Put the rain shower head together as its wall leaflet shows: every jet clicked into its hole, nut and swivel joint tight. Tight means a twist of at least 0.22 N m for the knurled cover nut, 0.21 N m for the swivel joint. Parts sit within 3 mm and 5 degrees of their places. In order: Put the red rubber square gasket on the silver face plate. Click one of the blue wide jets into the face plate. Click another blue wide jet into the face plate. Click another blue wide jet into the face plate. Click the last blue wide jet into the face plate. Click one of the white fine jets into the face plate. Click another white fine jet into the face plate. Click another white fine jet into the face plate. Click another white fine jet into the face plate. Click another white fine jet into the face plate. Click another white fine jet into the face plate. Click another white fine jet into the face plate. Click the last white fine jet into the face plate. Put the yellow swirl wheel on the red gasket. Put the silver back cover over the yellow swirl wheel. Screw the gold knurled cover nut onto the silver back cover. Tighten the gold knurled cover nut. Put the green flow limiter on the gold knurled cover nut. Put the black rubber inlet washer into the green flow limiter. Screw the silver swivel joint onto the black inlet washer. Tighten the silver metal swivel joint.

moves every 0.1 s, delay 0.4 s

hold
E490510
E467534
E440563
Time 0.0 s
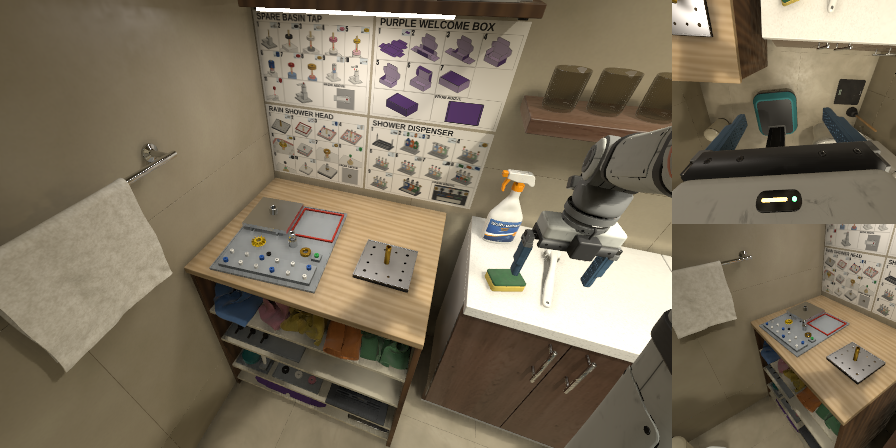C539 R598614346499600498597500477110e556521271 E513539

E421583
E423581
E445558
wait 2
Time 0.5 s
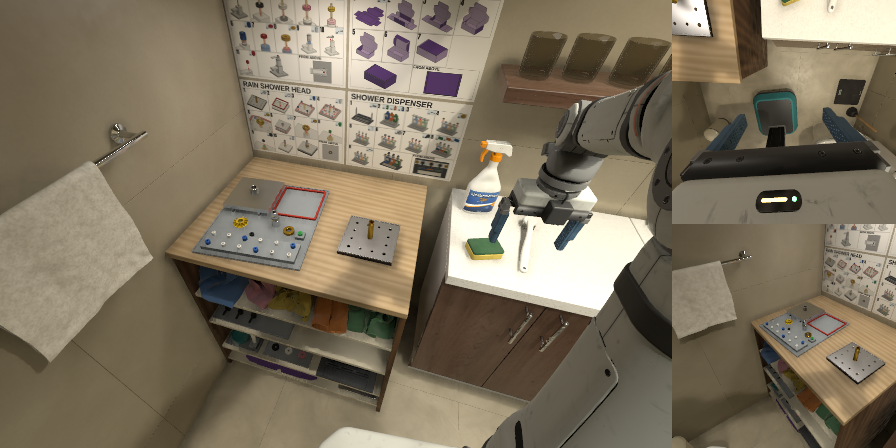C548 R580611360500600498600500491110e549518280 E505548

hold
hold
hold
hold
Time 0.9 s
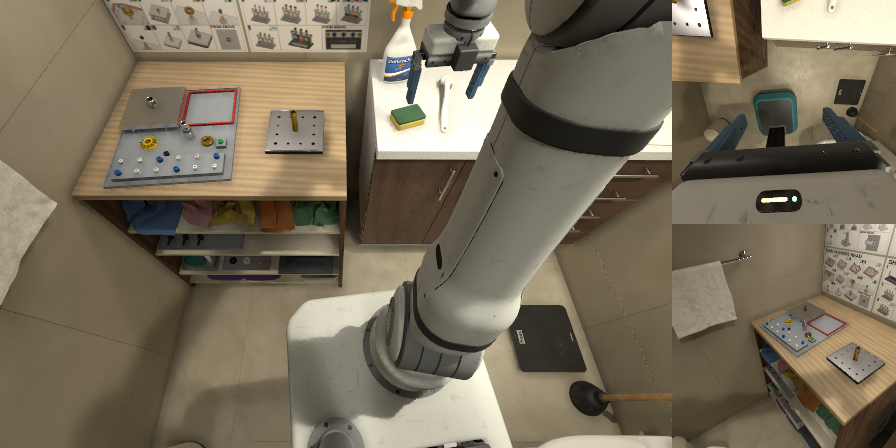C562 R548606378500600498599500514110e536513293 E492562

hold
B500500503
B500500509
B500500518
B500500529
R499500500 B500500540
B500501550
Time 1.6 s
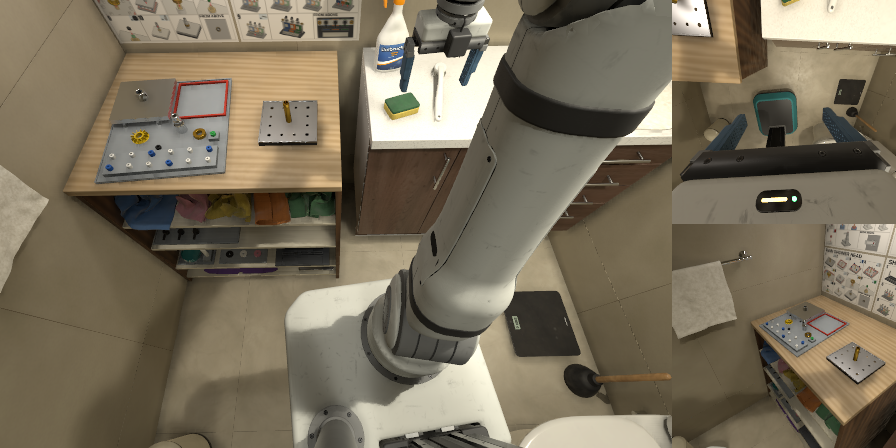C562 R547606379500600498599500514110e535513294 E491562

B500501559
B501502569
R498500500 B501502578
B501502588
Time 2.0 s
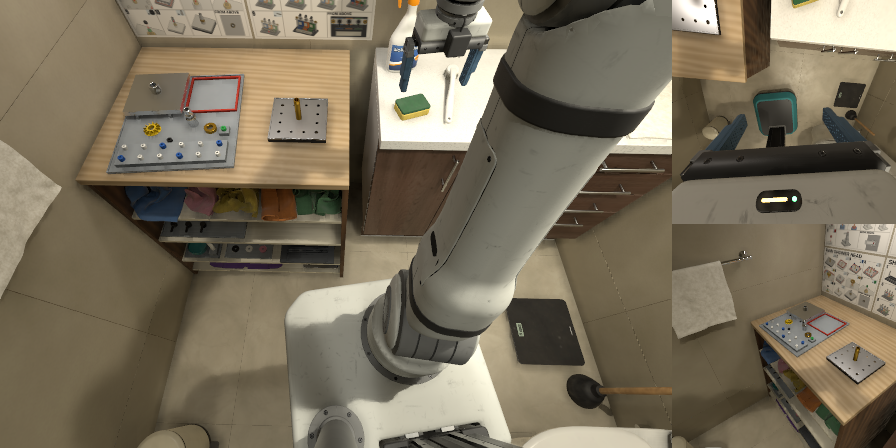C562 R547606379500600498599500514110e536513294 E491562

B501503595
B501504602
R499500501 B500504608
B500505613
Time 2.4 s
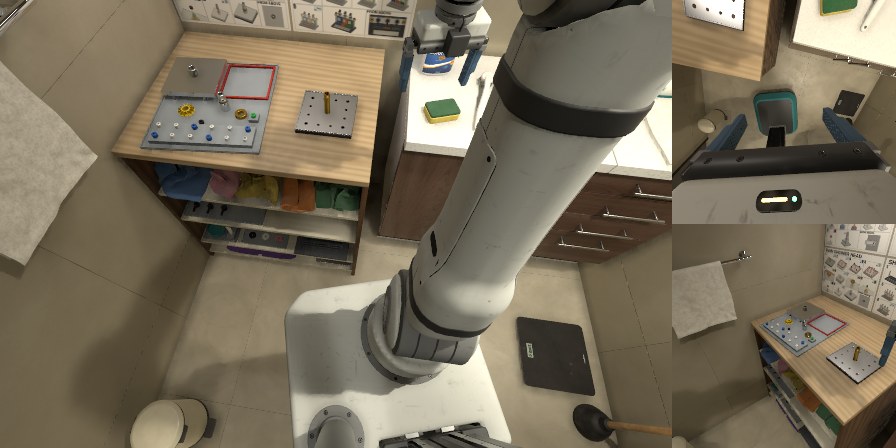C562 R547606379500600498599500514110e536513293 E491562

R500500499500499500500 B501508615
B501509618
B500508625
B502511625
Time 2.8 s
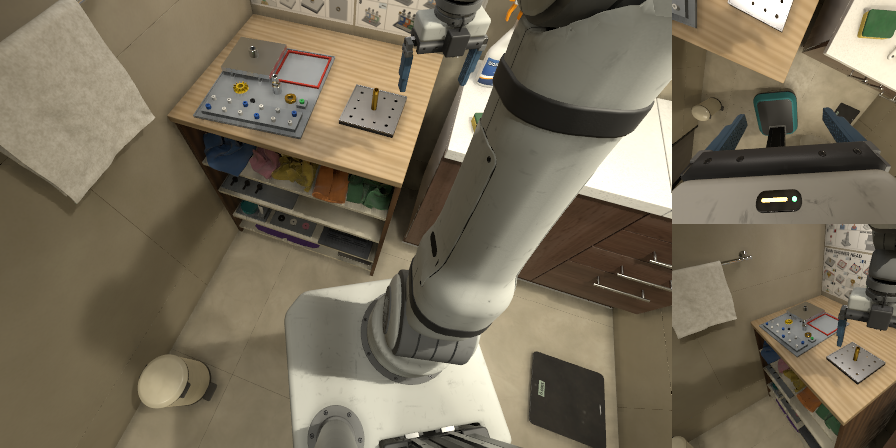C562 R547605379500600498599500514110e536513294 E491562

R498500501 B503514618
B500511616
B500512619
R504497495 B507519600
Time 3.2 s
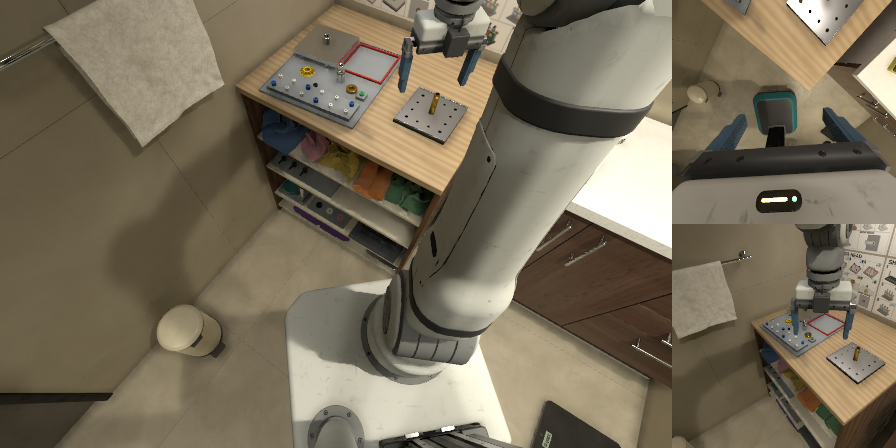C562 R546605379500600498599500515110e536513294 E491562

B504516585
B501511579
B501515581
R495501503 B500518574
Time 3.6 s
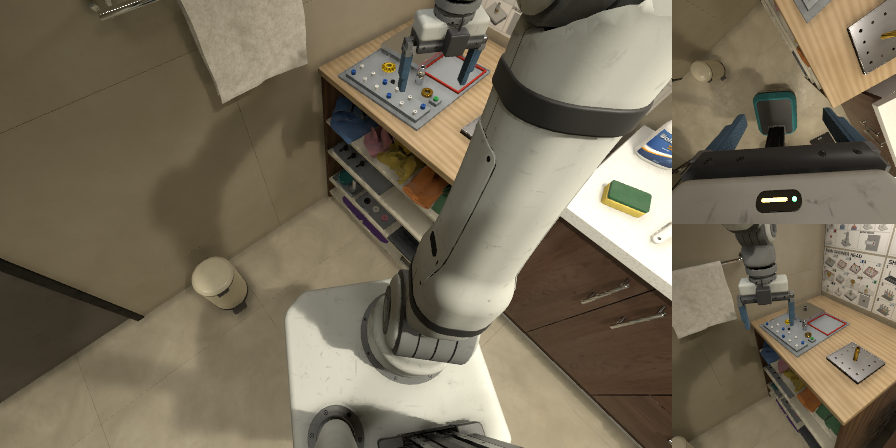C562 R546605379500600498599500515110e536513294 E491562

B497515575
B499517577
R501499499 B502522561
B499519550
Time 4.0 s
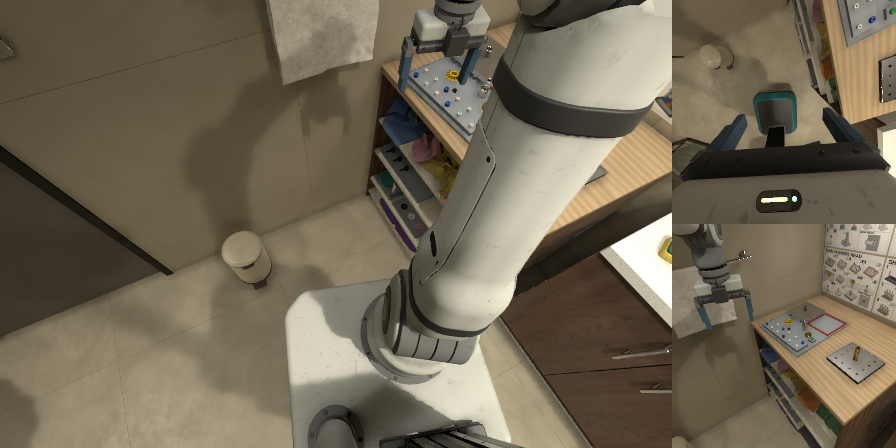C562 R547606379500600498599500515110e537513293 E491562

B497518548
R506498496501501501500 B497521540
B496522536
B496522536
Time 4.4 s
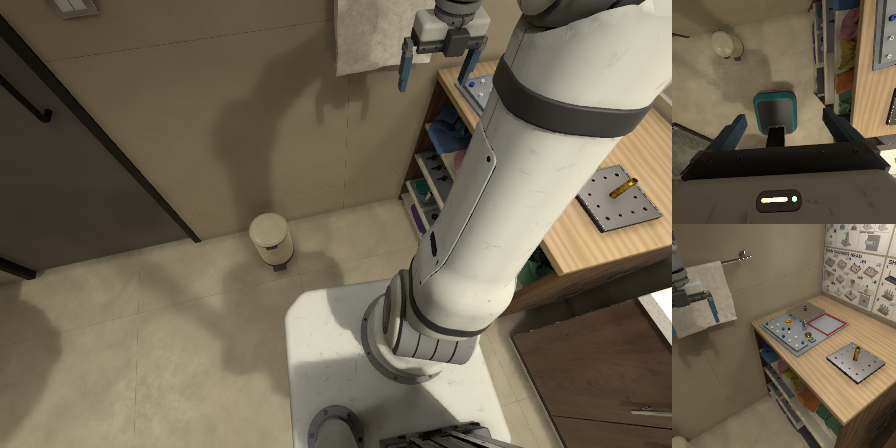C563 R547606378501600497599500515110e537513292 E491562

B497523530
B498523520
B501523513
R502499499 B509524509
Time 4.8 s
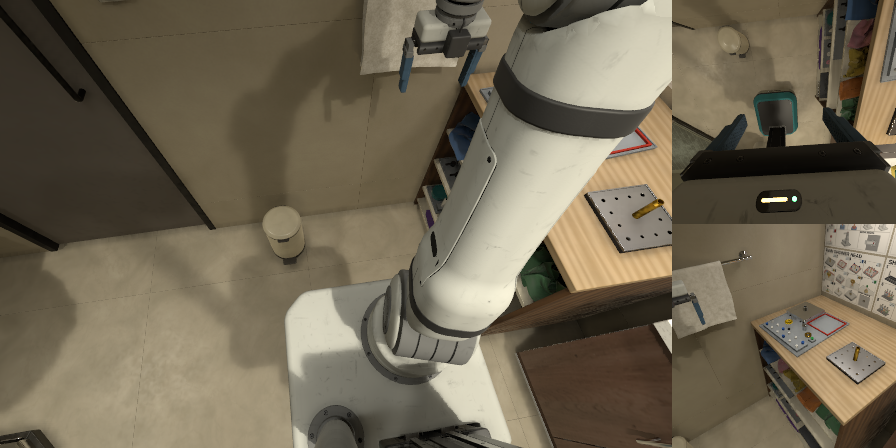C562 R547606379500600498599500514110e535513294 E491562

B519524502
B528522490
B536521484
R502500501 B542520483
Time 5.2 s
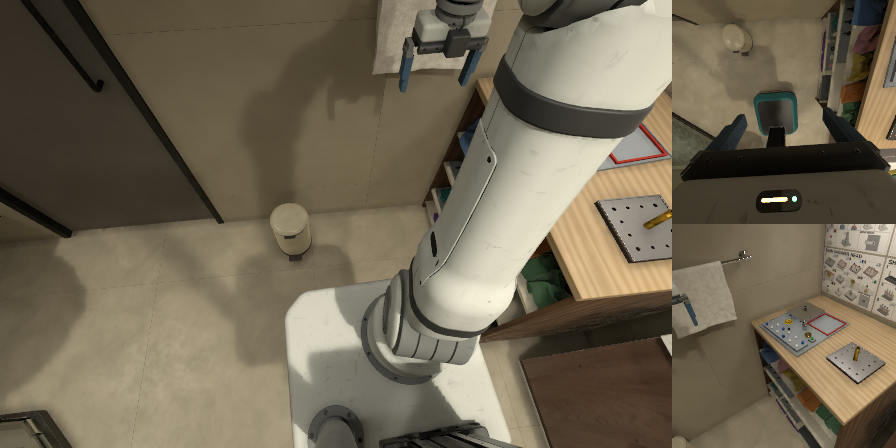C562 R547605379500600498599501515110e535513294 E491562

B547520483
B549519483
B549518483
B548518483
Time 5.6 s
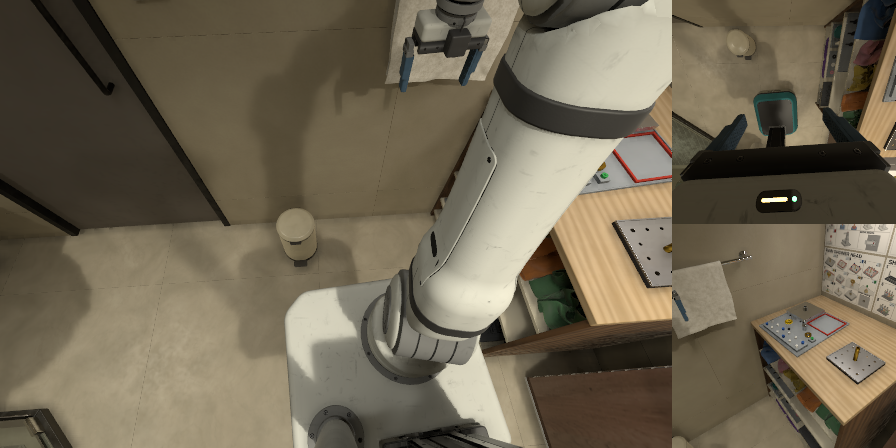C562 R547605379500600498599500515110e535513292 E491562

B544517482
B538517482
B530517482
B521517482
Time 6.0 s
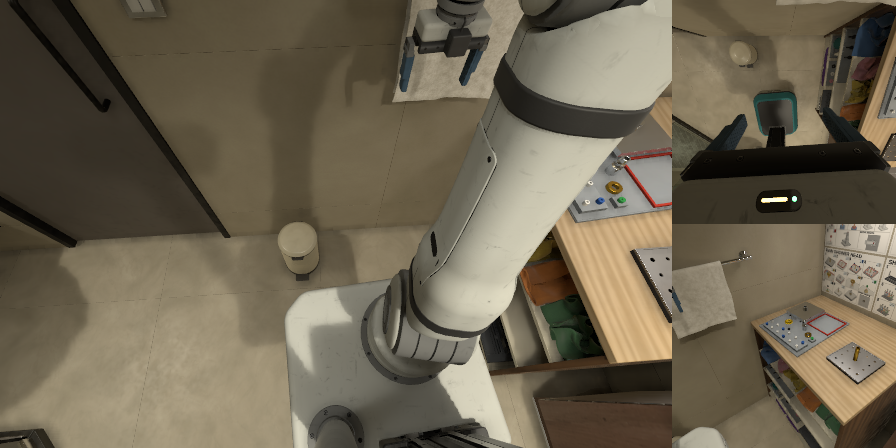C562 R547605379500600498599500515110e535513293 E491562

B512517481
B506517478
R501500498 B504516474
B505516469
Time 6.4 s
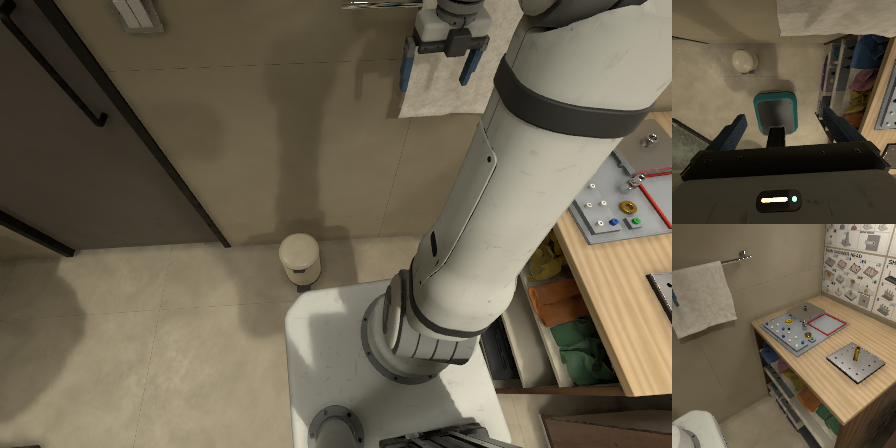C563 R547606379500600498599500515110e536513293 E491562

B507516460
B509515449
R501500500 B511515437
B513514424
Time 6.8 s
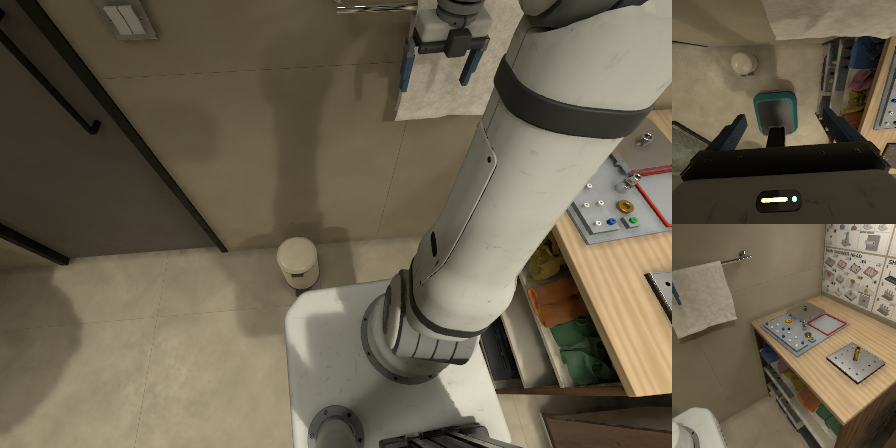C562 R547606379500600498599500515110e535513293 E491562

B515513410
R501500500 B518512397
R501500501500501500500 B519511386
R501500500 B520510375
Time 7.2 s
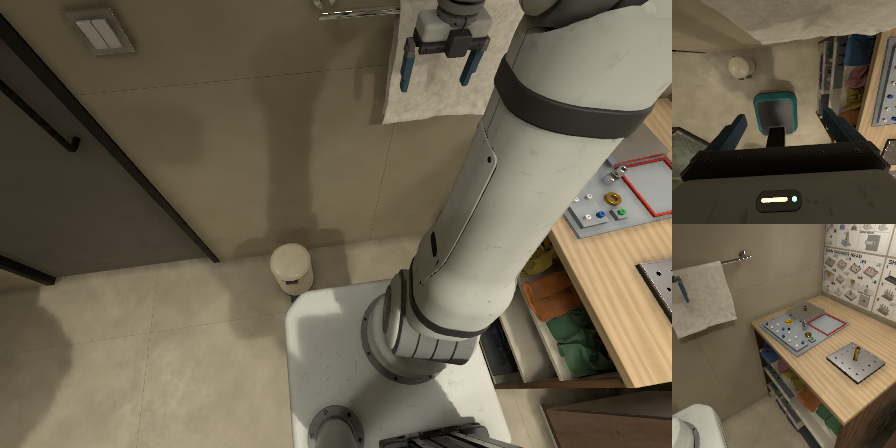C562 R548606379500600498599500515110e536513293 E491562

B521508366
R501500500 B522506359
B522505352
B521503347
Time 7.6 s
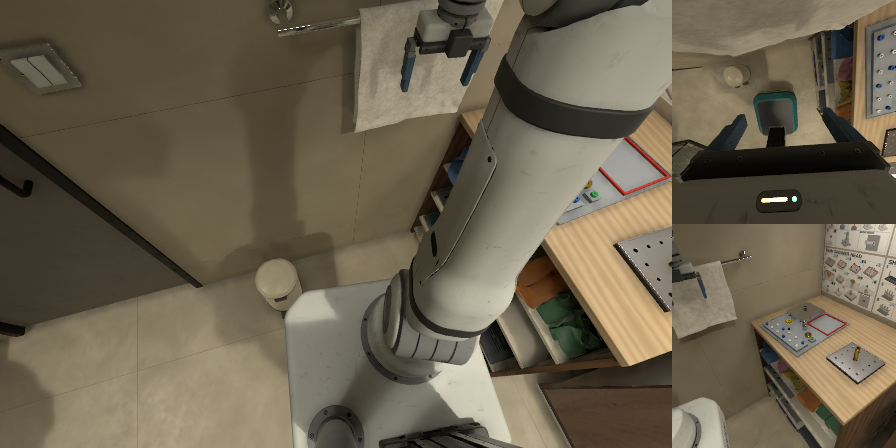C562 R548606379500600498599500514110e535513292 E491562

R501499499 B523499350
B523496355
B521497358
R497498496 B520494361
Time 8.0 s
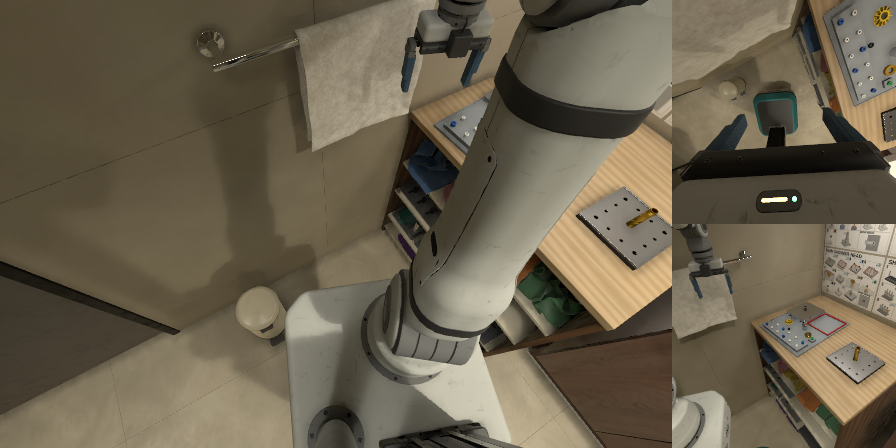C562 R548606379500600498599500514110e535513292 E491562

B524487382
B522489395
B518493404
R494495492 B521486422
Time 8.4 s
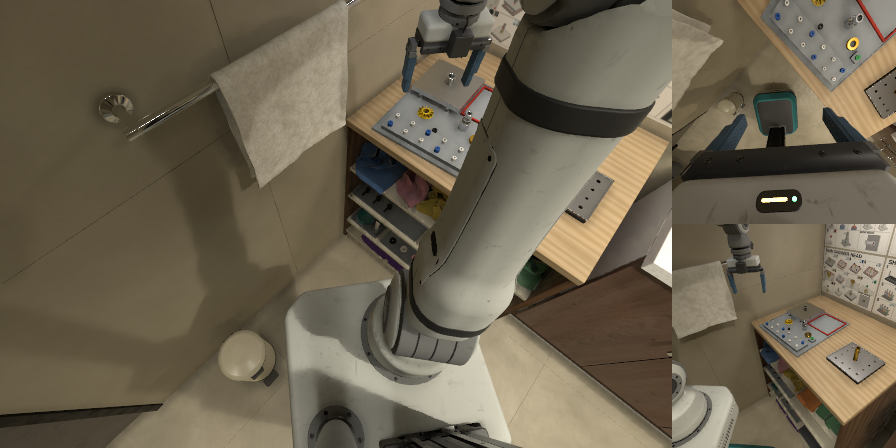C562 R549605379500600498599500514110e535513294 E491562

B521482441
B516487450
R494496494 B513486455
R497497497 B512482467
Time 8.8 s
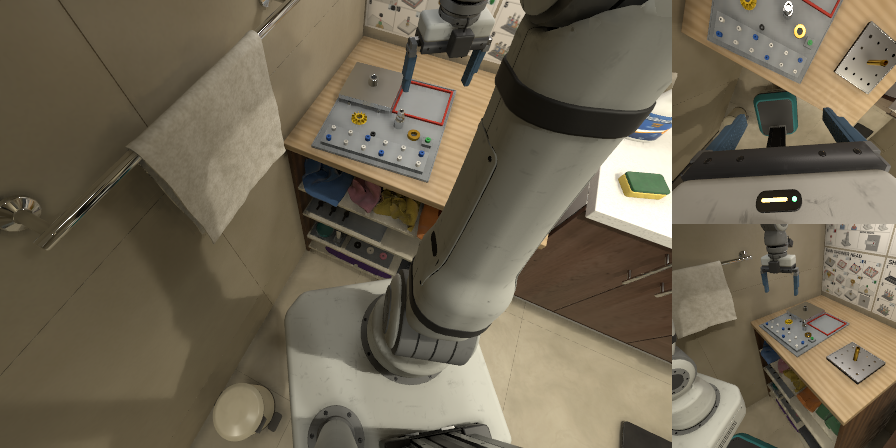C562 R549604379500600499599500514110e537513295 E491562

R504503504499499500500 B509482470
R499500500 B505482474
B503481480
B501480487
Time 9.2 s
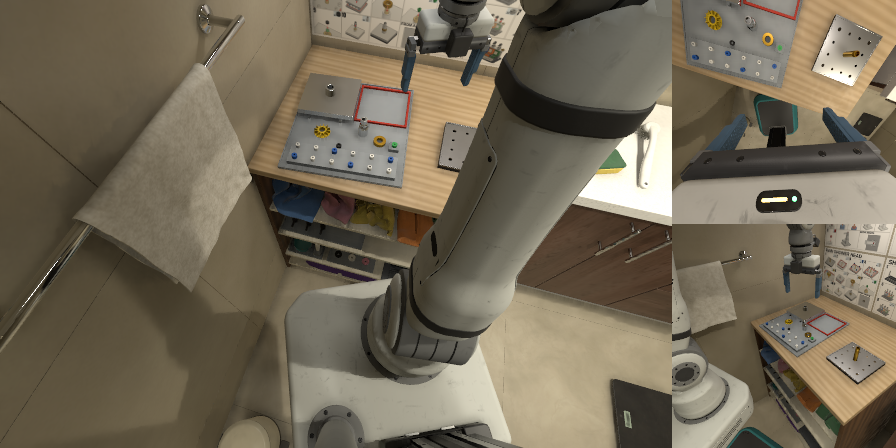C562 R548605379500600498599500514110e535513294 E491562

hold
hold
R499499498
hold
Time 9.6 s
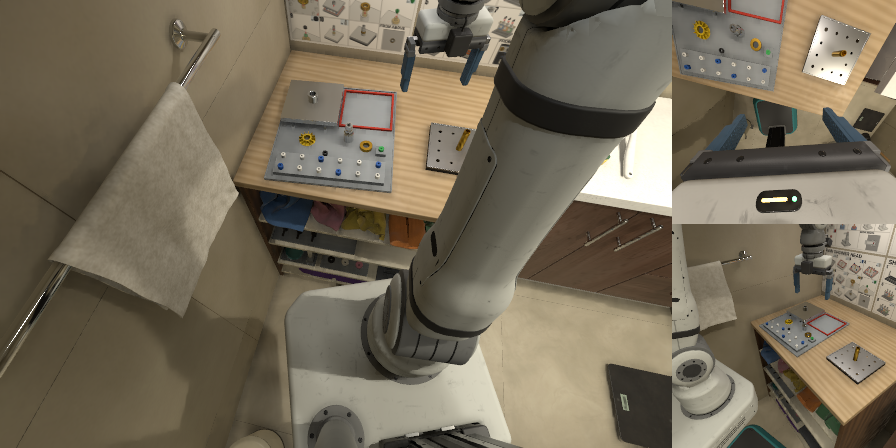C562 R548605379500600498599500515110e535513294 E491562

hold
hold
hold
hold
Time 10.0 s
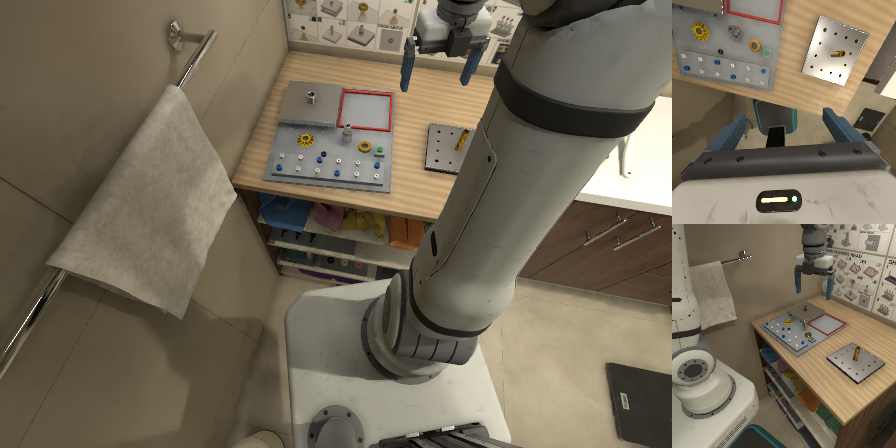C562 R547606379500600498599500515110e535513294 E491562

hold
hold
R496506507500492500460 B500500500
R491514515500485500460
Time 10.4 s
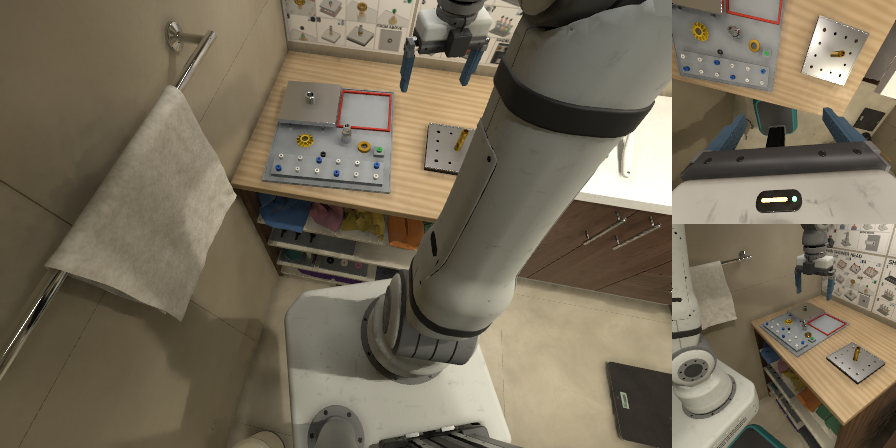C562 R547606379500600498599500515110e535513294 E491562

R487524524500481500460
R485527526500481500460
R485529525500481500460
R484532528500481500460
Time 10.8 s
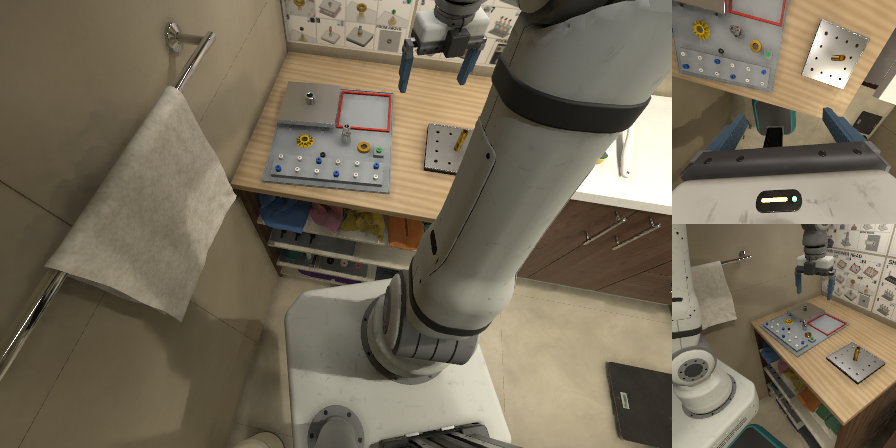C562 R546608382500600498597500525106e535514297 E491562

R484531528500481500460
R484529527501481500460
R484530527501481500460
R484531527501481501467
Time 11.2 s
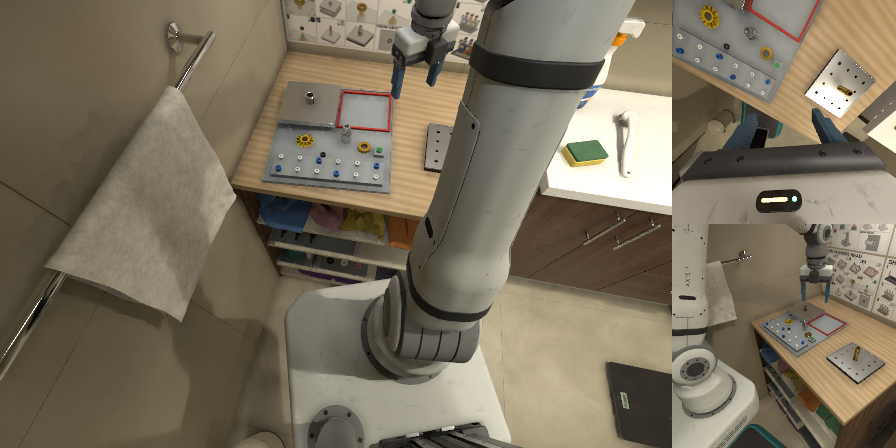C562 R541619391501600497588500547074e535517308 E491562

R486532526500481501500
R486532525500481500500
R486533526501481500500
R485533527501481500500
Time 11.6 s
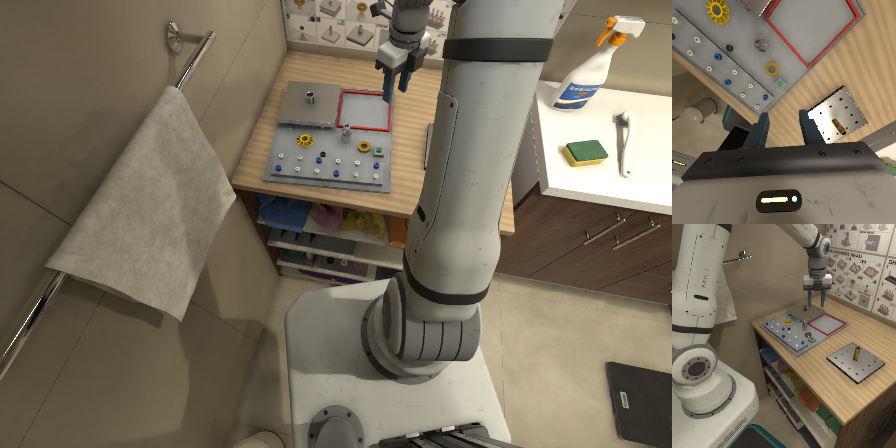C562 R535632402502600498572500569038e533524322 E491562

R485534526501481500500
R486534525501481500500
R488531521500481500500
R490527515500482500500
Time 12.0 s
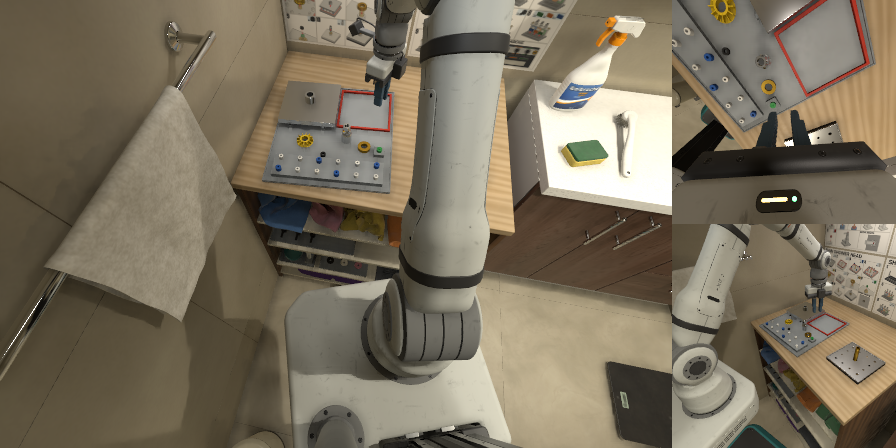C562 R528647414502600498547501588019e530536338 E491562

R493521509501485500500
R496515505501490501500
R498508502500495501500
R500503500
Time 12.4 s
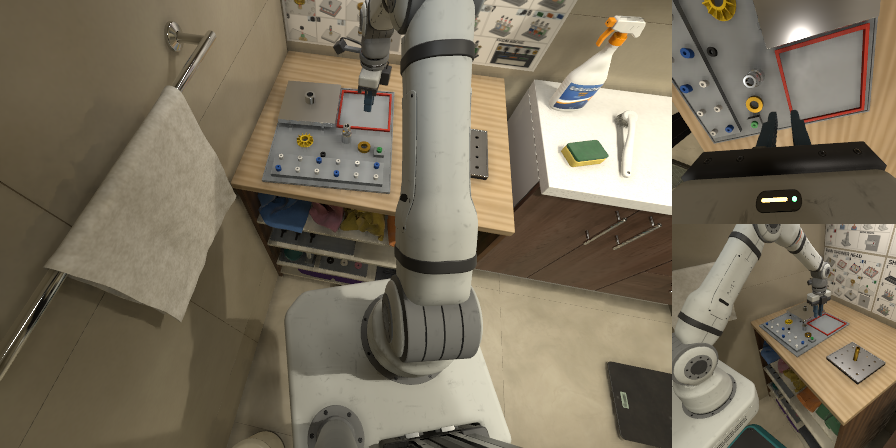C562 R524659423502600498525501597019e528545347 E491562

hold
hold
R500500500
hold
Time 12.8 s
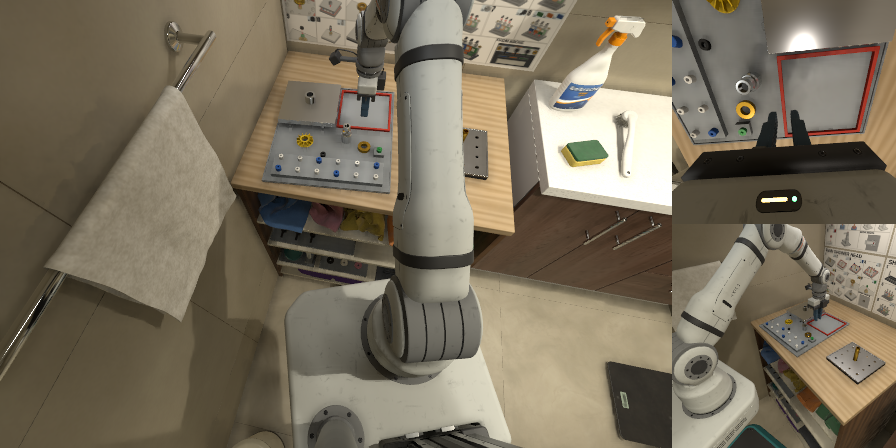C562 R522664425502600499512501599019e527550351 E491562

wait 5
R500508498
R501517497
R501527498
R501530499
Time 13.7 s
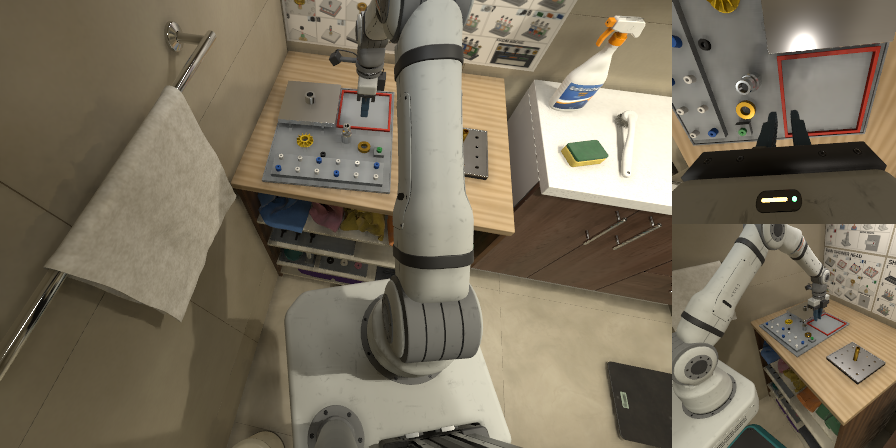C562 R522665425502600499512501599019e527550351 E491562

R500527499
R500518500
R500510500
R500504500
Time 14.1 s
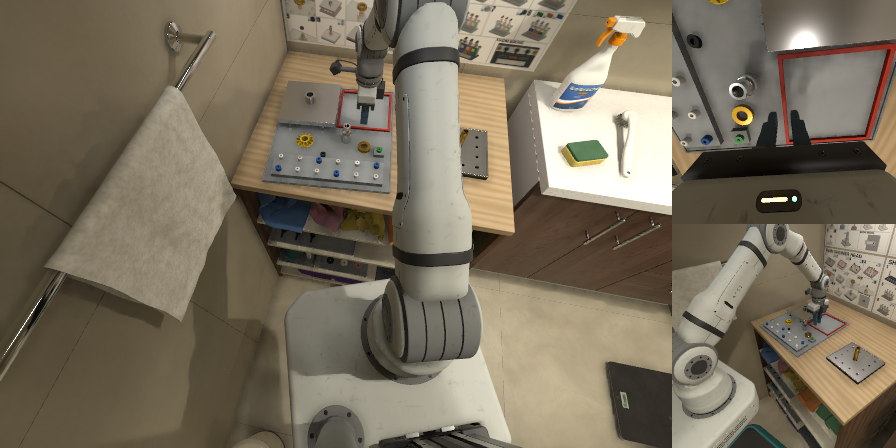C562 R523673424502600499512501599019e527553353 E491562

hold
R501500500
R501500500501500500481
hold
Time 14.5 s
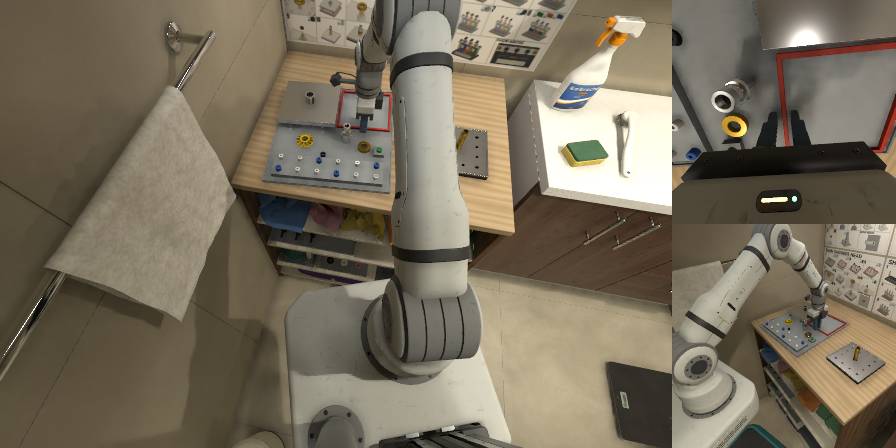C562 R523680424502600499512501599019e527558356 E491562

hold
hold
hold
hold
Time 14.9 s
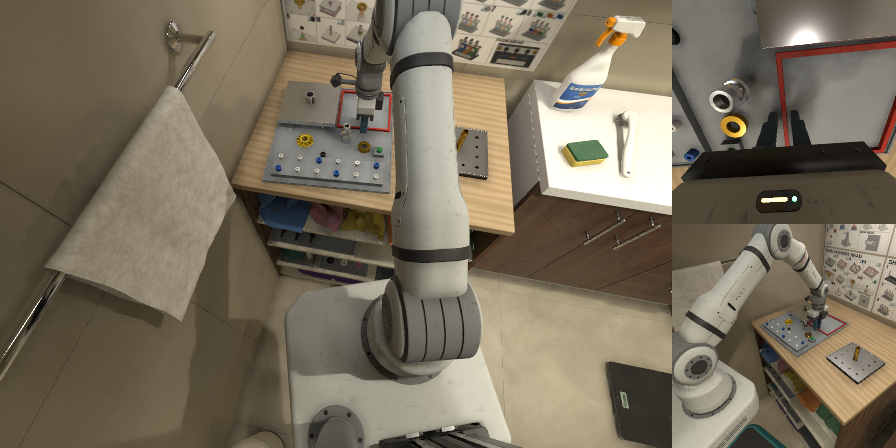C562 R523680424502600500512500599019e527558356 E491562

R500497500
R500492500
R506483497
R516473491
R528468483500501500500
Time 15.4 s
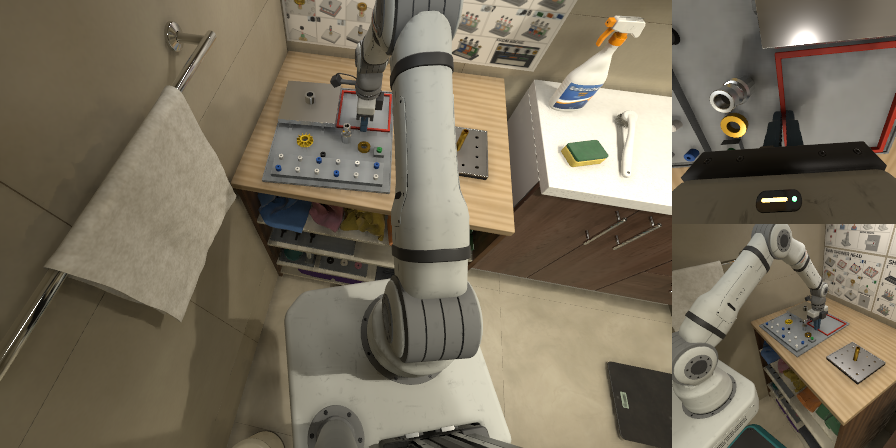C562 R523680424502600500512500599006e527558356 E491562

R536470476
R541475472499502499500
R543479473
R544481473499502500500
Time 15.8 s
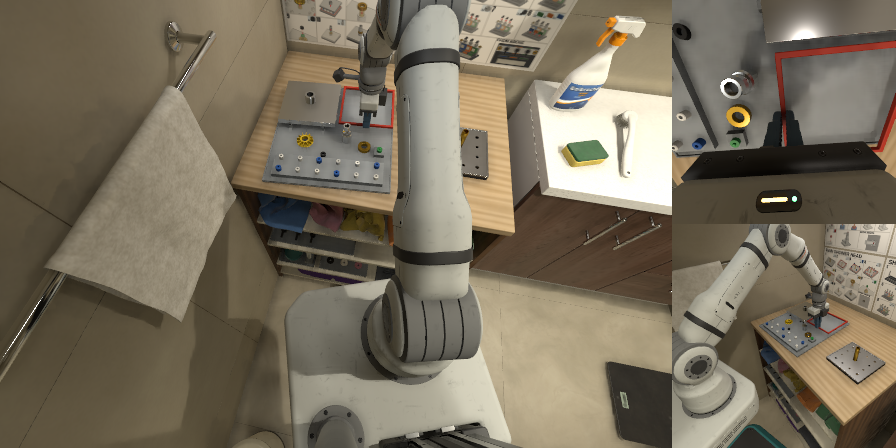C562 R526674422502600500512500599006e529553353 E491562

R545483471
R545487470500501500500
R544492471500501499500
R544496472500502499500
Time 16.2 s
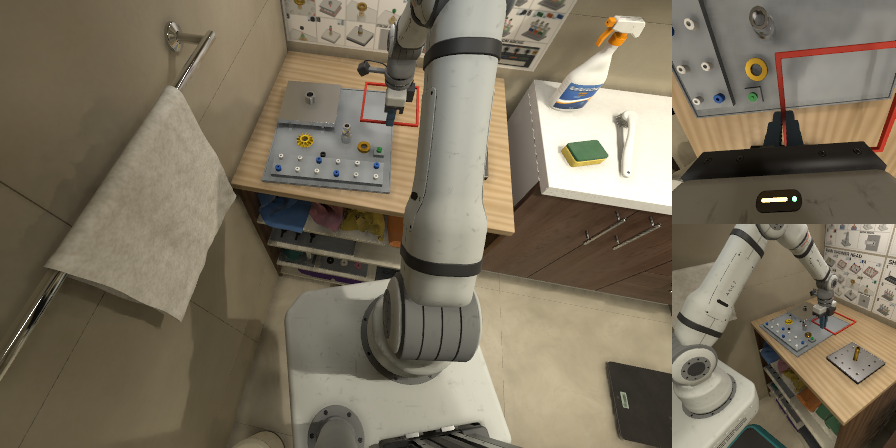C562 R542663412502600500514500599006e537541344 E491562

R545500471
R545507471500502500500
R541517473
R534527478
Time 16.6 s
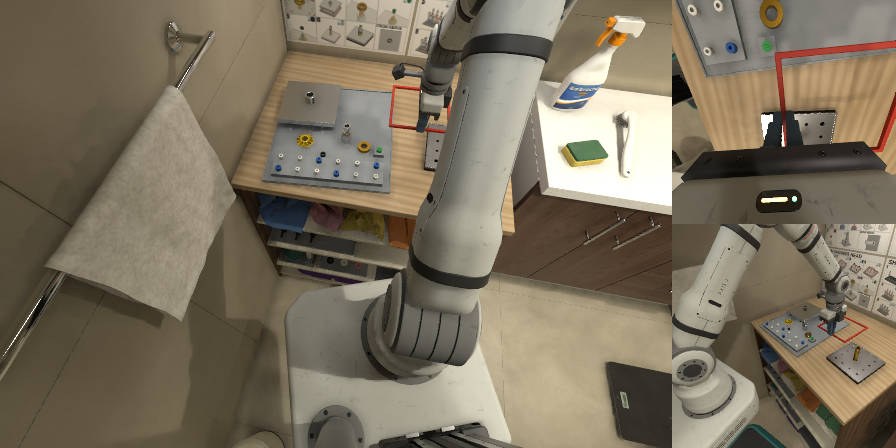C562 R560657400502600500516500599006e546534335 E491562

R524533484500501499500
R515532491500502499500
R507526495
R502518498
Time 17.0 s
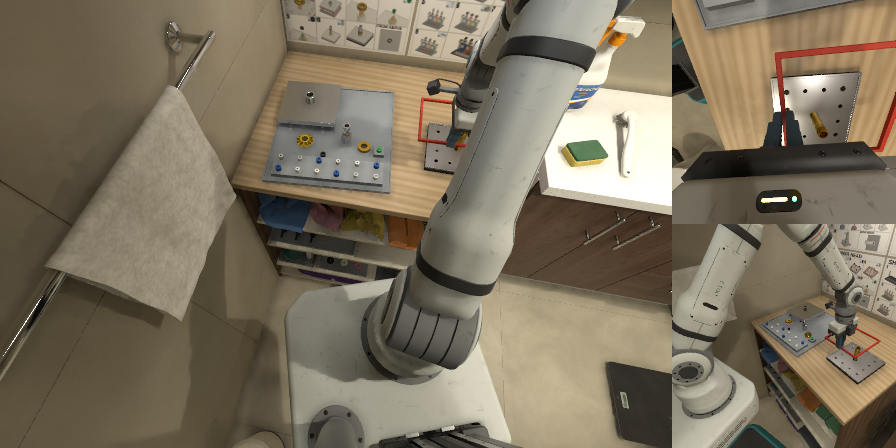C562 R578660388501600500519500598006e555533330 E491562

R500509500
R500504500
hold
R501501500
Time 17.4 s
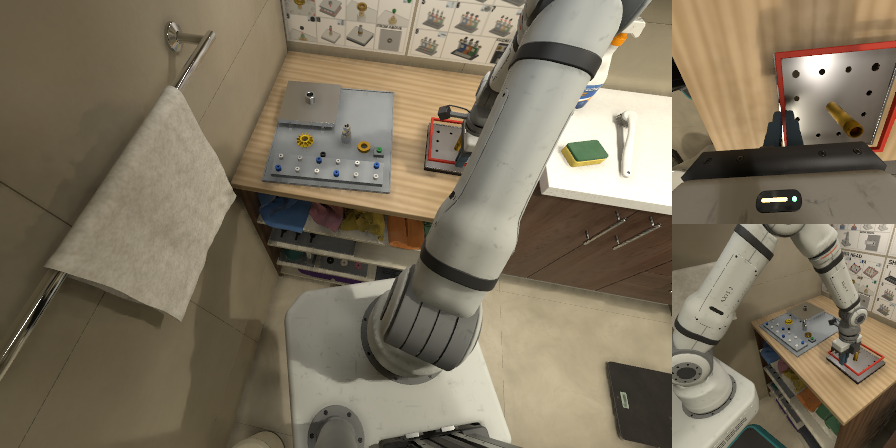C562 R585674383502600499520500598006e562539335 E491562

hold
hold
hold
R500498500499501502500
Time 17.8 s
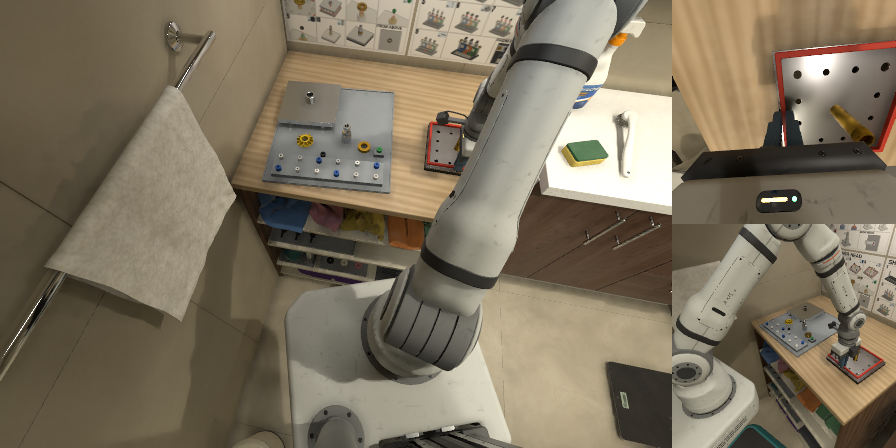C562 R585676383502600499520500598006e562540336 E491562

R500498500498501504500
hold
R501501500499500501500
R503501501
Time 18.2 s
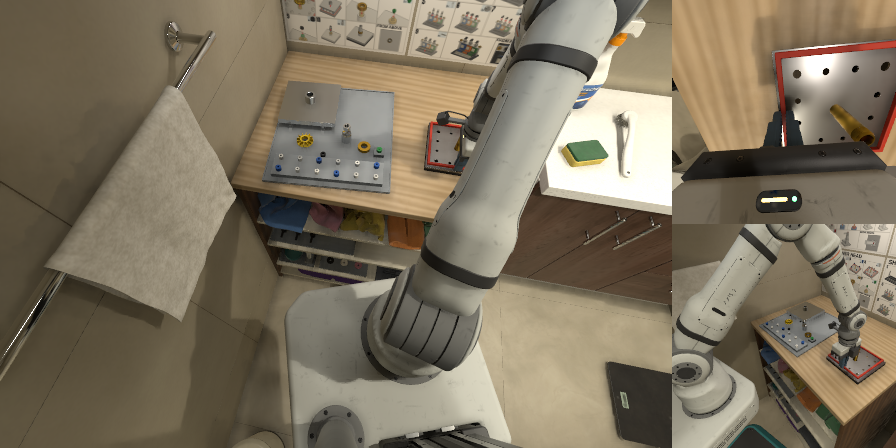C562 R586676384501600499521501598006e563540336 E491562

R504501501
R503503501501500499500
R501505500502500497500
R501505500502500497500
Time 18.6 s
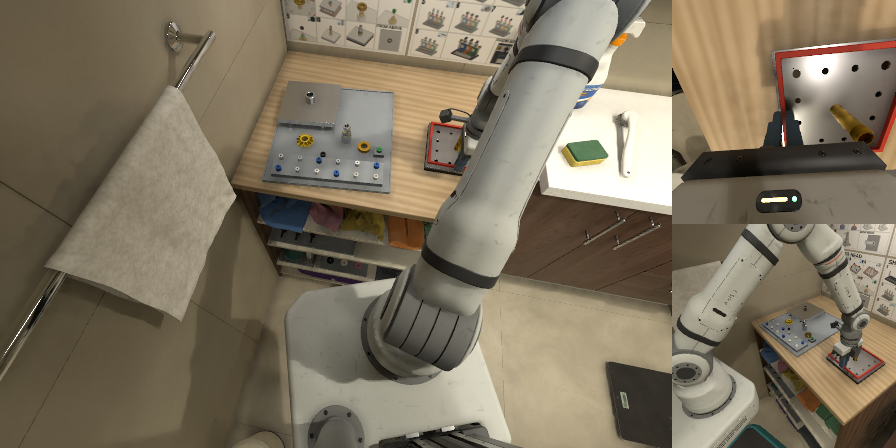C562 R586676384499600497521503598006e564541336 E491562

R501503499
hold
R500501499
hold
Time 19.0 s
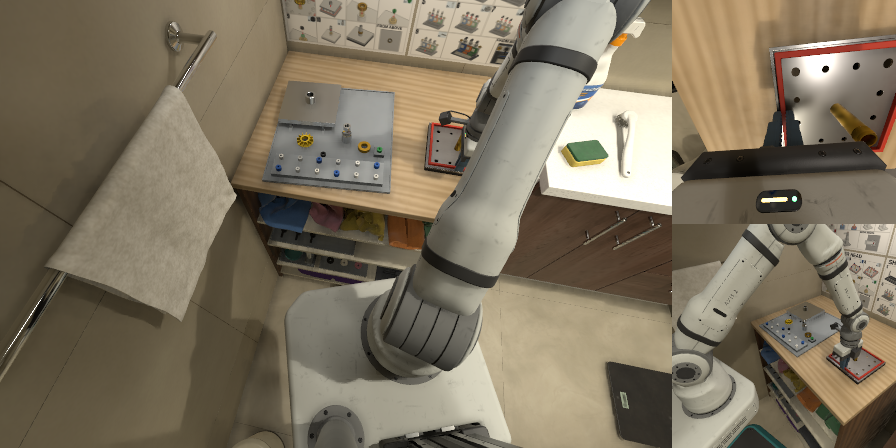C562 R587677384501600499521501598006e564542337 E491562

R501501500500501500500
hold
hold
R500500500500500500514
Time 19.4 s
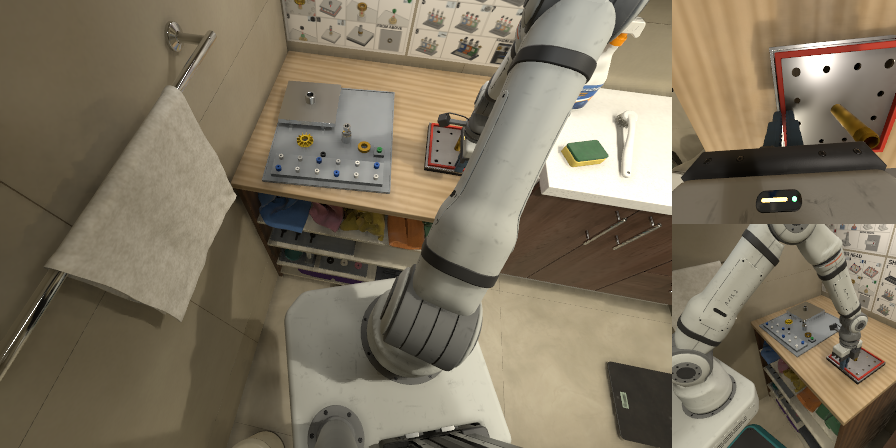C562 R587678384502600499521500598006e563542337 E491562

R500500500500500499507
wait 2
R500499499
R500491499
R497483499500502500500
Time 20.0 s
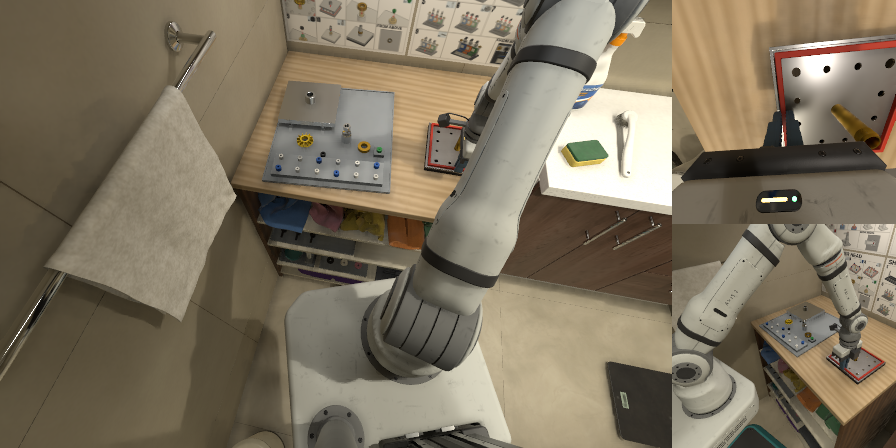C562 R587678384502600499521500598006e563542337 E491562

R484478498500508500500
R468478497500515500513
R454481497500518500500
R448486497500519501500
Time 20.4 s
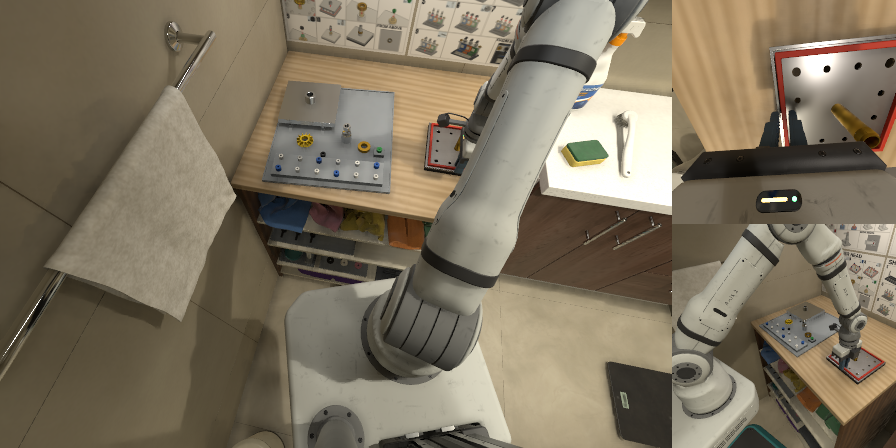C562 R587676383502600499521500598013e562539335 E491562

R445490497500519501500
R444492497500519500500
R445493497500519500500
R446495497500519501500
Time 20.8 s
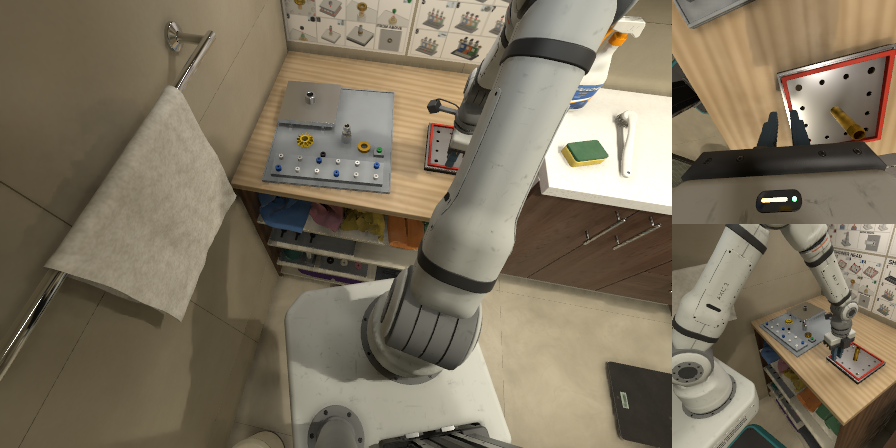C562 R575668383503600499538500592022e555534332 E491562

R448497496500520501500
R448499495500520501500
R448501495500519501500
R449501496500519501500
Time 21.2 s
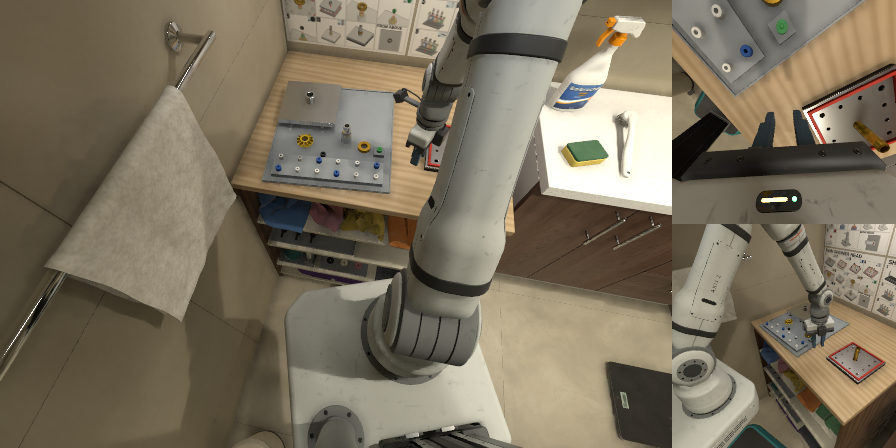C562 R552664382502600499562499579026e542529329 E491562

R450502496500519501500
R451504495500519500500
R453509495500519500500
R458513495500519501500
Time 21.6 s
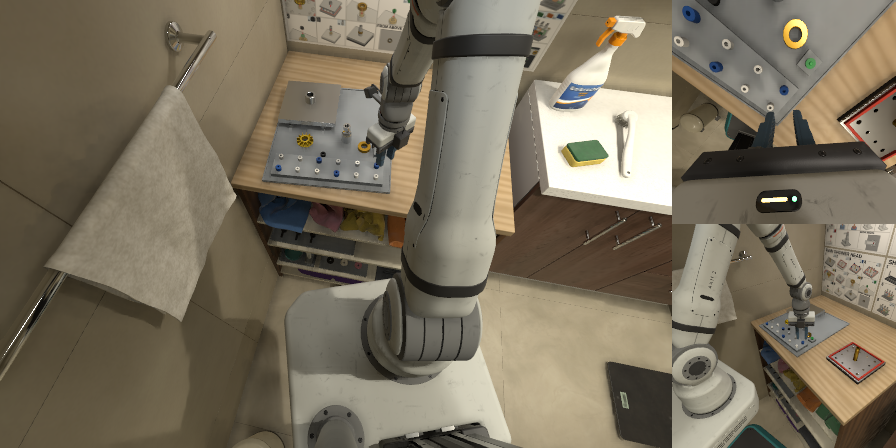C562 R530664380501600498581500558026e531528328 E491562

R472516497500515501500
R486516499500511501500
R495511500
hold
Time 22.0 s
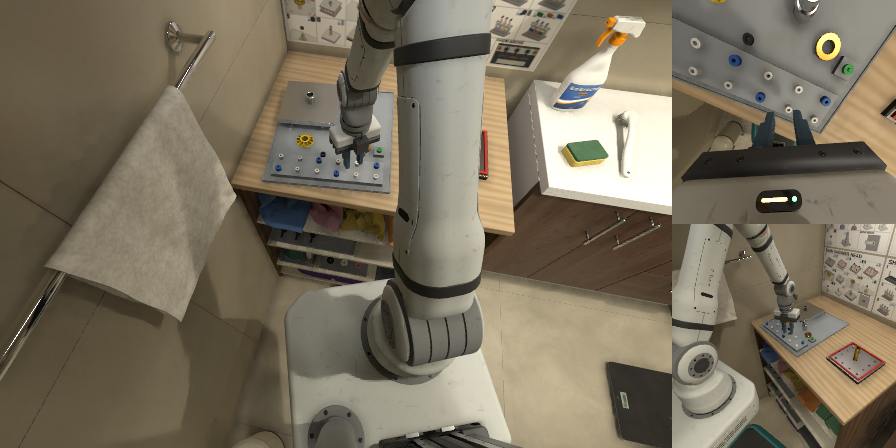C562 R509666378502600498594499534026e520529328 E491562

R500501500
hold
R500500500
hold
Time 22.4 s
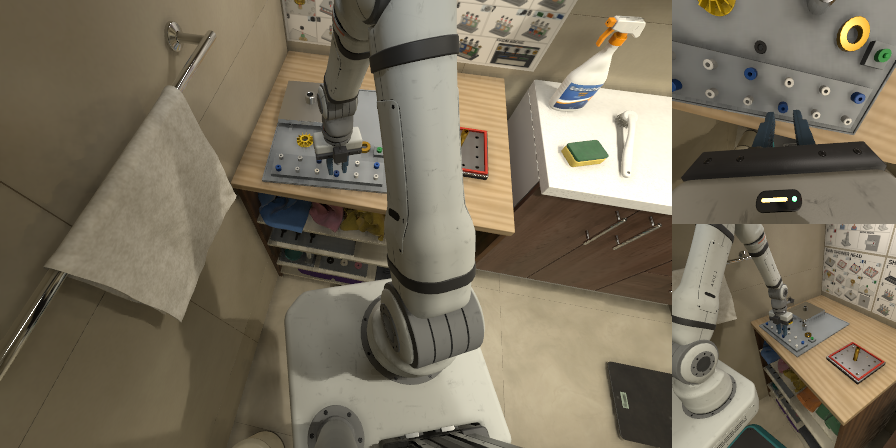C562 R501672378500600498598500518026e515533332 E491562

R500500500
R500506500
R500511499
R499510499
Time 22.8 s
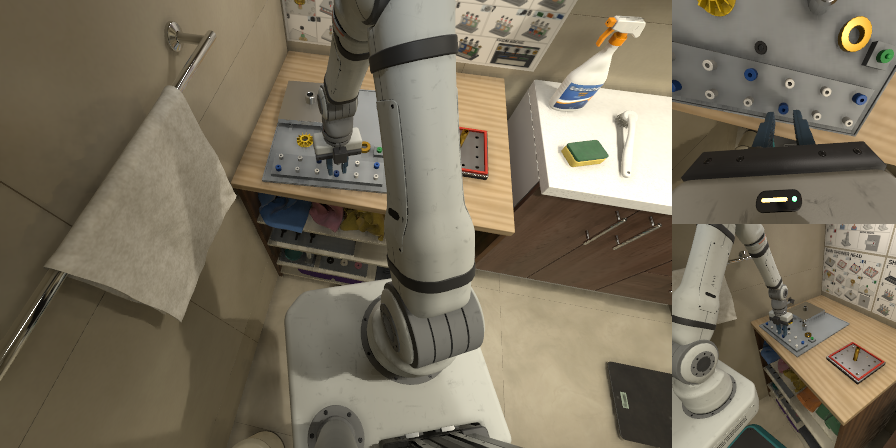C562 R501672378500600498598500518026e515533332 E491562

R499506500
hold
hold
R501499500500500500474
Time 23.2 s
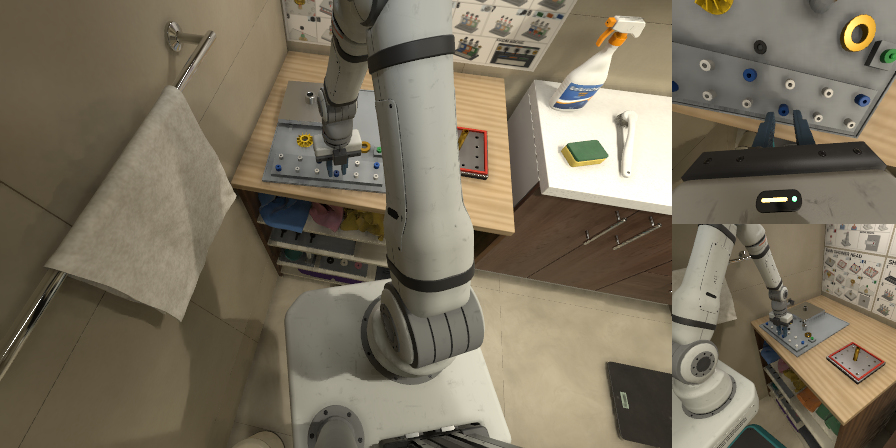C562 R501675377500600498598500518026e514535334 E491562

hold
R500500500
hold
hold
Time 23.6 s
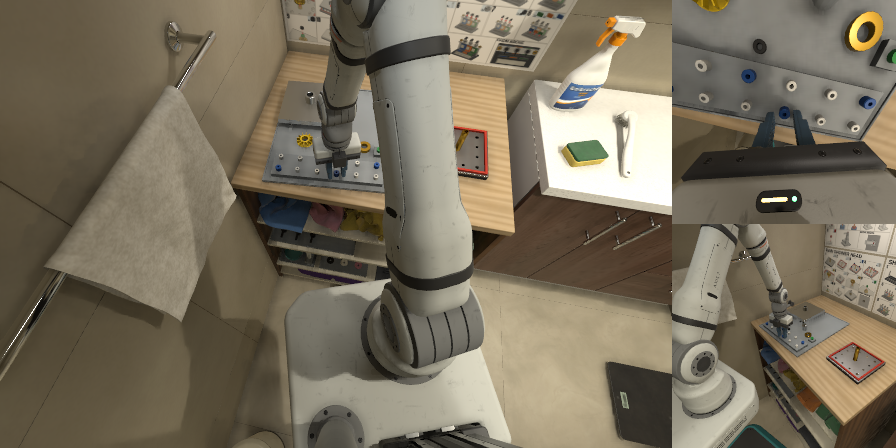C562 R500676378500600498598500518026e514535335 E491562

hold
R500498500
R500488499
R502477500500501500500
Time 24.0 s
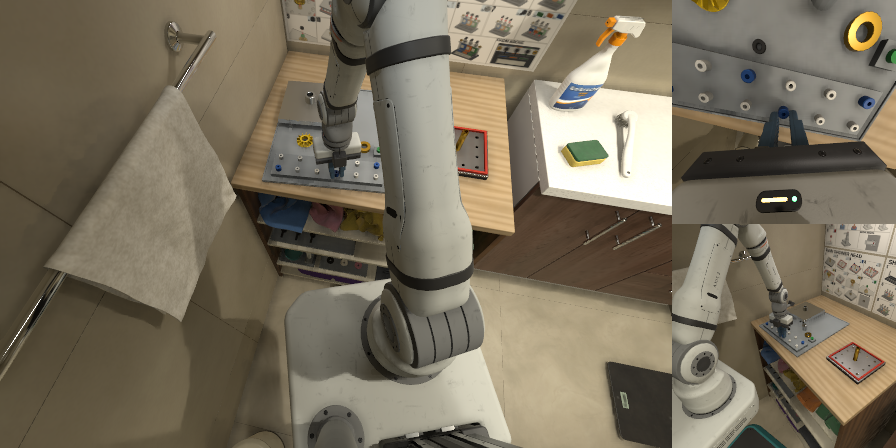C562 R500676378500600498598500518014e514535335 E491562

R515474506500507500500
R531478513500512500500
R544485520500515500500
R549491523500515500500
R549494526500516500500
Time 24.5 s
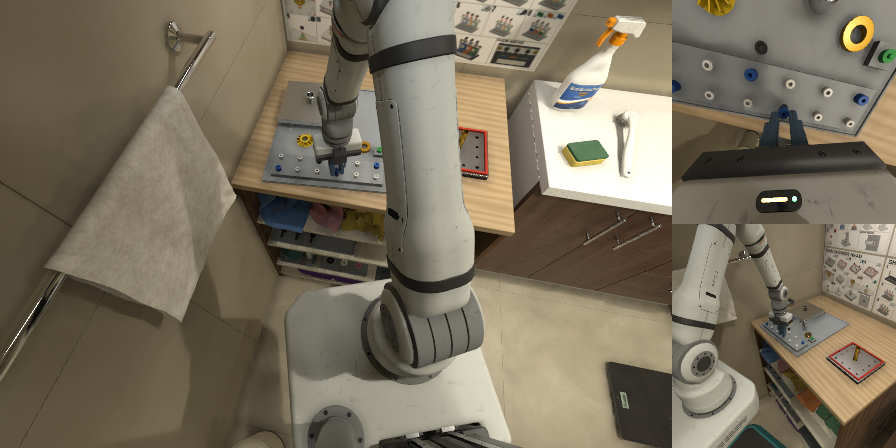C562 R501671378500600498598500518014e515532331 E491562

R548496527500516499500
R548498529500515499500
R548499530500515499500
R549500529500515500500
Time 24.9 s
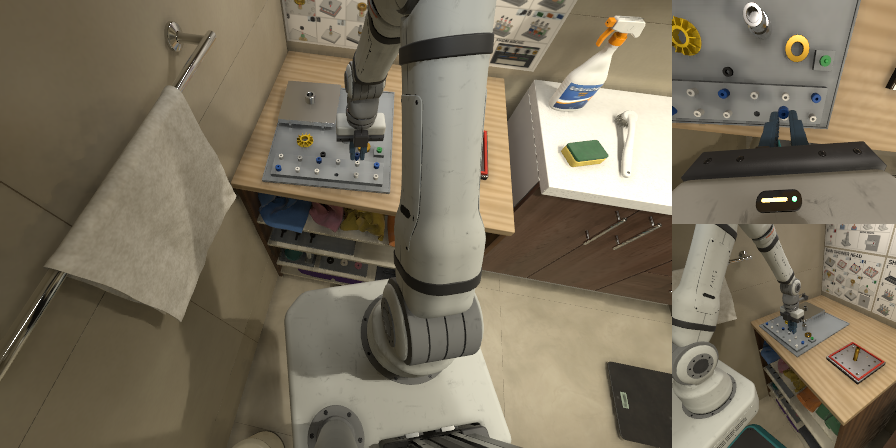C562 R516664385499600498600501499014e525530330 E491562

R550499528500515500500
R551499527500515499500
R552500527500516499500
R554502525501516499500
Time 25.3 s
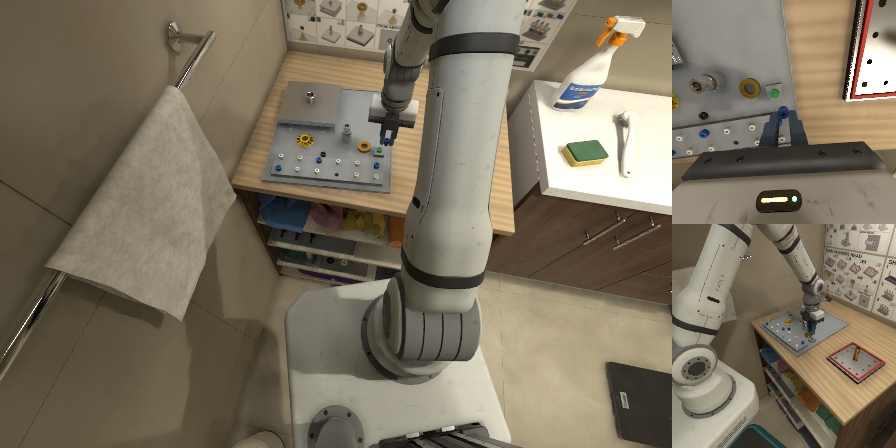C562 R536663397499600498597500476014e535534336 E491562

R555503521501515500500
R554503515501515500500
R553503511500515500500
R553505507500515499500
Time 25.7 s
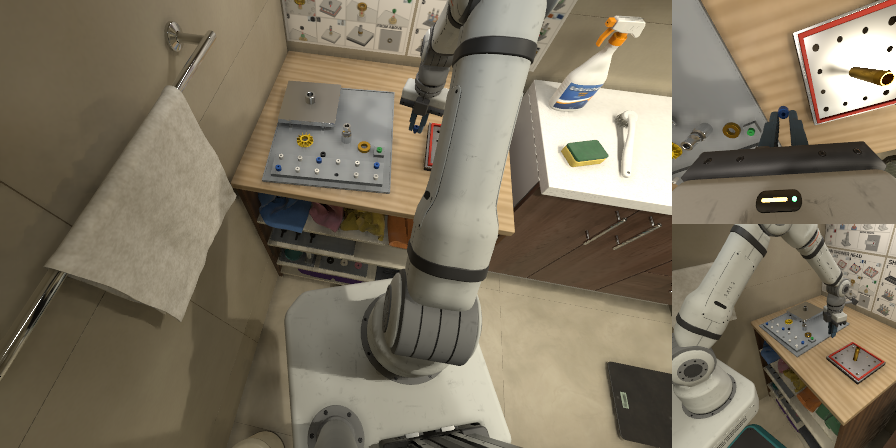C562 R560663410499600498588500453014e549543343 E491562

R553508503500515499500
R549511497500516499500
R543512494500515500500
R529514493501513500500
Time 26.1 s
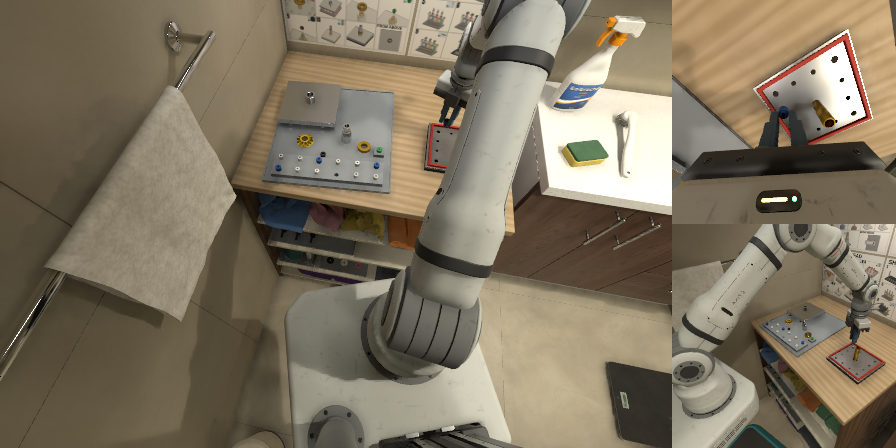C562 R580664416498600498578501437014e558548345 E491562

R515514495501510499500
R505510497500505499500
R501506499
hold
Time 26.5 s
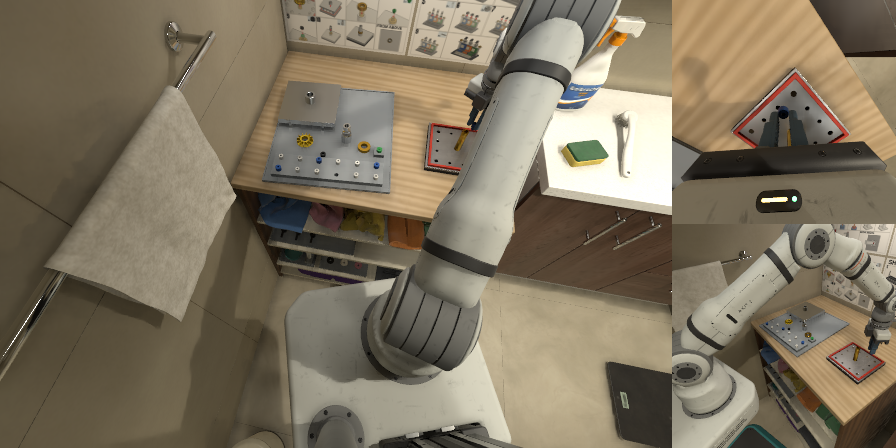C562 R602669415498600499560500420014e570557347 E491562

R500502500
hold
hold
hold
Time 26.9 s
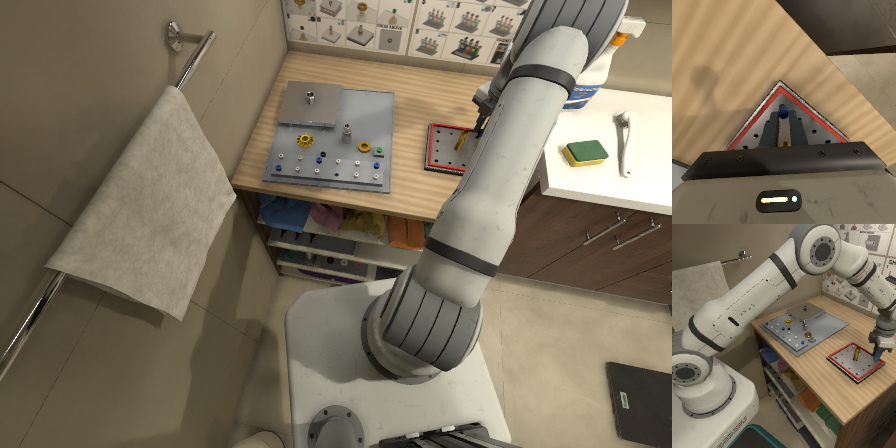C562 R605673414498600499555500416014e571558347 E491562

R500500500
R500502501
R500505501
R499506500
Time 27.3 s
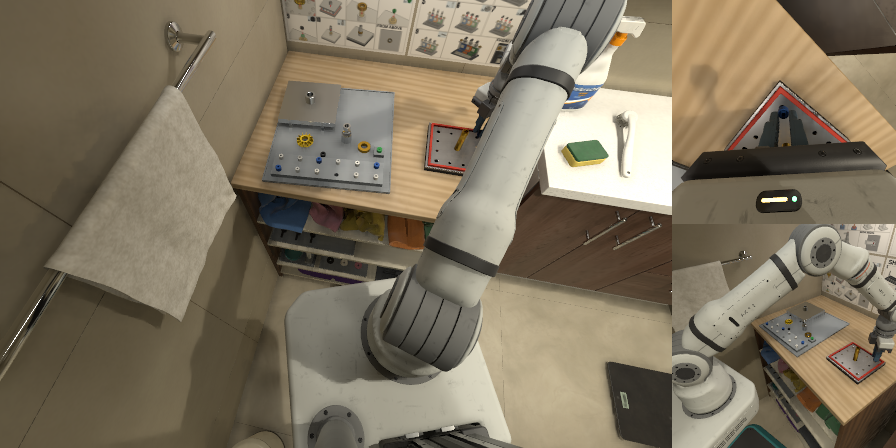C562 R604674414498600499555500416014e571559347 E491562

R500506499
R500506499500501500500
R500507499
R501508499
R501508499
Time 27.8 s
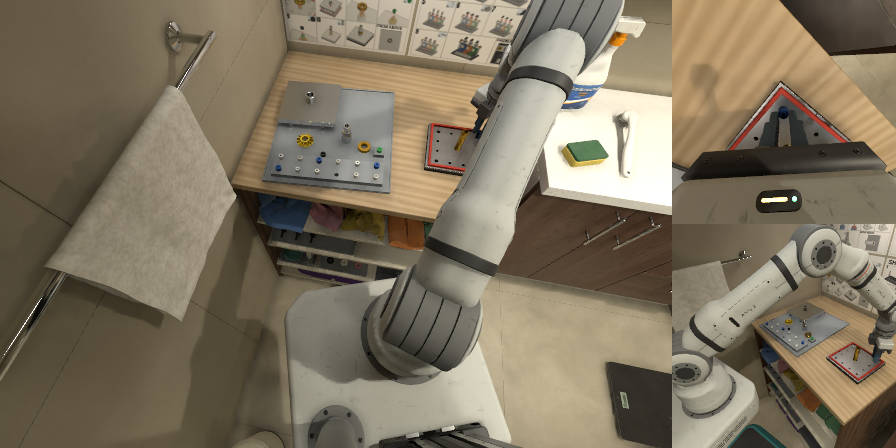C562 R604675415498600499555500416014e572559348 E491562

hold
R501505499
hold
hold
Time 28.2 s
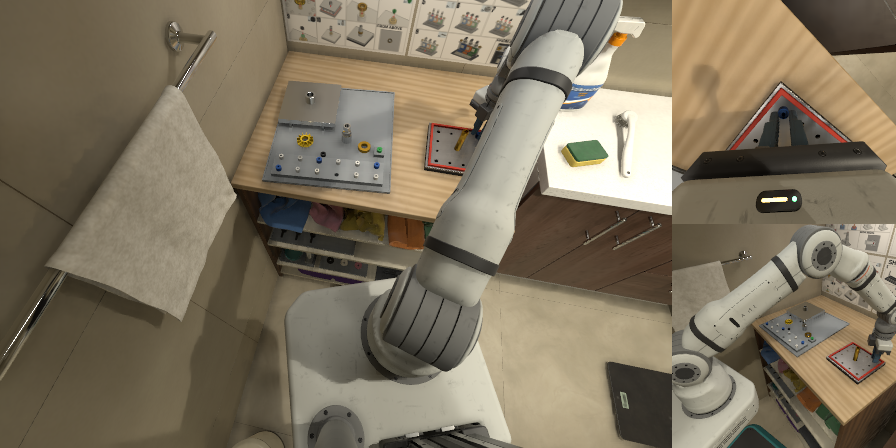C562 R604677415498600500554501416014e572560349 E491562

R501503499
R500502499499500500514
R500502499499500500505
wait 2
R500498500
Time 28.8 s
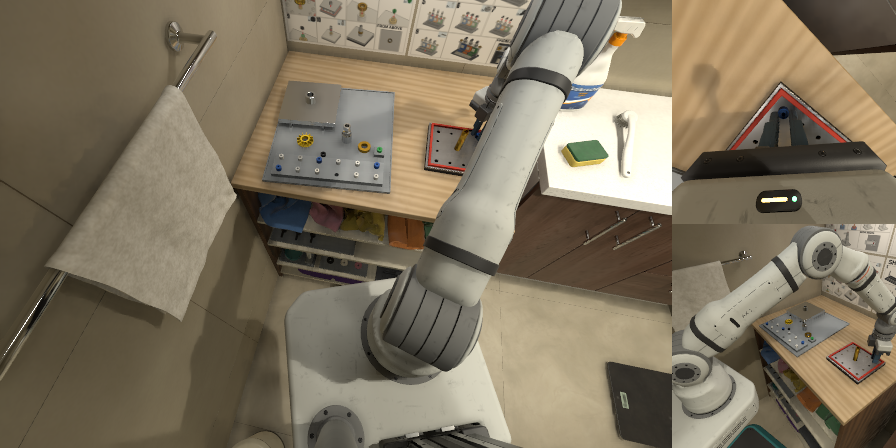C562 R604677415498600500554501416014e572560348 E491562

R500491499
R498483500
R485478505
R470478510500500500507
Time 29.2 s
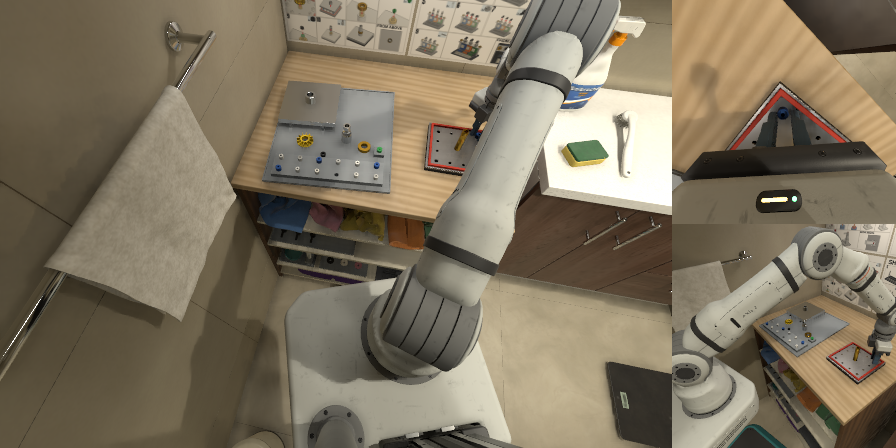C562 R604677414498600499554500416019e572561349 E491562

R458483510
R454486506
R451489498
R449491491
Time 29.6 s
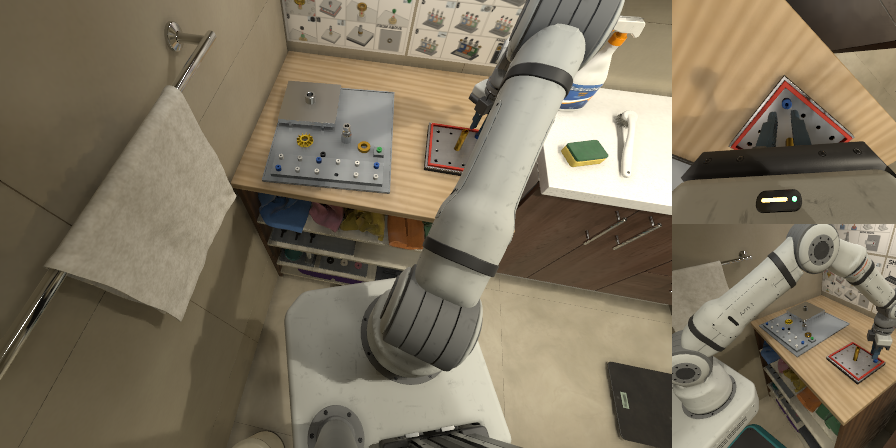C562 R598670416498600499554500416019e567556347 E491562

R449494484
R451496478
R454498474
R456499471
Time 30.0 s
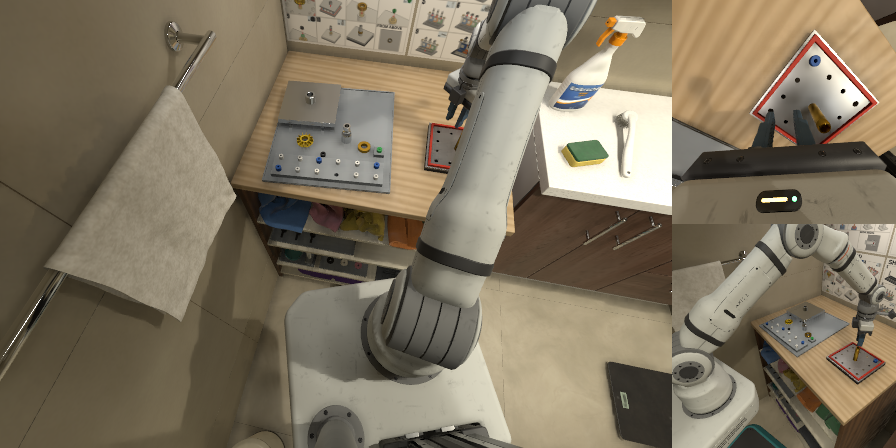C562 R581665417498600499554500416026e559551347 E491562

R458500469
R459501469
R457502469
R455505471
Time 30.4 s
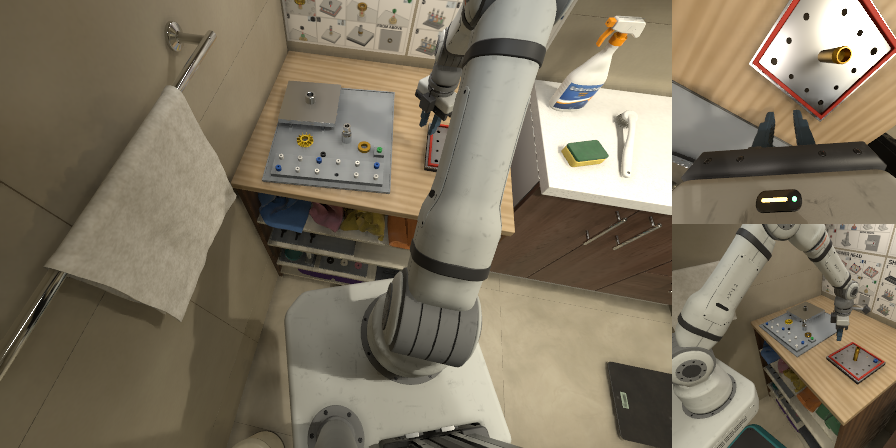C562 R561664408498600499554500416026e549542342 E491562

R456509475
R462513480
R475515488
R488515495
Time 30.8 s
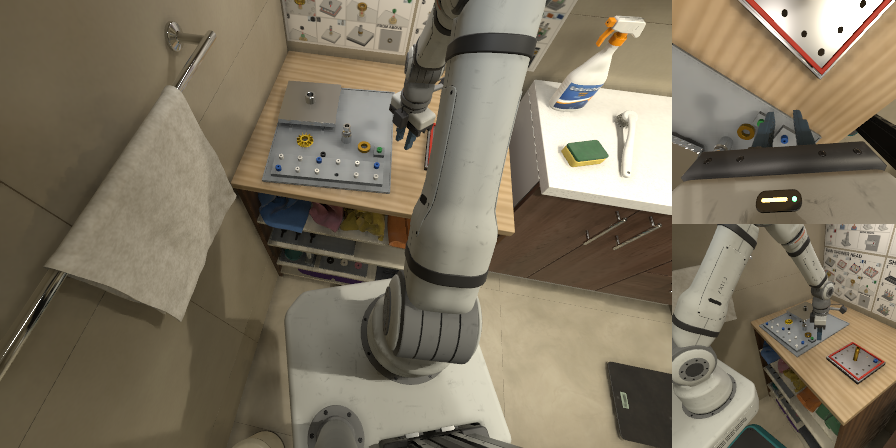C562 R541665394498600499554500416026e537533335 E491562

R497510499
hold
hold
hold
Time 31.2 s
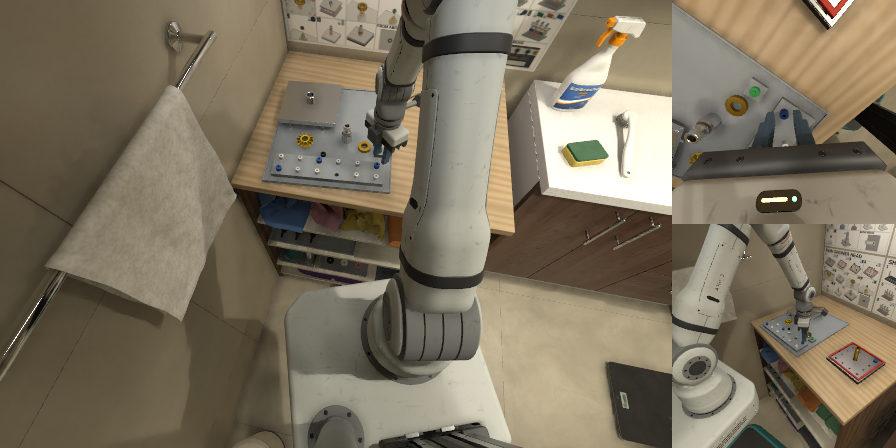C562 R530670388498600499554500416026e532533335 E491562

R500500500
hold
R500501499
R500506500
R500511500
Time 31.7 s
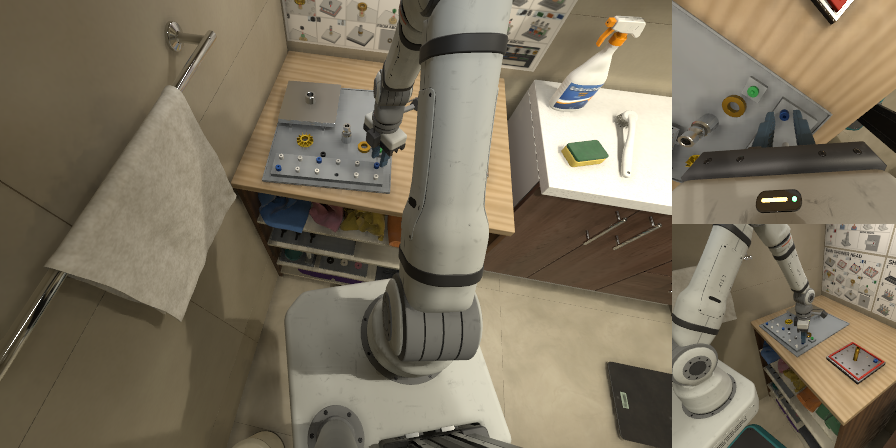C562 R529672388498600499554500416026e531535336 E491562

R500510500
R500506499
hold
hold
R500500500500500500474
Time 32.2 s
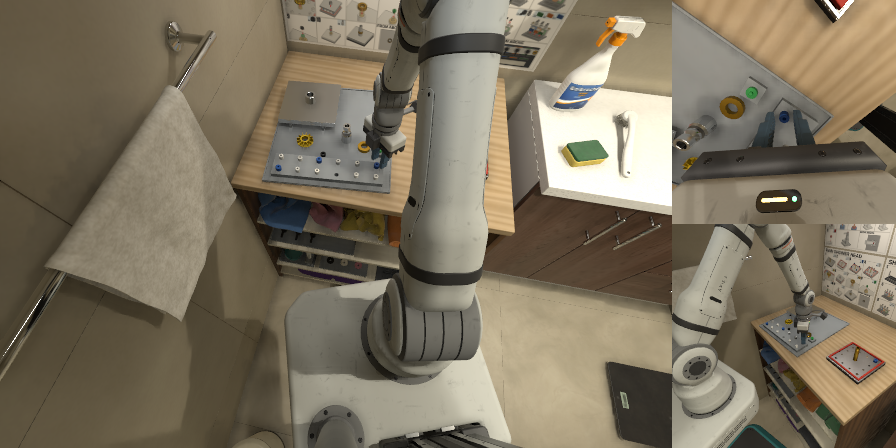C562 R529674388498600499554500416026e531536338 E491562

hold
hold
hold
R500498500
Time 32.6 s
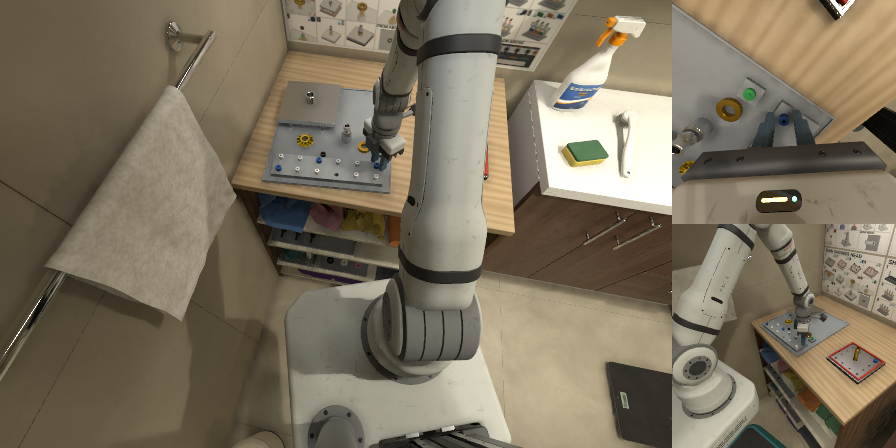C562 R529676388498600499554500416026e531537339 E491562

R499488500
R502478500
R517476502
R535481505
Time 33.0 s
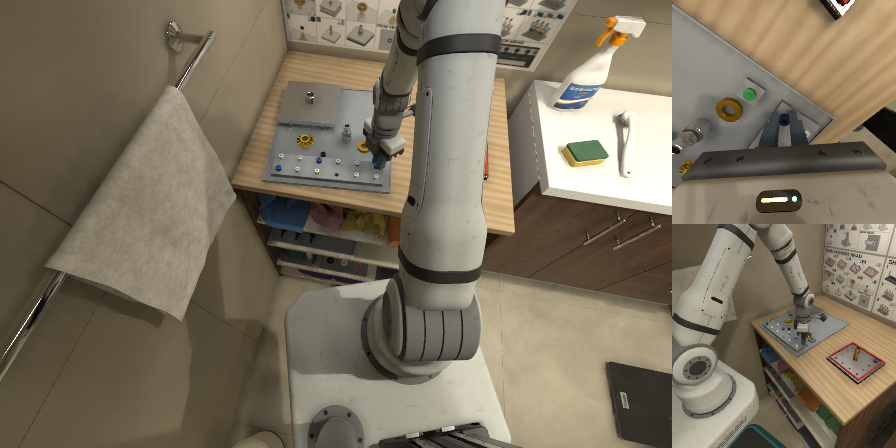C562 R529676388498600499554500416014e531537339 E491562

R548489508500500500500
R553495508
R554501508
R555504508
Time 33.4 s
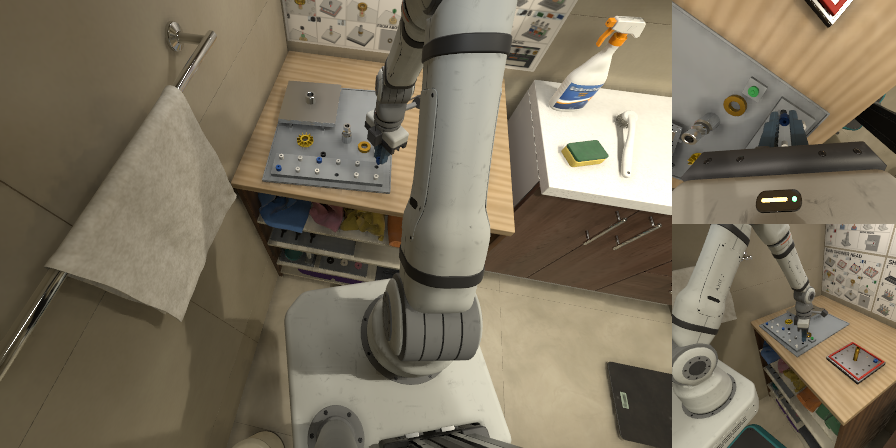C562 R532669388498600499554500416014e533533335 E491562

R551507506
R544509505
R531512503
R518514502
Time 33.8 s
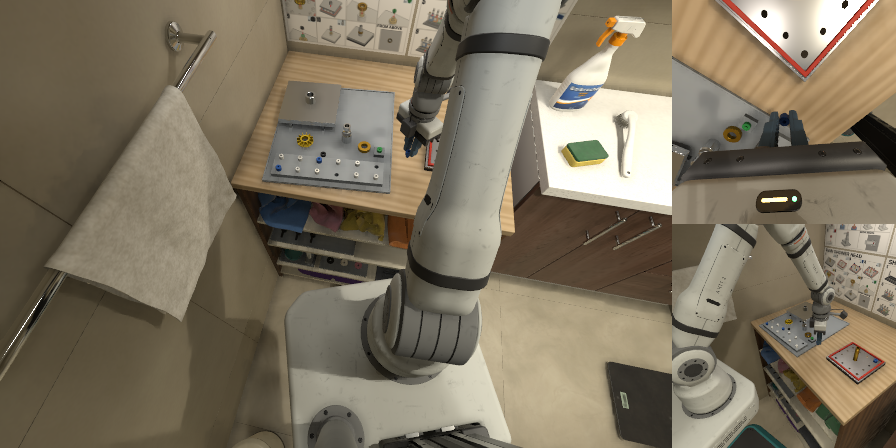C562 R555667392498600499554500416014e547535335 E491562

R508511501
R503507501
hold
hold
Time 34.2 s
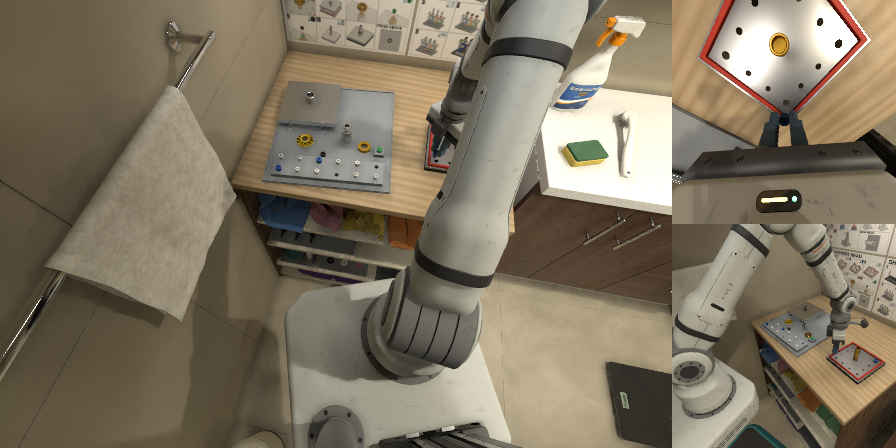C562 R570670393498600499554500416014e554538337 E491562

hold
R500501500
R500503500
R500505501
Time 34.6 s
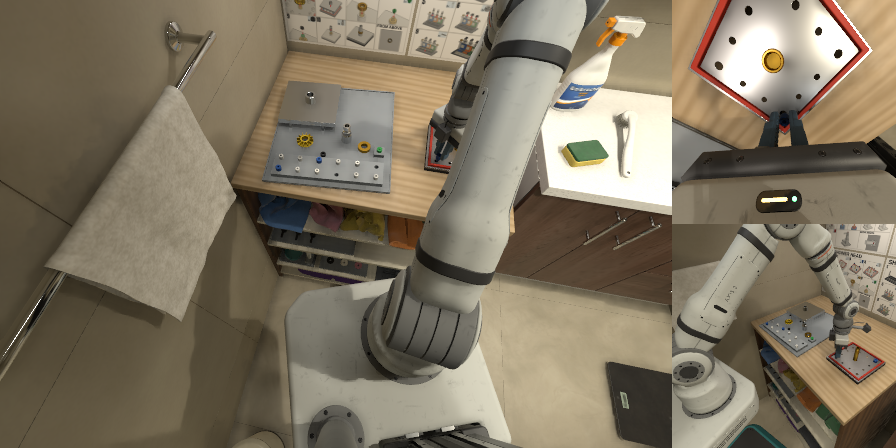C562 R573673394498600499554500416014e555541339 E491562

R499505501
R499505501
R500506500
R500507500
R500507501
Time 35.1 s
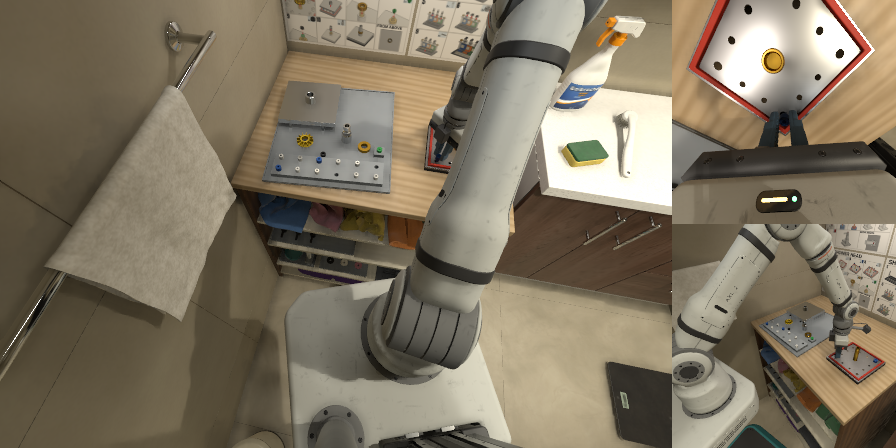C562 R573675394498600499554500416014e556542340 E491562

R500508501
hold
hold
R500502501
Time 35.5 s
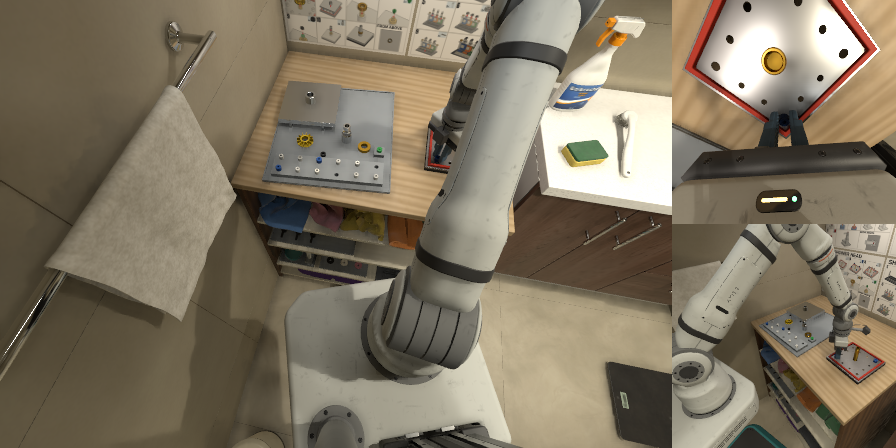C562 R573676394498600499554500416015e556542341 E491562

R500501501500500500515
R500501501500500500505
R500500501501500500500
hold
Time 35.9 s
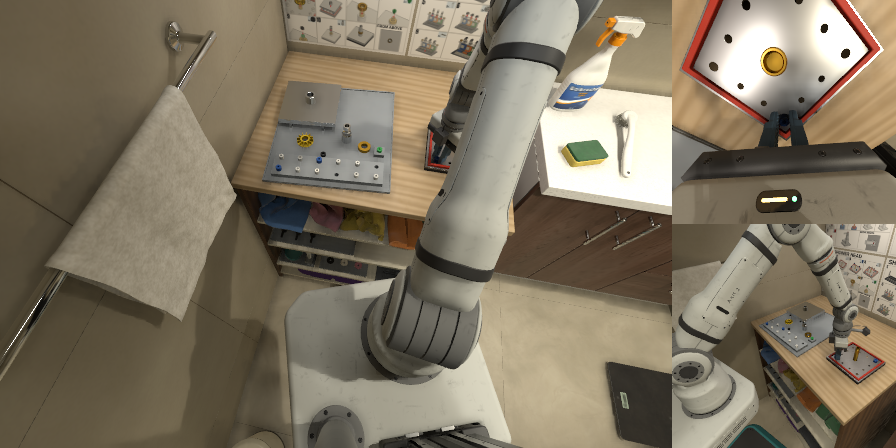C562 R573677394498600499554500416015e556543342 E491562

R500498500
R500491500
R497483499500499500500
R485477498500492500500
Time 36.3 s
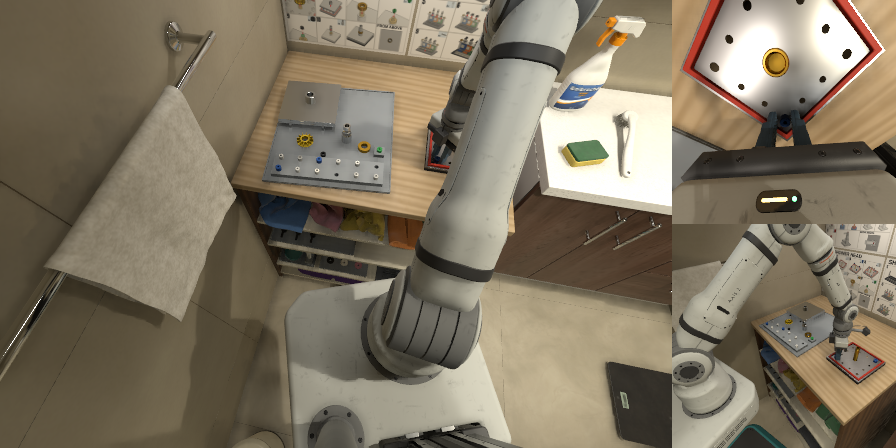C562 R573677394498600499554500416020e556543341 E491562

R470477497500485500506
R457481498500481500500
R450487498500481500500
R447492498500481500500
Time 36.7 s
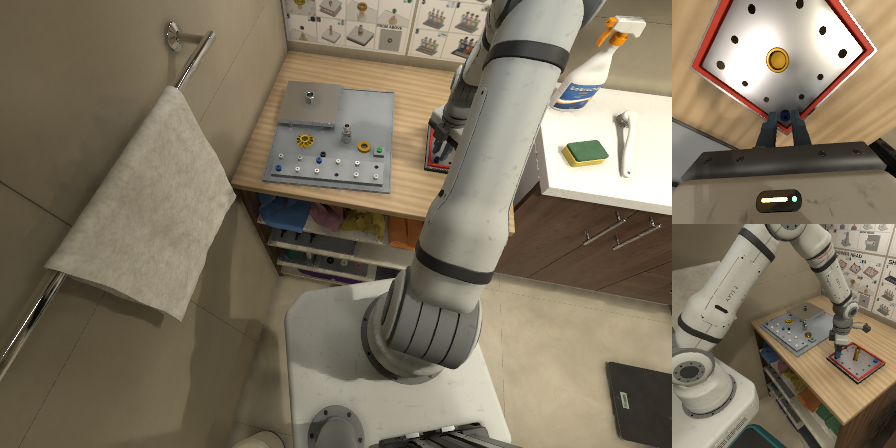C562 R570672394498600499558500418020e553539338 E491562

R446494499500481500500
R446497499499481500500
R447498500500481501500
R449498501500481501500
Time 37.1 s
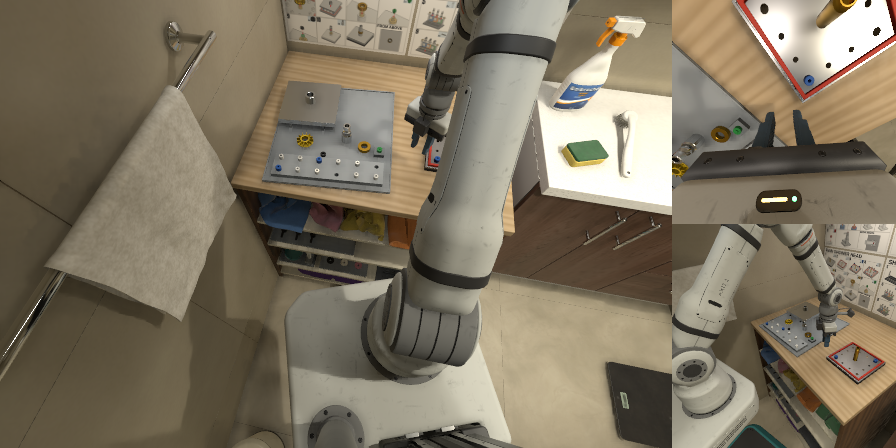C562 R551666393499600499578500437026e542534335 E491562

R450498502500480501500
R448498502500480500500
R445499502500481500500
R443501500500481500500
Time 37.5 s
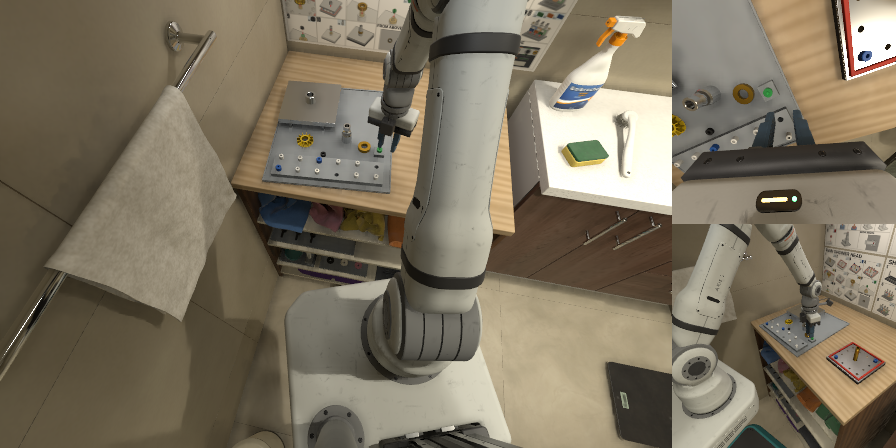C562 R529664393499600498592500461026e531533334 E491562

R444505498500481501500
R449510498500481501500
R457513498500482501500
R471514500500485500500
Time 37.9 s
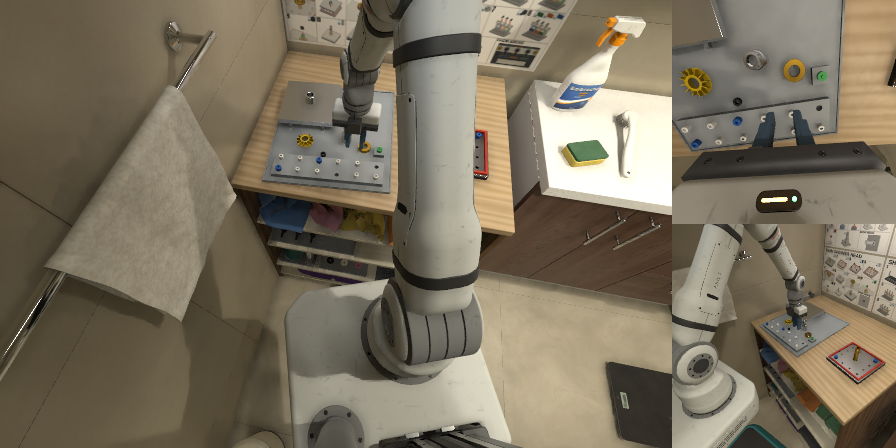C562 R506664393500600498599499488026e519534334 E491562

R485515501500489500500
R495510501
R500505499
R501501499500500501500
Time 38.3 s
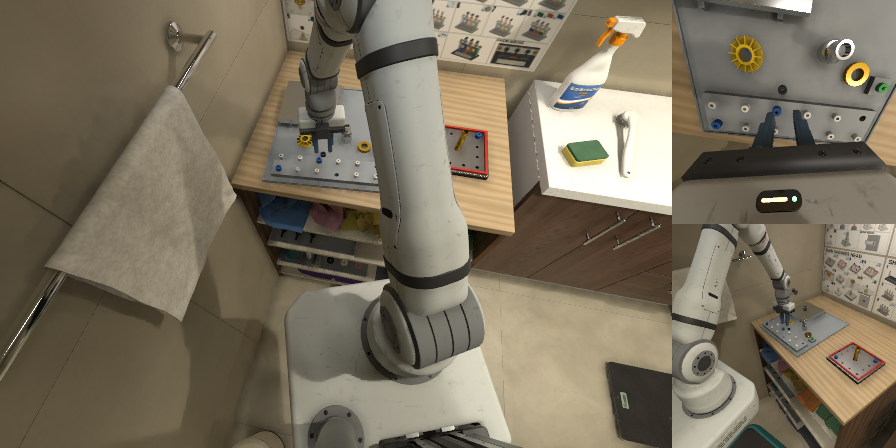C562 R489669392501600498599500513026e509538337 E491562

hold
hold
R500499500
hold
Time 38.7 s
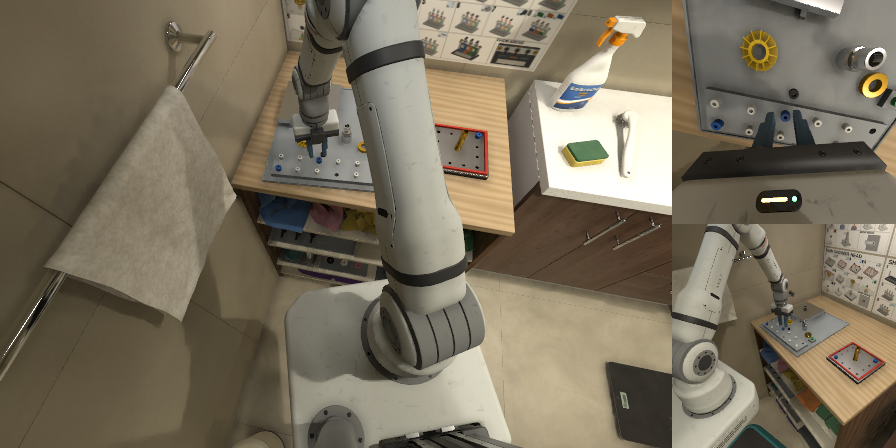C562 R488672393500600498598500518026e508540338 E491562

hold
R501506499
R502512499
R502511499
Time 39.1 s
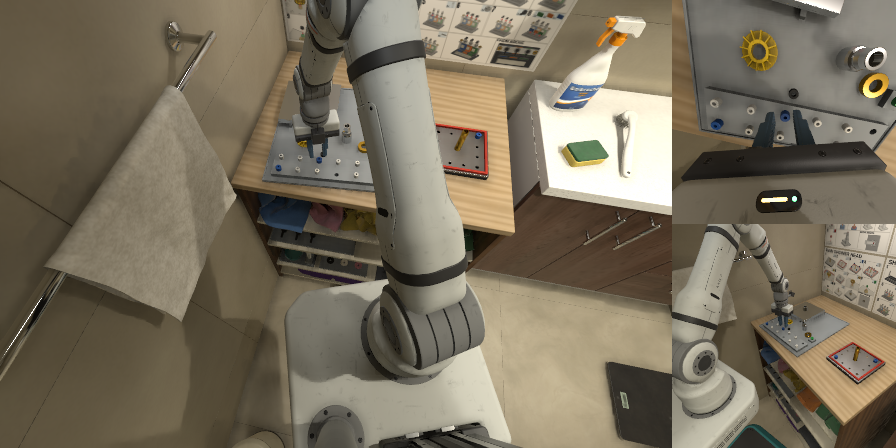C562 R488672393500600498598500518026e508540338 E491562

R501506499
hold
hold
R500500500500500500475
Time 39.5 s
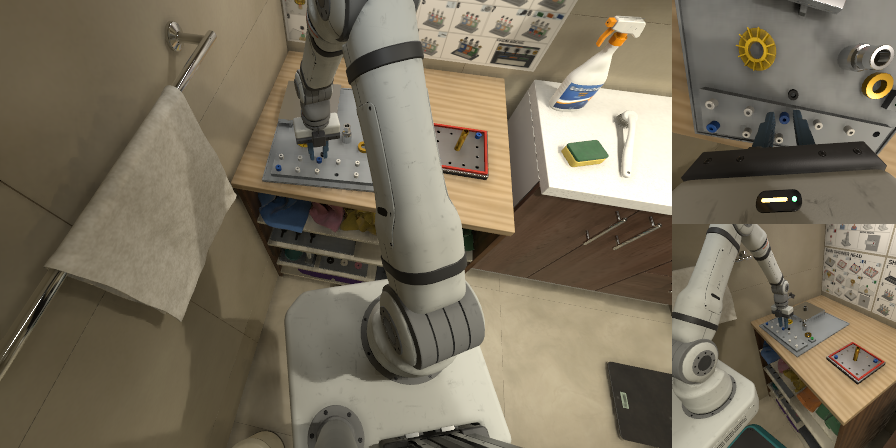C562 R488675392500600498598500518026e508542340 E491562

hold
hold
hold
hold
hold
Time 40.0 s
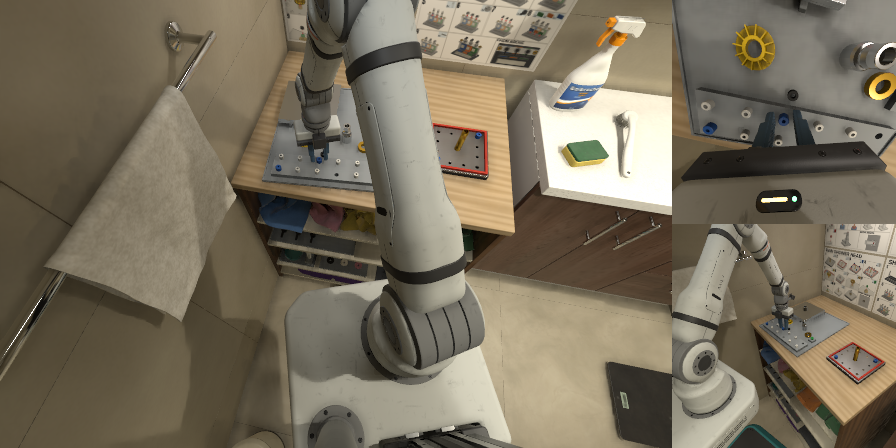C562 R488676392500600498598500518024e508542340 E491562

R500498500
R499489499
R501478498
R516475498500498500500
R533478499500496500500
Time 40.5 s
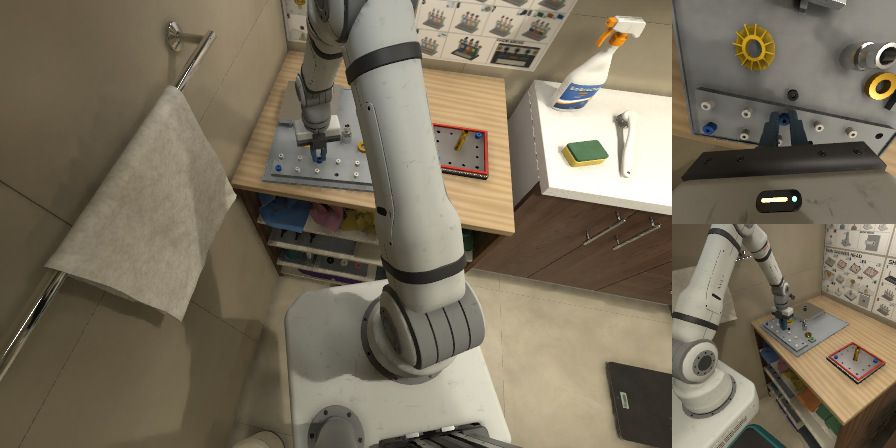C562 R488676392500600498598500518014e508542340 E491562

R547485499499495500500
R553489499500495499500
R556493498500495499500
R557495497500495499500
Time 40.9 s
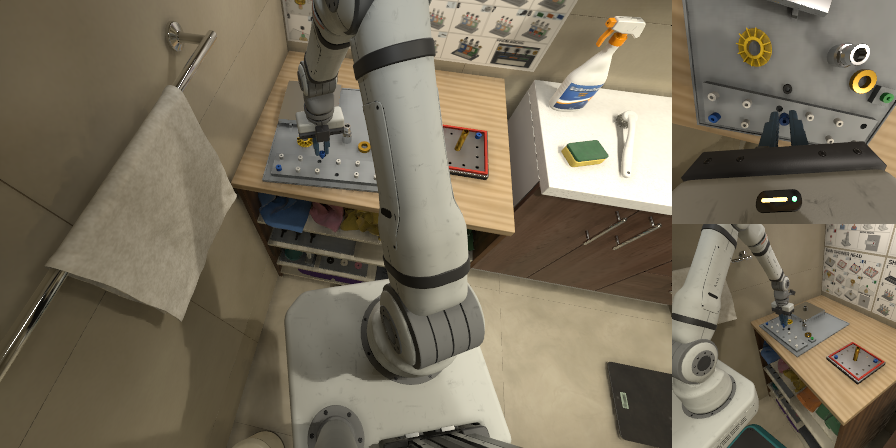C562 R492668392500600498598500520014e511537336 E491562

R556497497500495500500
R555499497500495500500
R555500498500495499500
R555501498500494499500
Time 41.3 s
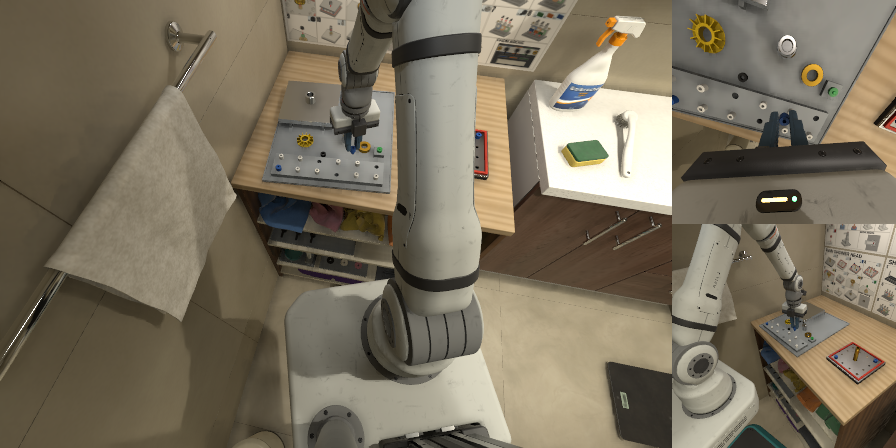C562 R514664391500600498596501527014e522533333 E491562

R554502498500494499500
R553503498500495499500
R553502499500495499500
R554502499500495500500
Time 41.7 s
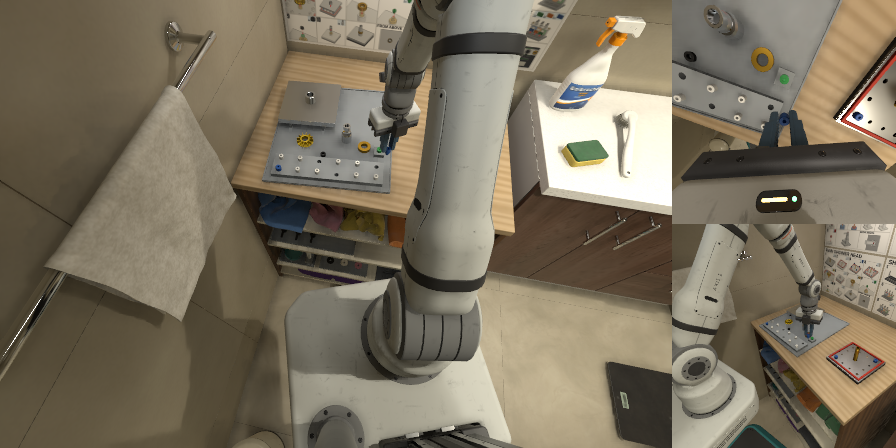C562 R537663390500600498594501534014e534531332 E491562

R556502498500495500500
R557504497500495499500
R558505497500495499500
R557507498500495499500
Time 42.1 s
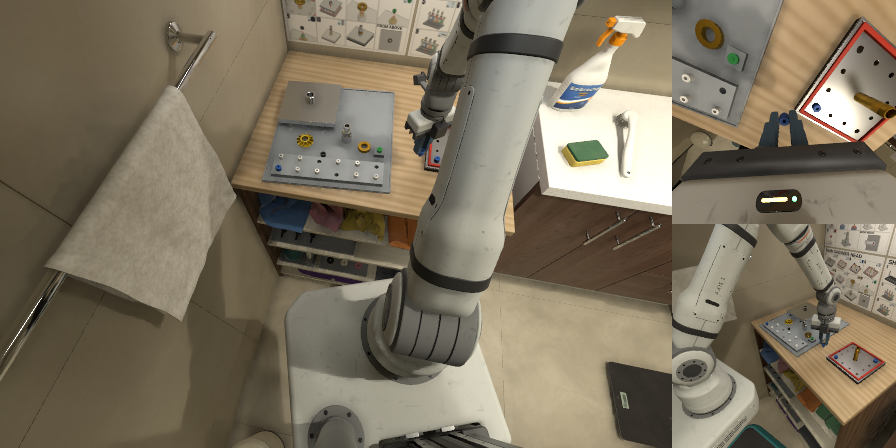C562 R562664389500600498591501542014e548533332 E491562

R552509499500495500500
R543512499500495500500
R528513499500496499500
R515513500500497499500
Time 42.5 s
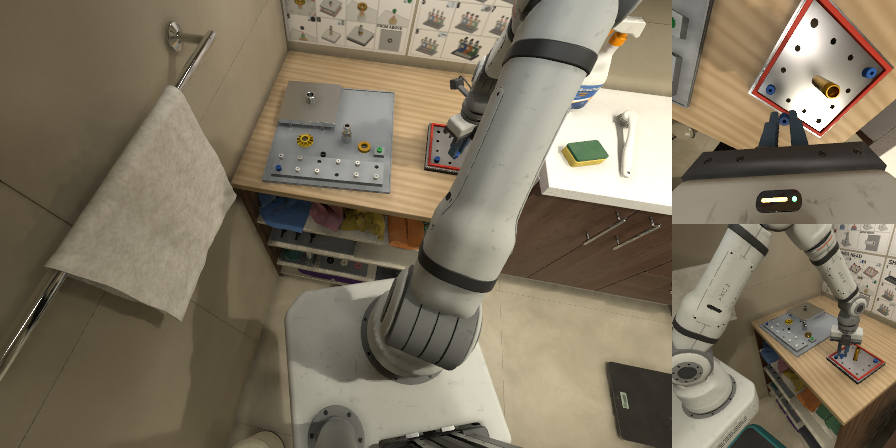C562 R583666388500600498588501548014e558536333 E491562

R505509500
R501505500
R500502499
hold
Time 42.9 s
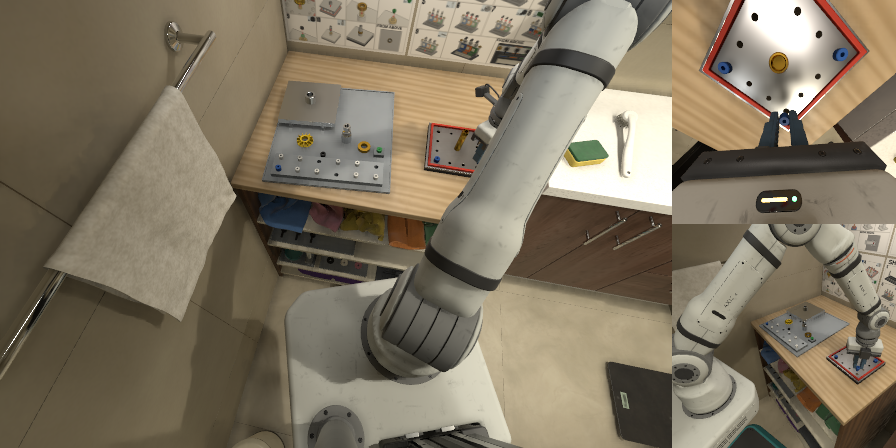C562 R599671387501600498584501554014e568541334 E491562

hold
R500501500
R500502500
R500504500
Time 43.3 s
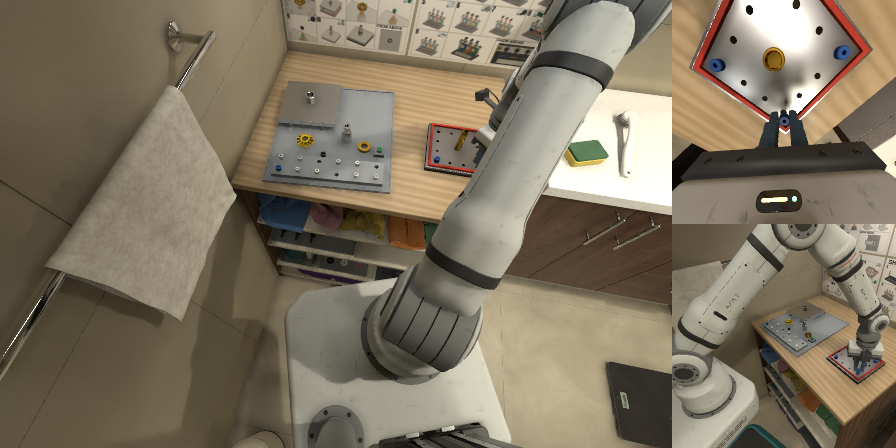C562 R600673387501600498584500554014e570543335 E491562

R499505500
R499506500
R499505500
R499506500
R499507500
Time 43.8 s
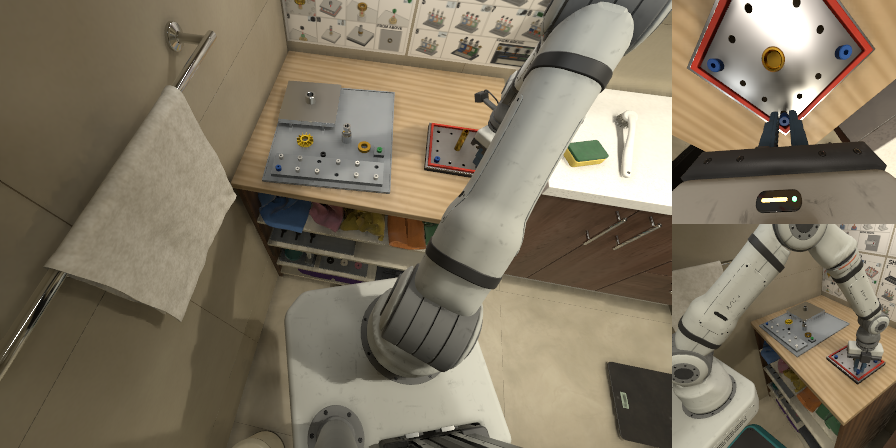C562 R600674387501600498584500554014e570544336 E491562

R499509500
R499508500
hold
hold
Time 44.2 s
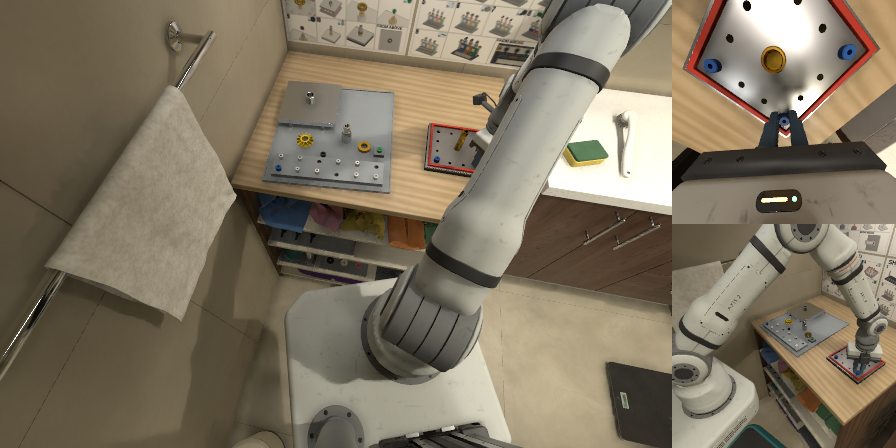C562 R600676387501600498584500554014e570545337 E491562

hold
R500503500500500500515
R500502500500500500505
hold
hold
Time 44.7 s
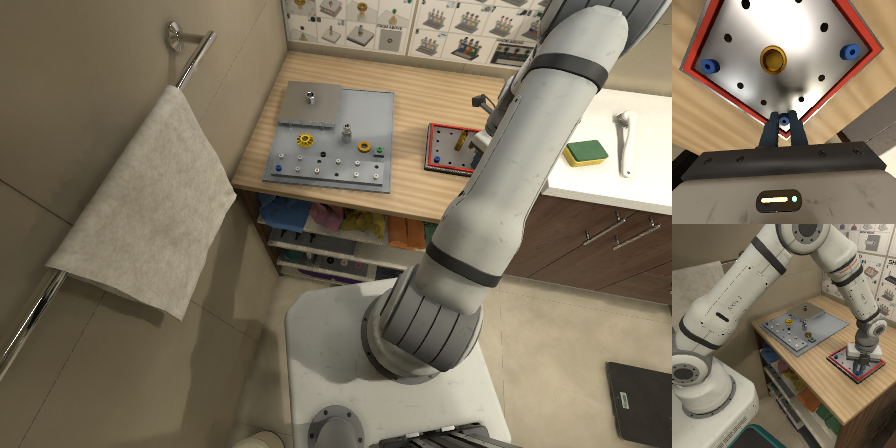C562 R600677387501600498584500554014e570546338 E491562

R500498499
R500491499
R497483499
R481479500
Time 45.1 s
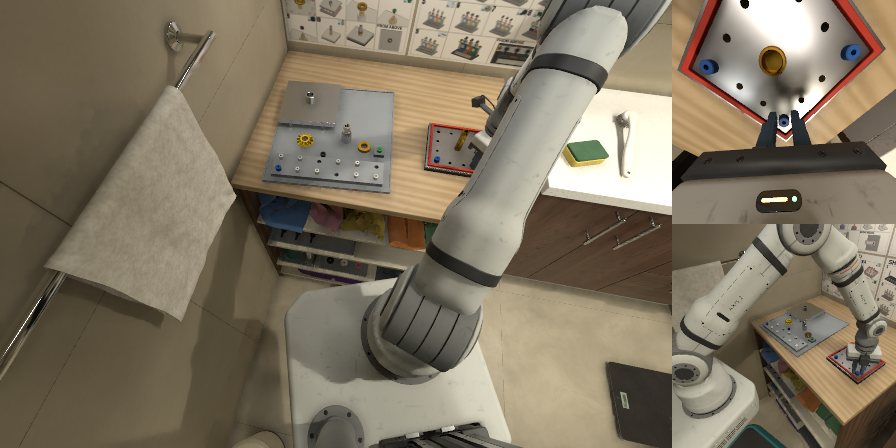C562 R599678387501600498584500554019e570546337 E491562

R464480500500500500507
R451485501
R446489500
R444491498
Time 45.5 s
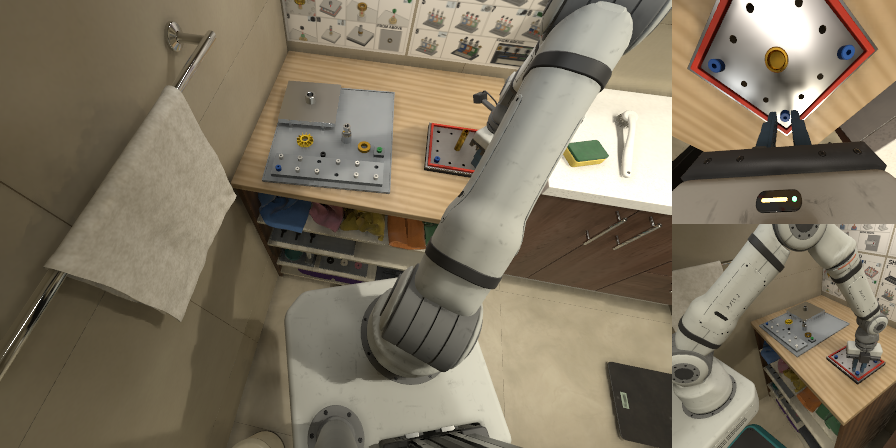C562 R598673387501600498584500554019e569544336 E491562

R444492496
R444493497
R444494498
R443495499
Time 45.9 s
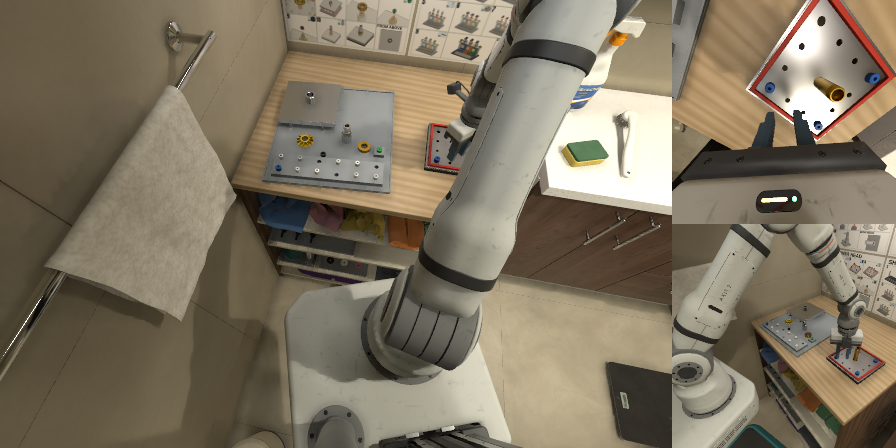C562 R578668387502600498584500554026e558537333 E491562

R443497499
R444497498
R444497497
R444497497
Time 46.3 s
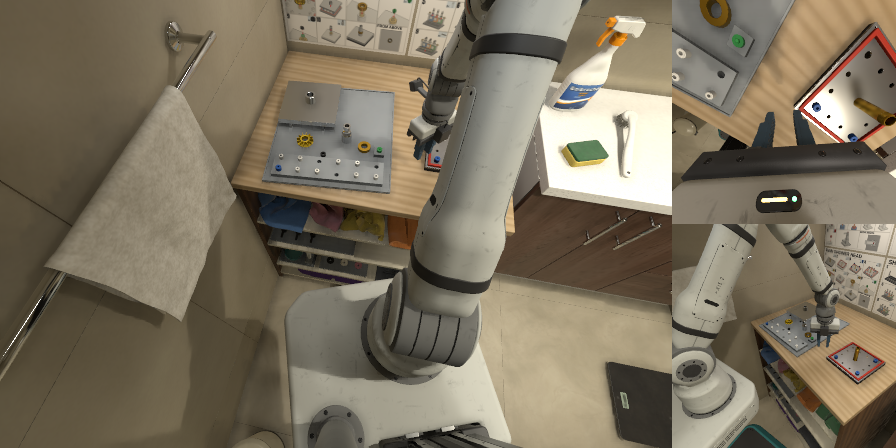C562 R555665386502600498584500554026e545532332 E491562

R443498497
R442500497
R442501498
R445501499
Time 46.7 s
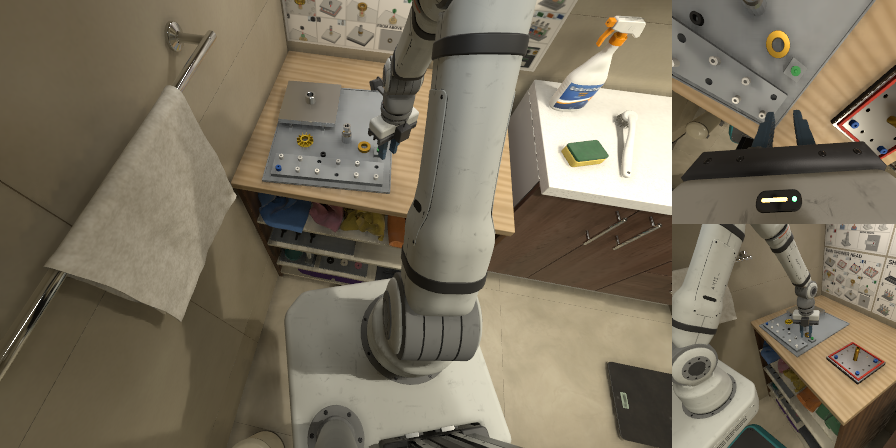C562 R531664385502600498584500554026e533530330 E491562

R447501500
R447501499
R445502498
R443504498
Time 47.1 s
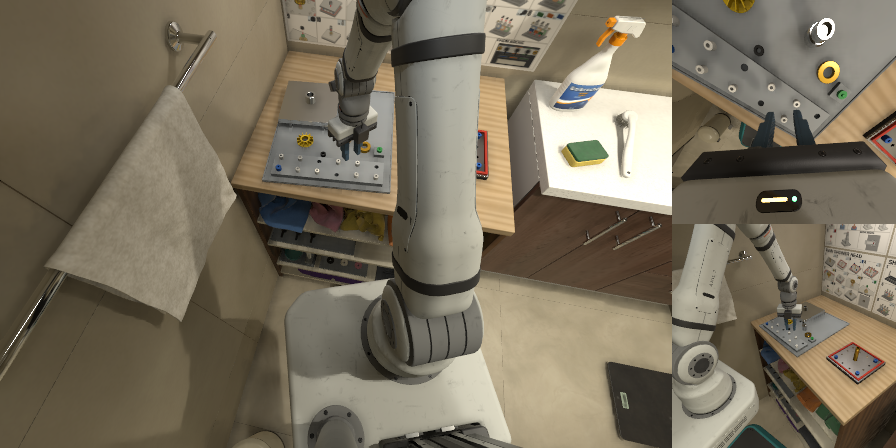C562 R508663384502600498584499554026e521530330 E491562

R443506497
R446508497
R453511497
R468513498
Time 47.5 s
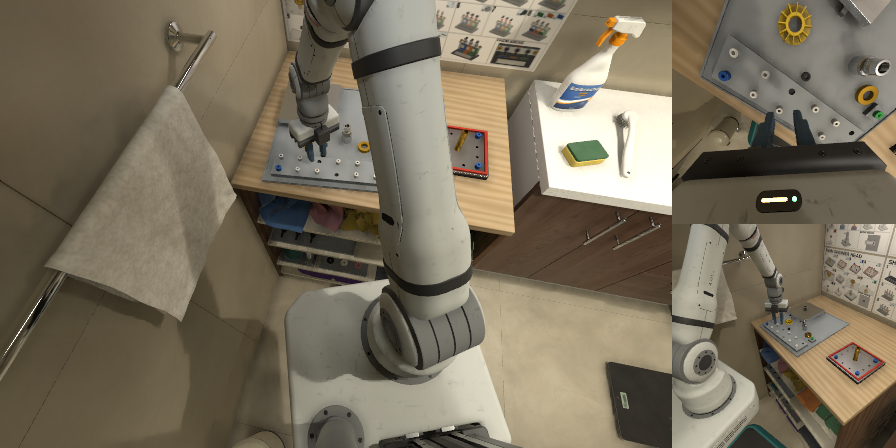C562 R485664384502600498584500554026e509533330 E491562

R483514499
R494510499
R499505499
hold
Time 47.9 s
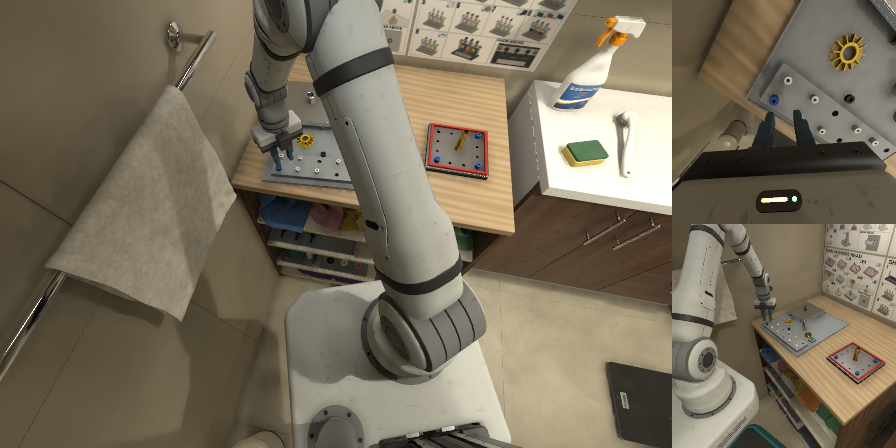C562 R464668383502600498584500554026e497538331 E491562

hold
R500500500
hold
R500501500
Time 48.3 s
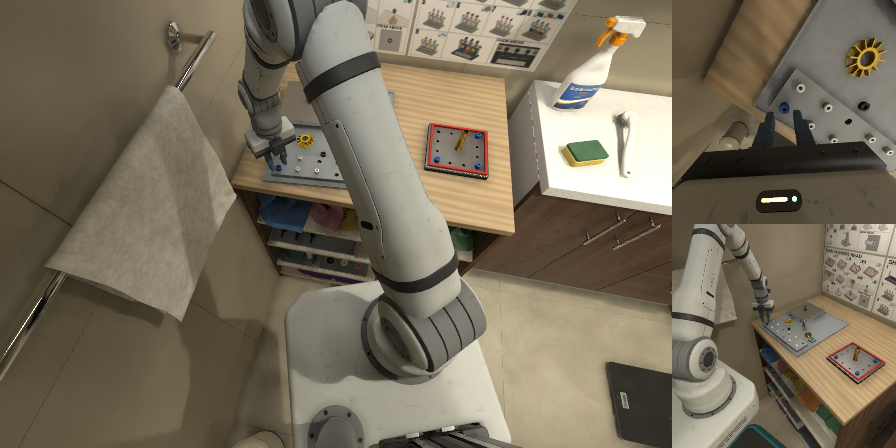C562 R461672383501600498584500554026e494541333 E491562

R501506501
R501511501
R501510500
R501505500
R501502499
R500501500
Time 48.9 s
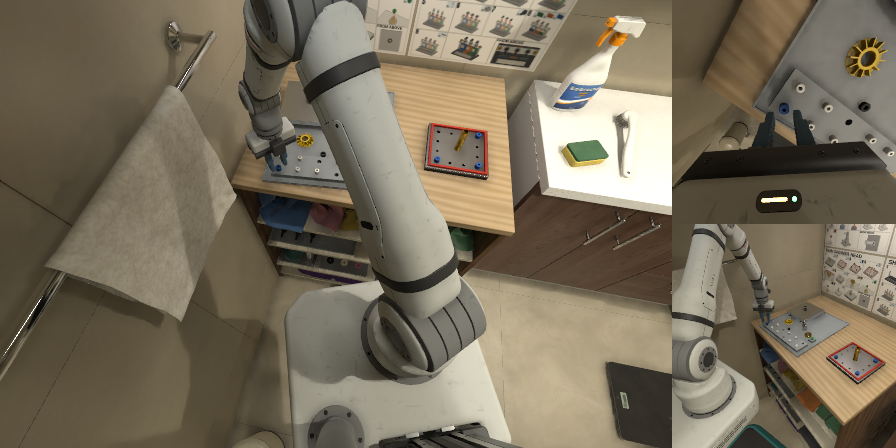C562 R461673383501600498584500554026e493542333 E491562

hold
R499500500500500500474
R500499500
hold
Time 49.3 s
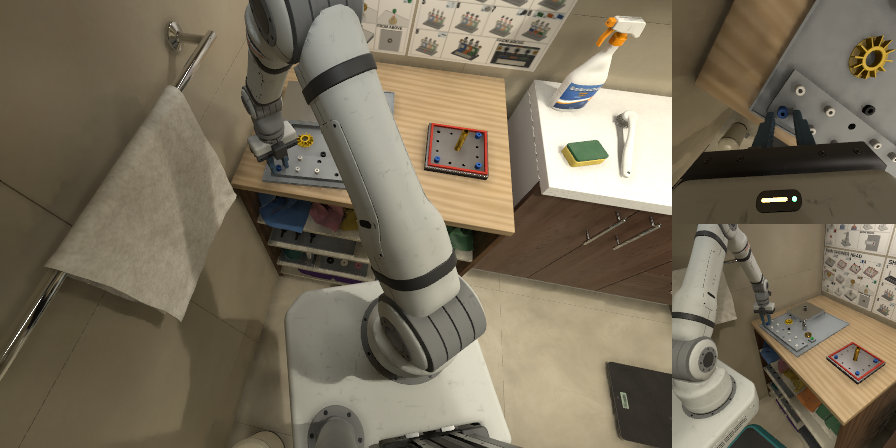C562 R462676383501600498584500554026e493543334 E491562

hold
hold
hold
R500498500
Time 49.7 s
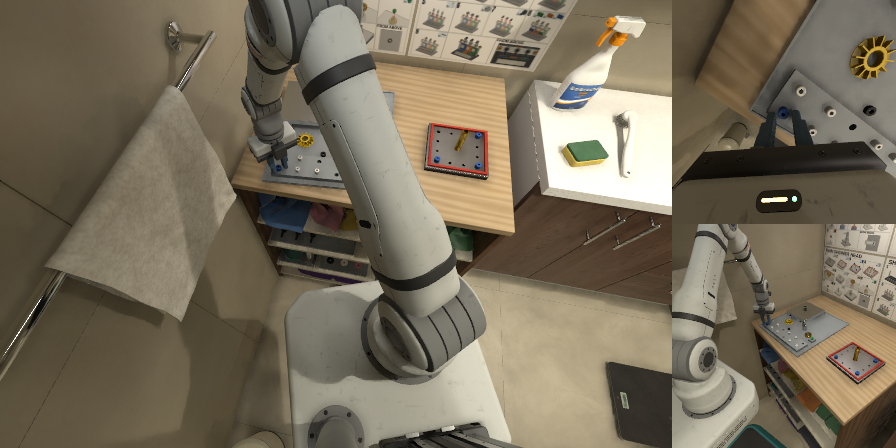C562 R462676383501600498584500554018e493544335 E491562

R500489500
R502479501
R515475503
R531478508
R545486514
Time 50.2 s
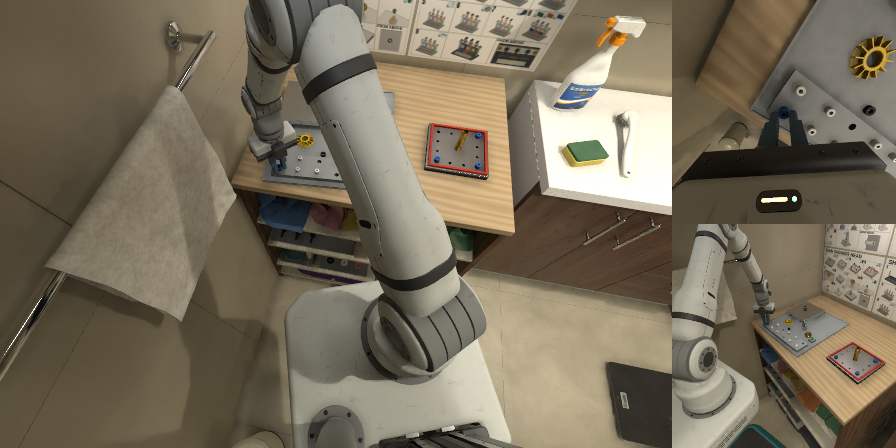C562 R462674383501600498584500554014e493543334 E491562

R550492518
R552495517
R553494516
R553494516
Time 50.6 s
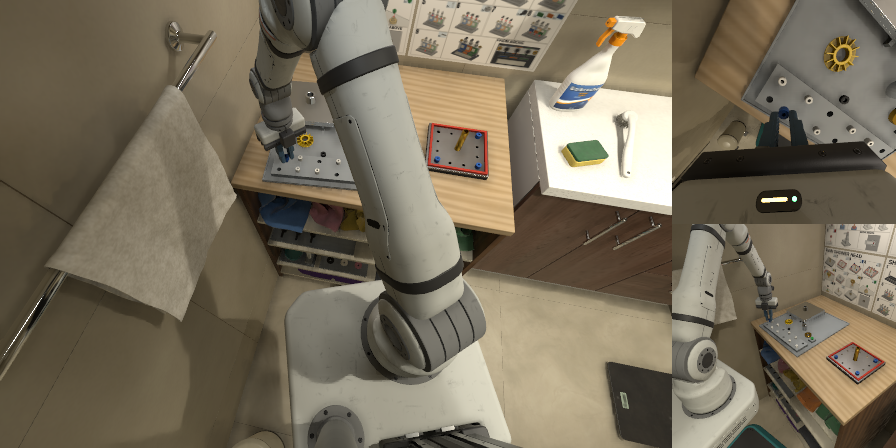C562 R470666385501600498584500554014e498538331 E491562

R552495517
R553498517
R554500516
R554501516
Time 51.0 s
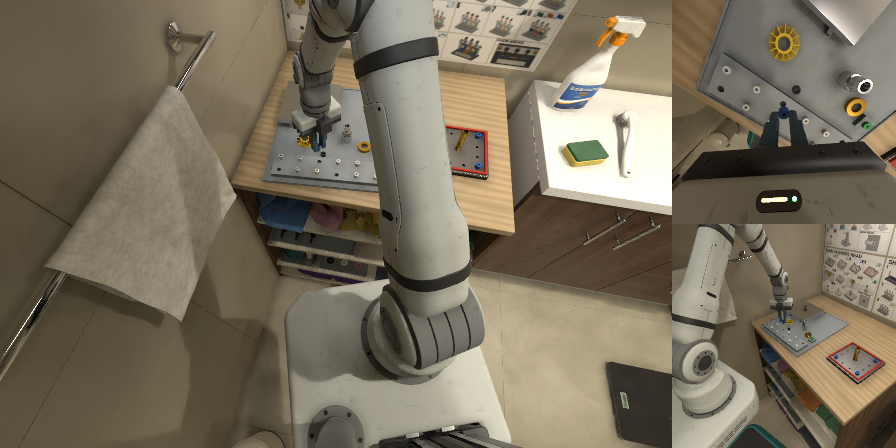C562 R492663392501600498584501554014e510535334 E491562

R553501516
R552501517
R552501517
R552502516
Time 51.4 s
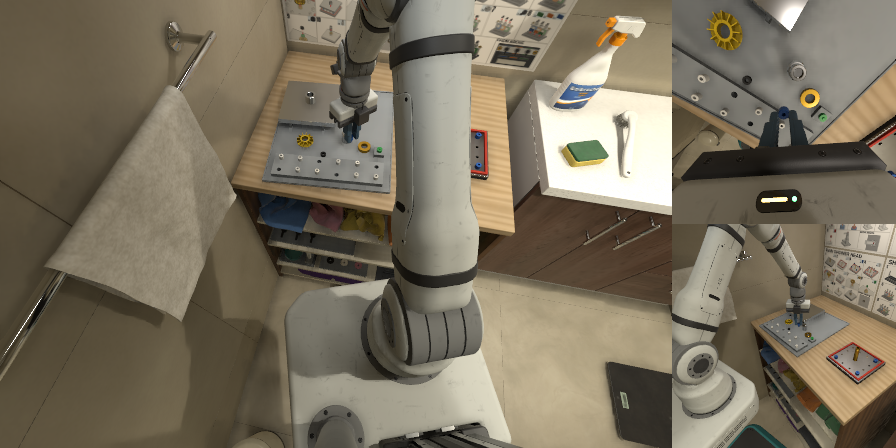C562 R514663399501600498584501554014e522535337 E491562

R553503514
R554503515
R554503516
R553504516
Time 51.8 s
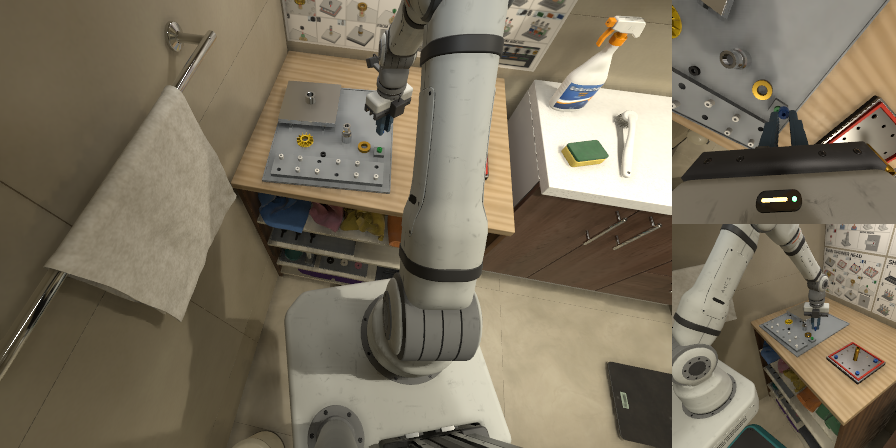C562 R536663406501600498584501554014e533538340 E491562

R551506516
R546510515
R540513513
R528515508
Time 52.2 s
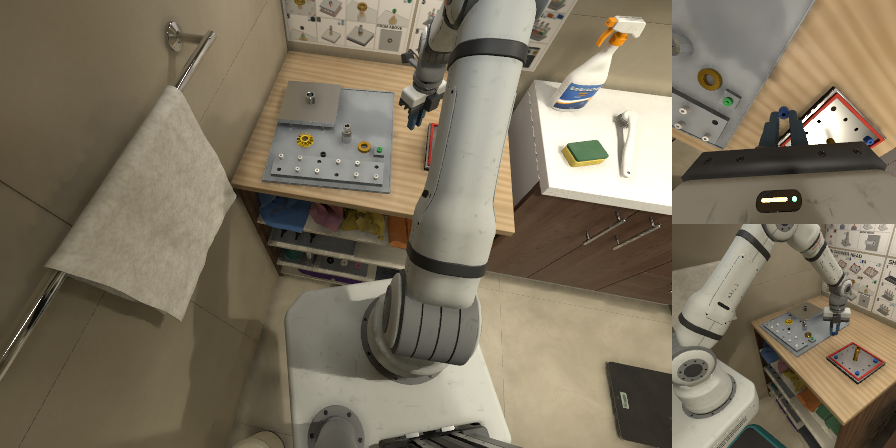C562 R558665412501600498584501554014e544543344 E491562

R516514504
R507510501
R502505501
R500502500
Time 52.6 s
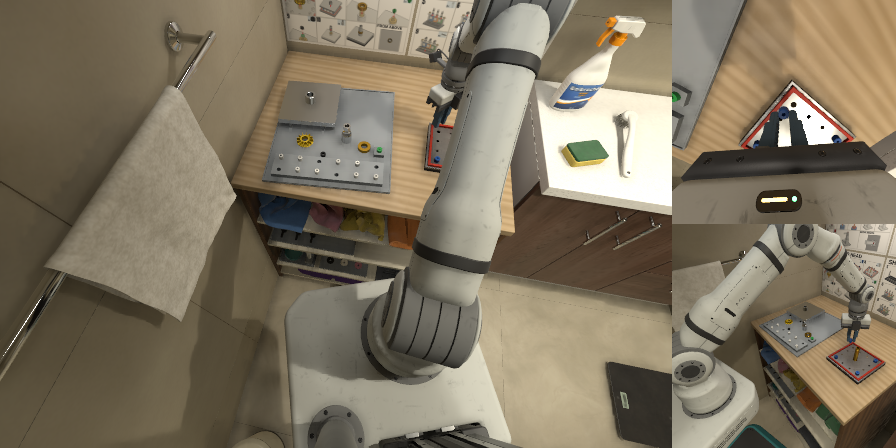C562 R576669418501600498584501554014e555551348 E491562

R500501499
R500501499
hold
hold
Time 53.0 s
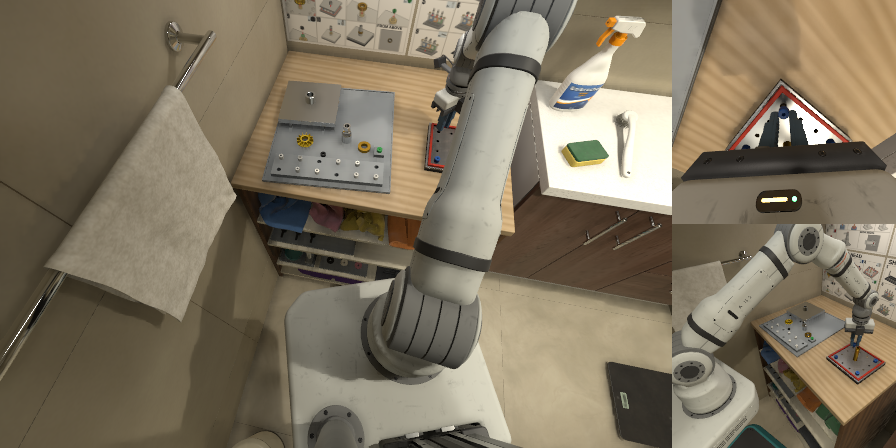C562 R579673418501600498584500554014e557555350 E491562

R500501500
R499503499
R499505499
R499506499
R500506500
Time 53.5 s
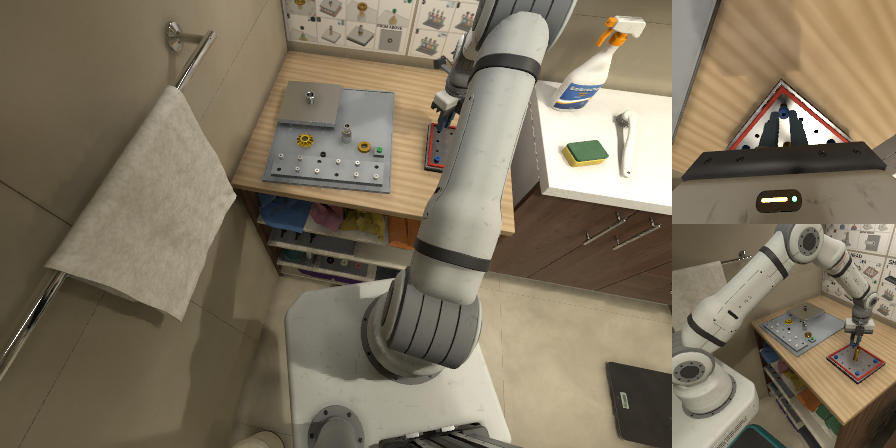C562 R579673418501600498584500554014e557555351 E491562

R500507499
R500507499
R500508499
R500508499
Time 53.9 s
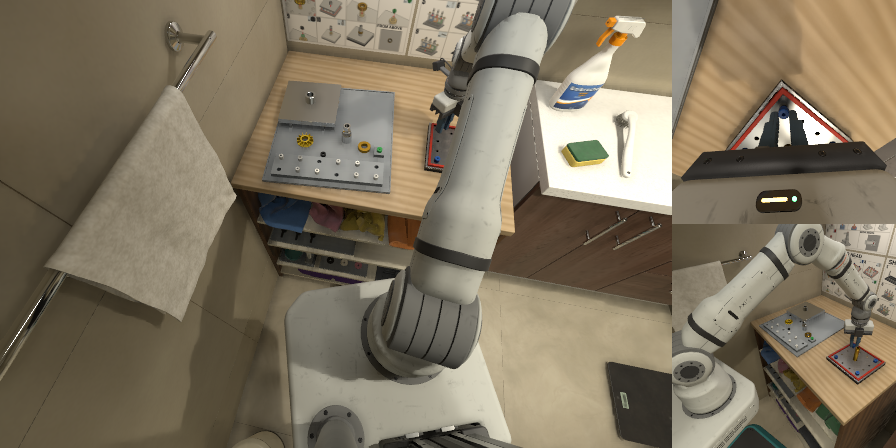C562 R579675418501600498584500554014e558556351 E491562

R500506499
hold
hold
R500503499
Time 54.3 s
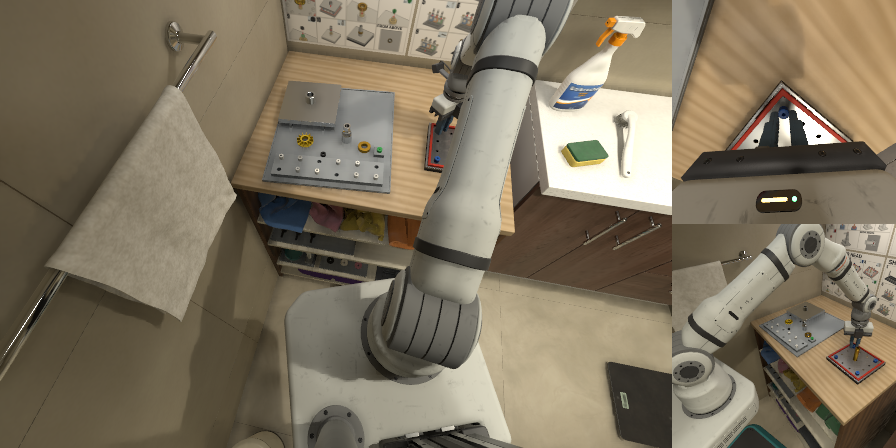C562 R579677418501600499584500554014e558557352 E491562

R500502499499500500515
R500502499500500500505
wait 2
R500497500
R500490500
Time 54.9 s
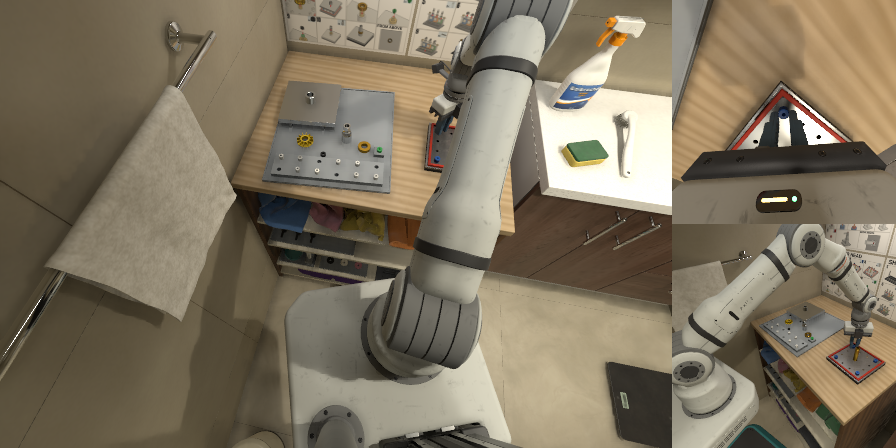C562 R579677418501600498584500554018e558557352 E491562

R498483499500498500500
R487478489500493500500
R474479478499487500504
R463482470500484500500
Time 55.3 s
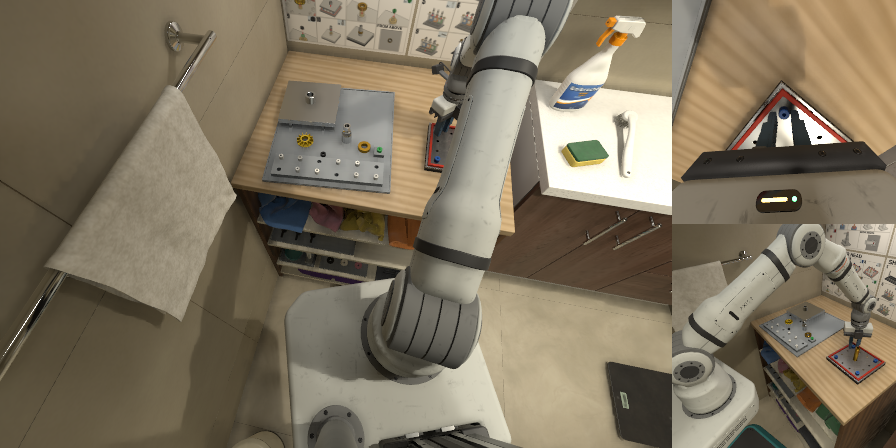C562 R579677418501600499584500554019e558557352 E491562

R458487466500483500500
R457491465500483501500
R456493465499483501500
R456496465499483500500
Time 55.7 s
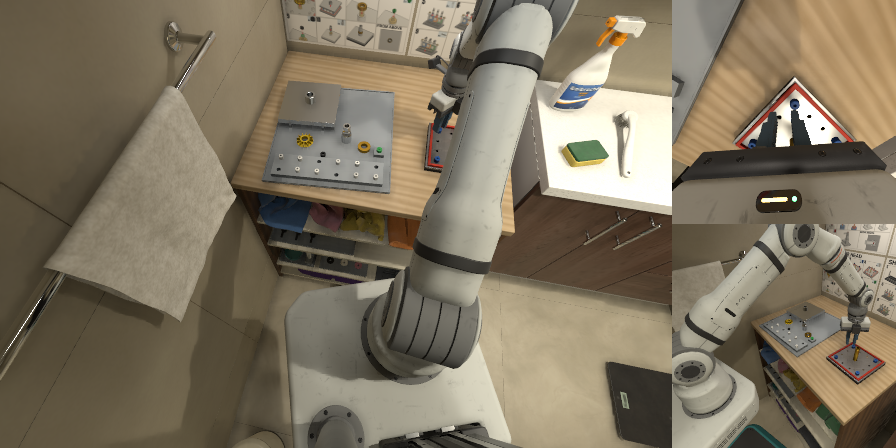C562 R572669412502600498577500564023e552546345 E491562

R455498465500483500500
R456500464500483500500
R459502463499484500500
R463506465499484500500
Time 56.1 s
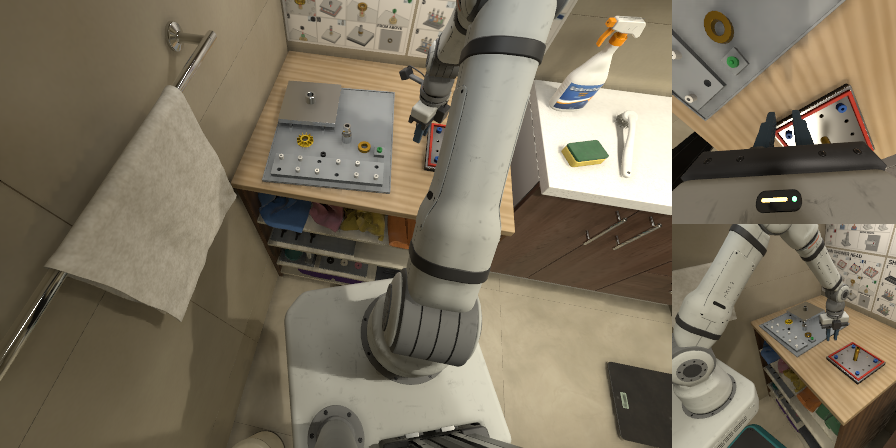C562 R556665400501600499561500579023e545537339 E491562

R468509470499484501500
R479513480500487501500
R489515490500490501500
R496511496
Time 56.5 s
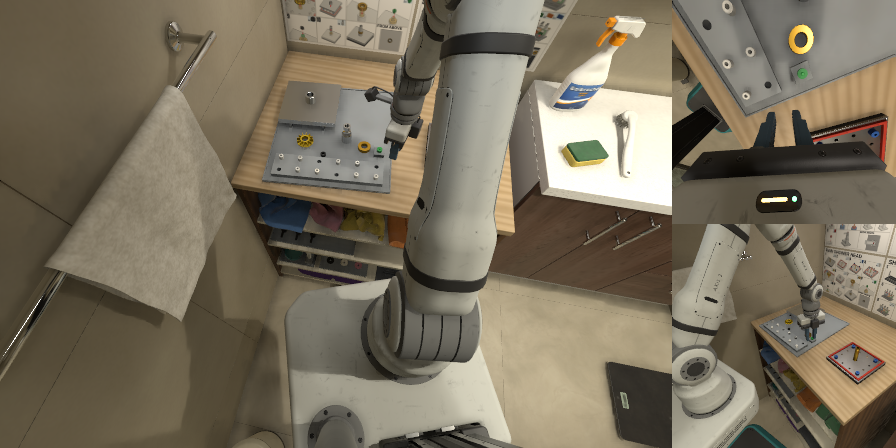C562 R539665385503600499540500591023e535530331 E491562

R498506499
hold
R500500500
hold
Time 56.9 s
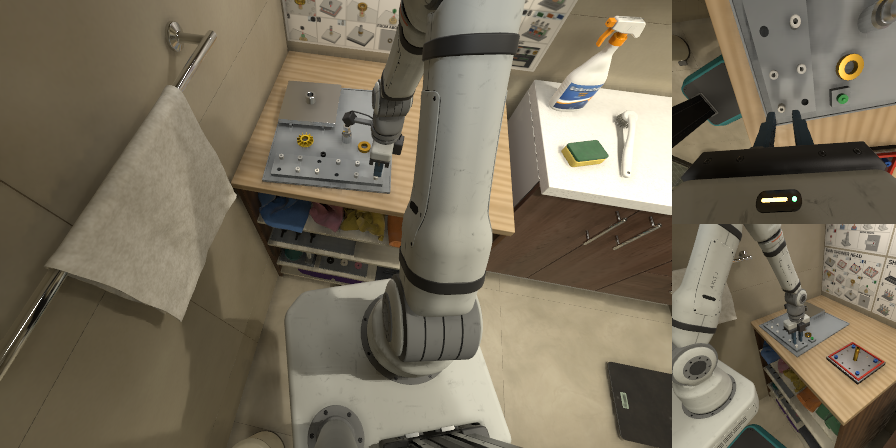C562 R529671376502600500521500598023e530530331 E491562

hold
R500507499
R500514499
R500513499
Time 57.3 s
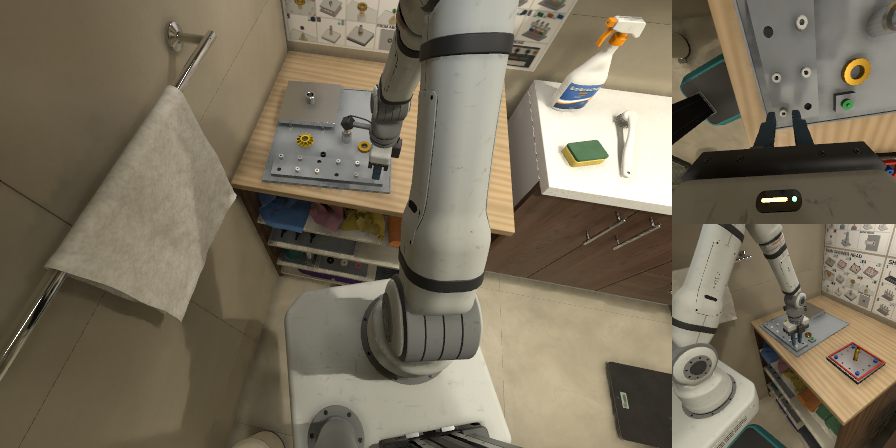C562 R529672376502600499521500598023e530531332 E491562

R500507499
hold
R499500500
R499500501500500500477
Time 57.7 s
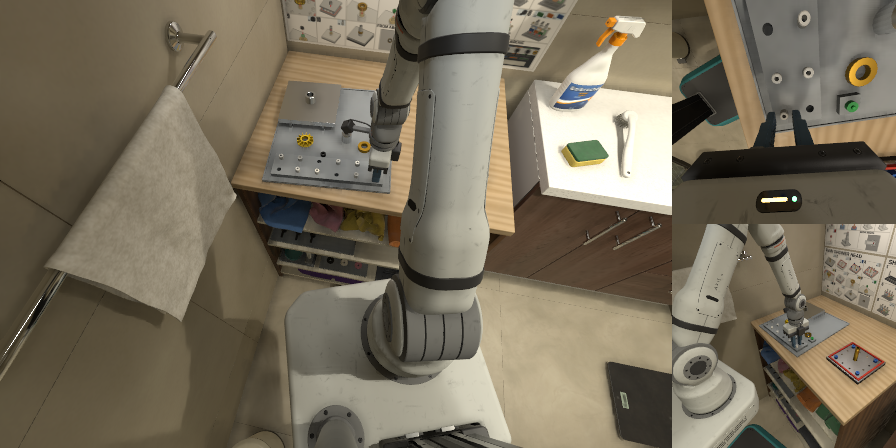C562 R529675376502600499521500598023e530532334 E491562

hold
hold
hold
hold
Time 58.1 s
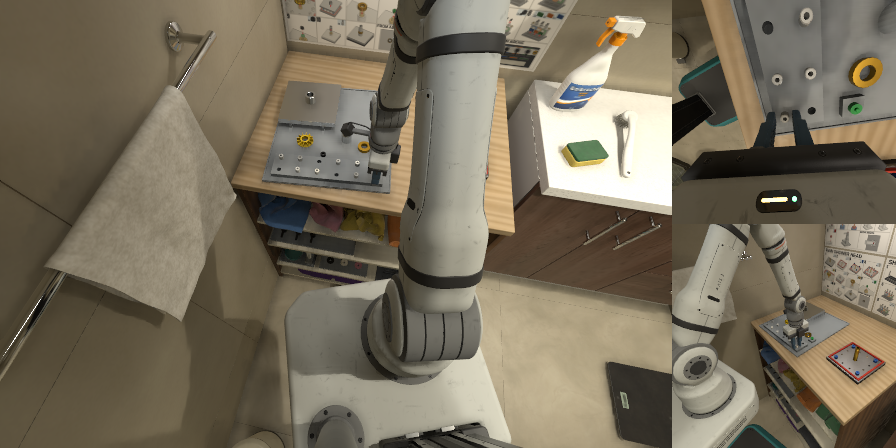C562 R528676375502600499521500598023e530533335 E491562

hold
R500497500
R501488500
R504477500
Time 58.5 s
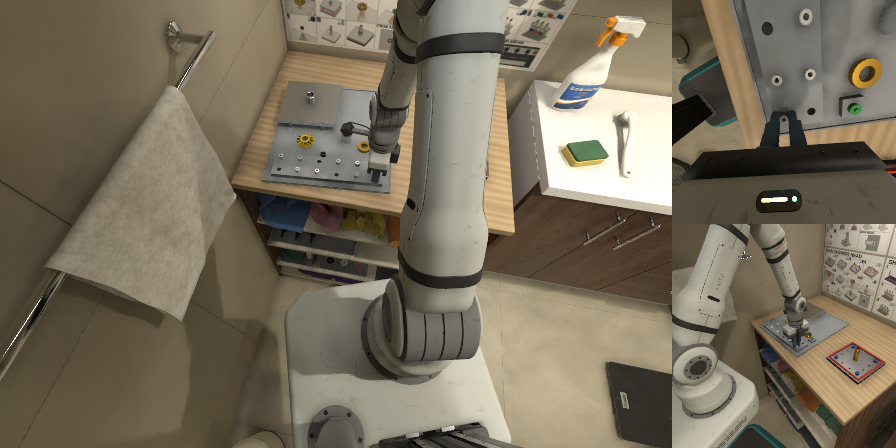C562 R528676376502600499521500598012e530534335 E491562

R516473504
R530476509
R544484511
R551490510
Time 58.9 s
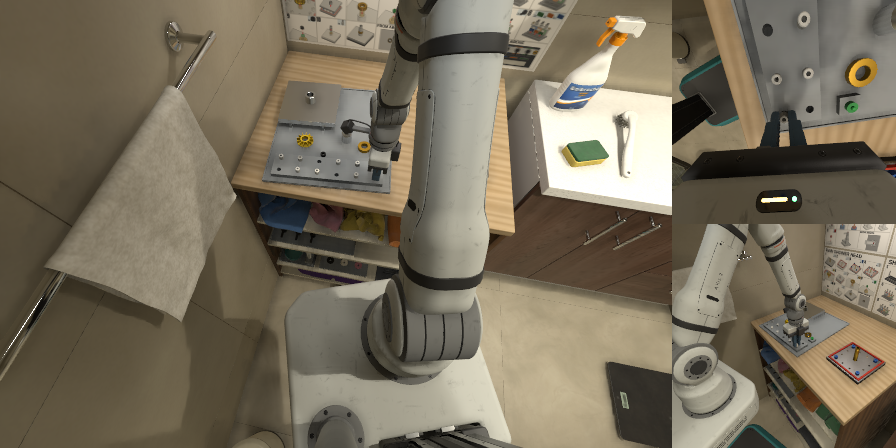C562 R529672376502600499521500598012e530531332 E491562

R555494506
R556497504
R555499503
R554500505
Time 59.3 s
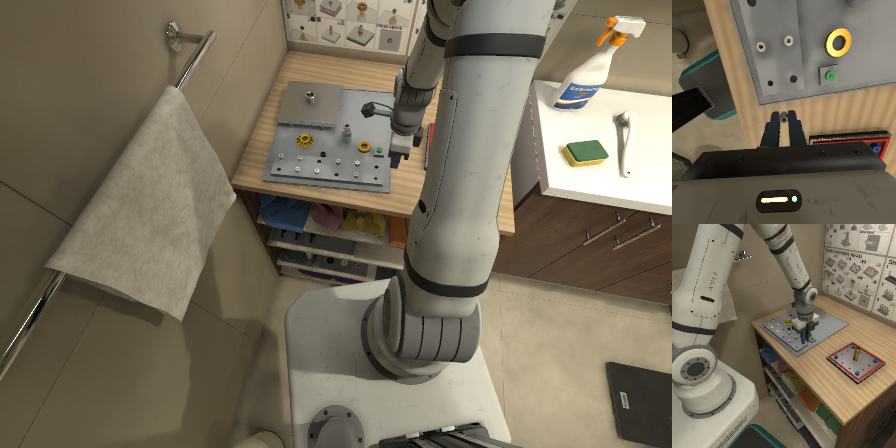C562 R545664379501600499521500598012e539528328 E491562

R554501508
R553501511
R551502515
R548504519
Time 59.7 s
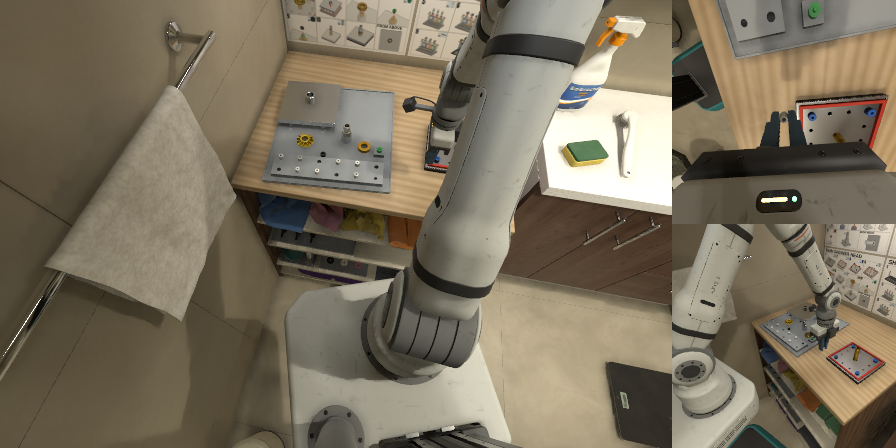C562 R565663381501600499521501598012e548529328 E491562

R545507527
R541510533
R533512537
R524513536
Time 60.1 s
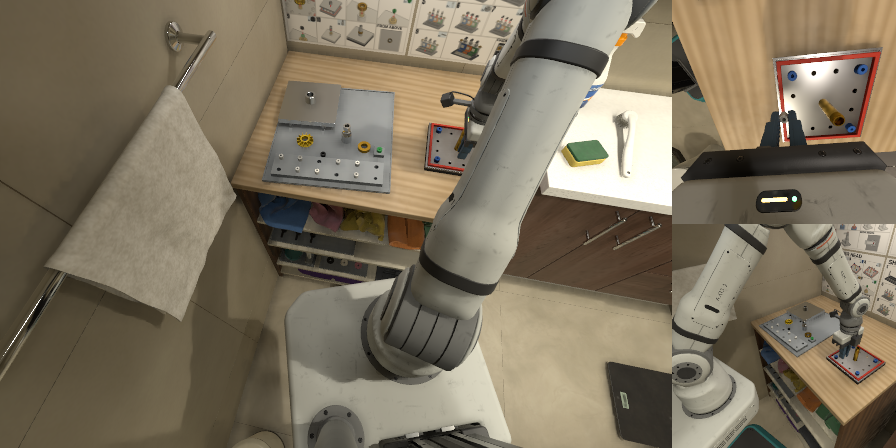C562 R589664387501600499521501598012e562536332 E491562

R514514526
R507514515
R502510505
R500505500
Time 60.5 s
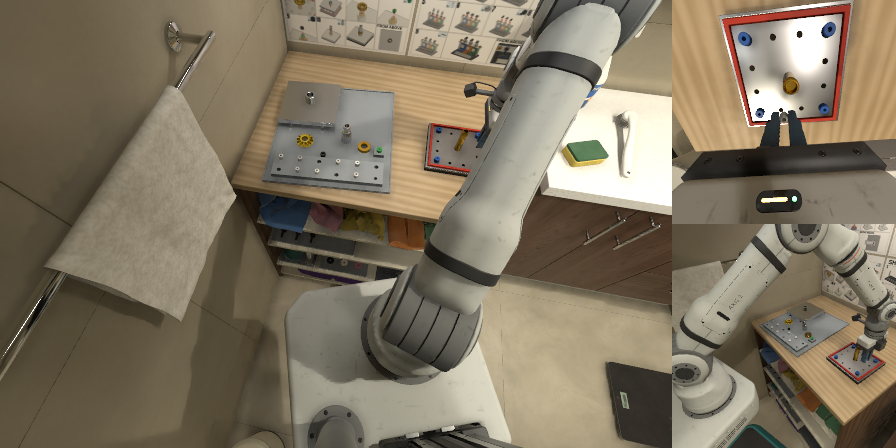C562 R603669401501600499521501598012e570549340 E491562

R500502498
R500501499
hold
hold
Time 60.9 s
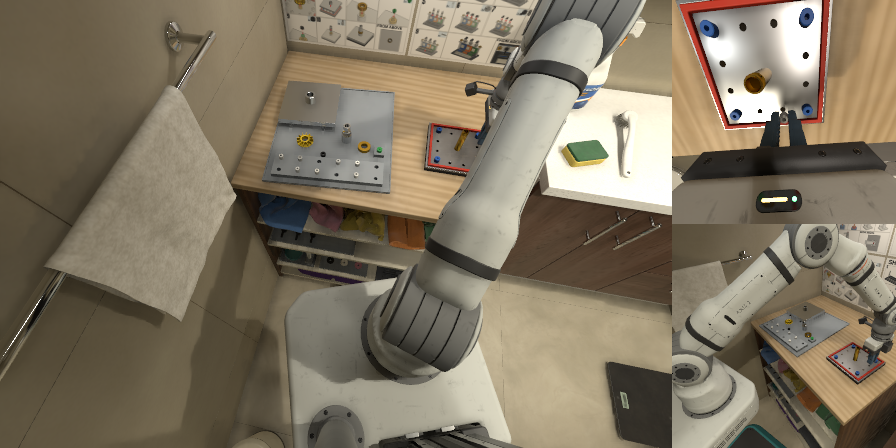C562 R605673405502600499521500598012e571553343 E491562

hold
R500500499
R500502499
R499504499
R499506500
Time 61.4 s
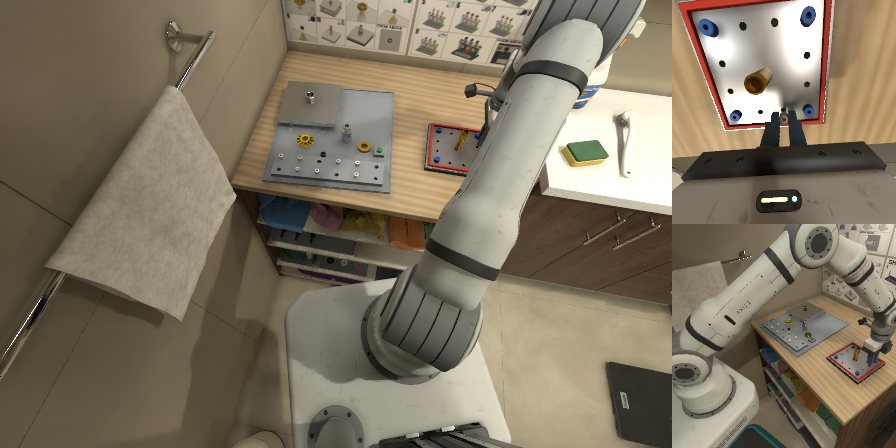C562 R605674404502600499521500598012e571554344 E491562

R500506500
R500506500
R500507499
R500508499
R500508499
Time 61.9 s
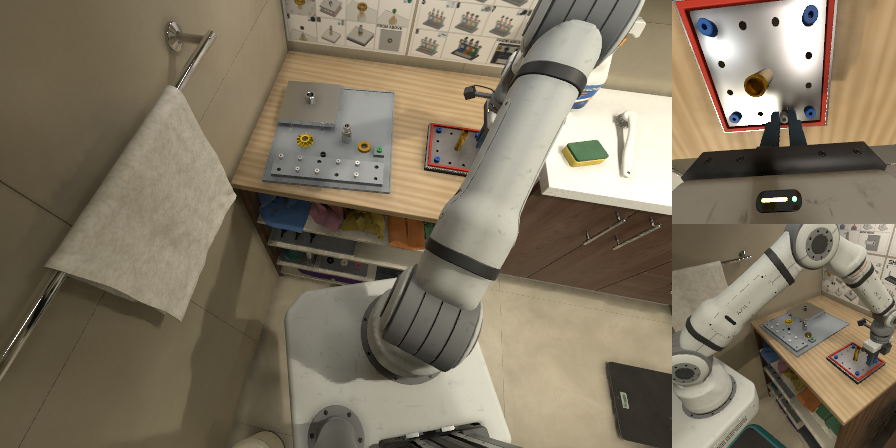C562 R605675404502600499521500598012e572554344 E491562

R500507499
hold
hold
R500503499
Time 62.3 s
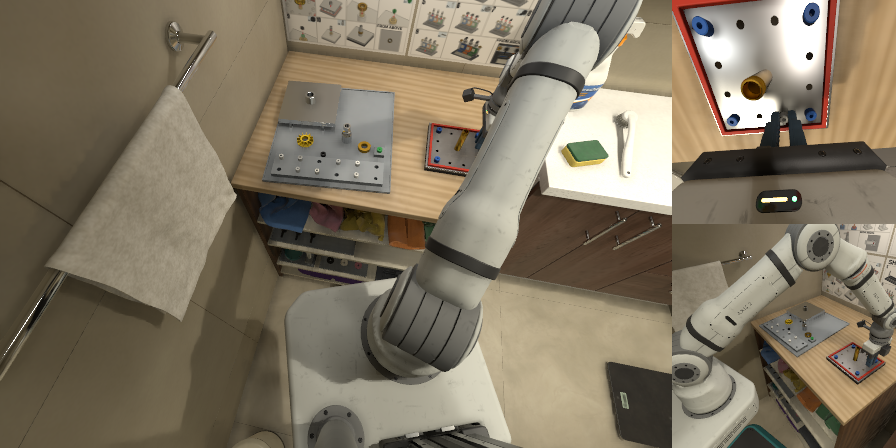C562 R605677405502600500521500598012e572555345 E491562

R500502499500500500514
R500502499500500500505
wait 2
R500497500
R500487499
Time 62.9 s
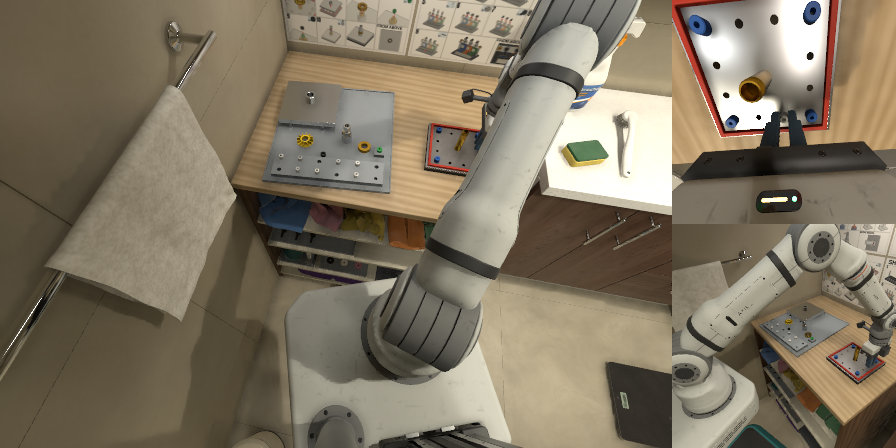C562 R605678404502600500521500598012e572555345 E491562

R500476499
R494463499
R486457498500500500506
R474460495
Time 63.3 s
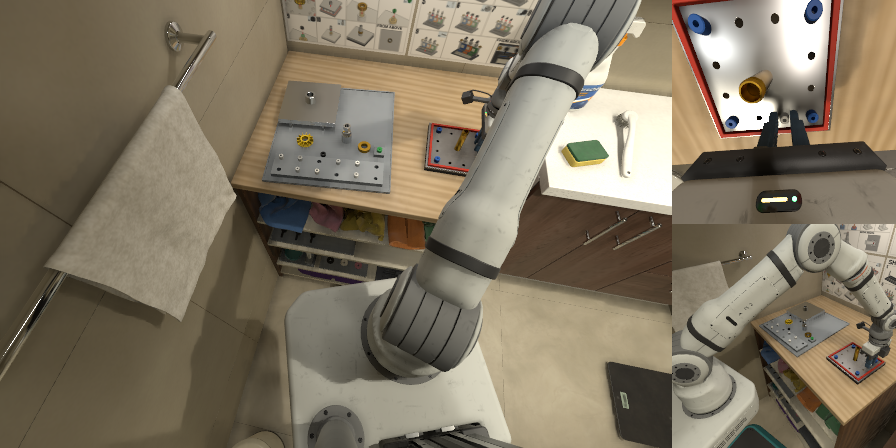C562 R605678404502600500521500598017e572556345 E491562

R464469491
R454479490499500500500
R447486490
R442493489
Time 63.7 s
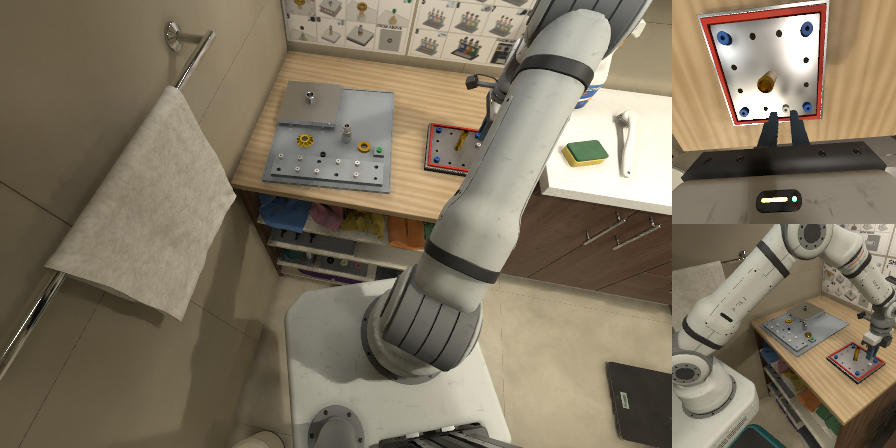C562 R602665404502600500521500598017e568547340 E491562

R441497488
R443501489
R445503491
R447506491
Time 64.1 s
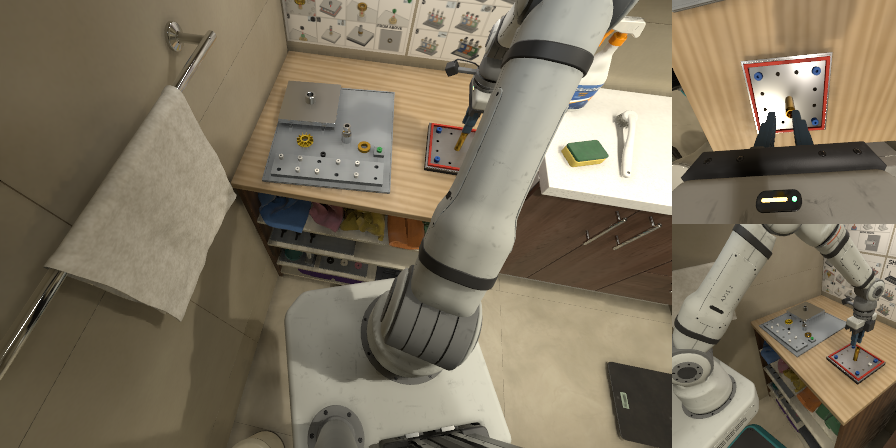C562 R585655400502600499521500598023e557537334 E491562

R448508489
R448510488
R448512489
R447514490
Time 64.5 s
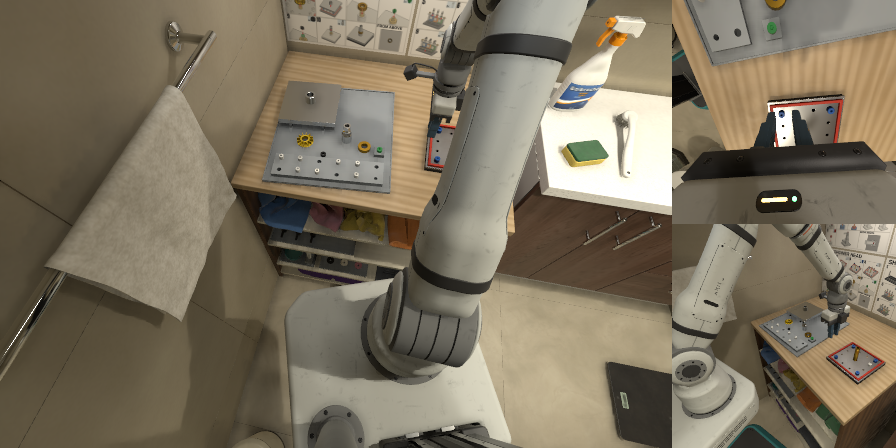C562 R561655396503600499521500598023e545531331 E491562

R448517490
R452521491
R460524492
R474522495
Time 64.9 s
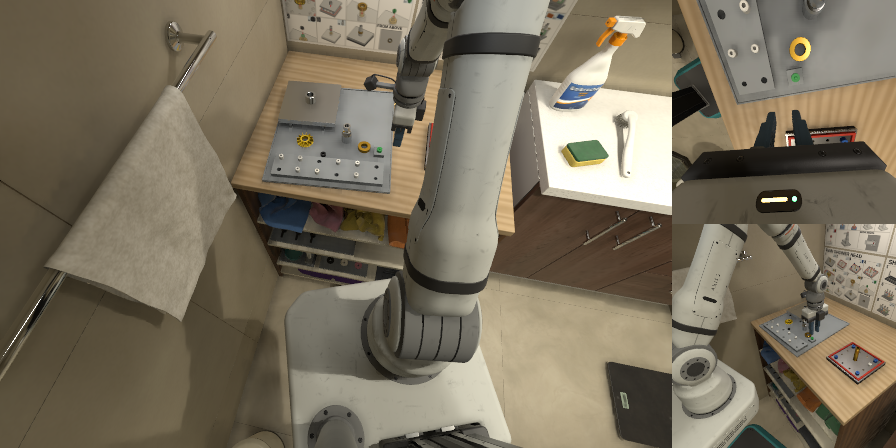C562 R539659391503600499521500598023e535530331 E491562

R488518497
R498511498
hold
hold
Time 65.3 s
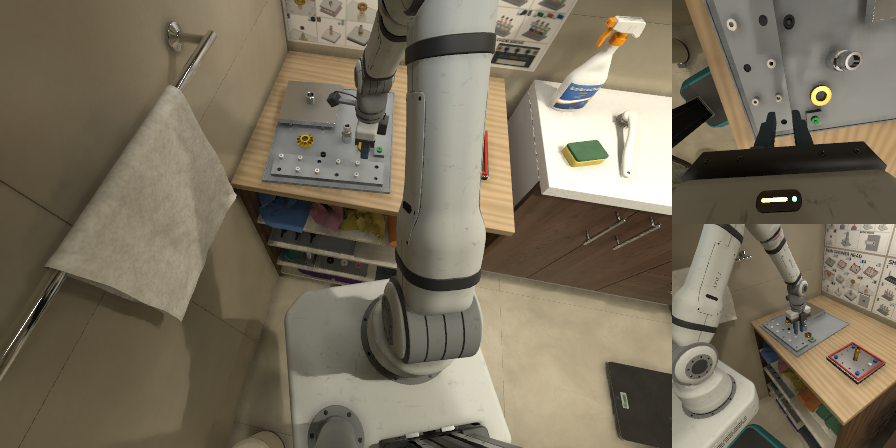C562 R519667388503600499521500598023e525533334 E491562

hold
hold
hold
R501500501
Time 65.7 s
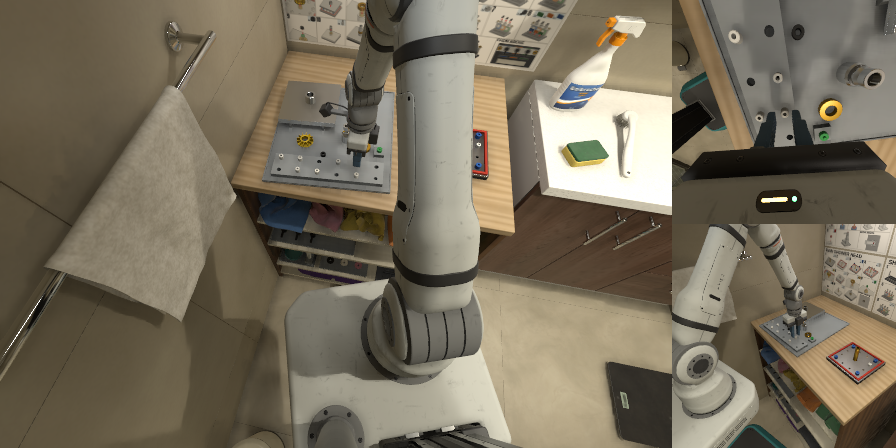C562 R516673387502600499521500598023e523536337 E491562

hold
hold
hold
R500505500
R500510500
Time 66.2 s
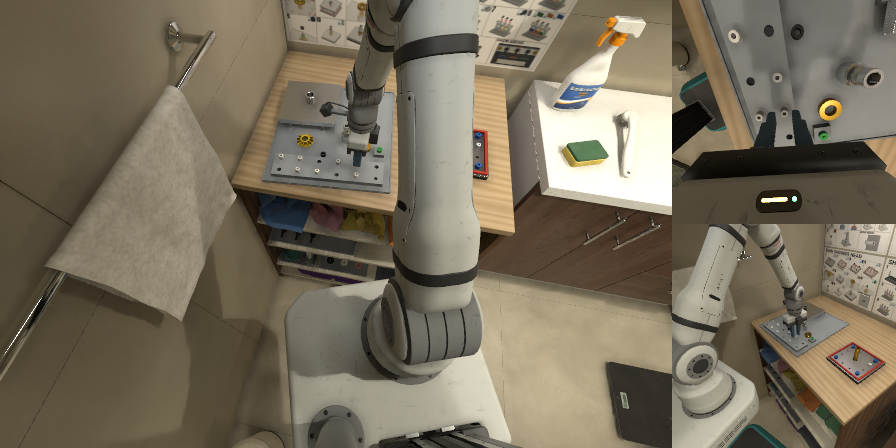C562 R517672387502600499521500598023e523536337 E491562

R500510500
R500505500
R500501500
hold
R500500500500500500477
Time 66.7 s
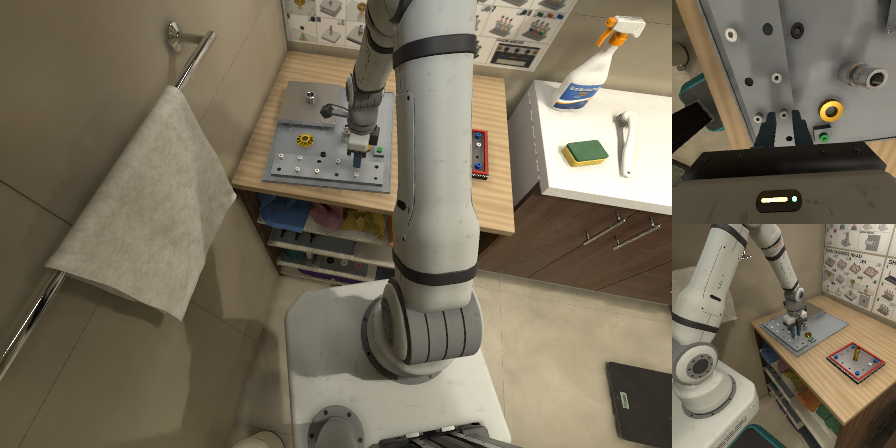C562 R517674387502600499521500598023e523537338 E491562

hold
hold
hold
hold
hold
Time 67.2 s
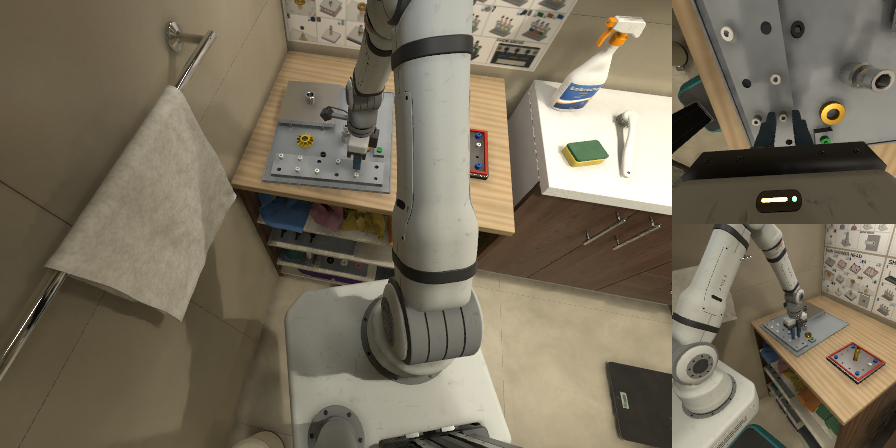C562 R517676387502600499521500598023e523538339 E491562

R500493500
R499481500
R508474500
R524476499
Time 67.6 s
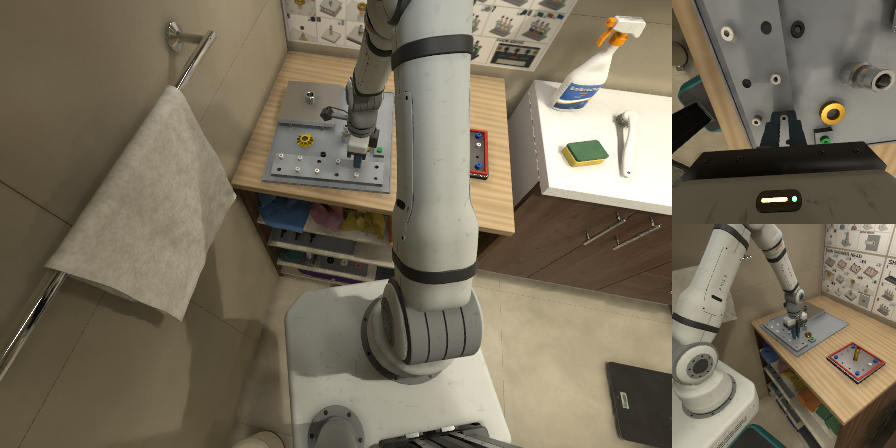C562 R517676387502600499521500598012e523538339 E491562

R539483499
R548489499
R552493498
R555495498
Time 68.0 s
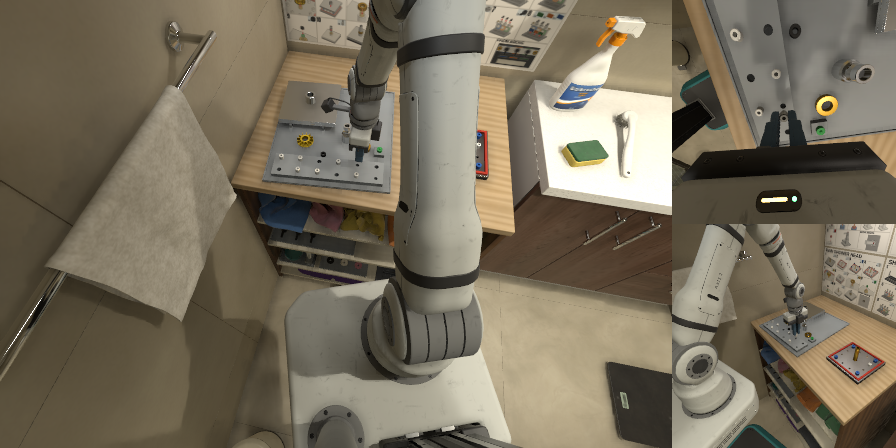C562 R519668388502600499521500598012e524534336 E491562

R556497497
R557498497
R556499498
R555500500
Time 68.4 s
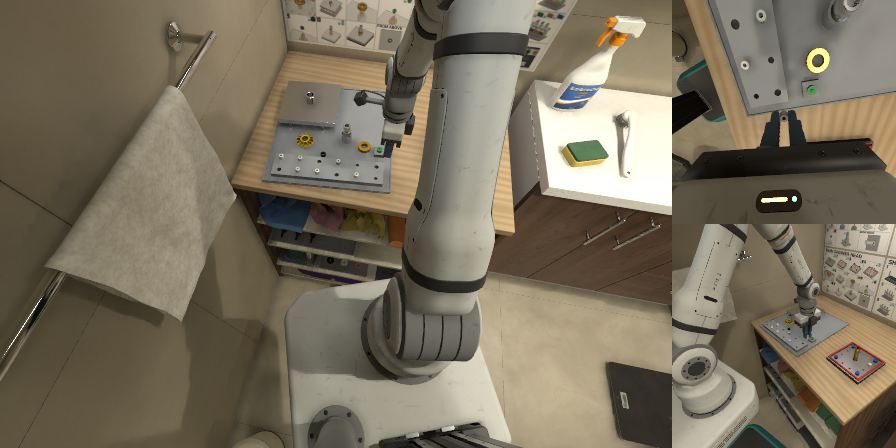C562 R542664387501600499521500598012e537530331 E491562

R555502502
R555503505
R555505509
R553507513
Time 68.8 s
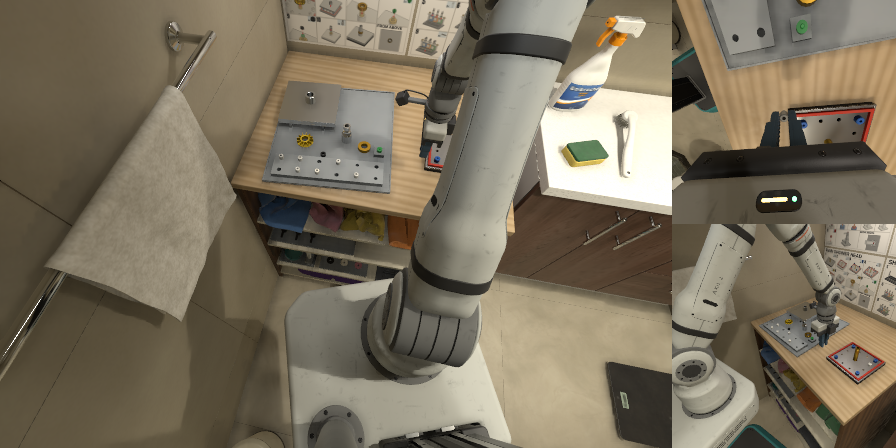C562 R562663386501600499521501598012e546531330 E491562

R550510516
R545512517
R535514515
R521515510
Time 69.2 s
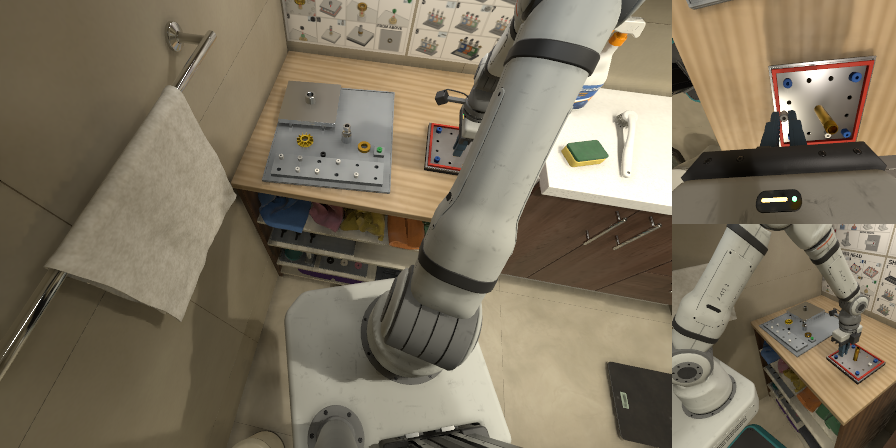C562 R585665388501600499521501598012e558535332 E491562

R510513505
R504508501
R501503500
R499502500
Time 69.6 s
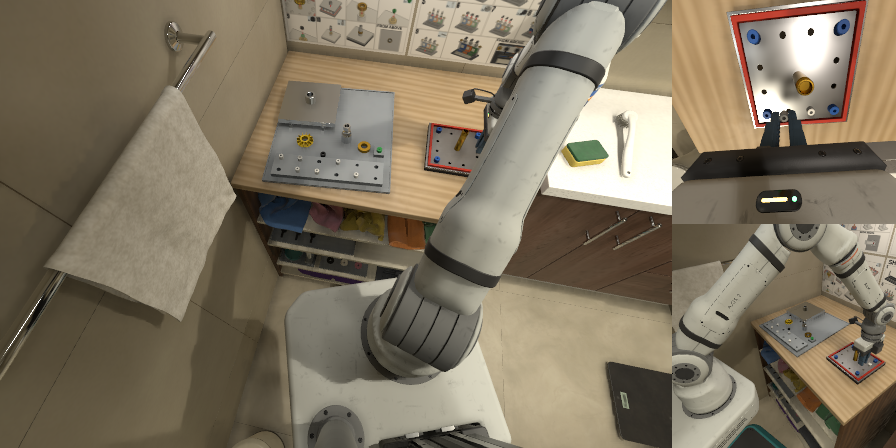C562 R602671395502600499521501598012e569546338 E491562

R499501500
hold
hold
R500501499
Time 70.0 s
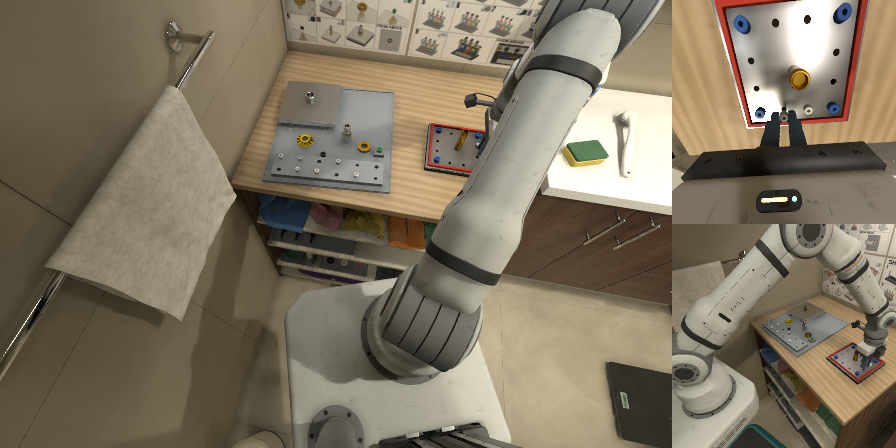C562 R603673395502600499521500598012e570548339 E491562

R501503500
R501505500
R500506500
R500506501
R500507501
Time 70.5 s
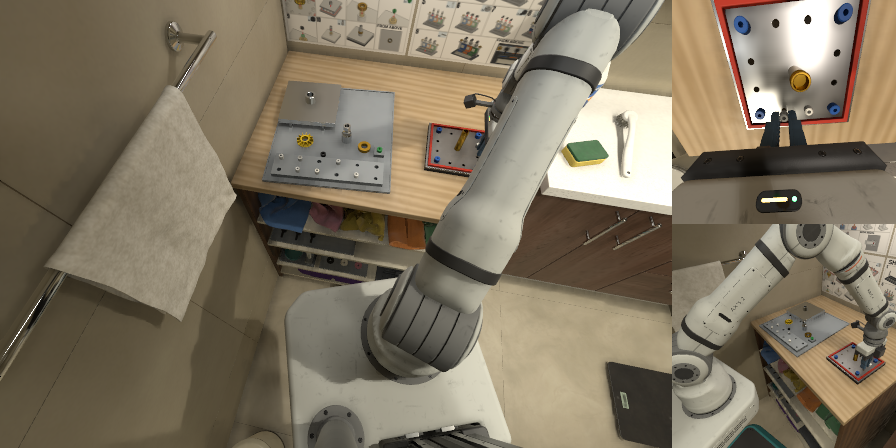C562 R603674395502600499521500598012e571548339 E491562

R500507501
R500508500
R500508500
R500506500
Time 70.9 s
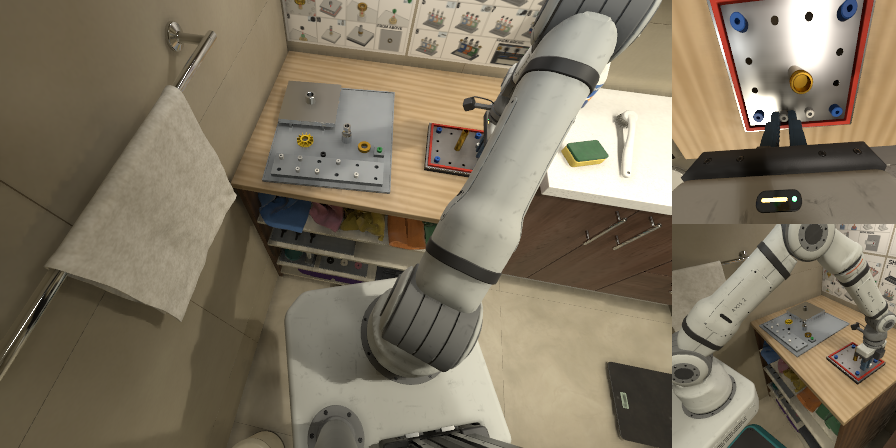C562 R603676395502600499521501598012e571549340 E491562

hold
hold
R500504500
R500502500500500500514
R499502500500500500505
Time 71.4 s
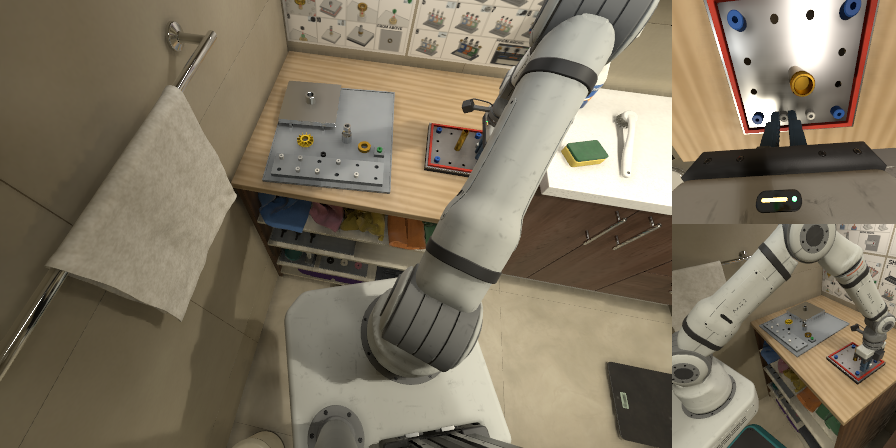C562 R604677395502600499521500598012e572550341 E491562

hold
R500501500
R501498500
R501491500
R499483498
R487478490
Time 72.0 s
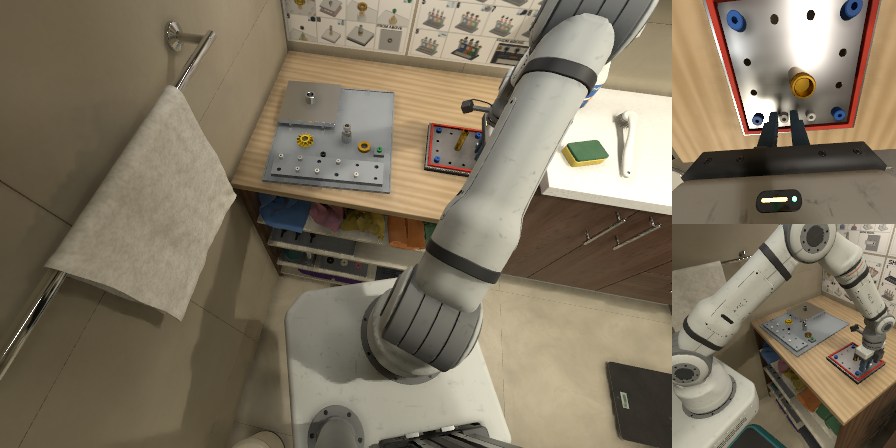C562 R603678395502600499521500598017e571550341 E491562

R472477482500500500506
R458482477
R450488477
R446493480
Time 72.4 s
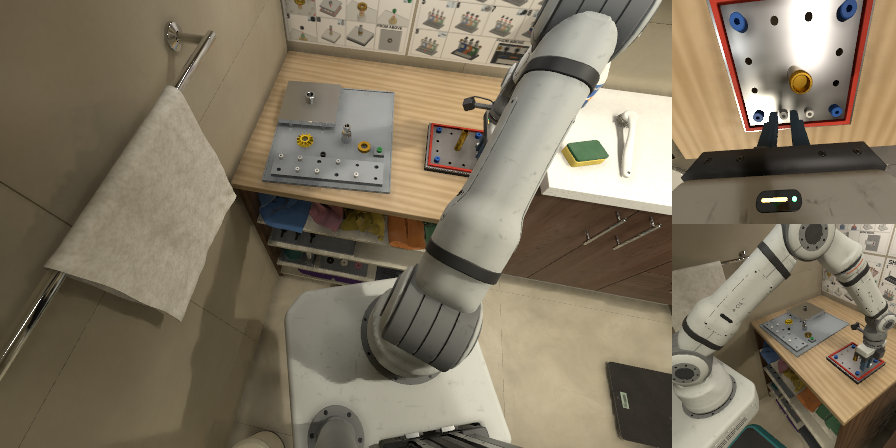C562 R603675395502600499521500598017e571548339 E491562

R445493483
R444495487
R444497491
R444498495
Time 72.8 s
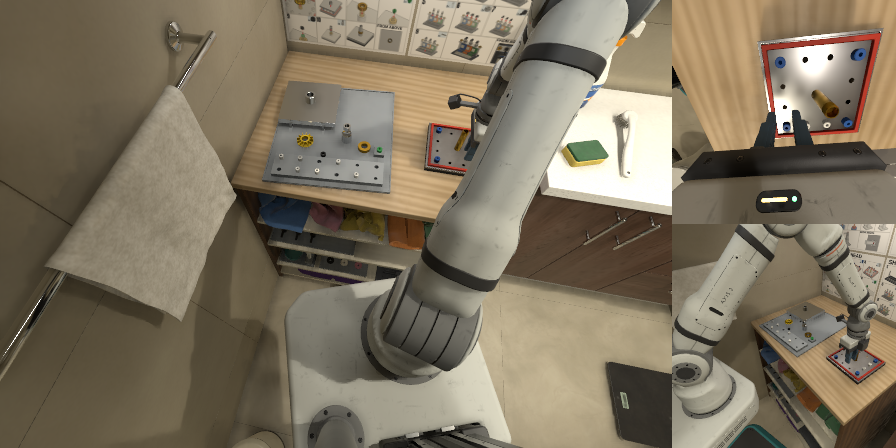C562 R585667386502600499521500598023e558535332 E491562

R444497497
R443498497
R443500497
R443502496
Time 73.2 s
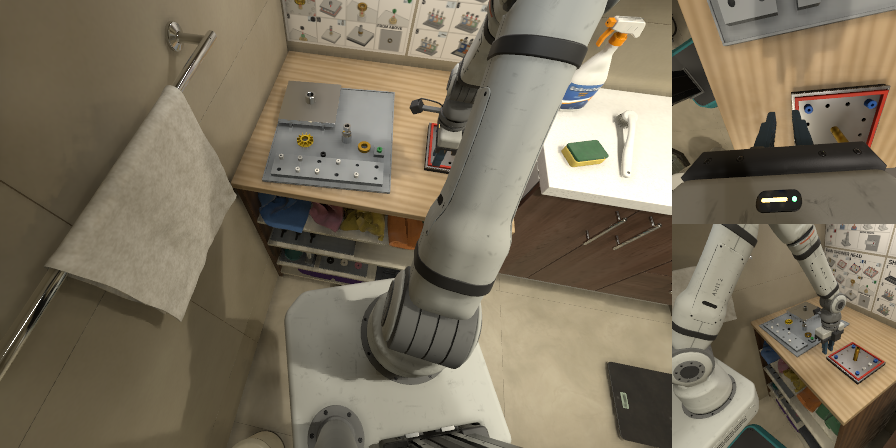C562 R565665381503600499521500598023e549531329 E491562

R444503496
R447507494
R453511494
R468515496
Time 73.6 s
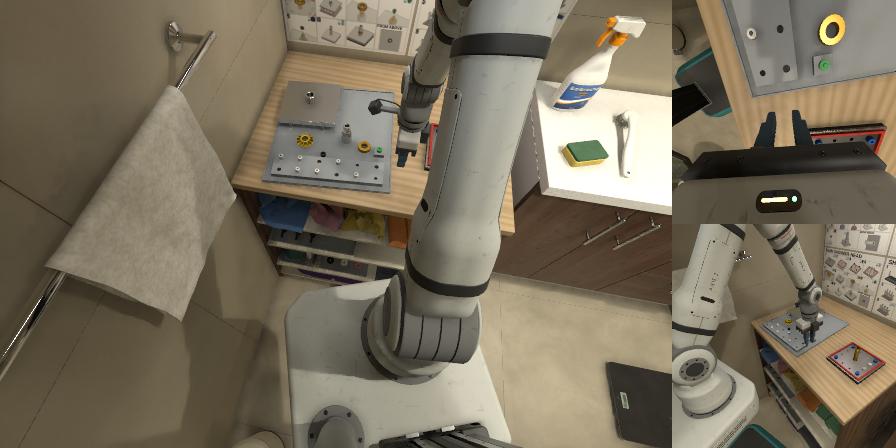C562 R538665380503600499521500598023e533528328 E491562

R484515498
R495511500
hold
R500501500
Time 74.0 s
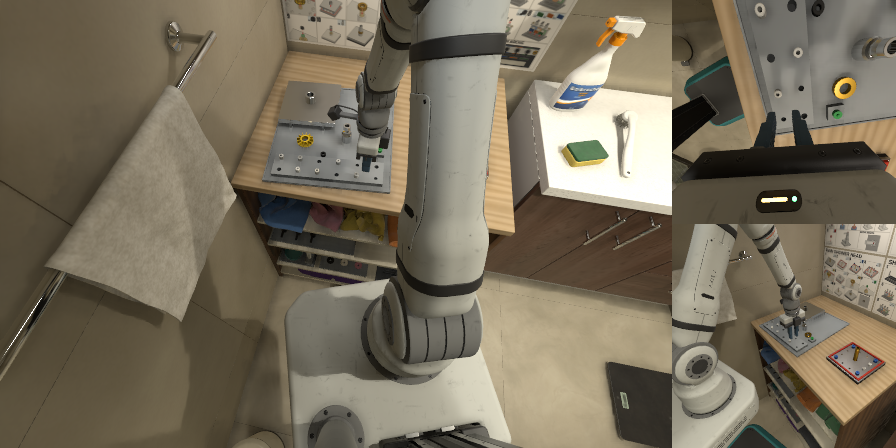C562 R519667378503600499521500598023e525529329 E491562

hold
hold
hold
R500507500
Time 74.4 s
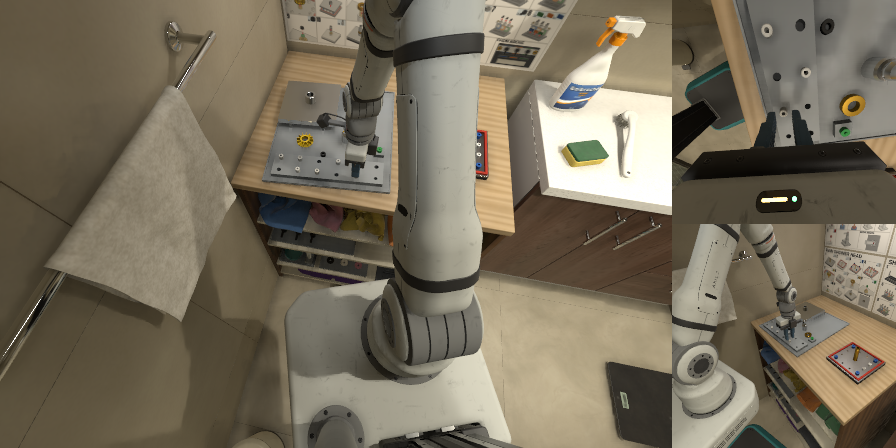C562 R515672378502600499521500598023e522532332 E491562

R501514499
R501513499
R500506499
R500502499
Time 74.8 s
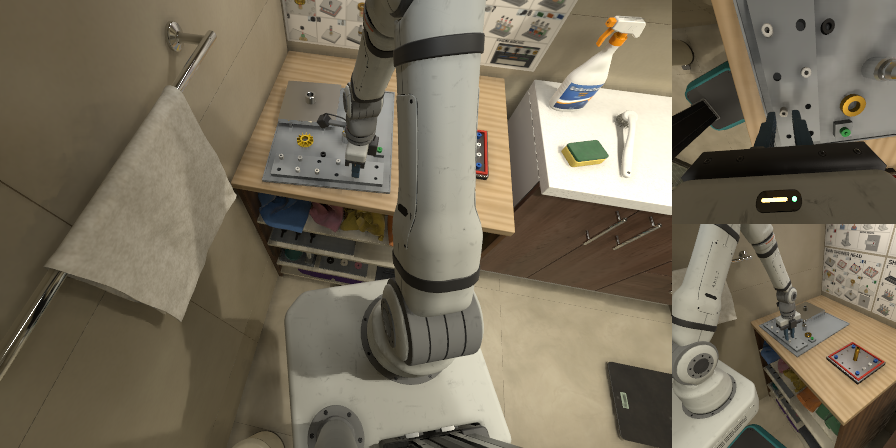C562 R515672378502600499521500598023e522532332 E491562

R500501499
hold
R500500500500500500477
hold
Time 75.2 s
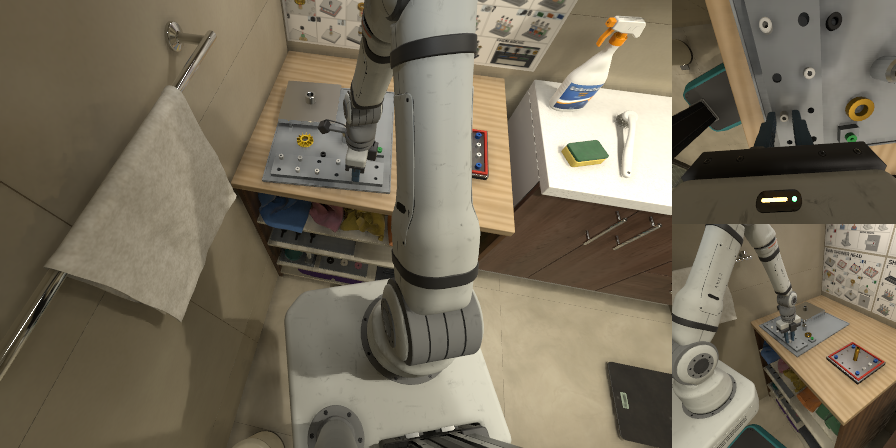C562 R515676377502600499521500598023e522534335 E491562

hold
hold
R500497499
R500488499
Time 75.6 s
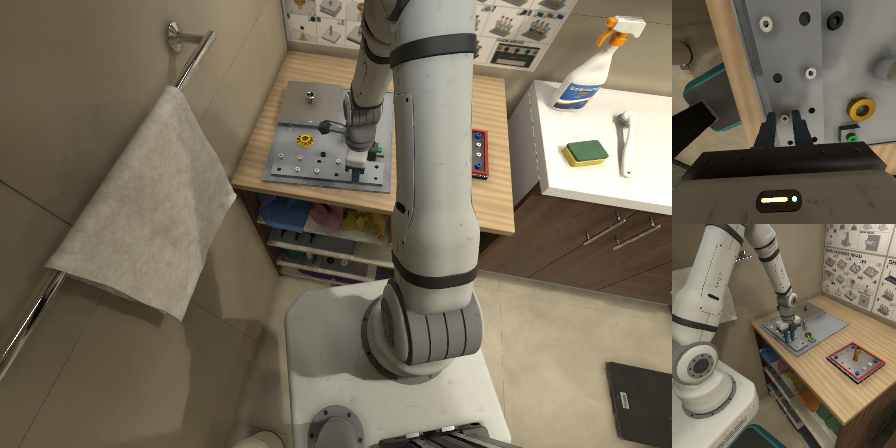C562 R515676377502600499521500598018e522534336 E491562

R503478500
R515474504
R530478510
R543487517
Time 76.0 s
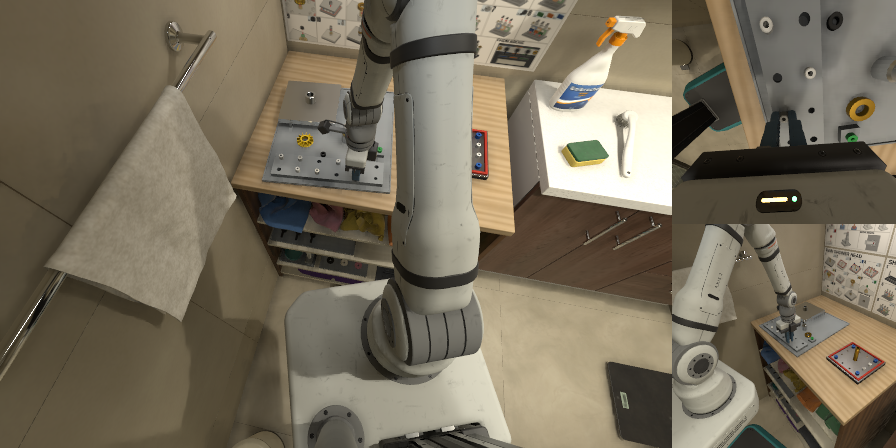C562 R515676377502600499521500598012e522534335 E491562

R550494521
R551497523
R551497523
R551500522
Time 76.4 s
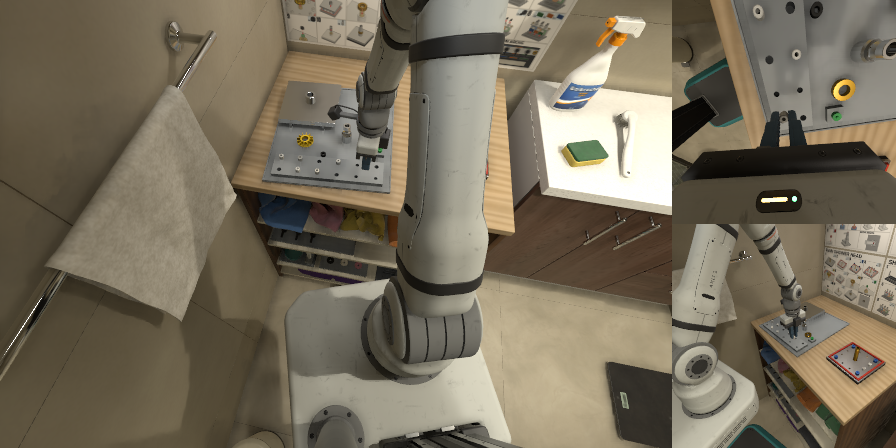C562 R526666381502600499521501598012e529529330 E491562

R551503521
R551505521
R550505520
R547507518
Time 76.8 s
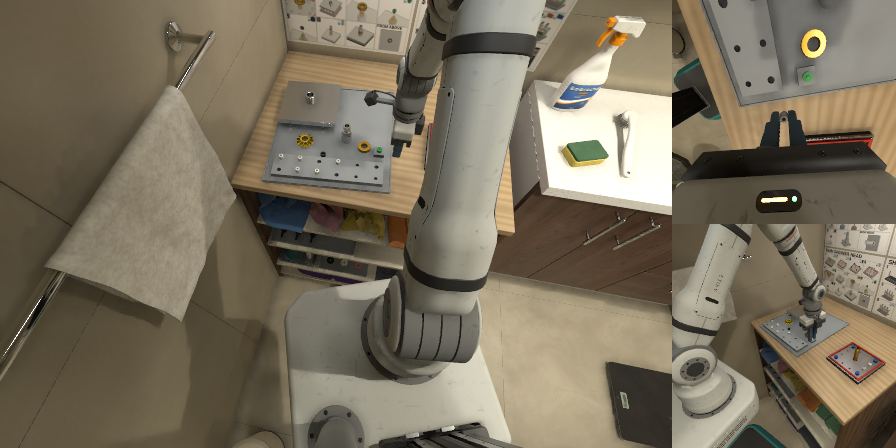C562 R545665389502600499521501598012e537532333 E491562

R541510514
R527513509
R514514505
R504511503
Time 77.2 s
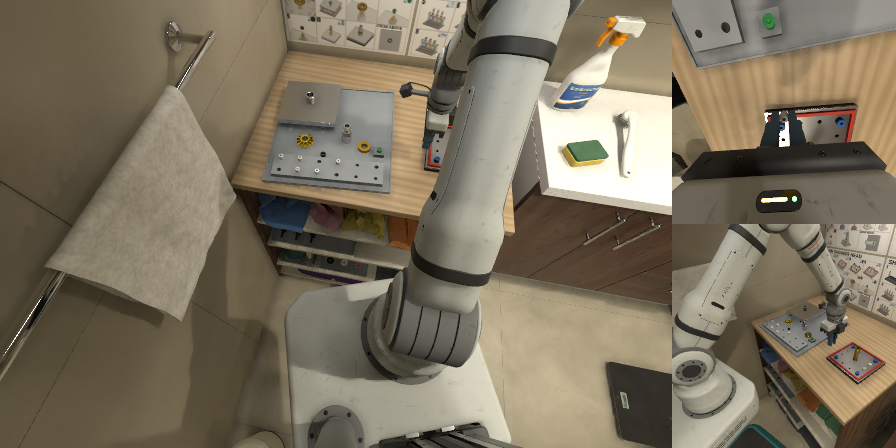C562 R566667397502600499521501598012e548537338 E491562

R501507501
hold
R499501500
hold
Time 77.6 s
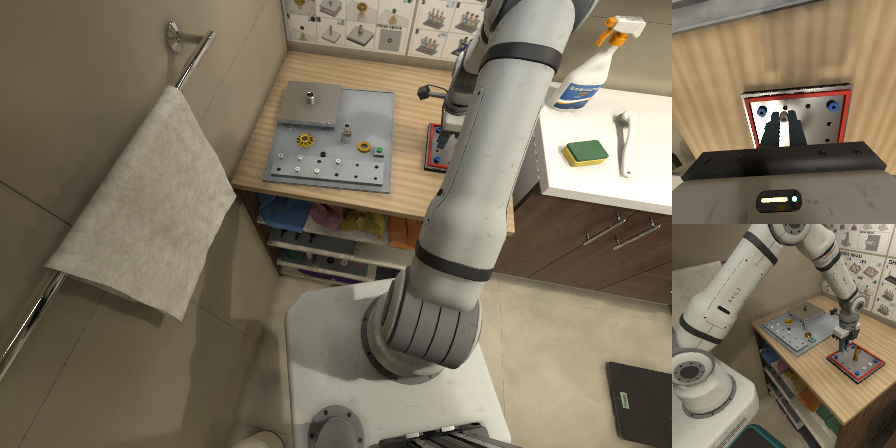C562 R576672401502600499521501598012e555544342 E491562

hold
hold
hold
R500502500
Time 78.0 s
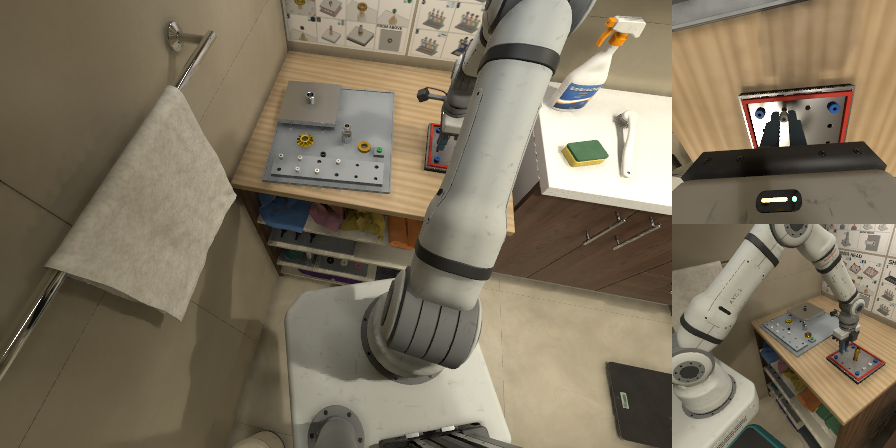C562 R576674401502600499521500598012e556545343 E491562

R500505500
R500506500
R500506500
R500506500
R500507500
R500508500
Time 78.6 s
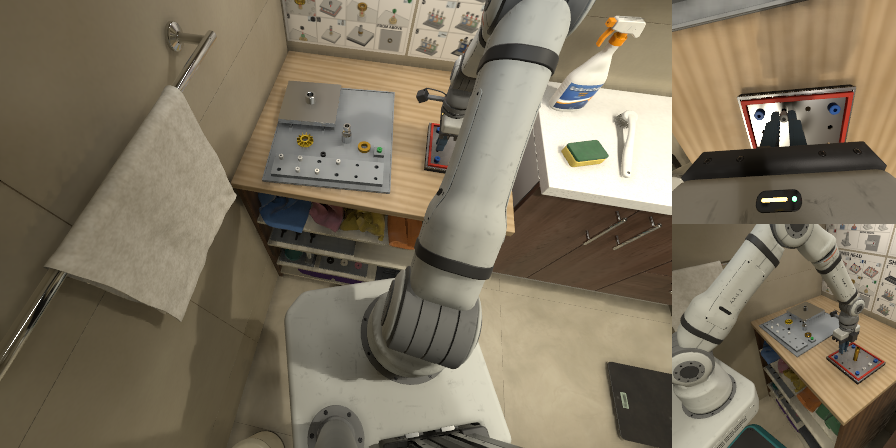C562 R576675401502600499521500598012e556545344 E491562

R500508500
R500507500
R500505500
hold
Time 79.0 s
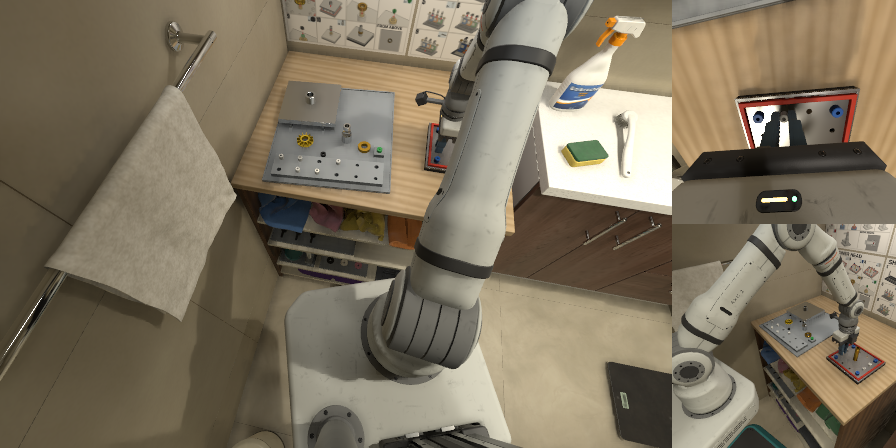C562 R575677401502600499521500598012e556547345 E491562

hold
R500503500
R500501500500500500515
R500501500500500500505
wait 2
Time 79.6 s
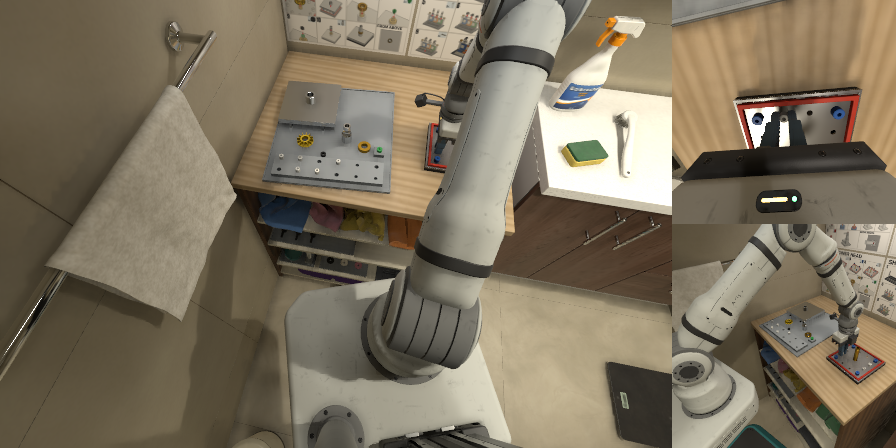C562 R576678401502600499521500598012e556547346 E491562

hold
hold
R500498500
R500491500
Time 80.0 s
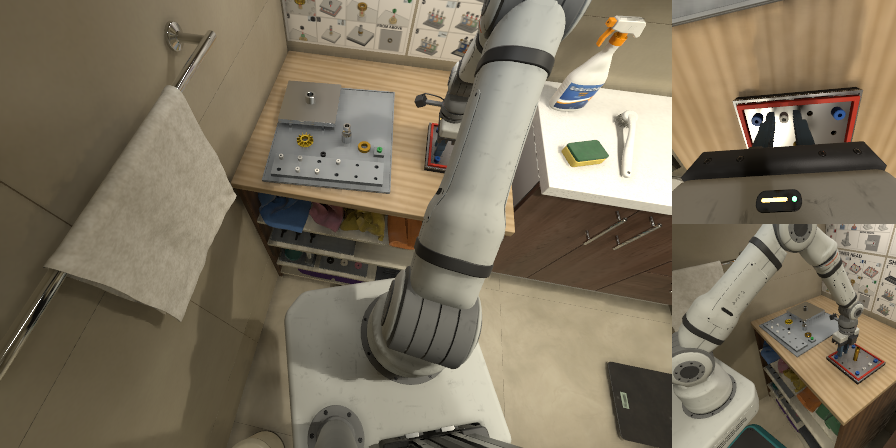C562 R575678401502600499521501598022e556547345 E491562

R498483499
R486477498
R471476496500500500506
R457480494
R451485492
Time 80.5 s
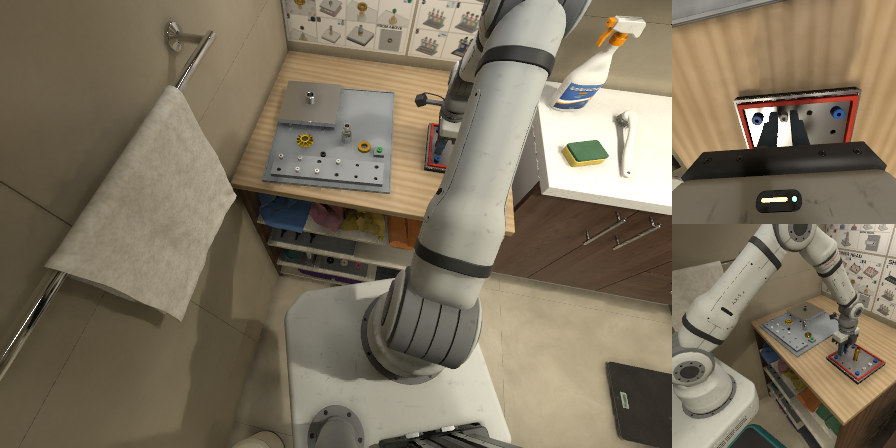C562 R575676401502600499521500598017e556545343 E491562

R449491491
R449495492
R447498492
R445499491
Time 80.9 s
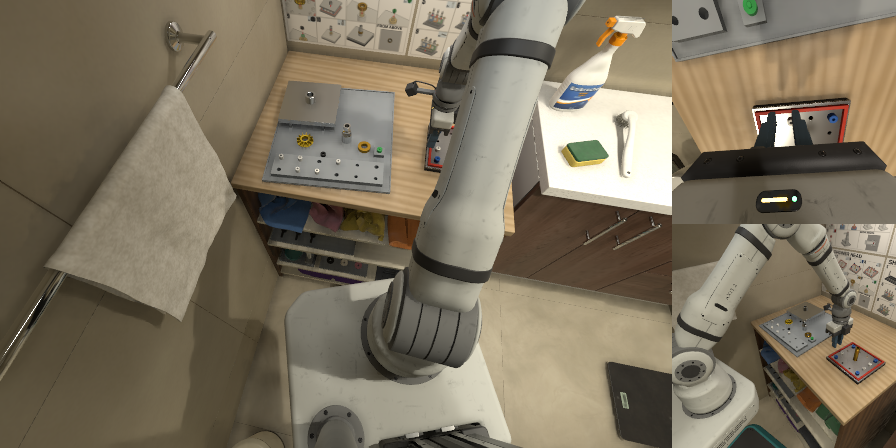C562 R562667399503600499521500598023e546538339 E491562

R445499490
R447500489
R449502488
R450504488
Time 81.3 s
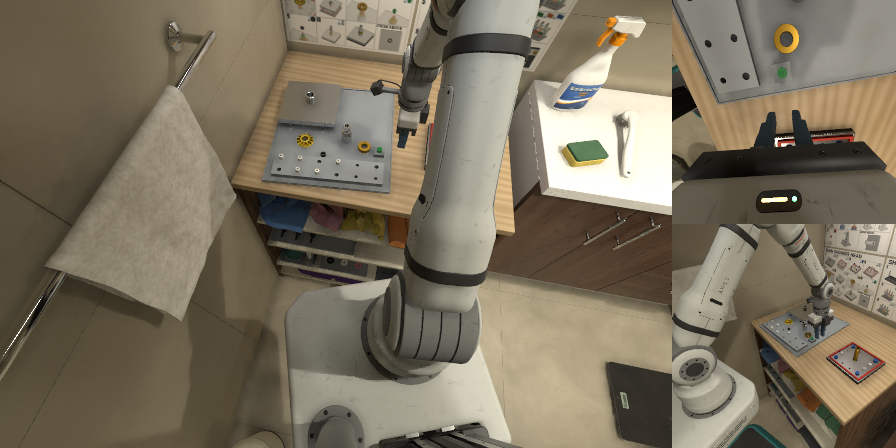C562 R541665396503600499521500598023e534535336 E491562

R453507490
R459510492
R473513496
R487513499
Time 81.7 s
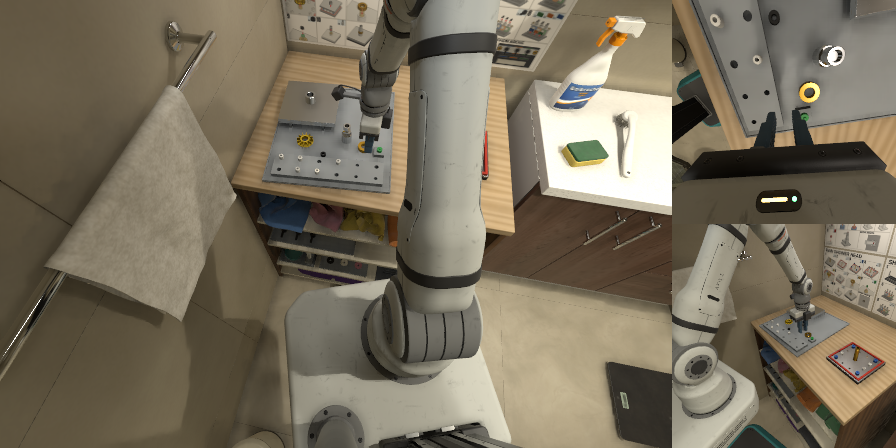C562 R519666391503600499521500598023e523534335 E491562

R496509500
R499504500
hold
R500500500
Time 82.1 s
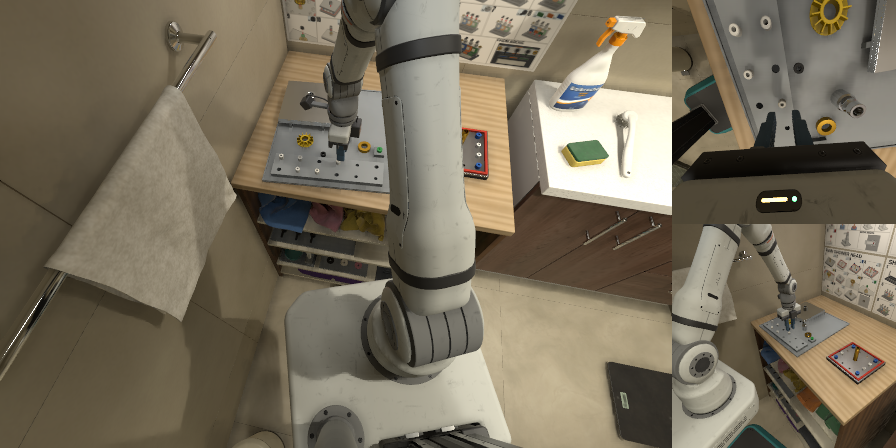C562 R504670389503600499521500598023e516536337 E491562

hold
hold
R499507500
R499512501
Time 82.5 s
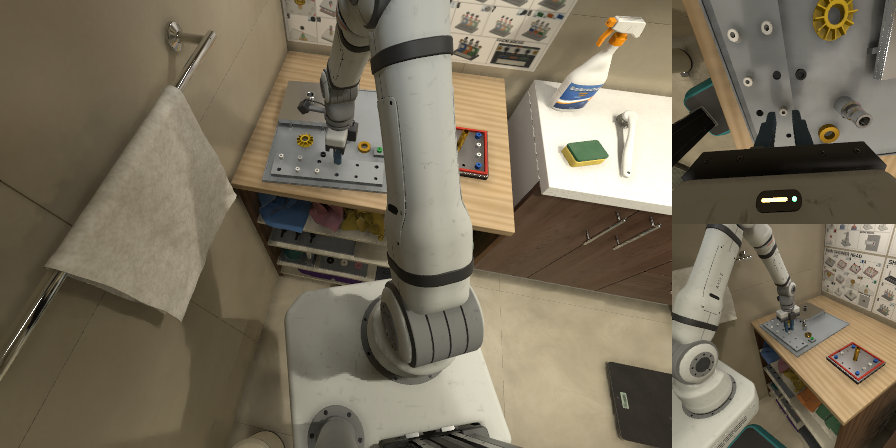C562 R504672389502600499521500598023e516537337 E491562

R499511501
R500506501
hold
R500501499
R500501499500500500477
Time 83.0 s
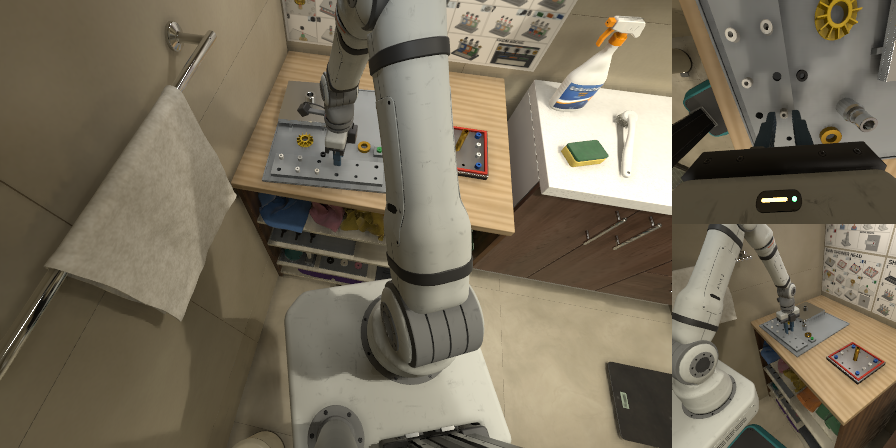C562 R503675389502600499521500598023e515538339 E491562

hold
hold
hold
R500497501
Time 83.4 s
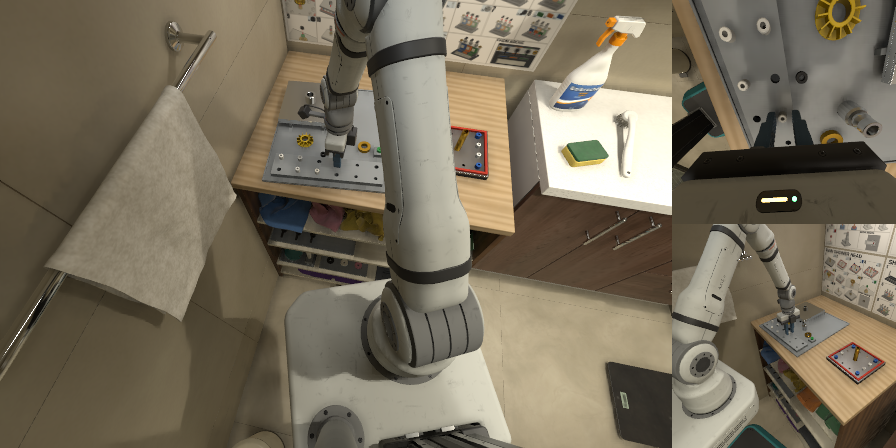C562 R503676389502600499521500598023e515540340 E491562

R500487501
R502477502
R515474506
R531478509
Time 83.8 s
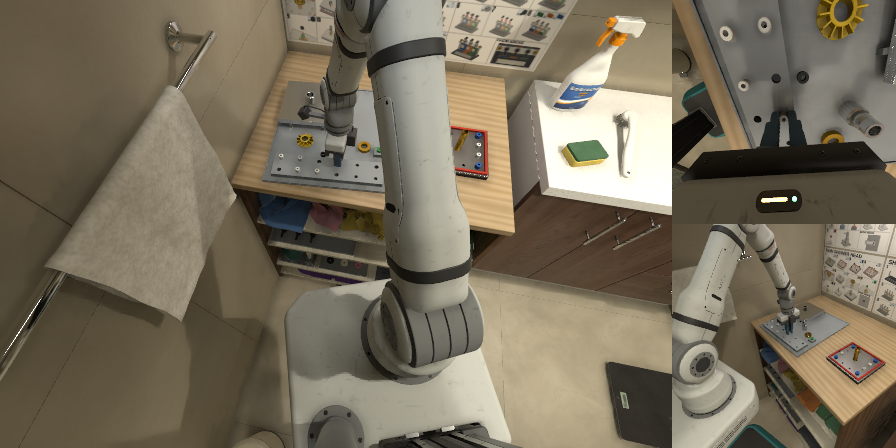C562 R503676389502600499521500598012e515540340 E491562

R545485513
R552490514
R555495515
R555497516
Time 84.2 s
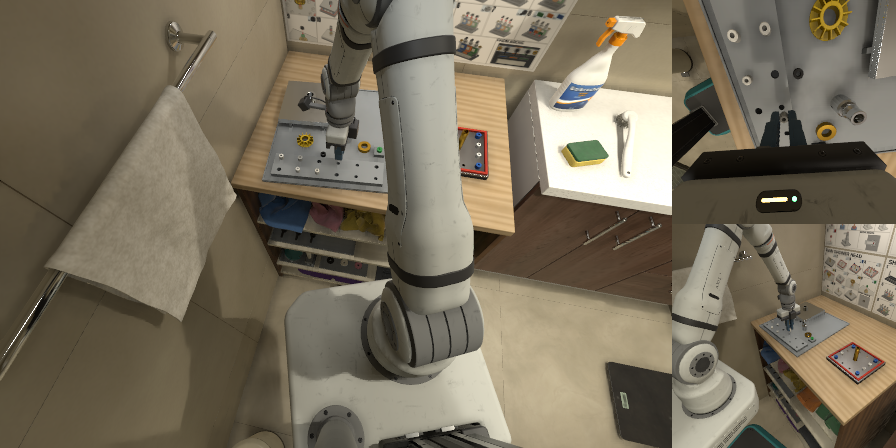C562 R507668391502600499521500598012e520535336 E491562

R554498515
R553499514
R552501513
R552504513
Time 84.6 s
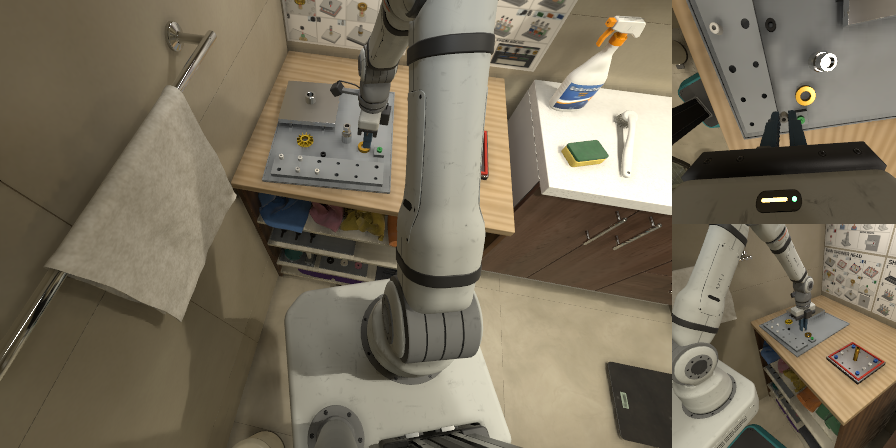C562 R526664396502600499521500598012e529534336 E491562

R552506515
R552508516
R548511514
R542514511
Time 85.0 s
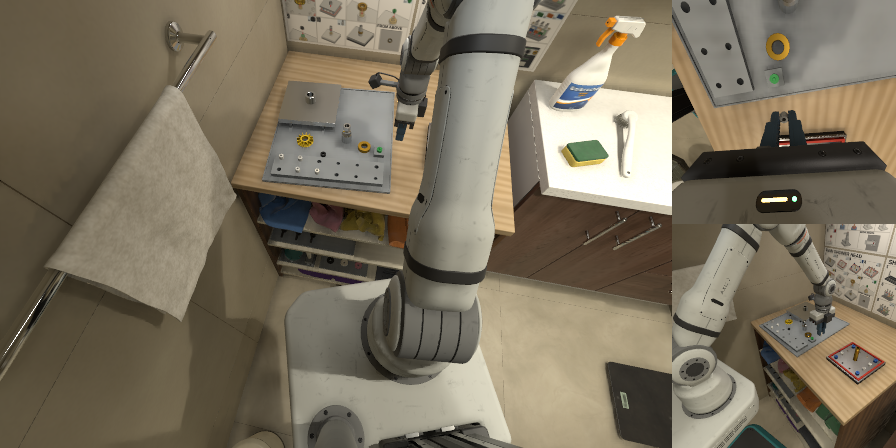C562 R550664402502600499521501598012e543538340 E491562

R528515507
R514515505
R504511503
R501506501
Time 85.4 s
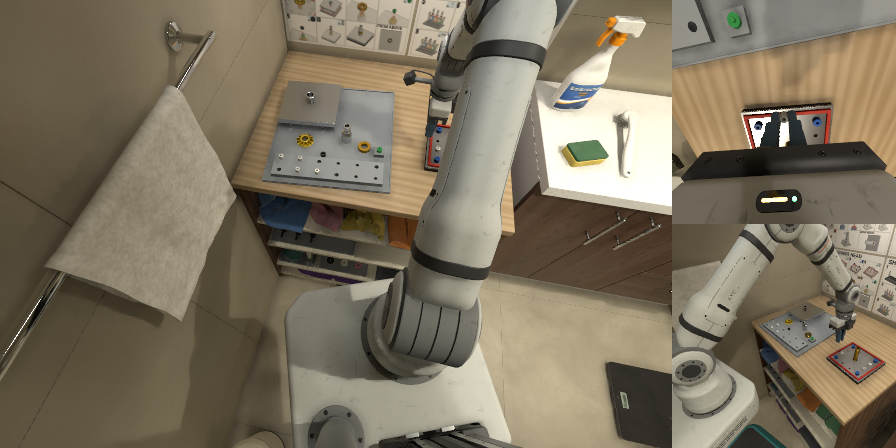C562 R569667408502600499521501598012e551544343 E491562

R500502500
hold
R500500500
hold
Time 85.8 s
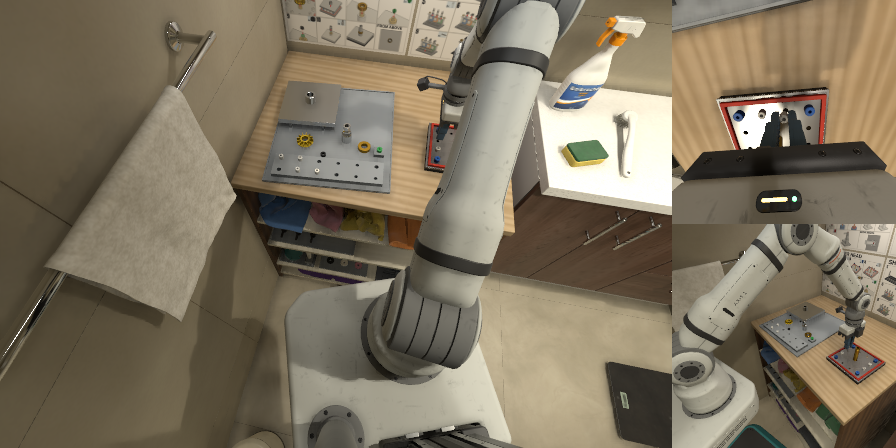C562 R577673410502600499521501598012e556550347 E491562

hold
R500501500
R500504501
R501506501
R501506501
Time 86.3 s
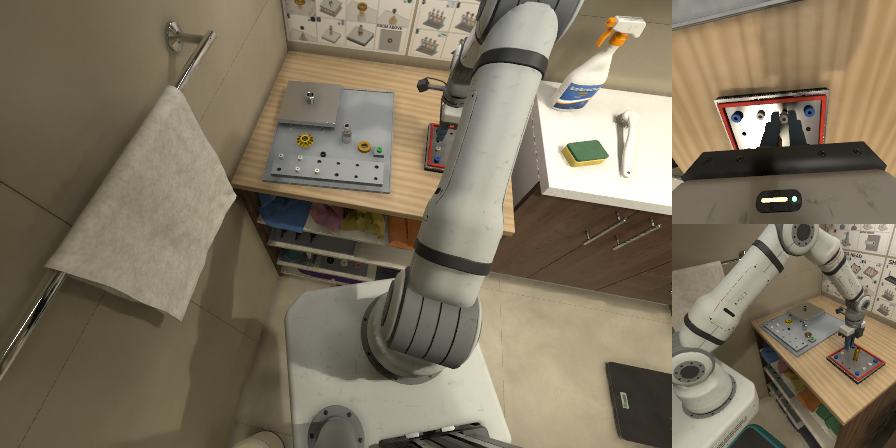C562 R577674410502600499521500598012e556550347 E491562

R501505500
R501505500
R501506500
R501507500
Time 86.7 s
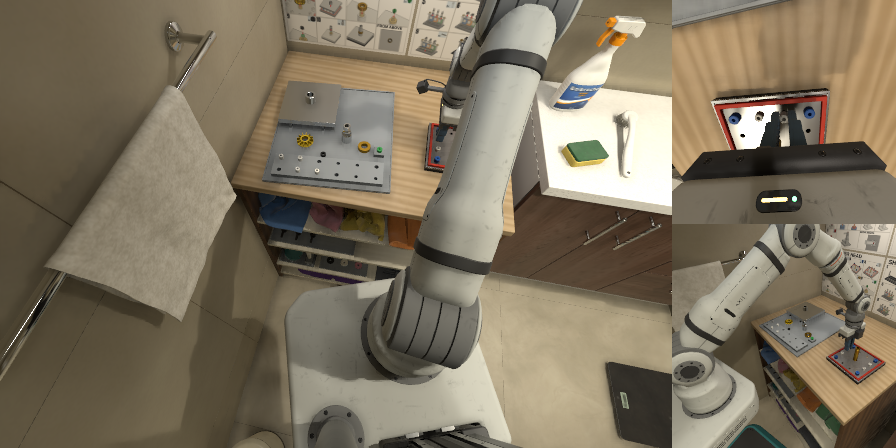C562 R577676410502600499521501598012e557551348 E491562

R501507500
hold
hold
hold
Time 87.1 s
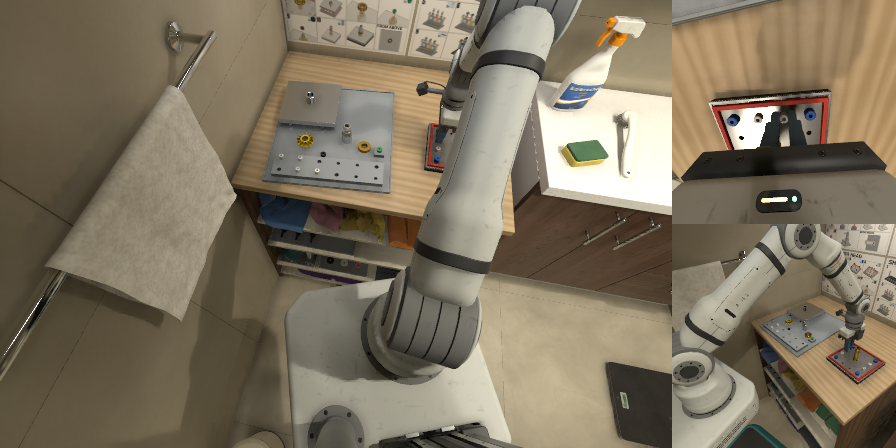C562 R577677411502600499521500598012e557552349 E491562

R501502500500500500514
R501502500500500500505
hold
hold
R500498499
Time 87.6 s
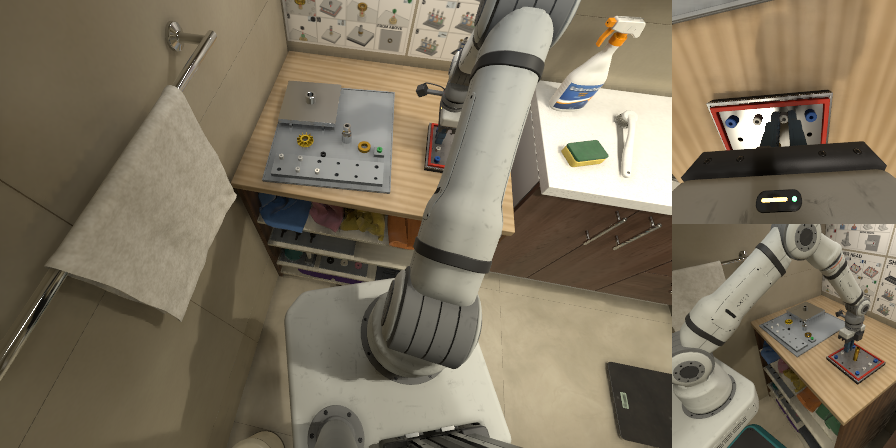C562 R577678410502600499521500598012e557552349 E491562

R500491500
R497484499500501500500
R485479495500507500500
R471478491500514500506
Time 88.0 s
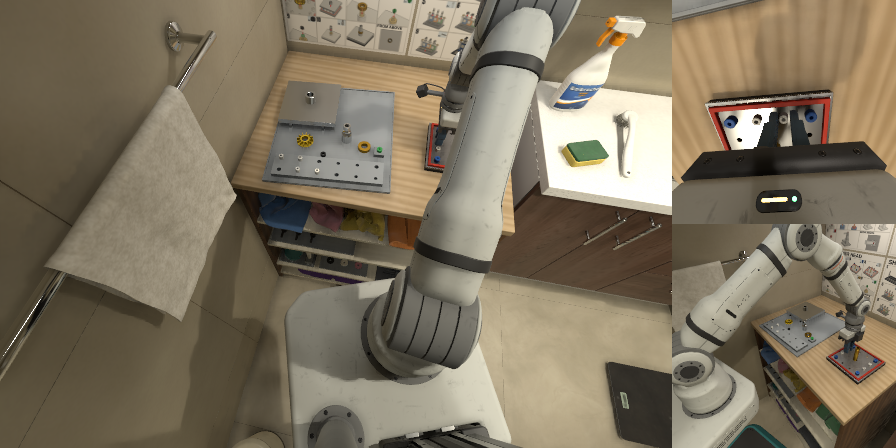C562 R577678410502600499521500598017e557553349 E491562

R459481488500519500500
R453486485500520500500
R451490483500519500500
R451492483500519500500
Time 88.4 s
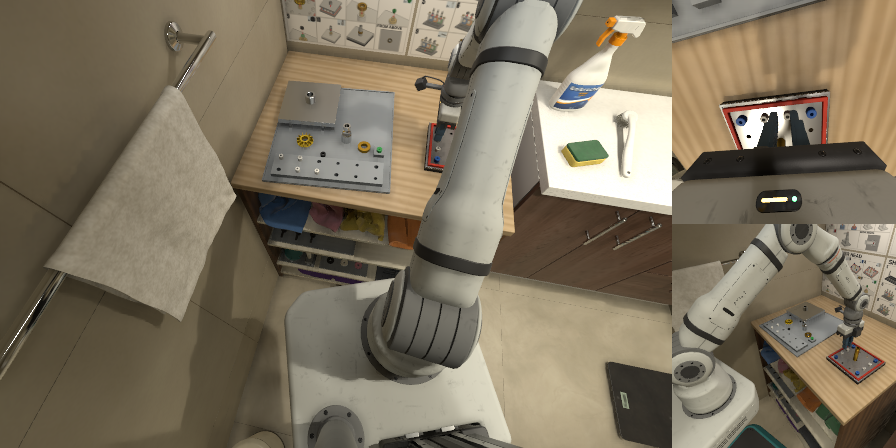C562 R571671408502600499530500595017e553546345 E491562

R452494483500519500500
R452496483500519501500
R451497483500519501500
R451498482499519501500
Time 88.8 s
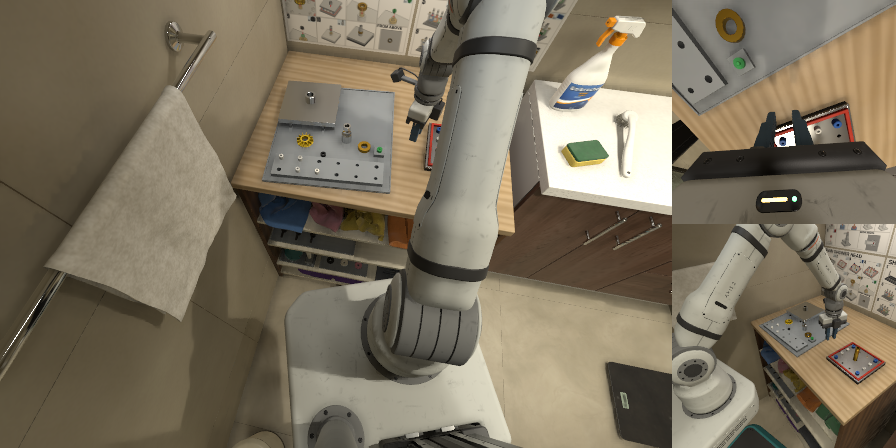C562 R554666403502600499553500585023e545540341 E491562

R450498482499519500500
R450498482500519500500
R449498482500519501500
R449499483500519501500
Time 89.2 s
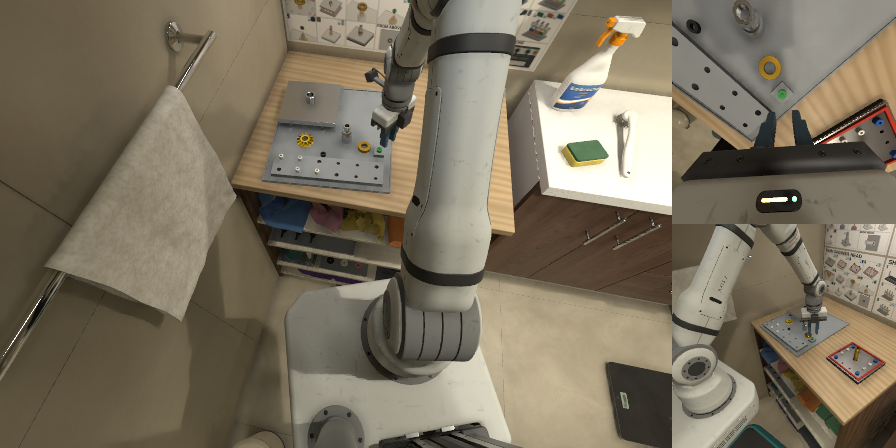C562 R533665396502600499574500567023e534535337 E491562

R449502483500519501500
R450504484500519500500
R456508484500519500500
R463511486500519501500
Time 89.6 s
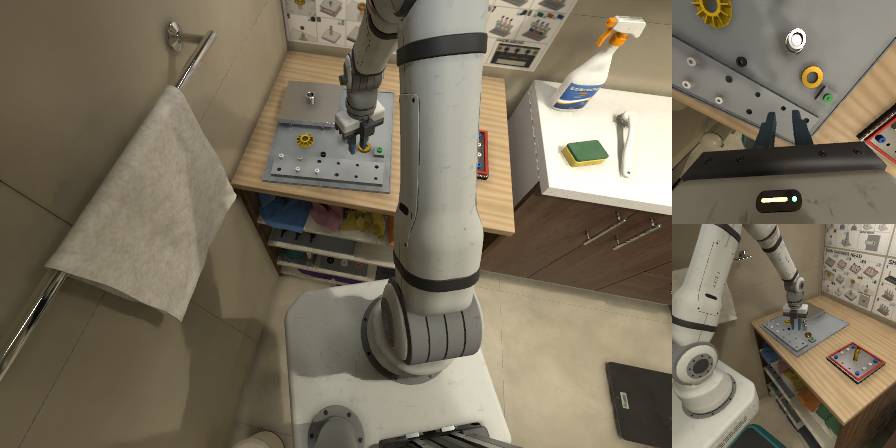C562 R509664388501600498591500542023e520532332 E491562

R476515491500515501500
R488515497500511501500
R497511500
R500506500
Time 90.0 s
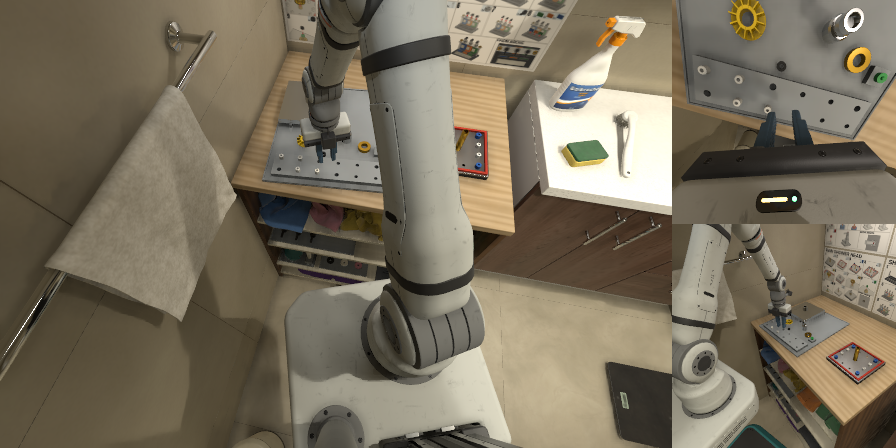C562 R490667382501600498599499515023e510533331 E491562

hold
hold
hold
R500506500
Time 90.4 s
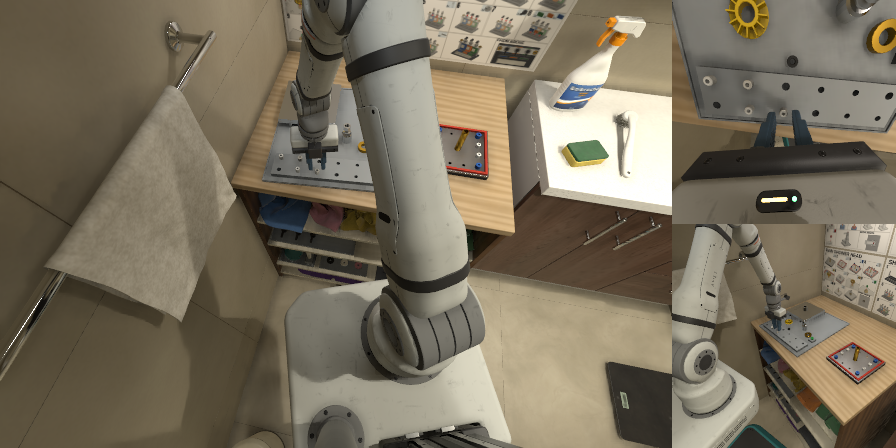C562 R487672381500600498600500506023e508535333 E491562

R499512500
R499512500
R500506499
hold
hold
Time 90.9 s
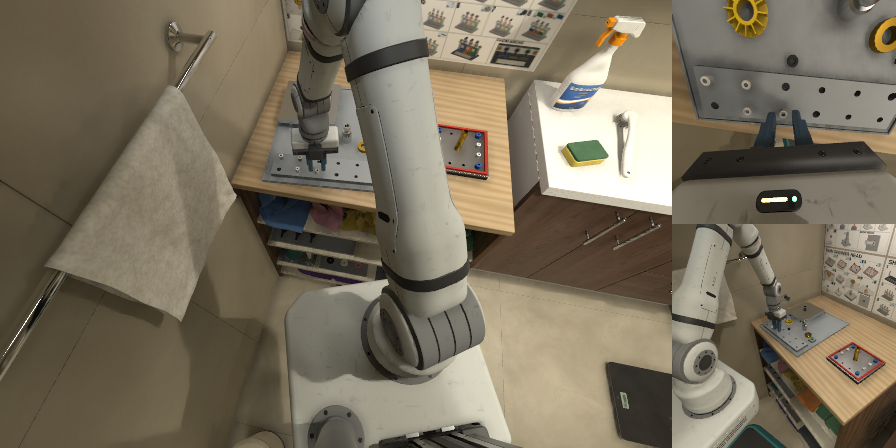C562 R487674381500600498600500506023e507536334 E491562

R500500500500500500477
hold
hold
hold
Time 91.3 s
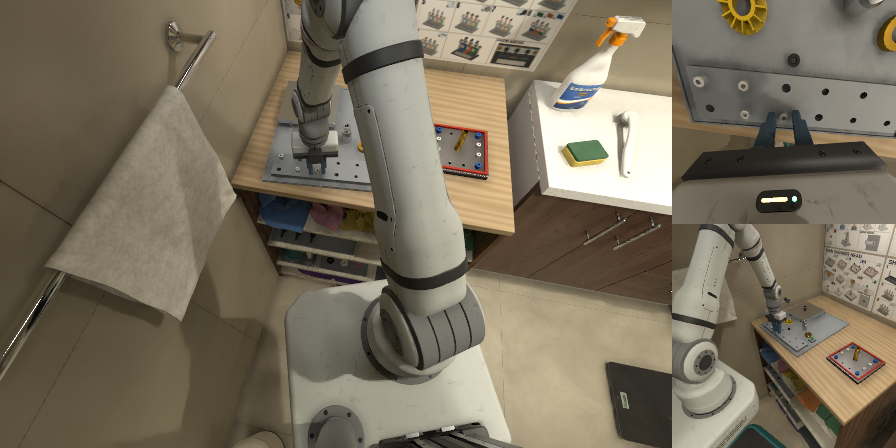C562 R487676381500600498600500506023e507538335 E491562

hold
hold
R500498500
R500488500
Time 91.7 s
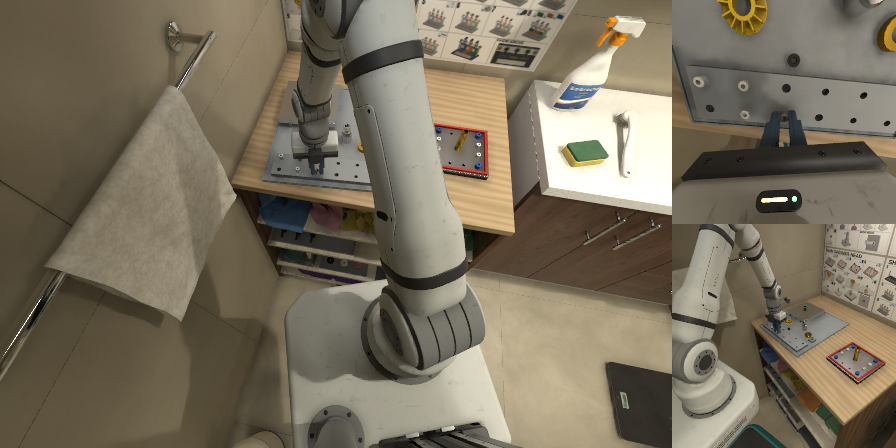C562 R487676381500600498600500506012e507538335 E491562

R503478501
R516475506500502500500
R532479512499503500500
R545485517499504500500
R551488519500504500500
R555491520500504499500
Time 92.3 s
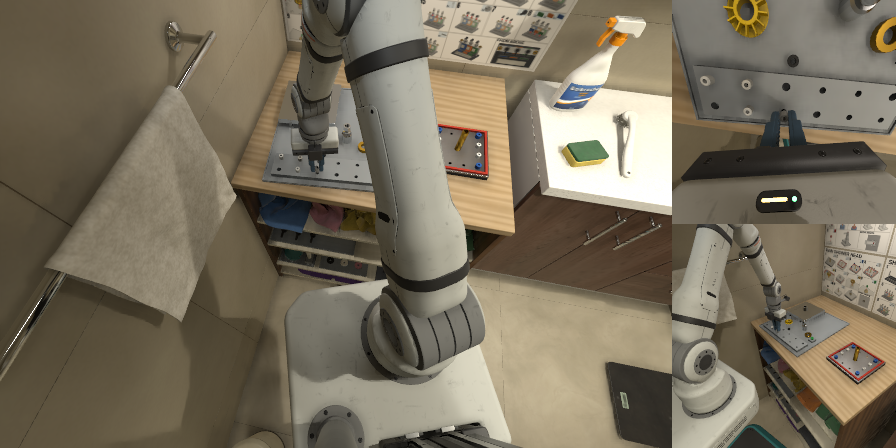C562 R487672381500600498600500506012e508535333 E491562

R556494521500504499500
R556498521500504499500
R555500521500504499500
R554502521500504499500
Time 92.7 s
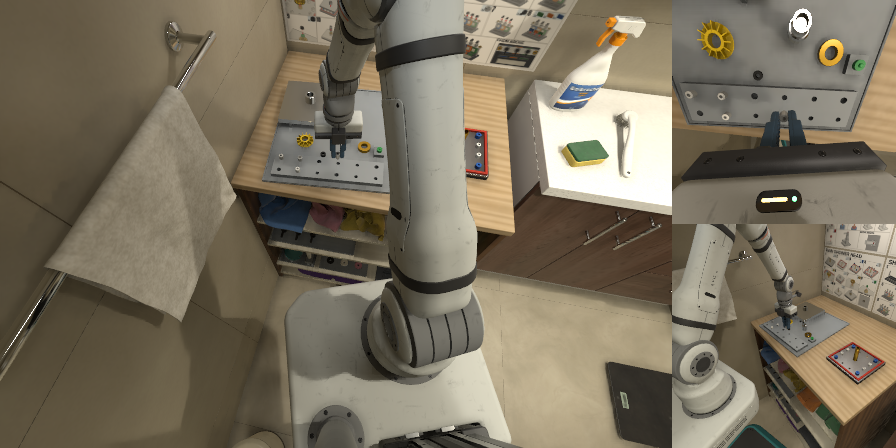C562 R507664388499600498600501500012e521532332 E491562

R554502520501504500500
R555501519501503500500
R555500519500503500500
R554502519500504499500
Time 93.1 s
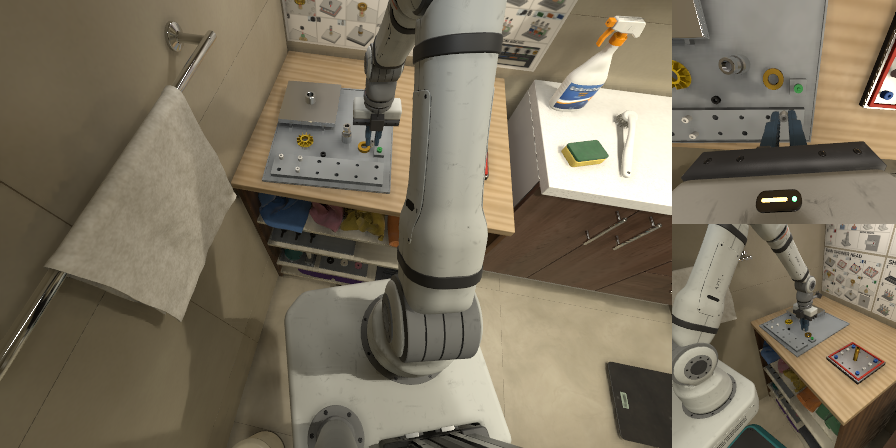C562 R527663396499600497600500495012e530534335 E491562

R554505519500504499500
R554507519500504499500
R555510520500504500500
R551511521501504500500
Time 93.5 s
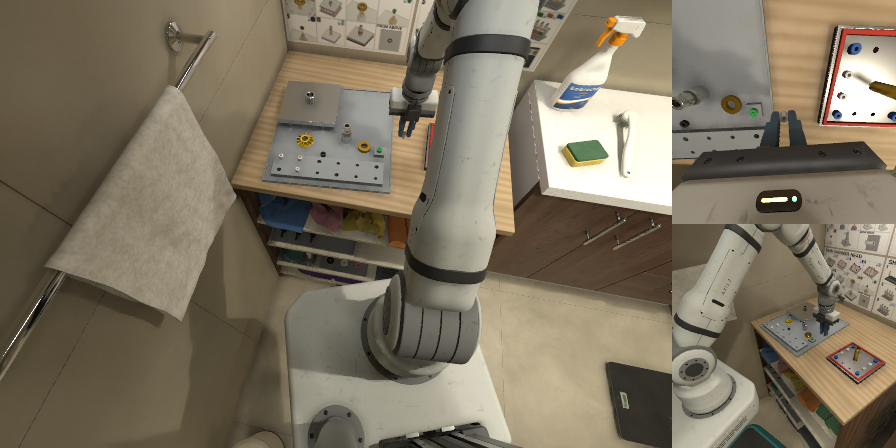C562 R550664404499600498600501490012e542538340 E491562

R545512519501504499500
R531513513500503499500
R518514507500502499500
R507510503
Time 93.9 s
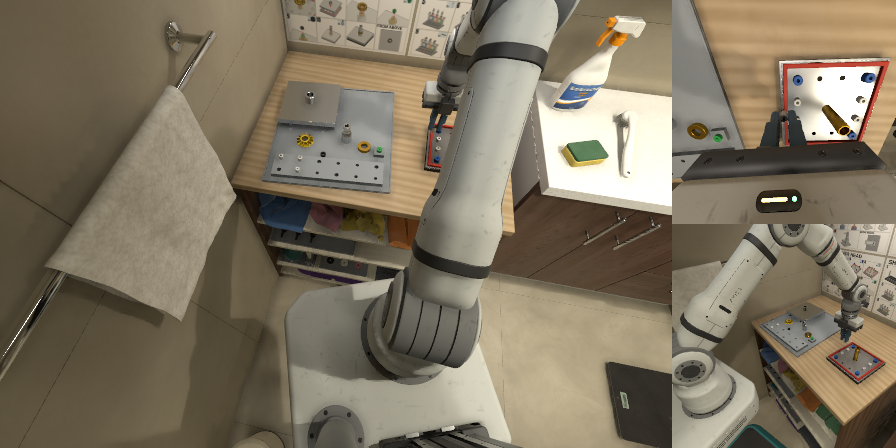C562 R572666412499600497599501484012e554546345 E491562

R502505502
R500502501
hold
hold
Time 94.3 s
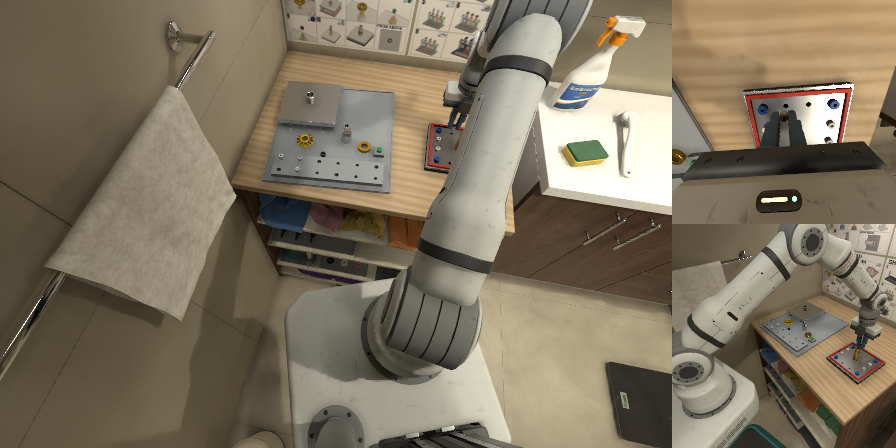C562 R586672418499600497598500480012e561555349 E491562

hold
R500501500
R500504500
R500506500
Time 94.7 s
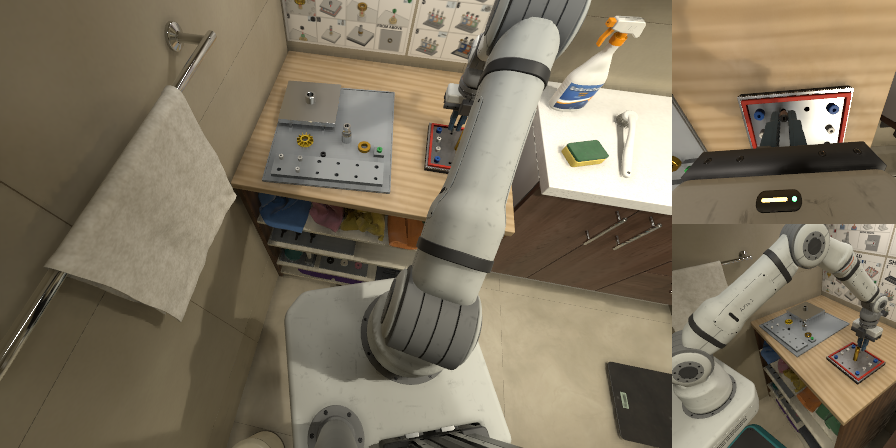C562 R587674418500600498598500480012e562557350 E491562

R499506500
R500506500
R500507500
R500508501
R500508501
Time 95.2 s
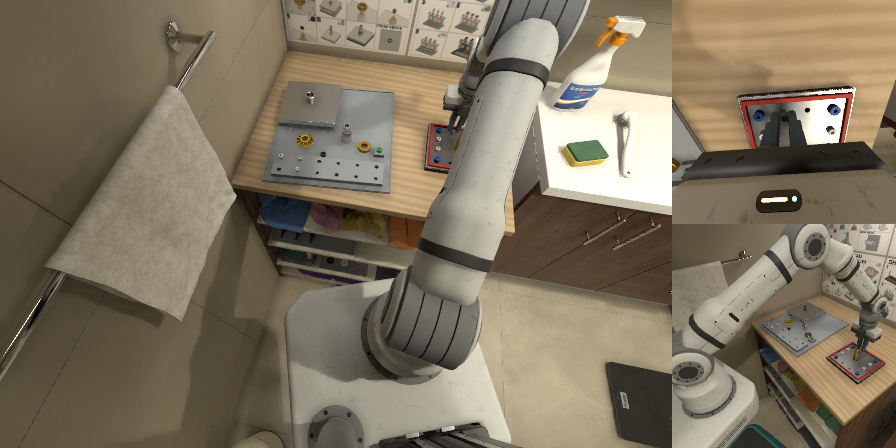C562 R587675418500600498598500480012e562557351 E491562

R500508501
R500506501
hold
hold
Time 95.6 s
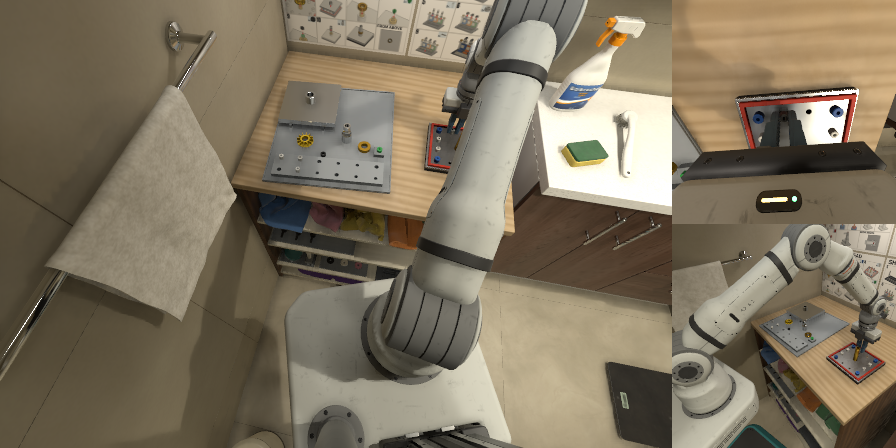C562 R587677419500600498598500480012e562559352 E491562

R500504501
R500503501500500500515
R500502501500500500505
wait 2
R500498500
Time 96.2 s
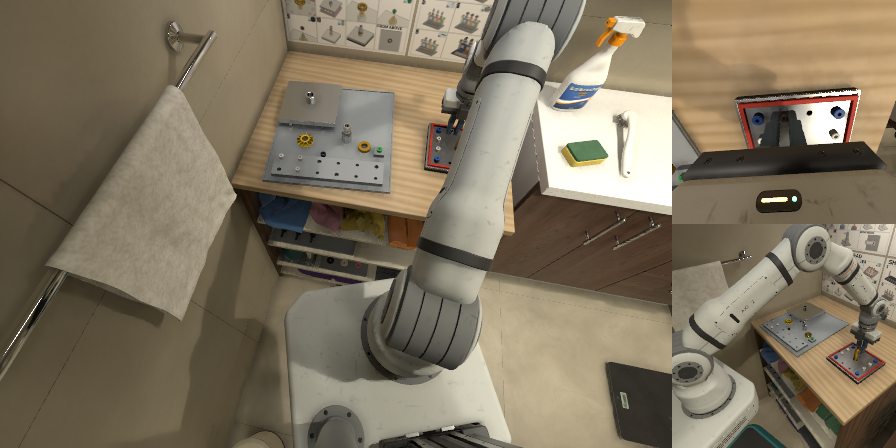C562 R587677419500600498598500480012e562559352 E491562

R500491500
R498484499
R484479495
R468478491500500500506
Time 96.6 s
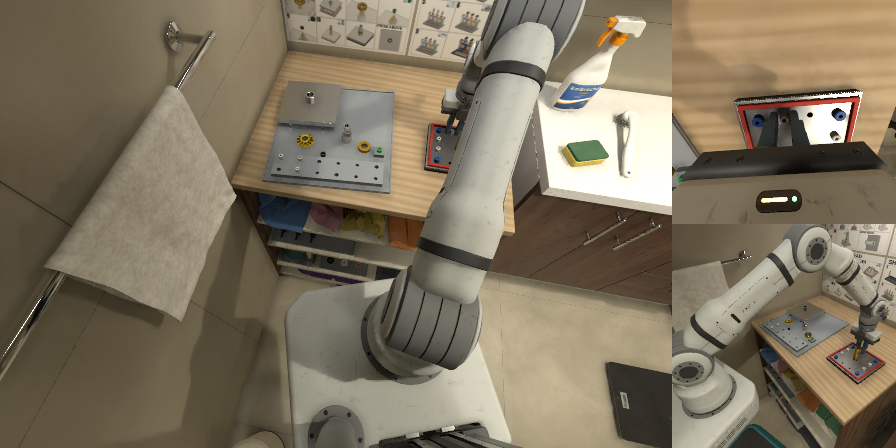C562 R587678418500600498598500480017e562559352 E491562

R456481490
R451487489
R448492488500500501500
R445493488
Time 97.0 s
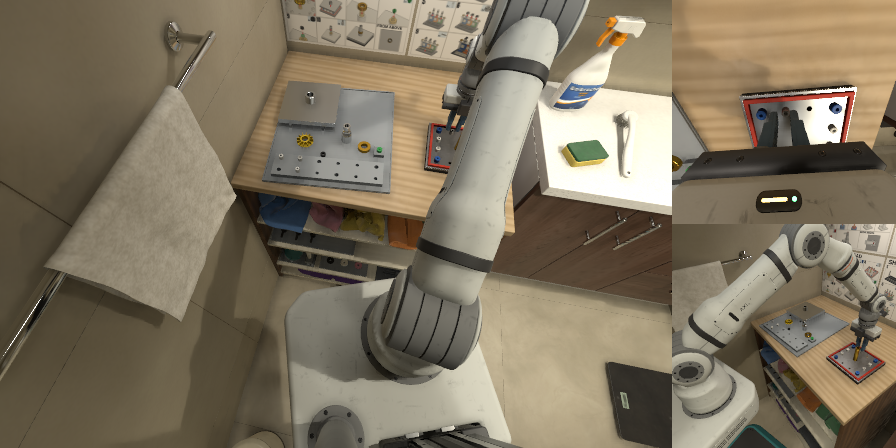C562 R582672417500600498598500480017e558553349 E491562

R443495487
R442497486
R443498484
R444496485
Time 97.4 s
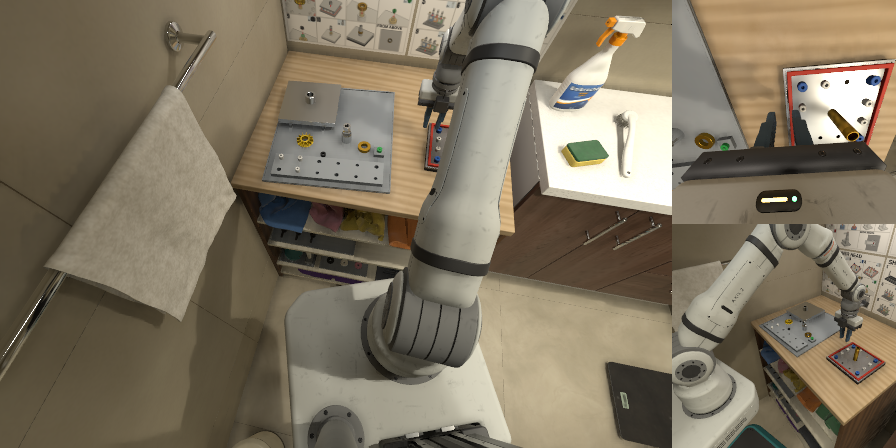C562 R565667413500600498598500480023e550546346 E491562

R445496485
R444497486
R444500486
R444500487
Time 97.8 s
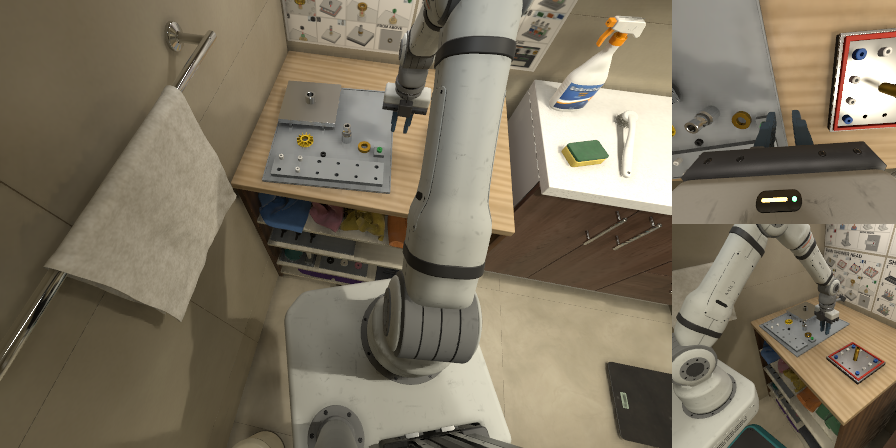C562 R541665408500600498598500480023e537540342 E491562

R443501488
R441502489
R442503490
R446504490
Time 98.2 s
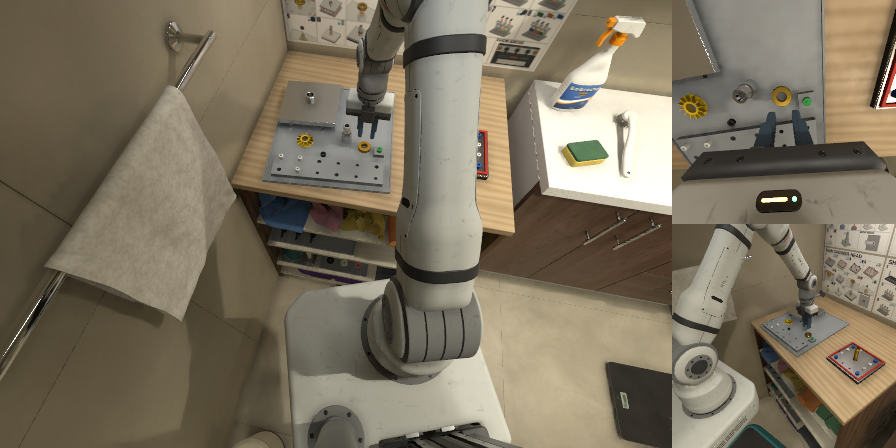C562 R518664402500600498598500480023e525537339 E491562

R451506489
R457509489
R471513492
R485514495
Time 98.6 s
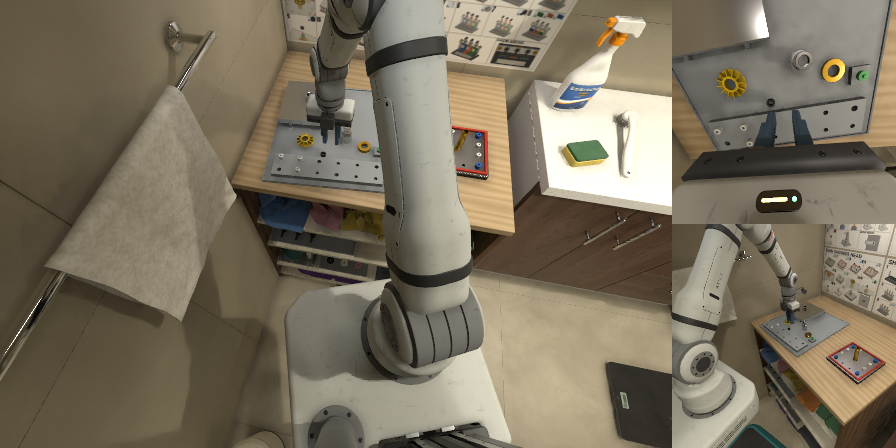C562 R491665397500600498598500480023e510538337 E491562

R495511498
R498505499
R500501499
hold
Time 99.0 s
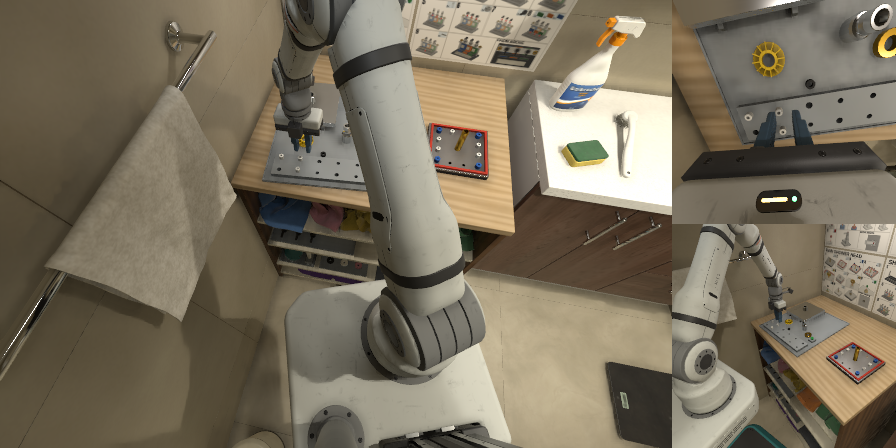C562 R476669394500600498598500480023e503541337 E491562

hold
hold
R499507500
R499513500
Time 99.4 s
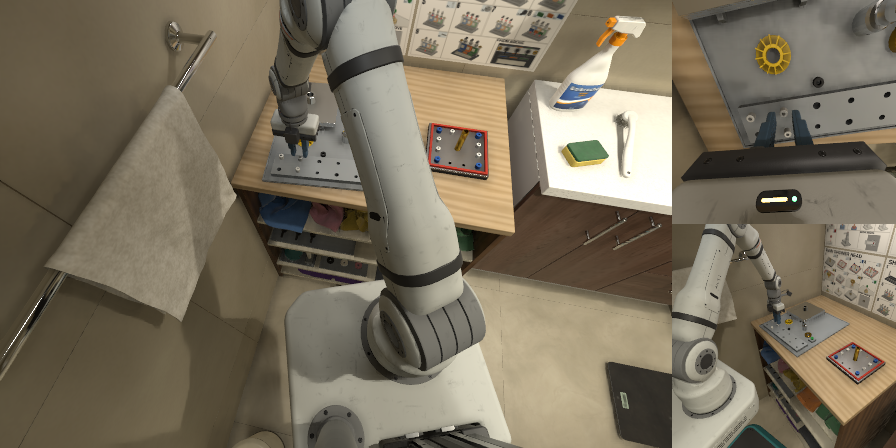C562 R475672393499600498598500480023e502542338 E491562

R499512500
R500506499
R500502499
hold
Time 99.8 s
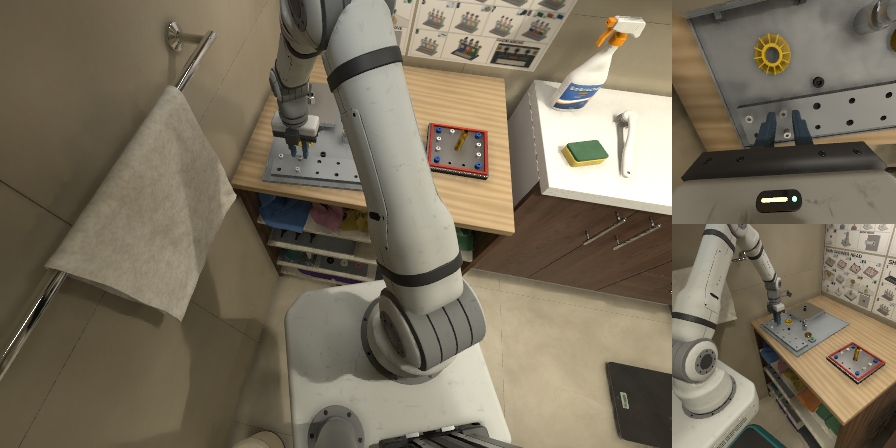C562 R475674393499600498598500480023e501544339 E491562

hold
R500499500500500500477
hold
hold
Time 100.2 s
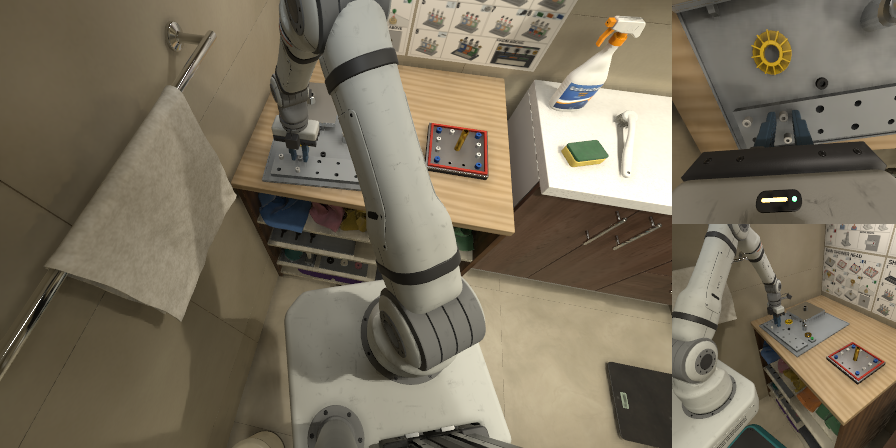C562 R475676393499600498598500480023e501545340 E491562

hold
hold
hold
R500498499
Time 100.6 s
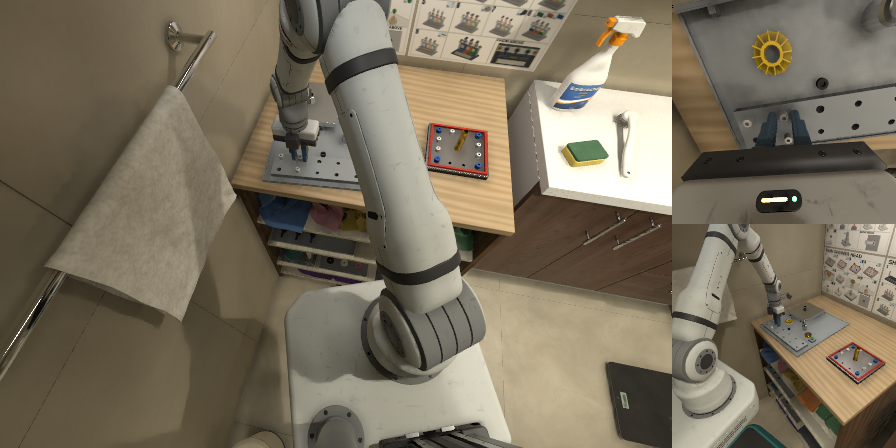C562 R475676393499600498598500480016e501545340 E491562

R501489499
R505479500
R519476504
R534481507
R546486509
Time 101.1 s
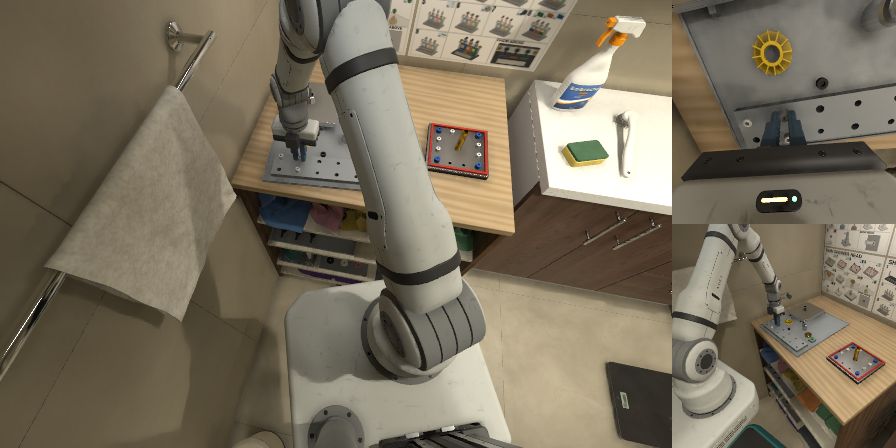C562 R475676393499600498598500480011e501544339 E491562

R551489510
R554492511
R555495512
R556497511
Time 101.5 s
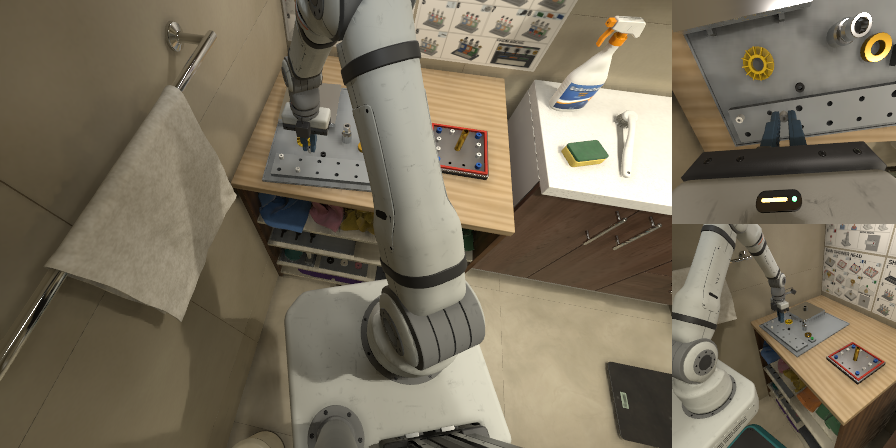C562 R484667395499600498598501480011e506539336 E491562

R555497509
R554497510
R554497512
R554499513
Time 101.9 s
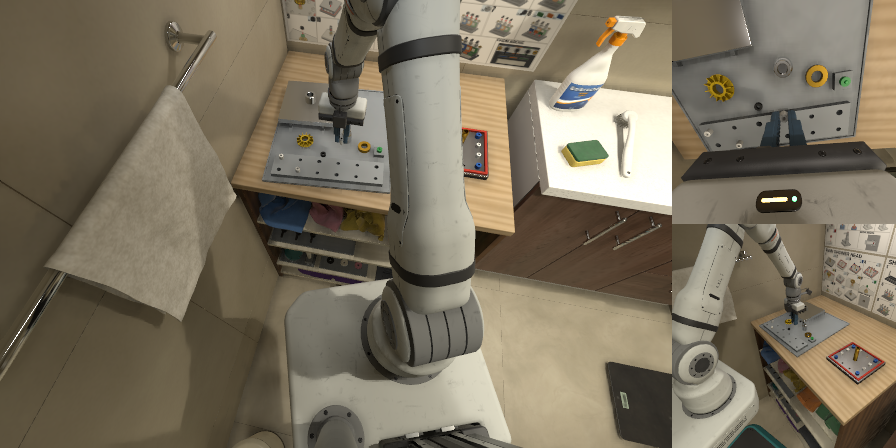C562 R507664399499600498598501480011e518536337 E491562

R553501512
R552501511
R552500511
R553500512
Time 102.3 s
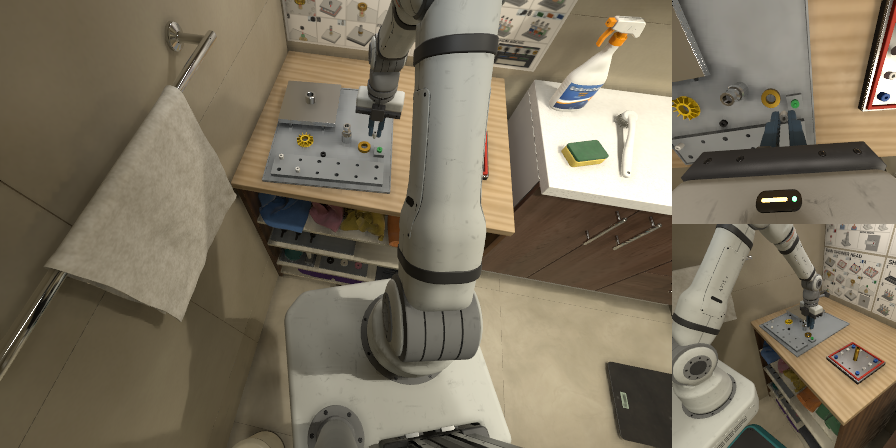C562 R532663404499600498598501480011e533537339 E491562

R554502512
R554504512
R554506511
R555508510
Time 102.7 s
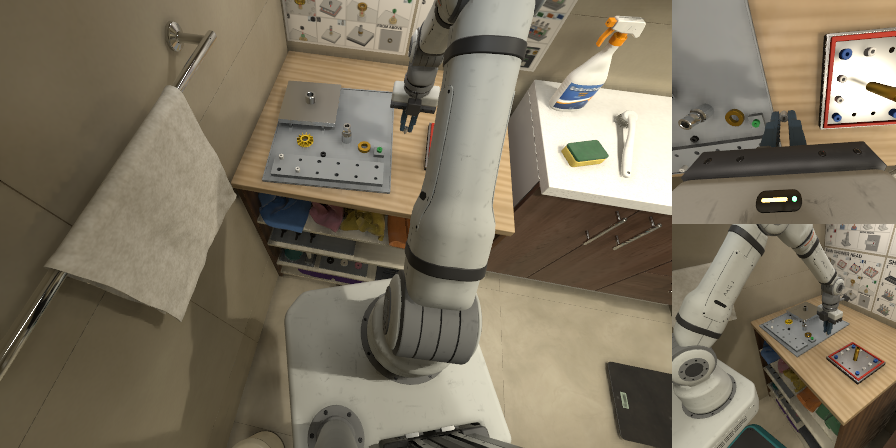C562 R554663409499600498598501480011e544541342 E491562

R556508510
R551510510
R543512508
R528514505
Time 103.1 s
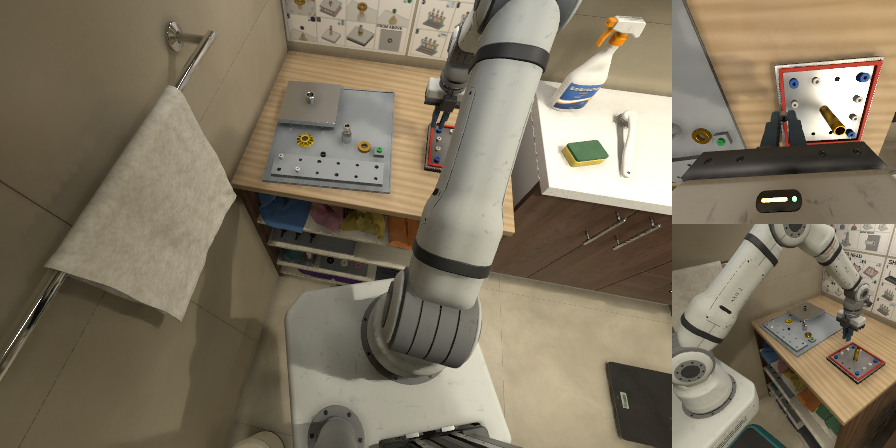C562 R574665413499600498598501480011e553545344 E491562

R515514502
R505510500
R501504500
R500501500
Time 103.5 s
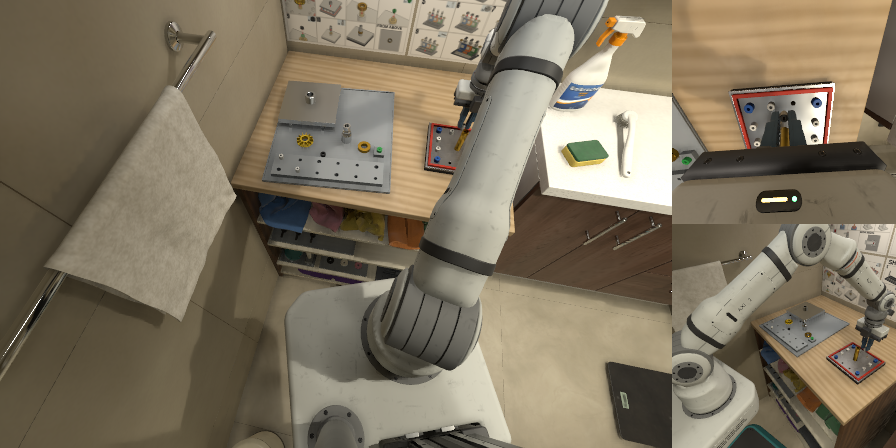C562 R594671416499600498598501480011e566556348 E491562

R500501500
hold
hold
hold
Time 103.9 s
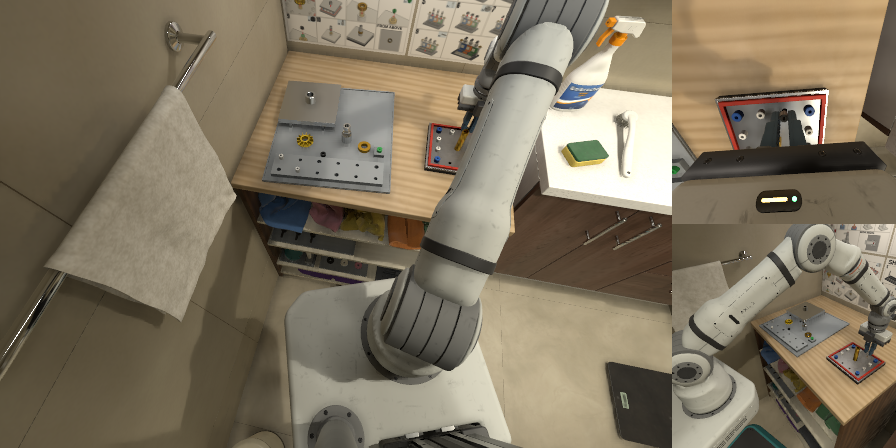C562 R596673417499600498598500480011e567558349 E491562

R500501499
R501504498
R501505498
R500506499
R499506500
R500507500
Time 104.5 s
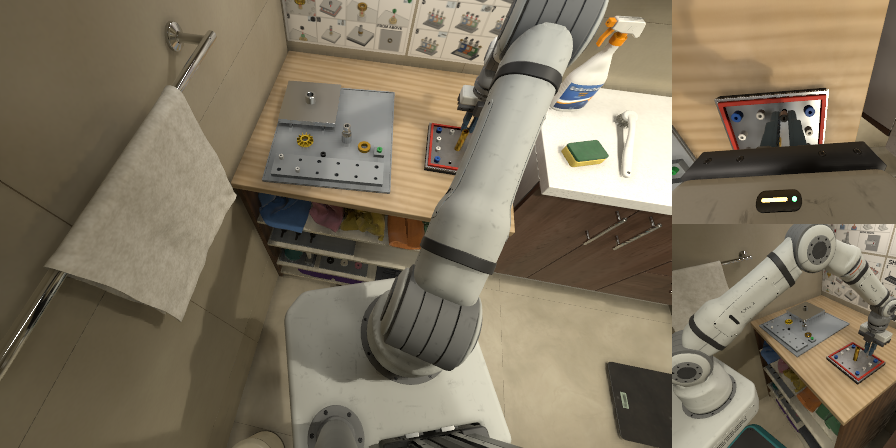C562 R596674416499600498598500480011e567558349 E491562

R500507499
R500508499
R500509498
R500507498
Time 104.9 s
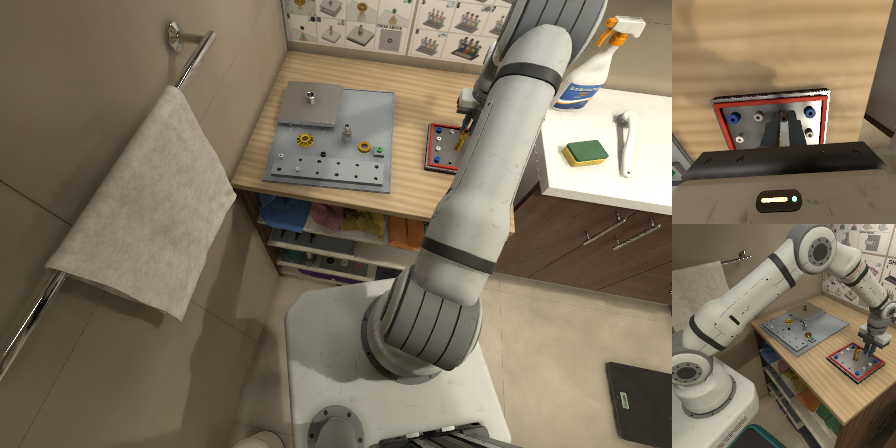C562 R596676416499600498598500480011e567559350 E491562

R500506498
hold
hold
R500504498
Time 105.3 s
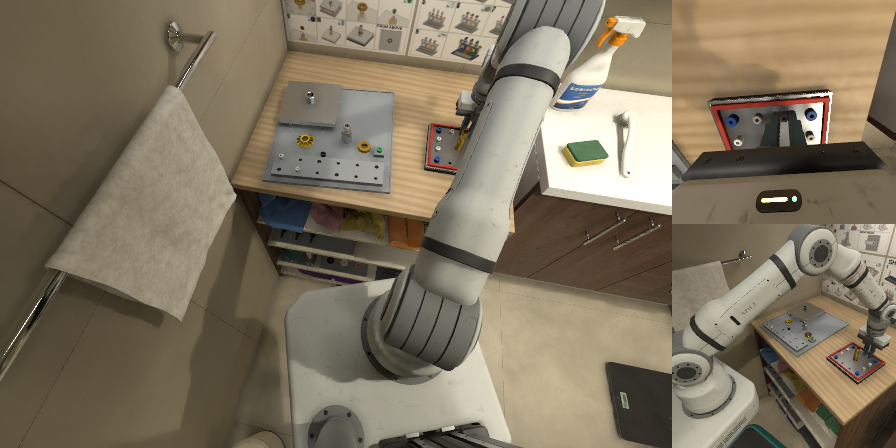C562 R596678416499600499598500480012e568560350 E491562

R500503498499500500514
R500503498499500500505
hold
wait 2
R500499500
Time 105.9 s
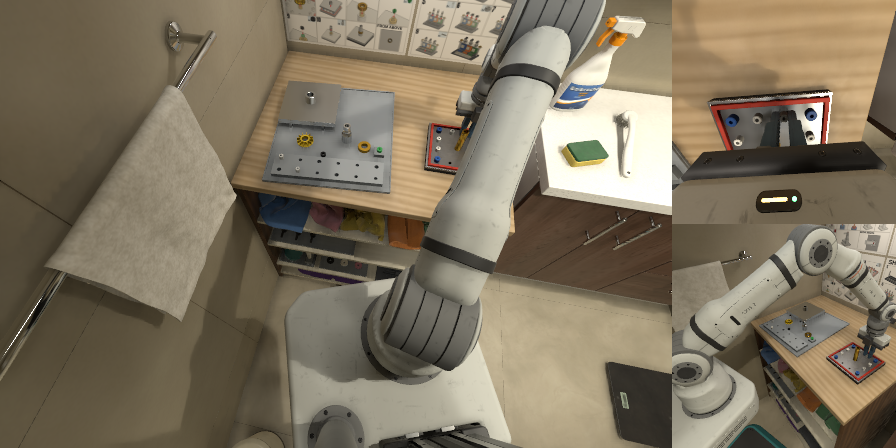C562 R596678416499600498598500480016e568560350 E491562

R500498500
R499490500
R497481500
R487471498
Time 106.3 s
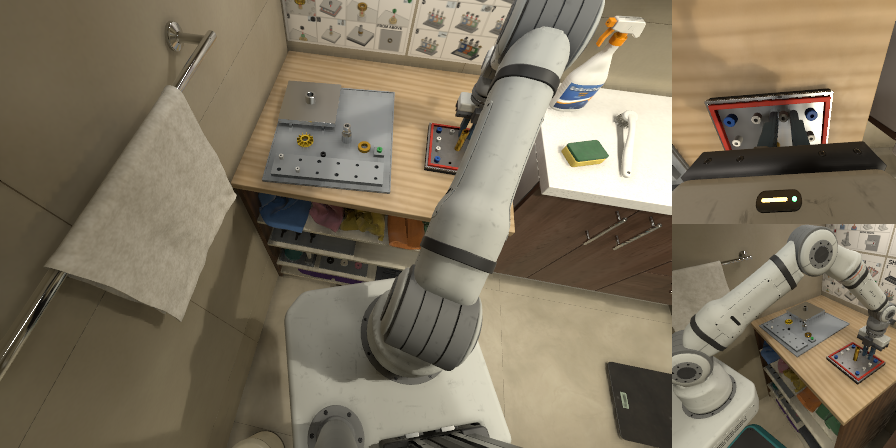C562 R596678416499600498598500480017e568560350 E491562

R475467494500500500506
R461469490
R451477486
R446485484
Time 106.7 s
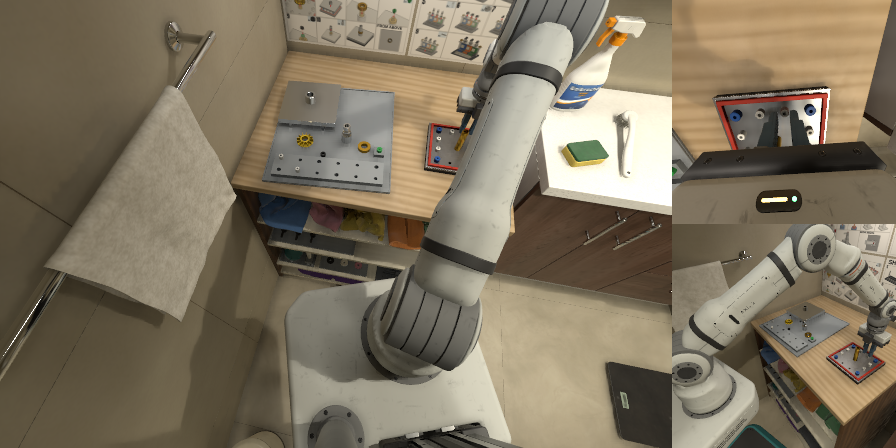C562 R594671415499600498598500480017e565555348 E491562

R444490484
R444493485
R445495486
R446497485
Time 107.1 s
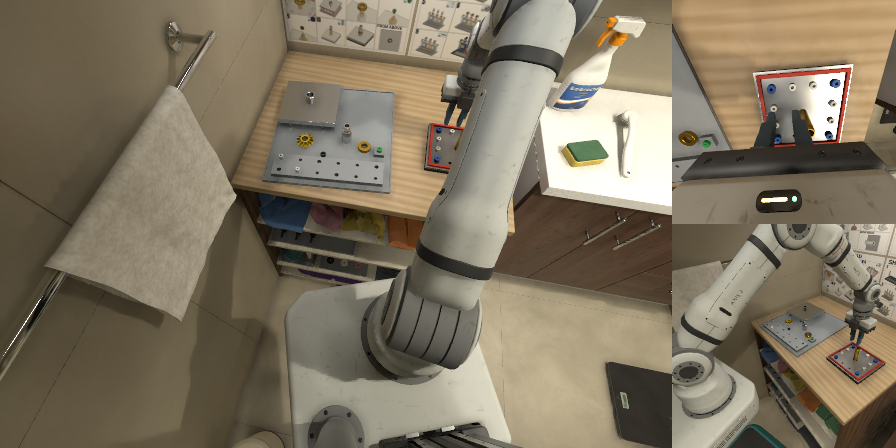C562 R578662411500600498598500480023e558546343 E491562

R445498484
R444500483
R444502483
R444504483
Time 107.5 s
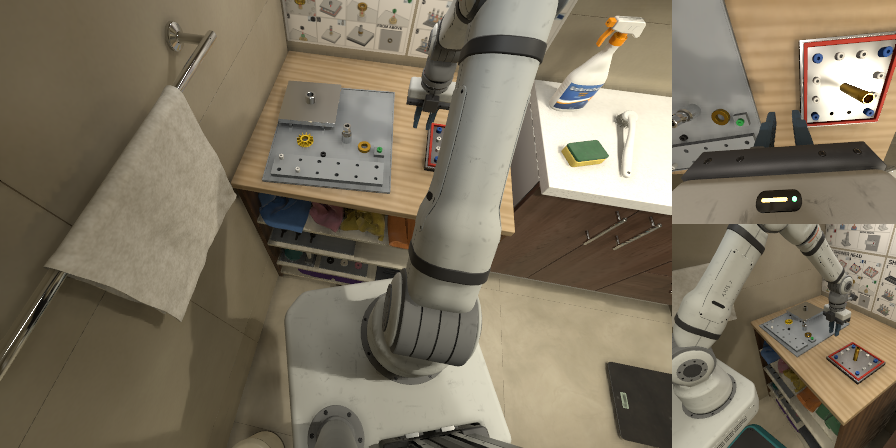C562 R555659405500600498598500480023e545537338 E491562

R445504484
R444504483
R443504483
R443505484
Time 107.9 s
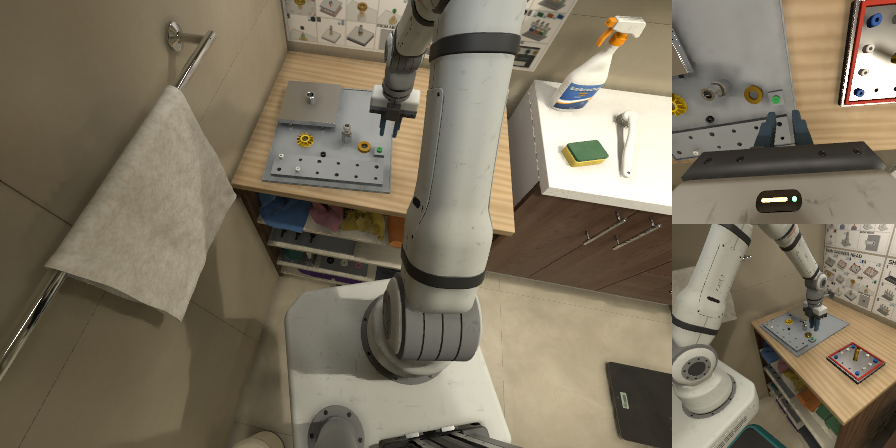C562 R532660398500600498598500480023e534533335 E491562

R443506486
R444508487
R444509487
R448512486
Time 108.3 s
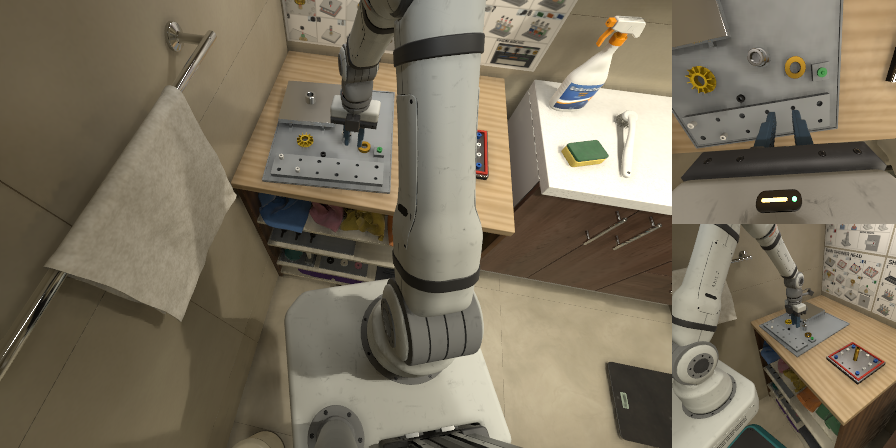C562 R505662391500600498598500480023e519532332 E491562

R454514487
R469516491
R484515495
R495511498
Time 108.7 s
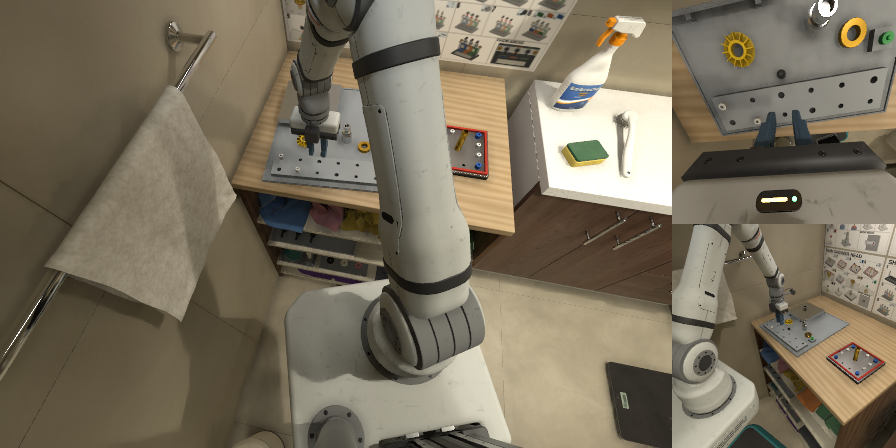C562 R485665386500600498598500480023e510534331 E491562

R500505499
hold
R501500500
hold
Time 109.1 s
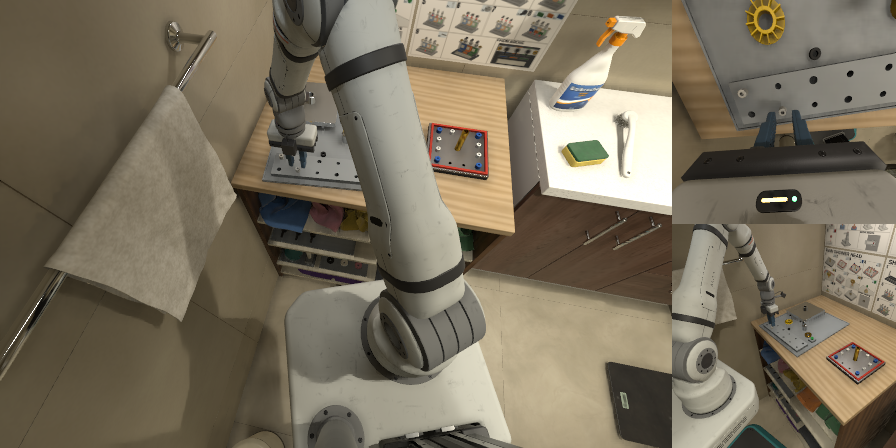C562 R474671383500600498598500480023e501538332 E491562

hold
R500507500
R499512500
R499511500
R499506500
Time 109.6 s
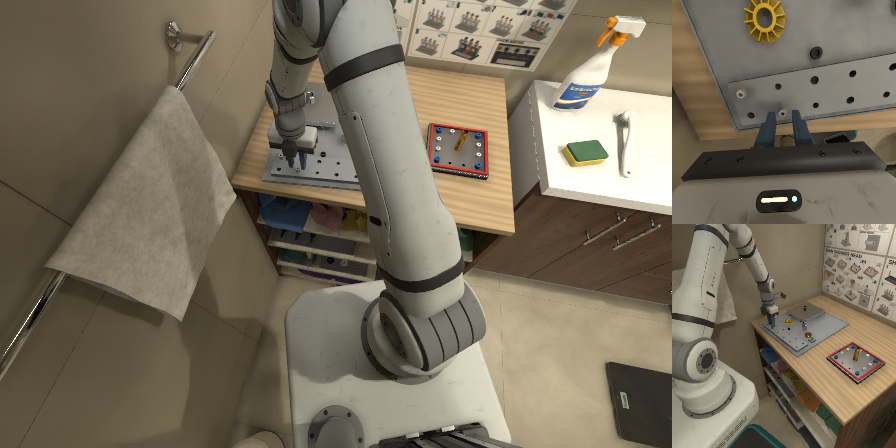C562 R474672383499600498598500480023e501538333 E491562

hold
R499501500
R499500500500500500477
hold
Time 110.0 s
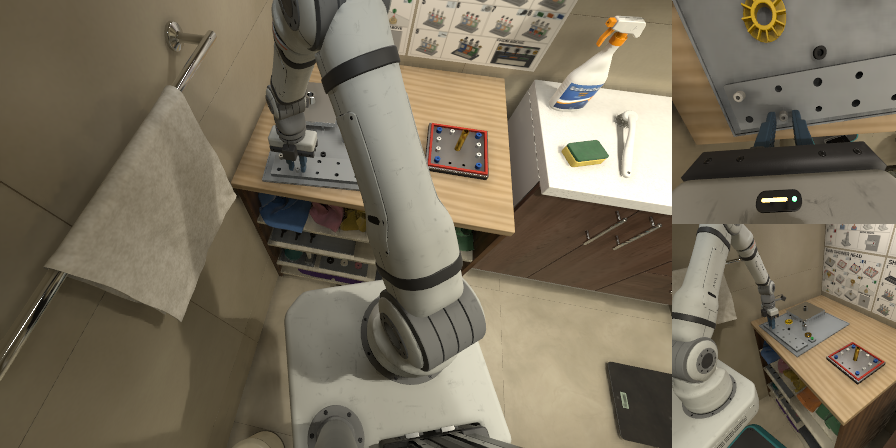C562 R474676383499600498598500480023e500540335 E491562

hold
hold
hold
hold
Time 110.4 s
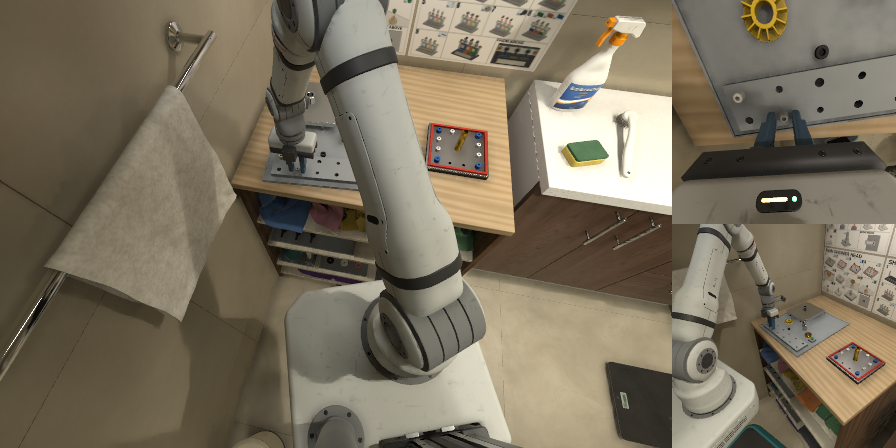C562 R473676383499600498598500480023e499541335 E491562

R500498500
R500488500
R502478501
R517475501
R535479502
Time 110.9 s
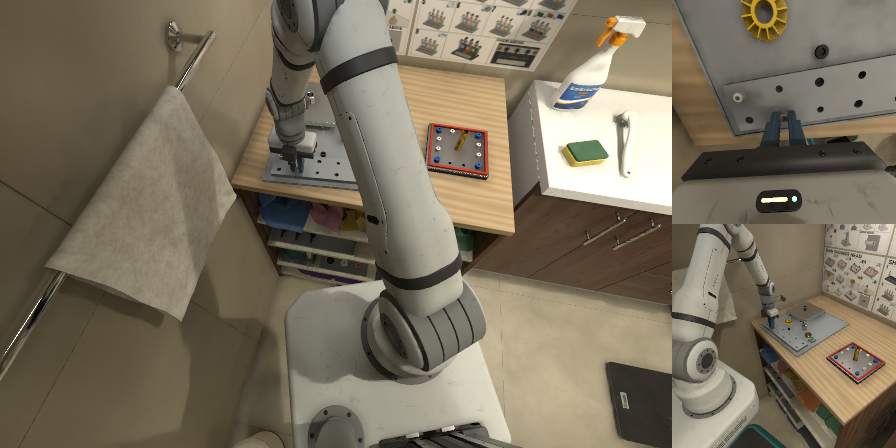C562 R473676383499600498598500480011e499541335 E491562

R550485503
R557489503
R558493502
R557495501
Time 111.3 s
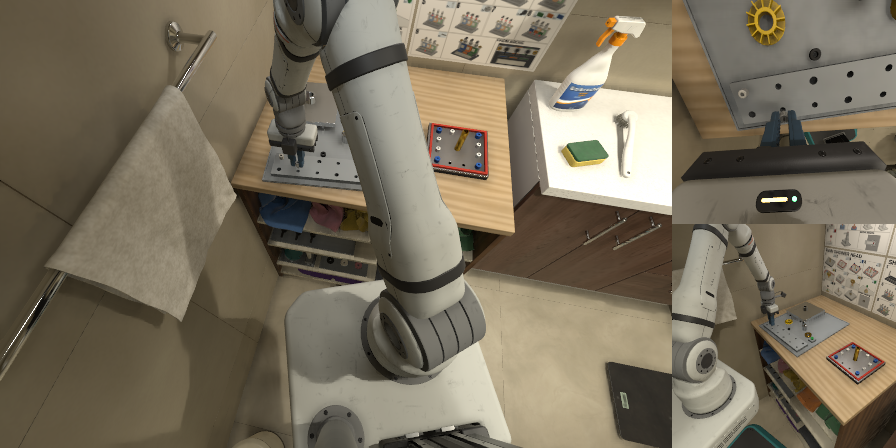C562 R476669383499600498598500480011e503537332 E491562

R556496501
R557497502
R558499502
R558499503
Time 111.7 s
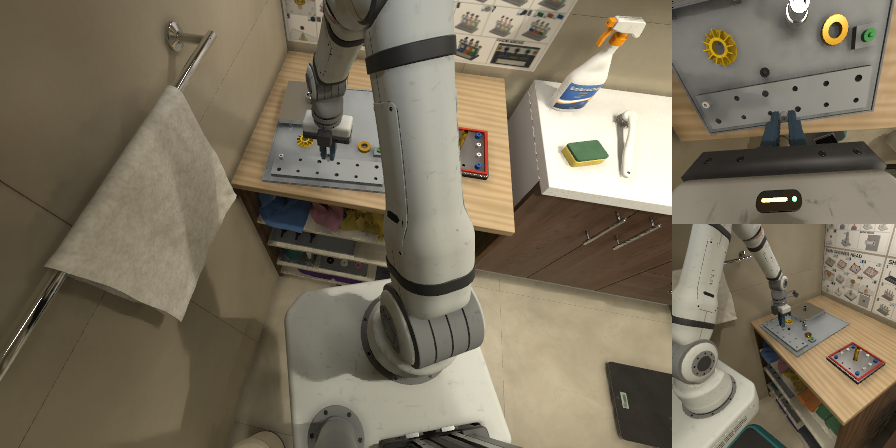C562 R498664384499600498598501480011e515531330 E491562

R559500505
R559501506
R558501505
R556501504
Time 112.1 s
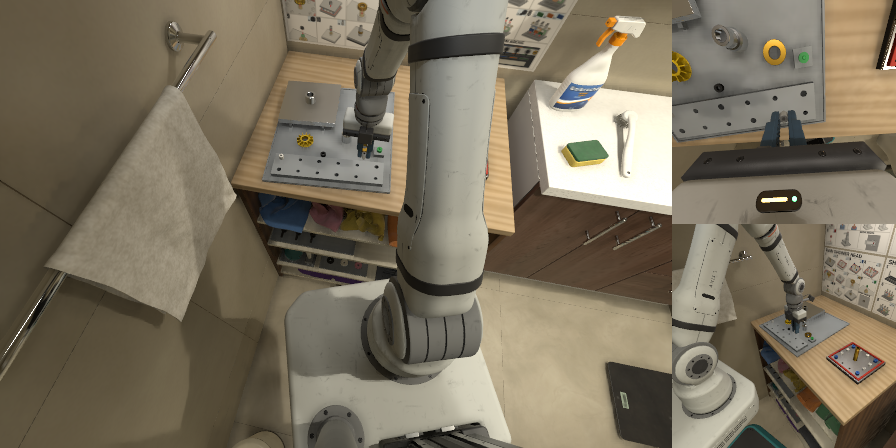C562 R521663385499600498598501480011e527529329 E491562

R557503503
R558506503
R558509504
R556510504
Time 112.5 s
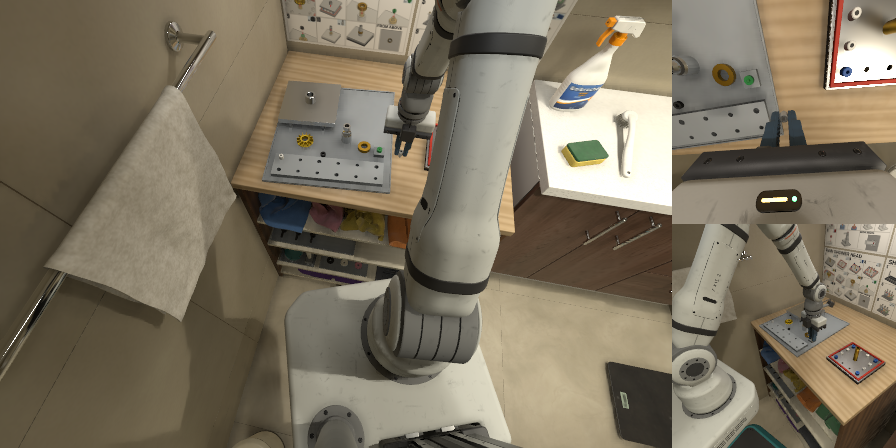C562 R545663386499600498598501480011e540530330 E491562

R552511504
R545512503
R532513502
R518513501
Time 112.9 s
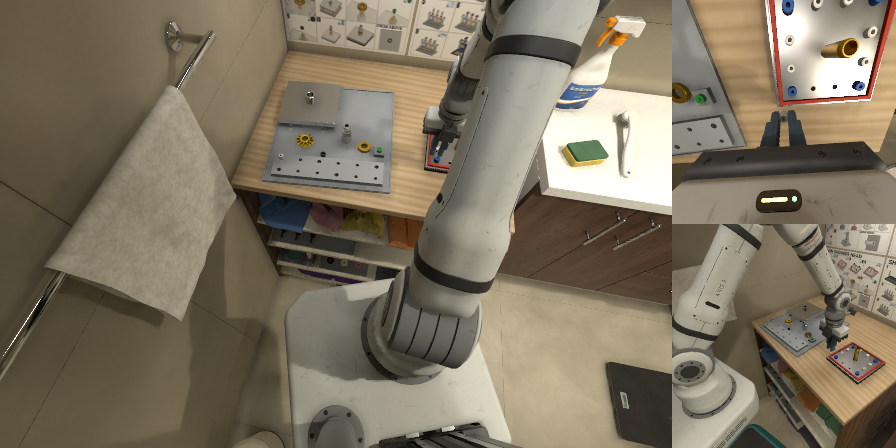C562 R572666388499600498598501480011e556535333 E491562

R507510500
R502506499
hold
R500501499
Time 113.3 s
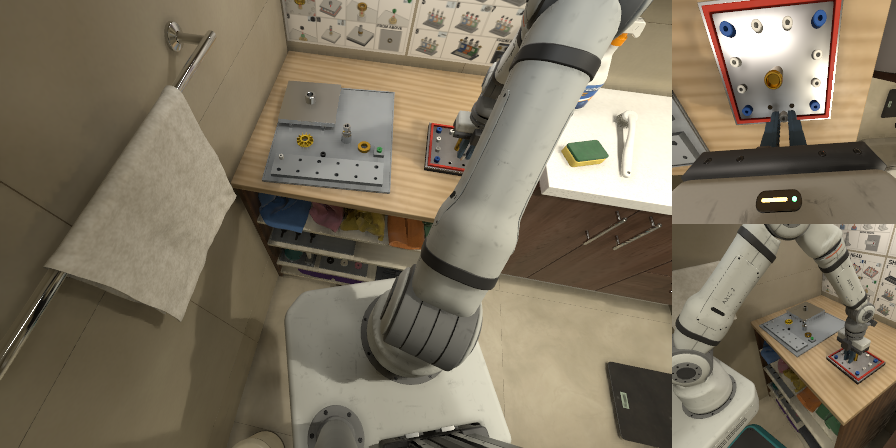C562 R588671389499600498598501480011e563540335 E491562

hold
hold
hold
R500500500
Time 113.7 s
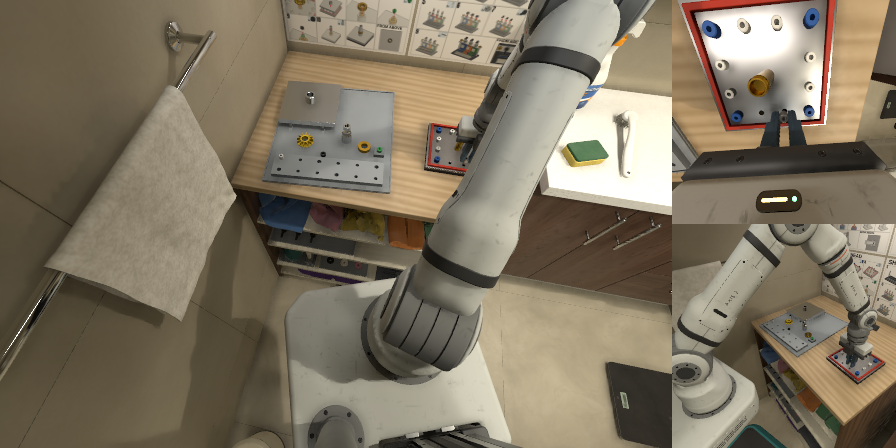C562 R590674389499600498598500480011e565542336 E491562

R501503500
R501505499
R500506499
R500505499
R500506499
R500507499
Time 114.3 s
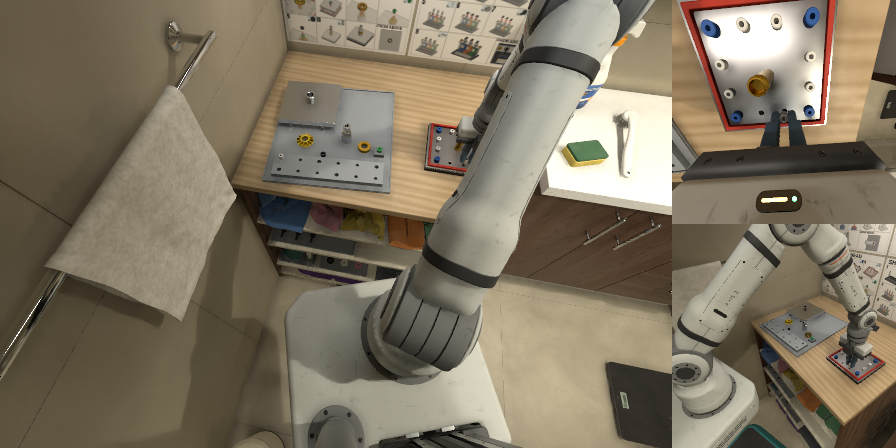C562 R590674389499600498598500480011e565542337 E491562

R501508499
R501508499
hold
R500500500500500500500
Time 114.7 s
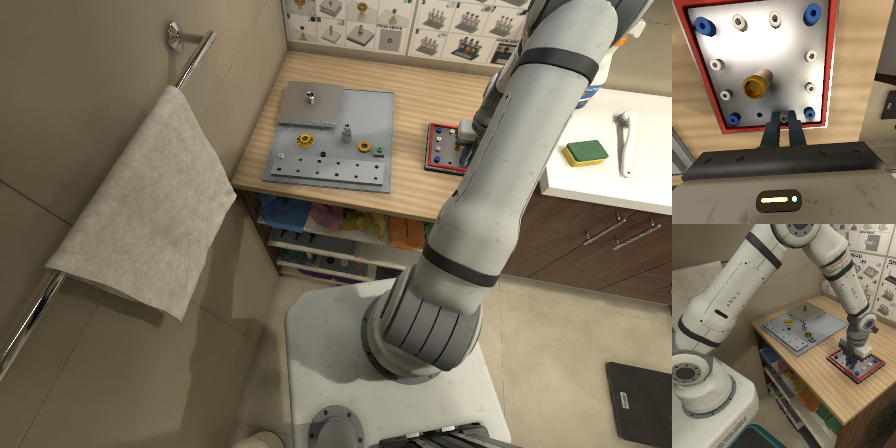C562 R590676388499600498598500480011e566543338 E491562

hold
hold
hold
hold
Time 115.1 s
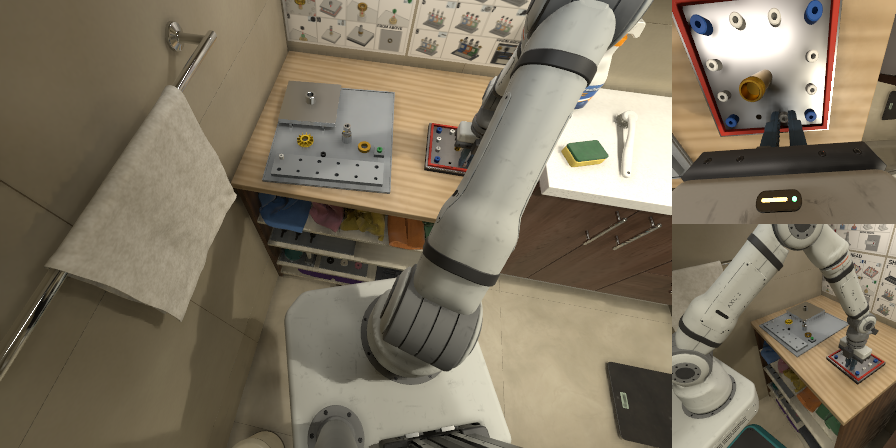C562 R590678389499600498598500480012e566544338 E491562

hold
R500500499500500500515
R500500499500500500505
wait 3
R500493500
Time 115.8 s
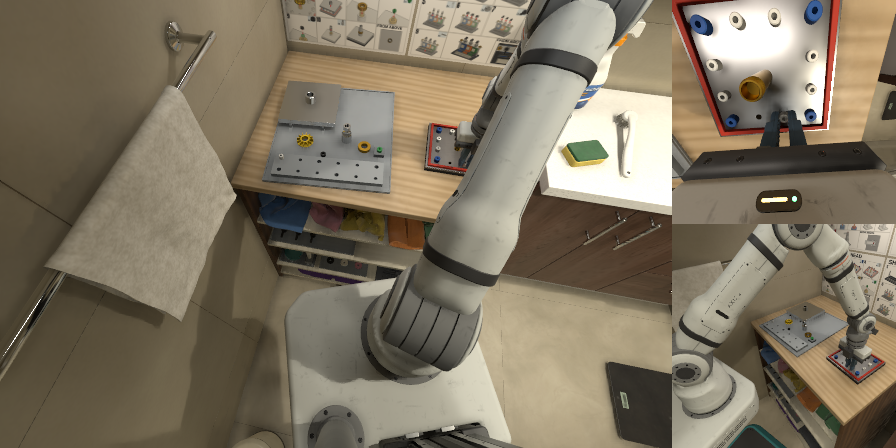C562 R590678388499600498598500480014e566544338 E491562

R499484500
R486479501
R468480502499500500506
R453484503
R446488502
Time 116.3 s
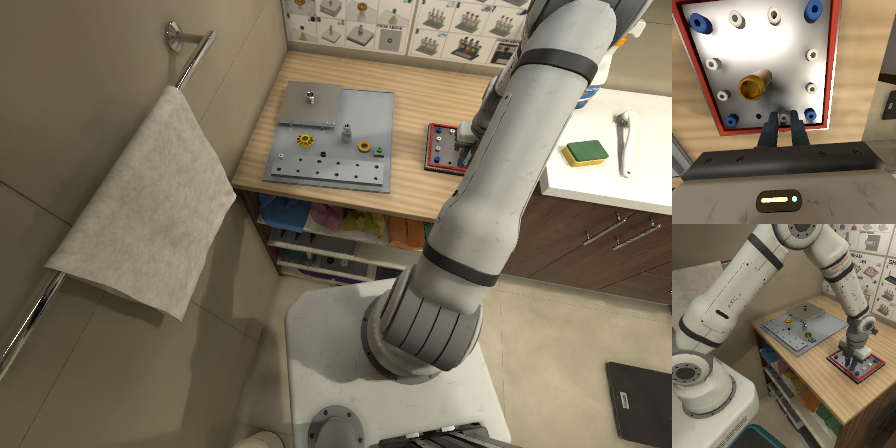C562 R590677388499600498598500480017e566543337 E491562

R443492500
R442494500
R441495502
R441496503
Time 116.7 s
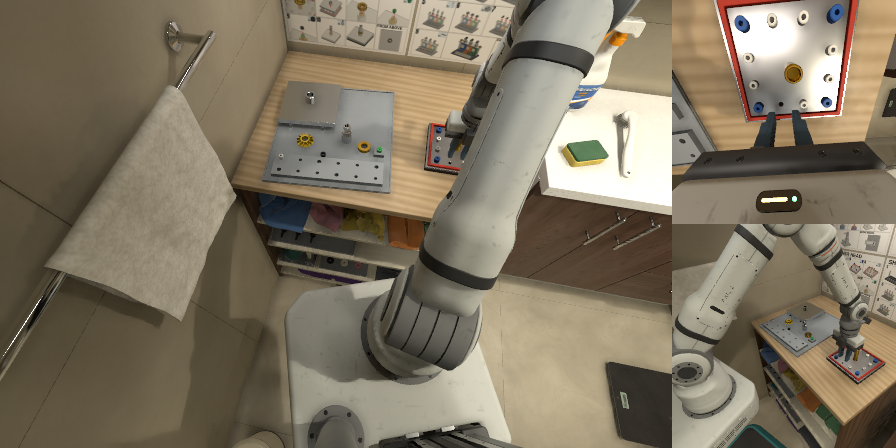C562 R579669389500600498598500480023e558537335 E491562

R442496504
R443496503
R442497503
R440499503
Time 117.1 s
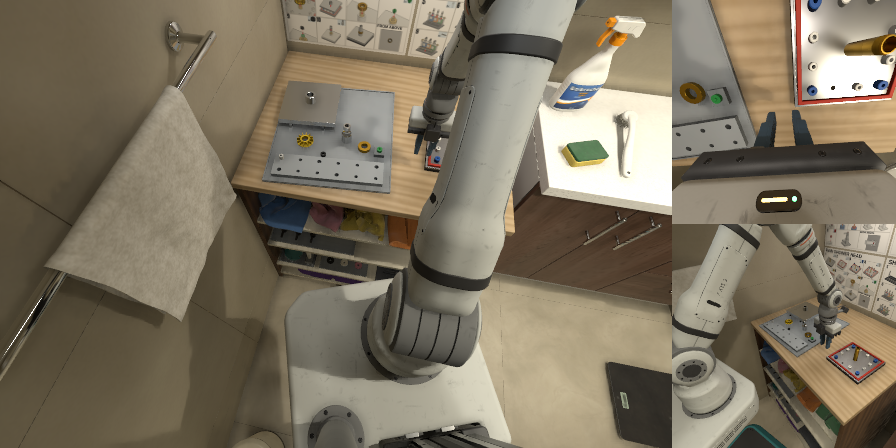C562 R552666390500600498598500480023e541533334 E491562

R439499503
R440499502
R442500503
R444502504
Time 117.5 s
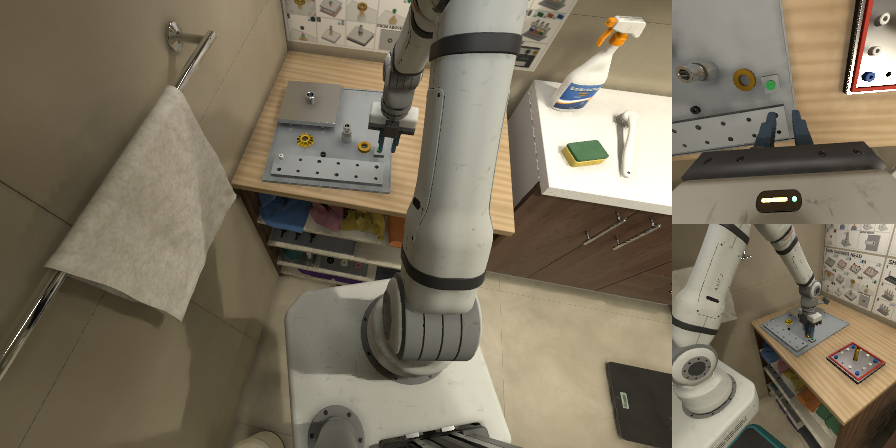C562 R531665391500600498598500480023e532532334 E491562

R444503505
R442503504
R441503502
R442504500
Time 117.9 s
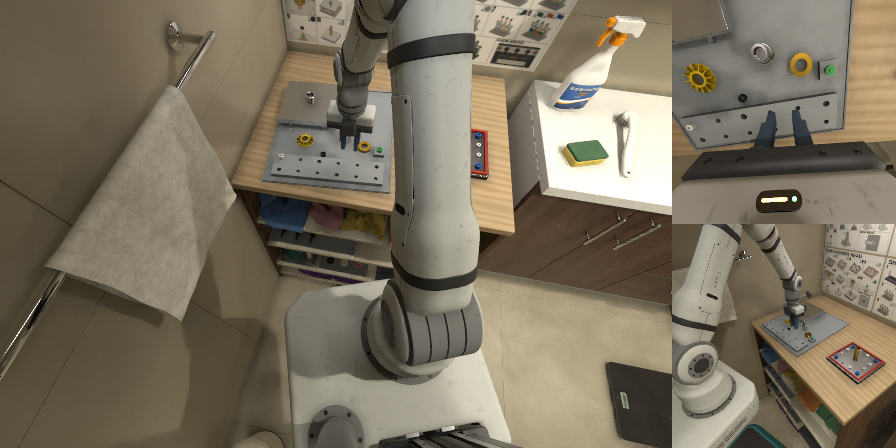C562 R506664392500600498598500480023e519534334 E491562

R447505500
R453507501
R467512501
R482515501
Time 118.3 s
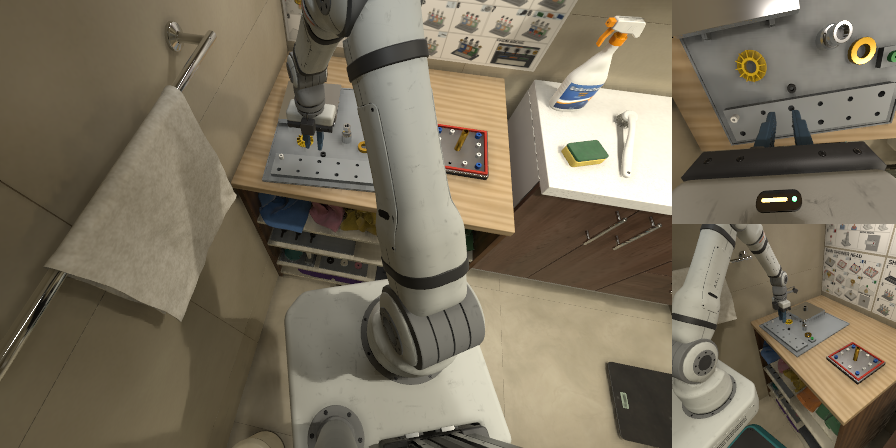C562 R479666394500600498598500480023e503540336 E491562

R494512501
R499505501
R500501500
hold
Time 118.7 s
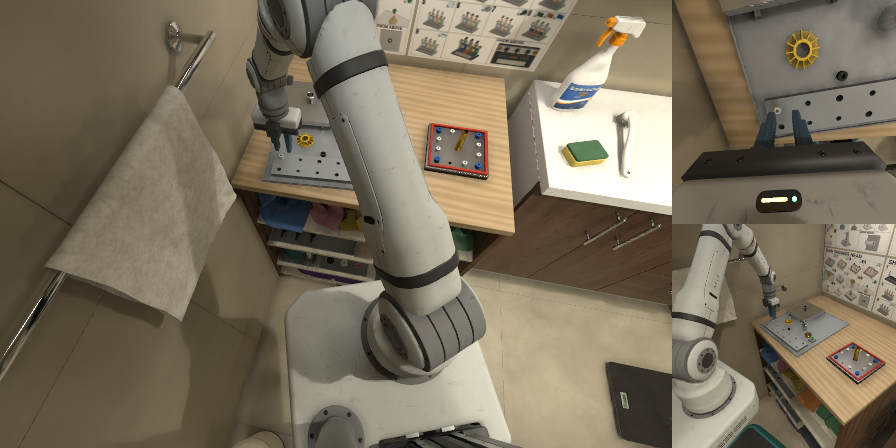C562 R463669395500600498598500480023e496544337 E491562

hold
R500506500
R500511500
R500510499
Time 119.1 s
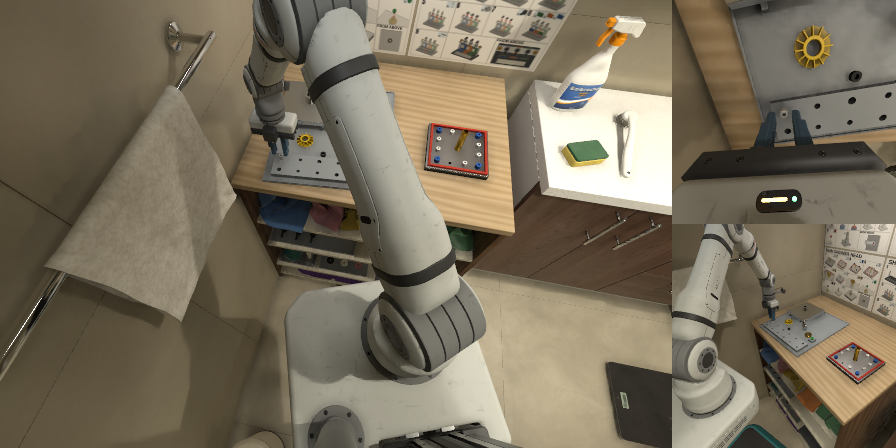C562 R461672395499600498598500480023e494547338 E491562

R500505499
hold
R500501499
R500500500500500500477
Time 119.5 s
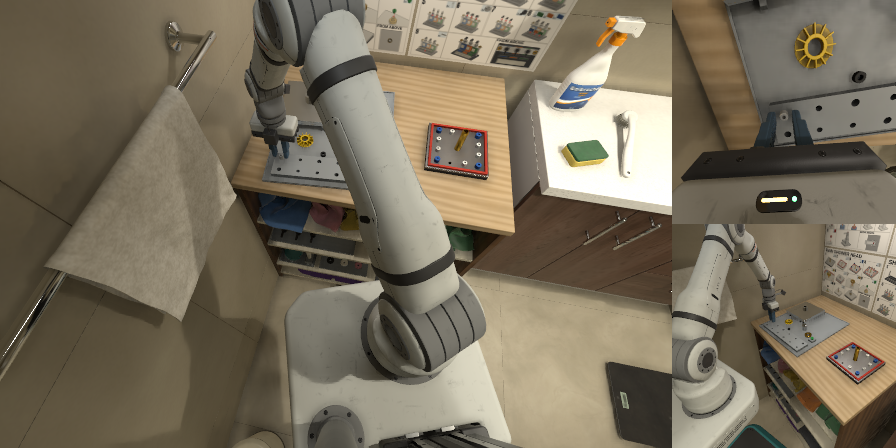C562 R461676395499600498598500480023e494548339 E491562

R500500500
hold
hold
hold
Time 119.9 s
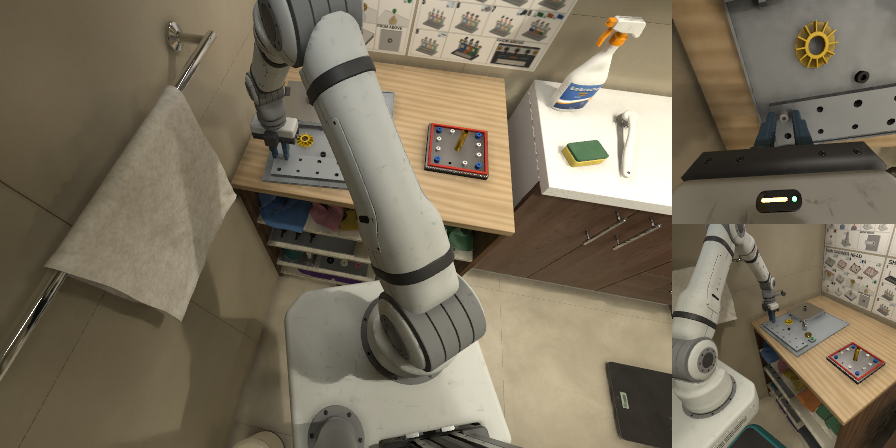C562 R461676394499600498598500480023e494549340 E491562

hold
R500497499
R500487498
R503476498
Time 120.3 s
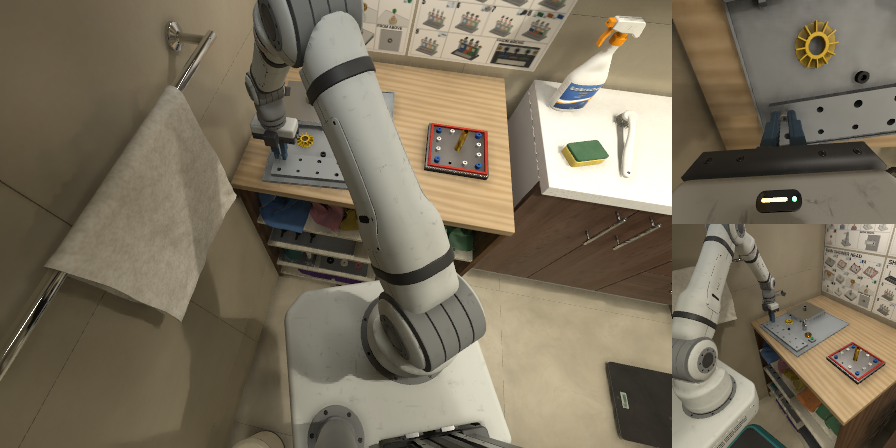C562 R461676395499600498598500480011e494549340 E491562

R517474498
R534479499
R550486499500500500500
R559491498
R561494498
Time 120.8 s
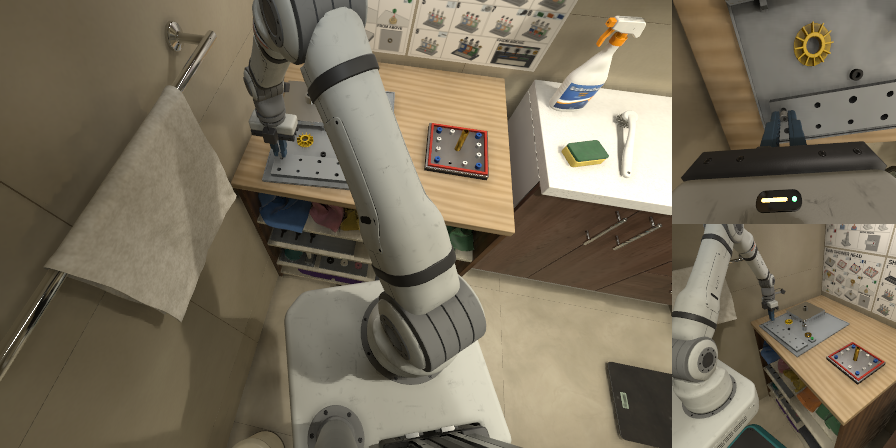C562 R462671394499600498598500480011e495545338 E491562

R560496499
R560498500
R560500499
R560501499
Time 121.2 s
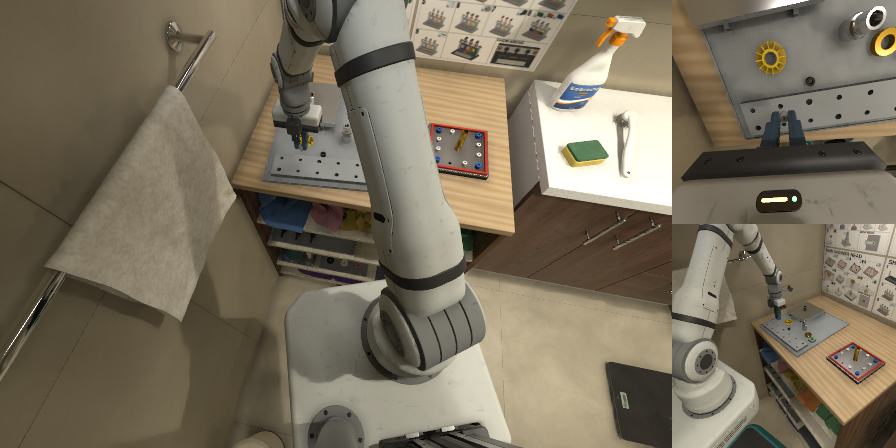C562 R483664393499600498598501480011e509536334 E491562

R559500499
R558499500
R557499500
R557500500
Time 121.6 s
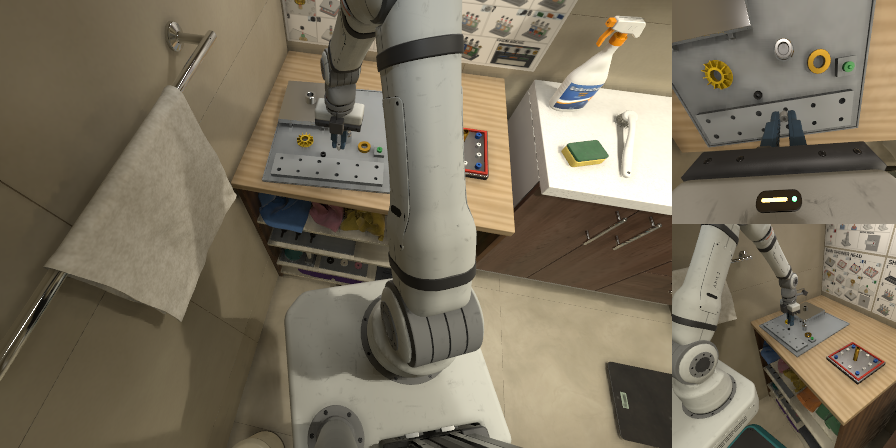C562 R505664393499600498598501480011e519534334 E491562

R558501499
R559502498
R559502498
R558505498
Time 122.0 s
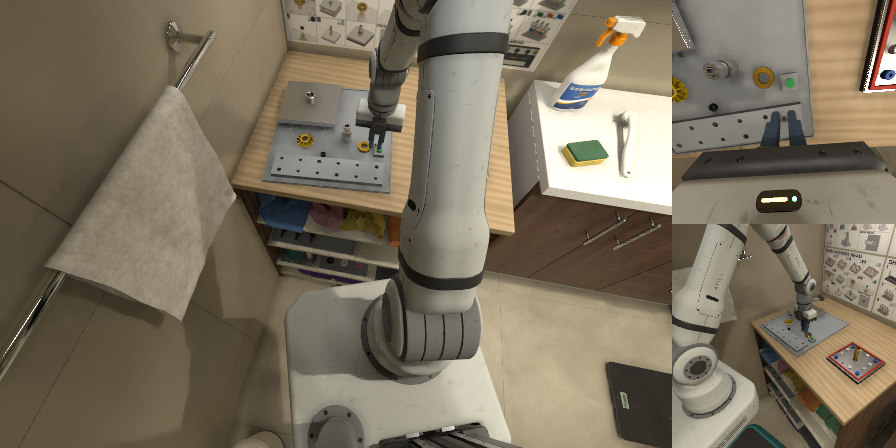C562 R532664393499600498598501480011e534532334 E491562

R557507497
R554509497
R548510496
R534512497
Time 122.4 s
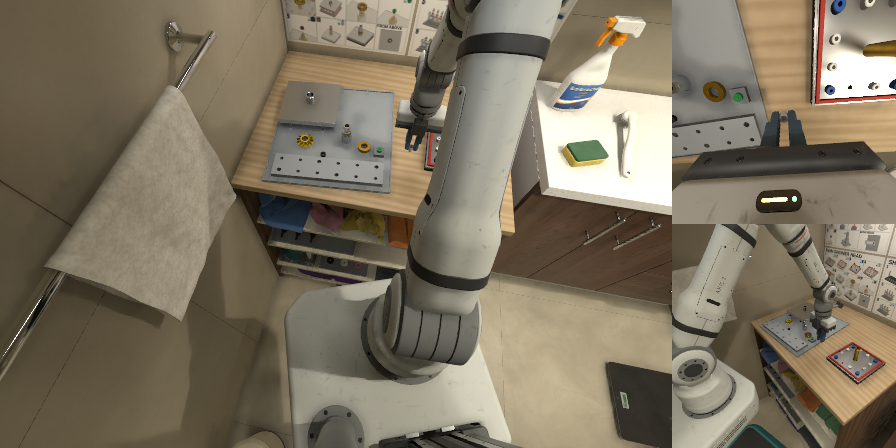C562 R556665392499600498598501480011e547534334 E491562

R520515498
R509512500
R503508500
R500503500
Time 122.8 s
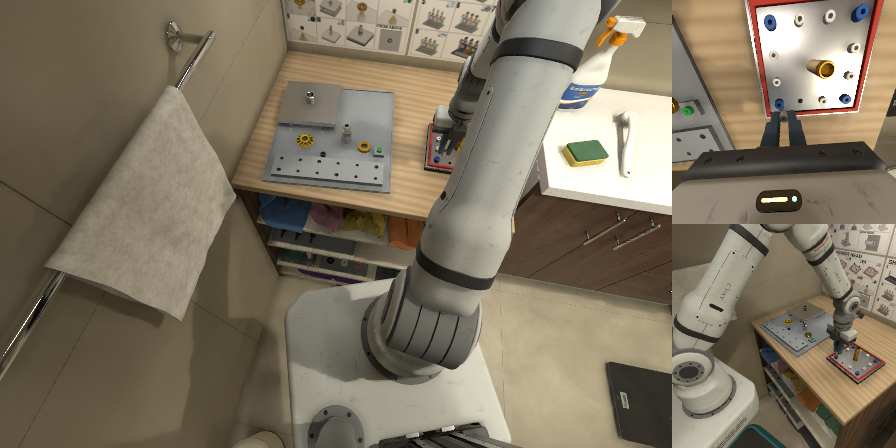C562 R575668390499600498598501480011e556537335 E491562

R499502500
hold
hold
R500500500
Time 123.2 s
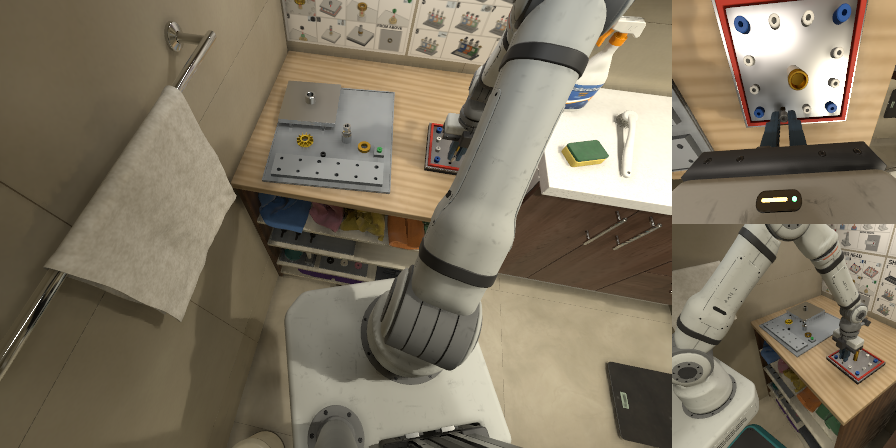C562 R581673390499600498598500480011e560540337 E491562

hold
hold
R500502500
R500504500
R500506500
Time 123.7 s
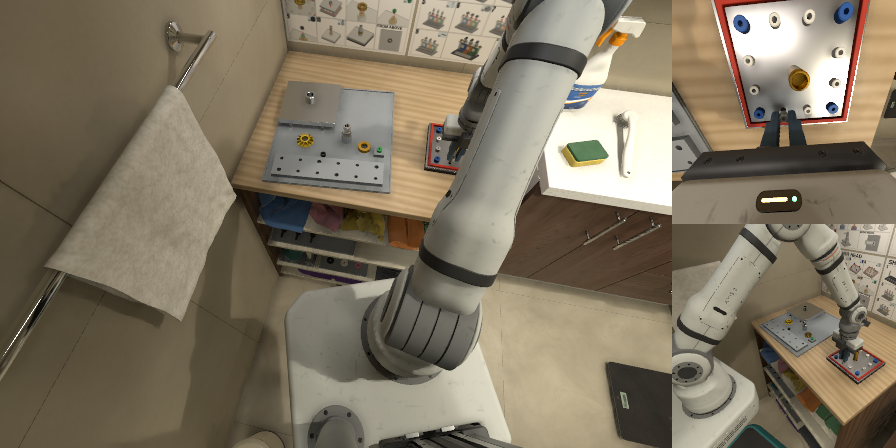C562 R581673390499600498598500480011e560541337 E491562

R500506500
R501506500
R501506500
R501507500
R501509500
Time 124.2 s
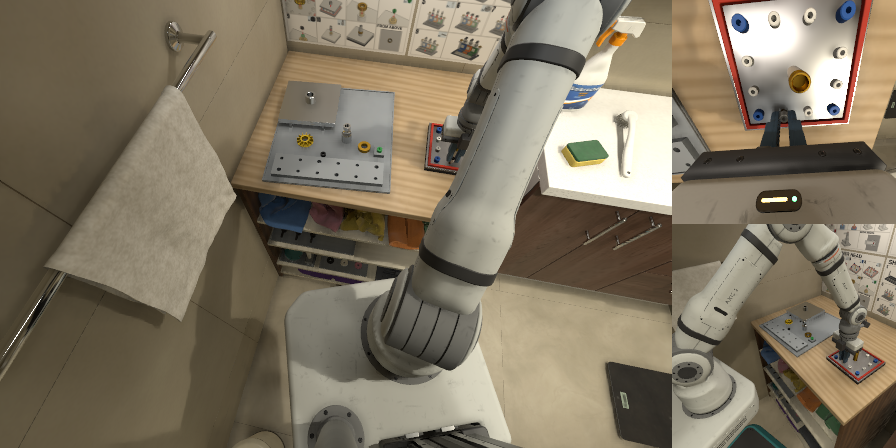C562 R581675390499600498598500480011e560542338 E491562

R501508500
hold
R501500500
hold
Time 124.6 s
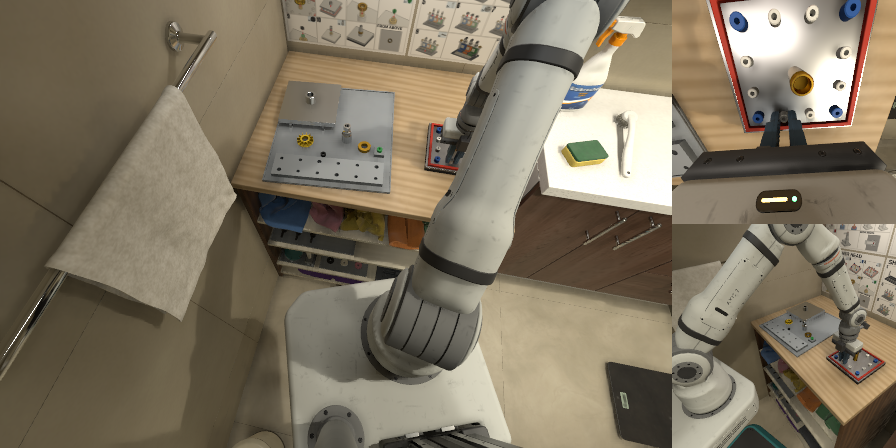C562 R581677390499600498598501480012e561543339 E491562

hold
hold
hold
hold
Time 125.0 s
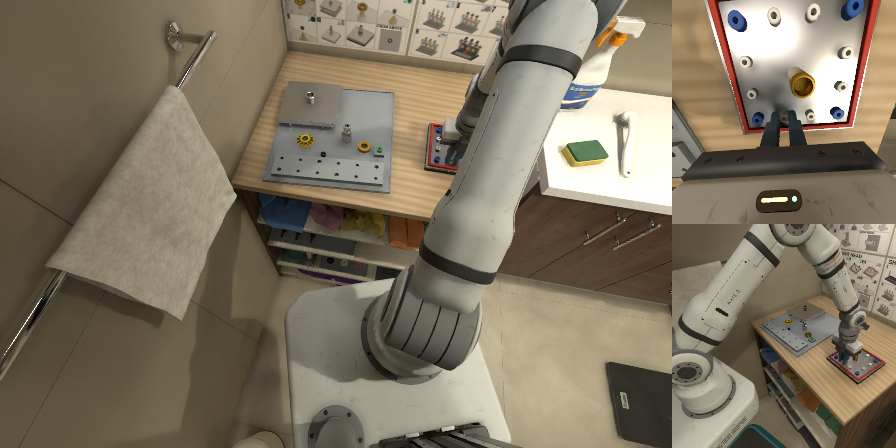C562 R581677390499600498598501480012e561543340 E491562

R501500500500500500515
R501500500500500500505
hold
hold
hold
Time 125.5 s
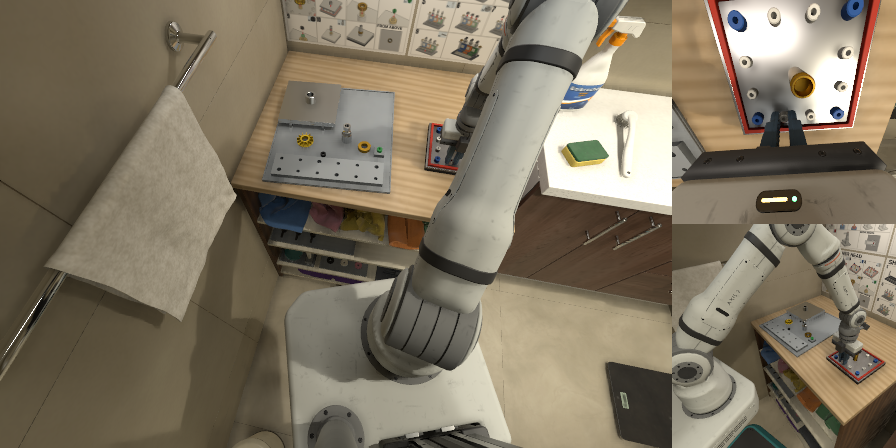C562 R581677390499600498598501480014e561543340 E491562

hold
R500496500
R500488499
R493481500
R478477504
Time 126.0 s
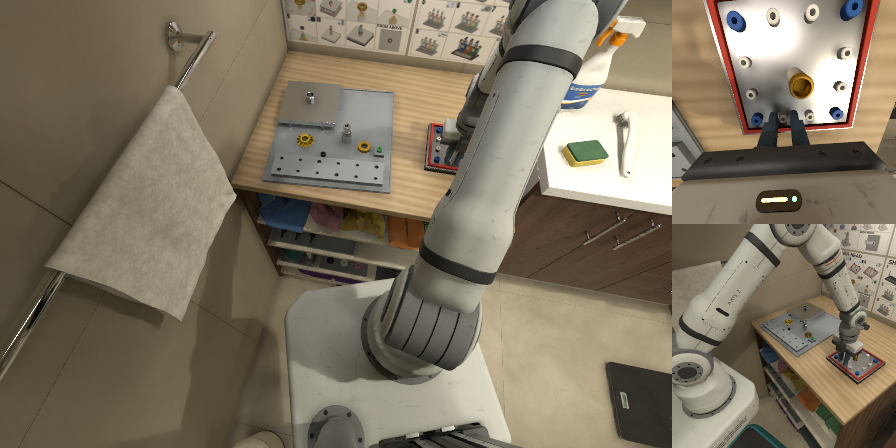C562 R581677390499600498598501480017e561543340 E491562

R463478508500499500540
R452481510500499499540
R448486510500499500540
R447490511500500500533
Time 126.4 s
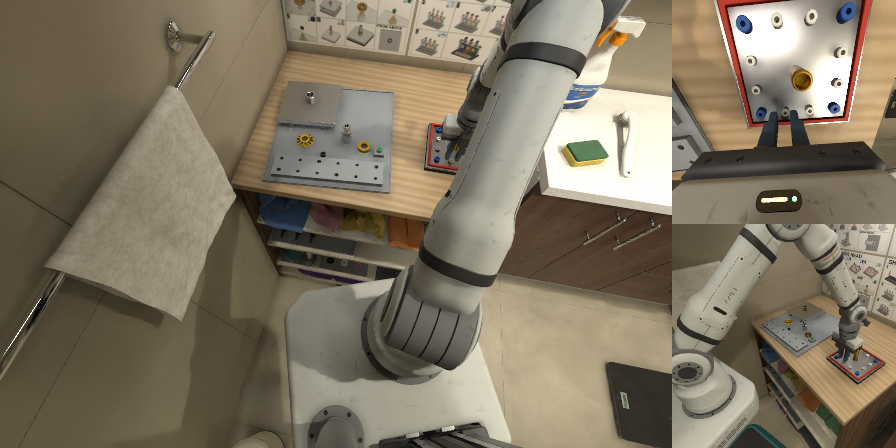C562 R579672390499600498598501480017e559541338 E491562

R449494512
R448496512500499501500
R446497511500499501500
R446496511
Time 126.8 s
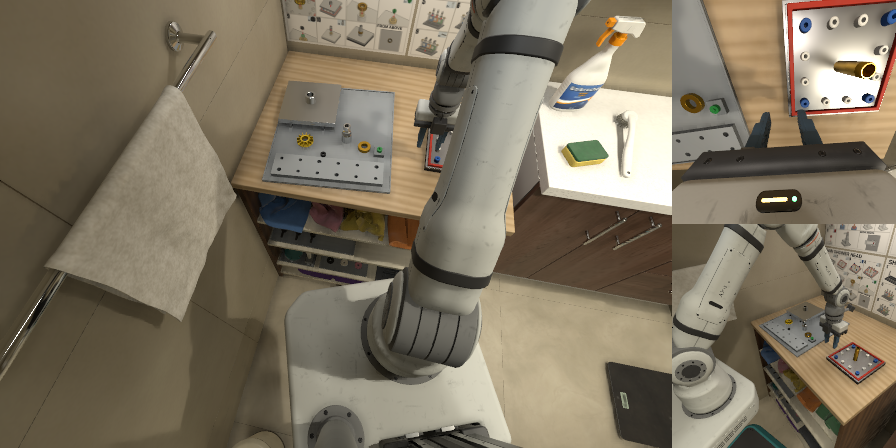C562 R560665395500600498598500481043e548535336 E491562

R446497511
R447499510500499501500
R447501509
R447502511
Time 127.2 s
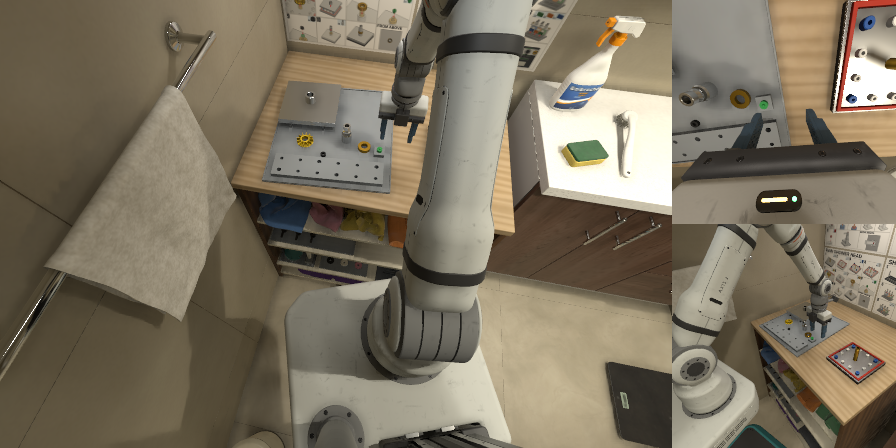C562 R538663400500600498598500481062e537535337 E491562

R447502511500499500500
R447502510
R447504509
R448508510
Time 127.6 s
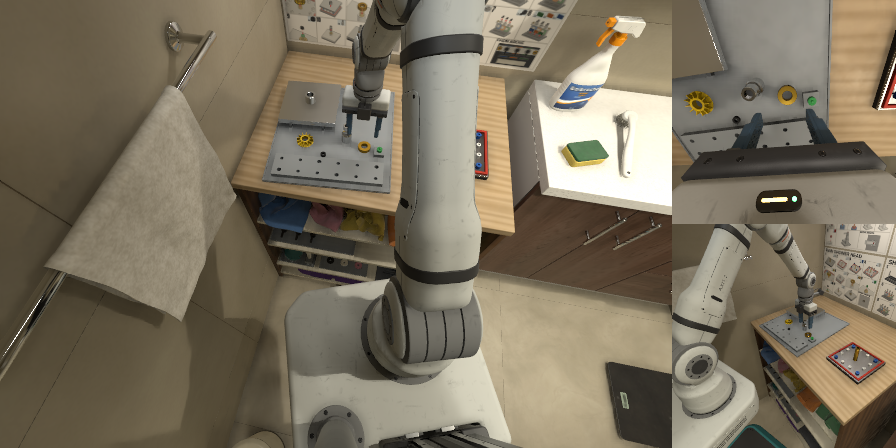C562 R515663404499600498598500482062e526537339 E491562

R452514512
R460520511500499501500
R471522509
R484520506
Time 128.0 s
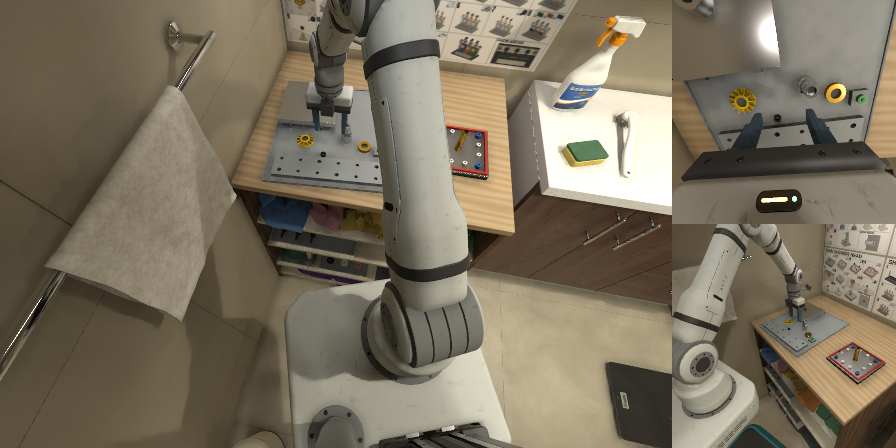C562 R491665409500600498599500483062e511544343 E491562

R494515503
R498508501501500500500
R500503500
hold
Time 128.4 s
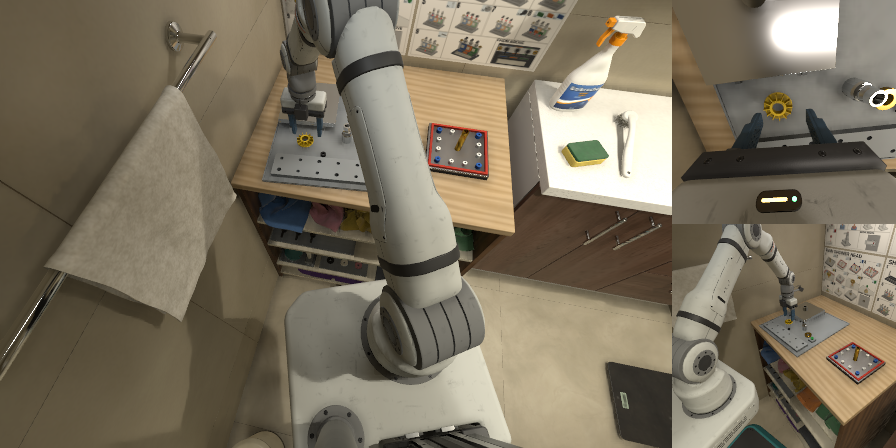C562 R479672413500600497599500484062e505551347 E491562

hold
hold
hold
R499507500
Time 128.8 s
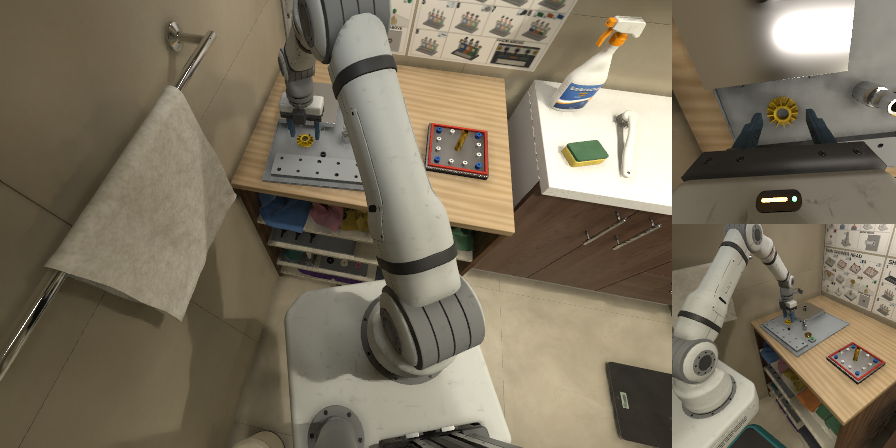C562 R478676413500600498599500484062e503554349 E491562

R499513500
R499511500
R499505500
hold
hold
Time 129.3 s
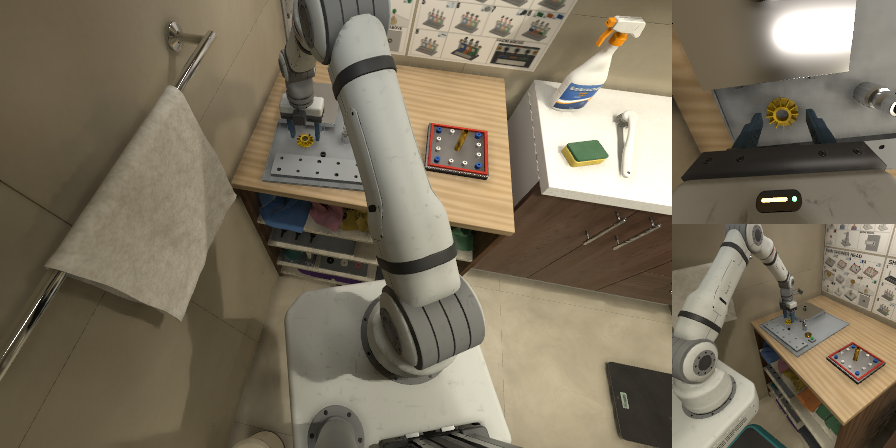C562 R477678413500600498599500484062e503556350 E491562

R500500500500500500460
R500500499500500500460
R500500499500500500460
R500500500500500500460
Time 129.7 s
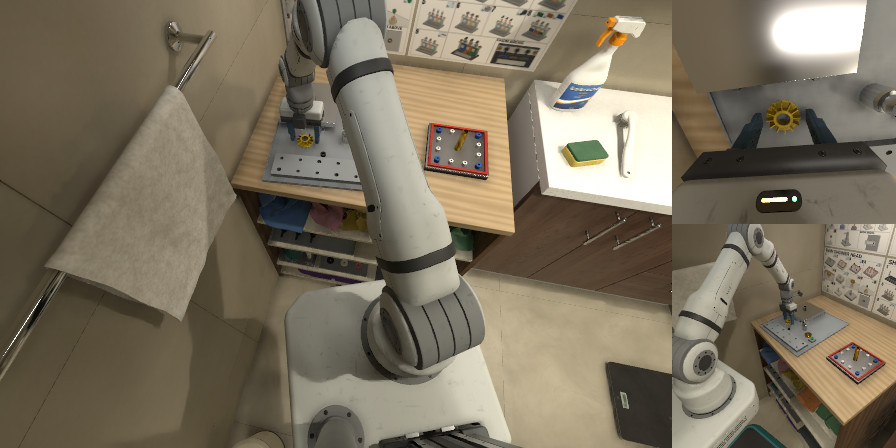C562 R477680413500600498599500484062e502557350 E491562

R500500500500500500490
R500500500500500500490
R500498500500500500490
R500491500
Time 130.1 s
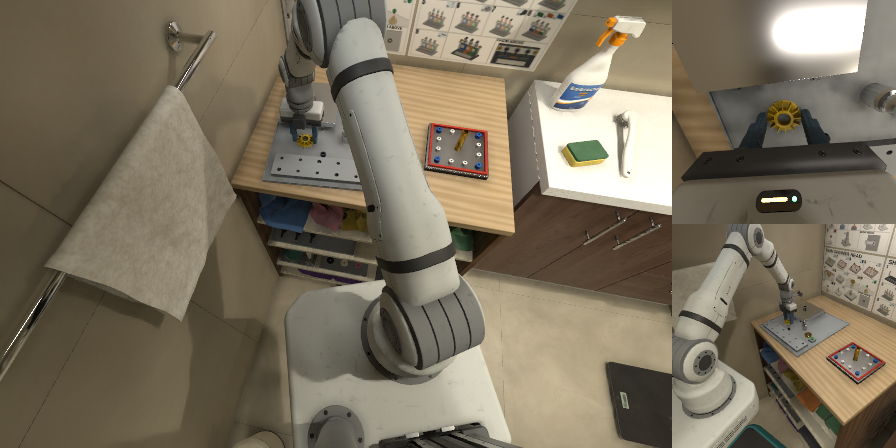C562 R477680413500600498599500484049e502557350 E491562

R502482500
R513472499
R526467498
R540467496
R549473495
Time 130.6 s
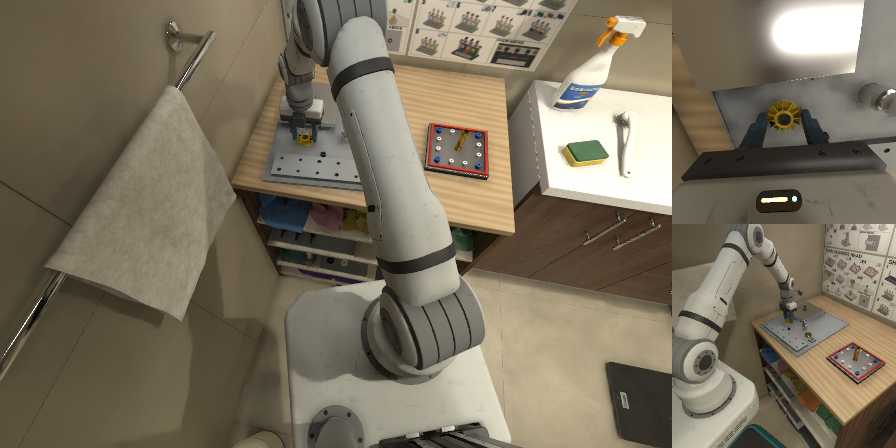C562 R477678413500600498599500484049e502556350 E491562

R553478494
R554482494
R554485495
R554487496
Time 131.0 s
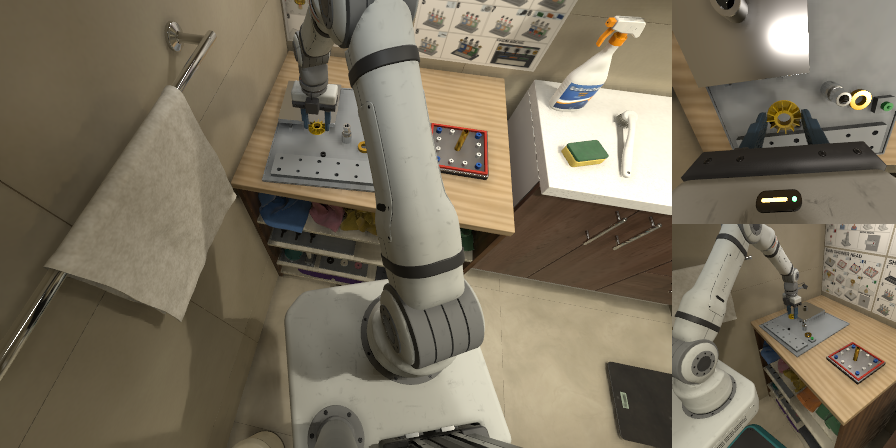C562 R489665412499600498599500484049e509547345 E491562

R554489496
R556492495
R556494494
R557496493
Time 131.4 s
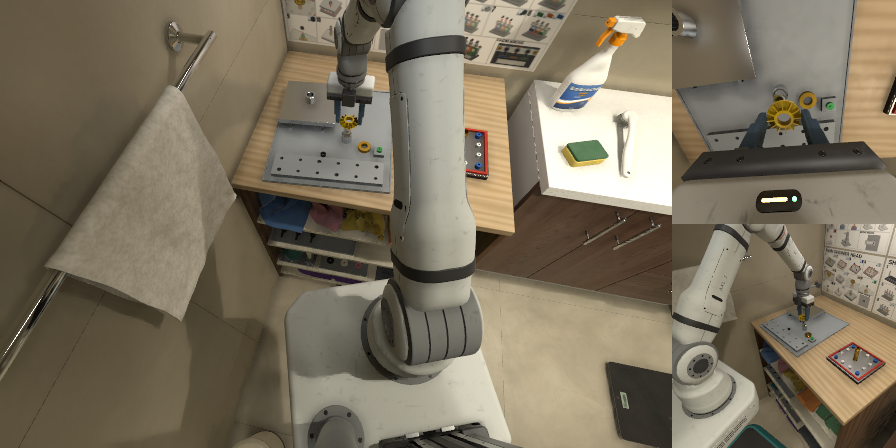C562 R514657410499600498599501484049e524538339 E491562

R557496494
R558495496
R559496498
R559498499
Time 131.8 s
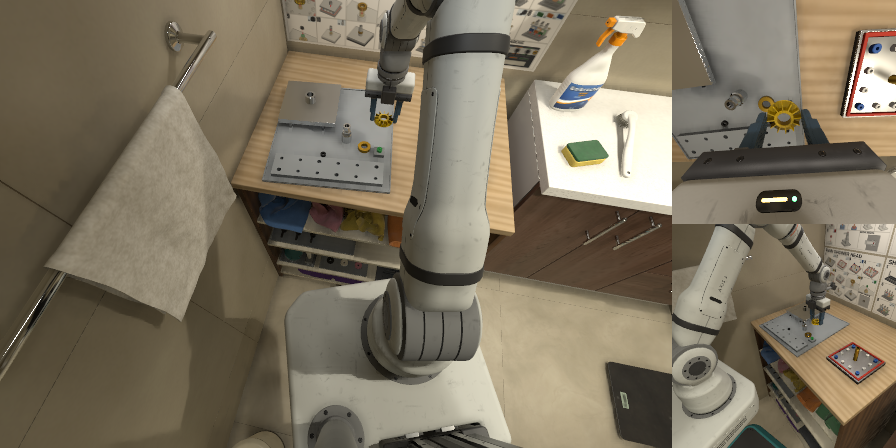C562 R538654407499600498599501484049e535535337 E491562

R558500497
R556501496
R553503496
R547506496
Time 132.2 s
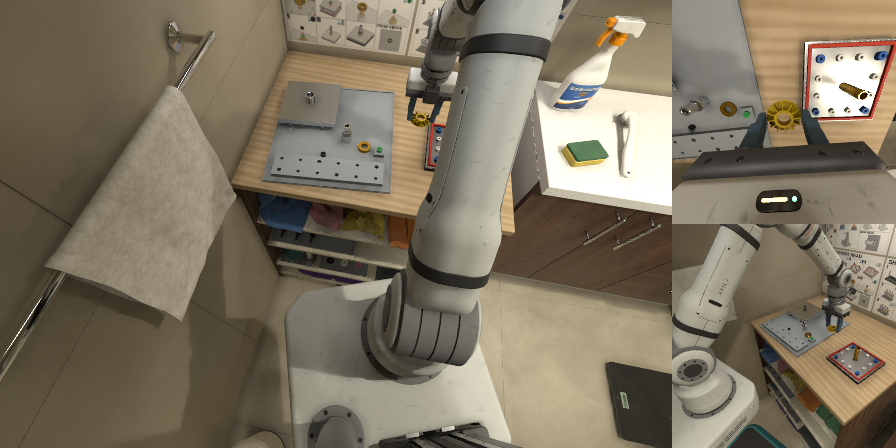C562 R559653406499600498599501484049e544535336 E491562

R533510497
R518512498
R506510499
R501506499
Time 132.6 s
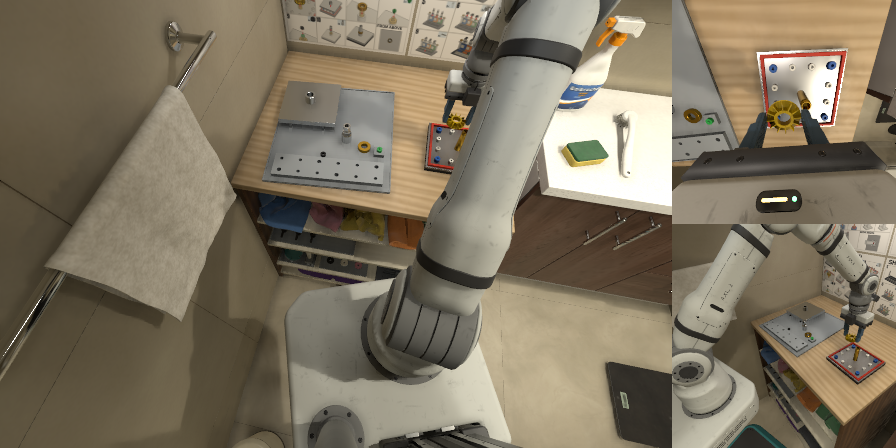C562 R584654404499600498599501484049e558538336 E491562

R500504499
hold
hold
hold
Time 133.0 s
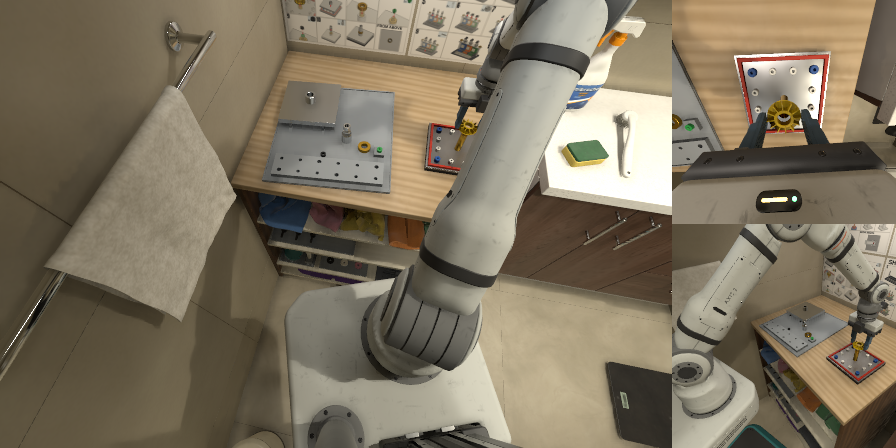C562 R589658404500600498599500484049e561541337 E491562

R499502500
R499504500
R499506500
R500505499
R500505499
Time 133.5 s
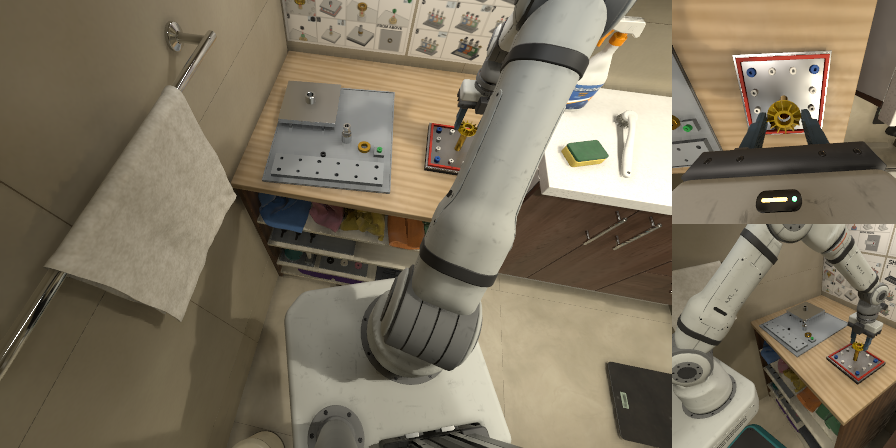C562 R589659403500600498599500484049e561541337 E491562

R501506499
hold
hold
hold
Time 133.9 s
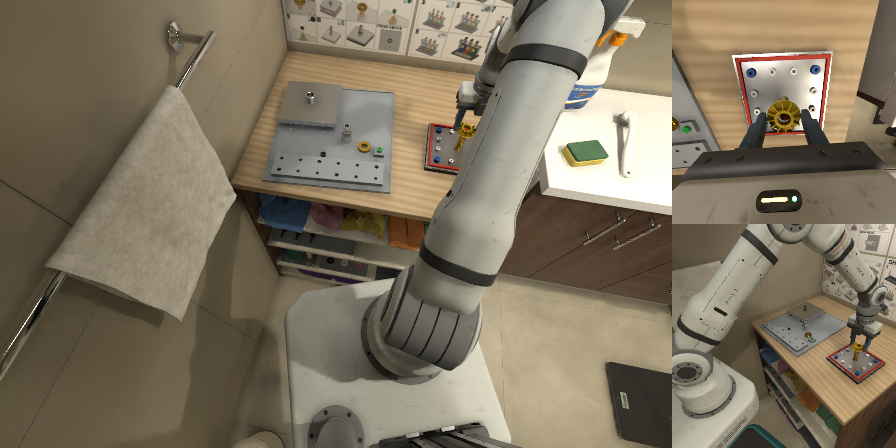C562 R588660404500600498599500484049e561542338 E491562

hold
hold
R499507500
R499516499
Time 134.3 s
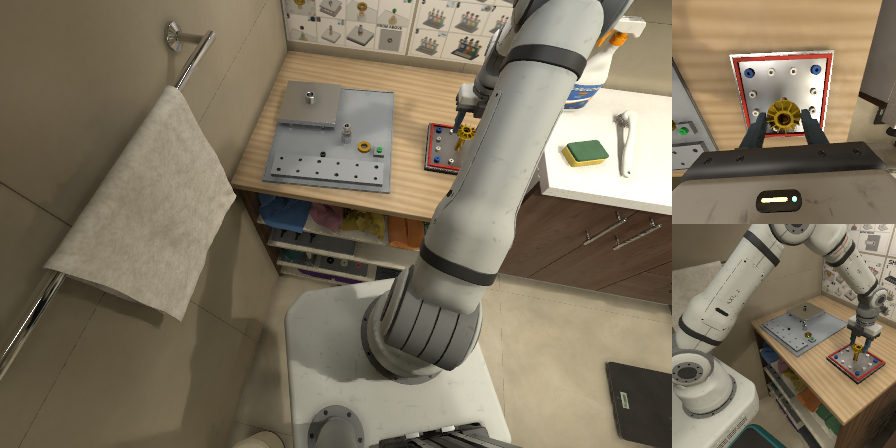C562 R589662403500600498599500484049e561542338 E491562

R499525499
R500528499
R499528500
R499525501
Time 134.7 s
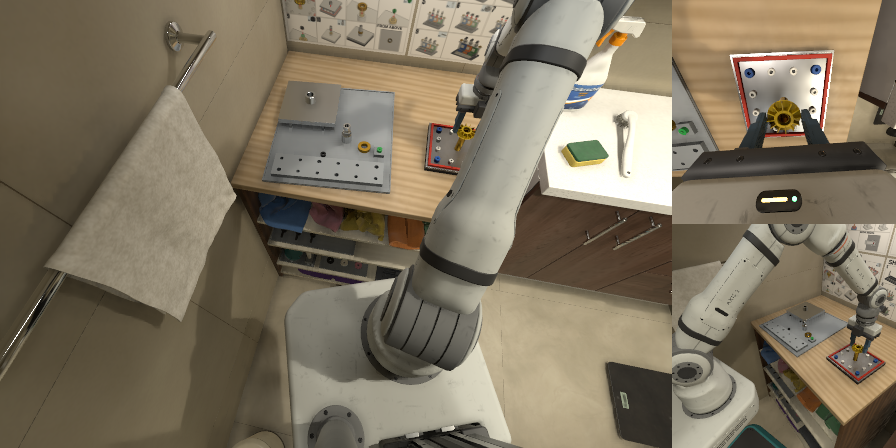C562 R588664403500600498599500484049e562544340 E491562

R499517501
R500509500
hold
hold
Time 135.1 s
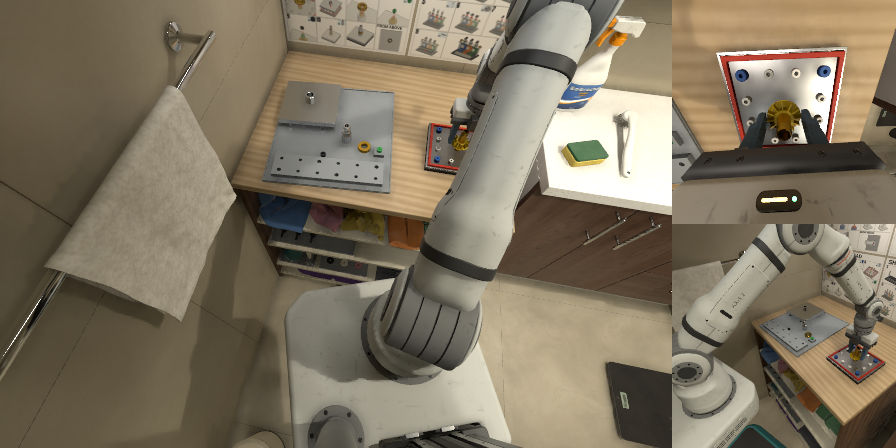C562 R588673403500600498599500484049e563548343 E491562

R500501500
R500500500500500500514
R500500500500500500508
hold
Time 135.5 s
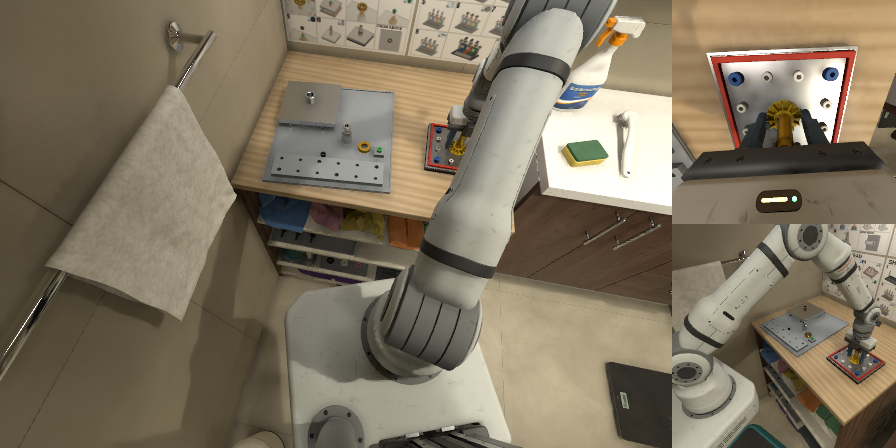C562 R588678404500600498599500484049e564551345 E491562

hold
R500498500
R500491500
R500481501
R502469503
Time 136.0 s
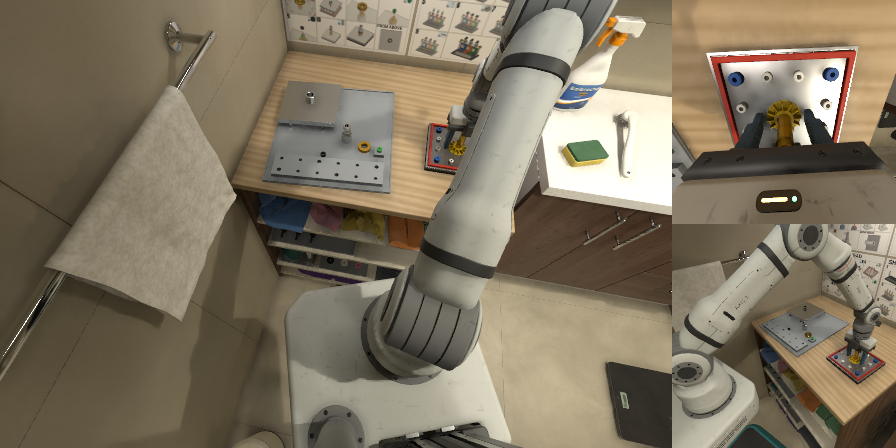C562 R588678403500600498599500484057e564551345 E491562

R505460505500500500460
R515460509500500500460
R525467514500500500460
R531491519500500501460
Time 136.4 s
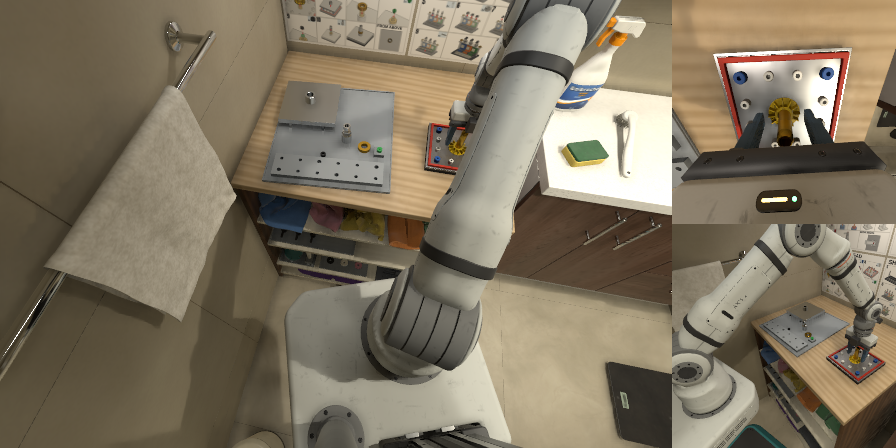C562 R588673404500600498599500484057e563549344 E491562

R531516522500500500464
R525534518
R516537512
R508530504
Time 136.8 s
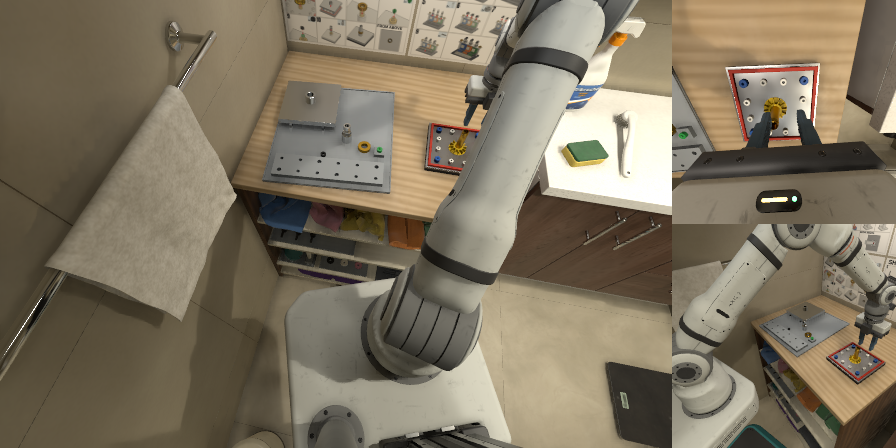C562 R596658408500600498599500484032e564544340 E491562

R504522500
R501513499
R500508499500500500500
R500505499
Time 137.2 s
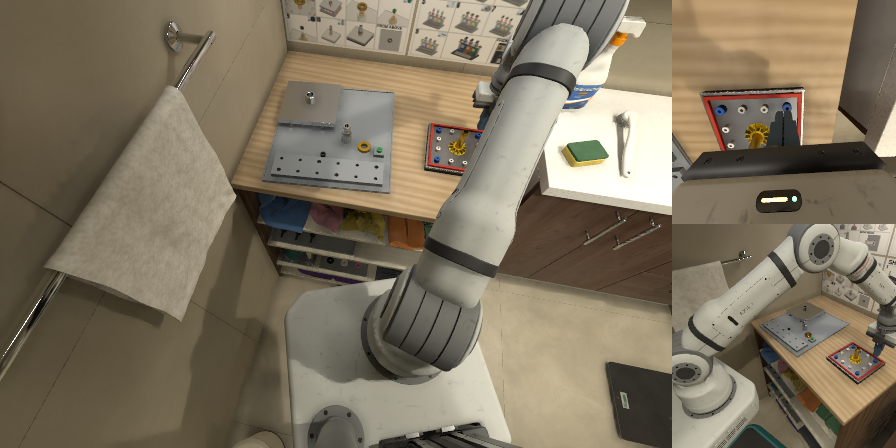C562 R605671415499600498599500484000e570557346 E491562

R500505499
hold
hold
R500501499
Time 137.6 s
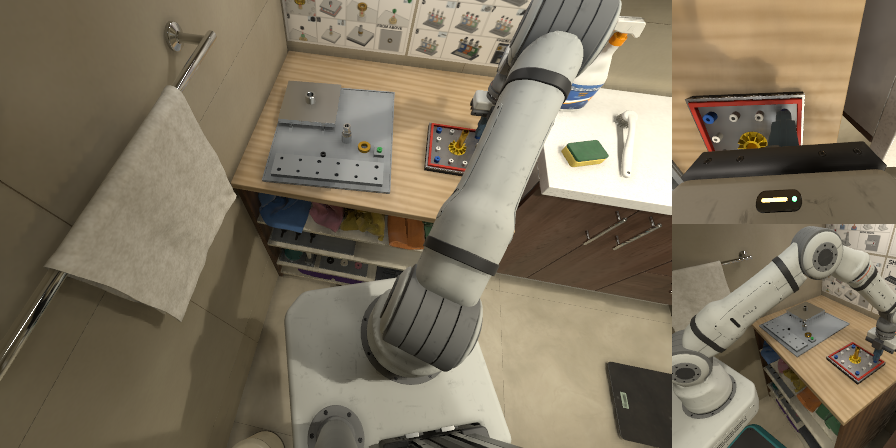C562 R605676415500600498599500484000e572561349 E491562

R500498499
R501490499
R498481500
R484477504500501500500
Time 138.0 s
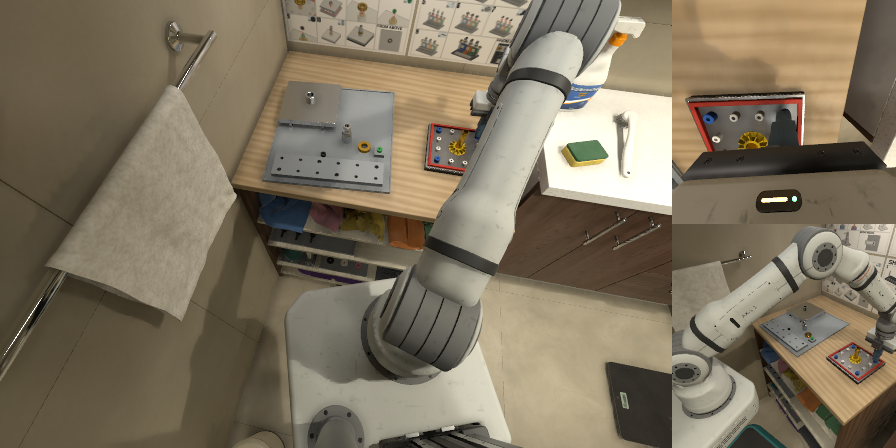C562 R605676415499600498599500484000e572561349 E491562

R467478509500502500540
R453482513500503500540
R446487515500503500540
R445491515500503500540
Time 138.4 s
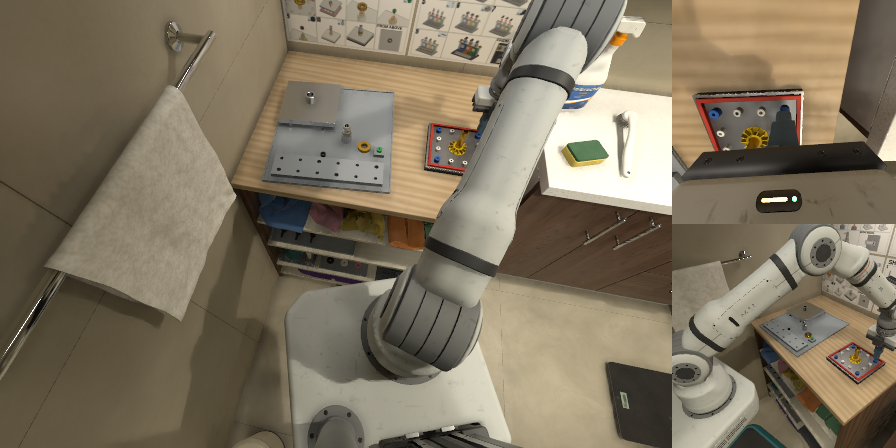C562 R604671414500600498599500484000e571558347 E491562

R446493516500502500538
R446494515500502501500
R444494515500503501500
R443494515500503500500
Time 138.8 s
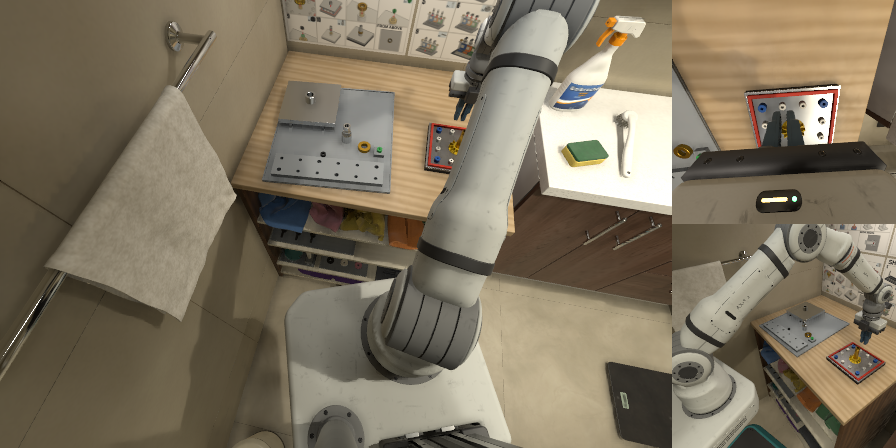C562 R585664420500600498598500480012e561553348 E491562

R442493516500503500500
R443493516
R443495515500502501500
R443497514500503501500
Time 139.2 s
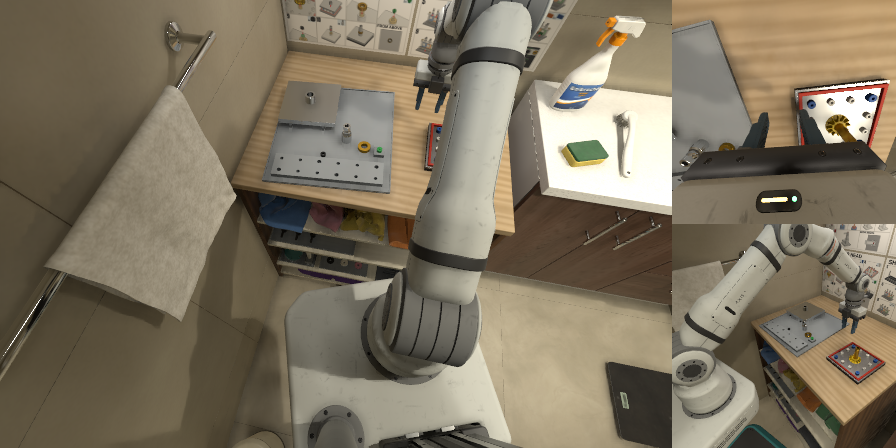C562 R559661427500600498597500476046e546551351 E491562

R443498513500503500500
R444498513500503500500
R445497514
R444499515500502501500
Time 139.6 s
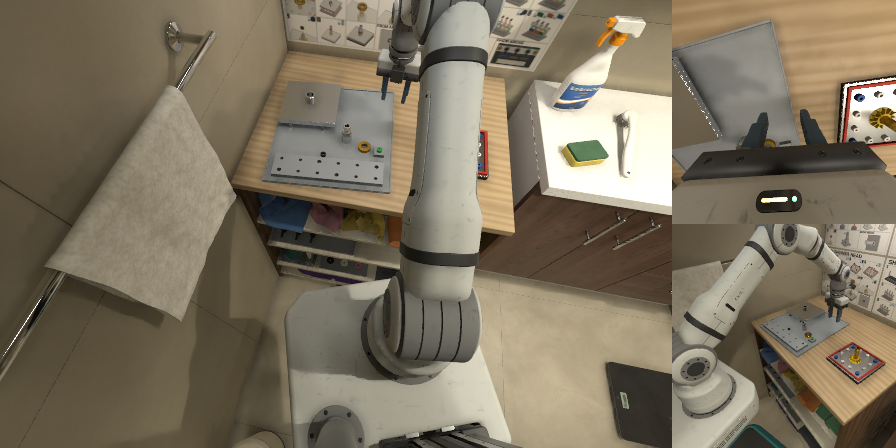C562 R538659433499600498596500473046e537553353 E491562

R442501516501503501500
R442502515500503500500
R444501514500503500500
R448504513
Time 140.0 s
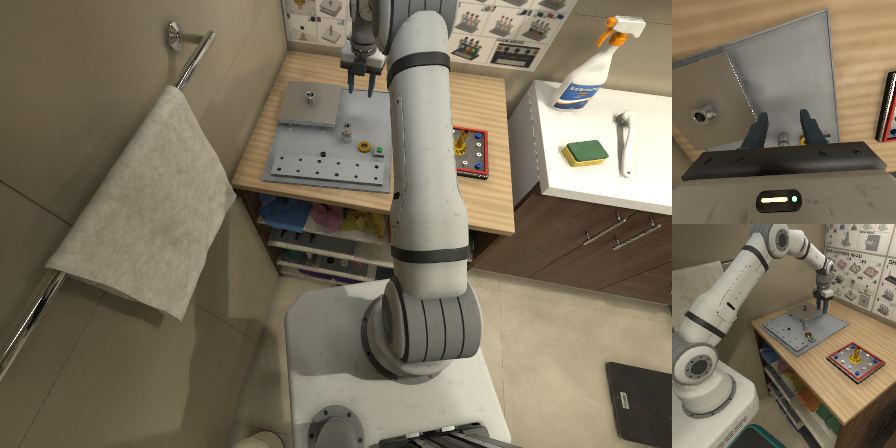C562 R515658439500600498595500469046e525557356 E491562

R454507511501502501500
R469512508500502501500
R484515504500502500500
R495512501
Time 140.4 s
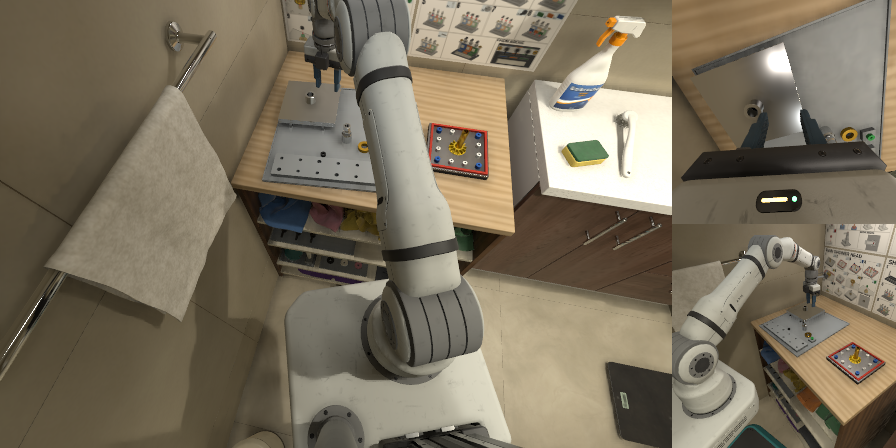C562 R491659445500600498594500465046e513568360 E491562

R499505500
hold
hold
hold
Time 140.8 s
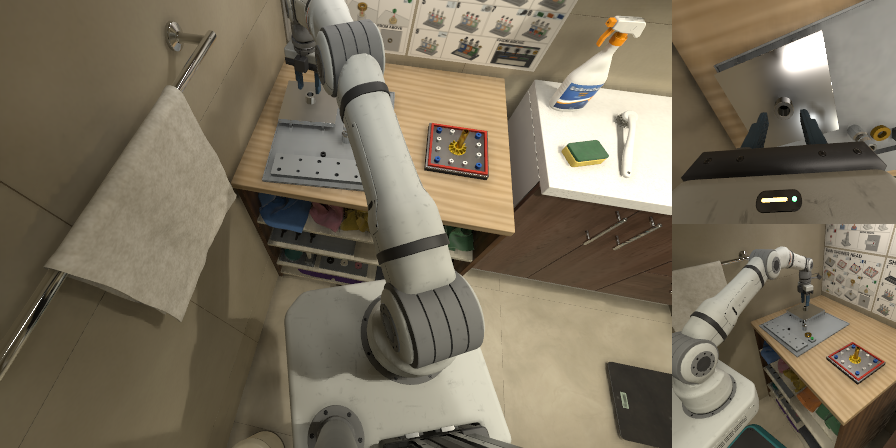C562 R480665448499600498593500463046e506580363 E491562

R501509501
R502517501
R502519501
R500513500
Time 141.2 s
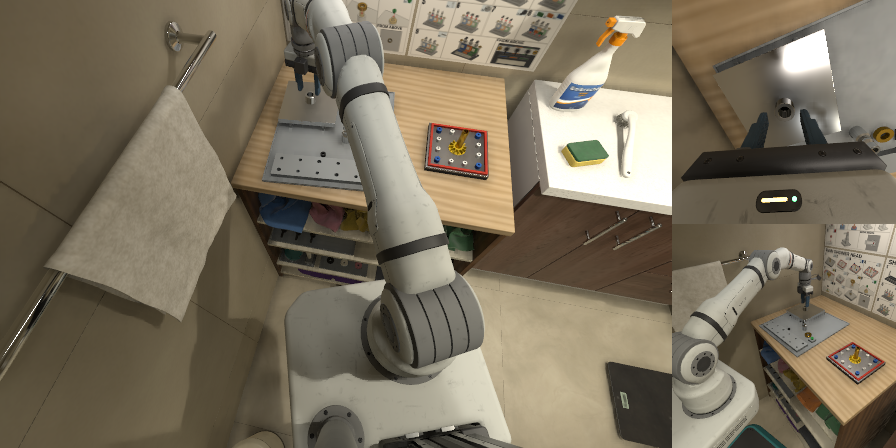C562 R480665448499600498593500463046e506580363 E491562

R500507500
R500504500
R501502500
hold
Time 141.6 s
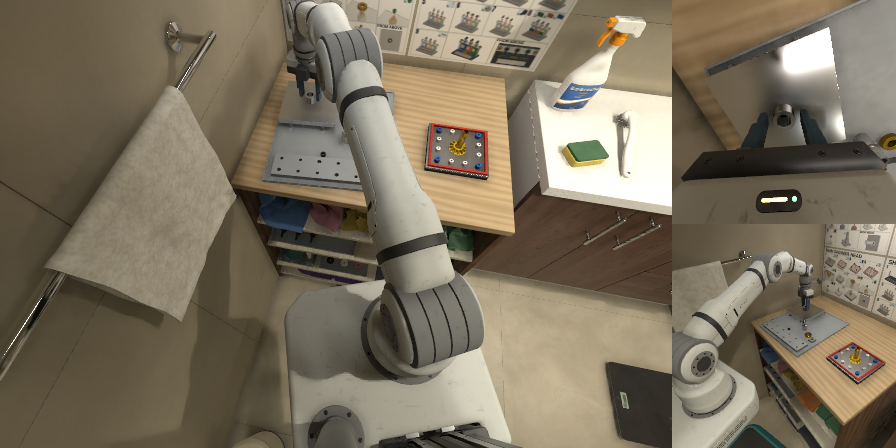C562 R481671449499600498593500463046e506583364 E491562

hold
R500500499500500500460
R500500500500500500460
R500500500500500500460
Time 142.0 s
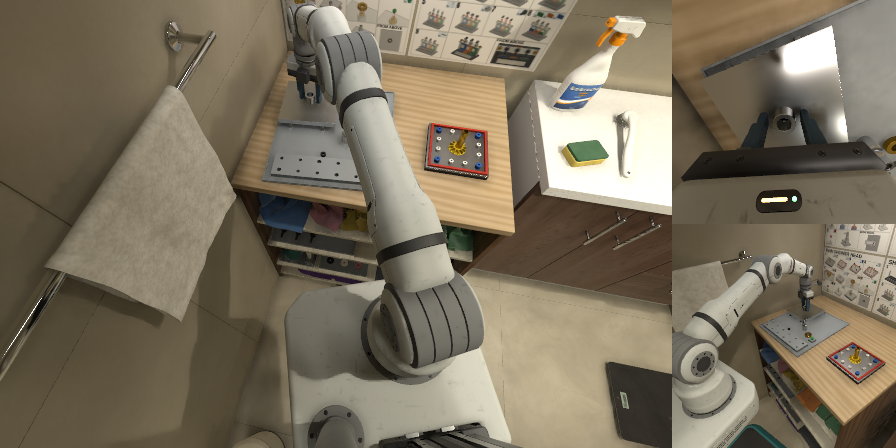C562 R481673449499600498593500463046e506584364 E491562

R500500500500500500460
R500500499500500500466
hold
R500498499
R501491499
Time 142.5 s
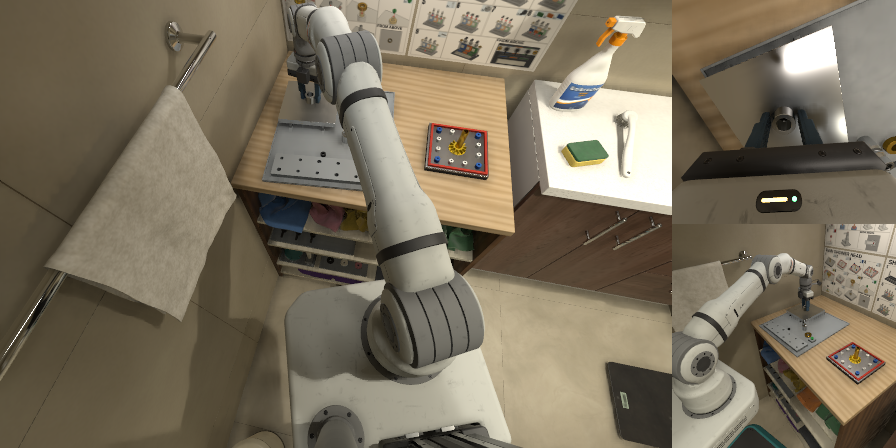C562 R481673449499600498593500463031e506584364 E491562

R503481498
R511469495
R521462491500501500500
R534464487
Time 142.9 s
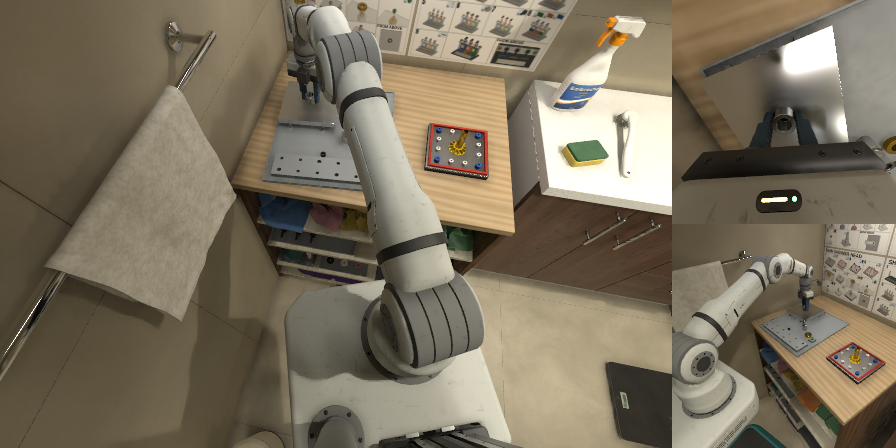C562 R481673449499600498593500463031e506584364 E491562

R543472483500501500500
R548480481500501500500
R548484480500502500500
R549487479
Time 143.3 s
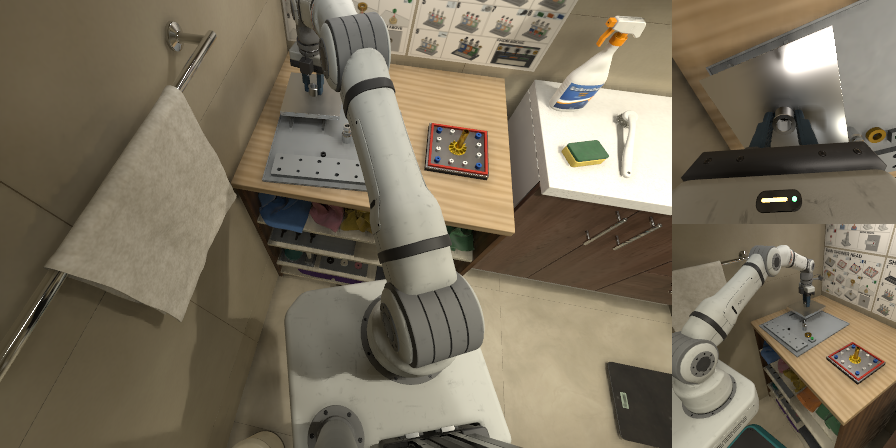C562 R485662447499600498593500462031e509574361 E491562

R551489479
R551491478499501500500
R550492478
R551493478500501500500
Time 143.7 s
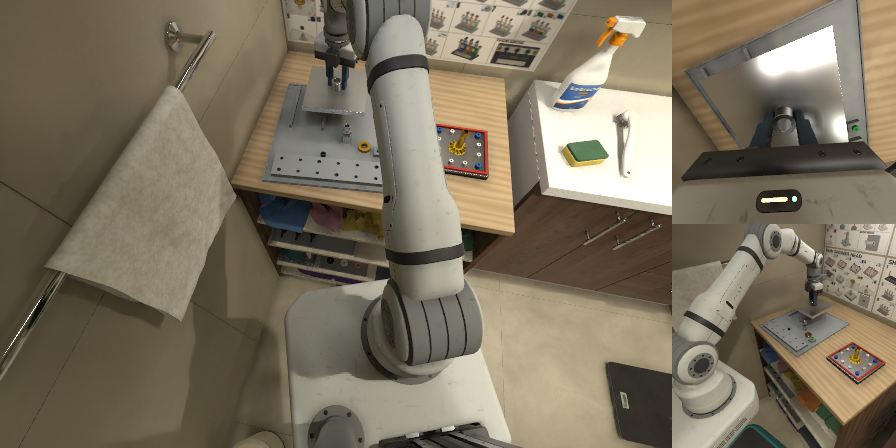C562 R506652438499600499592501460031e521554353 E491562

R552493478500501499500
R551494478
R550496479500501500500
R551498479500502500500
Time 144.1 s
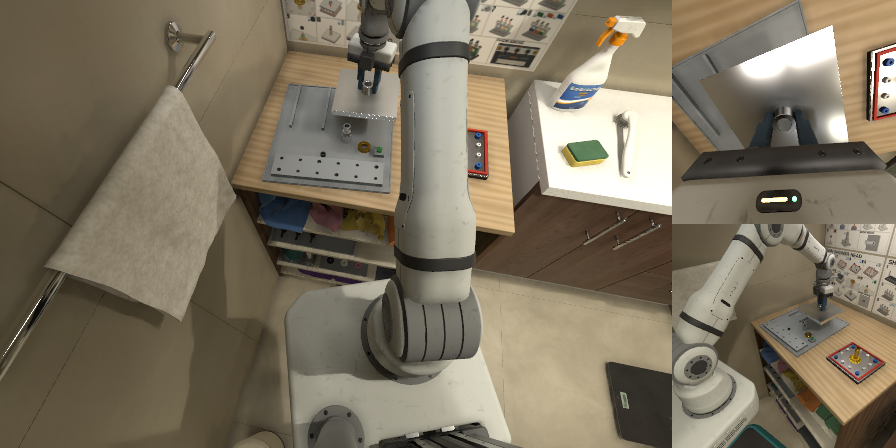C562 R524649430498600498591501459031e529547348 E491562

R553500478
R554502478
R555504478499501500500
R555505478
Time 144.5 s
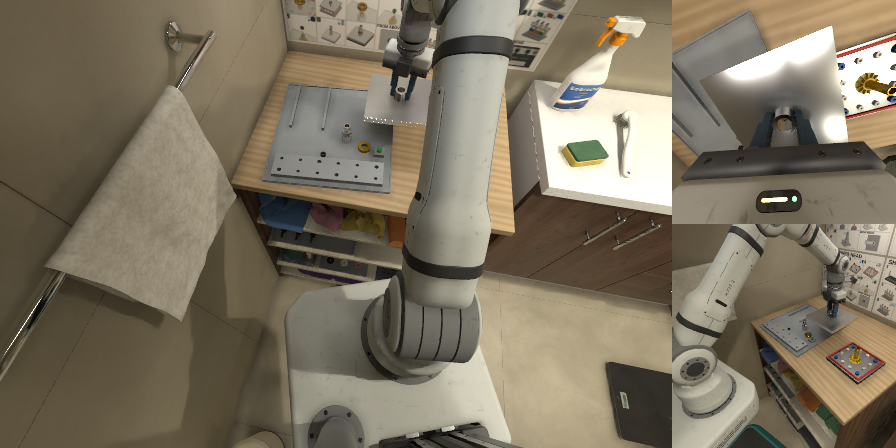C562 R546647421499600499591501458031e539540342 E491562

R553506478500501499500
R547509481500501499500
R538513486
R522517493500501500500
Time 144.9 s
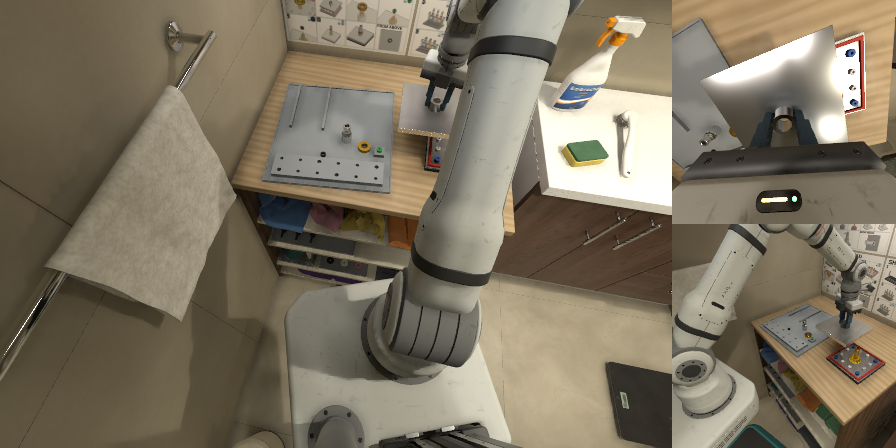C562 R571649411498600498590501457031e552537336 E491562

R507518498
R498512500
R497505500
R499501499
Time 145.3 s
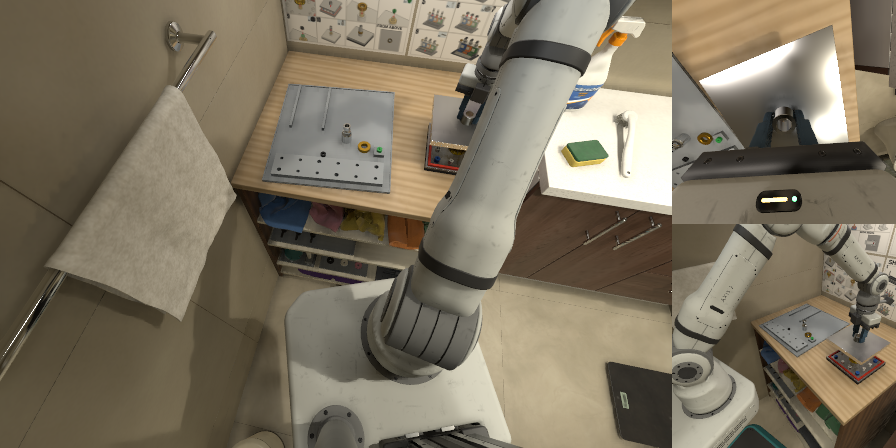C562 R587653404499600498590500456031e559538335 E491562

hold
R500500499
hold
hold
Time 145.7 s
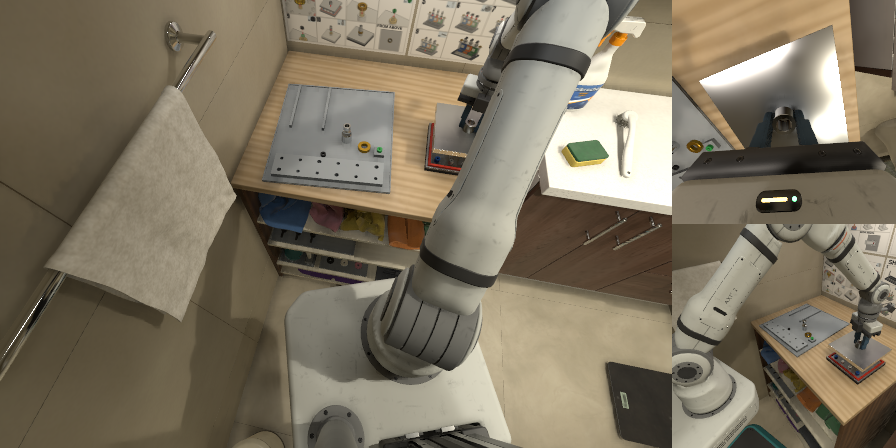C562 R589658404499600498589500455031e561541337 E491562

hold
R499500501
R498502501
R498503501
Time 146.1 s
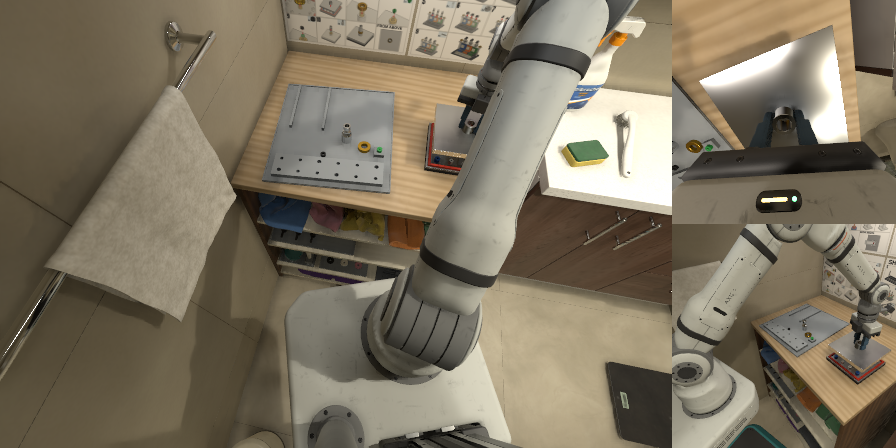C562 R589658404499600498589500455031e561541337 E491562

R499502500
R500501499
R500501499
hold
hold
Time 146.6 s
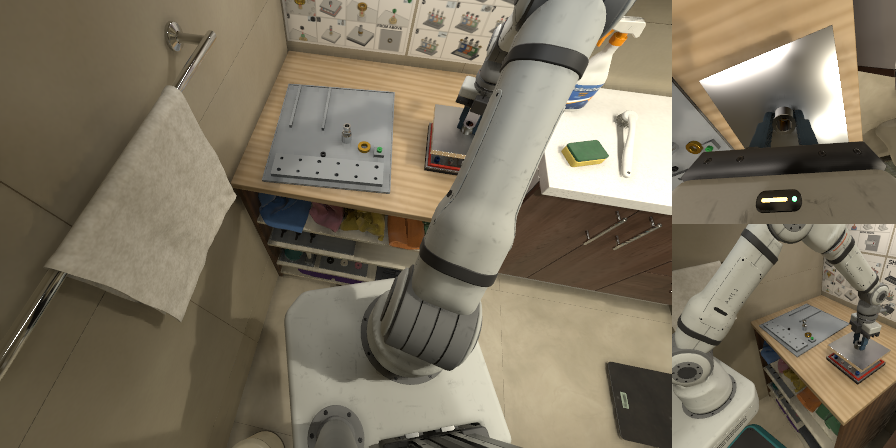C562 R588659404499600498589500455031e561541338 E491562

hold
R500505499
R501512499
R501518499
R501520499
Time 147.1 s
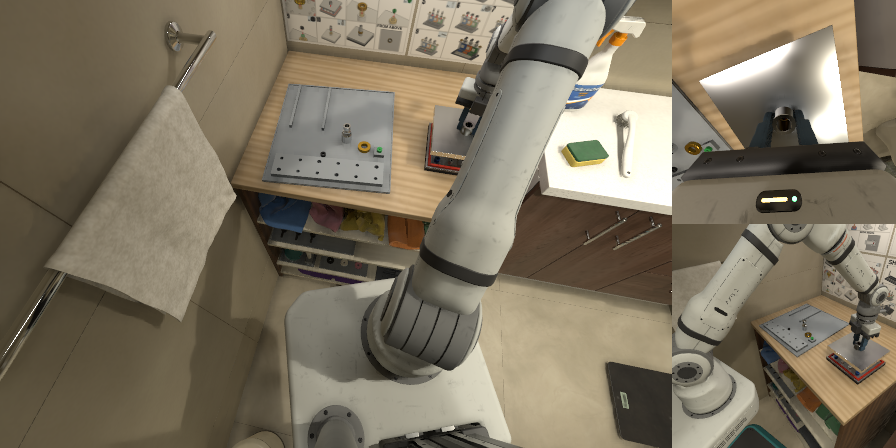C562 R588660404499600498589500455031e561542338 E491562

R501527499
R500530499
R499512498
R499504498
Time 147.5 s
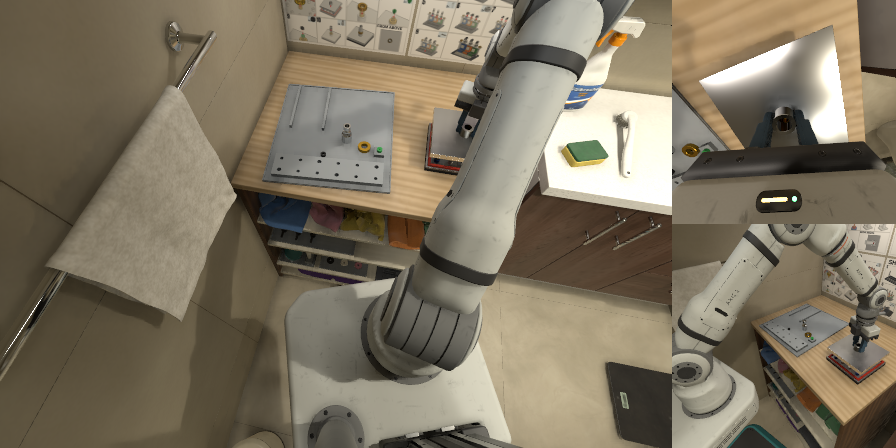C562 R589662404499600499589501455031e562543339 E491562

R500504499
R501504499
R501502499
hold
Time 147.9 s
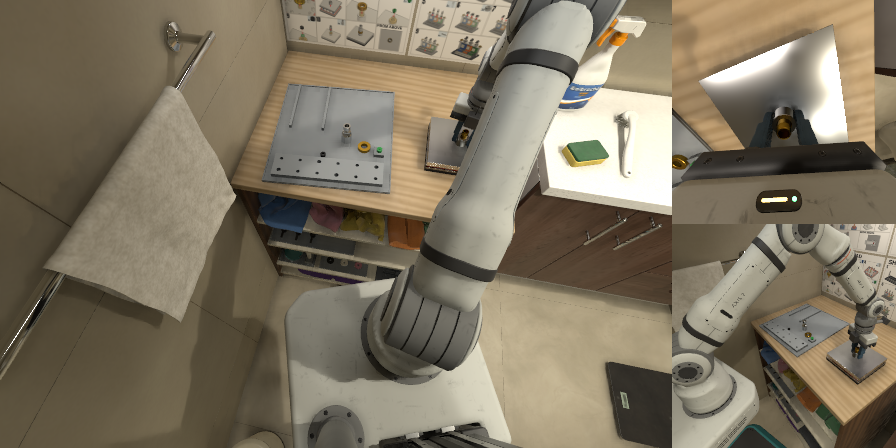C562 R588671404499600498589500455031e563547342 E491562

R500501499
hold
hold
R500499500
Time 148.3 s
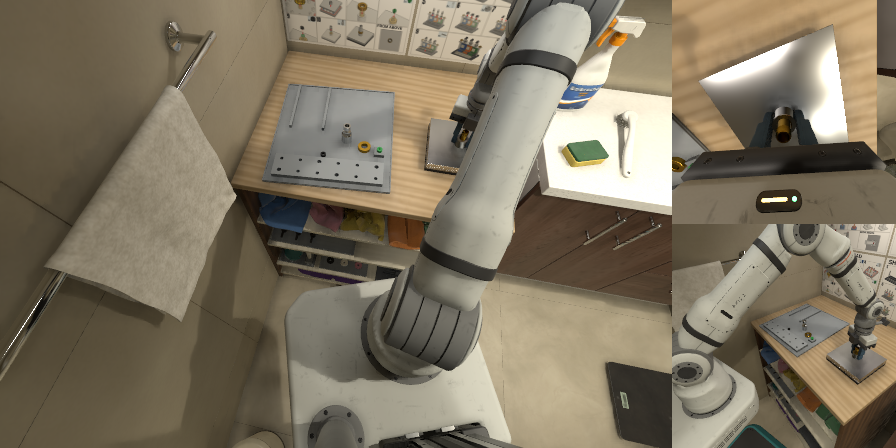C562 R589673404499600498589500455031e564548343 E491562

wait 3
R500500500500500500515
R500500500500500500511
hold
hold
R500495500
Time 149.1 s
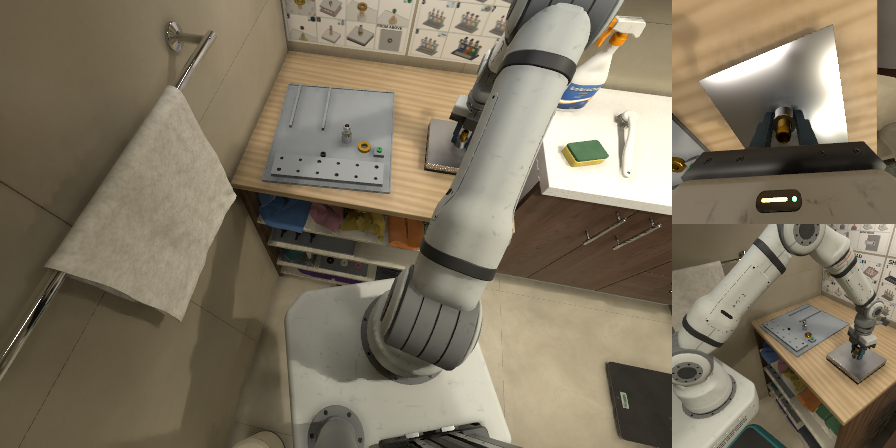C562 R589673404499600498589500455031e563548343 E491562

R500483500
R498473501500498500500
R495469501500493500500
R490472501500487500508
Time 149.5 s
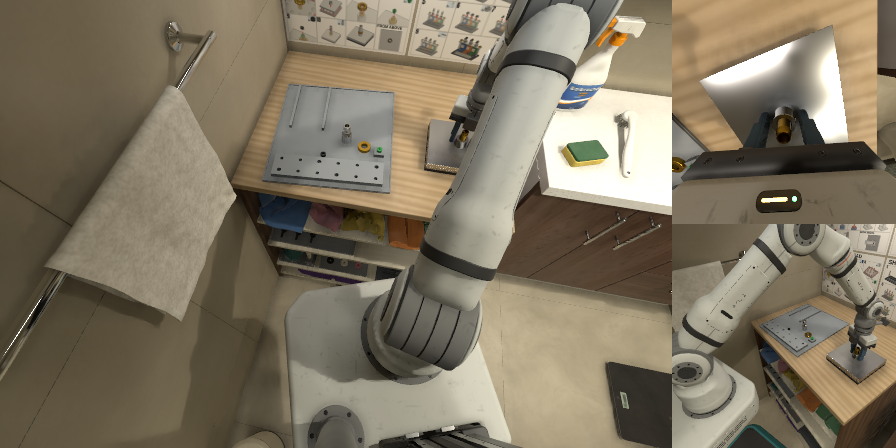C562 R589673404499600498589500455042e563548343 E491562

R483478500500483500500
R476484500500481500500
R473488501500480500500
R472491501500480500500
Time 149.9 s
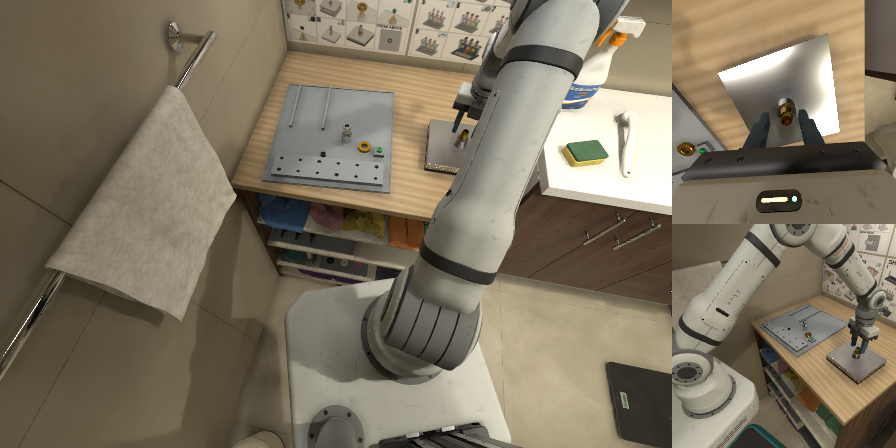C562 R587661404499600498593500464042e560542338 E491562

R471495500500480500500
R469496501500480500500
R469497501500480500500
R469497501500480500500
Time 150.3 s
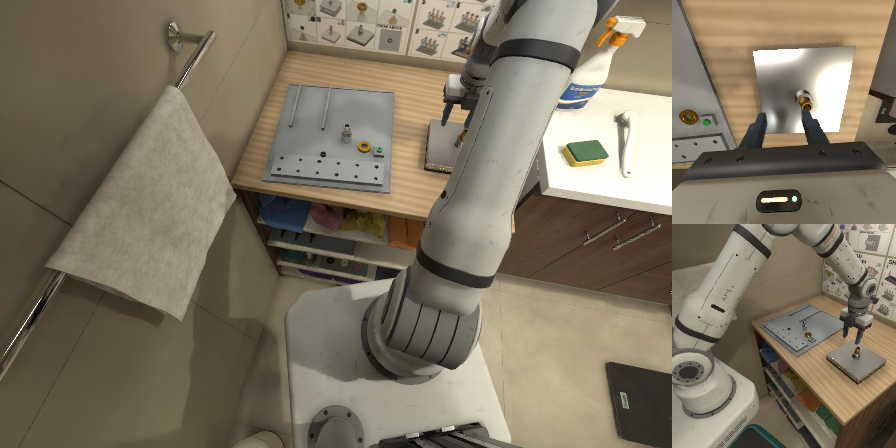C562 R578656404500600498599500488050e556538336 E491562

R469498502500480501500
R469500502500480501500
R468501502500480500500
R468501501500480500500
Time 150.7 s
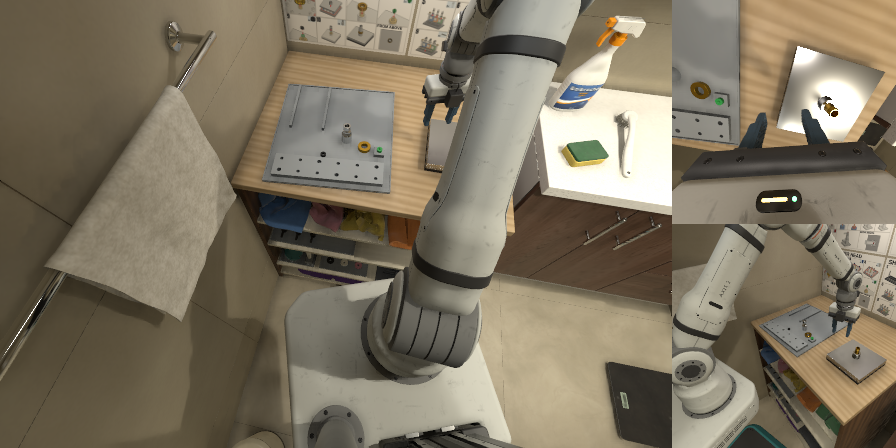C562 R564654404501600498598500520050e548535335 E491562

R468502499500480500500
R470504499500480500500
R470505500500480500500
R470505501500480500500
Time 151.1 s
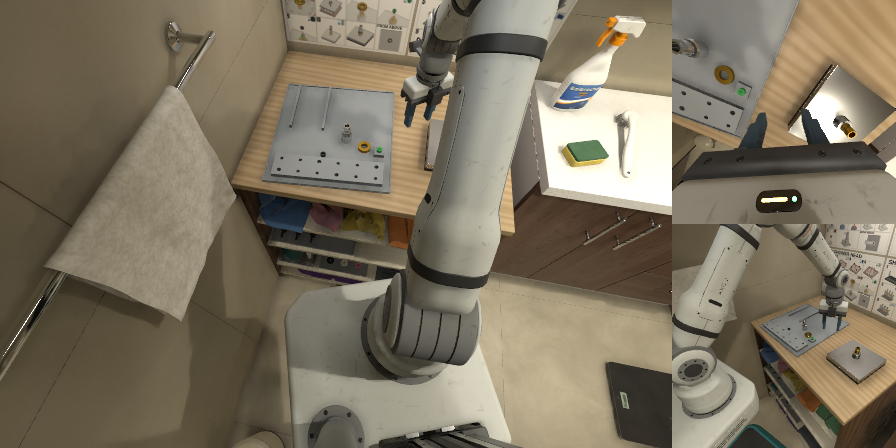C562 R551654405501600498588500548050e541534336 E491562

R470505501500480500500
R470505501500481501500
R471506500500481501500
R474507500500480500500
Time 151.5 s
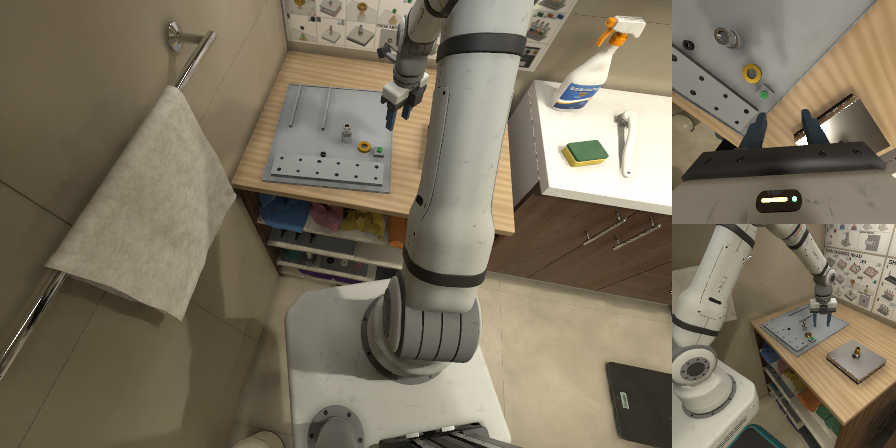C562 R539656405502600499571500571050e535535336 E491562

R478509499500480500500
R484510499500482500500
R491512500500486500500
R496512500500490500500
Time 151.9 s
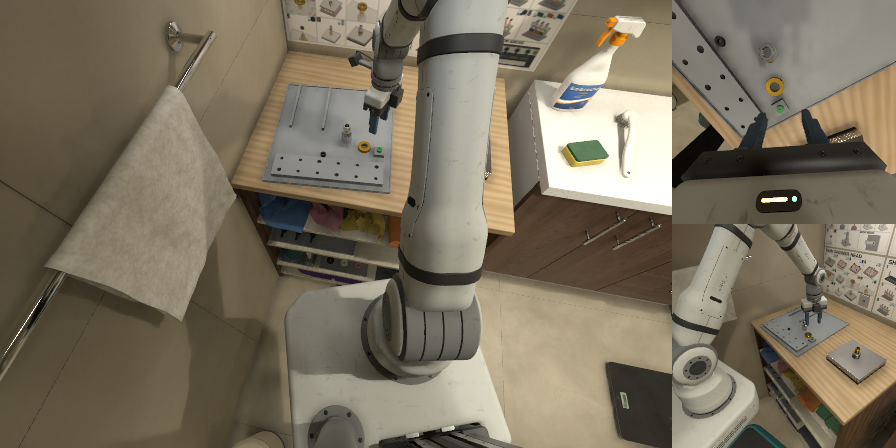C562 R528658405502600499551500586050e531536338 E491562

R498508500
hold
R500500500
hold
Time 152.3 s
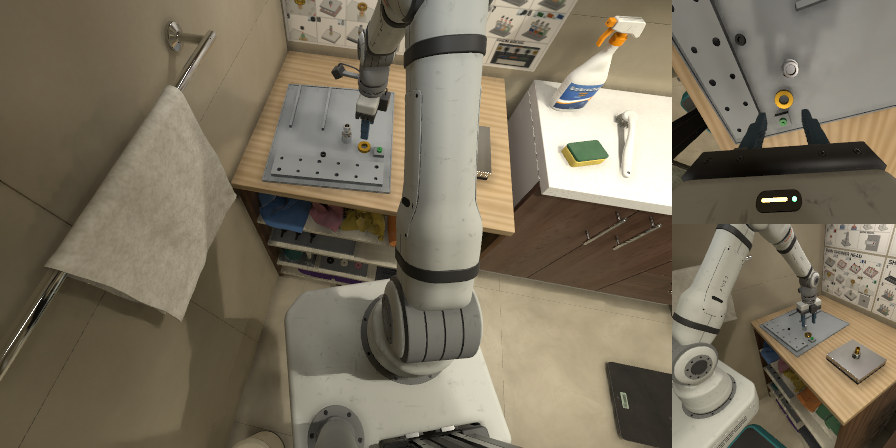C562 R523663405502600499529500596050e527538340 E491562

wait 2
R500509500
R499519501
R498528502
R498530503
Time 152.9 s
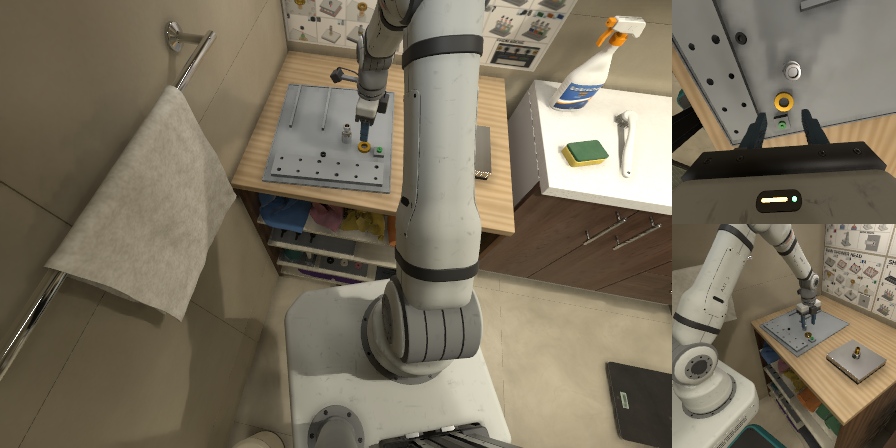C562 R522664405502600499527500596050e527539341 E491562

R499526501
R500519499
R501511498
R501505499
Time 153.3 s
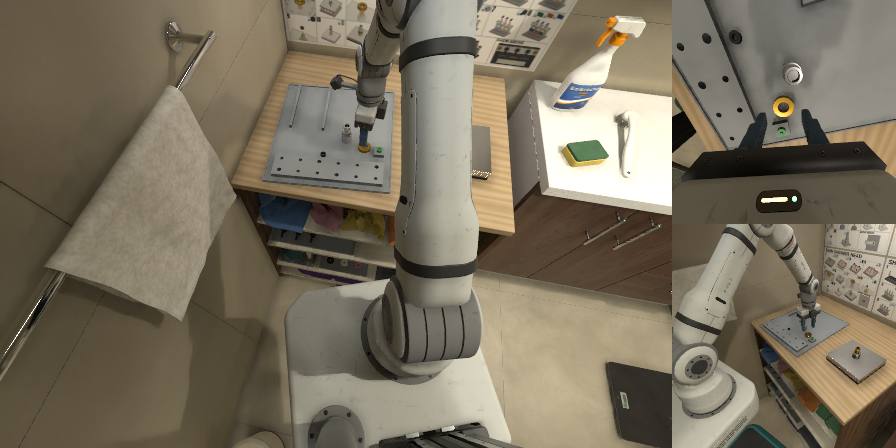C562 R522671406502600499527500596050e526543344 E491562

R501502499
hold
hold
hold
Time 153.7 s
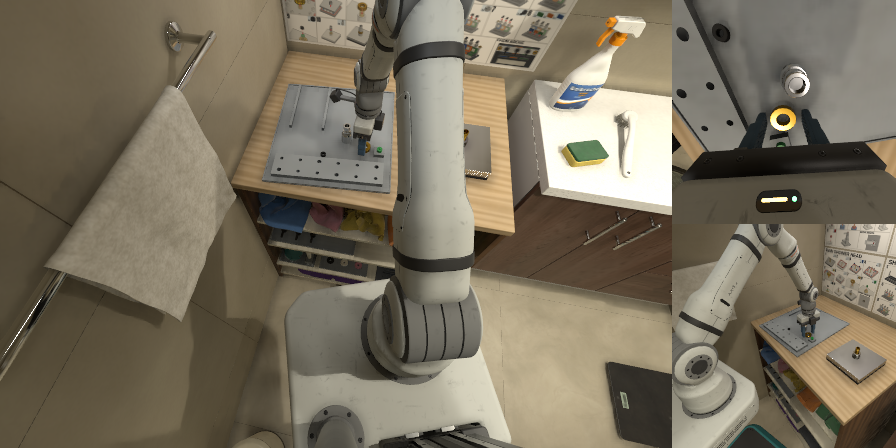C562 R522680406502600499527500596050e526548349 E491562

R500499500500500500460
R500499500500500500460
R500500500500500500460
R500500500500500500460
R500500500500500500463
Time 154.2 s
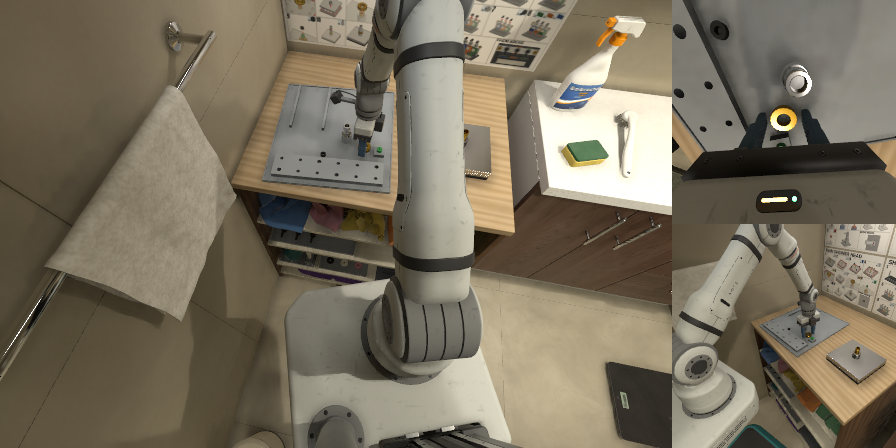C562 R522680406502600499527500596050e526548349 E491562

hold
R500495500
R501486501
R508477501500496500500
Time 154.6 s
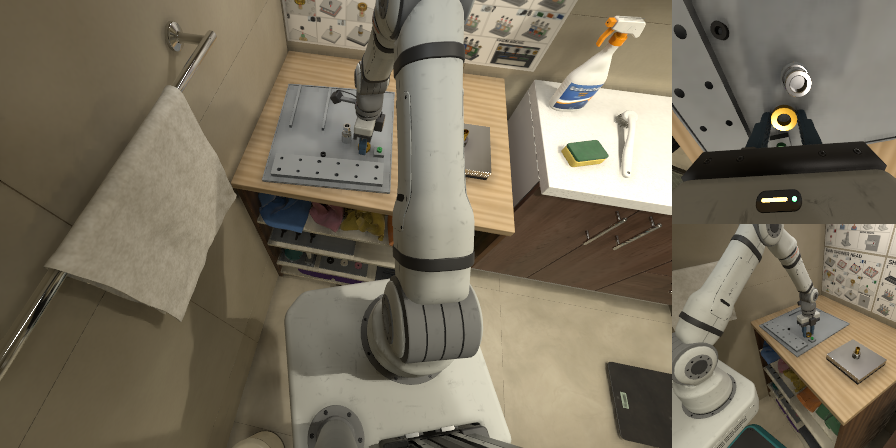C562 R522680406502600499527500596037e526548349 E491562

R520472500500489500500
R532473499500484500500
R540476499500482500500
R545479499500482500500
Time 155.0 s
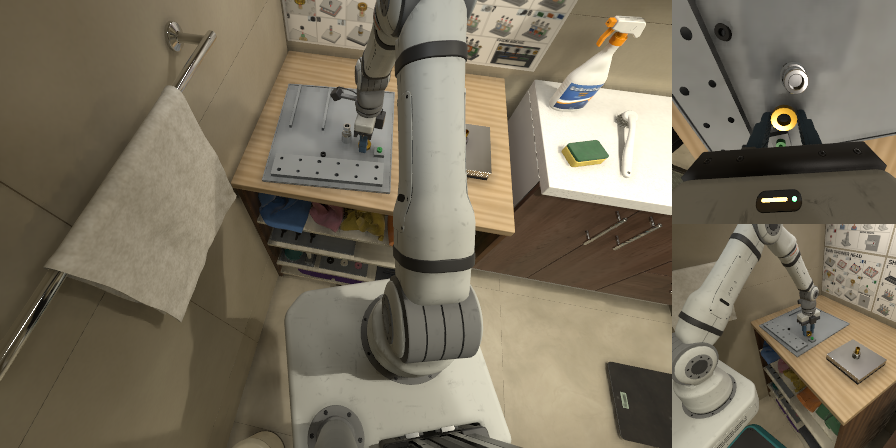C562 R523677406502600499527500596037e526546348 E491562

R548482497500482500500
R549483497500482500500
R548486495500482500500
R548487496500482499500
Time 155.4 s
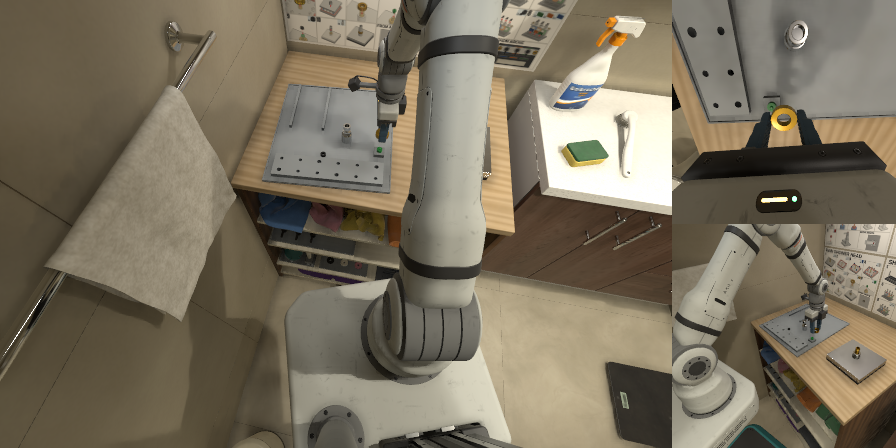C562 R536666406502600500504500600037e533540342 E491562

R549489495500482499500
R550491497500483500500
R552493500500483500500
R551495502500482499500
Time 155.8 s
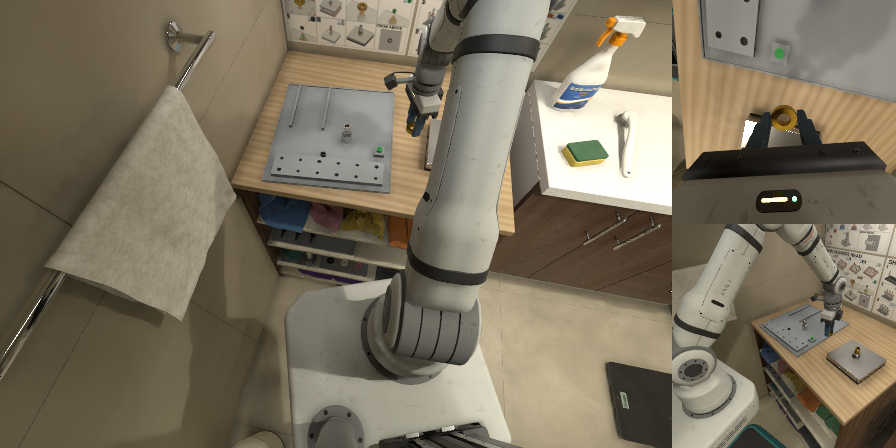C562 R559659404502600501475500597037e545536337 E491562

R545498501500482499500
R534503499500484500500
R520508499500487500500
R509509500500491500500
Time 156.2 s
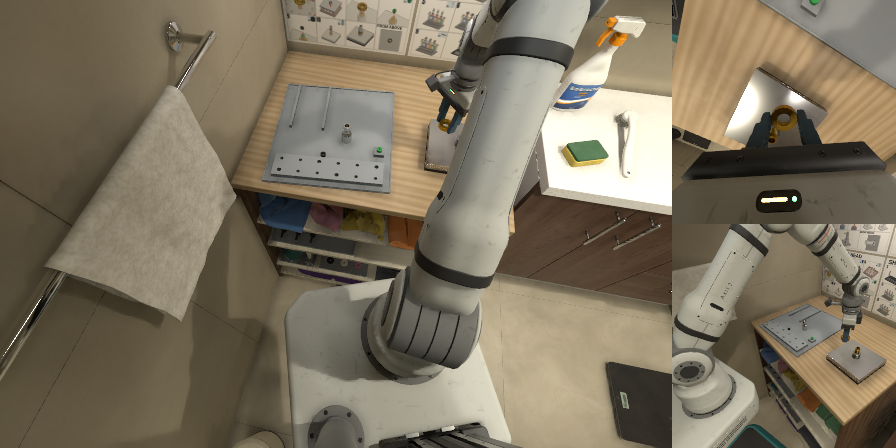C562 R578656404501600501455500589037e553537336 E491562

R502506500
R500503499
R500502499
R500501499
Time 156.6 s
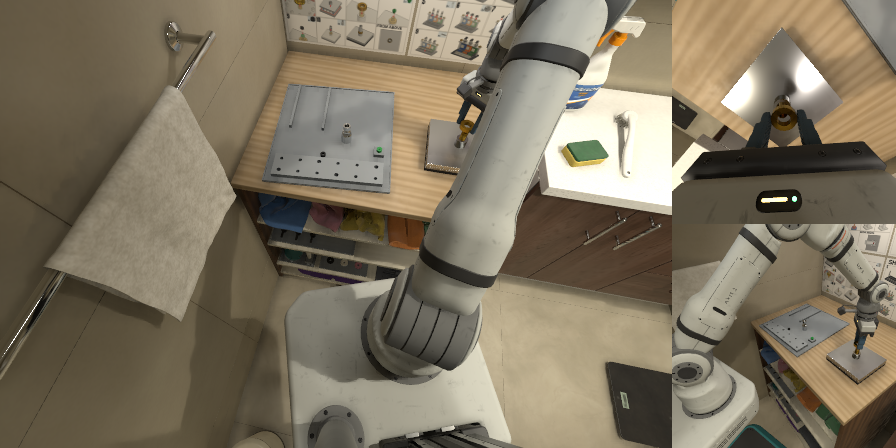C562 R590658404501600501437500577037e560540337 E491562

hold
hold
R500500499
R500502499
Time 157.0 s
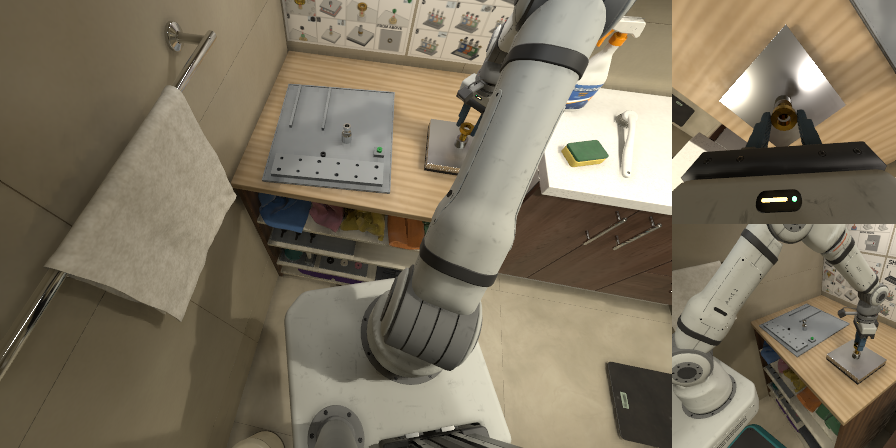C562 R591660404501600501435500576037e561541338 E491562

R501503499
R501503500
R501502500
R500502500
R500501499
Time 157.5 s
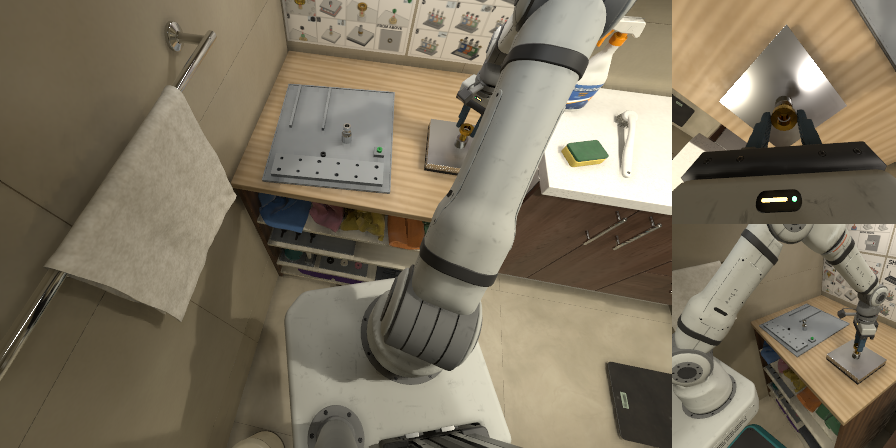C562 R591660403501600501435500576037e561541338 E491562

hold
hold
R500508499500492499500
R500516499500484499500
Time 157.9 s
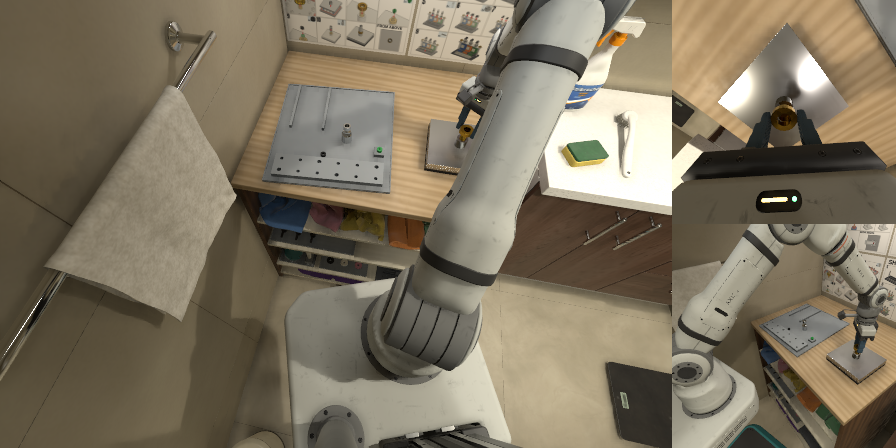C562 R591662403501600501435500576037e561542338 E491562

R500515499500481500500
R500507499500483500500
R501503499500489500500
hold
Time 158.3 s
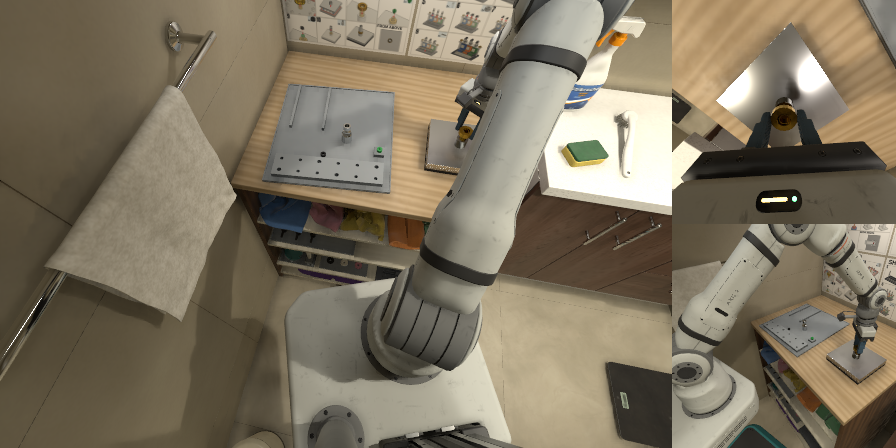C562 R591664403502600502430500571037e562542339 E491562

hold
R500503499500523500500
R500503499500546500500
R500503500499558500500
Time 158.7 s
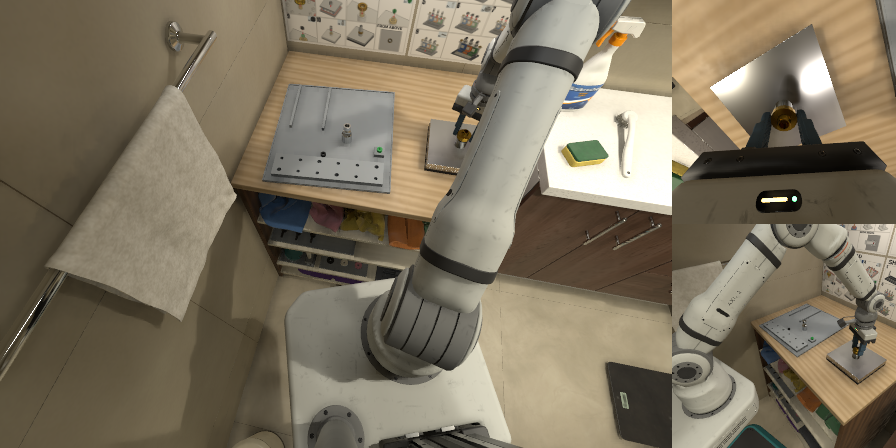C562 R591666404501600502417500556037e562544340 E491562

R500503500499559500500
R500502499500559500500
R500502499500559500500
R500502500500559501500
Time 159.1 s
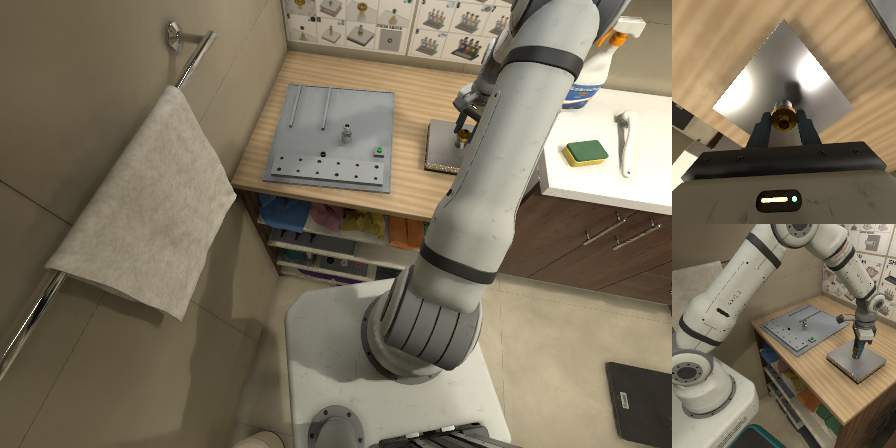C562 R591666403502600502446500584036e562544340 E491562

R499502500500559501500
R499502500499559500500
R499502500499559500500
R499502500500559500500
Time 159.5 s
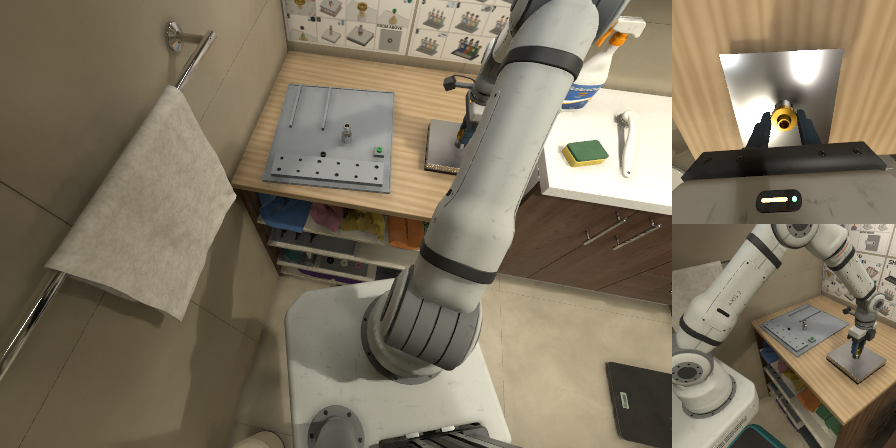C562 R590666403502600500526500596036e562544340 E491562

R499502499500559501500
R499502499500559501500
R500502499500559500500
R500502499500559501500
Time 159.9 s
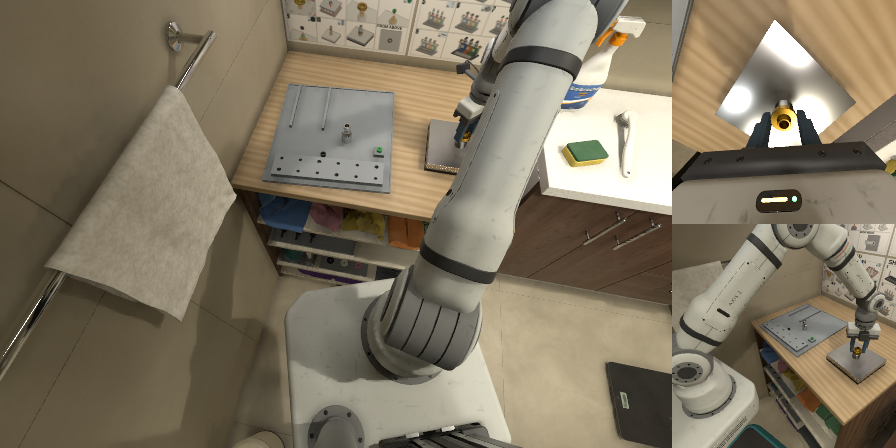C562 R589666403501600498589500545036e562544340 E491562

R500501499500559501500
R500501499500559500500
R500501499500559500500
R500502499500559501500
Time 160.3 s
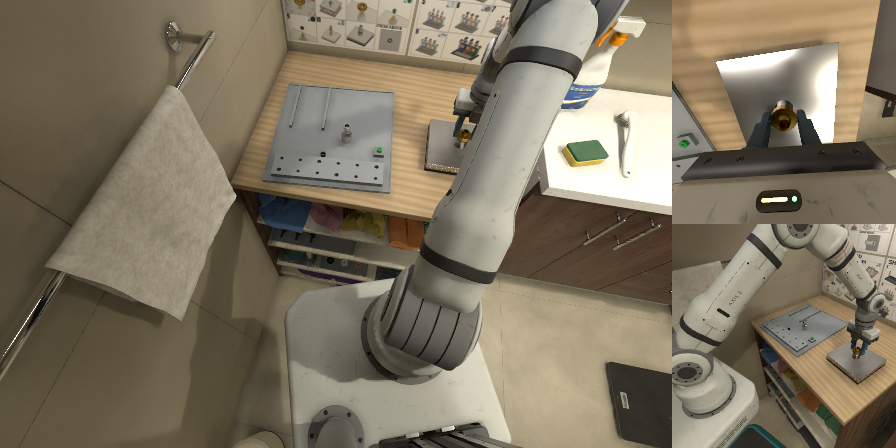C562 R588666404500600498594500465036e562544340 E491562

R500502499500559501500
R499502499500559500500
R499501499500559500500
R499501500500558500500
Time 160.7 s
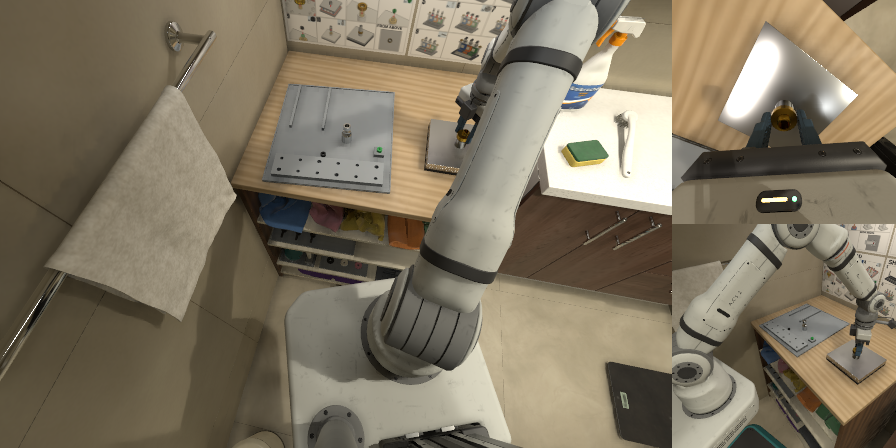C562 R589666405498600499536500407036e562544340 E491562

R499502500500558500500
R499502499500559500500
R499502499500559500500
R499502499500558500500
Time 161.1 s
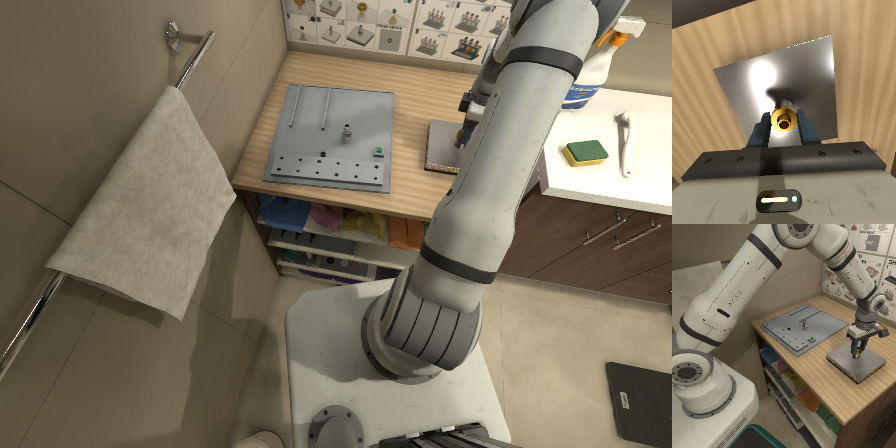C562 R590666405498600501455500411036e562544340 E491562

R498502500500554500500
R499502500500535500500
R499502500500514500500
R499502500500503500500
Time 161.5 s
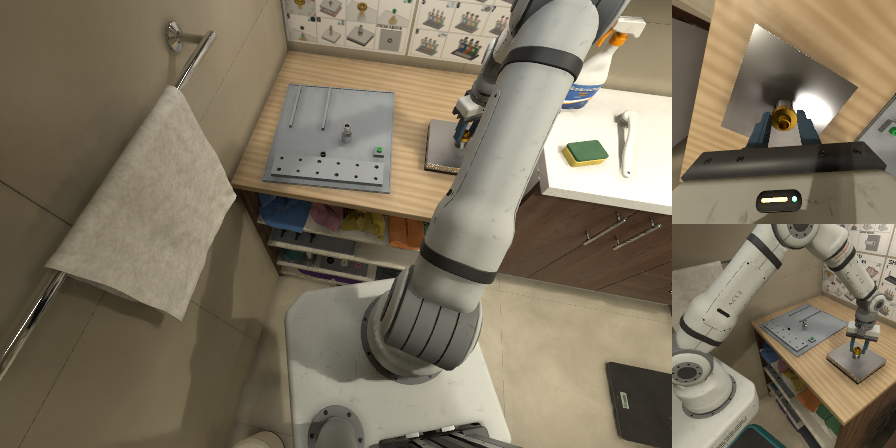C562 R591666405500600502401500484036e562544340 E491562

hold
hold
R500500500500500500500
hold
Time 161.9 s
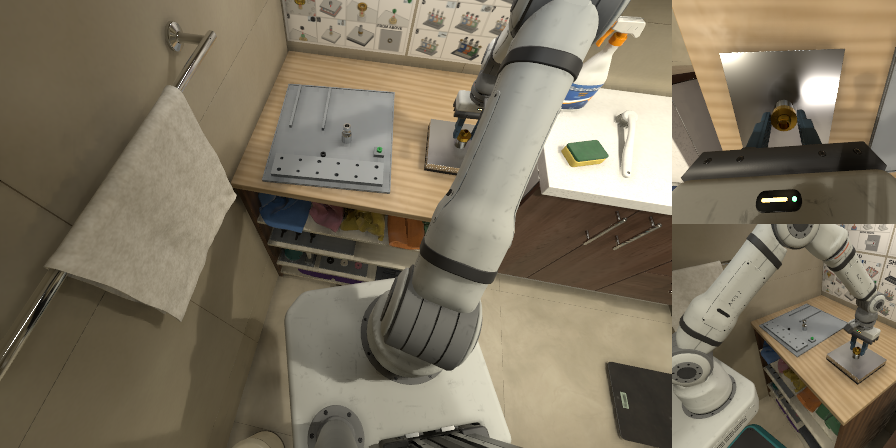C562 R591666404501600502401500515036e562544340 E491562

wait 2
R500500500500476500514
R500501500500453500509
R500501500500442500500
R500501500500442500500
R500499500500442500500
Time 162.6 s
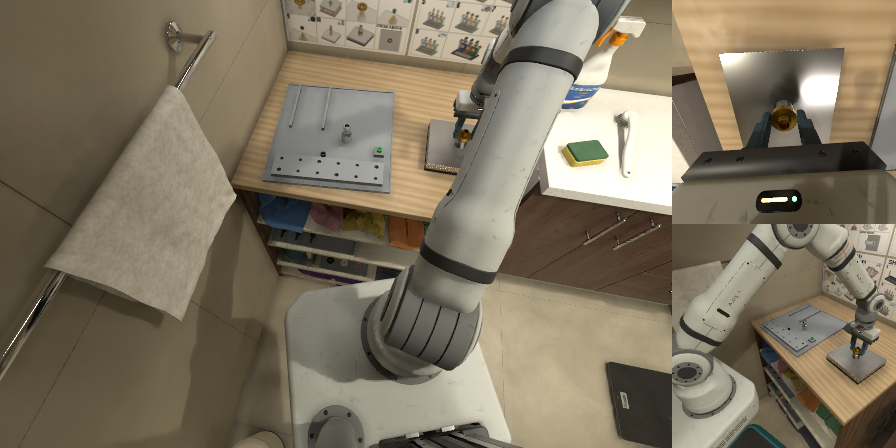C562 R591666404501600502401500516036e562544340 E491562

R500499500500442500500
R500500500500442500500
R500501500500442500500
R500500500500441500500
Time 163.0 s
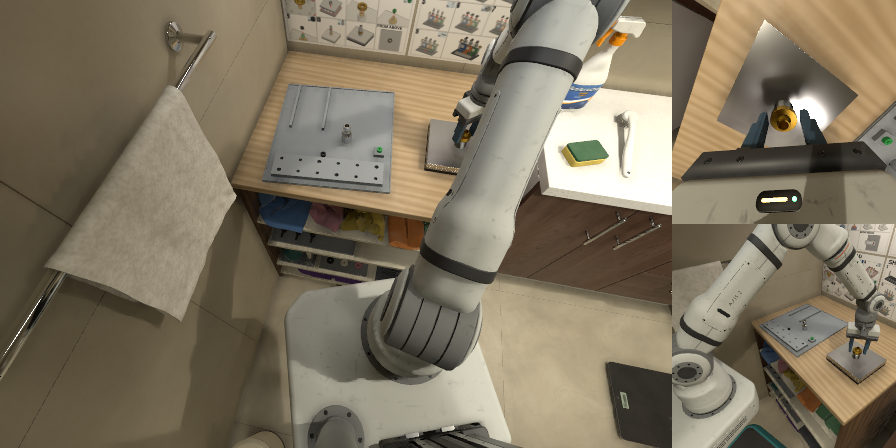C562 R590667405499600502416500445045e562545340 E491562

R500499500500441500500
R500499499500442500500
R501500499500442500500
R501500500500442500500
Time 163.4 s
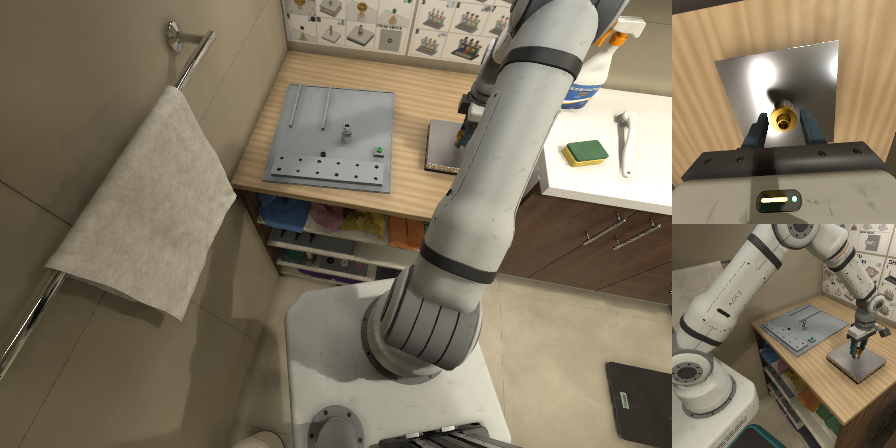C562 R589667405498600500494500400045e562545340 E491562

R500500501500442500500
R499499500500442500500
R500499500500442500500
R500500500500442500500
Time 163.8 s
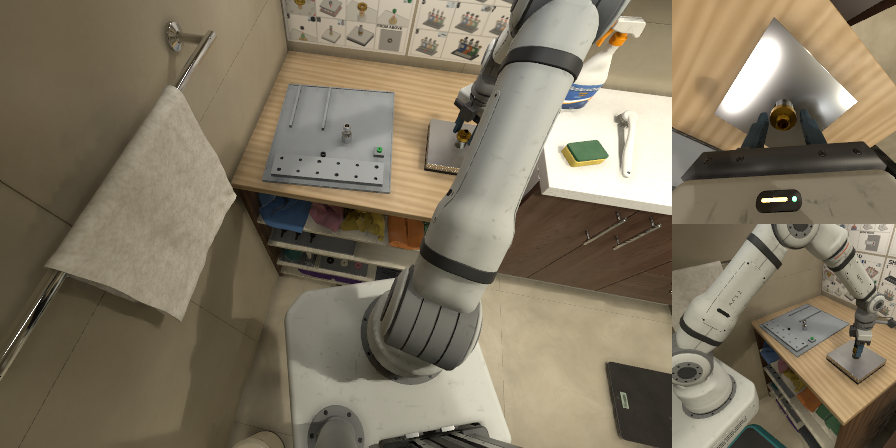C562 R588667404498600499563500422045e562544340 E491562

R500501500500442500500
R500500500500441500500
R500500500500441500500
R500500500500442499500
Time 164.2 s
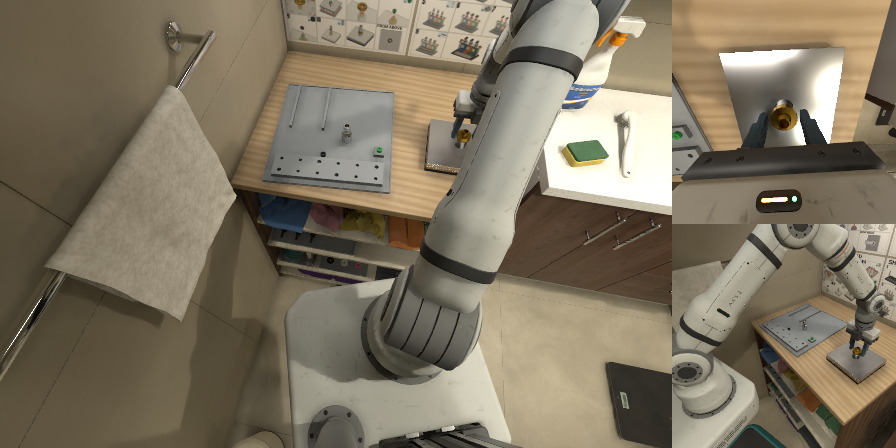C562 R589666403499600498600501494045e562544340 E491562

R500500499500442499500
R500499499500442500500
R500499499500442500500
R500500500500442500500
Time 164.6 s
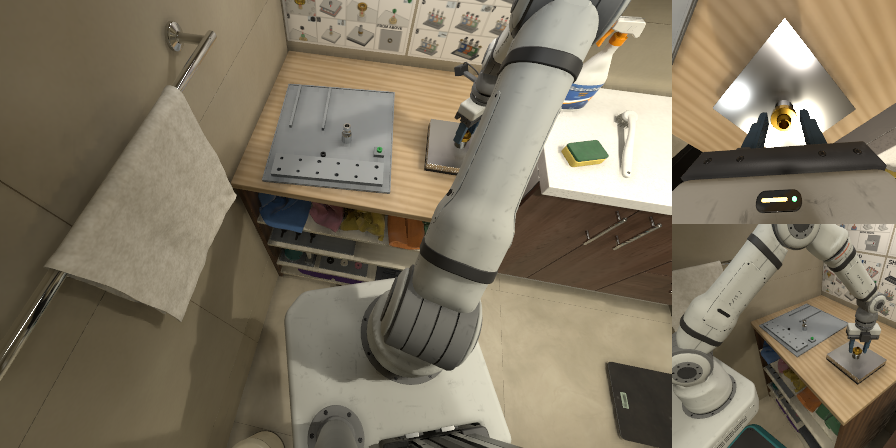C562 R590667403501600498563501577045e562545340 E491562

R500500500500442500500
R500500500500442500500
R500499500500445500500
R500499500500465500500
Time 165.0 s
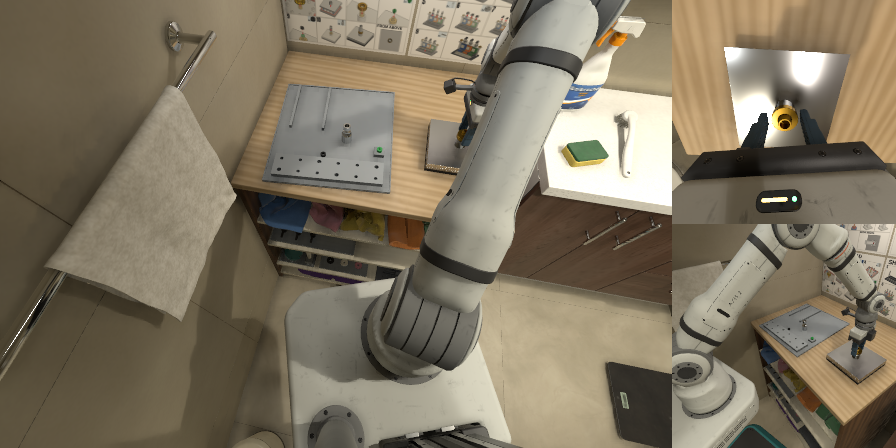C562 R590667403502600500486500599045e562544340 E491562

R500499500500486500500
hold
R500500500
R500500500500504500460
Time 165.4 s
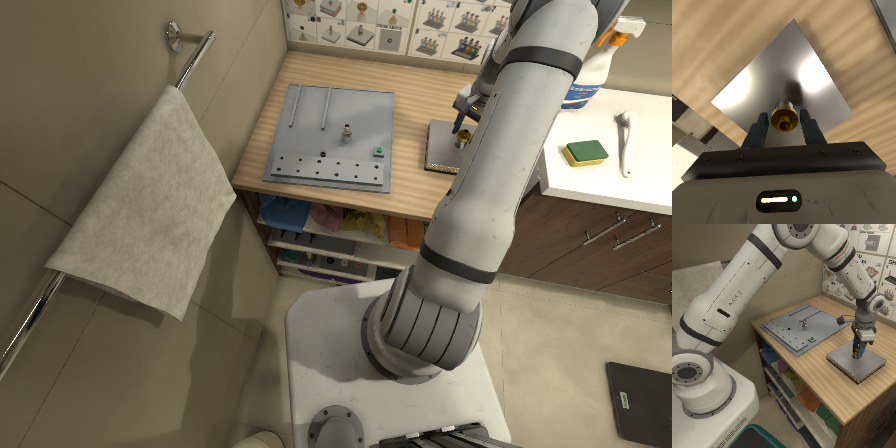C562 R591667403502600501424501565045e562544340 E491562

R500500500500524500460
R500499500500545500460
R500499500500556500460
R500499500500558500500
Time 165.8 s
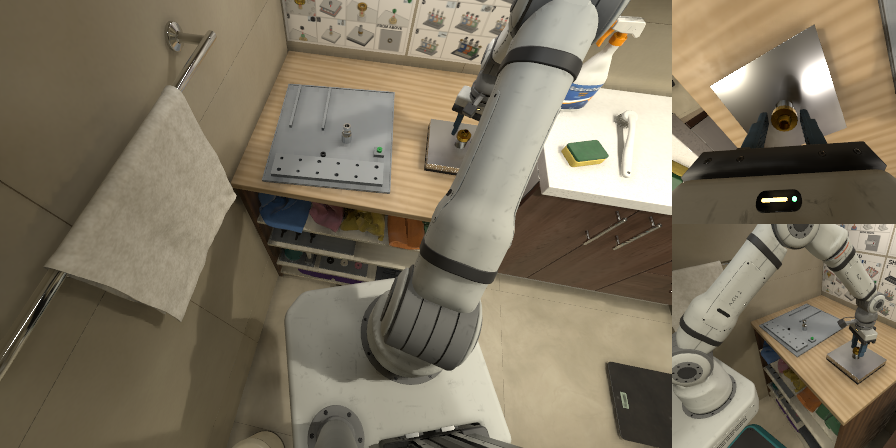C562 R591666404502600501417501556045e562544340 E491562

R500499499500558500500
R500499499500558500500
R500500499500558500500
R501500499500559500500
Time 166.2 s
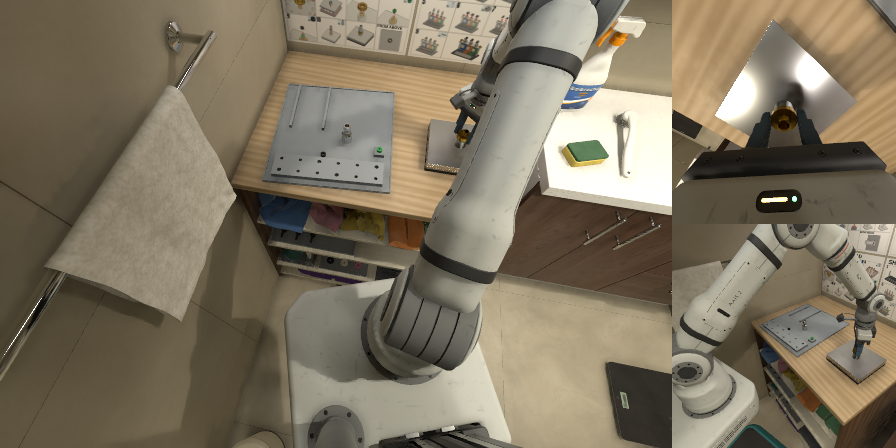C562 R591666403502600500456501590037e562544340 E491562

R501500499500559500500
R501500499500558500500
R500500499500558500500
R500500499500558500500
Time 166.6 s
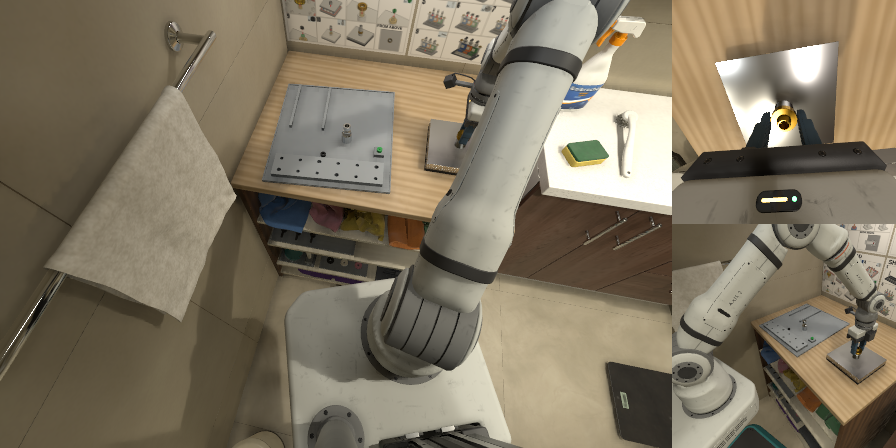C562 R590666403502600499546501589037e562545340 E491562

R500500499500558500500
R500499498500559500500
R500499498500559500500
R500499498499558500500
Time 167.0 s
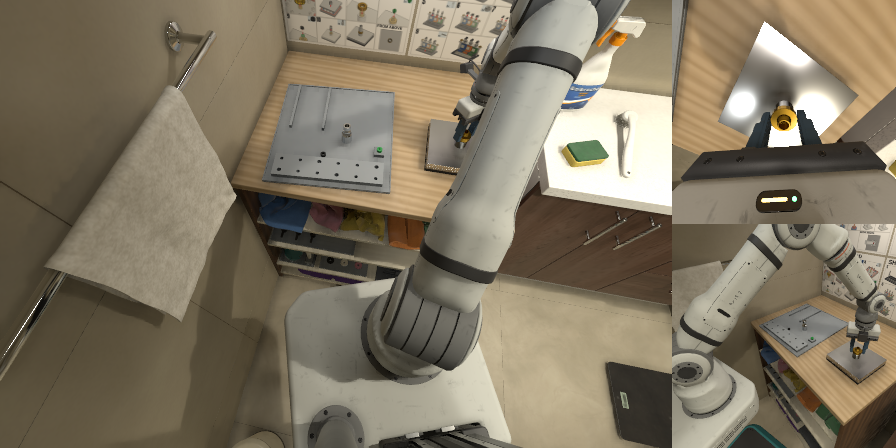C562 R589667403500600498597501525037e562545340 E491562

R500499498499558500500
R500499499500558500500
R500499499500558500500
R500500499500558500500
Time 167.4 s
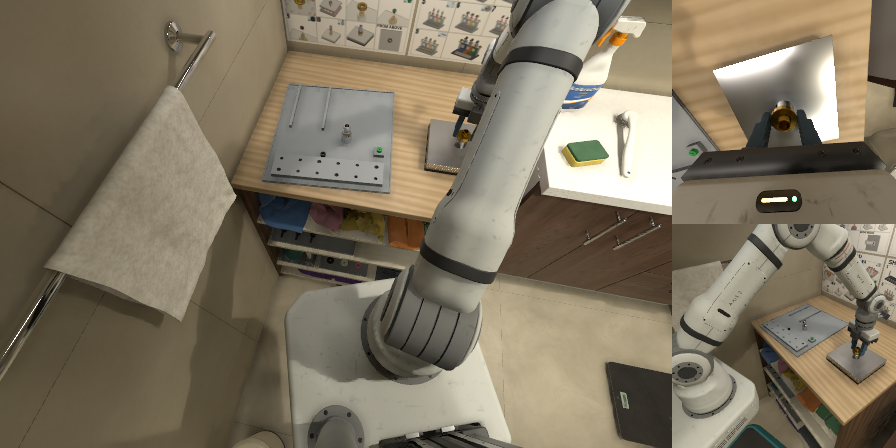C562 R588667404499600499589501454037e562544340 E491562

R500499499500559500500
R500499499500559500500
R500500499500558500500
R500500499500558500500
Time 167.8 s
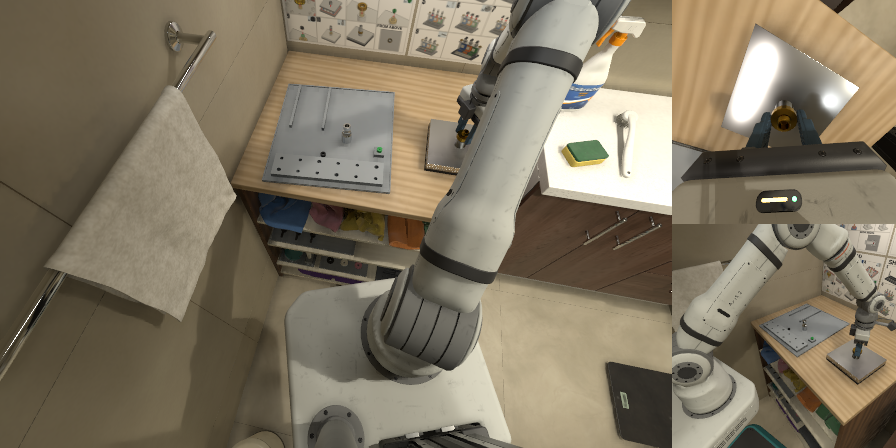C562 R589667405498600500516500401037e562545340 E491562

R500500500500558500500
R500500500500558500500
R500500500500559500500
R501500500500555500500
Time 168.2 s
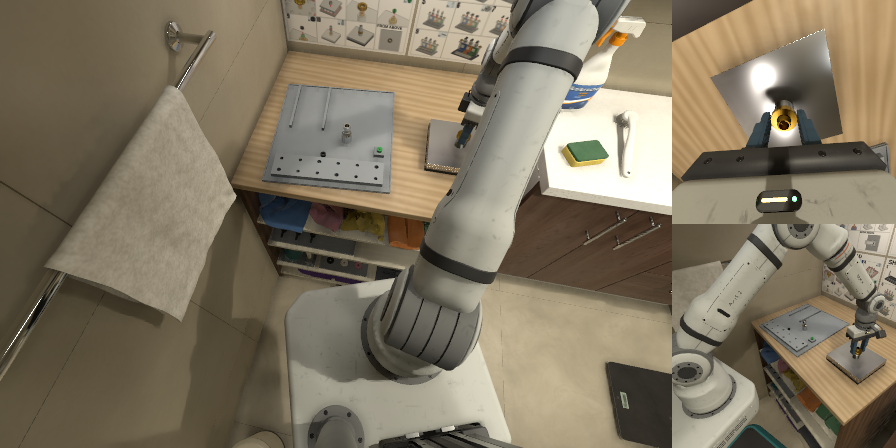C562 R590667405499600501446500416037e562545340 E491562

R501500500500535500500
R501500500500514500500
hold
hold
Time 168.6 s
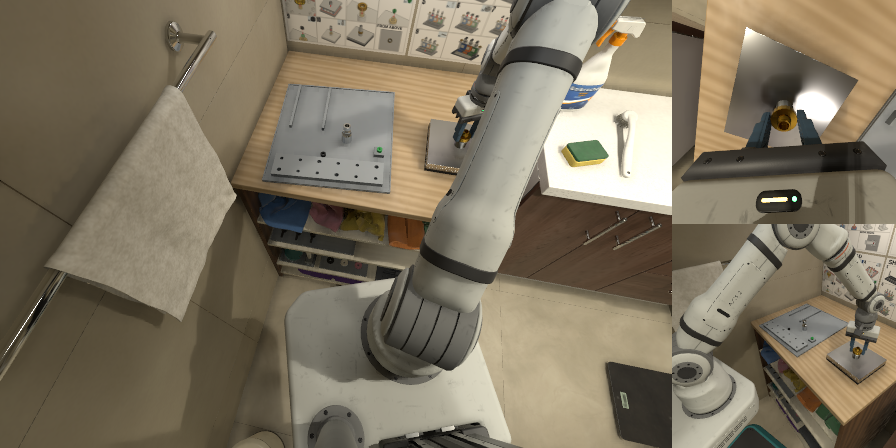C562 R591667404500600502400500494037e562545340 E491562

R501500500500476500514
R501500500500453500508
R500500500500442500500
R500500500500441500500
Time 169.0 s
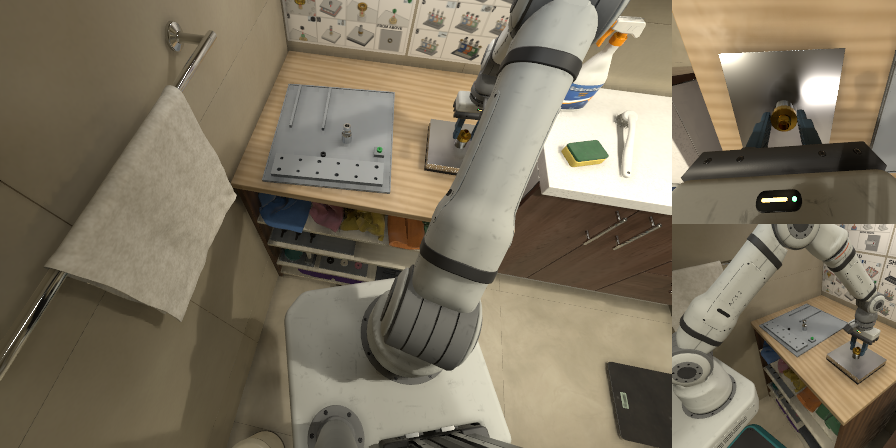C562 R591667404501600502401500516037e562545340 E491562

R500499500500441500500
R500499500500442500500
R500500499500442500500
R499500499500442500500
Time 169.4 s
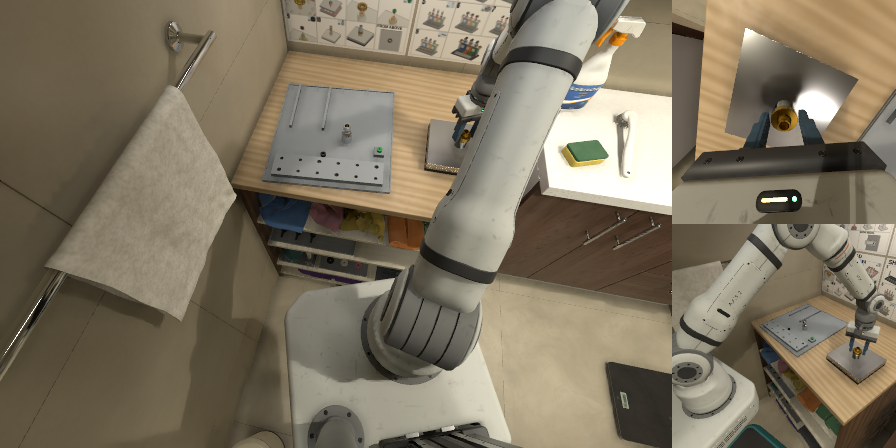C562 R590667405500600502411501455045e562545340 E491562

R500500500500442500500
R500500500500442500500
R500500500499442500500
R500500500499441500500
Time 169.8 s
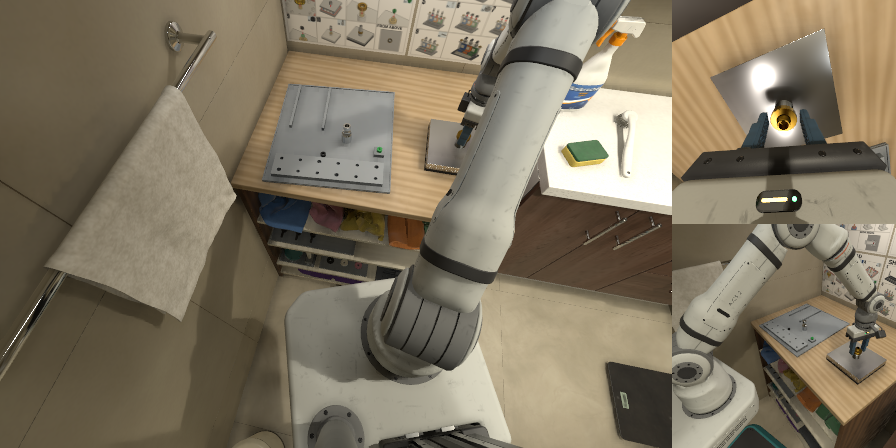C562 R589667405498600501474501403045e562544340 E491562

R500500500500441500500
R501500500500442500500
R500500500500442500500
R500500500500442500500
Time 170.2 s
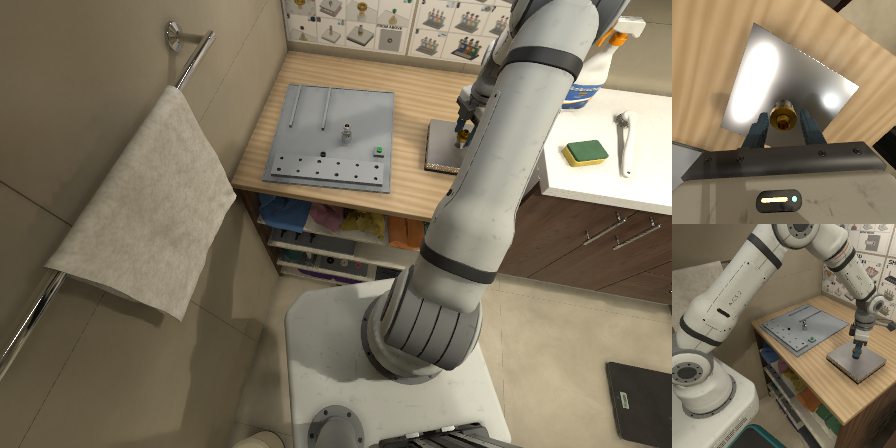C562 R588667404498600499545500411045e562544340 E491562

R499500500500442500500
R500499500500442500500
R500499500500442500500
R500499500500442500500
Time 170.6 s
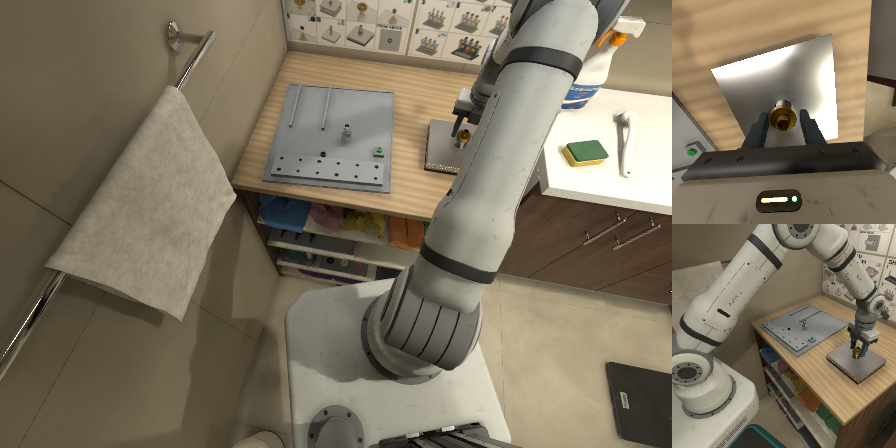C562 R588667403499600498599500484045e562545340 E491562

R500500500500442500500
R500500500500441500500
R500500499500441500500
R500500499500442500500
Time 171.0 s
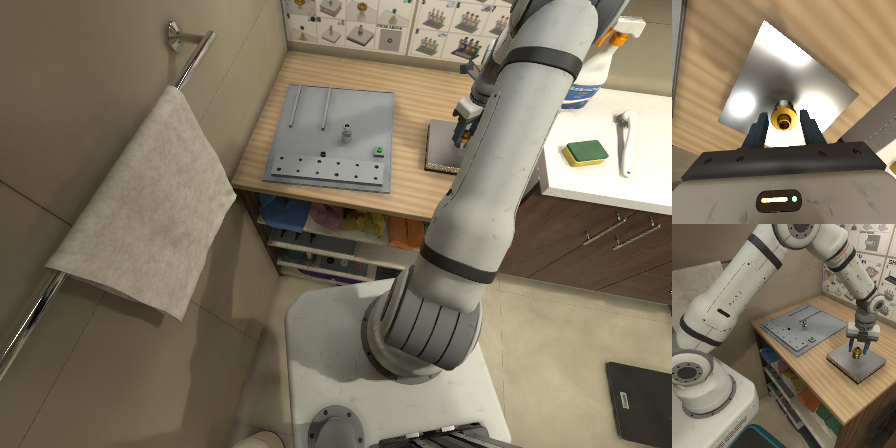C562 R589667403501600498584500554045e562545340 E491562

R500499500500442500500
R500499501501442500500
R500500500501442500500
R500500499500446500500
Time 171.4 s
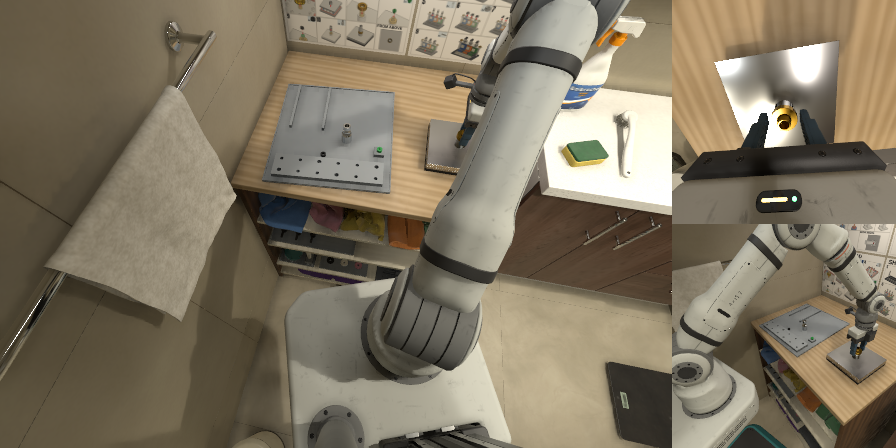C562 R590667402502600499516501599045e562545340 E491562

R500500500500465500500
R500500500500486500500
R500500500
hold
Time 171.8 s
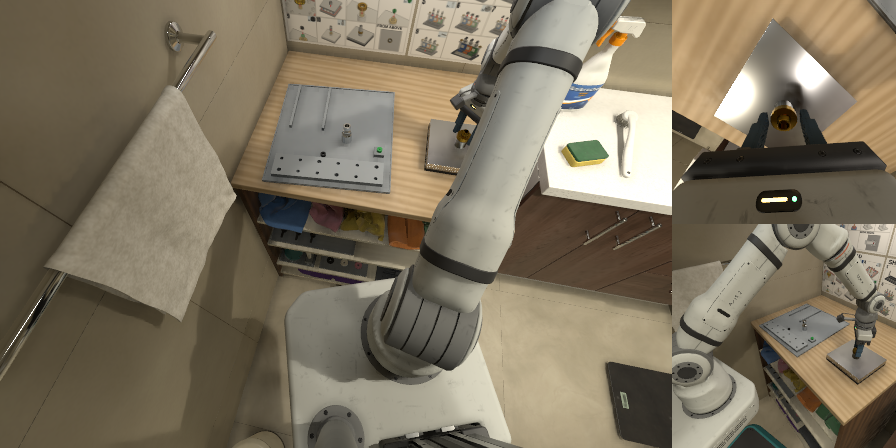C562 R591667403502600502431500572045e562545340 E491562

R500500500500504500460
R500500499500523500460
R499500499500544500460
R500500500500556500460
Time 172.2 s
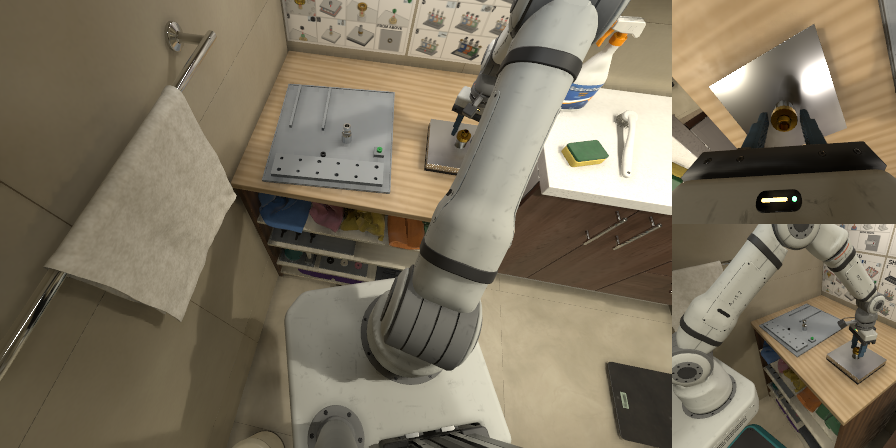C562 R591667404501600502417500555045e562545340 E491562

R500500500500558500490
R500500500500559500490
R500500499500559500490
R500500499500558500500
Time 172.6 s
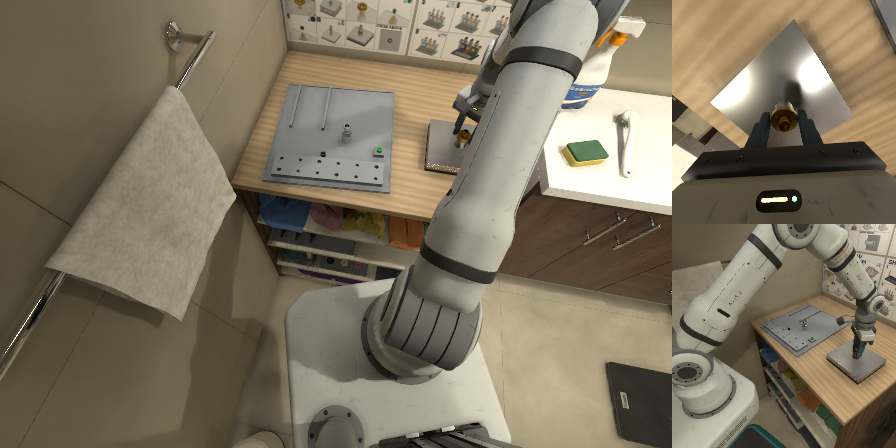C562 R591667403502600501446500584037e562545340 E491562

R500500499500558500500
R500499499500558500500
R500499499500558500500
R500499498500559500500
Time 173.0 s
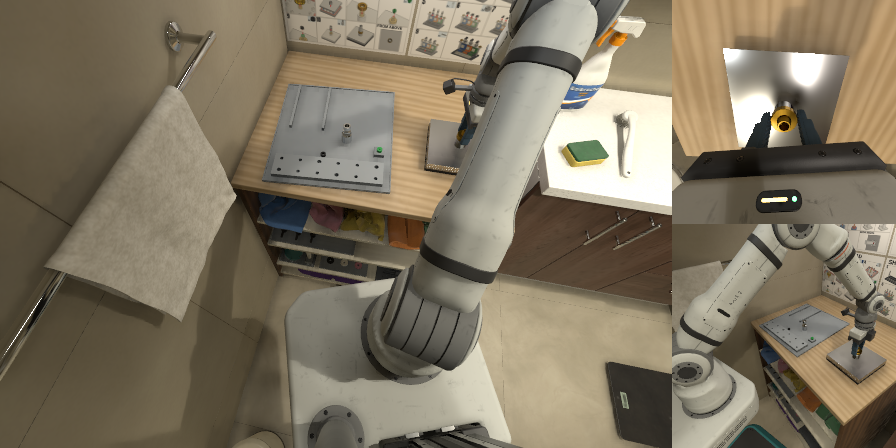C562 R590667403502600500517500599037e562545340 E491562

R500499498500559500500
R499499498500558500500
R499499498500558500500
R499499498500558500500
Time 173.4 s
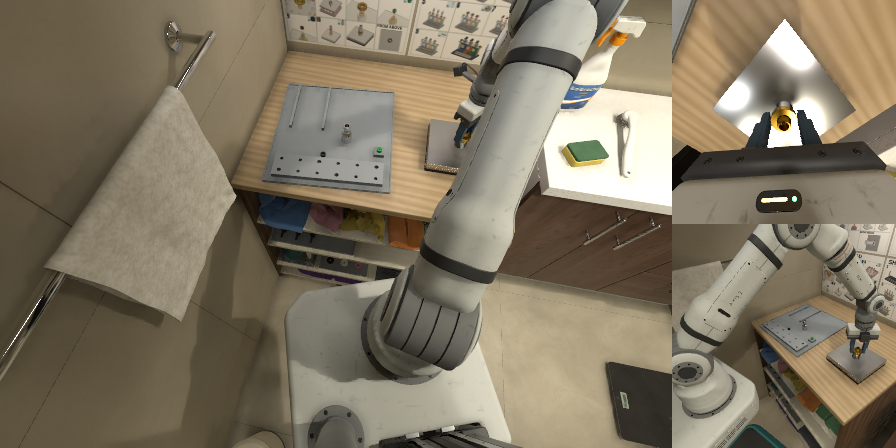C562 R589667403501600498584500554037e562545340 E491562

R499499498500558501500
R498499498500559501500
R498499498500559501500
R498499498500558501500
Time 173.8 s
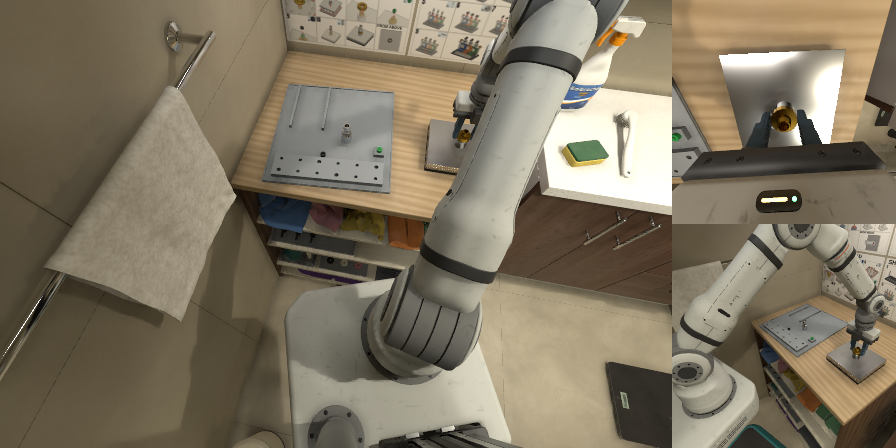C562 R588667404499600499593500464037e562545340 E491562

R498499499500558501500
R497499499500558501500
R497499499500558501500
R497499499500558501500
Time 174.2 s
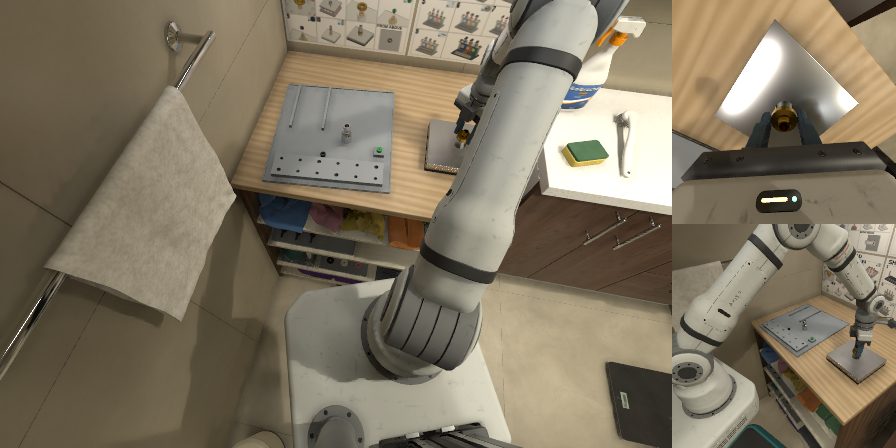C562 R589667404499600500545500411037e562545340 E491562

R497499500500559501500
R498499500500559500500
R498499500500558500500
R498499500501558500500
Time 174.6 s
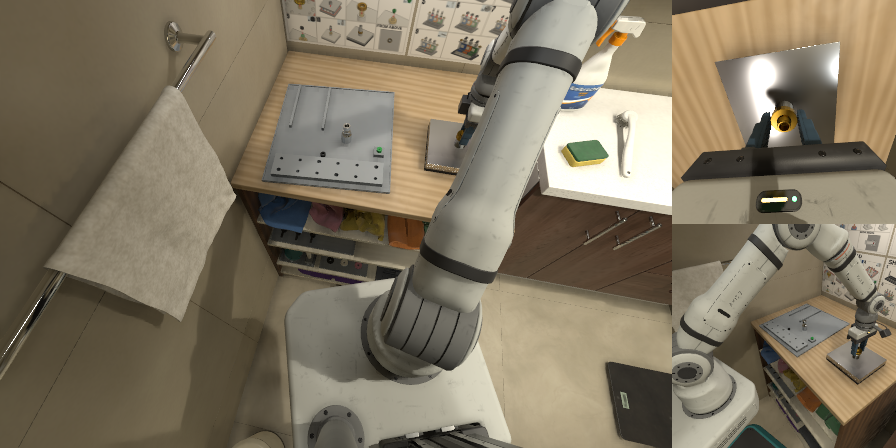C562 R589667405499600501464500407037e562545340 E491562

R499499500501554500500
R499499500500535500500
R499499500500514500500
hold
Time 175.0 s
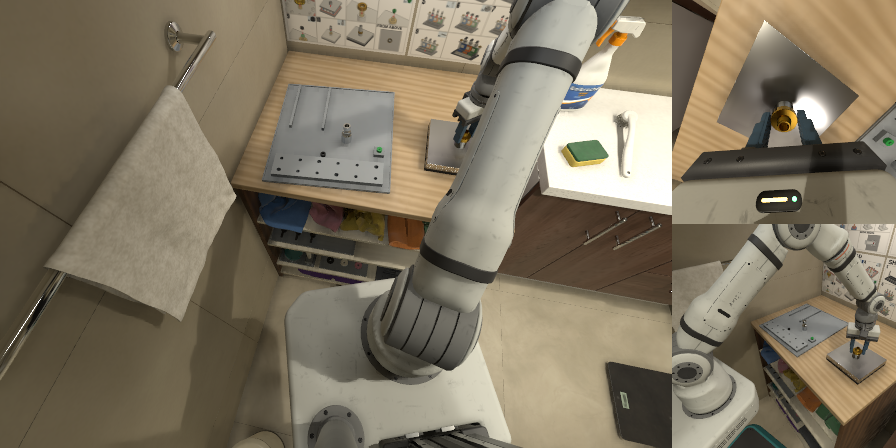C562 R590667404500600502404500474037e562545340 E491562

hold
R499499500500477500514
R499499501500454500508
R499500501500442500500
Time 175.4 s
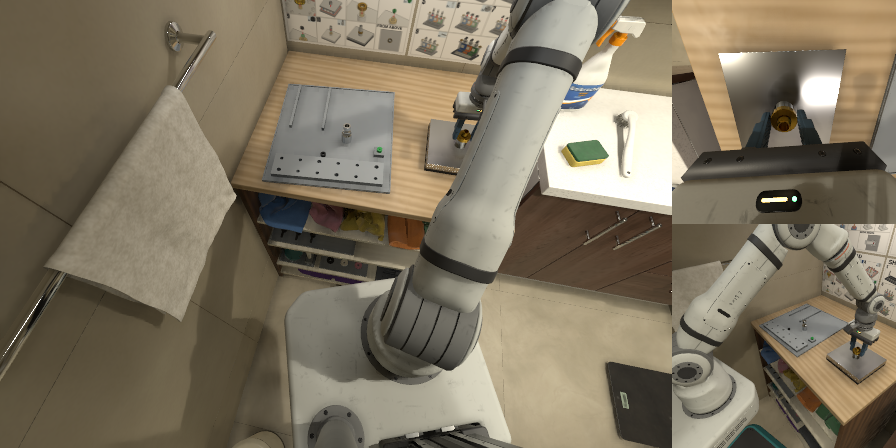C562 R591667404501600502401500515037e562545340 E491562

R500500500500441500500
R501500499500441500500
R500500500500442500500
R500500500500442500500
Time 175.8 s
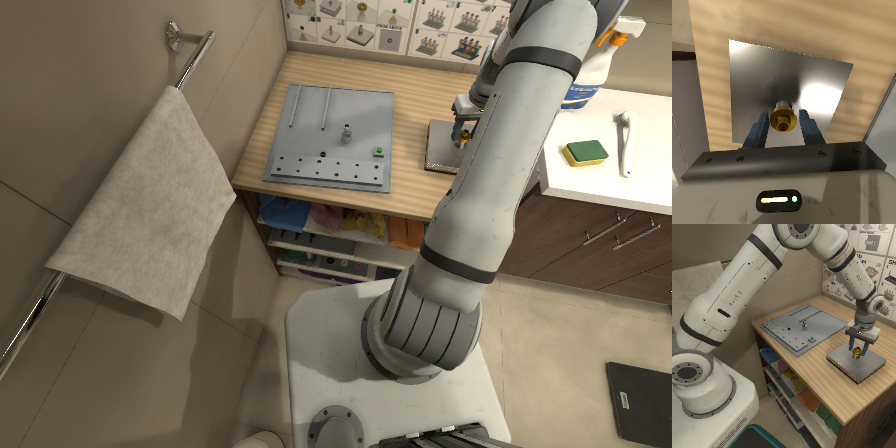C562 R590667405500600502403500474047e562545341 E491562

R500500501500442500500
R501499500500442501500
R501499500500442500500
R501500499500442500500
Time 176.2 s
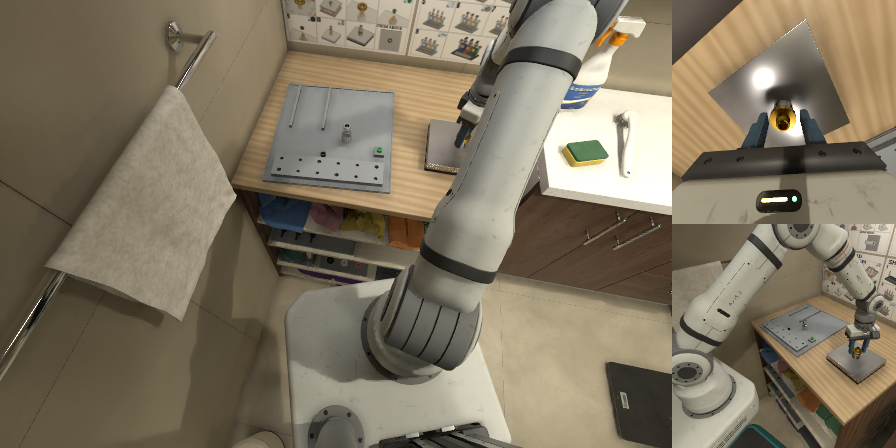C562 R589667405499600501446500416045e562545341 E491562

R500500499500442500500
R500500499500442500500
R500499499500441500500
R500499500500441500500
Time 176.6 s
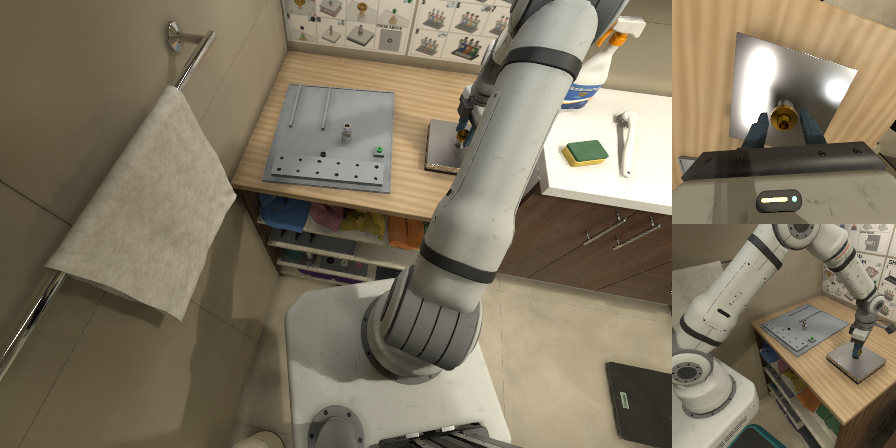C562 R588667405498600500535500407045e562545340 E491562

R500500500500442500500
R500500500500442500500
R500500500500442500500
R500499501500442499500
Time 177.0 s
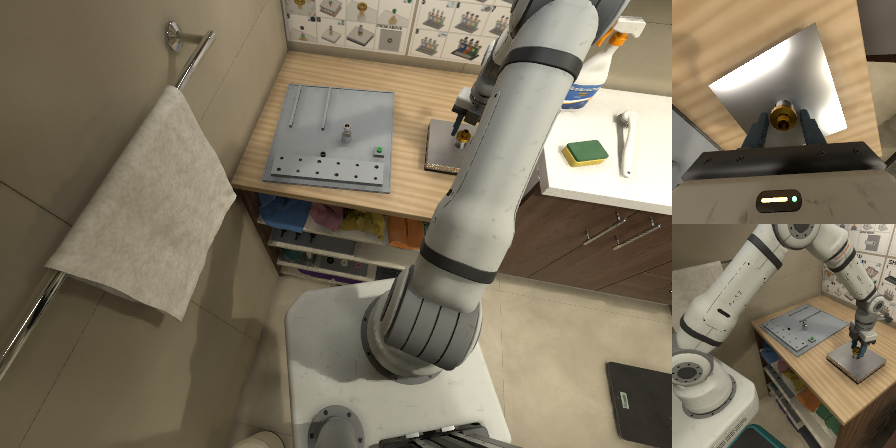C562 R588667403499600498593501464045e562545340 E491562

R500500501500442499500
R500499500500442500500
R500500500500442500500
R500500500500442500500
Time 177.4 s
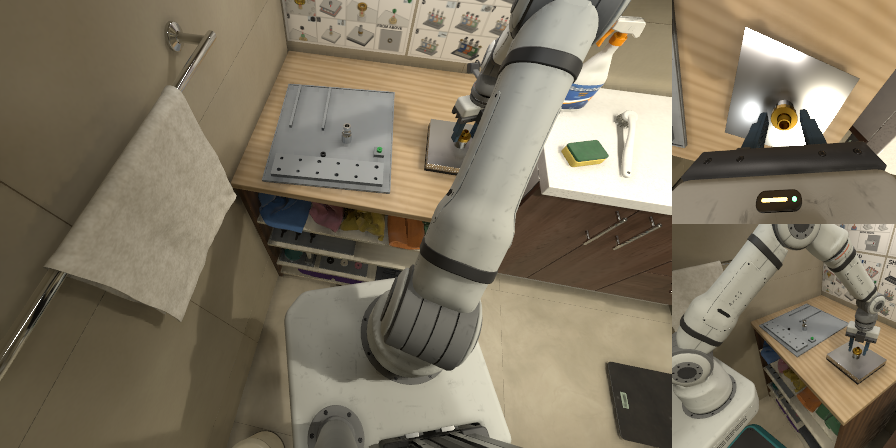C562 R589667403500600498594501535045e562545340 E491562

R499500500500441500500
R500499500500441500500
R501500499500442500500
R501500499500442500500
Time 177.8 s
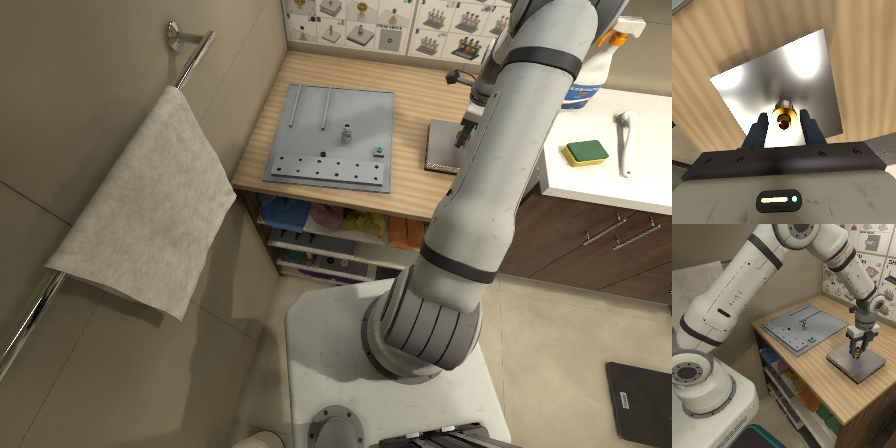C562 R590667403502600499537500593045e562545341 E491562

R500500500500446500500
R500499500500465500500
R500500500500486500500
hold
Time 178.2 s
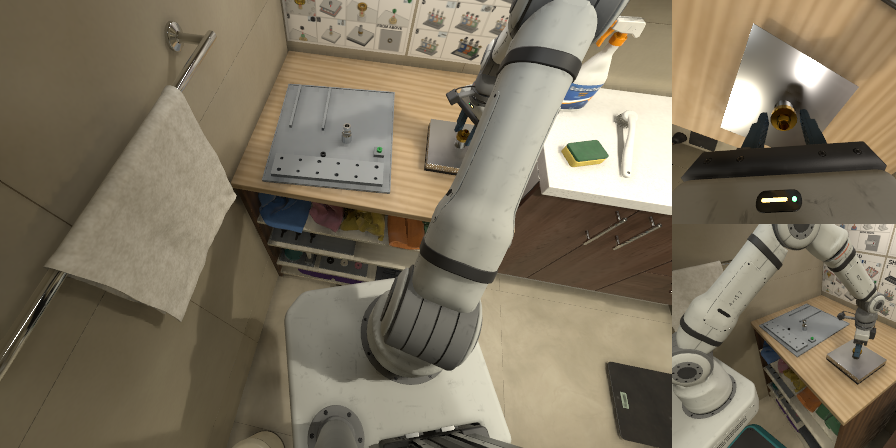C562 R591667403502600501447500585045e562545341 E491562

hold
R500500500500524500460
R500500500500547500460
R500500500500557500460
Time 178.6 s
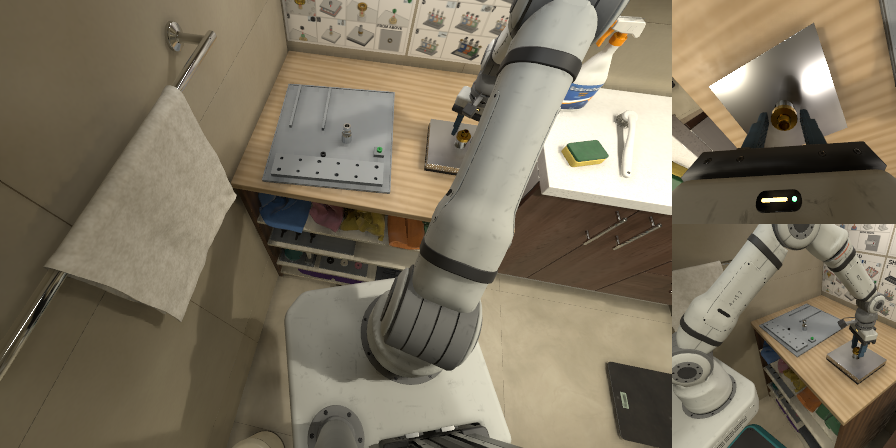C562 R591667404502600501417501555045e562545341 E491562

R500500499500558500500
R500500499500558500462
R500500499500558500500
R500500499500558500500
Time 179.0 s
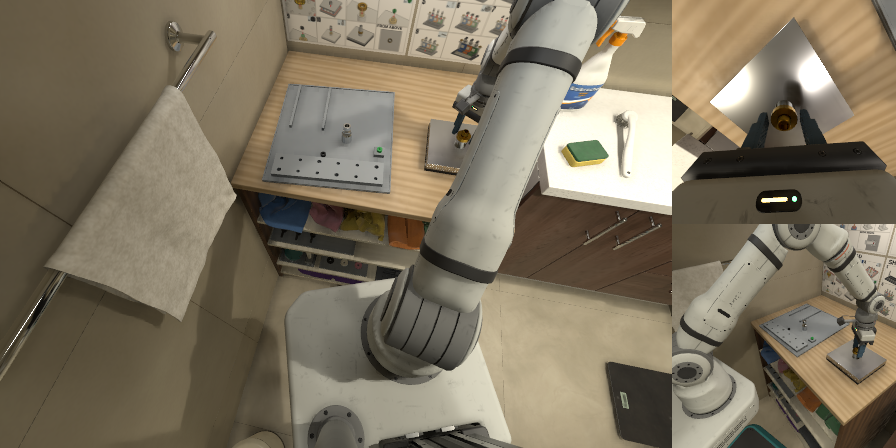C562 R591667403502600501438500579044e562545341 E491562

R500500500500559500500
R500500500500559500500
R500500500500558500500
R500500500500558500500
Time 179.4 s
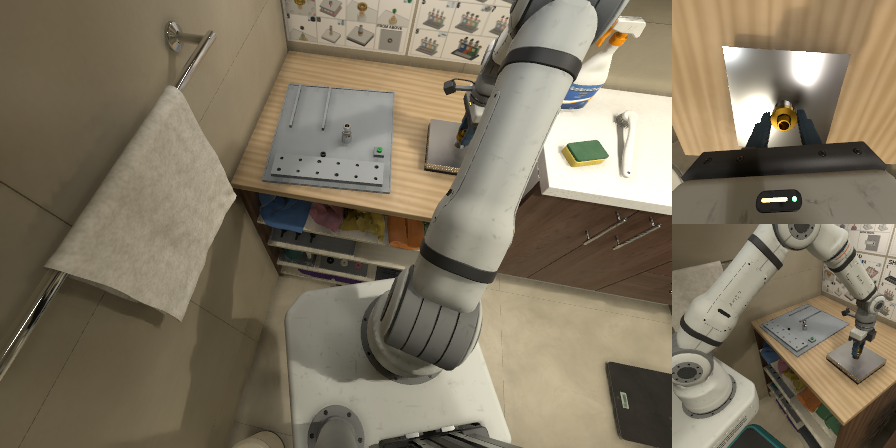C562 R590667403502600499516500599037e562545341 E491562

R500500500500558500500
R500500500500559500500
R500500500500559500500
R500500500500558500500
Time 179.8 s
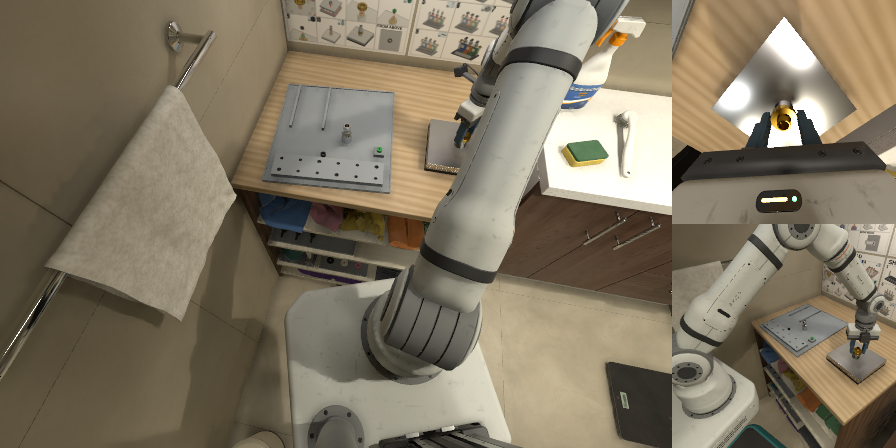C562 R589667403501600498589500545037e562545341 E491562

R500499500500558500500
R500500500500558500500
R500500499500558500500
R500500499500558500500
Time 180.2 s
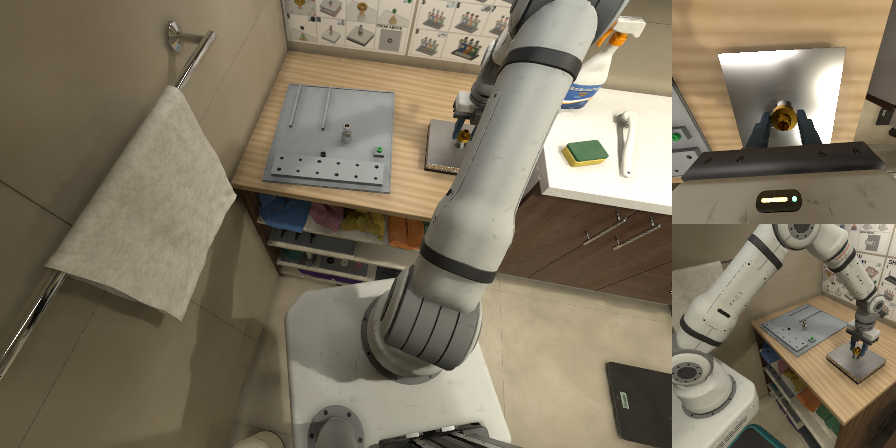C562 R588667403499600498593500463037e562545341 E491562

R500500500500559500500
R500500500500559500500
R499500500500558500500
R499500499500558500500
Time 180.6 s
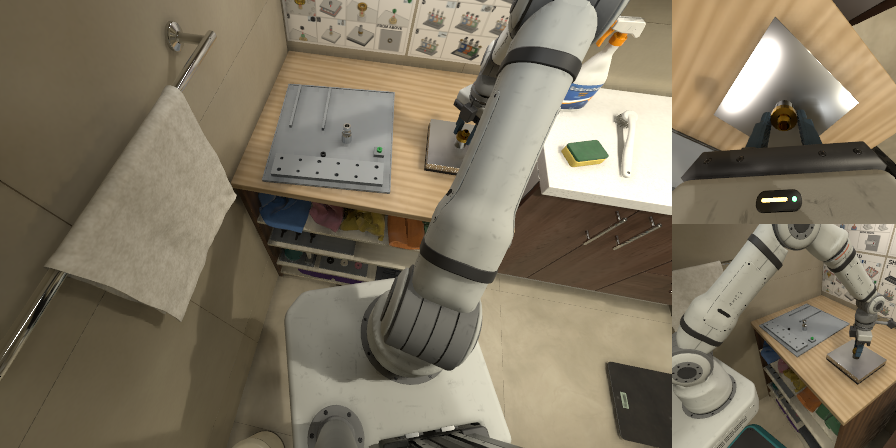C562 R588667404498600500536500407037e562545340 E491562

R499500499500558500500
R499500499500558500500
R499500500500558500500
R499500499500559500500
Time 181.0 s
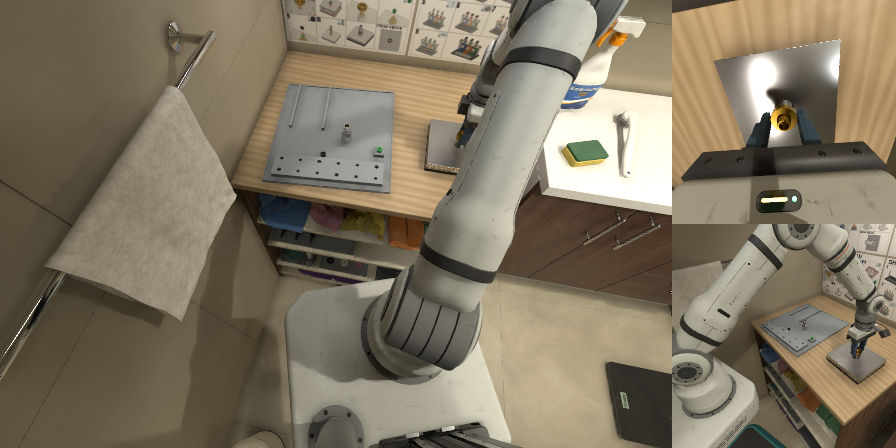C562 R589667405498600501455500411037e562545341 E491562

R499500499500555500500
R499500499500535500500
R499500499500514500500
hold
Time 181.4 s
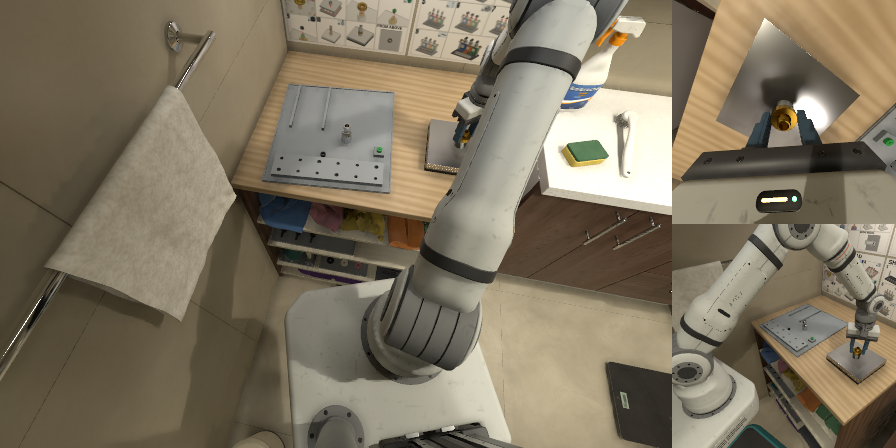C562 R590667405500600502407500463037e562545341 E491562

hold
R499500499500476500514
R499500500500453500508
R499500500500442500500
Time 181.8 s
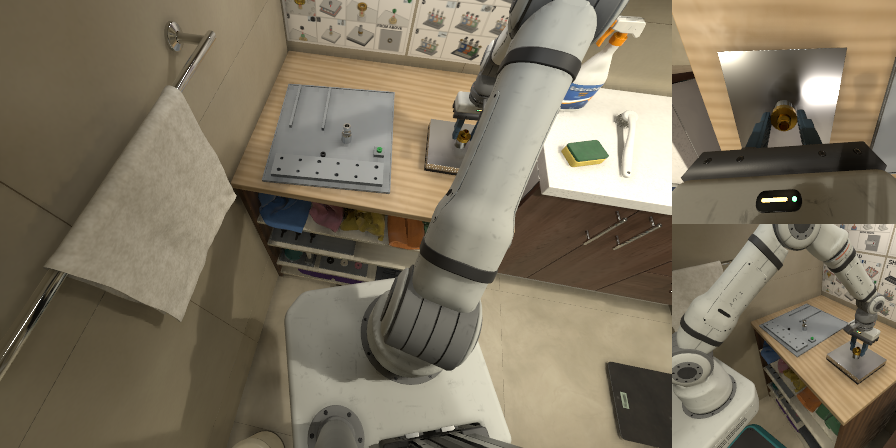C562 R591667404501600502401500515037e562545341 E491562

R500500500500441500500
R501499499500441500500
R501499499500441500500
R500499499500442500500
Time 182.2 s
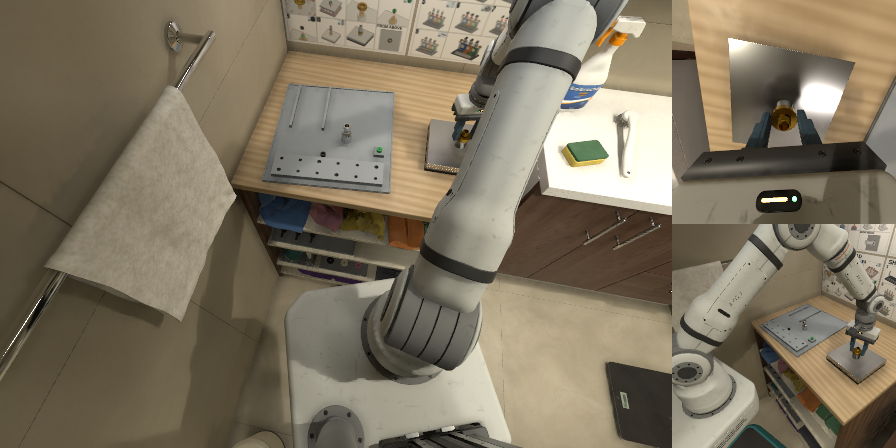C562 R590667405500600502401500485041e562545341 E491562

R500499500500442500500
R501499500500442500500
R501499500500442500500
R500500500500442500500
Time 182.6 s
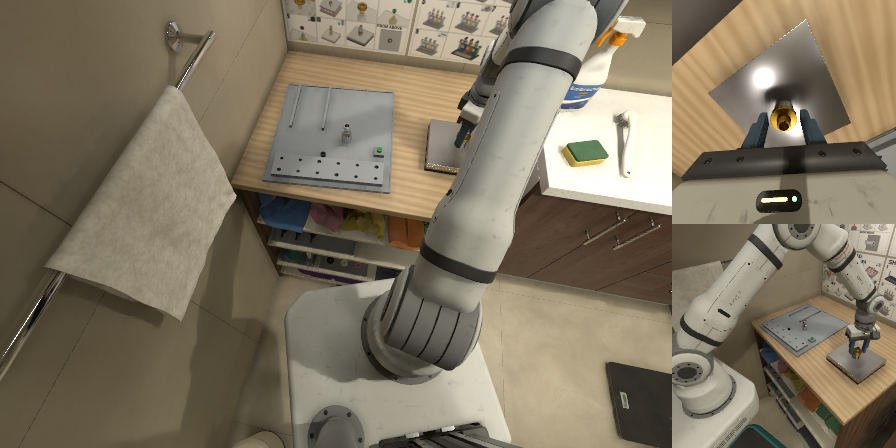C562 R590667405499600501446500416045e562545341 E491562

R500500500500442500500
R500500500500442500500
R501500500500442500500
R500500500500441500500
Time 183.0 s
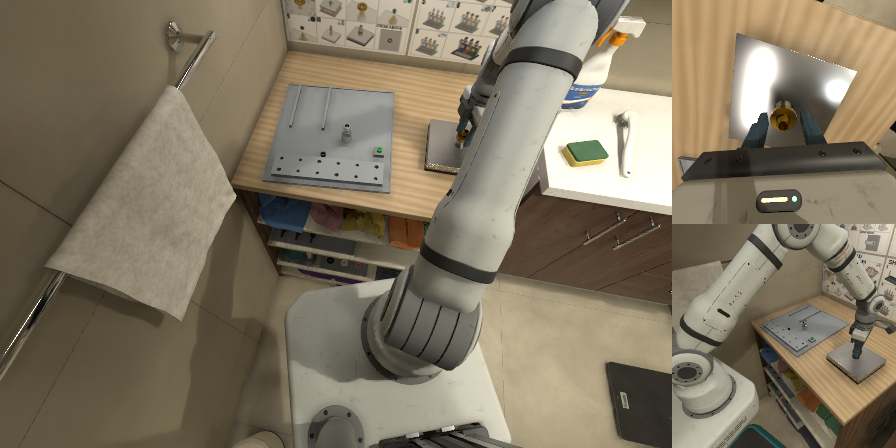C562 R589667404498600500526501403045e562545340 E491562

R500500500500441500500
R500500500500442500500
R500500500500442499500
R500500500500442499500
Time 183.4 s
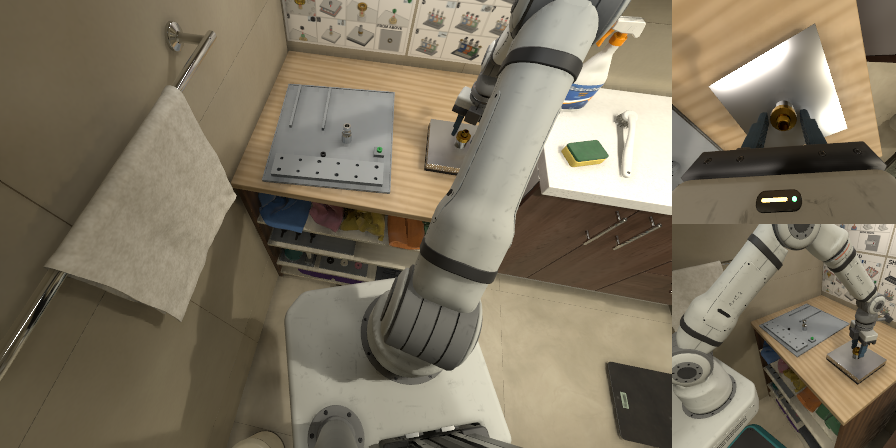C562 R589667404499600499589501454045e562545340 E491562

R499500500500442500500
R499500500500442500500
R500500500500445500500
R500500500500465500500
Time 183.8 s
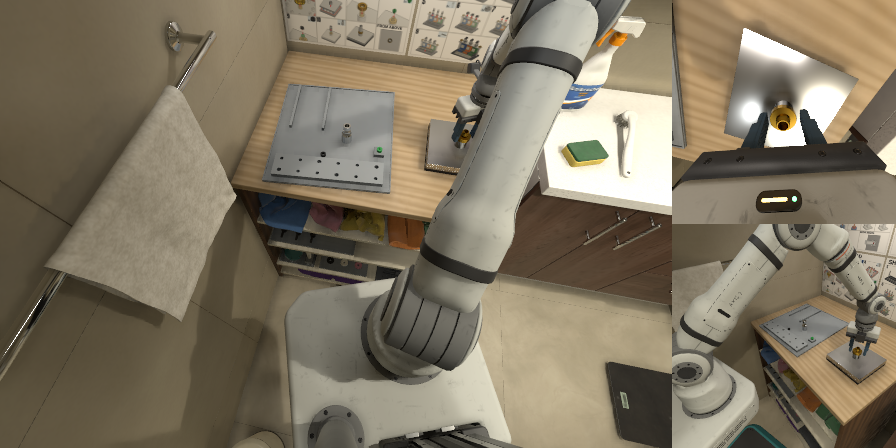C562 R589667403500600498594500535045e562545341 E491562

R500500500500486500500
hold
hold
R500499500500522500460
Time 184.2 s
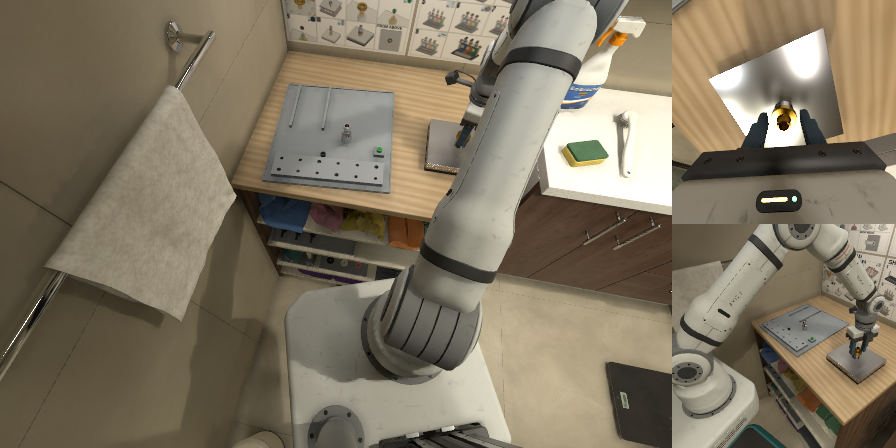C562 R590667403502600499531500595045e562545341 E491562

R500500500500544500460
R500500499500554500460
R500500499500554500460
R501500499500554500490
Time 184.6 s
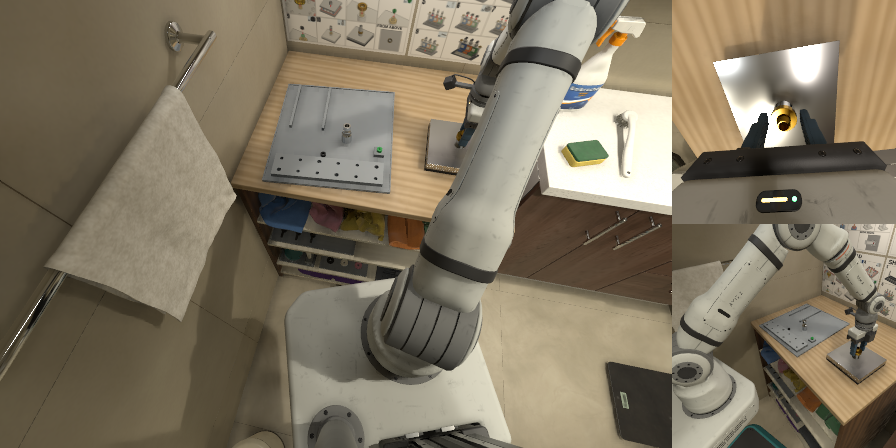C562 R590667403502600499526500596045e562545341 E491562

R501500499500554500490
R501499499500555500490
R501499499500555500500
R501499499500554500500
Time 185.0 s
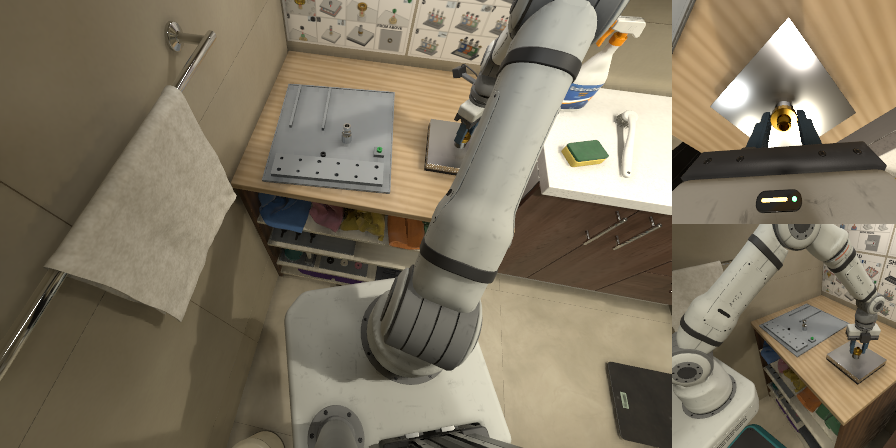C562 R589667403501600498581500558036e562545341 E491562

R501499499500554500500
R501499499500554500500
R501499499500555500500
R501499499500555500500
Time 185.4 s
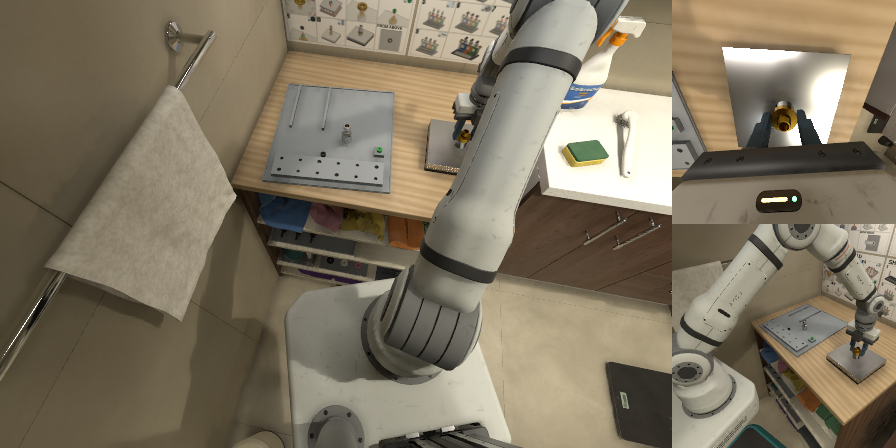C562 R589667403499600498599500484036e562545340 E491562

R500499499500554500500
R501499499500554500500
R501499499500554500500
R501499499500554500500
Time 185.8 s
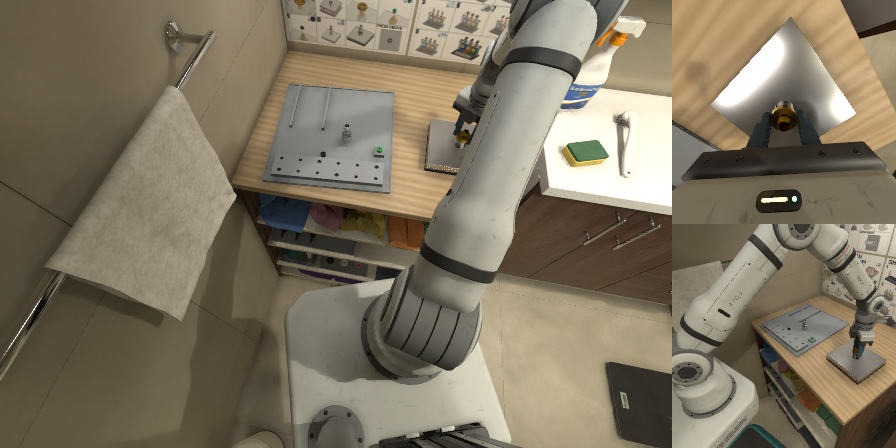C562 R588668404498600499559500419036e562545341 E491562

R501499499500555500500
R501500499500555500500
R500500499500554500500
R500500499500554500500
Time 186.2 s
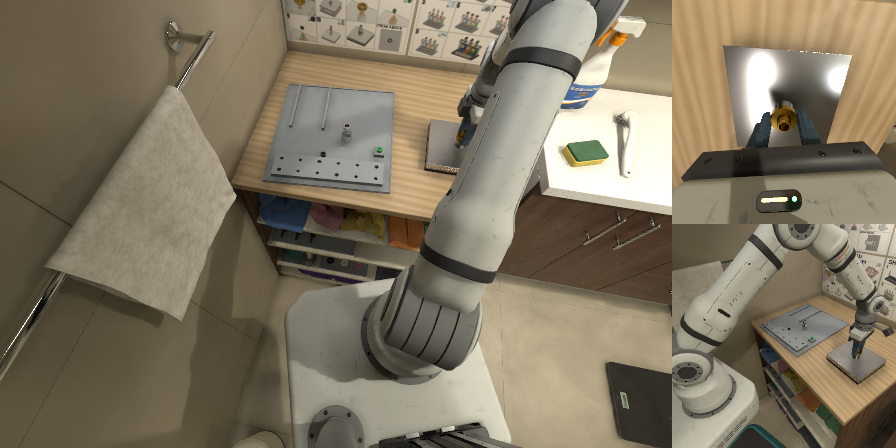C562 R589668405498600501486500401036e562545341 E491562

R500500499500554500500
R500500500500555500500
R501499500500551500500
R501499500500533500500
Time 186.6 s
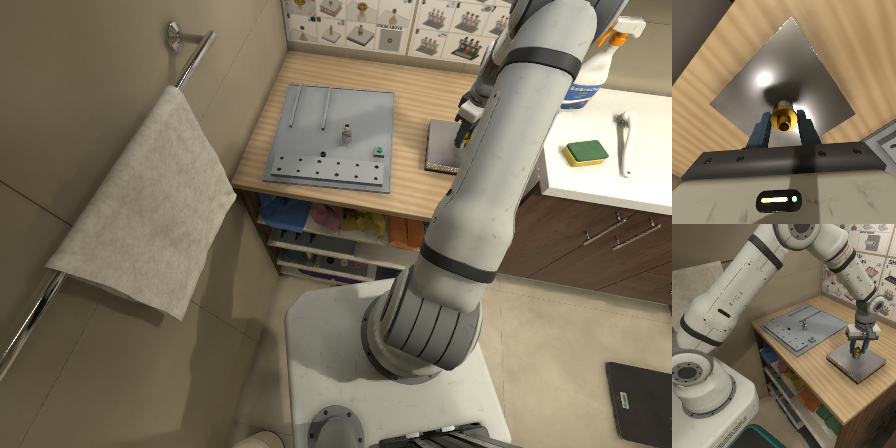C562 R590668405499600502420500440036e562545341 E491562

R500500500500491500500
hold
hold
hold
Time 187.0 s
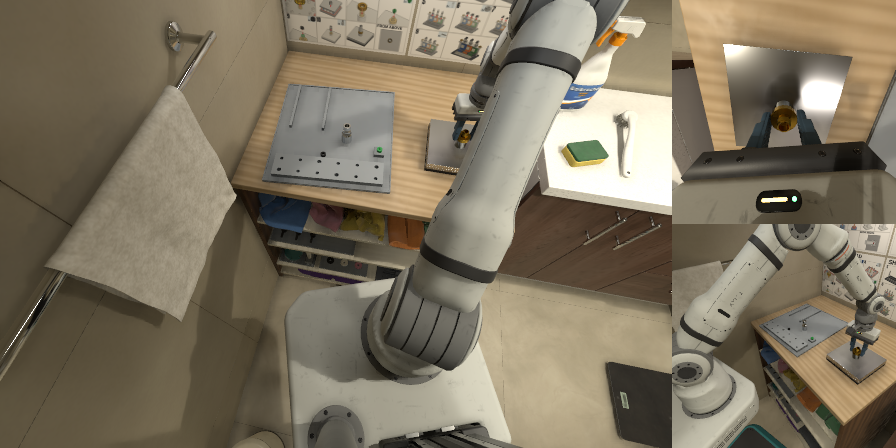C562 R591668404501600502401500517036e562545341 E491562

hold
R500500500500509500500
R500500500500517500500
R500499500500515500500
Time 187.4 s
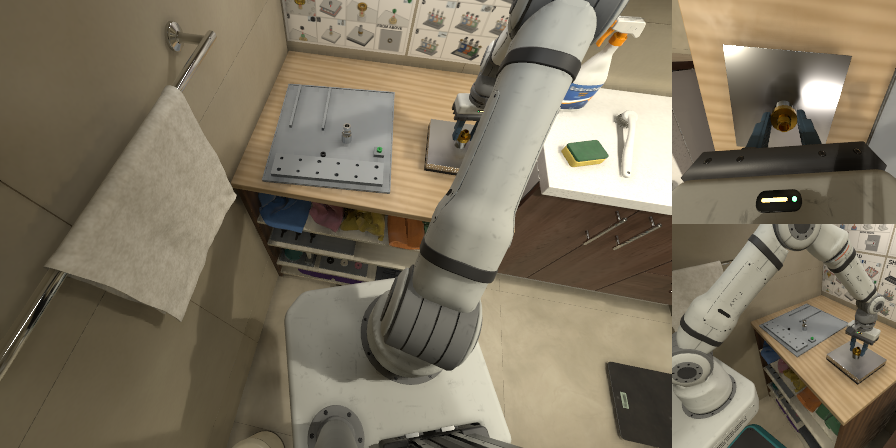C562 R591668405500600502400500504036e562545341 E491562

hold
R500499500500503500500
hold
hold
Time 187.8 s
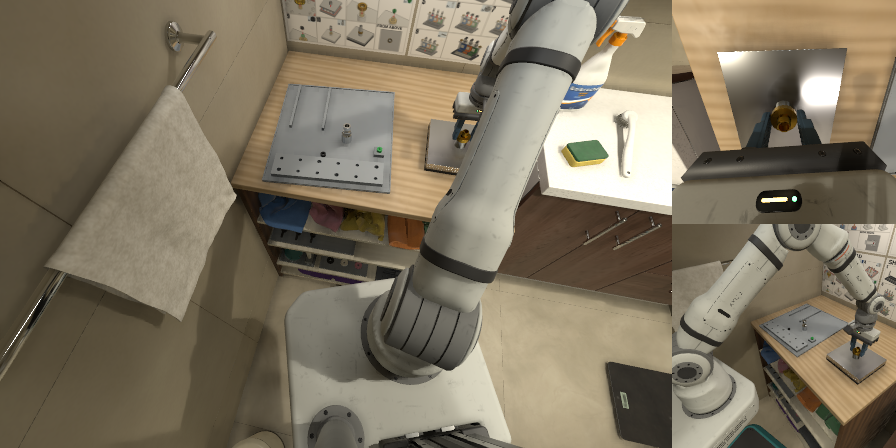C562 R591668404501600502401500517036e562545341 E491562

R500499500500502500514
R500499500500501500509
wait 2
R500498499500501500500
R499489499
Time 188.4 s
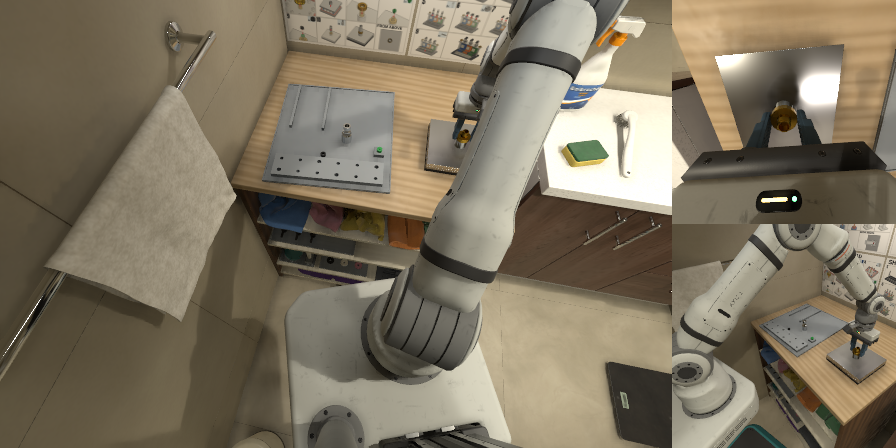C562 R591668404501600502402500520036e562545341 E491562

R498478499500499500500
R492475500500492500500
R485480500500485500481
R477487499500481500500
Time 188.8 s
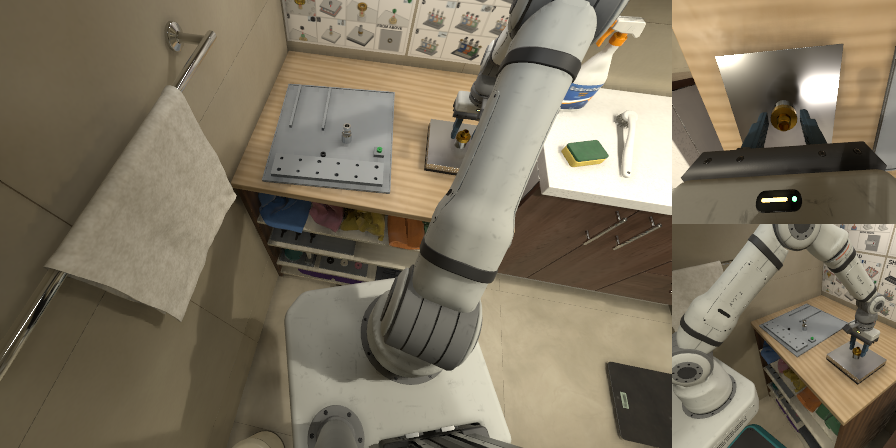C562 R591667404501600502402500521045e562544340 E491562

R471493497500480500500
R467497497500480500500
R466500499500480500500
R465503500500480500500
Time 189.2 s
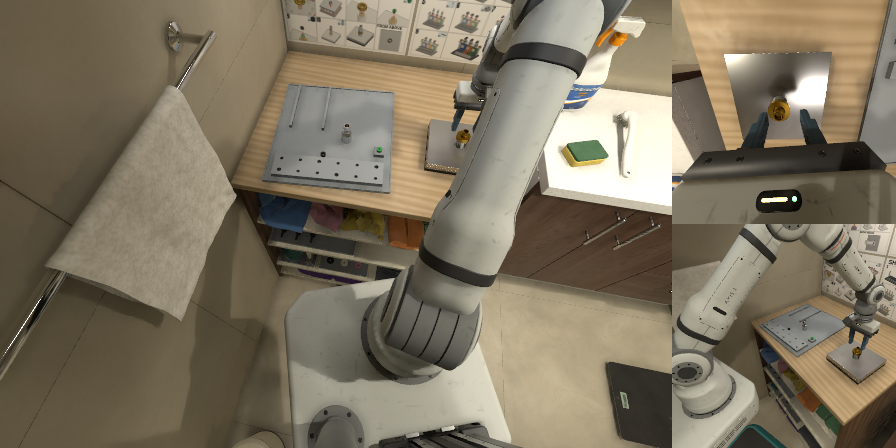C562 R588659404501600502401500510045e559540337 E491562

R465505498500481501500
R465506497500481501500
R466506496500480500500
R466507497500480500500
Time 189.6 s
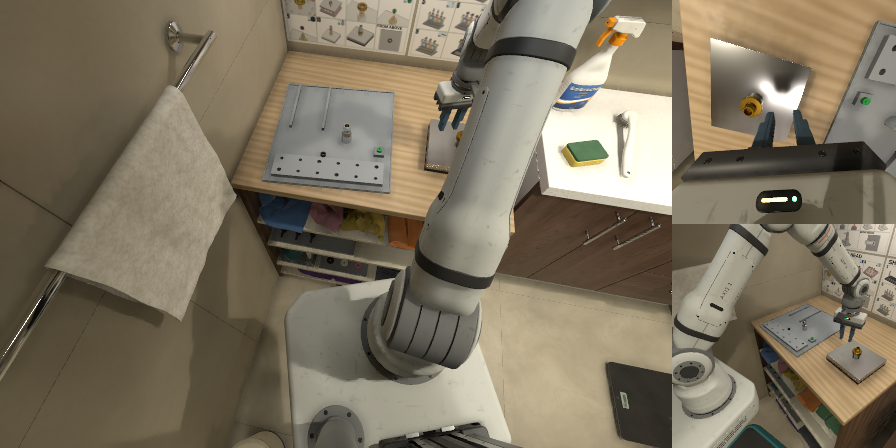C562 R574657404500600502402501482026e552537336 E491562

R466508498500480500500
R467510499500481500500
R468510499500481500500
R469510499500480501500
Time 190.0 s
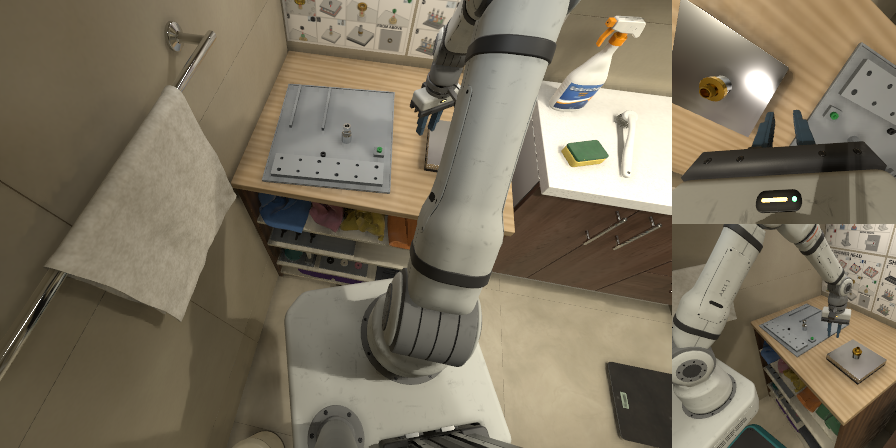C562 R558660403500600502413501451026e544535336 E491562

R471511498500480501500
R475513498500481500500
R479514499500481500500
R486514499500484500500
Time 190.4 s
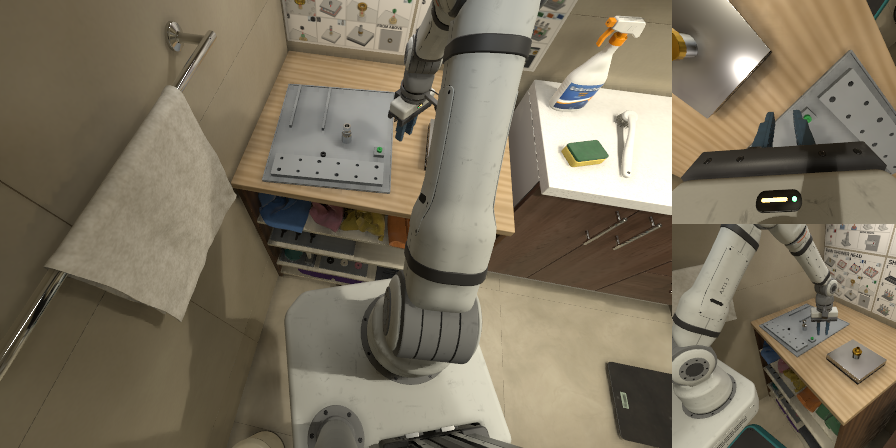C562 R546663403499600502427501432026e539536338 E491562

R493514500500489501500
R498510499
R501505500500498500500
hold
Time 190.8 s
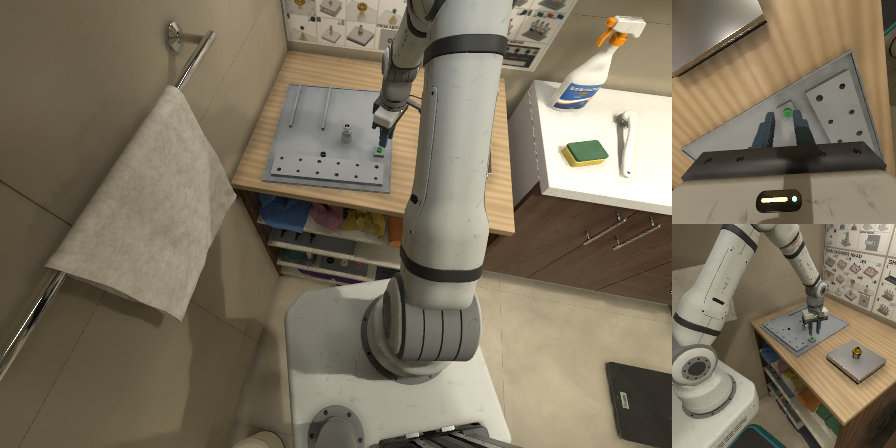C562 R534669402499600501452501412026e533539341 E491562

R500500500500500500500
hold
R500500500
R500501500
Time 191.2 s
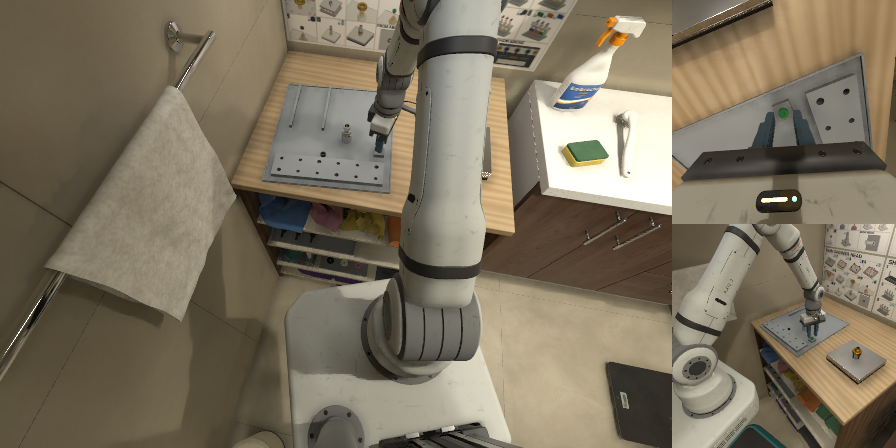C562 R533673402498600501458500409026e533540343 E491562

R500506501
R499512502
R499511501
R499506500
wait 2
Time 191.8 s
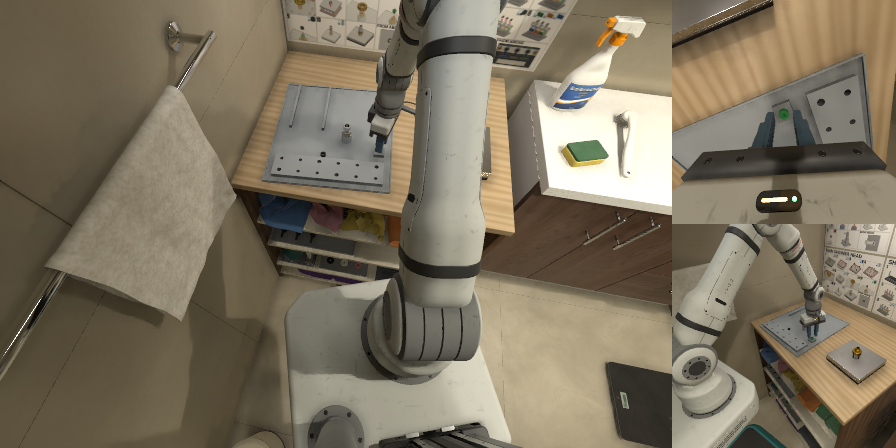C562 R533674403498600501458500409026e533541344 E491562

R500500500500500500474
hold
hold
hold
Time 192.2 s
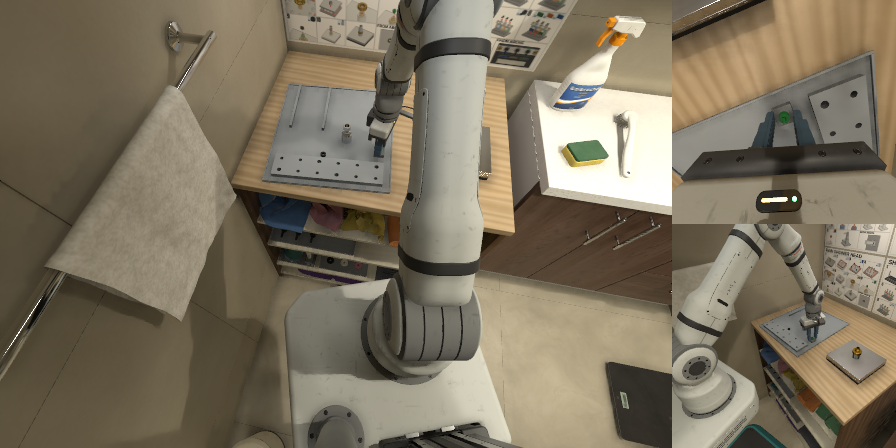C562 R532677403498600501458500409026e532543345 E491562

hold
hold
R500498500
R500491501
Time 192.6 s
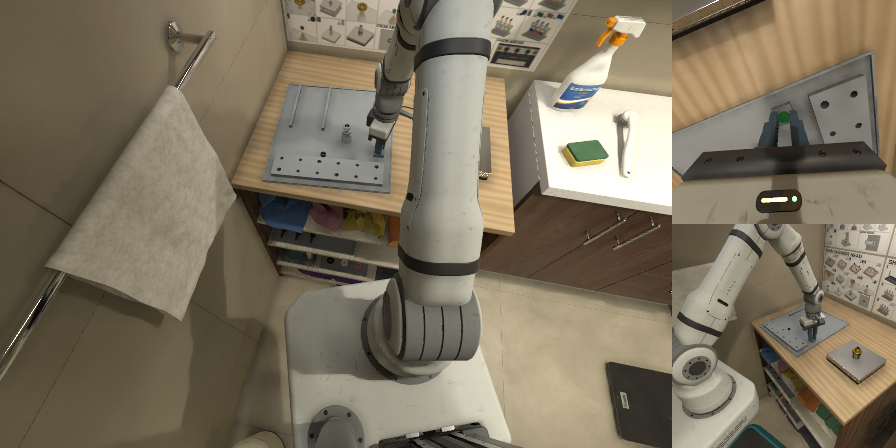C562 R532677403498600501459500409014e532543345 E491562

R502483501500499500500
R512475501500493500500
R525471502500487500500
R537472501500483500500
R544477501500482500500
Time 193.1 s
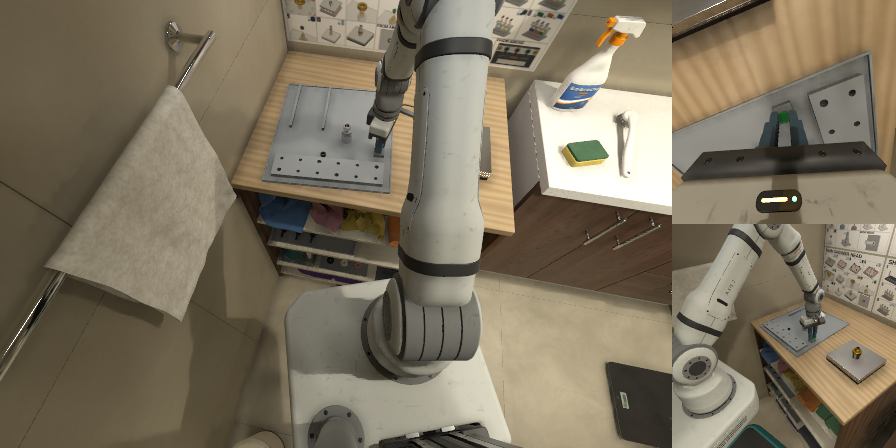C562 R532675403498600501459500409014e532542345 E491562

R548481502500482500500
R549484503500482500500
R549485502500482499500
R549485502500482499500
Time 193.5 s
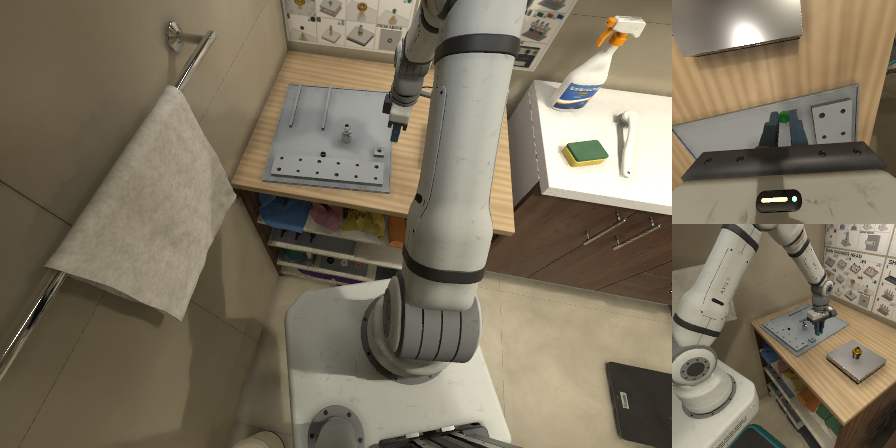C562 R543664403498600501477500403014e537537339 E491562

R550486502500482499500
R551490502500483500500
R547495502500483500500
R540499502500483500500
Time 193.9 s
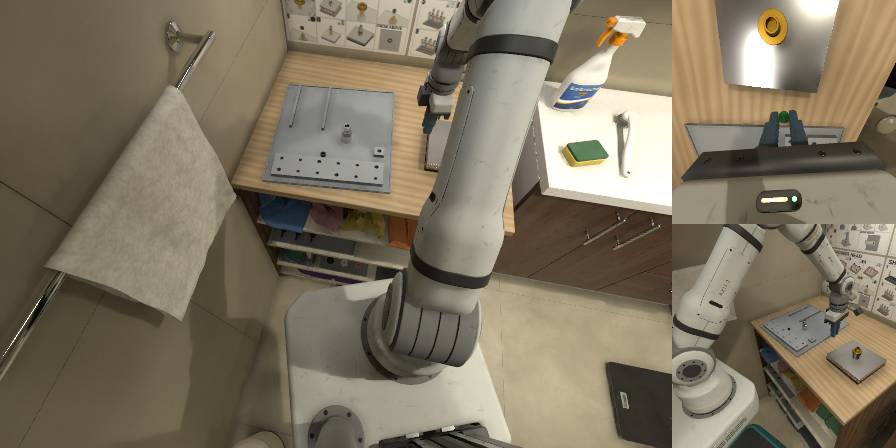C562 R563657404498600500502500400014e547535336 E491562

R527505501500485499500
R515509500500488499500
R505509500
R501506500500498500500
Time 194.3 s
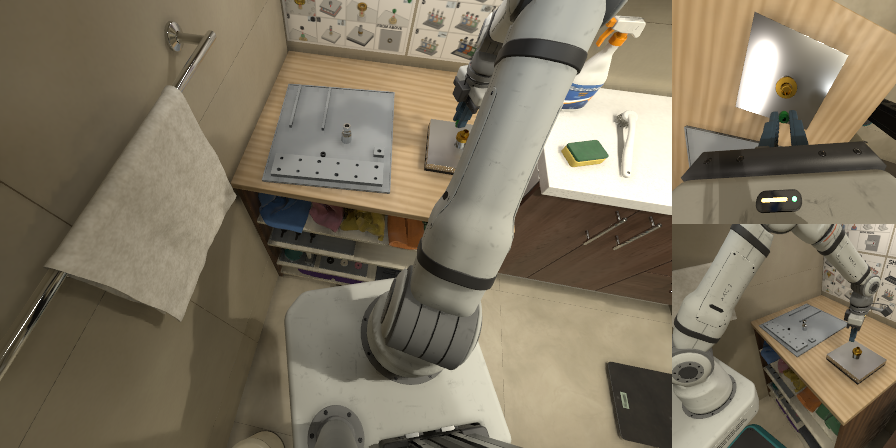C562 R583653405497600500527501404014e556537335 E491562

hold
hold
hold
R500502500
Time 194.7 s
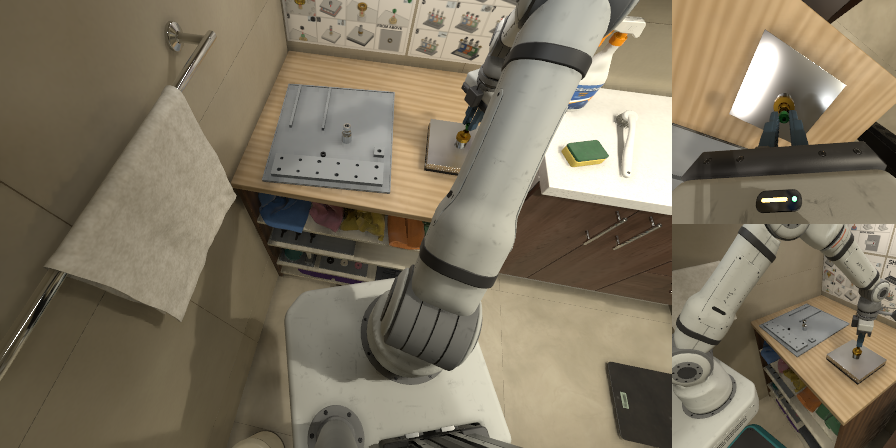C562 R589657405498600499540500409014e560540336 E491562

R500503500
R500504500
R500503499
R500503499
R500502500
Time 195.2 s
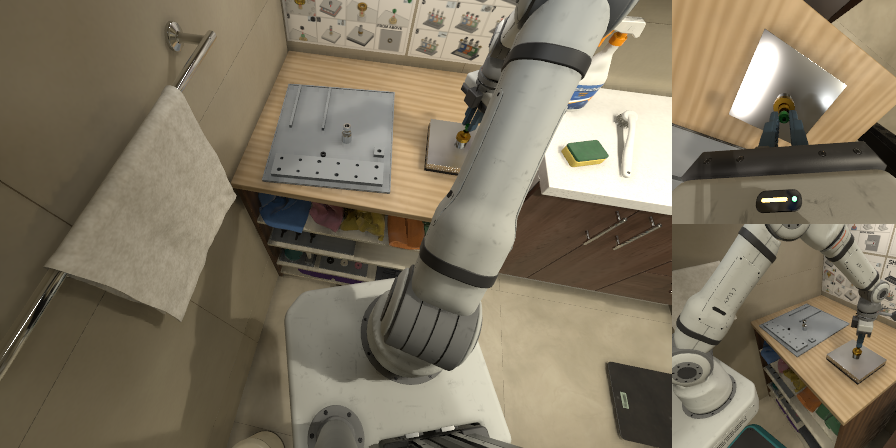C562 R589657405498600499540500409014e561540337 E491562

R500502500
hold
hold
hold
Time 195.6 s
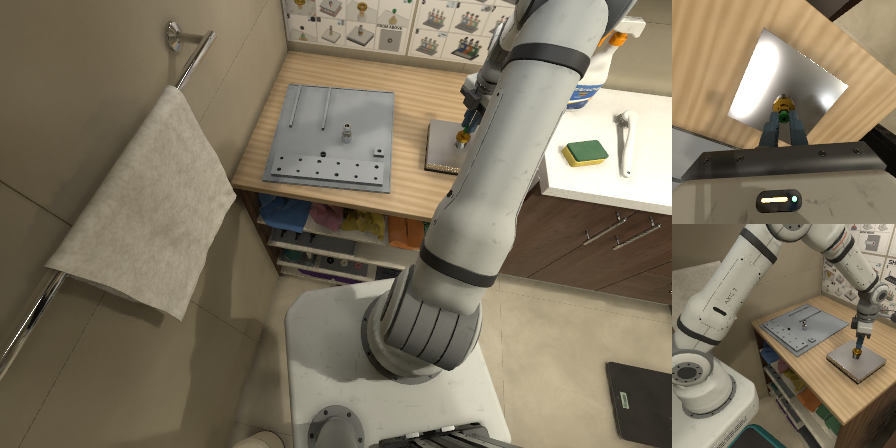C562 R589659404498600499540500409014e561541337 E491562

R500501500
R499503500
R499503500
hold
hold
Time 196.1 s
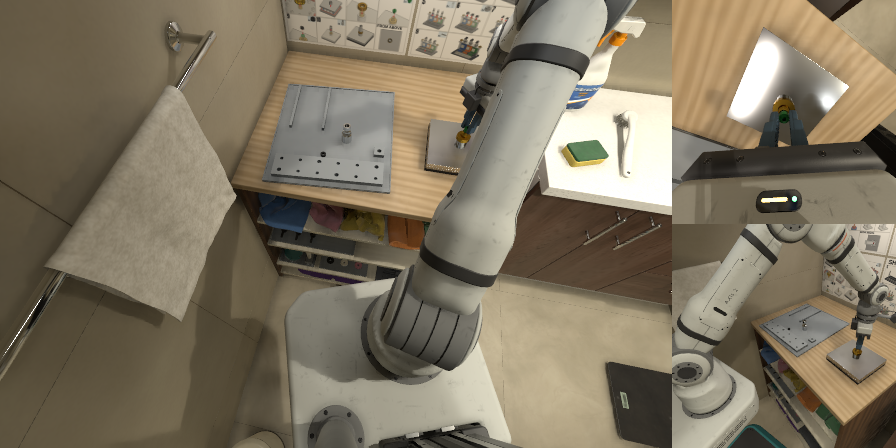C562 R589659404498600499540500409014e561541337 E491562

R500500499500500500514
R500500499500500500507
hold
hold
hold
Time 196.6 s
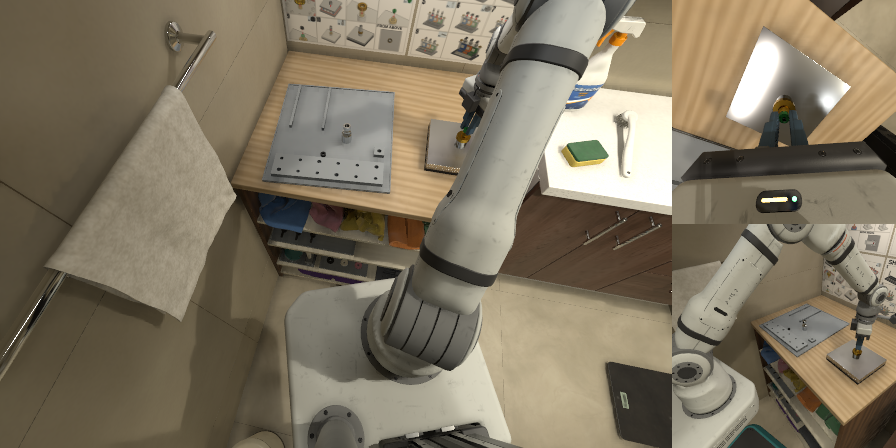C562 R588660404498600499540500409014e561541338 E491562

hold
R500498500
R500490500
R498482500500499500500
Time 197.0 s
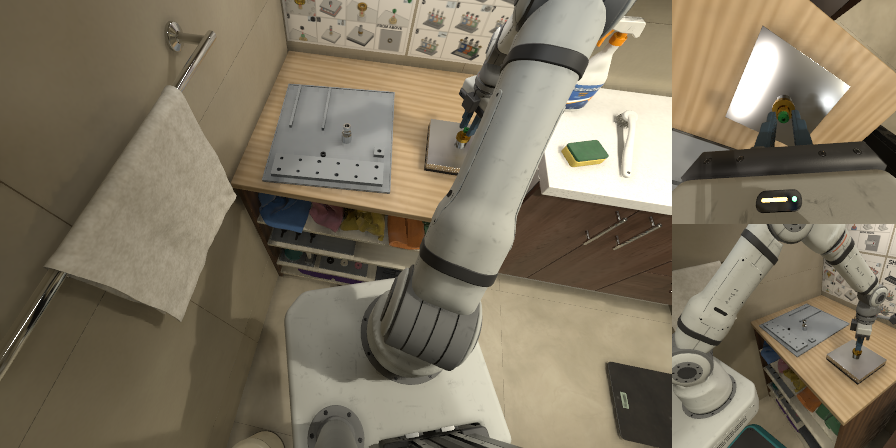C562 R588660404498600499540500409021e561541338 E491562

R484479501500494500500
R467482502500488500505
R453487500500485500500
R447491498500485500500
R444495496500485500500
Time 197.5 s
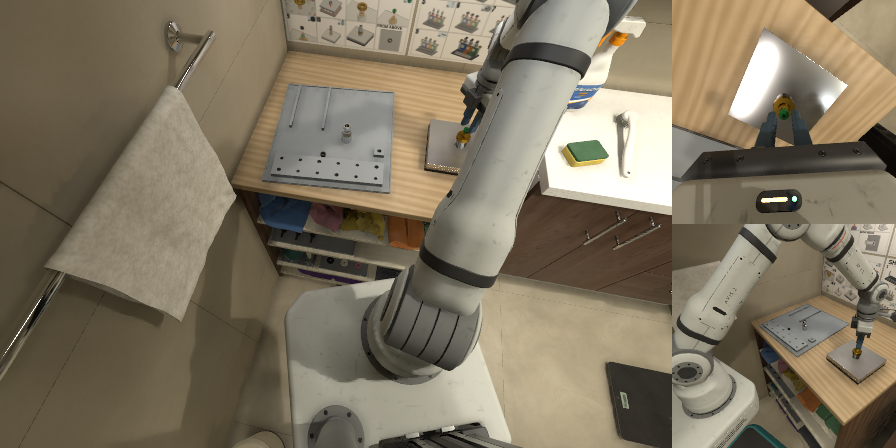C562 R588657404498600499541500409021e560540336 E491562

R444498496500485500500
R444501495500485500500
R445503494500485501500
R445504495500485501500
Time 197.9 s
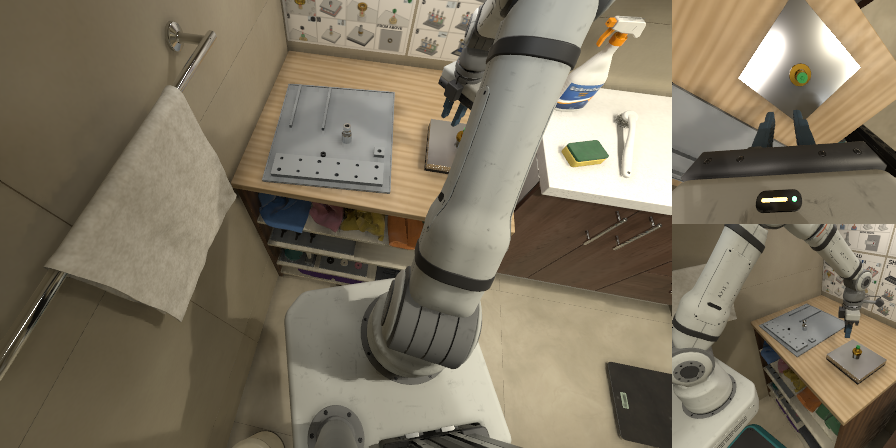C562 R571651404498600499557500418026e551534333 E491562

R445504498500485501500
R445505498499485500500
R446506498500485500500
R448507497500485501500
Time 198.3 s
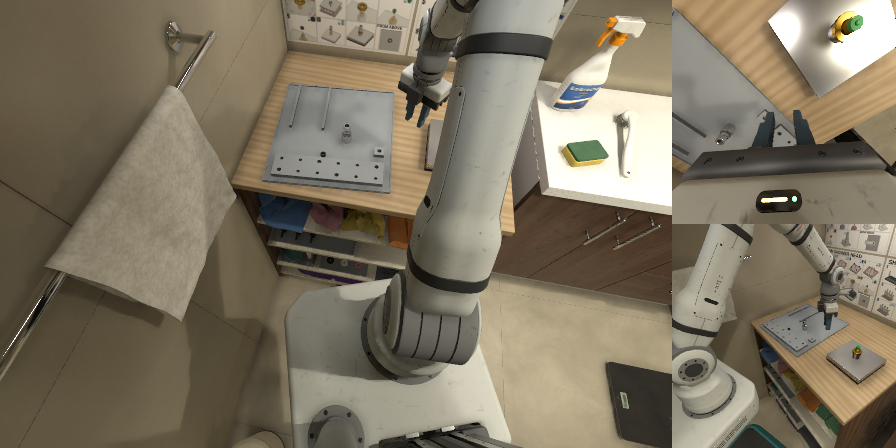C562 R548651402499600499574500432026e540531332 E491562

R449508496500485501500
R448508497500485500500
R448509498500485500500
R453510498500485501500
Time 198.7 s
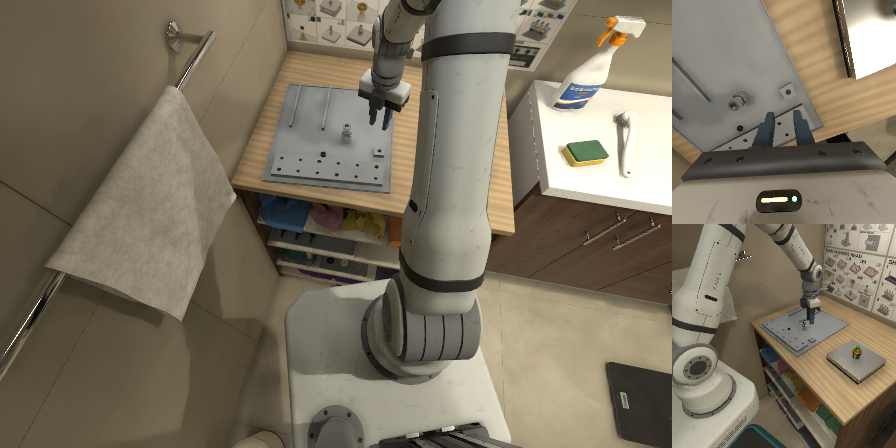C562 R525653401499600498587500450026e529531332 E491562

R460513498500486501500
R473515499500489501500
R485515500500492500500
R495511501
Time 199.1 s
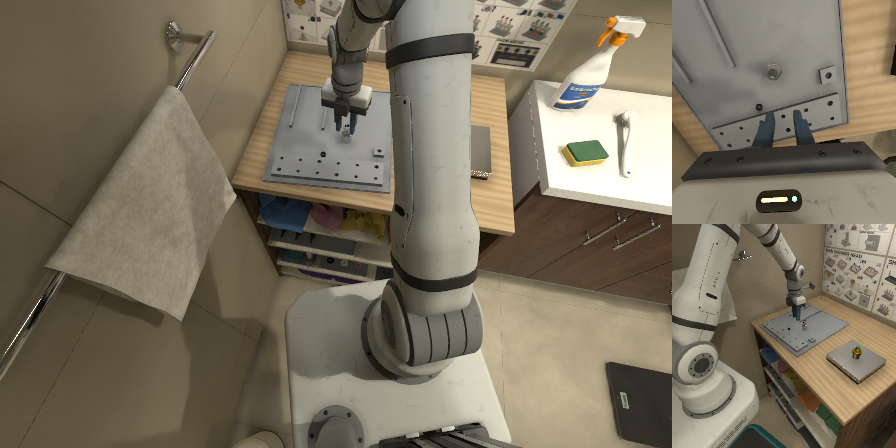C562 R504657400500600498595500470026e519533334 E491562

hold
R500501500
hold
hold
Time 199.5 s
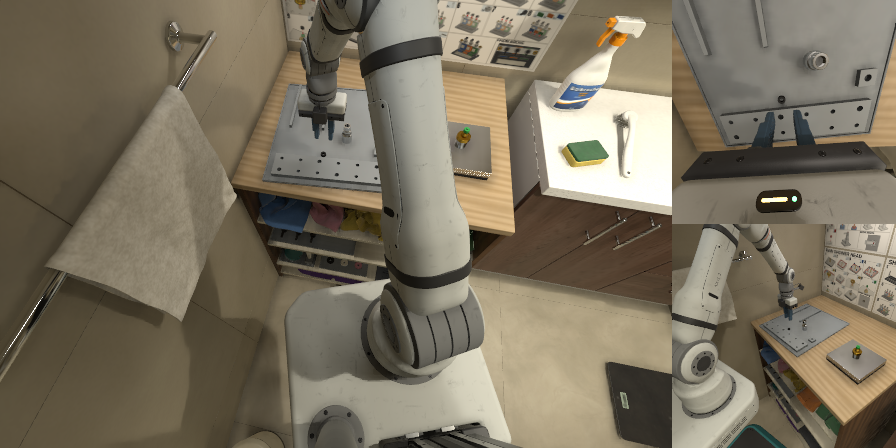C562 R491663399500600498599500487026e511538337 E491562

R499509501
R498519501
R499529500
R501531499
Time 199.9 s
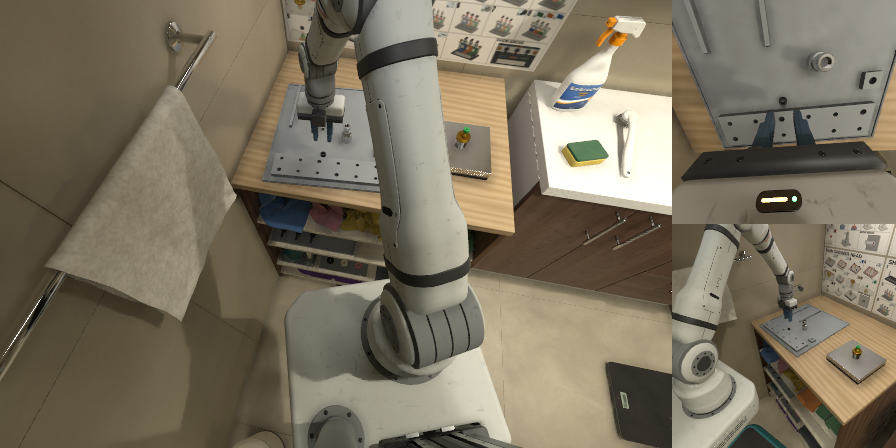C562 R491664399500600498599500487026e511538337 E491562

R502527499
R501520500
R500511500
R499505500
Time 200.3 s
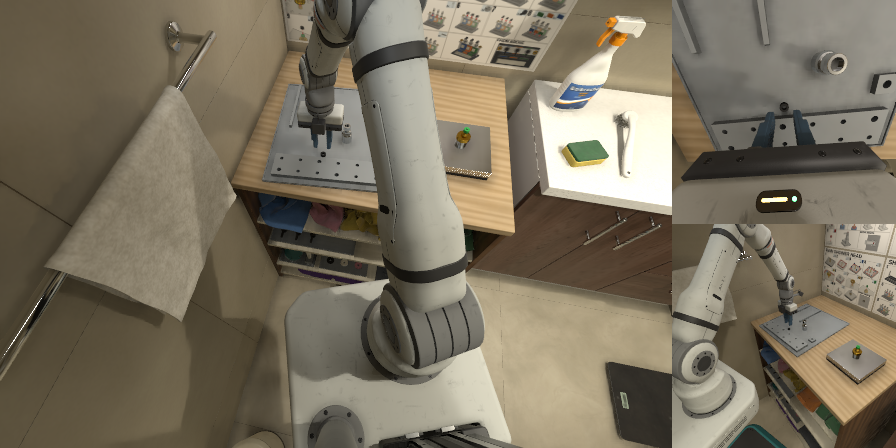C562 R491673399500600498599500487026e510542341 E491562

hold
hold
R500500500500500500474
hold
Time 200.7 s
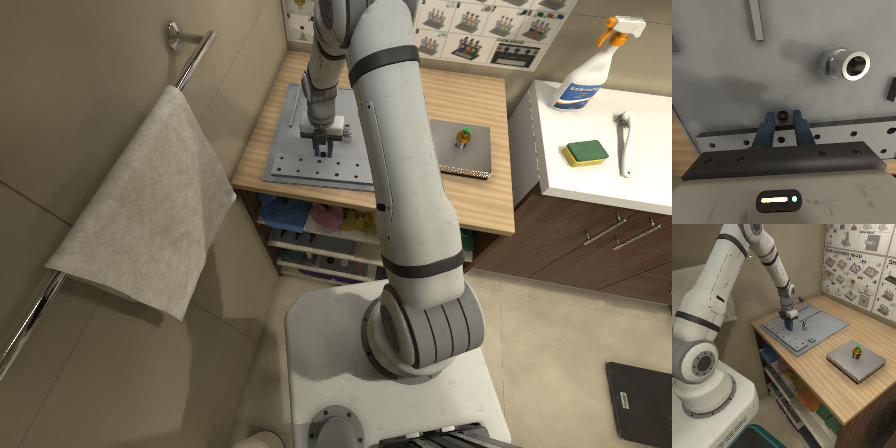C562 R491680399500600498599500487026e509547345 E491562

hold
hold
R500498500
R500491499
R502482499500498500500
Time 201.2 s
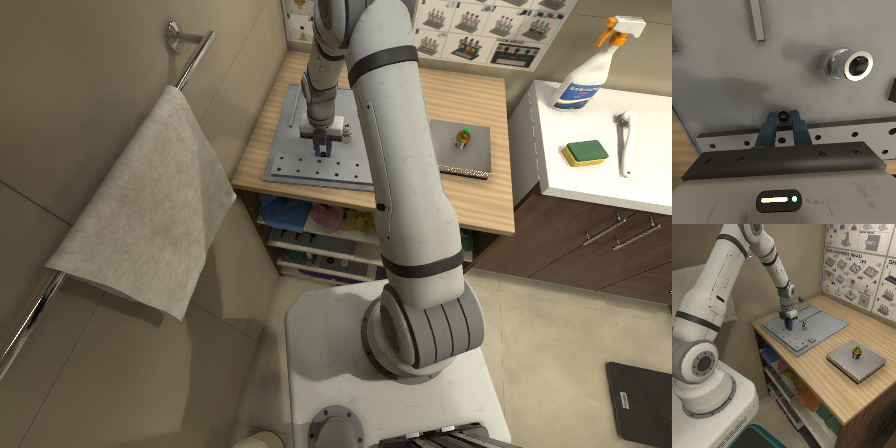C562 R491680400500600498599500487016e509547345 E491562

R514476500500492500500
R529476501500486500500
R542477501500482500500
R549478502500481500500
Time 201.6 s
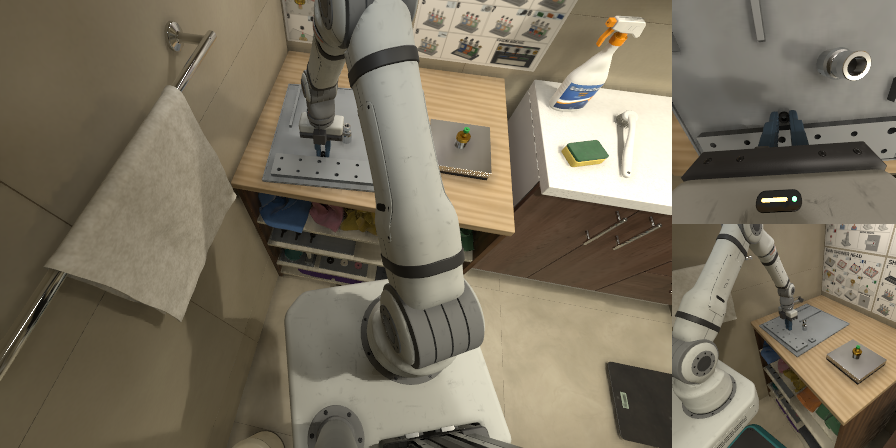C562 R491679399500600498599500487015e509546345 E491562

R552480502500481500500
R553482503500481500500
R552483503500481499500
R552485503500481499500
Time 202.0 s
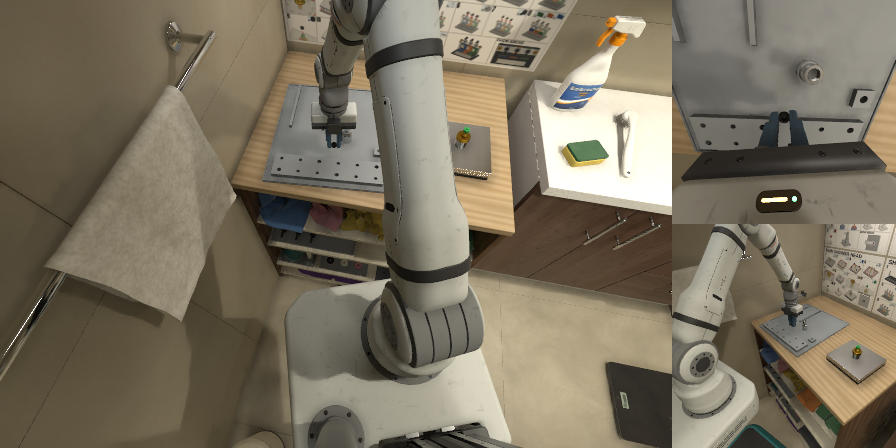C562 R501669400500600498600500504015e516540340 E491562

R553485503500480499500
R555485503500481499500
R556486502500481499500
R556489501500481500500
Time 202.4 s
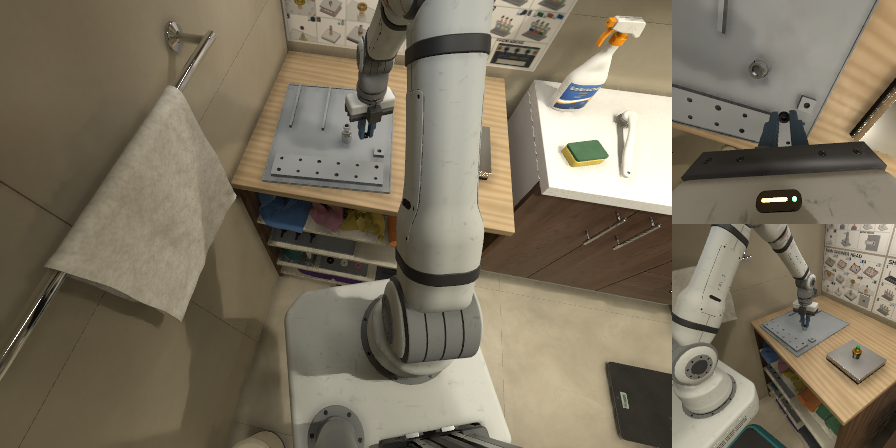C562 R523662400500600498595501531015e528535337 E491562

R556492502499481500500
R555493505500481499500
R556494504500481499500
R556495503500481499500
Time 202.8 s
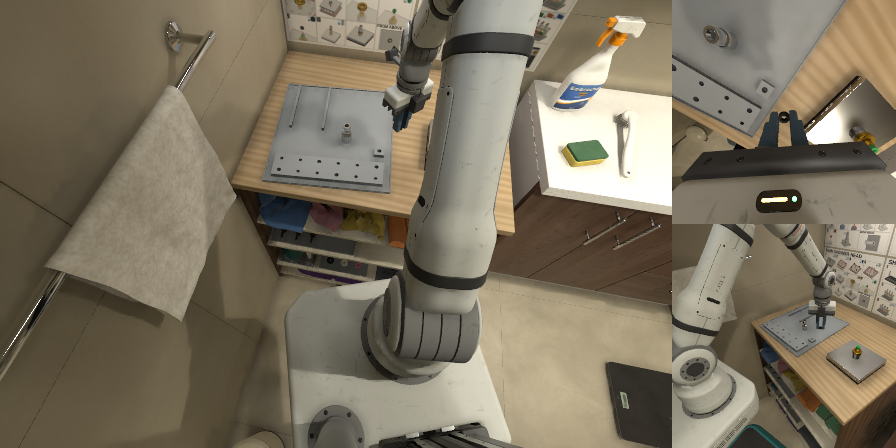C562 R546655401501600499583500556015e539533334 E491562

R553498503500481500500
R546501503500481500500
R531507501500484499500
R517511499500487499500
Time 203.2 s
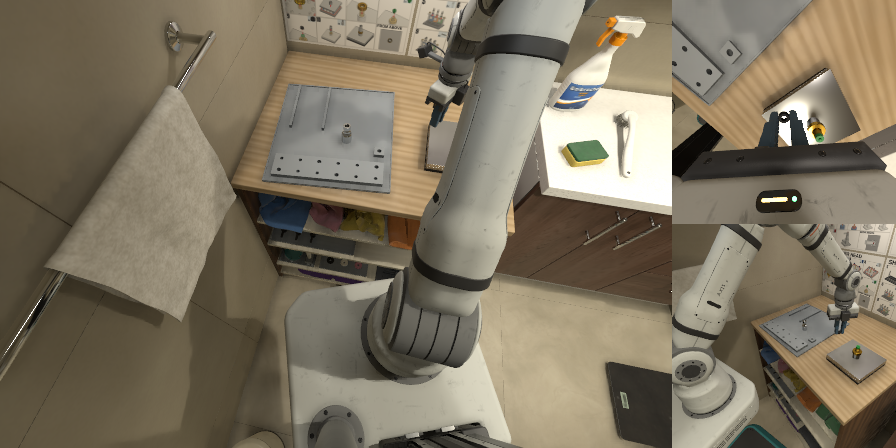C562 R569652402501600498564500576015e550534334 E491562

R505510499
R501506500
R500502500501500500500
R500501499
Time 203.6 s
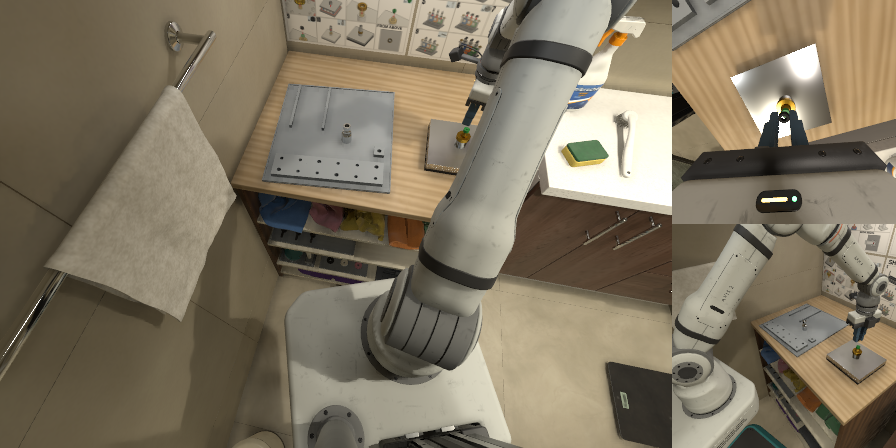C562 R589654403502600499541501591015e560539336 E491562

hold
hold
R499500500
hold
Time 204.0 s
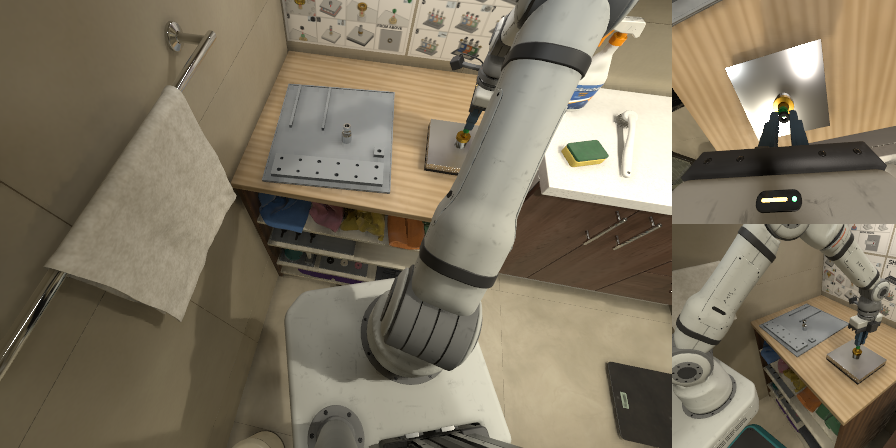C562 R590656403502600499537500593015e560540336 E491562

hold
hold
R500502499
R500503499
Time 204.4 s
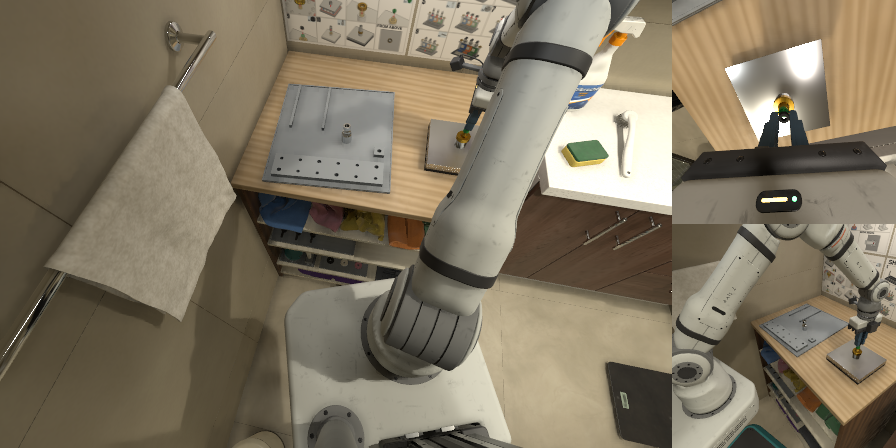C562 R590656403502600499537500593015e560540336 E491562

R500504499
R500503500
R500502500
R500501500
hold
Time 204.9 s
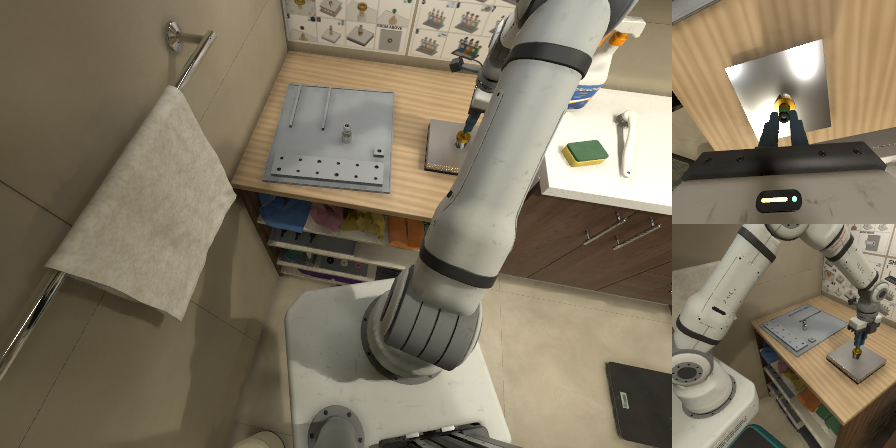C562 R590657402502600499537500593015e560540336 E491562

hold
R500500500
hold
R500500500500500500514
R500500500500500500506
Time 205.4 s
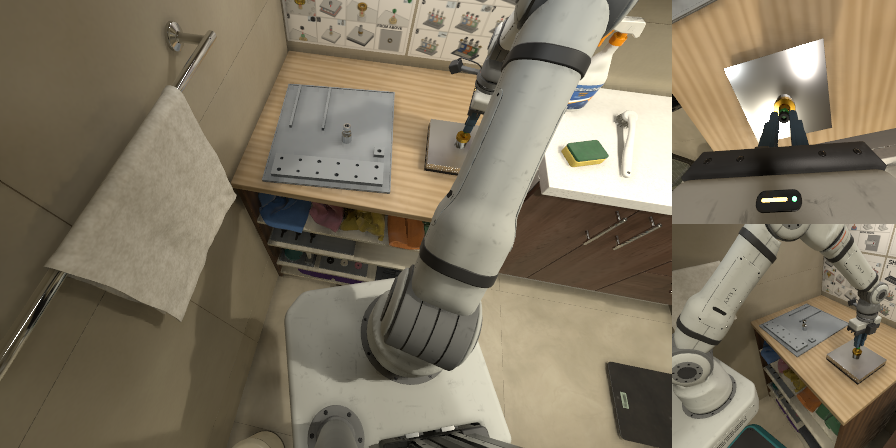C562 R590658402502600499537500593015e561540337 E491562

hold
R500493500
R498485500500498500500
R485479502500492500500
R470481503500486500522
R456488505500482500500
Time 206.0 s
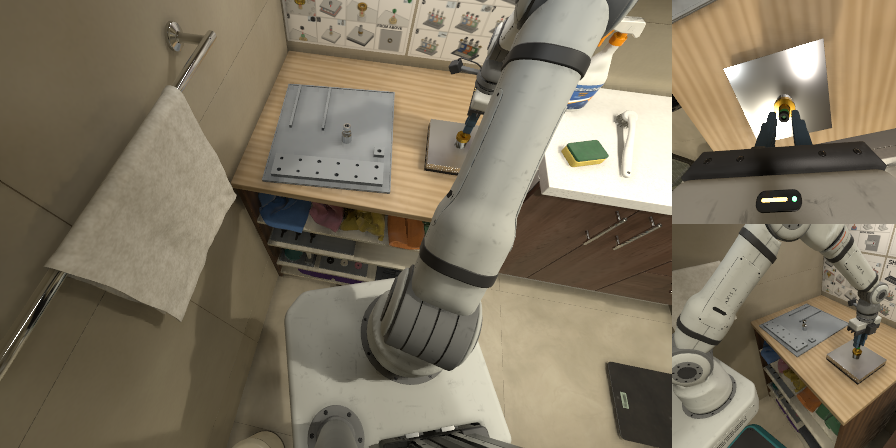C562 R590658402502600499537500593021e561540337 E491562

R450494505500481500500
R448498505499481500500
R448500506500481500500
R449502507500481500500
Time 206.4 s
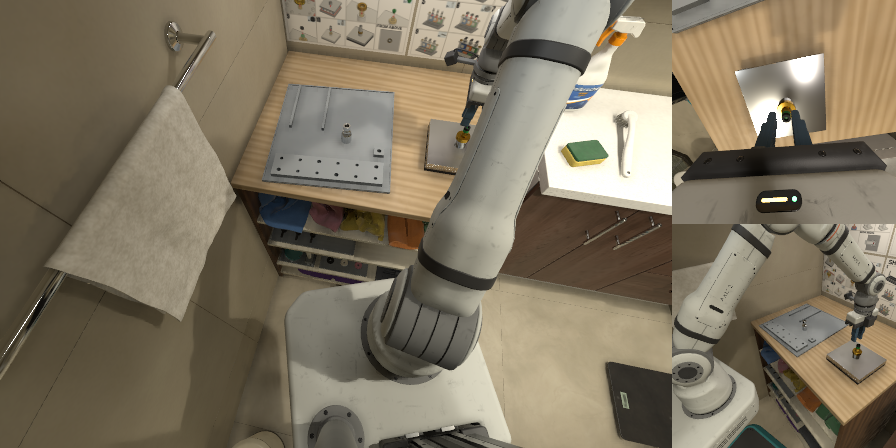C562 R584651403502600500527500596021e556537334 E491562

R450504507500481501500
R449504507500481501500
R448505507500481501500
R448504507500482500500
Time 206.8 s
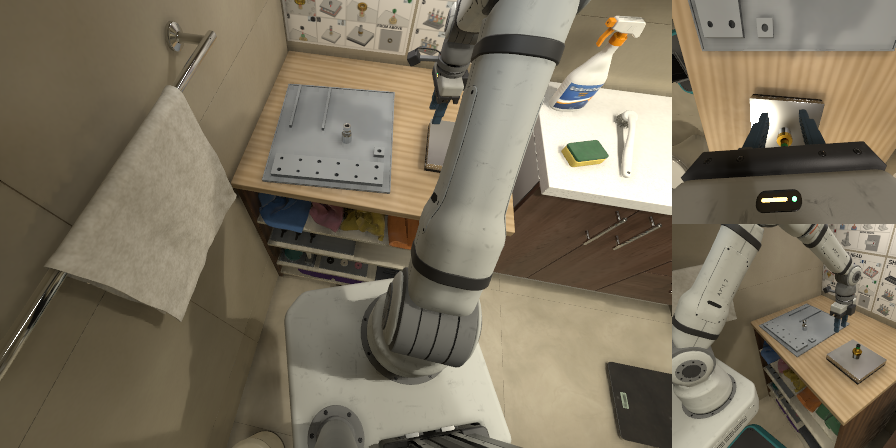C562 R561650406503600500496500600043e544534335 E491562

R450505507500482500500
R450508507500481500500
R451513506500481501500
R455516506500481501500
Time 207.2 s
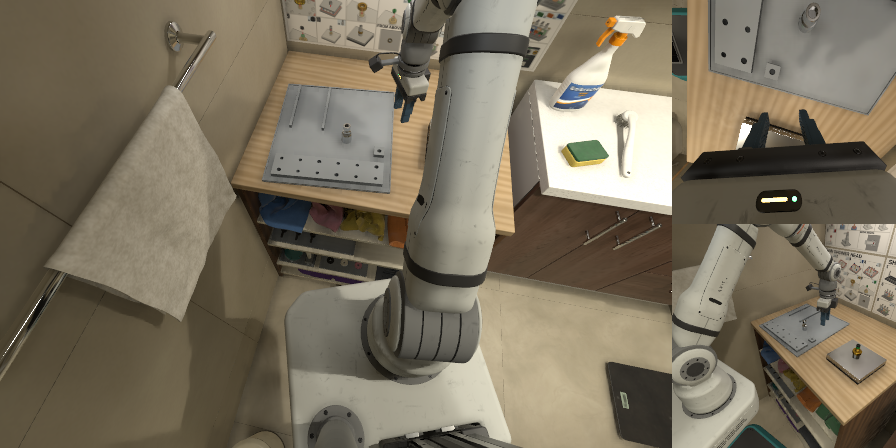C562 R542652409502600500473500596043e536535337 E491562

R462518505500482501500
R476518502500486500500
R488516500501490500500
R496509499
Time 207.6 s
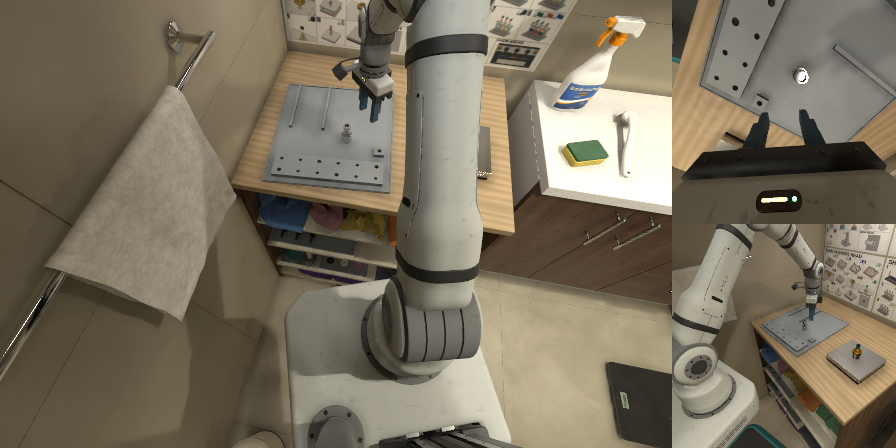C562 R519656413502600501445501584043e524539341 E491562

R499503499
hold
hold
R501502501
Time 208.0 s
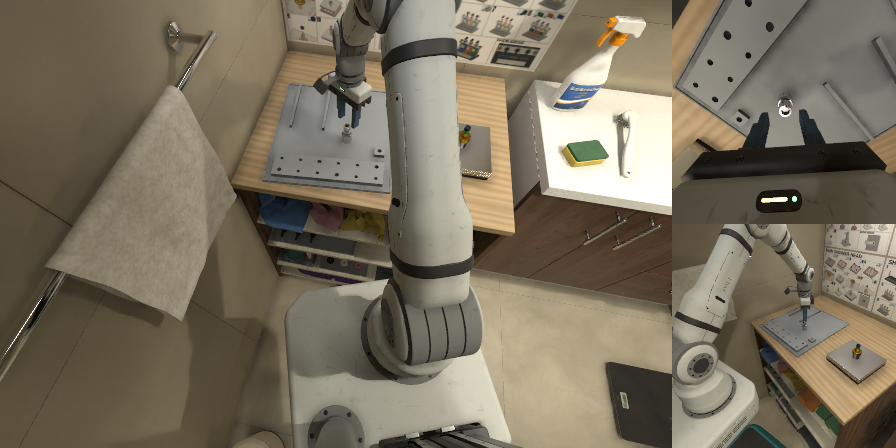C562 R511662414502600501431501573043e520543344 E491562

R501506503
R501513503
R500519501
R500524500
R500526499
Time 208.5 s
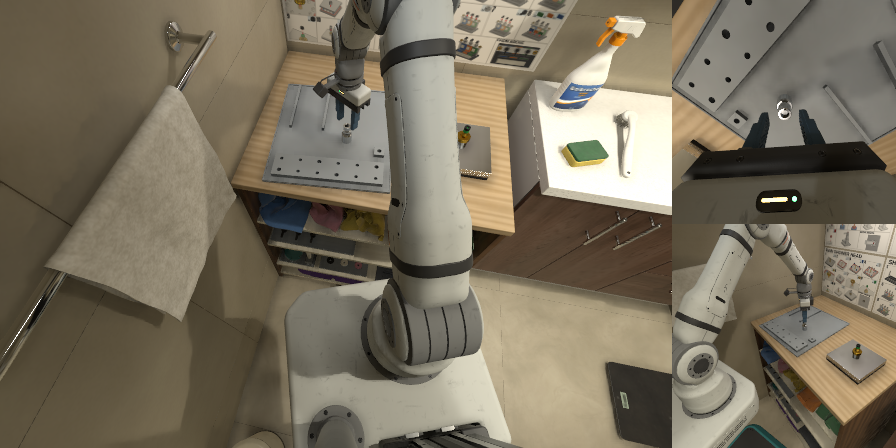C562 R510663414502600502430500572043e520543344 E491562

R501522500
R501515500
R500508500
R500504500
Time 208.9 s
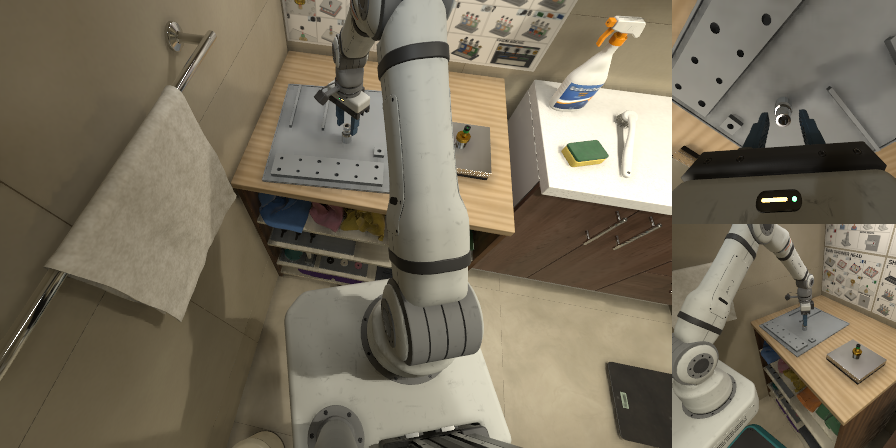C562 R510671415502600502430500572043e520547348 E491562

R499502500
hold
hold
R500500500500500500460
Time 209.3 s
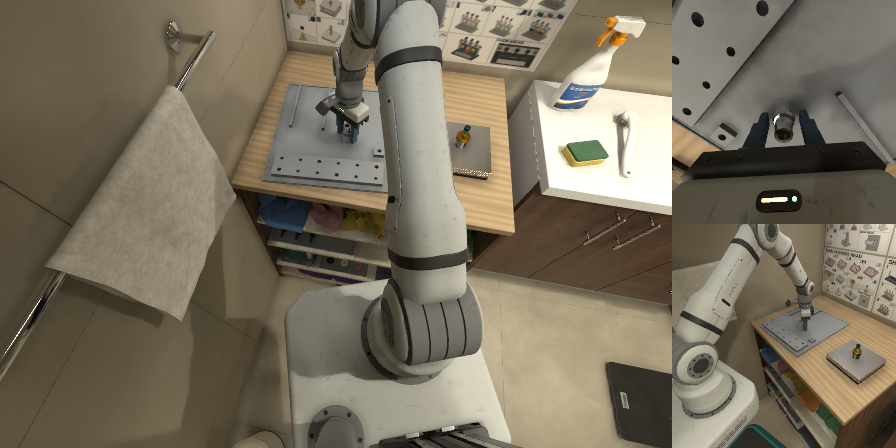C562 R511678415502600502430500572043e519552351 E491562

R500500500499500500460
R500500499499500500460
R500499500500500500467
hold
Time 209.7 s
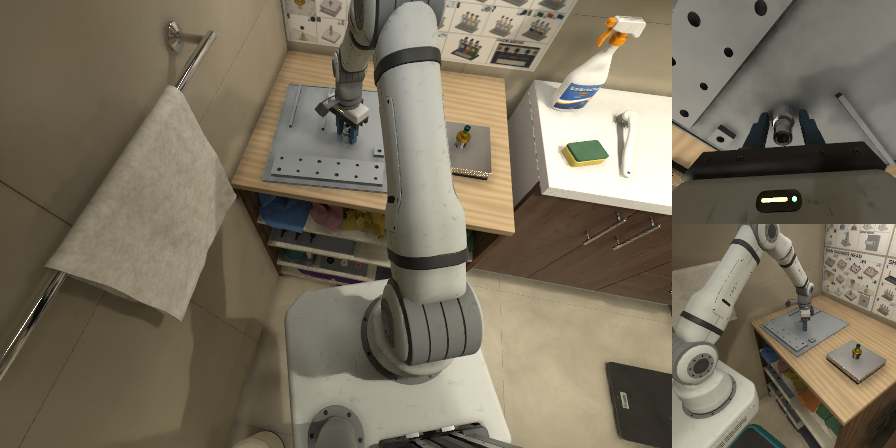C562 R510679415502600502430500572043e519552351 E491562

hold
R500498500
R500491499
R503482499
R514474497500499500500
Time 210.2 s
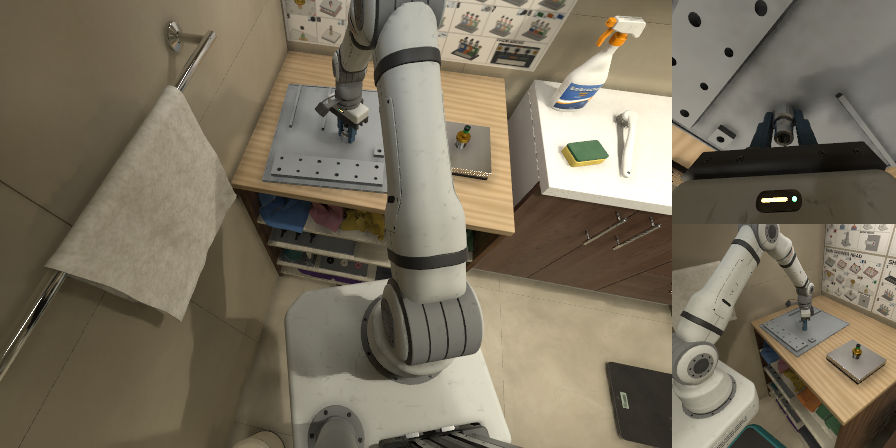C562 R510679415502600501430500572029e519552351 E491562

R528471495500498500500
R538473495
R543477495500498500500
R546480493
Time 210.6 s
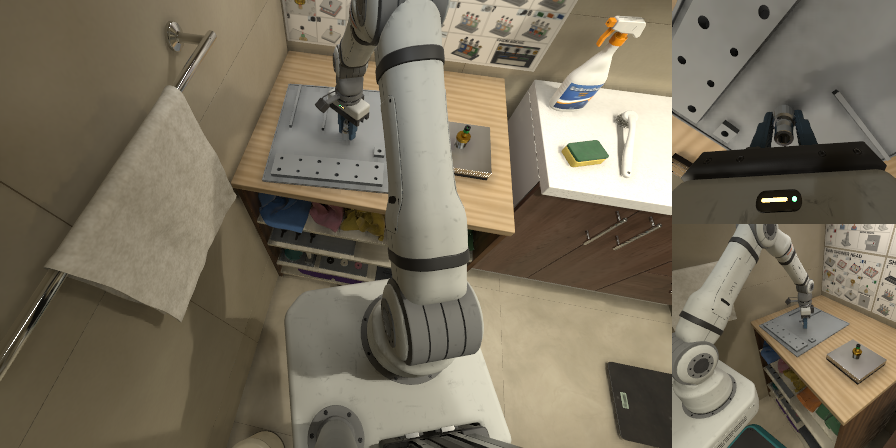C562 R511674415502600501430500572029e520550350 E491562

R548479493500498500500
R549479492
R550481493500498500500
R551484492
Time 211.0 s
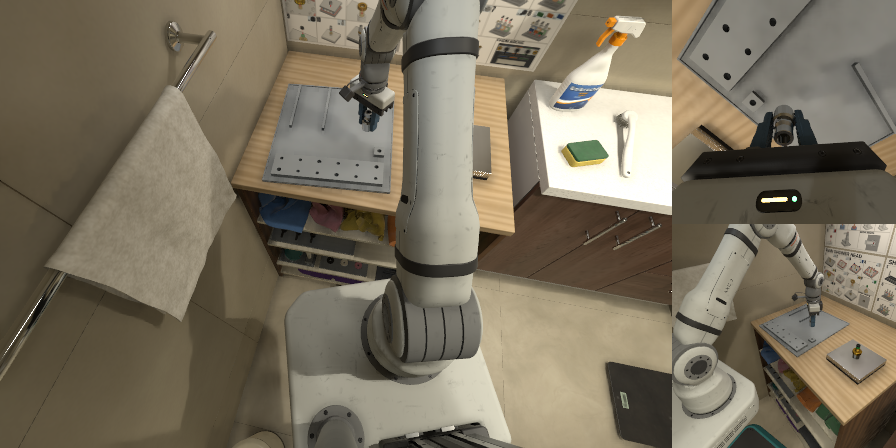C562 R527664412501600502428500570029e528542344 E491562

R552486492499498499500
R552487492
R552487494500499500500
R553488495500499500500
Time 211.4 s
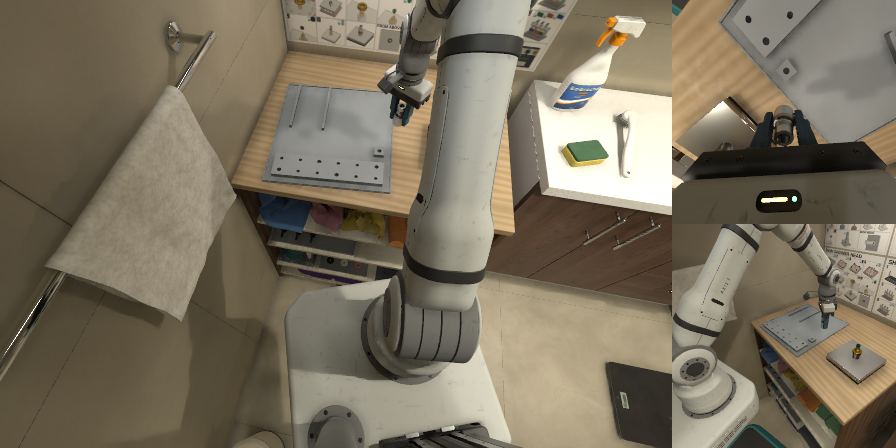C562 R548656409501600502427499568029e538537339 E491562

R552490495500498500500
R548495495500498499500
R541499495500498499500
R529505496
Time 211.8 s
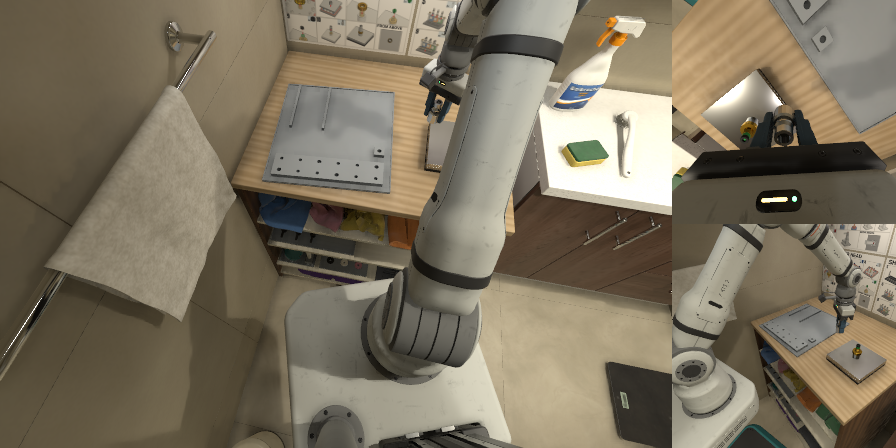C562 R572650406501600501425500567029e550535334 E491562

R516510498500499500500
R506509499
R501505500
R500502499
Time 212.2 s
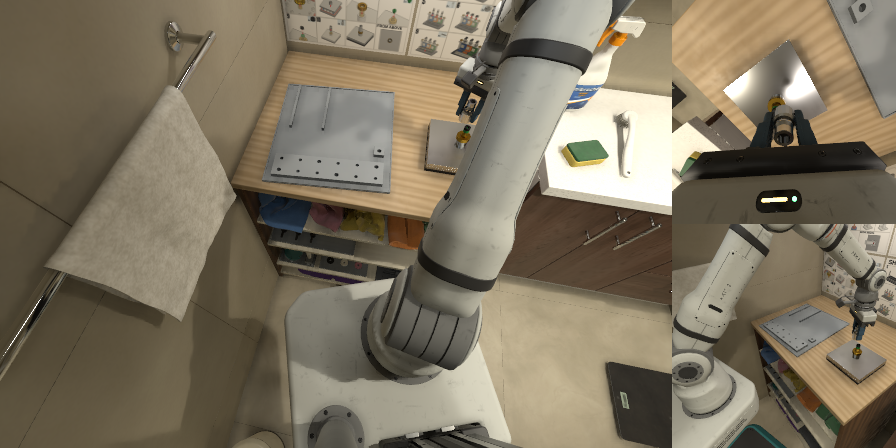C562 R588649404501600501424500564029e557536334 E491562

hold
R500500500
hold
hold
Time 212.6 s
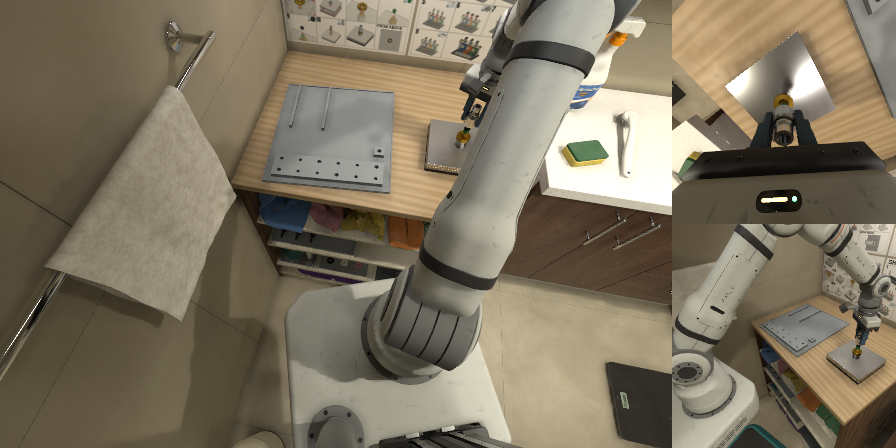C562 R591653404501600501423500564029e560538335 E491562

R500503499
R501506499
R501506499
R501503499
R500502499
R499501500
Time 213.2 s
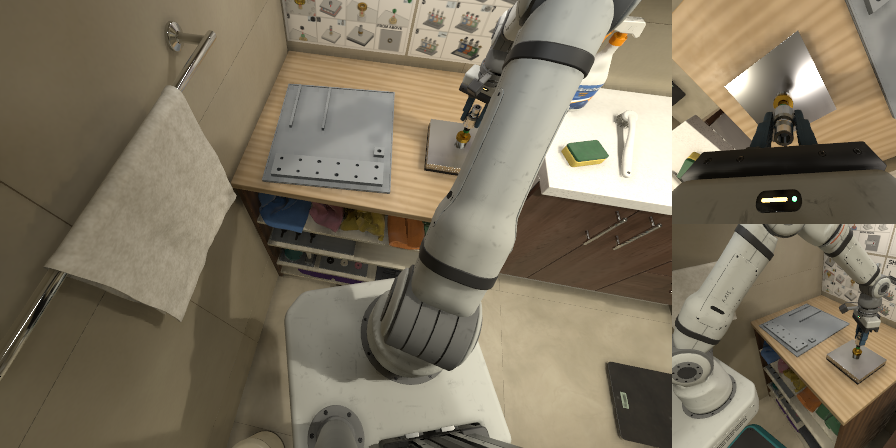C562 R591654404501600501423500564029e560539335 E491562

hold
hold
hold
R501505500
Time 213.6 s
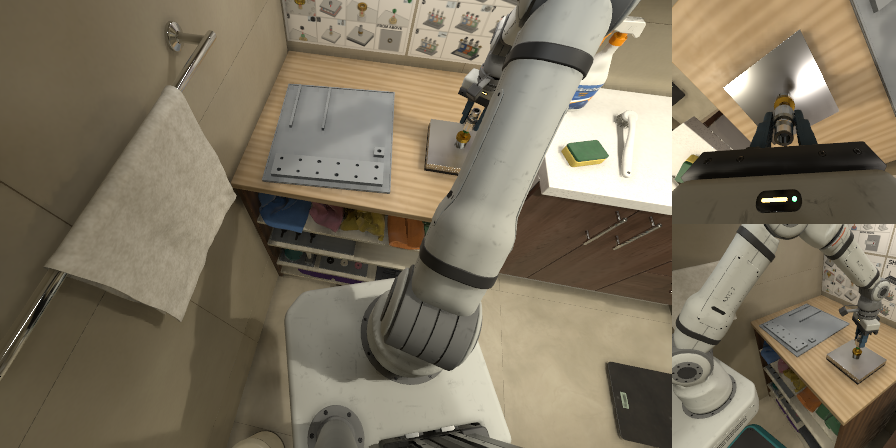C562 R591655403501600501423500564029e560539336 E491562

R501509500
R501510500
R500506500
R500504500
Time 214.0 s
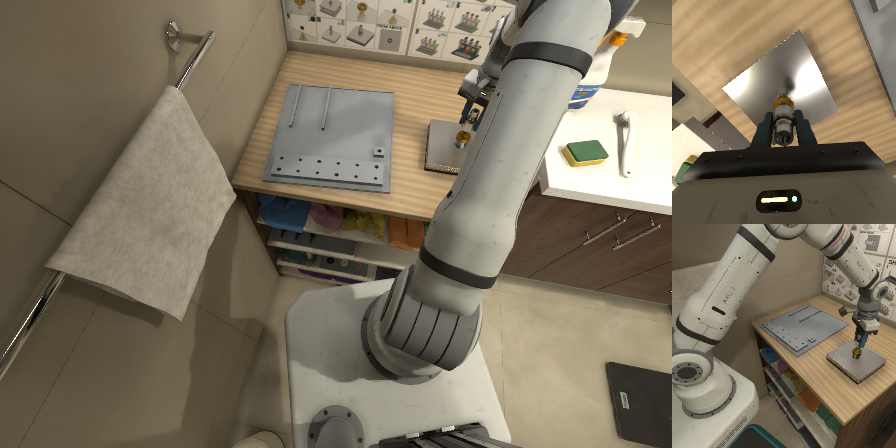C562 R591656404501600501423500564029e560539336 E491562

hold
hold
R500499499
hold
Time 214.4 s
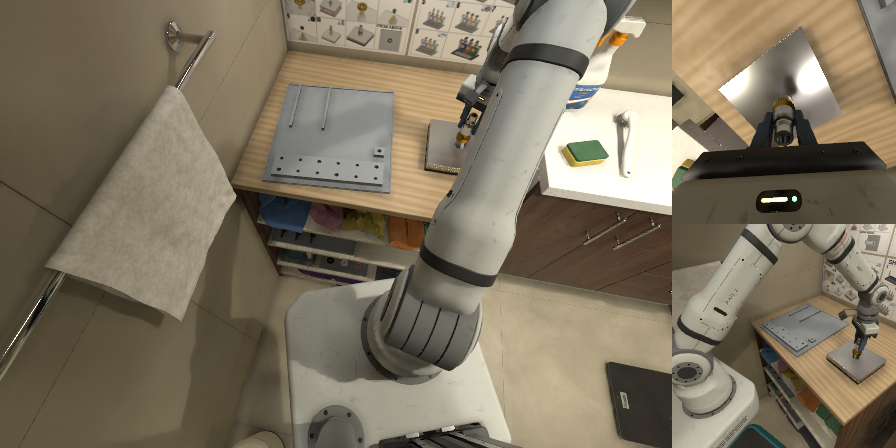C562 R591660404501600501423500564029e561541338 E491562

hold
R500500500500523500500
R500501500500546500500
R500501500500557500500
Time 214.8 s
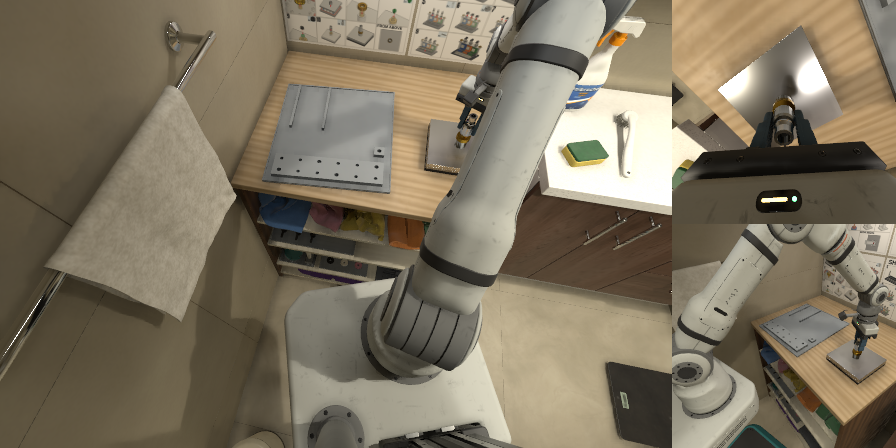C562 R591660404501600501423500564029e561541338 E491562

R500501500500558500500
R499502500500558500500
R499502500500558500500
R499503500500558500500
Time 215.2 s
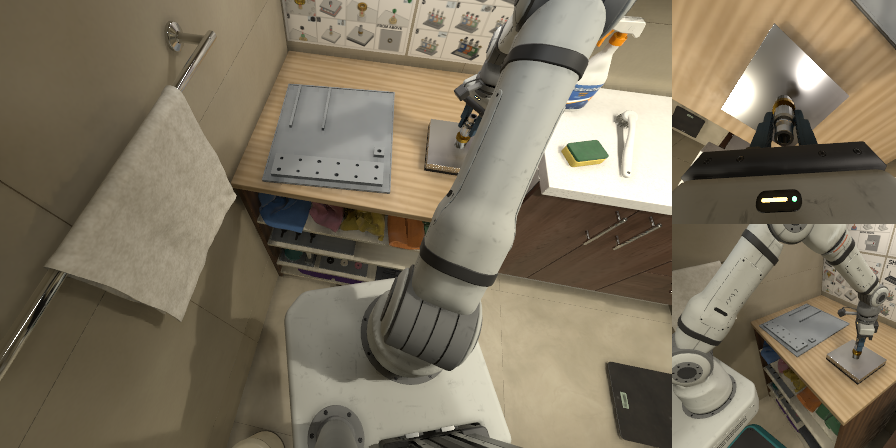C562 R591660403502600501456500590029e561542338 E491562

R499503500500558500500
R499503500500558500500
R499503501500558500500
R499503501500558500500
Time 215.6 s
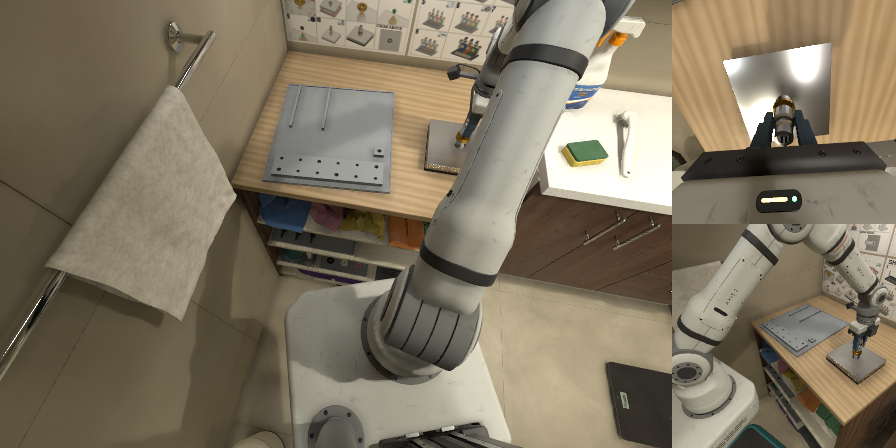C562 R590661403502600499546500589029e561542338 E491562

R500503501500558500500
R500503501500558500500
R500503501500558500500
R500502501500557500500
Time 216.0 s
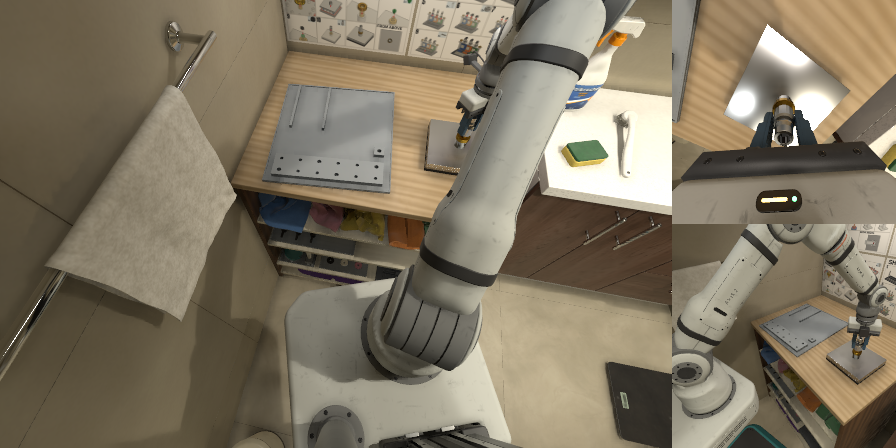C562 R589661403501600498593500536029e561542338 E491562

R501502501500557500500
R501503501500558500500
R501503501500558500500
R502503501500558500500
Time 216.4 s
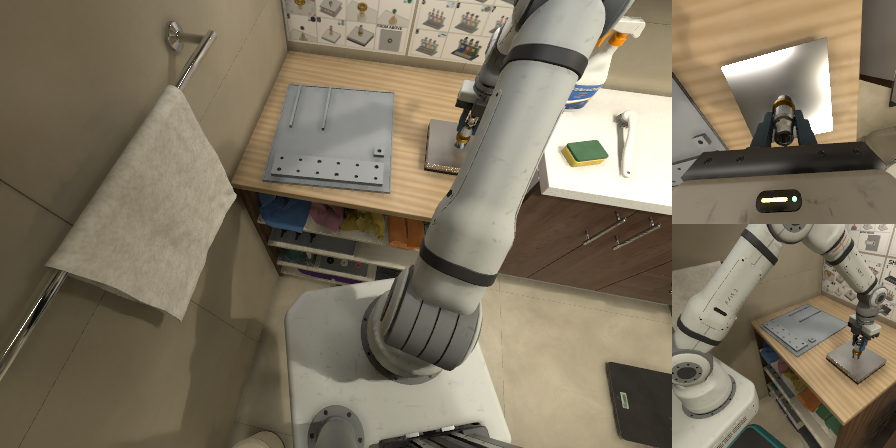C562 R588661404499600498590500455029e561542338 E491562

R502503501500558500500
R502503501500558500500
R502503500500558500500
R502503500500558500500
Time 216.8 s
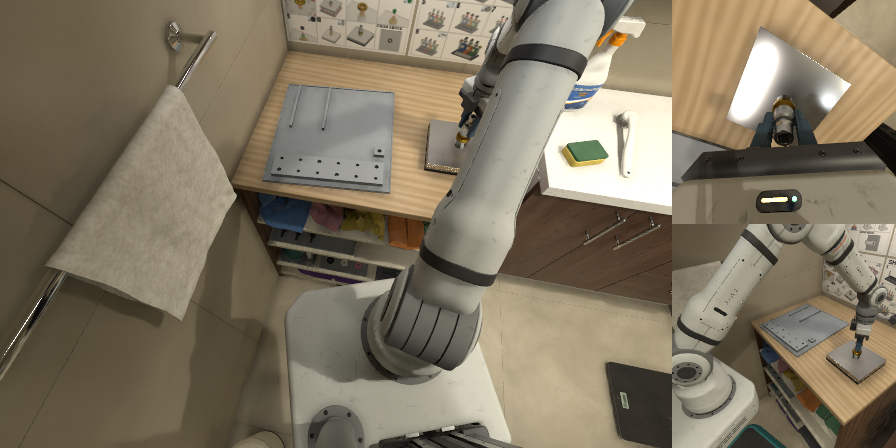C562 R588661405498600500528500404029e561542338 E491562

R502503500500558500500
R502503500500558500500
R502503500500558500500
R502503500500558500500
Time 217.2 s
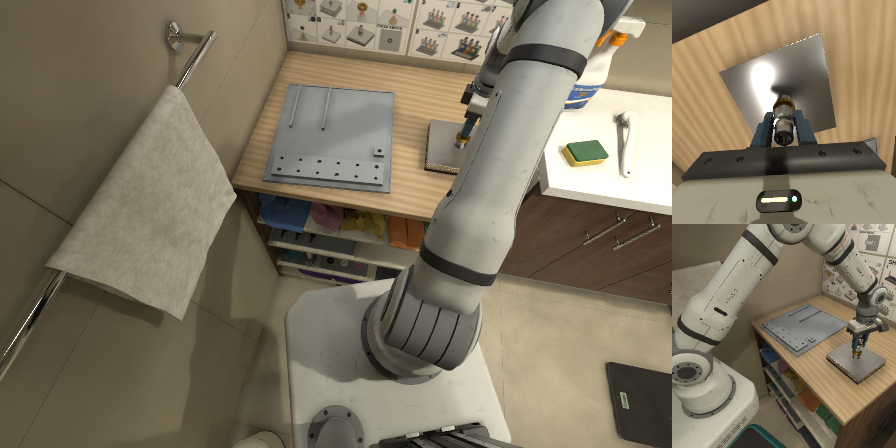C562 R590661405499600501440500420029e561542338 E491562

R502502500500555500500
R501502500500535500500
R501502500500514500500
hold
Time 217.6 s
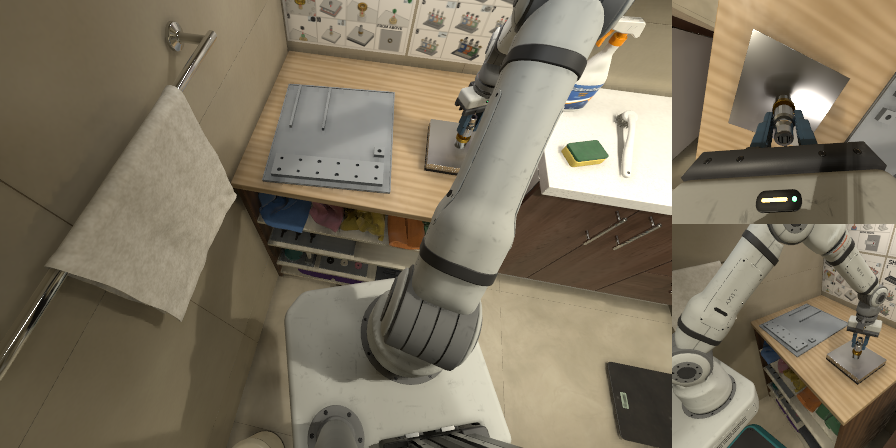C562 R591661405500600502400500491029e561542338 E491562

hold
R500500500
hold
hold
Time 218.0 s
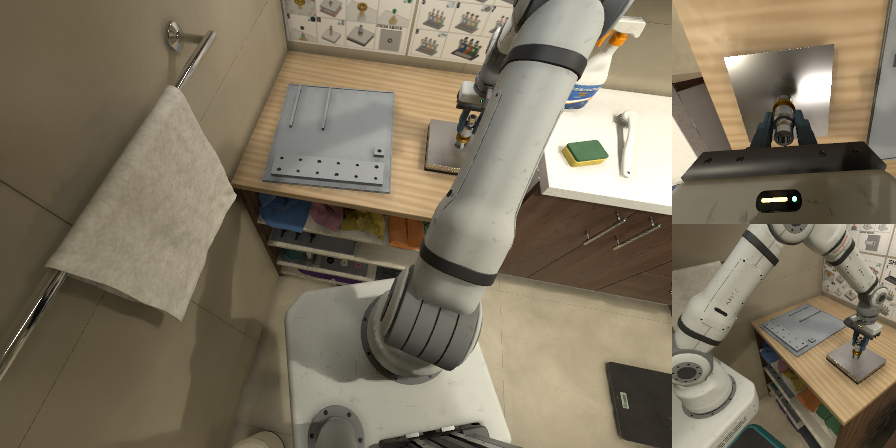C562 R591661405500600502403500523029e561542338 E491562

hold
R500499500
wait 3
R500500500500496500515
R500501500500477500509
R499503499500456500500
R499502499500444500500
R499501499500442500500
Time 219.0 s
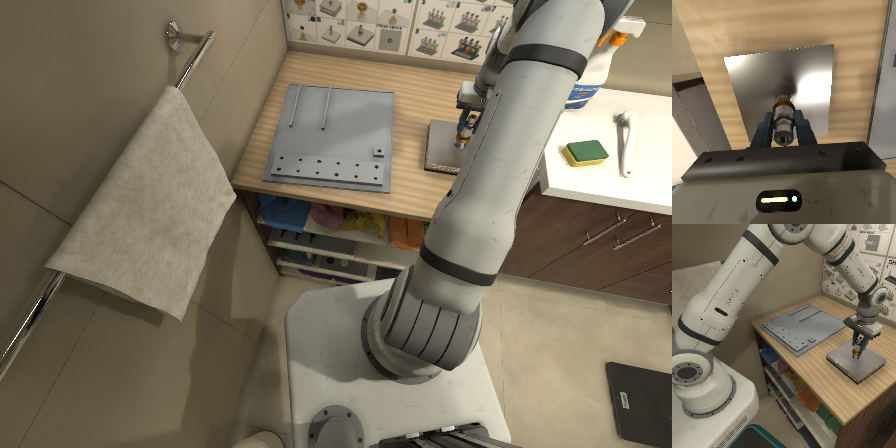C562 R591661405501600502402500520032e561542338 E491562

R499500500500442500500
R499500500500442500500
R500500500500442500500
R500499500500442500500
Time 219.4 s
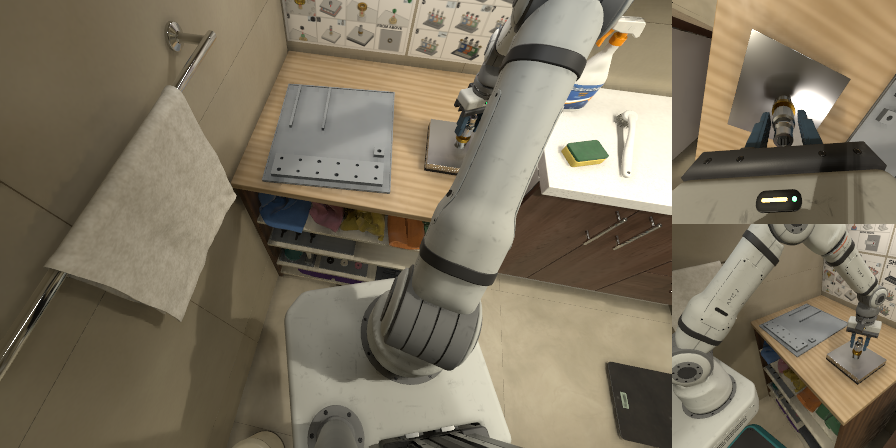C562 R590661405500600502408500461038e561542338 E491562

R500499500500441500500
R500500500500441500500
R500500500500442500500
R500500500500442500500
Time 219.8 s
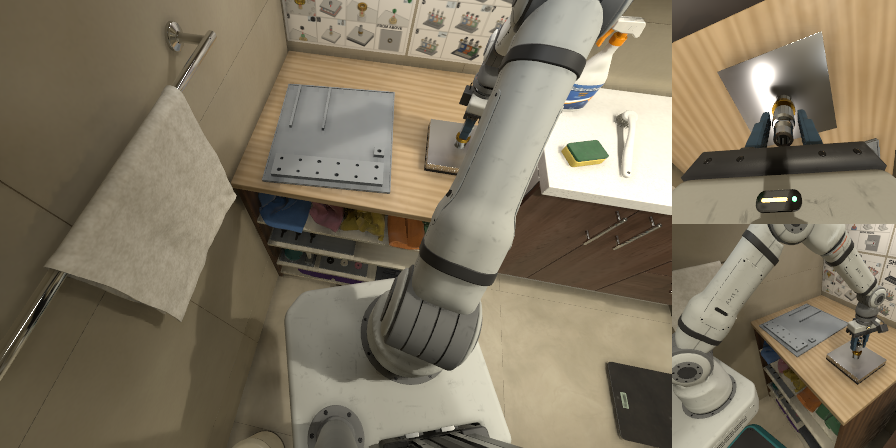C562 R589662405498600501477500403038e561542338 E491562

R500499500500442500500
R500500500500442500500
R500500500499442500500
R500500500499442500500
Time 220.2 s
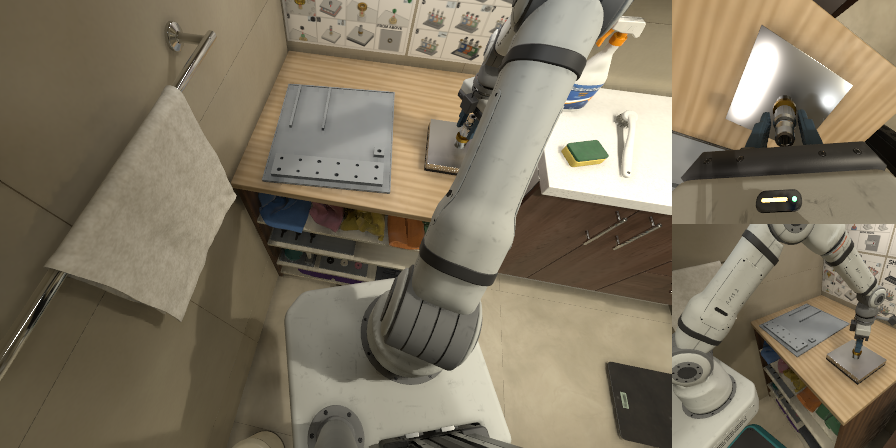C562 R588661404498600499548500412038e561542338 E491562

R501499500500442500500
R501499499500442500500
R501500499500441500500
R500500500500441500500
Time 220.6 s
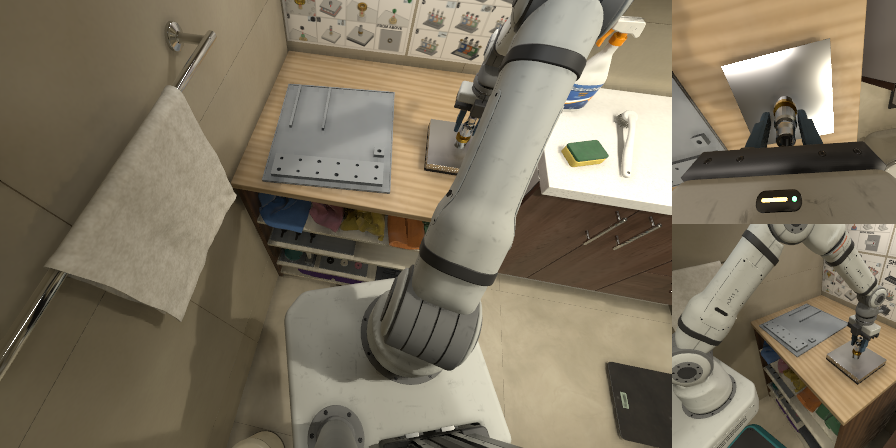C562 R588661403500600498599500487038e561542338 E491562

R500499500500442500500
R500499499500442500500
R500499499500442500500
R501499500500442500500
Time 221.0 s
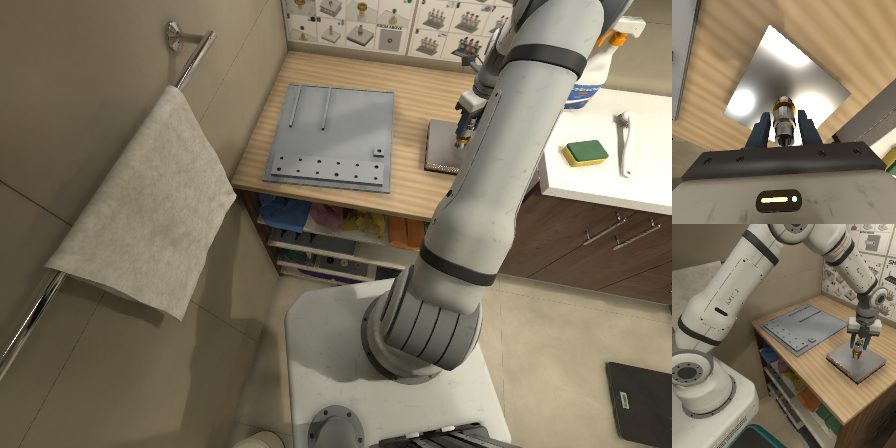C562 R589661403501600498582500557038e561542338 E491562

R501499500500442500500
R500500500500442500500
R500501499500442500500
R500500499500445500500
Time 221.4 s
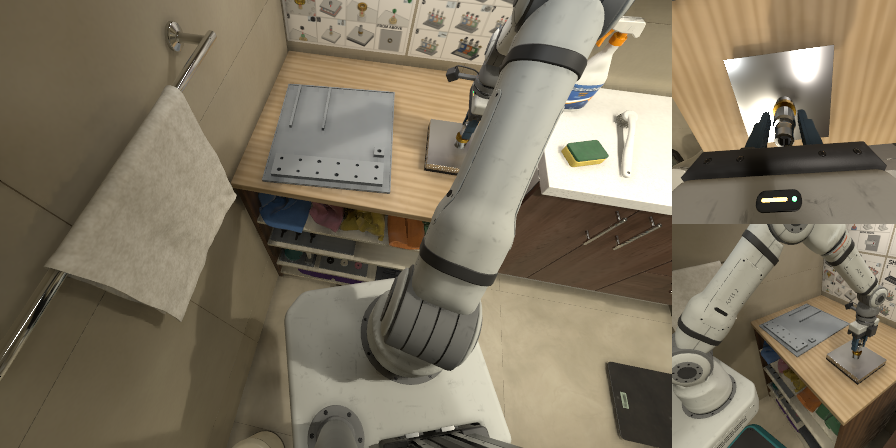C562 R590661403502600499514500599038e561542338 E491562

R500500499500465500500
R500499500500486500500
hold
hold
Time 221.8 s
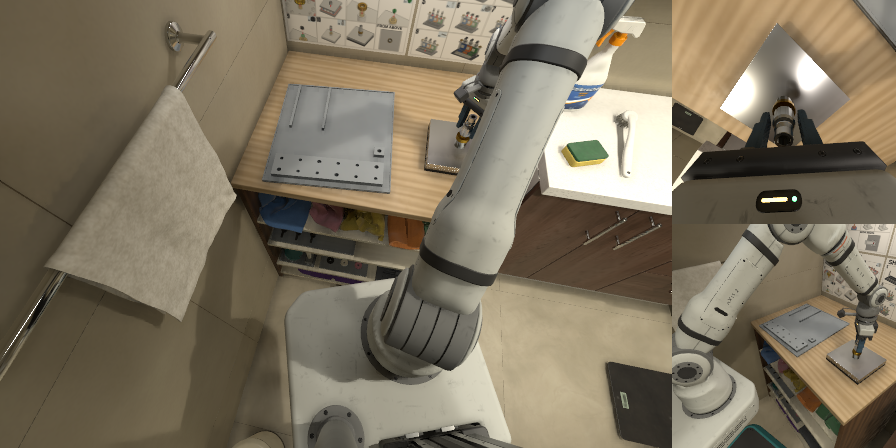C562 R591661403502600501436501577038e561542338 E491562

R500500500500524500462
R500500500500547500500
R500500500500558500500
R500500500500558500500
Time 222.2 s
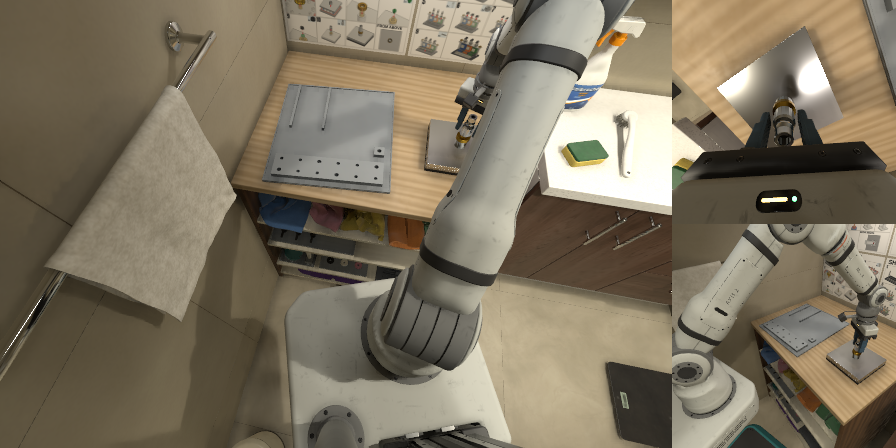C562 R591661404502600501421501561038e561542338 E491562

R500500500500558500500
R500500500500558500500
R500500500500558500500
R500499500500558500500
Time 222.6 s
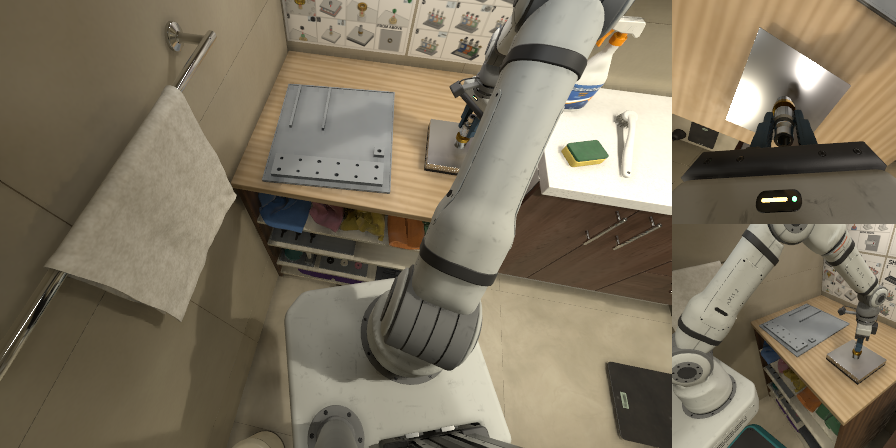C562 R591661403502600500472500596029e561542338 E491562

R500499500500559500500
R500499500500559500500
R500500500500558500500
R500500500500558500500
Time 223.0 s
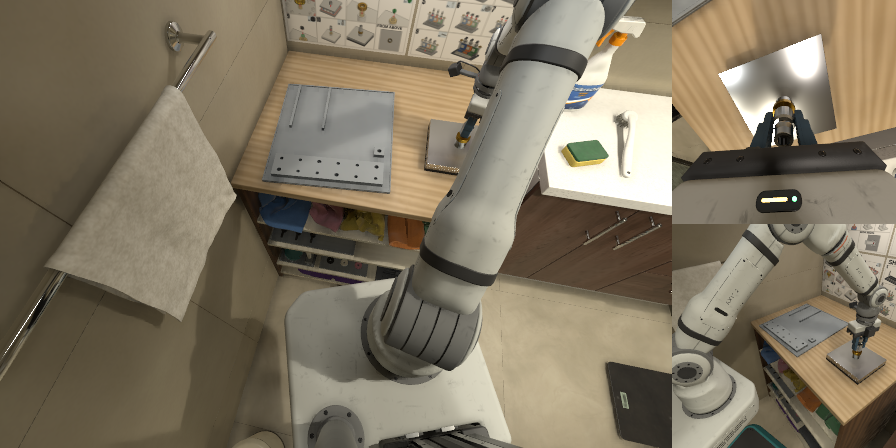C562 R590661403501600499552500585029e561542338 E491562

R500500500500558500500
R500500500500558500500
R500500500500558500500
R500500500500559500500
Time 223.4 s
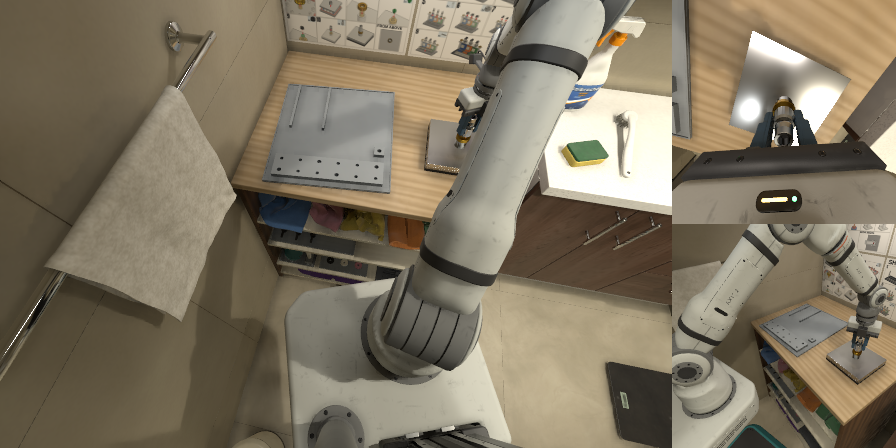C562 R589661403500600498598500518029e561542338 E491562

R500500500500559500500
R500500500500558500500
R500500500500558500500
R500500500500558500500
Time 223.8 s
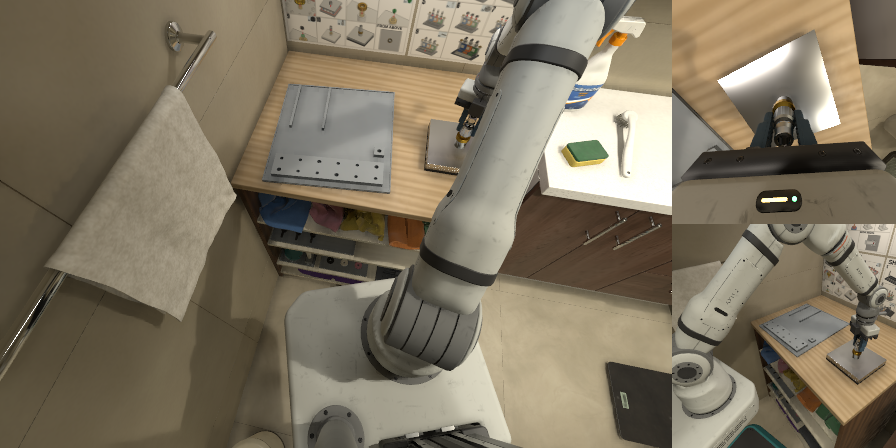C562 R588661404498600499573500431029e561542338 E491562

R499500500500558500500
R499500500500558500500
R499500500500559500500
R499500500500559500500
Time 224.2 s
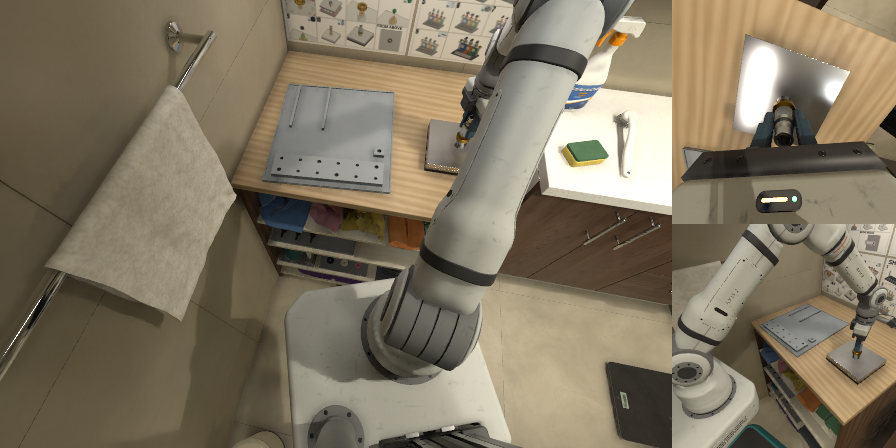C562 R589661405498600500508500400029e561542338 E491562

R500500500500558500500
R500500500500558500500
R499500500500558500500
R499500500500555500500
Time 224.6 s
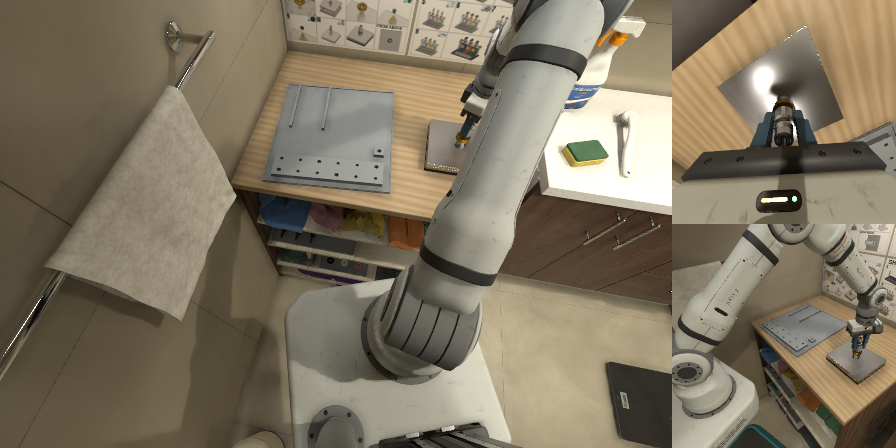C562 R590661405499600502424501435029e561542338 E491562

R499499500500535500500
R499499500500514500500
hold
hold
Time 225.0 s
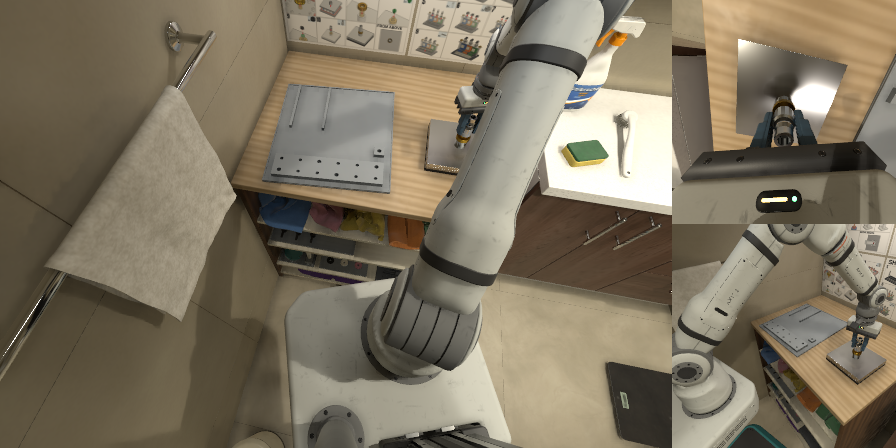C562 R591661405501600502400501501029e561542338 E491562

R499499500500476500515
R499499500500453500509
R499499500500442500500
R499500500500441500500
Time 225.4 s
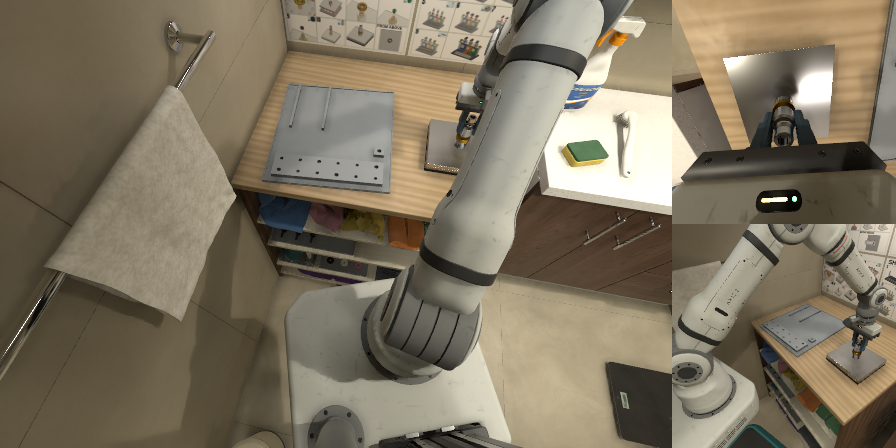C562 R591661404501600502403501523029e561542338 E491562

R500501500500441501500
R501501500500442501500
R501500500500442500500
R500500500500442500500
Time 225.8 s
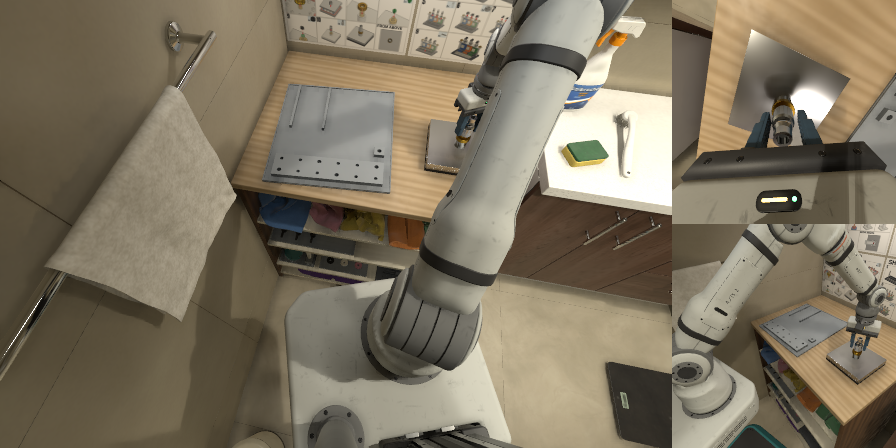C562 R590661405500600502408501461038e561542338 E491562

R499500500500442500500
R500500500500442500500
R501499500500441500500
R501499500500441500500
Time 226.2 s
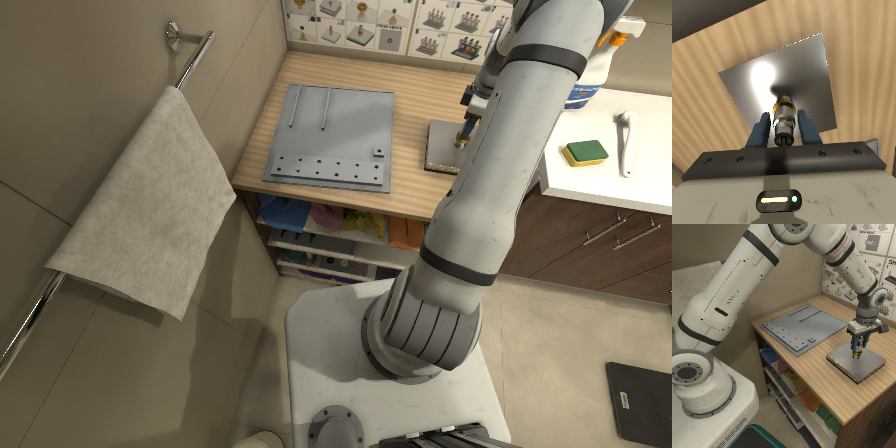C562 R589662405498600501467500406038e561542338 E491562

R500500500500442500500
R500500499500442500500
R500499499500442500500
R500499500500442500500
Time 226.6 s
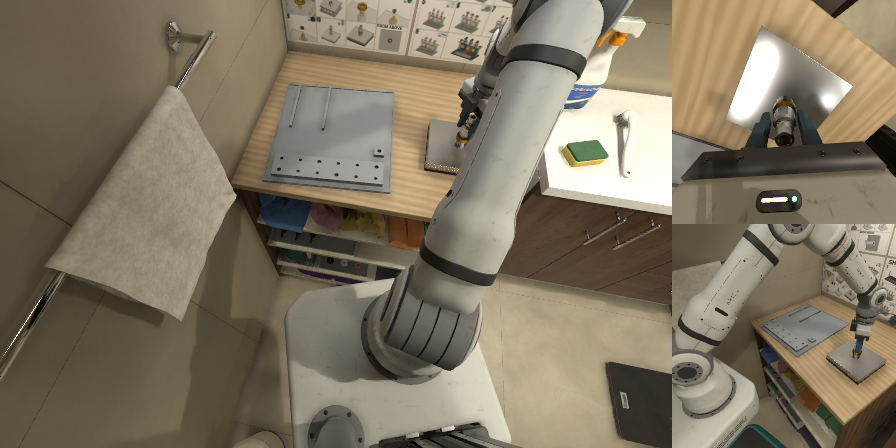C562 R588661405498600499548500412038e561542338 E491562

R500500500500442500500
R500500500500442500500
R500500500500442500500
R500499499500442500500
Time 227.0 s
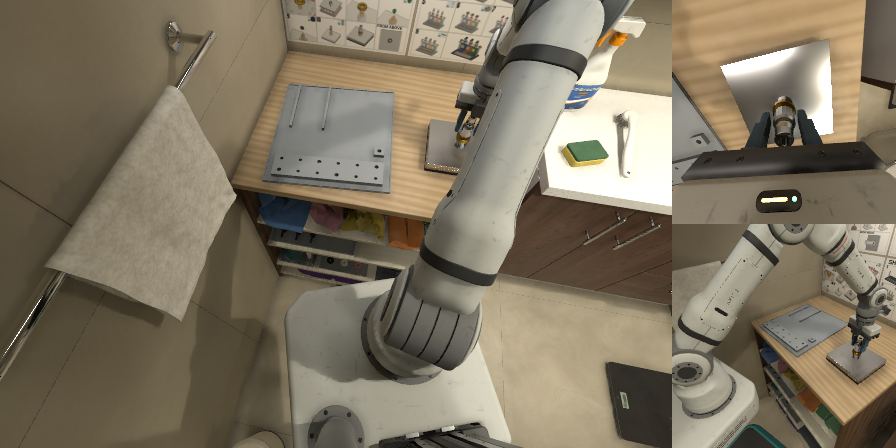C562 R588661403499600498597500477038e561542338 E491562

R500500499500441500500
R500499500500441500500
R500500500500442500500
R499500500500442500500
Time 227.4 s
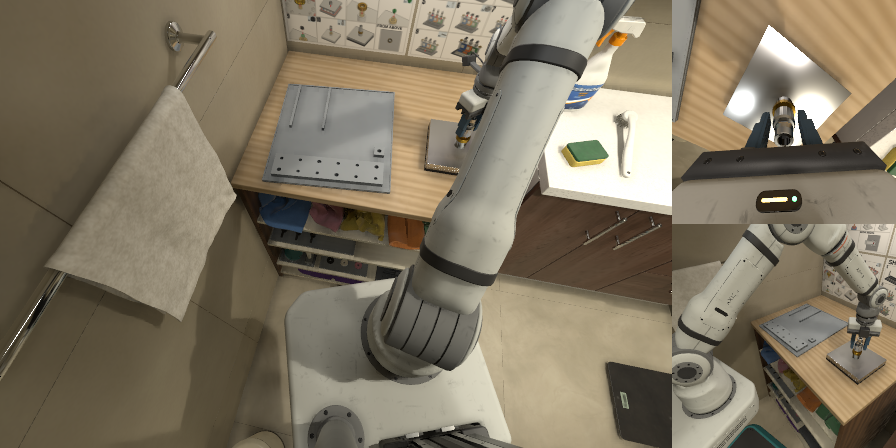C562 R589661403501600498576501564038e561542338 E491562

R499500500500442500500
R500500500501442500500
R500500500501442500500
R500500500500446500500
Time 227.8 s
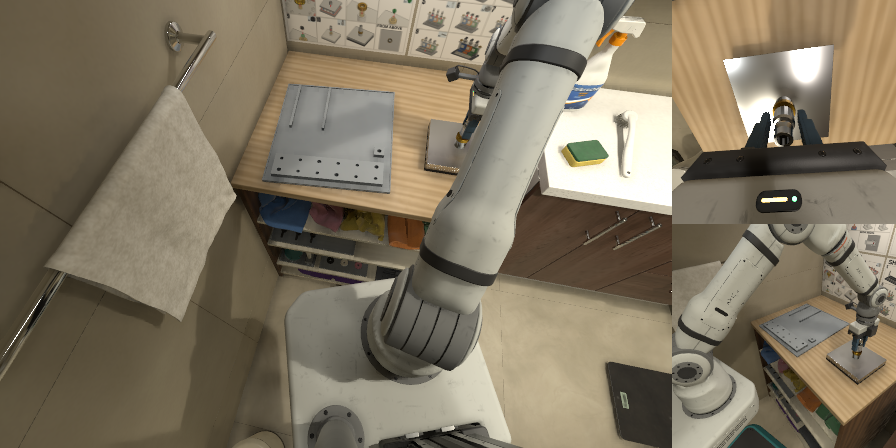C562 R590661403502600499514501599038e561542338 E491562

R500499501500465500500
R500500500500486500500
hold
hold
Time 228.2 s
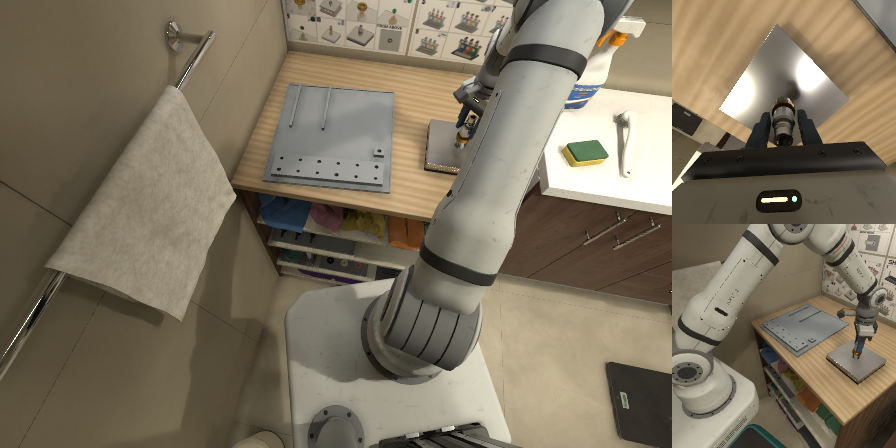C562 R590661404502600501429500571038e561542338 E491562

R500500500500523500462
R500500500500546500500
R500500500500558500500
R499500501500559500500
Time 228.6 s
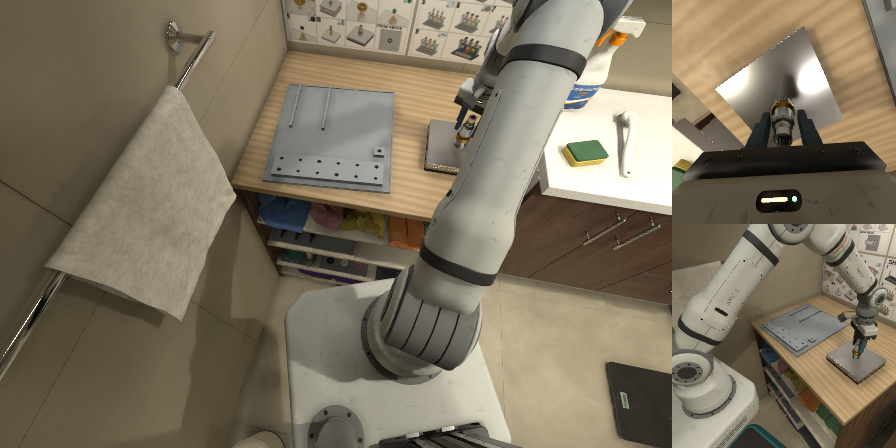C562 R591661404501600501421500562038e561542338 E491562

R500500501500558500500
R500500501500558500500
R500500500500558500500
R500500500500558500500
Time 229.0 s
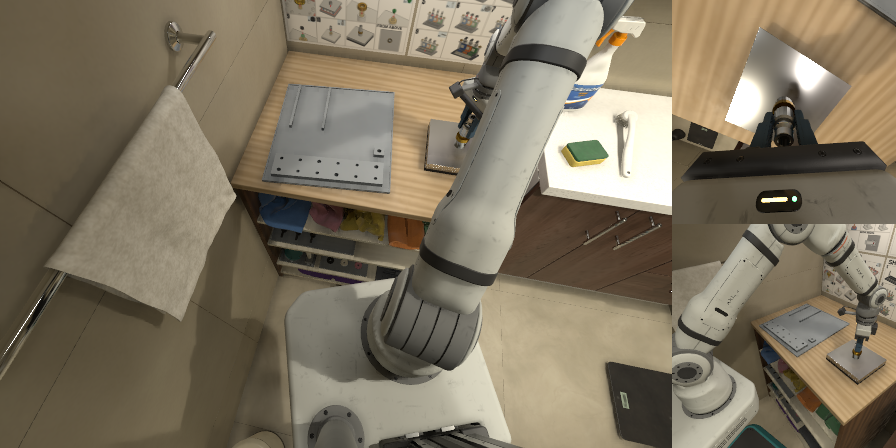C562 R590662403502600500472500596030e561542338 E491562

R500500500500558500500
R500500500500559500500
R500500500500559500500
R500500500500558500500
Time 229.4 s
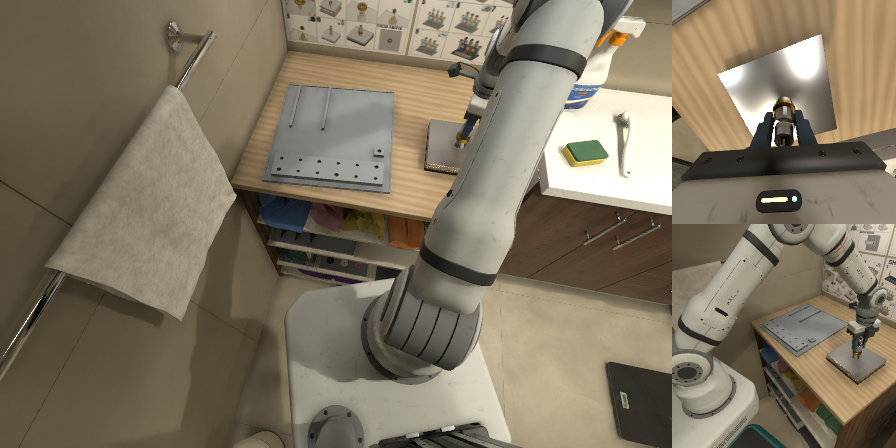C562 R590662403502600499552500585029e561542338 E491562

R500500499500558500500
R500500500500558500500
R500500500500558500500
R500500500500558500500
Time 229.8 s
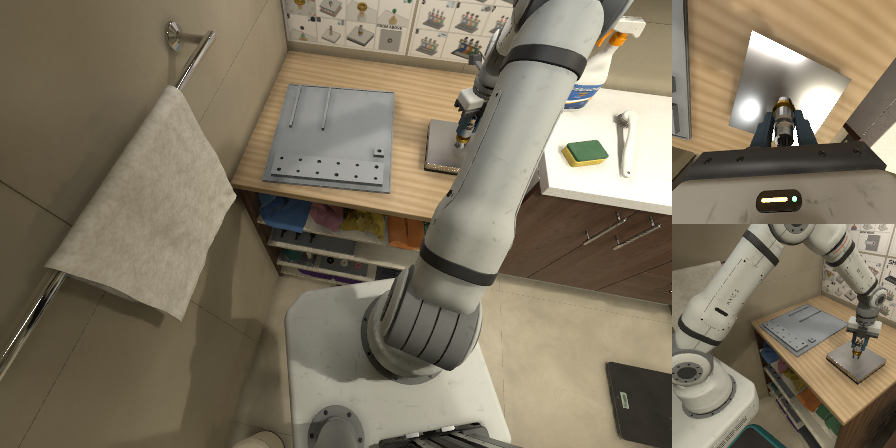C562 R589662403500600498598500518029e561542338 E491562

R499500500500559500500
R499500500500559500500
R499500500500558500500
R499500500500558500500
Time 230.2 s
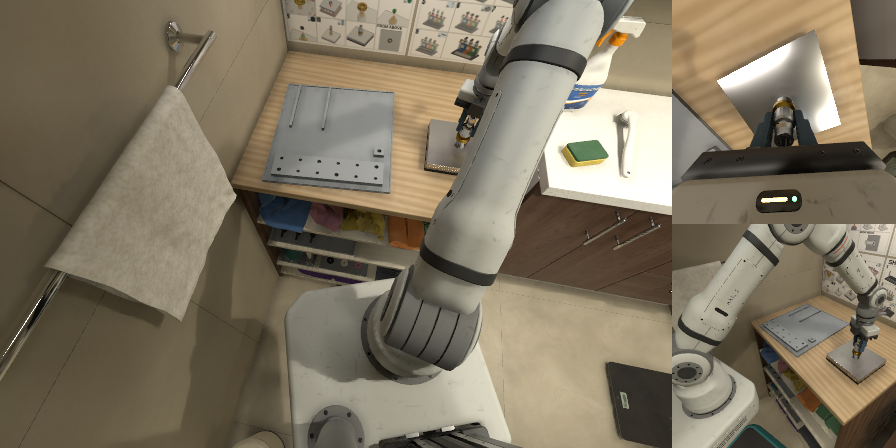C562 R588662404498600499573500432029e561542338 E491562

R499500500500558500500
R499500500500558500500
R499500500500558500500
R499500500500559500500
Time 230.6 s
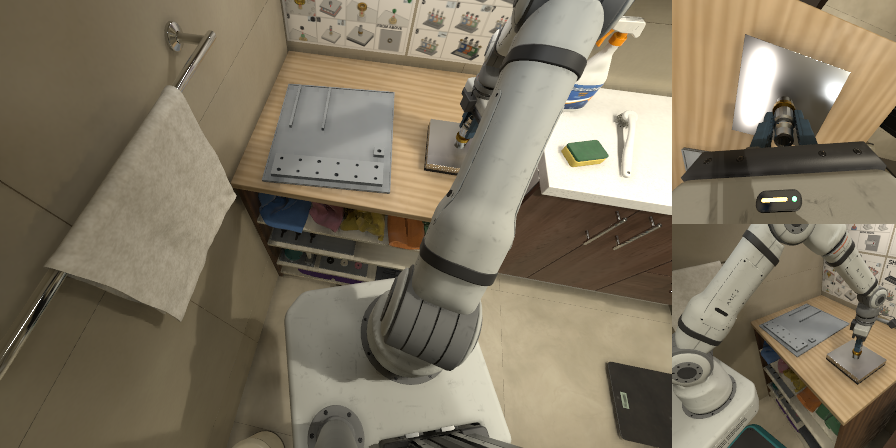C562 R589662405498600500509500400029e561542338 E491562

R499500500500559500500
R500500500500558500500
R500500500500558500500
R500500500500554500500
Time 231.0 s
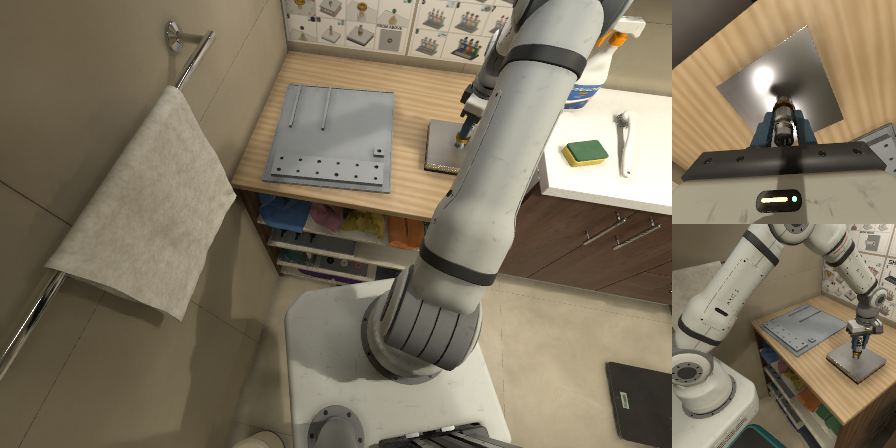C562 R590662405499600502425500434029e561542338 E491562

R500500500500535500500
R500500500500514500500
hold
hold
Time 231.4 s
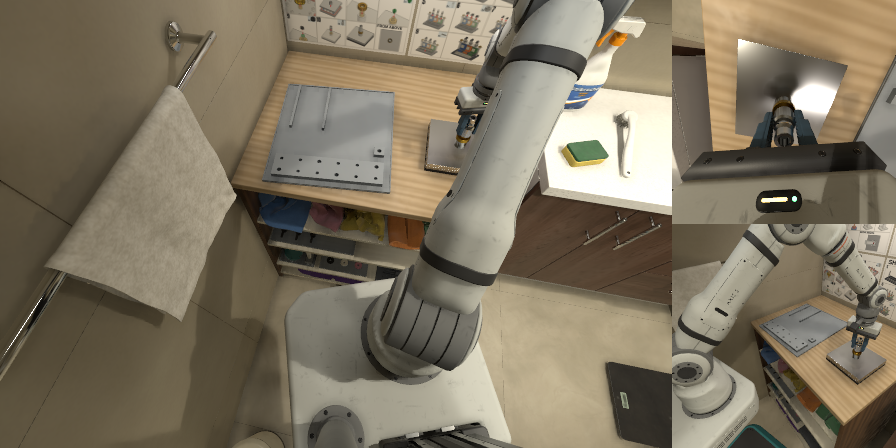C562 R591662404500600502400500501029e561542338 E491562

R500500500500477500515
R500500500500454500509
R500500501500442500500
R500500500500442500500
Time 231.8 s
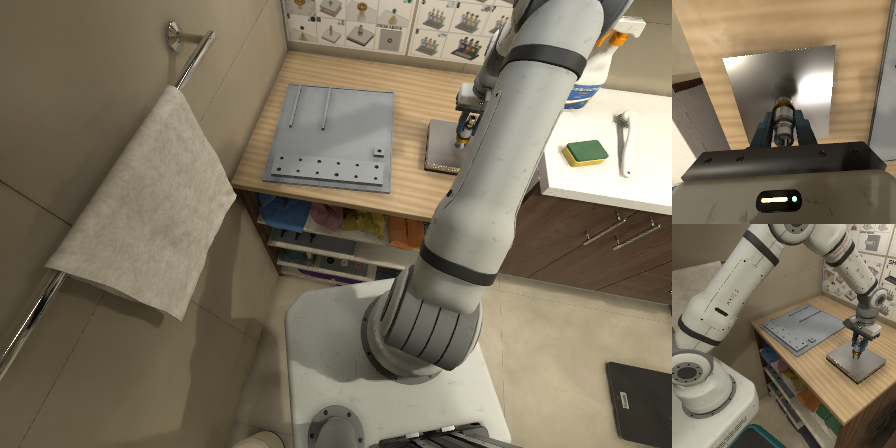C562 R591662404501600502402500522029e561542338 E491562

R500500500500442500500
R500500500500442500500
R500499501500442500500
R499499501500442500500
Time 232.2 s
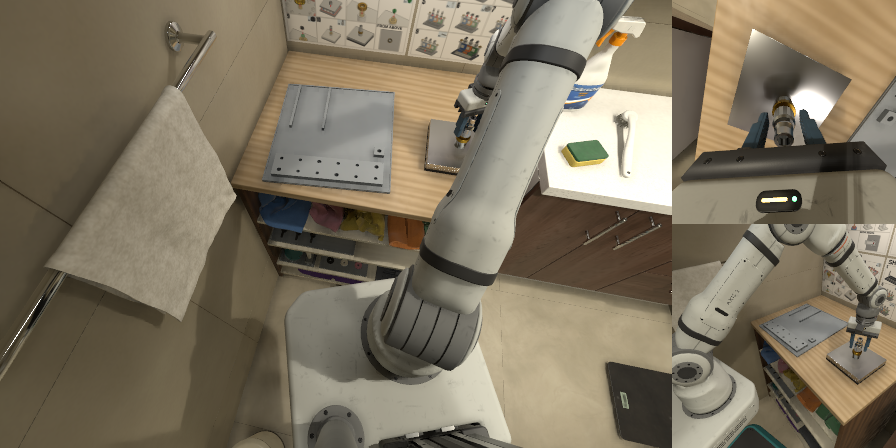C562 R590662405500600502408500461039e561542339 E491562

R499499500500441500500
R500500500500441500500
R500499500500442500500
R500499500500442500500
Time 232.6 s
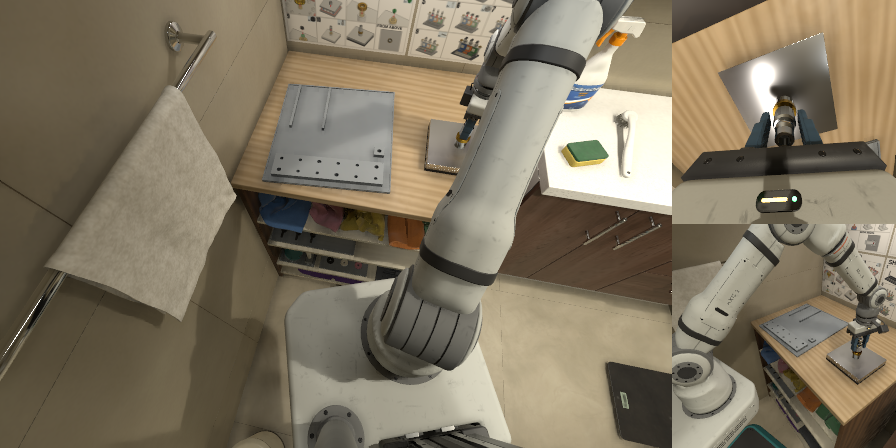C562 R589662405498600501467500406038e561542339 E491562

R500499500500442500500
R500500500499442500500
R500500500499442500500
R500500499500442500500
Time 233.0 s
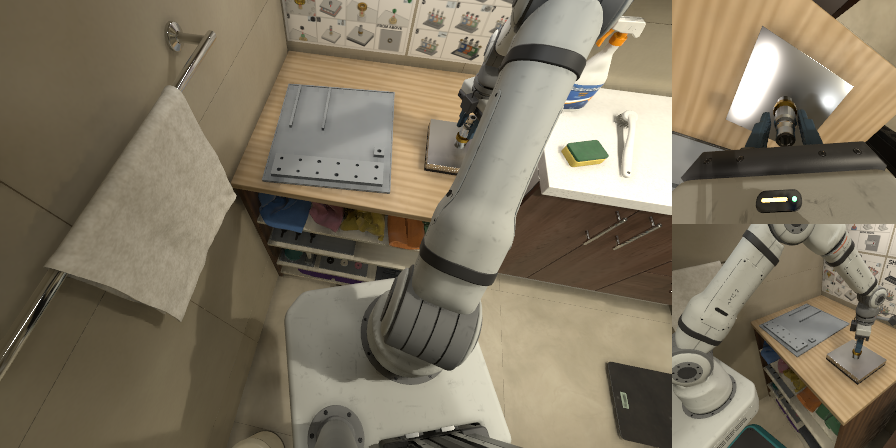C562 R588662405498600499557500418038e561542338 E491562

R500500499500442500500
R500500500500442500500
R500500501500441500500
R500500500500441500500
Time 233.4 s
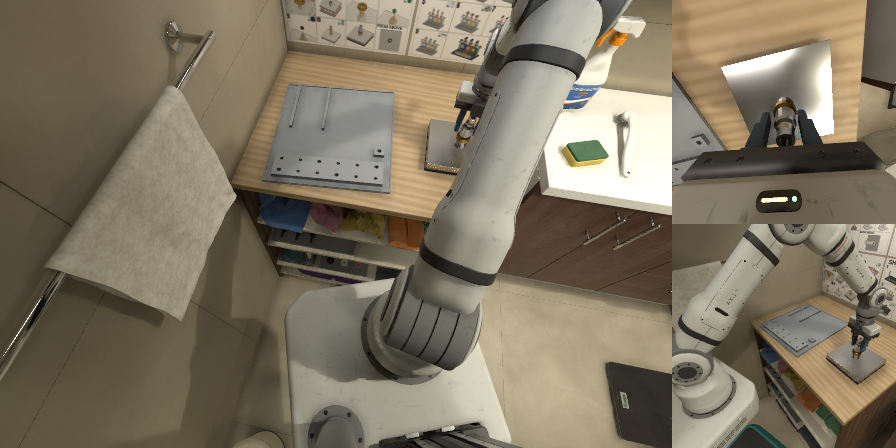C562 R588662404499600498597500477038e561542339 E491562

R500499499500442500500
R500499499500442500500
R500500500500442500500
R500500500500442500500
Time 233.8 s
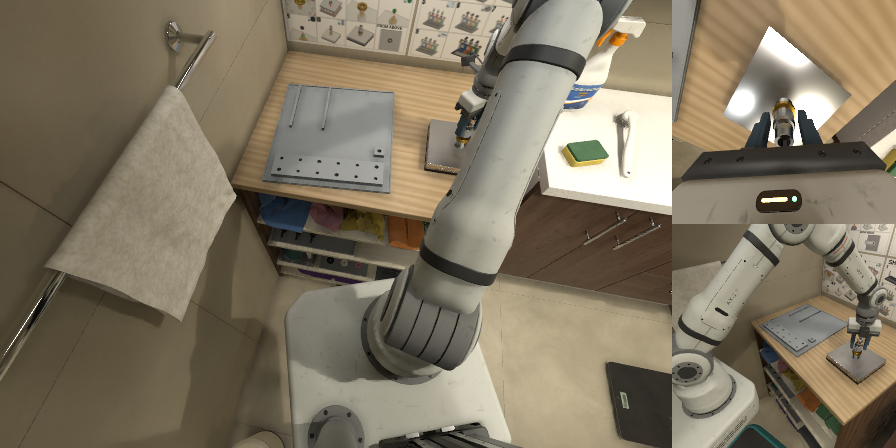C562 R589662403501600498582500557038e561542339 E491562

R500500500500442500500
R500500500500442500500
R500500500500442500500
R500500500500445500500
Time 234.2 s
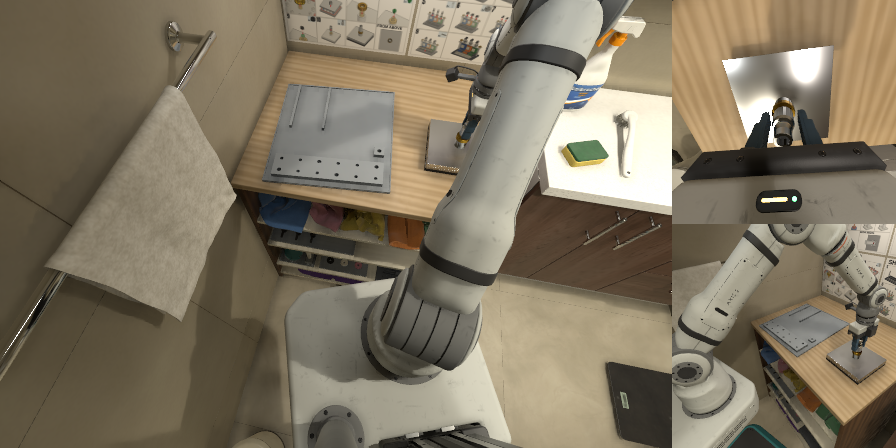C562 R590662403502600500503500600038e561542339 E491562

R500499500500465500500
R500499500500486500500
hold
hold
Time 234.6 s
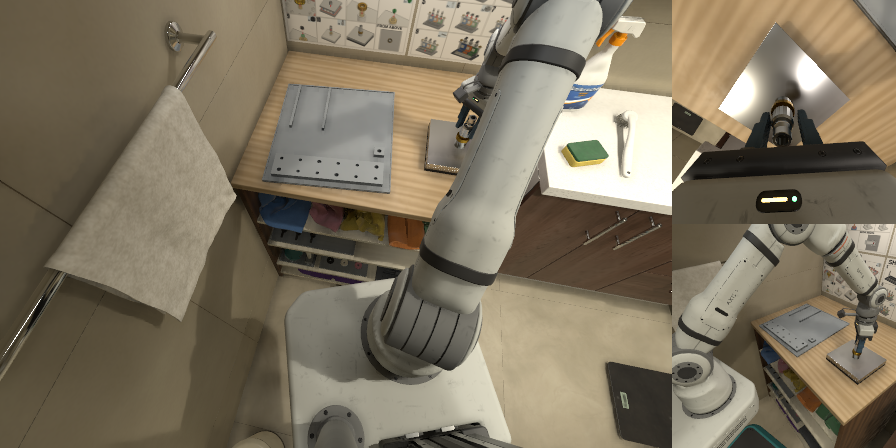C562 R591662404502600501436501577038e561542339 E491562

R500500500500524500462
R500500500500547500500
R500500500500558500500
R500500500500558500500
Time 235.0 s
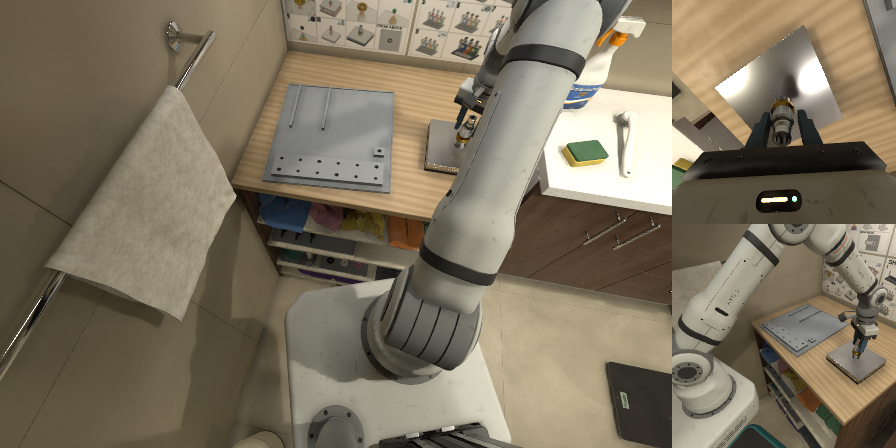C562 R591662404502600501421501561038e561542339 E491562

R499500502501558500500
R499500502500558500500
R499501502500558500500
R498501502500558500500
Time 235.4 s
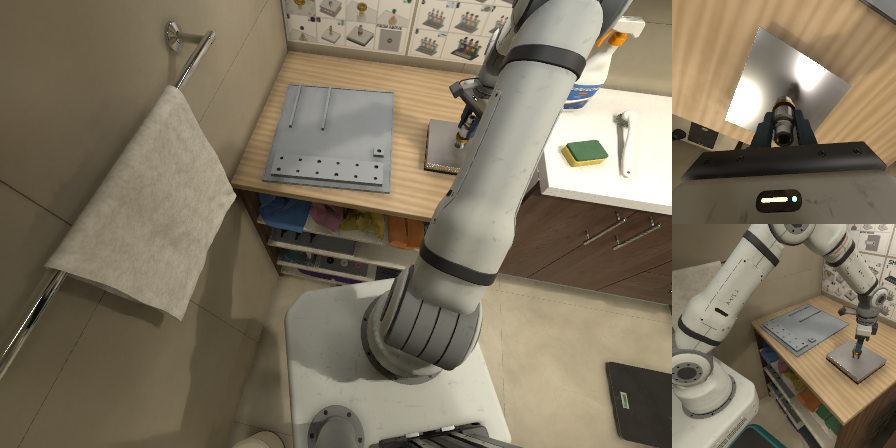C562 R590662403502600500472501596029e561542339 E491562

R498501502500559500500
R498500502500559500500
R499500502500558500500
R499500502500558500500
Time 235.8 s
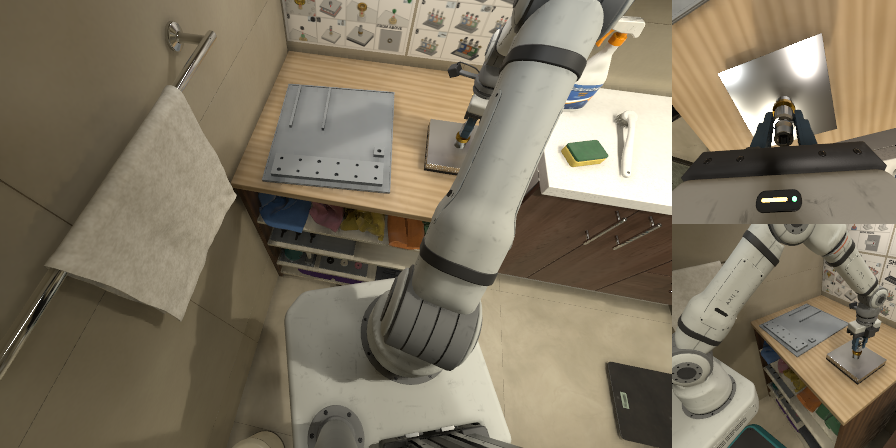C562 R590662403501600499552501585029e561542339 E491562

R499500502500558500500
R499501502500558500500
R499500502500558500500
R499500501500558500500
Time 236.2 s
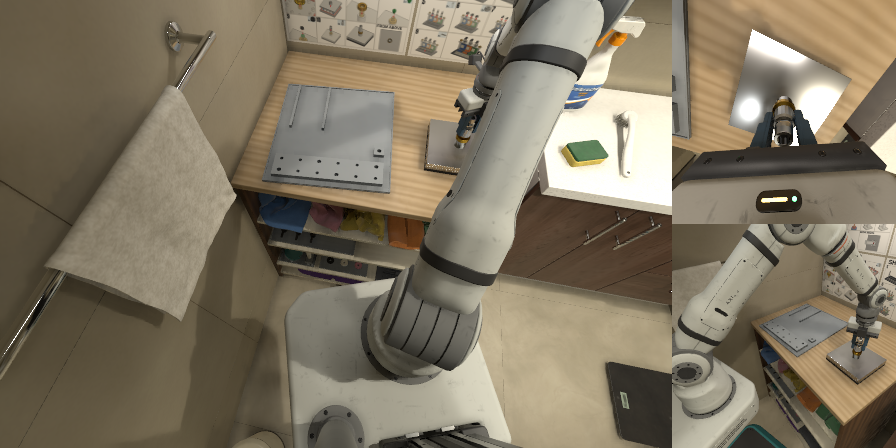C562 R589662403500600498600501508029e561542339 E491562

R499500501500559500500
R499500501500559500500
R499500501500558500500
R499500501500558500500
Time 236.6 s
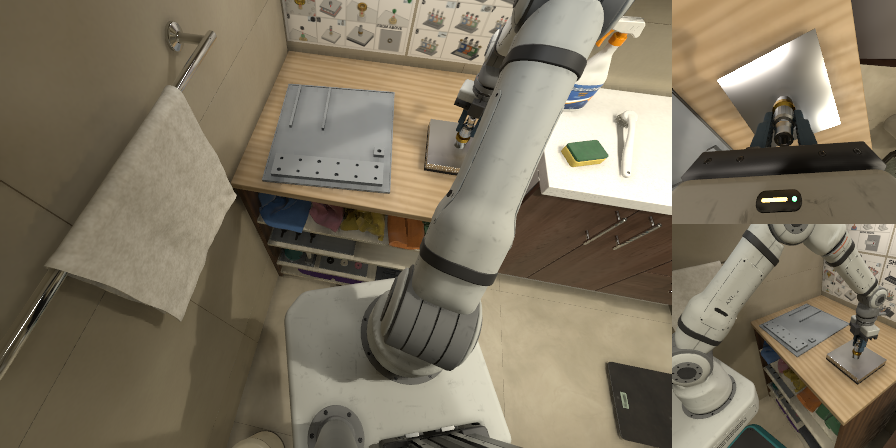C562 R588662404498600499573500432029e561542339 E491562

R499501501500558500500
R499501501500558500500
R499501501500558500500
R500501501500559500500
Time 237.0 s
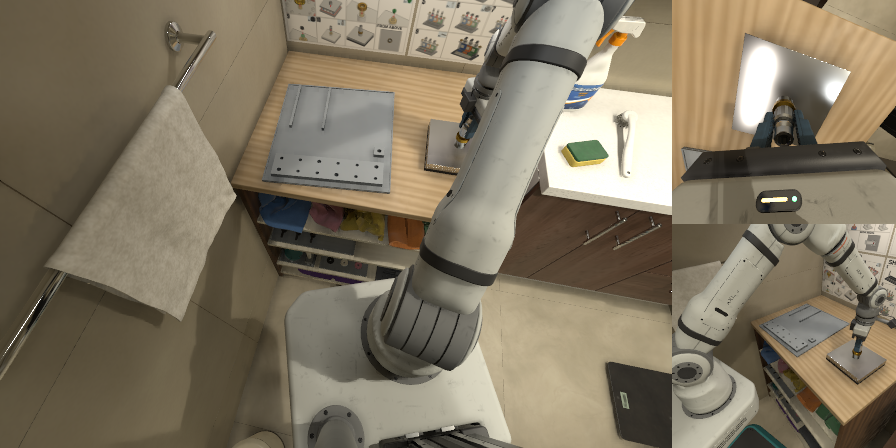C562 R588662405498600500509500400029e561542338 E491562

R499501501500559500500
R499501501500558500500
R499501501500558500500
R499501500500554500500
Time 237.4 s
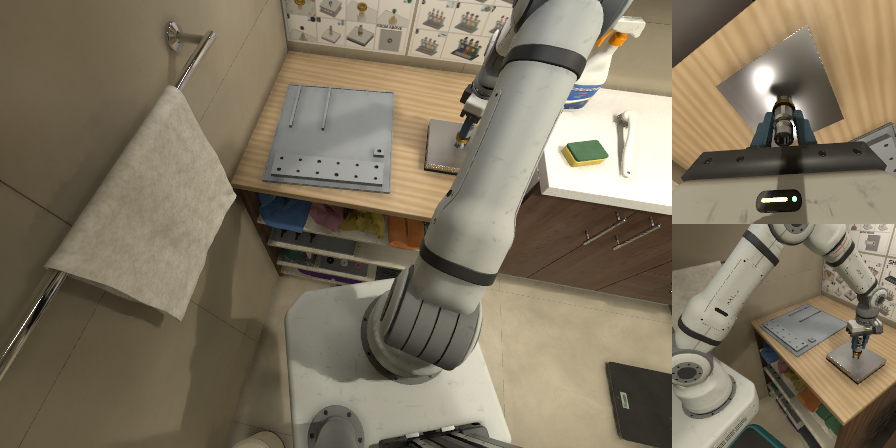C562 R590662405499600502432500427029e561542339 E491562

R499500500500535500500
R499500500500514500500
hold
hold
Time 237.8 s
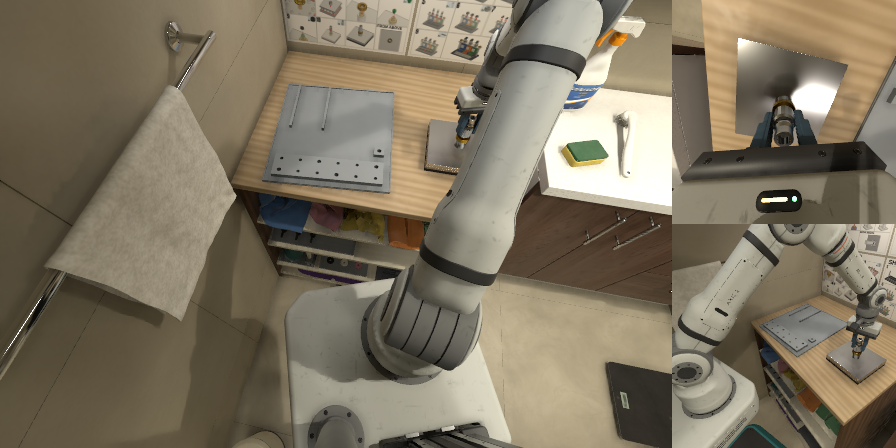C562 R590662405500600502400500501029e561542339 E491562

R499500500500477500515
R499500500500453500509
R499500500500442500500
R499500501500441500500
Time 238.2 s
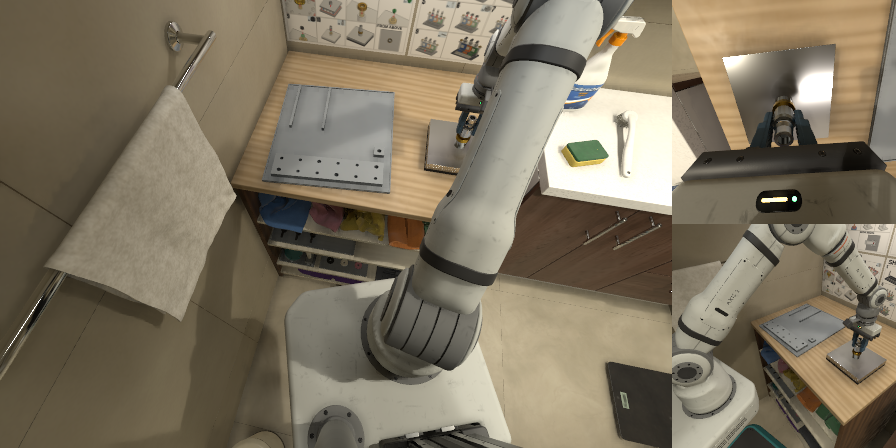C562 R591662404501600502403500522029e561542339 E491562

R500499501500441500500
R500500500500441500500
R500500500500442500500
R500500500500442500500
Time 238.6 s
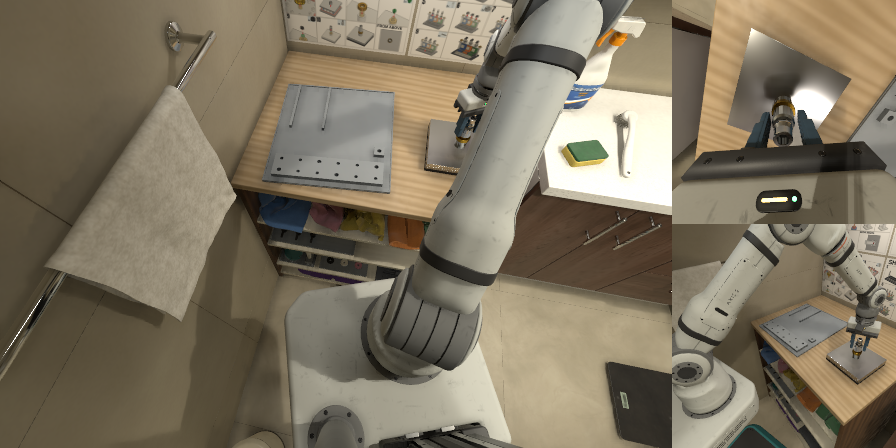C562 R590662405499600502413500452038e561542339 E491562

R500500500500442500500
R500499499500442500500
R500499499500442500500
R501499499500442500500
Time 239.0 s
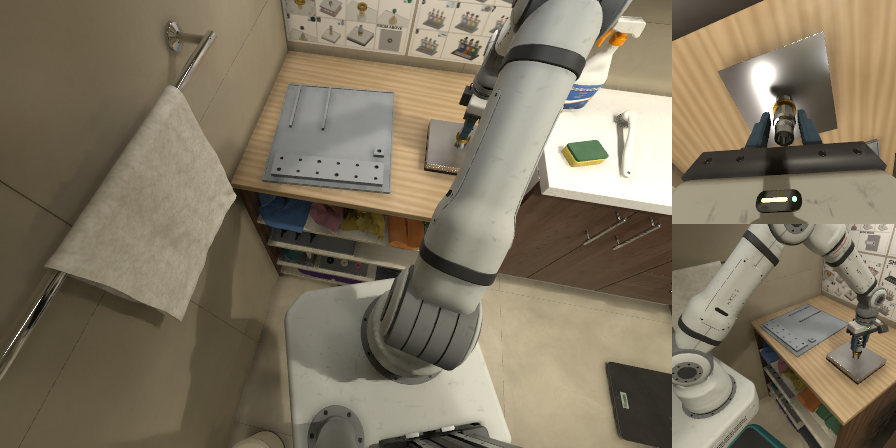C562 R589662405498600501478501403038e561542339 E491562

R500500500500442500500
R500500500500442500500
R499500500500441500500
R500500500500441500500
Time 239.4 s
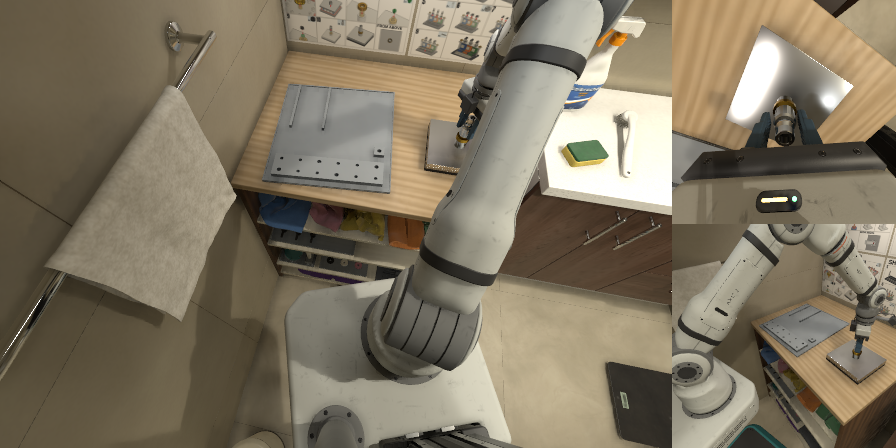C562 R588662405498600500548501412038e561542338 E491562

R500500500500442499500
R500500500500442499500
R500500500500442500500
R500500500500442500500
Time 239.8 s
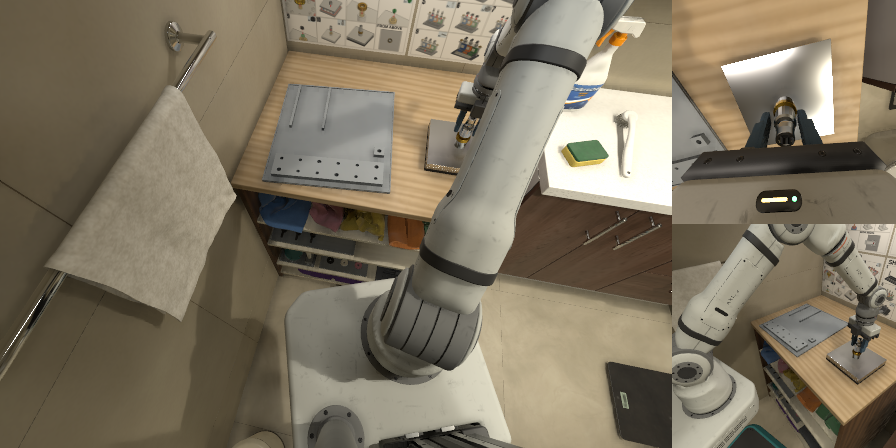C562 R588662403499600498599501488038e561542339 E491562

R500500500500442500500
R500499499500445500500
R500499500500465500500
R500500500500486500500
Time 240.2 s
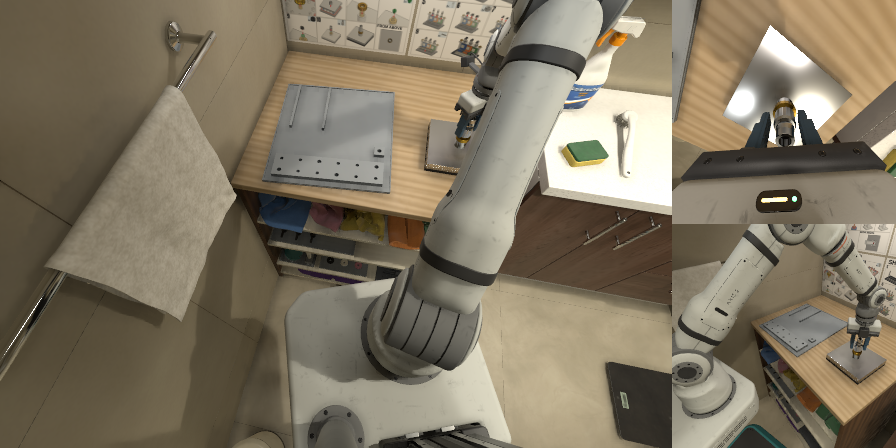C562 R589662403501600498582500557038e561542339 E491562

R500500500
hold
R500500499500504500462
R500500499500522500500
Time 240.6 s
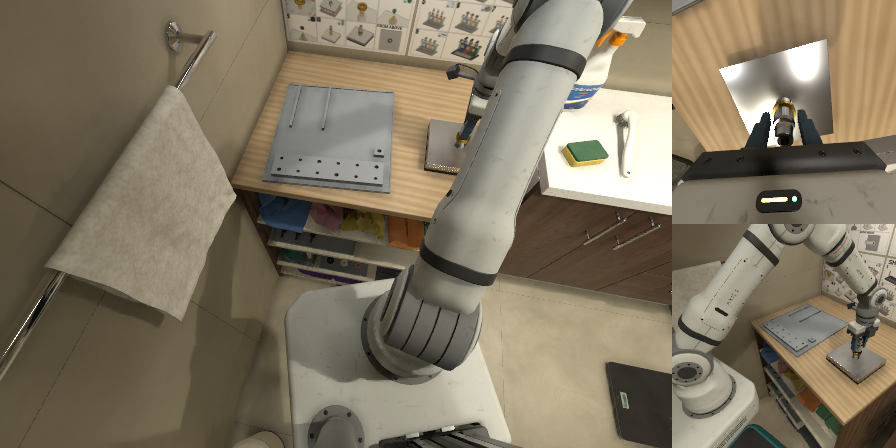C562 R589662403502600499533500594038e561542339 E491562

R500500500500541500500
R500500500500551500500
R500500500500553500500
R500500500500554500500
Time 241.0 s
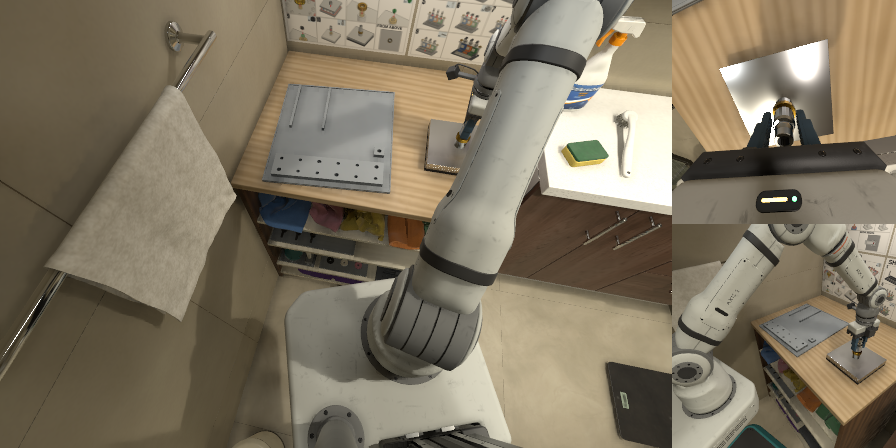C562 R589662403502600499538500593030e561542339 E491562

R500500500500554500500
R499500500500554500500
R499500500500553500500
R499500500500553500500
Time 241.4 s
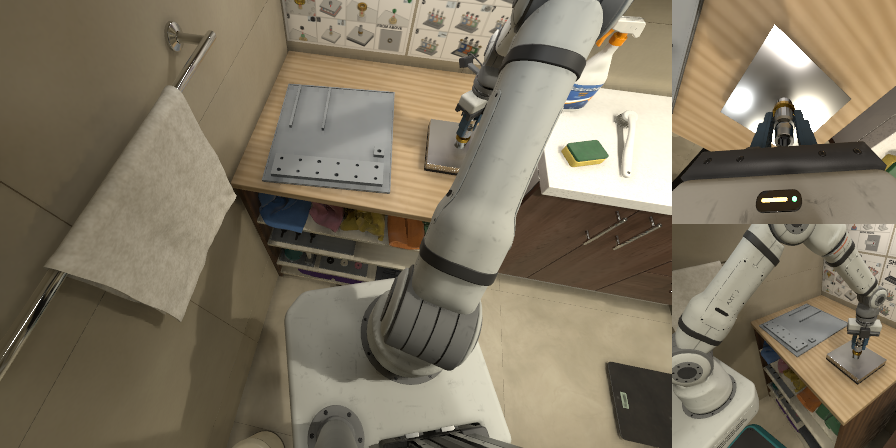C562 R589662403501600498589500545029e561542339 E491562

R499499500500554500500
R498499500500554500500
R498500500500553500500
R498500500500553500500
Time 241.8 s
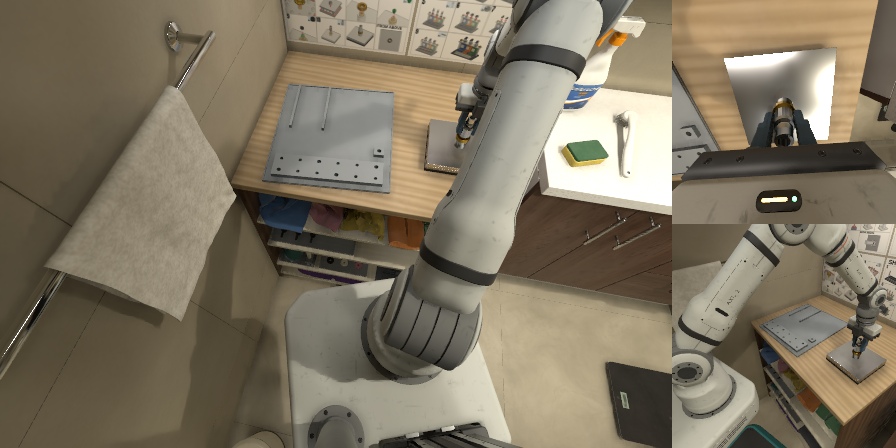C562 R588662404499600498596500470029e561542339 E491562

R498500500500554500500
R498500500500554500500
R498500500500553500500
R498500501500553500500
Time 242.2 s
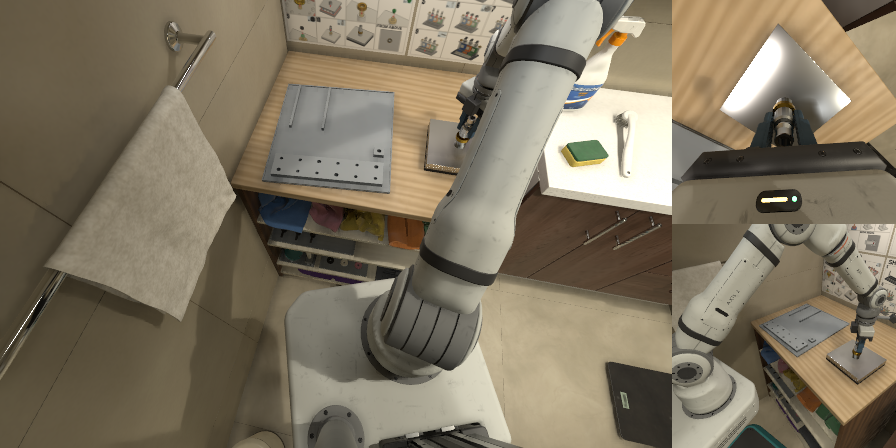C562 R588662405498600499548500412029e561542339 E491562

R498500501500554500500
R498500501500554500500
R498500502500553500500
R498500502500553500500
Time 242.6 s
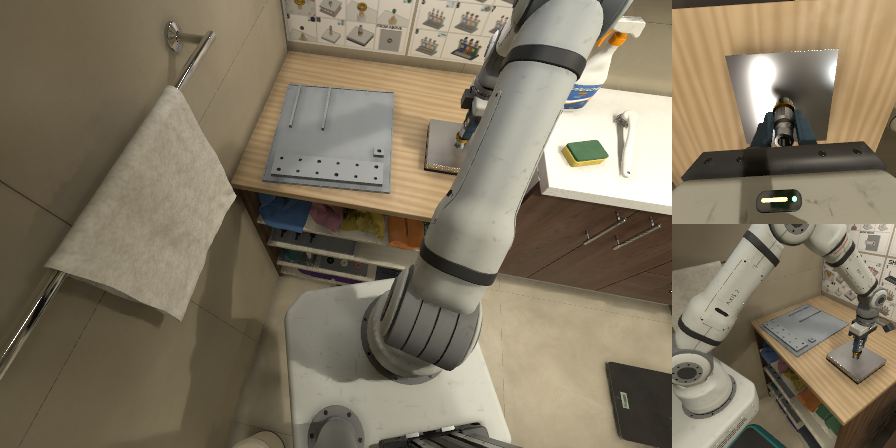C562 R589662405498600501474500403029e561542339 E491562

R499500502500554500500
R499500503501554500500
R500500500500481500500
hold
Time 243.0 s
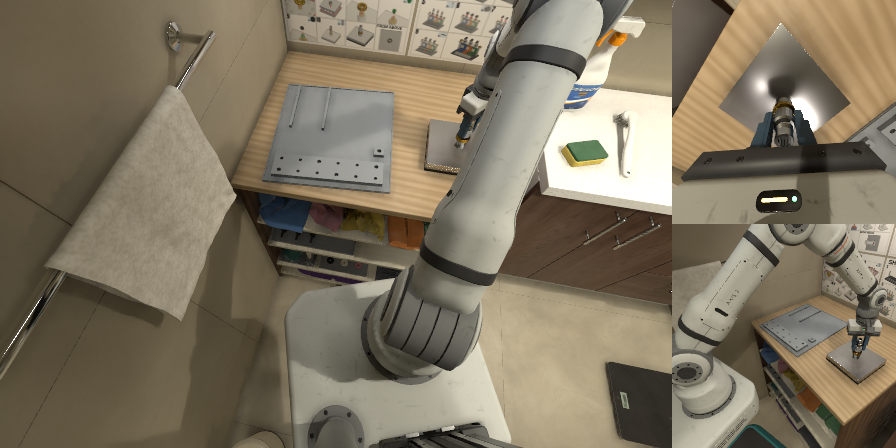C562 R590662405499600501414500448029e561542339 E491562

hold
hold
hold
R500500500500498500515
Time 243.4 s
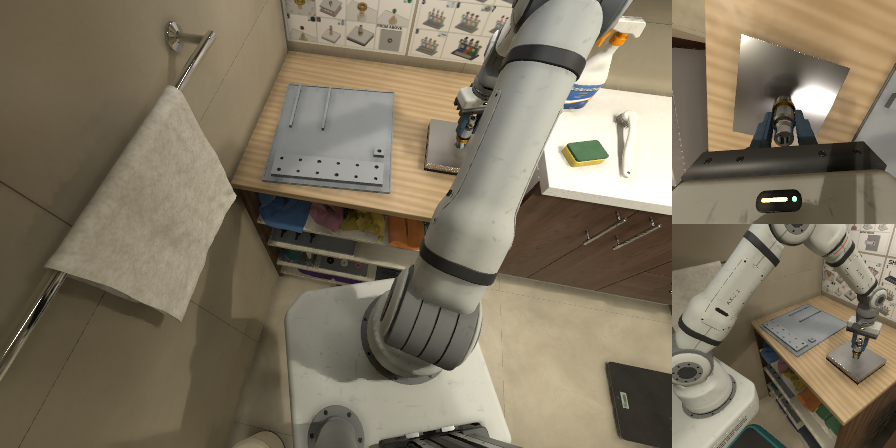C562 R590662405499600502406500465029e561542339 E491562

R500500500500498500509
hold
hold
hold
hold
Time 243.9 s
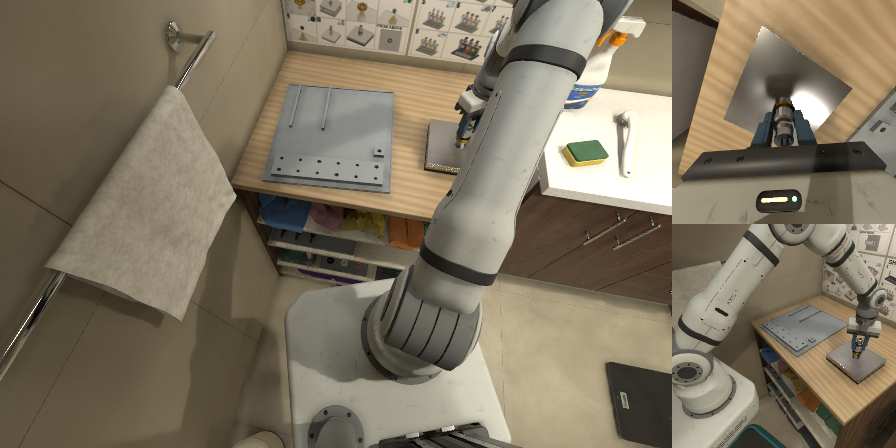C562 R590662405499600502409500459029e561542339 E491562

R500492500500500500522
R500479500
R500464500500500500540
R500454500500500500533
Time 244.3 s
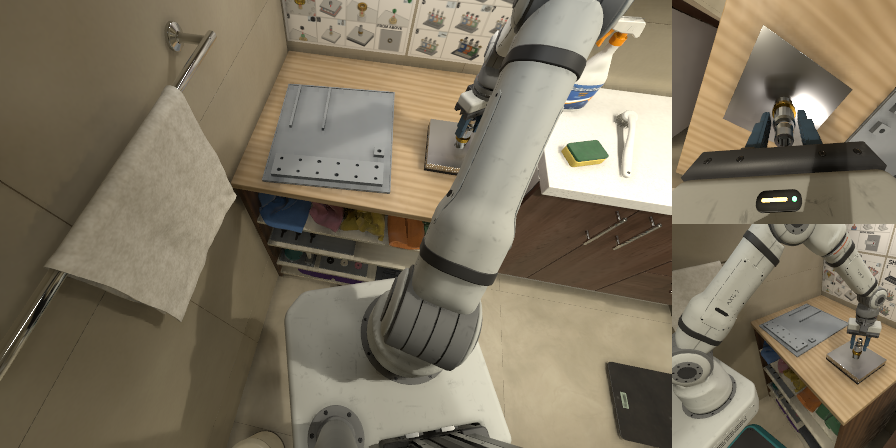C562 R590662405499600502409500458038e561542339 E491562

R498450496
R495451489
R491459479
R488471471
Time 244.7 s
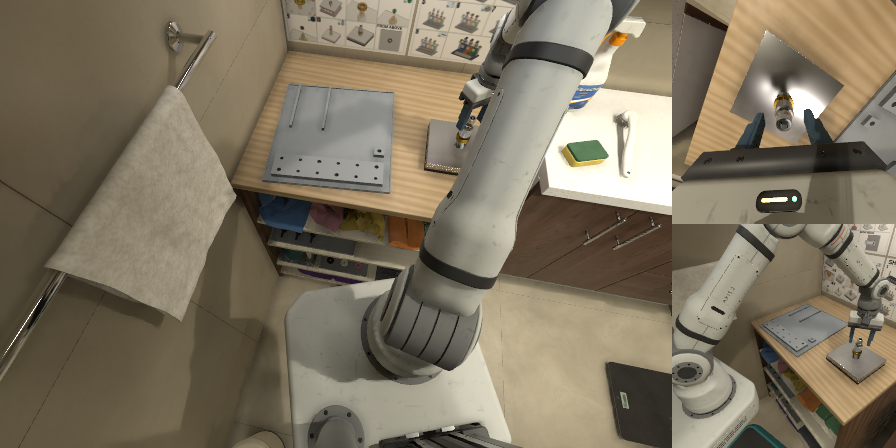C562 R590652405500600502409500458060e560539336 E491562

R489485474
R494494486
hold
hold
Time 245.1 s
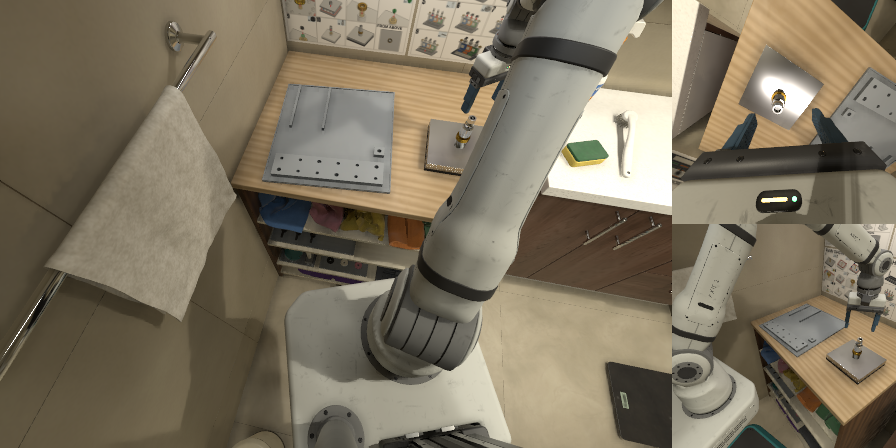C562 R588634399500600502409500458080e555529325 E491562

hold
hold
hold
hold
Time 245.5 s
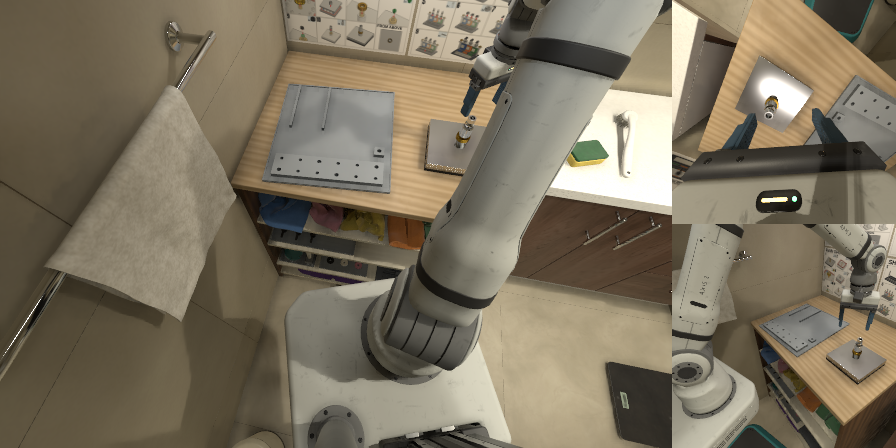C562 R585631394499600502409500458080e553525319 E491562

hold
hold
hold
hold
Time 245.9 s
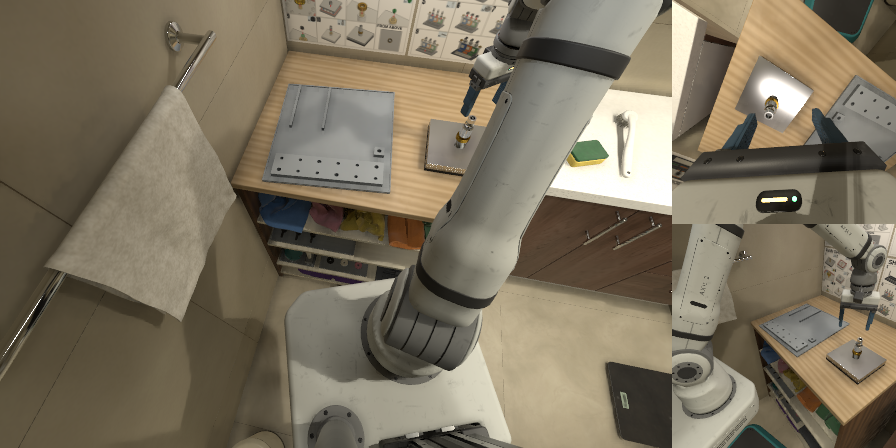C562 R585631394499600502409500458080e553525319 E491562

hold
hold
hold
hold
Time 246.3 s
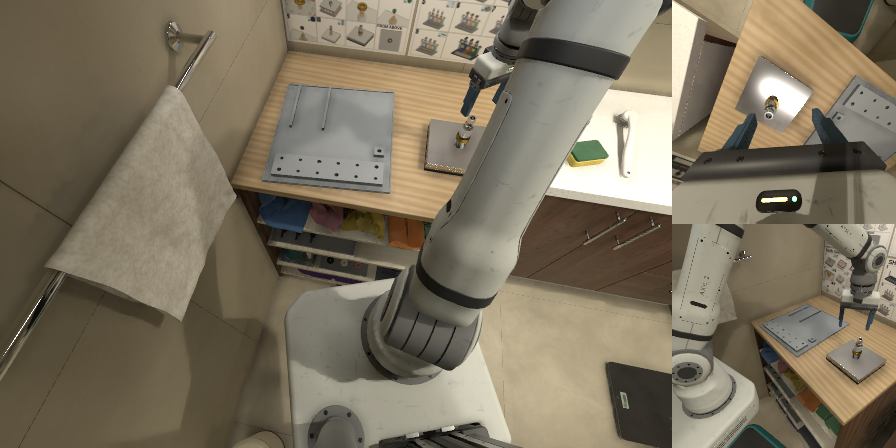C562 R585631394499600502409500458080e553525319 E491562

done
